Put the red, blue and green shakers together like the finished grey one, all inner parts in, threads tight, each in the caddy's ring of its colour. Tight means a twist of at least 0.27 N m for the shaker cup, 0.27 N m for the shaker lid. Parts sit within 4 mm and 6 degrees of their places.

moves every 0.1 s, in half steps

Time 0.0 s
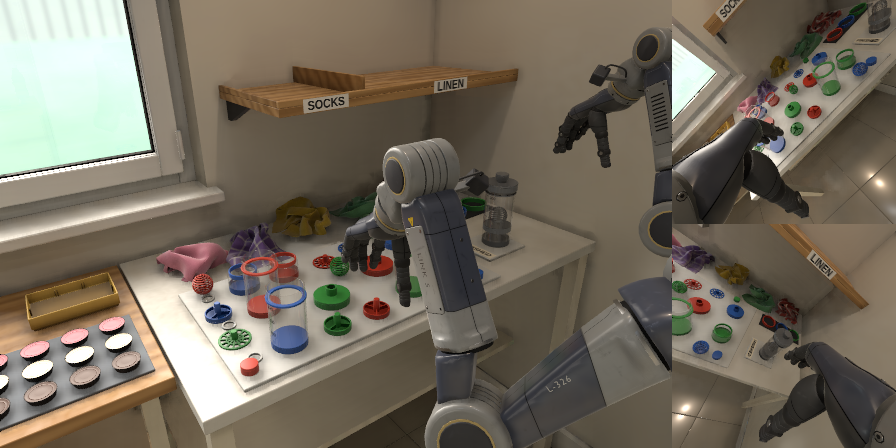C524 R619569492500600500464500593096t515488623i521606624m504606625r487607622l472604602e634585434 L512592413500600500537500407096t515512623i521394624m504394625r487393622l472396602e532608355

R503498500 L503498500
R503496500 L503494500
R504488498e500488500 L503486500e500488500
R504476498e500476500 L504474498e503476500
R504464498e500466500 L502464497e503466500
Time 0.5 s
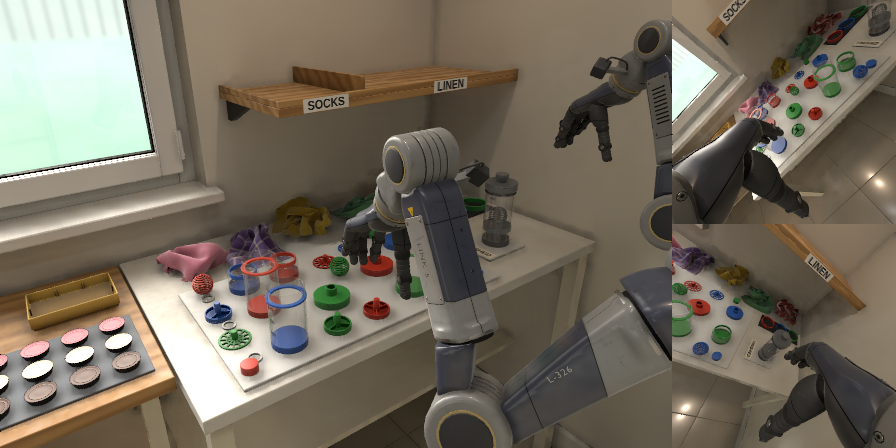C524 R619565492500600500464500593096t515488623i521606624m504606625r487607622l472604602e634582434 L512588413500600500536500407096t515512623i521394624m504394625r487393622l472396602e532605355

R504456498e499458502 L502456497e499458502
R503446500e499450504 L503446500e494450505
R503448500e499450504 L503448500e494452505
R503458500e500460500 L503458500e499460502
R502462497e500464500 L503462500e502462501
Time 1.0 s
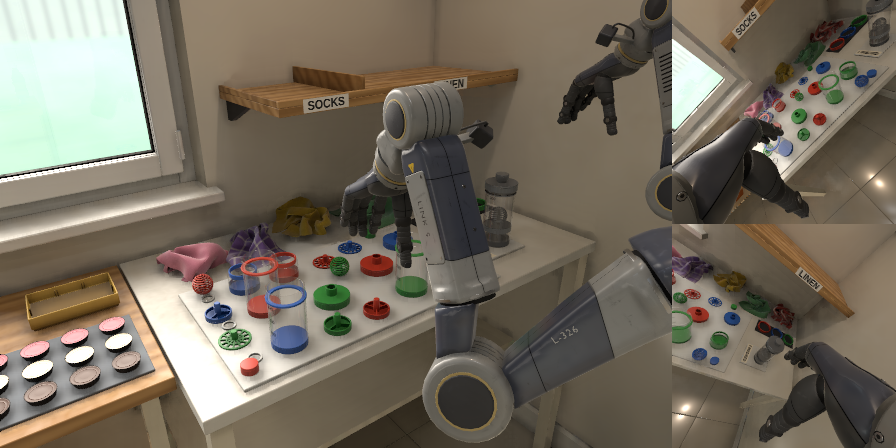C524 R619553492501600500464500593096t515488623i521606624m504606625r487607622l472604602e634569435 L512576413500600500536500407096t515512623i521394624m504394625r487393622l472396602e531593356

R502460497e500462500 L503458500e500460500
R504458498e500460500 L504456498e500460500
R503460500e500462500 L502460497e503462500
R503460500e500462500 L504460498e503462500
R503460500e500460500 L503458500e500460500
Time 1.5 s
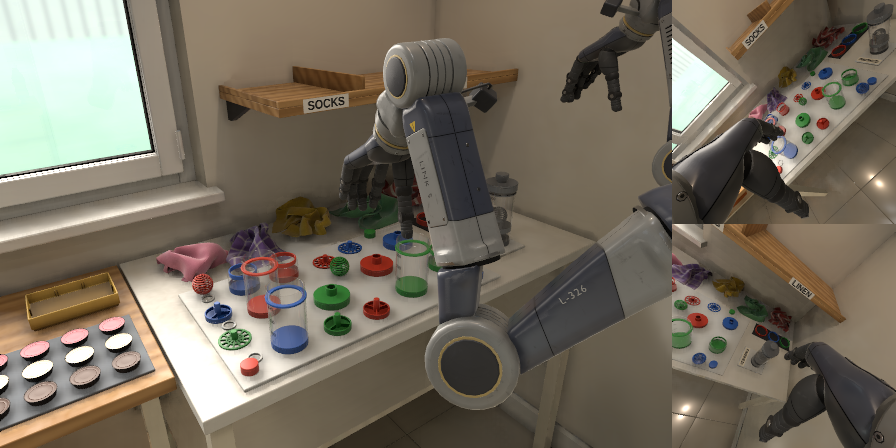C524 R619541492500600500464500593096t515488623i521606624m504606625r487607622l472604602e634558435 L512564413500600500537500407096t515512623i521394624m504394625r487393622l472396602e531582356

R504460498e500460500 L503458500e500460500
R504458498e500460500 L503458500e500460500
R504458498e500460500 L504458498e502460501
R504458498e500458500 L504456498e502460501
R503456500e500458500 L503456500e499458502
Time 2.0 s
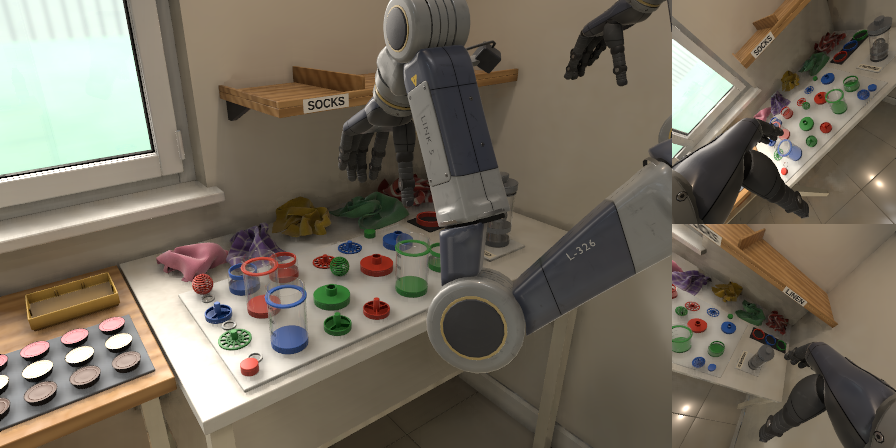C524 R619529492500600500464500593096t515488623i521606624m504606625r487607622l472604602e634547434 L512553413500600500537500407096t515512623i521394624m504394625r487393622l472396602e531570356

R503460500e500460500 L503460500e500460500
R504468498e501468498 L502468497e507468497
R504480498e502480497 L502480497e507478497
hold
L503496500
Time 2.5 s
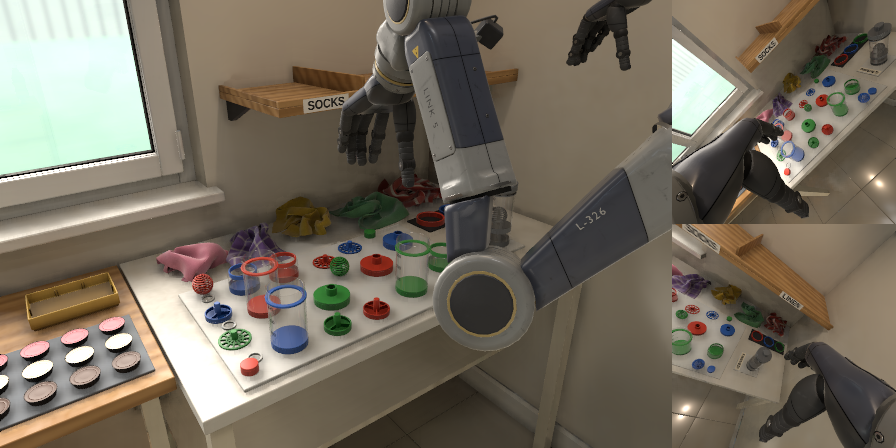C524 R619524492500600500464500593096t515488623i521606624m504606625r487607622l472604602e634540434 L512547413500600500536500407096t515512623i521394624m504394625r487393622l472396602e532563355

hold
hold
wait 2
R501498498
R498500499499502504500
R496502499497506508500e507504505
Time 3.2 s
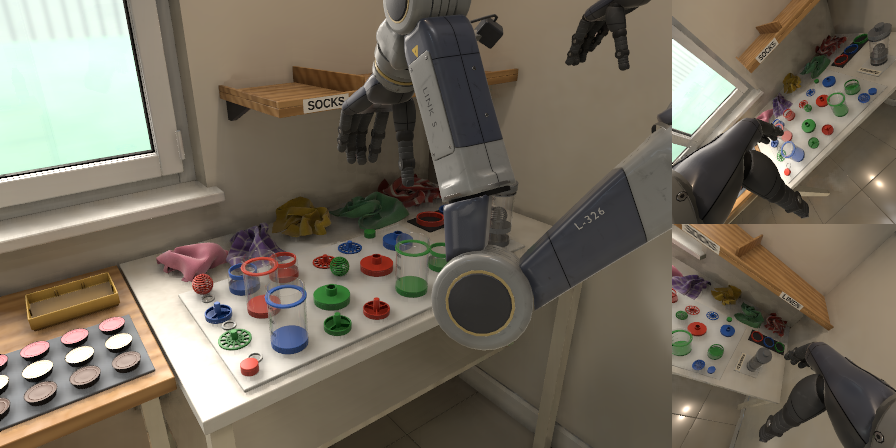C524 R618524492499600500464500593096t515488623i521606624m504606625r487607622l472604602e634540434 L512547413500600500536500407096t515512623i521394624m504394625r487393622l472396602e532563355

R493502500498508510500e513508509
R492502504496510512500e515508510
R491500506496512517500e518510513
R500494514502514518500e530514523
R520482527512512514500e545514534
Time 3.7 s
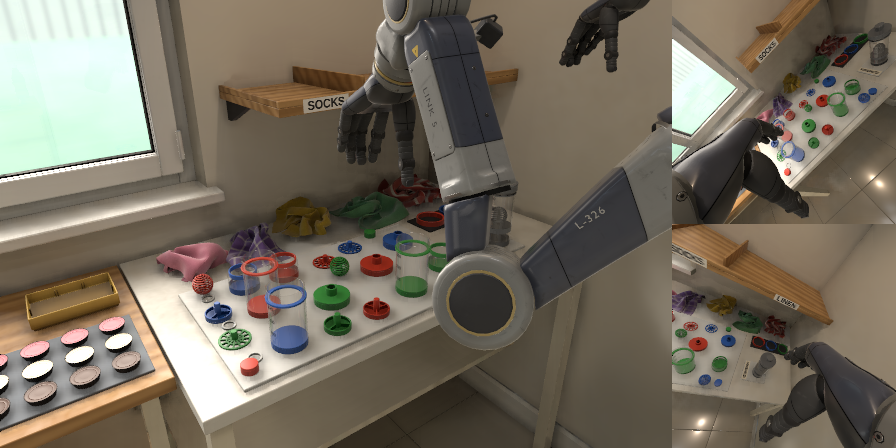C524 R615524494486599499474498597096t515488623i521606624m504606625r487607622l472604602e639543438 L512547413500600500536500407096t515512623i521394624m504394625r487393622l472396602e532563355

R541470536521508508500e556510542
R551464536528504502500e567510544
R555464533530502499500e575510543
R554468528531500495500e582508540
R553476522527498492500e590510536
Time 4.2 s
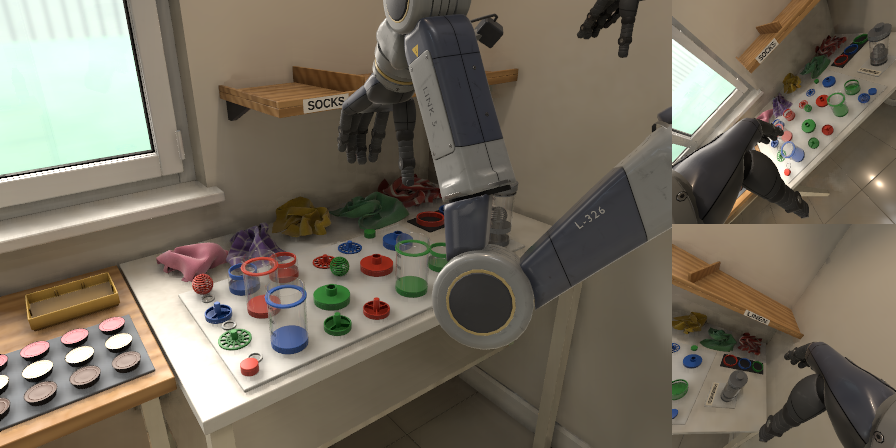C524 R627515504486596524478473594096t515488623i521606624m504606625r487607622l472604602e659545449 L512547413500600500536500407096t515512623i521394624m504394625r487393622l472396602e532563355

R549486517524496490500e596510530
R547496513524494487500e602510522
R544510507519490487500e606512513
R543524498513488485500e607510504
R545540495508488481500e611510495
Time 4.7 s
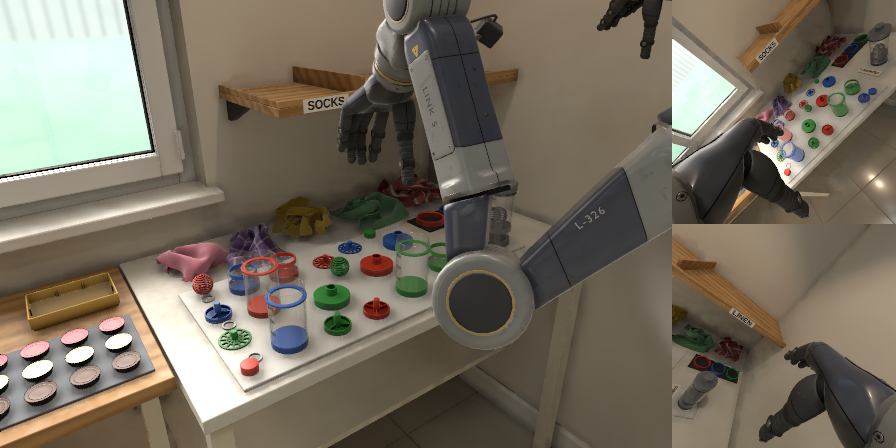C524 R639516508495591542467459585096t515488623i521606624m504606625r487607622l472604602e687548455 L512547413500600500536500407096t515512623i521394624m504394625r487393622l472396602e532563355

R546556493504488481500e609512484
R545570488499488480500e603514475
R544578479494486481500e599514467
R544584472489486485500e593512458
R544588465485486487500e588510451
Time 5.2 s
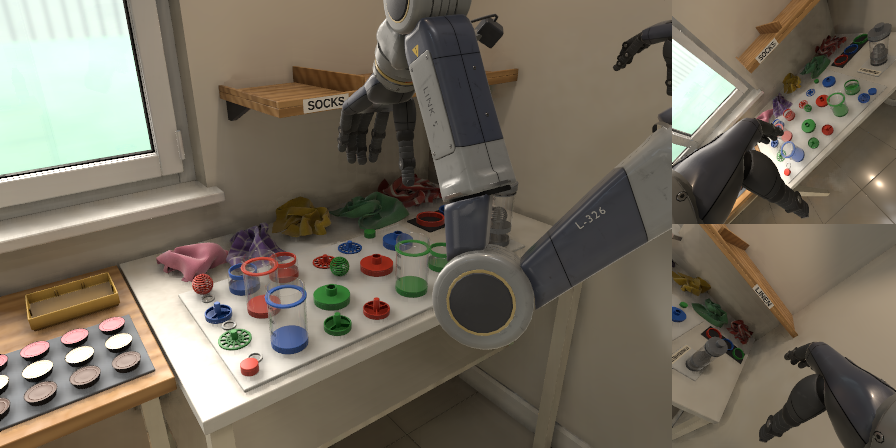C524 R652536504507591541450468580096t515488623i521606624m504606625r487607622l472604602e715552447 L512547413500600500536500407096t515512623i521394624m504394625r487393622l472396602e532563355

R541588455482486490500e581510447
R537586450480488493500e569508446
R503500500500500500500
R504504498
hold
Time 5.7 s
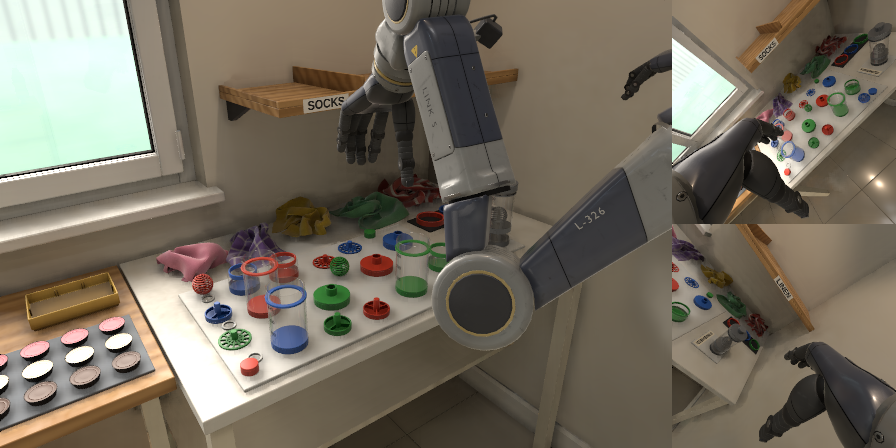C524 R656546499509593535444475579096t515488623i521606624m504606625r487607622l472604602e724553441 L512547413500600500537500407096t515512623i521394624m504394625r487393622l472396602e532563355

hold
hold
hold
B502501502
B508503504
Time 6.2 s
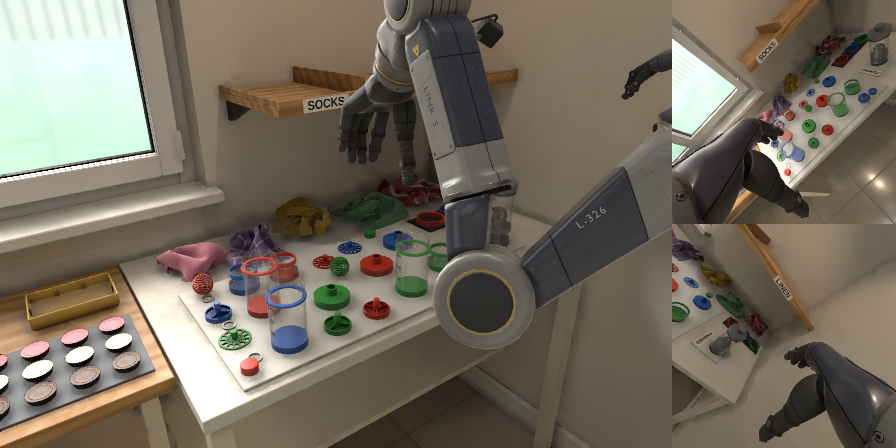C524 R655546499509593535444475579096t515488623i521606624m504606625r487607622l472604602e723553442 L512547413500600500537500407096t515512623i521394624m504394625r487393622l472396602e532563355

B517507506
B525510509
B532513512
L495504504 B538516514
B544519516
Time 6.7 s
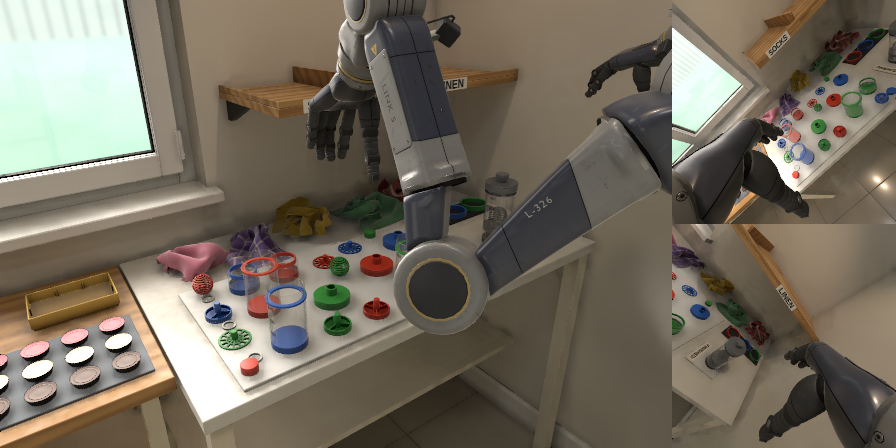C524 R641546510507593536441475577096t515488623i521606624m504606625r487607622l472604602e709553456 L501547418500600500540500408096t515512623i521394624m504394625r487393622l472396602e520563362

B548520518
B551521519
B554523520
B555523521
B555523521
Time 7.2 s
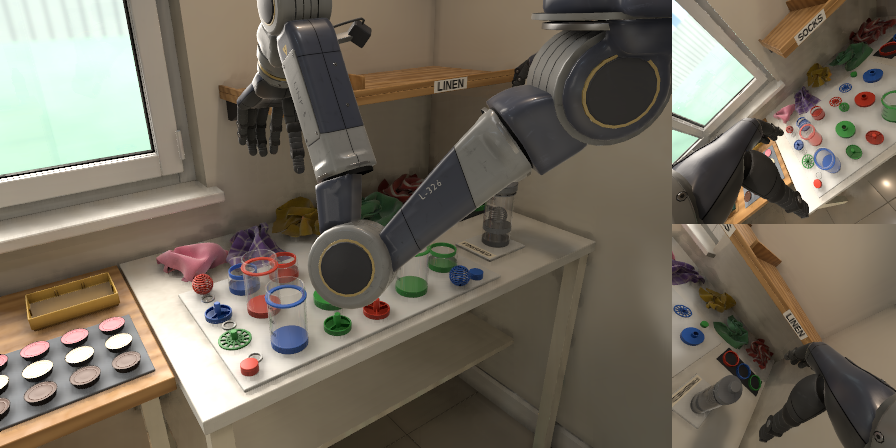C524 R604546532505593536435475572096t515488623i521606624m504606625r487607622l472604602e678553482 L472547430500600500547500412096t515512623i521394624m504394625r487393622l472396602e498563375

B553522520
B550521519
B546519517
B541517515
B535515513
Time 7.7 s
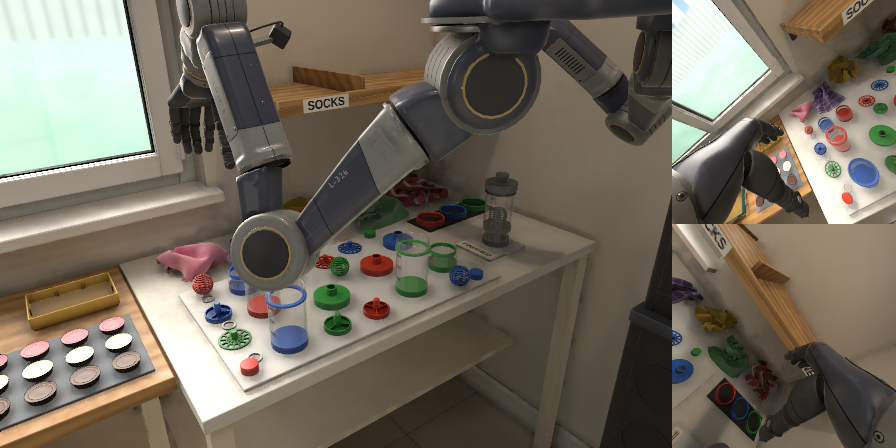C524 R571546549502593536430475567096t515488623i521606624m504606625r487607622l472604602e649553504 L446547438500600500553499415096t515512623i521394624m504394625r487393622l472396602e476563385

B529512511
B521508508
B513505505
hold
Rr500504499
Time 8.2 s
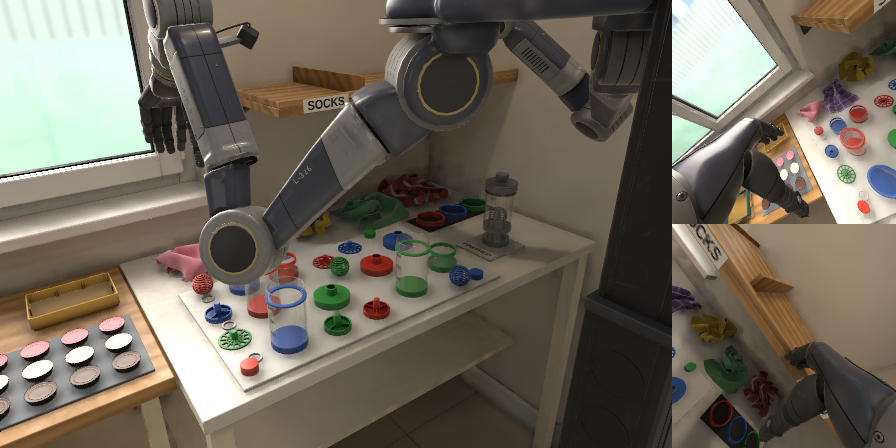C524 R558546555501593536429475566096t515488623i521606624m504604626r487603623l472604602e637553512 L436547441501600500555500417096t515512623i521394624m504394625r487393622l472396602e467563388

Rm500503500r500505499
Rm500501500
Rr500503499
hold
hold
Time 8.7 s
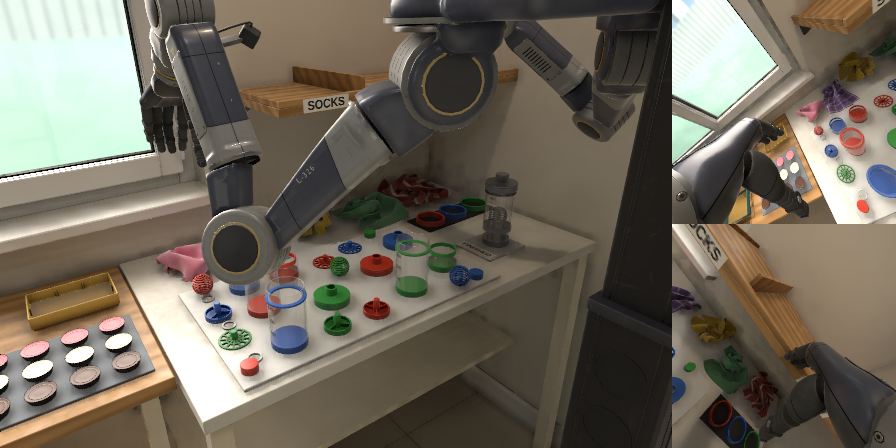C524 R558546555501593537429475566096t515488623i521606624m504606626r488605622l472604602e637553512 L437547441500600500555500417096t515512623i521394624m504394625r487393622l472396602e467563388

hold
R501500499500500500500r500505498
Le495488472
Rr500505498 Le489476442
Le488468432
Rr500506499 Le491462432
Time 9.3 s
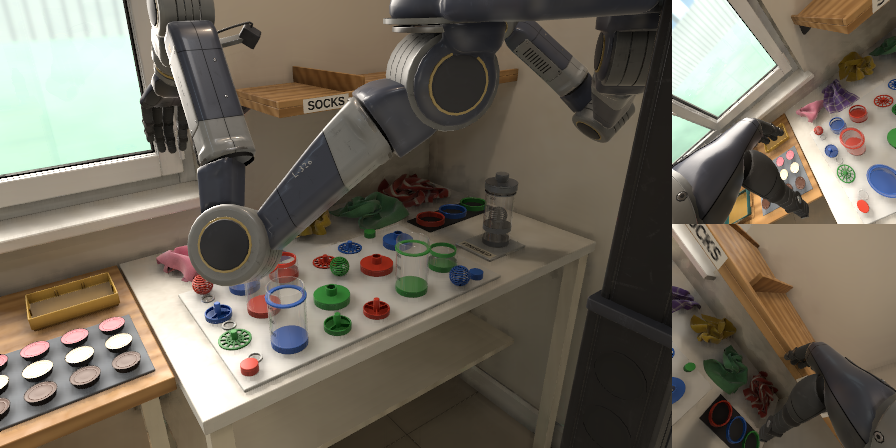C524 R559546555501593537429475566096t515488623i521606624m504606626r488606621l472604602e637553512 L436547441500600499555499417096t515512623i521394624m504394625r487393622l472396602e466559378

Le494456432
Le495450433
Rr500506498 Le497444435
Le499438438
Le504434439
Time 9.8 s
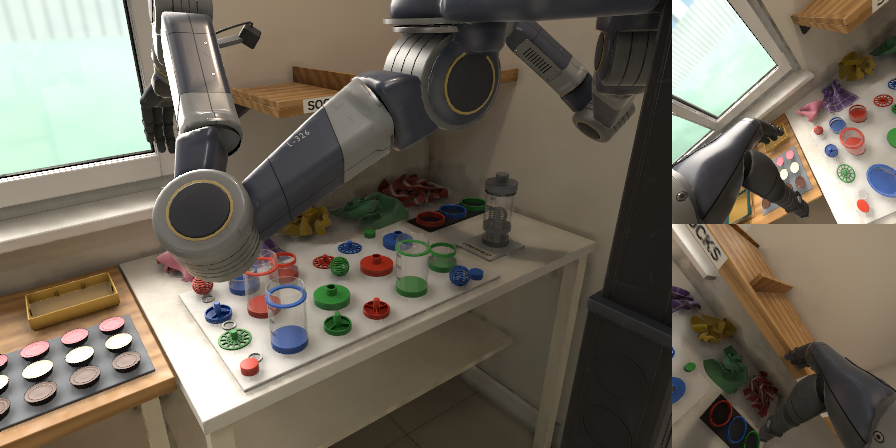C524 R559546554501593537429475566096t515488623i521606624m504606625r488606622l472604602e637553512 L437547441500600499555499417096t515512623i521394624m504394625r487393622l472396602e465544360

Le504440455
Rr500507497
hold
hold
R497500494
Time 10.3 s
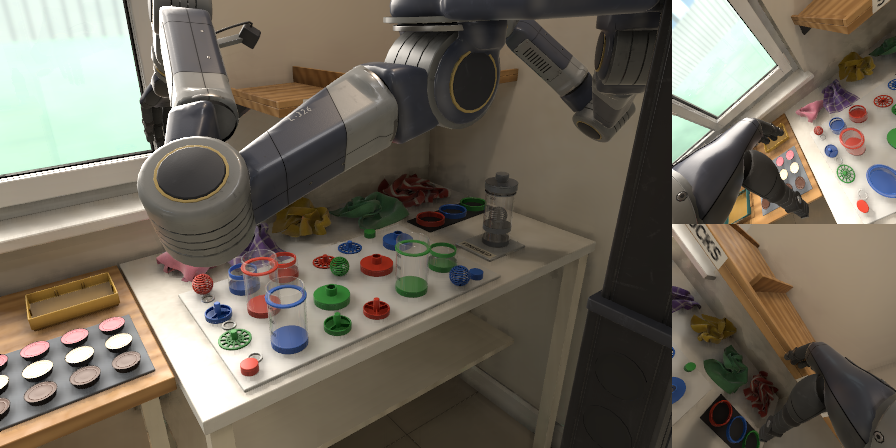C524 R559546554501593537429475566096t515488623i521606624m504606625r488606621l472604602e637553512 L437547441500600500555500417096t515512623i521394624m504394625r487393622l472396602e465536354

R486512458492494500500r500507498
R472524417482488501500
R464532397477486499500r500498501
R464540391476486498500r500495502e470516500
R464554394476486498500r500495502
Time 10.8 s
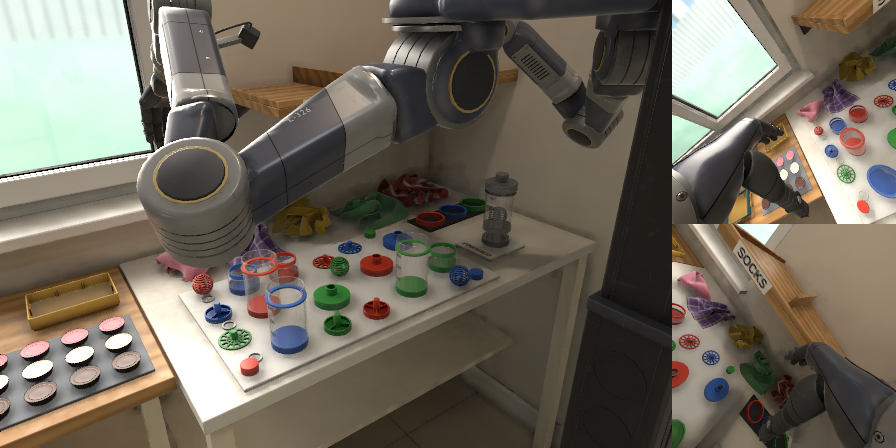C524 R551553533499598522423485562096t515488623i521606624m504606625r488610621l472604602e631557512 L436547441500600500555500417096t515512623i521394624m504394625r487393622l472396602e465537354

R467570403476484498500
R474592423475484496500
R484602447475486496500e509558445
R493570471483492499500e514538459
R502532490493496501500
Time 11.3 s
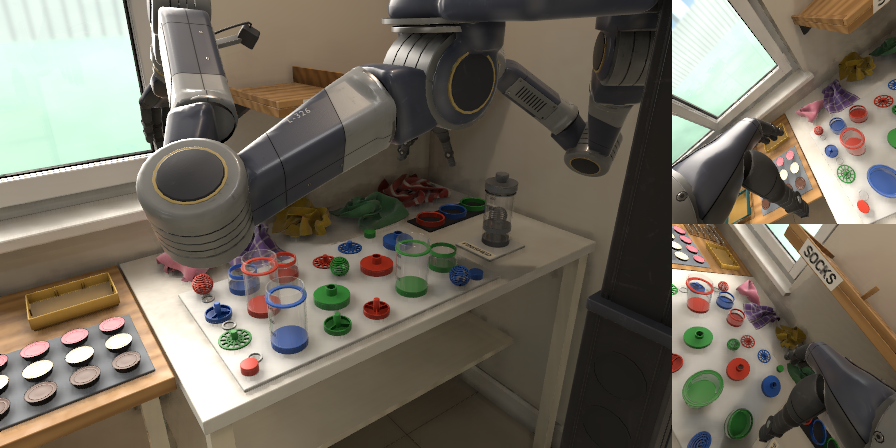C524 R544576514500600501415500553096t515488623i521606624m504606625r488607622l472604602e630570501 L436547441500600500555500417096t515512623i521394624m504394625r487393622l472396602e465537354

hold
R503502500
hold
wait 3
R504498499
R506498497
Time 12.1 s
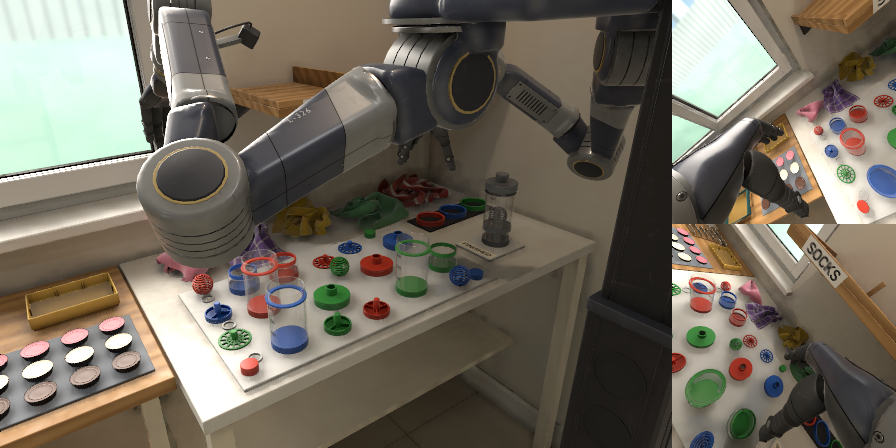C524 R544577514500600500415500553096t515488623i521606624m504606625r488607622l472604602e631571500 L436547441500600500555500417096t515512623i521394624m504394625r487393622l472396602e465537354

R504498499
hold
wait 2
Li501500500r500508501l500501501
Li502500500m501500500r500538496l502520507
Li502500500m502500500r502562471l505552498
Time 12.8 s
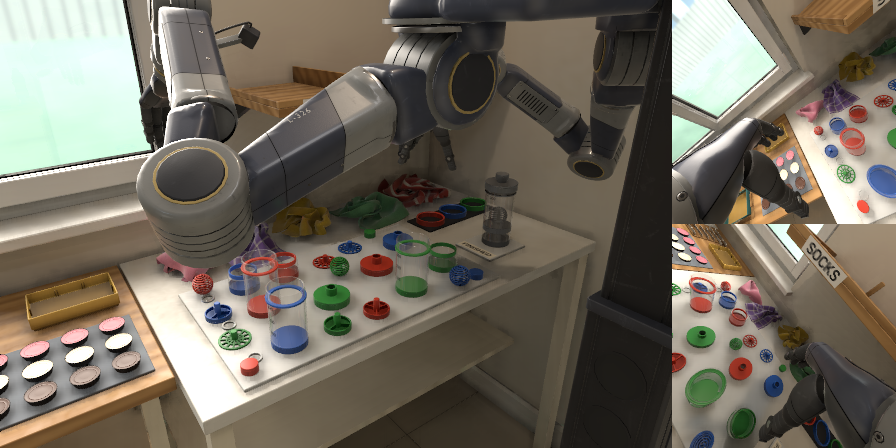C524 R544577514500600500415500553096t515488623i521606624m504606625r488607622l472604602e631571500 L436547441500600500555500417096t515512623i522395624m504394625r487408623l472402605e465537354

Lr502552451l507562471
Lr503524452l505539452
Ll502512463
Ll500499484
hold
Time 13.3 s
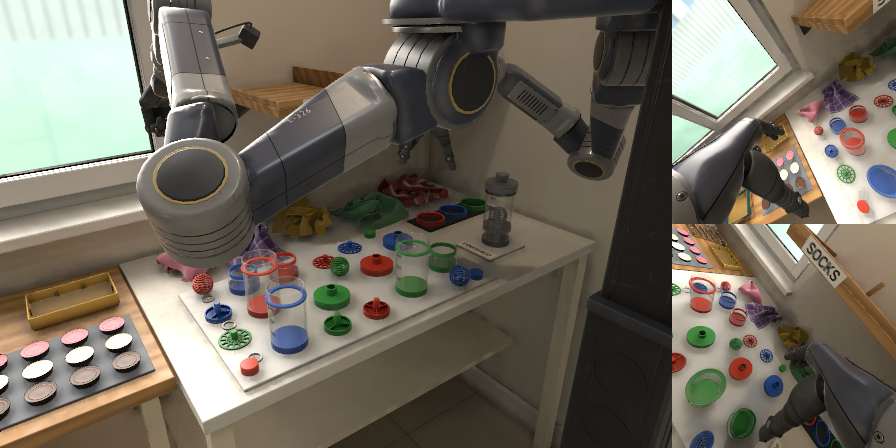C524 R544577514500600500415500553096t515488623i521606624m504606625r488607622l472604602e631571500 L436547441500600500555500417096t515512623i523394624m506394625r490460567l479461562e465537354

Lr500500499l501500498
Ri501500500r500492501l500499501 Ll500500498
Ri502500500m501500500r500461496l502480507
Ri502500500m502500500r502437470l505448498
Rr502448450l507438471
Rr502476452l505461452
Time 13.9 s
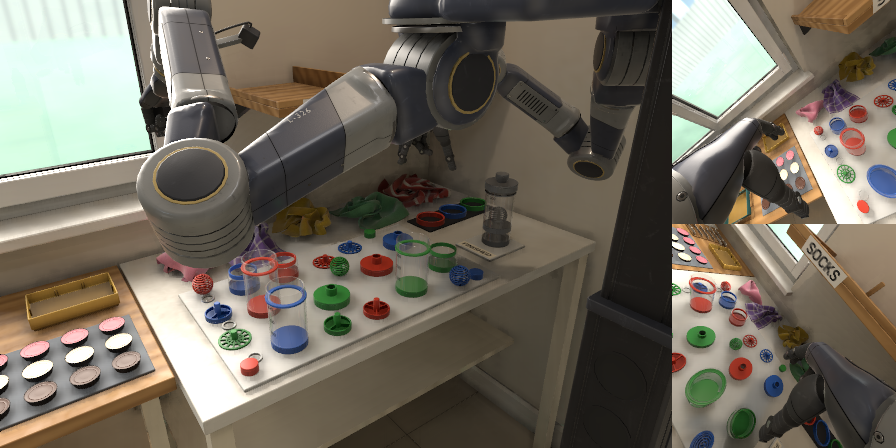C524 R544577514500600500415500553096t515488623i523606624m506606625r489544592l477550598e631571500 L436547441500600500555500417096t515512623i523394624m506394625r490460566l478461559e465537354

Rr501496475l501488463
Rl500501484
Rr500500498l501500498
R489504497500496500500t500508501i500489501m500492500l501501498 L495510518t500492501i500511501m500508500
R462514494500490500500t500512501i500485501m500488500 L480530552500498500500t500488501i500515501m500512500e479500536
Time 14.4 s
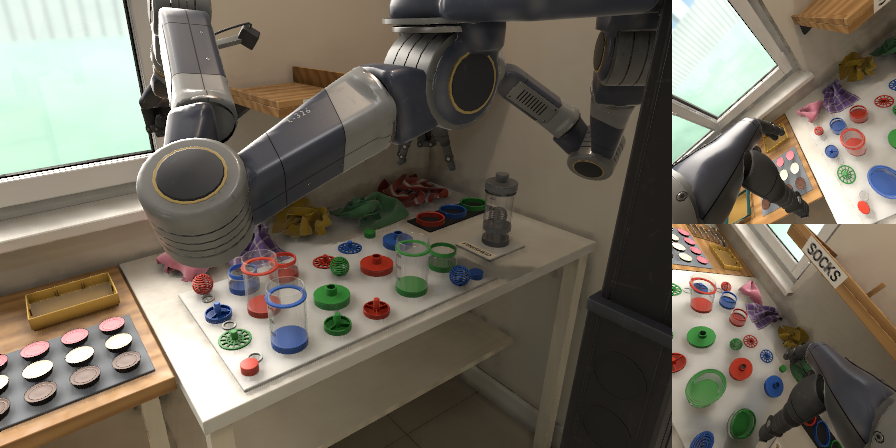C524 R543577514500600500414500552096t515490624i523602625m506604625r490540567l479539561e630571500 L436548442500600500555500417096t515510624i523398625m506396625r490460566l478461559e465537355

R437522493500486500500t500513501i501487500m500489500 L469546581500494500500t500487501i501513500m500512500e470502556
R422528493500486500500t500511500i501496500m500488500l500500499 L465552595t500489500i501504500m500511500e468506571
R420528493500484500500t500506500i500496500m500495500 L465554598501496501500t500494500i500504500m500505500e470508577
R422526493500482500500t500504500m500495500 L465552595501494501500t500499500i500501500m501500500
R425528490501484501500t500508500i500495500m500497499r500500499 L468554592501494501500t500491500i500506500m500504500r500500499
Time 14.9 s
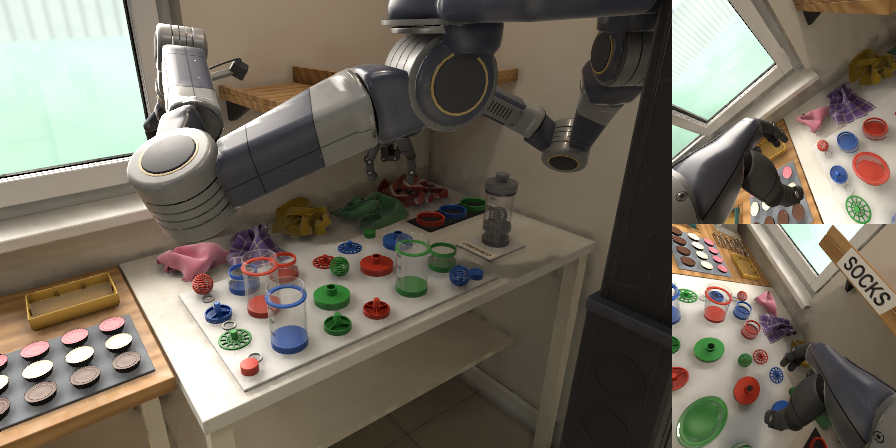C524 R523585512501600500408501538068t515505624i524588625m506589625r490540567l479539560e617568506 L426562467501600499559499419069t515495624i524412625m506410625r490460566l478461559e457538374

R425530490500484503500t500501500i500499500m500498500 L470562591501494501500t500498500i500501500m500503500r499500500
R428538493500482503500i500501500 L472574584500494503500t500491500i500504500m500505500r500500499e494514576
R432546495501482501500 L475586576500494503500t500503500i500499500m501500500r500500501e502520569
R439554496501484501500 L478598561501494501500m500499500e511532558
R449560495500484503500 L481608545503494503500i500498500e517540547
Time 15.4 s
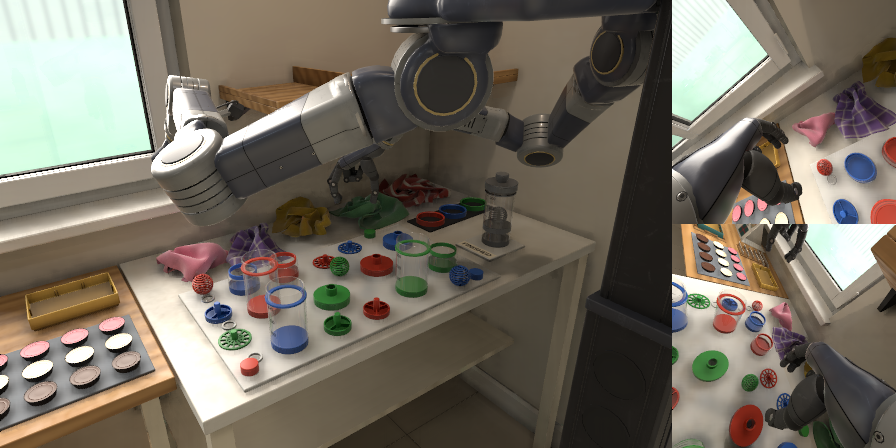C524 R503597510502600500403502523066t515507624i524587625m506587625r490540566l478539559e603565507 L417584489501600499563498422063t515492625i524414625m507413625r490460566l478461559e456543394

R459568494500484503500 L486612529e520542536
R468576495500482503500 L494616517501496501500e523544531
R480578496501484501500 L497614506501494501500e523542525
R490578498501486501500 L499610501501494501500e525538524
R497564497500490503500 L500586500501496501500
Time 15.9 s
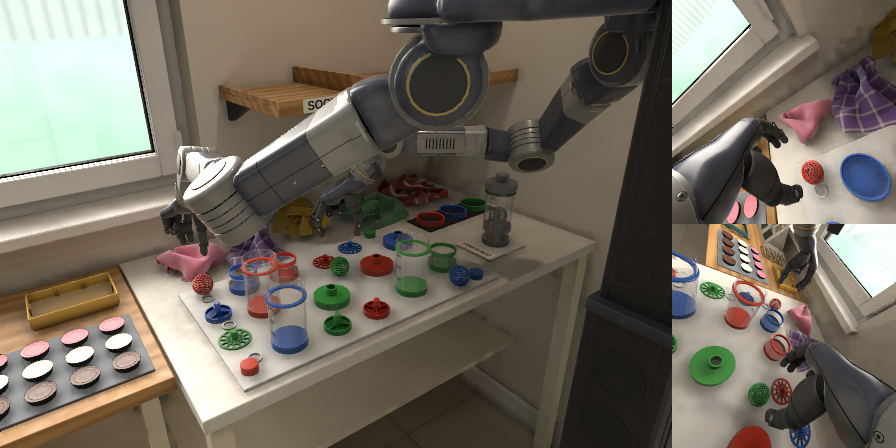C524 R494617509501600500400501508066t515507624i524587625m506587625r490540566l478539559e598567504 L415616494501600500566499425065t515493624i524413625m506413625r490460566l478461559e462554401

R501536499500494503500 L503548500
R503514500 L503516497
hold
R504500499
hold
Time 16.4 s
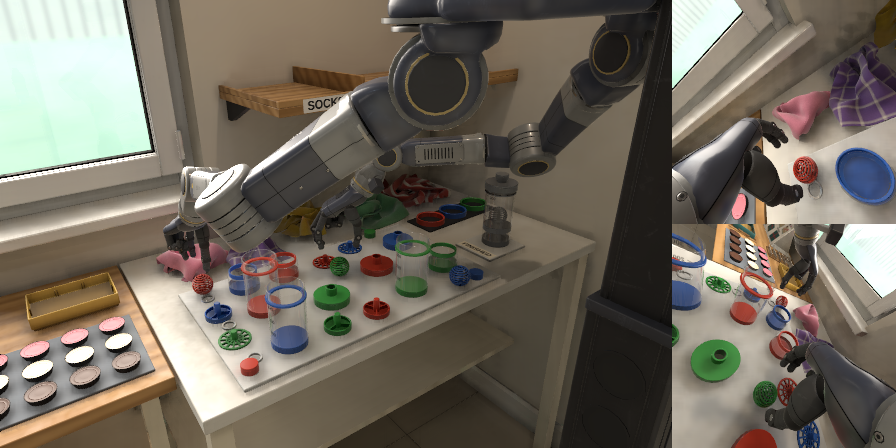C524 R494623509500600500400500505066t515507624i524587625m506587625r490540566l478539559e598569502 L414622493500600500567500426065t515493624i524413625m506413625r490460566l478461559e463557403

hold
hold
hold
L507496499
hold
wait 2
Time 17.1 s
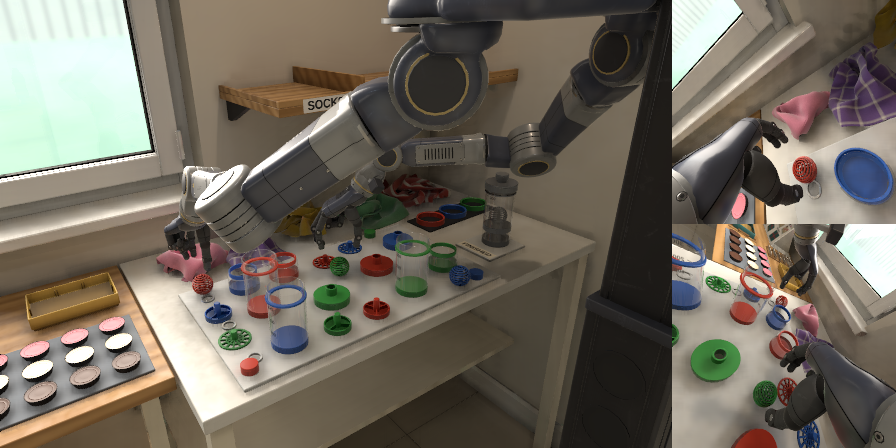C524 R494623509500600500400500505066t515507624i524587625m506587625r490540566l478539559e598569502 L415622494500600500567500426065t515493624i524413625m506413625r490460566l478461559e463557402

R501520501 L506520500
R501540504 L510542502
R503546503 L510548502
R501540501 L506540500
R501538501 L504536499
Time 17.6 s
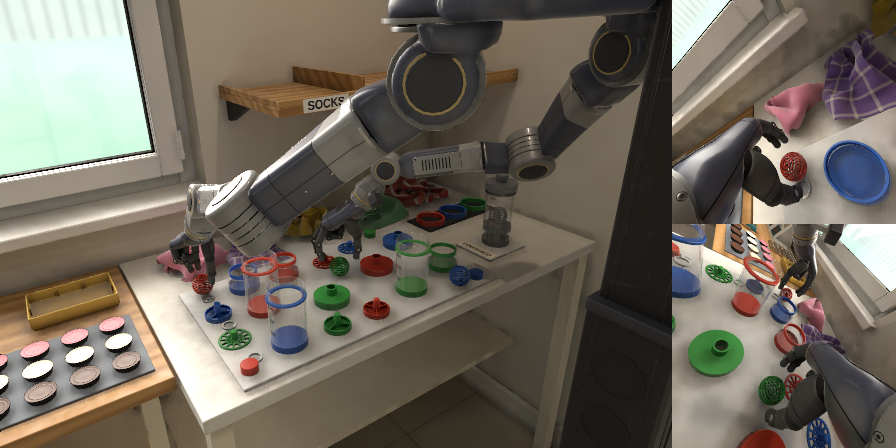C524 R494632510500600500400500505066t515507624i524587625m506587625r490540566l478539559e597571500 L416632494500600500567500426065t515493624i524413625m506413625r490460566l478461559e466560405

R503534500e490500498 L503534497
R503520500 L503520497
R503504500
hold
hold
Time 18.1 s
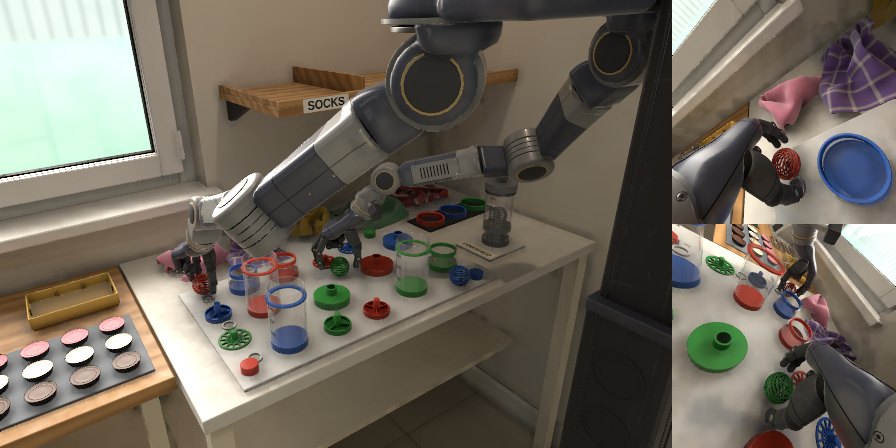C524 R494637510500600500400500505066t515507624i524587625m506587625r490540566l478539559e596571500 L416637494500600500567500426065t515493624i524413625m506413625r490460566l478461559e467562407

Rt500504500i500496500m500496500 Lt500496500i500504500m500504500
Rt500512500i500488500m500488500 L503498500t500488500i500512500m500512500
R503500500500498500500t500512500i500488500m500488500 L503498500500498500500t500488500i500512500m500512500
R504500499t500506500i500493500m501493500 Lt500490500i500506500m500510500
R503498497t501510499i500495500m500495499r500501499l500500499 Lt501491499i499505500m500505499r500500499
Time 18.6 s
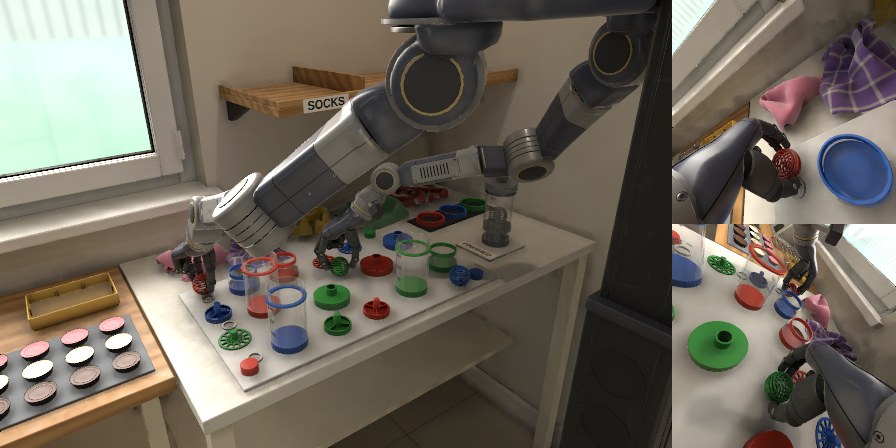C524 R494637510500600500400500504045t515517625i524576626m506576626r490540566l478539559e596571500 L416637494500600500568500426044t515483625i524424625m506424626r490460566l478461559e467562407

R503492497t502526494i499488498m500489496r500501498l500500497 L503490497t502475494i499511498m500511496r500500497l501499498
R504458496t504541486i498480495m499481493r500500497l501500497 L504460496500502500500t503460486i498519495m499519493e486486485
R506420495500502500500t504541484i498478494m499480493r500500497 L509424495500504500500t503460485i498520495m499520493r500500497l501499497e478478471
R520394487t504541484i497476493m500478492r500500497l501501498 L523398489500506500500t503460485i498522494m500523492r500500497e477478458
R542386477t503538486i498478494m500480493r500500497l501501498 L537386484500506500500t503464487i498520495m500521493r500500497l500500498e480478453
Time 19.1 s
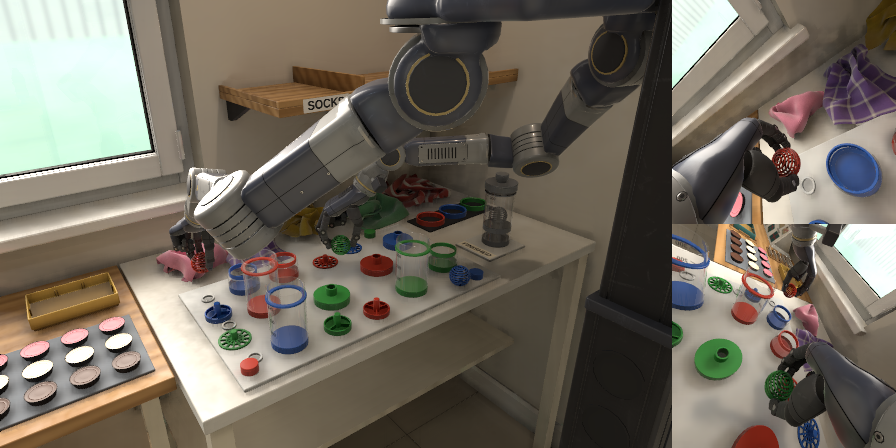C524 R495622509500600500400500505040t515520624i524576625m506575625r490540562l479540556e600569503 L418623493500600500566500424039t516480624i524426625m506424625r490460562l479460556e464558400

R568394470500502500500t503532490i498481496m500483495l500500498 L558394474500506500500t502470491i498517496m500518495r500500497l500500498e486484447
R589410461t502526493i498485497m500486497r500501497l500500498 L575408463500506500500t501476494i498513498m500514497r500500497l500500498
R605430454t501519496i498489498m500490498l500500498 L595428455499506499500t500483496i499510498m500511497l500499498
R614448449t501514497i499491498m500492498r500501497l500501498e582522470 L608444451499508499500t500488498i499507499m500508498r500499497l500499498
R615468447t501510498i499493499m500494498l500501498e584526455 L609464450499508499500t500491498i499505499m500507498l500499498e517514451
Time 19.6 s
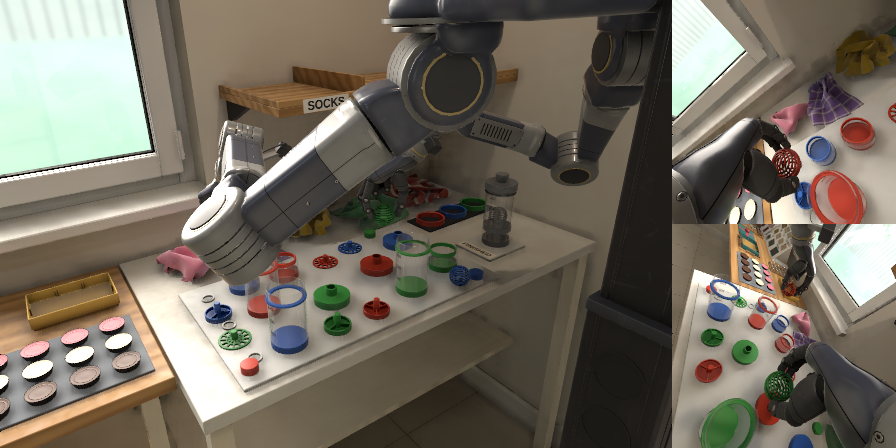C524 R523598497499600501400499506041t515518624i524575625m506574625r490541557l478541552e620573499 L442599481499600501560501420041t515482624i524426625m506424625r490459558l478459552e464558383

R605484451t501509499i499494500m500495499r500501498e578526443 L601480453499506499500t500489498l500499498e520516457
R568498470t501515498i499492499m500494499l500501499 L565496467t500484497i499507499m500509498r500499499
R529506487499500496500t502523495i498489498m500490498r500501500 L526506487t501476495i499511498m500513497r499498499
R507508496t502527493i498487497m500488496 L506508497t502470492i498514497m500515496
Rt502525494m500489497r500501500
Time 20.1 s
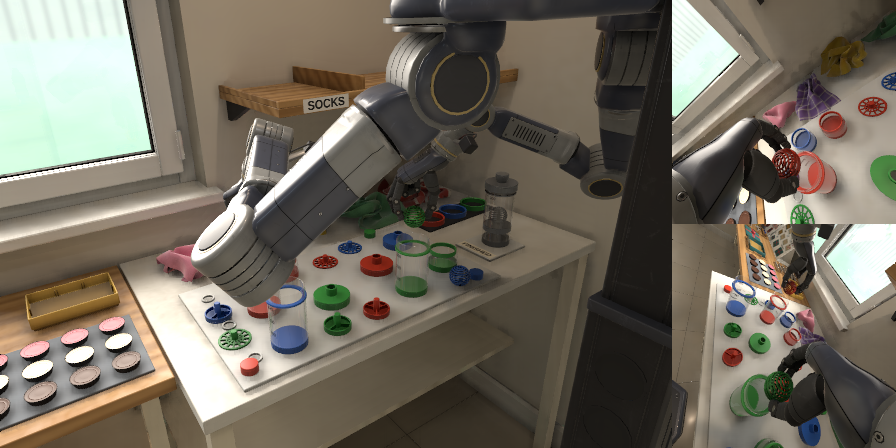C524 R535598492500600500400500507041t515519624i524575626m506574625r490542557l478542551e632578490 L453598476500600500559500419040t515481624i524427625m506425625r490457556l478458551e468561376

Rt501523495i499488498m500490497 Lt502473493i498512497
Rt501522495i499489498 Lt502477495i499510498m500512497
Rt501521495m500491497 Lt501483497i499507499m500510498
Rt501520496i498490498 Lt501484497m500509498
Rt501519496m500492498 Lt501486498i499506499m500508498
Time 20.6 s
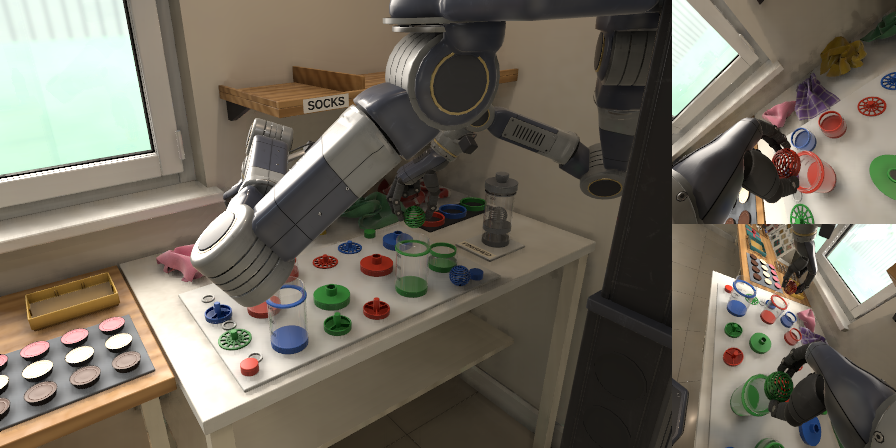C524 R535598492501600500400501507041t515518625i524575626m506574625r490543556l478542551e632578490 L454598476500600500559500419041t515482624i524427626m506425626r490457556l478458551e468561376

L499500499
Ri499490498r499500499 Lt501486498
hold
hold
L504520499
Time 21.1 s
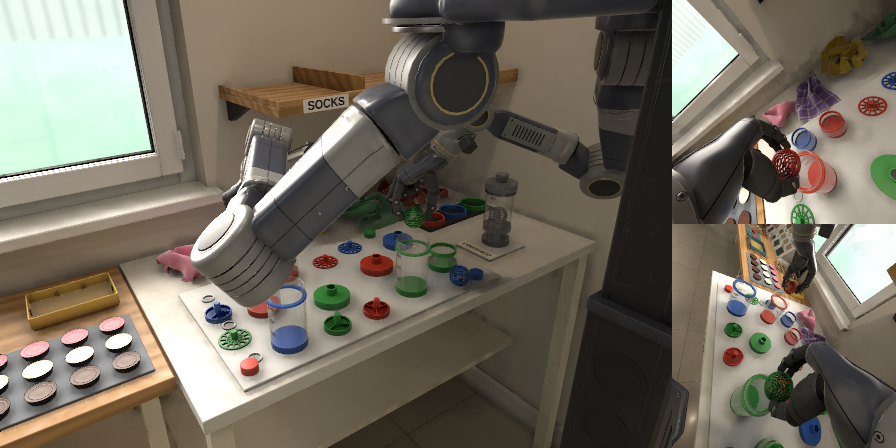C524 R535598492501600500400501507041t515518625i524575626m506574625r489543556l478542551e632578490 L453599476500600500559500419041t515482625i524427626m506425626r490457556l478458551e468561376

L504542499
L504548499
L503540497
L503524497
hold
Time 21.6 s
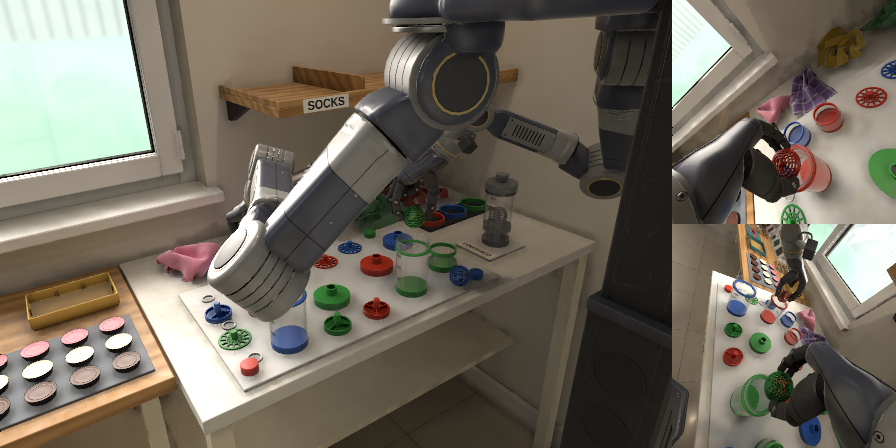C524 R535598492501600500400501507041t515518625i524575626m506574625r489543556l478542551e632578490 L454609475500600500559500419041t515482625i524427626m506425626r490457556l478458551e473566375

hold
hold
R503522500 Lt500493499i500503499m500504499
R501544501 Lt499500500i500501500m500501500
R501550501 L501498499t500501500i500498500m500498500
R503546500 Lt500502500i500497500m500497500
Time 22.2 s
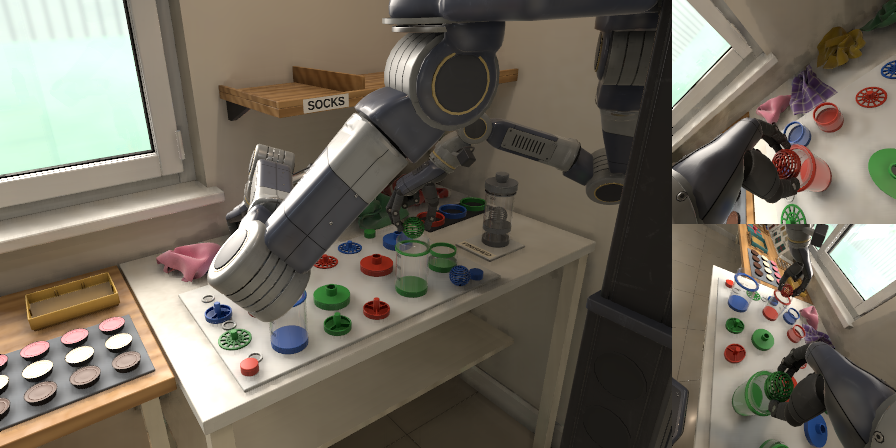C524 R535606492501600500400501506041t515518625i524575626m506574625r489543556l478542551e634579486 L454609475500600500559500419044t514484625i524426626m506424626r490457556l478458551e473566375

R504528499 Lt500503500i500496500m500496500
L500494497t500507500i500492500m500493500r500501502l500501501
L499464496500504500500t501508500i500491500m500493500r500502504l501503503e482478498
L496434487500512500500t501505500r500501503l500501504e471462489
L482432454500524500500r500501506l500501503e482454454
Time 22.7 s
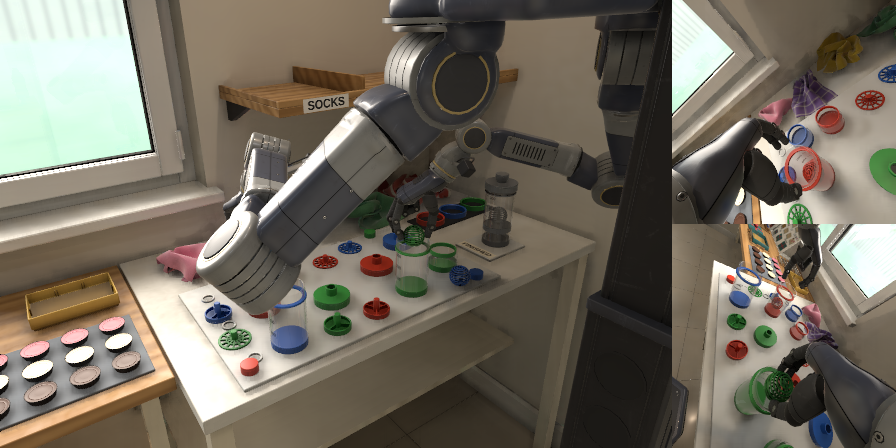C524 R535609492501600500400501507041t515518625i524575626m506574625r489543556l478542551e635580484 L453604475500600500557500418060t515491625i524416625m506415626r490459559l478460553e469562374

L466452420500534500500l500499504
L460496404500538500500r500501505
L464542405500540500500r500500502
L471582428500540500500r500500502l500500501
L483606456500538500500
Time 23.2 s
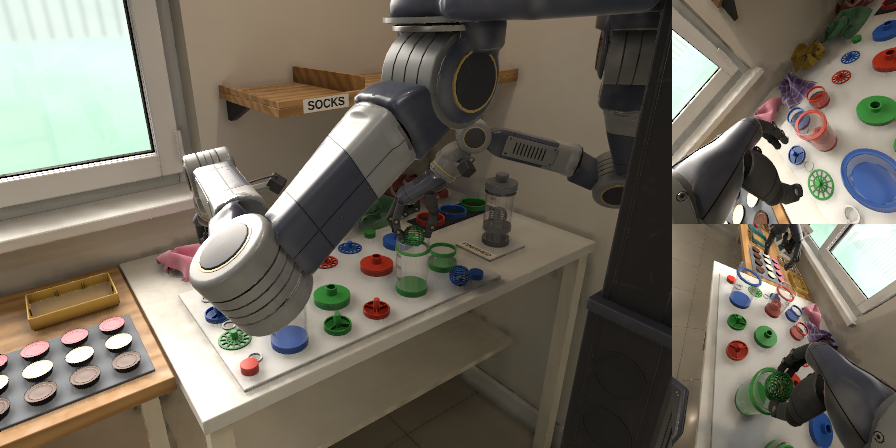C524 R535609492501600500400501507041t515518625i524575626m506574625r489543556l478542551e635580484 L443606452500600500523500403062t515492625i524415625m506414626r490460565l478460558e476556354

L492616477500536500500
L498610489500534500500l501501501
L500572494500522500500e499520523
L502530496
L500506497500502503500
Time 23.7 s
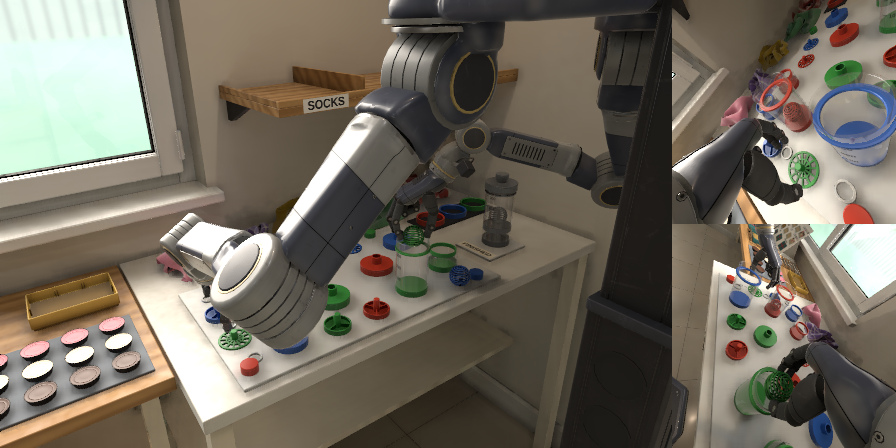C524 R535610492501600500400501507041t515518625i524575626m506574625r489543556l478542551e635580484 L442629449501600500500500400062t515492625i524415625m506414626r490460566l479461559e478562358

Rt502520496 L503500500l500500501
L503498500
hold
hold
hold
L504522499t500493500i500508500m501509500
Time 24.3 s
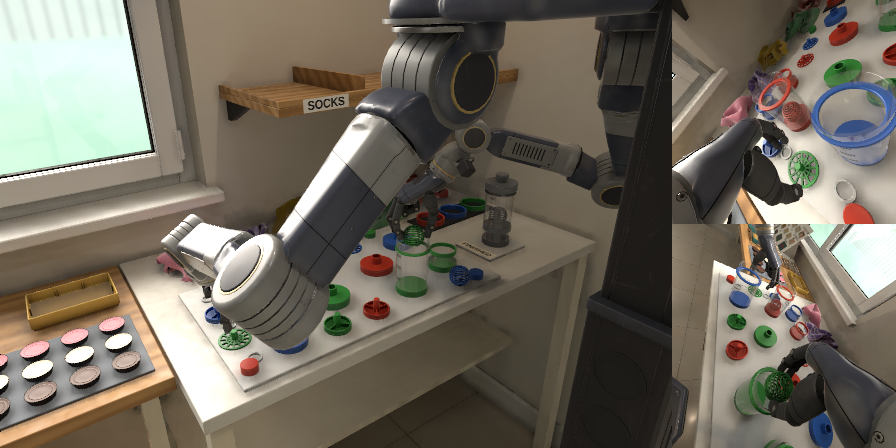C524 R535609492501600500400501507041t515519625i524575626m506574625r489543556l478542551e635580484 L442629449500600500500500400062t515492625i524415625m506414626r490460566l478461560e479562358

L506544500t500489500i500512500m501512500
L506548503t500489500i500512500m500513500
L504538502t500490500i500511500
L503520500t500490500i500506500m500506500
Lt500496500i500504500m500505500
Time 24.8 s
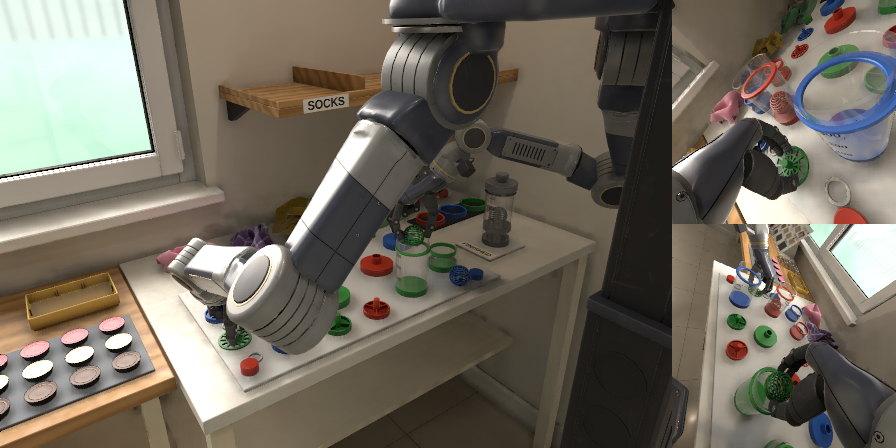C524 R535609492501600500400501507041t515519625i524575626m506574625r489543556l478542551e635580484 L443639449500600500500500400034t515479625i524430626m506429626r490460566l478461560e481567361

L501498499m500502500
Lt500494498i499505499m500505498r500500499l501500499
Rt501515497i499492498m500493498 Lt500495500i500505500m500506500r501500500l501500500
Rt500505500i500497500m500498500 Lt500489500i500505500m500505500
Rt500499500i500501500m500501500 Lt500495500i500504500m500504500
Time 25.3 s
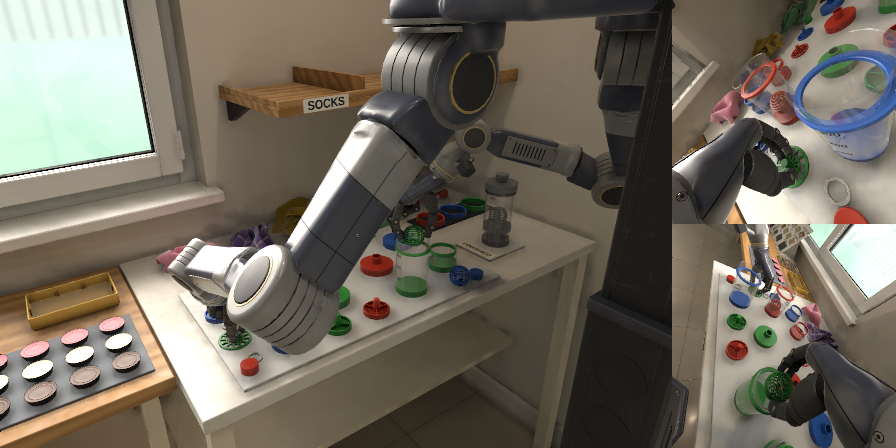C524 R535609492501600500400501507042t515518625i524575625m506574626r489543556l478542551e635580484 L442640449500600500500500400017t515469625i524437625m506438626r491460566l479461560e481567361

Rt500498500i500502500m500502500 Lt500495500i500505500m500505500r499500500
R503498500501498501500t500497500i500503500m500503500 L501498499500498500500t500496499i500502500m500503499
Rt500496500i500504500m500504500 Lt501483494i499508497m500509496r500500498l500500498
R503496497t500492500i500508500m500509500r500499504l501498504 Lt503473488i498513495m499513493r500500497
R503480497l500499503 Lt501482493i498508497m499511495r500500497l501500497
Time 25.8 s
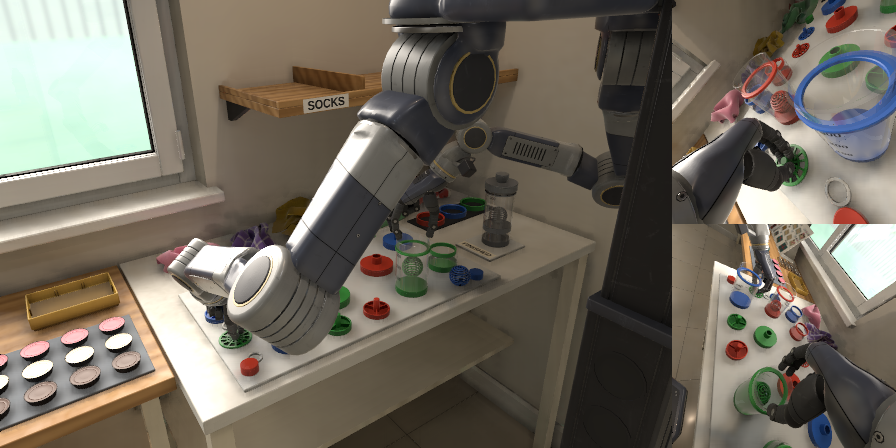C524 R535609492500600501400500506054t515512625i524581626m506581626r490542557l478541552e635580484 L442640449500600500501500400002t517461623i523445624m506441625r490460564l479461558e481567361

R504462499500502500500r500498507l501498506 L503492500i499505498r500500497
R513448505r500500504l500499503 L501460499500502500500t500486494i499504499r500500497l501500498e486480488
R526444514r500501503l500500503 L502420496500504500500t500487495i499503499r500500497l500500498e478464477
R542450524r500500502l500500502 L503390497500506500500t499488496m500510496r500500497l500500498e475454474
R554460534r500500502l501499502 L510376502500506500500r500500497l500500498e474450478
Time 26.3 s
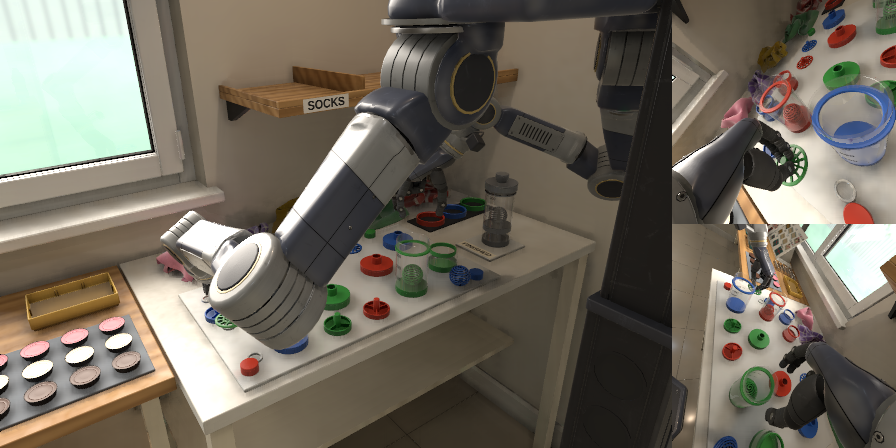C524 R539598494500600501400500507063t515508625i524585626m506585626r490542563l478540557e637577488 L442628449500600500499500400002t517460623i523445624m506441625r490460561l479460555e477560357

R561470539t500501500m501500500l501500501 L534382513500506500500t499486495i499505498m500511495r500499497l500499498e475454482
R564480542r500499501l501500501 L561400525500506500500m500512494l500499498e478464491
R565484543 L589430540499504499500m500510496l500499498e481480504
R566488545r500499501 L609460549499504499500t499488495i499503499m500509496r499499499e484496521
R568492546 L618472554500506500500t498489496l500499499e483506532
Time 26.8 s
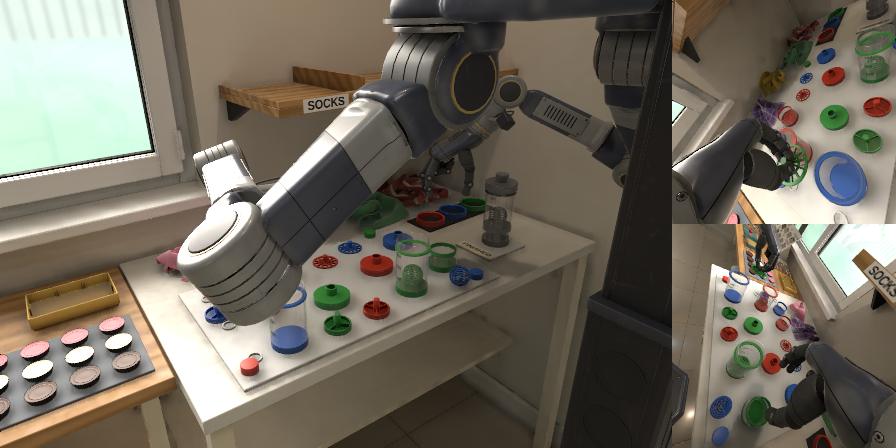C524 R557591507500600501400500507062t515508625i524585626m507585626r490540566l479539559e649573485 L461601457500600499493499400002t516461623i523445624m506441625r490459557l478459552e472553356

R568494546 L621474554501506499500t498493498i500501500m500507497r500499499e480512546
R565494543 L623474552501506499500m500508497r500498499
R564492542 L621474551500506500500t498493498m500507497
R564492542 L618474554500506500500
R566494545 L618474557501506499500t498494498i500499500
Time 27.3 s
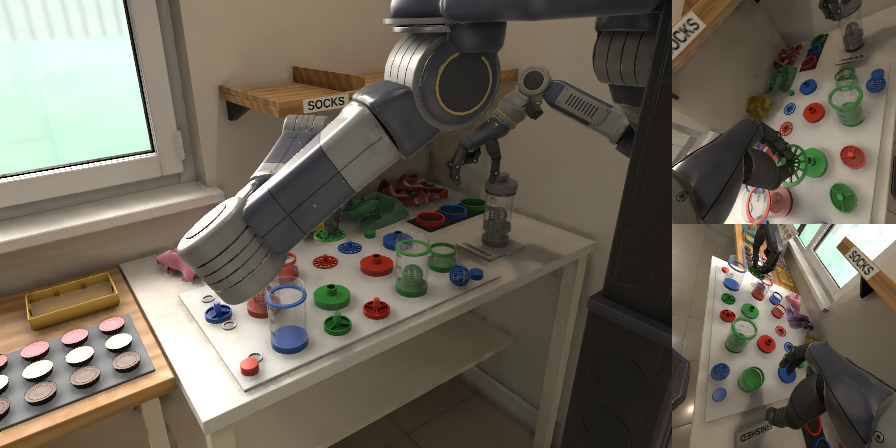C524 R573589518500600501400500507062t515508625i524585625m507585626r490540566l479539559e658570480 L491595471500600499488499401003t516462624i523446624m507441626r490457556l478458551e466558374

R568494543 L618472554501504499500t498497499i500498501m499505498e489516620
R566492542 L617470549500504500500t498499499i500497501m499504498r500500501l500500501
R567494539e523478498 L616472548500506500500r500501502l501501502
R565494538 L612478546501506499500t499499499i500500499r500501503
R565494538 L596502539t500495499i500502499m500505498l501501502
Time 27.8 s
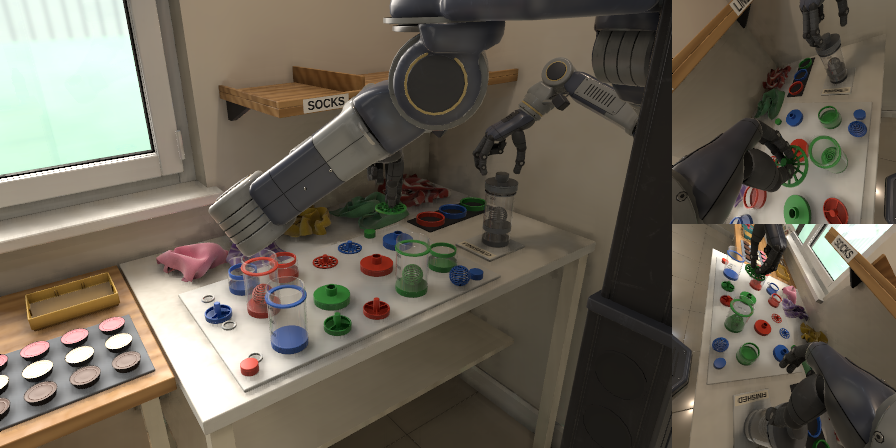C524 R593587532500600500400500506062t515508625i524585626m507585626r490540566l479539559e664565478 L525587487500600500482500402007t515464624i523443625m506441625r490458558l479459553e467561409

R565494538 L575526528500504500500t500490498i499504499m500507498r499500500l500500501e531510569
R564494539 L541528514t501484495i499506498m500509496r500499499l500499499e517506530
R558494536 L510520502t501482493i499507498m500511495r500499498
R535494520 L499510496t500486495i499505499m499510496r500499498l500499498
Lt499495498i500501500m499506497r500499498
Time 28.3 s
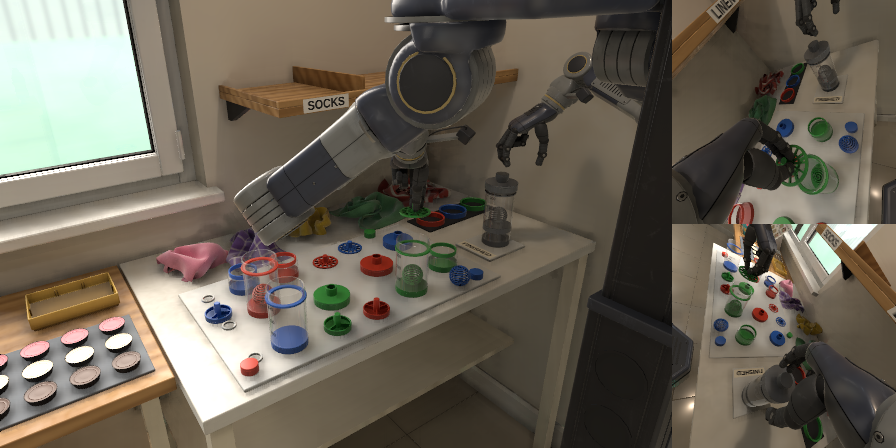C524 R609586542500600500400500507062t515508625i524585626m507585626r490540566l479539559e667561479 L536593492500600499481499402003t515462624i523446624m506441626r490457557l478458552e472563417

Lt499497499i500499500m500505498r500500499
Lt499498499r500501501l501501501
Li500498500r500501502l501501502
Lt499497499m500504498r500501503
R497500497 Ll500501502
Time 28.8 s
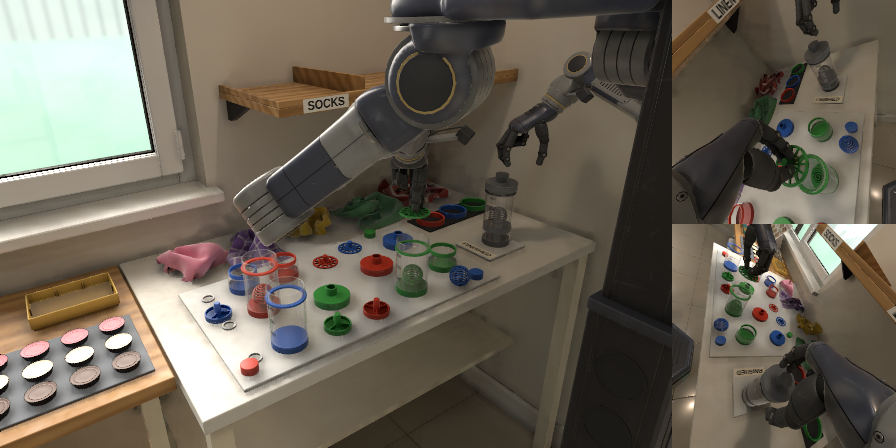C524 R609586542500600500400500507062t515508625i524585625m507585626r490540566l479539559e667561479 L536593492500600499481499402006t515464624i523444624m507442626r490458558l479459553e472563417

R496500496 L496500496t500494499i500501500m499505498
R496498496 Lt500493498i500502500m499506498r500500499l500500499
Lt500492498r500499498
Lt500494498m500505498
Lt499496499
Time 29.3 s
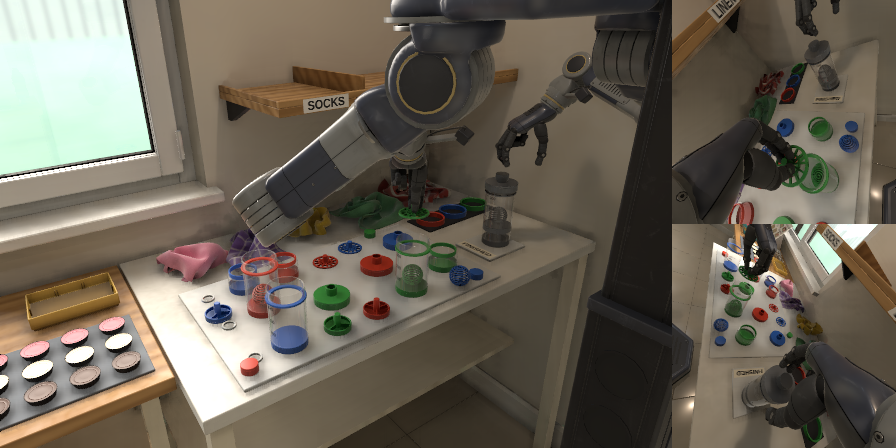C524 R608586541500600500400500507062t515508625i524585626m507585626r490540566l479539559e667561479 L535593491500600499480499402005t515463624i523445625m506442626r490458558l478459553e472563417

L500512497t499497499i500499500m500504498r500500501l501500501
L499540496t499498499r500501502
L496560496r500501502l501500502
L499560496m500503499r500501502l500501502
L500552497t500495499i500501500m500504499e505514482
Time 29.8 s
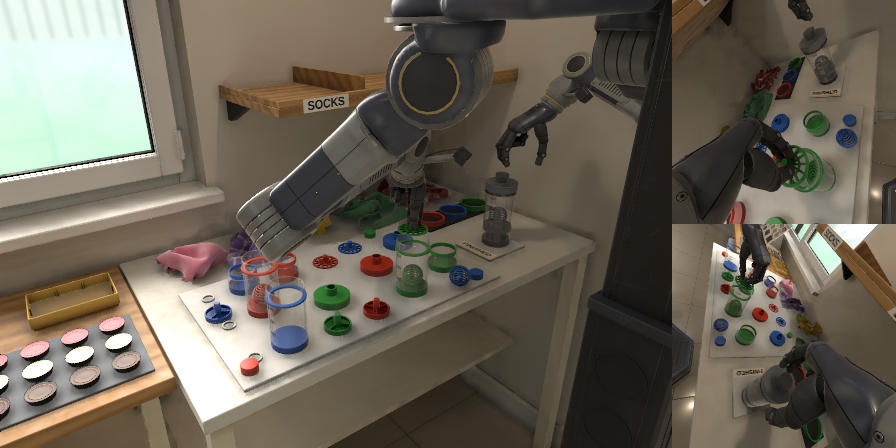C524 R608586541500600500400500507062t515508625i524585626m507585626r490540566l479539559e667561479 L535604491500600499480499402006t515464624i523444625m506442625r490459560l479460555e474567412

L500538497t500492498i500502500m500505498
L499528499r500499498l500499498
L499524499t500494499
L499518496t499496499i499500500m500504498
L499508496t499497499i500499500l501500500
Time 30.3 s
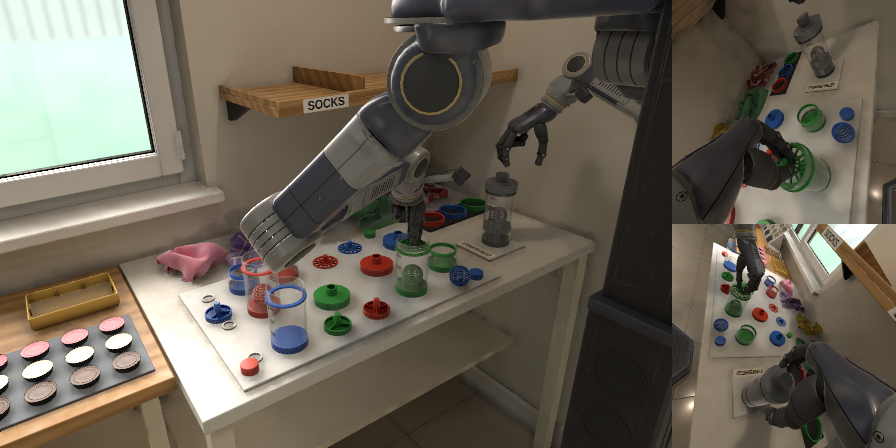C524 R608586542500600500400500507062t515508625i524585626m507585626r490540566l479539559e667561479 L535612491500600499480499402005t516464625i523445625m507442626r490458559l478459553e475569409

Lt499497499m500503499r500501501l501500501
Lt499498499r500501502l500501502
Lr500501503l500501502
Lt500499500m500501499r500500501l500500501
Lt500499500m500500499r500499499l500499499
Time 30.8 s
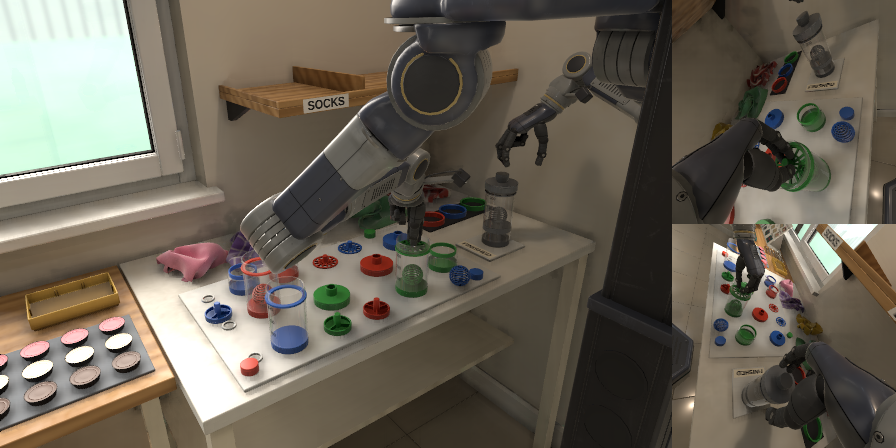C524 R608586542500600500400500507062t515508625i524585626m507585626r490540566l479539559e667561479 L535613491500600500481500402007t516465625i524444625m507442626r490459561l479460555e475569409

Lt500501500i500499500m500499500r500500498
L500500497500498500500t500502500i500497500m500497500r500500498
L501488499t500504500i500495500m500496500r500500499
L503462497500502500500t500506500i500494500m500495500r500500501l501501501
L516440499500506500500t500504500i500495500r500501504l501501503
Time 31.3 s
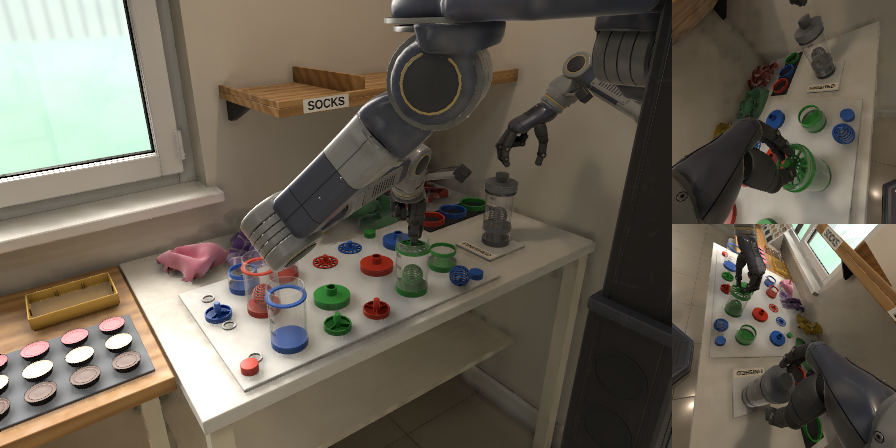C524 R608586541500600500400500507062t515508625i524585626m507585626r490540566l479539559e667561479 L535609491500600499481499402016t516469625i524439625m507437625r491459560l478460554e475569410

L544434506500512500500r500501505l500501504e501476559
L572448510500516500500e514478577
L593476512500516500500l500500502e534490578
L595516508501516499500r499500502e545504560
L578556504503516500500
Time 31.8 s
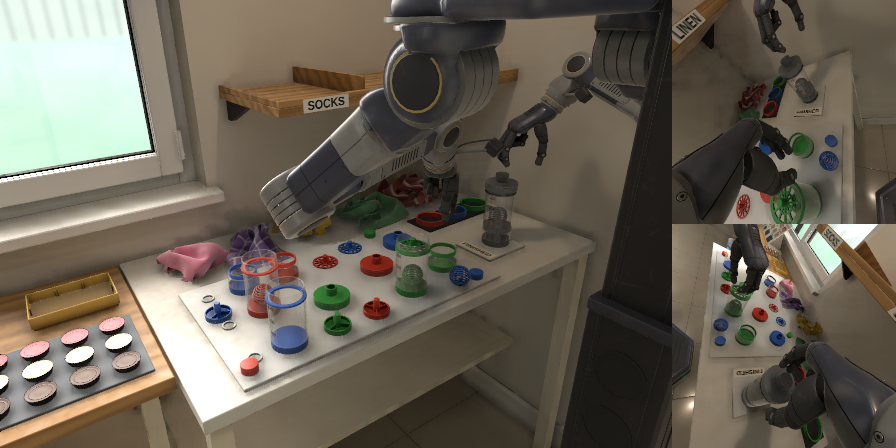C524 R608586542500600500400500507062t515508625i524585626m507585626r490540566l479539559e667561479 L553599494500600499469499405020t515471625i524436625m507435626r490460565l479461559e481565428

L555584501501516499500r500500501l500500501
L530598500501516499500
L511586500501512499500e510516488
L501552499501506499500
L500520497
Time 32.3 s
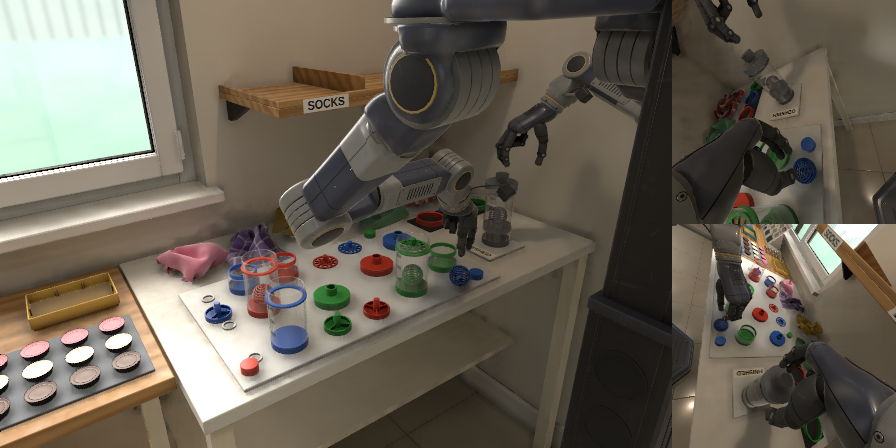C524 R608586541500600500400500507062t515508625i524585625m507585626r490540566l479539559e667561479 L563621495500600500456500410020t515471625i524436625m507435626r490460566l478461560e486570427

L500506497
hold
hold
hold
Lt500507500i500493501m500493500
L499500496t500515500i500484501m500485500
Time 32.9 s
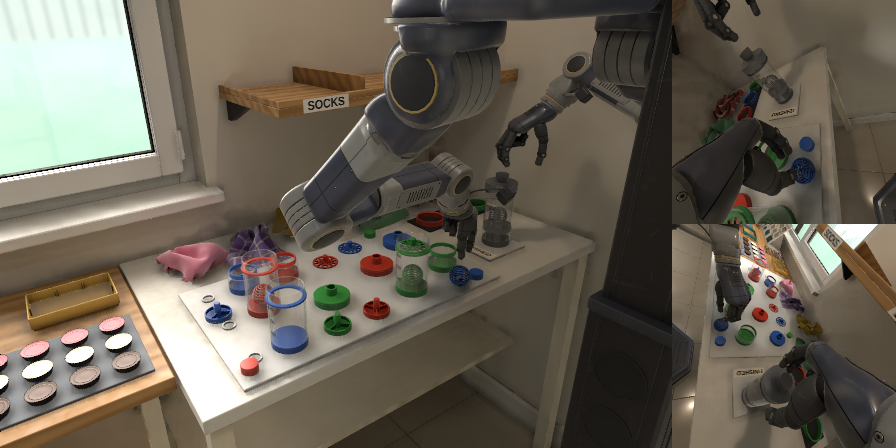C524 R608586541500600500400500507062t515508625i524585626m507585626r490540566l479539559e667561479 L564622495500600500456500410023t515472625i524434625m507434626r490460566l478461560e486571427

Lt500521500i500478500m500479500
L500504497
L500522497
L499540496
L497544497
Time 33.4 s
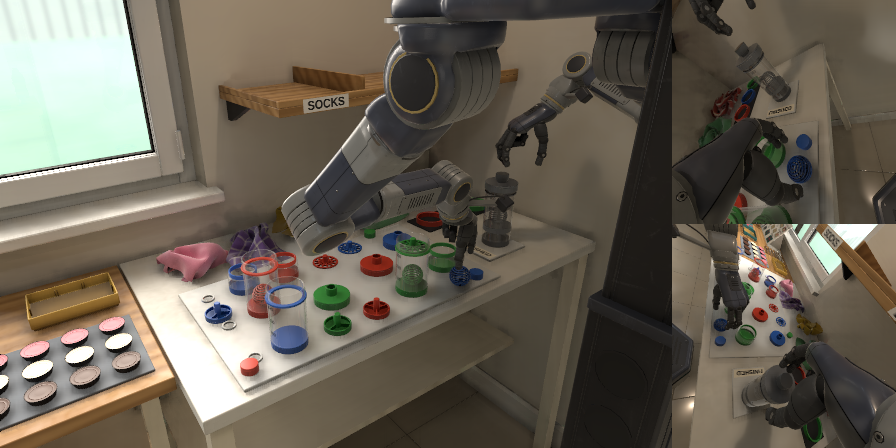C524 R608586541500600500400500507062t515508625i524585626m507585626r490540566l479539559e667561479 L563627495500600500456500410065t515493625i524413625m507413626r490460566l478461560e487572425

L499540496
L500538497
L499536499
L497522497
hold
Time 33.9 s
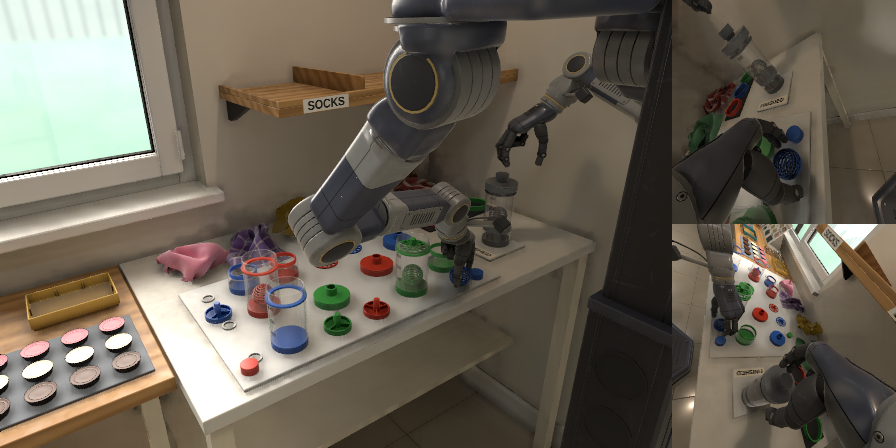C524 R608586541500600500400500507062t515508625i524585626m507585626r490540566l479539559e667561479 L563637495500600500456500410066t515494625i524413625m507413626r490460566l478461560e490575423

hold
hold
R473502495500504500500t500507500i500492500m500491500 Lt500493500i500509500m499509500
R445504494500506500500t500511500i500488500m500488500 L500500500t500490500i500512500m499512500
R429506495500508500500t500510500i500488500m500488500e482504522 Lt500490500i500512500m500512500
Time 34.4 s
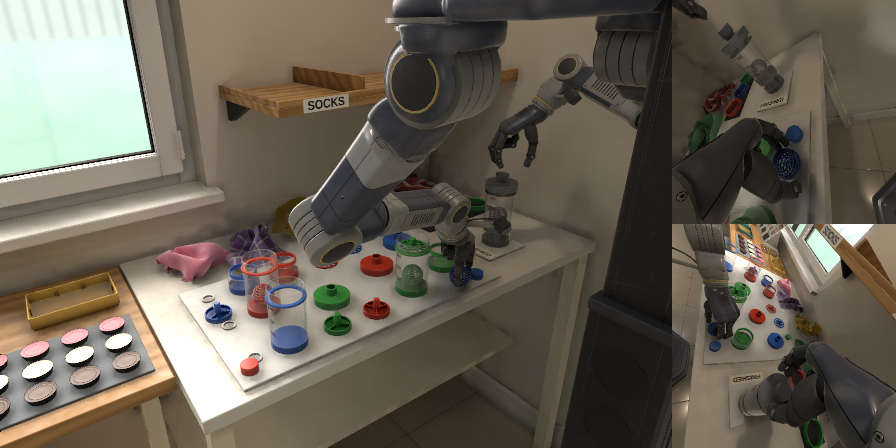C524 R602587541500600500400500509049t515514625i524578626m507578626r490540566l479539559e665562480 L563637495500600500456500410052t515488625i524420625m506420626r490460566l478461560e490575423

R424508497500510500500t500510500i499489500m500489500 L499498499t500491500i500505500m500506500
R424508497500510500500t500509500i499494500m500494500 L500498497500498500500t500502500i500504500m500501500
R425510496500510500500t500503499m500497499 L500492497t500486497i499507499m500508497r500500499l501500499
R424514497501510501500t501516496i499490498m499490497r500500498l500500499 L499462496500502500500t502469491i498515496m500516494r500500497l501500497e485484514
R425516502501510501500t500505499i500497499m500497499r501500500l501500500 L497428497500506500500t504456484i498520494m499521492e474472522
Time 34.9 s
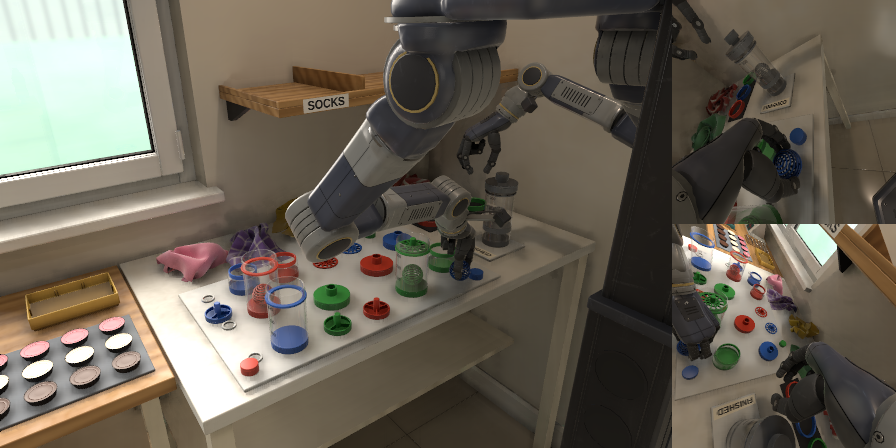C524 R579591541500600500402500519017t516531623i523563625m506563624r490540565l479539559e658564487 L563631495500600500456500410040t515482624i523427625m506426625r490460564l479461558e489574424

R425516502500510500500t501514496i500493498m500494498r500500498l500500498 L497398497500506500500t504461486i498518495m499520493r500500497l500500497e472464529
R426516500501510499500t499494502i501504501m500505502r500500501l500500501 L496380496500506500500t503462487i498520495m499522493r500500497l500500498e471458533
R428518499503510500500 L485376490500508500500t502467490i498518496m500519494r500500497l501500498e466452529
R431520499501510501500m500504501 L471382483500508500500t501473493i499514497m500516495r500500497l501499498e460452516
R429520500501510501500m500501500 L447396470500508500500t501480496i499510498m501512497r500500497l500499498
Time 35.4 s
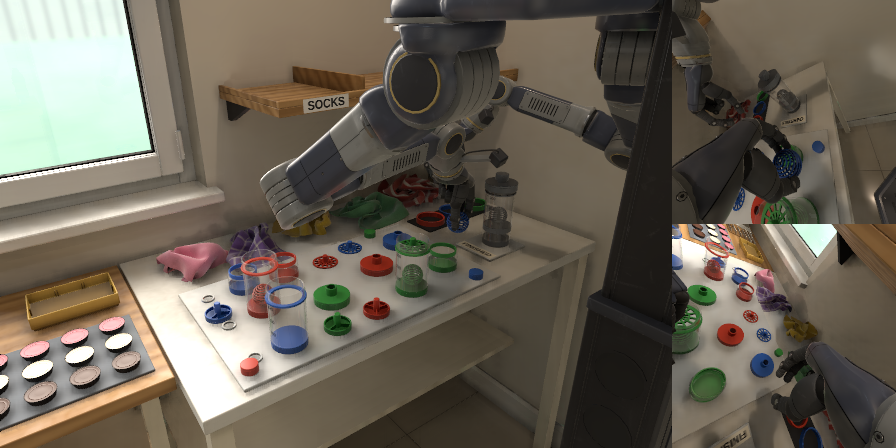C524 R561596542501600499404501528024t515528624i524566625m506567625r490540566l479539560e648566496 L560603493500600500451500413040t516482624i524428625m506426625r490460560l479460555e479562430

R426522503501510501500 L427416456499508501500t500485498i499508499m501510498l500500498
R425522502501510501500 L411442449499508501500t500489498i499505499m500508498r500499498l500500498
R426520500501510501500e451496529 L400466445499508499500t500491499i499503500m500506499l500499498e435472404
R428522502503510500500 L393484444499508499500t500492499m500505499e443472383
R428524504503510500500 L390494444499508501500t500487498i500505499m500507498r499498499e456474374
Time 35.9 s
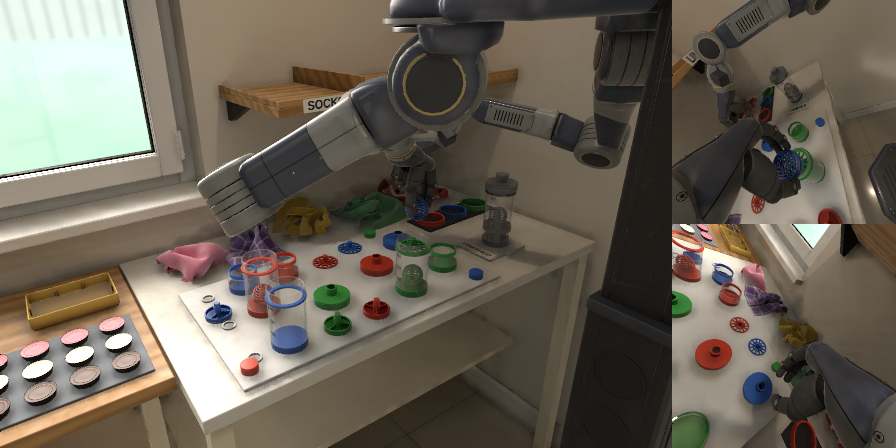C524 R539603543501600500407501537025t515527625i524566625m506567625r490540566l479539560e635566503 L532588478500600500444500417042t515484625i524428626m506426626r491459557l479459551e463554408

R428526504501510501500 L390496444499508501500t501481497i499508498m500510497e471472372
R430528505500510500500 L389496442499508499500t501480496e486470371
R430530505500510500500 L390498441499506499500t501479496i499508498m500511497e500472374
R431532502501510501500 L390500441500506500500t501479496r500499499e513474387
R433536502501510501500 L387502444499508501500
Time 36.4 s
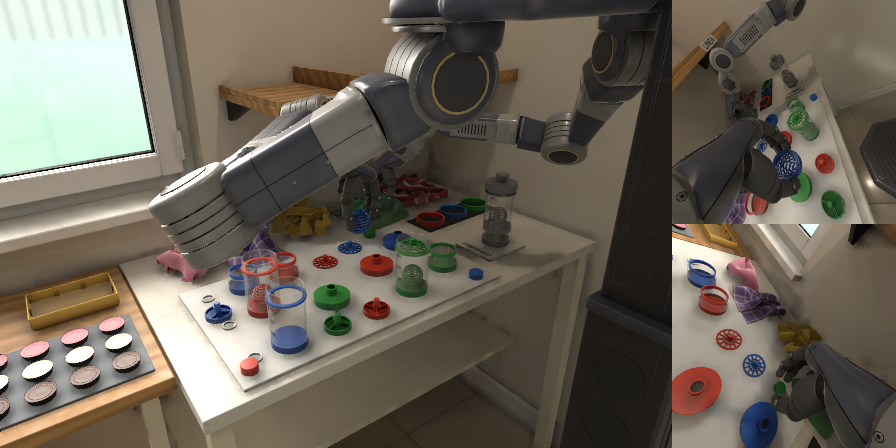C524 R519612545501600499411501546025t515527625i524566625m506567625r490540566l479539560e618565508 L502588462500600500438500422041t515483624i524428625m506427626r490457556l478459551e461547373

R436538502501510501500 L387504444499508501500
R438542503501510501500 L389508445500508500500
R438544503501510501500 L392516445500508500500
R446548501501510501500 L406536449499506501500e520500468
R462550500501508501500 L425550455499506501500e515504481
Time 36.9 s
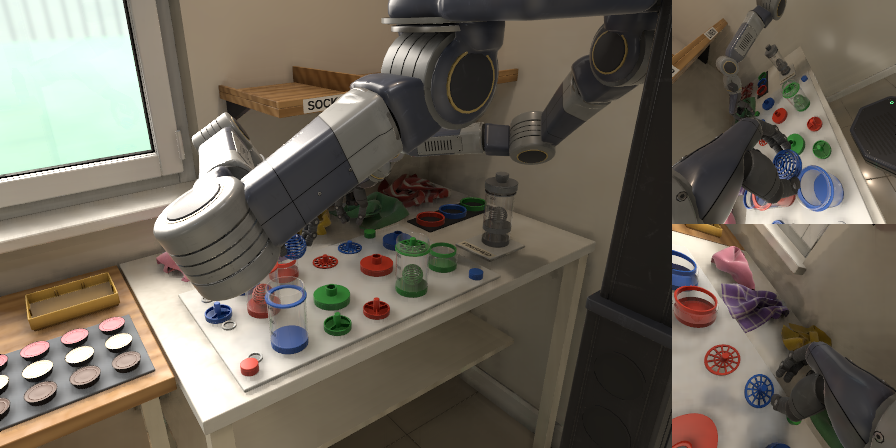C524 R502625545501600499416501554025t515527625i524566625m506567625r490540566l479539560e600564508 L473594448500600500433500426041t515483624i524428625m506427626r490457556l478459551e468546356

R482536501 L457540472
R497518500501502501500 L485520490499502501500
R506506500 L501506499
hold
hold
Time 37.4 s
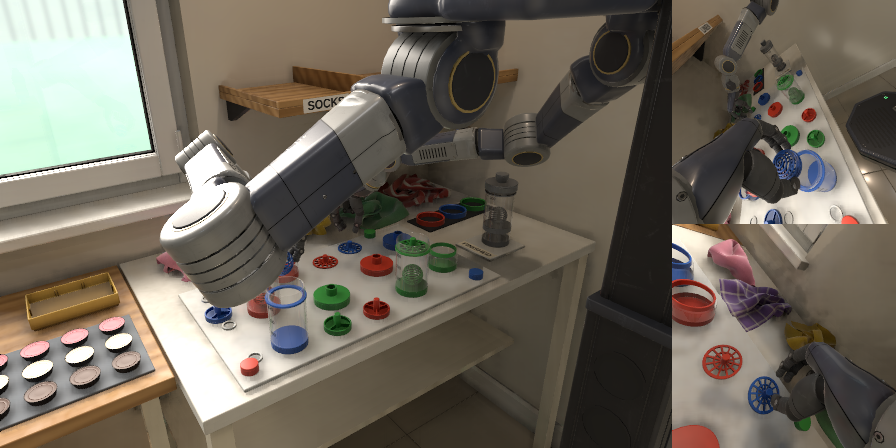C524 R500629545500600500417500555025t515527625i524566625m506567625r490540566l479539560e596564506 L469599445500600500432500427041t515483624i524428625m506427626r490457556l478459551e470547355

hold
hold
hold
L504498502
R506498500 L507498502
L506498500
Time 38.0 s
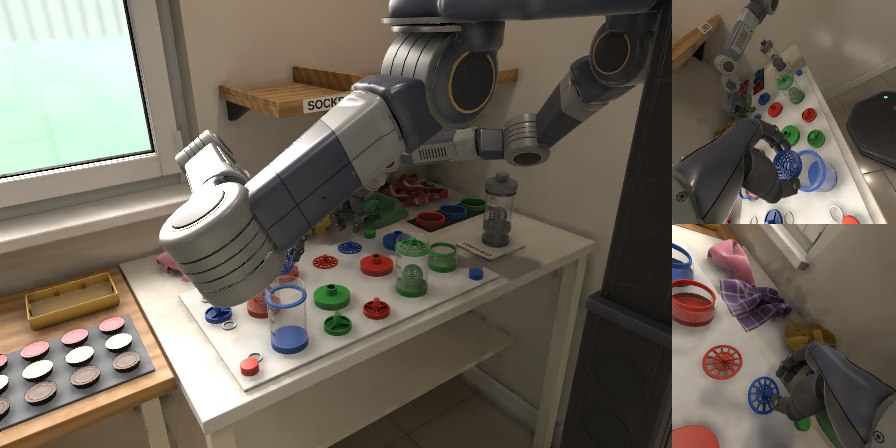C524 R501629545500600500417500555025t515527625i524566625m506567625r490540566l479539560e596564506 L469599445500600500432500427041t515483624i524428625m506427626r490457556l478459551e469547355

hold
hold
R506522500 L506520500
R506546500 L510540502
R506550497 L510544502
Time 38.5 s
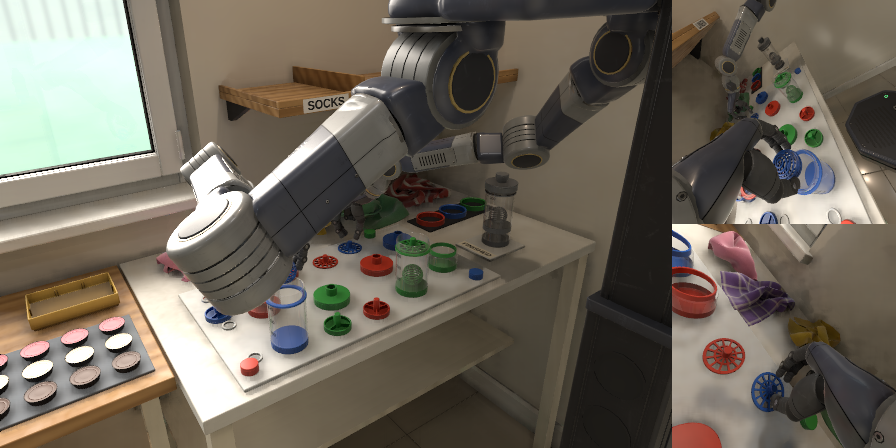C524 R501635545500600500417500555025t515527625i524566625m506567625r490540566l479539560e595565505 L470604446500600500432500427041t515483624i524428625m506427626r490457556l478459551e470550355

R504540499 L507538502
R504522499 L504522499
hold
hold
L504498499
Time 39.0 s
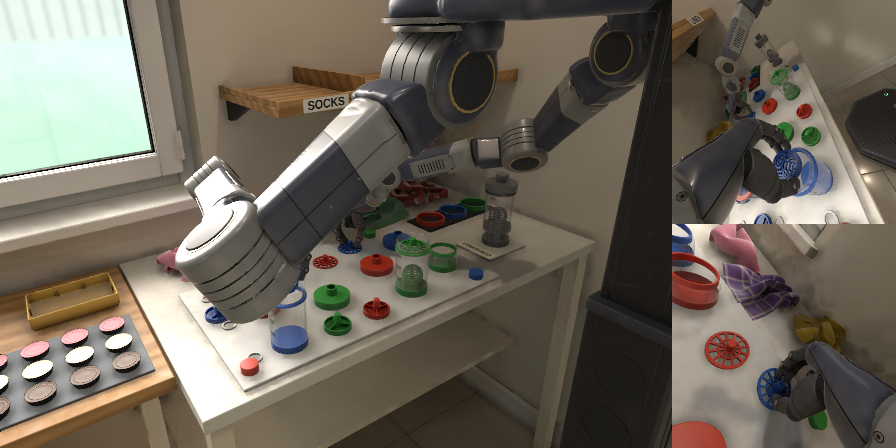C524 R501639545500600500417500555025t515527625i524566625m506567625r490540566l479539560e594567503 L471609446500600500432500427041t515483624i524428625m506427626r490457556l478459551e472552356

Rt500506500i500496500m500496500 Lt502485498i499506499m500509498
Ri500495500m500495500 Lt501495500i500502500m500503500
R501500499t500506500i500495500m500495500 Lt500501500i500499500m500499500
Rt500505500i500495500m500495500 Lt499502500i500498500m500498500
Rt501504499i500498500m500498500 L500498500500498500500t499503500i500497500m500497500
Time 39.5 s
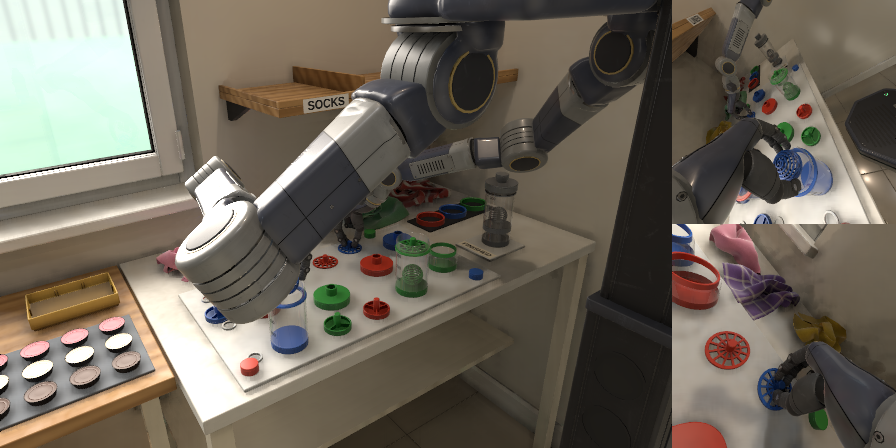C524 R501640545500600500417500555012t515534625i524560626m506561625r490540566l479539560e594567503 L471609446500600500432500427045t516486625i524427625m506425626r490457556l478459551e472552356

R503498500500498500500t502517494i498491497m500492496r500500498l500500498 Lt500504500i500496500m500496500
Rt500504499i499497499m500498499r500500499l500500499 L501496499t500507499i500489500m500490499r500502503l500500503
Rt501510497i499493498m500495498r500500498l500500498 L504484499t500505500l500501503e492488500
R503492497t502518493i498489496m499492497r500500497l501500497 L500468497r500502507l501502506
R504462496500502500500t502516494i499491497m499493497e512492513 L486460494500494500500r500500504
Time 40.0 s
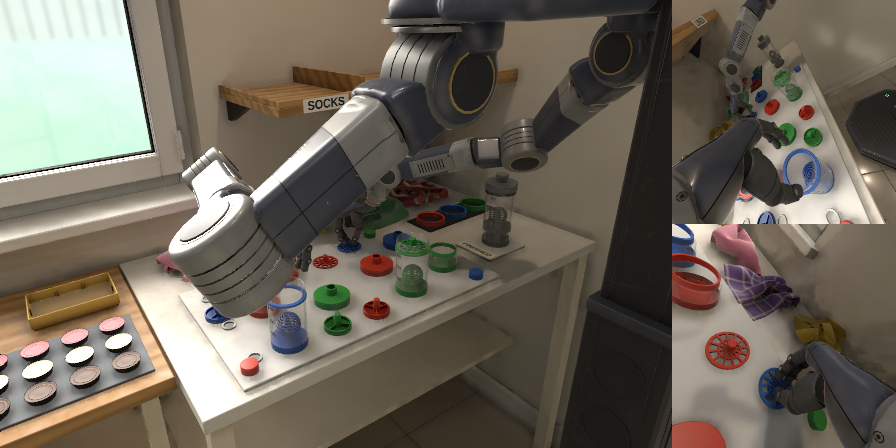C524 R501638545500600500416500555004t515539623i524558625m506557624r490540563l479539557e594567504 L470604446500600500433500426063t515493625i524415625m507414625r490459562l479460556e471550355

R503428492500504500500t502514495m500494498r500500497l501501498e521486519 L471458489500486500500t500499500r500500503l500500503
R498398483500504500500t501512496r500500497l501501498e521484519 L454464486500480500500r500500502l500500502
R494386467500504500500t501513495l500501498e512484519 L443474482500476500500r500500502l500500502
R488388446500506500500r500501497l500500498e502482517 L437484482500476500500r500500502
R481398424t501511496i498494498m499495498l500500498 L436490481500476500500
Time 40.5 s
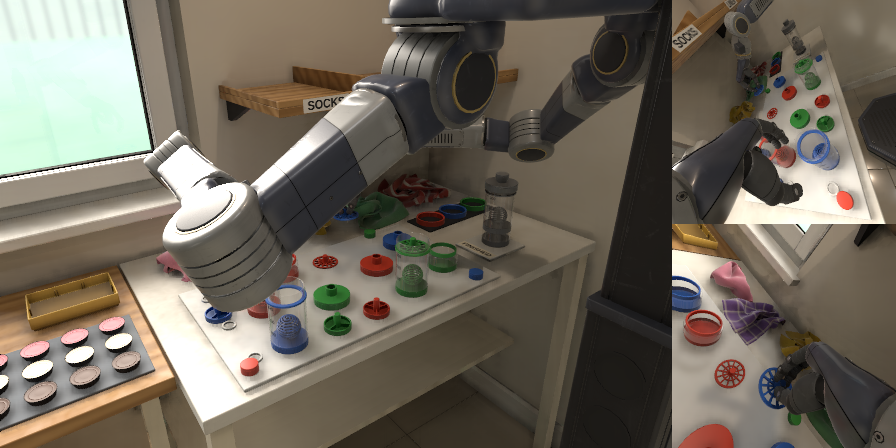C524 R499610536500600501419499558003t515539623i524557625m507557625r490541559l479540553e599563508 L455597441501600500449500414062t515492625i524415625m507414625r490459565l479461559e471546351

R475420406499504499500t501509497r500501498l500501498 L434496479501476501500r500501501
R468440393499504499500t501508497i498495498m500496498r500501498 L436498478500476503500r500501501e500496497
R464458386499504499500m500497498l500501499 L434498479499476501500e494490500
R462468385500504500500t501507498r499501499l500501499 L434498479500476500500e493490501
R462476383500504500500t501509497r499501499 L436498481501476501500
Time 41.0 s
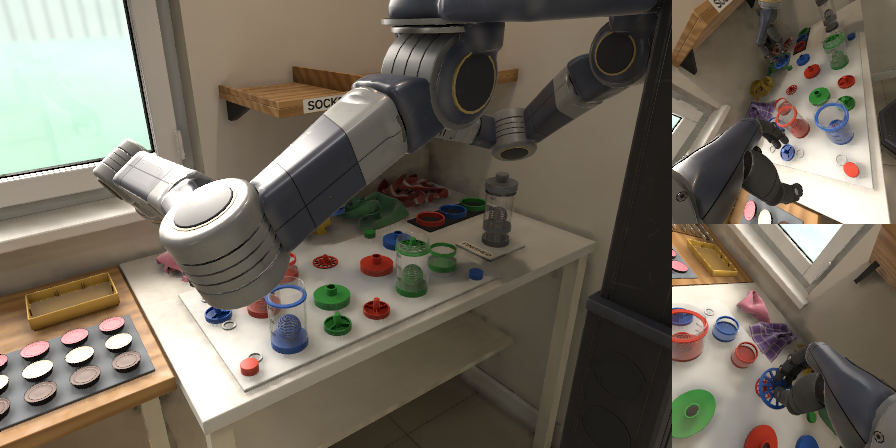C524 R489597506500600500421500562004t515538624i524558625m506557624r490542556l478542551e589561506 L436597436501600500470500404062t515492625i524415625m506414625r490460566l479461559e471545350

R465478380500504500500t501512496i499493498m500495498 L437498482500476503500
R466476379500504500500t502513495i499492497e426482468 L437498482499478501500
R465474380499504499500m500494498r500501500e421476462 L437496482500478500500
R463474381499504499500t501512496e420474452 L436496481500476500500
R463472381500504500500e421474442 L437496479501476501500
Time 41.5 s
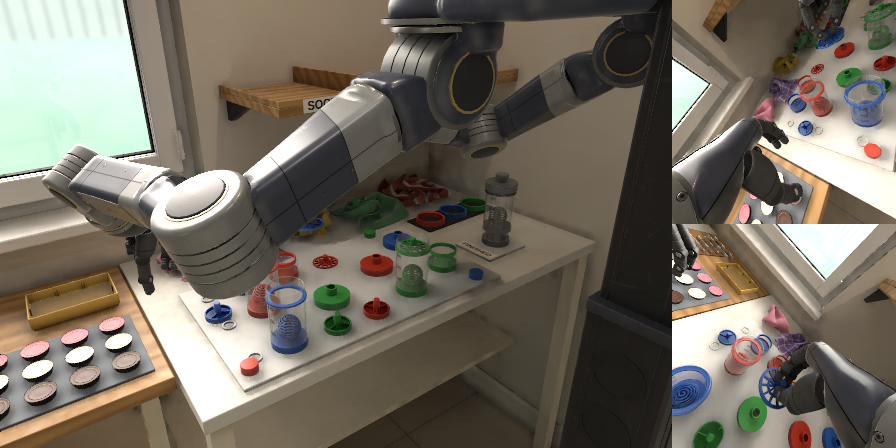C524 R479591473501600500424500565003t515539623i524557625m506557625r490543556l478542551e568557496 L417596430501600500493500400062t515492625i524415625m506414625r490460566l479461559e469543352

R463472381500504500500t501510497i498494498m500495498e422470434 L438498481500476503500
R465482383500504500500t501508498i498495499m500497499e429470427 L443498482499478501500
R468502398499504501500t501508497 L465496489499486501500
R474522423t501507497i499495498
R489524459t500503499i499497499m500499499 L503498500
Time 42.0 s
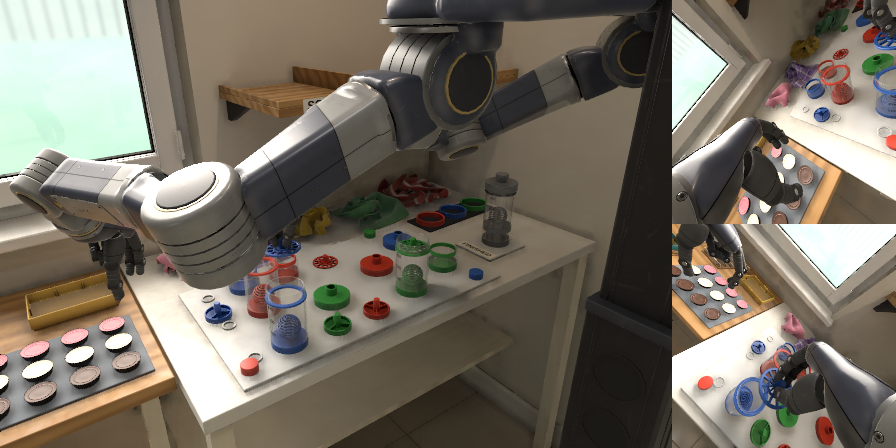C524 R470591446501600500426501567004t515538623i524558625m506557625r490543556l478542551e552551477 L407596427500600500506500400062t515492625i524415625m506414625r490460566l479461559e467542355

R500516489501500501500t500501500i499498499r500500501l501499501 L504498502
Rt500503499i499497499r500499502l501499502
Rt501505499
Rt501506498
Rr500500499l500500499
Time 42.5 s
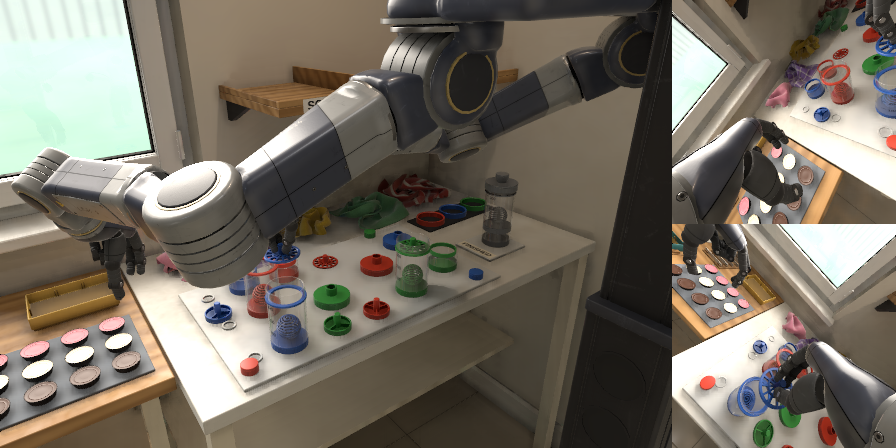C524 R470592446500600500426500567005t515538624i524558625m506557624r490542558l479541553e552552476 L407597428500600499506499400062t515492625i524415625m506414625r490460566l479461559e467542355

R503504497r500501499
R506530497498502504500i499496498m500498499
R507556499498502507500t500506498i499495498r500501499
R507562502500500506500m500497499l500501499
R504556502t501509497i499494498
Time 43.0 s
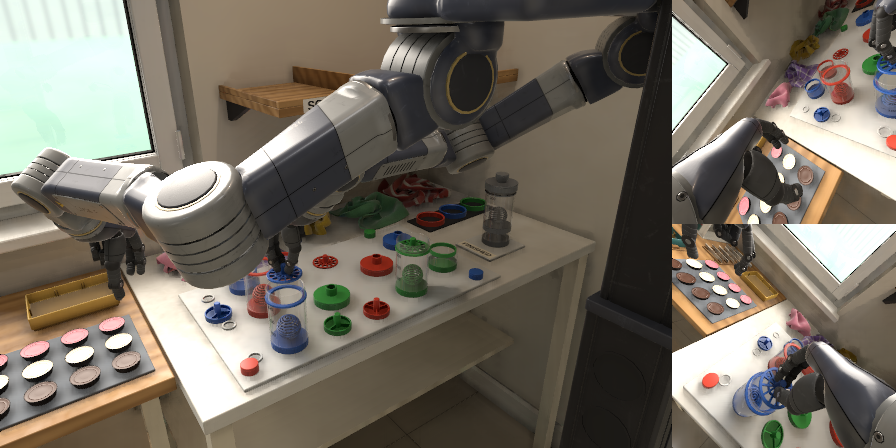C524 R470604446497600499427498568004t515538624i524558625m506557624r490543557l478542551e555557475 L407596428500600499506499400062t515492625i524415625m506414625r490460566l479461559e467542355

R503544500m500496498e504508496
R503532497r500500499
R501524499
R503522497
R503514500
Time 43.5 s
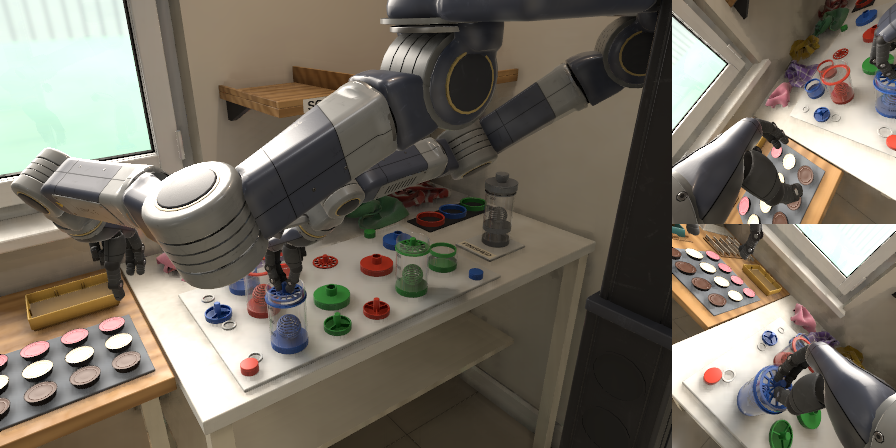C524 R470612446497600500427498568004t515538623i524558625m506557624r490543556l478542551e556559474 L407597427500600499506499400062t515492625i524415625m506414625r490460566l479461559e467542355

hold
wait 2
Rt500504498i499497499m500498499
Rt500501500i500499500m500499500
R503498500500498500500t500499500i500502500m500502500
R503494500t500497500i500503500m500503500
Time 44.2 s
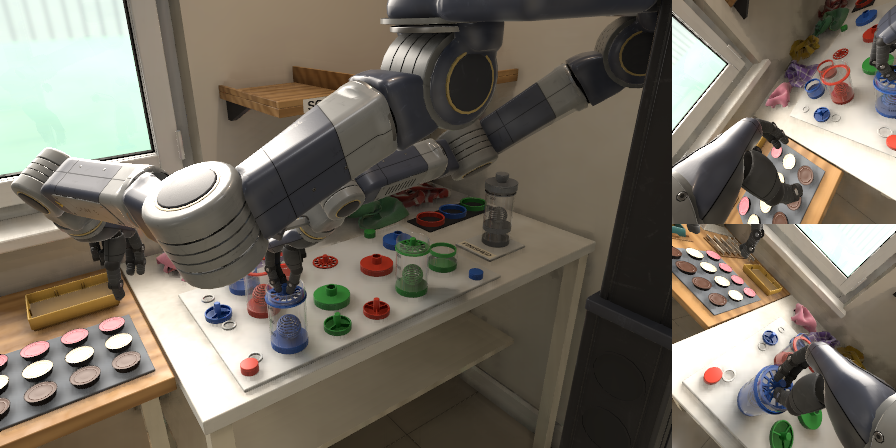C524 R470613446497600500426498567006t515537624i524559625m506558624r490543556l478542551e556559474 L407597427500600499506499400062t515492625i524415625m506414625r490460566l479461559e467542355

R504470499t500496500i500504500m500504500
R508442500500496500500i500503500m500504500
R529434511500486500500t500497500r500499502l500499501
R554440526501476499500t500497500i500502500r500498504l500498504e536504565
R578472537500470497500t500497501m500502501r500499503l501497504e561518574
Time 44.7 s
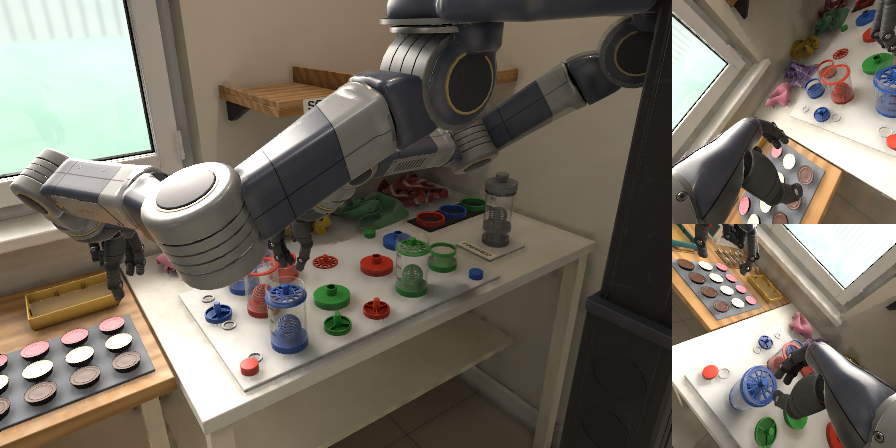C524 R476600448497600500420498559016t515532624i524563625m506563624r490542558l478541552e560559483 L407597427500600500506500400062t515492625i524415625m506414625r490460566l479461559e467542355

R589510540500468497500r500499506l501499505e585534568
R577554532500466497500t500498500e590544547
R554588520502466496500l500500503e583542527
R534604510502468496500r500500502e563534512
R518602505501470499500r500500502l500500502e545524504
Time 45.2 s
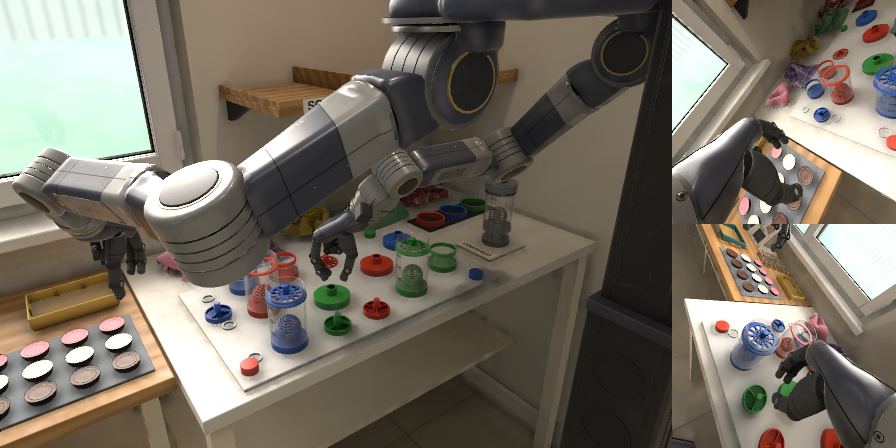C524 R493616456500600500405500532020t515529624i524564625m506564625r490541564l478539558e582569494 L407596428500600499506499400062t515492625i524415625m506414625r490460566l479461559e467542355

R508568503500482500500
R504530502500494500500
R503510500500498500500
hold
Rr500499501
R503498500
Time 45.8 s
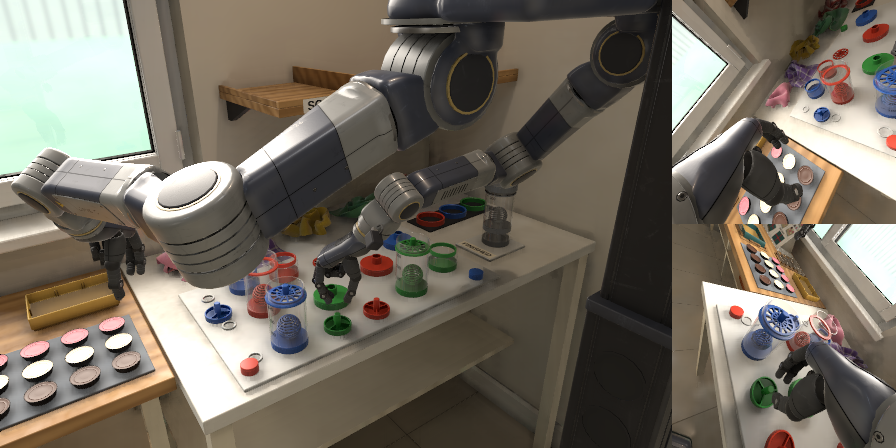C524 R493626456500600500403500523020t515529624i524564625m506564625r490541565l478539559e585571494 L407596427500600499506499400062t515492625i524415625m506414625r490460566l479461559e467542355

R503502500t500498500i500503500m500503500
R501524501
R499546501
R499552499
R501544499e496506490
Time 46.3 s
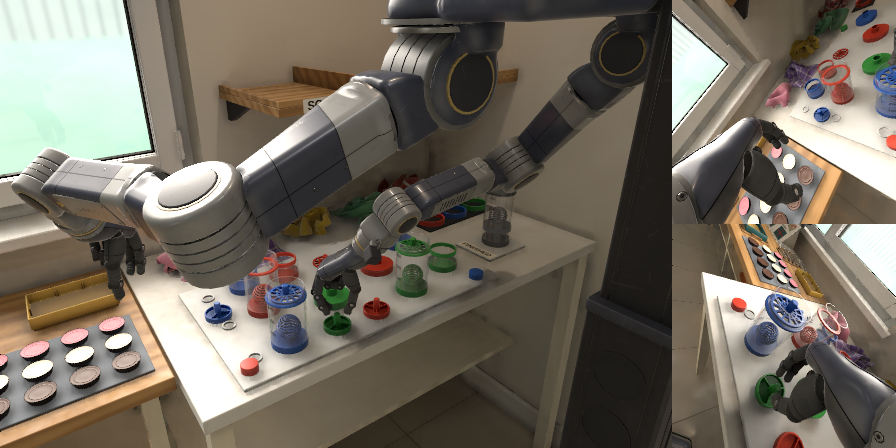C524 R493634456501600500403501523025t514527624i524567625m506567625r490540566l478539559e586573491 L407596427500600499506499400062t515492625i524415625m506414625r490460566l479461559e466542355

R503524500
R503506500
hold
hold
Rt501504500i500492500m500495500 L516504520500498500500t500492500i500509500m500508500
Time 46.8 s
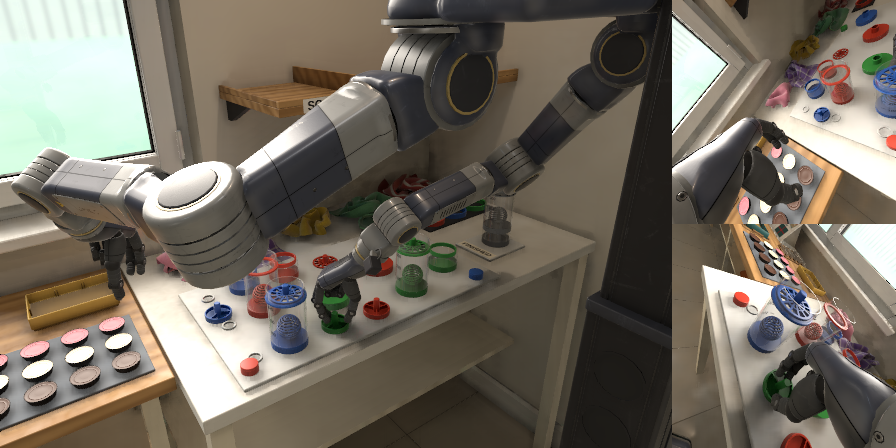C524 R493638457500600500403500523025t514527624i524567625m506567625r490540566l478539559e586574491 L407597428500600499506499400061t515491625i524415625m506414625r490460566l479461559e467542355

R503498500i500490500m500490500 L527510543t500489500i500512500m500512500
Rt500504500i500495500m500495500 L533512554500496500500t500489500i500512500m500512500e495506513
R503498500500498500500t500503501i499497500m500495500 L533512556501494501500t500490500i499511500m500512500e495504513
R503500500t500503501 L533512556501494501500t500491500i499505500m500505500e494508517
Rt500504500i500498500 L533514556500496500500t500497500i500504500m500505500e489508524
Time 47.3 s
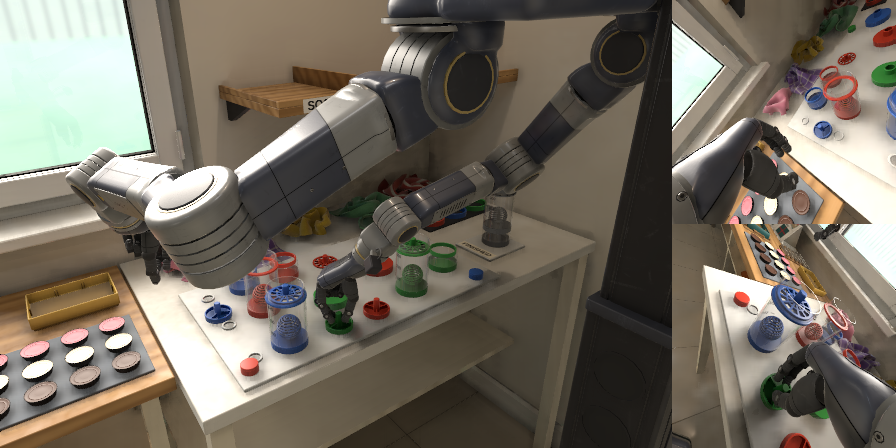C524 R493638457500600500403500522010t515533625i523558625m506558626r490540566l478539559e586573491 L415601443500600500510500401029t515475625i523432625m506431625r490460566l479461559e466544358

Rt500504499i500497500m500497499r500500499 L535516558500496500500i500501500m500501500e489506524
R501492499t501510497i499494499m500494498r500500498l501500498 L535518558501494501500t500493498i500505499m500505499r500500499l500500499e491508525
R501464499t501513496i499493498m500492497r500500497 L536520556t500497500i500501500m500501500r500499500l501500500e491510528
R500428500t500510497i499496498m500493497r500500497l501500497 L535524555500496500500t500493498i500503499m500503499r500500499e490510531
R501400501t499506498i500499499m500493497r500500497 L533530554500494500500t500502500i500498500m500499500r500500501l500500501e492512532
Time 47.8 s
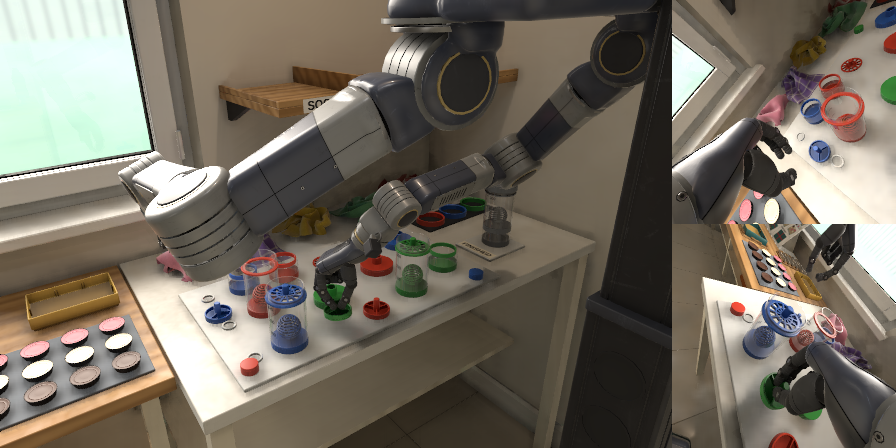C524 R492627457500600500403500522003t516537624i523551624m506558626r490540563l479540557e585572493 L424607459500600499515499401019t515470623i524436625m506435625r490460565l479461559e463546365

R508384506t498504499i500501501m500494498r500500497l500500498 L532534552501494501500e493516534
R521384516t498502499i501502501m500495498r500500497l500500498 L528542545501496501500m500498501e497520532
R536390530t498501499i501502501r500501498l500501498 L524548538500496500500t500501501e500524533
R554406546500498500500m499496498l500501499 L518554525500494500500e505526528
R569428562t499502500r499501501l500500501 L511556515e509528522
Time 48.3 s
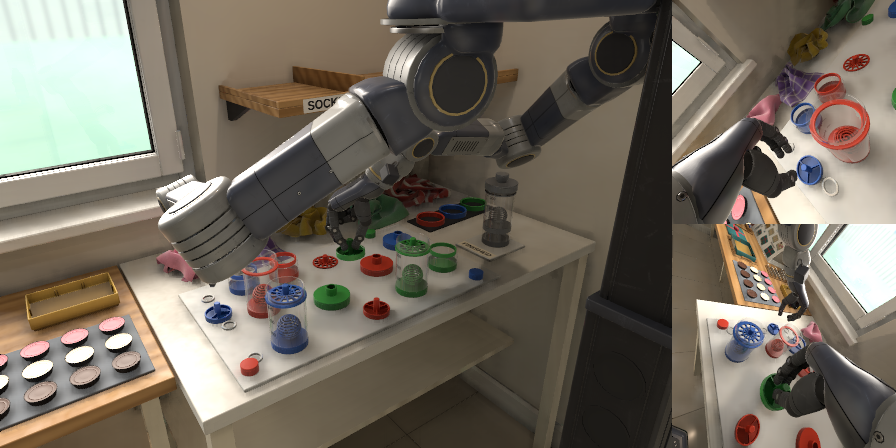C524 R501598465499600500402499522006t515535624i524554625m506557626r490540560l479540554e589564503 L429621469500600499519499402025t515473624i524433625m506433625r490460566l478461560e462551374

R582456574499498499500i500501500 L507540504501498501500e508520514
R591478577t500505499i499500500 L504522499
R592492578500498497500t500504499e617498517
R589498578t500503499e617494508 L501500499
R589498581500498500500t499502499i500501500m500497499r500500501l501500501e623488497
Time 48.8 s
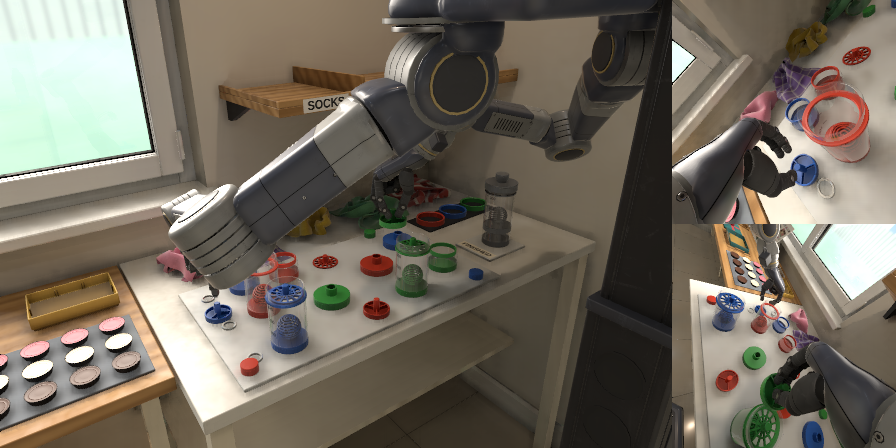C524 R525594487500600500402500520006t516535624i523554625m506557626r490541561l478540555e618564509 L430626470500600500520500402025t515473625i524433625m506433626r490460566l478461560e464554375

R590500582500498500500e624480489
R593502583i501501500m500498499r500500502l500500502
R592504581499498499500m500497499
R589508581t500505499i500499500r500501500l500499500
R585520579501498499500t500507498i499498499m500496498r500501498l501500498
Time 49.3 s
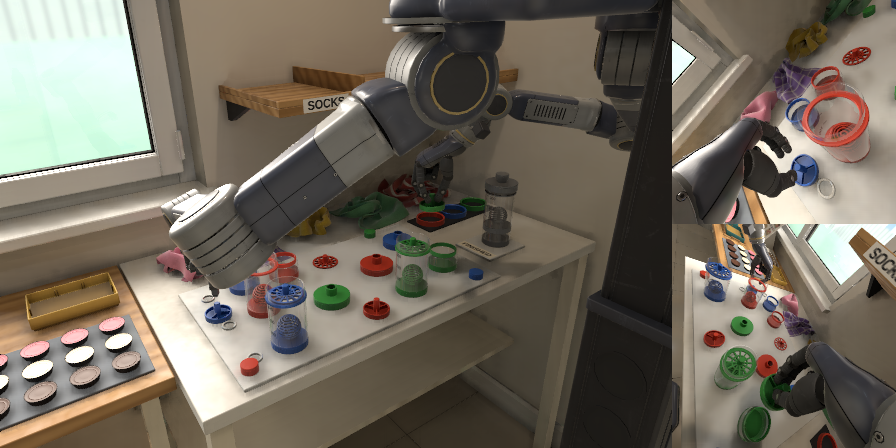C524 R549595510500600500402500519006t515535624i523554625m506557626r490541563l478540557e650557502 L430626470500600500520500402025t515473625i524433625m506433626r490460566l478461560e464554375

R567546563m500495498r500500497
R547564544t500504499i500499500m500496498r500500497l500501498e534500469
R526550522m500495498
R510524505t499505499l500501499
R501508499t499504499r500501499
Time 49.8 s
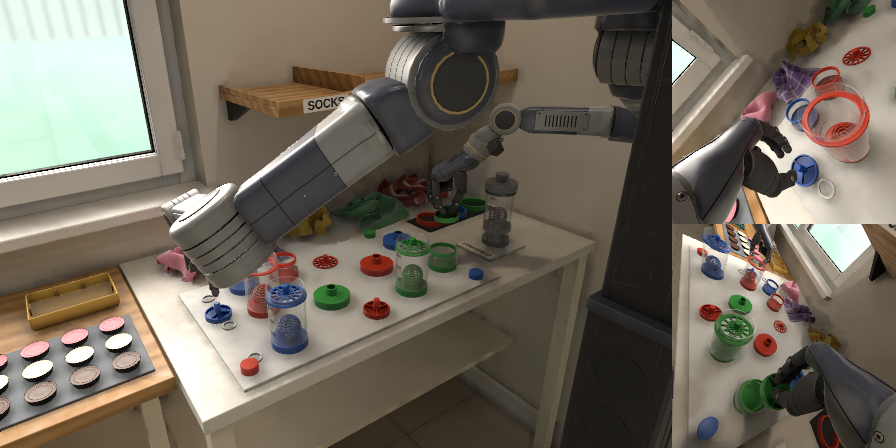C524 R558607518500600500402500518005t516535624i523553625m507557626r490541560l478541554e659557495 L430626470500600500520500402025t515473625i524433625m506433626r490460566l478461560e464554375

Rt499503499i500501500m499496498l501500500
Rt499502499r500500501l501499501
Rm500497498r500499502
Ri500501500m500498499r500499502l500499502
Rt499505499i500499500m500497499
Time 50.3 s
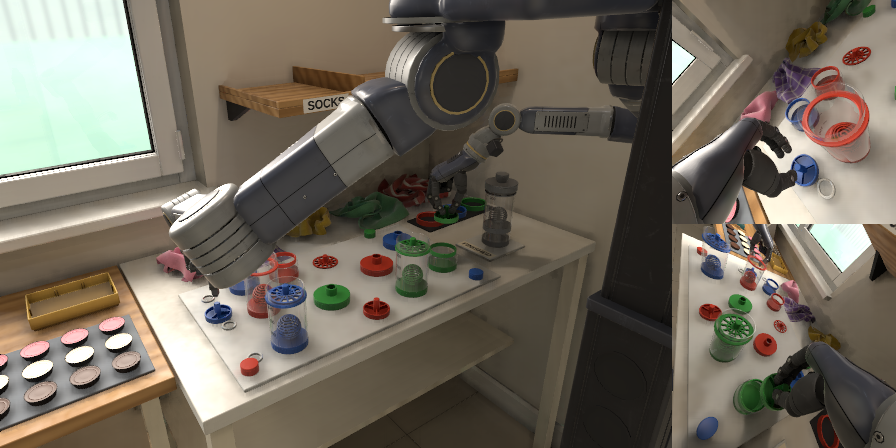C524 R558607518500600500402500518006t516534624i523554625m506557625r490541561l479540556e659557495 L430626470500600500520500402025t515473625i524433625m506433626r490460566l478461560e464554375

R500500497t500508498i500498499m500495498r500500499l500500499
Rt500509497i500497499m500494497r500501497l501501498
Rt499507498i500499500m500494498l501501498
Rt499505499m499495498r500501498l500501498
Rt499504499i500501500r500501498
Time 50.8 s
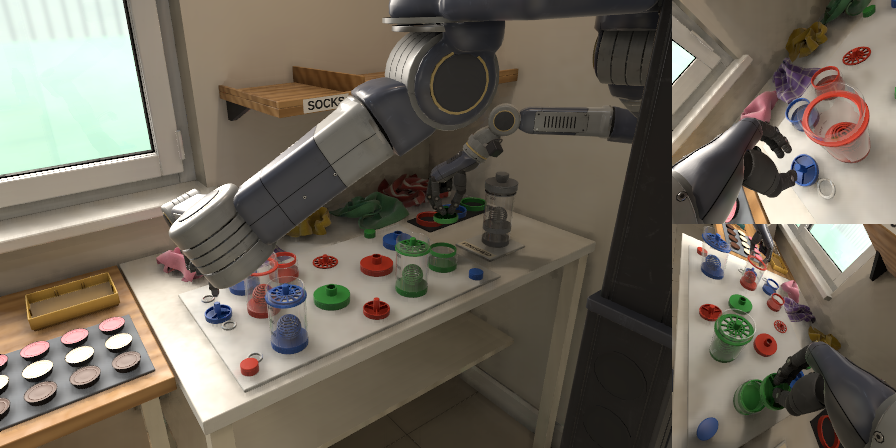C524 R557607518500600500402500518004t516536624i523552624m506558626r490542558l478541553e659557495 L430626470500600500520500402025t515473625i524433625m506433626r490460566l478461560e464554375

Rt499503499i500501500r500500499
Rt498501499i500502500m500496498r500500501l500500501 L501510499
Rt499501500i500502501r500499503l501499502 L501532499
Rr500499503l501499503 L501546499
Rt500507498i500499500m500496498 L501544499
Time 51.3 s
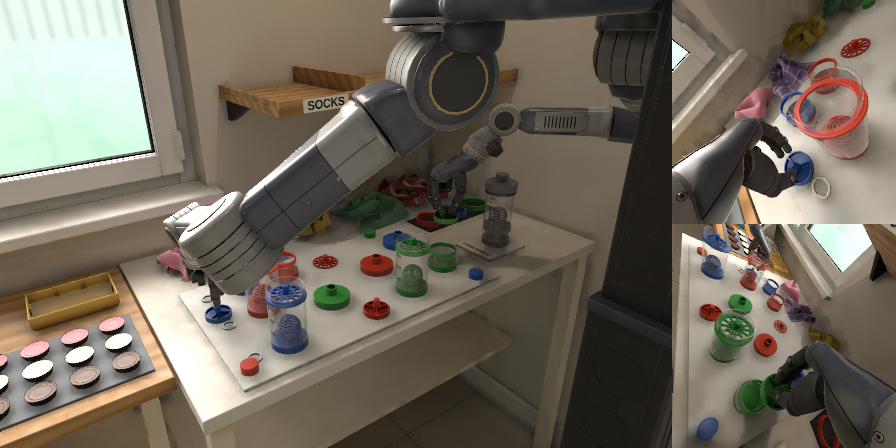C524 R558607518500600500402500518007t515534625i523555625m506557625r490541561l479540555e659557495 L430633470500600500520500402025t515473625i524433625m506433626r490460566l478461560e465558377

Rr500500499l500500499 L501530499
Rt499505499i500499500m500497499 L501512499
Rt499502500i500501500r500500499l500500499
Rr500500501l500500501 L501498499
Rt499502499
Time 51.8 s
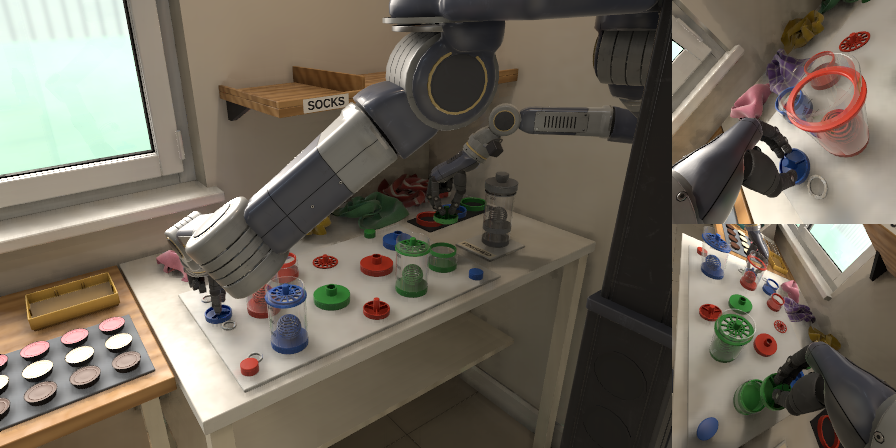C524 R558607518500600500402500518006t516534625i523554625m506557626r490541560l478540555e659557495 L430636470500600500520500402025t515473625i524433625m506433626r490460566l478461560e467560378

Rt499502499m500497499r500500502l500500502 Lt500494500i500507501m500505500
Rm500498499r500500502 Li500509501
Ri500501500r500500502l501500502 L501498499500498500500t500495500i500505500m500506500
Lt500495500i500504499m500506500
Rt499504499i500499500m500497499 Lt500495499i500505499m500503499r500500499l500500499
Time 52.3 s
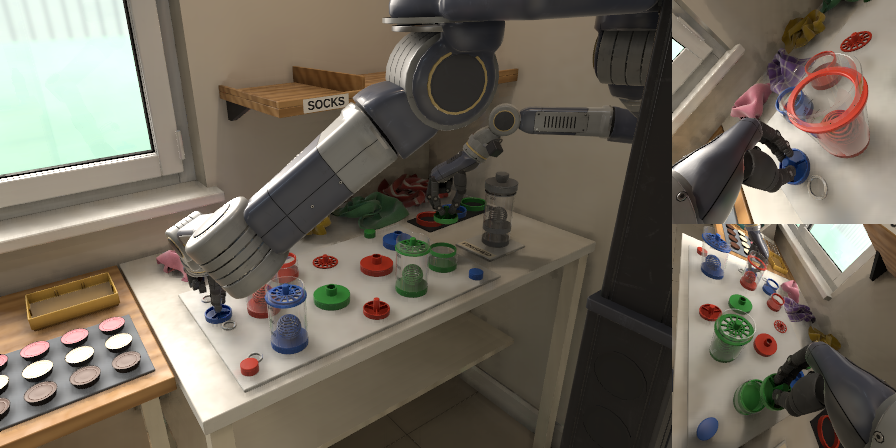C524 R558607518500600500402500518007t515534624i523555625m506557626r490541563l479540557e659557495 L430636470500600500521500402009t515466625i524442625m506441626r490460566l478461560e467560378

Rt500506499m500496499r500500499l500500499 L503500500t501483494i499510497m499507496r500500497l500500498
Rt500507498i500498500m500495498r500500497l500500498 Lt500496499i500501500m500503499r500500499l501500500
Rt500505499l500500498 L501500499500498500500t500492497i499501499m500507498r500500498l501500499
Rt499503499m499496498l500500498 L501480499t501486495i498504498m500510496r500500497l501500497
Rt499502499i500501500 L504448499500500500500t501486495i499505498m499509496e484472485
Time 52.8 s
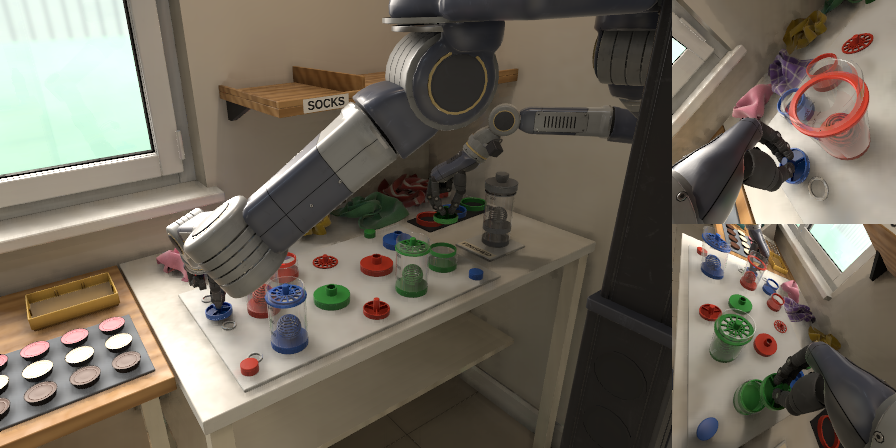C524 R557607518500600500402500518005t516535625i523553625m506557626r491541560l479540555e659557495 L430633470500600500521500402003t516462623i523445624m507441625r490460562l479461557e466559378

Rr499500501l500500501 L503418500t500488496r500500497e477456481
Rt499502499m500497499r499500502 L503396500500498500500r500500497l500500498e475450479
Rl500500502 L504386504500496500500t500489496l500500498e475448485
Rt499504499 L507386516500496500500t500490497i499503499r500499497l500499498e473446498
R501498499t499506499i500499500m500496498l501500500 L511396536500496500500t500491497i499502499m500508497l500499498e471448519
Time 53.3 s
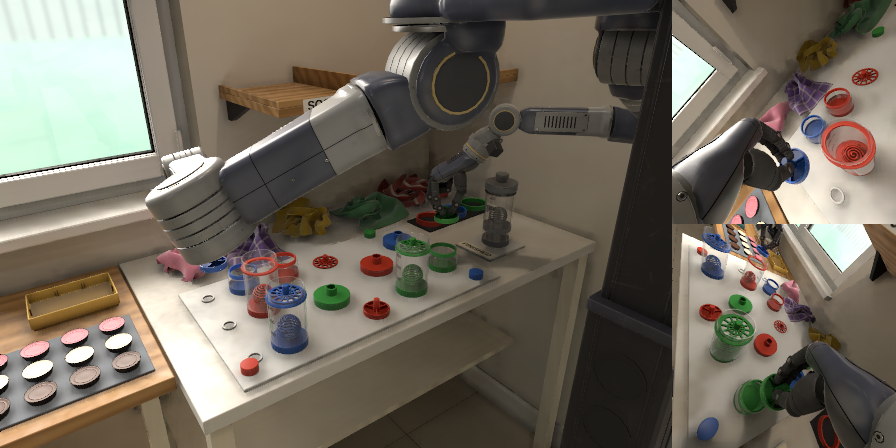C524 R558607518500600500402500518006t515534624i523554625m506557626r490541562l478540556e659557495 L431604473499600500524500403003t516462624i523446624m506442625r490460558l479460553e460546373

Rr500500499l501500499 L520410560499494499500t499492497l500499498e470454544
L530442582499494499500t499492497m500506497r499499498l500499498e474466568
Rt499503499l500500499 L536480598500496500500t499493498i500501500m500506498e481484588
Rt499502499i500501500 L532522590500496500500m500506497r500499499l500499499e494506585
Rm500497498r500500501 L525558562501496501500t499492497i500502499m500507497r500498499e506526565
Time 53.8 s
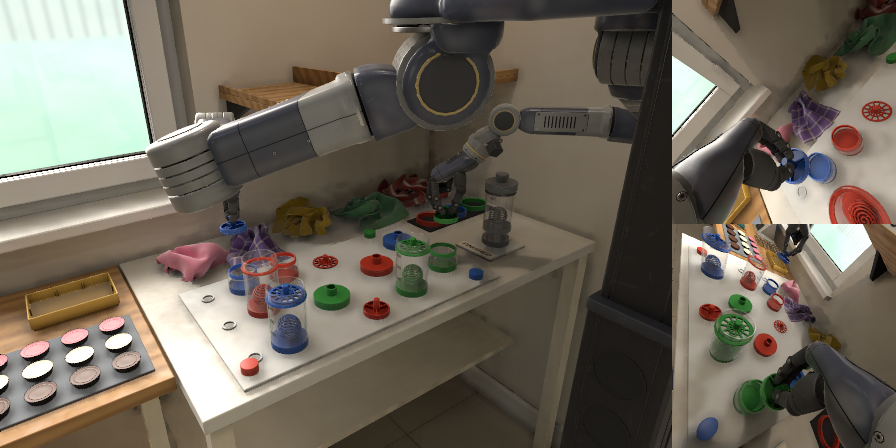C524 R557607518500600500402500518006t515535625i523553625m506557626r490541561l478540555e659557495 L438597494500600499528499404004t516462624i523445625m506442626r490458556l478458551e454539391

Rm500497499l501500501 L514562530m500507497e511530536
Rt500502500m500498500r500500502l501500502 L504540507t499494498i500501500m500506498e508520514
Rt500504499m500497499 L500516497t499493498m500507497
L502504496t499491497i499502499m500508496
Rt499503499r500500499 Lt499492498i499502499m500507497
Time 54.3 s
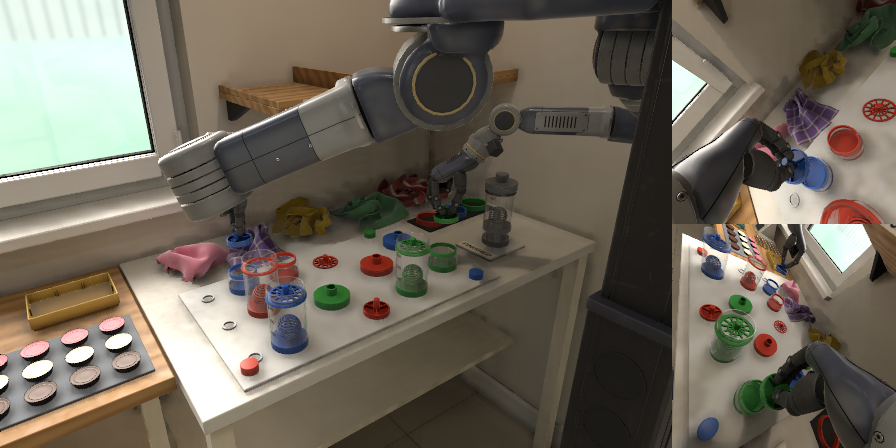C524 R558607518500600501402500518006t516535624i523554625m507557626r490541563l479540557e659557495 L439606498500600500529500404003t516462624i523446624m506442625r490457556l478458551e456543396

Lt499494498m500506497
Rr501500500 Li500501500m500506498
Rt499502499i500501500m500498499r500500501 L501516499501500501500
L503544497504500507500t498494498i500500501m500505498
L504562496503500509500t498495499r500500501
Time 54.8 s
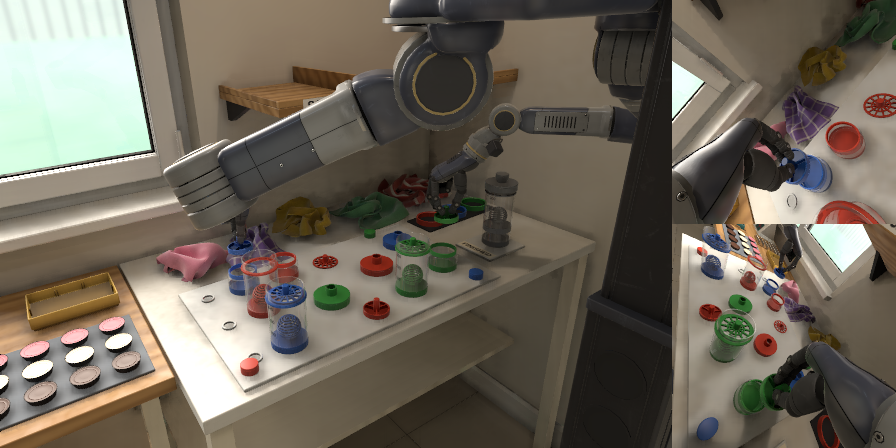C524 R558607518500600500402500518007t515534624i523555625m507557626r490541563l479540557e659557495 L439613498497600501529502404004t515463624i523445625m507441626r490457556l478458551e457546395

Rt500506499i500499500m499496499 L503564497t498497499i500499500l501501501
Rt501510497i500496499m499494497r500500498l500500498 L501554499t499498500m499504498r500501502l501501502e511520515
Rt501512497i499495499m499493497r500500497 L501542499i500498500r500501503l501501503e508514512
Rt500508498i499498499m500494497l500500498 L501532499t500498499r500501503l500501503e507514510
Rt498504499i500501500m500495498r500500497l500501498 L501528499501500501500t500498499m500502499r500501503l500501503e507512510
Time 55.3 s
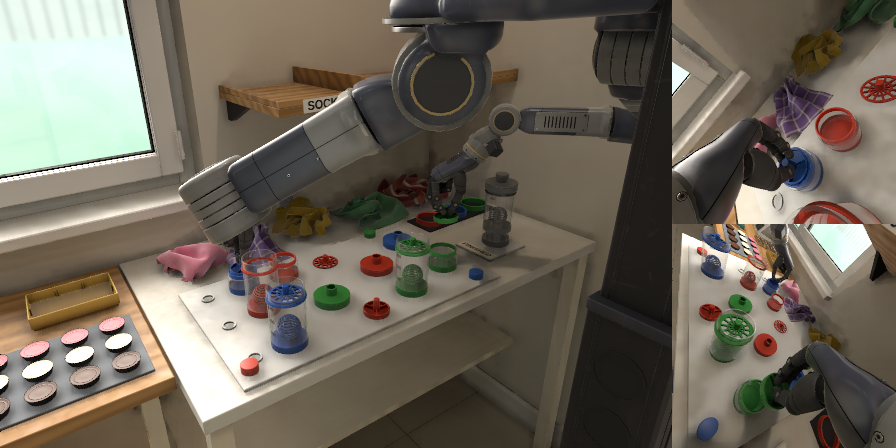C524 R558607518500600500402500518003t517537624i523551624m506557626r490541561l479540555e659557495 L439626498496600501529502404007t515465624i523444625m506442625r490458560l479460554e460552398

Rt498502499r500501498l500501498 L501526499r500501503
Rt497502499i501502501m500496498 L501524499t500496499i500501500m500503499l501500502
Rt498502499r500501501l501500500 L501518499l501500500
Rt498502500i500502501m500497499r500500502l501499502 Lr500500499
Rt499502500r500499503 L501500499l500500499
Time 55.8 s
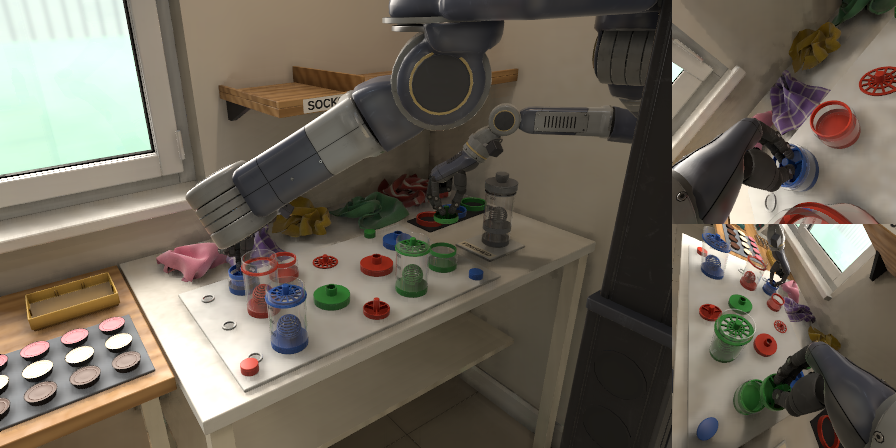C524 R558607518500600500402500518007t515534625i523554625m506557626r490541560l479540555e659557495 L439631498495600501529503404006t515464624i523444625m506442626r490459562l479460556e461554399

Rl500499502
Rm500498499r500500502l500499502 L501498499
R500518494501498501500t500502499r500500502 Lt500498500m500502500
R498554489504498504500 L501500499t499500500m500501500
R496576490504500504500l500500501 L501500499500498500500t500502500i500498500m500498500
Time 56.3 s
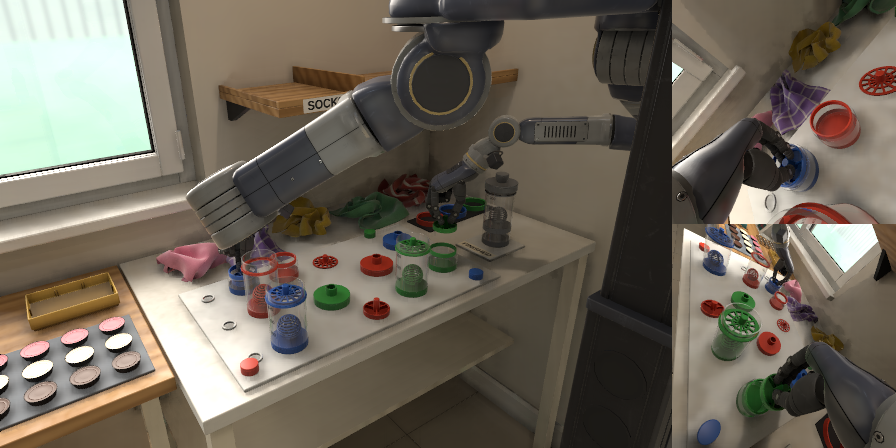C524 R557615517499600502401498517007t515534625i523555625m506557626r490541563l479539557e659560492 L439631498495600501529503404007t515465625i523444625m506441626r490459561l479460555e461554399

R500576494r500500501 Lt500503499i500497500m500497499
R501562499 L506484503t500504499i500495500m500496499
R501544499 L515458508500502500500t500504500i500494500m500495500r500500501l500500501
R503534497 L539452521499504499500i500495500r500500502l500500502
R503530497 L573470544500506497500r500501503e499492537
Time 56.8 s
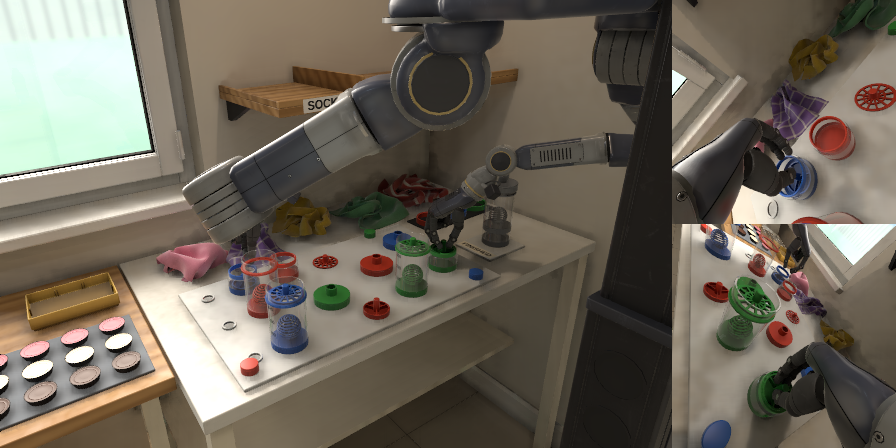C524 R557629516498600502402498517007t515534624i523555625m506557626r490541564l478539558e657565488 L445624502496600501528502404018t515470624i523437625m506435626r490459562l478460557e460553399

R501524499 L598486559500506497500t500501500r500501503l500500502e508500555
L602492563499506499500i500499500r500500502l500500502e515504563
L604494562499506499500r500500502e520506569
L604498559499506496500e526508569
L601508556499506496500l501501501e533510571
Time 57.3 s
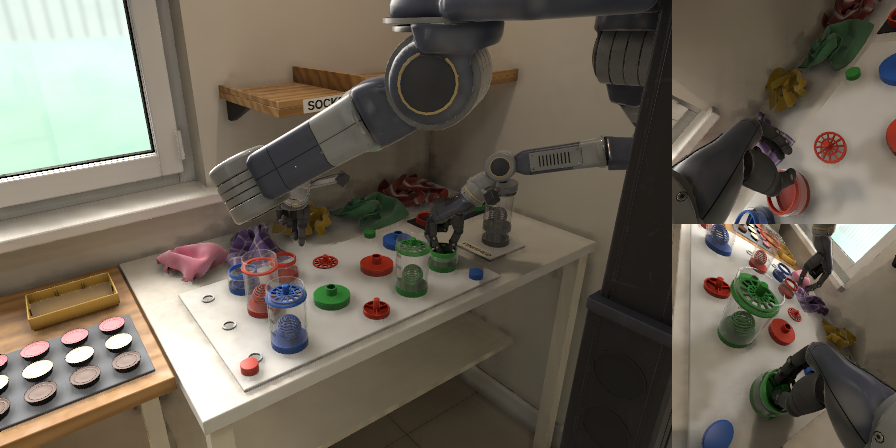C524 R557631516498600502402498517007t515534624i523555625m506557626r490541564l478539558e656566487 L474623520499600500522500403020t515470624i523436625m506435626r490460566l478460559e465554416

L593526553500506497500e540512569
L568530538
L533522515500502500500
L508512503
L500504497
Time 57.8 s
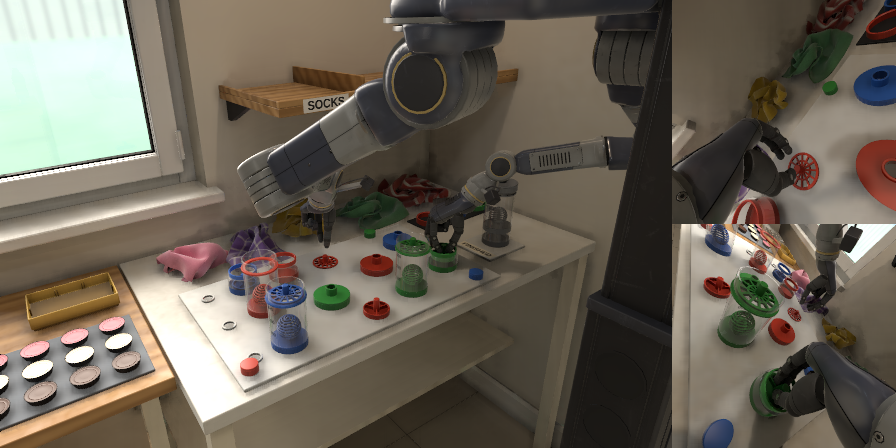C524 R557631516498600502402498517007t515534624i523555625m506557626r490541564l478539558e656566487 L486629527500600499520499402020t515470624i523436625m506435626r490460566l479461560e472556427

hold
hold
hold
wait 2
L499498496
hold
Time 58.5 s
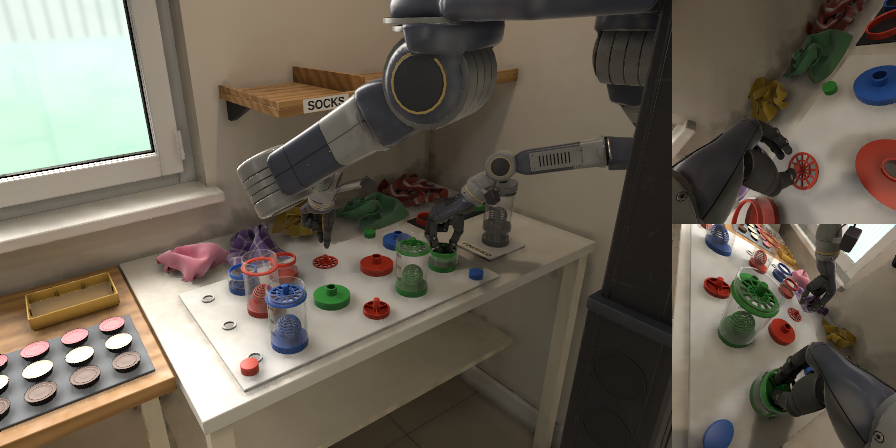C524 R557631516498600502402498517007t515534624i523555625m506557626r490541564l478539558e656566487 L486629526500600500520500402020t515470624i523436625m506435626r490460566l479461560e472556427

hold
hold
L499522496t500503500i500498500m500498499
L499544496
L499548496i500498500m500498500
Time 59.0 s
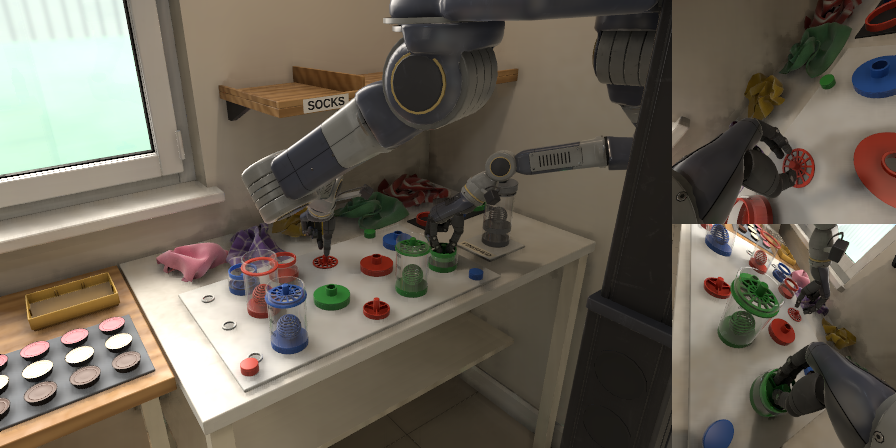C524 R557631516498600502402498517007t515534624i523555625m506557626r490541564l478539558e656566487 L485634526500600499520500402023t515472624i523434625m506434625r490460566l479461560e473558427

L499540496
L500522497
hold
hold
Lt501496500i500503500m500504500
Rt500501500m500499500 Li500509500m500505500
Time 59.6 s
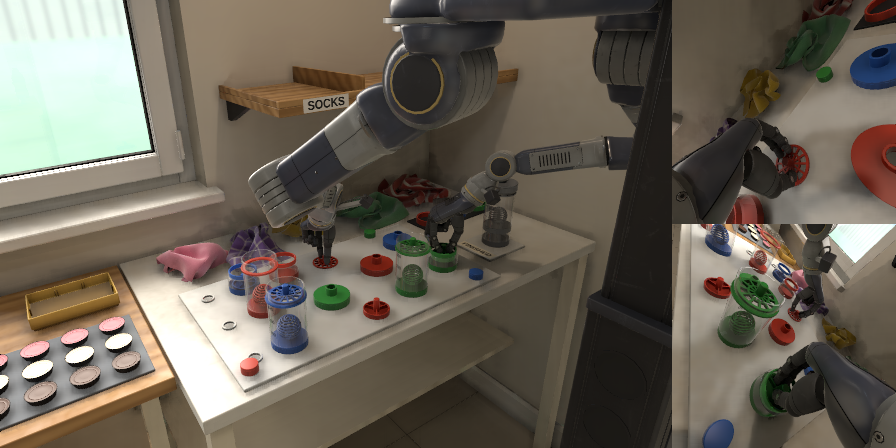C524 R557631516498600502402498517007t515534624i523555625m506557626r490541564l478539558e656566487 L485639526500600500520500402025t515473624i523433625m506433625r490460566l479461560e476561428

Rt500499500i500501500m500501500 Lt500496500i500504500m500505500
R500496497t500498500i500503500m500502500 Lt500497500i500505500m500505500
R500482497t500496500i500504500m500504500 L501498499500498500500t500497500i500503500m500505500
R499466501500502500500t500495500i500505500m500505500 Lt500497500
R482462519500508500500t500497500i500507500m500505500r500500501l500500501 Lt500496500
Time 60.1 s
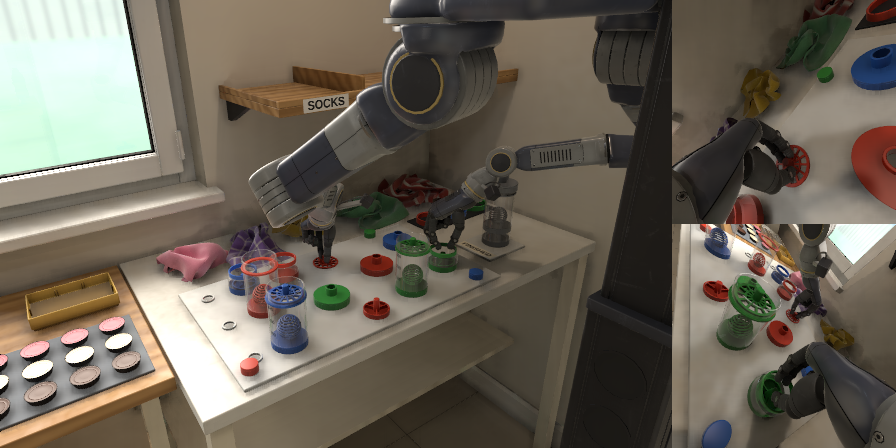C524 R557628517498600502402498518015t515530625i523559625m506561626r490541564l478539558e657565488 L485639526500600499521500402010t515467624i524442625m506442625r490460566l479461560e476561428

R465468538500514500500t500499500 L500494497t500498499i500502499m500502499
R454480551499518499500r500500501e452510536 L499462496t501486495i499507497m500508496r500499498l500499498e482484495
R451488553499520499500r500500501e446508539 L497422494t502481493i498510497m500511495r500500497l500500497e466470487
R450492555500520500500l501500501e445506535 L493398484500498500500t501485495i499507498m500508497l501500497e460464477
R451494553500520500500m500500499e444504533 L486386470500496500500t501483494i498509497m499509496r500500497l501500497e456462467
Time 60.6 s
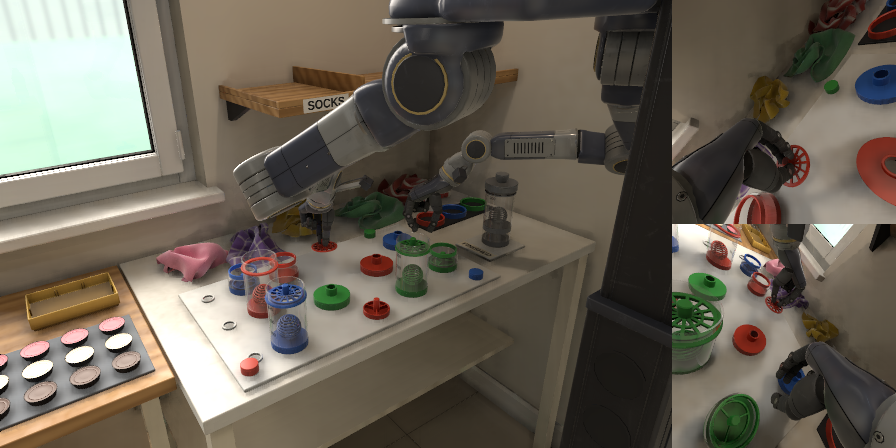C524 R545623530499600501406499534021t515529625i523564625m506564626r490541566l479539559e644567497 L484625525500600500521500402004t516463623i524445625m507444625r491460563l479461557e470555424

R453496555500520500500e442500535 L473388454500494500500t501482493m499510495r500500497e454462453
R453500558503520500500e441494533 L464398438499494499500i498509496l500500498e455464440
R451502559503518500500i501500500 L453412423499494499500t501483494i498509497r499500497l500500498e459468424
R450502560500520500500 L444424410499494499500t501486495i498508497m499509496l500500498e464472411
R450502560500520500500 L438440402499494499500t501488496i499506498m499507497r500499497l500499498e472476400
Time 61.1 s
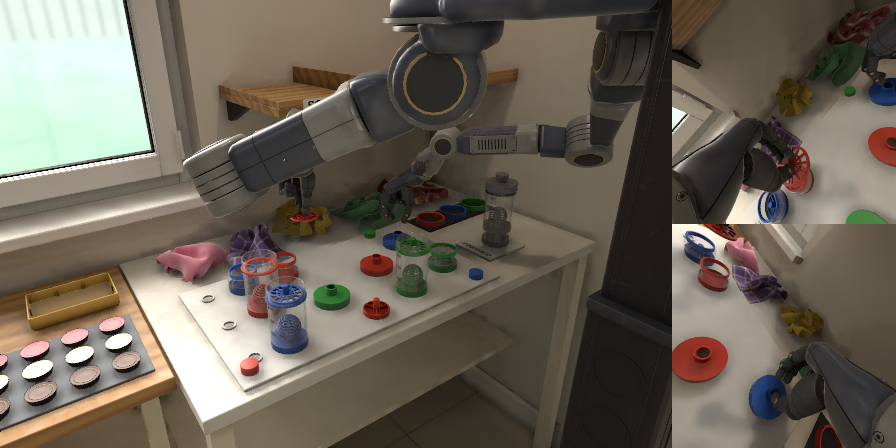C524 R531623547500600500414500551020t515529625i524564625m506564625r490541566l479539560e627565506 L473599507500600500527500404003t516463623i523445625m506444625r490460559l479461553e458547405

R450504558501520501500 L434450397499496499500t500491497i499505498m500506498l500499498e482478396
R453506555501518501500 L434456394499496499500t500493498i499504499m500505498e492478395
R457510551503518500500 L437464397500494500500t500495498i499503499m500504498r500499499l500499499e502480397
R466520543503516500500 L445488412499494501500t500496499m500503498e512490413
R475528532501512501500 L457512428t500497499i500502499m500502499r499498500l500499500e517500433
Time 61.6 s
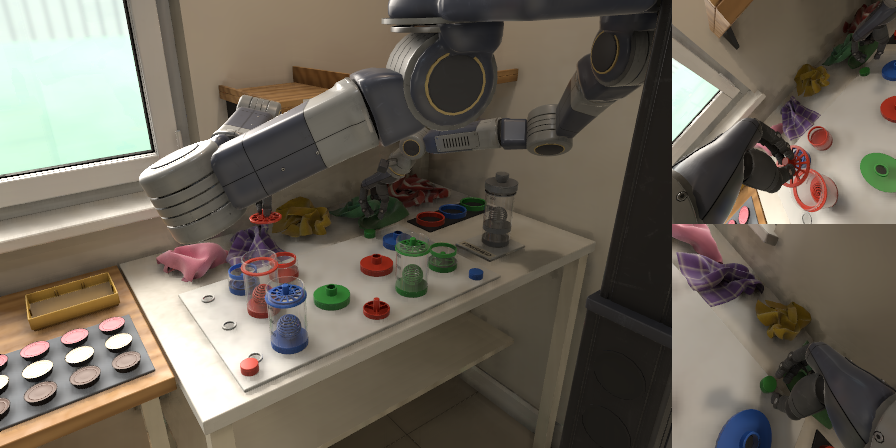C524 R518626561501600500424501565020t515529625i524564625m506564625r490541566l479539560e609561512 L456589480499600500532501405005t516464624i523445625m506444625r490459557l478459551e457542376

R488524519501508501500 L479520460499498499500t500495499m500503499l500500501
R497516508 L495516488t500493498i499502499
R501508504500502500500 Lt500492498i499503499m500504498r500500499l501500500
R503502500500502500500 Lt500493498l500500499
Lt500494498r500499499
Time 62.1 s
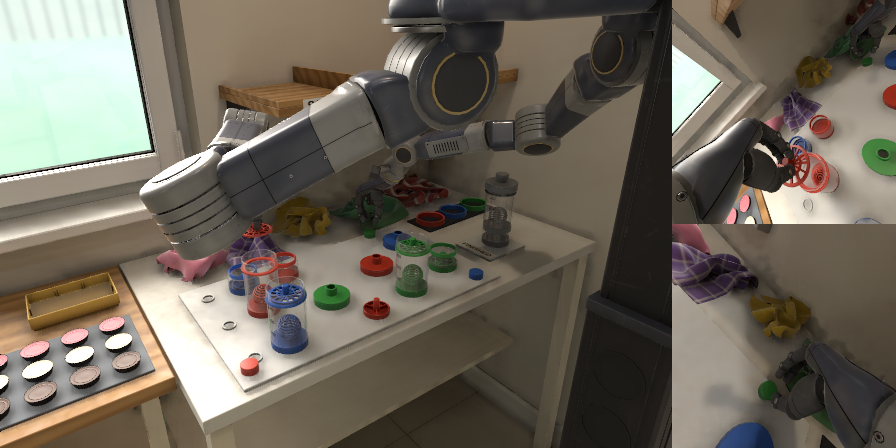C524 R516631564501600499426501568020t515529625i524564625m506564625r490541566l479539560e604560511 L453593475500600500533500406005t516464624i523445625m506444625r490458557l478459552e459543371

hold
Rt500496499i500505500m500504500 L503504497t500495499m500503499
Rt500488499i500513500m500513500 L501528499503500503500
R501498499t500485500i500515500m500515500 L501552499505500506500t500494498
R501498499500498500500 L501556499
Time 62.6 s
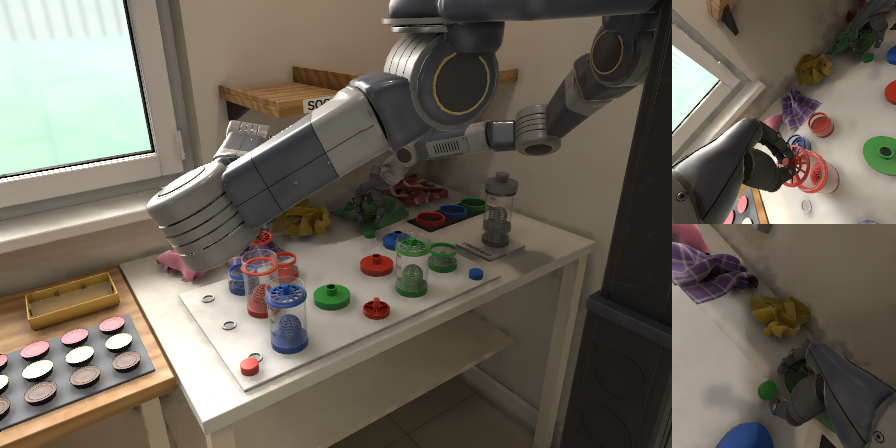C524 R516630564500600500427500568036t515521624i524573625m506573625r490541566l479539560e604561511 L453597475499600501533501406005t515464624i524445625m506444625r490457556l478459551e462548370

R501500499 L501550499t499497499i500501500r500501501l501500501
R501520499 L503540500m500502499r500501502l501500502
R500542497 L504528502t500496499i499502499m500503499e504510504
R501548499500502500500 L503524500e501506504
R501540499 L503522500t500496499
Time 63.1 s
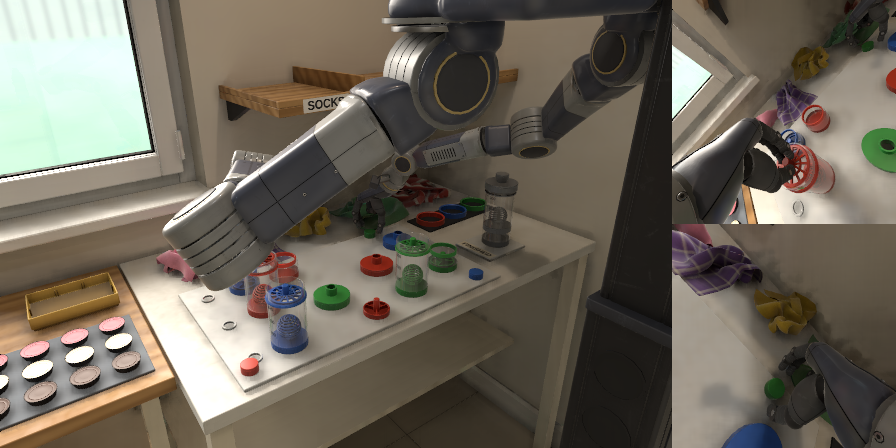C524 R516638564501600500426501568052t515513624i524580625m506580625r490541566l479539560e600562509 L453610475498600502533503406005t515465624i523445625m507444625r490458558l478459553e464553371

R501522499 L504514499
hold
Lt500495499
hold
hold
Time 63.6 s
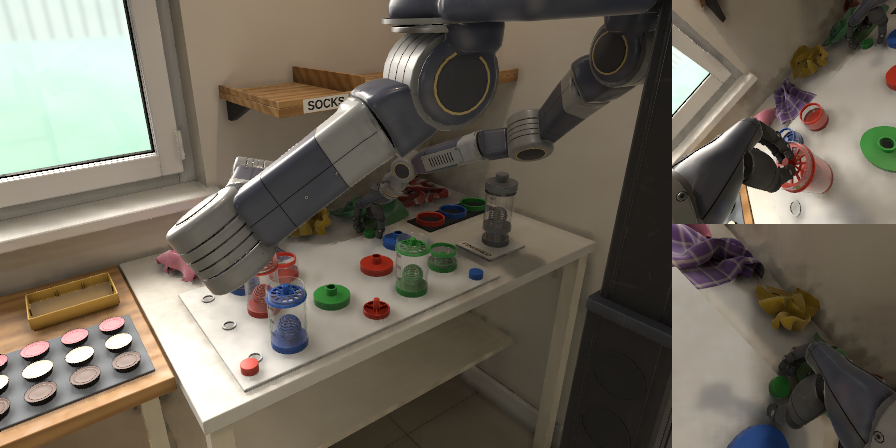C524 R516641564501600500427501568052t515513624i524580625m506580625r490541566l479539560e599563509 L453612475498600502533503406005t515465624i523445625m507444625r490458558l478459553e465554371

Lt500496499i500502500
Lt500497499i500501500m499502499
L501498501t500498499r500501501l500501501
Lt500499499m500501499r500501502l500501502
Lt500499500i500500499r500501503
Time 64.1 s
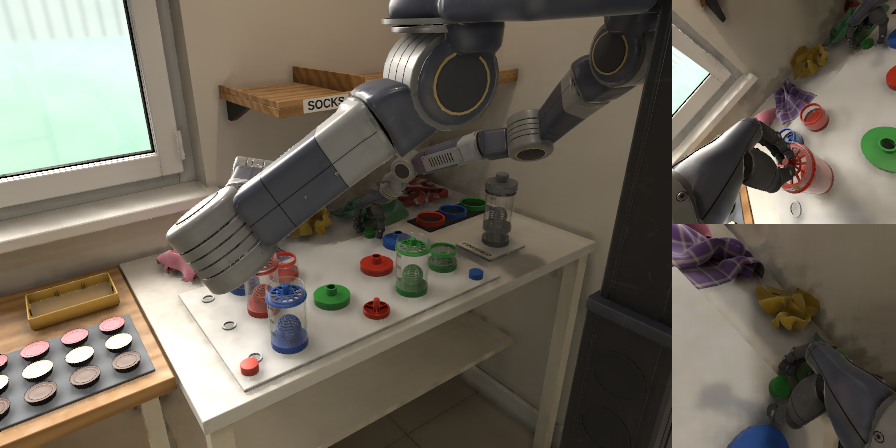C524 R516641564501600500427501568052t515513624i524580625m506580625r490541566l479539560e599563509 L453612476498600502533503406006t515465624i524445625m506444625r490458559l478460554e465554371

Lt500496499i500501499l501500502
Lt500492498i500503499m500503499r499500500l501500500
Rt500510500i500492500m500492500 Lt500496499i500502500m500502499r500500499
Rt500514500i500488500m500488500 Lt500501500i499500500m500501500l499500499
Rt500513500i500488500m500488500 L503498497t500503500i499498500m500499500
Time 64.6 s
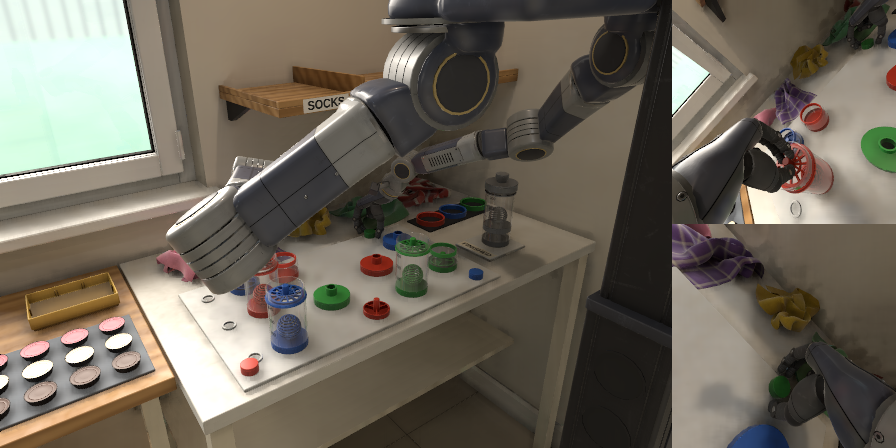C524 R516641564501600500427501568037t515521625i524573625m506573625r490541566l479539560e599563509 L453612476498600502533503406006t515465624i524444625m506444625r490459560l478460555e465554371

R503498497501498501500t500511500i499488500m500488500 Lt500504500i500497500m500497500
Rt500502500i500497500m500498500 L503486497t500504500i500496500m500495500
R503498497t501515495i499495498m499495497r500500499l500500499 L503462497500502500500t500504500i500496500m500495500
R502478496t503532486i498488495m499488493r500500497l500500497 L503442483500508500500t500502500i500495500m500495500r500500502l501501502
R500442492t505541480i497481493m499481491 L503434462500518500500l501501503
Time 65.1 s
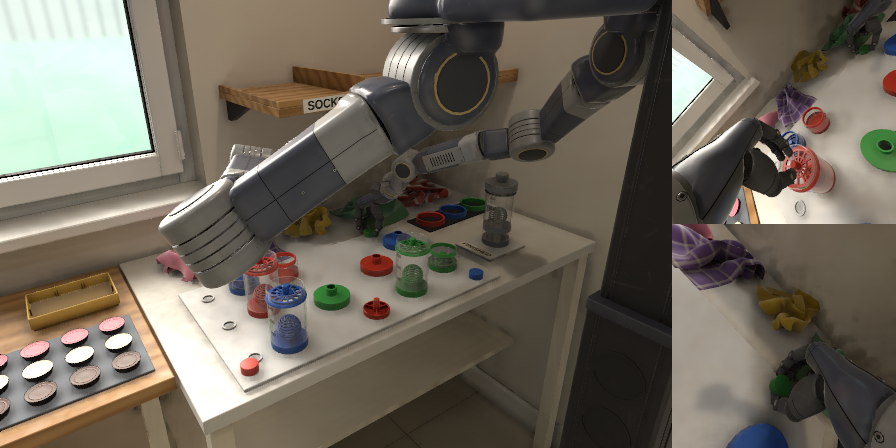C524 R515639563500600500426500567024t515528624i524567625m506568625r490541565l479539558e600563509 L453604474498600502530503405018t515471624i523439625m506437625r490459561l478460555e463550369

R497414476500502500500t504538482r500500497l501500497e533484518 L501444436500524500500r500500502l501501503
R486404450t504538482i497478492m500478490r500500497e529484517 L500468415499526499500i500499500r500500502
R477412426l501501498 L502488402499526499500r500500502l501500502
R469428406499498499500r500500497l500500498 L502496400499526499500r500500502
R466448393 L502502400499526499500r500500502e549480430
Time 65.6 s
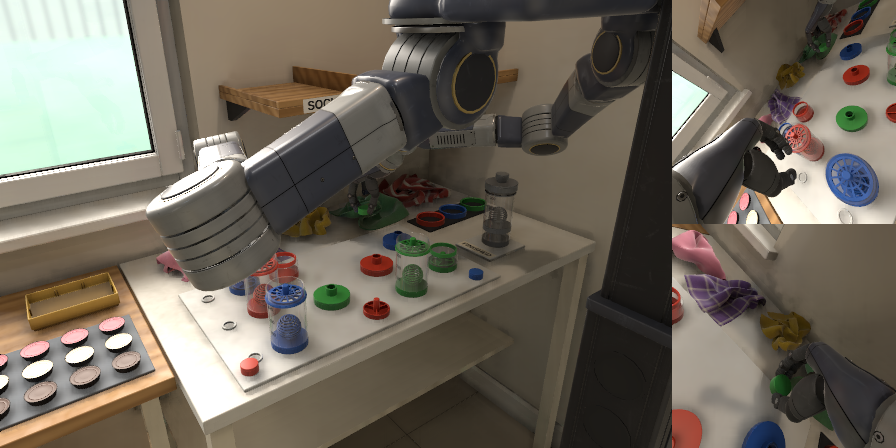C524 R511616548500600501426499567023t515529624i525566625m508568625r491540560l479540555e607561511 L453596451498600502507502400020t515471624i524436625m506436625r490459564l479461559e470540348

R463466384t506539481i496480493m497478491r500500497l500500498 L502504405499528499500l500500501e552492441
R463476378 L502506417499524499500r500501501e547500456
R462478377 L501510431499520499500
R462480377r499501499l500501499e454506486 L502530443499520499500
R466482379e448502485 L500558453497522500500
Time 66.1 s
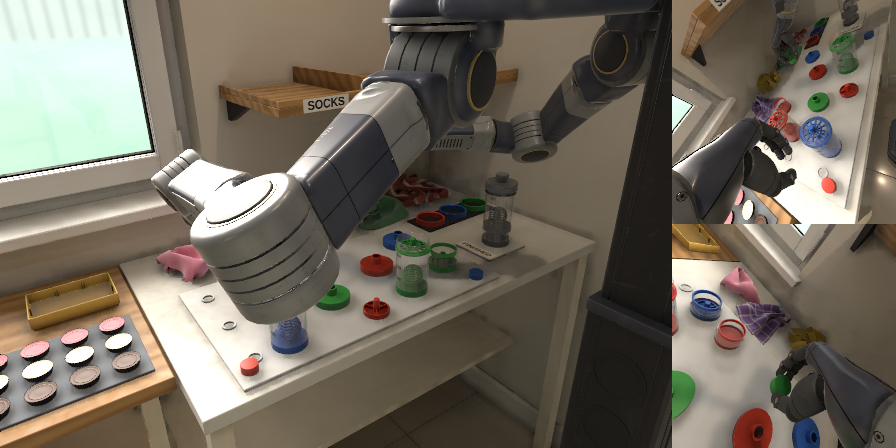C524 R501609518500600500426500567023t516529624i524566625m506568625r491540558l479540553e598563508 L453599432499600502487502401020t515471624i524436625m506436625r490460566l479461560e483540336

R467484380500498500500e443502480 L501578466497526500500
R465488383r500501499l500501499e434500474 L503590483497526500500
R466502393e436500469 L504594496497526500500
R473522410e450504467 L501592499497524500500
R485530440t504539481i497479492r500501499 L501572499499518501500
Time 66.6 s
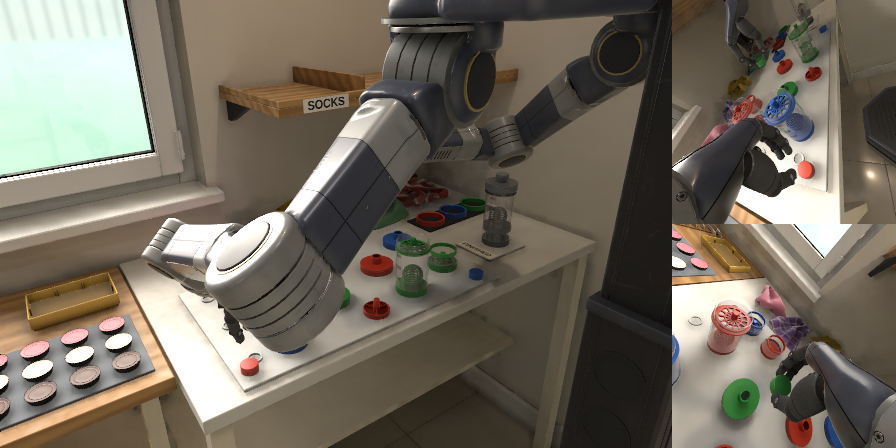C524 R491609485500600501426500567023t516529624i524566625m506567625r490542556l478541551e582564500 L453625426500600500462500408020t515471624i524436625m506436625r490460566l479461560e482551343

R495522474 L503540500
R502510496 L504514502500502500500
hold
hold
hold
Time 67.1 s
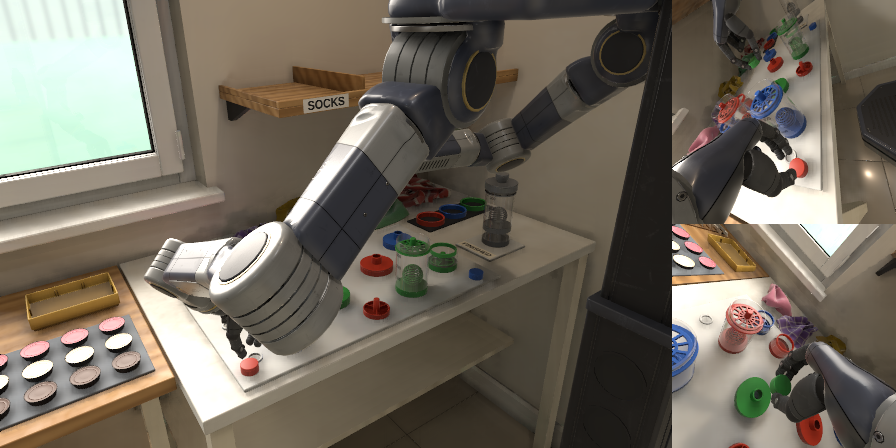C524 R490612482500600500425500567023t515529624i525566625m506567625r490543556l478541551e581565498 L454630426500600500458500409020t515471624i524436625m506436625r490460566l479461560e482554345

R503532500
R504564502
R504572499 L501498499
R504562499e503514489
R504542499
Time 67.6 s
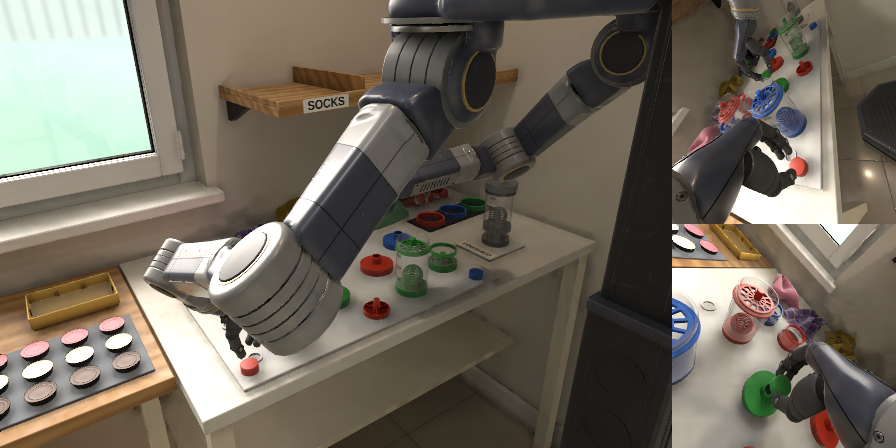C524 R490627482501600500425500567023t515529624i525566625m506567625r490543556l478541551e583569495 L453630426500600500458500409020t515471624i524436625m506436625r490460566l479461560e482554345

R503518500
R503506497
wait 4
R503498500
hold
R504498502
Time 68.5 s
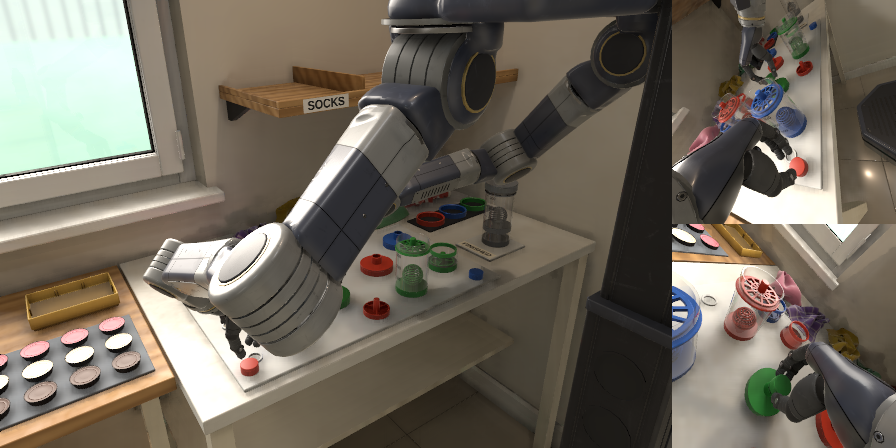C524 R490630482500600500425500567023t515529624i525566625m506567625r490543556l478541551e583570494 L453630426500600500458500409020t515471624i524436625m506436625r490460566l479461560e482554345

hold
hold
hold
R501504499 Lt500509500i500490500m500491500
R501512499 Lt500516500i500483500m500484500
R501522499
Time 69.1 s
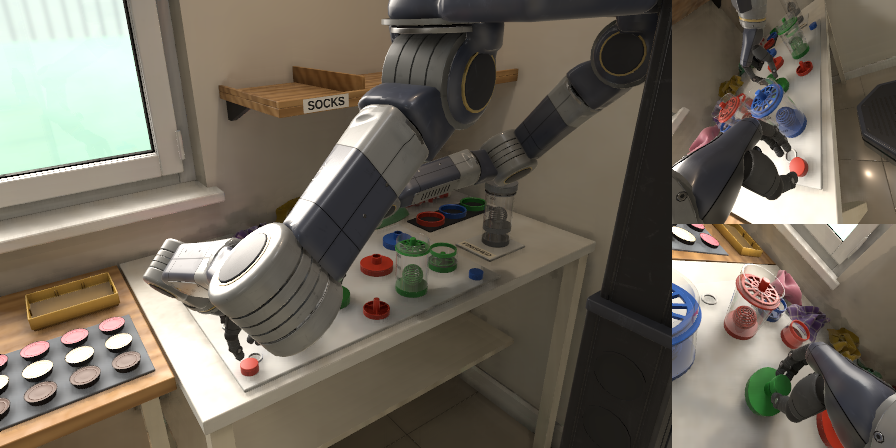C524 R490631482500600500425500567023t515529624i525566625m506567625r490543556l478541551e583570494 L453630426500600500458500409037t515479624i524427625m506427625r490460566l479461560e482554345

R500528500 L503502500
R501530501 L501522501
R503526500 L503542503
R504520499 L504546502e499518517
L503540503
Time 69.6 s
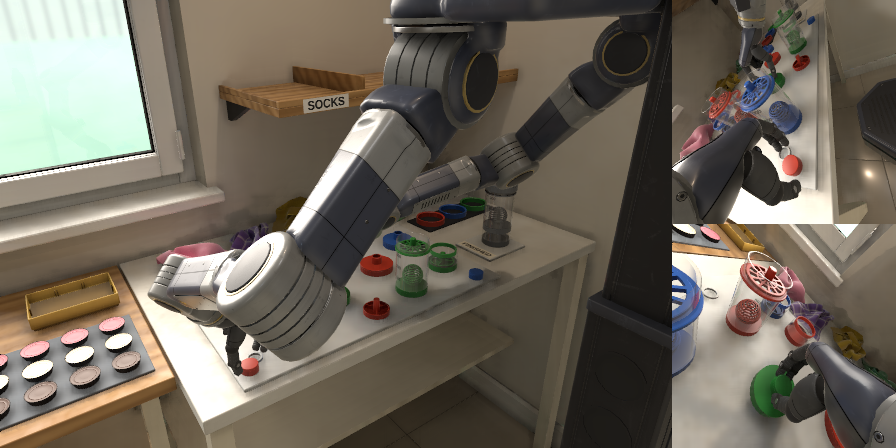C524 R490636482499600501425499567023t515528624i525565624m506567624r490543556l478541551e583571492 L454638426500600500458500409052t515487624i524419625m506420625r490460566l479461560e482557348

R504516499499498499500 L500522503
R506512497
R506484497 L500500500
R507450499e499486517
R510410502e502478528
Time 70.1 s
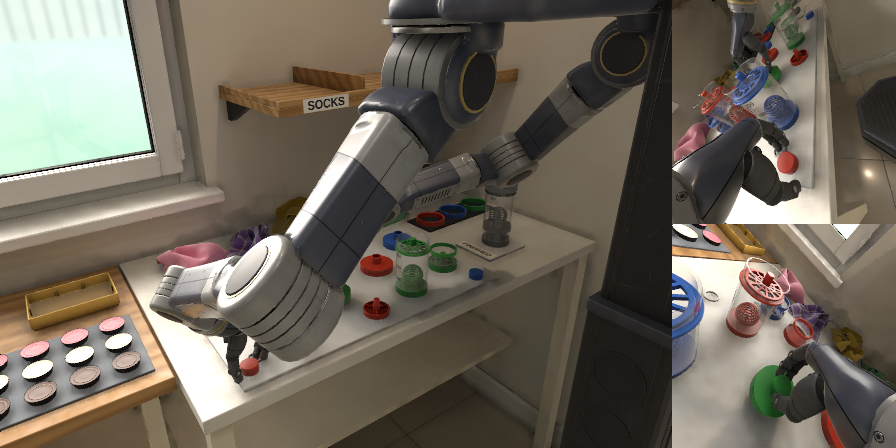C524 R490633482500600500425500566023t515528624i525565624m506567625r490543556l478541551e583570494 L453641426500600500458500409052t515487624i524419625m506420625r490460566l479461560e482559349

R520390501500498500500e507478531
R532388503e516480532
R545392510499498499500e523480533
R560400515499496499500e534482534 L503498500
R576410517e547488533
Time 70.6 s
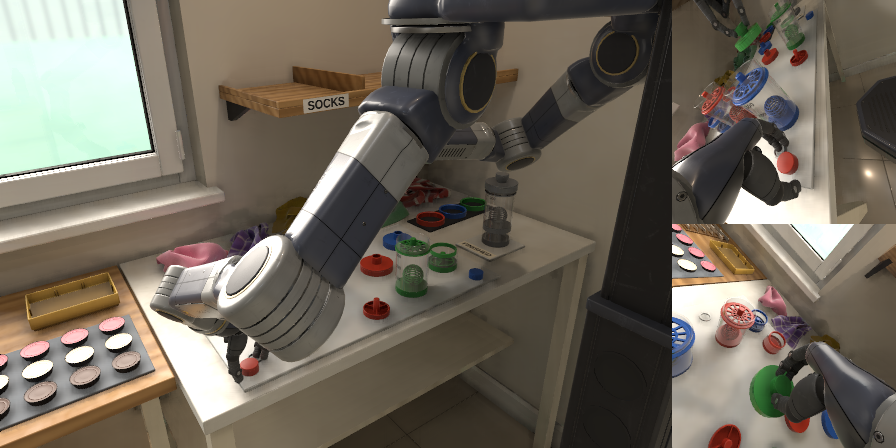C524 R499603484500600500424500564023t515528624i525565624m506567625r490543556l478541551e589565503 L453641426500600500458500409052t515487624i524419625m506420625r490460566l479461560e483559349

R590424520501498499500e561494528
R598440520501496499500e571500521
R603452519e582504514
R603462519499498499500e586504507
R593484517499498499500e588508497
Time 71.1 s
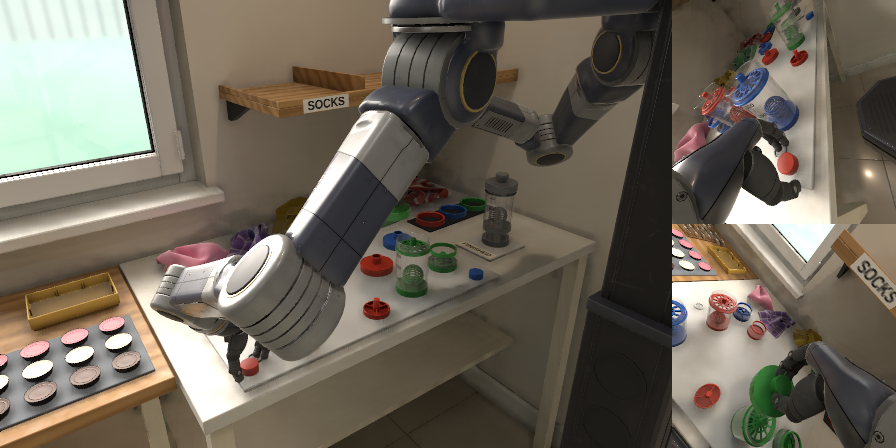C524 R522588489499600500422499563023t515528624i525565624m506567625r490543556l478541551e610565508 L453641426500600500458500409052t515487624i524419625m506420625r490460566l479461560e483559349

R575508513e583512486
R544518506500498497500
R516514499
R503508497
hold
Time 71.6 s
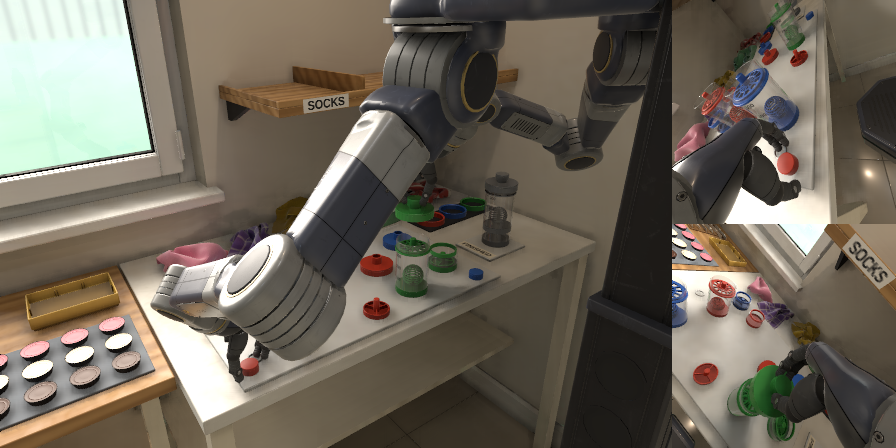C524 R535590491501600500421500562023t515528624i525565624m506567625r490543556l478541551e622568505 L453641426500600500458500409052t515487624i524419625m506420625r490460566l479461560e483559349

hold
hold
R503528500
R503556500
R504560499
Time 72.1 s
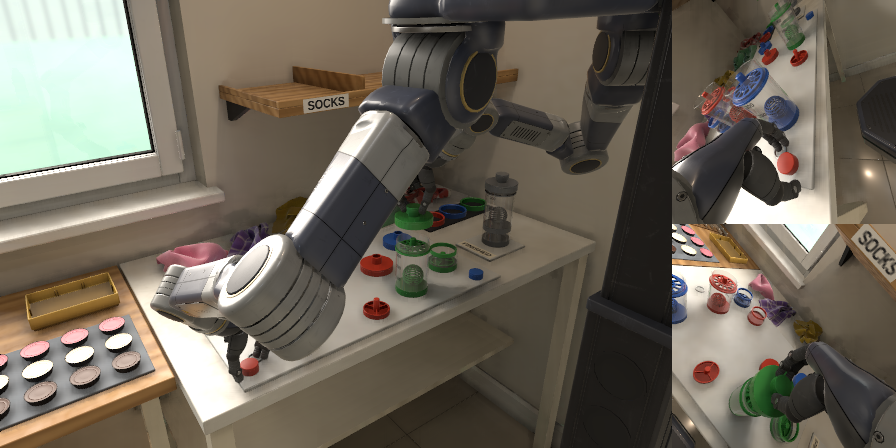C524 R535596491501600500421501562023t515528624i525565624m506567625r490543556l478541551e625569503 L453641426500600500458500409052t515487624i524419625m506420625r490460566l479461560e483559349

R504550499
R504538499
R504526499e511500498
R503514497
hold
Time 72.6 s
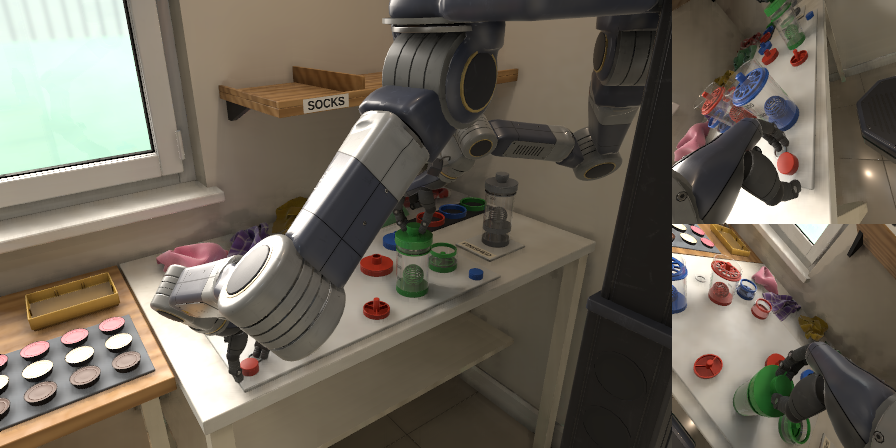C524 R535605491501600500421501562023t515528624i525565624m506567625r490543556l478541551e629571500 L453641426500600500458500409052t515487624i524419625m506420625r490460566l479461560e483559349

hold
R503500500
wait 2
Rt502522493i498490497m500489496 Lt500491500i500508500m500508500
R503500500t500499500i500499500m500499500 Lt500487500i500512500m500512500
R503500500500498500500t500499500i500501500m500501500 Lt500488500i500512500m500512500
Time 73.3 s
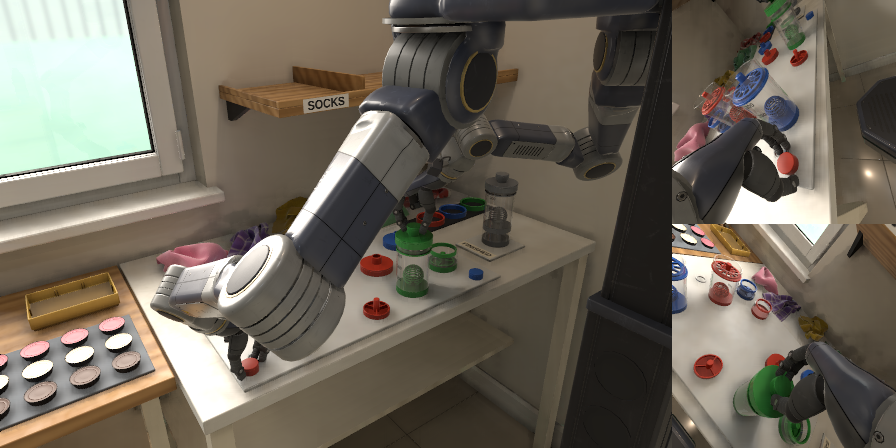C524 R535605491501600500421500561026t515525624i525566625m506567625r490543556l478541551e629571500 L453641426500600500458500409034t515478624i524429625m506428626r490460566l479461560e482559349

Rt500498500i500503500m500503500 L504498499t500490500i500511500m500512500
R504498502t500498500i500504500m500504500 Lt500491500i500510500m500500499
R503496500t500492499i500509500m500508500r500499502l500499501 L503492497499498501500t500494498i499502499m500505497
R501482499t500488500i500511501m500510501r500497503l501497503 L503464497t502477492i498508497m499513494r500500498l500500498
R503466500500502500500t500492500i499508500m500507500r500498506l501498505 L501428499t504471489i498513495m499517494r500500497l501500497
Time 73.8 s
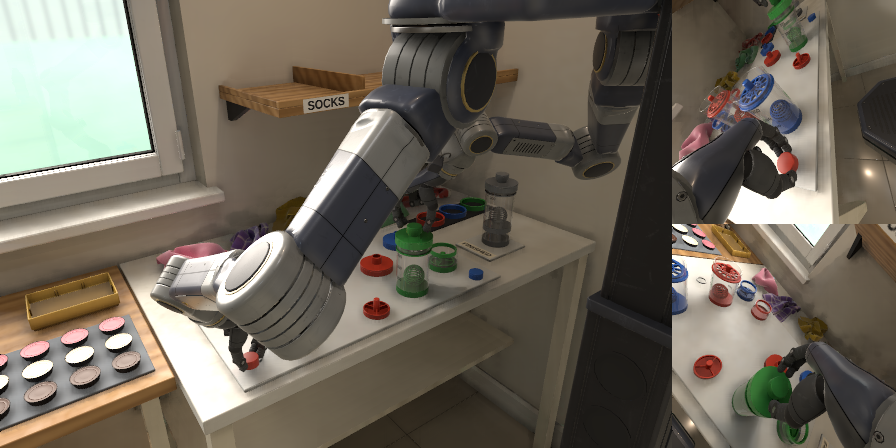C524 R535603491501600500421500561047t515516624i525577625m506578625r490540558l479539553e629571501 L454635426500600499459499409025t515473624i523433625m506432625r490460565l479461559e483557348

R515456508500510500500i499504500r500499504l500499503 L501398499500498500500m500514495r500500497e491452470
R530456518500516500500r500500503l500500502 L504382502501496499500t503470488i498517495m500518494r500500497l501499497e490442469
R549466529501522501500r500500502l501499502 L512380513501496499500r500500497e487442474
R560476535500524500500r500500502l501500502 L523386528500496500500t503466486i497518494m499519493r500500497l500500498e482450487
R564482539500524500500r500500502 L538396547500496500500t504462482i497519493m499521491r500500497l500500498e473454500
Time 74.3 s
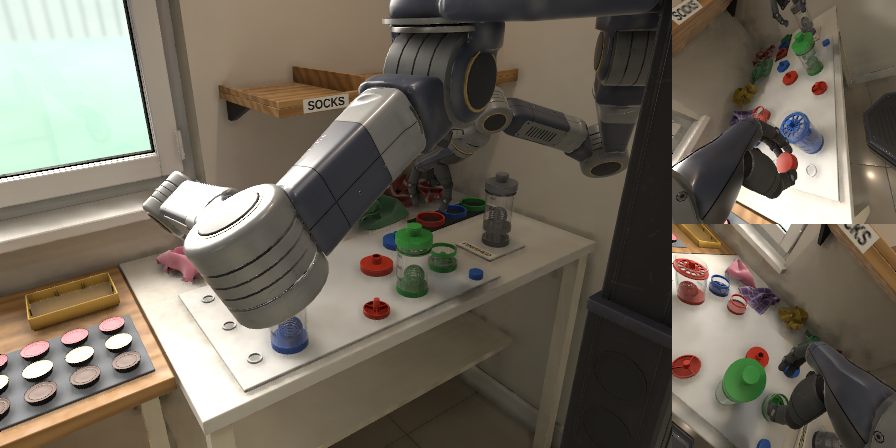C524 R544594497500600500431500573050t515514624i524579625m506579625r490540563l479538557e634570500 L456607429500600500462500408023t516472624i524435625m505433625r490460561l479460555e480543340

R565486541500524500500r500500502l500500502 L550412565500496500500t504460480i497519492m500522490l500500498e463460516
R565490541500524500500r500500502 L561440583500496500500r500499497l500499498e452474536
R565494541500524500500 L567464593500496500500t503464483i497517493m500521491l500499498e444486557
R564494539500524500500l500501501 L572482597t502471488i497513495m499517493e441494571
R564492539499524499500 L574492600501498499500t501472489i497512496m500516494r499499499l500499499e442500587
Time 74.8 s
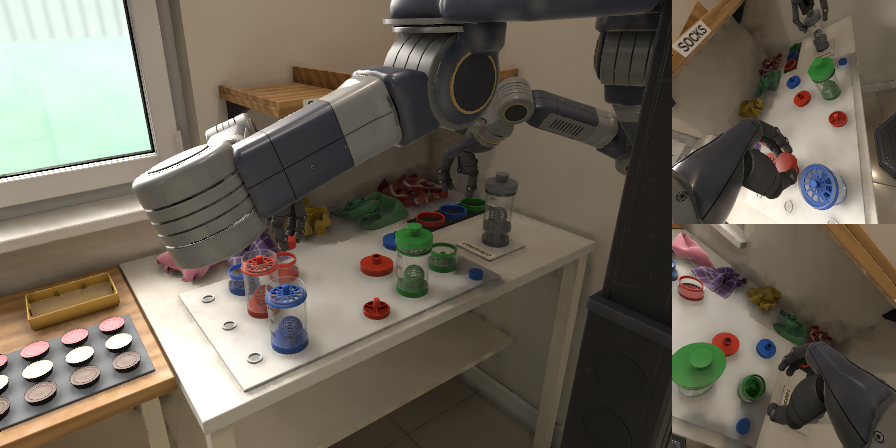C524 R563591510500600500452500588050t515514624i524579625m506579625r490540566l479539559e649567493 L474592455500600499465499406023t516472624i524436624m505432625r490459557l479459552e466536352

R562494540499524499500 L574498600501496499500t502468487i497514495m501518493e447506599
R562496540501524499500 L576500599t503464484i497517494m500520491r500498499l500499499e455510610
R562496540501524499500 L574500597t504461481i497519493m499522490e465512618
R564492539500524500500 L573500596e476512621
R564492539500524500500 L573500596501498501500i497518493e488514626
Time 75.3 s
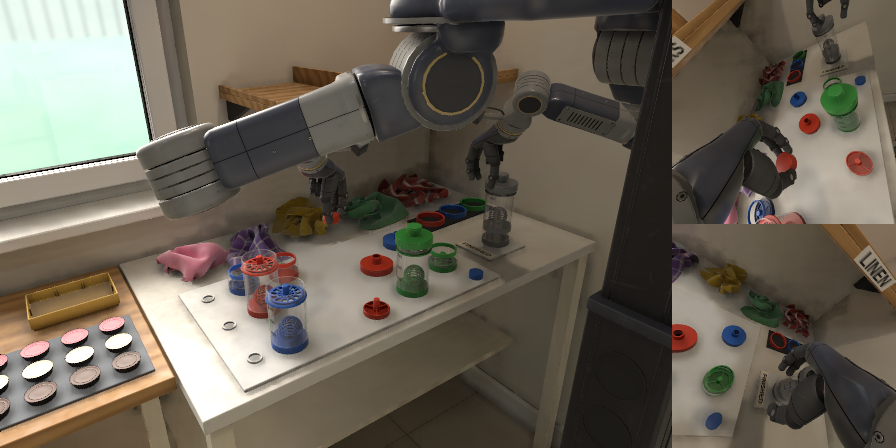C524 R580590521500600500474500596050t515514624i524579625m506579625r490540566l479539560e660564484 L494592483500600499466499406022t515471623i524436624m505432626r490457556l478458551e454538383

R560494538500522500500 L574500597e501516627
R537496523500514500500 L574504600e514512629
R514498506 L571512600501498499500e525510624
L567528596e538516615
L559546587e546524599
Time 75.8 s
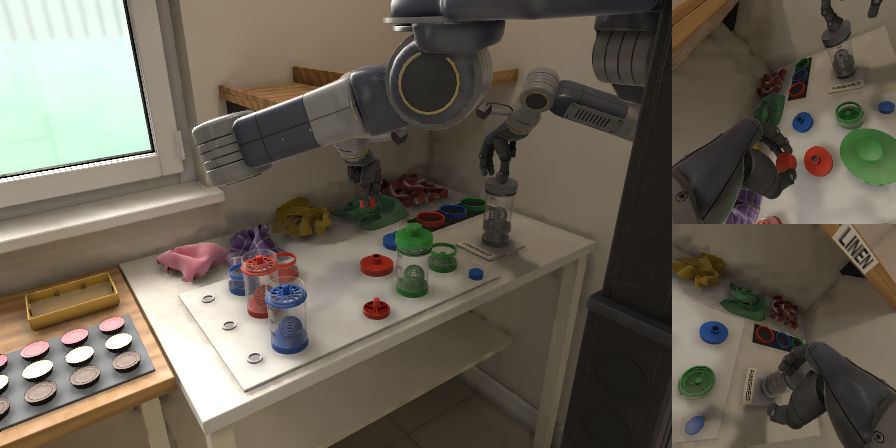C524 R587589526500600499482501598050t515514624i524579625m506579625r490540566l479539560e664563480 L514597510500600499467499406022t515471623i524436624m505432626r490457556l478458551e459541418

L540570561e543534564
L519584532
L504562507
L499532496
R499498496 L495512494t503464484i497517494
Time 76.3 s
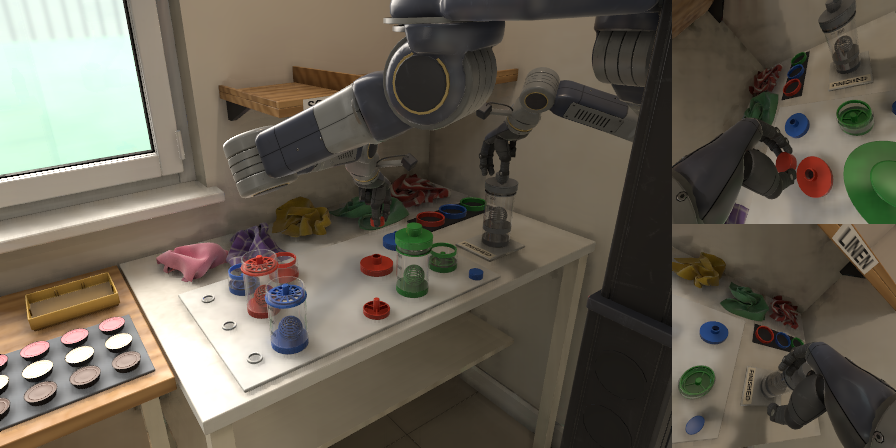C524 R587589526500600500482500598050t515514624i524579625m506579625r490540566l479539560e664563480 L518612517500600499467500406022t515471623i524437624m505432626r490457556l478458551e467549427

Lt502472489i497513496m501518493r499499499
Lt502473490i497512496m501517493
hold
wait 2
R499498496
R496500496 L499500496
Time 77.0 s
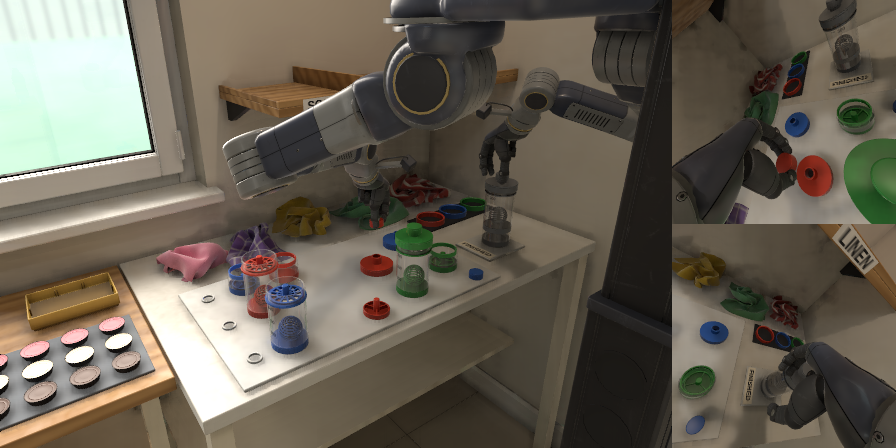C524 R587589526500600500482500598050t515514624i524579625m506579625r490540566l479539560e664563480 L518612517500600500467500405023t515472624i523436625m506432626r490456555l478458550e467549427

R497500497
hold
L500498497
hold
L499516496500500503500
L499548496501500507500
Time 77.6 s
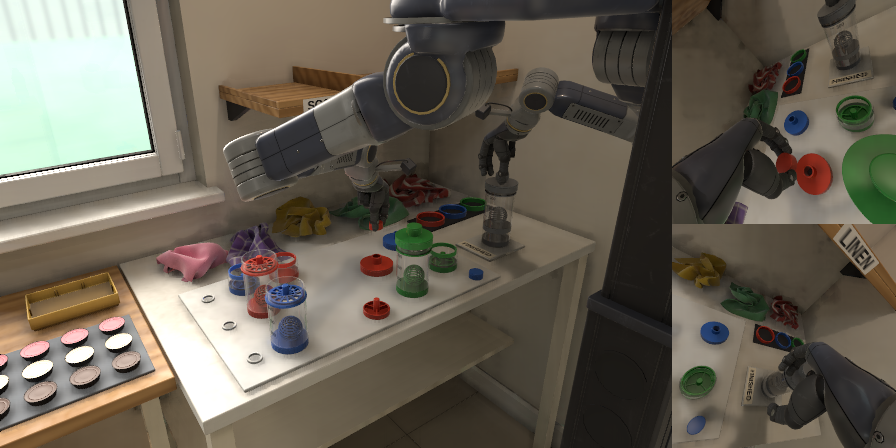C524 R587589526500600500482500598050t515514624i524579625m506579625r490540566l479539560e664563480 L517615516499600500467499405023t515472624i523436625m506432626r490456555l478458550e467550426

L500568494e517526501
L500570494e517526501
L502552496e514522501
L502530496e510514499
L499510496m500516493e504504502
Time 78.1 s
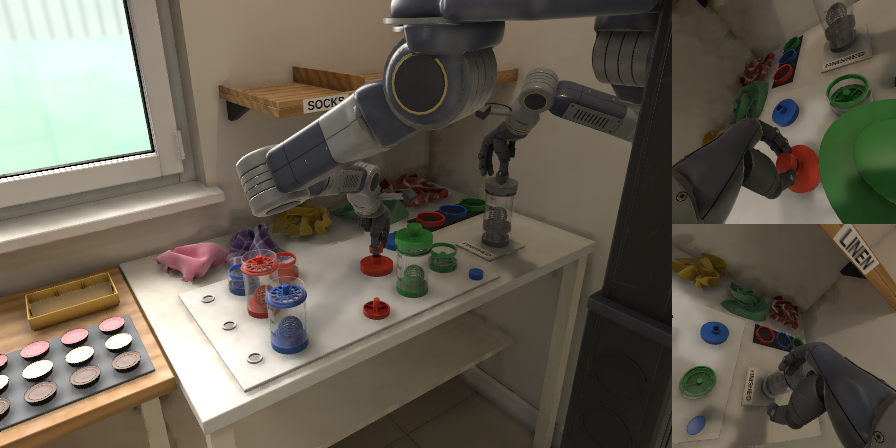C524 R587589526500600500482500598050t515514624i524579625m506579625r490540566l479539560e664563480 L517629516497600500467499405023t515472624i523436625m506432626r490456555l478458550e471556426

L500502497
hold
R500498497 Lm499516494
hold
L501502499
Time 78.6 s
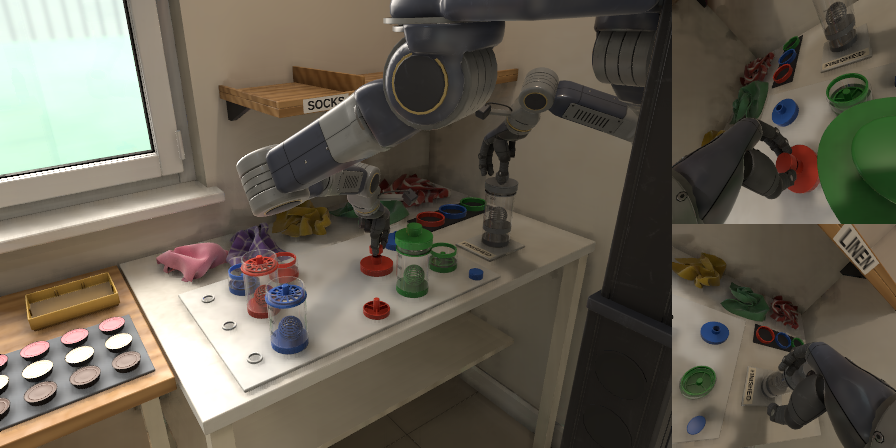C524 R587589526500600500482500598050t515514624i524579625m506579625r490540566l479539560e664563480 L518629516497600500467499405023t515472624i523436625m506432626r490456555l478458550e471556426

L503506500
L503516500
L500524500
L501530499
L502532496
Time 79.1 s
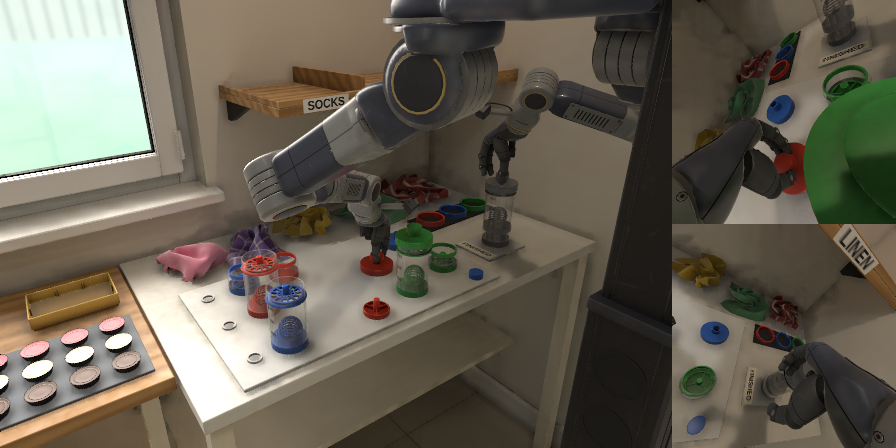C524 R587589526500600500482500598050t515514624i524579625m506579625r490540566l479539560e664563480 L518635517497600500467499405022t515472624i523437624m506432625r490456555l478458550e473558427

L502524496
L499520496t503467486i498513495m500518493
L499518496499498501500t505463484i498515495m499520492
Lt505460481i498517494m499522491
L496498496
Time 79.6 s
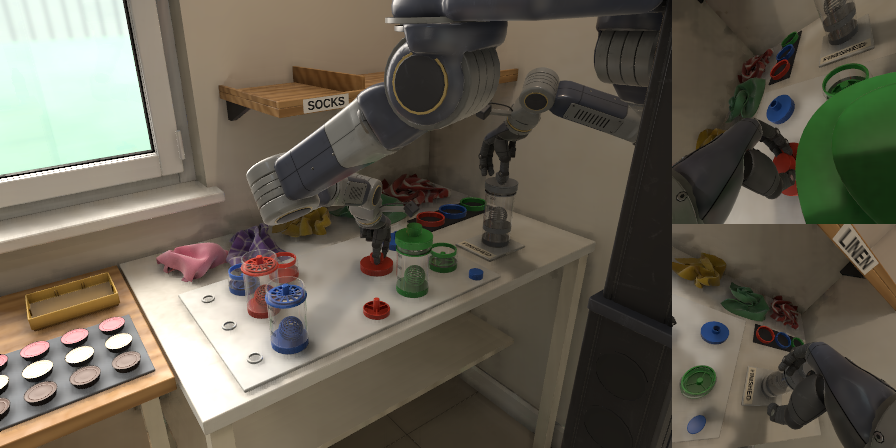C524 R587589525500600500482500598050t515514624i524579625m506579625r490540566l479539560e664563481 L518635517497600501468500405021t515472624i524439624m505433625r490456555l478458550e474559427

L494460497e483478502
L492416497499500499500e468460497
L485382487t503468486i497513495m501519491e458448487
L470376473500498500500t503471489i498511496m501518493e453444473
L452384463499498499500t504467486i498513495m500520491e451444459
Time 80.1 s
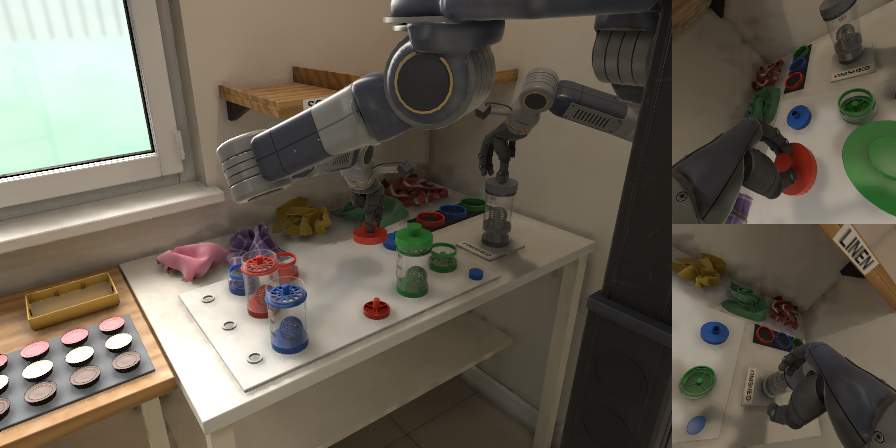C524 R587589526500600500482500598050t515514624i524579625m506579625r490540566l479539560e664563480 L514613514497600501469500405021t515471624i524438624m506432625r490456555l478458550e465549423

L431400452499498499500t504463483i497516494m499522490e450448440
L413418445499498499500t504461481i497517493m500523489e453454423
L402436436499498499500e462462409
L394452430499498499500e472472400
L392460428499498499500e482478402
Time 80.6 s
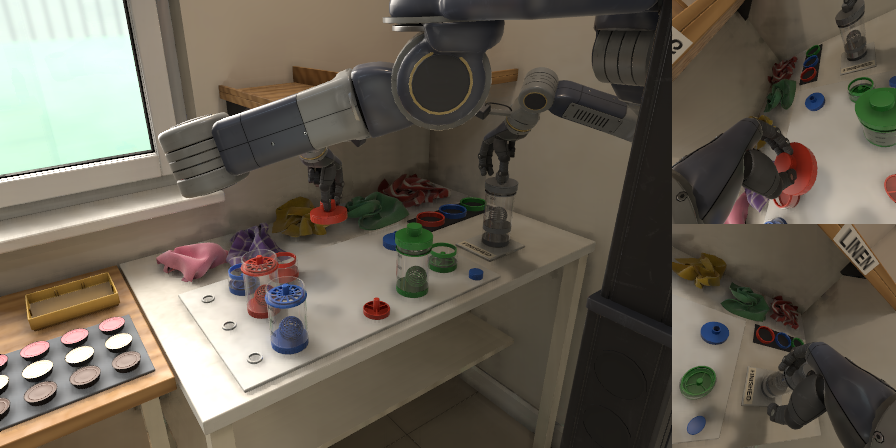C524 R587589526500600500482500598050t515514624i524579625m506579625r490540566l479539560e664563480 L487592497498600500471500404021t515471624i525439624m508432625r490456555l478458550e454538401

L394464430499496499500e492482409
L391466432e500488415
L389472431499498499500e506490424
L399486436t506461481i496515494e509498439
L414510446499498499500t506464484i496513495m497522490e511510457
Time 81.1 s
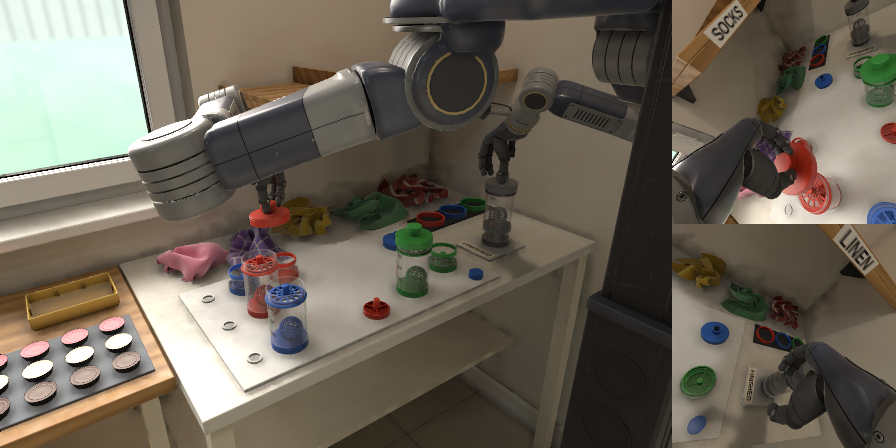C524 R586589525500600500482500598050t515514624i524579625m506579625r490540566l479539560e664563480 L458586479500600500473500404021t515471624i524439624m508432625r490456555l478458550e455535378

L443524463t506468486i497511496m497521491e511516473
L478520482t505473490i498509497m498518493e506512489
L499510496m501517493e501504499
Lt501473490m501516493
L501500499
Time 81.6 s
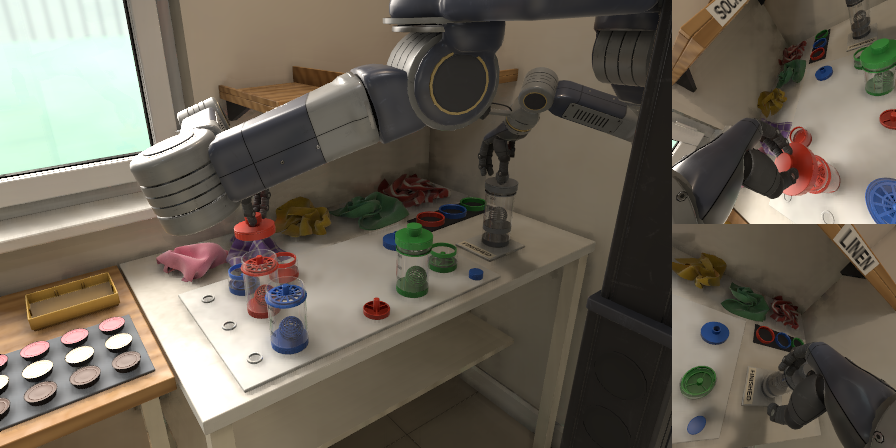C524 R586589525500600500482500598050t515514624i524579625m506579625r490540566l479539560e664563480 L453590475500600499474499403021t518472624i524438624m505433625r490456555l478458550e456538374

L501500499
hold
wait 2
L503498500t499473490
hold
L504498499
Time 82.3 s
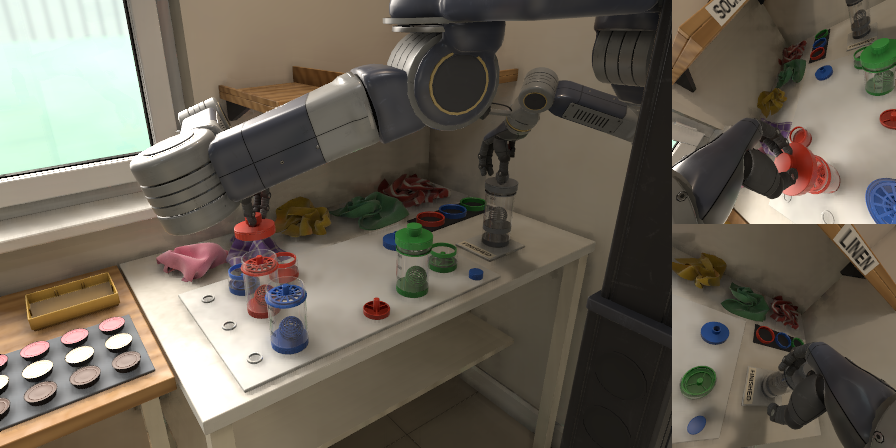C524 R586589525500600500482500598050t515514624i524579625m506579625r490540566l479539560e664563480 L453590475500600499474499403021t517472624i524438624m505433625r490456555l478458550e456538375

hold
hold
L504528496508500506500
L509554492515500513500
L509558492511500509500t500471489i498511496m500518492e522538480
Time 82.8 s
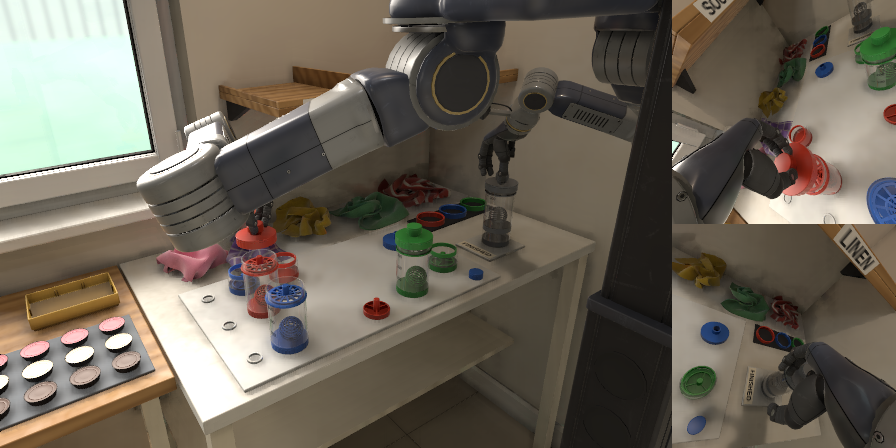C524 R586589525500600500482500598050t515514624i524579625m506579625r490540566l479539560e664563480 L454596475495600505474503404021t517472624i524438624m505433625r490456555l478458550e459543371

L504548496t500473490i498510496m500517492e511524498
L501538499e507518502
L503528500t500473490
L501514499
hold
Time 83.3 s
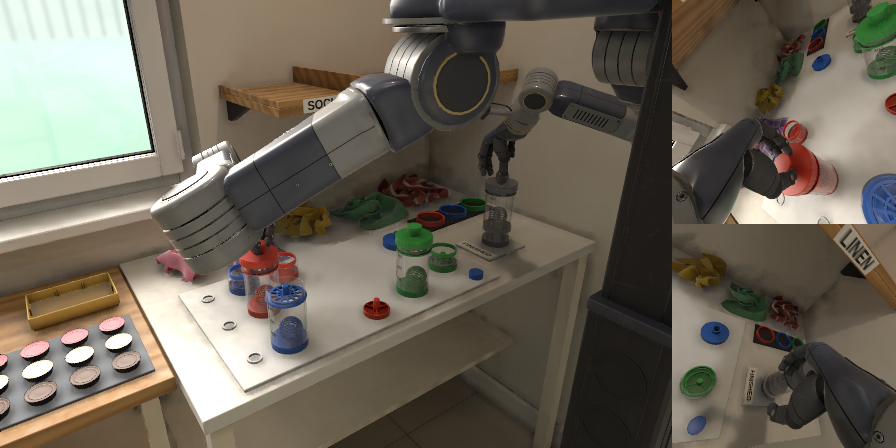C524 R586589526500600500482500598050t515514624i524579625m506579625r490540566l479539560e664563480 L455605475494600506474505404021t516472624i524439624m505433625r490456555l478458550e461548371

hold
R492514480500506500500t500499500i500501500m500501500 Lt500486496i499505499m501509497
R482530460500510500500 L501498499t501500500i500501500m500501500
R475542450501512499500 L501498499500498500500t500501500i500499500m500499500
R472548447501514499500 Lt500502500i500497500m500498500
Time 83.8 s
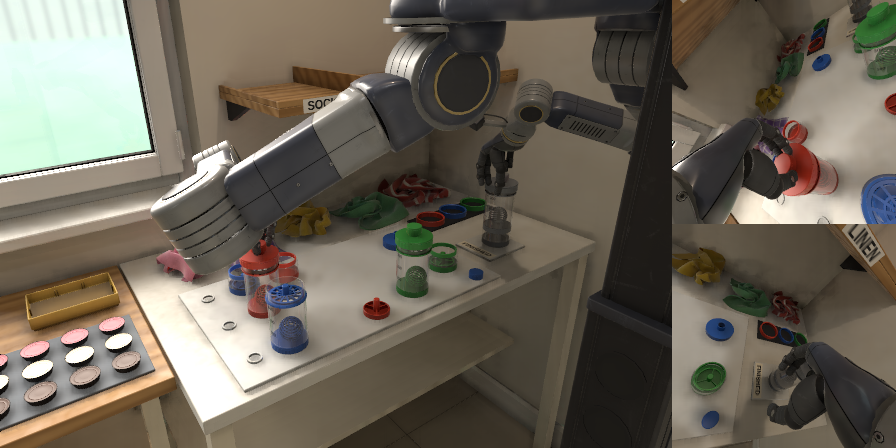C524 R583595519500600500488500599052t515513624i524580625m506580625r490540566l479539560e660568479 L455605475494600506474504403025t516474624i524437624m505432625r490456555l478458550e461548371

R474552448500514500500 Lt500503500i500496500m500496500
R478556453500514500500 L501492499t500508500i500491501m500492500r500501502l500501501
R480562458500514500500 L507464496t500511500i500486501m501487499r500502506l501502505
R481566465500514500500 L519436494i500489501m501492500r500502504l500501504
R485570473499514501500 L555436492499500499500m501498500r500502506l501502504e489466488
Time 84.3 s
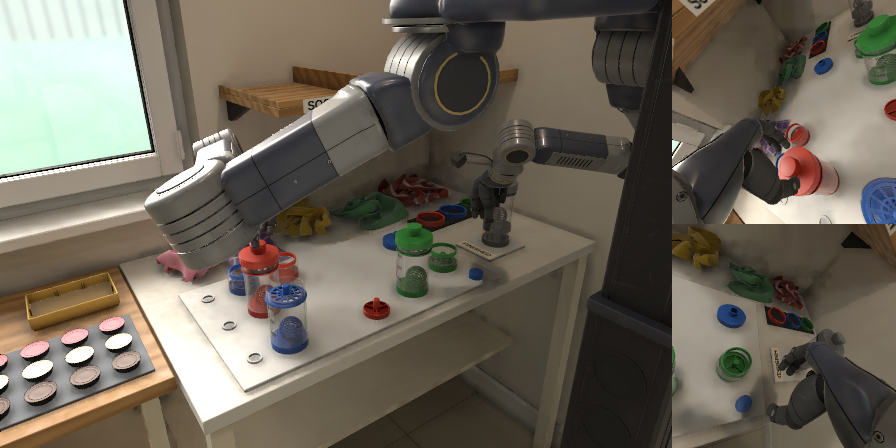C524 R577610507500600500501500600052t515513624i524580625m506580625r490540566l479539560e653574477 L455600474494600506475505403046t516483624i524425625m505420625r490458559l478460554e460545369

R491572478499514501500 L597454489t499501500i500498500r500501505l501501504e492470491
R496572487500514500500 L622472487497500497500r500501505l501501504
R499568493500512500500 L629486486497500497500r500500502
R502548496 L628498488497500497500r500500501
R501524499500502500500 L622510490497498497500r500500501l500500501
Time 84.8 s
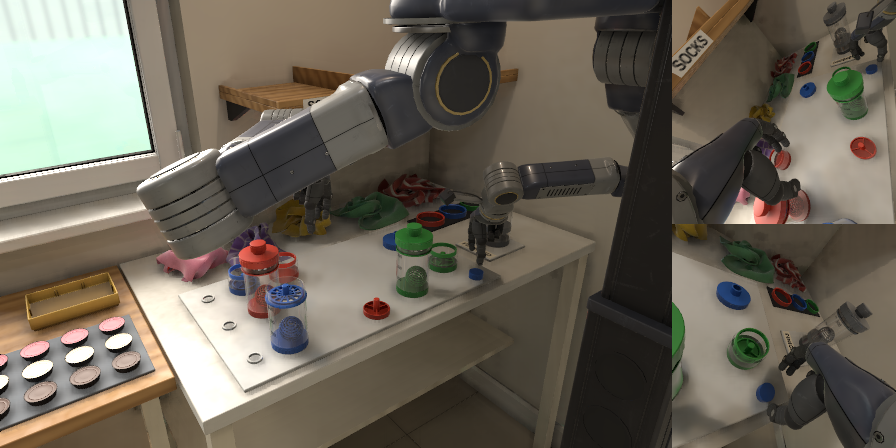C524 R575630503500600500513500599052t515513624i524580625m506580625r490540566l479539560e650577475 L487591471496600504475503403050t515486624i524421625m506420625r490460565l479461559e460543369

L614532490496498496500
L604556491
L584580493497498497500
L560600496497498497500
L533612497497500497500
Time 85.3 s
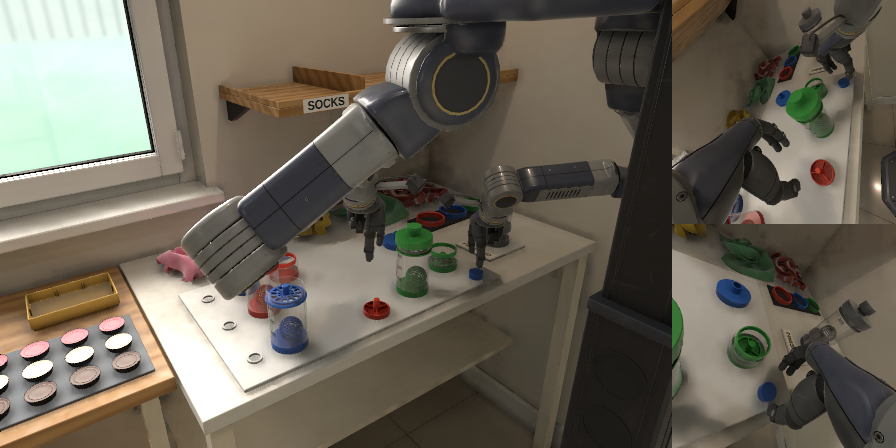C524 R575631503500600500513500599052t515513624i524580625m506580625r490540566l479539560e650578475 L511606469499600501477501403050t515486624i524421625m506420625r490460566l478461560e467560375

L511608498
L502572496
L500532497
L500508497
hold
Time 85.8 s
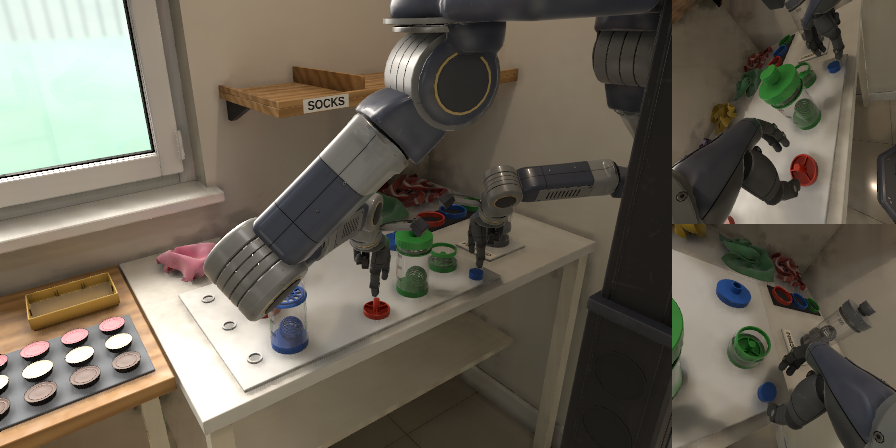C524 R575631503500600500513500599052t515513624i524580625m506580625r490540566l479539560e650578475 L514626469500600500476500403050t515485624i524421625m506420625r490460566l478461560e472565374

hold
hold
R500524497 L500522500t500492500i500508500m501508500
R499546496e494498514 L500544503t500488500i500512500m501512500
R499548499e491494525 L501548501t500499500i500502500m500502500
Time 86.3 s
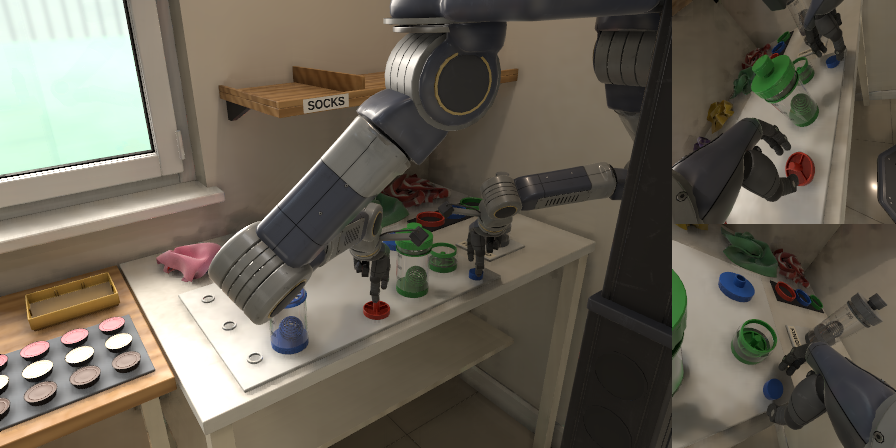C524 R574636503500600500513500599052t515513624i524580625m506580625r490540566l479539560e649577476 L514631469500600500476500403036t515479624i524428625m507428625r490460566l478461560e473566375

R500538500e492496518 L500538500500500500500t501489498i499505499m500505498r500500499l500499499
R501522499 L501522499t500499500i500504500m500504500r501500500l501500500
Lt500498500i500504500m500504500r501500500
Lt500501500i500500501m500500501r500500501
Lt502482495i499508497m499508497r499500498l500500498
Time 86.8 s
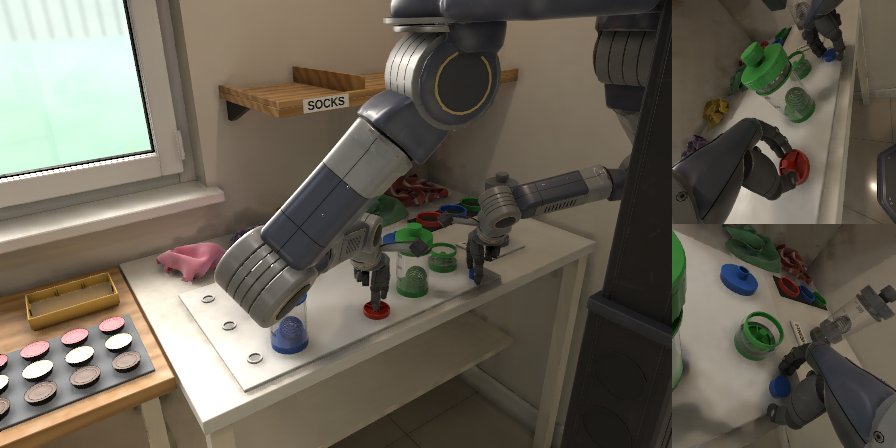C524 R574641503500600500513500599052t515513624i524580625m506580625r490540566l479539560e648577478 L514636469500600500476500403027t515474623i524432626m506432625r490460566l479461560e474568375

Lt500499501i500501500m500501500r499500500l499500500
Lt500494499i500505499m500504499r500500499l500500499
R500500500 Lt499508503i501496502m500497502r500500501l500500501
Li500497501
hold
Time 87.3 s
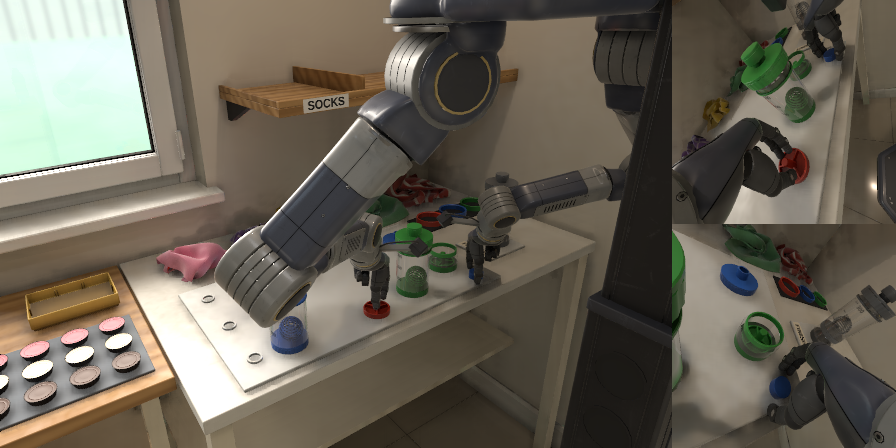C524 R574641503500600500513500599052t515513624i524580625m506580625r490540566l479539560e648577478 L514636469500600500476500403024t515473625i524433626m506434626r490460566l478461559e474568375

Lt500502500
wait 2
Rt500509500i500492500m500492500 Lt500494500i500506500m500506500
Rt500512500i500488500m500488500 L501500499500498500500t500495500
Rt500512500i500488500m500488500 Lt500495500i500506500m500506500
Rt500510500i500489500m500489500 Lt500495500i500505500m500505500
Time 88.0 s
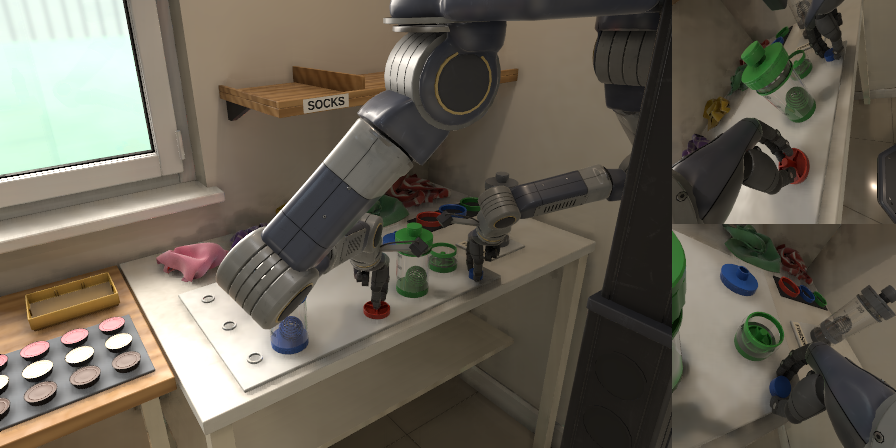C524 R574641503500600500513500599030t515524624i524569625m506569625r490540566l479539560e648577478 L514636469500600500477500403014t515468624i524439626m506439626r490460566l478461559e475568375

Rt500509500i500490500m500490500
R501494499500498500500t501510497i499497499m500495498r500500499l500500499 L503500500t500496499i500504499m500503499
R501472499500494500500t503526490i498492496m500490494r500500497l500500497 L503500500500498500500t501487495i499508497m500507496r500499498l501499498
R499446501500490500500t505539482i497485493m500484490l501500497 L500494500r500500497
R490426512500480500500t504536484m499482491r500500497 L497464500500500500500t500491497i499504499m500506497r500500497l501500497
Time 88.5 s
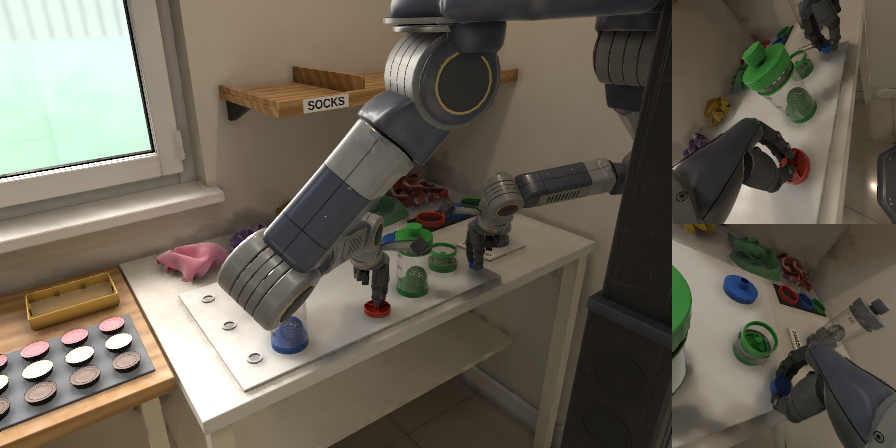C524 R574635504500600500509500600023t516528623i524566625m506568625r490540563l479539557e650575480 L514636470500600500478500402004t516463623i524446624m506443625r490459564l479460558e475568375

R478416523500470500500t503536484i497479493m499478491r500500497l501501498 L491432503500502500500t500491497m500507497r500500497l500500498
R465420538500466500500l500500498 L475410515t500490497i499504499r500500497l500500498
R454432551500466500500r500500497l500500498 L458404531r500500497l500500498
R450446560500466500500t504538482i496479492m500479490l500500498 L442416549500498500500r500500497l501499498e449446545
R447456566500466500500t504539481m500478490r500501497l500501498 L427434562t500493498i500502499m499506498l501499498
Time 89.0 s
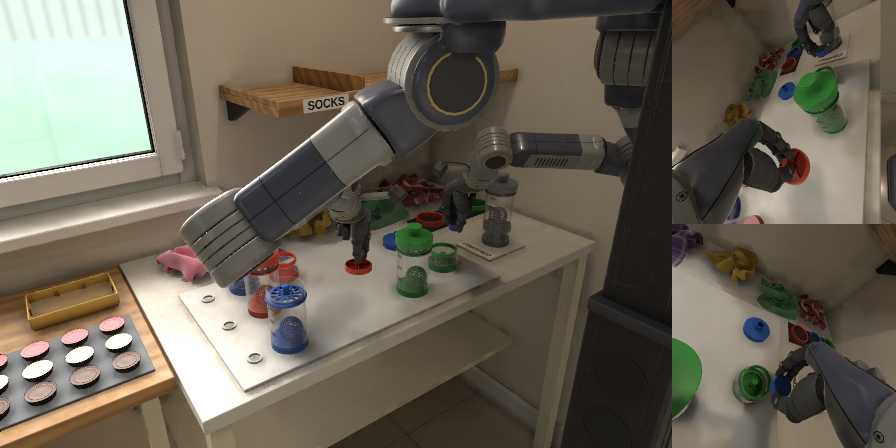C524 R562614517501600499475501597023t516528624i524565625m505566625r491540559l479540554e648572488 L503612478500600500478500402004t516463624i523446625m507443625r490460559l479460554e464558381

R442464570501466501500l500501498e473476556 L417450569500498500500t500494498m499505498r500499497l500499498
R439470570501466501500l500501498e471466563 L413462570500498500500i500501499l500500498
R437474573501464501500r499501499e467460564 L411470569l500499498
R436476576500464503500e465456562 L410474570501496501500t500493498m500506498r500499499
R436480576500466503500e461454558 L408476572t500491497i499503499m500507497l500499499
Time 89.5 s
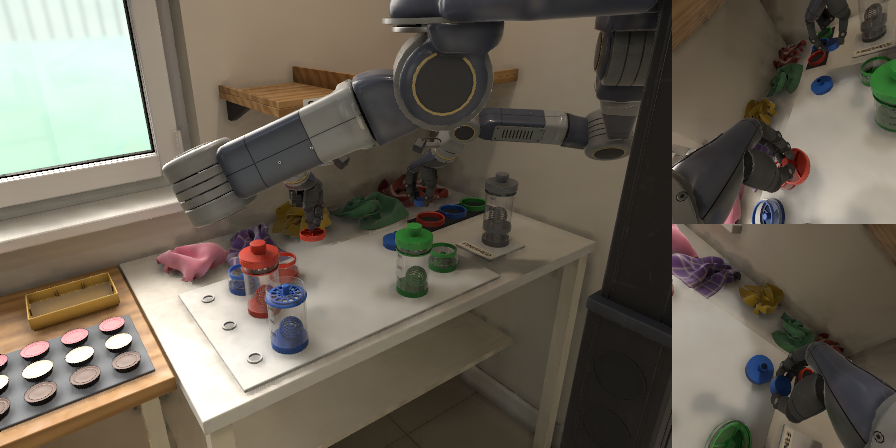C524 R546607535501600499447501585023t516528624i524565625m505566625r490541557l478541552e638562505 L480604496500600499480499402004t516464624i524446624m506443625r490459557l479459551e456545395

R439488573501466501500r500502499l500501499e459456549 L408480569t500490497i499504499r500499499
R453510561501472501500e463470534 L420502558501498499500r499499499
R466528543501480501500 L438524544i499503499r499499499
R485528522501490501500 L467524523501498501500t500492497i499502499m500506497
R500520506 L490514504t499493498m500505498r500499500
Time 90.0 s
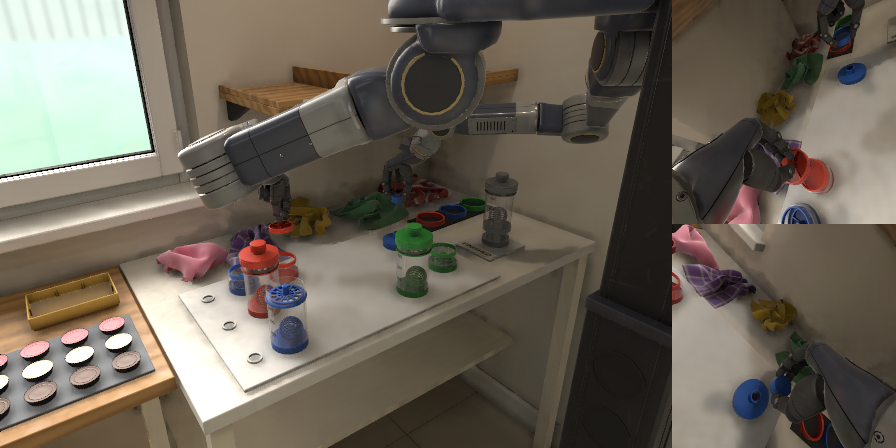C524 R533611550501600499429501570023t516528624i524565625m505567625r490543556l478542551e629556513 L461606511501600499482500402004t516463624i523446624m507443625r490458556l478458551e458544408

R504512499501500501500 L502506496t499496499i500501500m500504498
Rt503539482 Lt499497499i500500501r500500501l500501501
hold
R501500499 Lr500501502l501501502
L501506499t499498500m499503499r500501502
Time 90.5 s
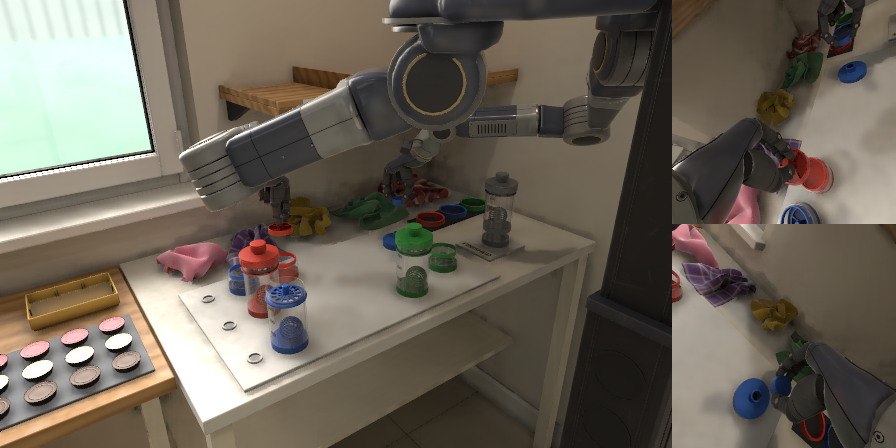C524 R534612550500600500429500570023t515528624i524565625m505567625r490543556l478542551e629557512 L461606511500600500482500402005t515465624i523445626m507443625r490458558l478459552e458545408

L502532496504500502500i500500499r500501502l501500502
L500558494508500503500i500499499r500500502l500500502
L500564494t500498499m500502499r500500502
L499558496r500500502l500501502
L500548497501500501500r500501502
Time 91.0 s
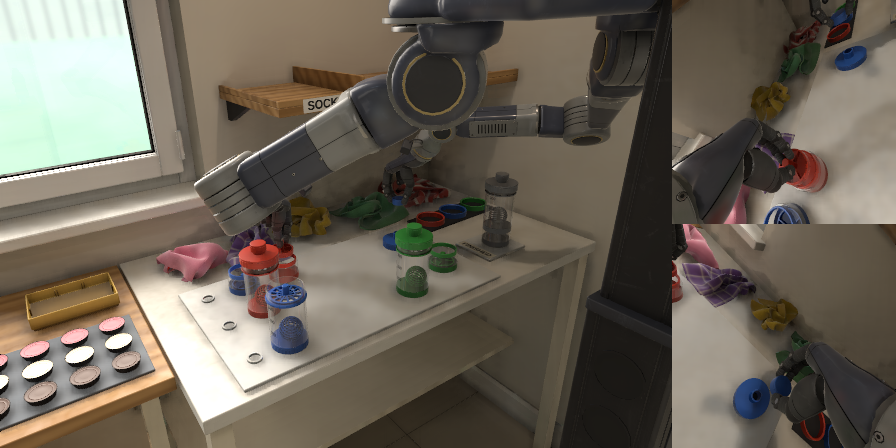C524 R534612550500600500429500570023t515528624i524565625m505567625r490543556l478542551e630557512 L460621510499600503482503402007t515465624i523445625m506443625r490459561l478460555e462553408

L503538497t500495499i500502500m500503499r500500501e511514509
L503530497t500491497i499504499m500505498r500500498l501499498e508510509
L500526497t500489497i499505499m500506497e510512510
L501526499t500491497i499503499r500499497l501499498e511512512
L501524499t500494499i500502500m500505498r500499497l500499498
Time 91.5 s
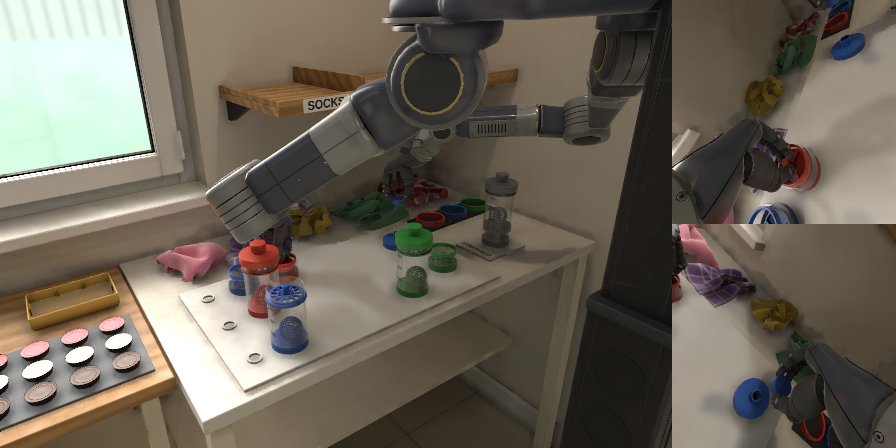C524 R534612550500600500429500570023t515528624i524565625m505567625r490543556l478542551e630556512 L461630510498600504482503402004t515464624i523446625m506443625r490458559l479459553e465557409

L503514497t500495499i500501500m500504499
Rt502539482m500478489 Lt499496499
L501498499t499497499i500500499m500503499r500500501l500501501
hold
R501504499 L501498499t500498499i500499500r500501502l501501502
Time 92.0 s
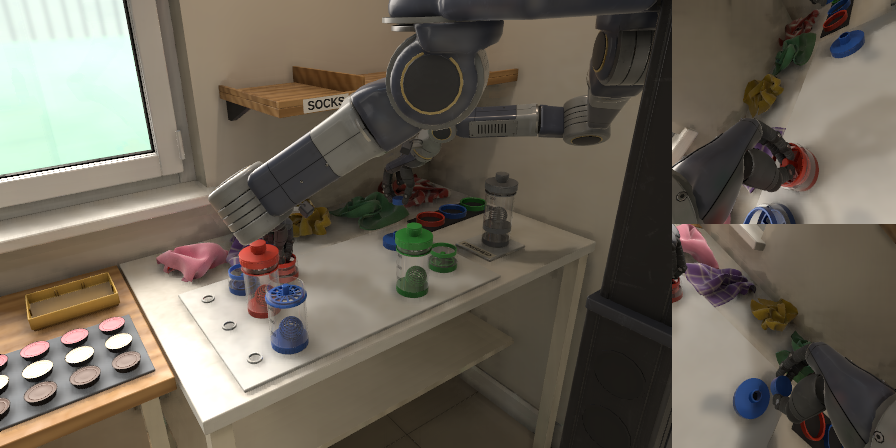C524 R534612550500600500429500570022t513528624i523565625m505567625r490543556l478542551e630556512 L461631510498600504482503402006t515465624i524445624m506443626r490458558l478459553e466558410

R502532496 Lt500499500m500502499r500501502l501501502
R502562496 Lr500501503l501501502
R500574497e486524485 Lt500498499l500500502
R497568497e485520490
R500542497t506539482 Lt500498499r500500501l500500501
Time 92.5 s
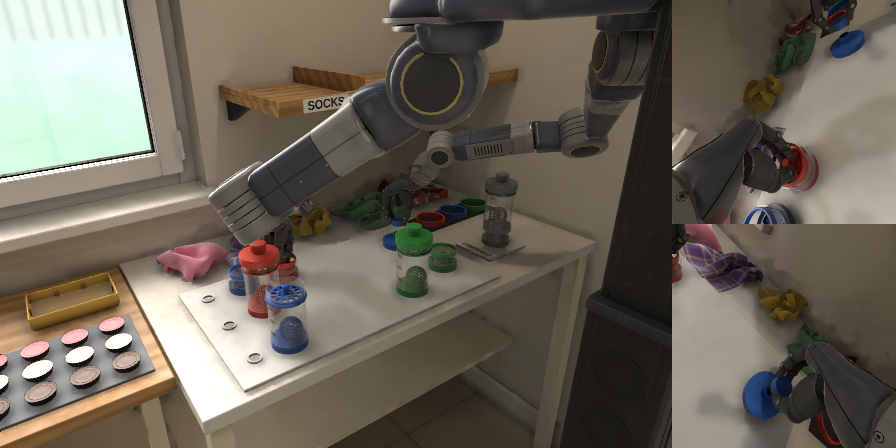C524 R533628549500600500429501570022t512528624i523564625m505567625r490543556l478542551e627562509 L461632510498600504482503402007t515466624i524445625m507443626r490459562l479460556e466558410

R503518497 Lt500497500i500501500m500503499
R501504499 Lt500493498i499502499m499504498r500500499l500500499
Lt500492498i499503499r500499497l500499498
Lt500494498
Lt500497499i500501500l500499498
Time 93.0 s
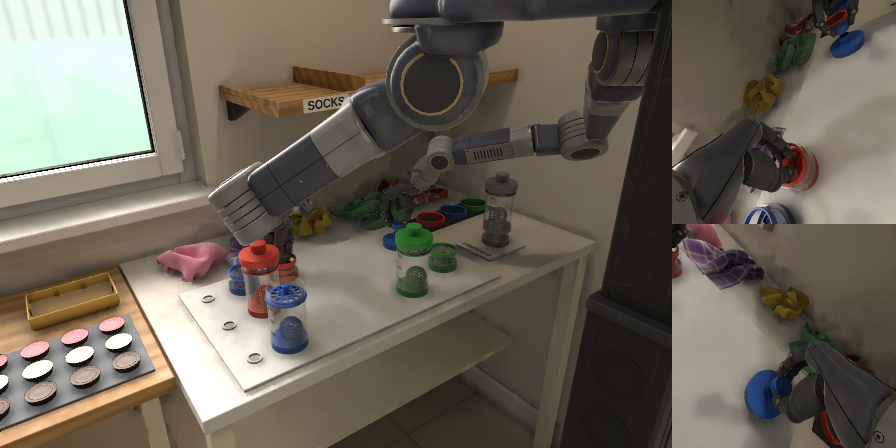C524 R533629549500600500429500570022t513528624i523564625m505567625r490543556l478542551e627563508 L461631510498600504482503402005t515464624i523445625m506443625r490458560l478460554e466558409

R501500499 Lm500502499l500500499
R502504496 Lt500499500m500501500l500500501
R503512494 L501498499t500501500i500499500m500499500r500500501
R502520496 Lt500502500i500498500m500498500
R503528497 L501496499t500503500i500496500m500496500
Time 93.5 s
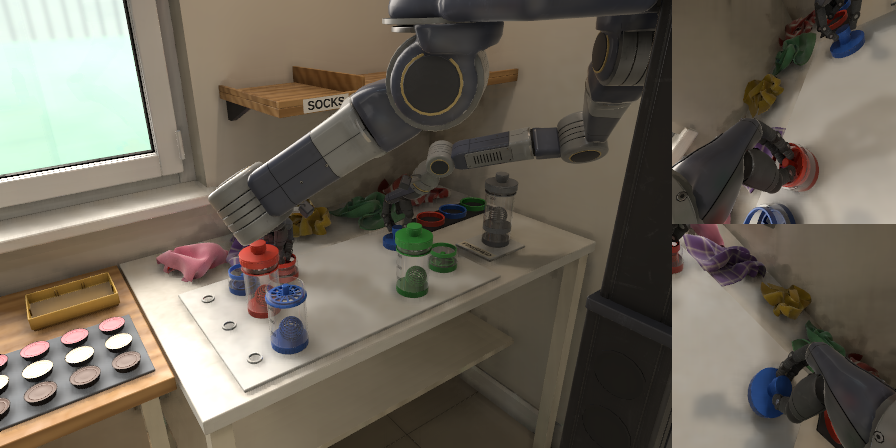C524 R533632549500600500429500570022t513528624i523564625m505567625r490543556l478542551e626564507 L461631510498600504482503402008t515466624i523444625m506442626r490458560l478459555e466558410

R503532497 L500480497t500504500i500495500m500495500
R501530499 L502462496i500494500m500495500r500500502l501501502
R503520497t507539481 L496446493500496500500i500495500r500502503l501502503
Rt507540481m501479491 L489438491499490499500r500502503e477468484
L477438484499488499500r500501503l500500502e475466474
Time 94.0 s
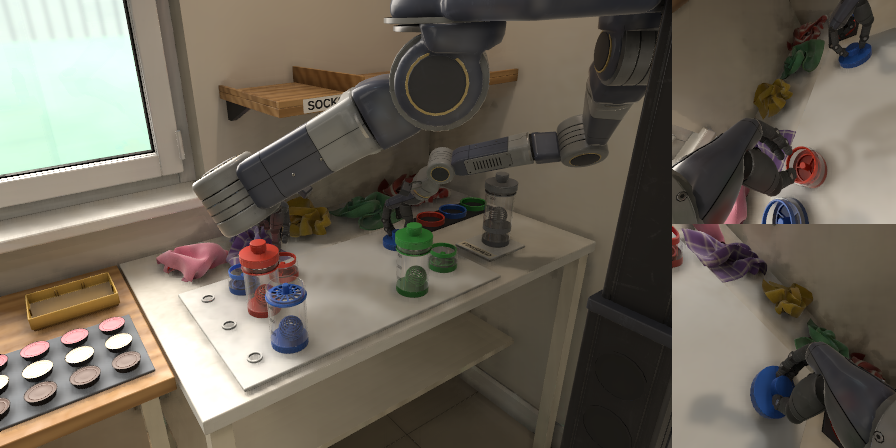C524 R533636549499600501429499570022t513527624i523564624m505566624r490543556l478542551e625566506 L459620509498600504485503401018t515470624i523437625m506436626r490460563l479461558e462553406

R504512496 L467444473499488499500e479470465
R503478494e507488510 L457452463499488499500i500499500r500500502l500500501
R500438492e512476519 L453458456499486499500l500500501
R495398486e513466523 L449464451500486500500
R488380473e508462526 L448470447499488501500
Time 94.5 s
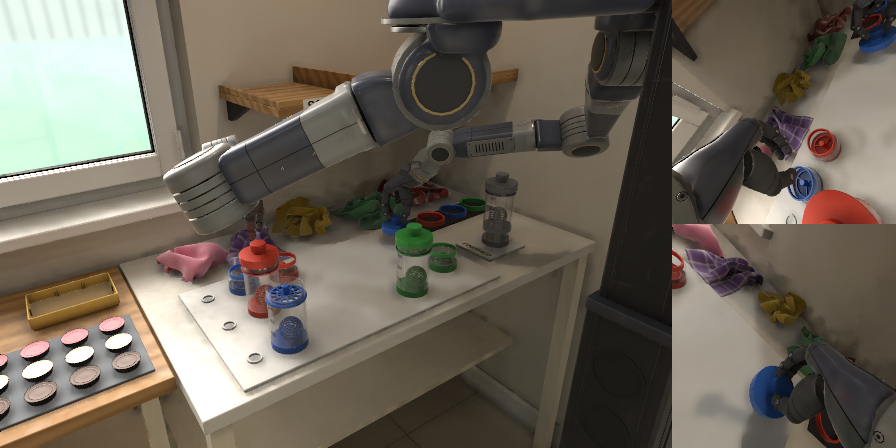C524 R532620547500600500429500571023t514527624i524564625m507567625r490543556l478542551e628562509 L446607497498600503499503400019t515470624i523436625m506436626r490460566l478461559e457547394

R476384451500498500500e492466527 L447478449499488499500
R460396431e472472526 L447484451499488499500
R447418413e448480524 L442486450500488500500
R437438400e430486519 L442488447500486500500
R434456394499498499500e418492511 L442488447497486500500
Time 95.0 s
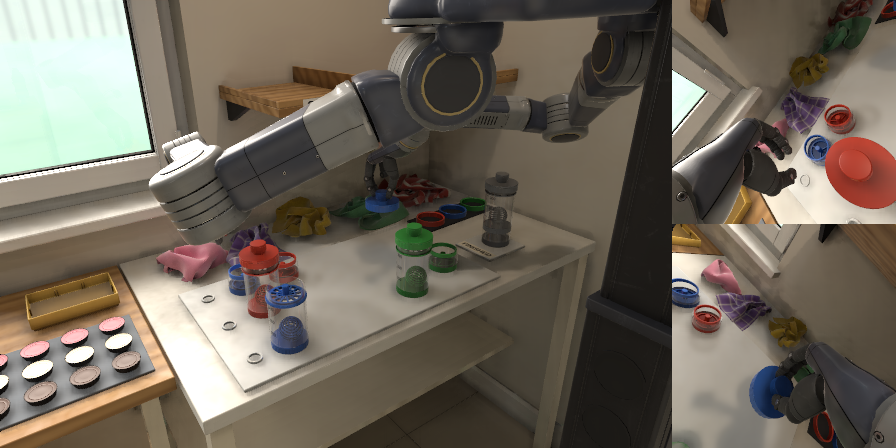C524 R521599528500600500429500570023t514527624i524564625m507567625r490543556l478542551e619555515 L432604485499600502510502401019t515470624i523436625m506436626r490460566l478461559e457545383

R434468397e411494504 L442486447497488500500
R434480394e405496495 L444488448500488500500
R435482392500498500500e400496487 L445490450500486500500
R435480389e396492479 L447490449499486499500
R433478390e391486471 L447488449499488499500
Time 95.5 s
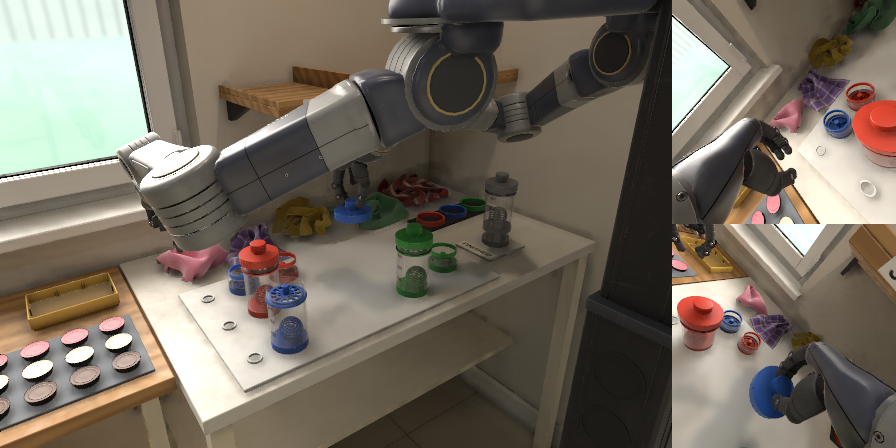C524 R500592495501600500427501569023t514527624i524564625m507567625r490543556l478542551e592554513 L414601469500600501524501403019t515470624i523436625m506436626r490460566l478461559e458543376

R432478391e392482461 L445488450499488501500
R433480390e396480450 L444488451499488501500
R435478389500498503500e399476441 L445488450500486500500
R435476389e403472431 L447488449500486500500
R436478390500498500500e408470422 L444488448500488500500
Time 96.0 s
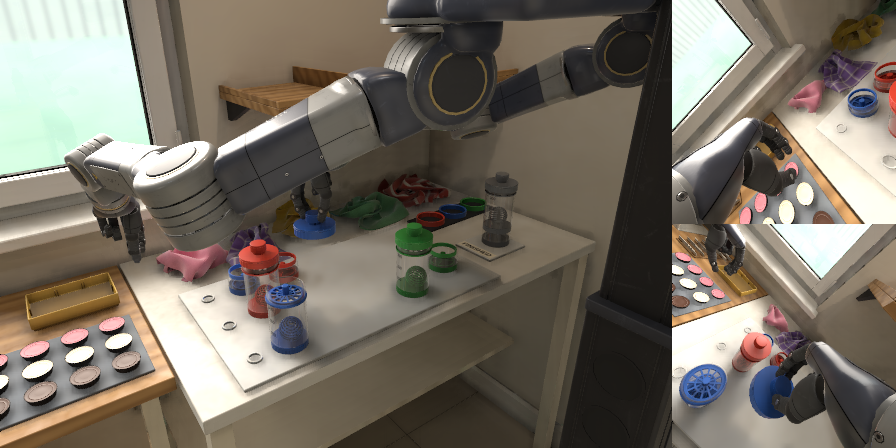C524 R481586465500600500427500568023t514527624i524564625m507567625r490543556l478542551e564547498 L398598455500600500536500407019t515470624i523436625m506436626r490460566l478461559e458541373

R436484393e420474414 L446490454500488500500
R444504407e439482417 L470494473
R454522428e459490429 L493496493499498501500
R476524460500498503500
R498518489 L506496500
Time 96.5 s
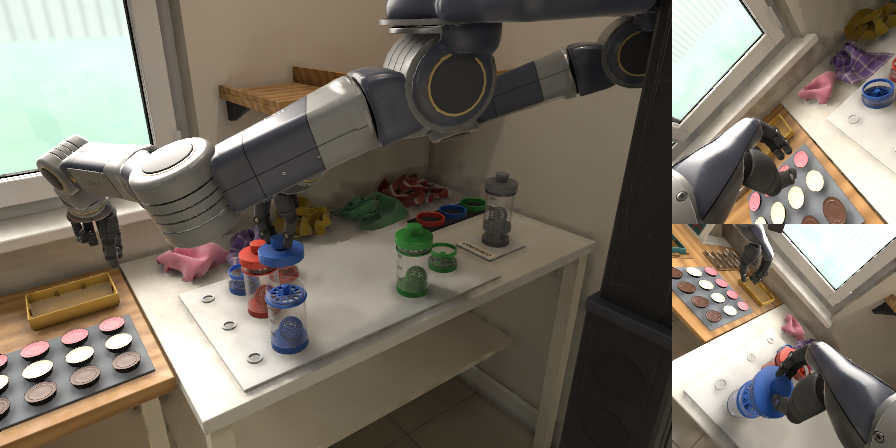C524 R469589445501600500426500568023t514527624i524564625m507567625r490543556l478542551e549543479 L391597450500600500540500408019t515470624i523436625m506436626r490460566l478461559e457540373

hold
hold
Rt507540481m498478489
hold
hold
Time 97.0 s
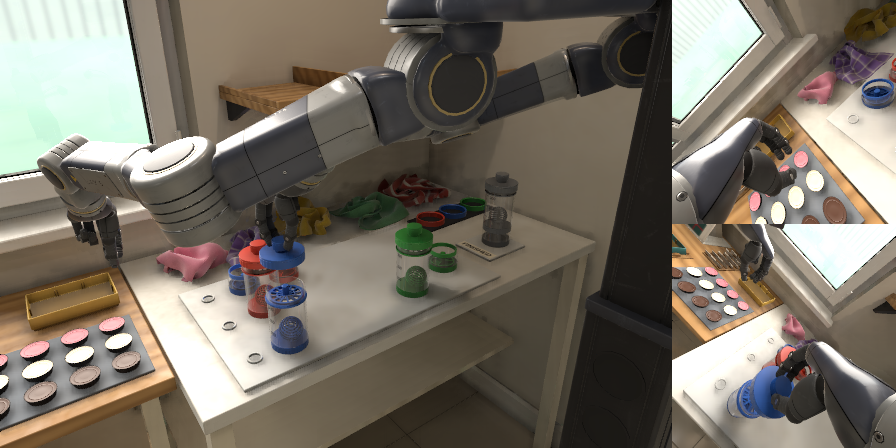C524 R469590446500600500426500568022t515527624i524564625m504566625r490543556l478542551e549544479 L391597450500600500540500408019t515470624i523436625m506436626r490460566l478461559e457540373

hold
Rt504537483i497481493m501481491
R506498500t502530488i498485495m502485493 L506498500
Rt501528489i498486495m502485494
Rm501485494
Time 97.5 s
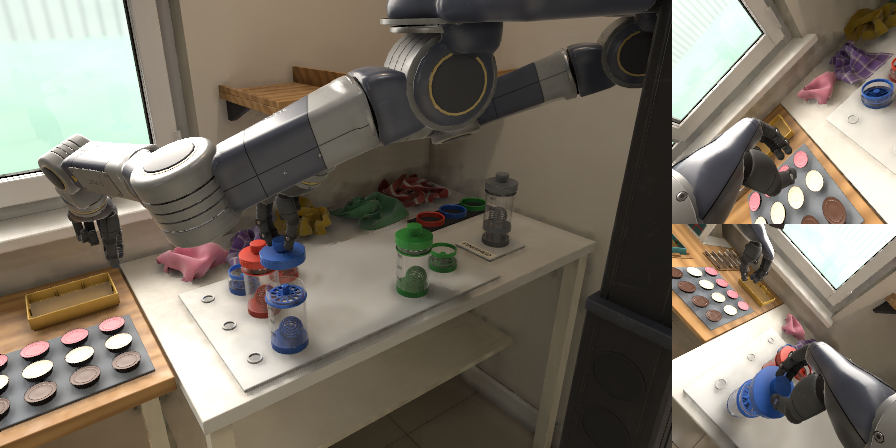C524 R469590446500600500426500567023t515527624i524564625m506566625r490543556l478542551e549544479 L392597450500600500540500408019t515470624i523436625m506436626r490460566l478461559e457540373

L503496500
hold
R503500500
R506522500501500501500
R507548499503500506500
R507558499
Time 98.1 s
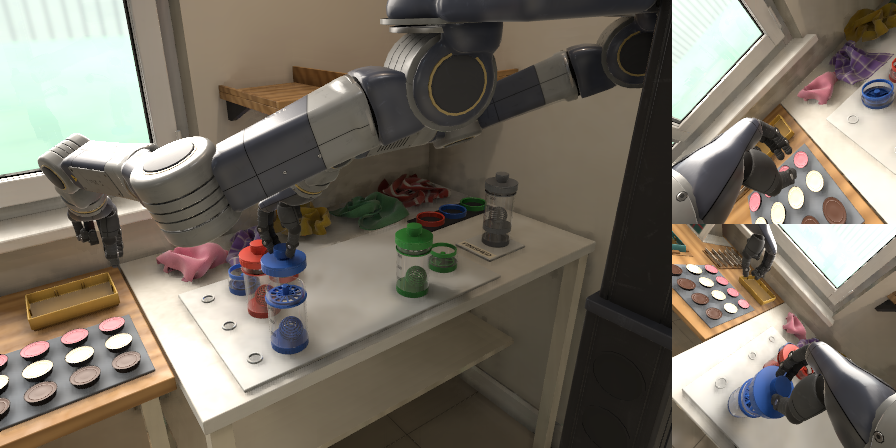C524 R470595446499600501426498567023t515527624i524564625m506566625r490543556l478542551e551547479 L392597450500600500540500408019t515470624i523436625m506436626r490460566l478461559e457540373

R506552500
R503540500
R503530500t501528490e500504494
R503516500
hold
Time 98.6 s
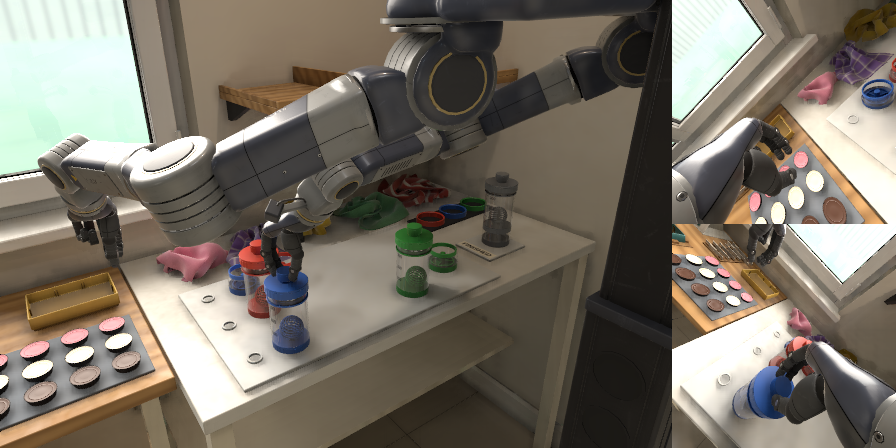C524 R470605446498600501426498567023t514527624i524564625m506566625r490543556l478542551e552551478 L392597450500600500540500408019t515470624i523436625m506436626r490460566l478461559e457540373

Rt502531488i498485495m500483492
Rt503535485i497483494m500481491
Rt504537484i497482494m499480491
Rt505539482i497482493m499479490
Rt506540482i497481493
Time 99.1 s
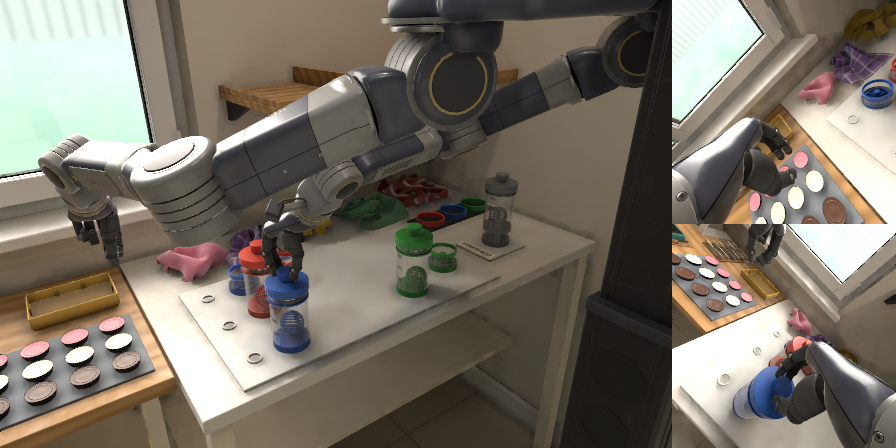C524 R470605446498600501426498568023t512527623i525563625m506566625r490543556l478542551e552551478 L392597450500600500540500408019t515470624i523436625m506436626r490460566l478461559e457540373

hold
hold
hold
Ri495483493
R503500497t504520494i497492497m498490496
Rt500499500i501500500m500499500
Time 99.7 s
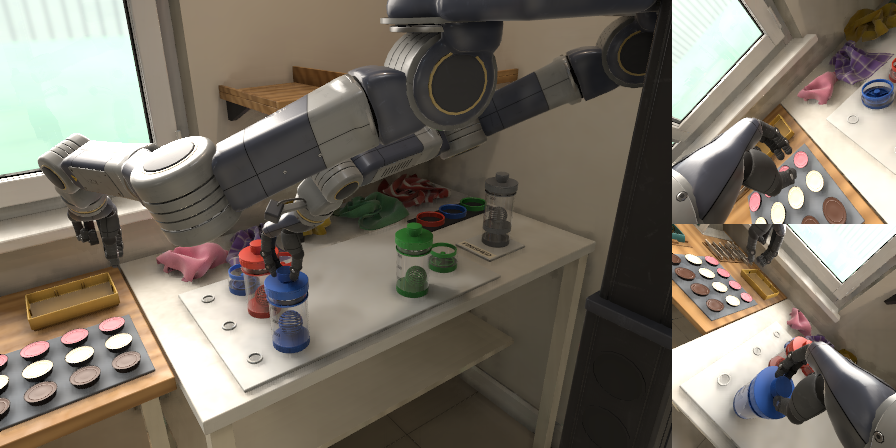C524 R470605446498600501426498568023t511527624i525563625m508567625r490543556l478542551e552551478 L392597450500600500540500408019t515470624i523436625m506436626r490460566l478461559e457540373

Rt500498500i501501500m501501500
Rt500497500i501502500m501502500
R504500499500498500500t500497500i500504500m501503500
R504494499t502492500i500510500m500508500r500499502l500499502
R508462503500496500500t503490500i498514500m499514499r500499504l500499503
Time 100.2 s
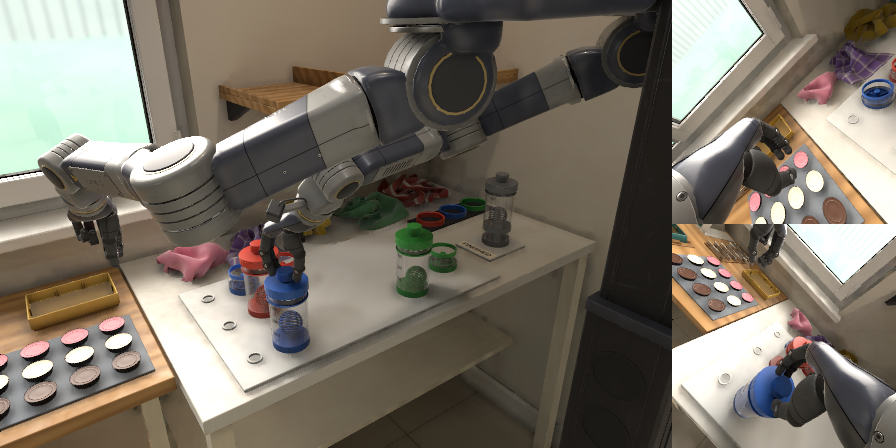C524 R470604446498600501425498567039t512519624i526571625m509574625r490542557l478541552e552551478 L392597450500600500540500408019t515470624i523436625m506436626r490460566l478461559e457540373

R519430512500494500500m498510500r500497504l501498506
R551432534500486500500t502497500m498503500r500499506l500499504e529490566
R583452554500478500500r500500504l500500502e562504593
R604472565499474499500t501500501i499500501r500500503l500500502e588518598
R612484568500474497500r500500502e604520591
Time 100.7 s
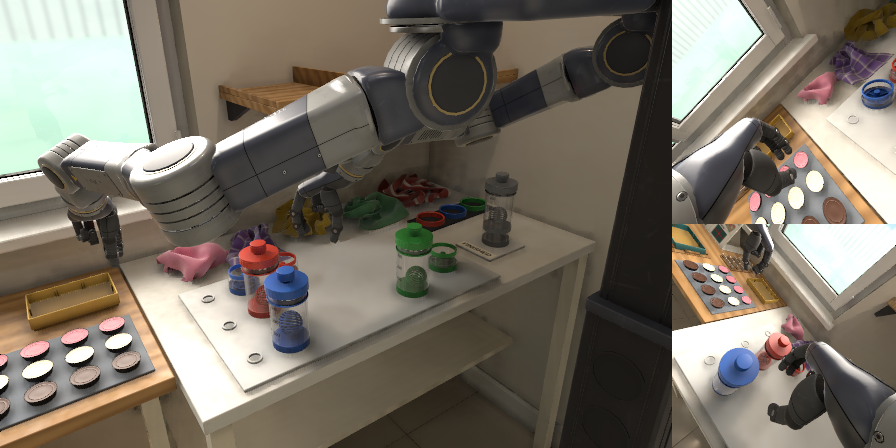C524 R488591458497600501415498552051t515514624i524580625m506580625r490541564l478540557e565551497 L392597450500600500540500408019t515470624i523436625m506436626r490460566l478461559e457540373

R612492568500472497500m500499500r500500502e616516581
R607496565500472497500r500500502l501500501e625510570 L503498497
R602498566500474497500e632506557
R598500567500476497500e637498545
R597502566500476497500l500499501e642490532
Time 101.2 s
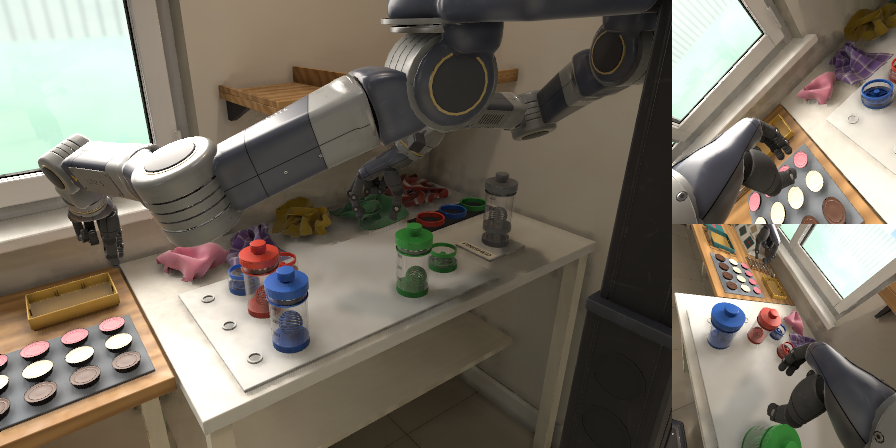C524 R516590477499600501405498530050t515514625i524579626m506579625r490541566l479540559e600553515 L392597450500600500540500408019t515470624i523436625m506436626r490460566l478461559e457540373

R597504563500476497500e645482518
R595514561499476499500e646476501
R586524554499480499500e631472491
R555522536500488497500e578480490
R524514514500494497500
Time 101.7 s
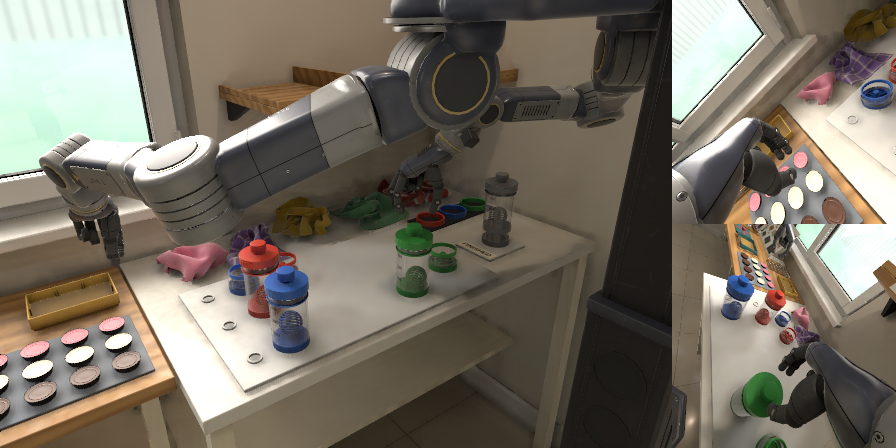C524 R536594490500600500401499513050t515514625i524579626m506579625r490541566l478539559e635548516 L392597450500600500540500408019t515470624i523436625m506436626r490460566l478461559e457540373

R506508503
hold
hold
hold
hold
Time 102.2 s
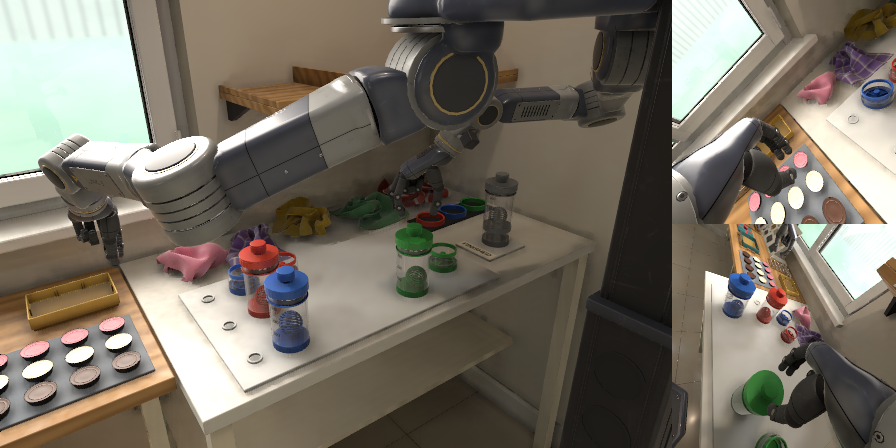C524 R536595490501600500401500512050t515514625i524579626m506579625r490541566l478539559e636548516 L392597450500600500540500408019t515470624i523436625m506436626r490460566l478461559e457540373

Rt500498500i500504500m500502500r500499501
Rt500490501i499513501m499508501r500498512l501499504
Rt500481500i498518500m499518501r498509538l501501526
Rt500478498i498521498m498522500r497546553l497524546
Rt501484497m498518499r496564539l492559538
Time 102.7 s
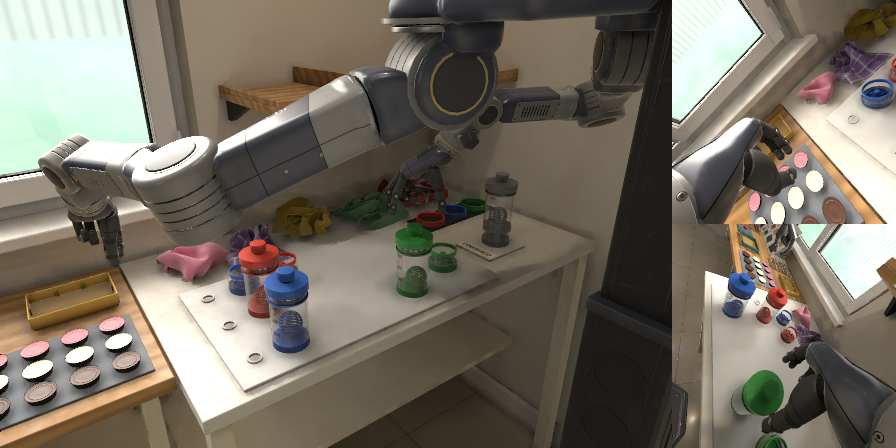C524 R536595490501600500401501513093t515493624i522603625m505600626r487566618l477550600e636548516 L392597450500600500540500408019t515470624i523436625m506436626r490460566l478461559e457540373

Rr499554514l492561515
Rr501523499l496535497
Rt500499500m500501500r501509498l500512495
Rl501505497
Rr500503500
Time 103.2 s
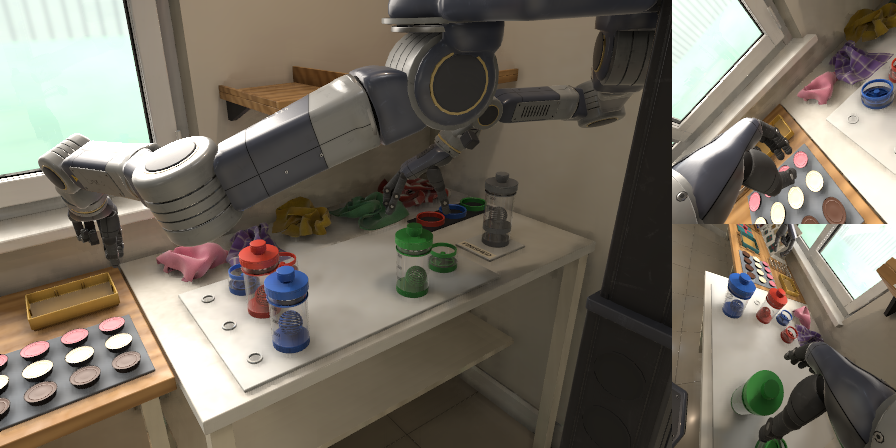C524 R536595490501600500401501513096t515488623i521606624m504607625r487606621l473600604e636548516 L392597450500600500540500408019t515470624i523436625m506436626r490460566l478461559e457540373

hold
R503504500
R503526500
R503548500
R504554499
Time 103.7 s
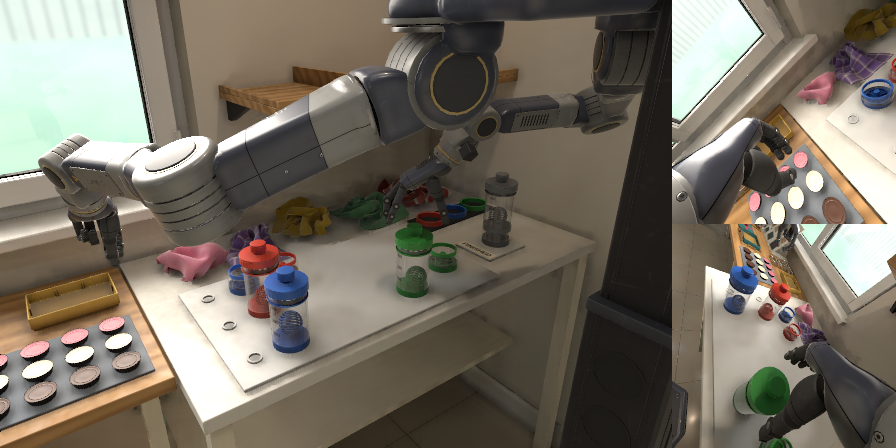C524 R536601491501600500401501513096t515488623i521606624m504607625r487607622l472602603e636551514 L392597450500600500540500408019t515470624i523436625m506436626r490460566l478461559e457540373

R504550499
R503546500
R503540500
R503522500
R503506497
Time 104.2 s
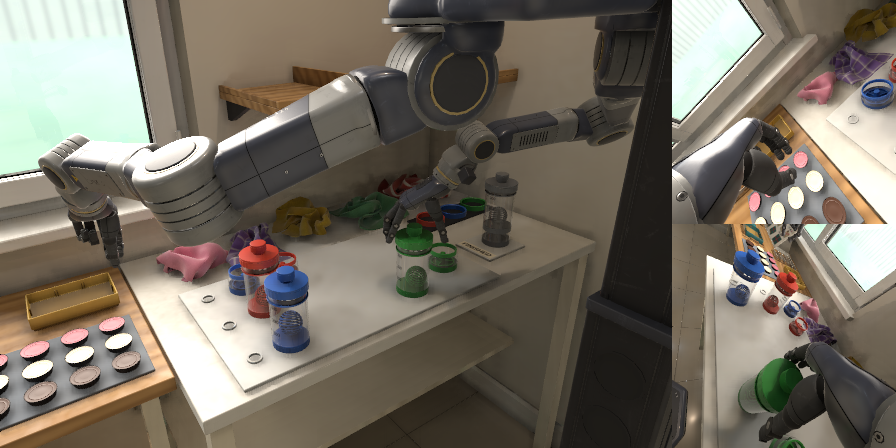C524 R536612491501600500401501513096t515488623i521606624m504607625r487607622l472603603e638556510 L392597450500600500540500408019t515470624i523436625m506436626r490460566l478461559e457540373

hold
hold
Rt500510501i500496501m500495500r500495500l500496502
R501498501t500517501i500488501m500488500r500488500l500490505
Rt500515501i500486501m500488500r500488500l500490505
R501500499500498500500t500513500i500489500m500488500r500489500l500489503
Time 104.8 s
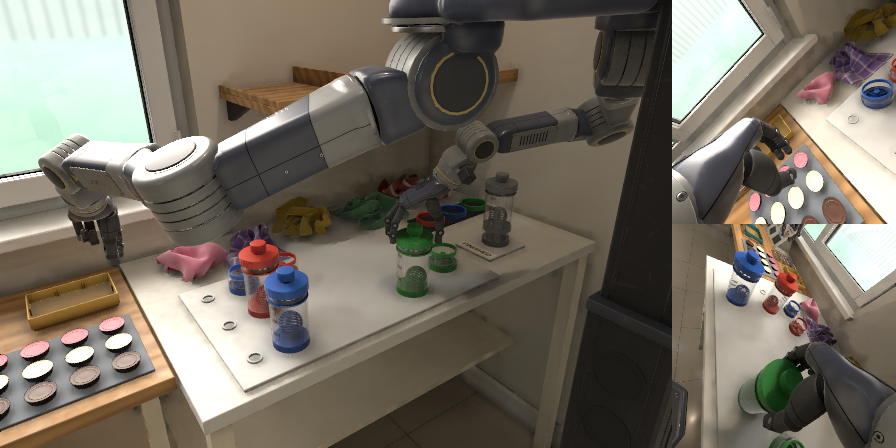C524 R536612491501600500401501513078t515502624i521594626m504596625r487596622l472593608e638556510 L392597450500600500540500408019t515470624i523436625m506436626r490460566l478461559e457540373

R501502499t500504500i500504500m500488500r500488500l500489501
R501504499500506500500t500511500i499497500m500499500r500496500l500501500
R501506499500542500500t501529498i499485501m500495500
R500504497500582500500t503546492i499476500m501490500r500501500e476602421
R497502500501604501500t505548489i499475499m501486499r500493500
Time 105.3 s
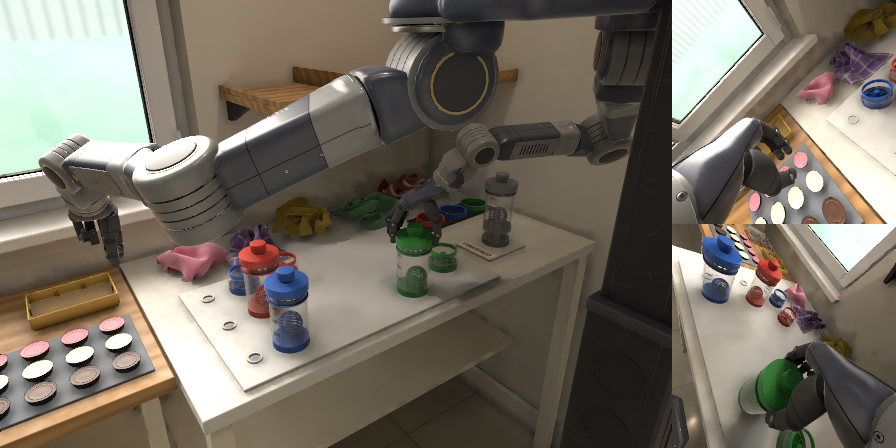C524 R536612491501600500409501542073t514506624i521594626m504595625r487590622l472591609e635567502 L392597450500600500540500408019t515470624i523436625m506436626r490460566l478461559e457540373

R496502501501608501500t505547489i499473499m501484499e427598401
R497502503500598500500
R499502501500586500500e419550428
R503492500503566500500r501493500
R507460499503520500500
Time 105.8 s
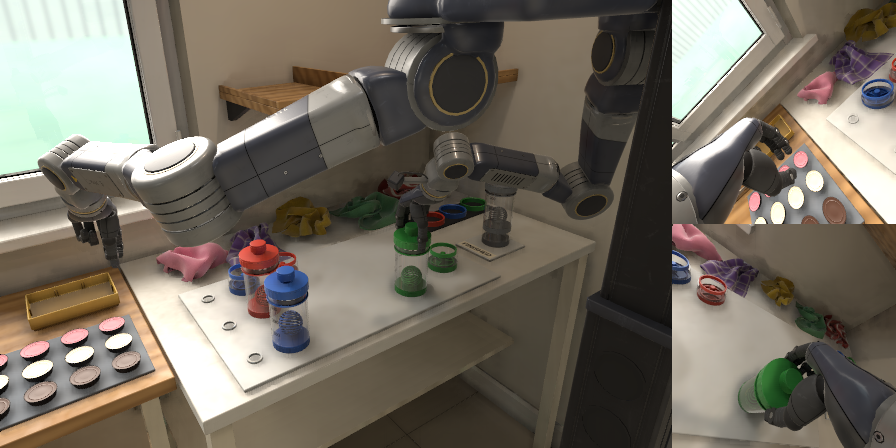C524 R535612491500600500470500596072t516507625i521594626m504595625r487588622l473591609e616585481 L392597450500600500540500408019t515470624i523436625m506436626r490460566l478461559e457540373

R510426502500472500500
R517408512500434500500e535472552
R525408521500414500500t501546488i499472499e561458563
R533416529500410500500e576450561
R540426537500410500500e582444552
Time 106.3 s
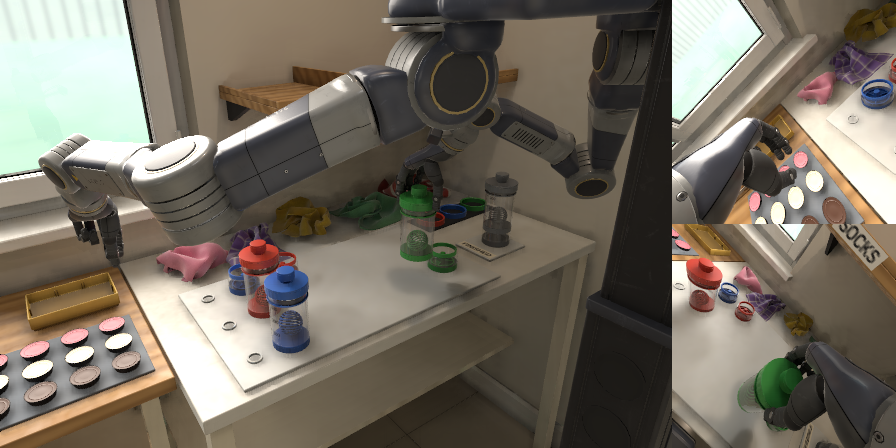C524 R539590495501600500423501563072t517507625i521594626m504594625r487588622l473591609e627576494 L392597450500600500540500408019t515470624i523436625m506436626r490460566l478461559e457540373

R545440545500412500500
R552452553499414501500
R556460560499416501500
R556470566497420503500
R550494563497426503500t500546489
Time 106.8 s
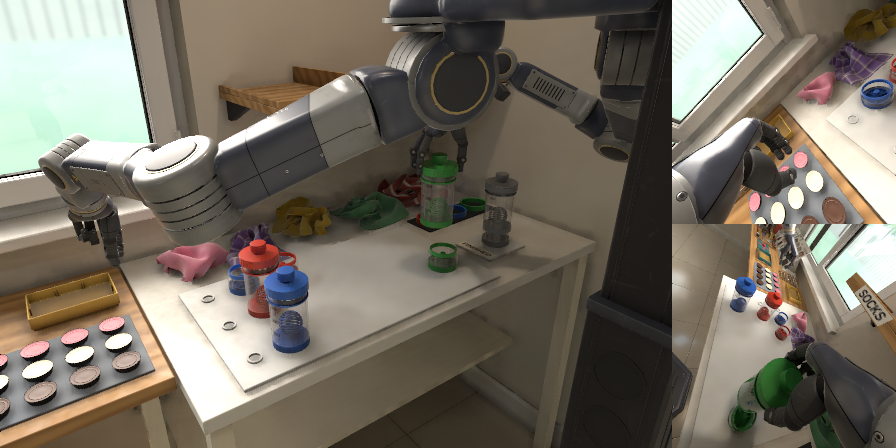C524 R553578510501600501401501487072t517507625i522594626m504594625r487588622l473591609e645561502 L392597450500600500540500408019t515470624i523436625m506436626r490460566l478461559e457540373

R542514551499438501500
R526518528500464500500
R510514507500488500500
hold
R503500497
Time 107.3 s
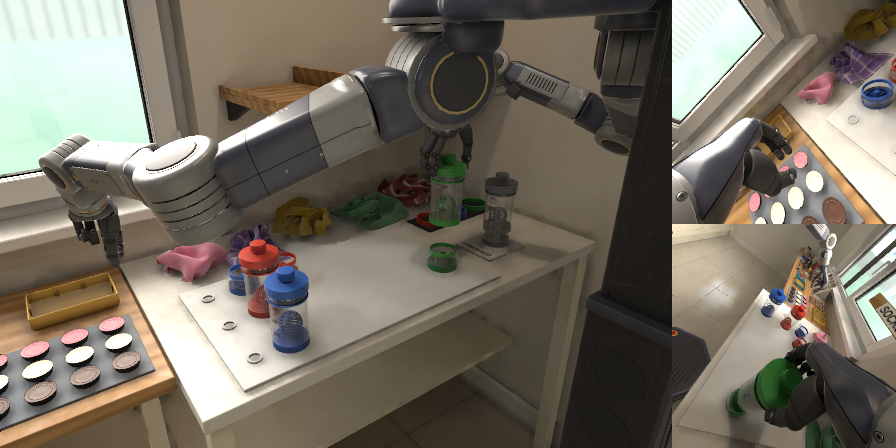C524 R558581517500600500409500458072t516507625i522594626m504594625r487588622l473591609e646559503 L392597450500600500540500408019t515470624i523436625m506436626r490460566l478461559e457540373

hold
hold
hold
hold
R501500499
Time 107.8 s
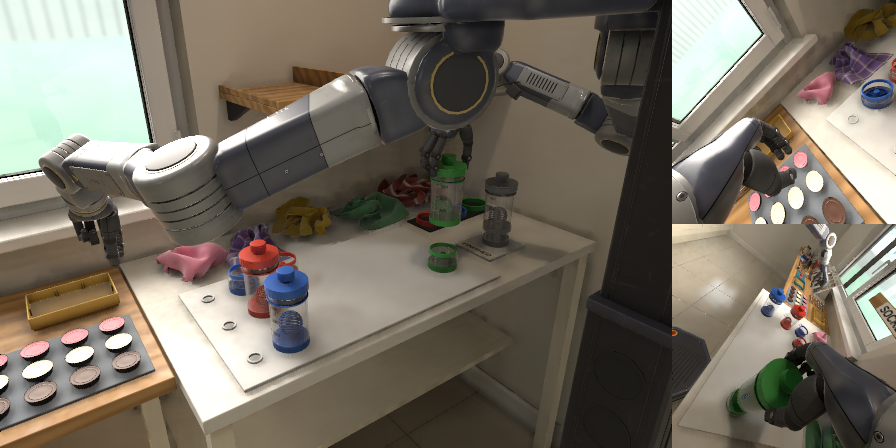C524 R558581517500600500409500459072t516507625i522594626m504594625r487588622l473591609e646559503 L392597450500600500540500408019t515470624i523436625m506436626r490460566l478461559e457540373

hold
Rt500546488
hold
hold
hold
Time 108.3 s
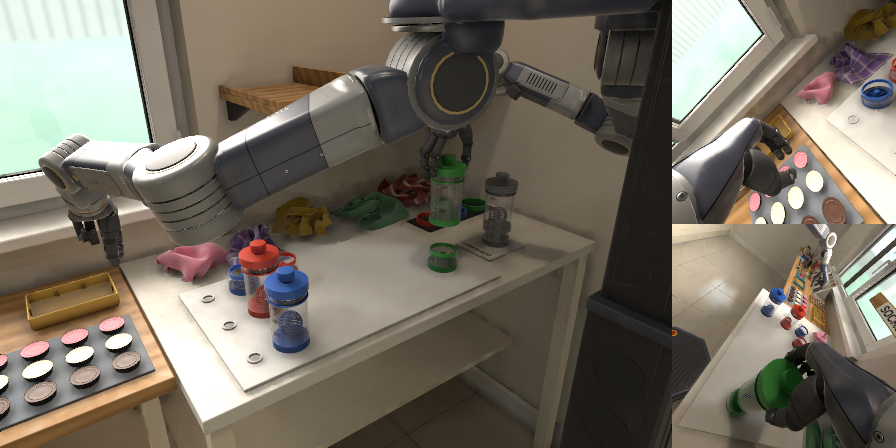C524 R558581517500600500409500459072t515507625i522594626m504595625r487588622l473591609e646559503 L392597450500600500540500408019t515470624i523436625m506436626r490460566l478461559e457540373

hold
hold
hold
hold
hold
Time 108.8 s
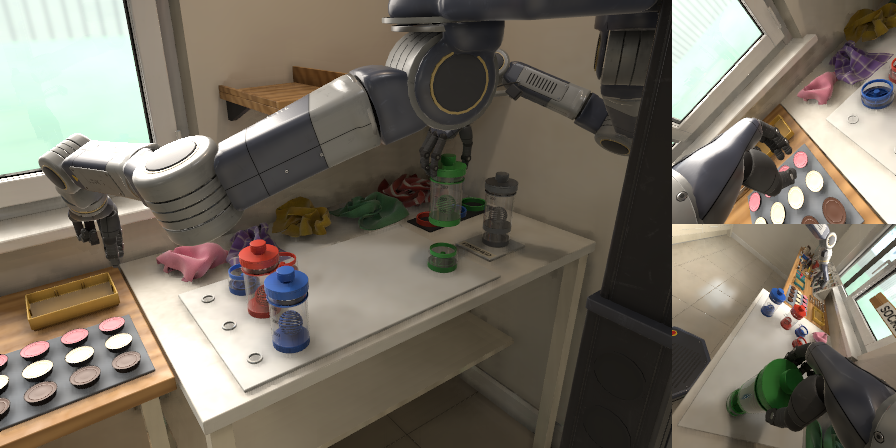C524 R558581517500600500409500459072t514507625i522594626m504595625r487588622l473591609e646559503 L392597450500600500540500408019t515470624i523436625m506436626r490460566l478461559e457540373

hold
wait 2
Lt500501501i500499501m501500500
Rt503546489i498472499 Lt499508502i501491503m501495501r500500503
Lt499521502i500477503m500482502r499500520l501503510
Lt500533500i498470500m499471502r497479547l500495533
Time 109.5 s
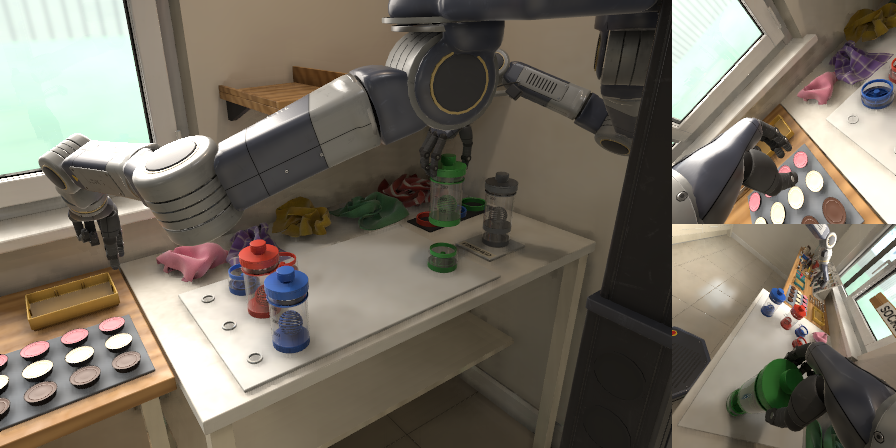C524 R558581517500600500409500459072t515507625i521594626m504595625r487588622l473591609e646559503 L392597450500600500540500408029t515475626i524429627m507433626r490461568l479461560e457540373

Lt501533497i497473497m498470500r497450551l496466547
Li498481496m498478498r498438531l491437531
Lm499486497r500461509l493446509
Lm499493498r501482498l498469494
Lr500491498l500489495
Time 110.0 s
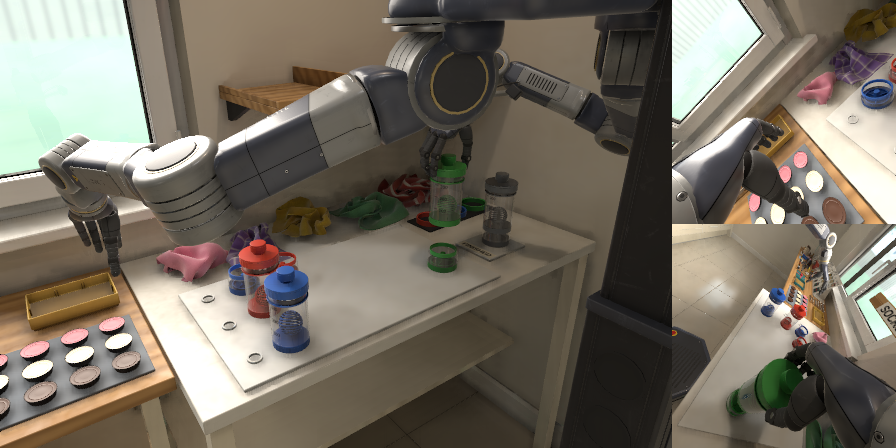C524 R558581517500600500409500459072t515507625i521594626m503594625r487588622l473591609e646559503 L392597450500600500540500408096t515512623i521394624m504394625r488400623l471401605e457540373

R501510499 Lr500493499
R504536502 Ll500498499
R506556503
R504558502
R504554502
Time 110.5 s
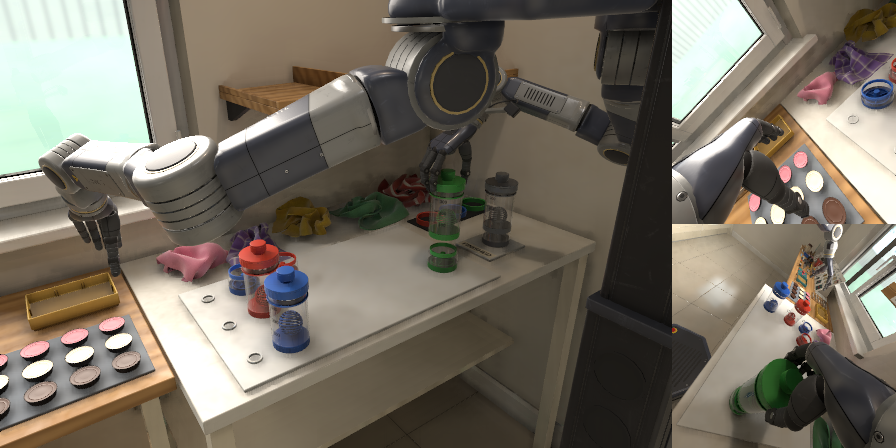C524 R558590518501600500409500459072t515507625i521594626m503594625r487588622l473591609e646564499 L392597450500600500540500408096t515512623i521394624m504394625r488393622l472396602e457540373

R503544500e502514485
R504536499e503510489
R504526499
R503518497500516500500
R502510496500558500500
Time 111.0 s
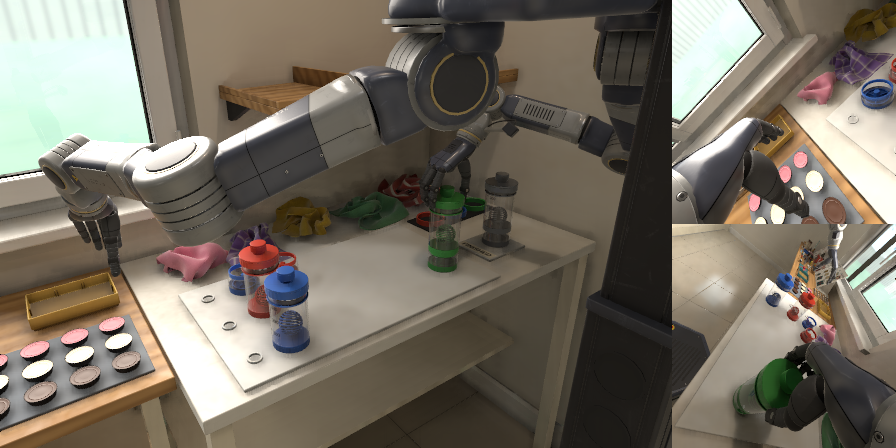C524 R559601518500600500408500460072t515507625i521594626m503595625r487588622l473591609e647568494 L392597450500600500540500408096t516512623i521394624m504394625r488393622l472396602e457540373

R504510496501594499500
R503510497500606500500
R500510497500608500500
R499510499499608499500
R499492499499590501500 L513498505502502496500
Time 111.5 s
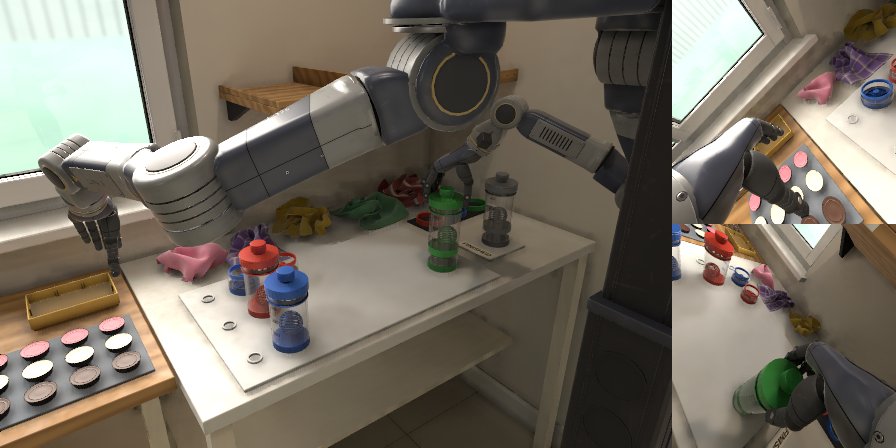C524 R558601517500600500416500554072t515507625i521594626m503594625r487588622l473591609e642583469 L392597450500600500540500408096t516512623i521394624m504394625r488393622l472396602e457540373

R499456496501550504500 L541498511505506490500
R486422483503512509500 L566498515509510483500
R462412456504490513500 L581496517509512478500
R434424433506472519500 L586496519509512478500e510516488
R417446419509450519500 L586498519509512478500e510516490
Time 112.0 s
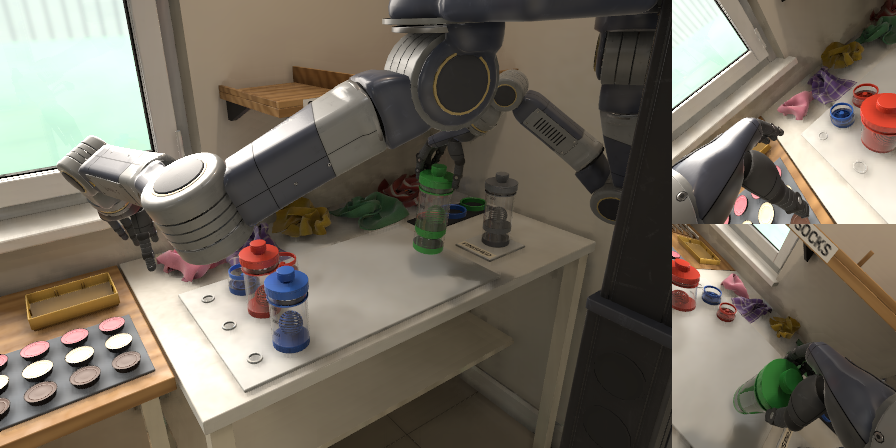C524 R549584508490600502423491563072t515507625i521594626m503594625r487588622l473591609e633585476 L409597455516599506531501405096t515512623i521394624m504394625r488393622l472396602e460544369

R412464418515430516500 L584500520509514475500e512518495
R423478427518414513500 L583498521509514475500e510520502
R439486437521406511500 L584498523509514475500e510522502
R451488450522406509500 L587496523507512475500
R458488460524406508500 L588496524507512475500
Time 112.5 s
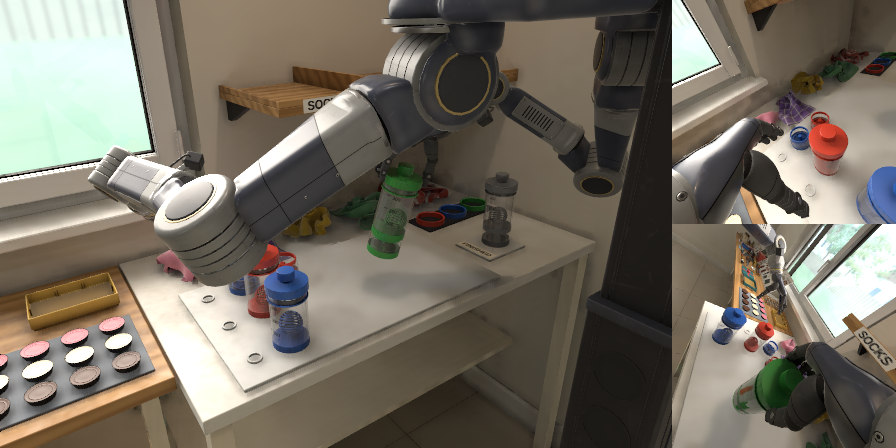C524 R529578490478597506403478496072t515507625i521594626m503594625r487588622l473591609e630576494 L430597460537592511521503402096t515512623i521394624m504394625r488393622l472396602e464550368

R462490467527406505500 L585494527507514475500
R463492472528406504500 L585496530507514475500e505518517
R466490472528408504500 L585496527507512475500e507518516
R467490471530408502500 L584498523504512475500e509522516
R467492471531410501500 L586496521504514475500e511526517
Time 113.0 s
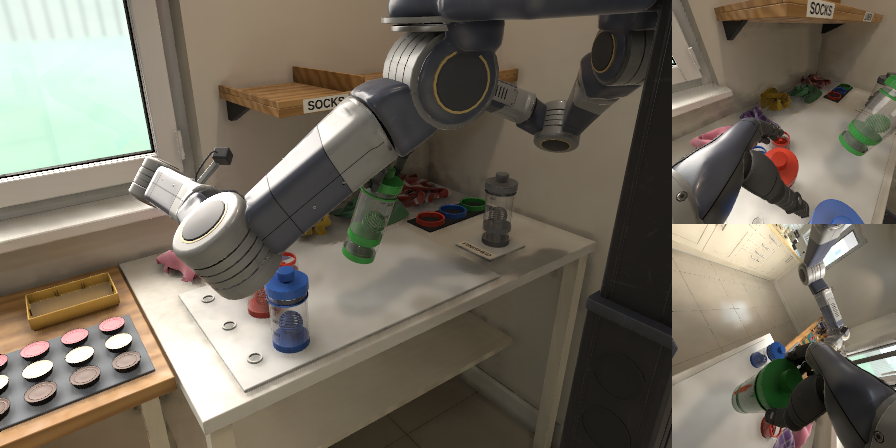C524 R517575481469595507453491412072t515507625i521594626m503594625r487588622l473591609e613557514 L457595469561579509509505401096t515512623i521394624m504394625r488393622l472396602e466556372

R468492472533410500500 L586496521505514476500e511526520
R470490473534410501500t503546488 L584498523504512475500e512524522
R475492476528422501500 L574500521502510476500e509522524
R486496485517454501500 L548502513501508486500
R497498494508482500500 L522500506500504494500
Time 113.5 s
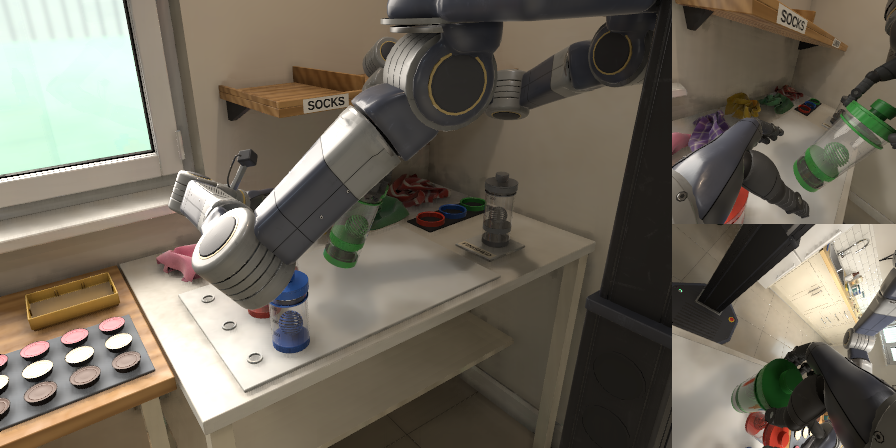C524 R509574474464593507520515403072t515507625i521594626m503594625r487588622l473591609e588542517 L476595474576565504499507400096t515512623i521394624m504394625r488393622l472396602e469562376

L511498503
R506498500501500501500
hold
hold
hold
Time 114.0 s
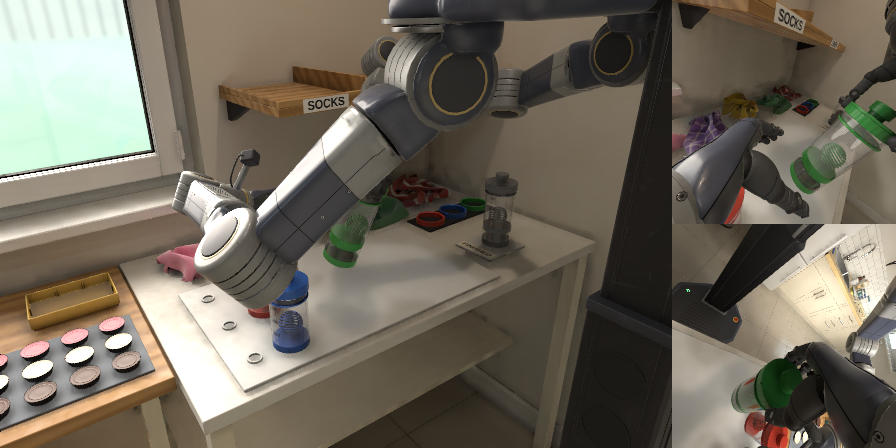C524 R509574474463593508524518405072t516507625i521594625m503594625r487588622l473591609e587542517 L478595475577564503499507400096t515512623i521394624m504394625r488393622l472396602e469563377

hold
L501498499
hold
hold
L521514499
L543530499
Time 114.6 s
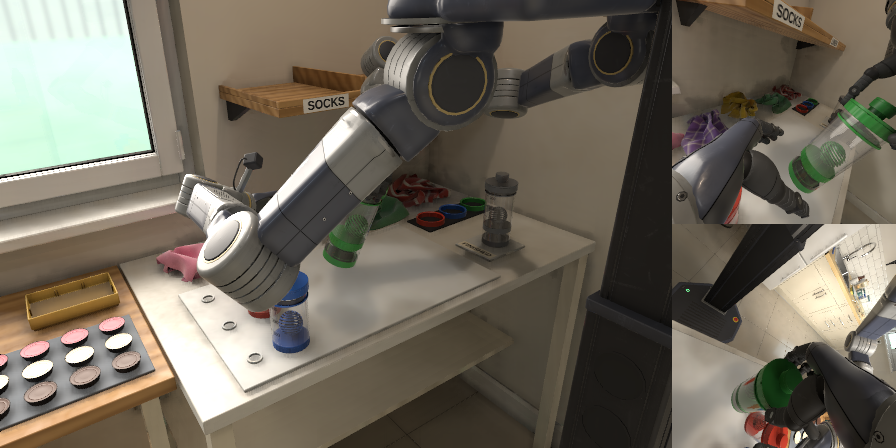C524 R509574474463593508524518405072t516507625i521594626m503594625r487588622l473591609e587542517 L480597475577564503498507400096t515512623i521394624m504394625r488393622l472396602e470563377

L551534499
L550532500
L547532500e519518496
L545532502e519516496
L542530502e518516499
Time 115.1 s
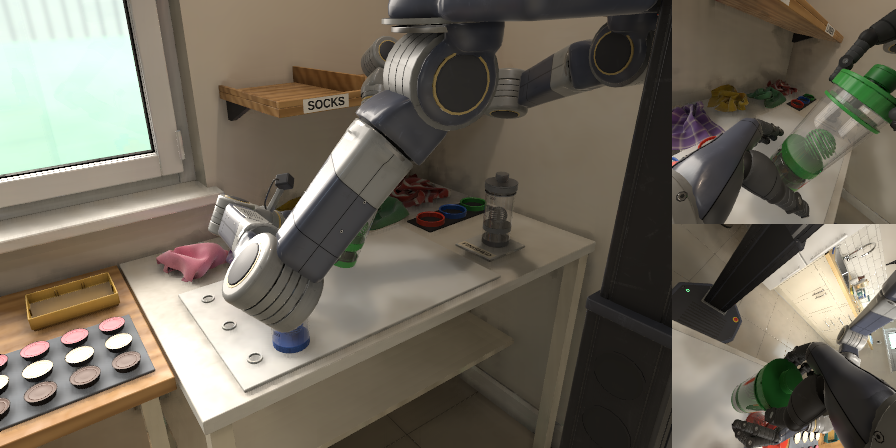C524 R509574474463593508524518405072t516507625i521594625m503594625r487588622l473591609e587542517 L493607475577563503499507400096t515512623i521394624m504394625r488393622l472396602e476570375

L541528503e520516501
L527516502e513510502
Le501504501
hold
L501498499
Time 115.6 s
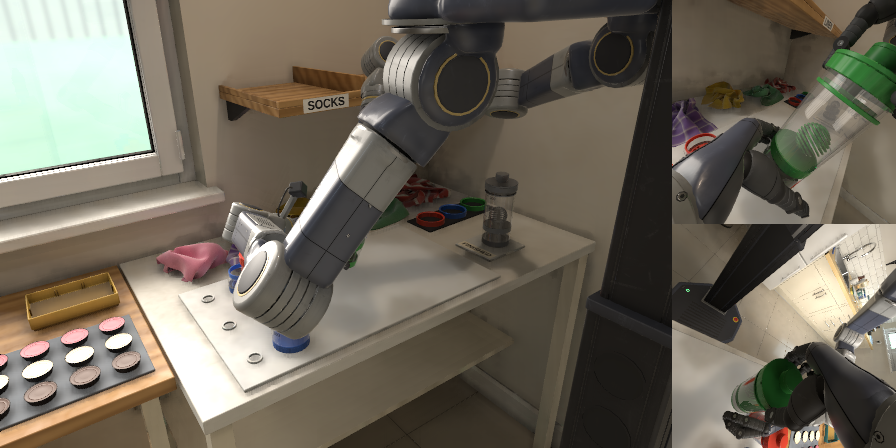C524 R509574474463593508524518405072t516507625i521594625m503594625r487588622l473591609e587542517 L497610476577564504499507400096t515512623i521394624m504394625r488393622l472396602e479572374

Lt500492501i500504501m500504500r500504500l500503502
R503498500500498500500t501546488i498471498m502485498 Lt500484501i500512501m500512500r500512500l501509505
Lt499485501i500513501m500512500r500511500
Lt499488500i500511500m500512500r500511500l500509504
R506498500 Lt500488500i500511500m500512500r500511500l500508503
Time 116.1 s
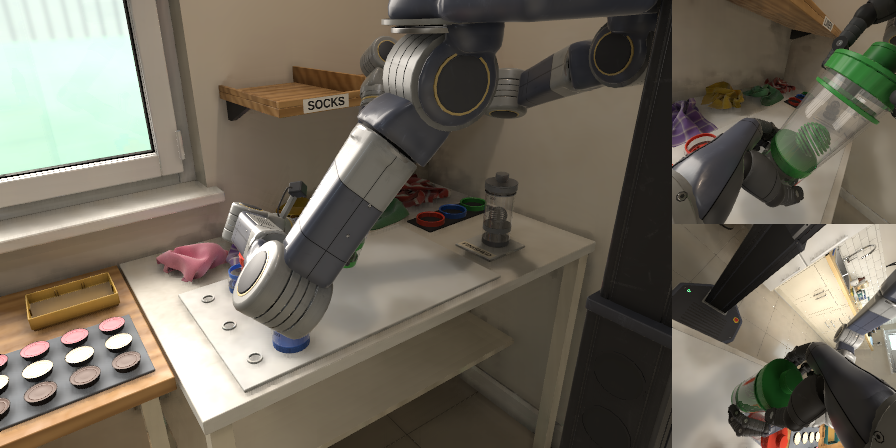C524 R509574474463593507525518405072t516507625i521594625m504594625r487588622l473591609e587542517 L497610475577564503499507400069t515494624i521410626m504409625r488408622l472407608e479572374

Lt500487500i500511500m500512500r500511500l500509502
R506498500499506501500 Lt500498500i500499500m500499500r500502500l500507501
R506498500484544504500 L503500497501498499500t501480498i499506500m500502499r500501500l500502500
R506500500469586507500 Lt502462493i499515499m500506499r500503500
R507500499463602510500e594570486 L504498499501496501500t504452487i499525498m500513499r500505500
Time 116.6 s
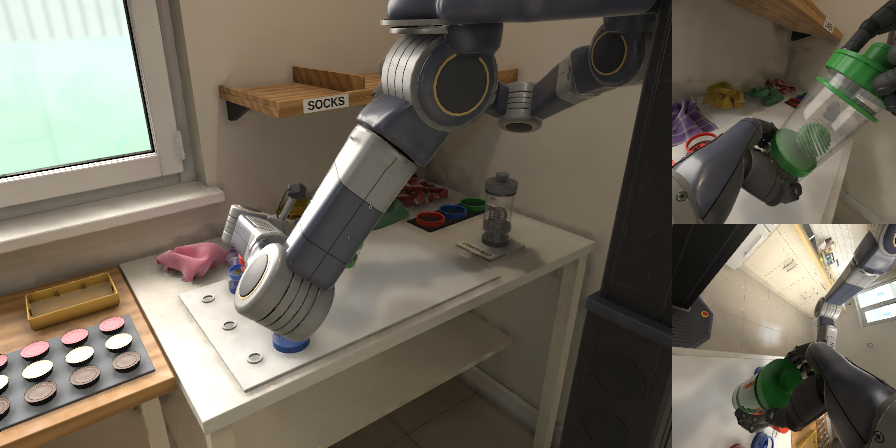C524 R509574474464593508492506400072t515507624i521594625m504594625r487588622l473591609e596549517 L497610475578563505499508400064t515490624i521411625m504411625r487410622l472414609e480573374

R507498499463604510500 L504498499501496501500t504455487m500514498r501506500
R507500496461604509500 Lt504454487i499527497m501516498l500501500
R504502496461604509500 L500498497500498500500r501507500
R503500494463600507500 L500498497501496499500
R502498493466596507500 L500498497503496500500t503455486
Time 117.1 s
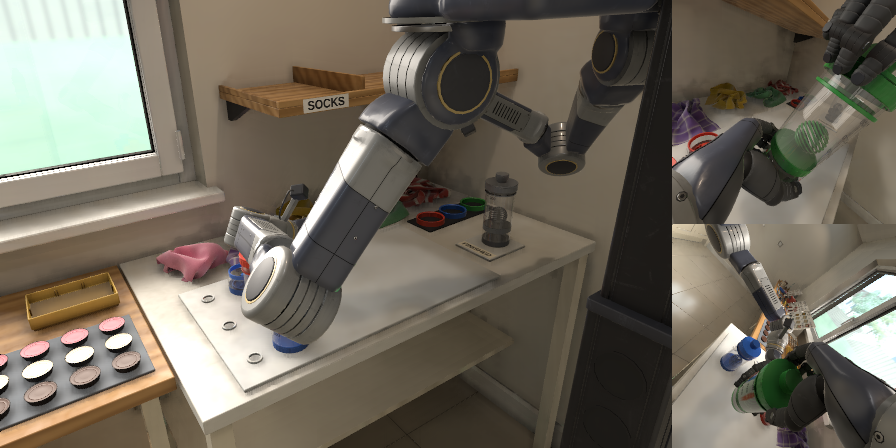C524 R510575474466594509412471463072t515507624i521594625m504594625r487588622l473591609e614569504 L497610475577563508503509400063t515489625i521411625m504411625r487410622l472415609e481573373

R500500494466594507500 L501498499501496501500
R500500494466596507500
R502500496466598507500 L501500499501498499500
R502500496464602506500e431520449 L501500499501496499500
R499500496463604507500
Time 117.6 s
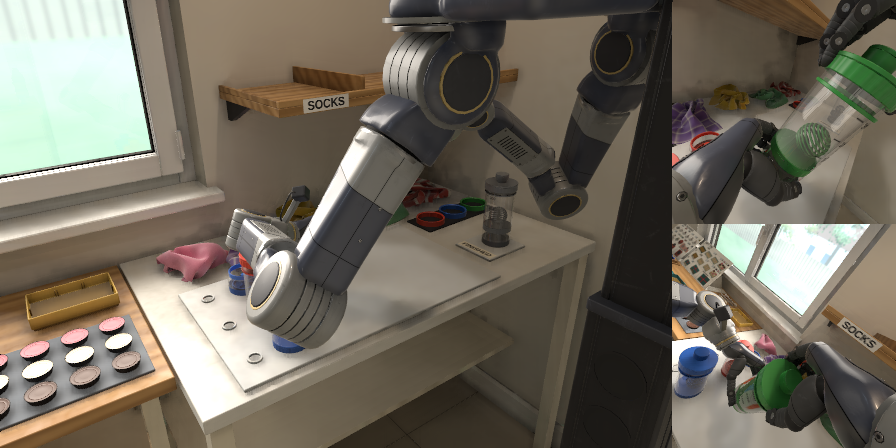C524 R510575473467594507419468549072t514507624i521594625m504594625r487588622l473591609e605584482 L497610475577563510505510401063t515489624i521411625m504411625r487410622l472415609e483574372

R497498497463604507500e389480492 L500498500501496501500
R499496496473578506500
R502496496489536502500 L503498500
hold
hold
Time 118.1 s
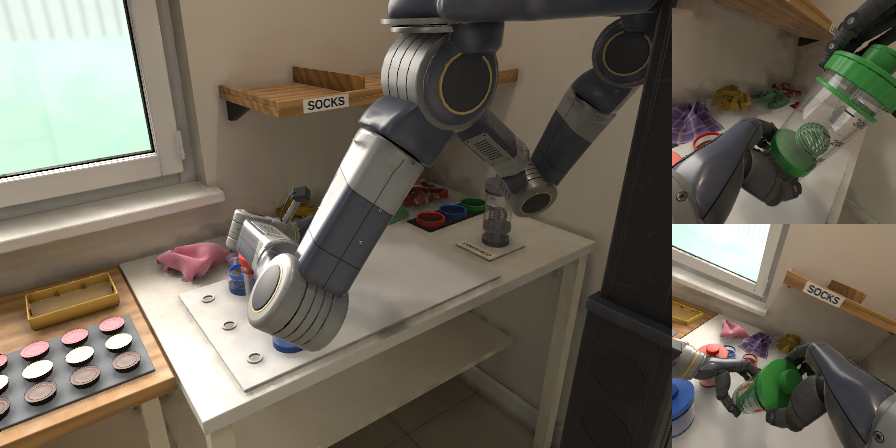C524 R510575473467594507460479589072t514507624i521594625m504594625r487588622l473591609e589581479 L497610475577563512506511401063t515489624i521411625m504411625r487410622l472415609e484574371

Rt504546488m501485499
hold
R500500497t503534495i499480501m501489500r501495500
Rt500510500i500494501m500497500r500499500
R504498499t500499500i500501500m500501500r500501500l500501500
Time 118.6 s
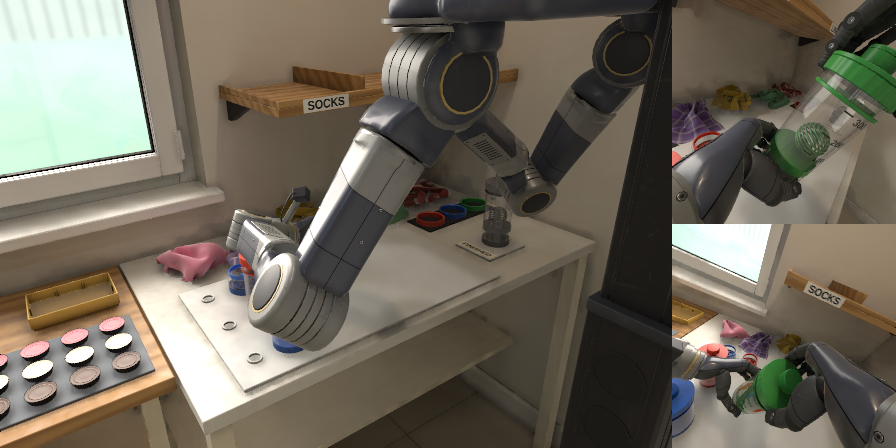C524 R509575473467594507459479589073t515506624i521594625m504595625r487588622l473591609e588581479 L497610475577563512507511401063t515489624i521411625m504411625r487410622l472415609e484574371

R506498500500498500500t499498500i500502500m500502500r500502500l500502499
R503498500503488500500t500498500i500503500m500503500r500504500l500504499 L503498500497504500500
R500498497517454498500t500497499i500504500m500504500r500505500l500505498 L501498501493520501500
R500500500530418497500t501485499i500509499m501511500r500511500l500508496e587518512 L503498503487534504500
R504500502536402494500t501482498m501509500r500514500l499510495 L504498504484542504500
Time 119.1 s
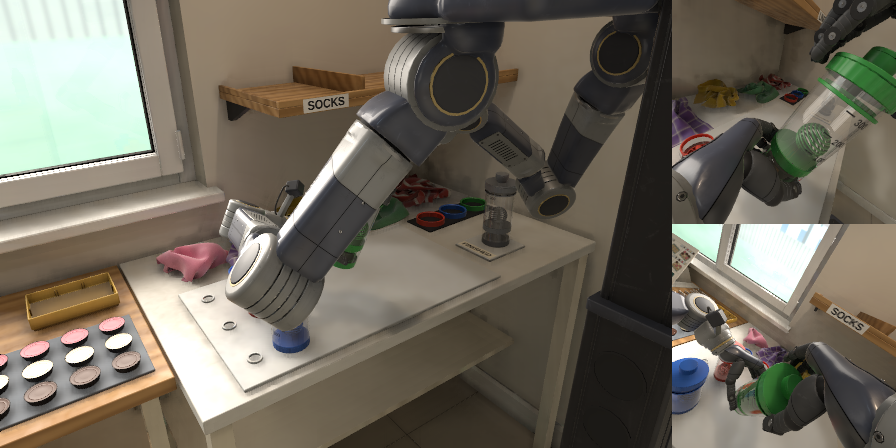C524 R509575473467594507426469560096t515493624i521604625m504604625r487599622l473597606e599583481 L497610475576564493488504401063t515489624i521411625m504411625r487411622l472415609e477571377

R508498500537400496500t501488498m500505500l499509496e586502521 L503498506483542502500
R507498499535402497500t500497499l500504498 L503496506486542502500t502455487i500527497m500516498r502507500
R507498499536404494500l500502499 L503498503486540502500e463458586
R506500500534404493500 L503498503484540504500
R507500502534404493500t500501500 L503498503484540504500
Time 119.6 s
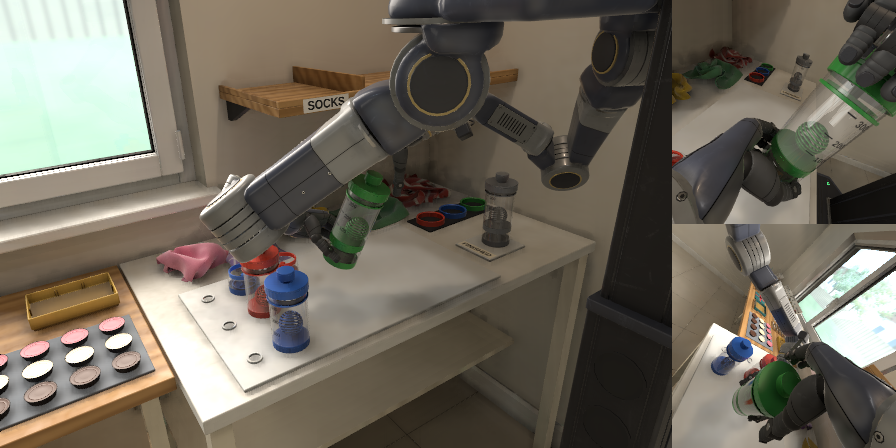C524 R510575473466594508411470466096t515487623i521606624m504607625r487606622l472604602e614575498 L496610475564562455451489414063t514489624i522411626m504411625r487410622l472415609e465560401

R506500503534402493500 L504498504486540502500
R504500504534400493500 L504498502487540504500
R503496503536400494500 L503496500491526503500
R503494500534404493500
R500494497521438497500
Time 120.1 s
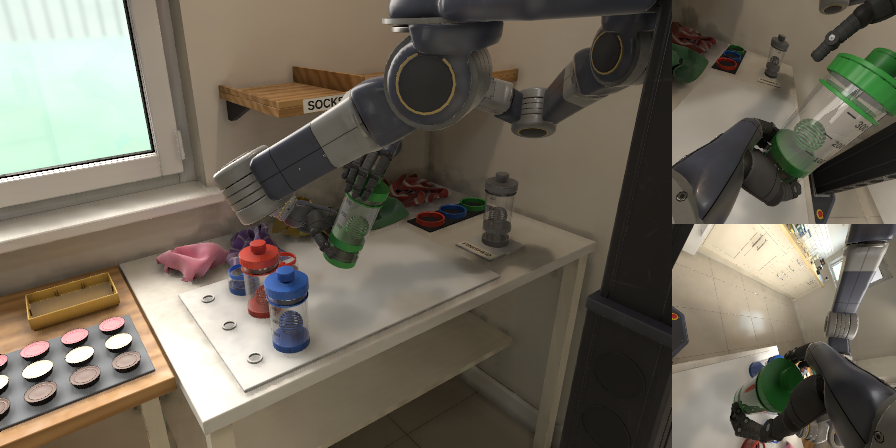C524 R510575474465593508473498404096t515488623i521606624m504607625r487606622l472605602e603552516 L496610475551558437433481429063t514489624i522411626m504411625r487410622l472415609e466554418

R499496496507476499500 L502498496
hold
hold
R504500502
hold
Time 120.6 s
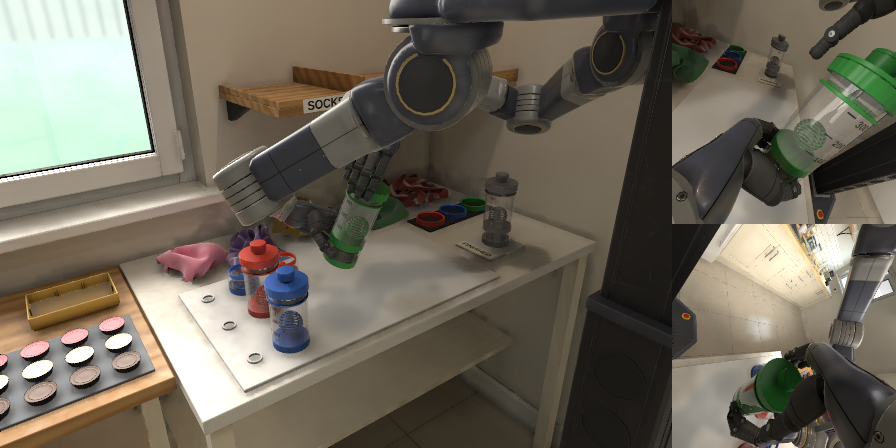C524 R510575474465593507477499403096t515488623i521606624m504607625r487606622l472605602e600550517 L496610475551559437433481428063t514489624i522411626m504411625r487410622l472415609e466554418

hold
R501500499
hold
R504500499
hold
hold
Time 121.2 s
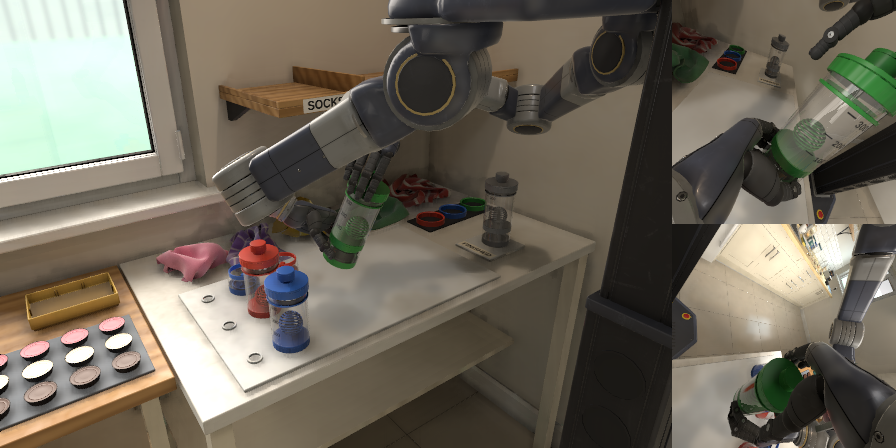C524 R510575474465593507477499403096t515488623i521606624m504607625r487606622l472605602e601551517 L496610475551559437433481428063t514489624i522411626m504411625r487410622l472415609e466554418

Lt504455486m499516498r502507500
hold
hold
hold
R504504493503502503500t500514502i500493501m500492500r501493499l500494503
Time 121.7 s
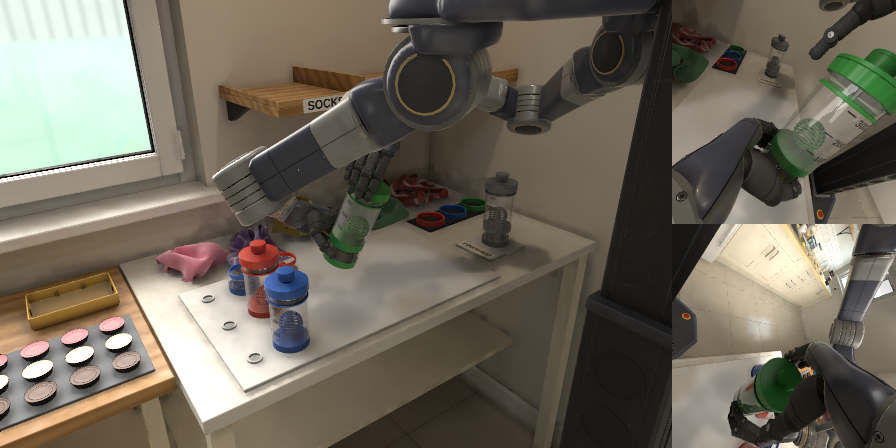C524 R510575474465593507477499403096t515488623i521605624m504606625r487606622l472605602e601551517 L496610475551559437433481428063t515489624i521411626m503411625r487410622l472415609e466554418

R509506489506502503500t500519502i500488501m500488500r501489499l500491505
R507504490i500487500m500488500r500489500
Rt500512500i500488500m500488500r500488500l501494503
R501500499500498500500t500499500i500501500m500488500r500488500l501490503
R501500499497506500500t500511500i500495501m500499500r500496500l500495502 L501498499500498500500
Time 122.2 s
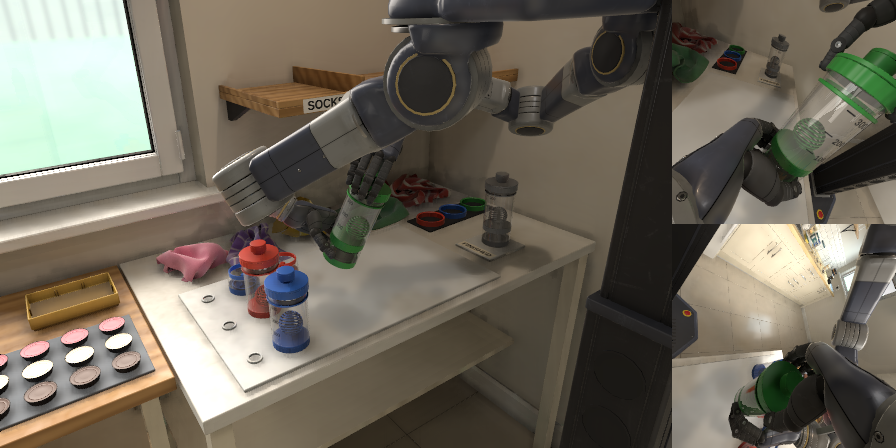C524 R511576472464593509476501403076t515501624i521593625m504591626r488586622l473590609e601551517 L496610475551559437433481428063t515489624i521411625m503411625r487410622l472415609e466554418

R500500497484542504500t501531498i499486501m500497500l500498501 L500498497504486499500
R502502496470582509500t503548491i499476499m500493499 L500496494511472498500e491516440
R504500493464598511500t505549489i499473499m500488499r500499500 L502494493514466498500
R503498492463598510500t505546489i499471499m500486499r500492500 L502494493514464495500
R499498493463594510500m500485499 L500496494514466495500
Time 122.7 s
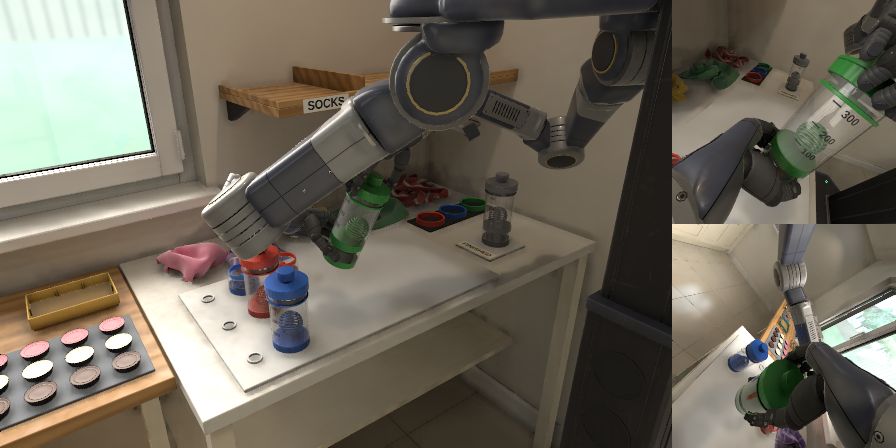C524 R511576471465593510417473451072t515507625i521594625m504595625r487588622l472590609e615567507 L496610475567563460455491411063t514489624i521411626m503411625r488410622l472415609e465560402

R496498496464592511500 L499498496513468496500e514526433
R497498497466592510500i500470498r501492499 L499500496511466498500
R497498497464594509500 L502500493513466496500
R499500496464596509500 L502498493513466496500
R500500497466596510500i499472499r500497500 L502500493513466496500
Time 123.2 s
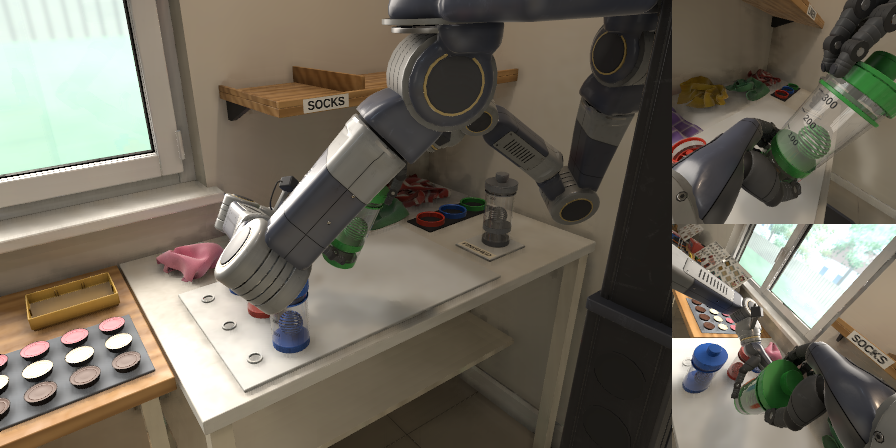C524 R510576471465593509413464534072t516506625i521593625m504594625r487587621l472590609e610586479 L496610475576563488482503402063t514489624i521411626m503411625r488410622l472415609e473568383

R500500500466596510500e417492490 L503500494513466496500e549528444
R497500503463598510500 L503500494513466496500
R499498501473574509500r501494500 L503498497509476497500
R501498499489534502500 L503498497504490499500
hold
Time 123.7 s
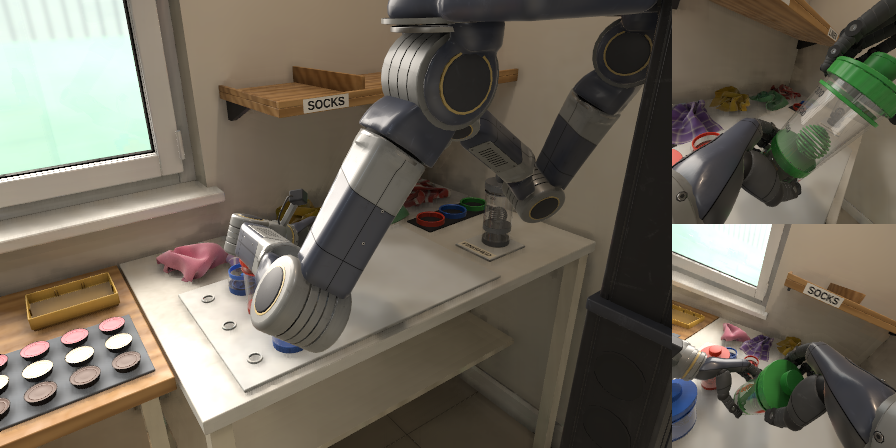C524 R509576471464593509460476589072t516507625i521594625m504594625r487587622l472590609e591583477 L496610475578561512506512401063t514489624i521411625m503411625r488410622l472415609e485575371

hold
Rt502544490i500473499 L503498500
Rt500522498i500487501m500494500r500498500
Rt499500500i499500500m500501500r500501500
R503500500t500498500i500502500m500502500r500502500l500502499
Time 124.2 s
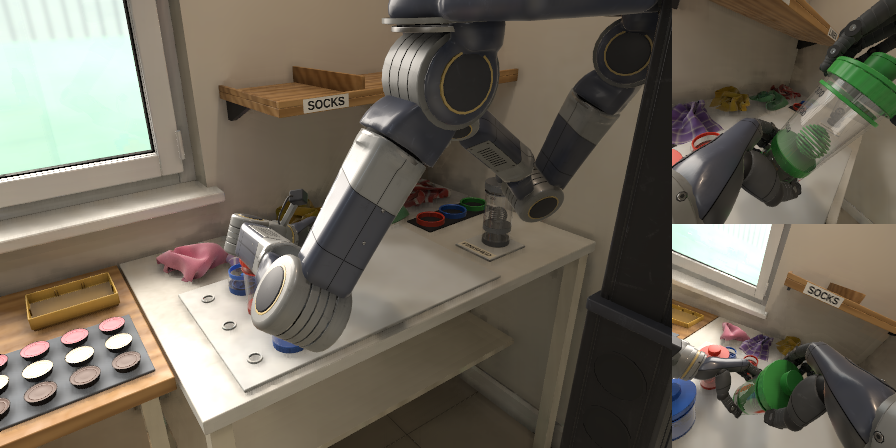C524 R509576471464593509460476589076t516504625i521595625m504595625r487588622l472590609e591583477 L496610475578561512506512401063t514489624i521411625m503411625r488410622l472415609e485575371

R503500500504492499500t500498500i500503500m500503500r500503500l500503499 L503498500499502501500
R504500499517458495500t500498500i500503500m500504500r500504500l500504498 L504498502493518501500
R507500499530422491500t500490499i500504501m500508500r500508500l500508497e589520502 L503496506487534504500
R508500500536406491500t500484498i500508499m500509500r500513500l500510495 L504496507484542507500
R507500499537402493500t500486498e583506507 L504498507483542505500
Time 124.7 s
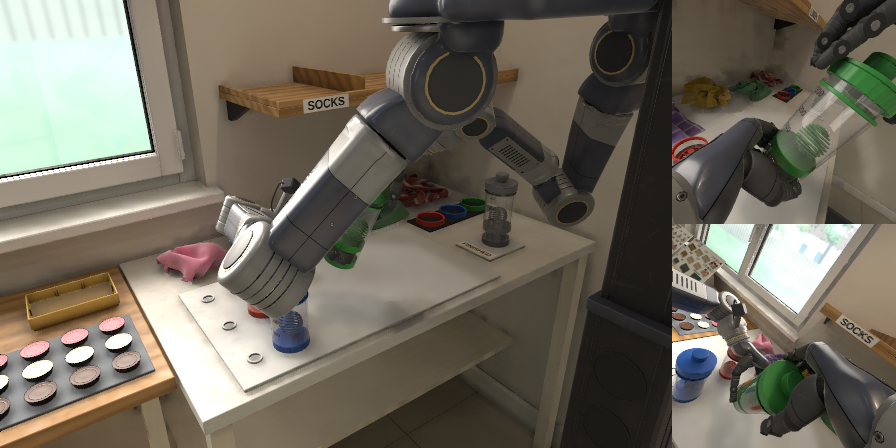C524 R510577471465593509418465545096t516491623i521603625m504605625r487601622l473597606e606586477 L497610475576564486480502402063t515489624i521411625m503411625r488410622l472415609e474569381

R506498497537402493500t499493499r500508500l499507496 L503498506484540504500
R506498500537404493500r500505500l499506497 L503498503484540504500
R506498500536404491500t500501500l499506497 L503498503484540504500e473458588
R506500500536406491500 L504498504484540504500
R506500503537404490500l499502499 L505498506486540505500
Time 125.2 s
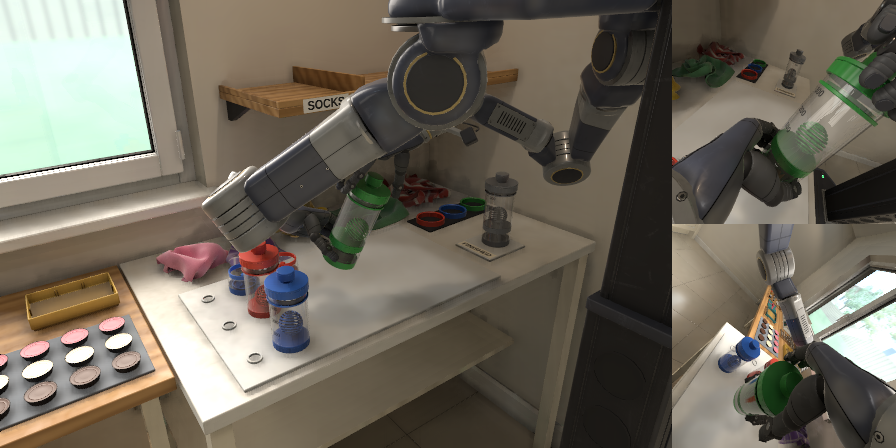C524 R510577471464593510413471460096t515488623i521603625m504607625r487607622l472604602e615573500 L496610475563561453448488415063t515489624i521411625m503411625r488410622l472415609e465558405

R506500503536402489500 L507498504486540505500
R504496502536402489500 L504496502490528504500
R503494500536404491500 L501496499496510501500
R500492497523434495500
R499494496509474497500
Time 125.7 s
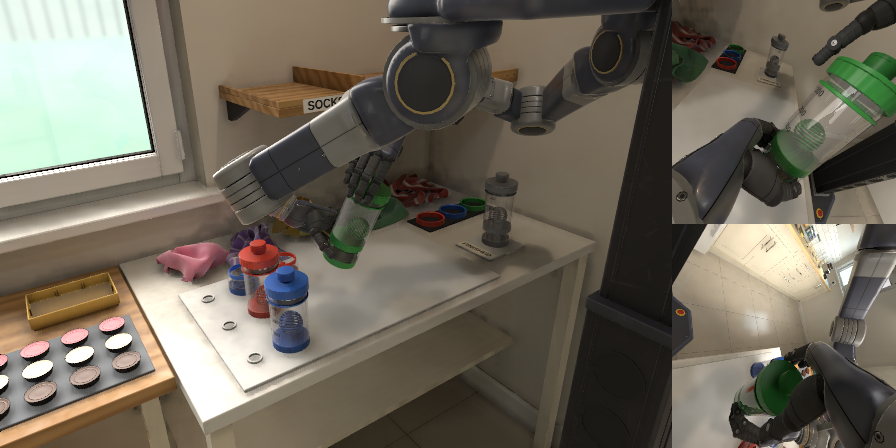C524 R511576472464593510474500403096t515488623i521603625m504607625r487607622l472604602e603551517 L496610475551558437433481429063t515489624i521411625m503411625r488410622l472415609e466554418

hold
R506500500500500500500 Li499527497m501515498r501507500
R504500502
hold
hold
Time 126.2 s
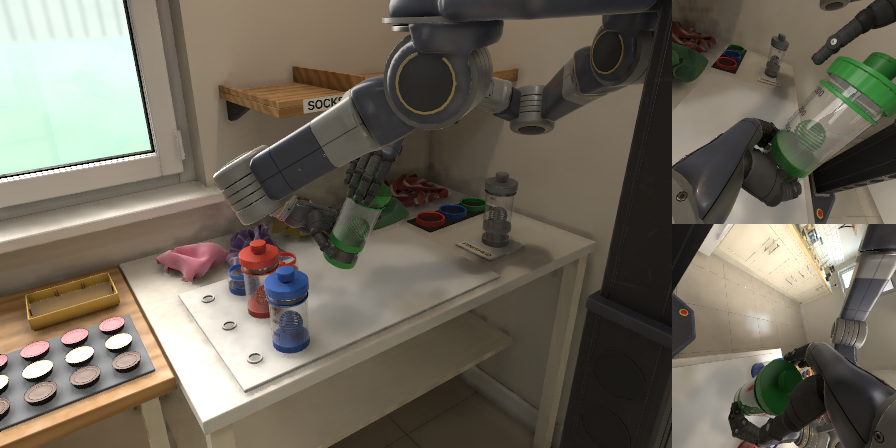C524 R511576472464593510475500403096t515488623i521604625m504607625r487607622l472604602e602551517 L496610475551559437433481429063t515489624i521411625m504411625r488410622l472415609e466554418

hold
hold
R507500499500500503500t500508502i500497501m500497500r501496500l500498501
R511502498500498506500t500518502i500489501m500488500r501488500l501491504
R510502499t500517501
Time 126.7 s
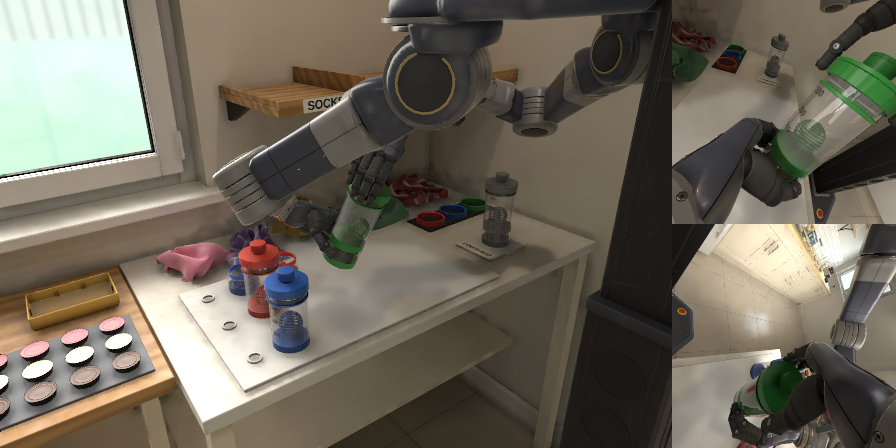C524 R512577472462592509475499403082t515500625i520595627m504599625r488599622l472598605e604552517 L496610475551559437433481428063t515489624i521411625m504411625r488410622l472415609e466554418

Rt500512500i501491499m500488500r500490499l500495503
Rt499502500m500488500r500489500l500493503
R501500499499506501500t499504500i500502500m501500500r500495500l500492503 L501498499501498499500
R501500499483544505500t501523499i499495501m501499500l500497501 L502498496507486499500
R503502497466586507500t503541494i499484501m500494500r500498500 L500498494511472498500e489518439
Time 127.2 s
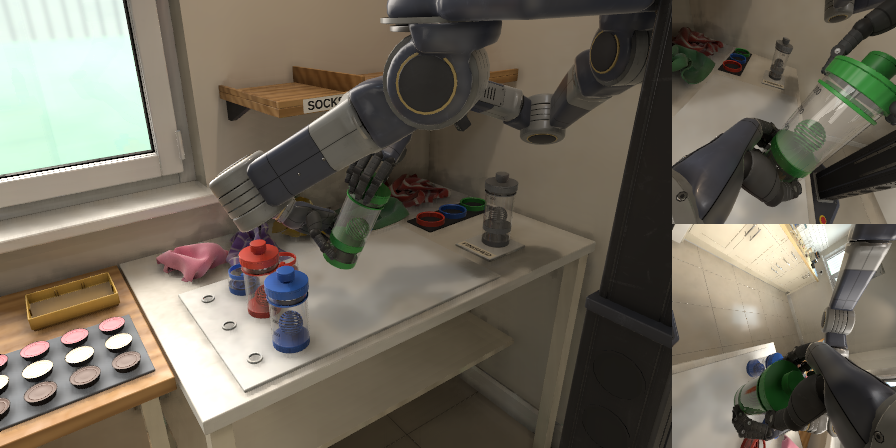C524 R512577473462592510453490412073t515507624i521594626m504595625r488591622l472590609e608556515 L496610475555560443438483423063t515489624i521411625m504411625r488410622l472415609e465555415

R504500493459600511500t505548488i499474499m500486499r500493500 L502496493513466496500
R502498493460598513500t504545489m500484499 L502496493514468495500
R499498493460594510500t504545488i499472499m500483498l500499501 L500496494514468498500
R496500496461592509500t503545488r501492500e502596370 L500498494513470496500
R494500497463592510500 L500500494513470496500
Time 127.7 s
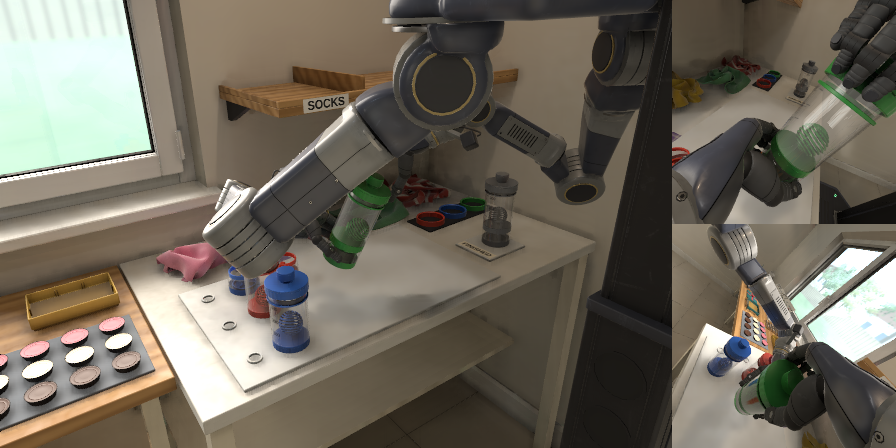C524 R511577472462592509408463491071t517508625i521594626m503595625r487590622l472591609e618580490 L497610475571564470464496407063t515489624i521411625m503411625r488410622l472415609e467563395

R496498498463592510500 L500500494513470496500e525526439
R499498499463592510500 L502498493513470496500
R500502500464590509500e443506480 L503498494513470496500
R499502501466588507500 L504500496513472496500t501455487
R498500504466592510500 L503498497513470496500
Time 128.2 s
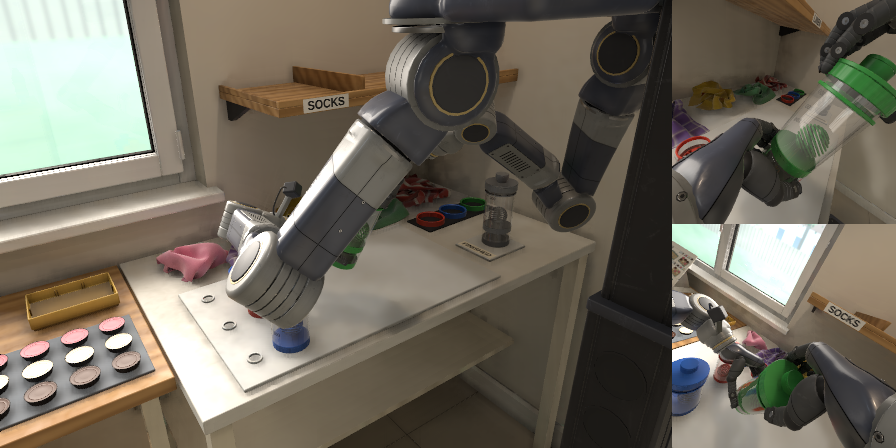C524 R511577471462592509440469574071t517508625i521594626m503595625r487590622l472590609e605587474 L497610475577563499492508401063t515489624i521411625m503411625r488410622l472415609e476571379

R497498503463594510500t501546488i499473499m501484499 L503498494514470498500
R499496499471572507500 L503498494511478498500e542520463
R500498497489534502500 L503496494
L503498497
hold
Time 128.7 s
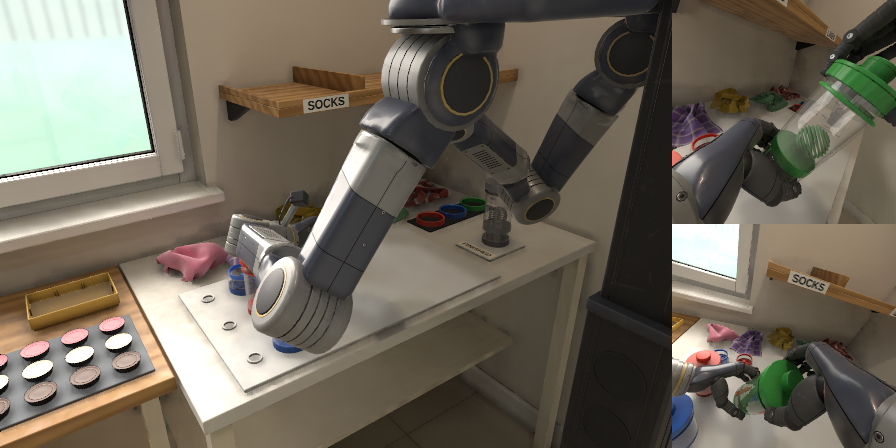C524 R510577471461592509478481596071t517508625i521593626m504595625r487590622l472590609e588583475 L497610475577562513505514401063t515489624i521411625m503411625r488410622l472415609e485575371

Rt500545489i499475499m500485499
Rt499522498i499488501m500493500r501497500
R503498500t501500500i500501500m501500500r500501500
Rt500499500i500502500m500502500r500502500l500502499
R503498500503498500500t500498500i500503500m500503500r500503500l500503499
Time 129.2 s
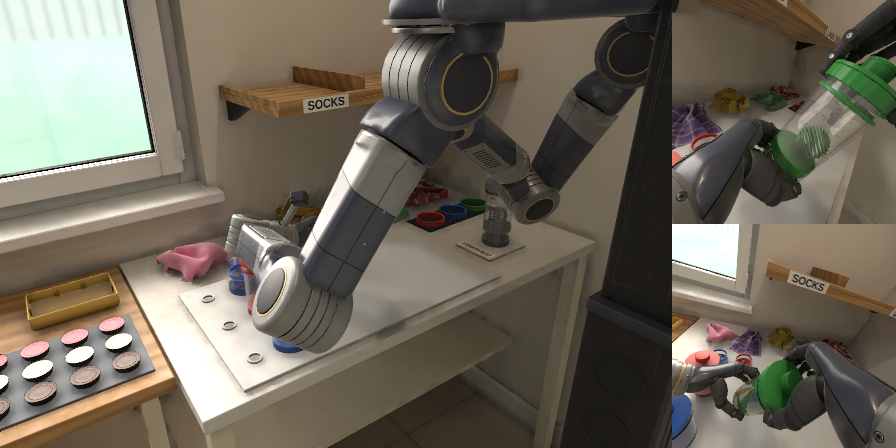C524 R510577472462592509477481596075t517505625i522595626m504596625r487591622l472590609e588583475 L497610475577562513505514401063t515489624i521411625m503411625r488410622l472415609e485575371

R503500500511474498500t500498500i500504500m500504500r500504500l500504498 L503498500496510501500
R506502500526438492500t499491499i500507499m500508500r500508500l500507497e578520507 L503498503489528502500
R507504499534416490500t499482497i500508499m500509500r500511500l501508496 L503498506484540504500
R507502499537408490500t497481496m500506500l500508496 L503496506484542504500
R507500496539408491500t498490498r500507500l499507496e590518471 L503496506484540504500
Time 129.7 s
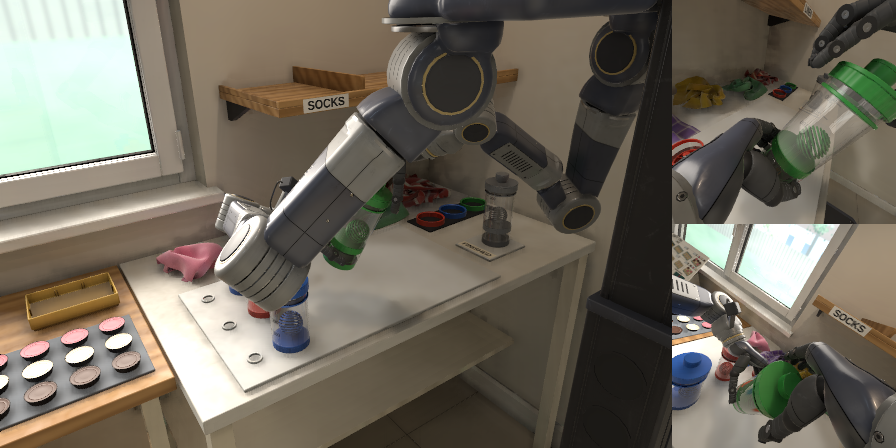C524 R511578472463593509424464554096t515484621i522605624m504606625r487603622l473599605e607588473 L497610475575564482476501403063t514489624i521411625m504411625r488410622l472415609e472568384

R506496495538408494500t499500501i500501500l499506497e565502502 L503496503483540505500
R504496496538406494500e545480557 L501498504483540505500
R504498499537406493500t500504501 L503498506484540504500
R506502503537408490500 L504498507484540504500
R507500504537408490500 L505498506483540505500
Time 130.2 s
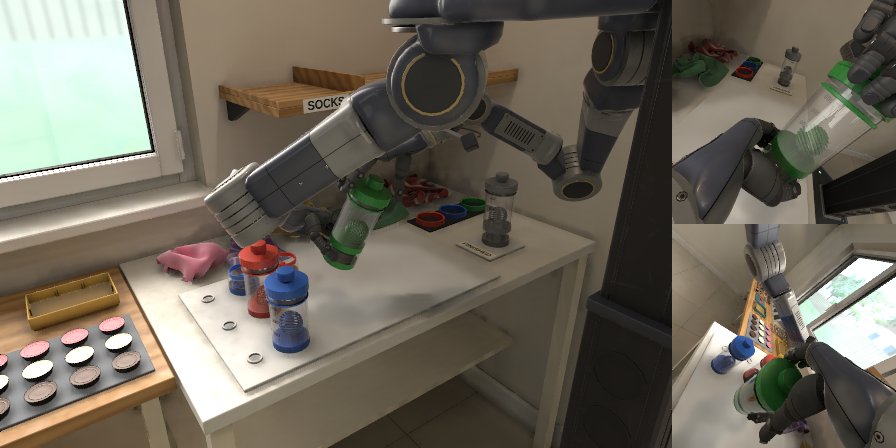C524 R511578472462592511413468463096t515487622i521605625m504606625r487607622l472604602e618579492 L496610475558560446441485421063t514489624i521411625m504411625r488410622l472415609e465558408

R507500502537406490500e483400620 L504498504486532505500
R506498500537406490500 L503496500494516503500
R503494497530422494500
R502494496514460498500 L500498494
R502498496504488499500i500501500
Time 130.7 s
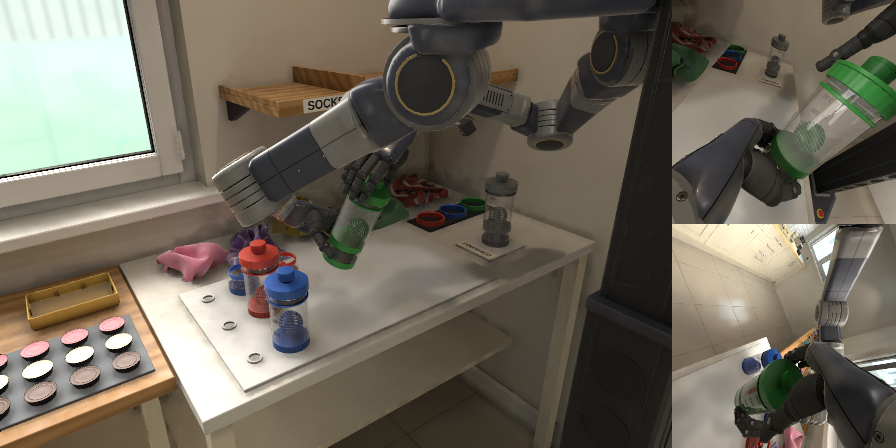C524 R512577472461592510451488414096t515488623i521605625m504606625r487607622l472604602e611559513 L496610475551559437433481428063t514489624i521411625m503411625r488410622l472415609e466555417

hold
R503498500
Rt500511502i500493501m500493500r500493500l500495503
R503500494501500501500t500516502i500484501m500488500r500488500l500491505
R503502492i500486501m500488500l500491504
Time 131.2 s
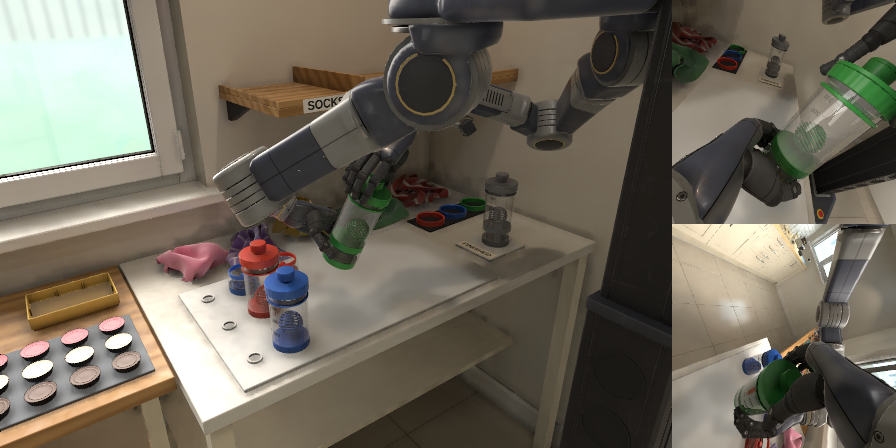C524 R512578472461591510451489413083t515498624i521595625m504597625r487597622l472598606e611559513 L496610475551559437433481428063t514489624i521411625m503411625r488410622l472415609e466555417

R503500494501500501500i500489500m500488500r500490499l501490504
R503500497t500498500i500497501m500499500l500495502
Rt500514502i499488501m500496500r500496500l500498501
R501500499493518501500t501535500i499481500m500493500 L500498497501496499500
R502502496479554506500t502544497i499476499m500489499 L500498494509484497500e491506464
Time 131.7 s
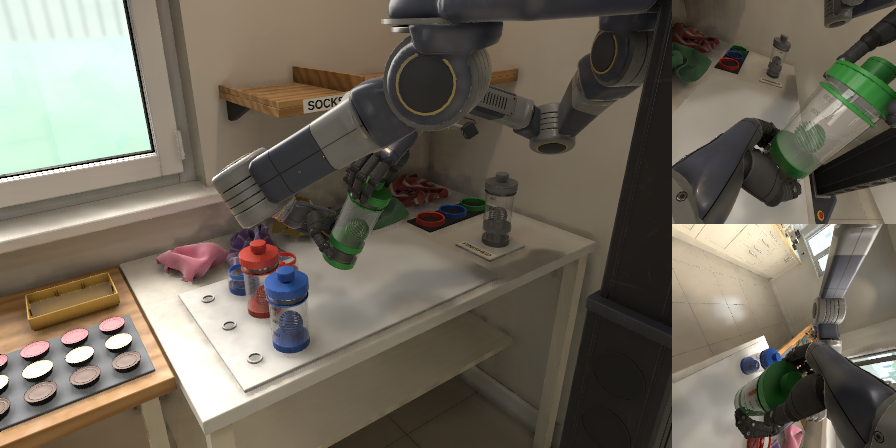C524 R512578472461591511442485420073t514505627i521591626m504593626r487590622l472591608e612560512 L496610475553559439435482426063t514489624i521411625m503411625r488410622l472415609e466555417

R502502493466582510500t503540497m500488499 L502496493513472496500
R502498493461590511500t504539496i499473498m501485499r501493500l500499500 L502494493514468495500
R500498494461590511500 L502494493514468495500
R497498497463592510500t503538495 L499496493514470495500
R497500500463590510500 L499498496514470495500
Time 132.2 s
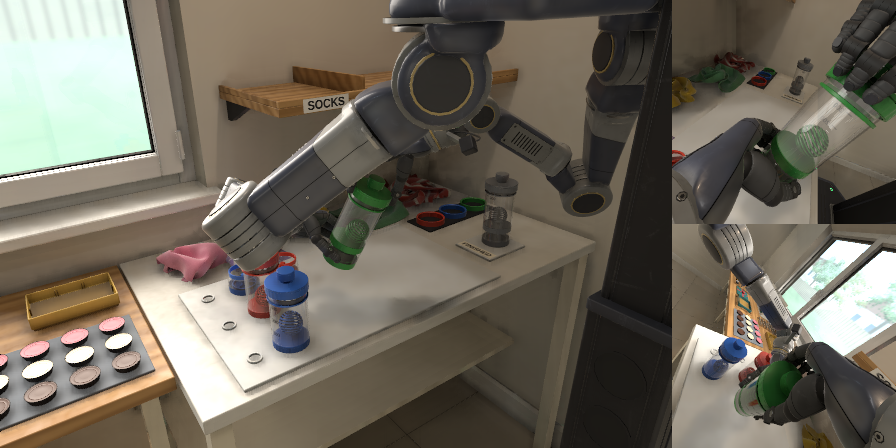C524 R511577470460591510408460499072t515505627i522591626m504593626r488589622l472590609e619584483 L496610475569563465459495409063t514489624i521411625m503411625r488410622l472415609e466561398

R499502501464586509500 L499500496513470496500
R500504500466584507500r500494500 L500500494513472496500t504455487m501515498r500506500e522524441
R500504500466584507500 L502498496513472496500
R499502501464584509500 L500496497513472496500
R499500501463586510500 L500496497513470496500
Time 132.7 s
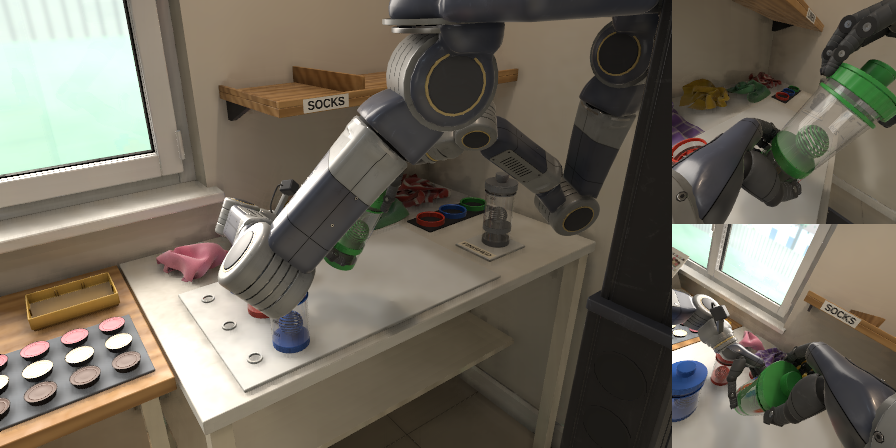C524 R511578471460591511444467576072t516505627i522591626m504592626r487588622l472590608e606588471 L496610475577563493486507401063t514489624i521411625m503411625r487410622l472415609e474569382

R500498500464582509500 L502496496513472496500
R500498497477552505500 L504496496509482497500
L503496497504494499500
R503500500499504499500
hold
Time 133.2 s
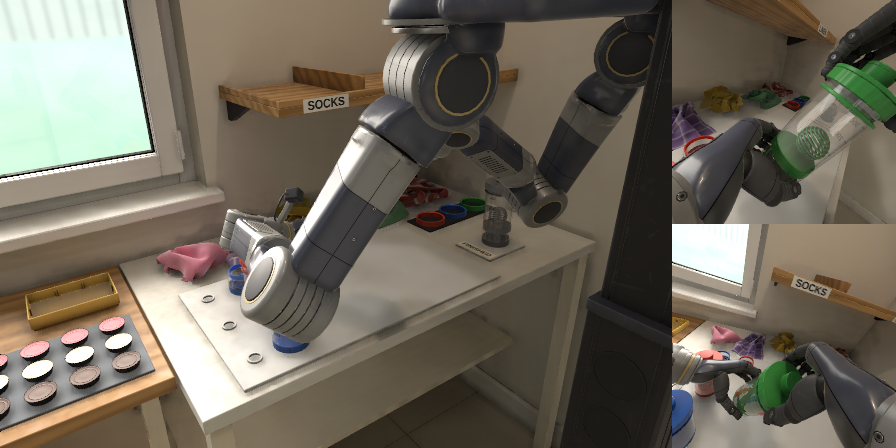C524 R510577471460591511473476593072t516505626i522590626m504592626r487588622l472590608e591584474 L496610475578562505497512401063t514489624i521411625m504411625r487410622l472415609e481574375

hold
R503500497499498499500t501530498i498480499m500490499r501496500
R503500497t500510501i499493501m500497500r500499500
Rt500499500i500501500m500501500r500501500l500501500
R504502499503492497500t500498500i500502500m500502500r500502500e510498507 L503498500500502500500
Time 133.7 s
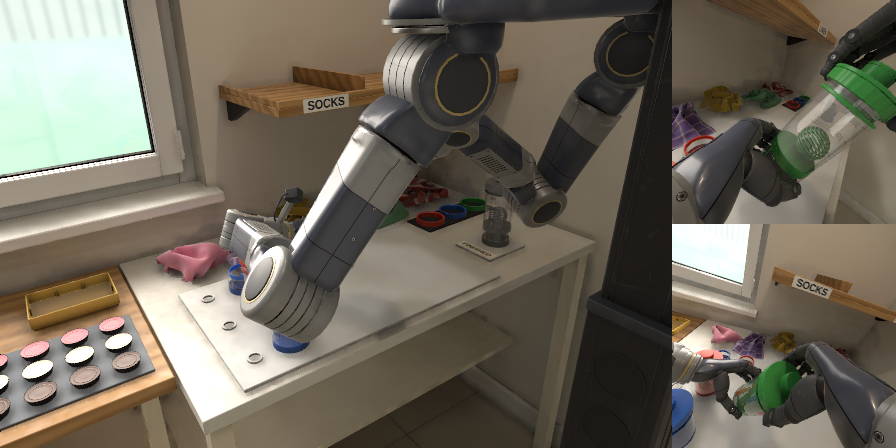C524 R510577471460591511472477593075t516503626i522591626m504593626r487588622l472591608e591584474 L496610475578562505497512401063t514489624i521411625m504411625r487410622l472415609e481574375

R504502499517458495500t500498500i500503500m500503500r500504500l500502499 L503498503493516501500
R504502499531424490500t499497500i500503500m500504500r500505500l500504498 L504498504487530504500
R507500499537414490500t498492498i500509500m500513500r500513500l500512494e604526468 L505496506486534505500
R507498499537414490500t499490498i500509499m500511500l500512494 L505496506486534505500
R506496497537414493500t500491498i499508499r500509500 L504498504484534504500
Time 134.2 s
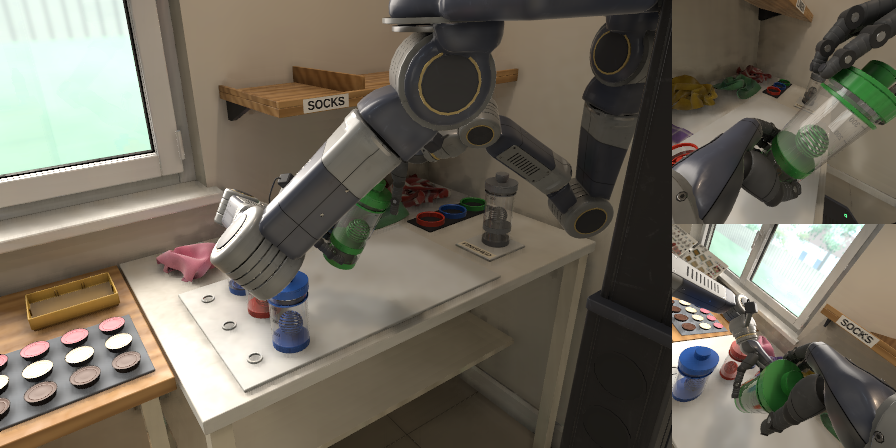C524 R511579471463592511422462551095t515494625i522602625m504606626r487601622l472602603e611589469 L497610475574564479472501404063t514489624i521411625m504411625r487410622l472415609e470567388

R504494499537412493500m500501500r500506499e545494519 L503498503484534504500e466462572
R504494502537412493500t500497499 L503498503487532504500
R506498503539412491500 L501500504486532505500
R507500504537412490500 L503498506484534504500
R507500504539410489500 L505496506486536505500
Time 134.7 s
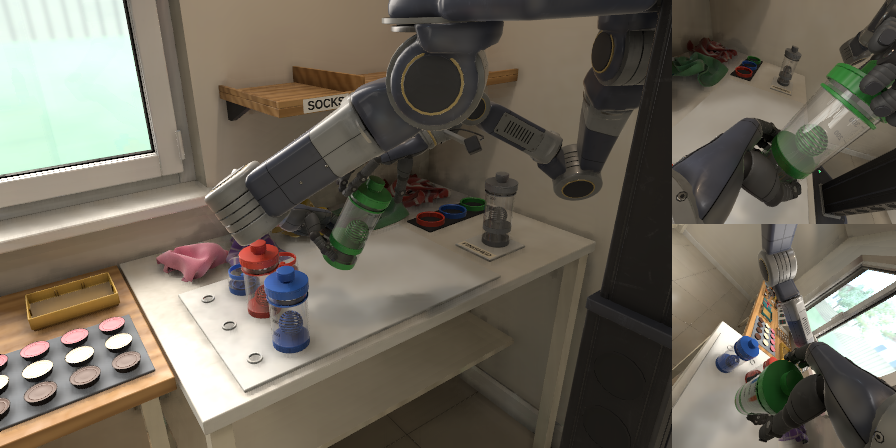C524 R512579471461591512416470455096t515488623i521604625m504607626r487607621l472605602e618579492 L496610475558560445441485421063t514489624i521411625m504411625r487410622l472415609e465558408

R506498503539408489500 L506496503487530504500
R504496502539404489500 L504498499493516501500
R501494499533414491500 L502498496499506501500
R499492496519452496500
hold
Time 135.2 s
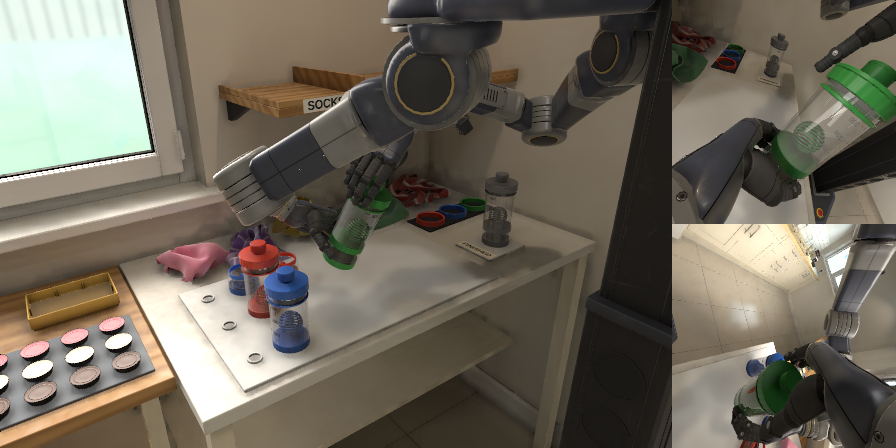C524 R512578471460591511462495408096t515488623i521604625m504607626r487607621l472605602e608556514 L496610475550559436432481429063t514489624i521411625m504411625r487410622l472415609e466554418

R503498500500498500500
hold
hold
R501500499503500500500t500510501i500494500m500494499r500493500l500496503
R502502496504500502500t500516501i500488500m500488499r500487500l500491505
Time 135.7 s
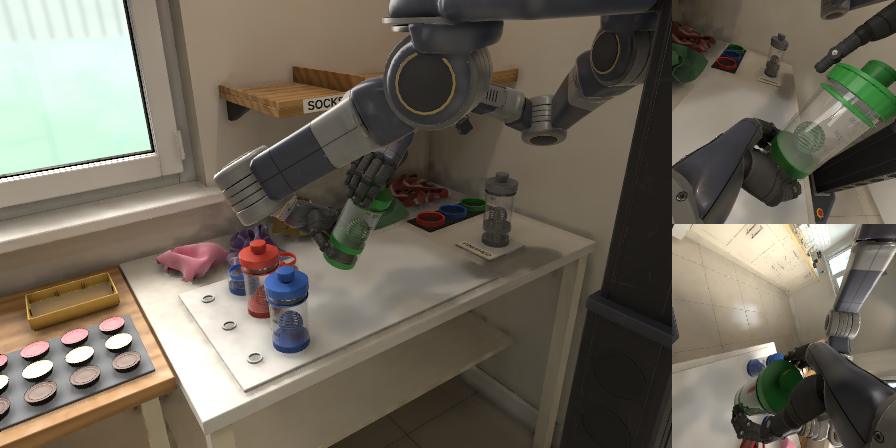C524 R512578472460591511462495408096t515490624i521602625m504605626r487605621l472604602e608556515 L496610475550559436433481429063t514489624i521411625m504411625r487410622l472415609e466554418

Rt500515501i500487500m500489500r500487500
Rt500512500i500488500m500487500r500487500l500493503
R504500499t500501500i500499500m500488500r500487500l500493503
R504500499499506501500t500503500i500498500m500501500r500495500l500493502 L501498499501498499500
R503502497483542505500t500522500i500490501m500499500r501498500 L500498497506486497500
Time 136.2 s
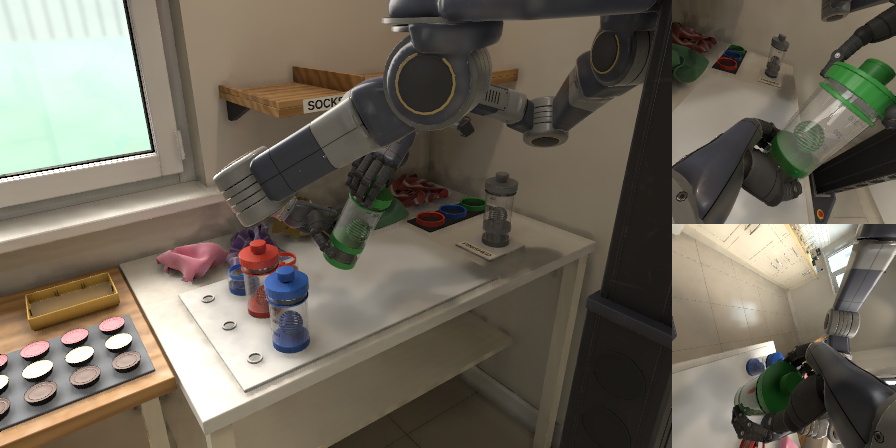C524 R512578471460591513457493410076t515501624i521591625m504593625r487587621l472589609e609557514 L496610475552559438434482427063t515489624i521411625m504411625r487410622l472415609e466555418

R502502496466580510500t502540495i500481500m500494500r501501500 L500496494511474498500e489514444
R502500493460594513500t504550489i499473498m500487499r501494500 L500496492513470496500
R500498492461592514500m501486499 L502496493514470495500
R497498494461590514500i498471498m501485499 L500498494514472495500
R497498497461590514500 L500498494512472495500
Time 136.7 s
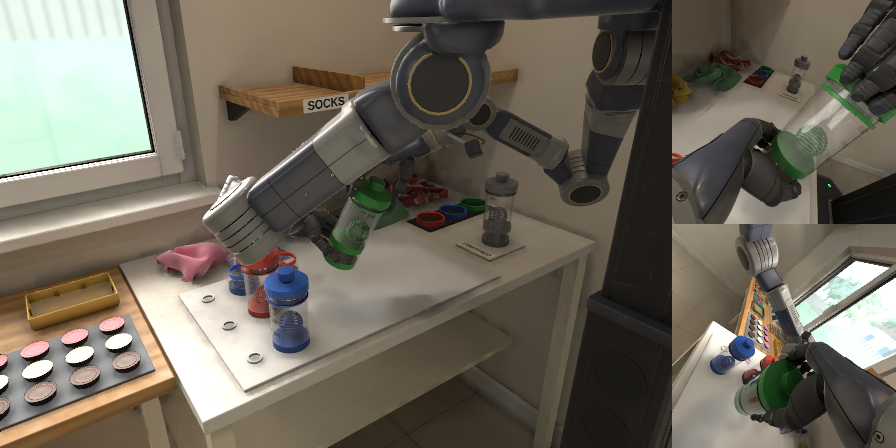C524 R512579471460591512409462482071t515506625i522592625m504593625r487588621l472588609e620580489 L496610475568563462456494410063t514489624i521411625m504411625r487410622l472415609e466561400

R499498499463586513500 L500498494512472495500
R500498497466578510500 L503498494513474496500e516522447
R500500497469576510500 L503500494511476498500
R499502501469578510500 L502500496510476496500
R498502504466580510500 L501500499512474495500t502455487r502507499
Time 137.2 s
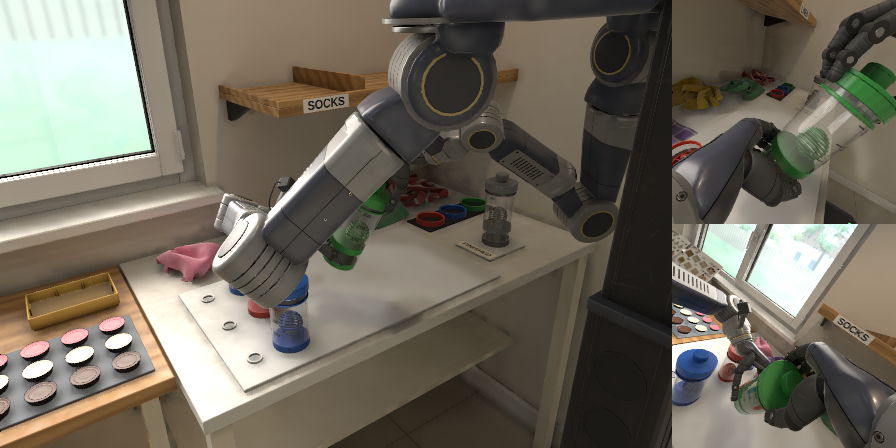C524 R511579470461591512430462560071t515506625i522592625m504593625r487588621l472588609e613590466 L497610475576563487479505402063t514489624i521411625m504411625r487410622l472415609e472567385

R497500506464584511500 L503498497513474496500
R497498503463590513500 L503498494513472496500
R499494499471570510500 L503496494510480496500
R500494497488532505500 L503496494504492499500
hold
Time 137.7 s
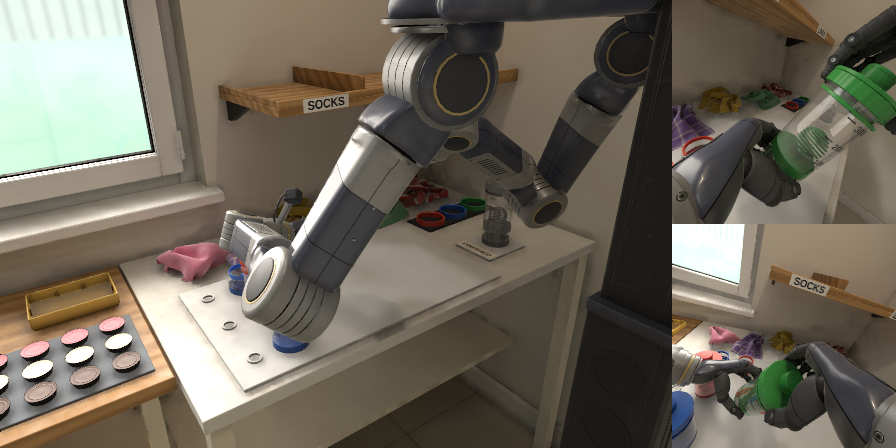C524 R510578470459591512476477594071t516506625i521592625m504593625r487588621l472588609e591584473 L496610475579562505496513401063t514489624i521411625m504411625r488410621l472415609e481574375

L504498502
Rt504545490i499473498m501486499
Rt501522498i499487500m500493499r500497500
R503500500t499500500i499500500m500501500r500501500 Lt504455487r500508500
R503500500t499499500i500502500m500502500r500502500l500502500
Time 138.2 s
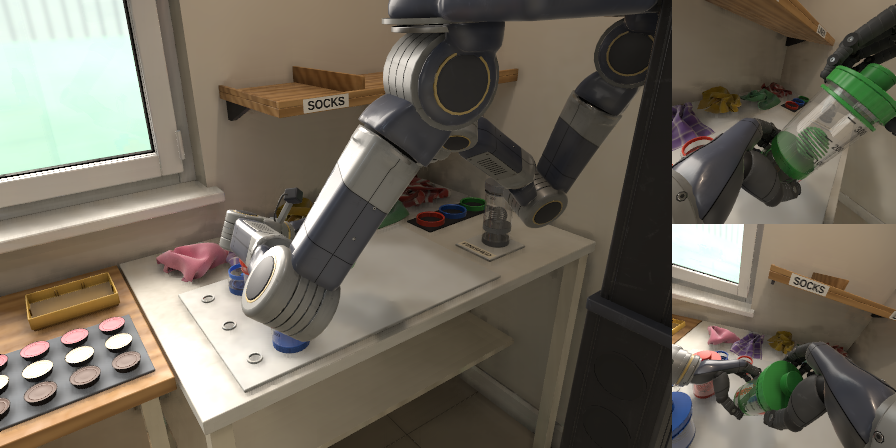C524 R510578471460591512476477594075t515503624i521592625m504594625r487588622l472589609e591584473 L496610475578562505496513401063t514489624i521411625m504411625r488410621l472415609e481574375

R503500500500498500500t500498500i500503500m500503500r500503500l501501500
R504500499510474496500t500498500i500504500m500504500r500504500l500504499e528506507
R504502499527440491500t500490499i500508500m500508500r500508500l500509497
R507502499537420487500t500482497i500508500m500510500r501512500l499513494
R509502495537416490500t500484497i500506500r500513500l500510495
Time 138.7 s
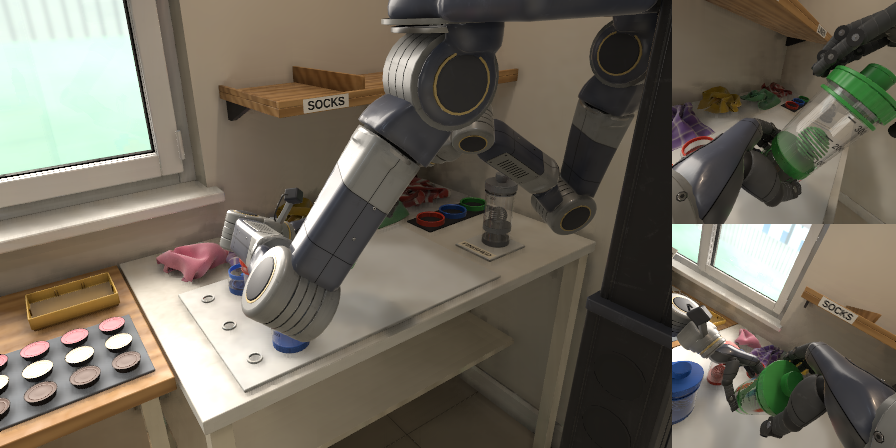C524 R511579471462591512435464567096t516488623i522603625m504604626r487600622l472599605e604588472 L497610475578562505496513401063t514489624i521411625m504411625r488410621l472415609e481574375

R506500495536420491500t500494499i500504499r500509500l500507496e584516441
R504496496536422491500t500502501e552506465
R501496499536420491500
R503498500533418491500e521476590
R504500502536416489500
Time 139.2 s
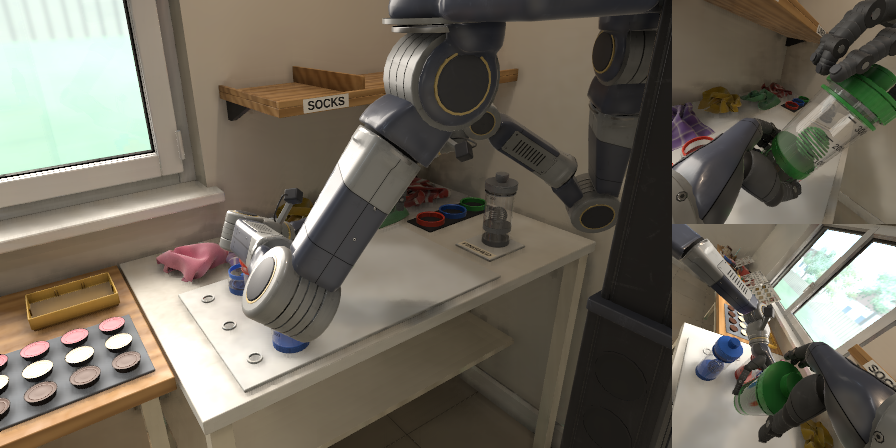C524 R511579470460591513408461490096t516487623i522606624m504606625r487607622l473602603e618588473 L496610475579562505496513401063t514489624i521411625m504411625r488410621l472415609e481574375

R508500503537414487500
R507500502537410487500
R506498500540406487500
R504496499531422490500
R502494496514460495500
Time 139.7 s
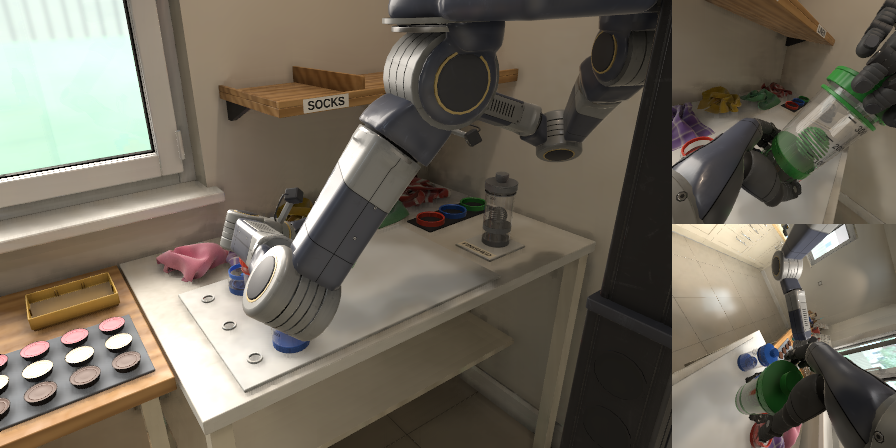C524 R512579471460591513439485422096t516488623i522606624m504606625r487607622l473602603e614564509 L497610475578562505496513401063t514489624i521411625m504411625r488410621l472415609e481574375

R500496497
hold
hold
hold
R503500497501500499500t499503501i499497501m500497500r500497500l499496502
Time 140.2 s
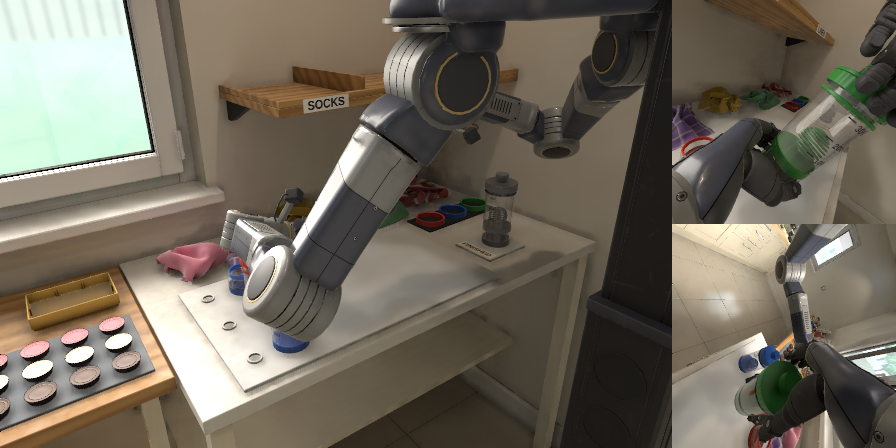C524 R512579471460591513443486419096t516488623i522606624m504606625r487607622l473602604e613562510 L497610475578562505496513401063t514489624i521411625m504411625r488410621l472415609e481574375

R506502495t499512501i499489501m500489500r500488500l500490505
Ri500488501m500488500l500489505
Rt500512500i500489500m500488500r500489500l500488503
R503498500t500511500i500489500m500488500r500489500l500488501
R503498500499506501500t500505500i500489500m500497500r500488500l500489500
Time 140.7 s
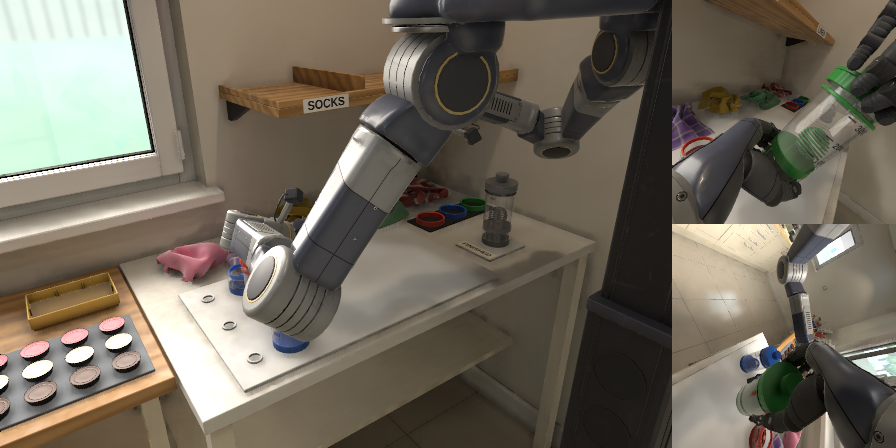C524 R512579471460591513442486420075t515501624i521590625m504592626r487588622l473581610e613562510 L497610475578562505496513401063t515489624i521411625m504411625r488410621l472415609e481574375

R501500499486540505500t500510501i500498501r500497500l500504500
R502502496469576510500t502529498i499490500m500494499r500498500l500509500
R502500496461590514500t503546493i499481499m500489499e530602379
R500496494461590514500t504548490i499475498m501485499r501493500
R499496496463590513500t503547490i499473498m501483499l500499500
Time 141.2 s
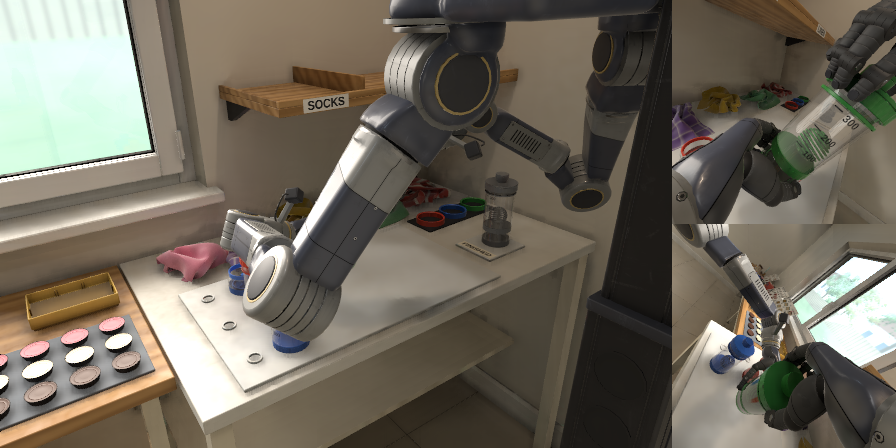C524 R512579470461591513409463484072t515505624i521591626m504593625r487588622l473589609e619582486 L497610475578562505496513401063t514489624i521411625m504411625r488410621l472415609e481574375

R496498498463590513500m501483498
R497500500464586511500t503547489
R500504500467582512500t505548489
R501502501470576512500
R501498501481550509500
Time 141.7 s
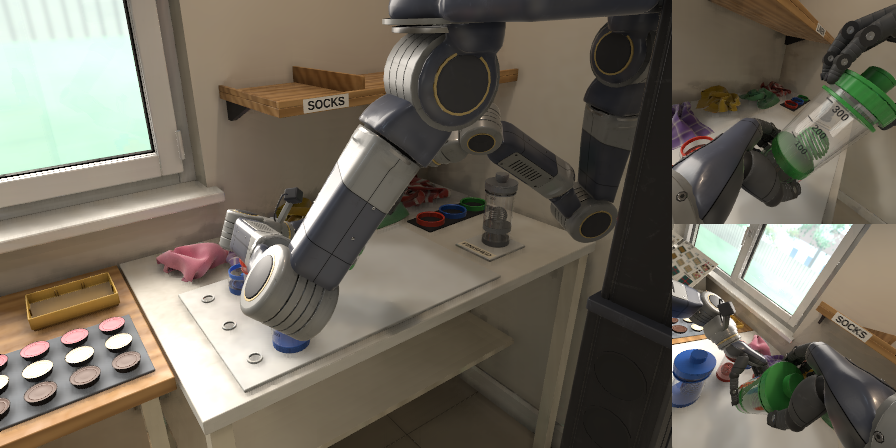C524 R511579470461591513430461559072t510505624i522590626m504593625r488590622l473588609e612590466 L497610475578562504495512401063t514489624i521411626m504411625r488410621l472415609e481574376

R501498501493520504500t510547489r500493500
hold
hold
R503500500489528502500t511548489 Lt505454487r500508500
R501500501479552506500
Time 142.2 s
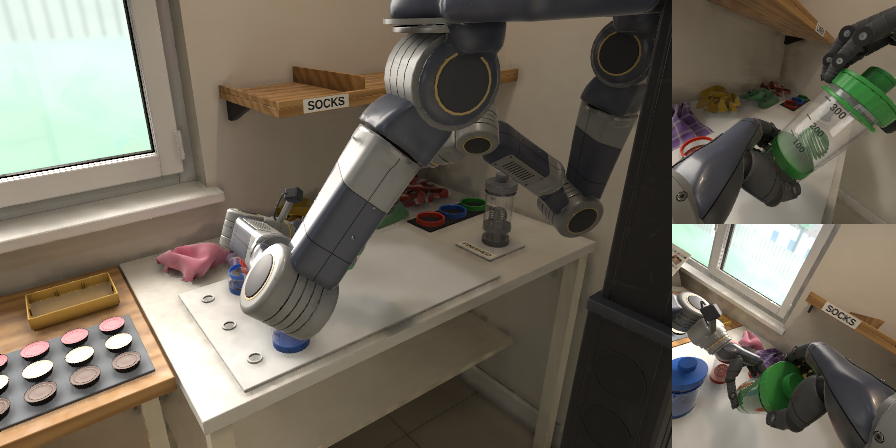C524 R511579470461591513441464573071t512505624i523590626m505593625r488589622l473588609e607589470 L497610475578562503495512401063t513489624i521411626m504411625r487410621l472415609e481574376

R499498501484540507500
R501500501
Rt515548489i497477498m498483498
hold
Rt517548489i496476498r499492500 L501498499504494499500t504465492i500521498m500512498r501506500
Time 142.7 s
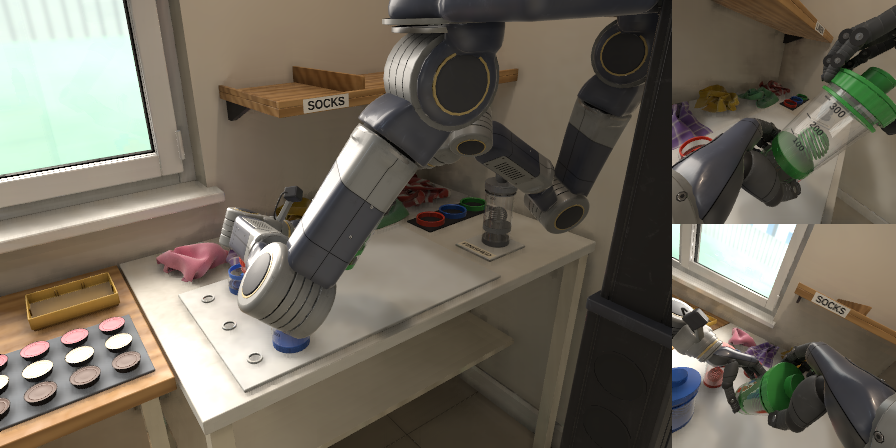C524 R511579470461591514449466579071t510505624i523588626m505593625r488591622l473588609e601587472 L497610475578562502494511401063t514489624i521411626m504411625r487410621l472415609e480573376

L501498499t501488499i500507500m500504500r500502500
Rt517548488 Lt500501500i500499500m500499500r500499500l500499500
Lt500502500i500498500m500498500r500498500l500498500
Rt509548488m500485498r501493499 Lt502502500i500497500m500498500r500497500l500496500
Rt498546489i499472497r501494499 L504500499503496500500t501503500i500496500m500496500r500496500l500496500
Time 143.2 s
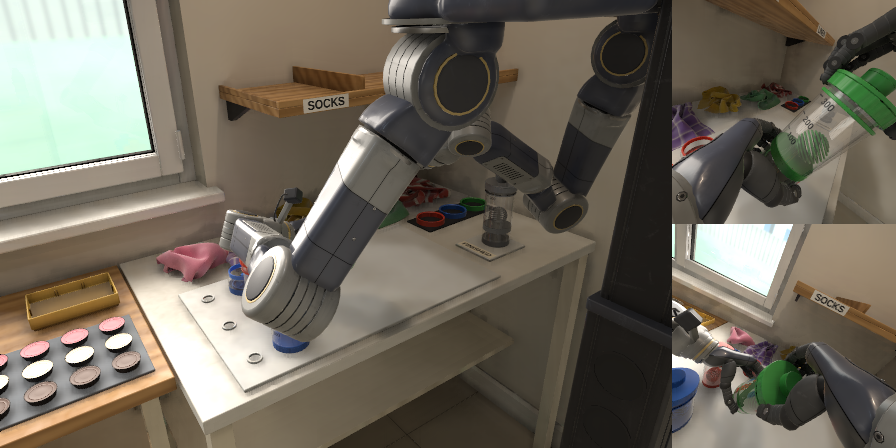C524 R511579470461591514451467581069t528507624i520591626m501591625r486585622l473588609e601587472 L497610475579562505496513401070t513493624i521408626m504407626r487407621l472411609e481574375

Rt494545490r501496499 L496496498t501515500i500489500m500489500r500489500l500491497
Rt492545489m503486498r501499500 L463472496500500500500t501519499i500490500m500487500r501491500l500487494e473480503
Rt492546489 L428446493t501516498i500492498r501492500l500489495e452460510
Rt493546489i500473497r502495500 L406434490i500496499r501495500l500492496e446454512
R507498504 L399432485t501502500l500495497e450452514
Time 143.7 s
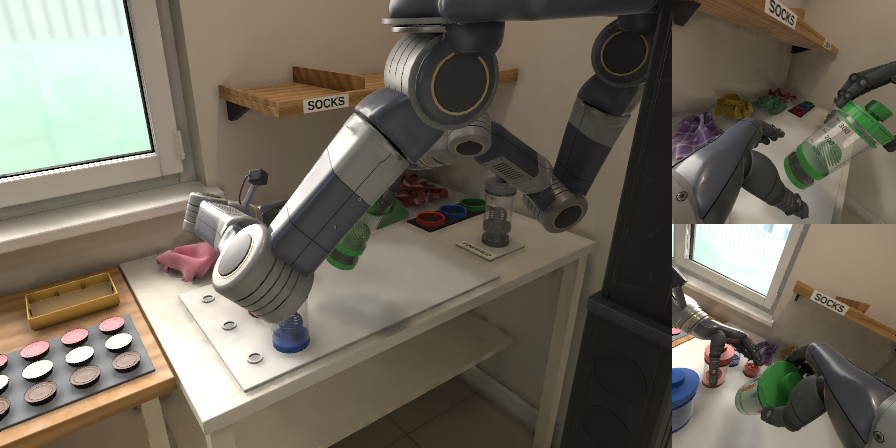C524 R511579470461591514451467581070t521506624i520590625m502592625r487587622l473588609e600587472 L479599473579561506497513401096t515513623i521397625m504394626r488394622l472397603e474567376

R529502534499500499500t496546489m503484498r502492500e539510486 L395440478i500496499e453452517
R553506566499500496500 L393450474e455450522
R568508587499502493500t496546490r501493500 L394456471e456450530
R570506596500502492500 L394456468e458446537
R570508599502500493500t498547489i499475498 L394460468e459442547
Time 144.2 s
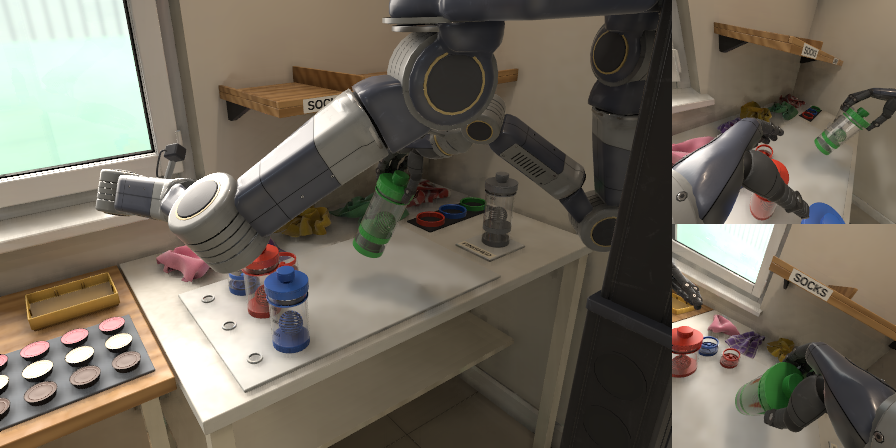C524 R524581488466593513450471582071t516505624i521589625m503592625r487588622l473588609e616591458 L452587466579561506497513401096t515513623i521394624m504394626r488393622l473398603e462553382

R573510599502500493500 L403466470
R574510600500502492500 L444480481
R576508602500502492500
R576506599500500492500
R574504595500500492500
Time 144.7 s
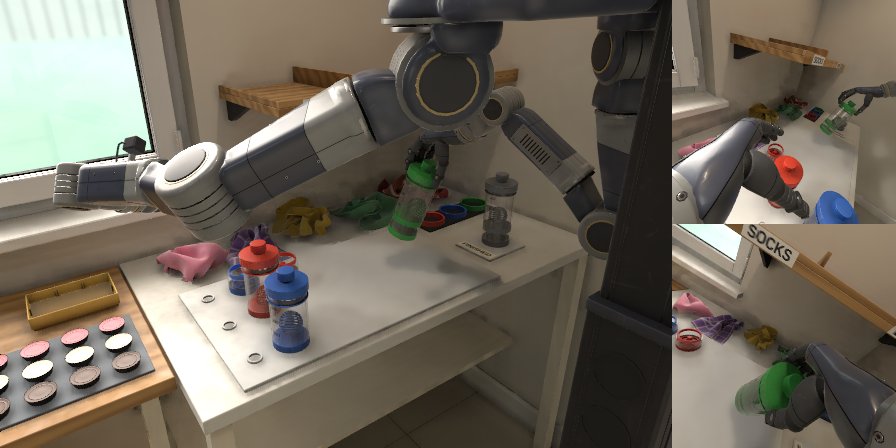C524 R545584519475596512448476582071t514505624i521589625m503592625r487588622l473588609e617591449 L438582462579561506497513401096t515513623i521394624m504394626r488393622l473398603e457546389

R576502593500502492500
R577500592500502492500
R577500595500502492500
R580504598500502492500
R580504600500500492500e528484575
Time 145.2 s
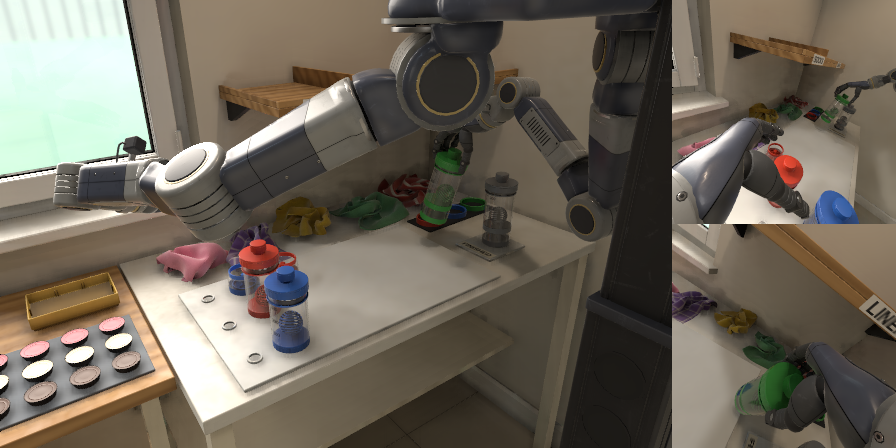C524 R564586543482598512447480582071t514505624i521589625m503592625r487588622l473588609e619590464 L438582462579561506497513401096t515513623i521394624m504394626r488393622l473398603e457546389

R578502602500500492500
R579502599500502492500
R576500596500502492500
R576500596500502492500
R576502596500502492500
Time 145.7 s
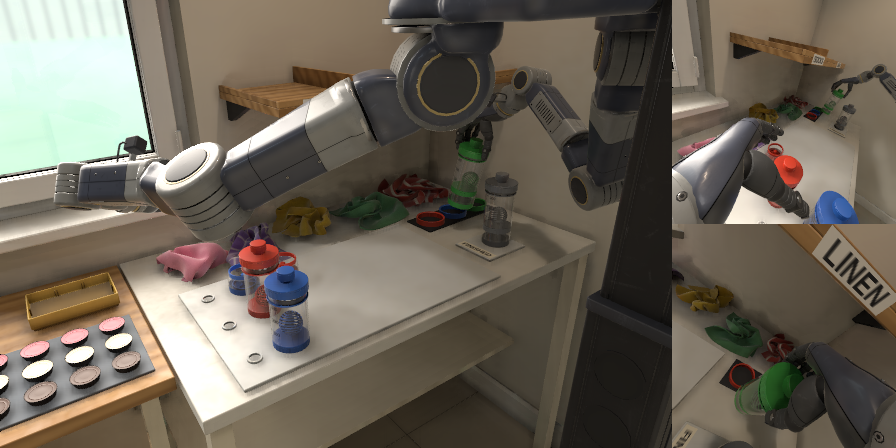C524 R587587574491599511446486583071t514505624i521589625m503592625r487588622l473588609e627582484 L438582462579561506497513401096t515513623i521394624m504394626r488393622l473398603e457546389

R574502597500502492500 L501498499
R569502600500502492500e526446566
R554502602502500493500
R540504602502500493500
R522516591502502493500t502547489m502484499r501493499
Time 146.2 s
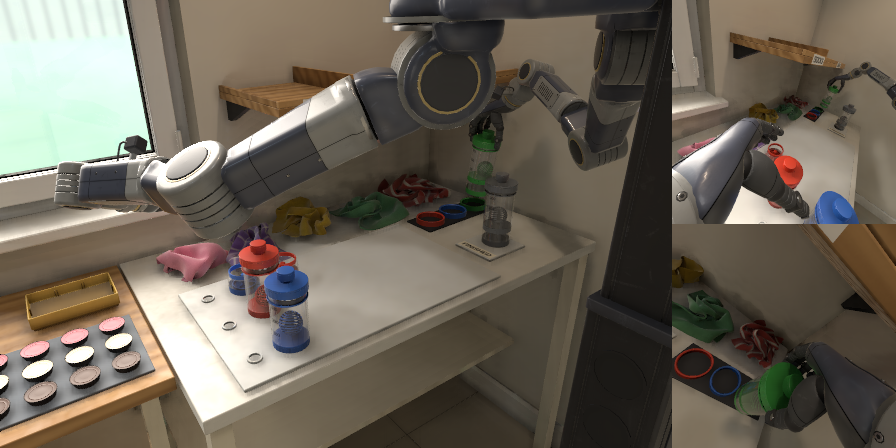C524 R603589602498600510445491583071t514505624i521589625m504592625r487589622l473588609e632567503 L439582462579562506497513401096t515513623i521394624m504394626r488393622l473398603e457546389

R509528574502502493500
R500528538
R498516510
R497508497
hold
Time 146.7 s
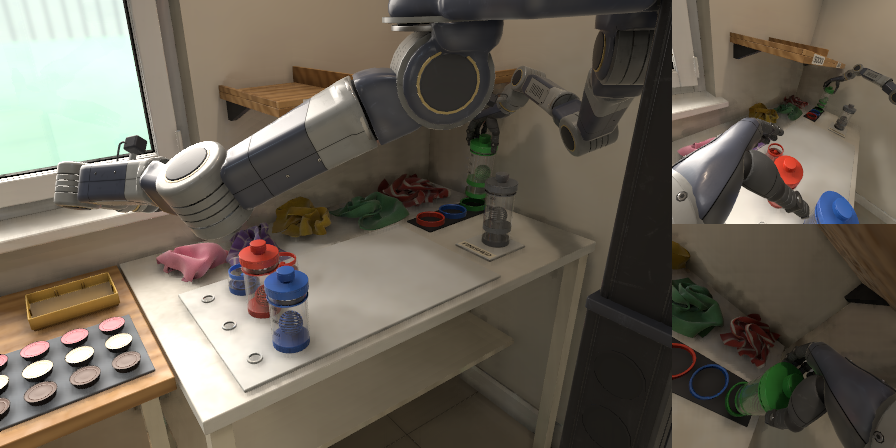C524 R603594610500599510446492584071t514505624i521589625m504593625r487589621l473588609e630561509 L438582462579561506497513401096t515513623i521394624m504394626r488393622l473398603e457546389

R500498497501500499500
hold
hold
hold
hold
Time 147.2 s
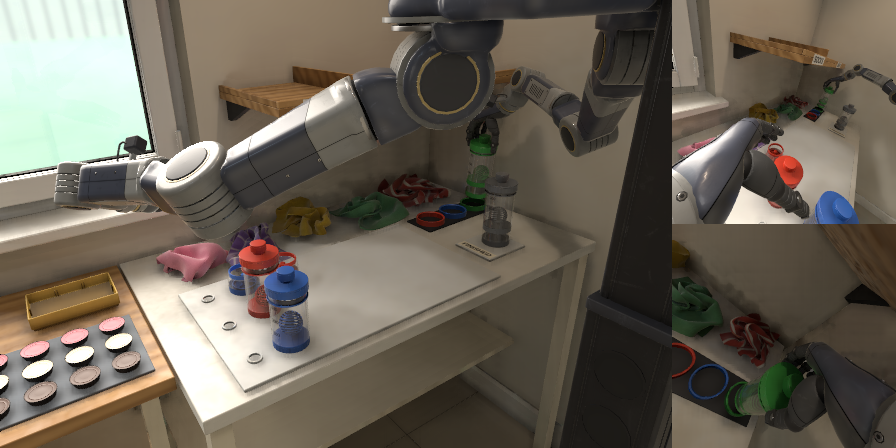C524 R603594610501599510446492584071t514505624i521589625m504593625r487589621l473588609e630561509 L438582462579561505497513401096t515513623i521394624m504394626r488393622l473398603e457546389

Rt503547489m501484498r501492500
hold
hold
hold
hold
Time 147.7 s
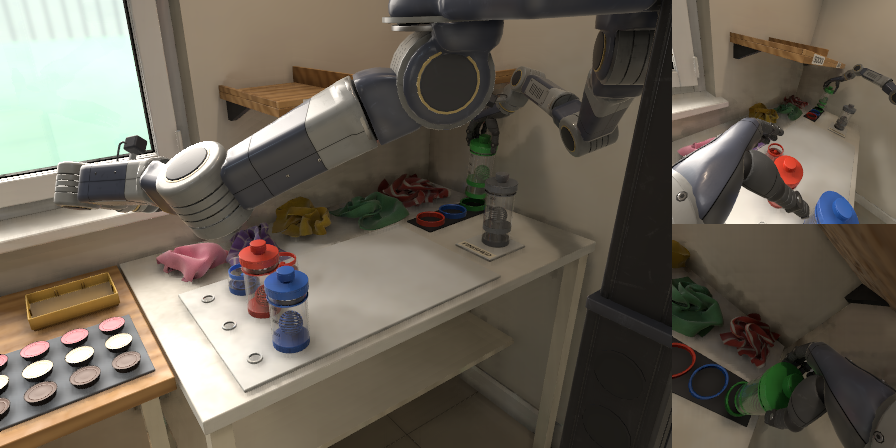C524 R603594610501599510446492584071t515505624i521589625m504592625r487589621l473588609e630561509 L438582462579561505497513401096t515513623i521394624m504394626r488393622l473398603e457546389

hold
R500496497
hold
hold
hold
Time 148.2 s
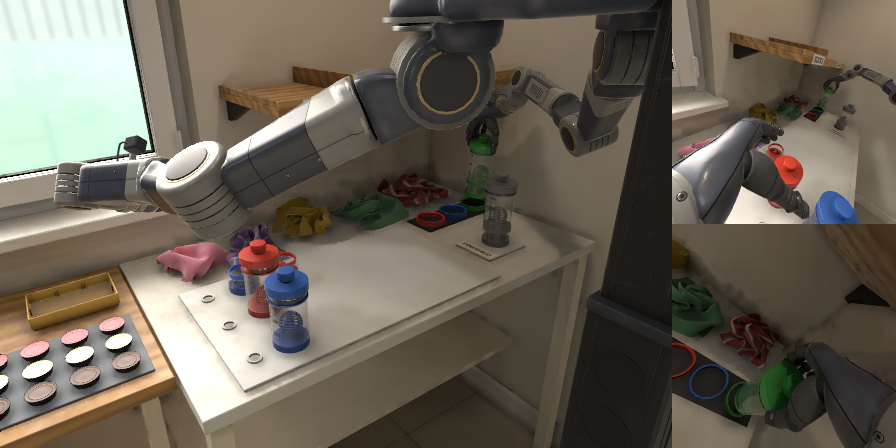C524 R603594610501599510446492584071t515505624i521589625m504592625r487589621l473588609e630561509 L438582462579561506497513401096t515513623i521394624m504394626r488393622l473398603e457546389

R496506507493500501500
R490514515487500501500
R488514517489500500500
R493512510493500496500
R498510504497500497500
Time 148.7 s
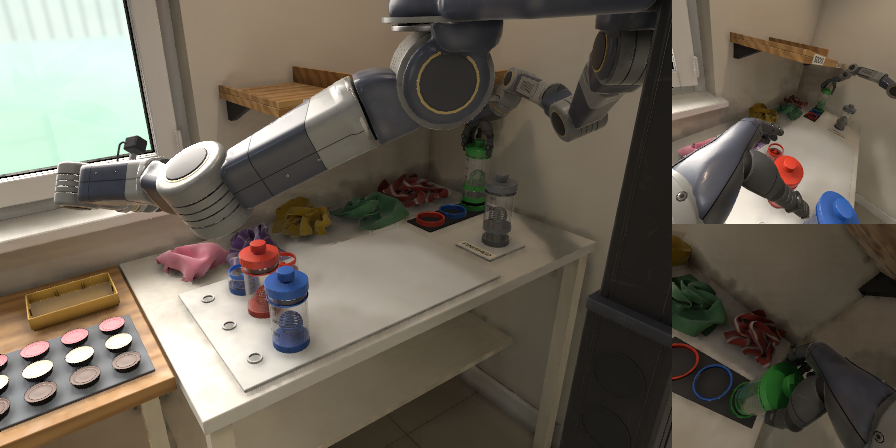C524 R601598613502600502445500584071t515505624i521589625m504592625r487589621l473588609e626554515 L438582462579561505497513401096t515513623i521394624m504394626r488393622l473398603e457546389

R500508500499500499500
R500512500499500499500
R497516503499500499500
R497520503499500499500
R499518499499500499500
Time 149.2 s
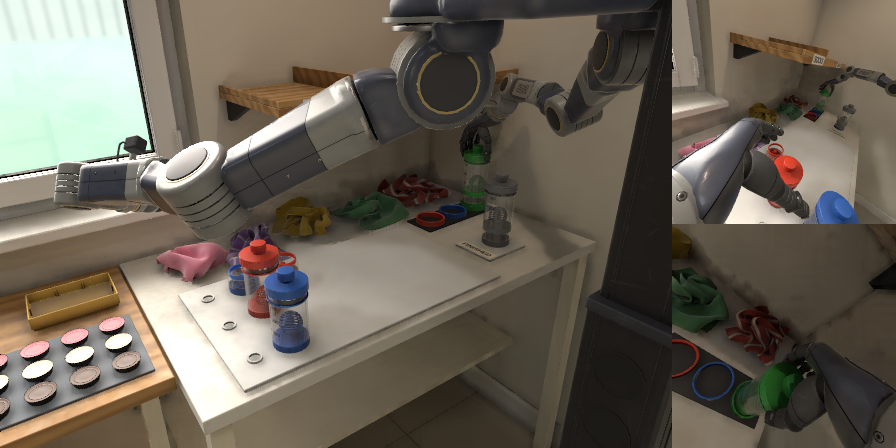C524 R600603614504600499446502584071t515505624i521589625m504592625r487589621l473588609e623551517 L438582462579561506497513401096t515513623i521394624m504394626r488393622l473398603e457546389

R500510497
hold
hold
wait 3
R500498497
R500498494
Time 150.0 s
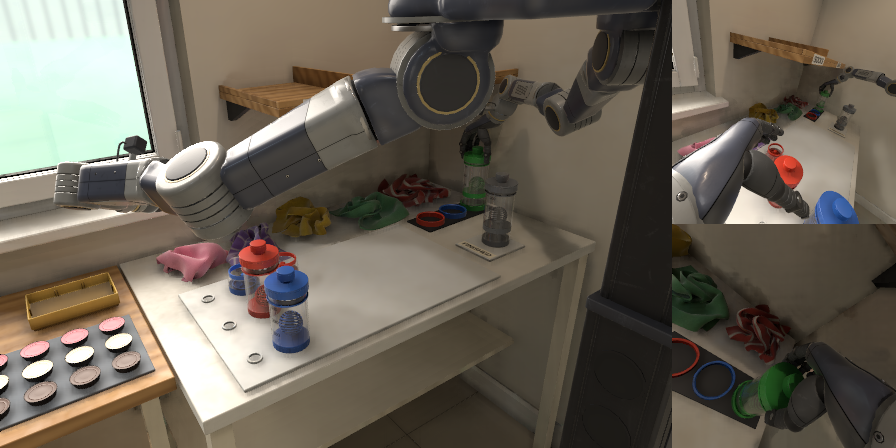C524 R600604614504600499446503584071t515505624i521589625m504592625r487589621l473588609e623551517 L438582462579561506497513401096t515513623i521394624m504394626r488393622l473398603e457546389

hold
hold
R500498497
hold
Rt501525498i499487500m501492500r501496500
Rt501500500i500500501m500499500r500500501
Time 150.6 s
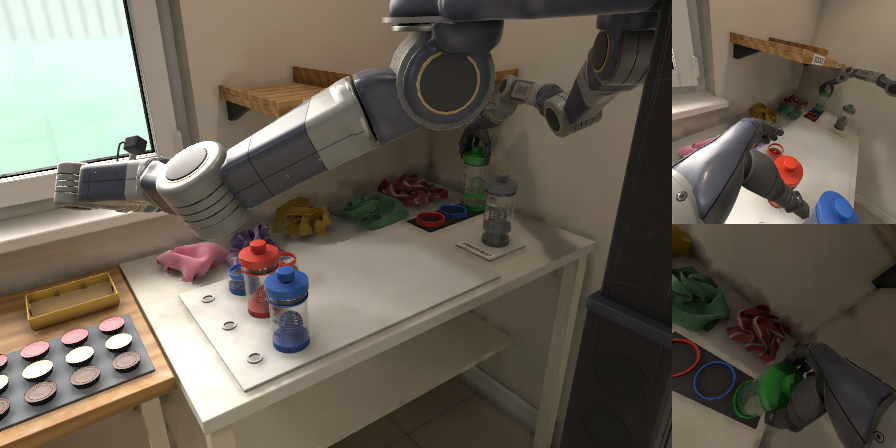C524 R600604614504600500446502584072t515504624i521590625m504593625r487589622l473588609e623552517 L438582462579561506497513401096t515513623i521394624m504394626r488393622l473398603e457546389

Rt500499500i500501500m500501500r500502500l500502500
R500498497500498500500t500498500i500502500m500503500r500503500l500503499
Rt500498500i500503500m500504500r500504500l500503499
Rt500491499i500508500m500508500r500507500l500506498
R503486497506500503500t500486499i500514499m500511500r500514500l500511495
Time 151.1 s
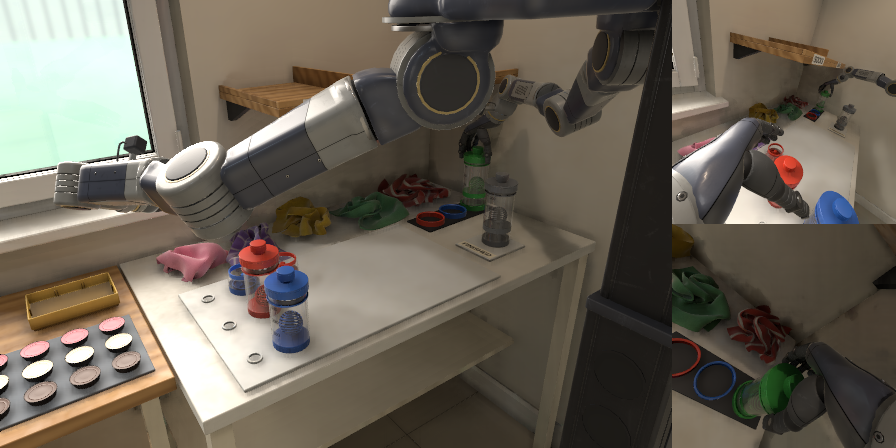C524 R600604614504600500445503583083t515499624i522595626m503598625r487594622l472592608e623551517 L438582462579561506497513401096t515513623i521394624m504394626r488393622l473398603e457546389

R504464493515500510500t500487498l500511495
R508452488522500515500t500493499r500508499l500508496
R510448485525500518500t500498500m501501500l499506497
R519454471521500513500r500501500
R534466449t500501500
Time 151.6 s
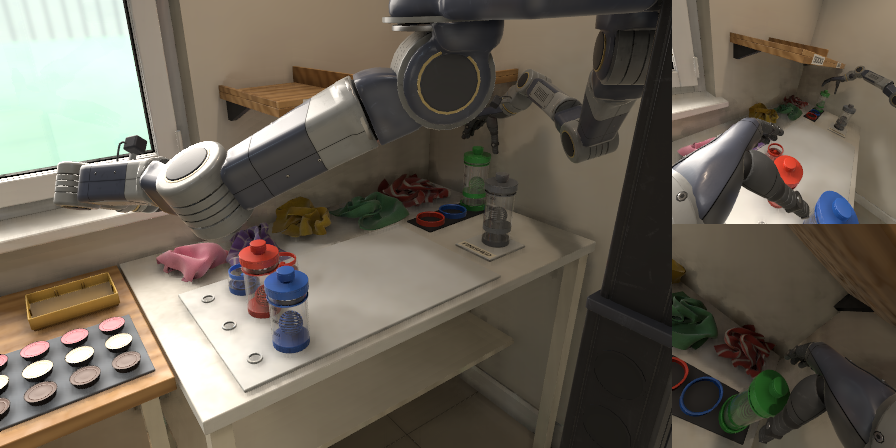C524 R603591610492598519446479582096t515487623i522606624m504607625r487607621l472604602e629564507 L438582462579561506497513401096t515513623i521394624m504394626r488393622l473398603e457546389

R543474432503500503500e531540452
R546478429
R526486434494500500500
R485494446485500492500
R452502449476498489500
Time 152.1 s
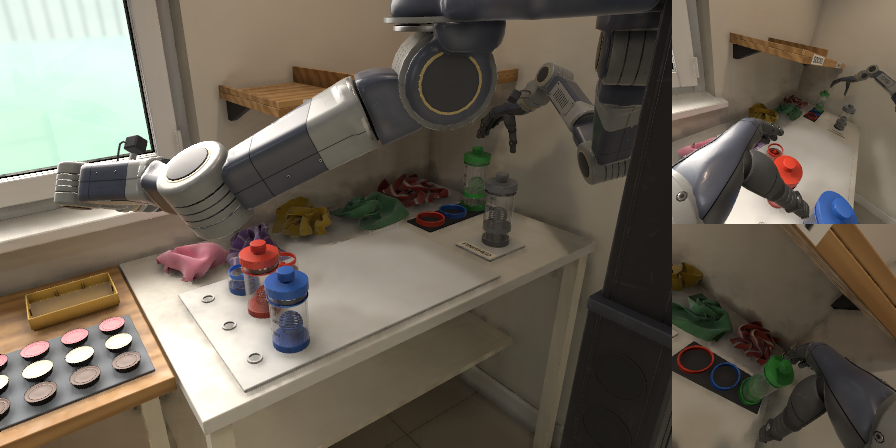C524 R607588593494599514446485583096t515487623i522606624m504607625r487607622l472605602e634573496 L439582462579562506497513401096t515513623i521394624m504394626r488393622l473398603e457546389

R437510444471498486500
R451510453476500489500
R478504477489500494500
R499500493496500498500
hold
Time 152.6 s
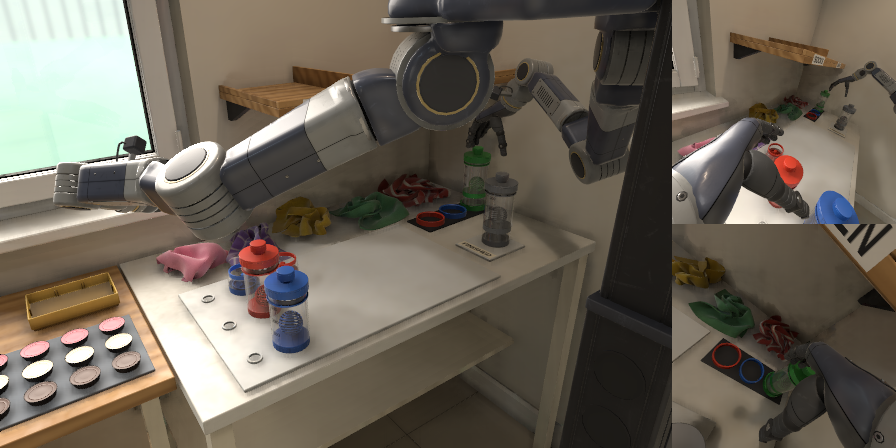C524 R599589584501600500445500584096t515487623i522606624m504607625r487607622l472605602e631573497 L438582462579561506497513401096t515513623i521394624m504394626r488393622l473398603e457546389

hold
hold
hold
R500500500
R500500500
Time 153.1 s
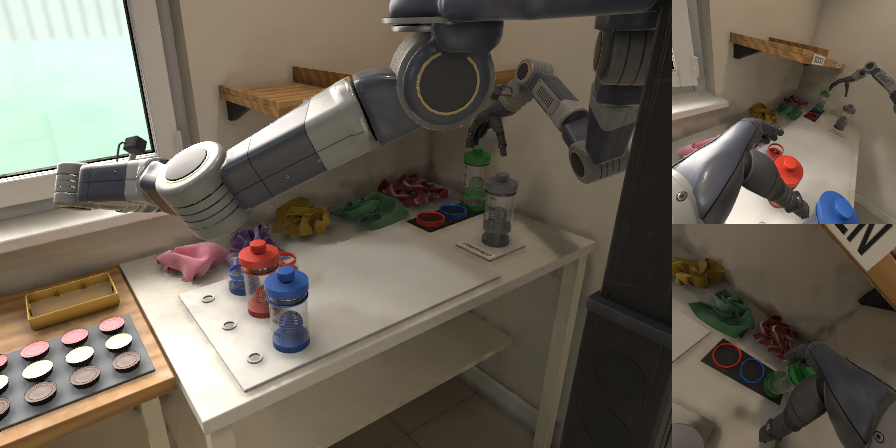C524 R598589585500600500445500584096t515487623i522606624m504607625r487607622l472605602e631572497 L438582462579561506497513401096t515513623i521394624m504394626r488393622l473398603e457546389

hold
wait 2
B500502500
B501512500
B502527500
B502540500
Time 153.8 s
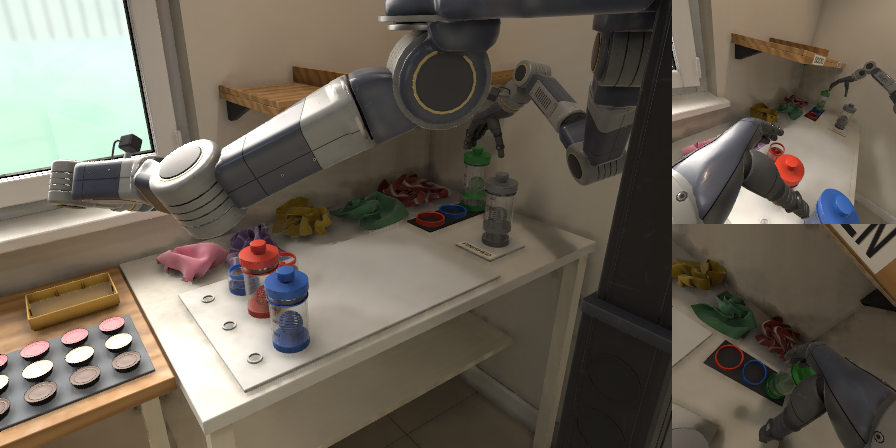C524 R595590583500600499445500584096t515487623i522606624m504607625r487607622l472605602e626572495 L435581460578562505497513401096t515513623i521394624m504394626r488393622l473398603e452546387

Ll499498499 B503548500
B503549500
B503543500
B502531501
B501516500
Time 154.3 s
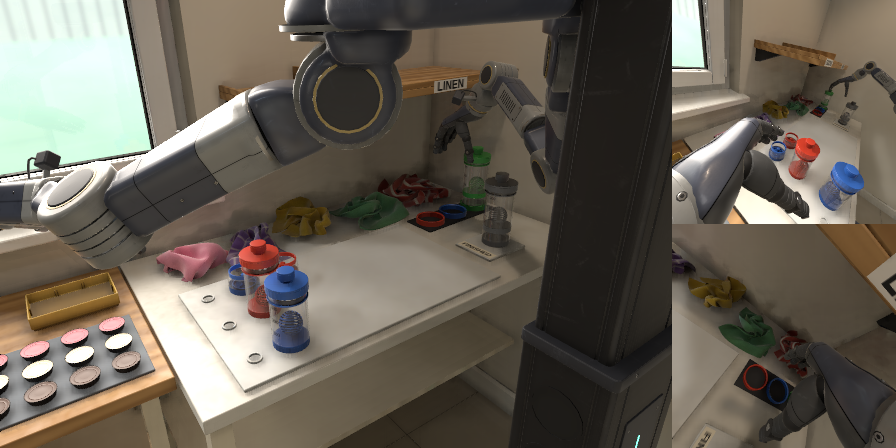C524 R571589569501600500445500583096t515487623i522606624m504607625r487607622l472605602e606572483 L411583447579561506497513401096t515513623i521394624m504394626r488393622l472396602e432546375

hold
hold
hold
hold
hold
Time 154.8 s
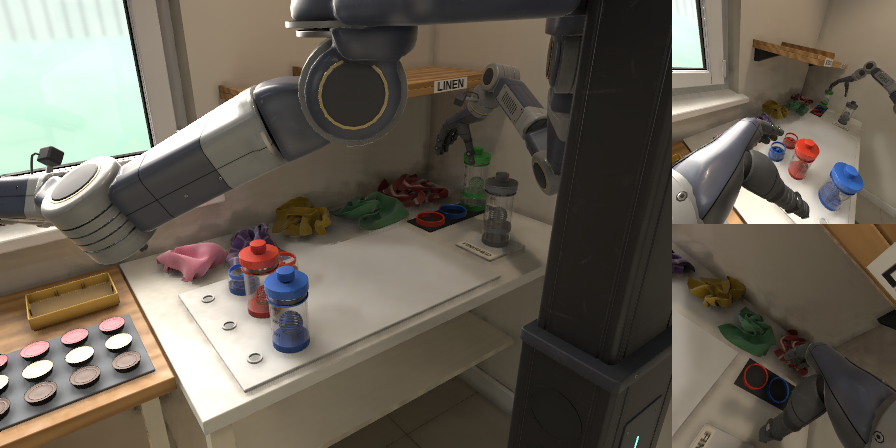C524 R573590570500600500445500584096t515487623i522606624m504607625r487607622l472605602e605572482 L413582448579562505497513401096t515513623i521394624m504394626r488393622l472396602e431546374

hold
hold
hold
hold
hold
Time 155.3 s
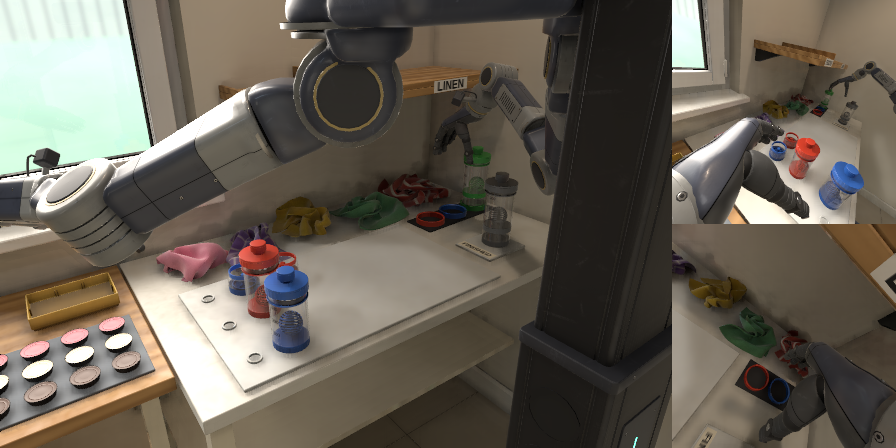C524 R572589570500600500445500584096t515487623i522606624m504607625r487607622l472605602e605572482 L412582447579561506497513401096t515513623i521394624m504394626r488393622l472396602e431546374

hold
hold
hold
hold
R472498464500484500500
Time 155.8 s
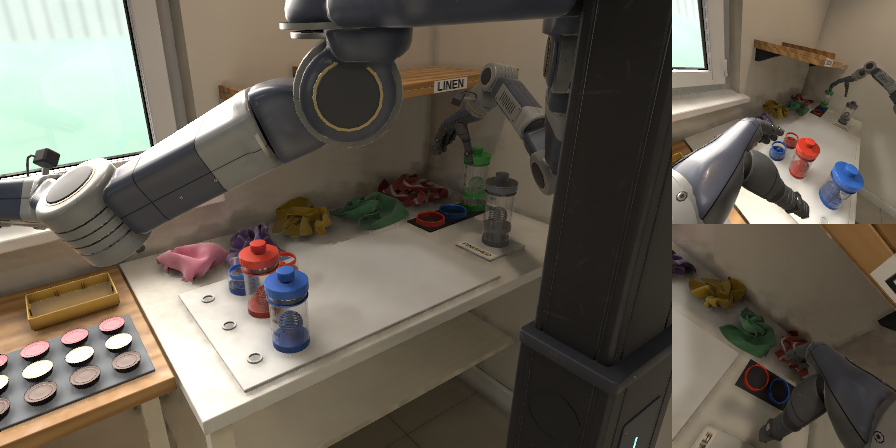C524 R572589570500600500445500584096t515487623i522606624m504607625r487607622l472605602e605572482 L412582447579561506497513401096t515513623i521394624m504394626r488393622l472396602e431546374

R440498427500468500500
R427500410500462500500
R423500405500460500500
R421502404500458500500
R423502402499458501500
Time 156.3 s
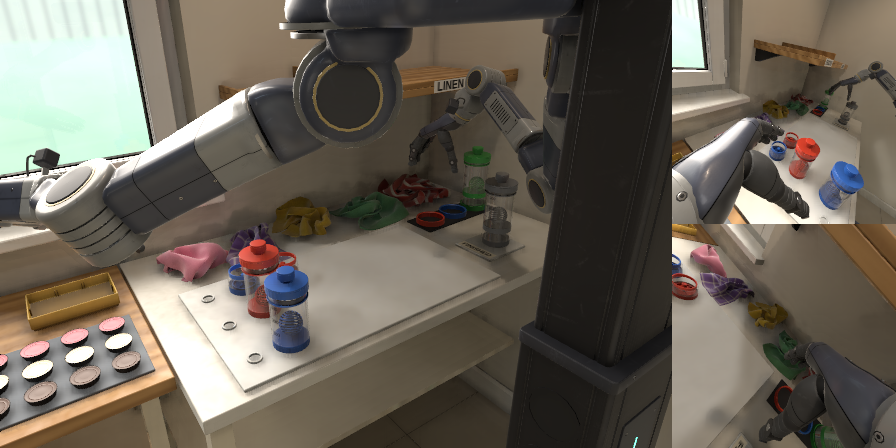C524 R553590547501600501420500560096t515487623i522606624m504607625r487607622l472605602e601580474 L412582447579561506497513401096t515513623i521394624m504394626r488393622l472396602e431546374

R423500402499458501500e488514478
R423500402499458501500e489510483
R423500402499458501500e485510487
R423500402499460501500
R423498402500460500500
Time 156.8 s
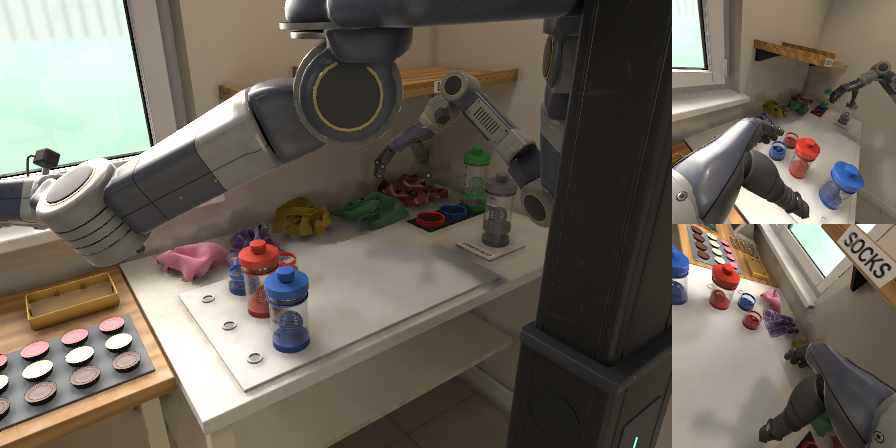C524 R531590520500600501403500524096t515487623i522606624m504607625r487607622l472605602e597583468 L412582447579561506497513401096t515513623i521394624m504394626r488393622l472396602e431546374

R424496404500458500500
R426496405499458501500
R427496410499460501500
R430496410499460501500
R431496408499458501500
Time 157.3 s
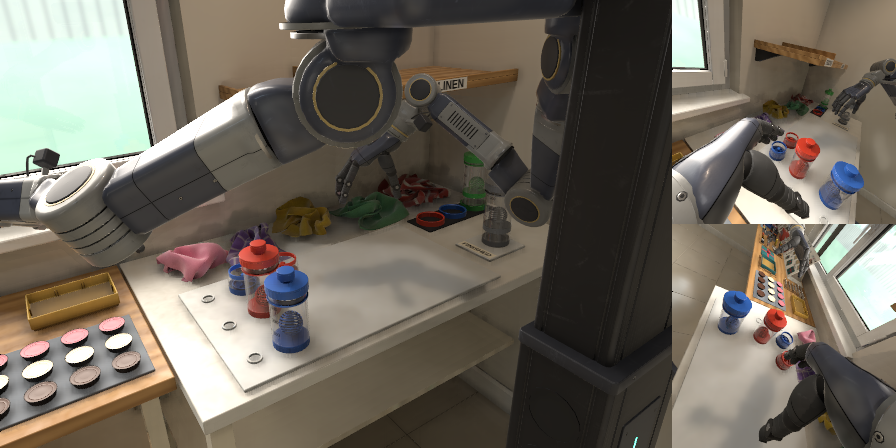C524 R510589494500600500401500485096t515487623i522606624m504607625r487607622l472605602e590582471 L412582447579561506497513401096t515513623i521394624m504394626r488393622l472396602e431546374

R428498405499458501500e464482531
R427502404500460500500
R426502405500460500500
R424502404499458501500
R424502404500458503500
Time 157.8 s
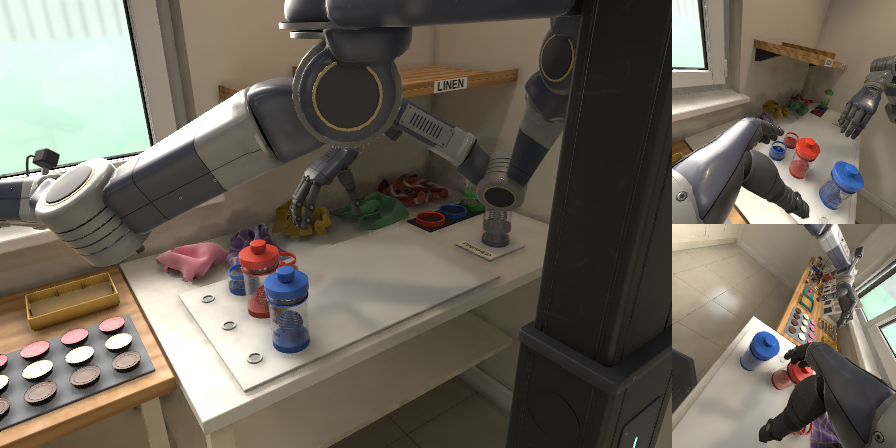C524 R488589467501600500415501447096t515487623i522606624m504607625r487607622l472605602e575576479 L412582447579561506497513401096t515513623i521394624m504394626r488393622l472396602e431546374

R426504405500460503500
R428516411499462501500
R438528424499466501500
R463526455500478503500
R488516484
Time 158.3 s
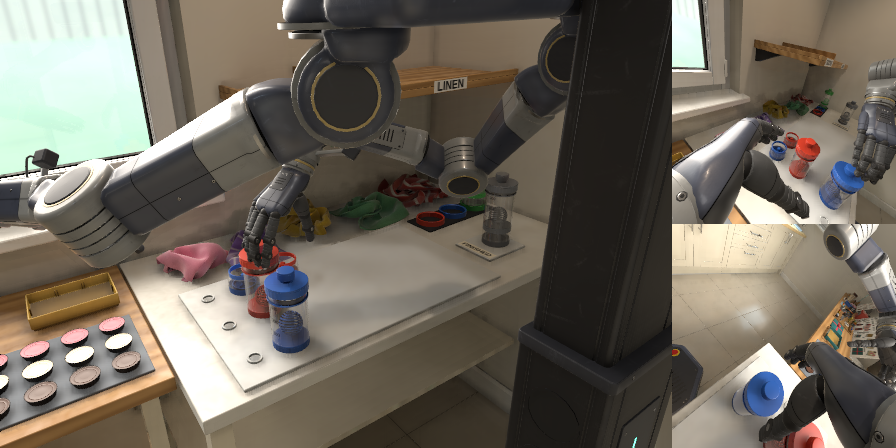C524 R471595446501600501437501422096t515487623i522606624m504607625r487607622l472605602e556570479 L412582447579561506497513401096t515513623i521394624m504394626r488393622l472396602e431546374

hold
R504500502499500501500
hold
hold
hold
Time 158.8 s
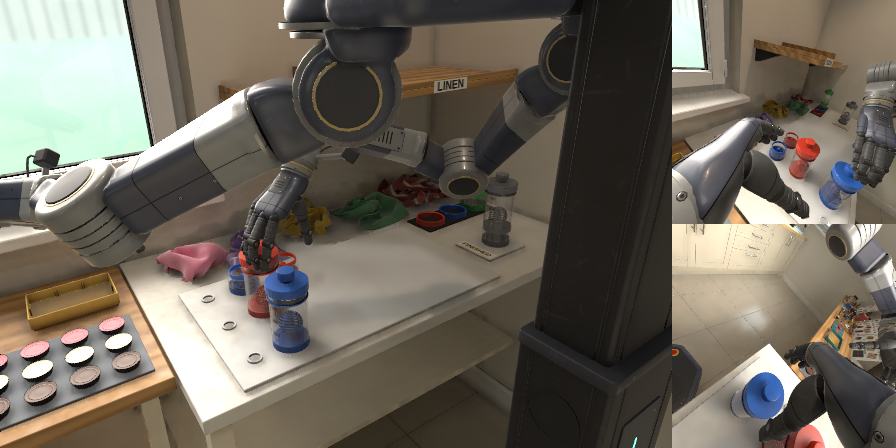C524 R471595446500600500437500422096t515487623i522606624m504607625r487607622l472605602e556570478 L412582447579561506497513401096t515513623i521394624m504394626r488393622l472396602e431546374

hold
hold
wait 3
R501500499
hold
R503506500
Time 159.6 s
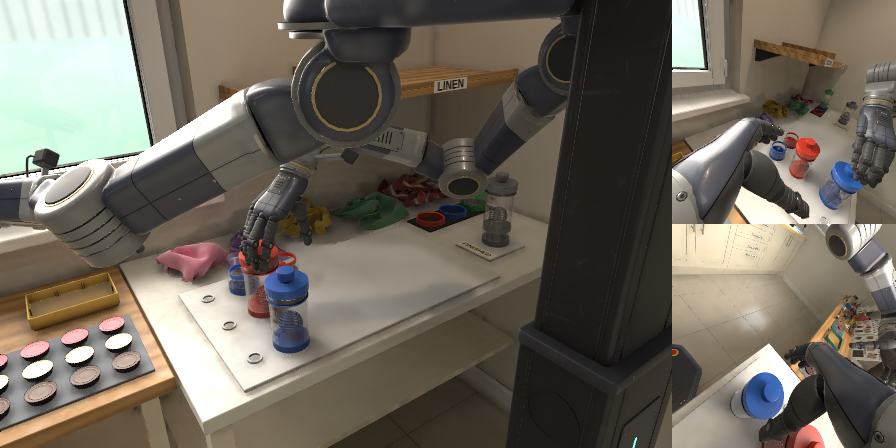C524 R470596446500600500437500422096t515487623i522606624m504607625r487607622l472605602e556570478 L412582447579561506497513401096t515513623i521394624m504394626r488393622l472396602e431546374

R504528502
R504548502
R504552502
R504550502e512510495
R503548500
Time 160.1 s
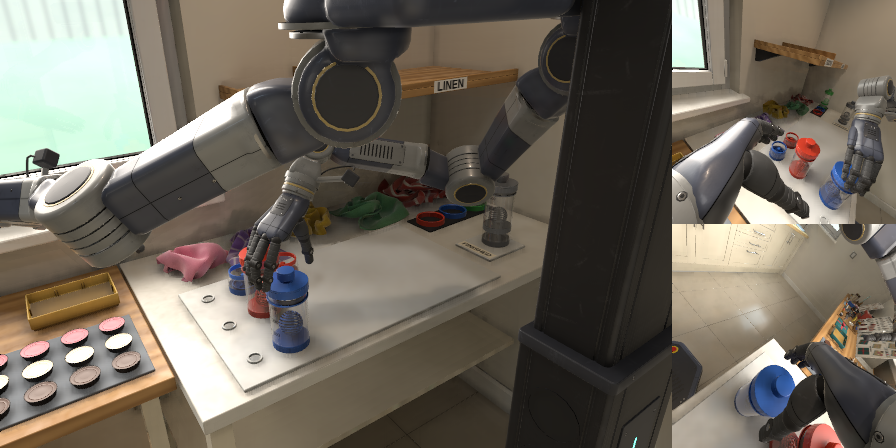C524 R471607446500600500437500422096t515487623i522606624m504607625r487607622l472605602e559573476 L412582447579561506497513401096t515513623i521394624m504394626r488393622l472396602e431546374

R503540500
R504522499
hold
hold
hold
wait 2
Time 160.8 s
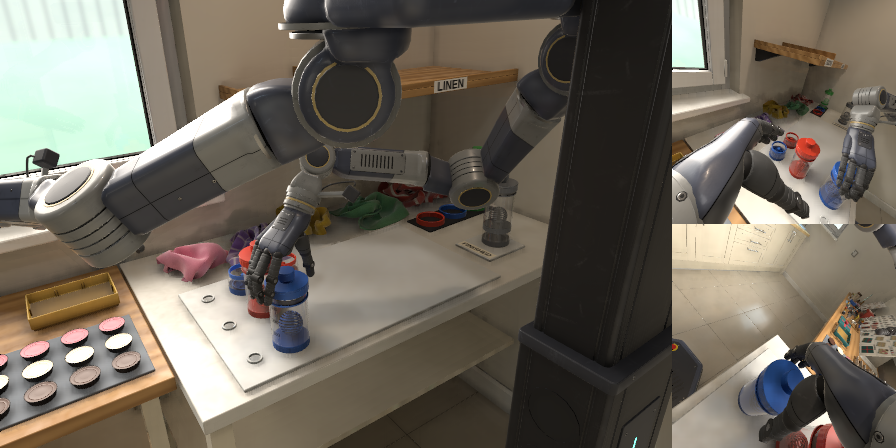C524 R471613446500600500437500422096t515487623i522606624m504607625r487607622l472605602e560575475 L412582447579561506497513401096t515513623i521394624m504394626r488393622l472396602e431546374

R506496500
hold
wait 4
Rt500509502i499494502m500496500r500497500l500498501
R501498499t500518502i499483502m500488500r500488500l501491505
Rt500517501r500488500
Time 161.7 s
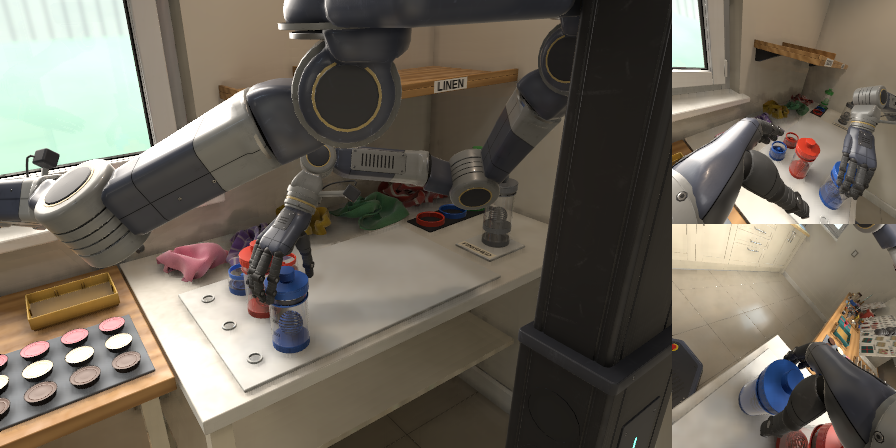C524 R471612446500600500437500422089t515496624i521598626m504601625r487602622l472601604e561575475 L412582447579561506497513401096t515513623i521394624m504394626r488393622l472396602e431546374

R501498499500498500500t500512500i500490500m500488500r500489500l500494503
R503500500t500498500i500506500m500488500r500488500l500492503
R503500500501506501500t500510500i500497500m500499500r500495500l500495502
R503502500500540500500t501530498i500487500m500496500
R503502497500574500500t502548491i500476499m500492499
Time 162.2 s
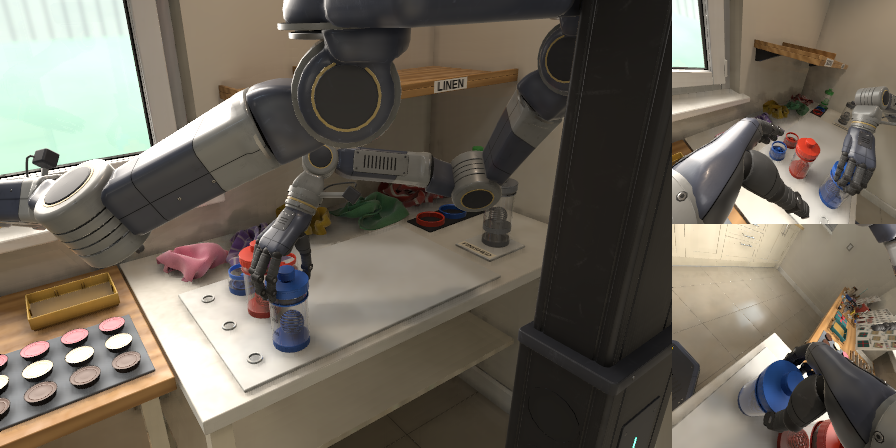C524 R471613447500600500428500430075t515504624i521593626m504595625r487589622l472591609e563576473 L412582447579561506497513401096t515513623i521394624m504394626r488393622l472396602e431546374

R503500494500590500500t503549489i499475499m500486499r501495500
R502500493500592500500t504547489i499472499m500483499r501492500l500499500
R499500496500592500500
R497500497501592501500
R499500499501592501500
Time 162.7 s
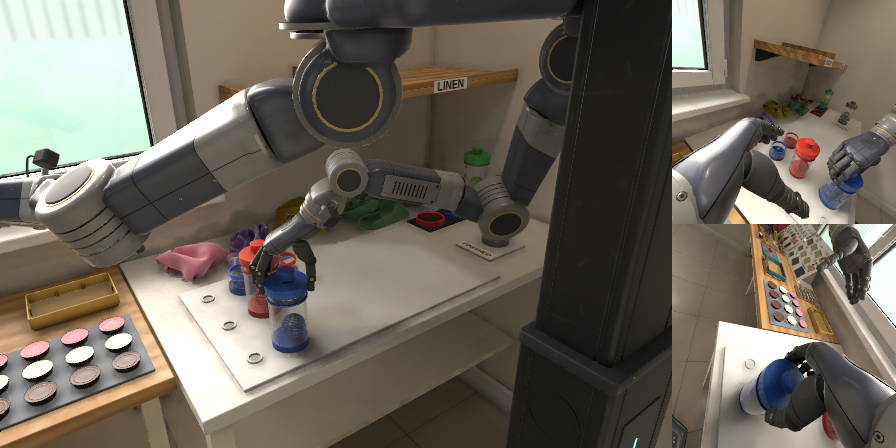C524 R470613446500600499400500500073t515506624i521593625m504595625r487588622l472590609e570585460 L412582447579561506497513401096t515513623i521394624m504394626r488393622l472396602e431546374

R499494499500584500500
R500460500500552500500
R500418500
R501386501e442466529
R501372504e432456536
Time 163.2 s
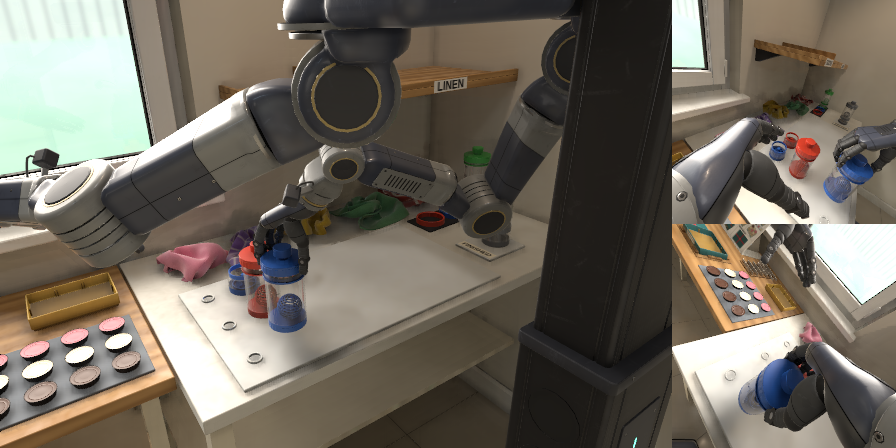C524 R470597446499600499412500548073t516506625i521593625m503595625r487588622l472590609e559581461 L412582447579561506497513401096t515513623i521394624m504394626r488393622l472396602e431546374

R497368514
R488372525
R473388547
R461408569501498499500
R450438590
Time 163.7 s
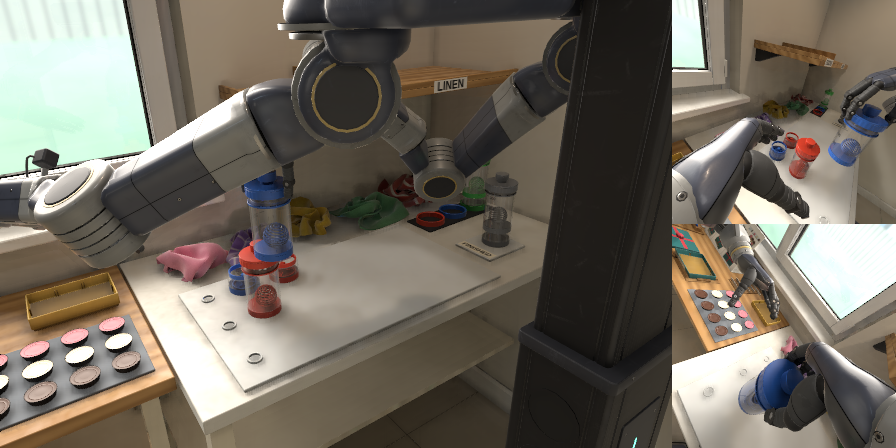C524 R463566457500600500412500547073t516506625i521593625m503595625r487588622l472590609e541565469 L412582447579561506497513401096t515513623i521394624m504394626r488393622l472396602e431546374

R441464607
R435486612
R434502611
R437522608500498503500t501547488i499471498m502484498e491462525
R445542600
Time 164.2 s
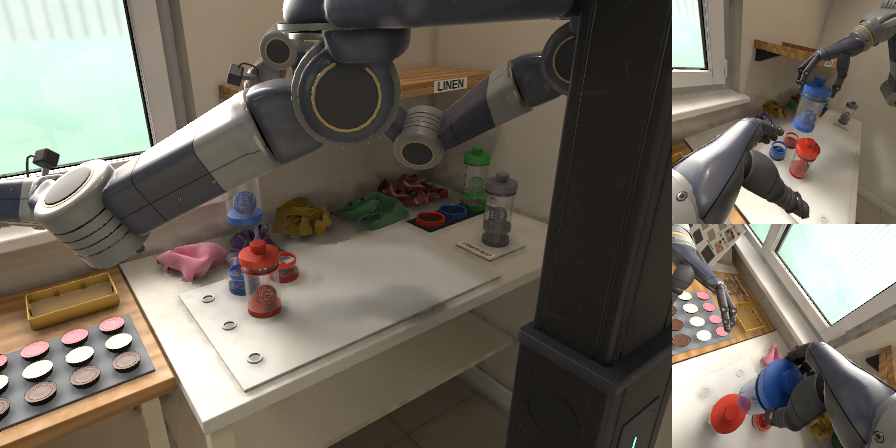C524 R445564486501600499411501546073t516506625i521593625m504595625r487588622l472590609e535552477 L412582447579561506497513401096t515513623i521394624m504394626r488393622l472396602e431546374

R463570572
R482588539
R495568515
R500534503
hold
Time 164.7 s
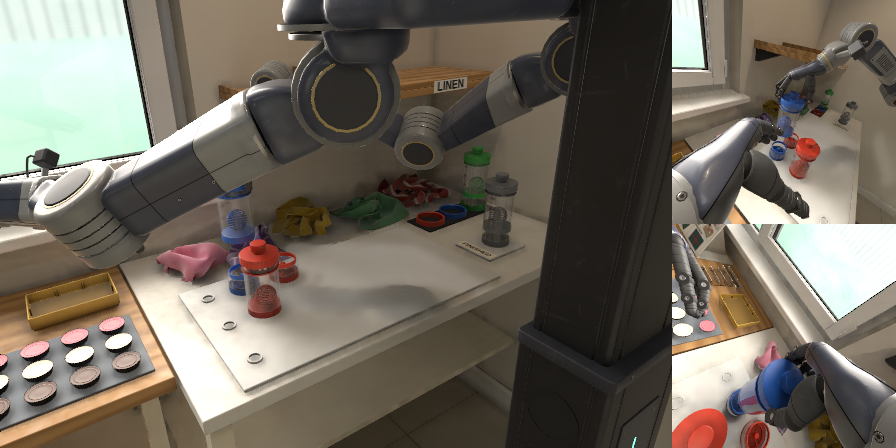C524 R439580497500600499411500546073t515506625i522593625m504595625r488588622l472590609e536554477 L412582447579561506497513401096t515513623i521394624m504394626r488393622l472396602e431546374

hold
hold
hold
hold
hold
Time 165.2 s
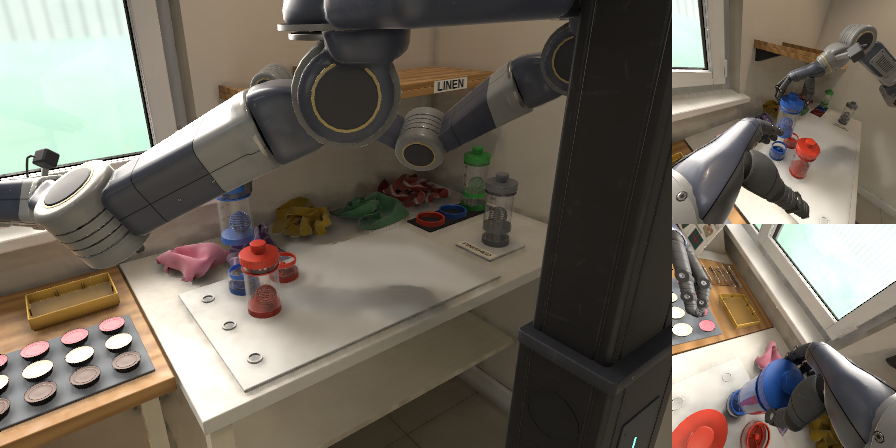C524 R439580497500600499411500546073t515506625i522593625m504595625r488588622l472590609e537554477 L412582447579561506497513401096t515513623i521394624m504394626r488393622l472396602e431546374

hold
hold
hold
hold
hold
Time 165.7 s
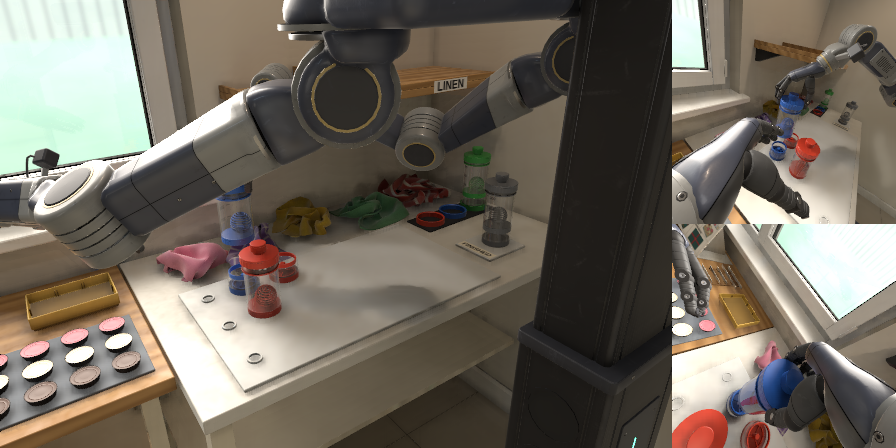C524 R439580497500600500411500546073t515506625i522593625m504595625r488588622l472590609e537554477 L412582447579561506497513401096t515513623i521394624m504394626r488393622l472396602e431546374

hold
R506528497
R507558499
R507564499
R506556497
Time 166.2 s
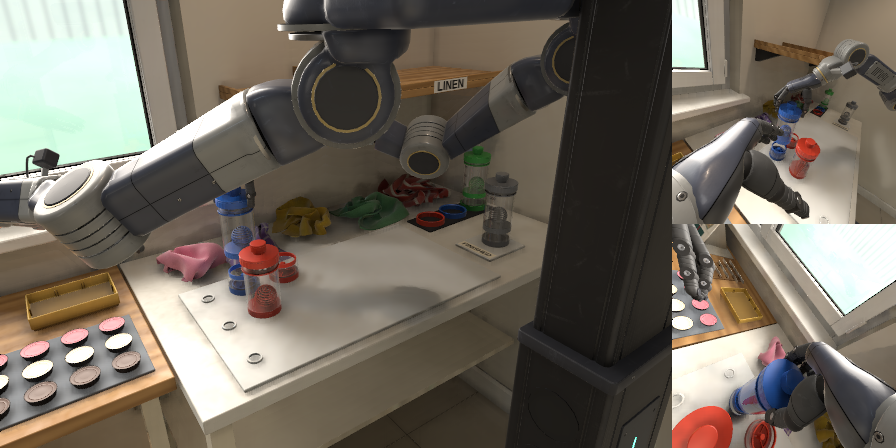C524 R439590497500600500411500546073t515506625i522593625m504595625r488588622l472590609e539558475 L412582447579561506497513401096t515513623i521394624m504394626r488393622l472396602e431546374

R503550497
R501540499
R503528500t503547488i497471498
R503518500501506501500
R501508499500538500500
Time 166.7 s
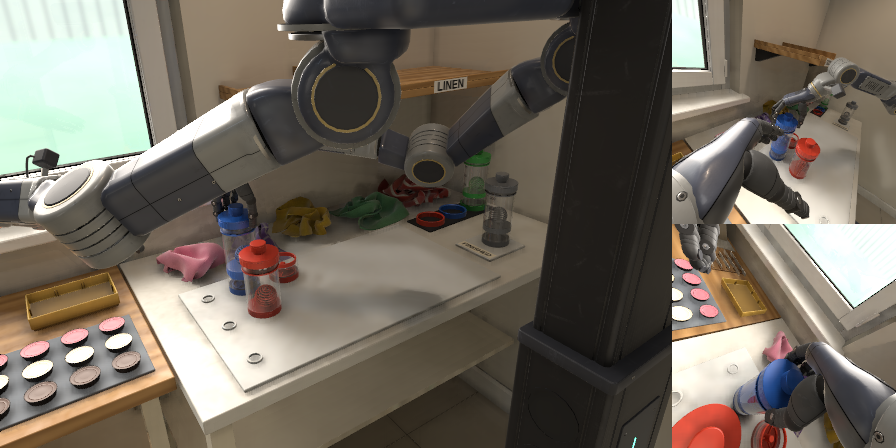C524 R439601497500600500412500548073t515506624i521593625m504595625r487588622l472590609e540562473 L412582447579561506497513401096t515513623i521394624m504394626r488393622l472396602e431546374

R500502497500572500500
R499500499500588500500
R500496500500584500500
R501472499e466460487 L510494502500496500500
R502444496501494501500 L520488504500492500500
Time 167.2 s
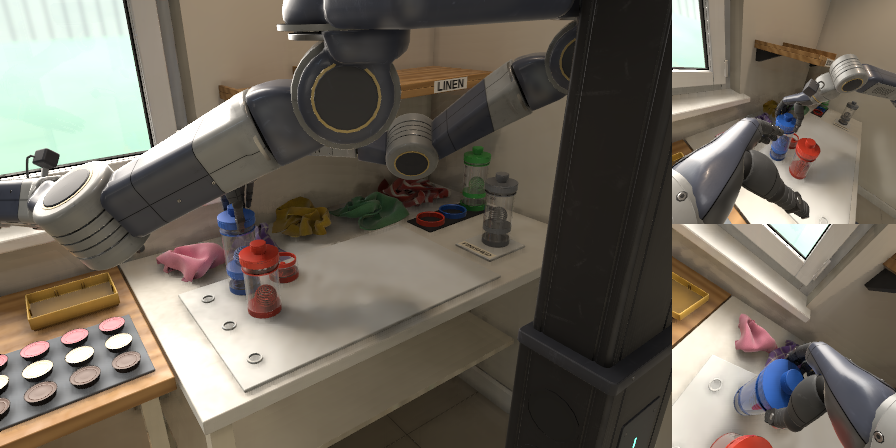C524 R438599497500600499457500590073t515506624i521593625m504594625r487588622l472590609e530554466 L412582447579561507498513401096t515513623i521394624m504394626r488393622l472396602e431547373

R498426486501450507500 L525486504500492500500
R494426473502422511500 L527484502501492499500
R490424466505410512500 L527484502503490500500
R489426464505406512500 L527486502503488500500
R491428464507406513500 L524486502501488499500
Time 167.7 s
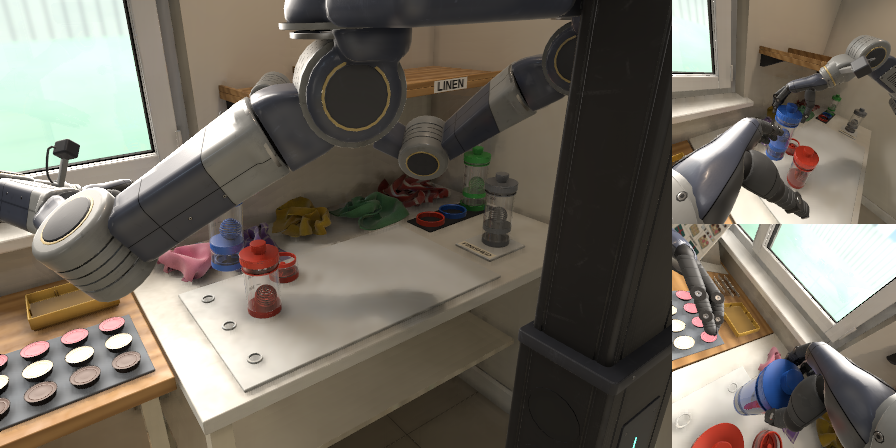C524 R435580490491600499410493542073t515506624i520593625m504594625r487588622l472590609e537558474 L419578449578561514507514401096t515513623i521394624m504394626r488393622l472396602e435551363

R500426467509408513500 L525484504501488499500
R514424468512408513500 L530482505500488500500
R527426467514406515500m503485499r500493499 L532482508500488500500
R544436470514408515500 L532482508503486500500e517510474
R560448474515408513500r500495500 L534484507503486500500
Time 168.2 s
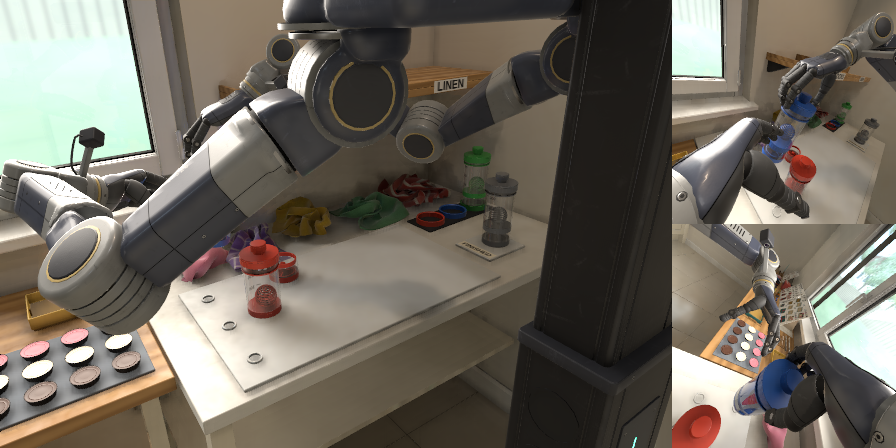C524 R438563482481598500408482464073t515506624i520593625m504594625r487587622l472590609e538551481 L425575451576561523518515403096t515513623i521394624m504394626r488393622l472396602e440555354

R570462476519408512500r500498500 L537486507501486499500
R574472480521410513500 L541488509501486499500
R578484484522410512500r501494500 L542492510503484500500
R581490487525410512500 L543496511503484500500e528518477
R582496489527412511500e508480520 L545502516503482500500e529520478
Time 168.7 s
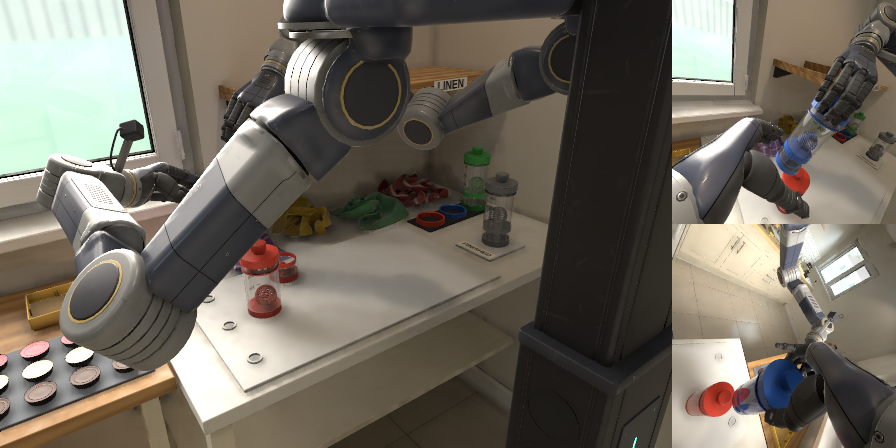C524 R458555476468595499479491403073t515506624i521593625m505595625r487588622l472590609e540546486 L436572454572560536533517407096t515513623i521394624m504394626r488393622l472396602e448560347

R578500490528416512500e519474532 L546510517503480500500e535526481
R572504493527422511500e527468541 L546522520503478500500e540530484
R564504495524434508500e528464539 L542530521503478500500
R543504499515458505500e520472528 L528524515503484500500
R521502499507480502500e511482515 L515514508501492501500
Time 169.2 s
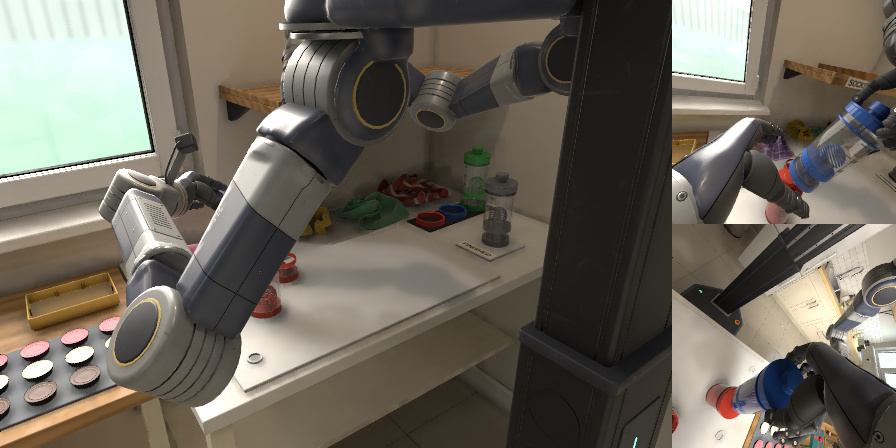C524 R475556474460592497541515410073t516506624i521593625m505595625r487587622l472590609e547540495 L446578460564558550550519415096t515513623i521394624m504394626r488393622l472396602e459568343

L507506502
L504502499
R503498500500500500500 L504500499500500500500
R504498499 L504498499
hold
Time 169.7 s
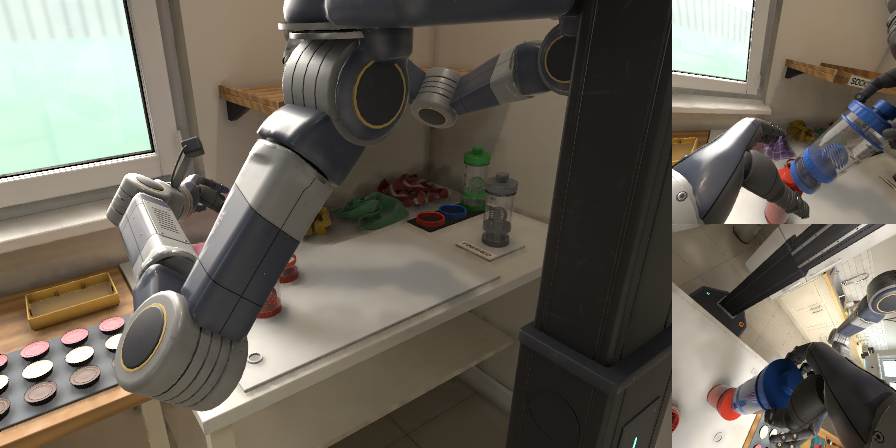C524 R475557474461592497544516412073t516506624i521593625m505595625r487588622l472590609e547539496 L446579461563558551551519416096t515513623i521394624m504394626r488393622l472396602e460568343

hold
R504498499t501547488
hold
R504498499
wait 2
L519512512
L537526525
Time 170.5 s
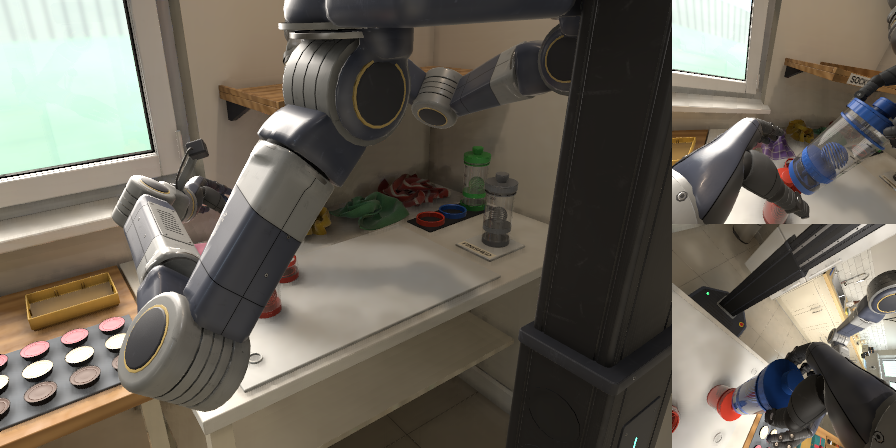C524 R476557474461592497544516411073t515506624i521593625m505595625r487588622l472590609e547539496 L449581463563558551551519416096t515513623i521394624m504394626r488393622l472396602e460569343

L546530529
L543530526
L537530525
L534528525
L536526524e501510516
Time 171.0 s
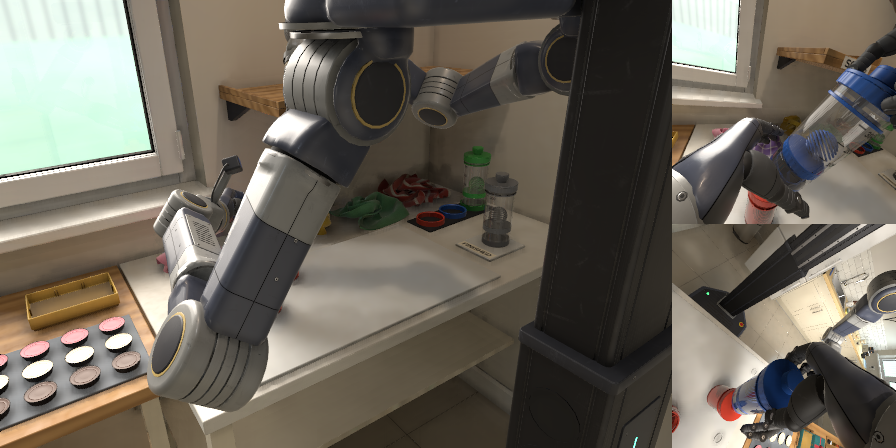C524 R476557474461592497544516411073t515506624i521593625m505595625r487588622l472590609e547539496 L459589470563558551551519416096t515513623i521394624m504394626r488393622l472396602e463574348

L533524521
L521514513
hold
L504500499
hold
Lt500495501i500508501m500504499r500504500l500503502
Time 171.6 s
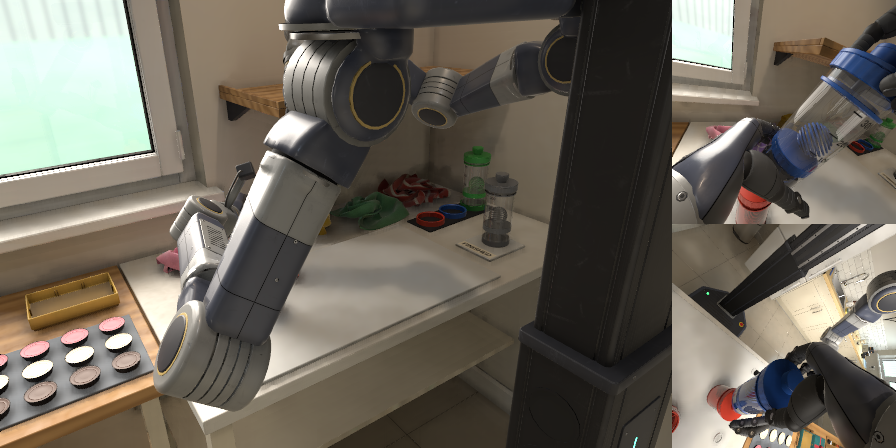C524 R476557474461592497544516411073t515506624i521593625m505595625r487588622l472590609e547539496 L462592473563558551551519416096t515512623i521395624m504394626r488393622l472396602e464575349

L501498499t500487501i500516501m500512499r500512500l501509505
Re503490506 Lt500486501i500514501m500511500r500512500
R506498500500498500500 Lt499488500i500512500m500513500r500511500l501509504
Re505486509 Lt499489500i500512500m500512500r500512500l500509503
Lt500488500i500511500m500512500r500512500l500509502
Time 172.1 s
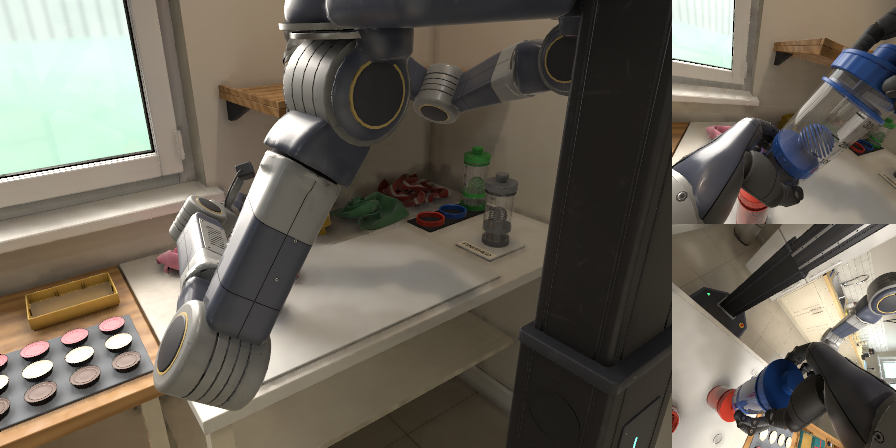C524 R476557474461592497545516412073t515506624i521593625m505595625r487588622l472590609e548537497 L462592473563558551551519416066t515495624i521414626m504413625r488413622l473411609e464575349

R504498502499506501500e514488512 Lt500499500i500498500m500512500r500512500l500512501
R504498502484540501500e539510518 L503498497500498500500t500490500i499504500m500501500r500501500l500505500
R506500500469578499500 Lt501470497i499513499m500504499r500502500l500501500
R507500499463596499500 L506498500500498500500t503454490i499522497m501508498r500504499
R507498499462598497500 L506498500501496501500t504453488i500525496m501513497
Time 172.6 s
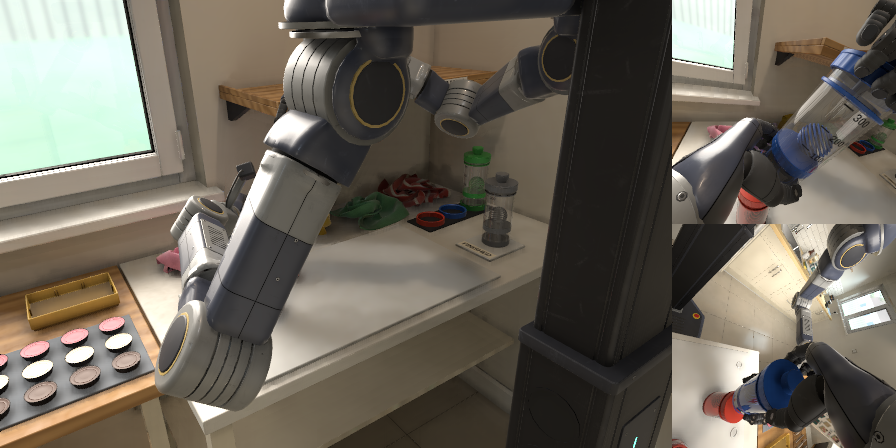C524 R476557474461592498489493401073t514506624i521593625m505595625r487588622l472590609e560545500 L462592473562558552552519417063t514491624i521414626m504413626r487414622l473417609e464575349

R506498497460598499500 L503498497503496500500t505453488i500527496m500516497l500501500
R504498496462596500500 Lt504455488i499528495m500517497r501507499l500502500
R503500494463596499500 L502498496500498500500
R503500494462596497500 L502498496501496501500
R503500494462596497500
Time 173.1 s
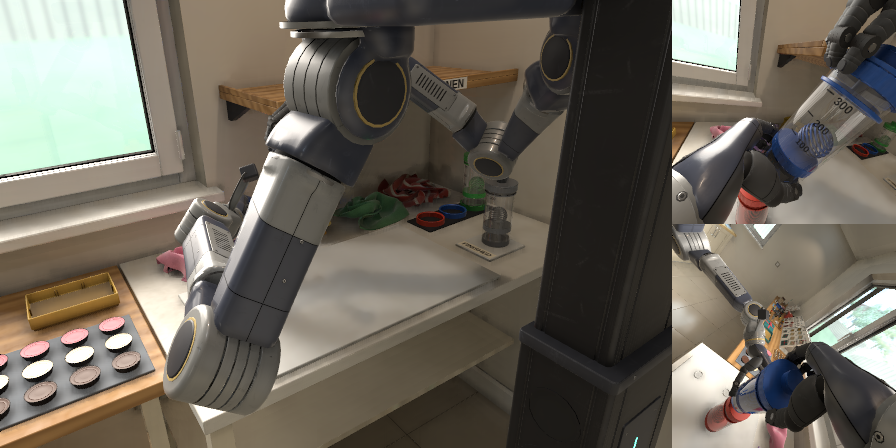C524 R477557474462592499417465456073t514506624i521593625m505595625r487588622l472590609e576565492 L462592473561558555554520418062t515491624i521414625m504413625r487415621l473419609e466576348

R500498494462596497500 L501498499501496499500
R499498496462596497500
R499498496462594497500 L500498497501498501500
R499498496461596496500t504546488i499470498m501484499r501493499 L501498499501496501500
R499498499461596496500
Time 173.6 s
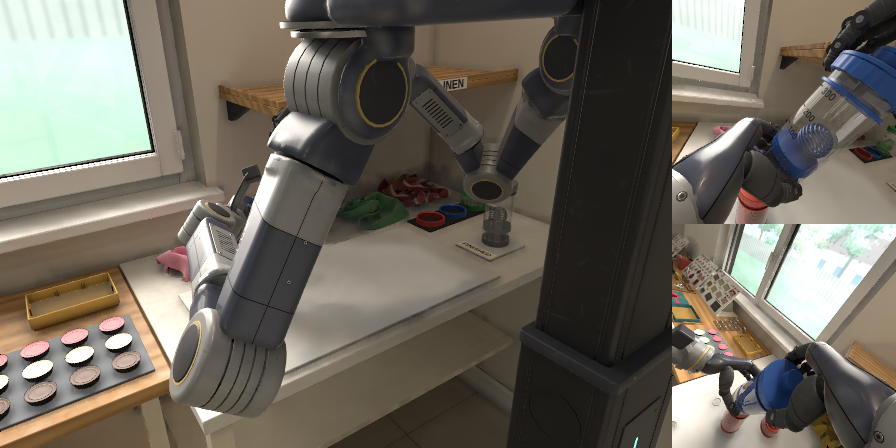C524 R476557473463593497419469550073t514506624i521593625m505595625r487588622l472590609e570574481 L462592473559557557556521420062t515491624i521414625m504413625r487415621l473419609e468576348

R499498499463596496500
R499498499466590496500e410470485 L503498500501498501500
R500498497477556496500t504547489r500494500
R503498500492520497500 L501498499500498500500
hold
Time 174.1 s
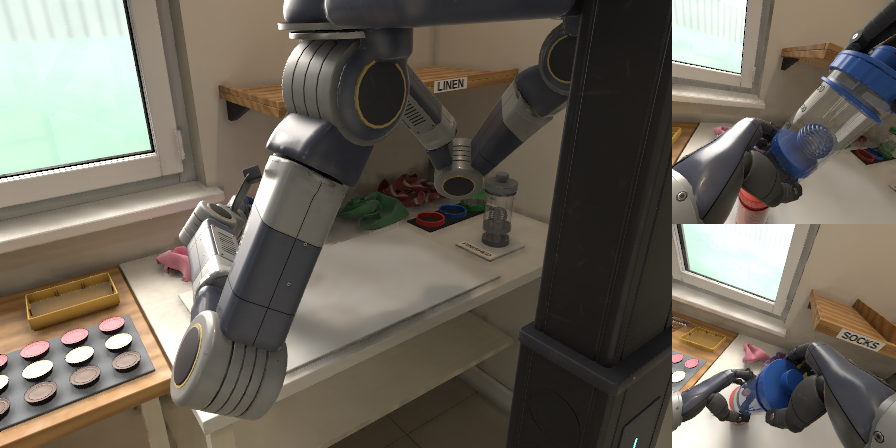C524 R475557473463593497456485589073t514506624i521593625m505595625r487588621l472590609e554570477 L462592473558557558557522421062t515491624i521414625m504413625r487415621l473419609e468577348

hold
R503500497t503536495i498478500m501488500r501495500
Rt501513500i499492501m500496500r500498500
Rt500499500i500501500m500501500r500501500l500501500
R504500499503492500500t500498500i500502500m500502500r500502500 L503498500500502500500
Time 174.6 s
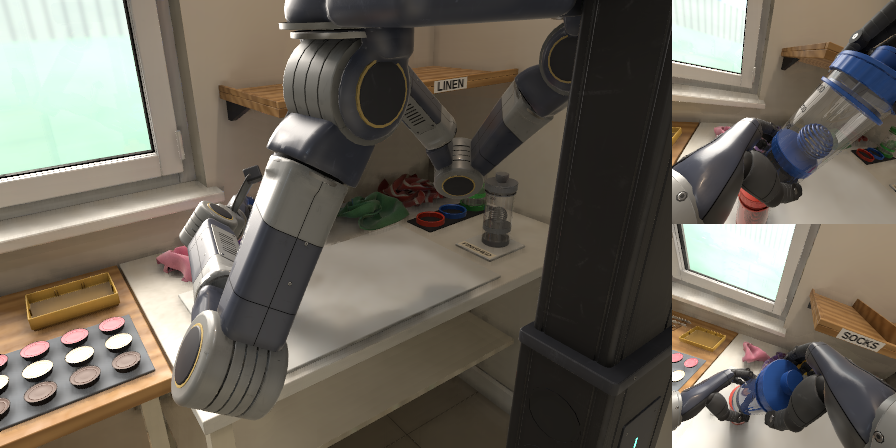C524 R475557473464593497456485588076t514504624i521594626m504595625r487588622l472590609e554569477 L462592473558557558557522421062t515491624i521414625m504413625r487415621l473419609e468577347

R504498499518456502500t500498499i500503500m500503500r500504500l500502499 L501498501493518498500m500516497r502507500
R504498499531418504500t500497499i500504500m500504500r500505500l500504498 L501496501485534498500
R506498500538402506500t500486499i500509499m500509500r500511500l500509496e590520523 L500496503483542499500
R507498502541398506500t501484499i500506500m500508500r500515500l500511495 L500496503483542499500
R508500500539400504500t501489499i500505499 L500494503483542499500
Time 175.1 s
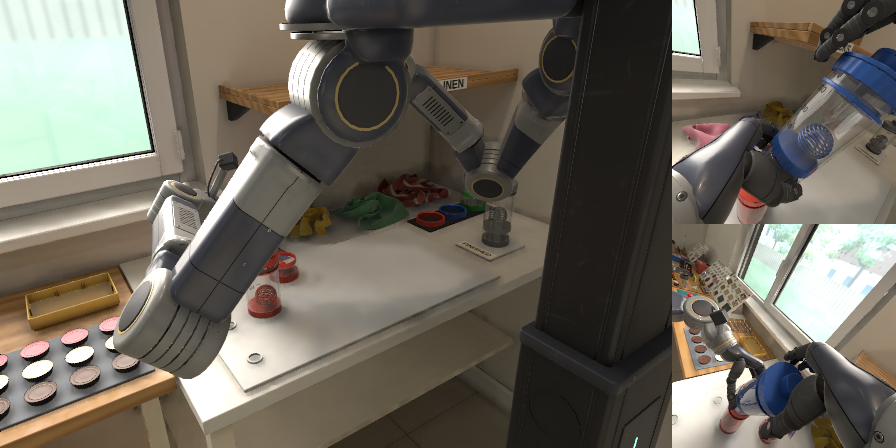C524 R476557473463593498409465522096t515488623i521604625m504606625r487604622l472601604e572573482 L462592472574562527528509404062t515491624i521414625m504414625r487415622l473419609e453570357

R508498500539402504500l500505497 L500494503483540499500e433454563
R507498502538402506500 L500496503485540498500
R506498503538402506500t500501500 L500498503485538498500
R506498503539400504500l500499501 L503498503489526500500
R504498502538402503500 L503496500
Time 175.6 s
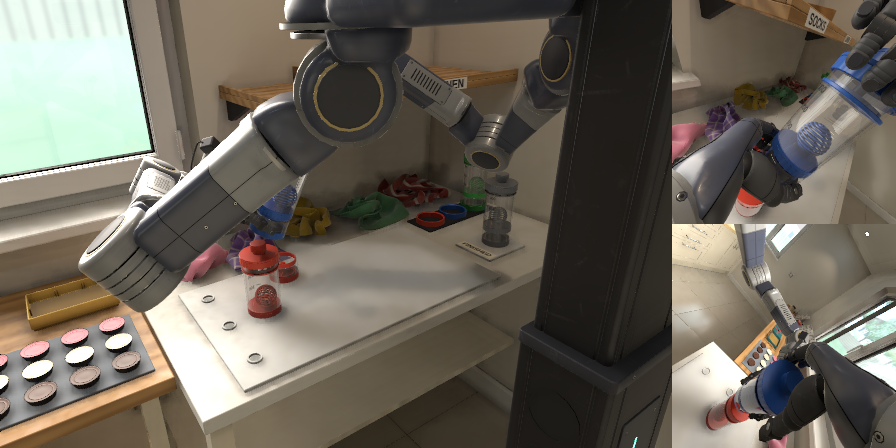C524 R477558474463593498435472429096t515488623i521603625m504606625r487607622l472604602e575562494 L462592473578563494496496400062t515491624i521414625m504414625r487415622l473419609e439560373

R503496500525432504500l499500500
Rl500501500
R503496497 Lt502454488
R504498499500500500500
hold
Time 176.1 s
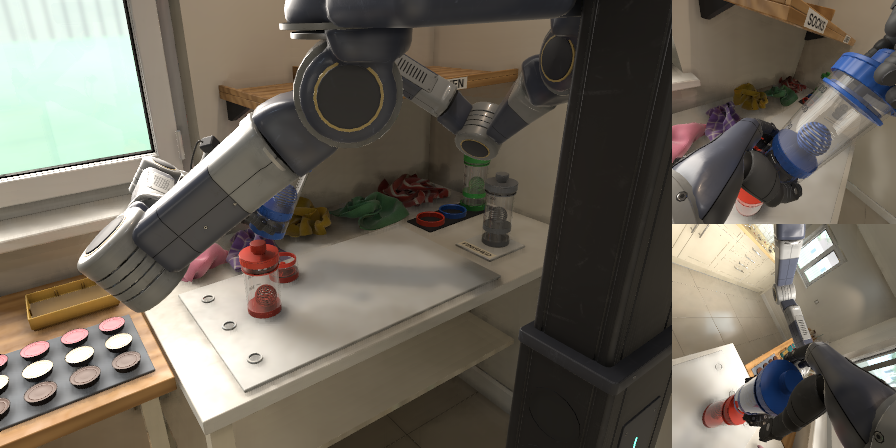C524 R477557474462592497452478415096t515488623i521603625m504606625r487607622l472604602e570557497 L462592472578563495497496400062t514491624i521414625m504414625r487415622l473419609e439560373

hold
hold
L501498499
R503498497
Rt500508502i500497501m500497500r500497500l500498501
R506498497500500503500t500518502i500489501m500488500r500488500l500491505
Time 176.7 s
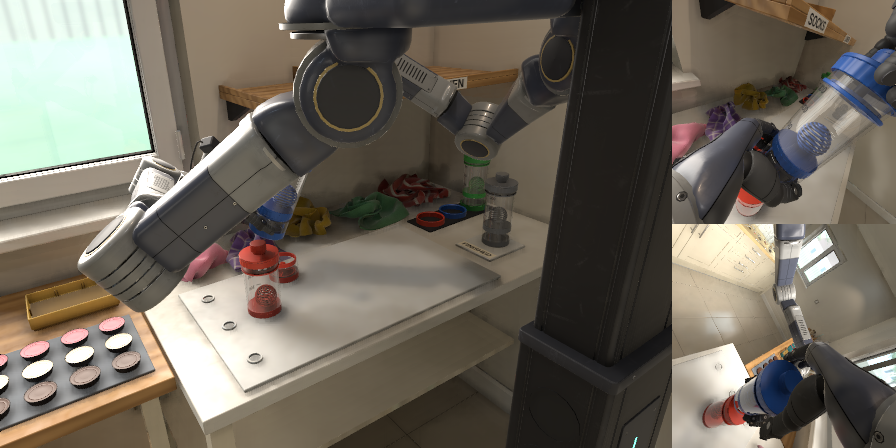C524 R477557474462592497452477415096t515492624i521602626m504604625r487605622l472603603e570557497 L462592472578563495497496400062t514491624i521414625m504414625r487415622l473419609e439560373

R509498495501500504500m500488500r500488500
R510500496501498504500t500512500i500491499m500488500r500489500
Rt500497500i500505499m500488500r500488500l501491503
Rt500501500i500501500m499500500r500495500l501492503
R501498499497504500500t500519500i500493501m500498500l500497501
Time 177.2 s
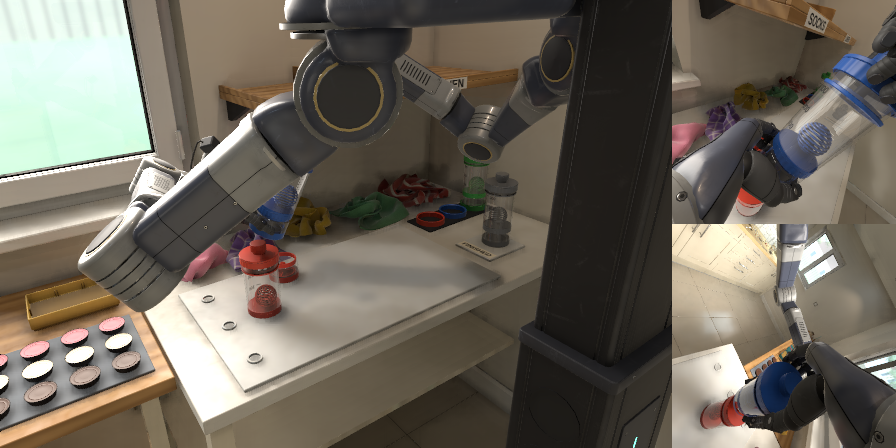C524 R478557473460591497453476415078t515501625i521596626m504592625r487588622l473590609e571558497 L462592472578563495497496400062t514491624i521414625m504414625r487415622l473419609e439560373

R503498497482540498500t502539496i499481501m500495500 L503498497506488500500
R503500494466580496500t504549489i499475499m500486498 L502498496511474500500e524524453
R503498492459596497500t504546489i499474499m500484498 L504498493514468501500
R503496492458598498500i499473499m501482498r501493500 L504498493514468501500
R502496496458596498500 L503498494514468501500
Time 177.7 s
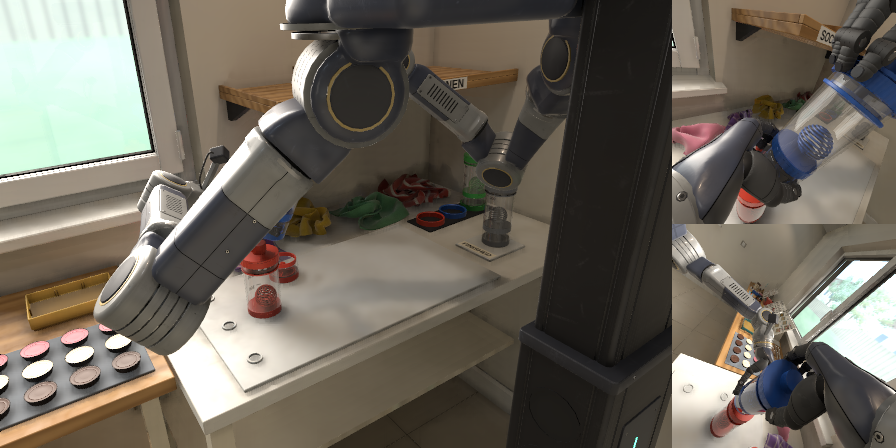C524 R478557472461592497412461472072t515508625i522595626m504595625r487589622l473588610e579570488 L462592472576563518518506402062t514491624i521415625m504413625r487415622l473419609e446567362

R497498497459596497500i498472499r501493500 L503500497514468501500e550530456
R496498498459598497500 L501500499514468501500
R497496500458600498500 L502500496514466501500t505454488i499527496r502507499
R500496500456602497500 L503500494515466502500
R500496500458602496500 L503498494515468502500
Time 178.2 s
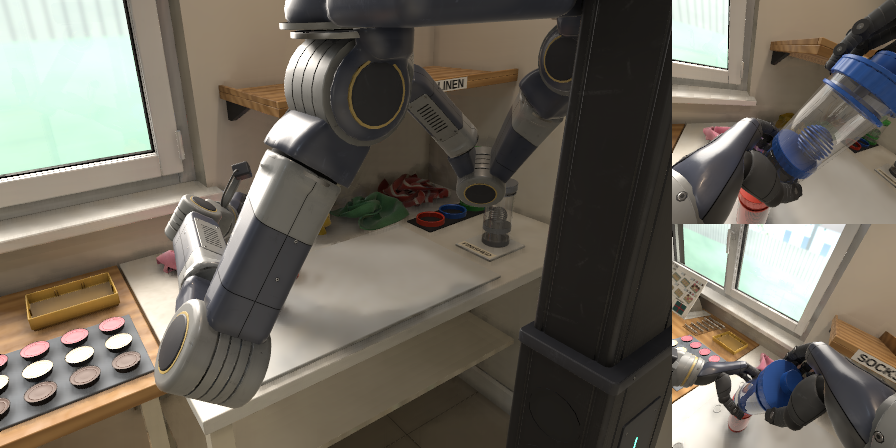C524 R477557472460591496438476574072t515508625i522594626m504594625r487588622l473588609e566574478 L462592473563558552550521416062t515491624i521415625m504414625r488415621l473419609e464576351

R500496500470572498500 L503498497510478502500
R501496499489530500500 L503498500503490500500
R503498500499508499500
hold
Rt502540492i498475500m501485499
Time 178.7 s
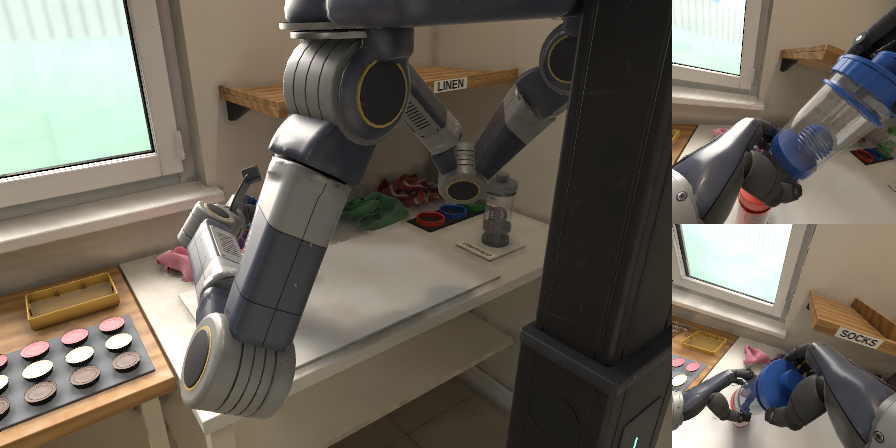C524 R476557473460591497457484589072t515507625i522594626m504594625r487588622l473588609e556572476 L461592473559557558556523421062t515491624i521415625m504414625r488415621l473419609e470578348

Rt501519499i499489501m500493500r500498500l500501500
R503498497500498500500t500499500i500501500m500501500r500501500
Rt500498500i500502500m500502500r500502500l500502499
R504498499500498500500t500498500i500503500m500503500r500503500l500503499
R504500499514470501500t500497499i500503500m500504500r500504500l500504499e532508514 L503500500494514500500
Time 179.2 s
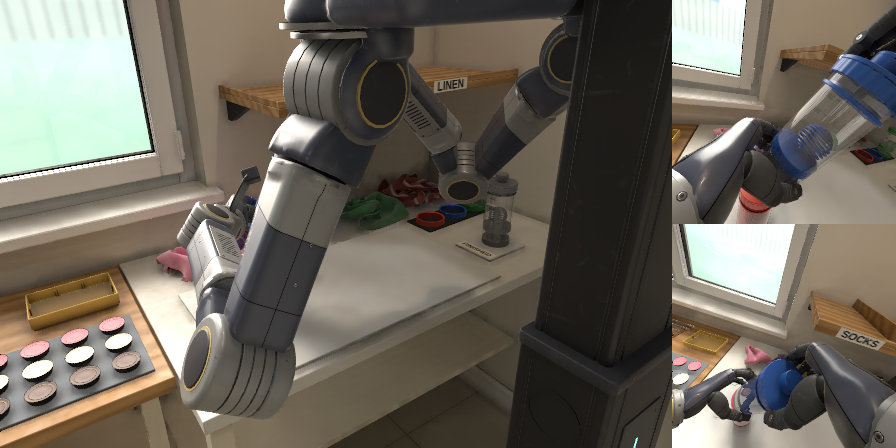C524 R476557472460592497455484588078t516504625i522598625m504597625r487590622l473591609e556572476 L461592473559557558556523421062t515491624i521415625m504414625r488415621l473419609e470578348

R506502497532430503500t500488499i500506500m500509500r500509500l500508497 L501500501487530498500e431474526
R507502499541406503500t500482498i500507499r501512500l500509496 L501496504482540498500
R508500500544400503500r501510500l500508496 L501494504480542499500
R508500500542400504500t500494499r500508500l499507496 L503496503483542499500
R506500500542402504500 L503496503483540499500
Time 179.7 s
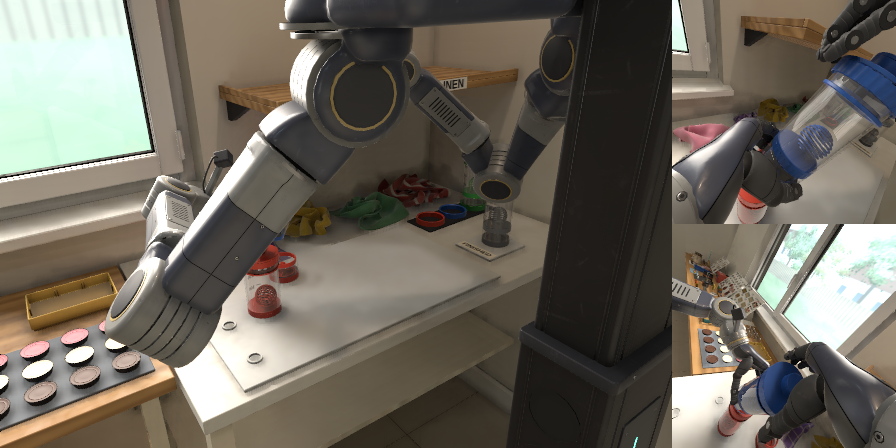C524 R477558472461592497409462518096t516486623i522606624m504606625r488605622l473600604e576574482 L462592472574562524525509403062t515491624i521414625m504414625r488415621l473419609e450569359

R506498500541404506500t499501500i499500500 L501496504482540498500
R506498503539404504500 L500496503482540498500
R505498506541402503500 L500496503487530498500
R504498504542400504500
R504496499532422505500 L503498497500502500500
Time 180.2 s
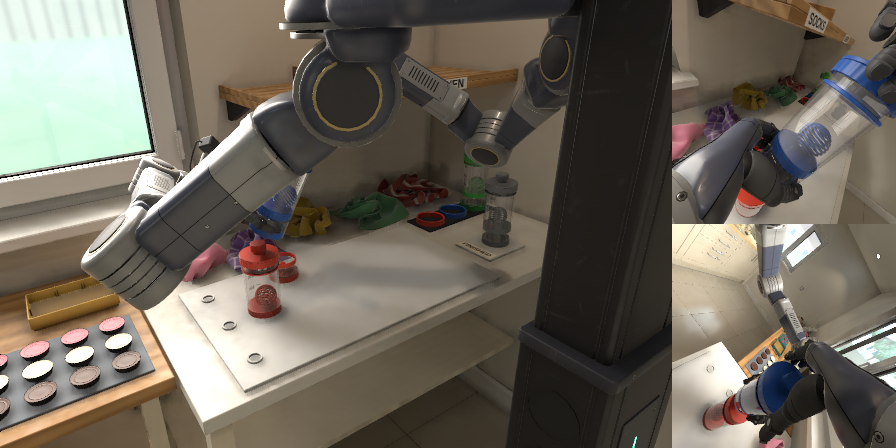C524 R477558473460592498444474421096t515487623i521606624m504606625r487607622l473601604e575560496 L462592473578562494496496400062t515491624i521414625m504414625r488415621l473419609e439560374

R504494496515462502500
hold
hold
hold
hold
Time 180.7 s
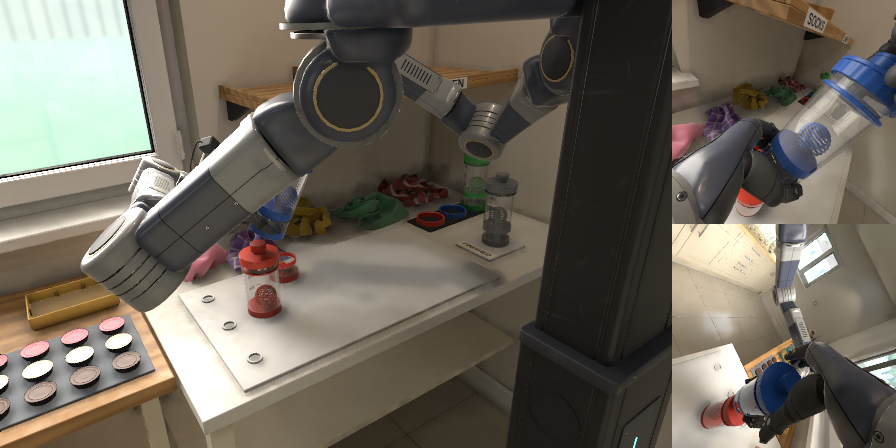C524 R478557473460592497452477415096t515487623i521606624m504606625r487607622l472601604e572557497 L462592472578563494496496400062t515491624i521414625m504414625r488415621l473419609e439560374

hold
R500500500
hold
Lt502454488m499516497r502507500
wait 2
R506504500500500503500t500512502i500492501m500492500r500491500l500492504
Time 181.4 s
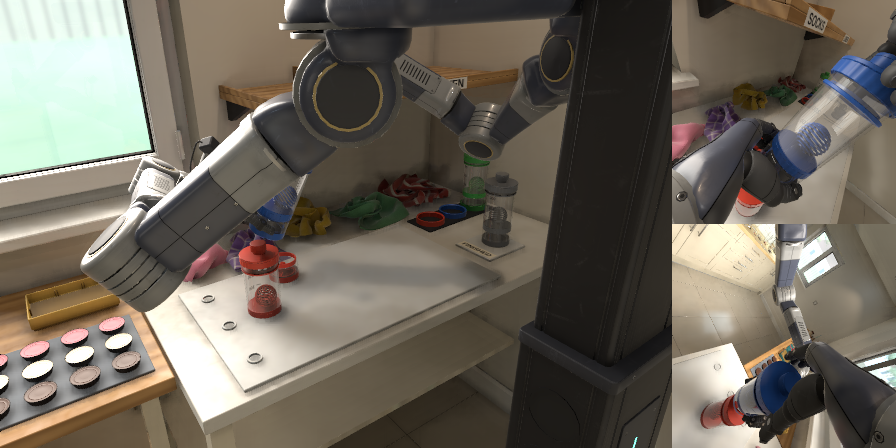C524 R477557473460592497452477415096t515487623i521606624m504606625r487607622l472602604e572557497 L462592472578563494496496400062t515491624i521414625m503414625r487414622l473419609e439560374

R508506500t500516502i500488501m500488500r500488500l500489505
R507504502500500503500i500487500m500488500r500490499l500489504
R504500502501498501500i500489500m500488500r500490499l500489502
Rt500500501i500497501m500498500r500495500l500502499
R503500500497506500500t500517502i500490502m500496500 Le496494501
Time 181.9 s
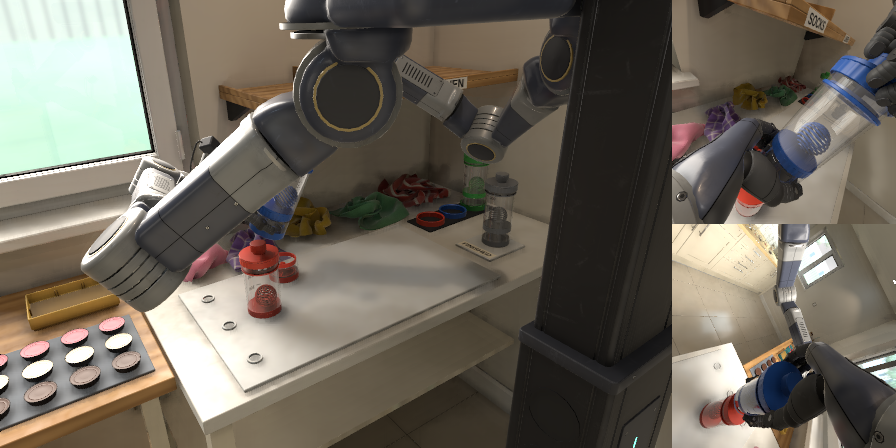C524 R478558474458591497453476415077t516500626i521591625m504592625r487591621l472587609e573558497 L462592472578563494496496400062t515491624i521414625m503414625r487415622l473419609e439560374

R503500497482540498500t501539499i500482501m501493500l500506499 L503498497506490500500
R502500496468574497500t502544497i499478500m501489500 L503496494511478500500
R502500493460588499500t502540496i499476499m500486499r501493500 L504496493514472501500
R502500493460590499500t501535496i498473499m500484499l500499500 L504496493514472501500
R502500496459590497500r501492500 L503498494513472502500e537526457
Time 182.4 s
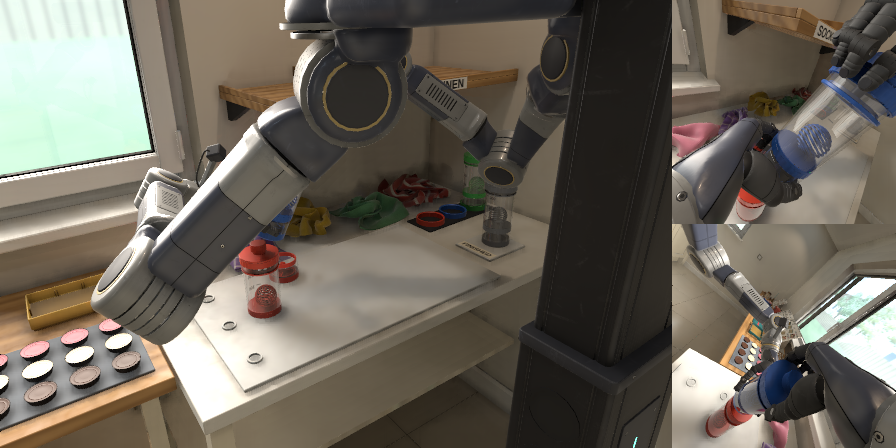C524 R478558473458591498414460468071t515508627i522593626m504595625r487591622l472593608e581570488 L462592472577563514515504401062t515491624i521414625m503414625r487414622l473419609e446566364

R499500499459590497500r501492500 L502498496513472502500
R497500500459592497500 L502498496514472501500
R497498500459592497500 L503496497514474501500
R500498500459590497500e430496483 L504496496514474501500
R500500500461590496500 L504498496514472501500e555526471
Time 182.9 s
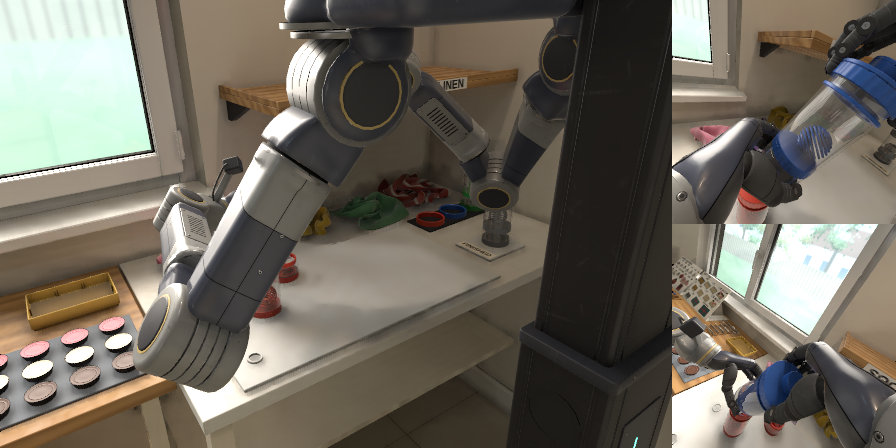C524 R477558473458591497421465550072t515506627i521592626m504594626r487590622l472592608e571577477 L462592473570561538538515408062t515491624i521414625m503414625r487414622l473419609e459574353

R499500501461592496500 L504498496513472502500
R499498501462586497500 L504498496513476502500
R500496500476554498500i499476499m501487499r501495500 L506498497508486500500
hold
hold
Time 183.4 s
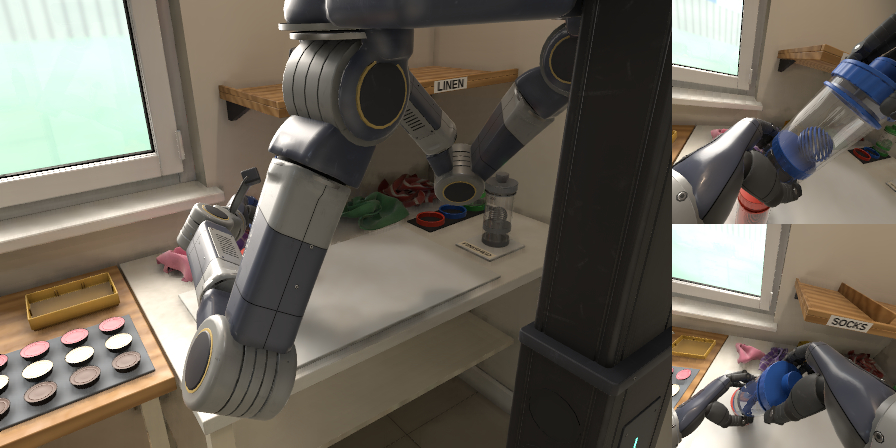C524 R476558473458591497471490595072t515506627i521591626m504594626r487590622l472592608e553571474 L462592473559556557555524420062t514491624i521414625m503414625r487414622l473419609e470578349

R504500502
hold
hold
L502496496
L502496496
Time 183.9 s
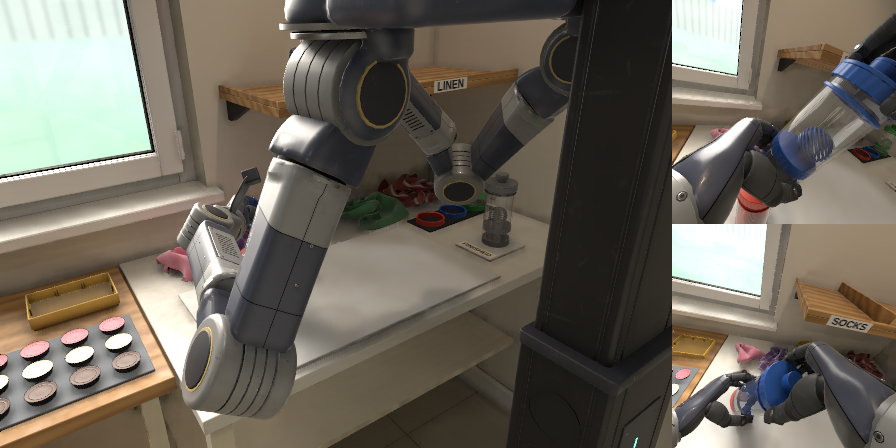C524 R476558473458591497471490595072t515506627i522591626m504593626r487590622l472592608e553571474 L462592473560557557555523420062t514491624i521414625m503414625r487414622l473419609e470578349

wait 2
Rt500519500i499488500m500494500r500498500
Rt499500500i500499500m500499500r500500501
Rt500499500i500502500m500502500r500502500l500502500
R503500500503492500500t500499500i500503500m500503500r500503500l500502499 L501498499500502500500
R504500499520456501500t500499500i500504500m500504500r500504500l500504499e548514516 L501498499493516498500
R506502497538418503500t500495499i500509499m500511500r500511500l500507497 L501498501485532498500
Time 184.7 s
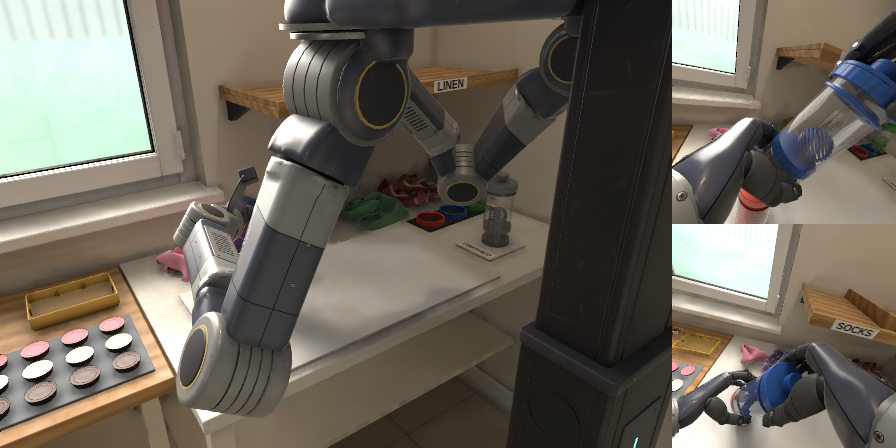C524 R476558473459591497458484589079t516501626i522595626m504597626r487593622l472595607e557573476 L462592472563558552551521416062t514491624i521414625m503414625r487414622l473419609e467577350

R507502499547402503500t499489498i500510499r500513500l500511494 L501496504483540499500
R509500497547398503500t499487496r500510499l500508496e596516520 L500494506483542499500t502454488m501516497
R509498497545398504500t499489497i499503499r500505499l500504498 L498496504482540498500
R507498499545400504500t500495499 L500496503482538498500
R506500500544402506500 L500496503483536499500
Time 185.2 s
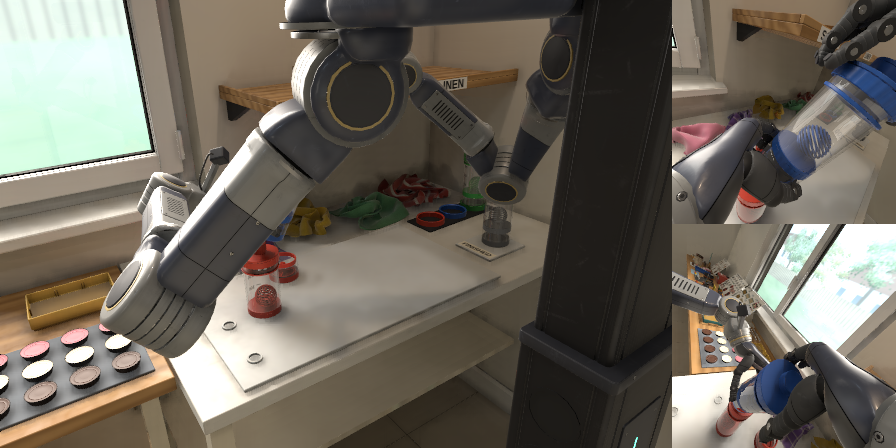C524 R477559473460592498410461517096t515487623i521603625m504606626r487606622l472605602e580574483 L462592472576563518519506402062t514491624i521414625m504414625r487414622l473419609e446567364

R504498502542404504500 L500496503484536501500
R504498502542402504500t500501500 L501496501489526500500e467468550
R504498502544400503500
R504494499531428504500
R503494497511468503500
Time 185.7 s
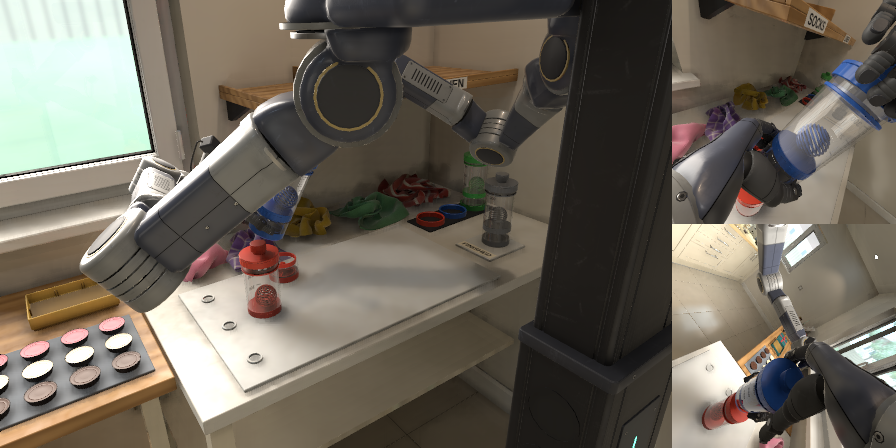C524 R478559474458591498442472424096t515487623i521604625m504606626r487607621l472604602e577560496 L462592472578563495497496400062t514491624i521414625m504414625r487414622l473419609e439560373

L503498497
R504498499500500500500
hold
hold
hold
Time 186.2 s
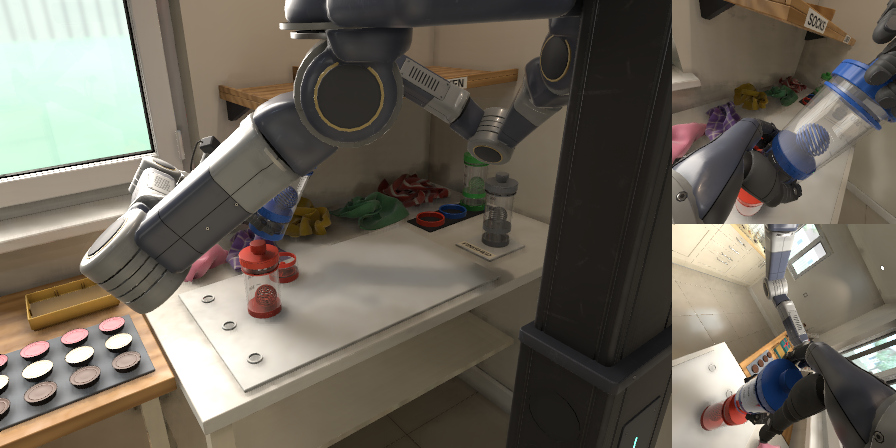C524 R478559474458591497444472422096t515488623i521604625m504606626r487607621l472604602e576559497 L462592472578563495497496400062t514491624i521414625m504414625r487414622l473419609e439560373

L501498501
hold
hold
R504498496501500501500t500505502i500499501m500498500r500498500l500499501
R507498493503500506500t500514502i500490501m500490500r500490500l500492504
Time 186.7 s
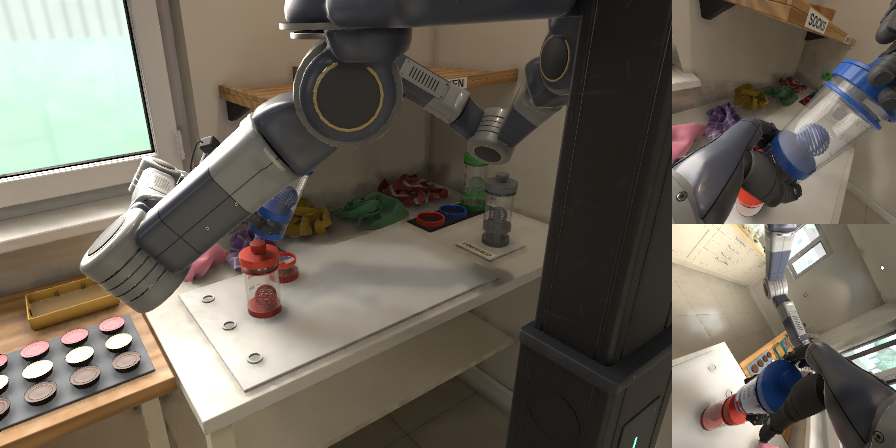C524 R478559473458591498444472422096t515488623i521604625m504606626r487607621l472604602e577559497 L462592472578563495497496400062t514491624i521414625m504414625r487414622l473419609e439560373

R506498495t500514501i500488500m500489499r500488500l500491505 L503498497
Rt500510500i500489500m500489500r500488500
Rt500508500i500490500m500488500r500488500l500494503
R503500500497506500500t500497500i500501500m500488500r500488500l500492503 L501498499501498499500
R501500499480542499500t500518500i500492501m500498500r500497500l500495502 L503498497506488500500
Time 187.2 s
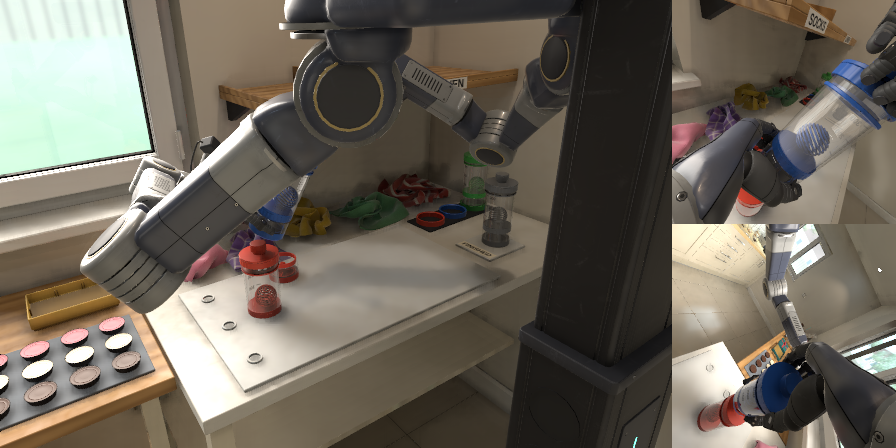C524 R478559473456590498444471423076t515500624i521591625m504591626r487586622l472591609e578561496 L462592472578563496497496400062t514491624i521414625m504414625r487414622l473419609e439561373

R503500497462580497500t502538496i500484500m500496499 L503498494511478500500
R503498494455594498500t504552490i500475498m500491499r500503500 L504496493514472501500e533528453
R502496493455596498500t504547490i499473498m500487499r501493500 L503496494514472501500e536528453
R497496494455596498500i499471498m500484499r501491500 L503498494514472501500
R494498497455594498500l500499500 L502500496514472501500
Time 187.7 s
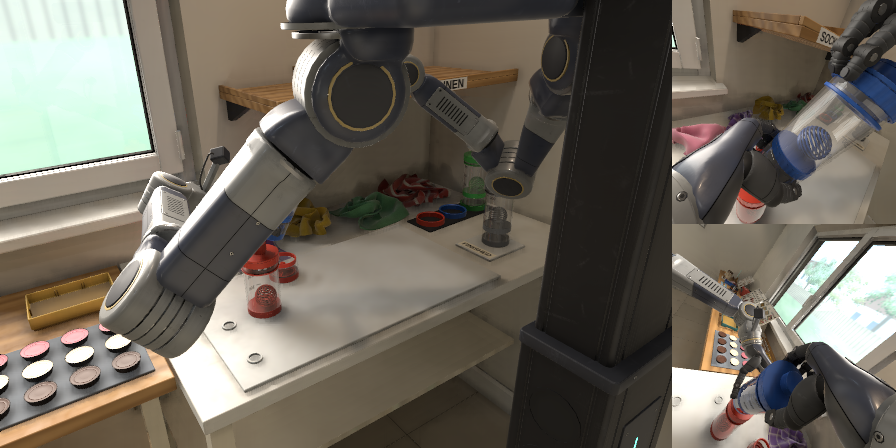C524 R478559472457590499410457495073t515506625i521592625m504595625r487588622l472589609e581575483 L462592472576563519519506402062t514491624i521415625m504414625r487414622l473419609e449568360

R496498498453596500500 L503498497514472501500t504454488
R499498499453600500500 L503500497514472501500
R499498499455600498500 L504500496514472501500e559528470
R497496500455596498500 L504498496514474501500
R500496500469566499500 L506498497510482499500
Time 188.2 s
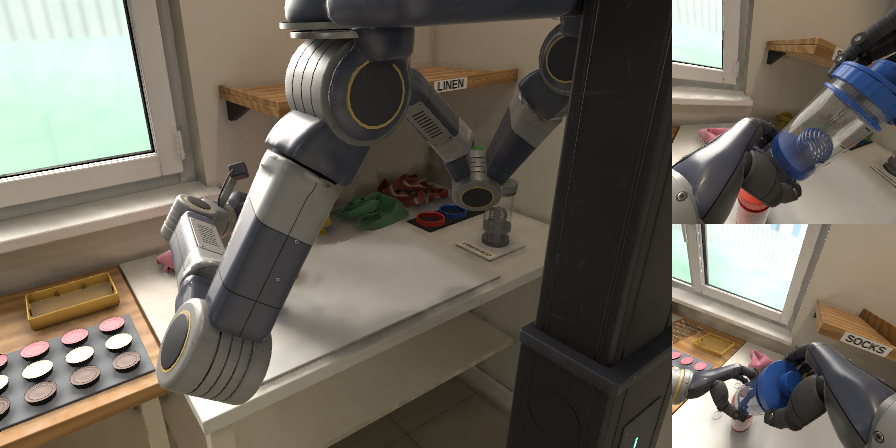C524 R477558472456590498456481588073t515505625i521592626m504594625r487587622l472588609e560574475 L462592473565558549546521414062t514491624i521415625m504414625r488414622l473419609e465577352

R501498499489528500500 L504498499
hold
hold
hold
hold
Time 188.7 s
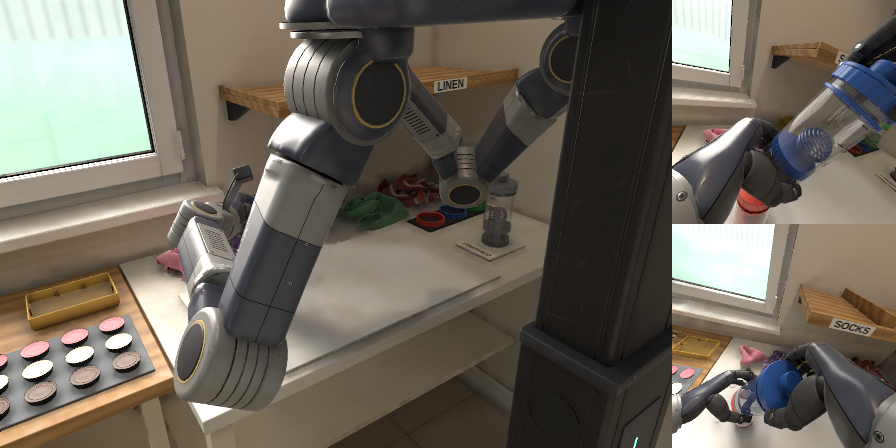C524 R477558472456590498466486593073t516505625i521592626m504594625r487587622l472588609e556573474 L462592473564557552549522415062t514491624i521415625m504414625r488414622l473419609e468578351

R503498497
L503498497
L503498497t505454487
hold
hold
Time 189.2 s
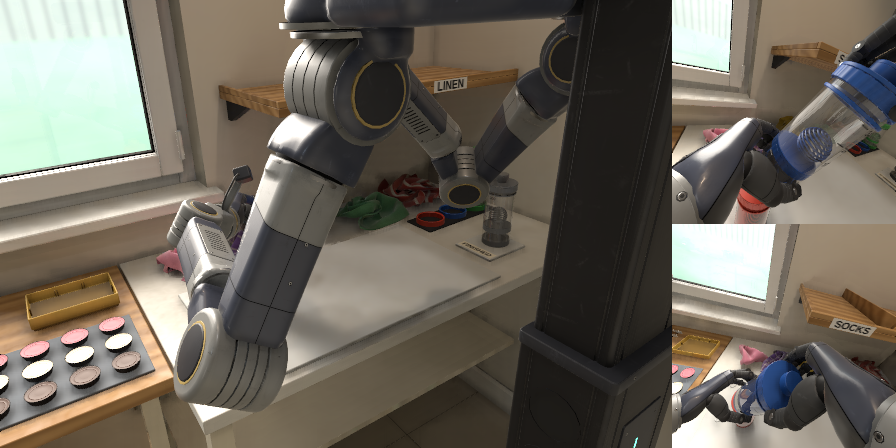C524 R477558472457590498466486593073t516505625i521592626m504594625r487587622l472588609e555573474 L462592472564557552549522415062t514491624i521415625m504414625r488414622l473419609e468578351

Rt501529497i499483500m500491500r500495500
Rt500505500i500497500m500498500r500499500
Rt500499500i500501500m500501500r500501500l500501500
R504498499506492500500t500498500i500503500m500503500r500503500l500503499 L503498497497502500500
R504498499523456501500t500498500i500504500m500504500r500504500l500503499 L501498499492518500500
R506500497540420501500t499493500i500506500m500506500r500509500l500507497e587526520 L500498503483534499500
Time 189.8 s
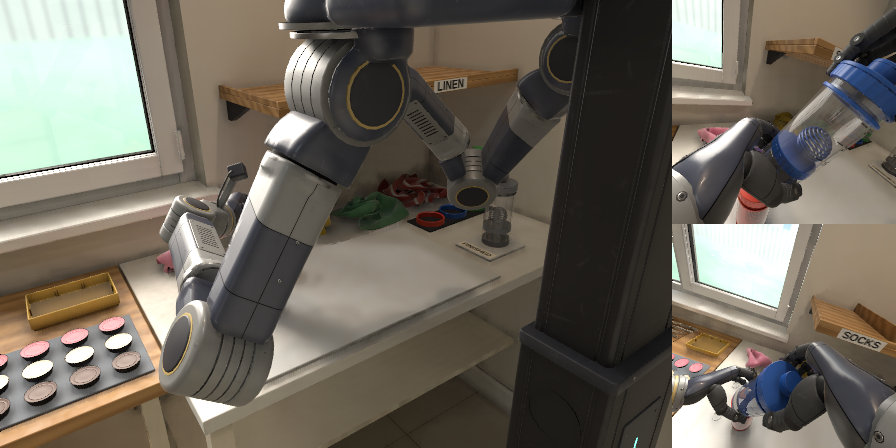C524 R477558472457590499446476581081t516501625i521597625m504598625r487590622l472591608e560574475 L462592472569559543540518410062t515491624i521414625m504414625r488414622l473419609e464577352

R507502499545404502500t499486498i500510499m500510500r500517500l500513494 L501498507480542499500
R508500500548398502500 L501496507480542499500
R508498500548400505500l500507496 L501496504480542499500
R507500499547402503500 L501496504480540499500e434446570
R506500500547402503500t500499500 L501496504480540499500
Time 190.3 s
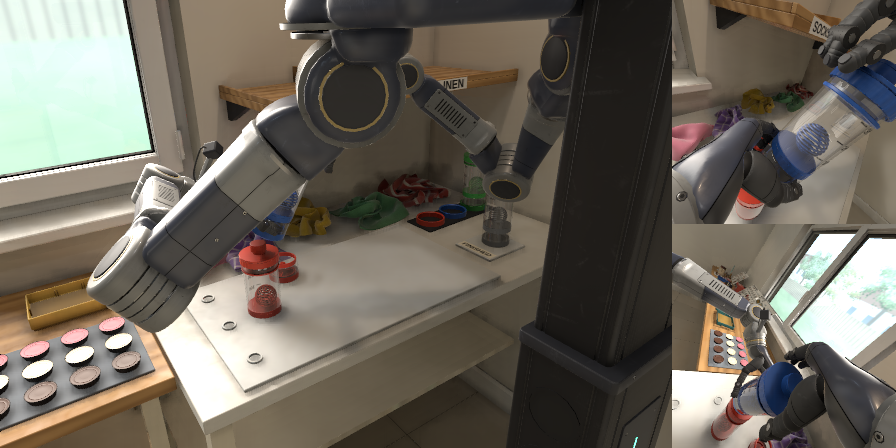C524 R478559472458591500410458490096t515488623i521606624m504606625r487606622l472604602e581574483 L462592472578563500502499400062t515491624i521414625m504414625r488414622l473419609e442564368

R506500503545402502500 L500496503482540501500
R507498504545402502500 L501496501487526501500
R506496503544402503500
R503494497530432502500
R502496496513472502500
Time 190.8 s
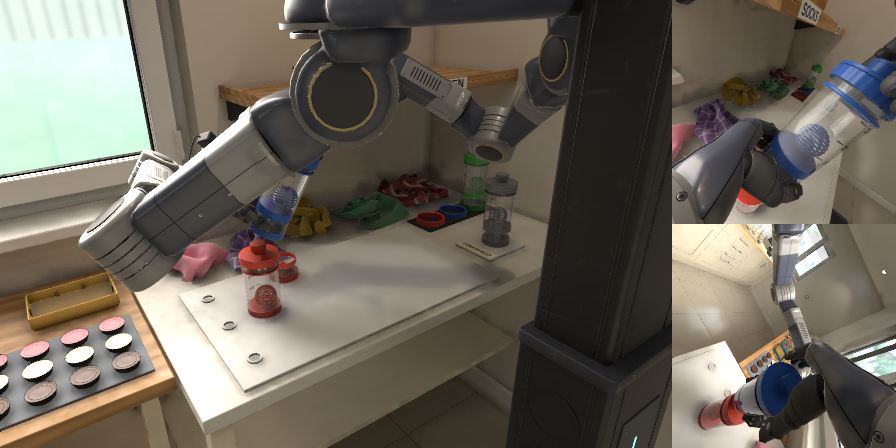C524 R478559473456590499448474419096t515487623i521606624m504607625r487606622l472604602e577559497 L462592472576562483486491401062t515491624i521414625m504414625r488414622l473419609e437557379

R503498497
hold
hold
hold
L501498501
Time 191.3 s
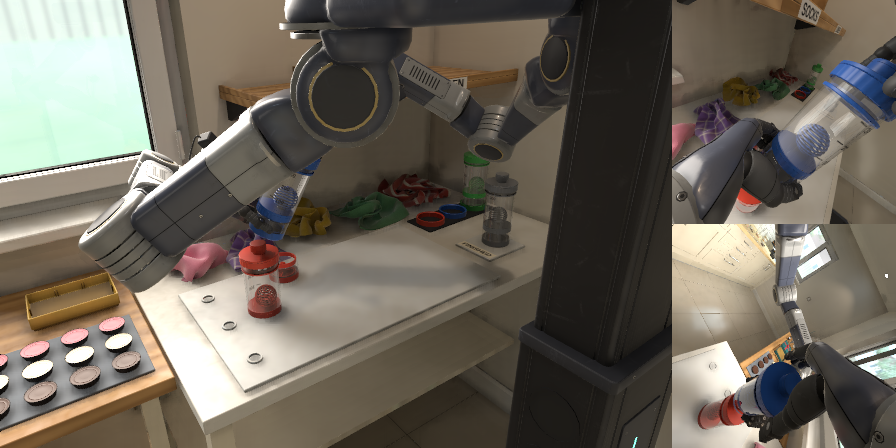C524 R478559473456590499448474419096t515487623i521606624m504607625r487606622l472604602e577558498 L462592472576562484486491401062t515491624i521414625m504414625r488414622l473419609e437557379

R503500500
hold
hold
R506502500499500501500t500507502i500498501m500497500r500498500l500499501
R507502502497498503500t500516502i500489501m500489500r500490500l500492504
R507500502497498503500t500516501i500489501m500488500r500489500l500491505
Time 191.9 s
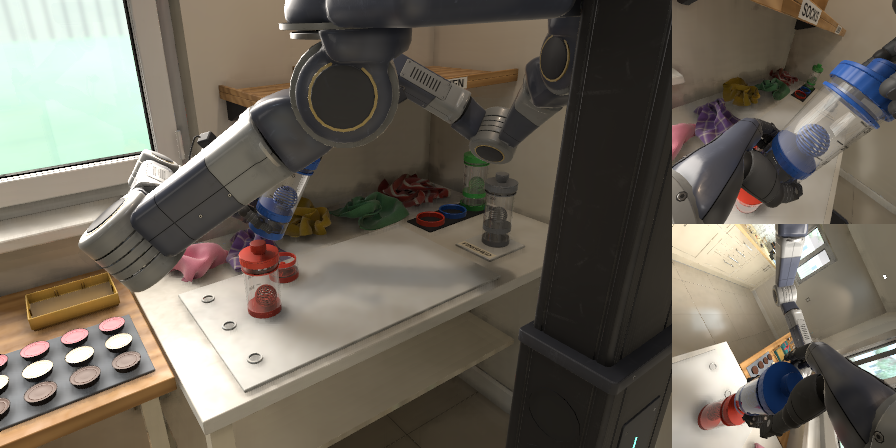C524 R478559473456590498448473419096t515491624i521604625m504605625r487605622l472604602e578559497 L462592472576562484486491401062t515491624i521414625m504414625r488414622l473419609e437557379

R504500502t500511500i500488500m500488500r500489500
R503500500500498500500t500509500i500489500m500488500r500489500l501494503
R501500499497504500500t500502500i500501500m501500500r500495500l501493503 L501498499501498499500
R501498499482538498500t500520499i500495501m500498500l500496502 L503498497507488499500t501455488i499528496r503508500
R502498496465574497500t502538495i500485501m500494500 L503498494511476500500
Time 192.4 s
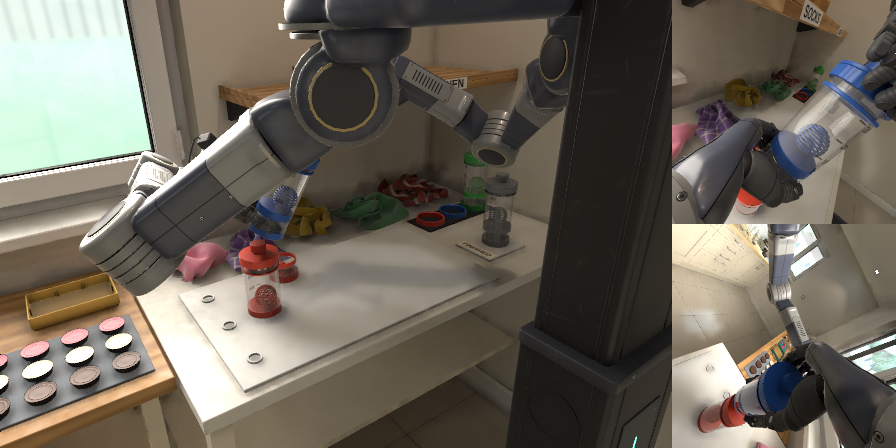C524 R478559474456590497440468427074t515505624i521593626m504594625r487590622l472590609e580562495 L462592472577562488490493401062t516491624i521414625m504414625r488414622l473419609e438559377

R502498493456588497500t504548489i499475499m500486499r501494500 L504496493515470502500
R503496492456588497500t504545490i499474499m500484499 L503496492517470501500r502507499e532530443
R500498494456588497500t504545489i499472498m500482498r501492500l500499500 L503498494517470501500
R497498497456590497500 L502500496515470502500
R497498500456590497500 L502500496514470501500
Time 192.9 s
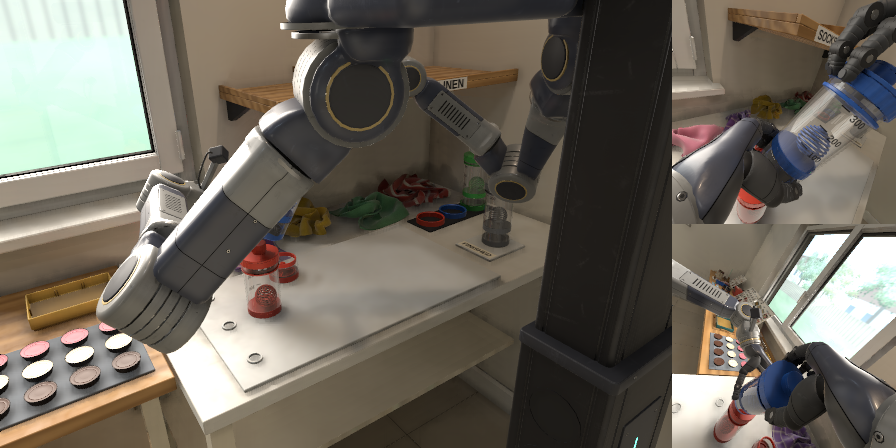C524 R478559472456590496411457511071t516507625i522592626m504594625r487590622l472589609e583576481 L462592472575563519519507402062t515491624i521414626m503414625r488413622l473419609e448568362

R499498501456590497500t503546488i498474498r501493500 L502500496516470499500
R499498501456590497500 L504498496517470501500
R499498501458590496500 L504498496515468502500e565532464
R499498501458590496500 L504500496515470502500
R497498503461584496500 L504500496514472501500
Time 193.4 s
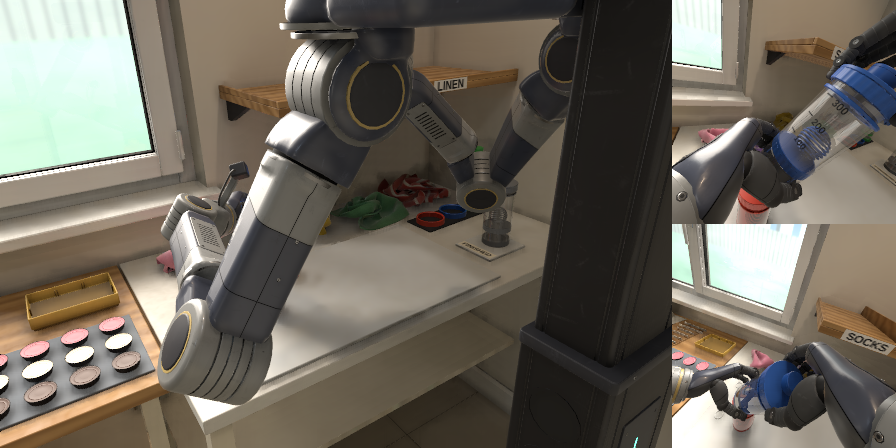C524 R477559473455589496448478582071t516507625i521592625m504594625r487590622l472589609e562575475 L462592473566559546544520412062t515491624i521414626m504414625r488413621l473419609e466577352

R499498501476552498500e441474495 L504498496508482500500
R503498500493520498500
hold
hold
R503498500t501536494i499480500m501488500r501495500
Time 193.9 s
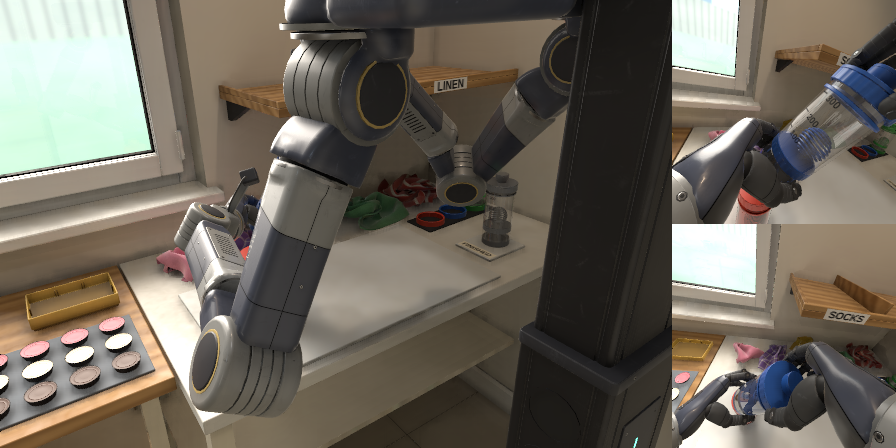C524 R477559473456589496476493597071t516507625i521592625m504594625r487589622l472589609e554572474 L462592473560557556553525419062t514491624i521414626m504413625r488413621l473419609e471579350

Rt500512500i500493501m500496500r500498500
Rt500499500i500501500m500501500r500501500l500501500
R503498500504492502500t500498500i500502500m500502500r500502500 L501498499500504500500
R504500499521458502500t500498500i500504500m500504500r500504500l500502499 L501498501493518498500
R506502497538424503500t499498500i500504500m500504500r500505500l500504498 L503498503483534499500
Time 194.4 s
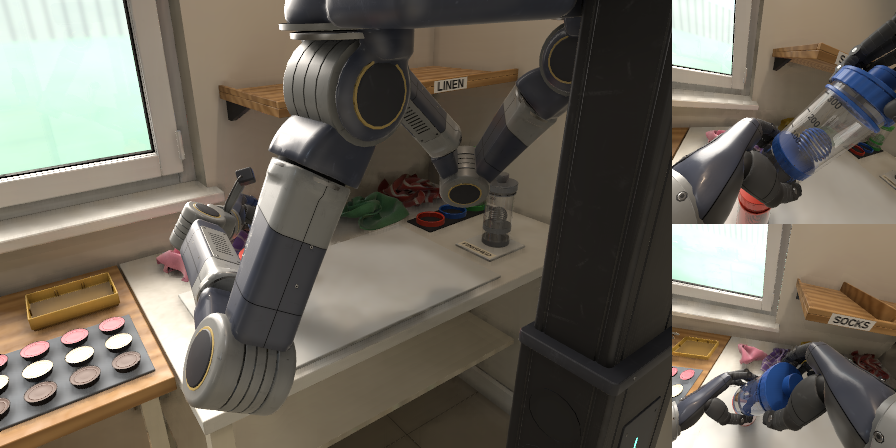C524 R477559473455589496470489595077t517503625i522594626m504596625r487591622l472591609e558574475 L461592472562557554550524417062t514491624i521414626m504414625r488413621l473419609e468578351

R509502497547410503500t499485499i500510499m500510500r500512500l500510496e601528512 L501496504479540498500
R509500497548406505500t499480496i500509499r501510500l500511495e599518515 L500496506479540498500
R507498496548404505500t499485497r501509499l500508496 L498496504482540498500
R506498497546404506500t500496499l500504498 L500496503482540498500
R506498500545406504500t500503501r500503500 L501496504480540499500
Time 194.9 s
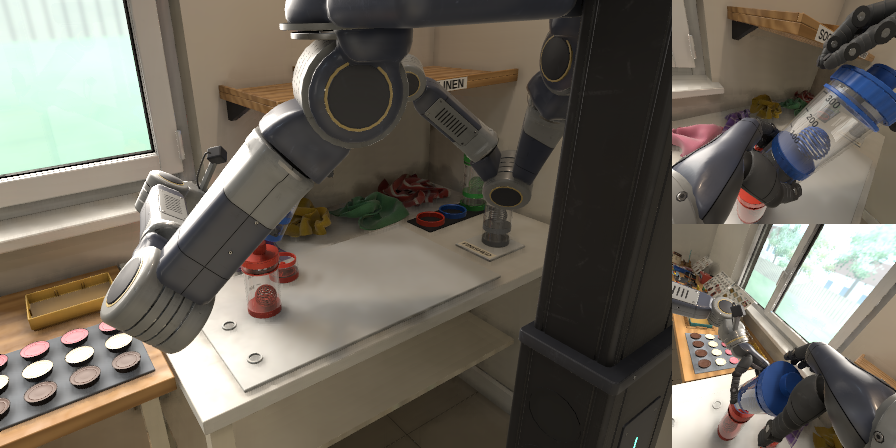C524 R478560473457590498413459528096t515484621i522605624m504606626r488605622l472601604e581576481 L462592472576563515515506401062t514491624i521414626m503414625r488412621l473419609e445566366

R507500502545408504500 L503496506482538498500e449450572
R506500503542408504500 L503496503489524500500
R506498503542410504500
R504494499528438504500
hold
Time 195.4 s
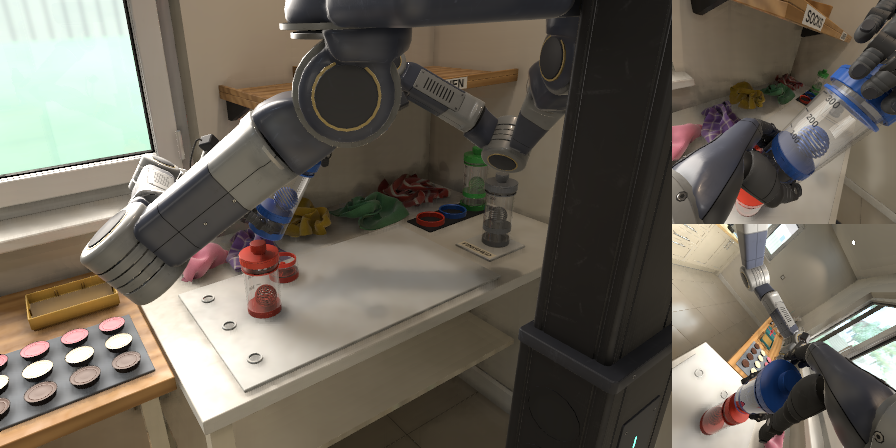C524 R478560474456590497431464437096t515487623i522605624m504606626r487607622l472604602e583563495 L462592473577563491493495400062t514491624i521414626m503414625r489412621l473419609e438559376

R502498496501496501500
R504498499
Rt500506502i499498501m500498500r500497500l500498501
R504502499t500515502i499489501m500489500r500489500l501492504
R506506497501500504500t500514501i500488501m500489500r500489500
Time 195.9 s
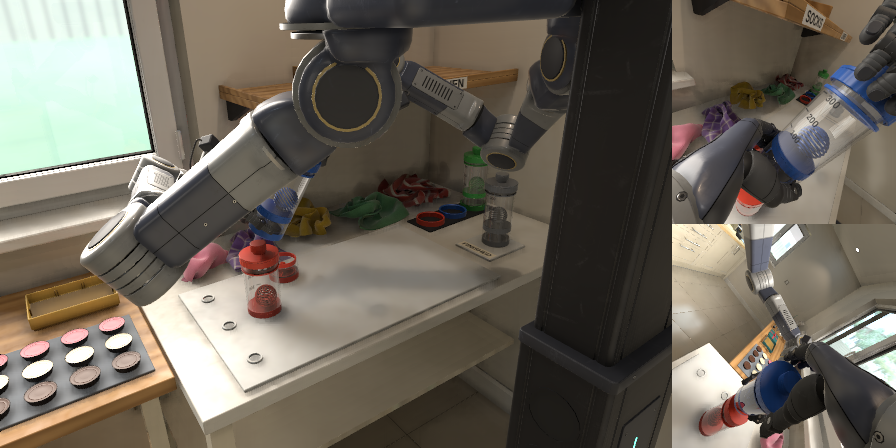C524 R478560473455589497433464435092t515495625i521600626m504602626r488602622l472601604e583563495 L462592472577563491493495400062t514491624i521414626m503414625r489412621l473419609e438559375

Rt500510500i500489500m500489500r500489500l500494503 L501498499
R504500496t500508500i500490500m500488500r500489500l500494503
Rt499497500i500502500m500488500r500489500l500493503 Lt504455488m500516496r501508500
R501500499500502500500t500514500i500495500m500499499r500498500l500496502
R501500499485530498500t501535497i500487500m501497499 L502498496506490500500
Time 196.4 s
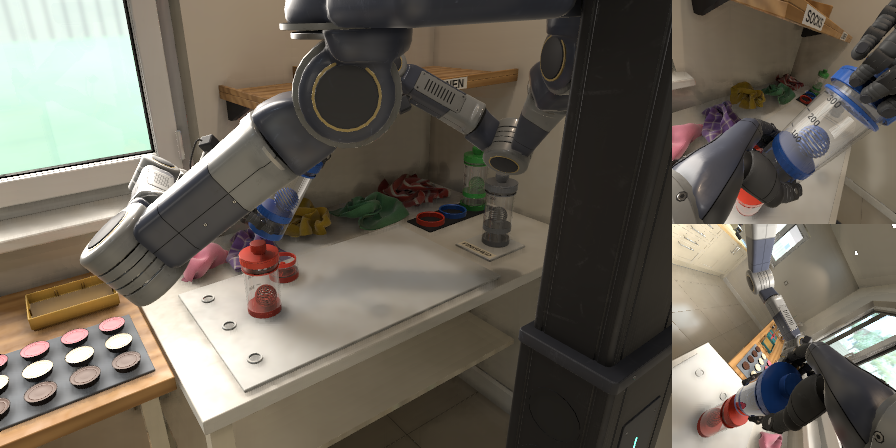C524 R479560473453588498433463435076t515500625i521592626m503591626r488586622l472590609e584564494 L462592472577563491493495400062t515491624i521414626m503414625r488413621l473419609e438560375

R502500496465568497500t503551490i499476499m501493499 L503500494513476499500
R502498493458586498500t504546491i499475499m501488499r500493499 L504498493516468499500
R502496493455590498500t505545490i499472498m500483499l500499500 L506496492517466501500
R499496496453590500500i499471498r501491500 L503498494517466501500
R496498498453590500500r501491500 L503500497517468501500e555536454
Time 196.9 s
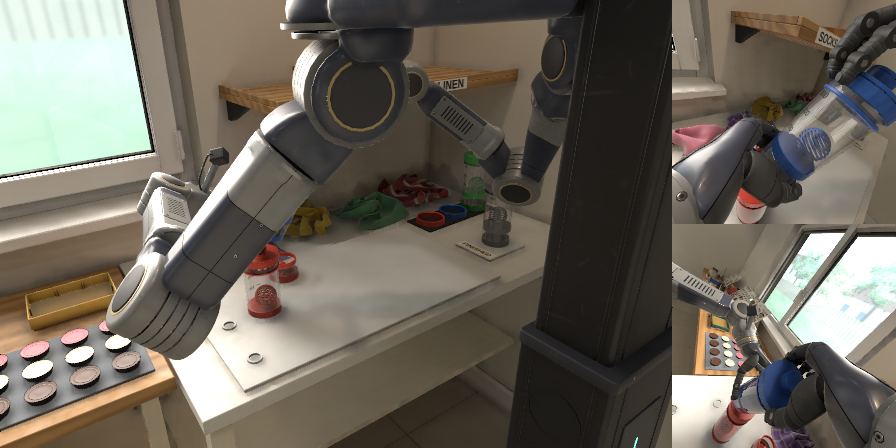C524 R478561472454589498412455515072t515506625i522592625m504594625r487589621l473586610e584577480 L462592472575562522521509403062t515491624i521415626m503414625r488413621l473419609e450570361

R497498500455590498500 L503500497517468501500
R497498500455590498500 L504500496516468499500
R499496501455590498500 L506500495516468499500
R499496501455590498500 L506498495517468501500
R500496500472562499500 L503498497511480500500
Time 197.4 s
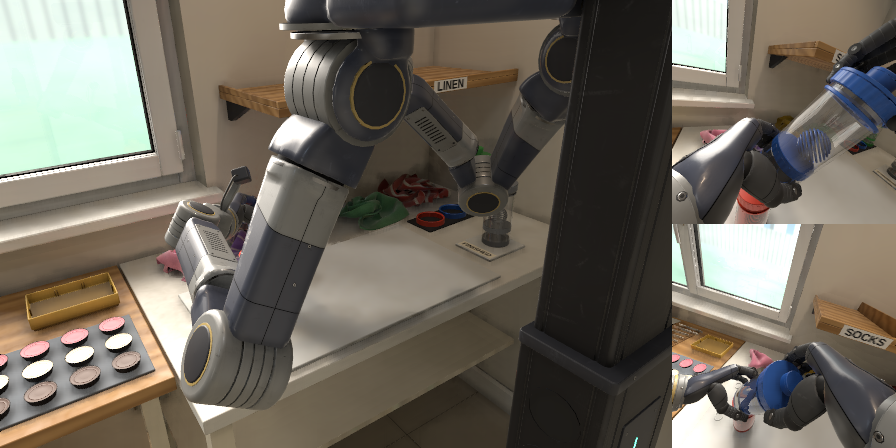C524 R477561473454589497458482589072t516505625i522591626m504593625r487588622l473585610e562577473 L462592472563556553549524416062t514491624i521414626m503414625r488412622l473419609e471580352

R503496500492526500500 L503498500503492500500
Rt502547490i498473498m501486499
hold
L503498497
hold
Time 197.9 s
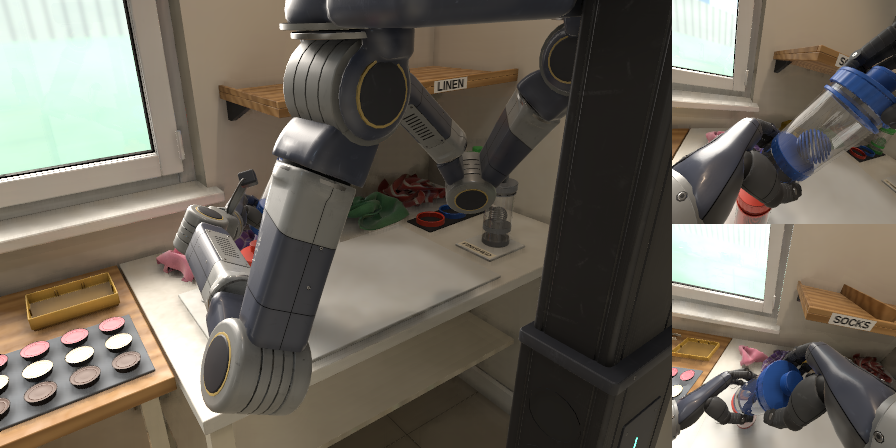C524 R477560473454589497468486594072t516505625i521591626m504593625r487588622l473585610e558575472 L462592473561556556551526418062t514491624i521415626m503414625r488412622l473419609e474581351

hold
hold
R503496500
hold
R504498499501500501500
R504498499
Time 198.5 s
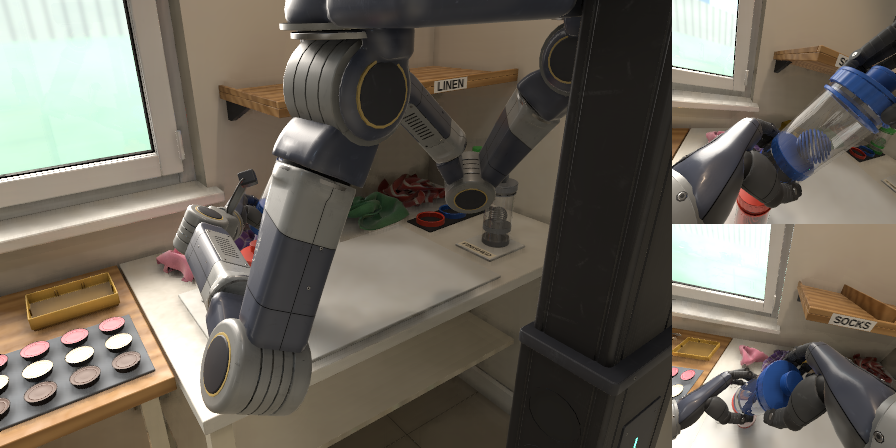C524 R477560473454589497468486594072t516505625i521591626m504593625r487588622l473585610e558575472 L462592473561556556551526418062t514491624i521415626m503414625r488412622l473419609e474581351

Rt500529497i499483500m500491500r501495500l500502499 Lr500508500
Rt500505500i500497500m500498500r500499500l500501500
Rt500499500i500501500m500501500r500501500
R503496500t500498500i500503500m500503500r500503500l499504499
R504496499508486500500t500498500i500504500m500504500r500504500l500504499
R506500497527450500500t500493500i500506500m500506500r500508500l500507498e558516512
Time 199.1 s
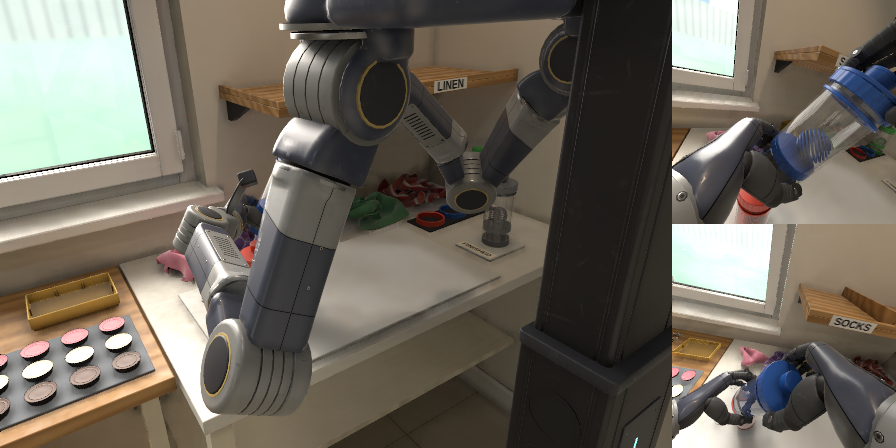C524 R477560473454589498464484592079t516501625i522595625m503596626r487591622l473588610e559576473 L462592473561556556552525418062t515491624i521414626m503414625r487413622l473419609e474581351

R507502496542420502500t500486499i500508500m500510500r500515500l499514494
R509500497547410503500t499488498i499506499l499511495
R507500496547408503500i499505499r501508499e587508514
R506500497548408505500l499507496e574488535
R506500500547408503500
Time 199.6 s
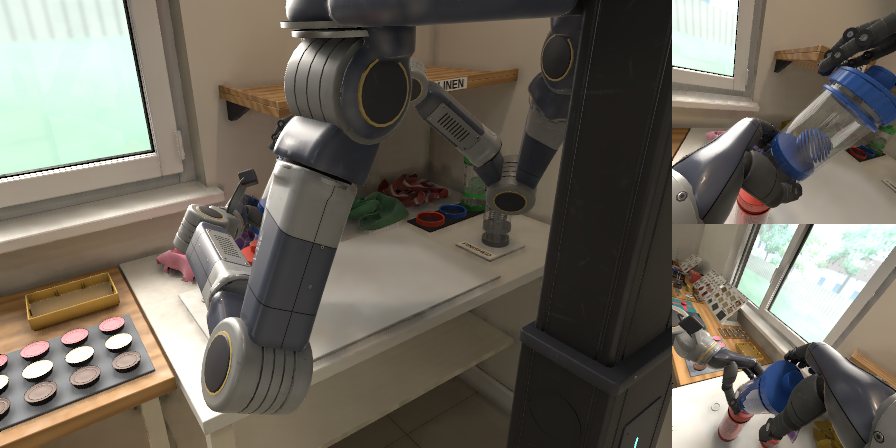C524 R478560472455589499413456524096t515488623i521605624m503606626r488606621l473598606e582578478 L462592473561556556552525418062t515491624i521414626m503414625r487413622l473419609e474581351

R504500502547408503500
R504500502545408504500
R506500503545408504500l499504498
R506496503538422503500
R503494500521458502500
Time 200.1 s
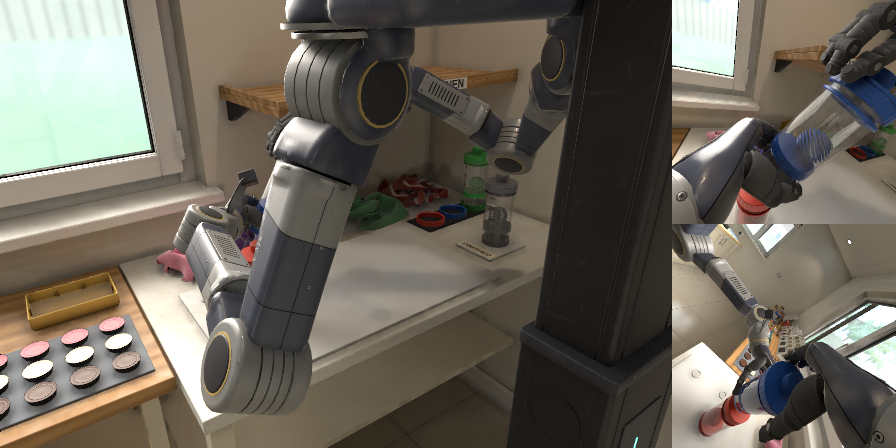C524 R479561473454589499432463436096t515487623i521606624m503606626r488607621l472603603e585563495 L462592473561556556552525418062t515491624i521414626m503414625r487413622l473419609e474581351

hold
hold
hold
hold
R501500499
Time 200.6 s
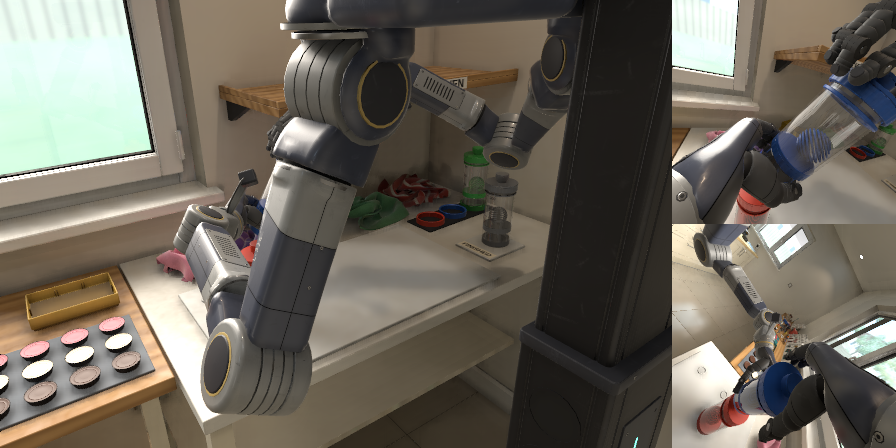C524 R479560473453588499436465432096t515487623i521606624m503606626r488607621l472604602e584562496 L462592473561556556552525418062t515491624i521414626m503414625r487413622l473419609e474581351

R501502499
R501502499 Lt502454488
hold
hold
hold
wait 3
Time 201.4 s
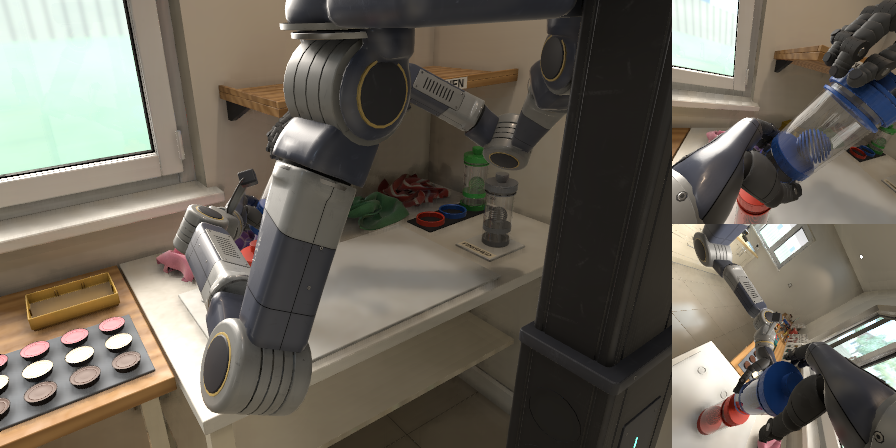C524 R479561473453588499435465432096t515487623i521606624m503606626r488607621l472604602e584562495 L462592473561556556552525418062t514491624i521414626m503414625r487413622l473419609e474581351

R504500502497498500500t500513502i500494501m501494500r500492500l500495503
R506502503494496503500t500518502i500488501m501488500r500487500l501491505
Rt500516501i500486501m500489500r500487500l501491504
Rt500512500i500489500m500489500r500487500l501491504
R501498499500498500500t500503500i500499500m500488500r500487500l500493503
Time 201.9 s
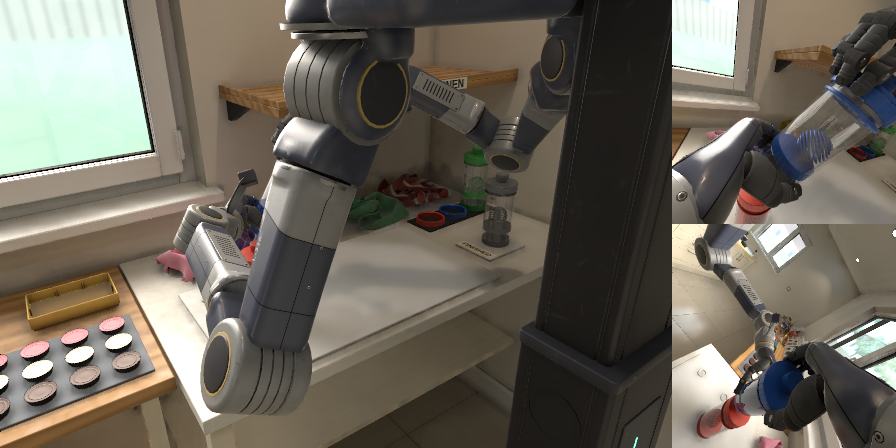C524 R479561474453588495437462432075t515504624i521592625m504594626r488591621l473594607e585563495 L462592473561556556552525418062t514491624i521414626m503414625r487413622l473419609e474581351

R501498499497504500500t500510500i500497500m500499499r500498500l500497501
R501498499482536498500t501530498i500488501m500497500r500503500
R503500497466568496500t502547491i500479500m500493499
R502498496458580496500t503548489i499475499m500487499r500493500
R500496494456580497500i499472499m500484499l499503499
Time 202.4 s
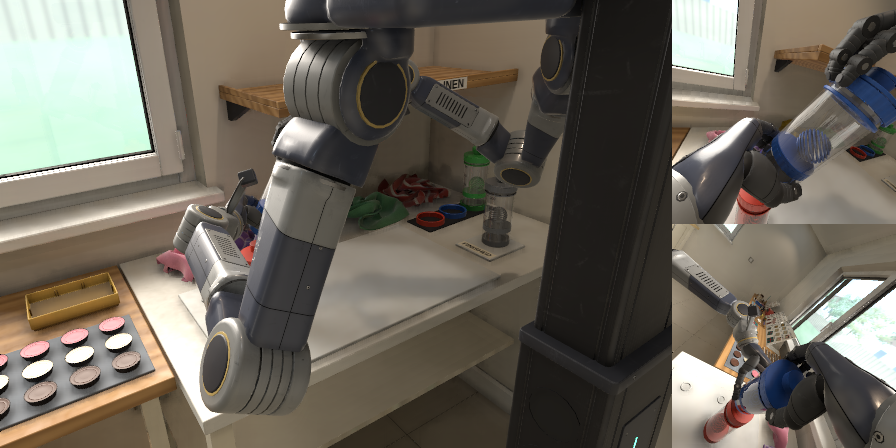C524 R479561473453588495416454472071t515508625i522594626m504596625r488591621l473587610e589571488 L462592473561556556552525418062t514491624i520414626m503414625r487413622l473419609e473581351

R499496496458582496500i498471498m500483498
R497498497458582496500t504545488
R497498500456582497500l499502499
R499498501459578497500
R501498501476550498500 L501498499503500500500
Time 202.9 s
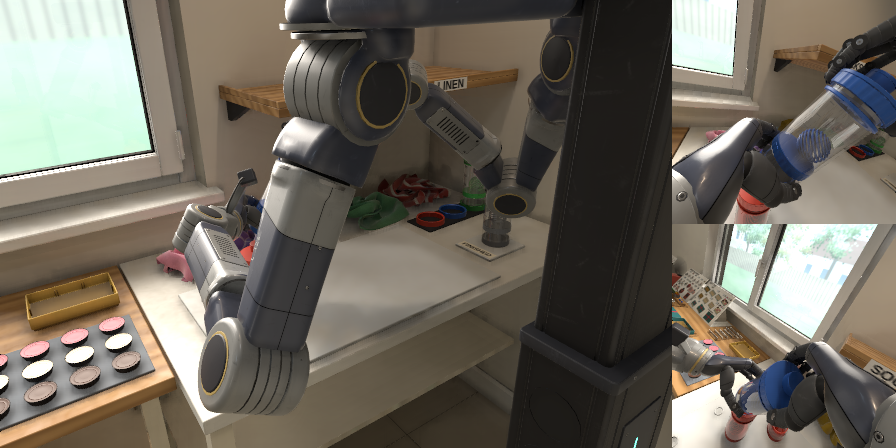C524 R478561473453588495421461547071t513507624i521592625m504594625r487590621l473587610e578580475 L462592473562556555551525418062t514491624i520414626m503414625r487413622l473419609e473581351

hold
Rt509547488i498474498m500485499
hold
R503498500496508501500
R501498501480538499500t510547488
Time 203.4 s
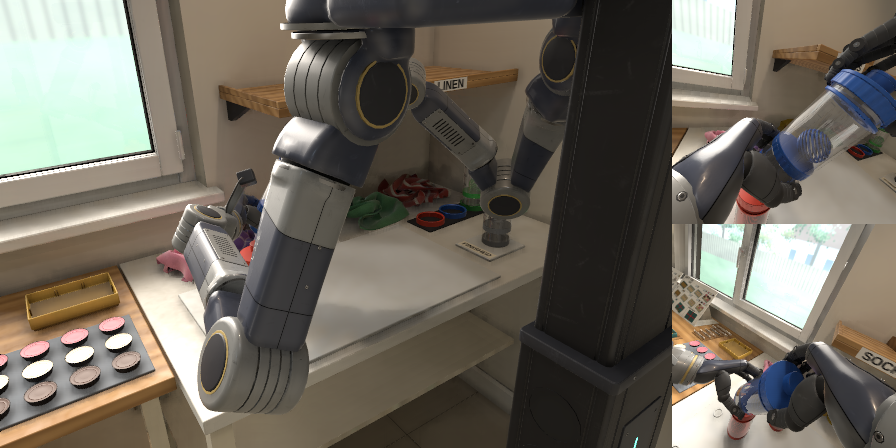C524 R478561473453588495428465560071t512507624i522592625m504594625r487590621l473586610e576580474 L462592473562556555551525417062t514491624i521414626m503414625r487413622l473419609e473581352

R500498500469562496500
R499498499476546498500
R500498500490520498500
Lt503457488m501516497r502509500
hold
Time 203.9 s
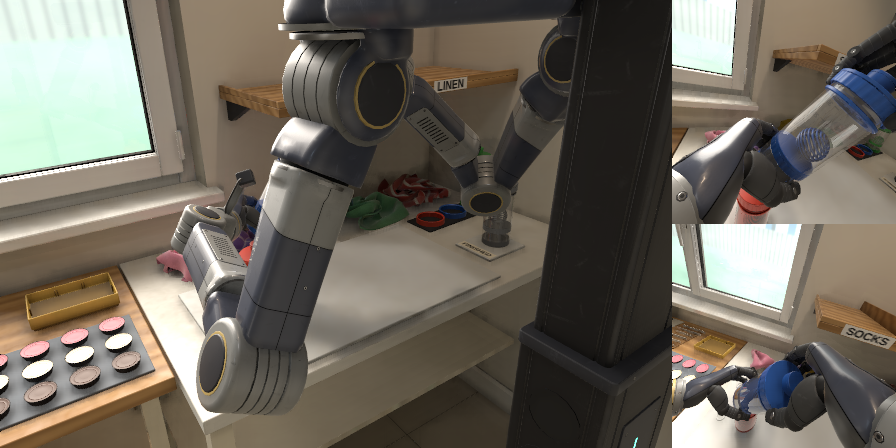C524 R477561473453588495450478584071t515507624i522592625m504594625r487589622l473586610e567578474 L462592473562556555551525417059t514489624i521415626m503414625r487413622l473419609e473581352

Lt502467493i500521497m501512498r501506500
Lt500488499i500507500m500504500r500502500
R503500500 L501498499501496501500t500501500i500499500m500499500r500499500l500499500
Lt500502500i500498500m499498500r500498500l500497500
L503496497t500503500i500497500m500497500r500496500l500496500
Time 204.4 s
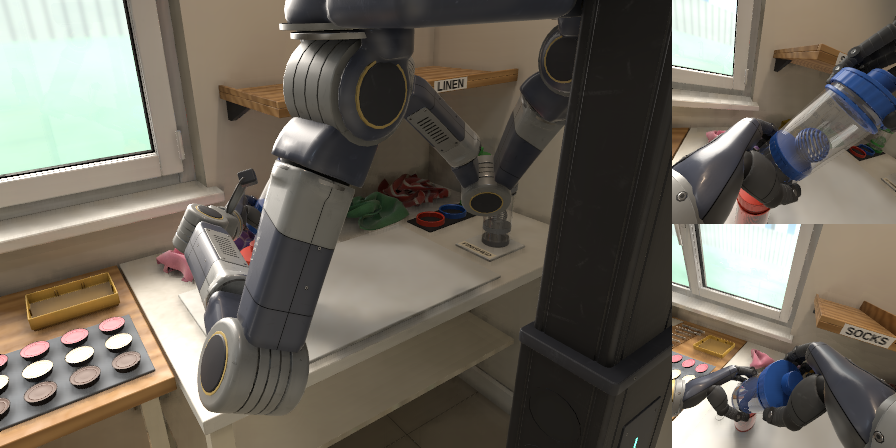C524 R478561473453588495450479584071t519507625i521592625m504593625r487588622l473586610e567578474 L462592473561556555551525418063t513492624i521413626m503413625r487411622l472417609e473581351

Rt502547488r502494500 Lt500503500i500496500m500496500r500496500l501498500
L497494494t501513500i500487500m500489500r500489500l500489497e496496496
Rt499547488i498472498r502496500 L475476476t501518499i500480497m501483499r500485500l500483494e486486485
R503498497501500501500 L451458456t501516499i500487498m501485500l499484494e478480477
L437448441t501509499i500496499m501493500e477476472
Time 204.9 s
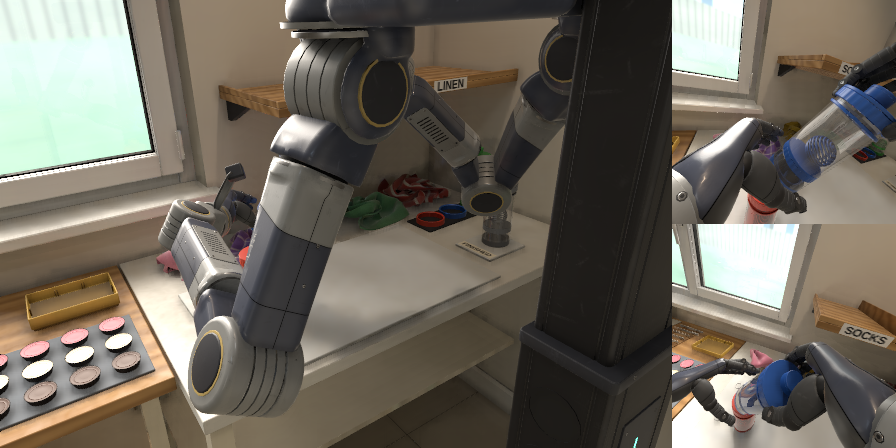C524 R478561474453588495451479584071t520507625i520593625m503593625r487588622l473586610e567578474 L458588469561556556552525418096t514507624i521395624m504397625r487397622l472402605e471578348

R508498500t499547488r502494500 L432450432l500496498e478474471
R539508521500500497500 L429468427500502500500e487476474
R573518544502500493500t498547488e566524485 L426488424e491482478
R594522560503500492500e580530472 L426498424e489484483
R600526566503500492500e578532455 L423500424e484482485
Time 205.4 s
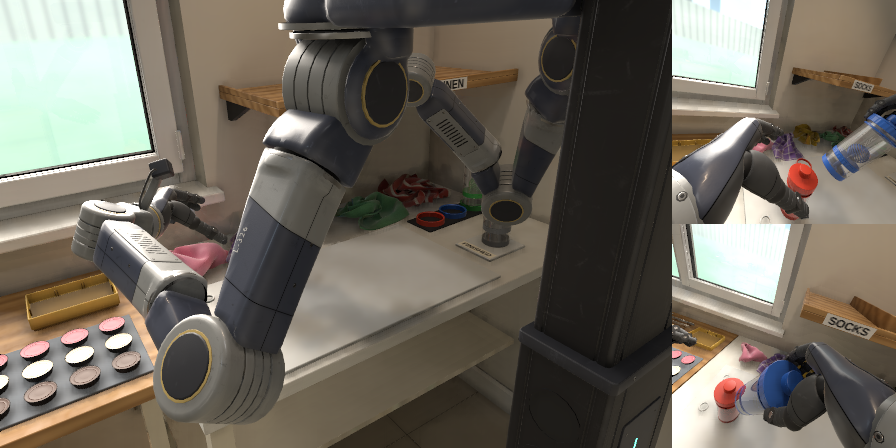C524 R491565482457590497450479584071t517507625i520592625m503593625r487588622l473587610e579583470 L435580448561556556551525418096t515513623i521394624m504393625r487394622l472396602e468573341

R598526570502500490500 L419504419e478478488
R595524570503500489500 L417508416e472474491
R594524571505502490500t499546488i499473499m502486499 L419508419e468472492
R592526573505502490500 L430504428e468472495
R591524577503500489500 L462500456500500500500
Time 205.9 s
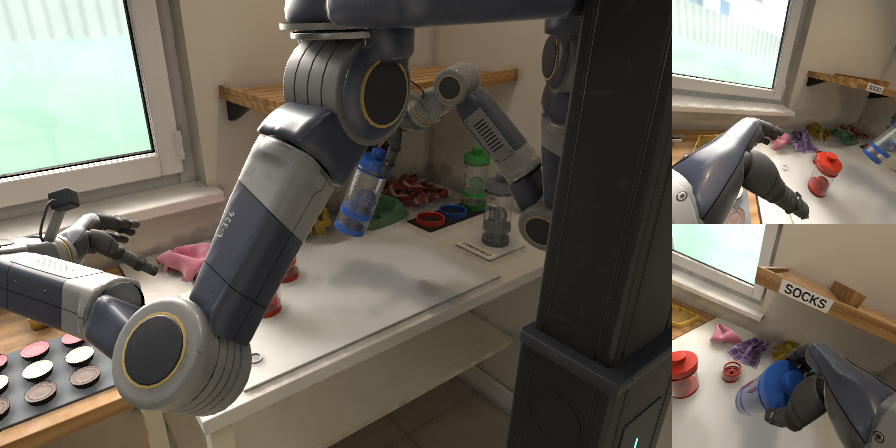C524 R517573502465594500449482584071t515507624i521592625m504594625r487589622l473587610e593588455 L413582426561556556551526418096t515513623i521394624m504393625r487394622l472396602e461566338

R589522584502500490500 L489498485
R587522588503500492500
R584524591505500490500
R583522589503502489500
R585518588503502489500
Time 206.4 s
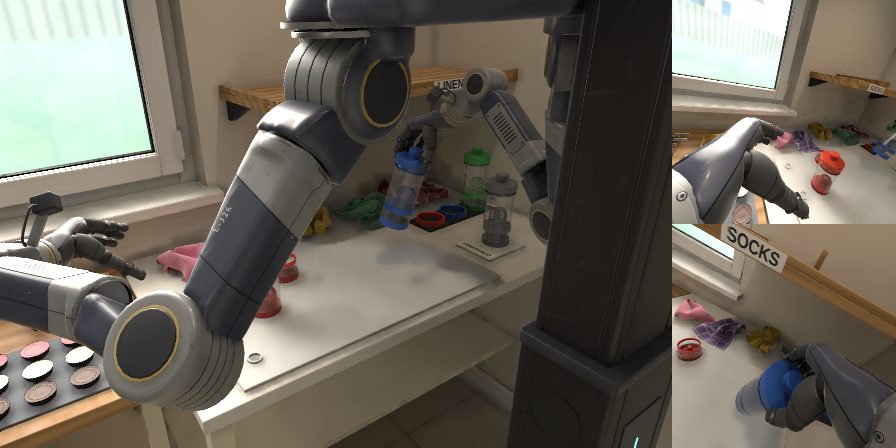C524 R540580527475597502447485584071t514507624i521592625m504594625r487589622l473587610e598587457 L411582424561556556551526418096t515513623i521394624m504393625r487394622l472396602e460565338

R584518591505502490500e533482538
R582520593505500490500e535480541
R583522592505500490500e531476542
R583520592505502490500e530472544
R577516595505502490500
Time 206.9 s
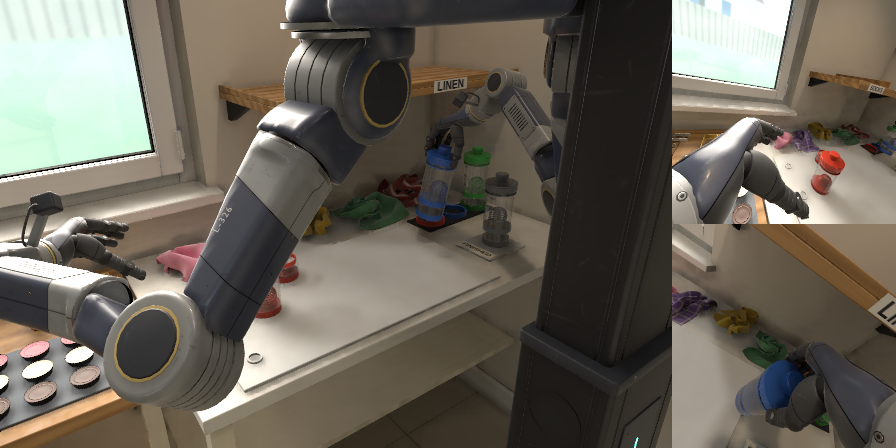C524 R561585550483598504446487583071t514507624i521592625m504594625r487589622l473587610e607581468 L411582424561556556551525418096t515513623i521394624m504393625r487394622l472396602e460565338

R569512597503502492500
R560508600505500490500
R552508602505500490500
R546502602505502490500
R540500599505502490500
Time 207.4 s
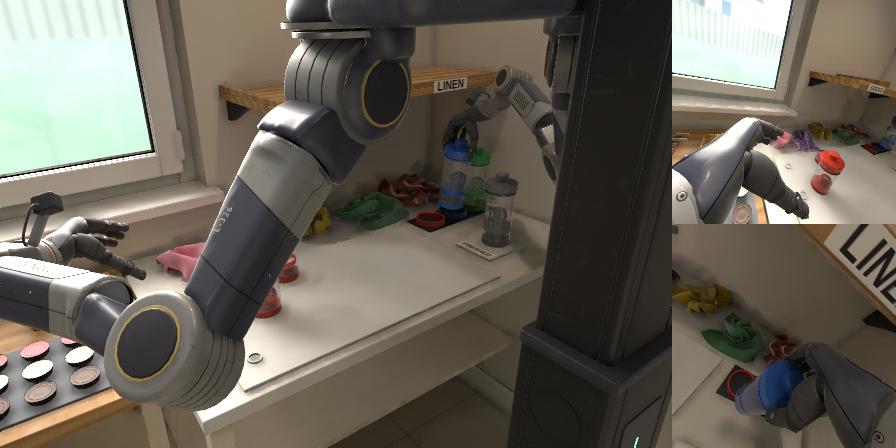C524 R580589581493600507446490583071t514507624i521592625m504594625r487589622l473588610e611567486 L412582424561556556551525418096t515513623i521394624m504393625r487394622l472396602e460565338

R532512585505500490500
R522526564504500493500
R510526534
R501516510
hold
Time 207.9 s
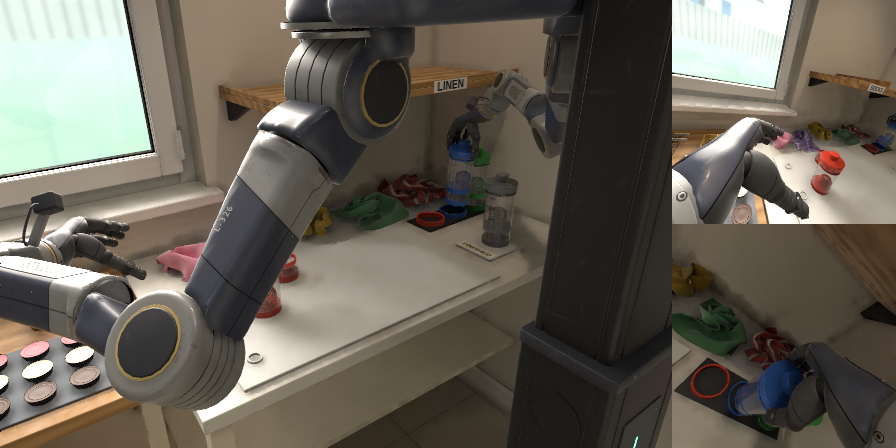C524 R585594597497600509445491583071t514507624i521592625m504594625r487589622l473588610e608557495 L412582424561556556551525418096t515513623i521394624m504393625r487394622l472396602e460565338

R497498497501500499500
hold
hold
R500498497t503546488m500485499r503493499 L501500499
hold
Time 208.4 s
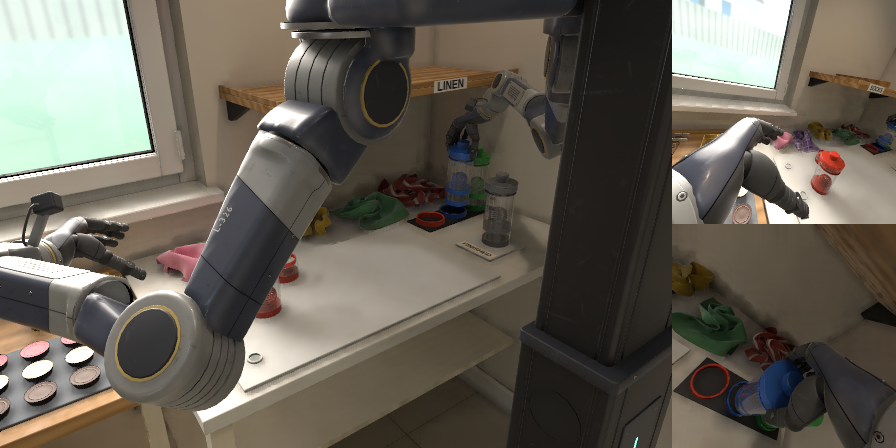C524 R585595597498600509445491583071t514507624i521592625m504594625r487589622l473588610e608558495 L412582424561556556551525418096t515513623i521394624m504393625r487394622l472396602e460565338

hold
L502500496
hold
L500500497
hold
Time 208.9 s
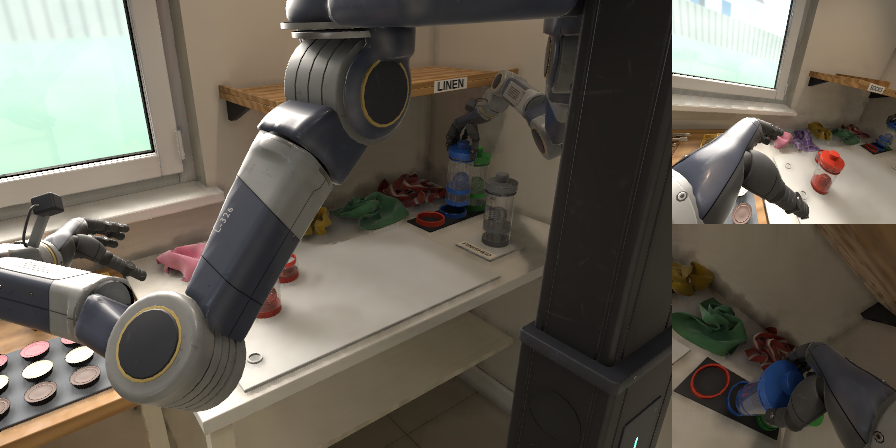C524 R585595596498600509445491583071t515507624i521592625m504594625r488589621l473588610e608558495 L412582424561556556551525418096t515513623i521394624m504393625r487394622l472396602e460565338

hold
R494504505494500503500
R488512514490500504500
R488514514492500500500
R493514510493500496500
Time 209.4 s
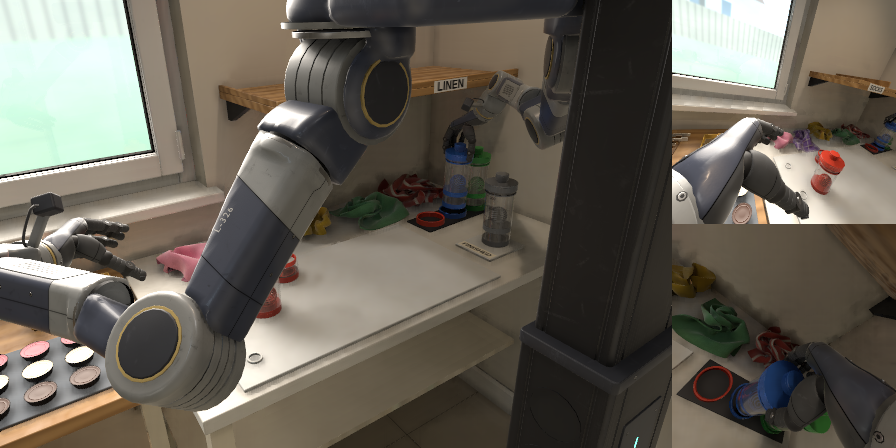C524 R583597598496600504445495584071t515507624i521592625m504594625r488589621l473588610e605553499 L412582424561556556551525418096t515513623i521394624m504393625r487394622l472396602e460565338

R497510503494500497500
R500508500
R500512500499500499500
R497516500
R496520501499500499500
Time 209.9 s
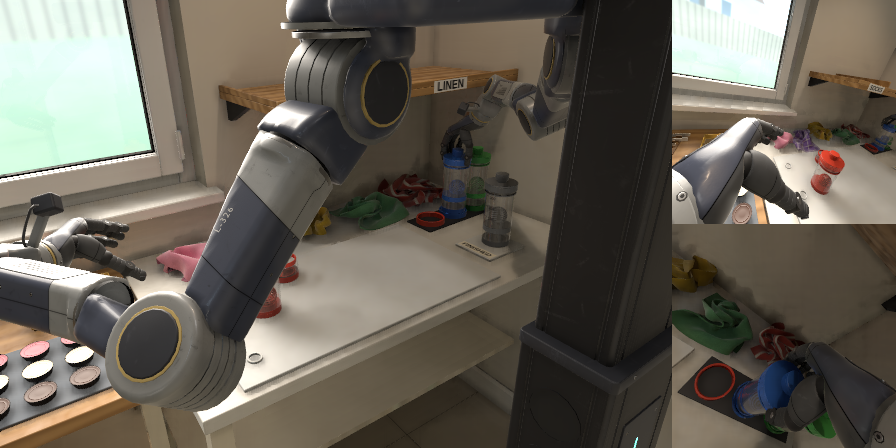C524 R582602600499600500445499584071t515507624i521592625m504594625r488589621l473588610e602549502 L412582424561556556551526418096t515513623i521394624m504393625r487394622l472396602e460565338

R499520501
R500508500
hold
hold
hold
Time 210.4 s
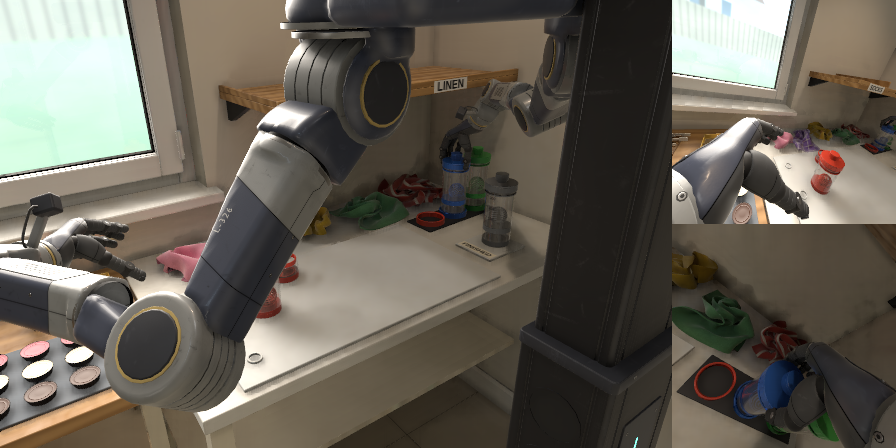C524 R582604600499600499445500584071t515507624i521592625m504594625r488589621l473588610e600548503 L412582424561556556551526418096t515513623i521394624m504393625r487394622l472396602e460565338

R501504499t501536494i498479500m501488500r502494500
Rt500512499i499493500m500496500r501498500l500501500
R503502497500498500500t500499500i500501500m500501500r500501500
Rt500498500i500502500m500502500r500502500l500502499
Rt500498500i500503500m500503500r500504500l500503499
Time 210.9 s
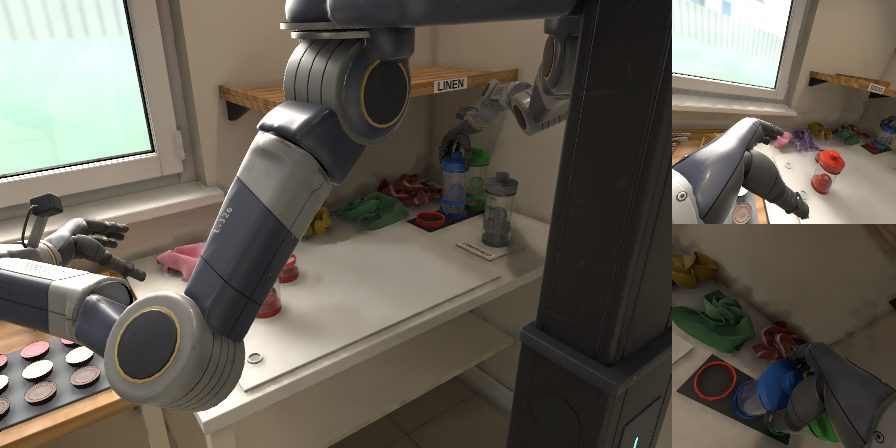C524 R582604600499600499444500583076t516504624i521595625m504596625r487591621l473589609e600547504 L411582424561556556551525418096t515513623i521394624m504393625r487394622l472396602e460565338

R502498496t500497500i500504500m500504500r500505500l500504499
R503476494511500506500t500485499i500508500m500510500r500511500l500510496
R503456492521500513500t500482498r500510500l500509496
R506448486523500516500t500488498i500505499r500507500l500508496e535552459
R511448482523500516500r500505500l499506497
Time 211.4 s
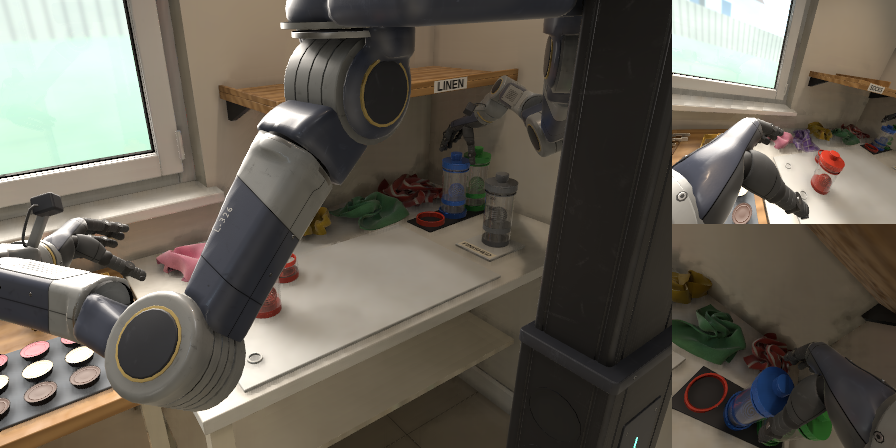C524 R582596599490599514445483582096t515487623i521604625m504606625r487604621l473600604e606557497 L412582424561556556551526418096t515513623i521394624m504393625r487394622l472396602e460565338

R525458460515500510500i500502499
R539468439507500504500t500501501
R546476429
R538480429500498503500
R491488429497488500500
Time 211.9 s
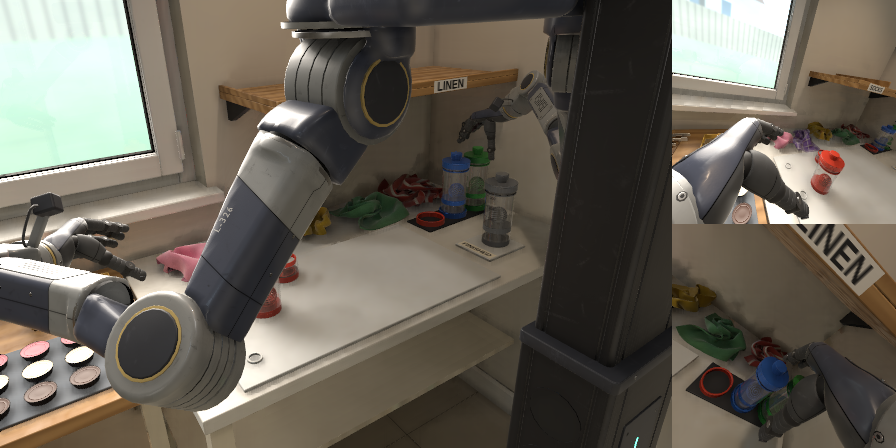C524 R591588583486597520445476580096t516488623i521602626m504606625r487607621l471604602e613569482 L412582424561556556551526418096t515513623i521394624m504393625r487394622l472396602e460565338

R440496427496478498500
R409496426494474497500e490524474
R398494423494472497500
R398496423494472497500
R399498424494472497500
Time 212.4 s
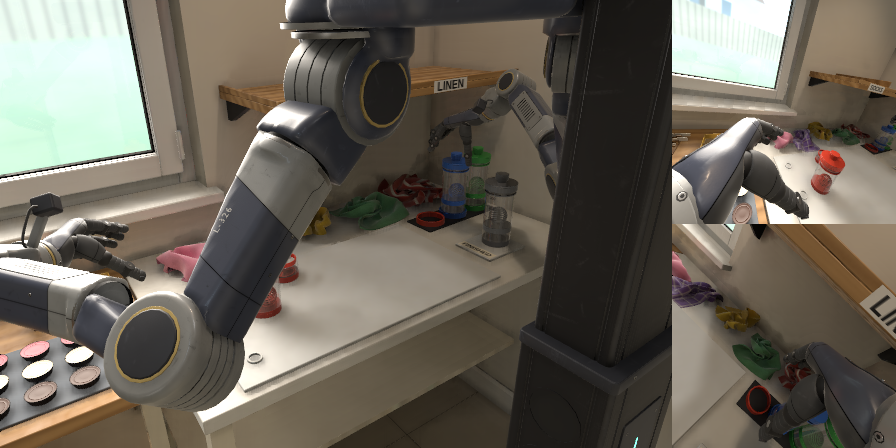C524 R566587562485598513426480565096t516488623i521602626m504606625r487607621l471604602e610577474 L411582424561556556551525418096t515513623i521394624m504393625r487394622l472396602e460565338

R399502424496472496500
R402502424497472497500
R406502426497472497500e483508497
R408502427496472496500e486504502
R408502427496472496500e480502505
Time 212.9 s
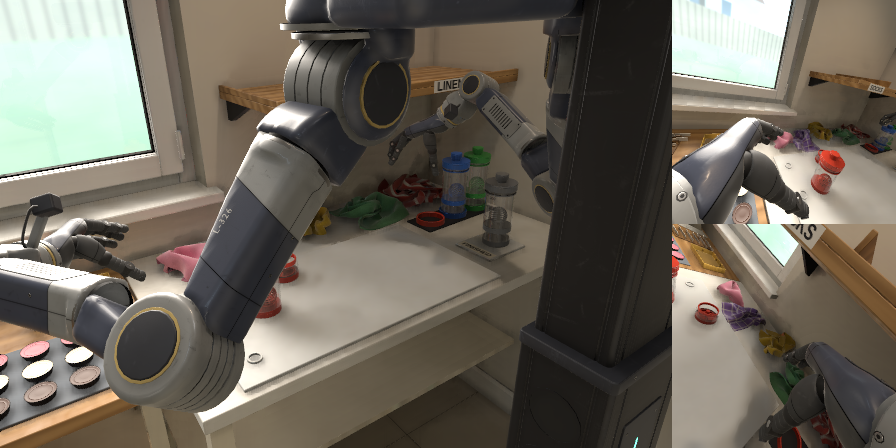C524 R539588541487599507411486544096t516488623i521602626m504606625r487607621l471604602e604580472 L411582424561556556551525418096t515513623i521394624m504393625r487394622l472396602e460565338

R408502425497472497500e476502506
R405502422497472497500e473500509
R401500420497472497500e471496516
R402500422499472496500
R407500423499472496500
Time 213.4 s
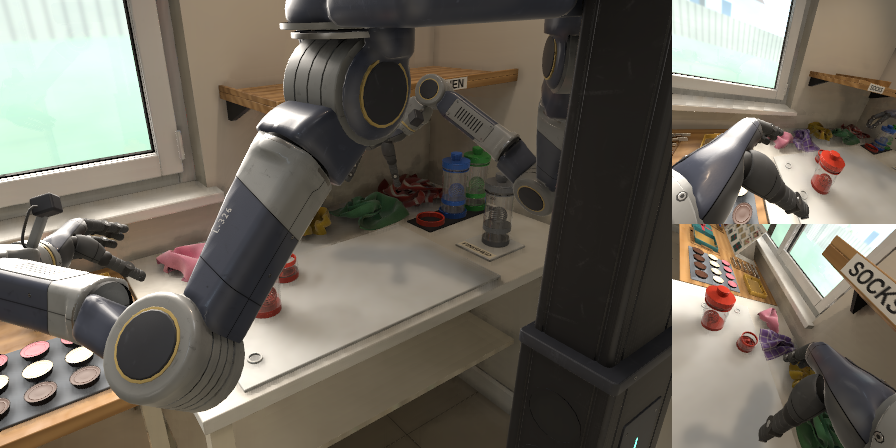C524 R514588522490600502403490521096t516488623i521602626m504606625r487607621l471604602e596579476 L411582424561556556551525418096t515513623i521394624m504393625r487394622l472396602e460565338

R405498424500472497500
R402498424500472497500
R401500423499474496500
R401500423500474497500e438472533
R402500424500472497500e432466530
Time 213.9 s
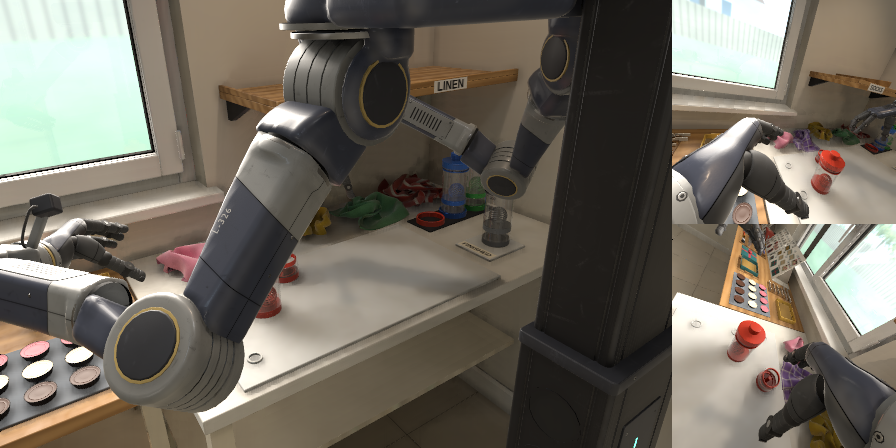C524 R484588498495600500400495492096t516488623i521602626m504606625r487607621l471604602e581573484 L411582424561556556551525418096t515513623i521394624m504393625r487394622l472396602e460565338

R402498424500472497500e421464524
R404500423500472497500e415462514
R407506423501474499500e414462504
R413522430501476499500
R426536441501478499500
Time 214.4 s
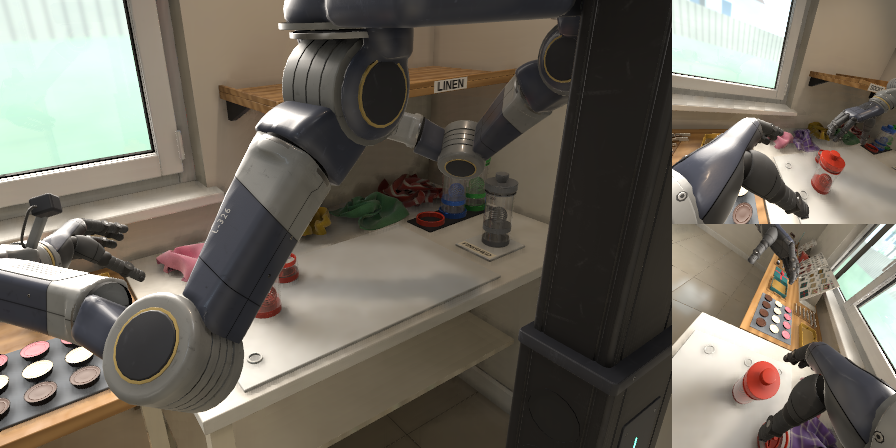C524 R458592478500600500405500467096t516488623i521602626m504606625r487607621l471604602e558563487 L411582424561556556551525418096t515513623i521394624m504393625r487394622l472396602e460565338

R456530464500486500500
R486516488501494501500
R503506500
hold
hold
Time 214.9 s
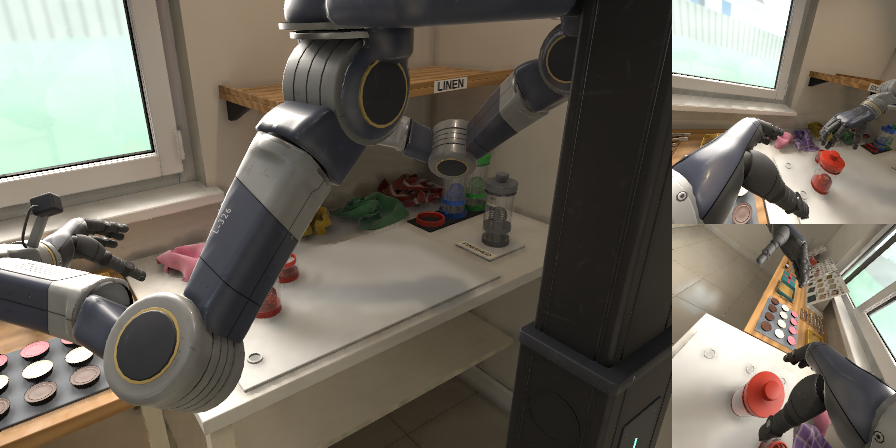C524 R454595475500600500407500463096t516488623i521602626m504606625r487607621l471604602e553562485 L412582424561556556551525418096t515513623i521394624m504393625r487394622l472396602e460565338

hold
R501524501
R503548503
R507554502
R506548500
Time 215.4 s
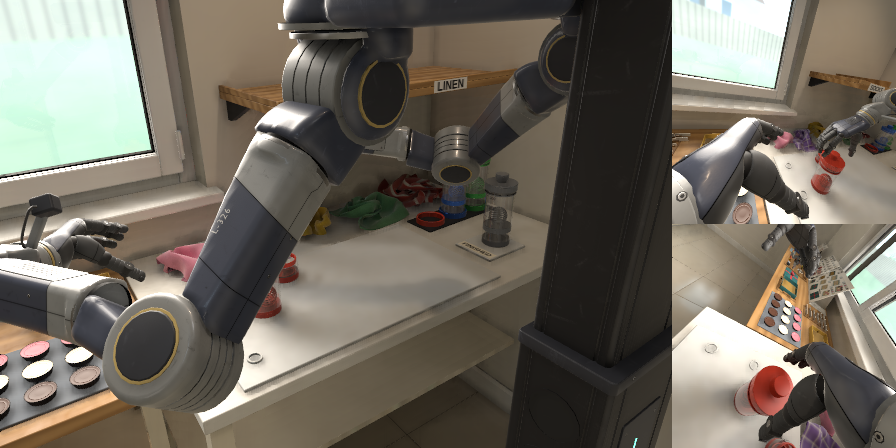C524 R454605475500600500407500463096t516488623i521602626m504606625r487607621l471604602e554565483 L411582424561556556551525418096t515513623i521394624m504393625r487394622l472396602e460565338

R503544500500500500500
R501538501
R503522500
hold
Ri500505499
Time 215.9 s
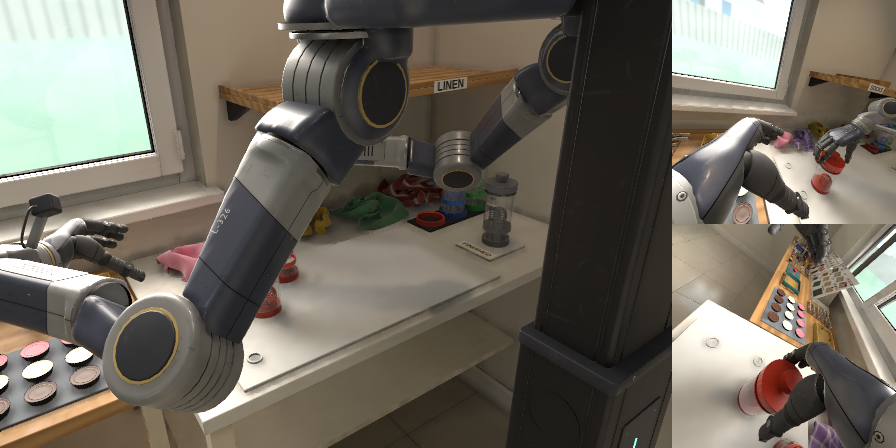C524 R454612475500600500407500463096t516488623i521602625m504606625r487607621l471604602e554567481 L411582424561556556551525418096t515513623i521394624m504393625r487394622l472396602e460565338

Ri500506498
Ri500503499
hold
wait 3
R503496500t499508501i500492501m500492500r500491500l501494503
Rt499511501i500488501m500488500r500487500l501491505
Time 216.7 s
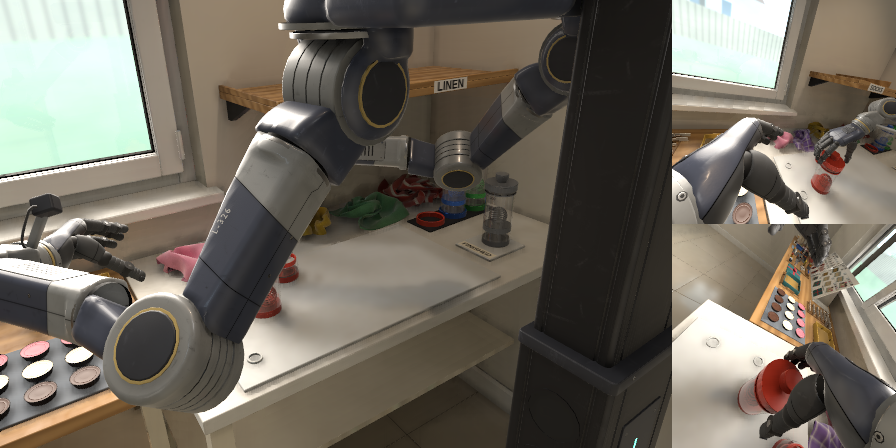C524 R454612475500600500407500463096t515490624i521604625m504604625r487604621l472603603e554567481 L411582424561556556551525418096t515513623i521394624m504393625r487394622l472396602e460565338

R504498499500498500500t500514501i500487501m500488500r500487500
Rt500512500i500488500m500488500r500487500l500493503
R503502500t500512500i500501500m500488500r500487500l500492503
R501502499500506500500t500508501i500497501m500499500r500498500l500495502
R501502499500538500500t501526499i499487500m501496499e511524479
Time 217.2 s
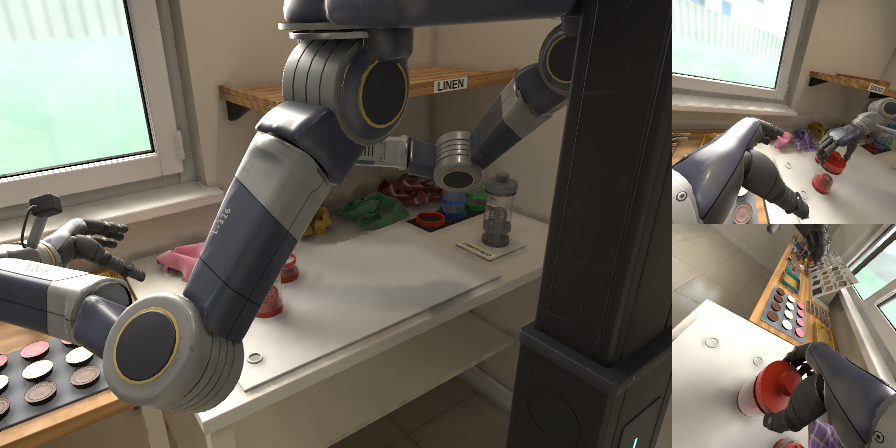C524 R454612475500600500405500467075t515502624i521592626m503593625r487587621l472590609e554567481 L411582424561556556551525418096t515513623i521394624m504393625r487394622l472396602e460565338

R502502496500572500500t502544494i499477499m501491499
R502502496500586500500t503547491i499475499m501486499r500495500
R499502496500590500500t504547490i499473498m500484499r500492500l500499500
R497502497500594500500
R497502500500598500500i499472498r501492500
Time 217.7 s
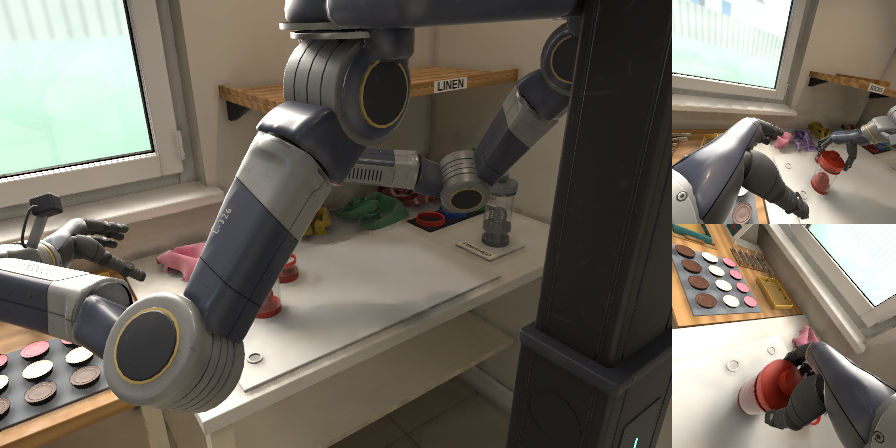C524 R453612475500600499412501548072t515505625i521592625m503593625r487587622l472588609e555574471 L411582424561556556551526418096t515513623i521394624m504393625r487394622l472396602e460565338

R499504501500602500500t504546490
R500504500501602499500
R501504501501602499500
R501504504501602499500
R503484503501574499500
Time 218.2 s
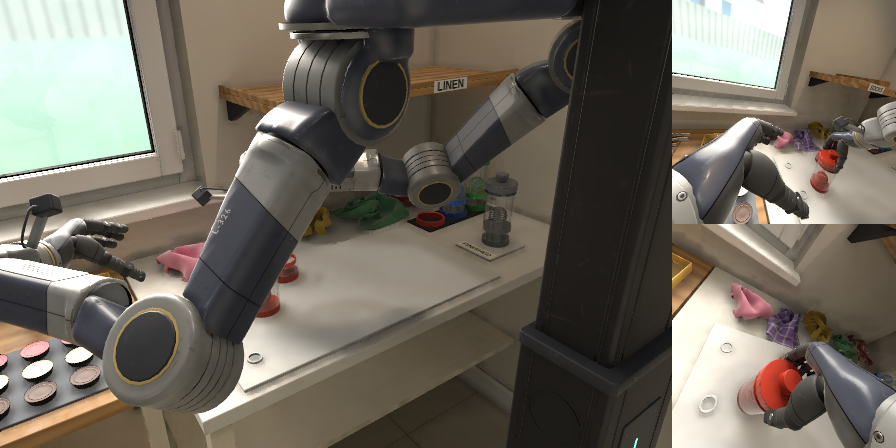C524 R453612476500600499487501599072t516505625i521592625m503592625r487586622l472589609e537567459 L411582424561556556551525418096t515513623i521394624m504393625r487394622l472396602e460565338

R507450502501526499500
R509422522500484500500e507492534
R515412551500454500500t501546489r501495500e533502562
R523424583500440500500
R525448606500436500500
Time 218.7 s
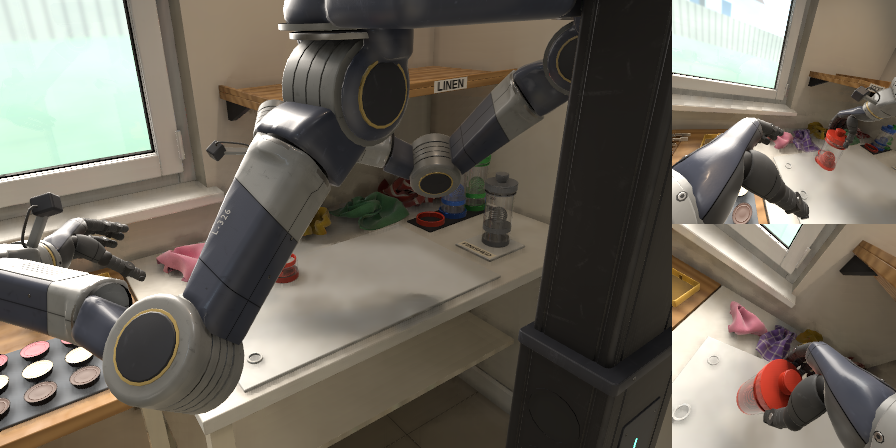C524 R455594486500600500464500593072t517505625i521592625m503592625r487586622l472589609e541565469 L411582424561556556551526418096t515513623i521394624m504393625r487394622l472396602e460565338

R527474614500438500500t500546490m502485499r501493499
R527494611501442501500
R523504583501456501500
R513510537500478500500r501495500
R505508506
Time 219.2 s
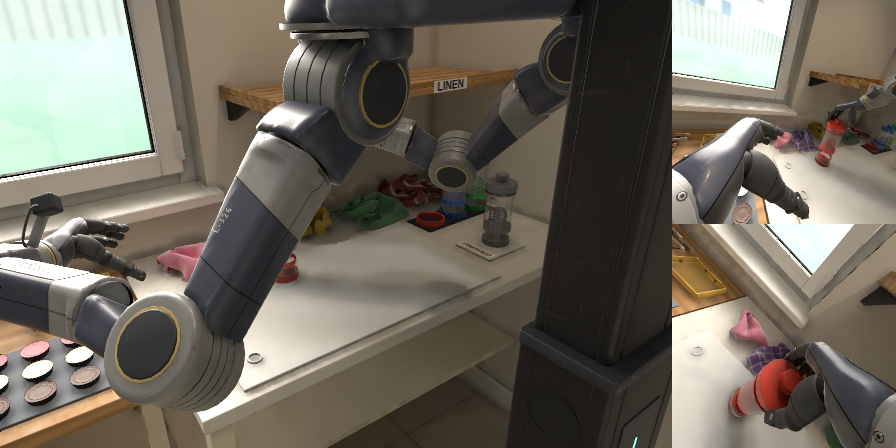C524 R460593511500600500428500569072t515505625i522592625m504592625r487586621l472589609e553567480 L411582424561556556551525418096t515513623i521394624m504393625r487394622l472396602e460565338

hold
Rr501493499
hold
hold
hold
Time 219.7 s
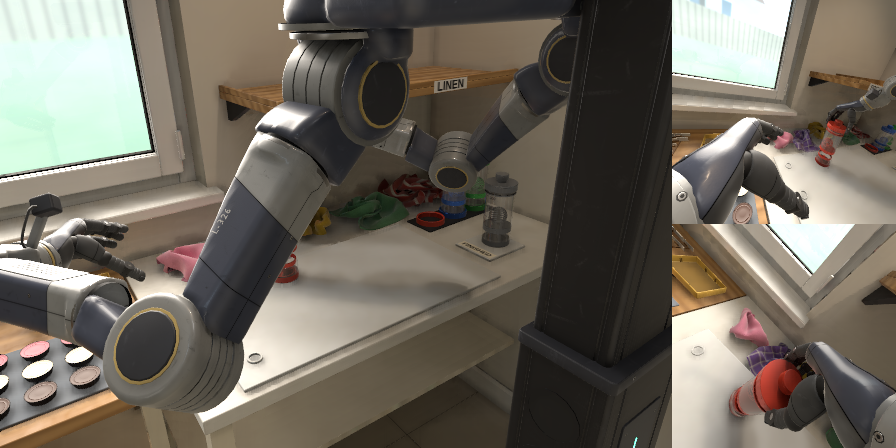C524 R460593510500600500428500569072t515505625i522592625m504593625r487586621l472589609e553567480 L411582424561556556551525418096t515513623i521394624m504393625r487394622l472396602e460565338

hold
R503498497
hold
hold
hold
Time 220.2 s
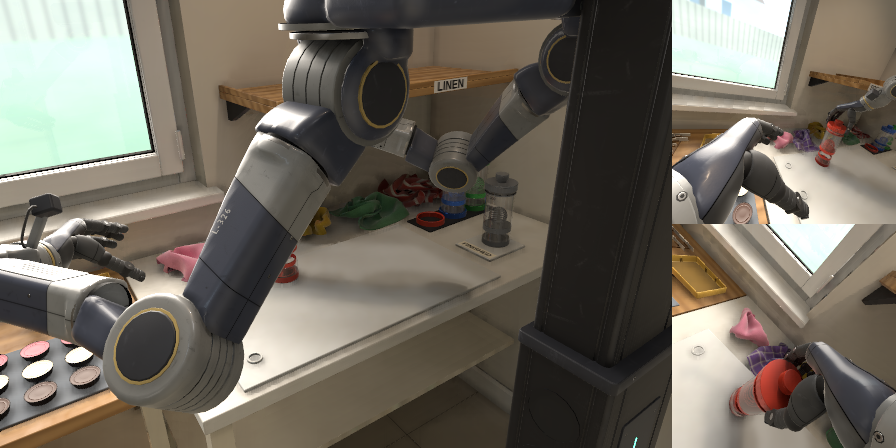C524 R460593510500600500428500569072t515505625i522592625m504593625r487586621l472589609e553567480 L411582424561556556551525418096t515513623i521394624m504393625r487394622l472396602e460565338

hold
hold
R503518497
R504538496
R504536496
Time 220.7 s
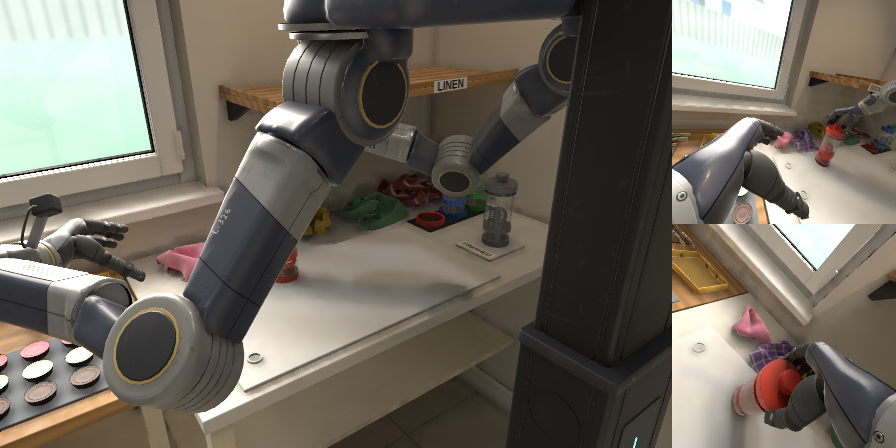C524 R460598510501600500428501569072t515505625i522592625m504593625r487586621l472589609e554569479 L411582424561556556551525418096t515513623i521394624m504393625r487394622l472396602e460565338

R503522500501506501500
R503512500501538501500
R501506499499572501500
R501504499499588499500e438468481
R501506499499594499500t504546490r501493500
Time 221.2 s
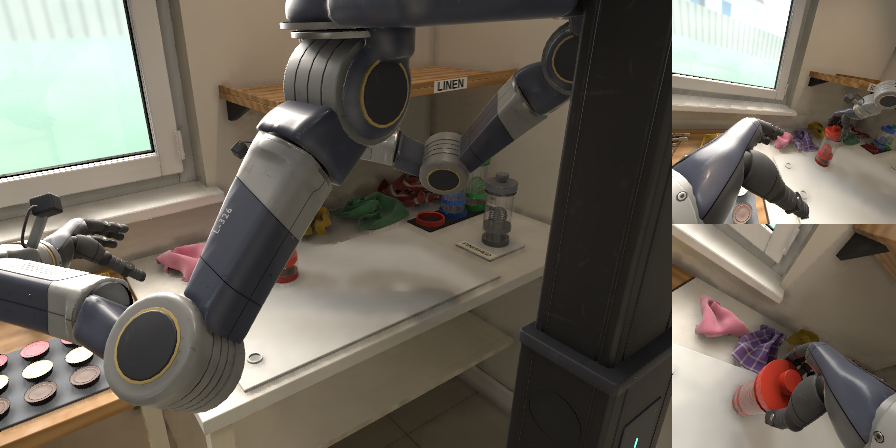C524 R460600510500600499473500596072t514505625i522592625m504593625r487586621l472589609e547566475 L411582424561556556551526418096t515513623i521394624m504393625r487394622l472396602e460565338

R500506500500594500500
R504500499500586500500 L504500502
R507476493500554500500 L510504510500502500500
R508452485503516503500 L513510520501504499500
R507448466508488506500 L518514525501504499500
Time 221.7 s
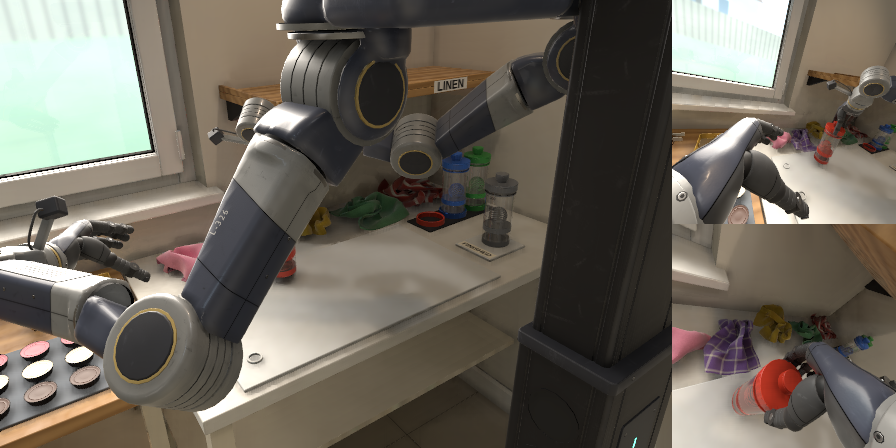C524 R460594508497600502521499598072t516505625i522592625m504592625r488586621l472589609e533556470 L413584427563555555550526417096t515513623i521394624m504393625r487394622l472396602e460566339

R510464447512472508500 L518516525501504499500
R511478438514450509500e555556506 L518518525503506500500
R509488442515430505500e570558514 L516520526503506500500
R507496452516418499500i497472498r501495500e576552514 L516522529501504499500
R507496461514412498500e577544513 L516522532501504499500
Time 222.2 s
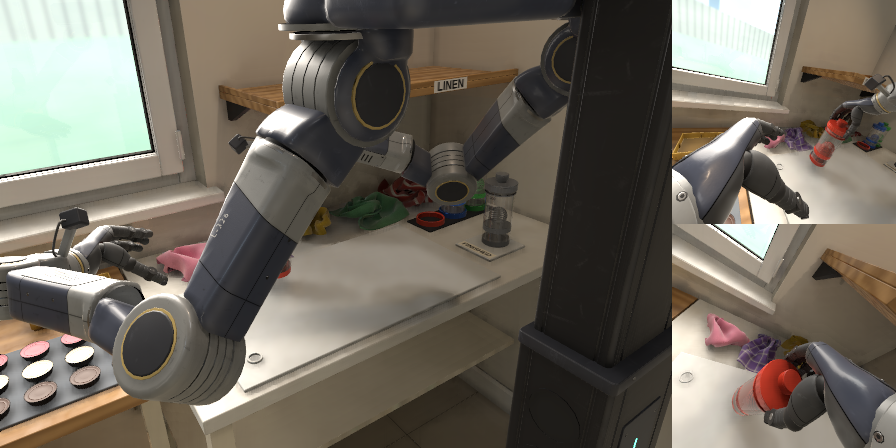C524 R461591494489599511462486591072t516505625i521592625m504592625r488586622l472589609e549570472 L417590434566553553546526415096t515513623i521394624m504393625r487394622l472396602e459569344

R507496466516408496500e576534514 L516520532501506499500
R505498470517408495500e569524518 L517518530501506499500
R505498473517410492500e559512522 L517520530501506499500
R505498476517410492500e547500527 L517522530501504499500
R505498479517410492500e537486537 L516520529503504500500
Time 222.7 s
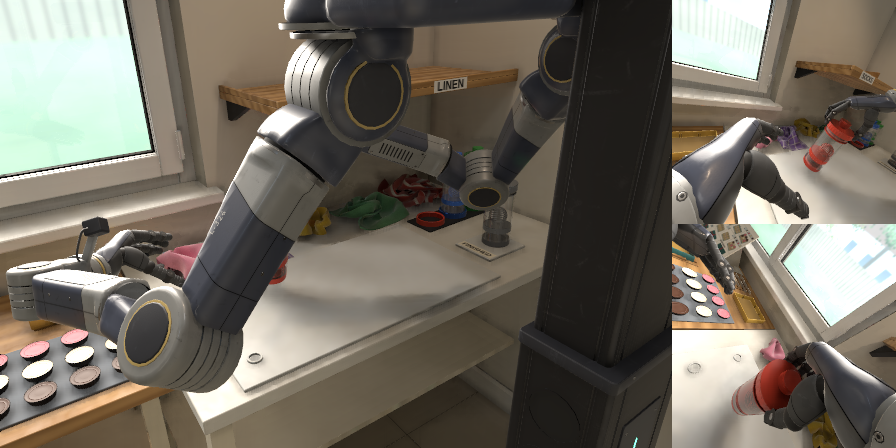C524 R462591486484597516406481527072t516505625i521592625m504592625r487586622l472589609e566576477 L421596443570551550542527414096t515513623i521394624m504393625r487394622l472396602e457571350

R505496482517410489500 L516520529503506500500
R505496485519410488500 L517518530501506499500
R505496487519410488500 L517520530501504499500
R505498487517410486500 L516520529501504499500
R505498487517410486500 L516518529501506499500
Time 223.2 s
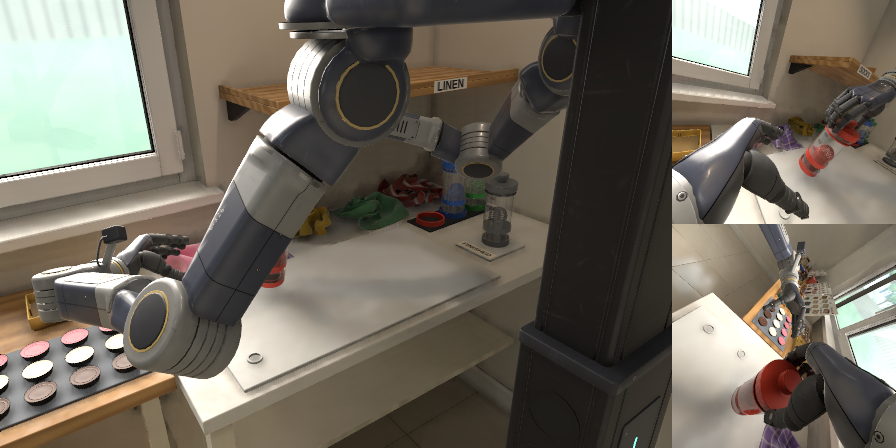C524 R463591482481596519418495443072t516505625i521592625m504592625r487586622l472589609e567565489 L425602452573549547538528412096t515513623i521394624m504393625r487394622l472396602e455572356

R502496487519410485500 L516520529501506499500
R500494489520412484500 L516522529501504499500e486498526
R499494487520412484500 L517522530501504499500
R501494486520410484500 L517520530501506499500
R503494486522410485500 L519518529501506499500
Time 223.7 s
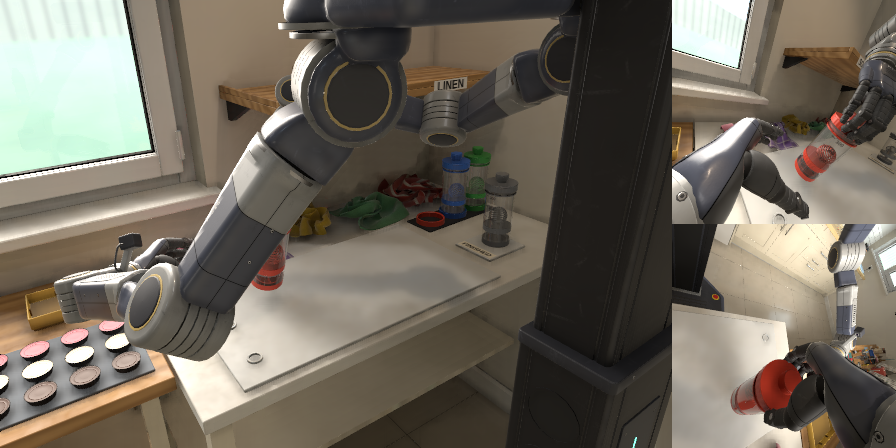C524 R462591478479595521491519402072t516505625i521592625m504592625r487586622l472589609e549549492 L429608460577547543533529410096t515513623i521394624m504393625r487394622l472396602e452572364

R503496486522412485500 L517518528501504499500
R503496486522414482500t501546490i499472498r501494499 L516518526503504500500
R502496487523412481500 L518516525501504499500
R502496487525412482500e430450445 L516516523501504499500
R502496487525414482500r501496500e443456444 L516516523501504499500
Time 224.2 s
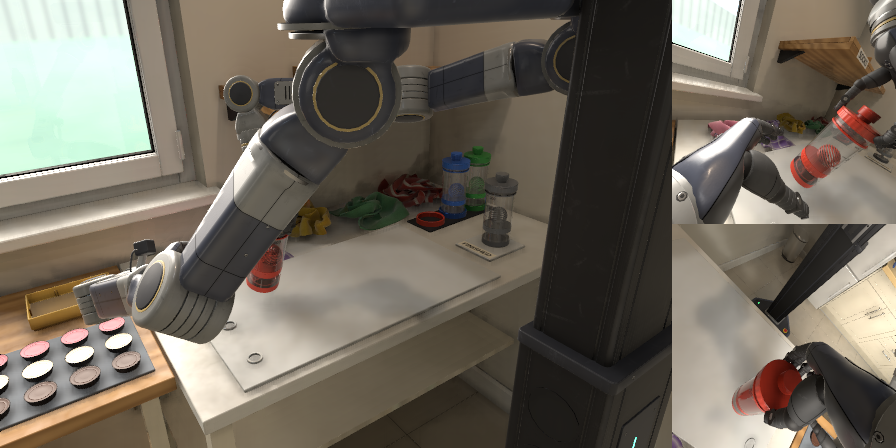C524 R462590475476594522569533435072t516505625i522592625m504592625r487586621l472589609e530534481 L432614467579545541530530409096t515513623i521394624m504393625r487394622l472396602e451573373

R503496489525414482500e454468447 L516514523500504500500
R503498489523418481500 L512512522500504500500
R504498493516444488500t501546490r501494500 L511508517
R504498496507474496500 L509506513500502500500
R504498499
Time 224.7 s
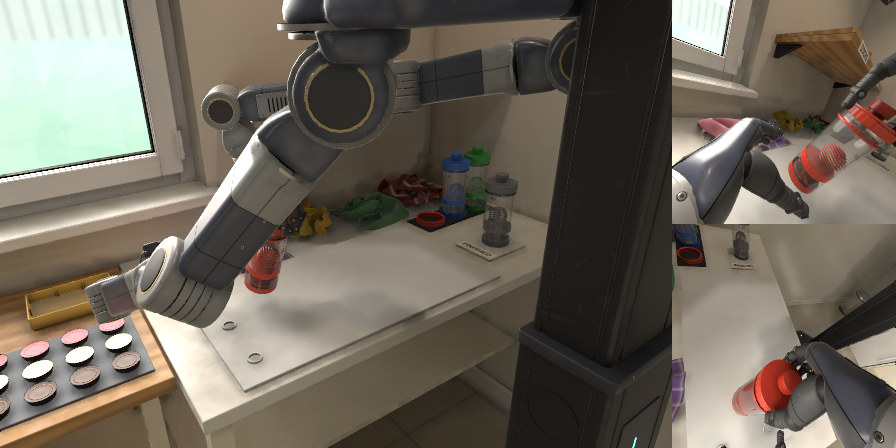C524 R462590473475594523594529483072t515505625i522592625m504592625r487586622l472589609e523530472 L435617472581545539527530408096t515513623i521394624m504393625r487394622l472396602e449572380

R504498499501500499500
hold
hold
hold
hold
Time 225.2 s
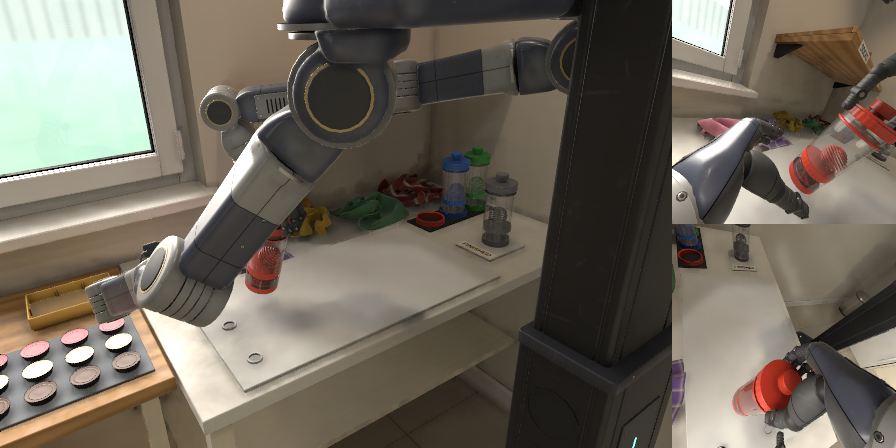C524 R462590473476594523594529483072t514505625i522592625m504592625r487586622l472589609e522530472 L434617472581545539527530409096t515513623i521394624m504393625r487394622l472396602e449572381

L506496500
hold
hold
hold
L524506508
Rt503546490m501485498r501493499 L543514517
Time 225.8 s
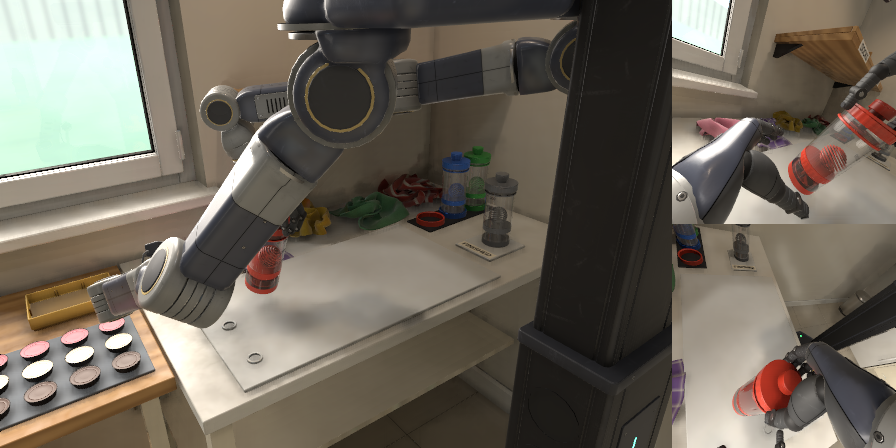C524 R462590473475594523594529483072t514505625i522592625m504592625r487586622l472589609e522530472 L435617472581545539528530409096t515513623i521394624m504393625r487394622l472396602e450573380

L550518522
L547520522e514510509
Ri498472498r501496500 L545520519e511508509
L543520517501500501500
L543520517
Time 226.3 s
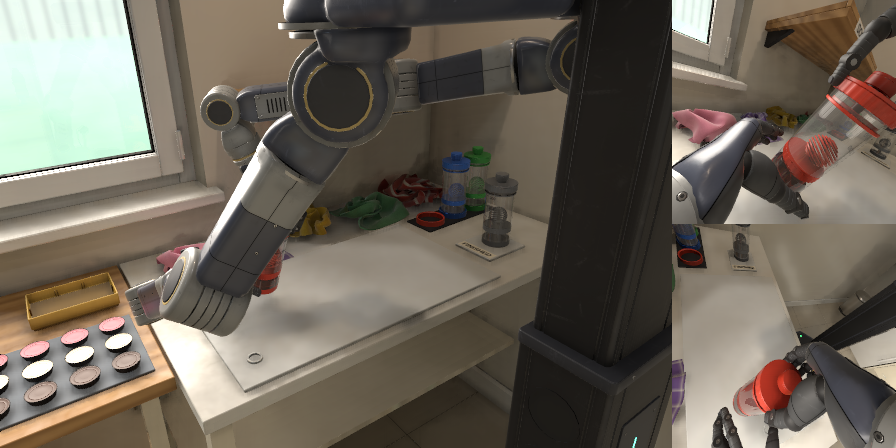C524 R462590473475594523594529483072t515505625i521592625m504592625r487586621l472589609e522530471 L448623479581545539527530409096t515513623i521394624m504393625r487394622l472396602e455576381

Rr501494500 L541518514
L525510509
hold
hold
hold
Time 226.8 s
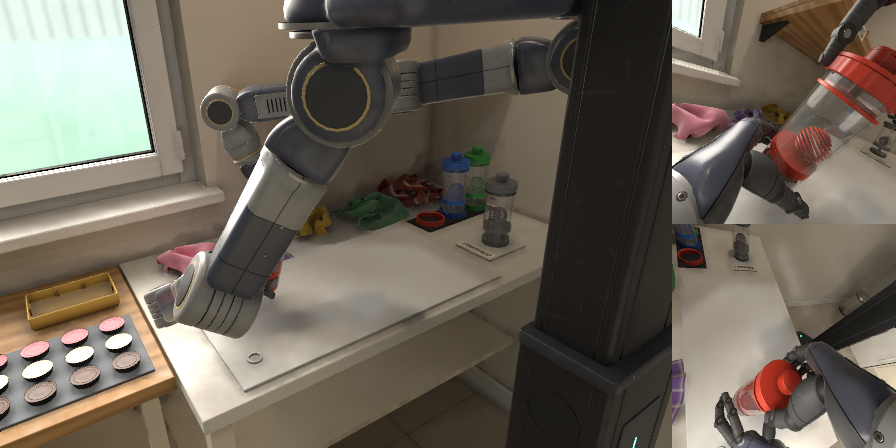C524 R462590473475594523594529483072t515505625i521592625m504592625r487586621l472589609e522530471 L454626481581545539527530409096t515513623i521394624m504393625r487394622l472396602e458578382

hold
hold
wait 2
Lt500492501i500508501m500509500r501508500l500506503
R504496499501498501500 Lt500488501i500512501m500513500r501511500l500509505
Lt500487501i500513500m500513500r500511500
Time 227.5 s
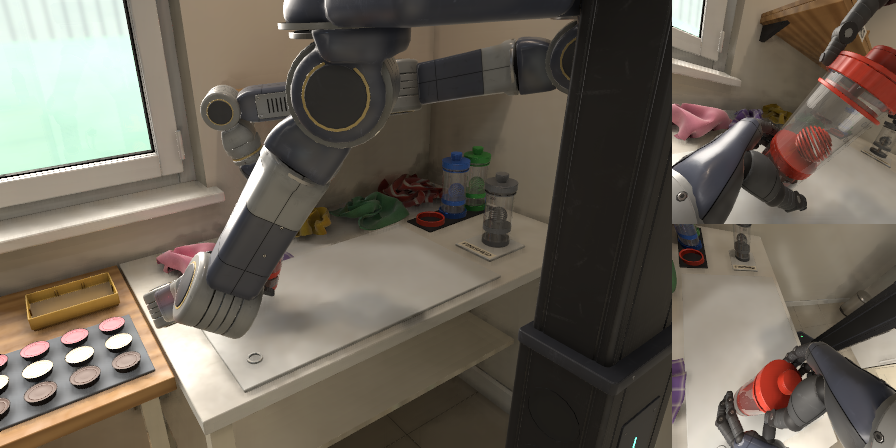C524 R462590473475594524594529483072t515505625i521592625m504592625r487586621l472589609e522530472 L453626481581545539527530409088t515505624i521403626m504402625r488401622l472401605e458578382

Lt500487500i500512500m500513500r500511500l500506503
Lt500487500i500512500m500512500r500511500l500509503
R504498499497506503500 L501498499t500488500i500513500m500512500r500511500l500510502
R503498500488542511500 L501498499501496499500t500499500i500503500m500501500l500509501
R503498500480582519500 L503498497503492497500t501481499i500506500m500502500r500501500
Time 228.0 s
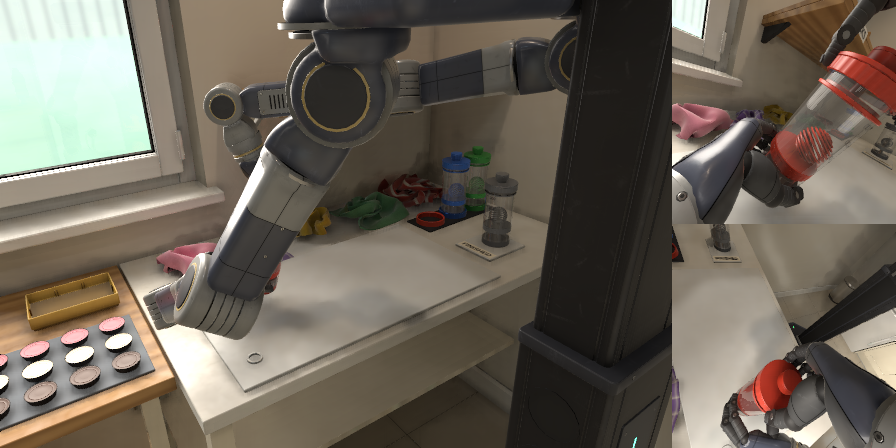C524 R462590473475594524586533462072t515505625i521592625m504592625r487586621l472589609e523531473 L453626481580544541529531409064t515495624i521417625m504415625r487415622l472416609e458578382

R504500502474600525500e545526557 L504500499503490497500t502463494i500514499m500506499r500502499
R507500502474602525500 L504498499501490499500t504452488i499522497m500512498r500505499
R506498500474600525500 L503498497501492499500
R504498499472600526500 L504498496503492497500t505453487i499526495m500516497r501507500l500503500
R504500499472602526500e591570541 L502498496503490497500t505454487
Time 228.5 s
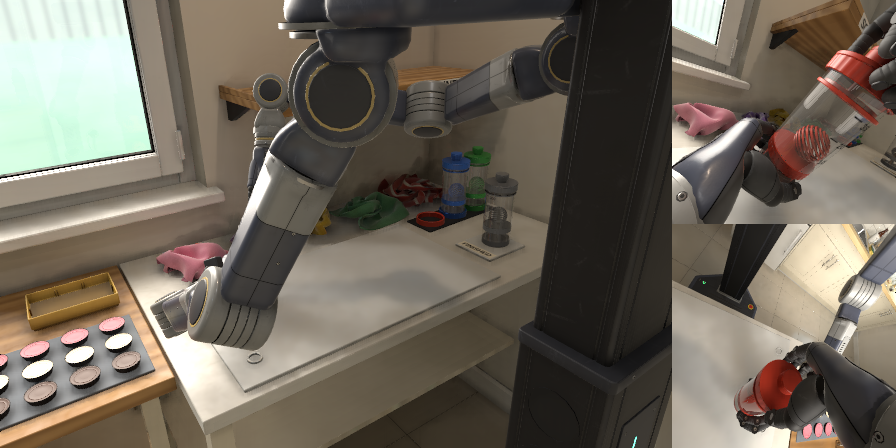C524 R462591473476594523508525404072t515505625i521592625m504592625r487586621l472589609e541543489 L453626481577541548537532413059t514490624i521417625m504415625r487413622l472419609e462581379

R506500500474602525500 L501498499501490499500
R506500500474602525500 L503498497501490499500
R504500502474602525500 L503500497503490497500
R506500500476600525500 L501498499503492497500
R504498499476600525500 L500496497501492499500
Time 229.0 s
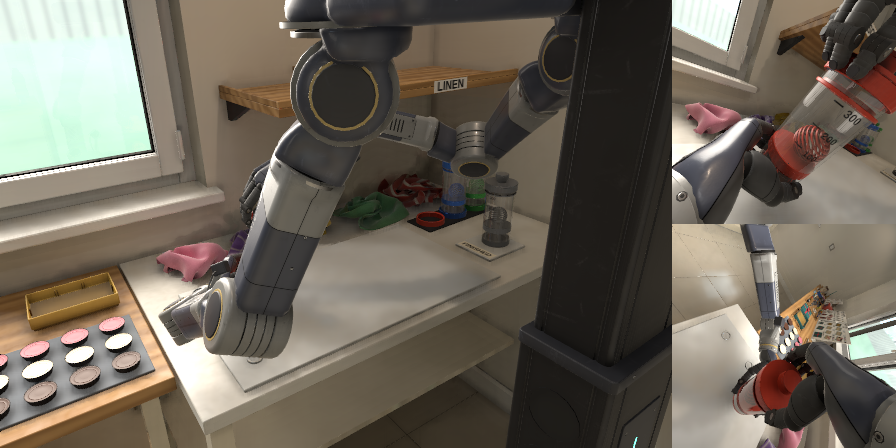C524 R462591473476595521423494437072t515505625i521592625m504592625r487586621l472589609e564564489 L454627482574539555545533417059t515490624i521417625m504415625r488413622l472420609e467583377

R503498497475602523500 L500496497501490499500
R503500497475602523500 L500498497503490497500
R503500497475602523500 L500498497503490497500
R503500497475602523500 L500498497503490497500
R504500496477602522500e472524438 L501498499503490497500e512506492
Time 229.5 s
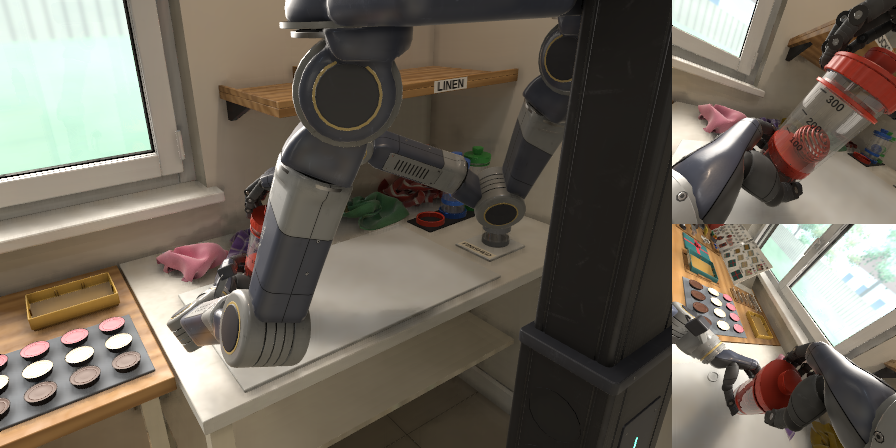C524 R462591473474595520410469531072t515505625i521592625m504592625r487586622l472589609e571582468 L453627481569536563553534423059t516490624i521417625m504415625r488414622l472420609e472586375

R503500494477602522500 L504498499501492499500
R500498497475602523500 L501498499501492499500
R501498499475602523500t504546490r501495500 L501498499503490497500
R503498497475602523500 L503498497503490497500
R503498497475602523500e408460471 L504498499503492497500
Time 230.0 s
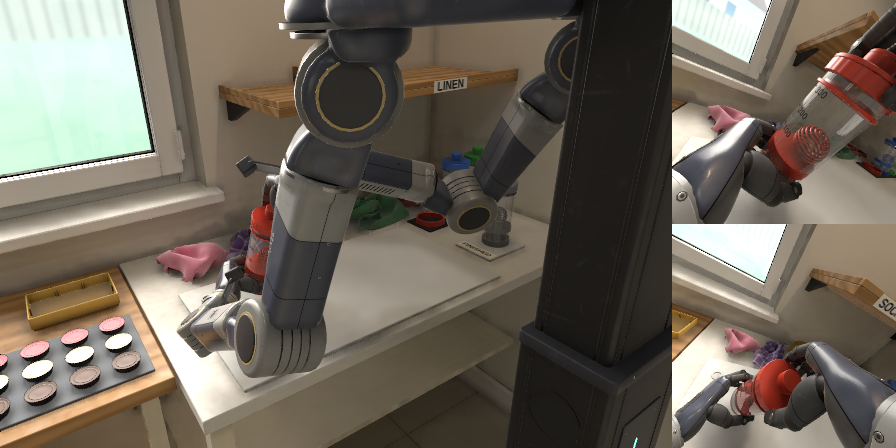C524 R462591473473594520483475595072t516505625i521592625m504592625r487586622l472589609e554579458 L453627482564533569560535428059t515490624i521417625m504415625r487413622l472420609e477587373

R501498499475602523500 L504498499503492497500
R501496499478594520500 L503498497503492497500
R504496496487558512500 L503496497501494499500
R506496497497522503500 Lt503454486
R506498500
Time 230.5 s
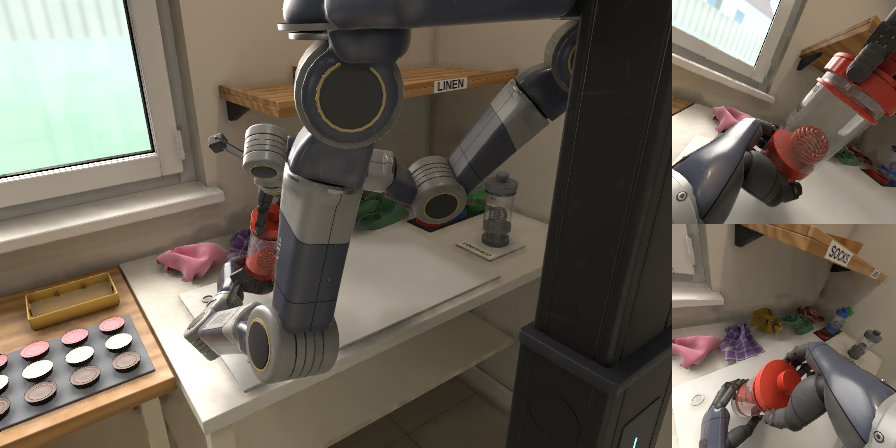C524 R462591472474594522539490592072t516505625i521592625m504592625r487585622l472589609e538571451 L453626482561531573564535431059t515490624i521417625m504415625r488413622l472420609e481588373

R504498502503500500500
hold
R503500500t501536494i498478499m501489499r501497500
R503500500501500499500t500512500i499493501m500496500r500499500
Rt500499500i500501500m500501500r500501500l500501500
Rt500498500i500502500m500502500r500502500
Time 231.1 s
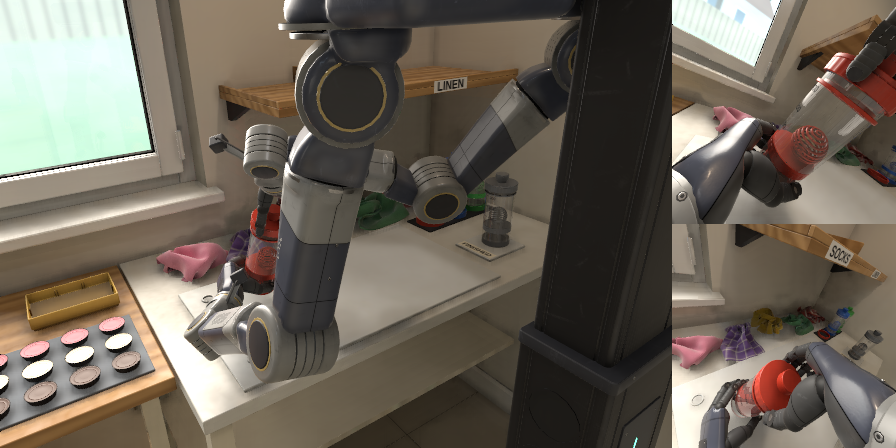C524 R462591473473594522538490592075t516503624i521593626m504592625r487586622l472589609e538571451 L453626482561531573564535432059t515490624i521417625m504415625r488413622l472420609e481588373

R504498499503492497500t500498500i500503500m500504500r500504500l500503499
R499498499512458489500t500498500i500504500m500505500r500505500l500504499 L503498500497504500500
R496498498522424480500t499488499i500511499m500511500r500514500l500510496 L503498500496508501500
R500498497525408477500t499486498m500510500r500514500l500513494e568536541 L503498500497510503500
R504498496525404477500 L503498500499510501500
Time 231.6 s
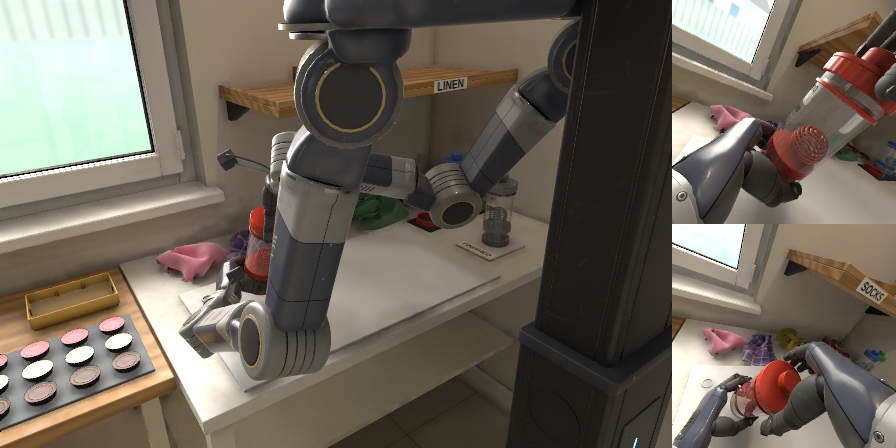C524 R461591473475594522498477597094t515493624i522603625m504602626r487597622l472596606e548576457 L453627482563533570561534429059t515490624i521417625m504415625r487413622l472420609e478588373

R506500495526404478500t500497499r500507500 L503496500499510501500
R507500496526404478500r500504500 L501496499497508503500
R507500496526404478500e574518527 L503496497497510503500
R507498499526402478500 L501496499497510503500
R506500500523402478500 L501498501497508503500
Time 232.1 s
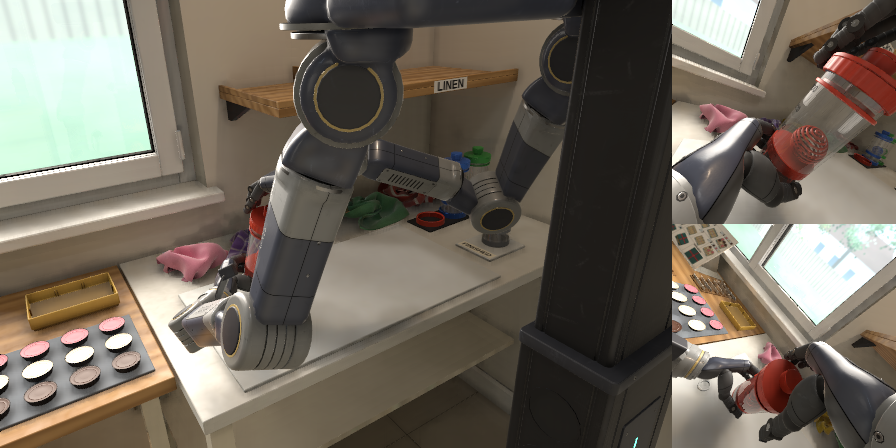C524 R462591472476594523414468539096t515488623i521606624m504606625r487607622l472603603e568583465 L453626481569536563553534422059t515490624i521417625m504415625r487413622l472420609e472586374

R506500503523404478500 L503498500497508503500
R506498503525404480500e510452584 L501498499497510503500
R506498503525404477500 L501498499497510503500
R505500506525404477500 L500498500499508501500
R504498504524402475500 L501496499499508501500
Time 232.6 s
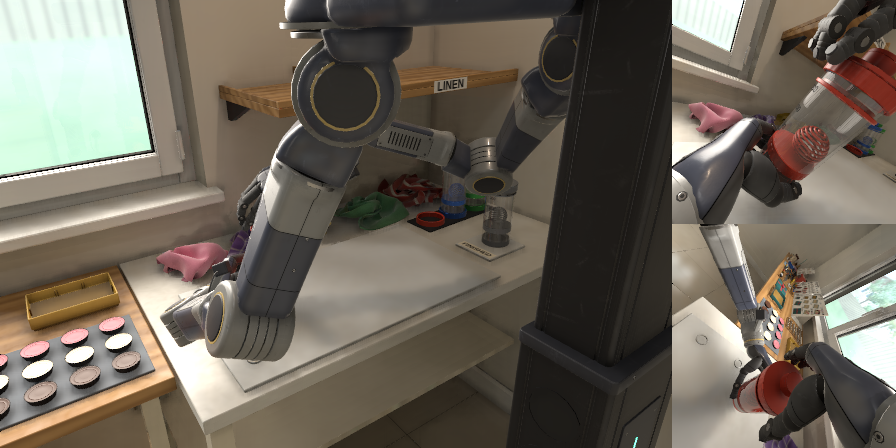C524 R463592472475594524415490448096t515488623i521606624m504606625r487607622l472603603e569569486 L453627481574538556545533417059t515490624i521417625m504415625r487413622l472420609e467584376

R504496504524402475500 L501496499499506501500
R503494503521410478500
R501492499512444486500
R501494499504480496500
hold
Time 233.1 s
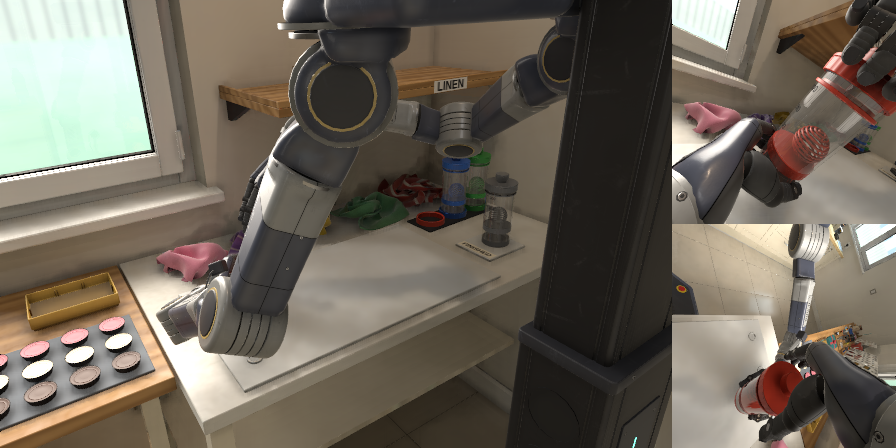C524 R463591473475594522461511408096t515488623i521606624m504606625r487607622l472603603e558555493 L453627481575539553543532416059t515490624i521417625m504415625r487413622l472420609e466583377

hold
hold
R501498499
hold
hold
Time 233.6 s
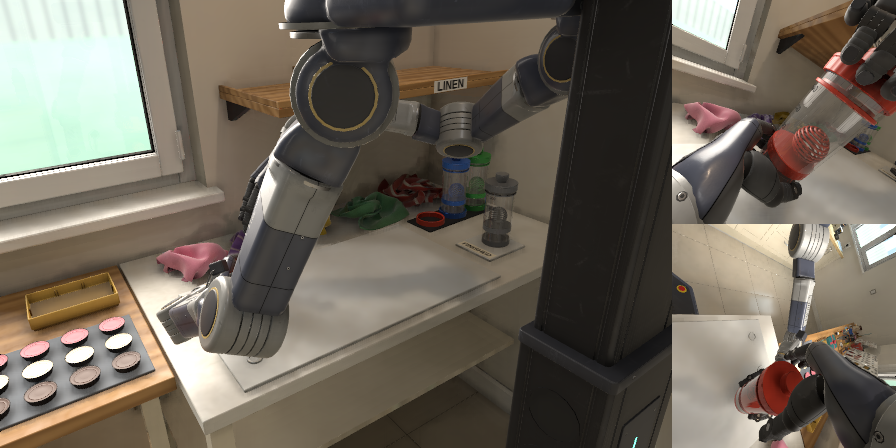C524 R463591473475594522462511408096t515488623i521606624m504606625r487607622l472603603e558555493 L453627481575539553543532416059t515490624i521417625m504415625r487413622l472420609e466583377

hold
hold
R503500500497500500500t500515502i500492501m500492500r500492500l500493504
R500502500496498501500t500518502i500488501m500488500r500488500l500490505
R501502499t500516501i500487500m500488500r500489500l500490505
Rt500512500i500489500m500488500r500489500l500489503
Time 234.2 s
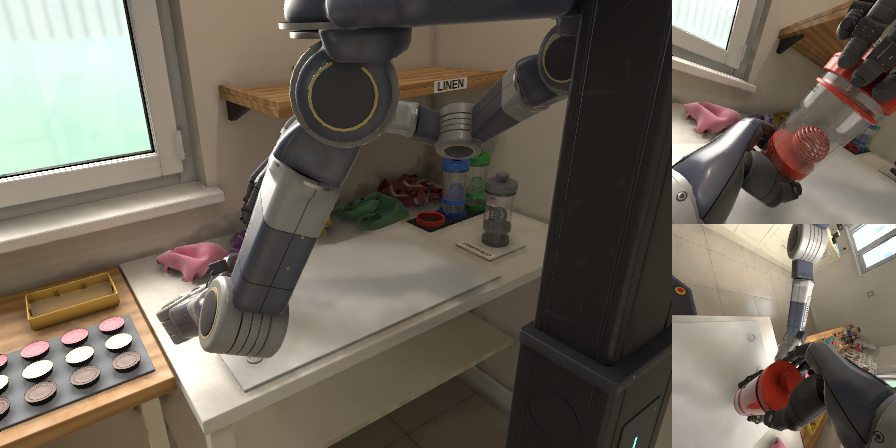C524 R463592473474594520462509408075t515503624i521593625m504594625r487594622l472592608e557555493 L453627481575539553543532416059t515490624i521417625m504415625r487413622l472420609e466583377

R504498499500498500500t500499500i500501500m500488500r500489500l500489502
R504498499499506501500t500518500i499492501m501497500r500496500l500500501
R501498499490542510500t501537495i499483500m501495499 L501498499500496500500
R503500497480580516500t503551488i499475499m500491499r500498500 L501498499503492500500
R504500496475596520500t504547489i499474499m500487499r501493499 L504496499504492499500
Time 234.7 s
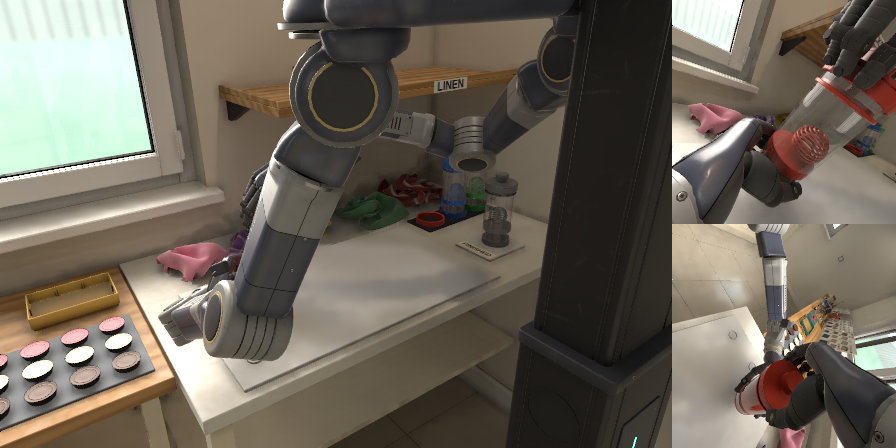C524 R462592473475595521436500423072t514507624i522593625m504595625r487590622l472589609e564562491 L453627481573539556545533417059t515490624i521417625m504415625r487413622l472420609e467584376

R503498494474598522500t505546489i499471498m500484499 L506496497501492499500
R500498494474598522500l500499500 L503496497501492499500
R496500496474598522500r501492500 L501498499503492497500
R494500497474596522500 L500498500503492497500
R497500497475598520500 L501498499501492499500
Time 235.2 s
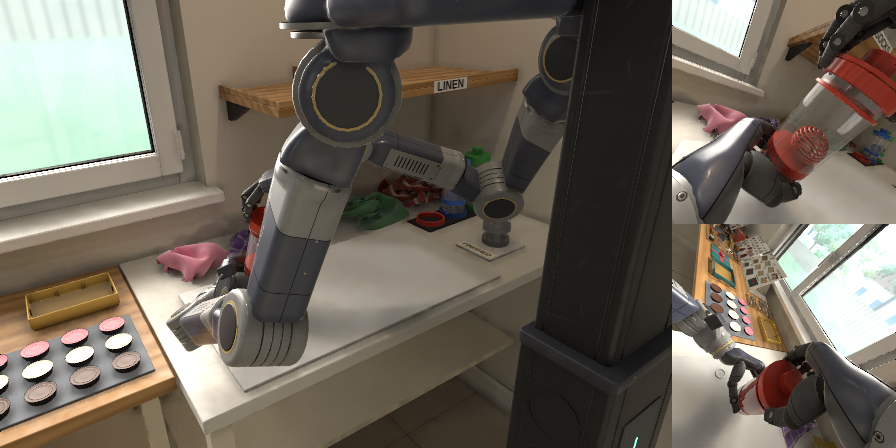C524 R462592472475595519406471517071t516507625i522593625m503594625r487588622l472588609e572580472 L453626482569536562553534422059t515490624i521417625m504415625r487413622l472420609e472585375

R499500499475598520500 L503498497501492499500
R500500500477598522500 L503498497503492497500
R499500501475598520500e432486476 L503498497503490497500
R497500503475600520500t502546488i498472498 L503498497501490499500
R498498504475600520500 L501498499503492500500
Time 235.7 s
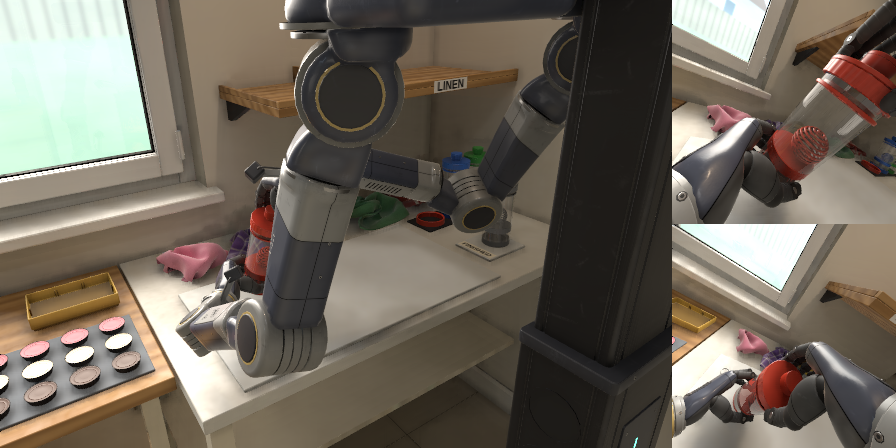C524 R461592472474595519466473590071t517507625i522592625m503593625r487587622l472588609e557580461 L453627482565534569559534427059t514490624i521417625m504415625r487413622l472420609e477587373

R500498503475598520500 L504498499504492499500
R500498503475598520500 L504498499503492497500
R503498503477592516500 L503496497501492499500e509502495
R504498499486558508500 Le503500494
R504498499496522501500
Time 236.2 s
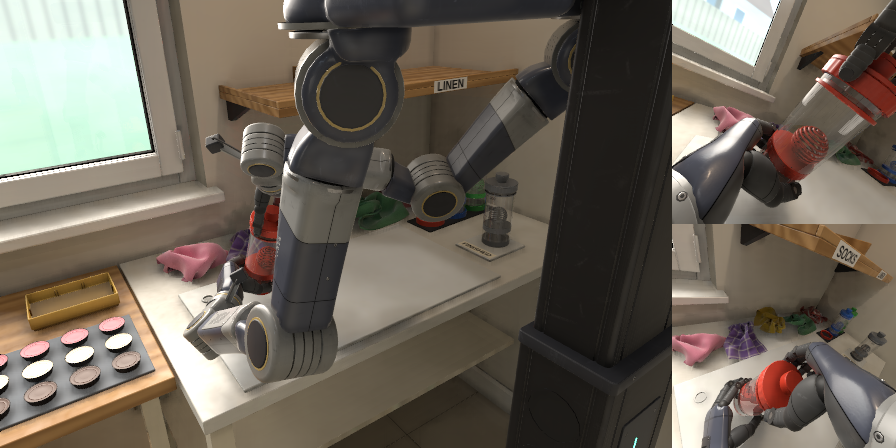C524 R460592473474595520537491592071t516506625i522592625m503593625r487587622l472588609e537570452 L453627482561532573564535431059t515490624i521417625m504415625r487413622l472420609e480588373

Rt501547488
hold
Rt500536493i499479499m501489499r501495500 L501498499
Rt500513500i500493501m500496500r500498500
Rt500499500i500501500m500501500r500501500l500501500
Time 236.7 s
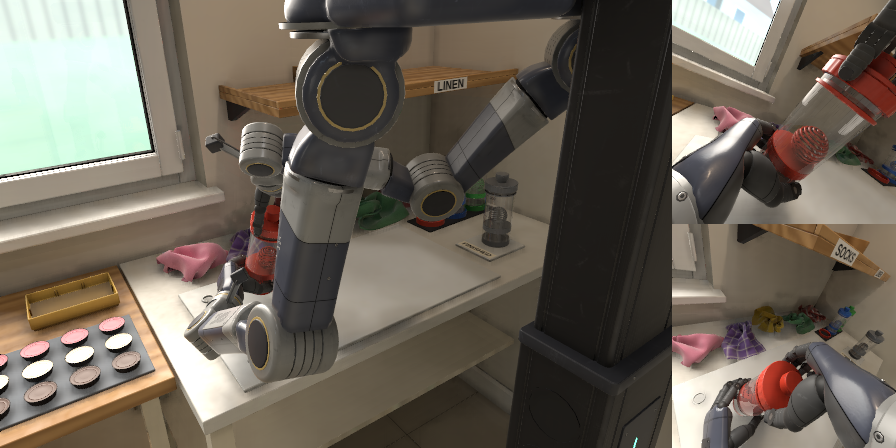C524 R461592473474595520538491592073t516505624i522593625m503593625r487587622l472589609e537569451 L453626482561532573564535431059t515490624i521417625m504415625r487413622l472420609e481588373

Rt500498500i500502500m500502500r500502500l500502500
R503498497504492499500t500498500i500504500m500504500r500504500l500504499
R503498497512458492500t500498500i500504500m500505500r500505500l500504499 L503498497499504501500
R504500499520422484500t500487499i500510499m500511500r500511500l500510496e561538539 L504498499499508501500
R507502496525406480500t499484498i499509499r501513500l500511495 L503496500499510501500
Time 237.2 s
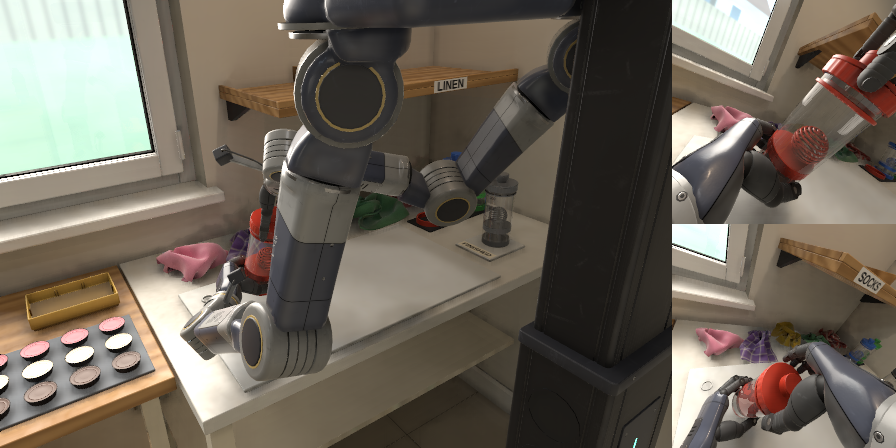C524 R460592473474595520507481598087t516498624i522600625m503601626r487595622l472596607e544574456 L453627481563532571562535430059t515490624i521417625m504415625r487413622l472420609e479588373

R507502496528404480500 L504496502497510503500
R506500495528404480500t499496499r500507499l500505497 L503496500497510503500t502454487
R506500495525404480500m501500500 L500496500497508503500
R506500497525402480500r500502500e573518528 L501498499497508503500
R506498500526402481500t500501500 L503498500497510503500
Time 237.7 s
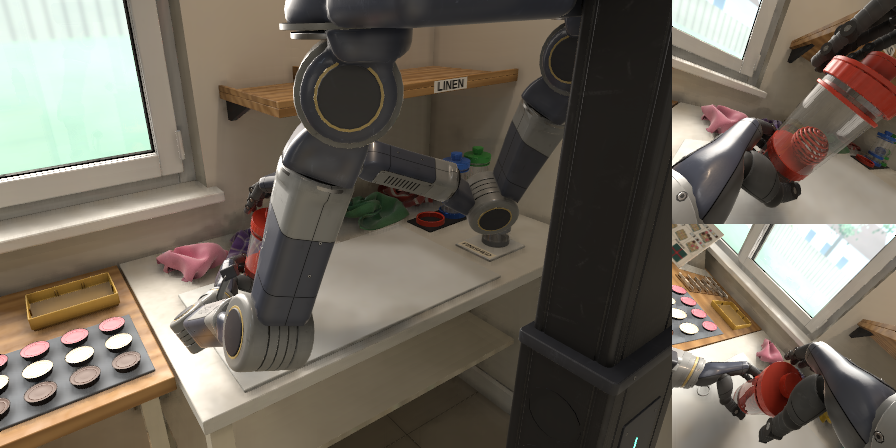C524 R461592472475595520418468548096t515487623i521606624m504606626r487607622l473602603e566582464 L453627481568536564554534423059t513490624i521417625m504415625r487413622l472420609e473586374

R506498500526404481500 L503496500497510500500
R506498500526404481500e526470566 L501496499497510500500
R507500502525402480500 L501498499497510503500
R507500504523402478500 L500498500497508503500t505454487
R505498506525404480500 L501498499497508503500
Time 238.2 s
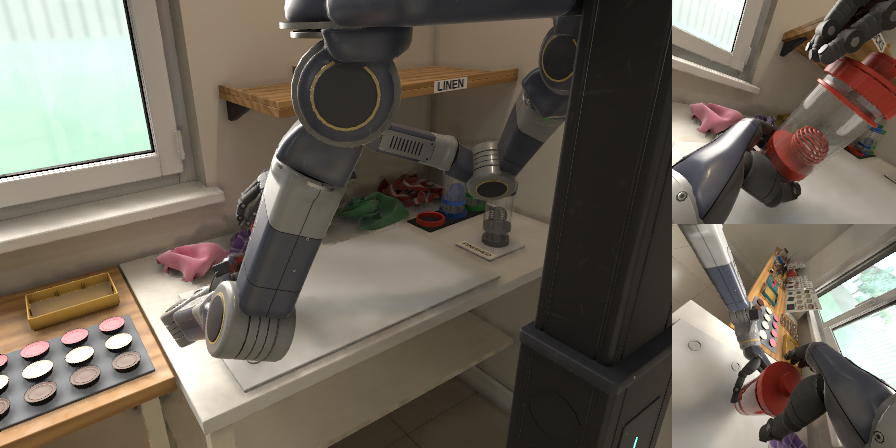C524 R462592472474594521411486456096t515488623i521606624m504606626r488607622l473602603e571573482 L453627481573538556546533418059t514490624i521417625m504415625r487413622l472420609e468584376

R505498506526404478500 L501496499497508503500
R504498504525402477500 L501496499499506501500
R501494501522408480500
R500492500512444489500
R501494499504480496500
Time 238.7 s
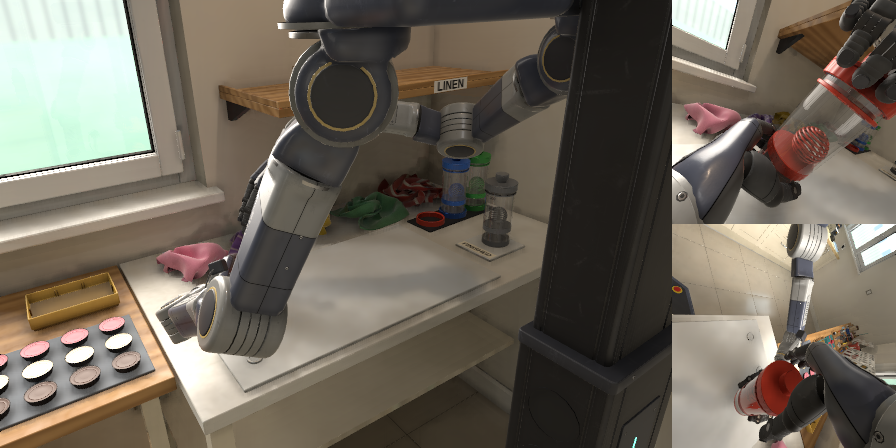C524 R462592473474594520462509408096t515488623i521606624m504606626r488607622l473603603e558555493 L453627481575539553543533416059t514490624i521417625m504415625r487413622l472420609e466583377

hold
hold
hold
hold
hold
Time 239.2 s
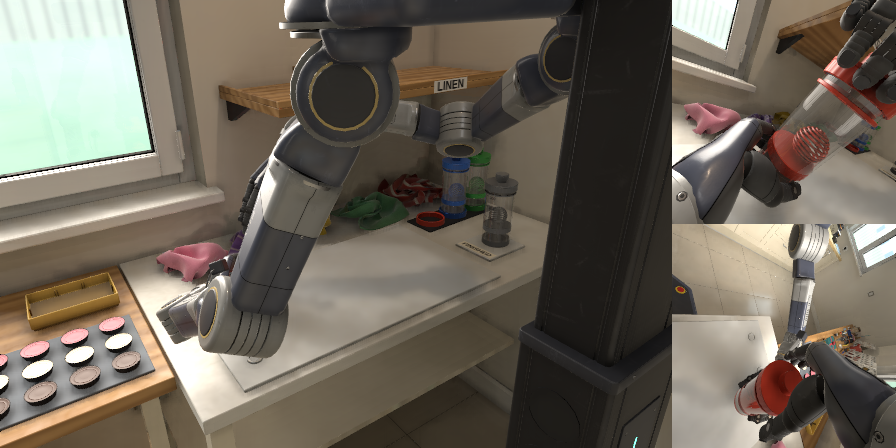C524 R462592473474594521462510408096t515488623i521606624m504606626r488607622l473603603e558555493 L453626481575539553543533416059t514490624i521417625m504415625r487413622l472420609e466583377

hold
hold
R506498497500500503500t500504502i500499501m500499500r500498500l500498501
R507498496500498506500t500516502i500490501m500490500r500490500l500491504
R507500499t500517502i500487501m500488500r500489500l500490505
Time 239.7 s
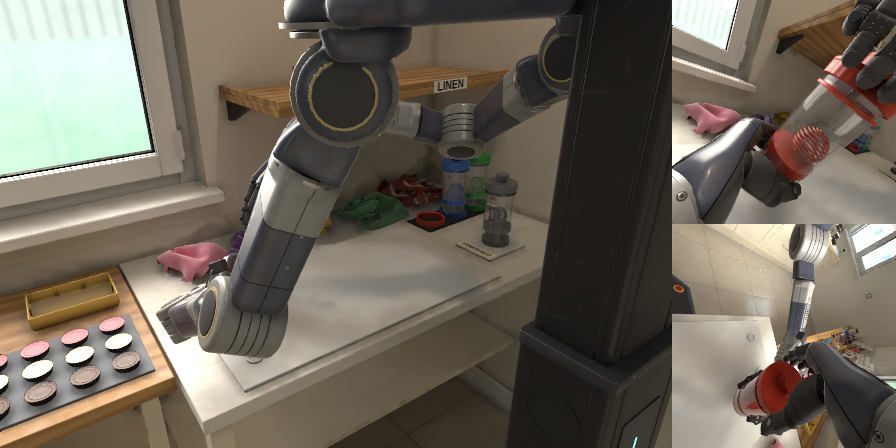C524 R463592473472594520463509408086t515498625i521598625m504600626r488600622l473595607e559556493 L453626481575539553543533416059t514490624i521417625m504415625r487413622l472420609e466583377

Rt500512500i500487500m500489500r500489500l500488504
Rt500509500i500488500m500488500r500489500l500488501
R503498497499506501500t500507501i500497501m500499500r500495500l500501500
R503500497488542508500t501527499i500490501m500496500l499507499 L501498499500498500500
R503500497477580516500t503545493i499481500m500492499 L503498497501494499500
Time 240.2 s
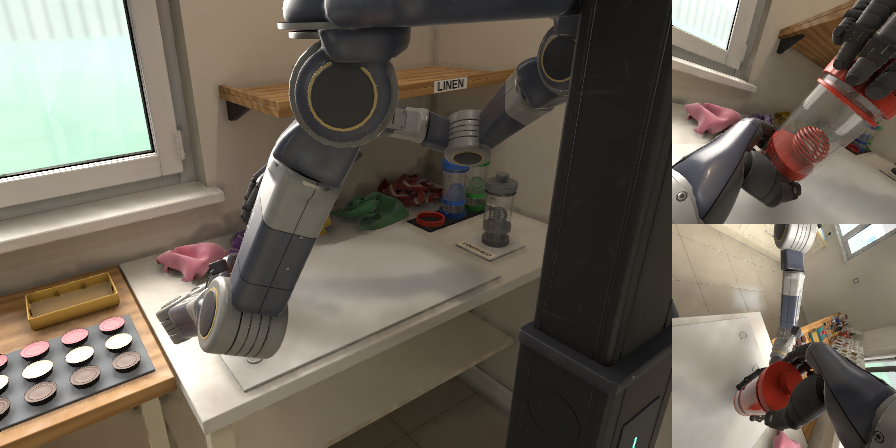C524 R463592473472594521443501418074t514505625i521593626m504596625r488590622l472591609e562559493 L453627481574539554544533416059t514490624i521417625m504415625r487413622l472420609e466583377

R504500496471594522500t504546491i499476499m500487499 L504498499501494499500
R503500494471596522500t505545490i499473499m500484499r500493500l500499500 L504496499501494499500t506454487r500507500
R499500493471596522500i499471498m500483499 L504498499501494499500
R497500494471598522500 L501498499501494499500
R497500494472598520500r500493500 L501498499501494499500
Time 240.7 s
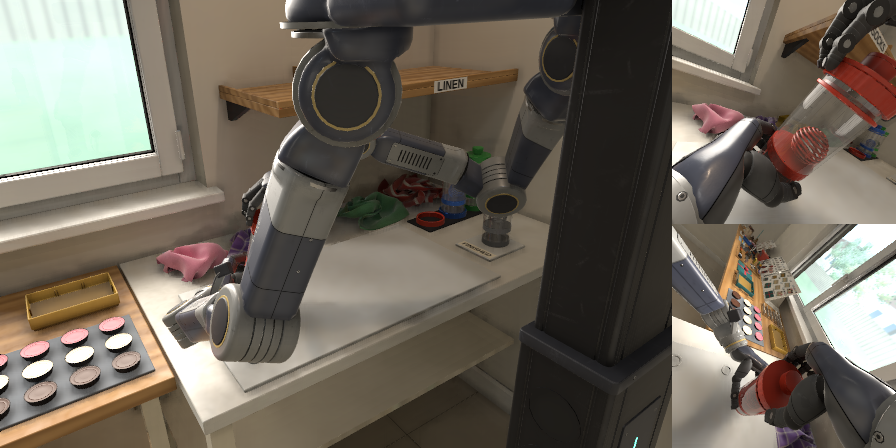C524 R463592472472594519404474489073t515506625i521593625m504595625r487589622l472590609e574579475 L453626481572538558548533419059t514490624i521417625m504415625r487413622l472420609e469584375

R497500494472596520500 L503498497501494499500
R497500497474596522500 L501498499501494499500
R499500501474598522500e447500467 L501498499501496499500
R499500501472598520500 L503498500501496499500
R499500501472598520500 L501498499501494499500
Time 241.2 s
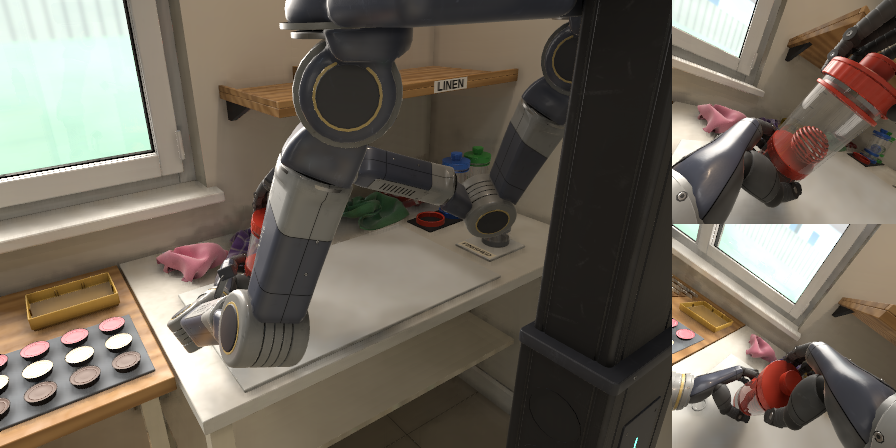C524 R462592472472594519449468580073t516506625i521593625m503595625r487588622l472590609e563583461 L453627482569536563553534422059t515490624i521417625m504415625r487413622l472420609e472586375

R499500501472598520500 L501496499501494499500
R500498500472598520500 L503496497501494499500
R500498500471598519500 L504496499501494499500
R501500501472590517500 L501498499501494499500
R504500499484556509500
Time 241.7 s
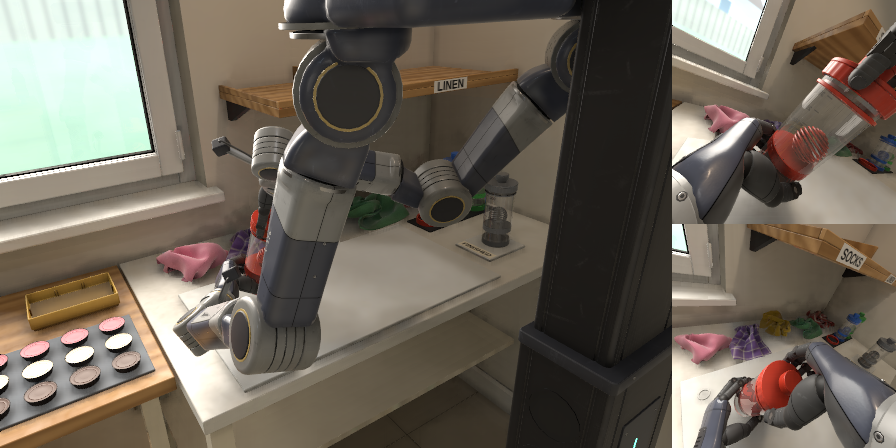C524 R461592473471594520534491594073t516506625i521593625m503594625r487588622l472590608e540572452 L453627481566534567557535426059t515490624i521417625m504415625r487413622l472420609e475587374

R504500496496520501500t502546490i499473499m501486499r501494500
R504498499 L504496499
hold
R504498499500500500500t500535495i499479500m501489500r501496500
R501500499t500512500i499493501m500496500r500498500
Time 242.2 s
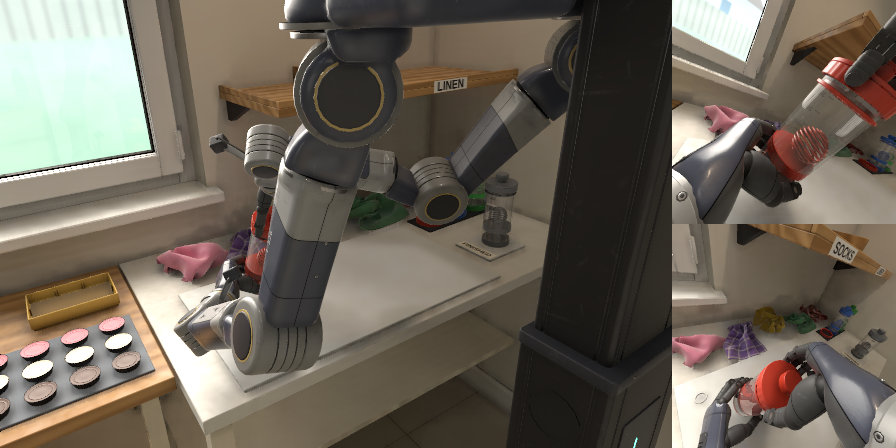C524 R461592473472594520537492592073t516505625i521593625m504595625r488588622l472590608e538571451 L453626481566534567557535426059t515490624i521417625m504415625r487413622l472420609e476587374

Rt500499500i500501500m500501500r500501500l500501500
R503500500t500498500i500502500m500502500r500502500
R503500500501492499500t500498500i500503500m500503500r500504500l500502499
R504500499513458491500t500497500i500504500m500504500r500505500l500504498e533520524 L503496500499502501500
R504500496525420482500t500487499i500508500m500509500r500514500l500512494 L503498500499506501500
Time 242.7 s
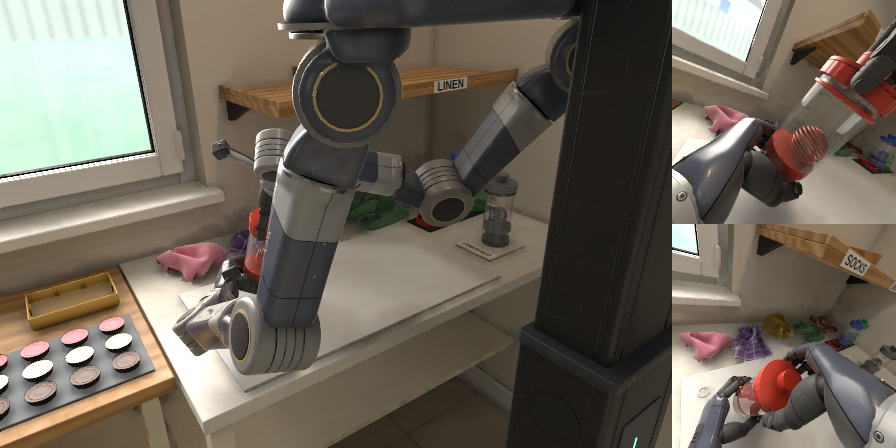C524 R461592473472594520515484597084t516500625i521598625m503599626r487593622l472594607e541573453 L453626481567534566556535425059t516490624i520417625m504415625r487414622l472420609e475587374

R506500495528404480500t499486498l500512494 L503498500499506501500t503454486m501515497
R507500496530400480500i500506499r500509499 L503498500499506501500
R507500496530400480500r500505499 L504498499497506503500
R504500496530400480500r500503500l500501500e584526523 L501498499497506503500
R506498497529402481500 L501498499499506501500
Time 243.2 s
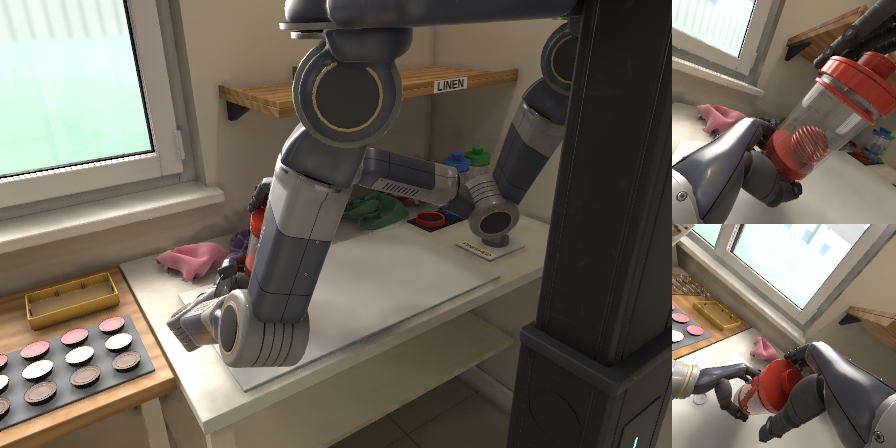C524 R462593472473594520428466560096t515488623i521606624m503606626r487607622l472605602e565583461 L453627481570537561551534421059t516490624i521417625m504415625r487414622l472420609e472586375

R507500499528404480500 L501498499497506500500
R506500500528404480500e536486551 L500496500497506500500
R506498503529404481500 L501498501499506501500
R505498506528404480500 L503498500499506501500
R507500504526404478500 L501496499499506501500
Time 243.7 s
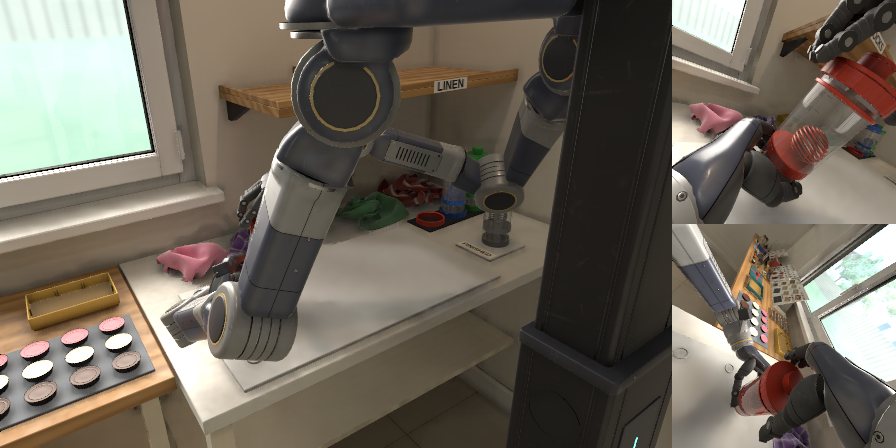C524 R463593472472594521407479469096t515488623i521606624m503606626r487607622l472605602e573578477 L453627481573538557546533418059t516490624i521417625m504415625r487414622l472420609e468584376

R507498504526402478500 L501496499499506501500t502454487r501507499e482492501
R504498504528402477500 L503498497497506503500e482492501
R503496503529400478500
R501494504528400480500 L500496497
R501492501519430485500
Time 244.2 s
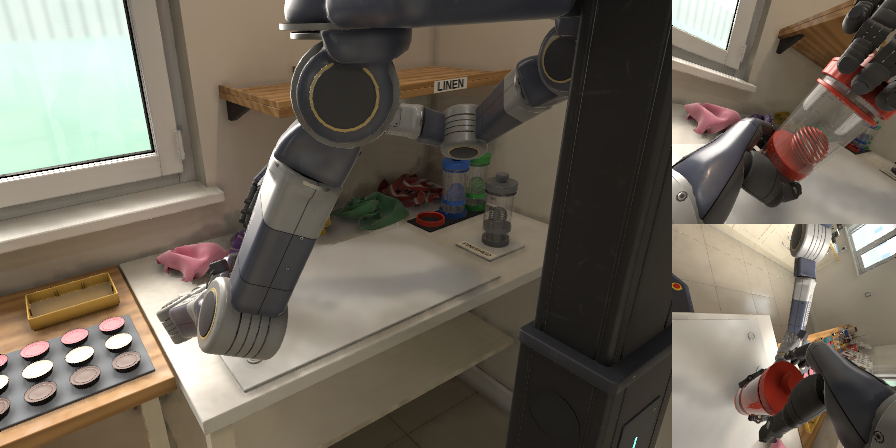C524 R463593473471593521468511406096t515488623i521606624m503606626r487607622l472605602e560556494 L453627481575540554543533416059t515490624i521417625m504415625r487413622l472420609e466583376

R501492499507470493500
hold
hold
hold
hold
hold
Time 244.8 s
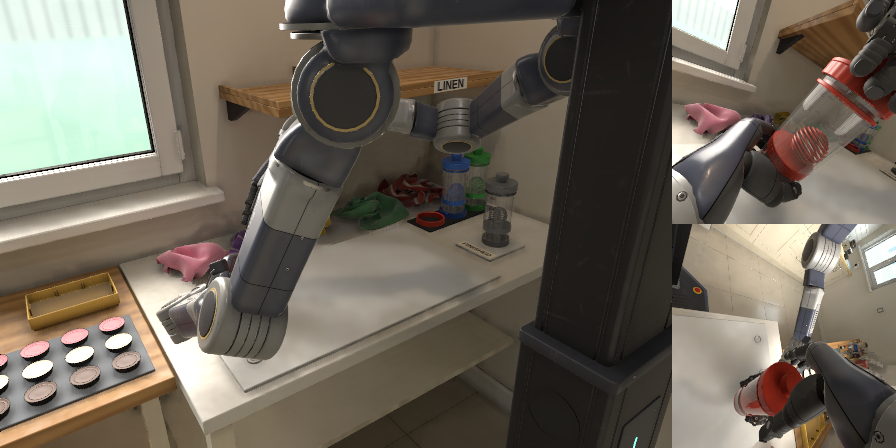C524 R463592473471594520474513404096t515488623i521606624m503606626r487607622l472605602e556553494 L453626481575540554543533416059t515490624i521417625m504415625r487413622l472420609e466583376

R501500499
R503502500
hold
hold
hold
R501496499t500510502i500495502m501495500r500494500l500496503
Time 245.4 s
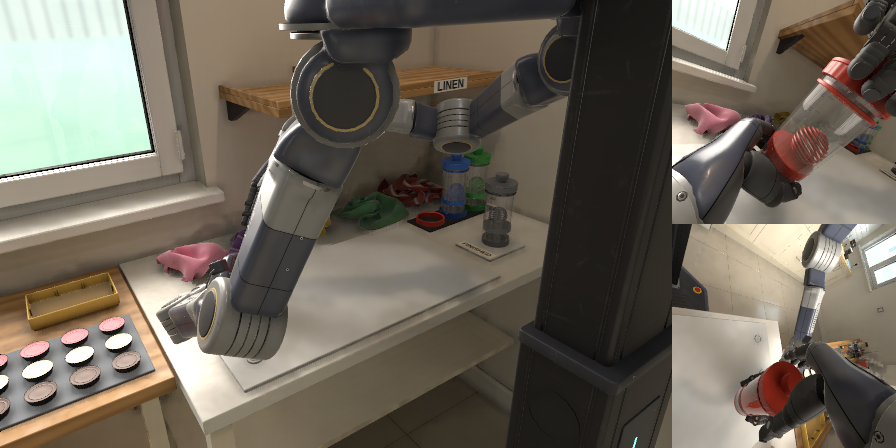C524 R463593473471594520474513404096t515488623i521606624m503606626r487607622l472605602e556553494 L453626481575540554543533416059t515490624i521417625m504415625r487413622l472420609e466583376

R501494499t500516501i500488501m501489499r500488500l500491505
Rt500515501i500489501m500489500r500489500
R503498500500498500500t500510500i500490500m500488500r500489500l500493503
Rt500512500i500490500m500488501r500489500l501490503
R503498500499506501500t500508500i500498500m500499500r500496500l500495502
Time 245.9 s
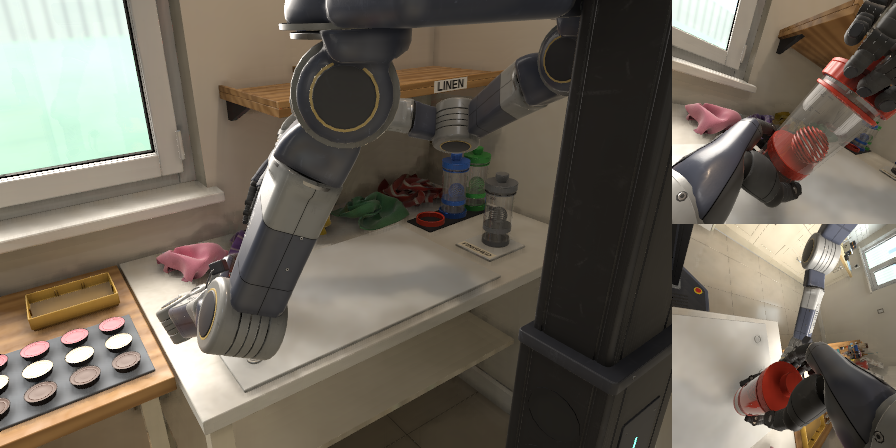C524 R463592473471594520475513404074t516503625i521592626m504592625r488589622l472592608e556553494 L453626481575540554543533416059t515490624i521417625m504415625r487413622l472420609e466583376

R503500497487544509500t500527498i499490501m500496500l500499501 L504498499501498499500
R503502497475584518500t502544492i499481500m500490499r500497500 L504498499501496499500
R504500496471600522500t504547490i499475500m500486499r500493500 L504496499501494499500
R503498494472602523500t504546489i499473499m500483499 L504496499503494500500
R500498494472598523500m501483498l500499500 L503498497503494500500
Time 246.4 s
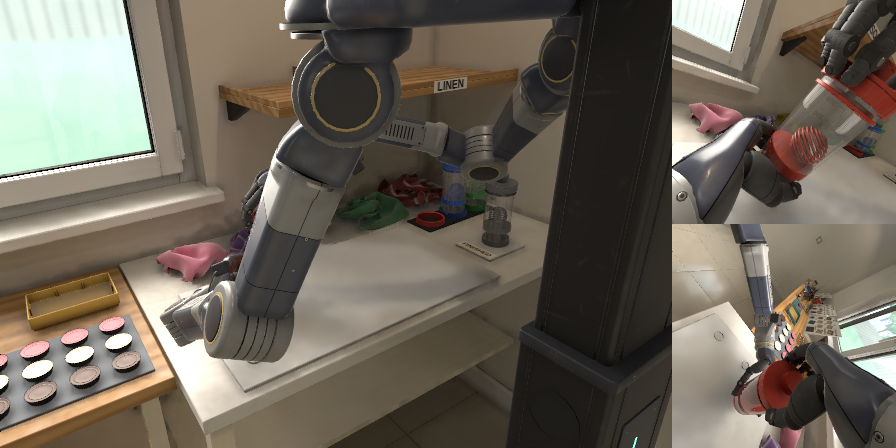C524 R463593473472594521423491436071t515508625i522593626m504595625r487590622l472590609e571569487 L453627481573538556546533418059t514490624i521417625m504415625r487413622l472420609e468584375

R497498494471594522500r501493500
R496500496472594520500 L501498499501496499500
R497500497474594522500 L501498499501494499500
R499500499474594522500 L503498500501494499500
R499500499472596520500e456508456 L504498499501494499500
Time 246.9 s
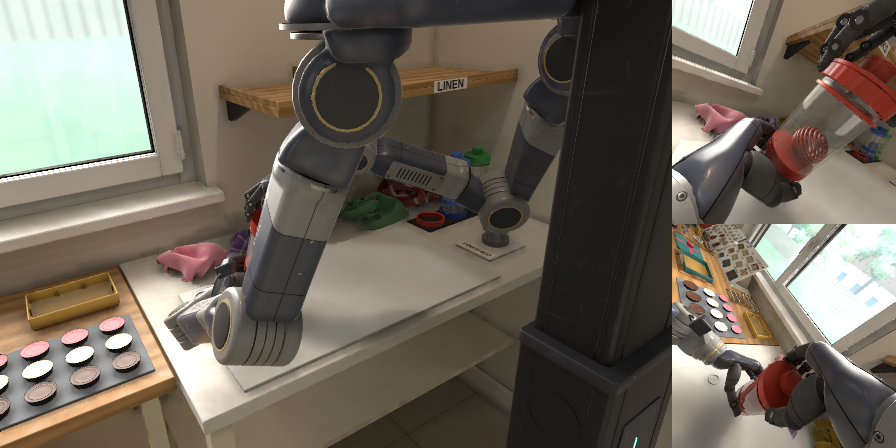C524 R462593472472594520409468525071t515507625i522593626m504594625r487589622l473586610e571584465 L453627481571537560550533420058t514490624i521417625m504415625r487413622l472420609e470585375

R497498500472600520500 L503498500503494500500
R497498503474602522500 L501498499503494500500
R497500503472602523500 L504498499501496499500
R497498503471604522500 L504498499501496499500
R500498503471604522500 L501498499501494499500
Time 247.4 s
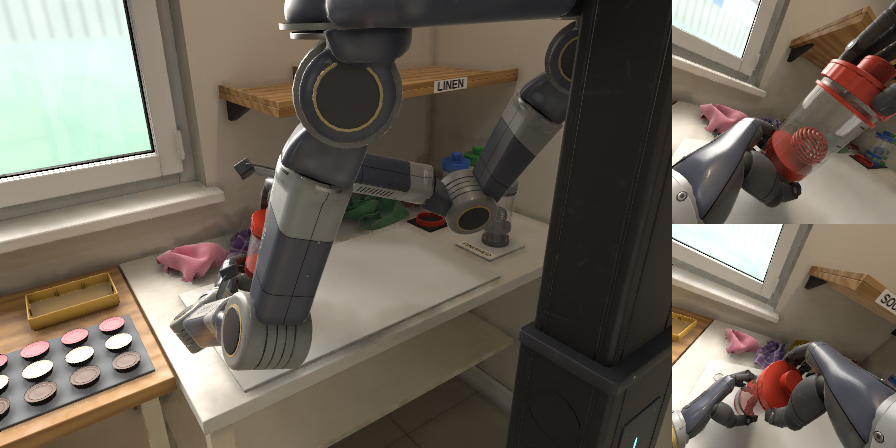C524 R461593473472594520486476596071t515507625i522592626m504594625r487589622l473586610e551578457 L453627482568535564555534423058t514490624i520417625m504415625r487413622l472420609e473586374

R503498503471604522500 L501498499503494500500
R503498500478580515500 L503496497503496500500
R503498497490538504500 L503496497
R504498499497512500500 L503496497500498500500
hold
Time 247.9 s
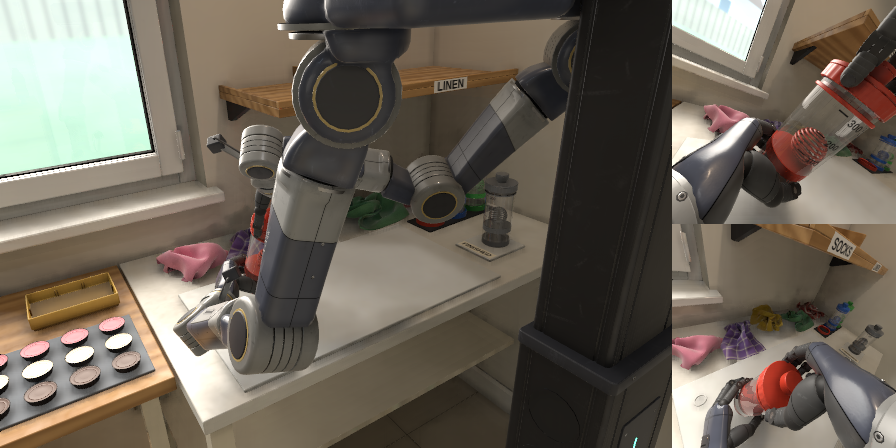C524 R461593473472594520542493591071t515507625i522592626m504594625r487589622l473586610e537570451 L453627482566534567557535425058t514490624i521417625m504415625r487413622l472420609e475587374

hold
R504500499t502524497i498487500m500492499r501497500l500502500 L501498499
Rt499500500i500499500m500499500r500499500l500500501
R503498500501498499500t500499500i500502500m500502500r500502500l500501500
R503498500503490497500t500498500i500503500m500503500r500503500l500502499
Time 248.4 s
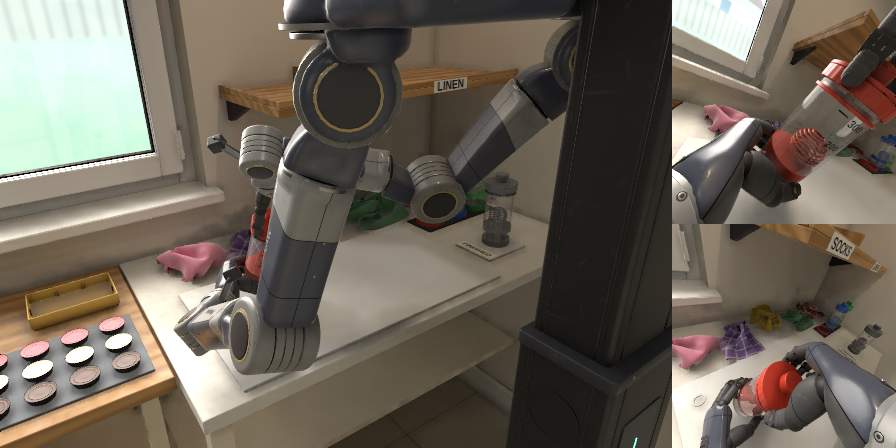C524 R461593473473594520541492591075t515504624i522593626m504595625r487589622l473586610e537570451 L453627482566534567557535426058t514490624i521417625m504415625r487413622l472420609e475587374

R503500497513454491500t500498500i500504500m500504500r500505500l500504499e534522525
R504500496525416482500t500491499i500504500m500507500r500508500l500508497 Lt505454487r501507500
R507500496529398478500t500481497i499509499m500509500r500511500l499513495
R506500495532394478500t500485498r501509500l499511495
R506500495532392478500t500493499i499505499r501508499l499509496
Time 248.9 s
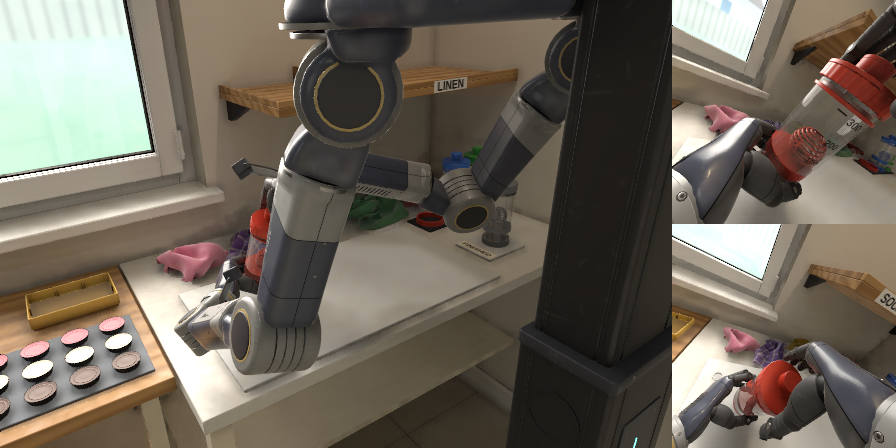C524 R461593473473594520477474594096t515489623i522603625m504604625r487601622l473598606e555580459 L453627482566534567557535426058t515490624i521417625m504415625r488413622l472420609e475587374

R506500495531394477500e588526527
R506498497530398480500t500502501e572512531
R507498499530400480500
R507498502528404480500l500502499
R506498503526406481500
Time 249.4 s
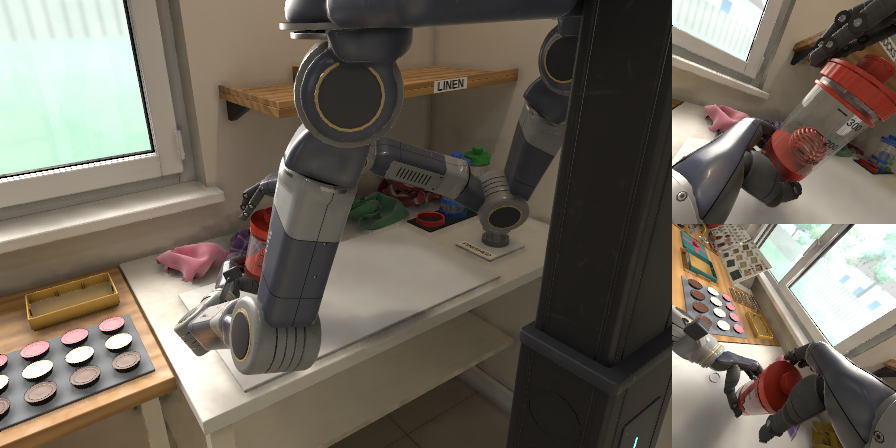C524 R462593472473594521405470513096t515488623i521605625m504606625r488607621l472603603e573582469 L453627482566534567557535426058t515490624i521417625m504415625r488413622l472420609e475587374

R504498504526406481500
R505500506526406478500
R505500506526406478500
R505498506528400477500
R503496503525408480500
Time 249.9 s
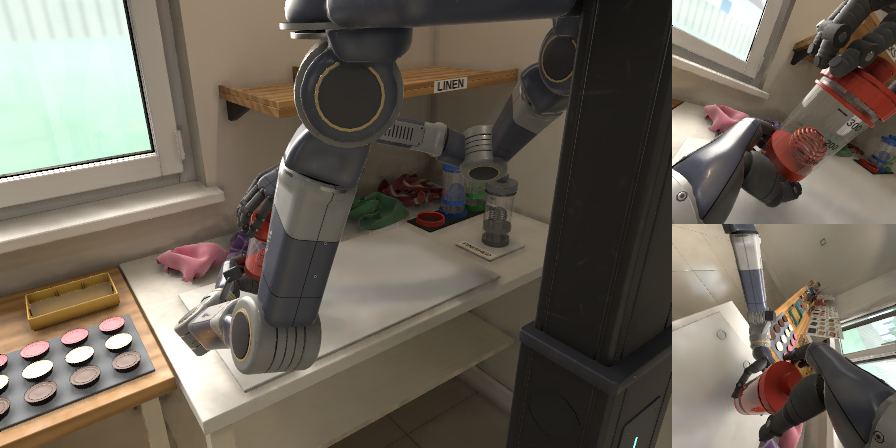C524 R463593473472594522425493434096t515488623i521605625m504606625r488607621l472604602e567564491 L453627482566534567557535426058t515490624i521417625m504415625r488413622l472420609e475587373

R500492500512446489500
hold
hold
hold
hold
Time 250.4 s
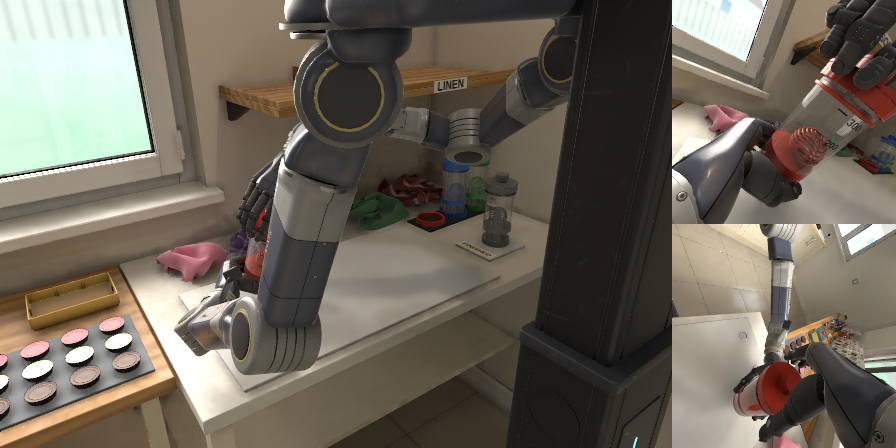C524 R463593473472594520451504413096t515488623i521605625m504606625r488607621l472604602e562558493 L453627482566534567557535426058t515490624i521417625m504415625r488413622l472420609e476587373

R500502503t500503501i500498501m500498500r500497500l500499501
R498504504499498499500t500511501i500490501m500490500r500489500l500493504
Rt500513501i500488501m500488500r500487500l500492504
Rt500512500i500489500m500488500r500487500l500492504
Rt500511500i500490500m500488500r500487500l500492503
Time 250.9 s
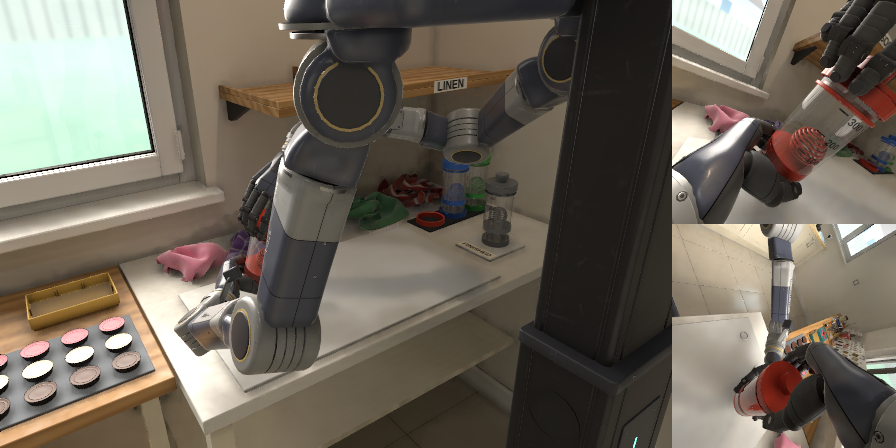C524 R462593474472594519452504412077t515501624i521593626m504594625r488593621l472596606e561558493 L453627482566534567557535426058t515490624i521417625m504416625r488413622l472420609e475587373

R504500499499506501500t500504500i500502500m500488500r500487500l500492503
R503500497488544508500t500510500i500497500m500499500r500499500l500496502
R503502497477584516500t502529498i499488500m500496499
R502500496472598520500t503546493i499478499m500490499
R500498494472596520500t504547491i499474499m500485499r500494500
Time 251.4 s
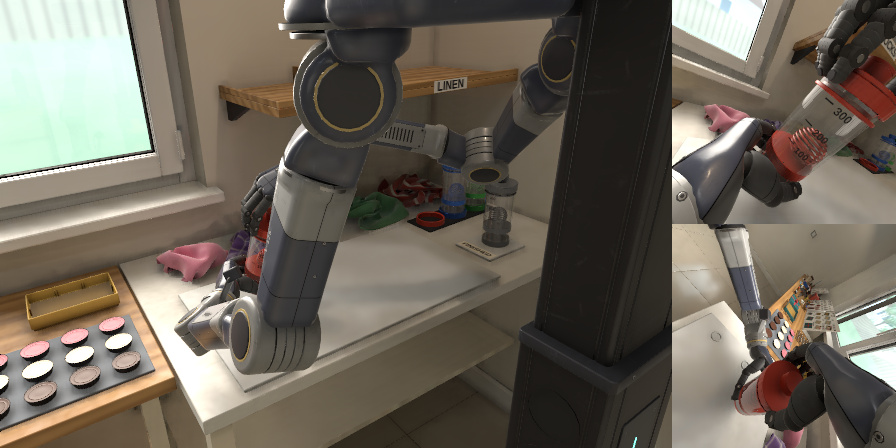C524 R462594473473594519421490440073t514505624i521593625m504593625r488588621l472589609e571569487 L453627482566534567557534426058t515490624i521417625m504416625r488413622l472420609e475587373

R499498496472594520500t504547489i499472498m500482498r500491500l500499500
R496498496475594520500
R496498496475596520500
R497498497472598520500t504547489e471526437
R497498500472600520500
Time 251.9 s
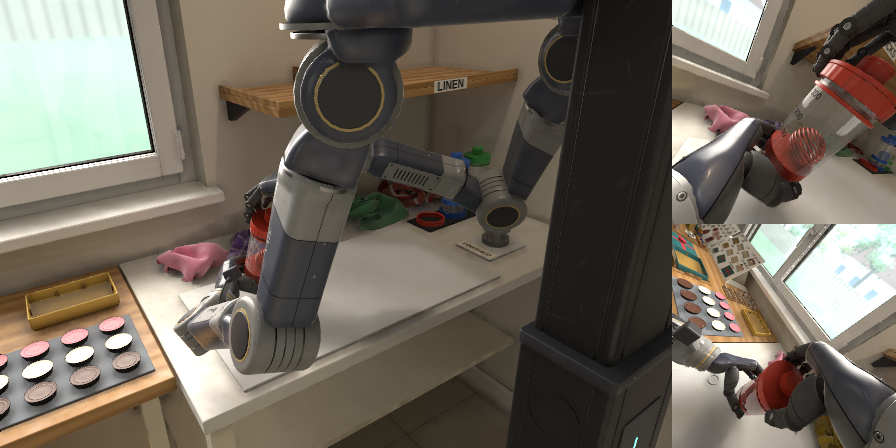C524 R461594473474595518413468538072t515506625i522592625m504593625r487586622l473584611e570583466 L453627482566534567557535426058t515490624i521417625m504416625r488413622l472420609e475587374

R499498501474602522500
R499498501472604523500
R499498501471606522500
R500498500480584516500t509547489e423466482
R503498500491542508500
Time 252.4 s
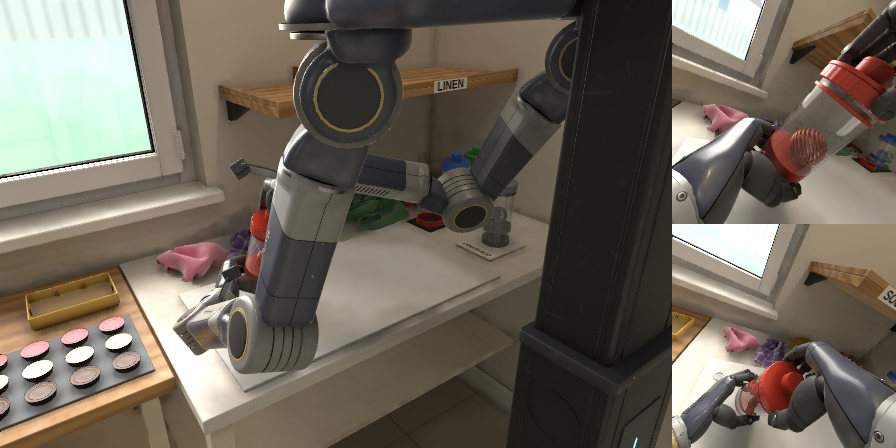C524 R460594473473594519478475594072t510505624i523591625m504593625r487587622l473584611e551578458 L453627482567534566556534425058t514490624i521417625m504415625r488413622l472420609e475587374

hold
Rt513548489i497474498
hold
Lt502476497i500513499m500508499r500504500
R501498499t514548488 Lt501500500i500501500m500501500r500501500
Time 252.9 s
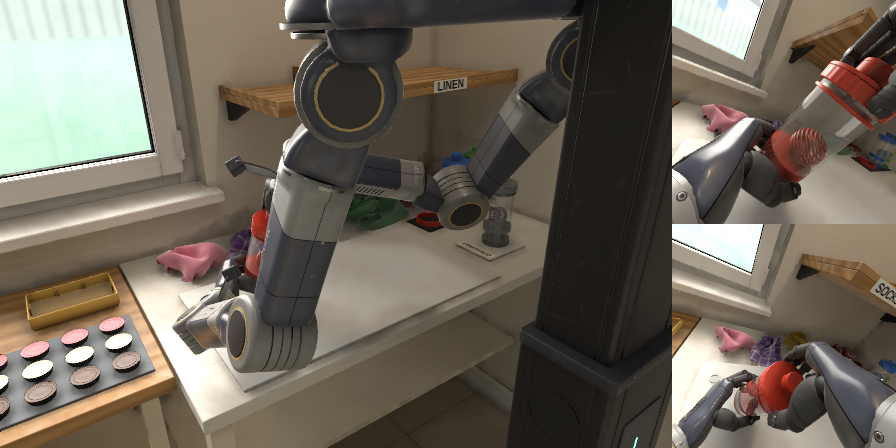C524 R461594473473594519487477596072t510505624i523591625m505592625r487587622l473584611e550577458 L453627482567535565556534424059t514490624i521417625m504415625r488413622l472420609e474587374

Lt500501500i500499500m500499500r500498500l500498500
Lt500502500i500497500m500497500r500497500l500497500
Rt502548488i498473498m500486498r500502500 Lt500504500i500496500m500495500r500496500l500495500
Rt497548489 L503498497501496501500t500509499i500493500m500492500r500492500l500491499
L486490483t501514500i500484500m500485500r500489500l500486497
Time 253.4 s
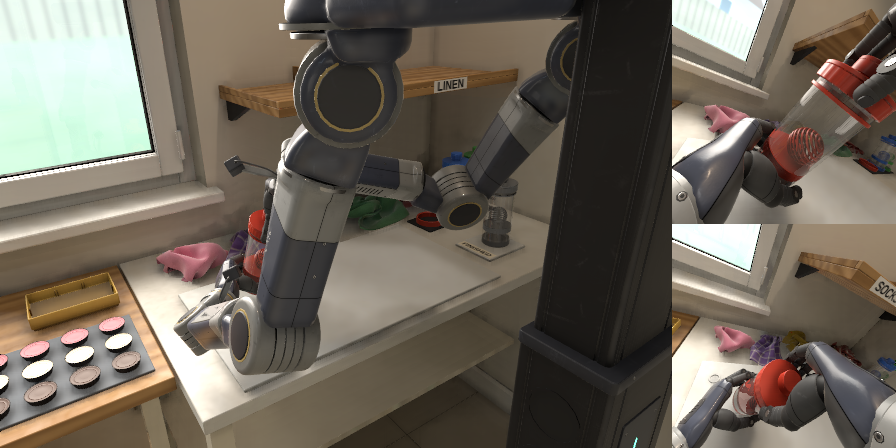C524 R461594473473594519489477597071t524506624i520592625m502591625r487585622l473584611e549577458 L453626482566534567558535426070t514495624i521411625m504410625r487407622l472413609e476587373

Rt496547489m502485498r501495499 L458474455500500500500t501518499i500479497m500484500r500486500l500483494
Rt497546489i500471498r502493499 L439454434t501512499i500488498r500490499l500488494e482488463
L435434430500502500500i500498499l500493496
R519486515499498499500t496547489r501497500 L452442446
R548466546499496496500 L481472474
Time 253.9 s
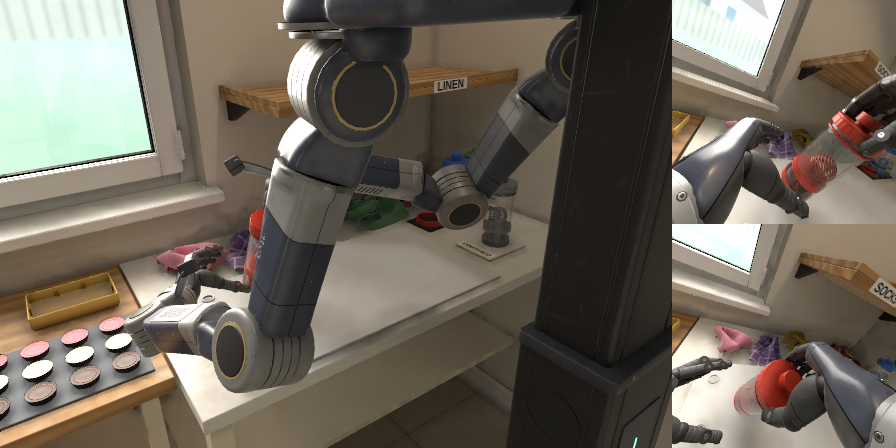C524 R462593474474595519488477597071t520506624i521592625m503591625r488585621l473584611e550577459 L438614467566534567558535426096t515512623i521394624m504394625r487393621l472398603e473585364

R574460573499494496500 L502492496
R589470587500494494500t498547489i499472498r501492500 Ll500498499
R593484591499494493500
R589492592499492493500
R587496594500492494500
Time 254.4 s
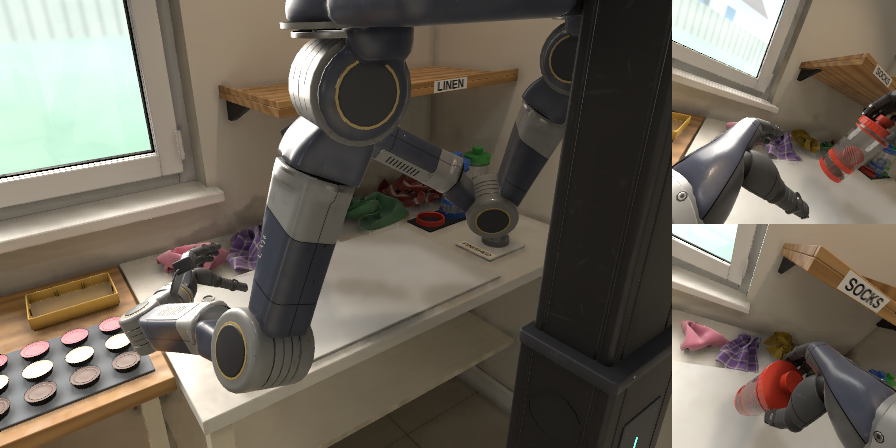C524 R484586498478596516481480596072t515505624i521592625m503592625r488586622l473585610e568584462 L438614466566534567557535426096t515513623i521394624m504394625r487393621l472396602e473585364

R591496595500494494500e560516496
R591498595500494494500e551510499
R591500595500492492500
R590500594500492492500
R589500592500494494500
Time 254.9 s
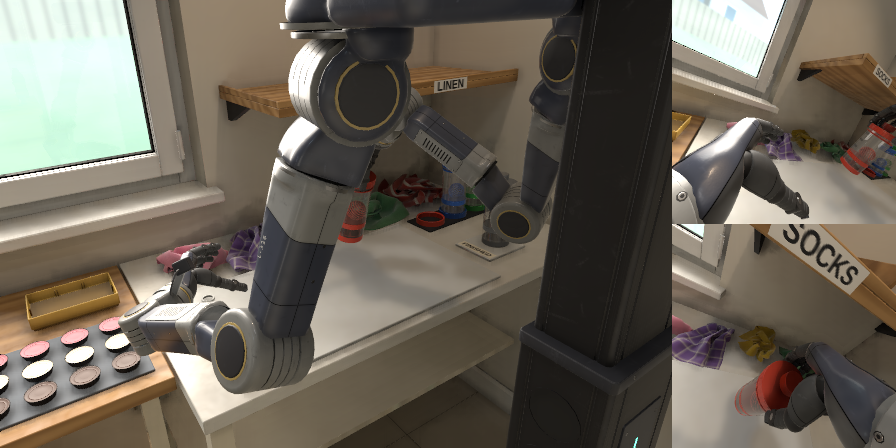C524 R509587524483598514472482594072t515505624i521592625m503592625r488586622l473585610e581587461 L438614466566534567557535426096t515513623i521394624m504394625r487393621l472396602e473585364

R589500592500494494500
R590500594499494493500
R592498592499492493500
R590496591500492494500
R592496592500494494500e528478548
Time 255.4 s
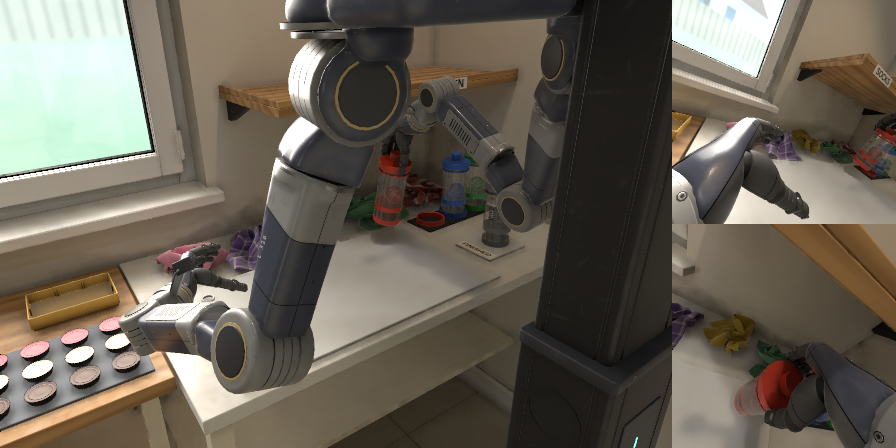C524 R531587548488599512465485593072t515505624i521592625m503592625r487586622l473585610e587584468 L438614466566534567557535426096t515513623i521394624m504394625r487393621l472396602e473585364

R592498592500494494500
R590500594497492494500
R586504592497492494500
R580512586500494494500
R572526578500494494500
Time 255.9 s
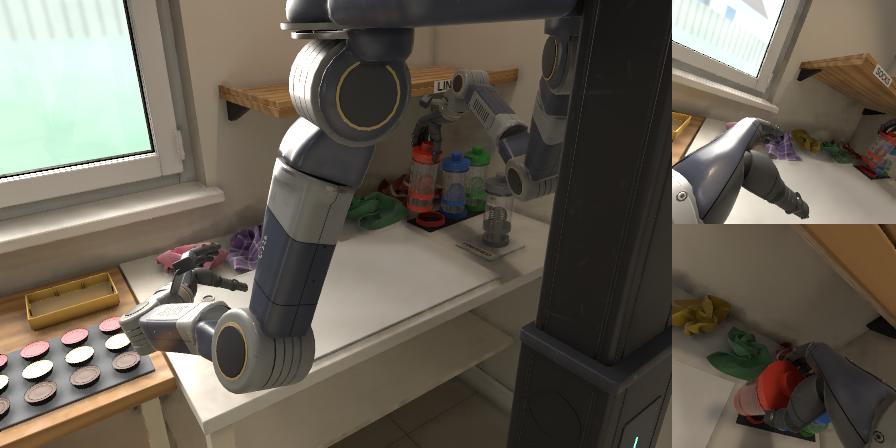C524 R557589577493599508458490590072t515505624i521592625m503592625r487586622l473585610e594575483 L438614466566534567557535426096t515513623i521394624m504394625r487393621l472396602e473585364

R555530556t499547489m502484498r501493499l500502499
R526522525501498499500
R506510503
hold
hold
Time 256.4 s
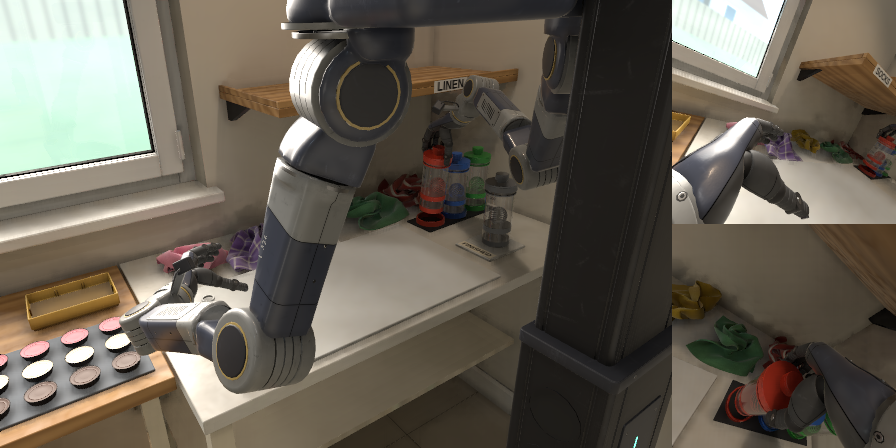C524 R564594585495600508455490589072t513505624i521592625m504592625r487587621l474584611e595571486 L438614466566534567557535426096t515513623i521394624m504394625r487393621l472396602e473585364

R499498496
hold
hold
Rt503547489
R499496496 L499500496
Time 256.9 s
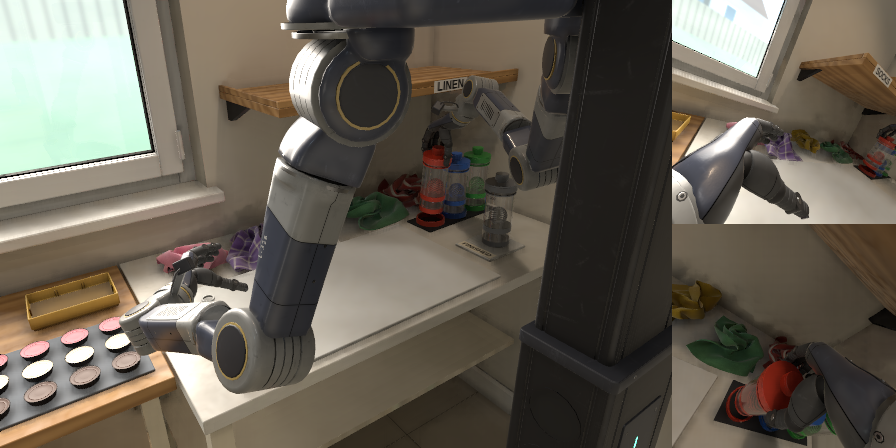C524 R564595584495600508456490589072t513505624i521592625m504592625r487587621l474584611e595572486 L438614466566534567557535426096t515513623i521394624m504394625r487393621l472396602e473585364

hold
R499496496 L499498499
hold
hold
hold
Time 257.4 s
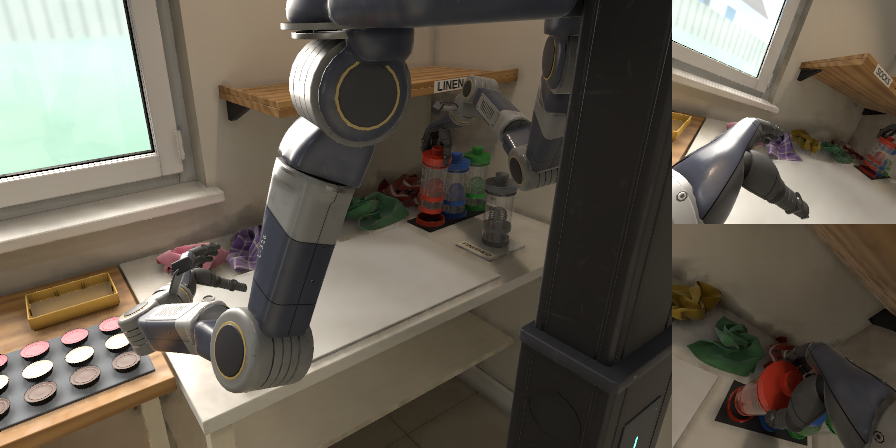C524 R564594584495600508456490589072t514505624i521592625m504592625r487586621l474584611e595572486 L438614466566534567557535426096t515513623i521394624m504394625r487393621l472396602e473585364

hold
hold
hold
hold
hold
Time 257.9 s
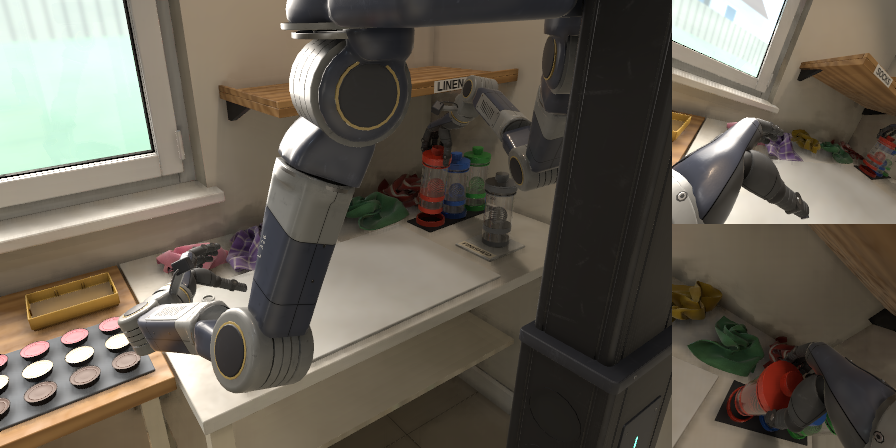C524 R564594584495600508456490589072t514505624i521592625m504592625r487586621l474584611e595572486 L438614466566534567557535426096t515513623i521394624m504394625r487393621l472396602e473585364

R498504504494500497500t504547489m501483499
R495510510490500495500
R494514508490500495500
R496514507493500496500
R498510504496500496500
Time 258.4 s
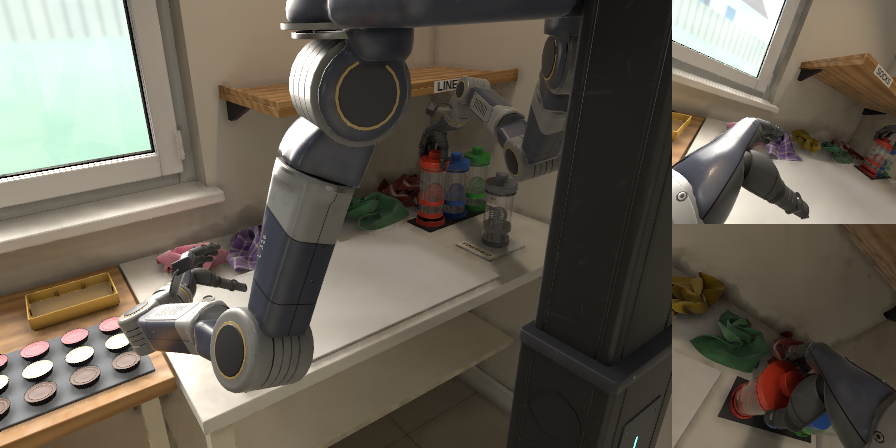C524 R563598586499600501455499589072t516505624i521592625m504592625r488586621l473584610e594568490 L438614467566534567557535426096t515513623i521394624m504394625r487393621l472396602e473585364

R499508501
R497514500499500499500
R499520501
R499520501499500499500
R499518501
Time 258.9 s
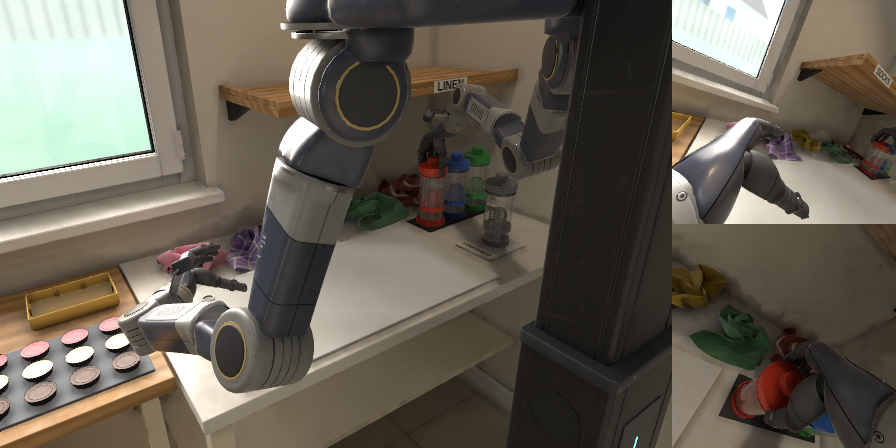C524 R562603587500600499455501589072t516505624i521592625m504592625r488586621l473584610e593567491 L438614466566534567557535426096t515513623i521394624m504394625r487393621l472396602e473585364

R500508500
R501500499500500500500
hold
hold
R500502497t500536494i498479499m501488499r501494500l499504499
Rt500513500i499493501m500496500r500498500l500501500
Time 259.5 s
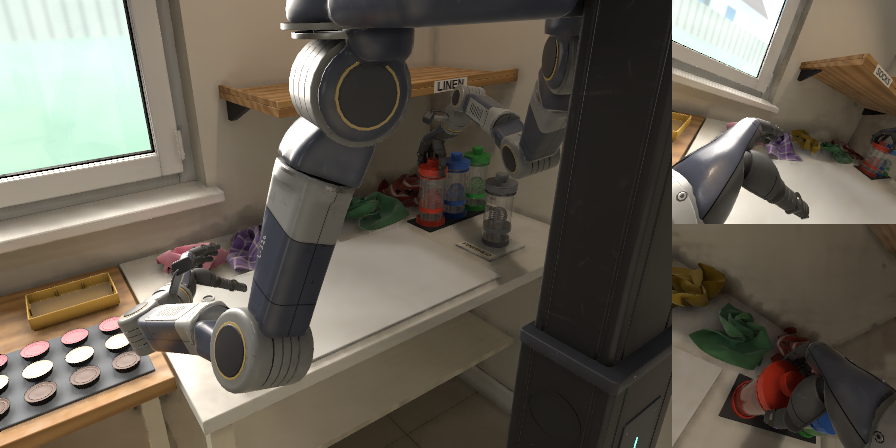C524 R562604587500600499455501589072t516505624i521592625m504592625r488586621l473585610e593567491 L438614466566534567557535426096t515513623i521394624m504394625r487393621l472396602e473585364

R501502499500498500500t500499500i500501500m500501500r500501500
Rt500498500i500502500m500502500r500502500l501500500
Rt500498500i500503500m500503500r500504500l500502499
R500496497501500501500t500497500i500504500m500504500r500505500l500504499
R500476494510500507500t500487499i500511499m500511500r500511500l500509497
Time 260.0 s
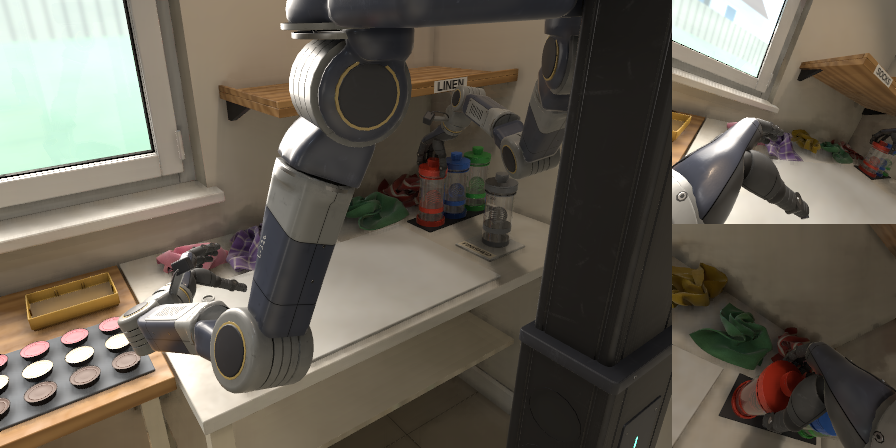C524 R562604588500600499454501589080t516501624i521596625m503596625r487590621l474586610e593567491 L438614466566534567557535426096t515513623i521394624m504394625r487393621l472396602e473585364

R503454492519500512500t500484498m500511500r500517500l499513495
R506446486525500515500t500490498
R511448479523500516500l499508496
R524460461515500510500l499507496
R539468442t499501500m501500500e521528455
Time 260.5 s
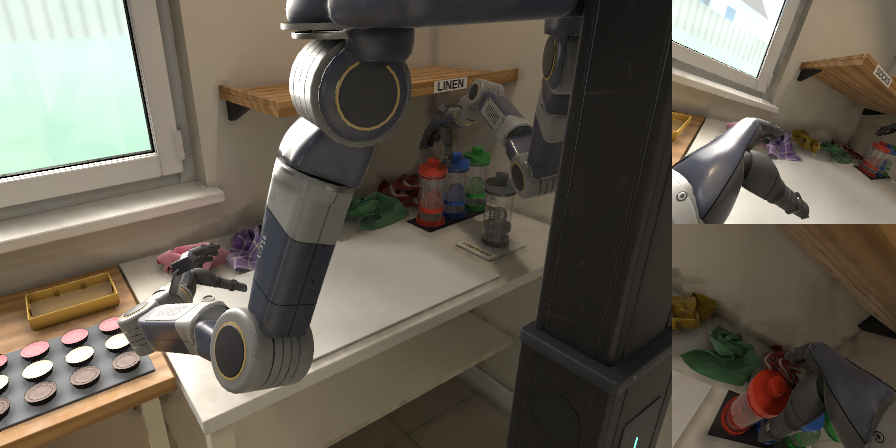C524 R565592583488598518456479587096t516487622i521606624m503606625r487607621l473600604e596576481 L438614466566534567557535426096t515513623i521394624m504394625r487393621l472396602e473585364

R546474432501500501500
R544476429
R518468428490500495500
R489460423478500488500
R467470405474500483500
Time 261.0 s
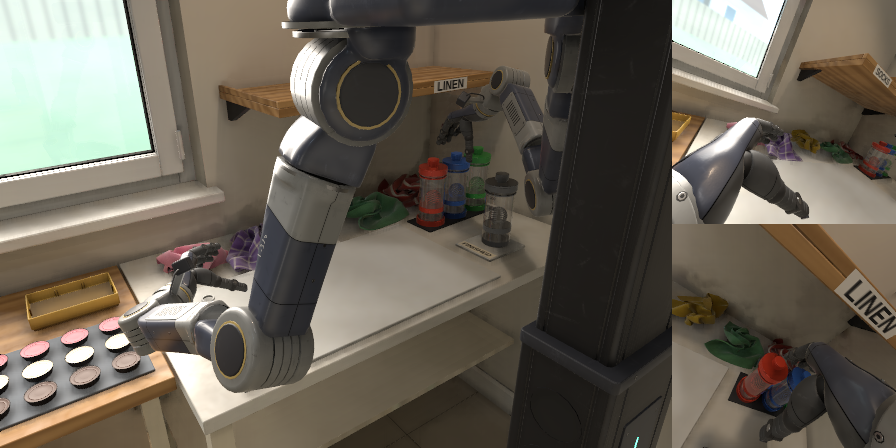C524 R571583564491599512456485588096t515488623i521606624m504606625r487607621l473601604e599580473 L438614466566534567557535426096t515513623i521394624m504394625r487393621l472396602e473584364

R463484395474502483500
R477492428481502488500
R494496473
hold
hold
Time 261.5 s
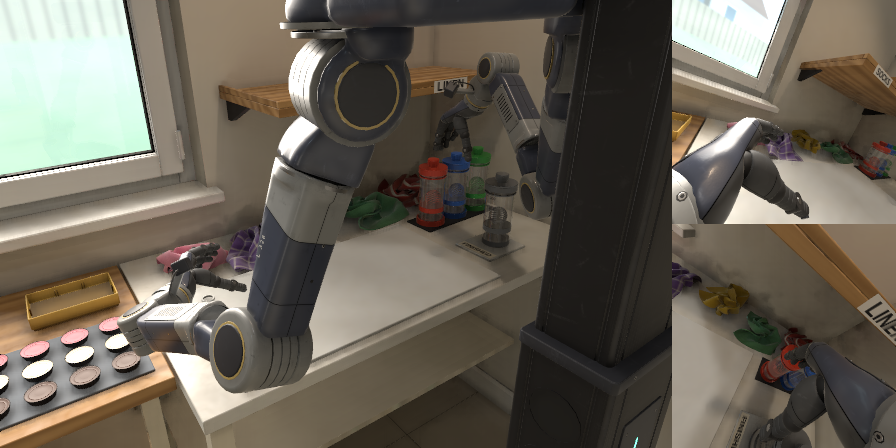C524 R567581549500600500456500590096t515488623i521606624m504606625r487607621l473602604e597581472 L438614466566534567557535426096t515513623i521394624m504394625r487393621l472396602e473585364

hold
hold
hold
hold
hold
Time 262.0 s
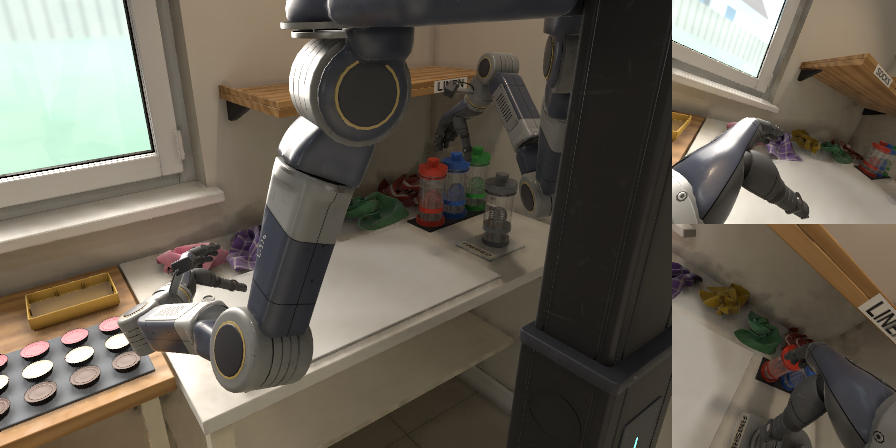C524 R567581549500600500456500590096t515488623i521606624m504606625r487607621l473602604e597581472 L438614466566534567557535426096t515513623i521394624m504394625r487393621l472396602e473585364

hold
hold
hold
hold
hold
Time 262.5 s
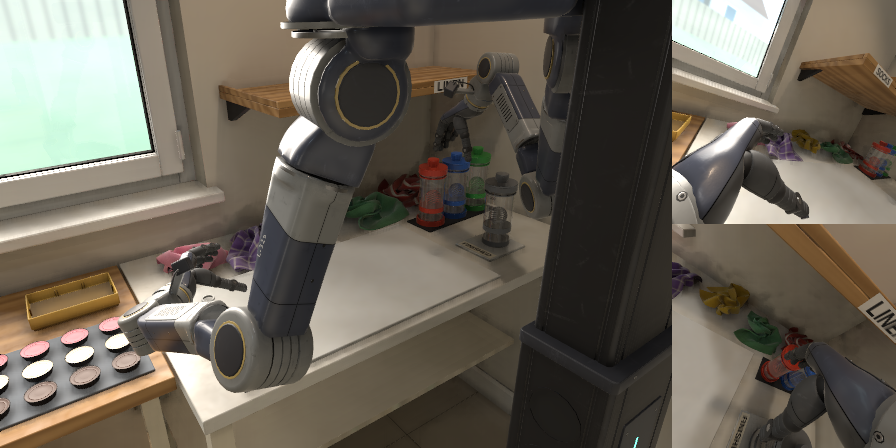C524 R567581549500600500456500590096t515488623i521606624m504606625r487607621l473602603e597581472 L438614466566534567557535426096t515513623i521394624m504394625r487393621l472396602e473585364

hold
hold
hold
hold
hold
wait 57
done
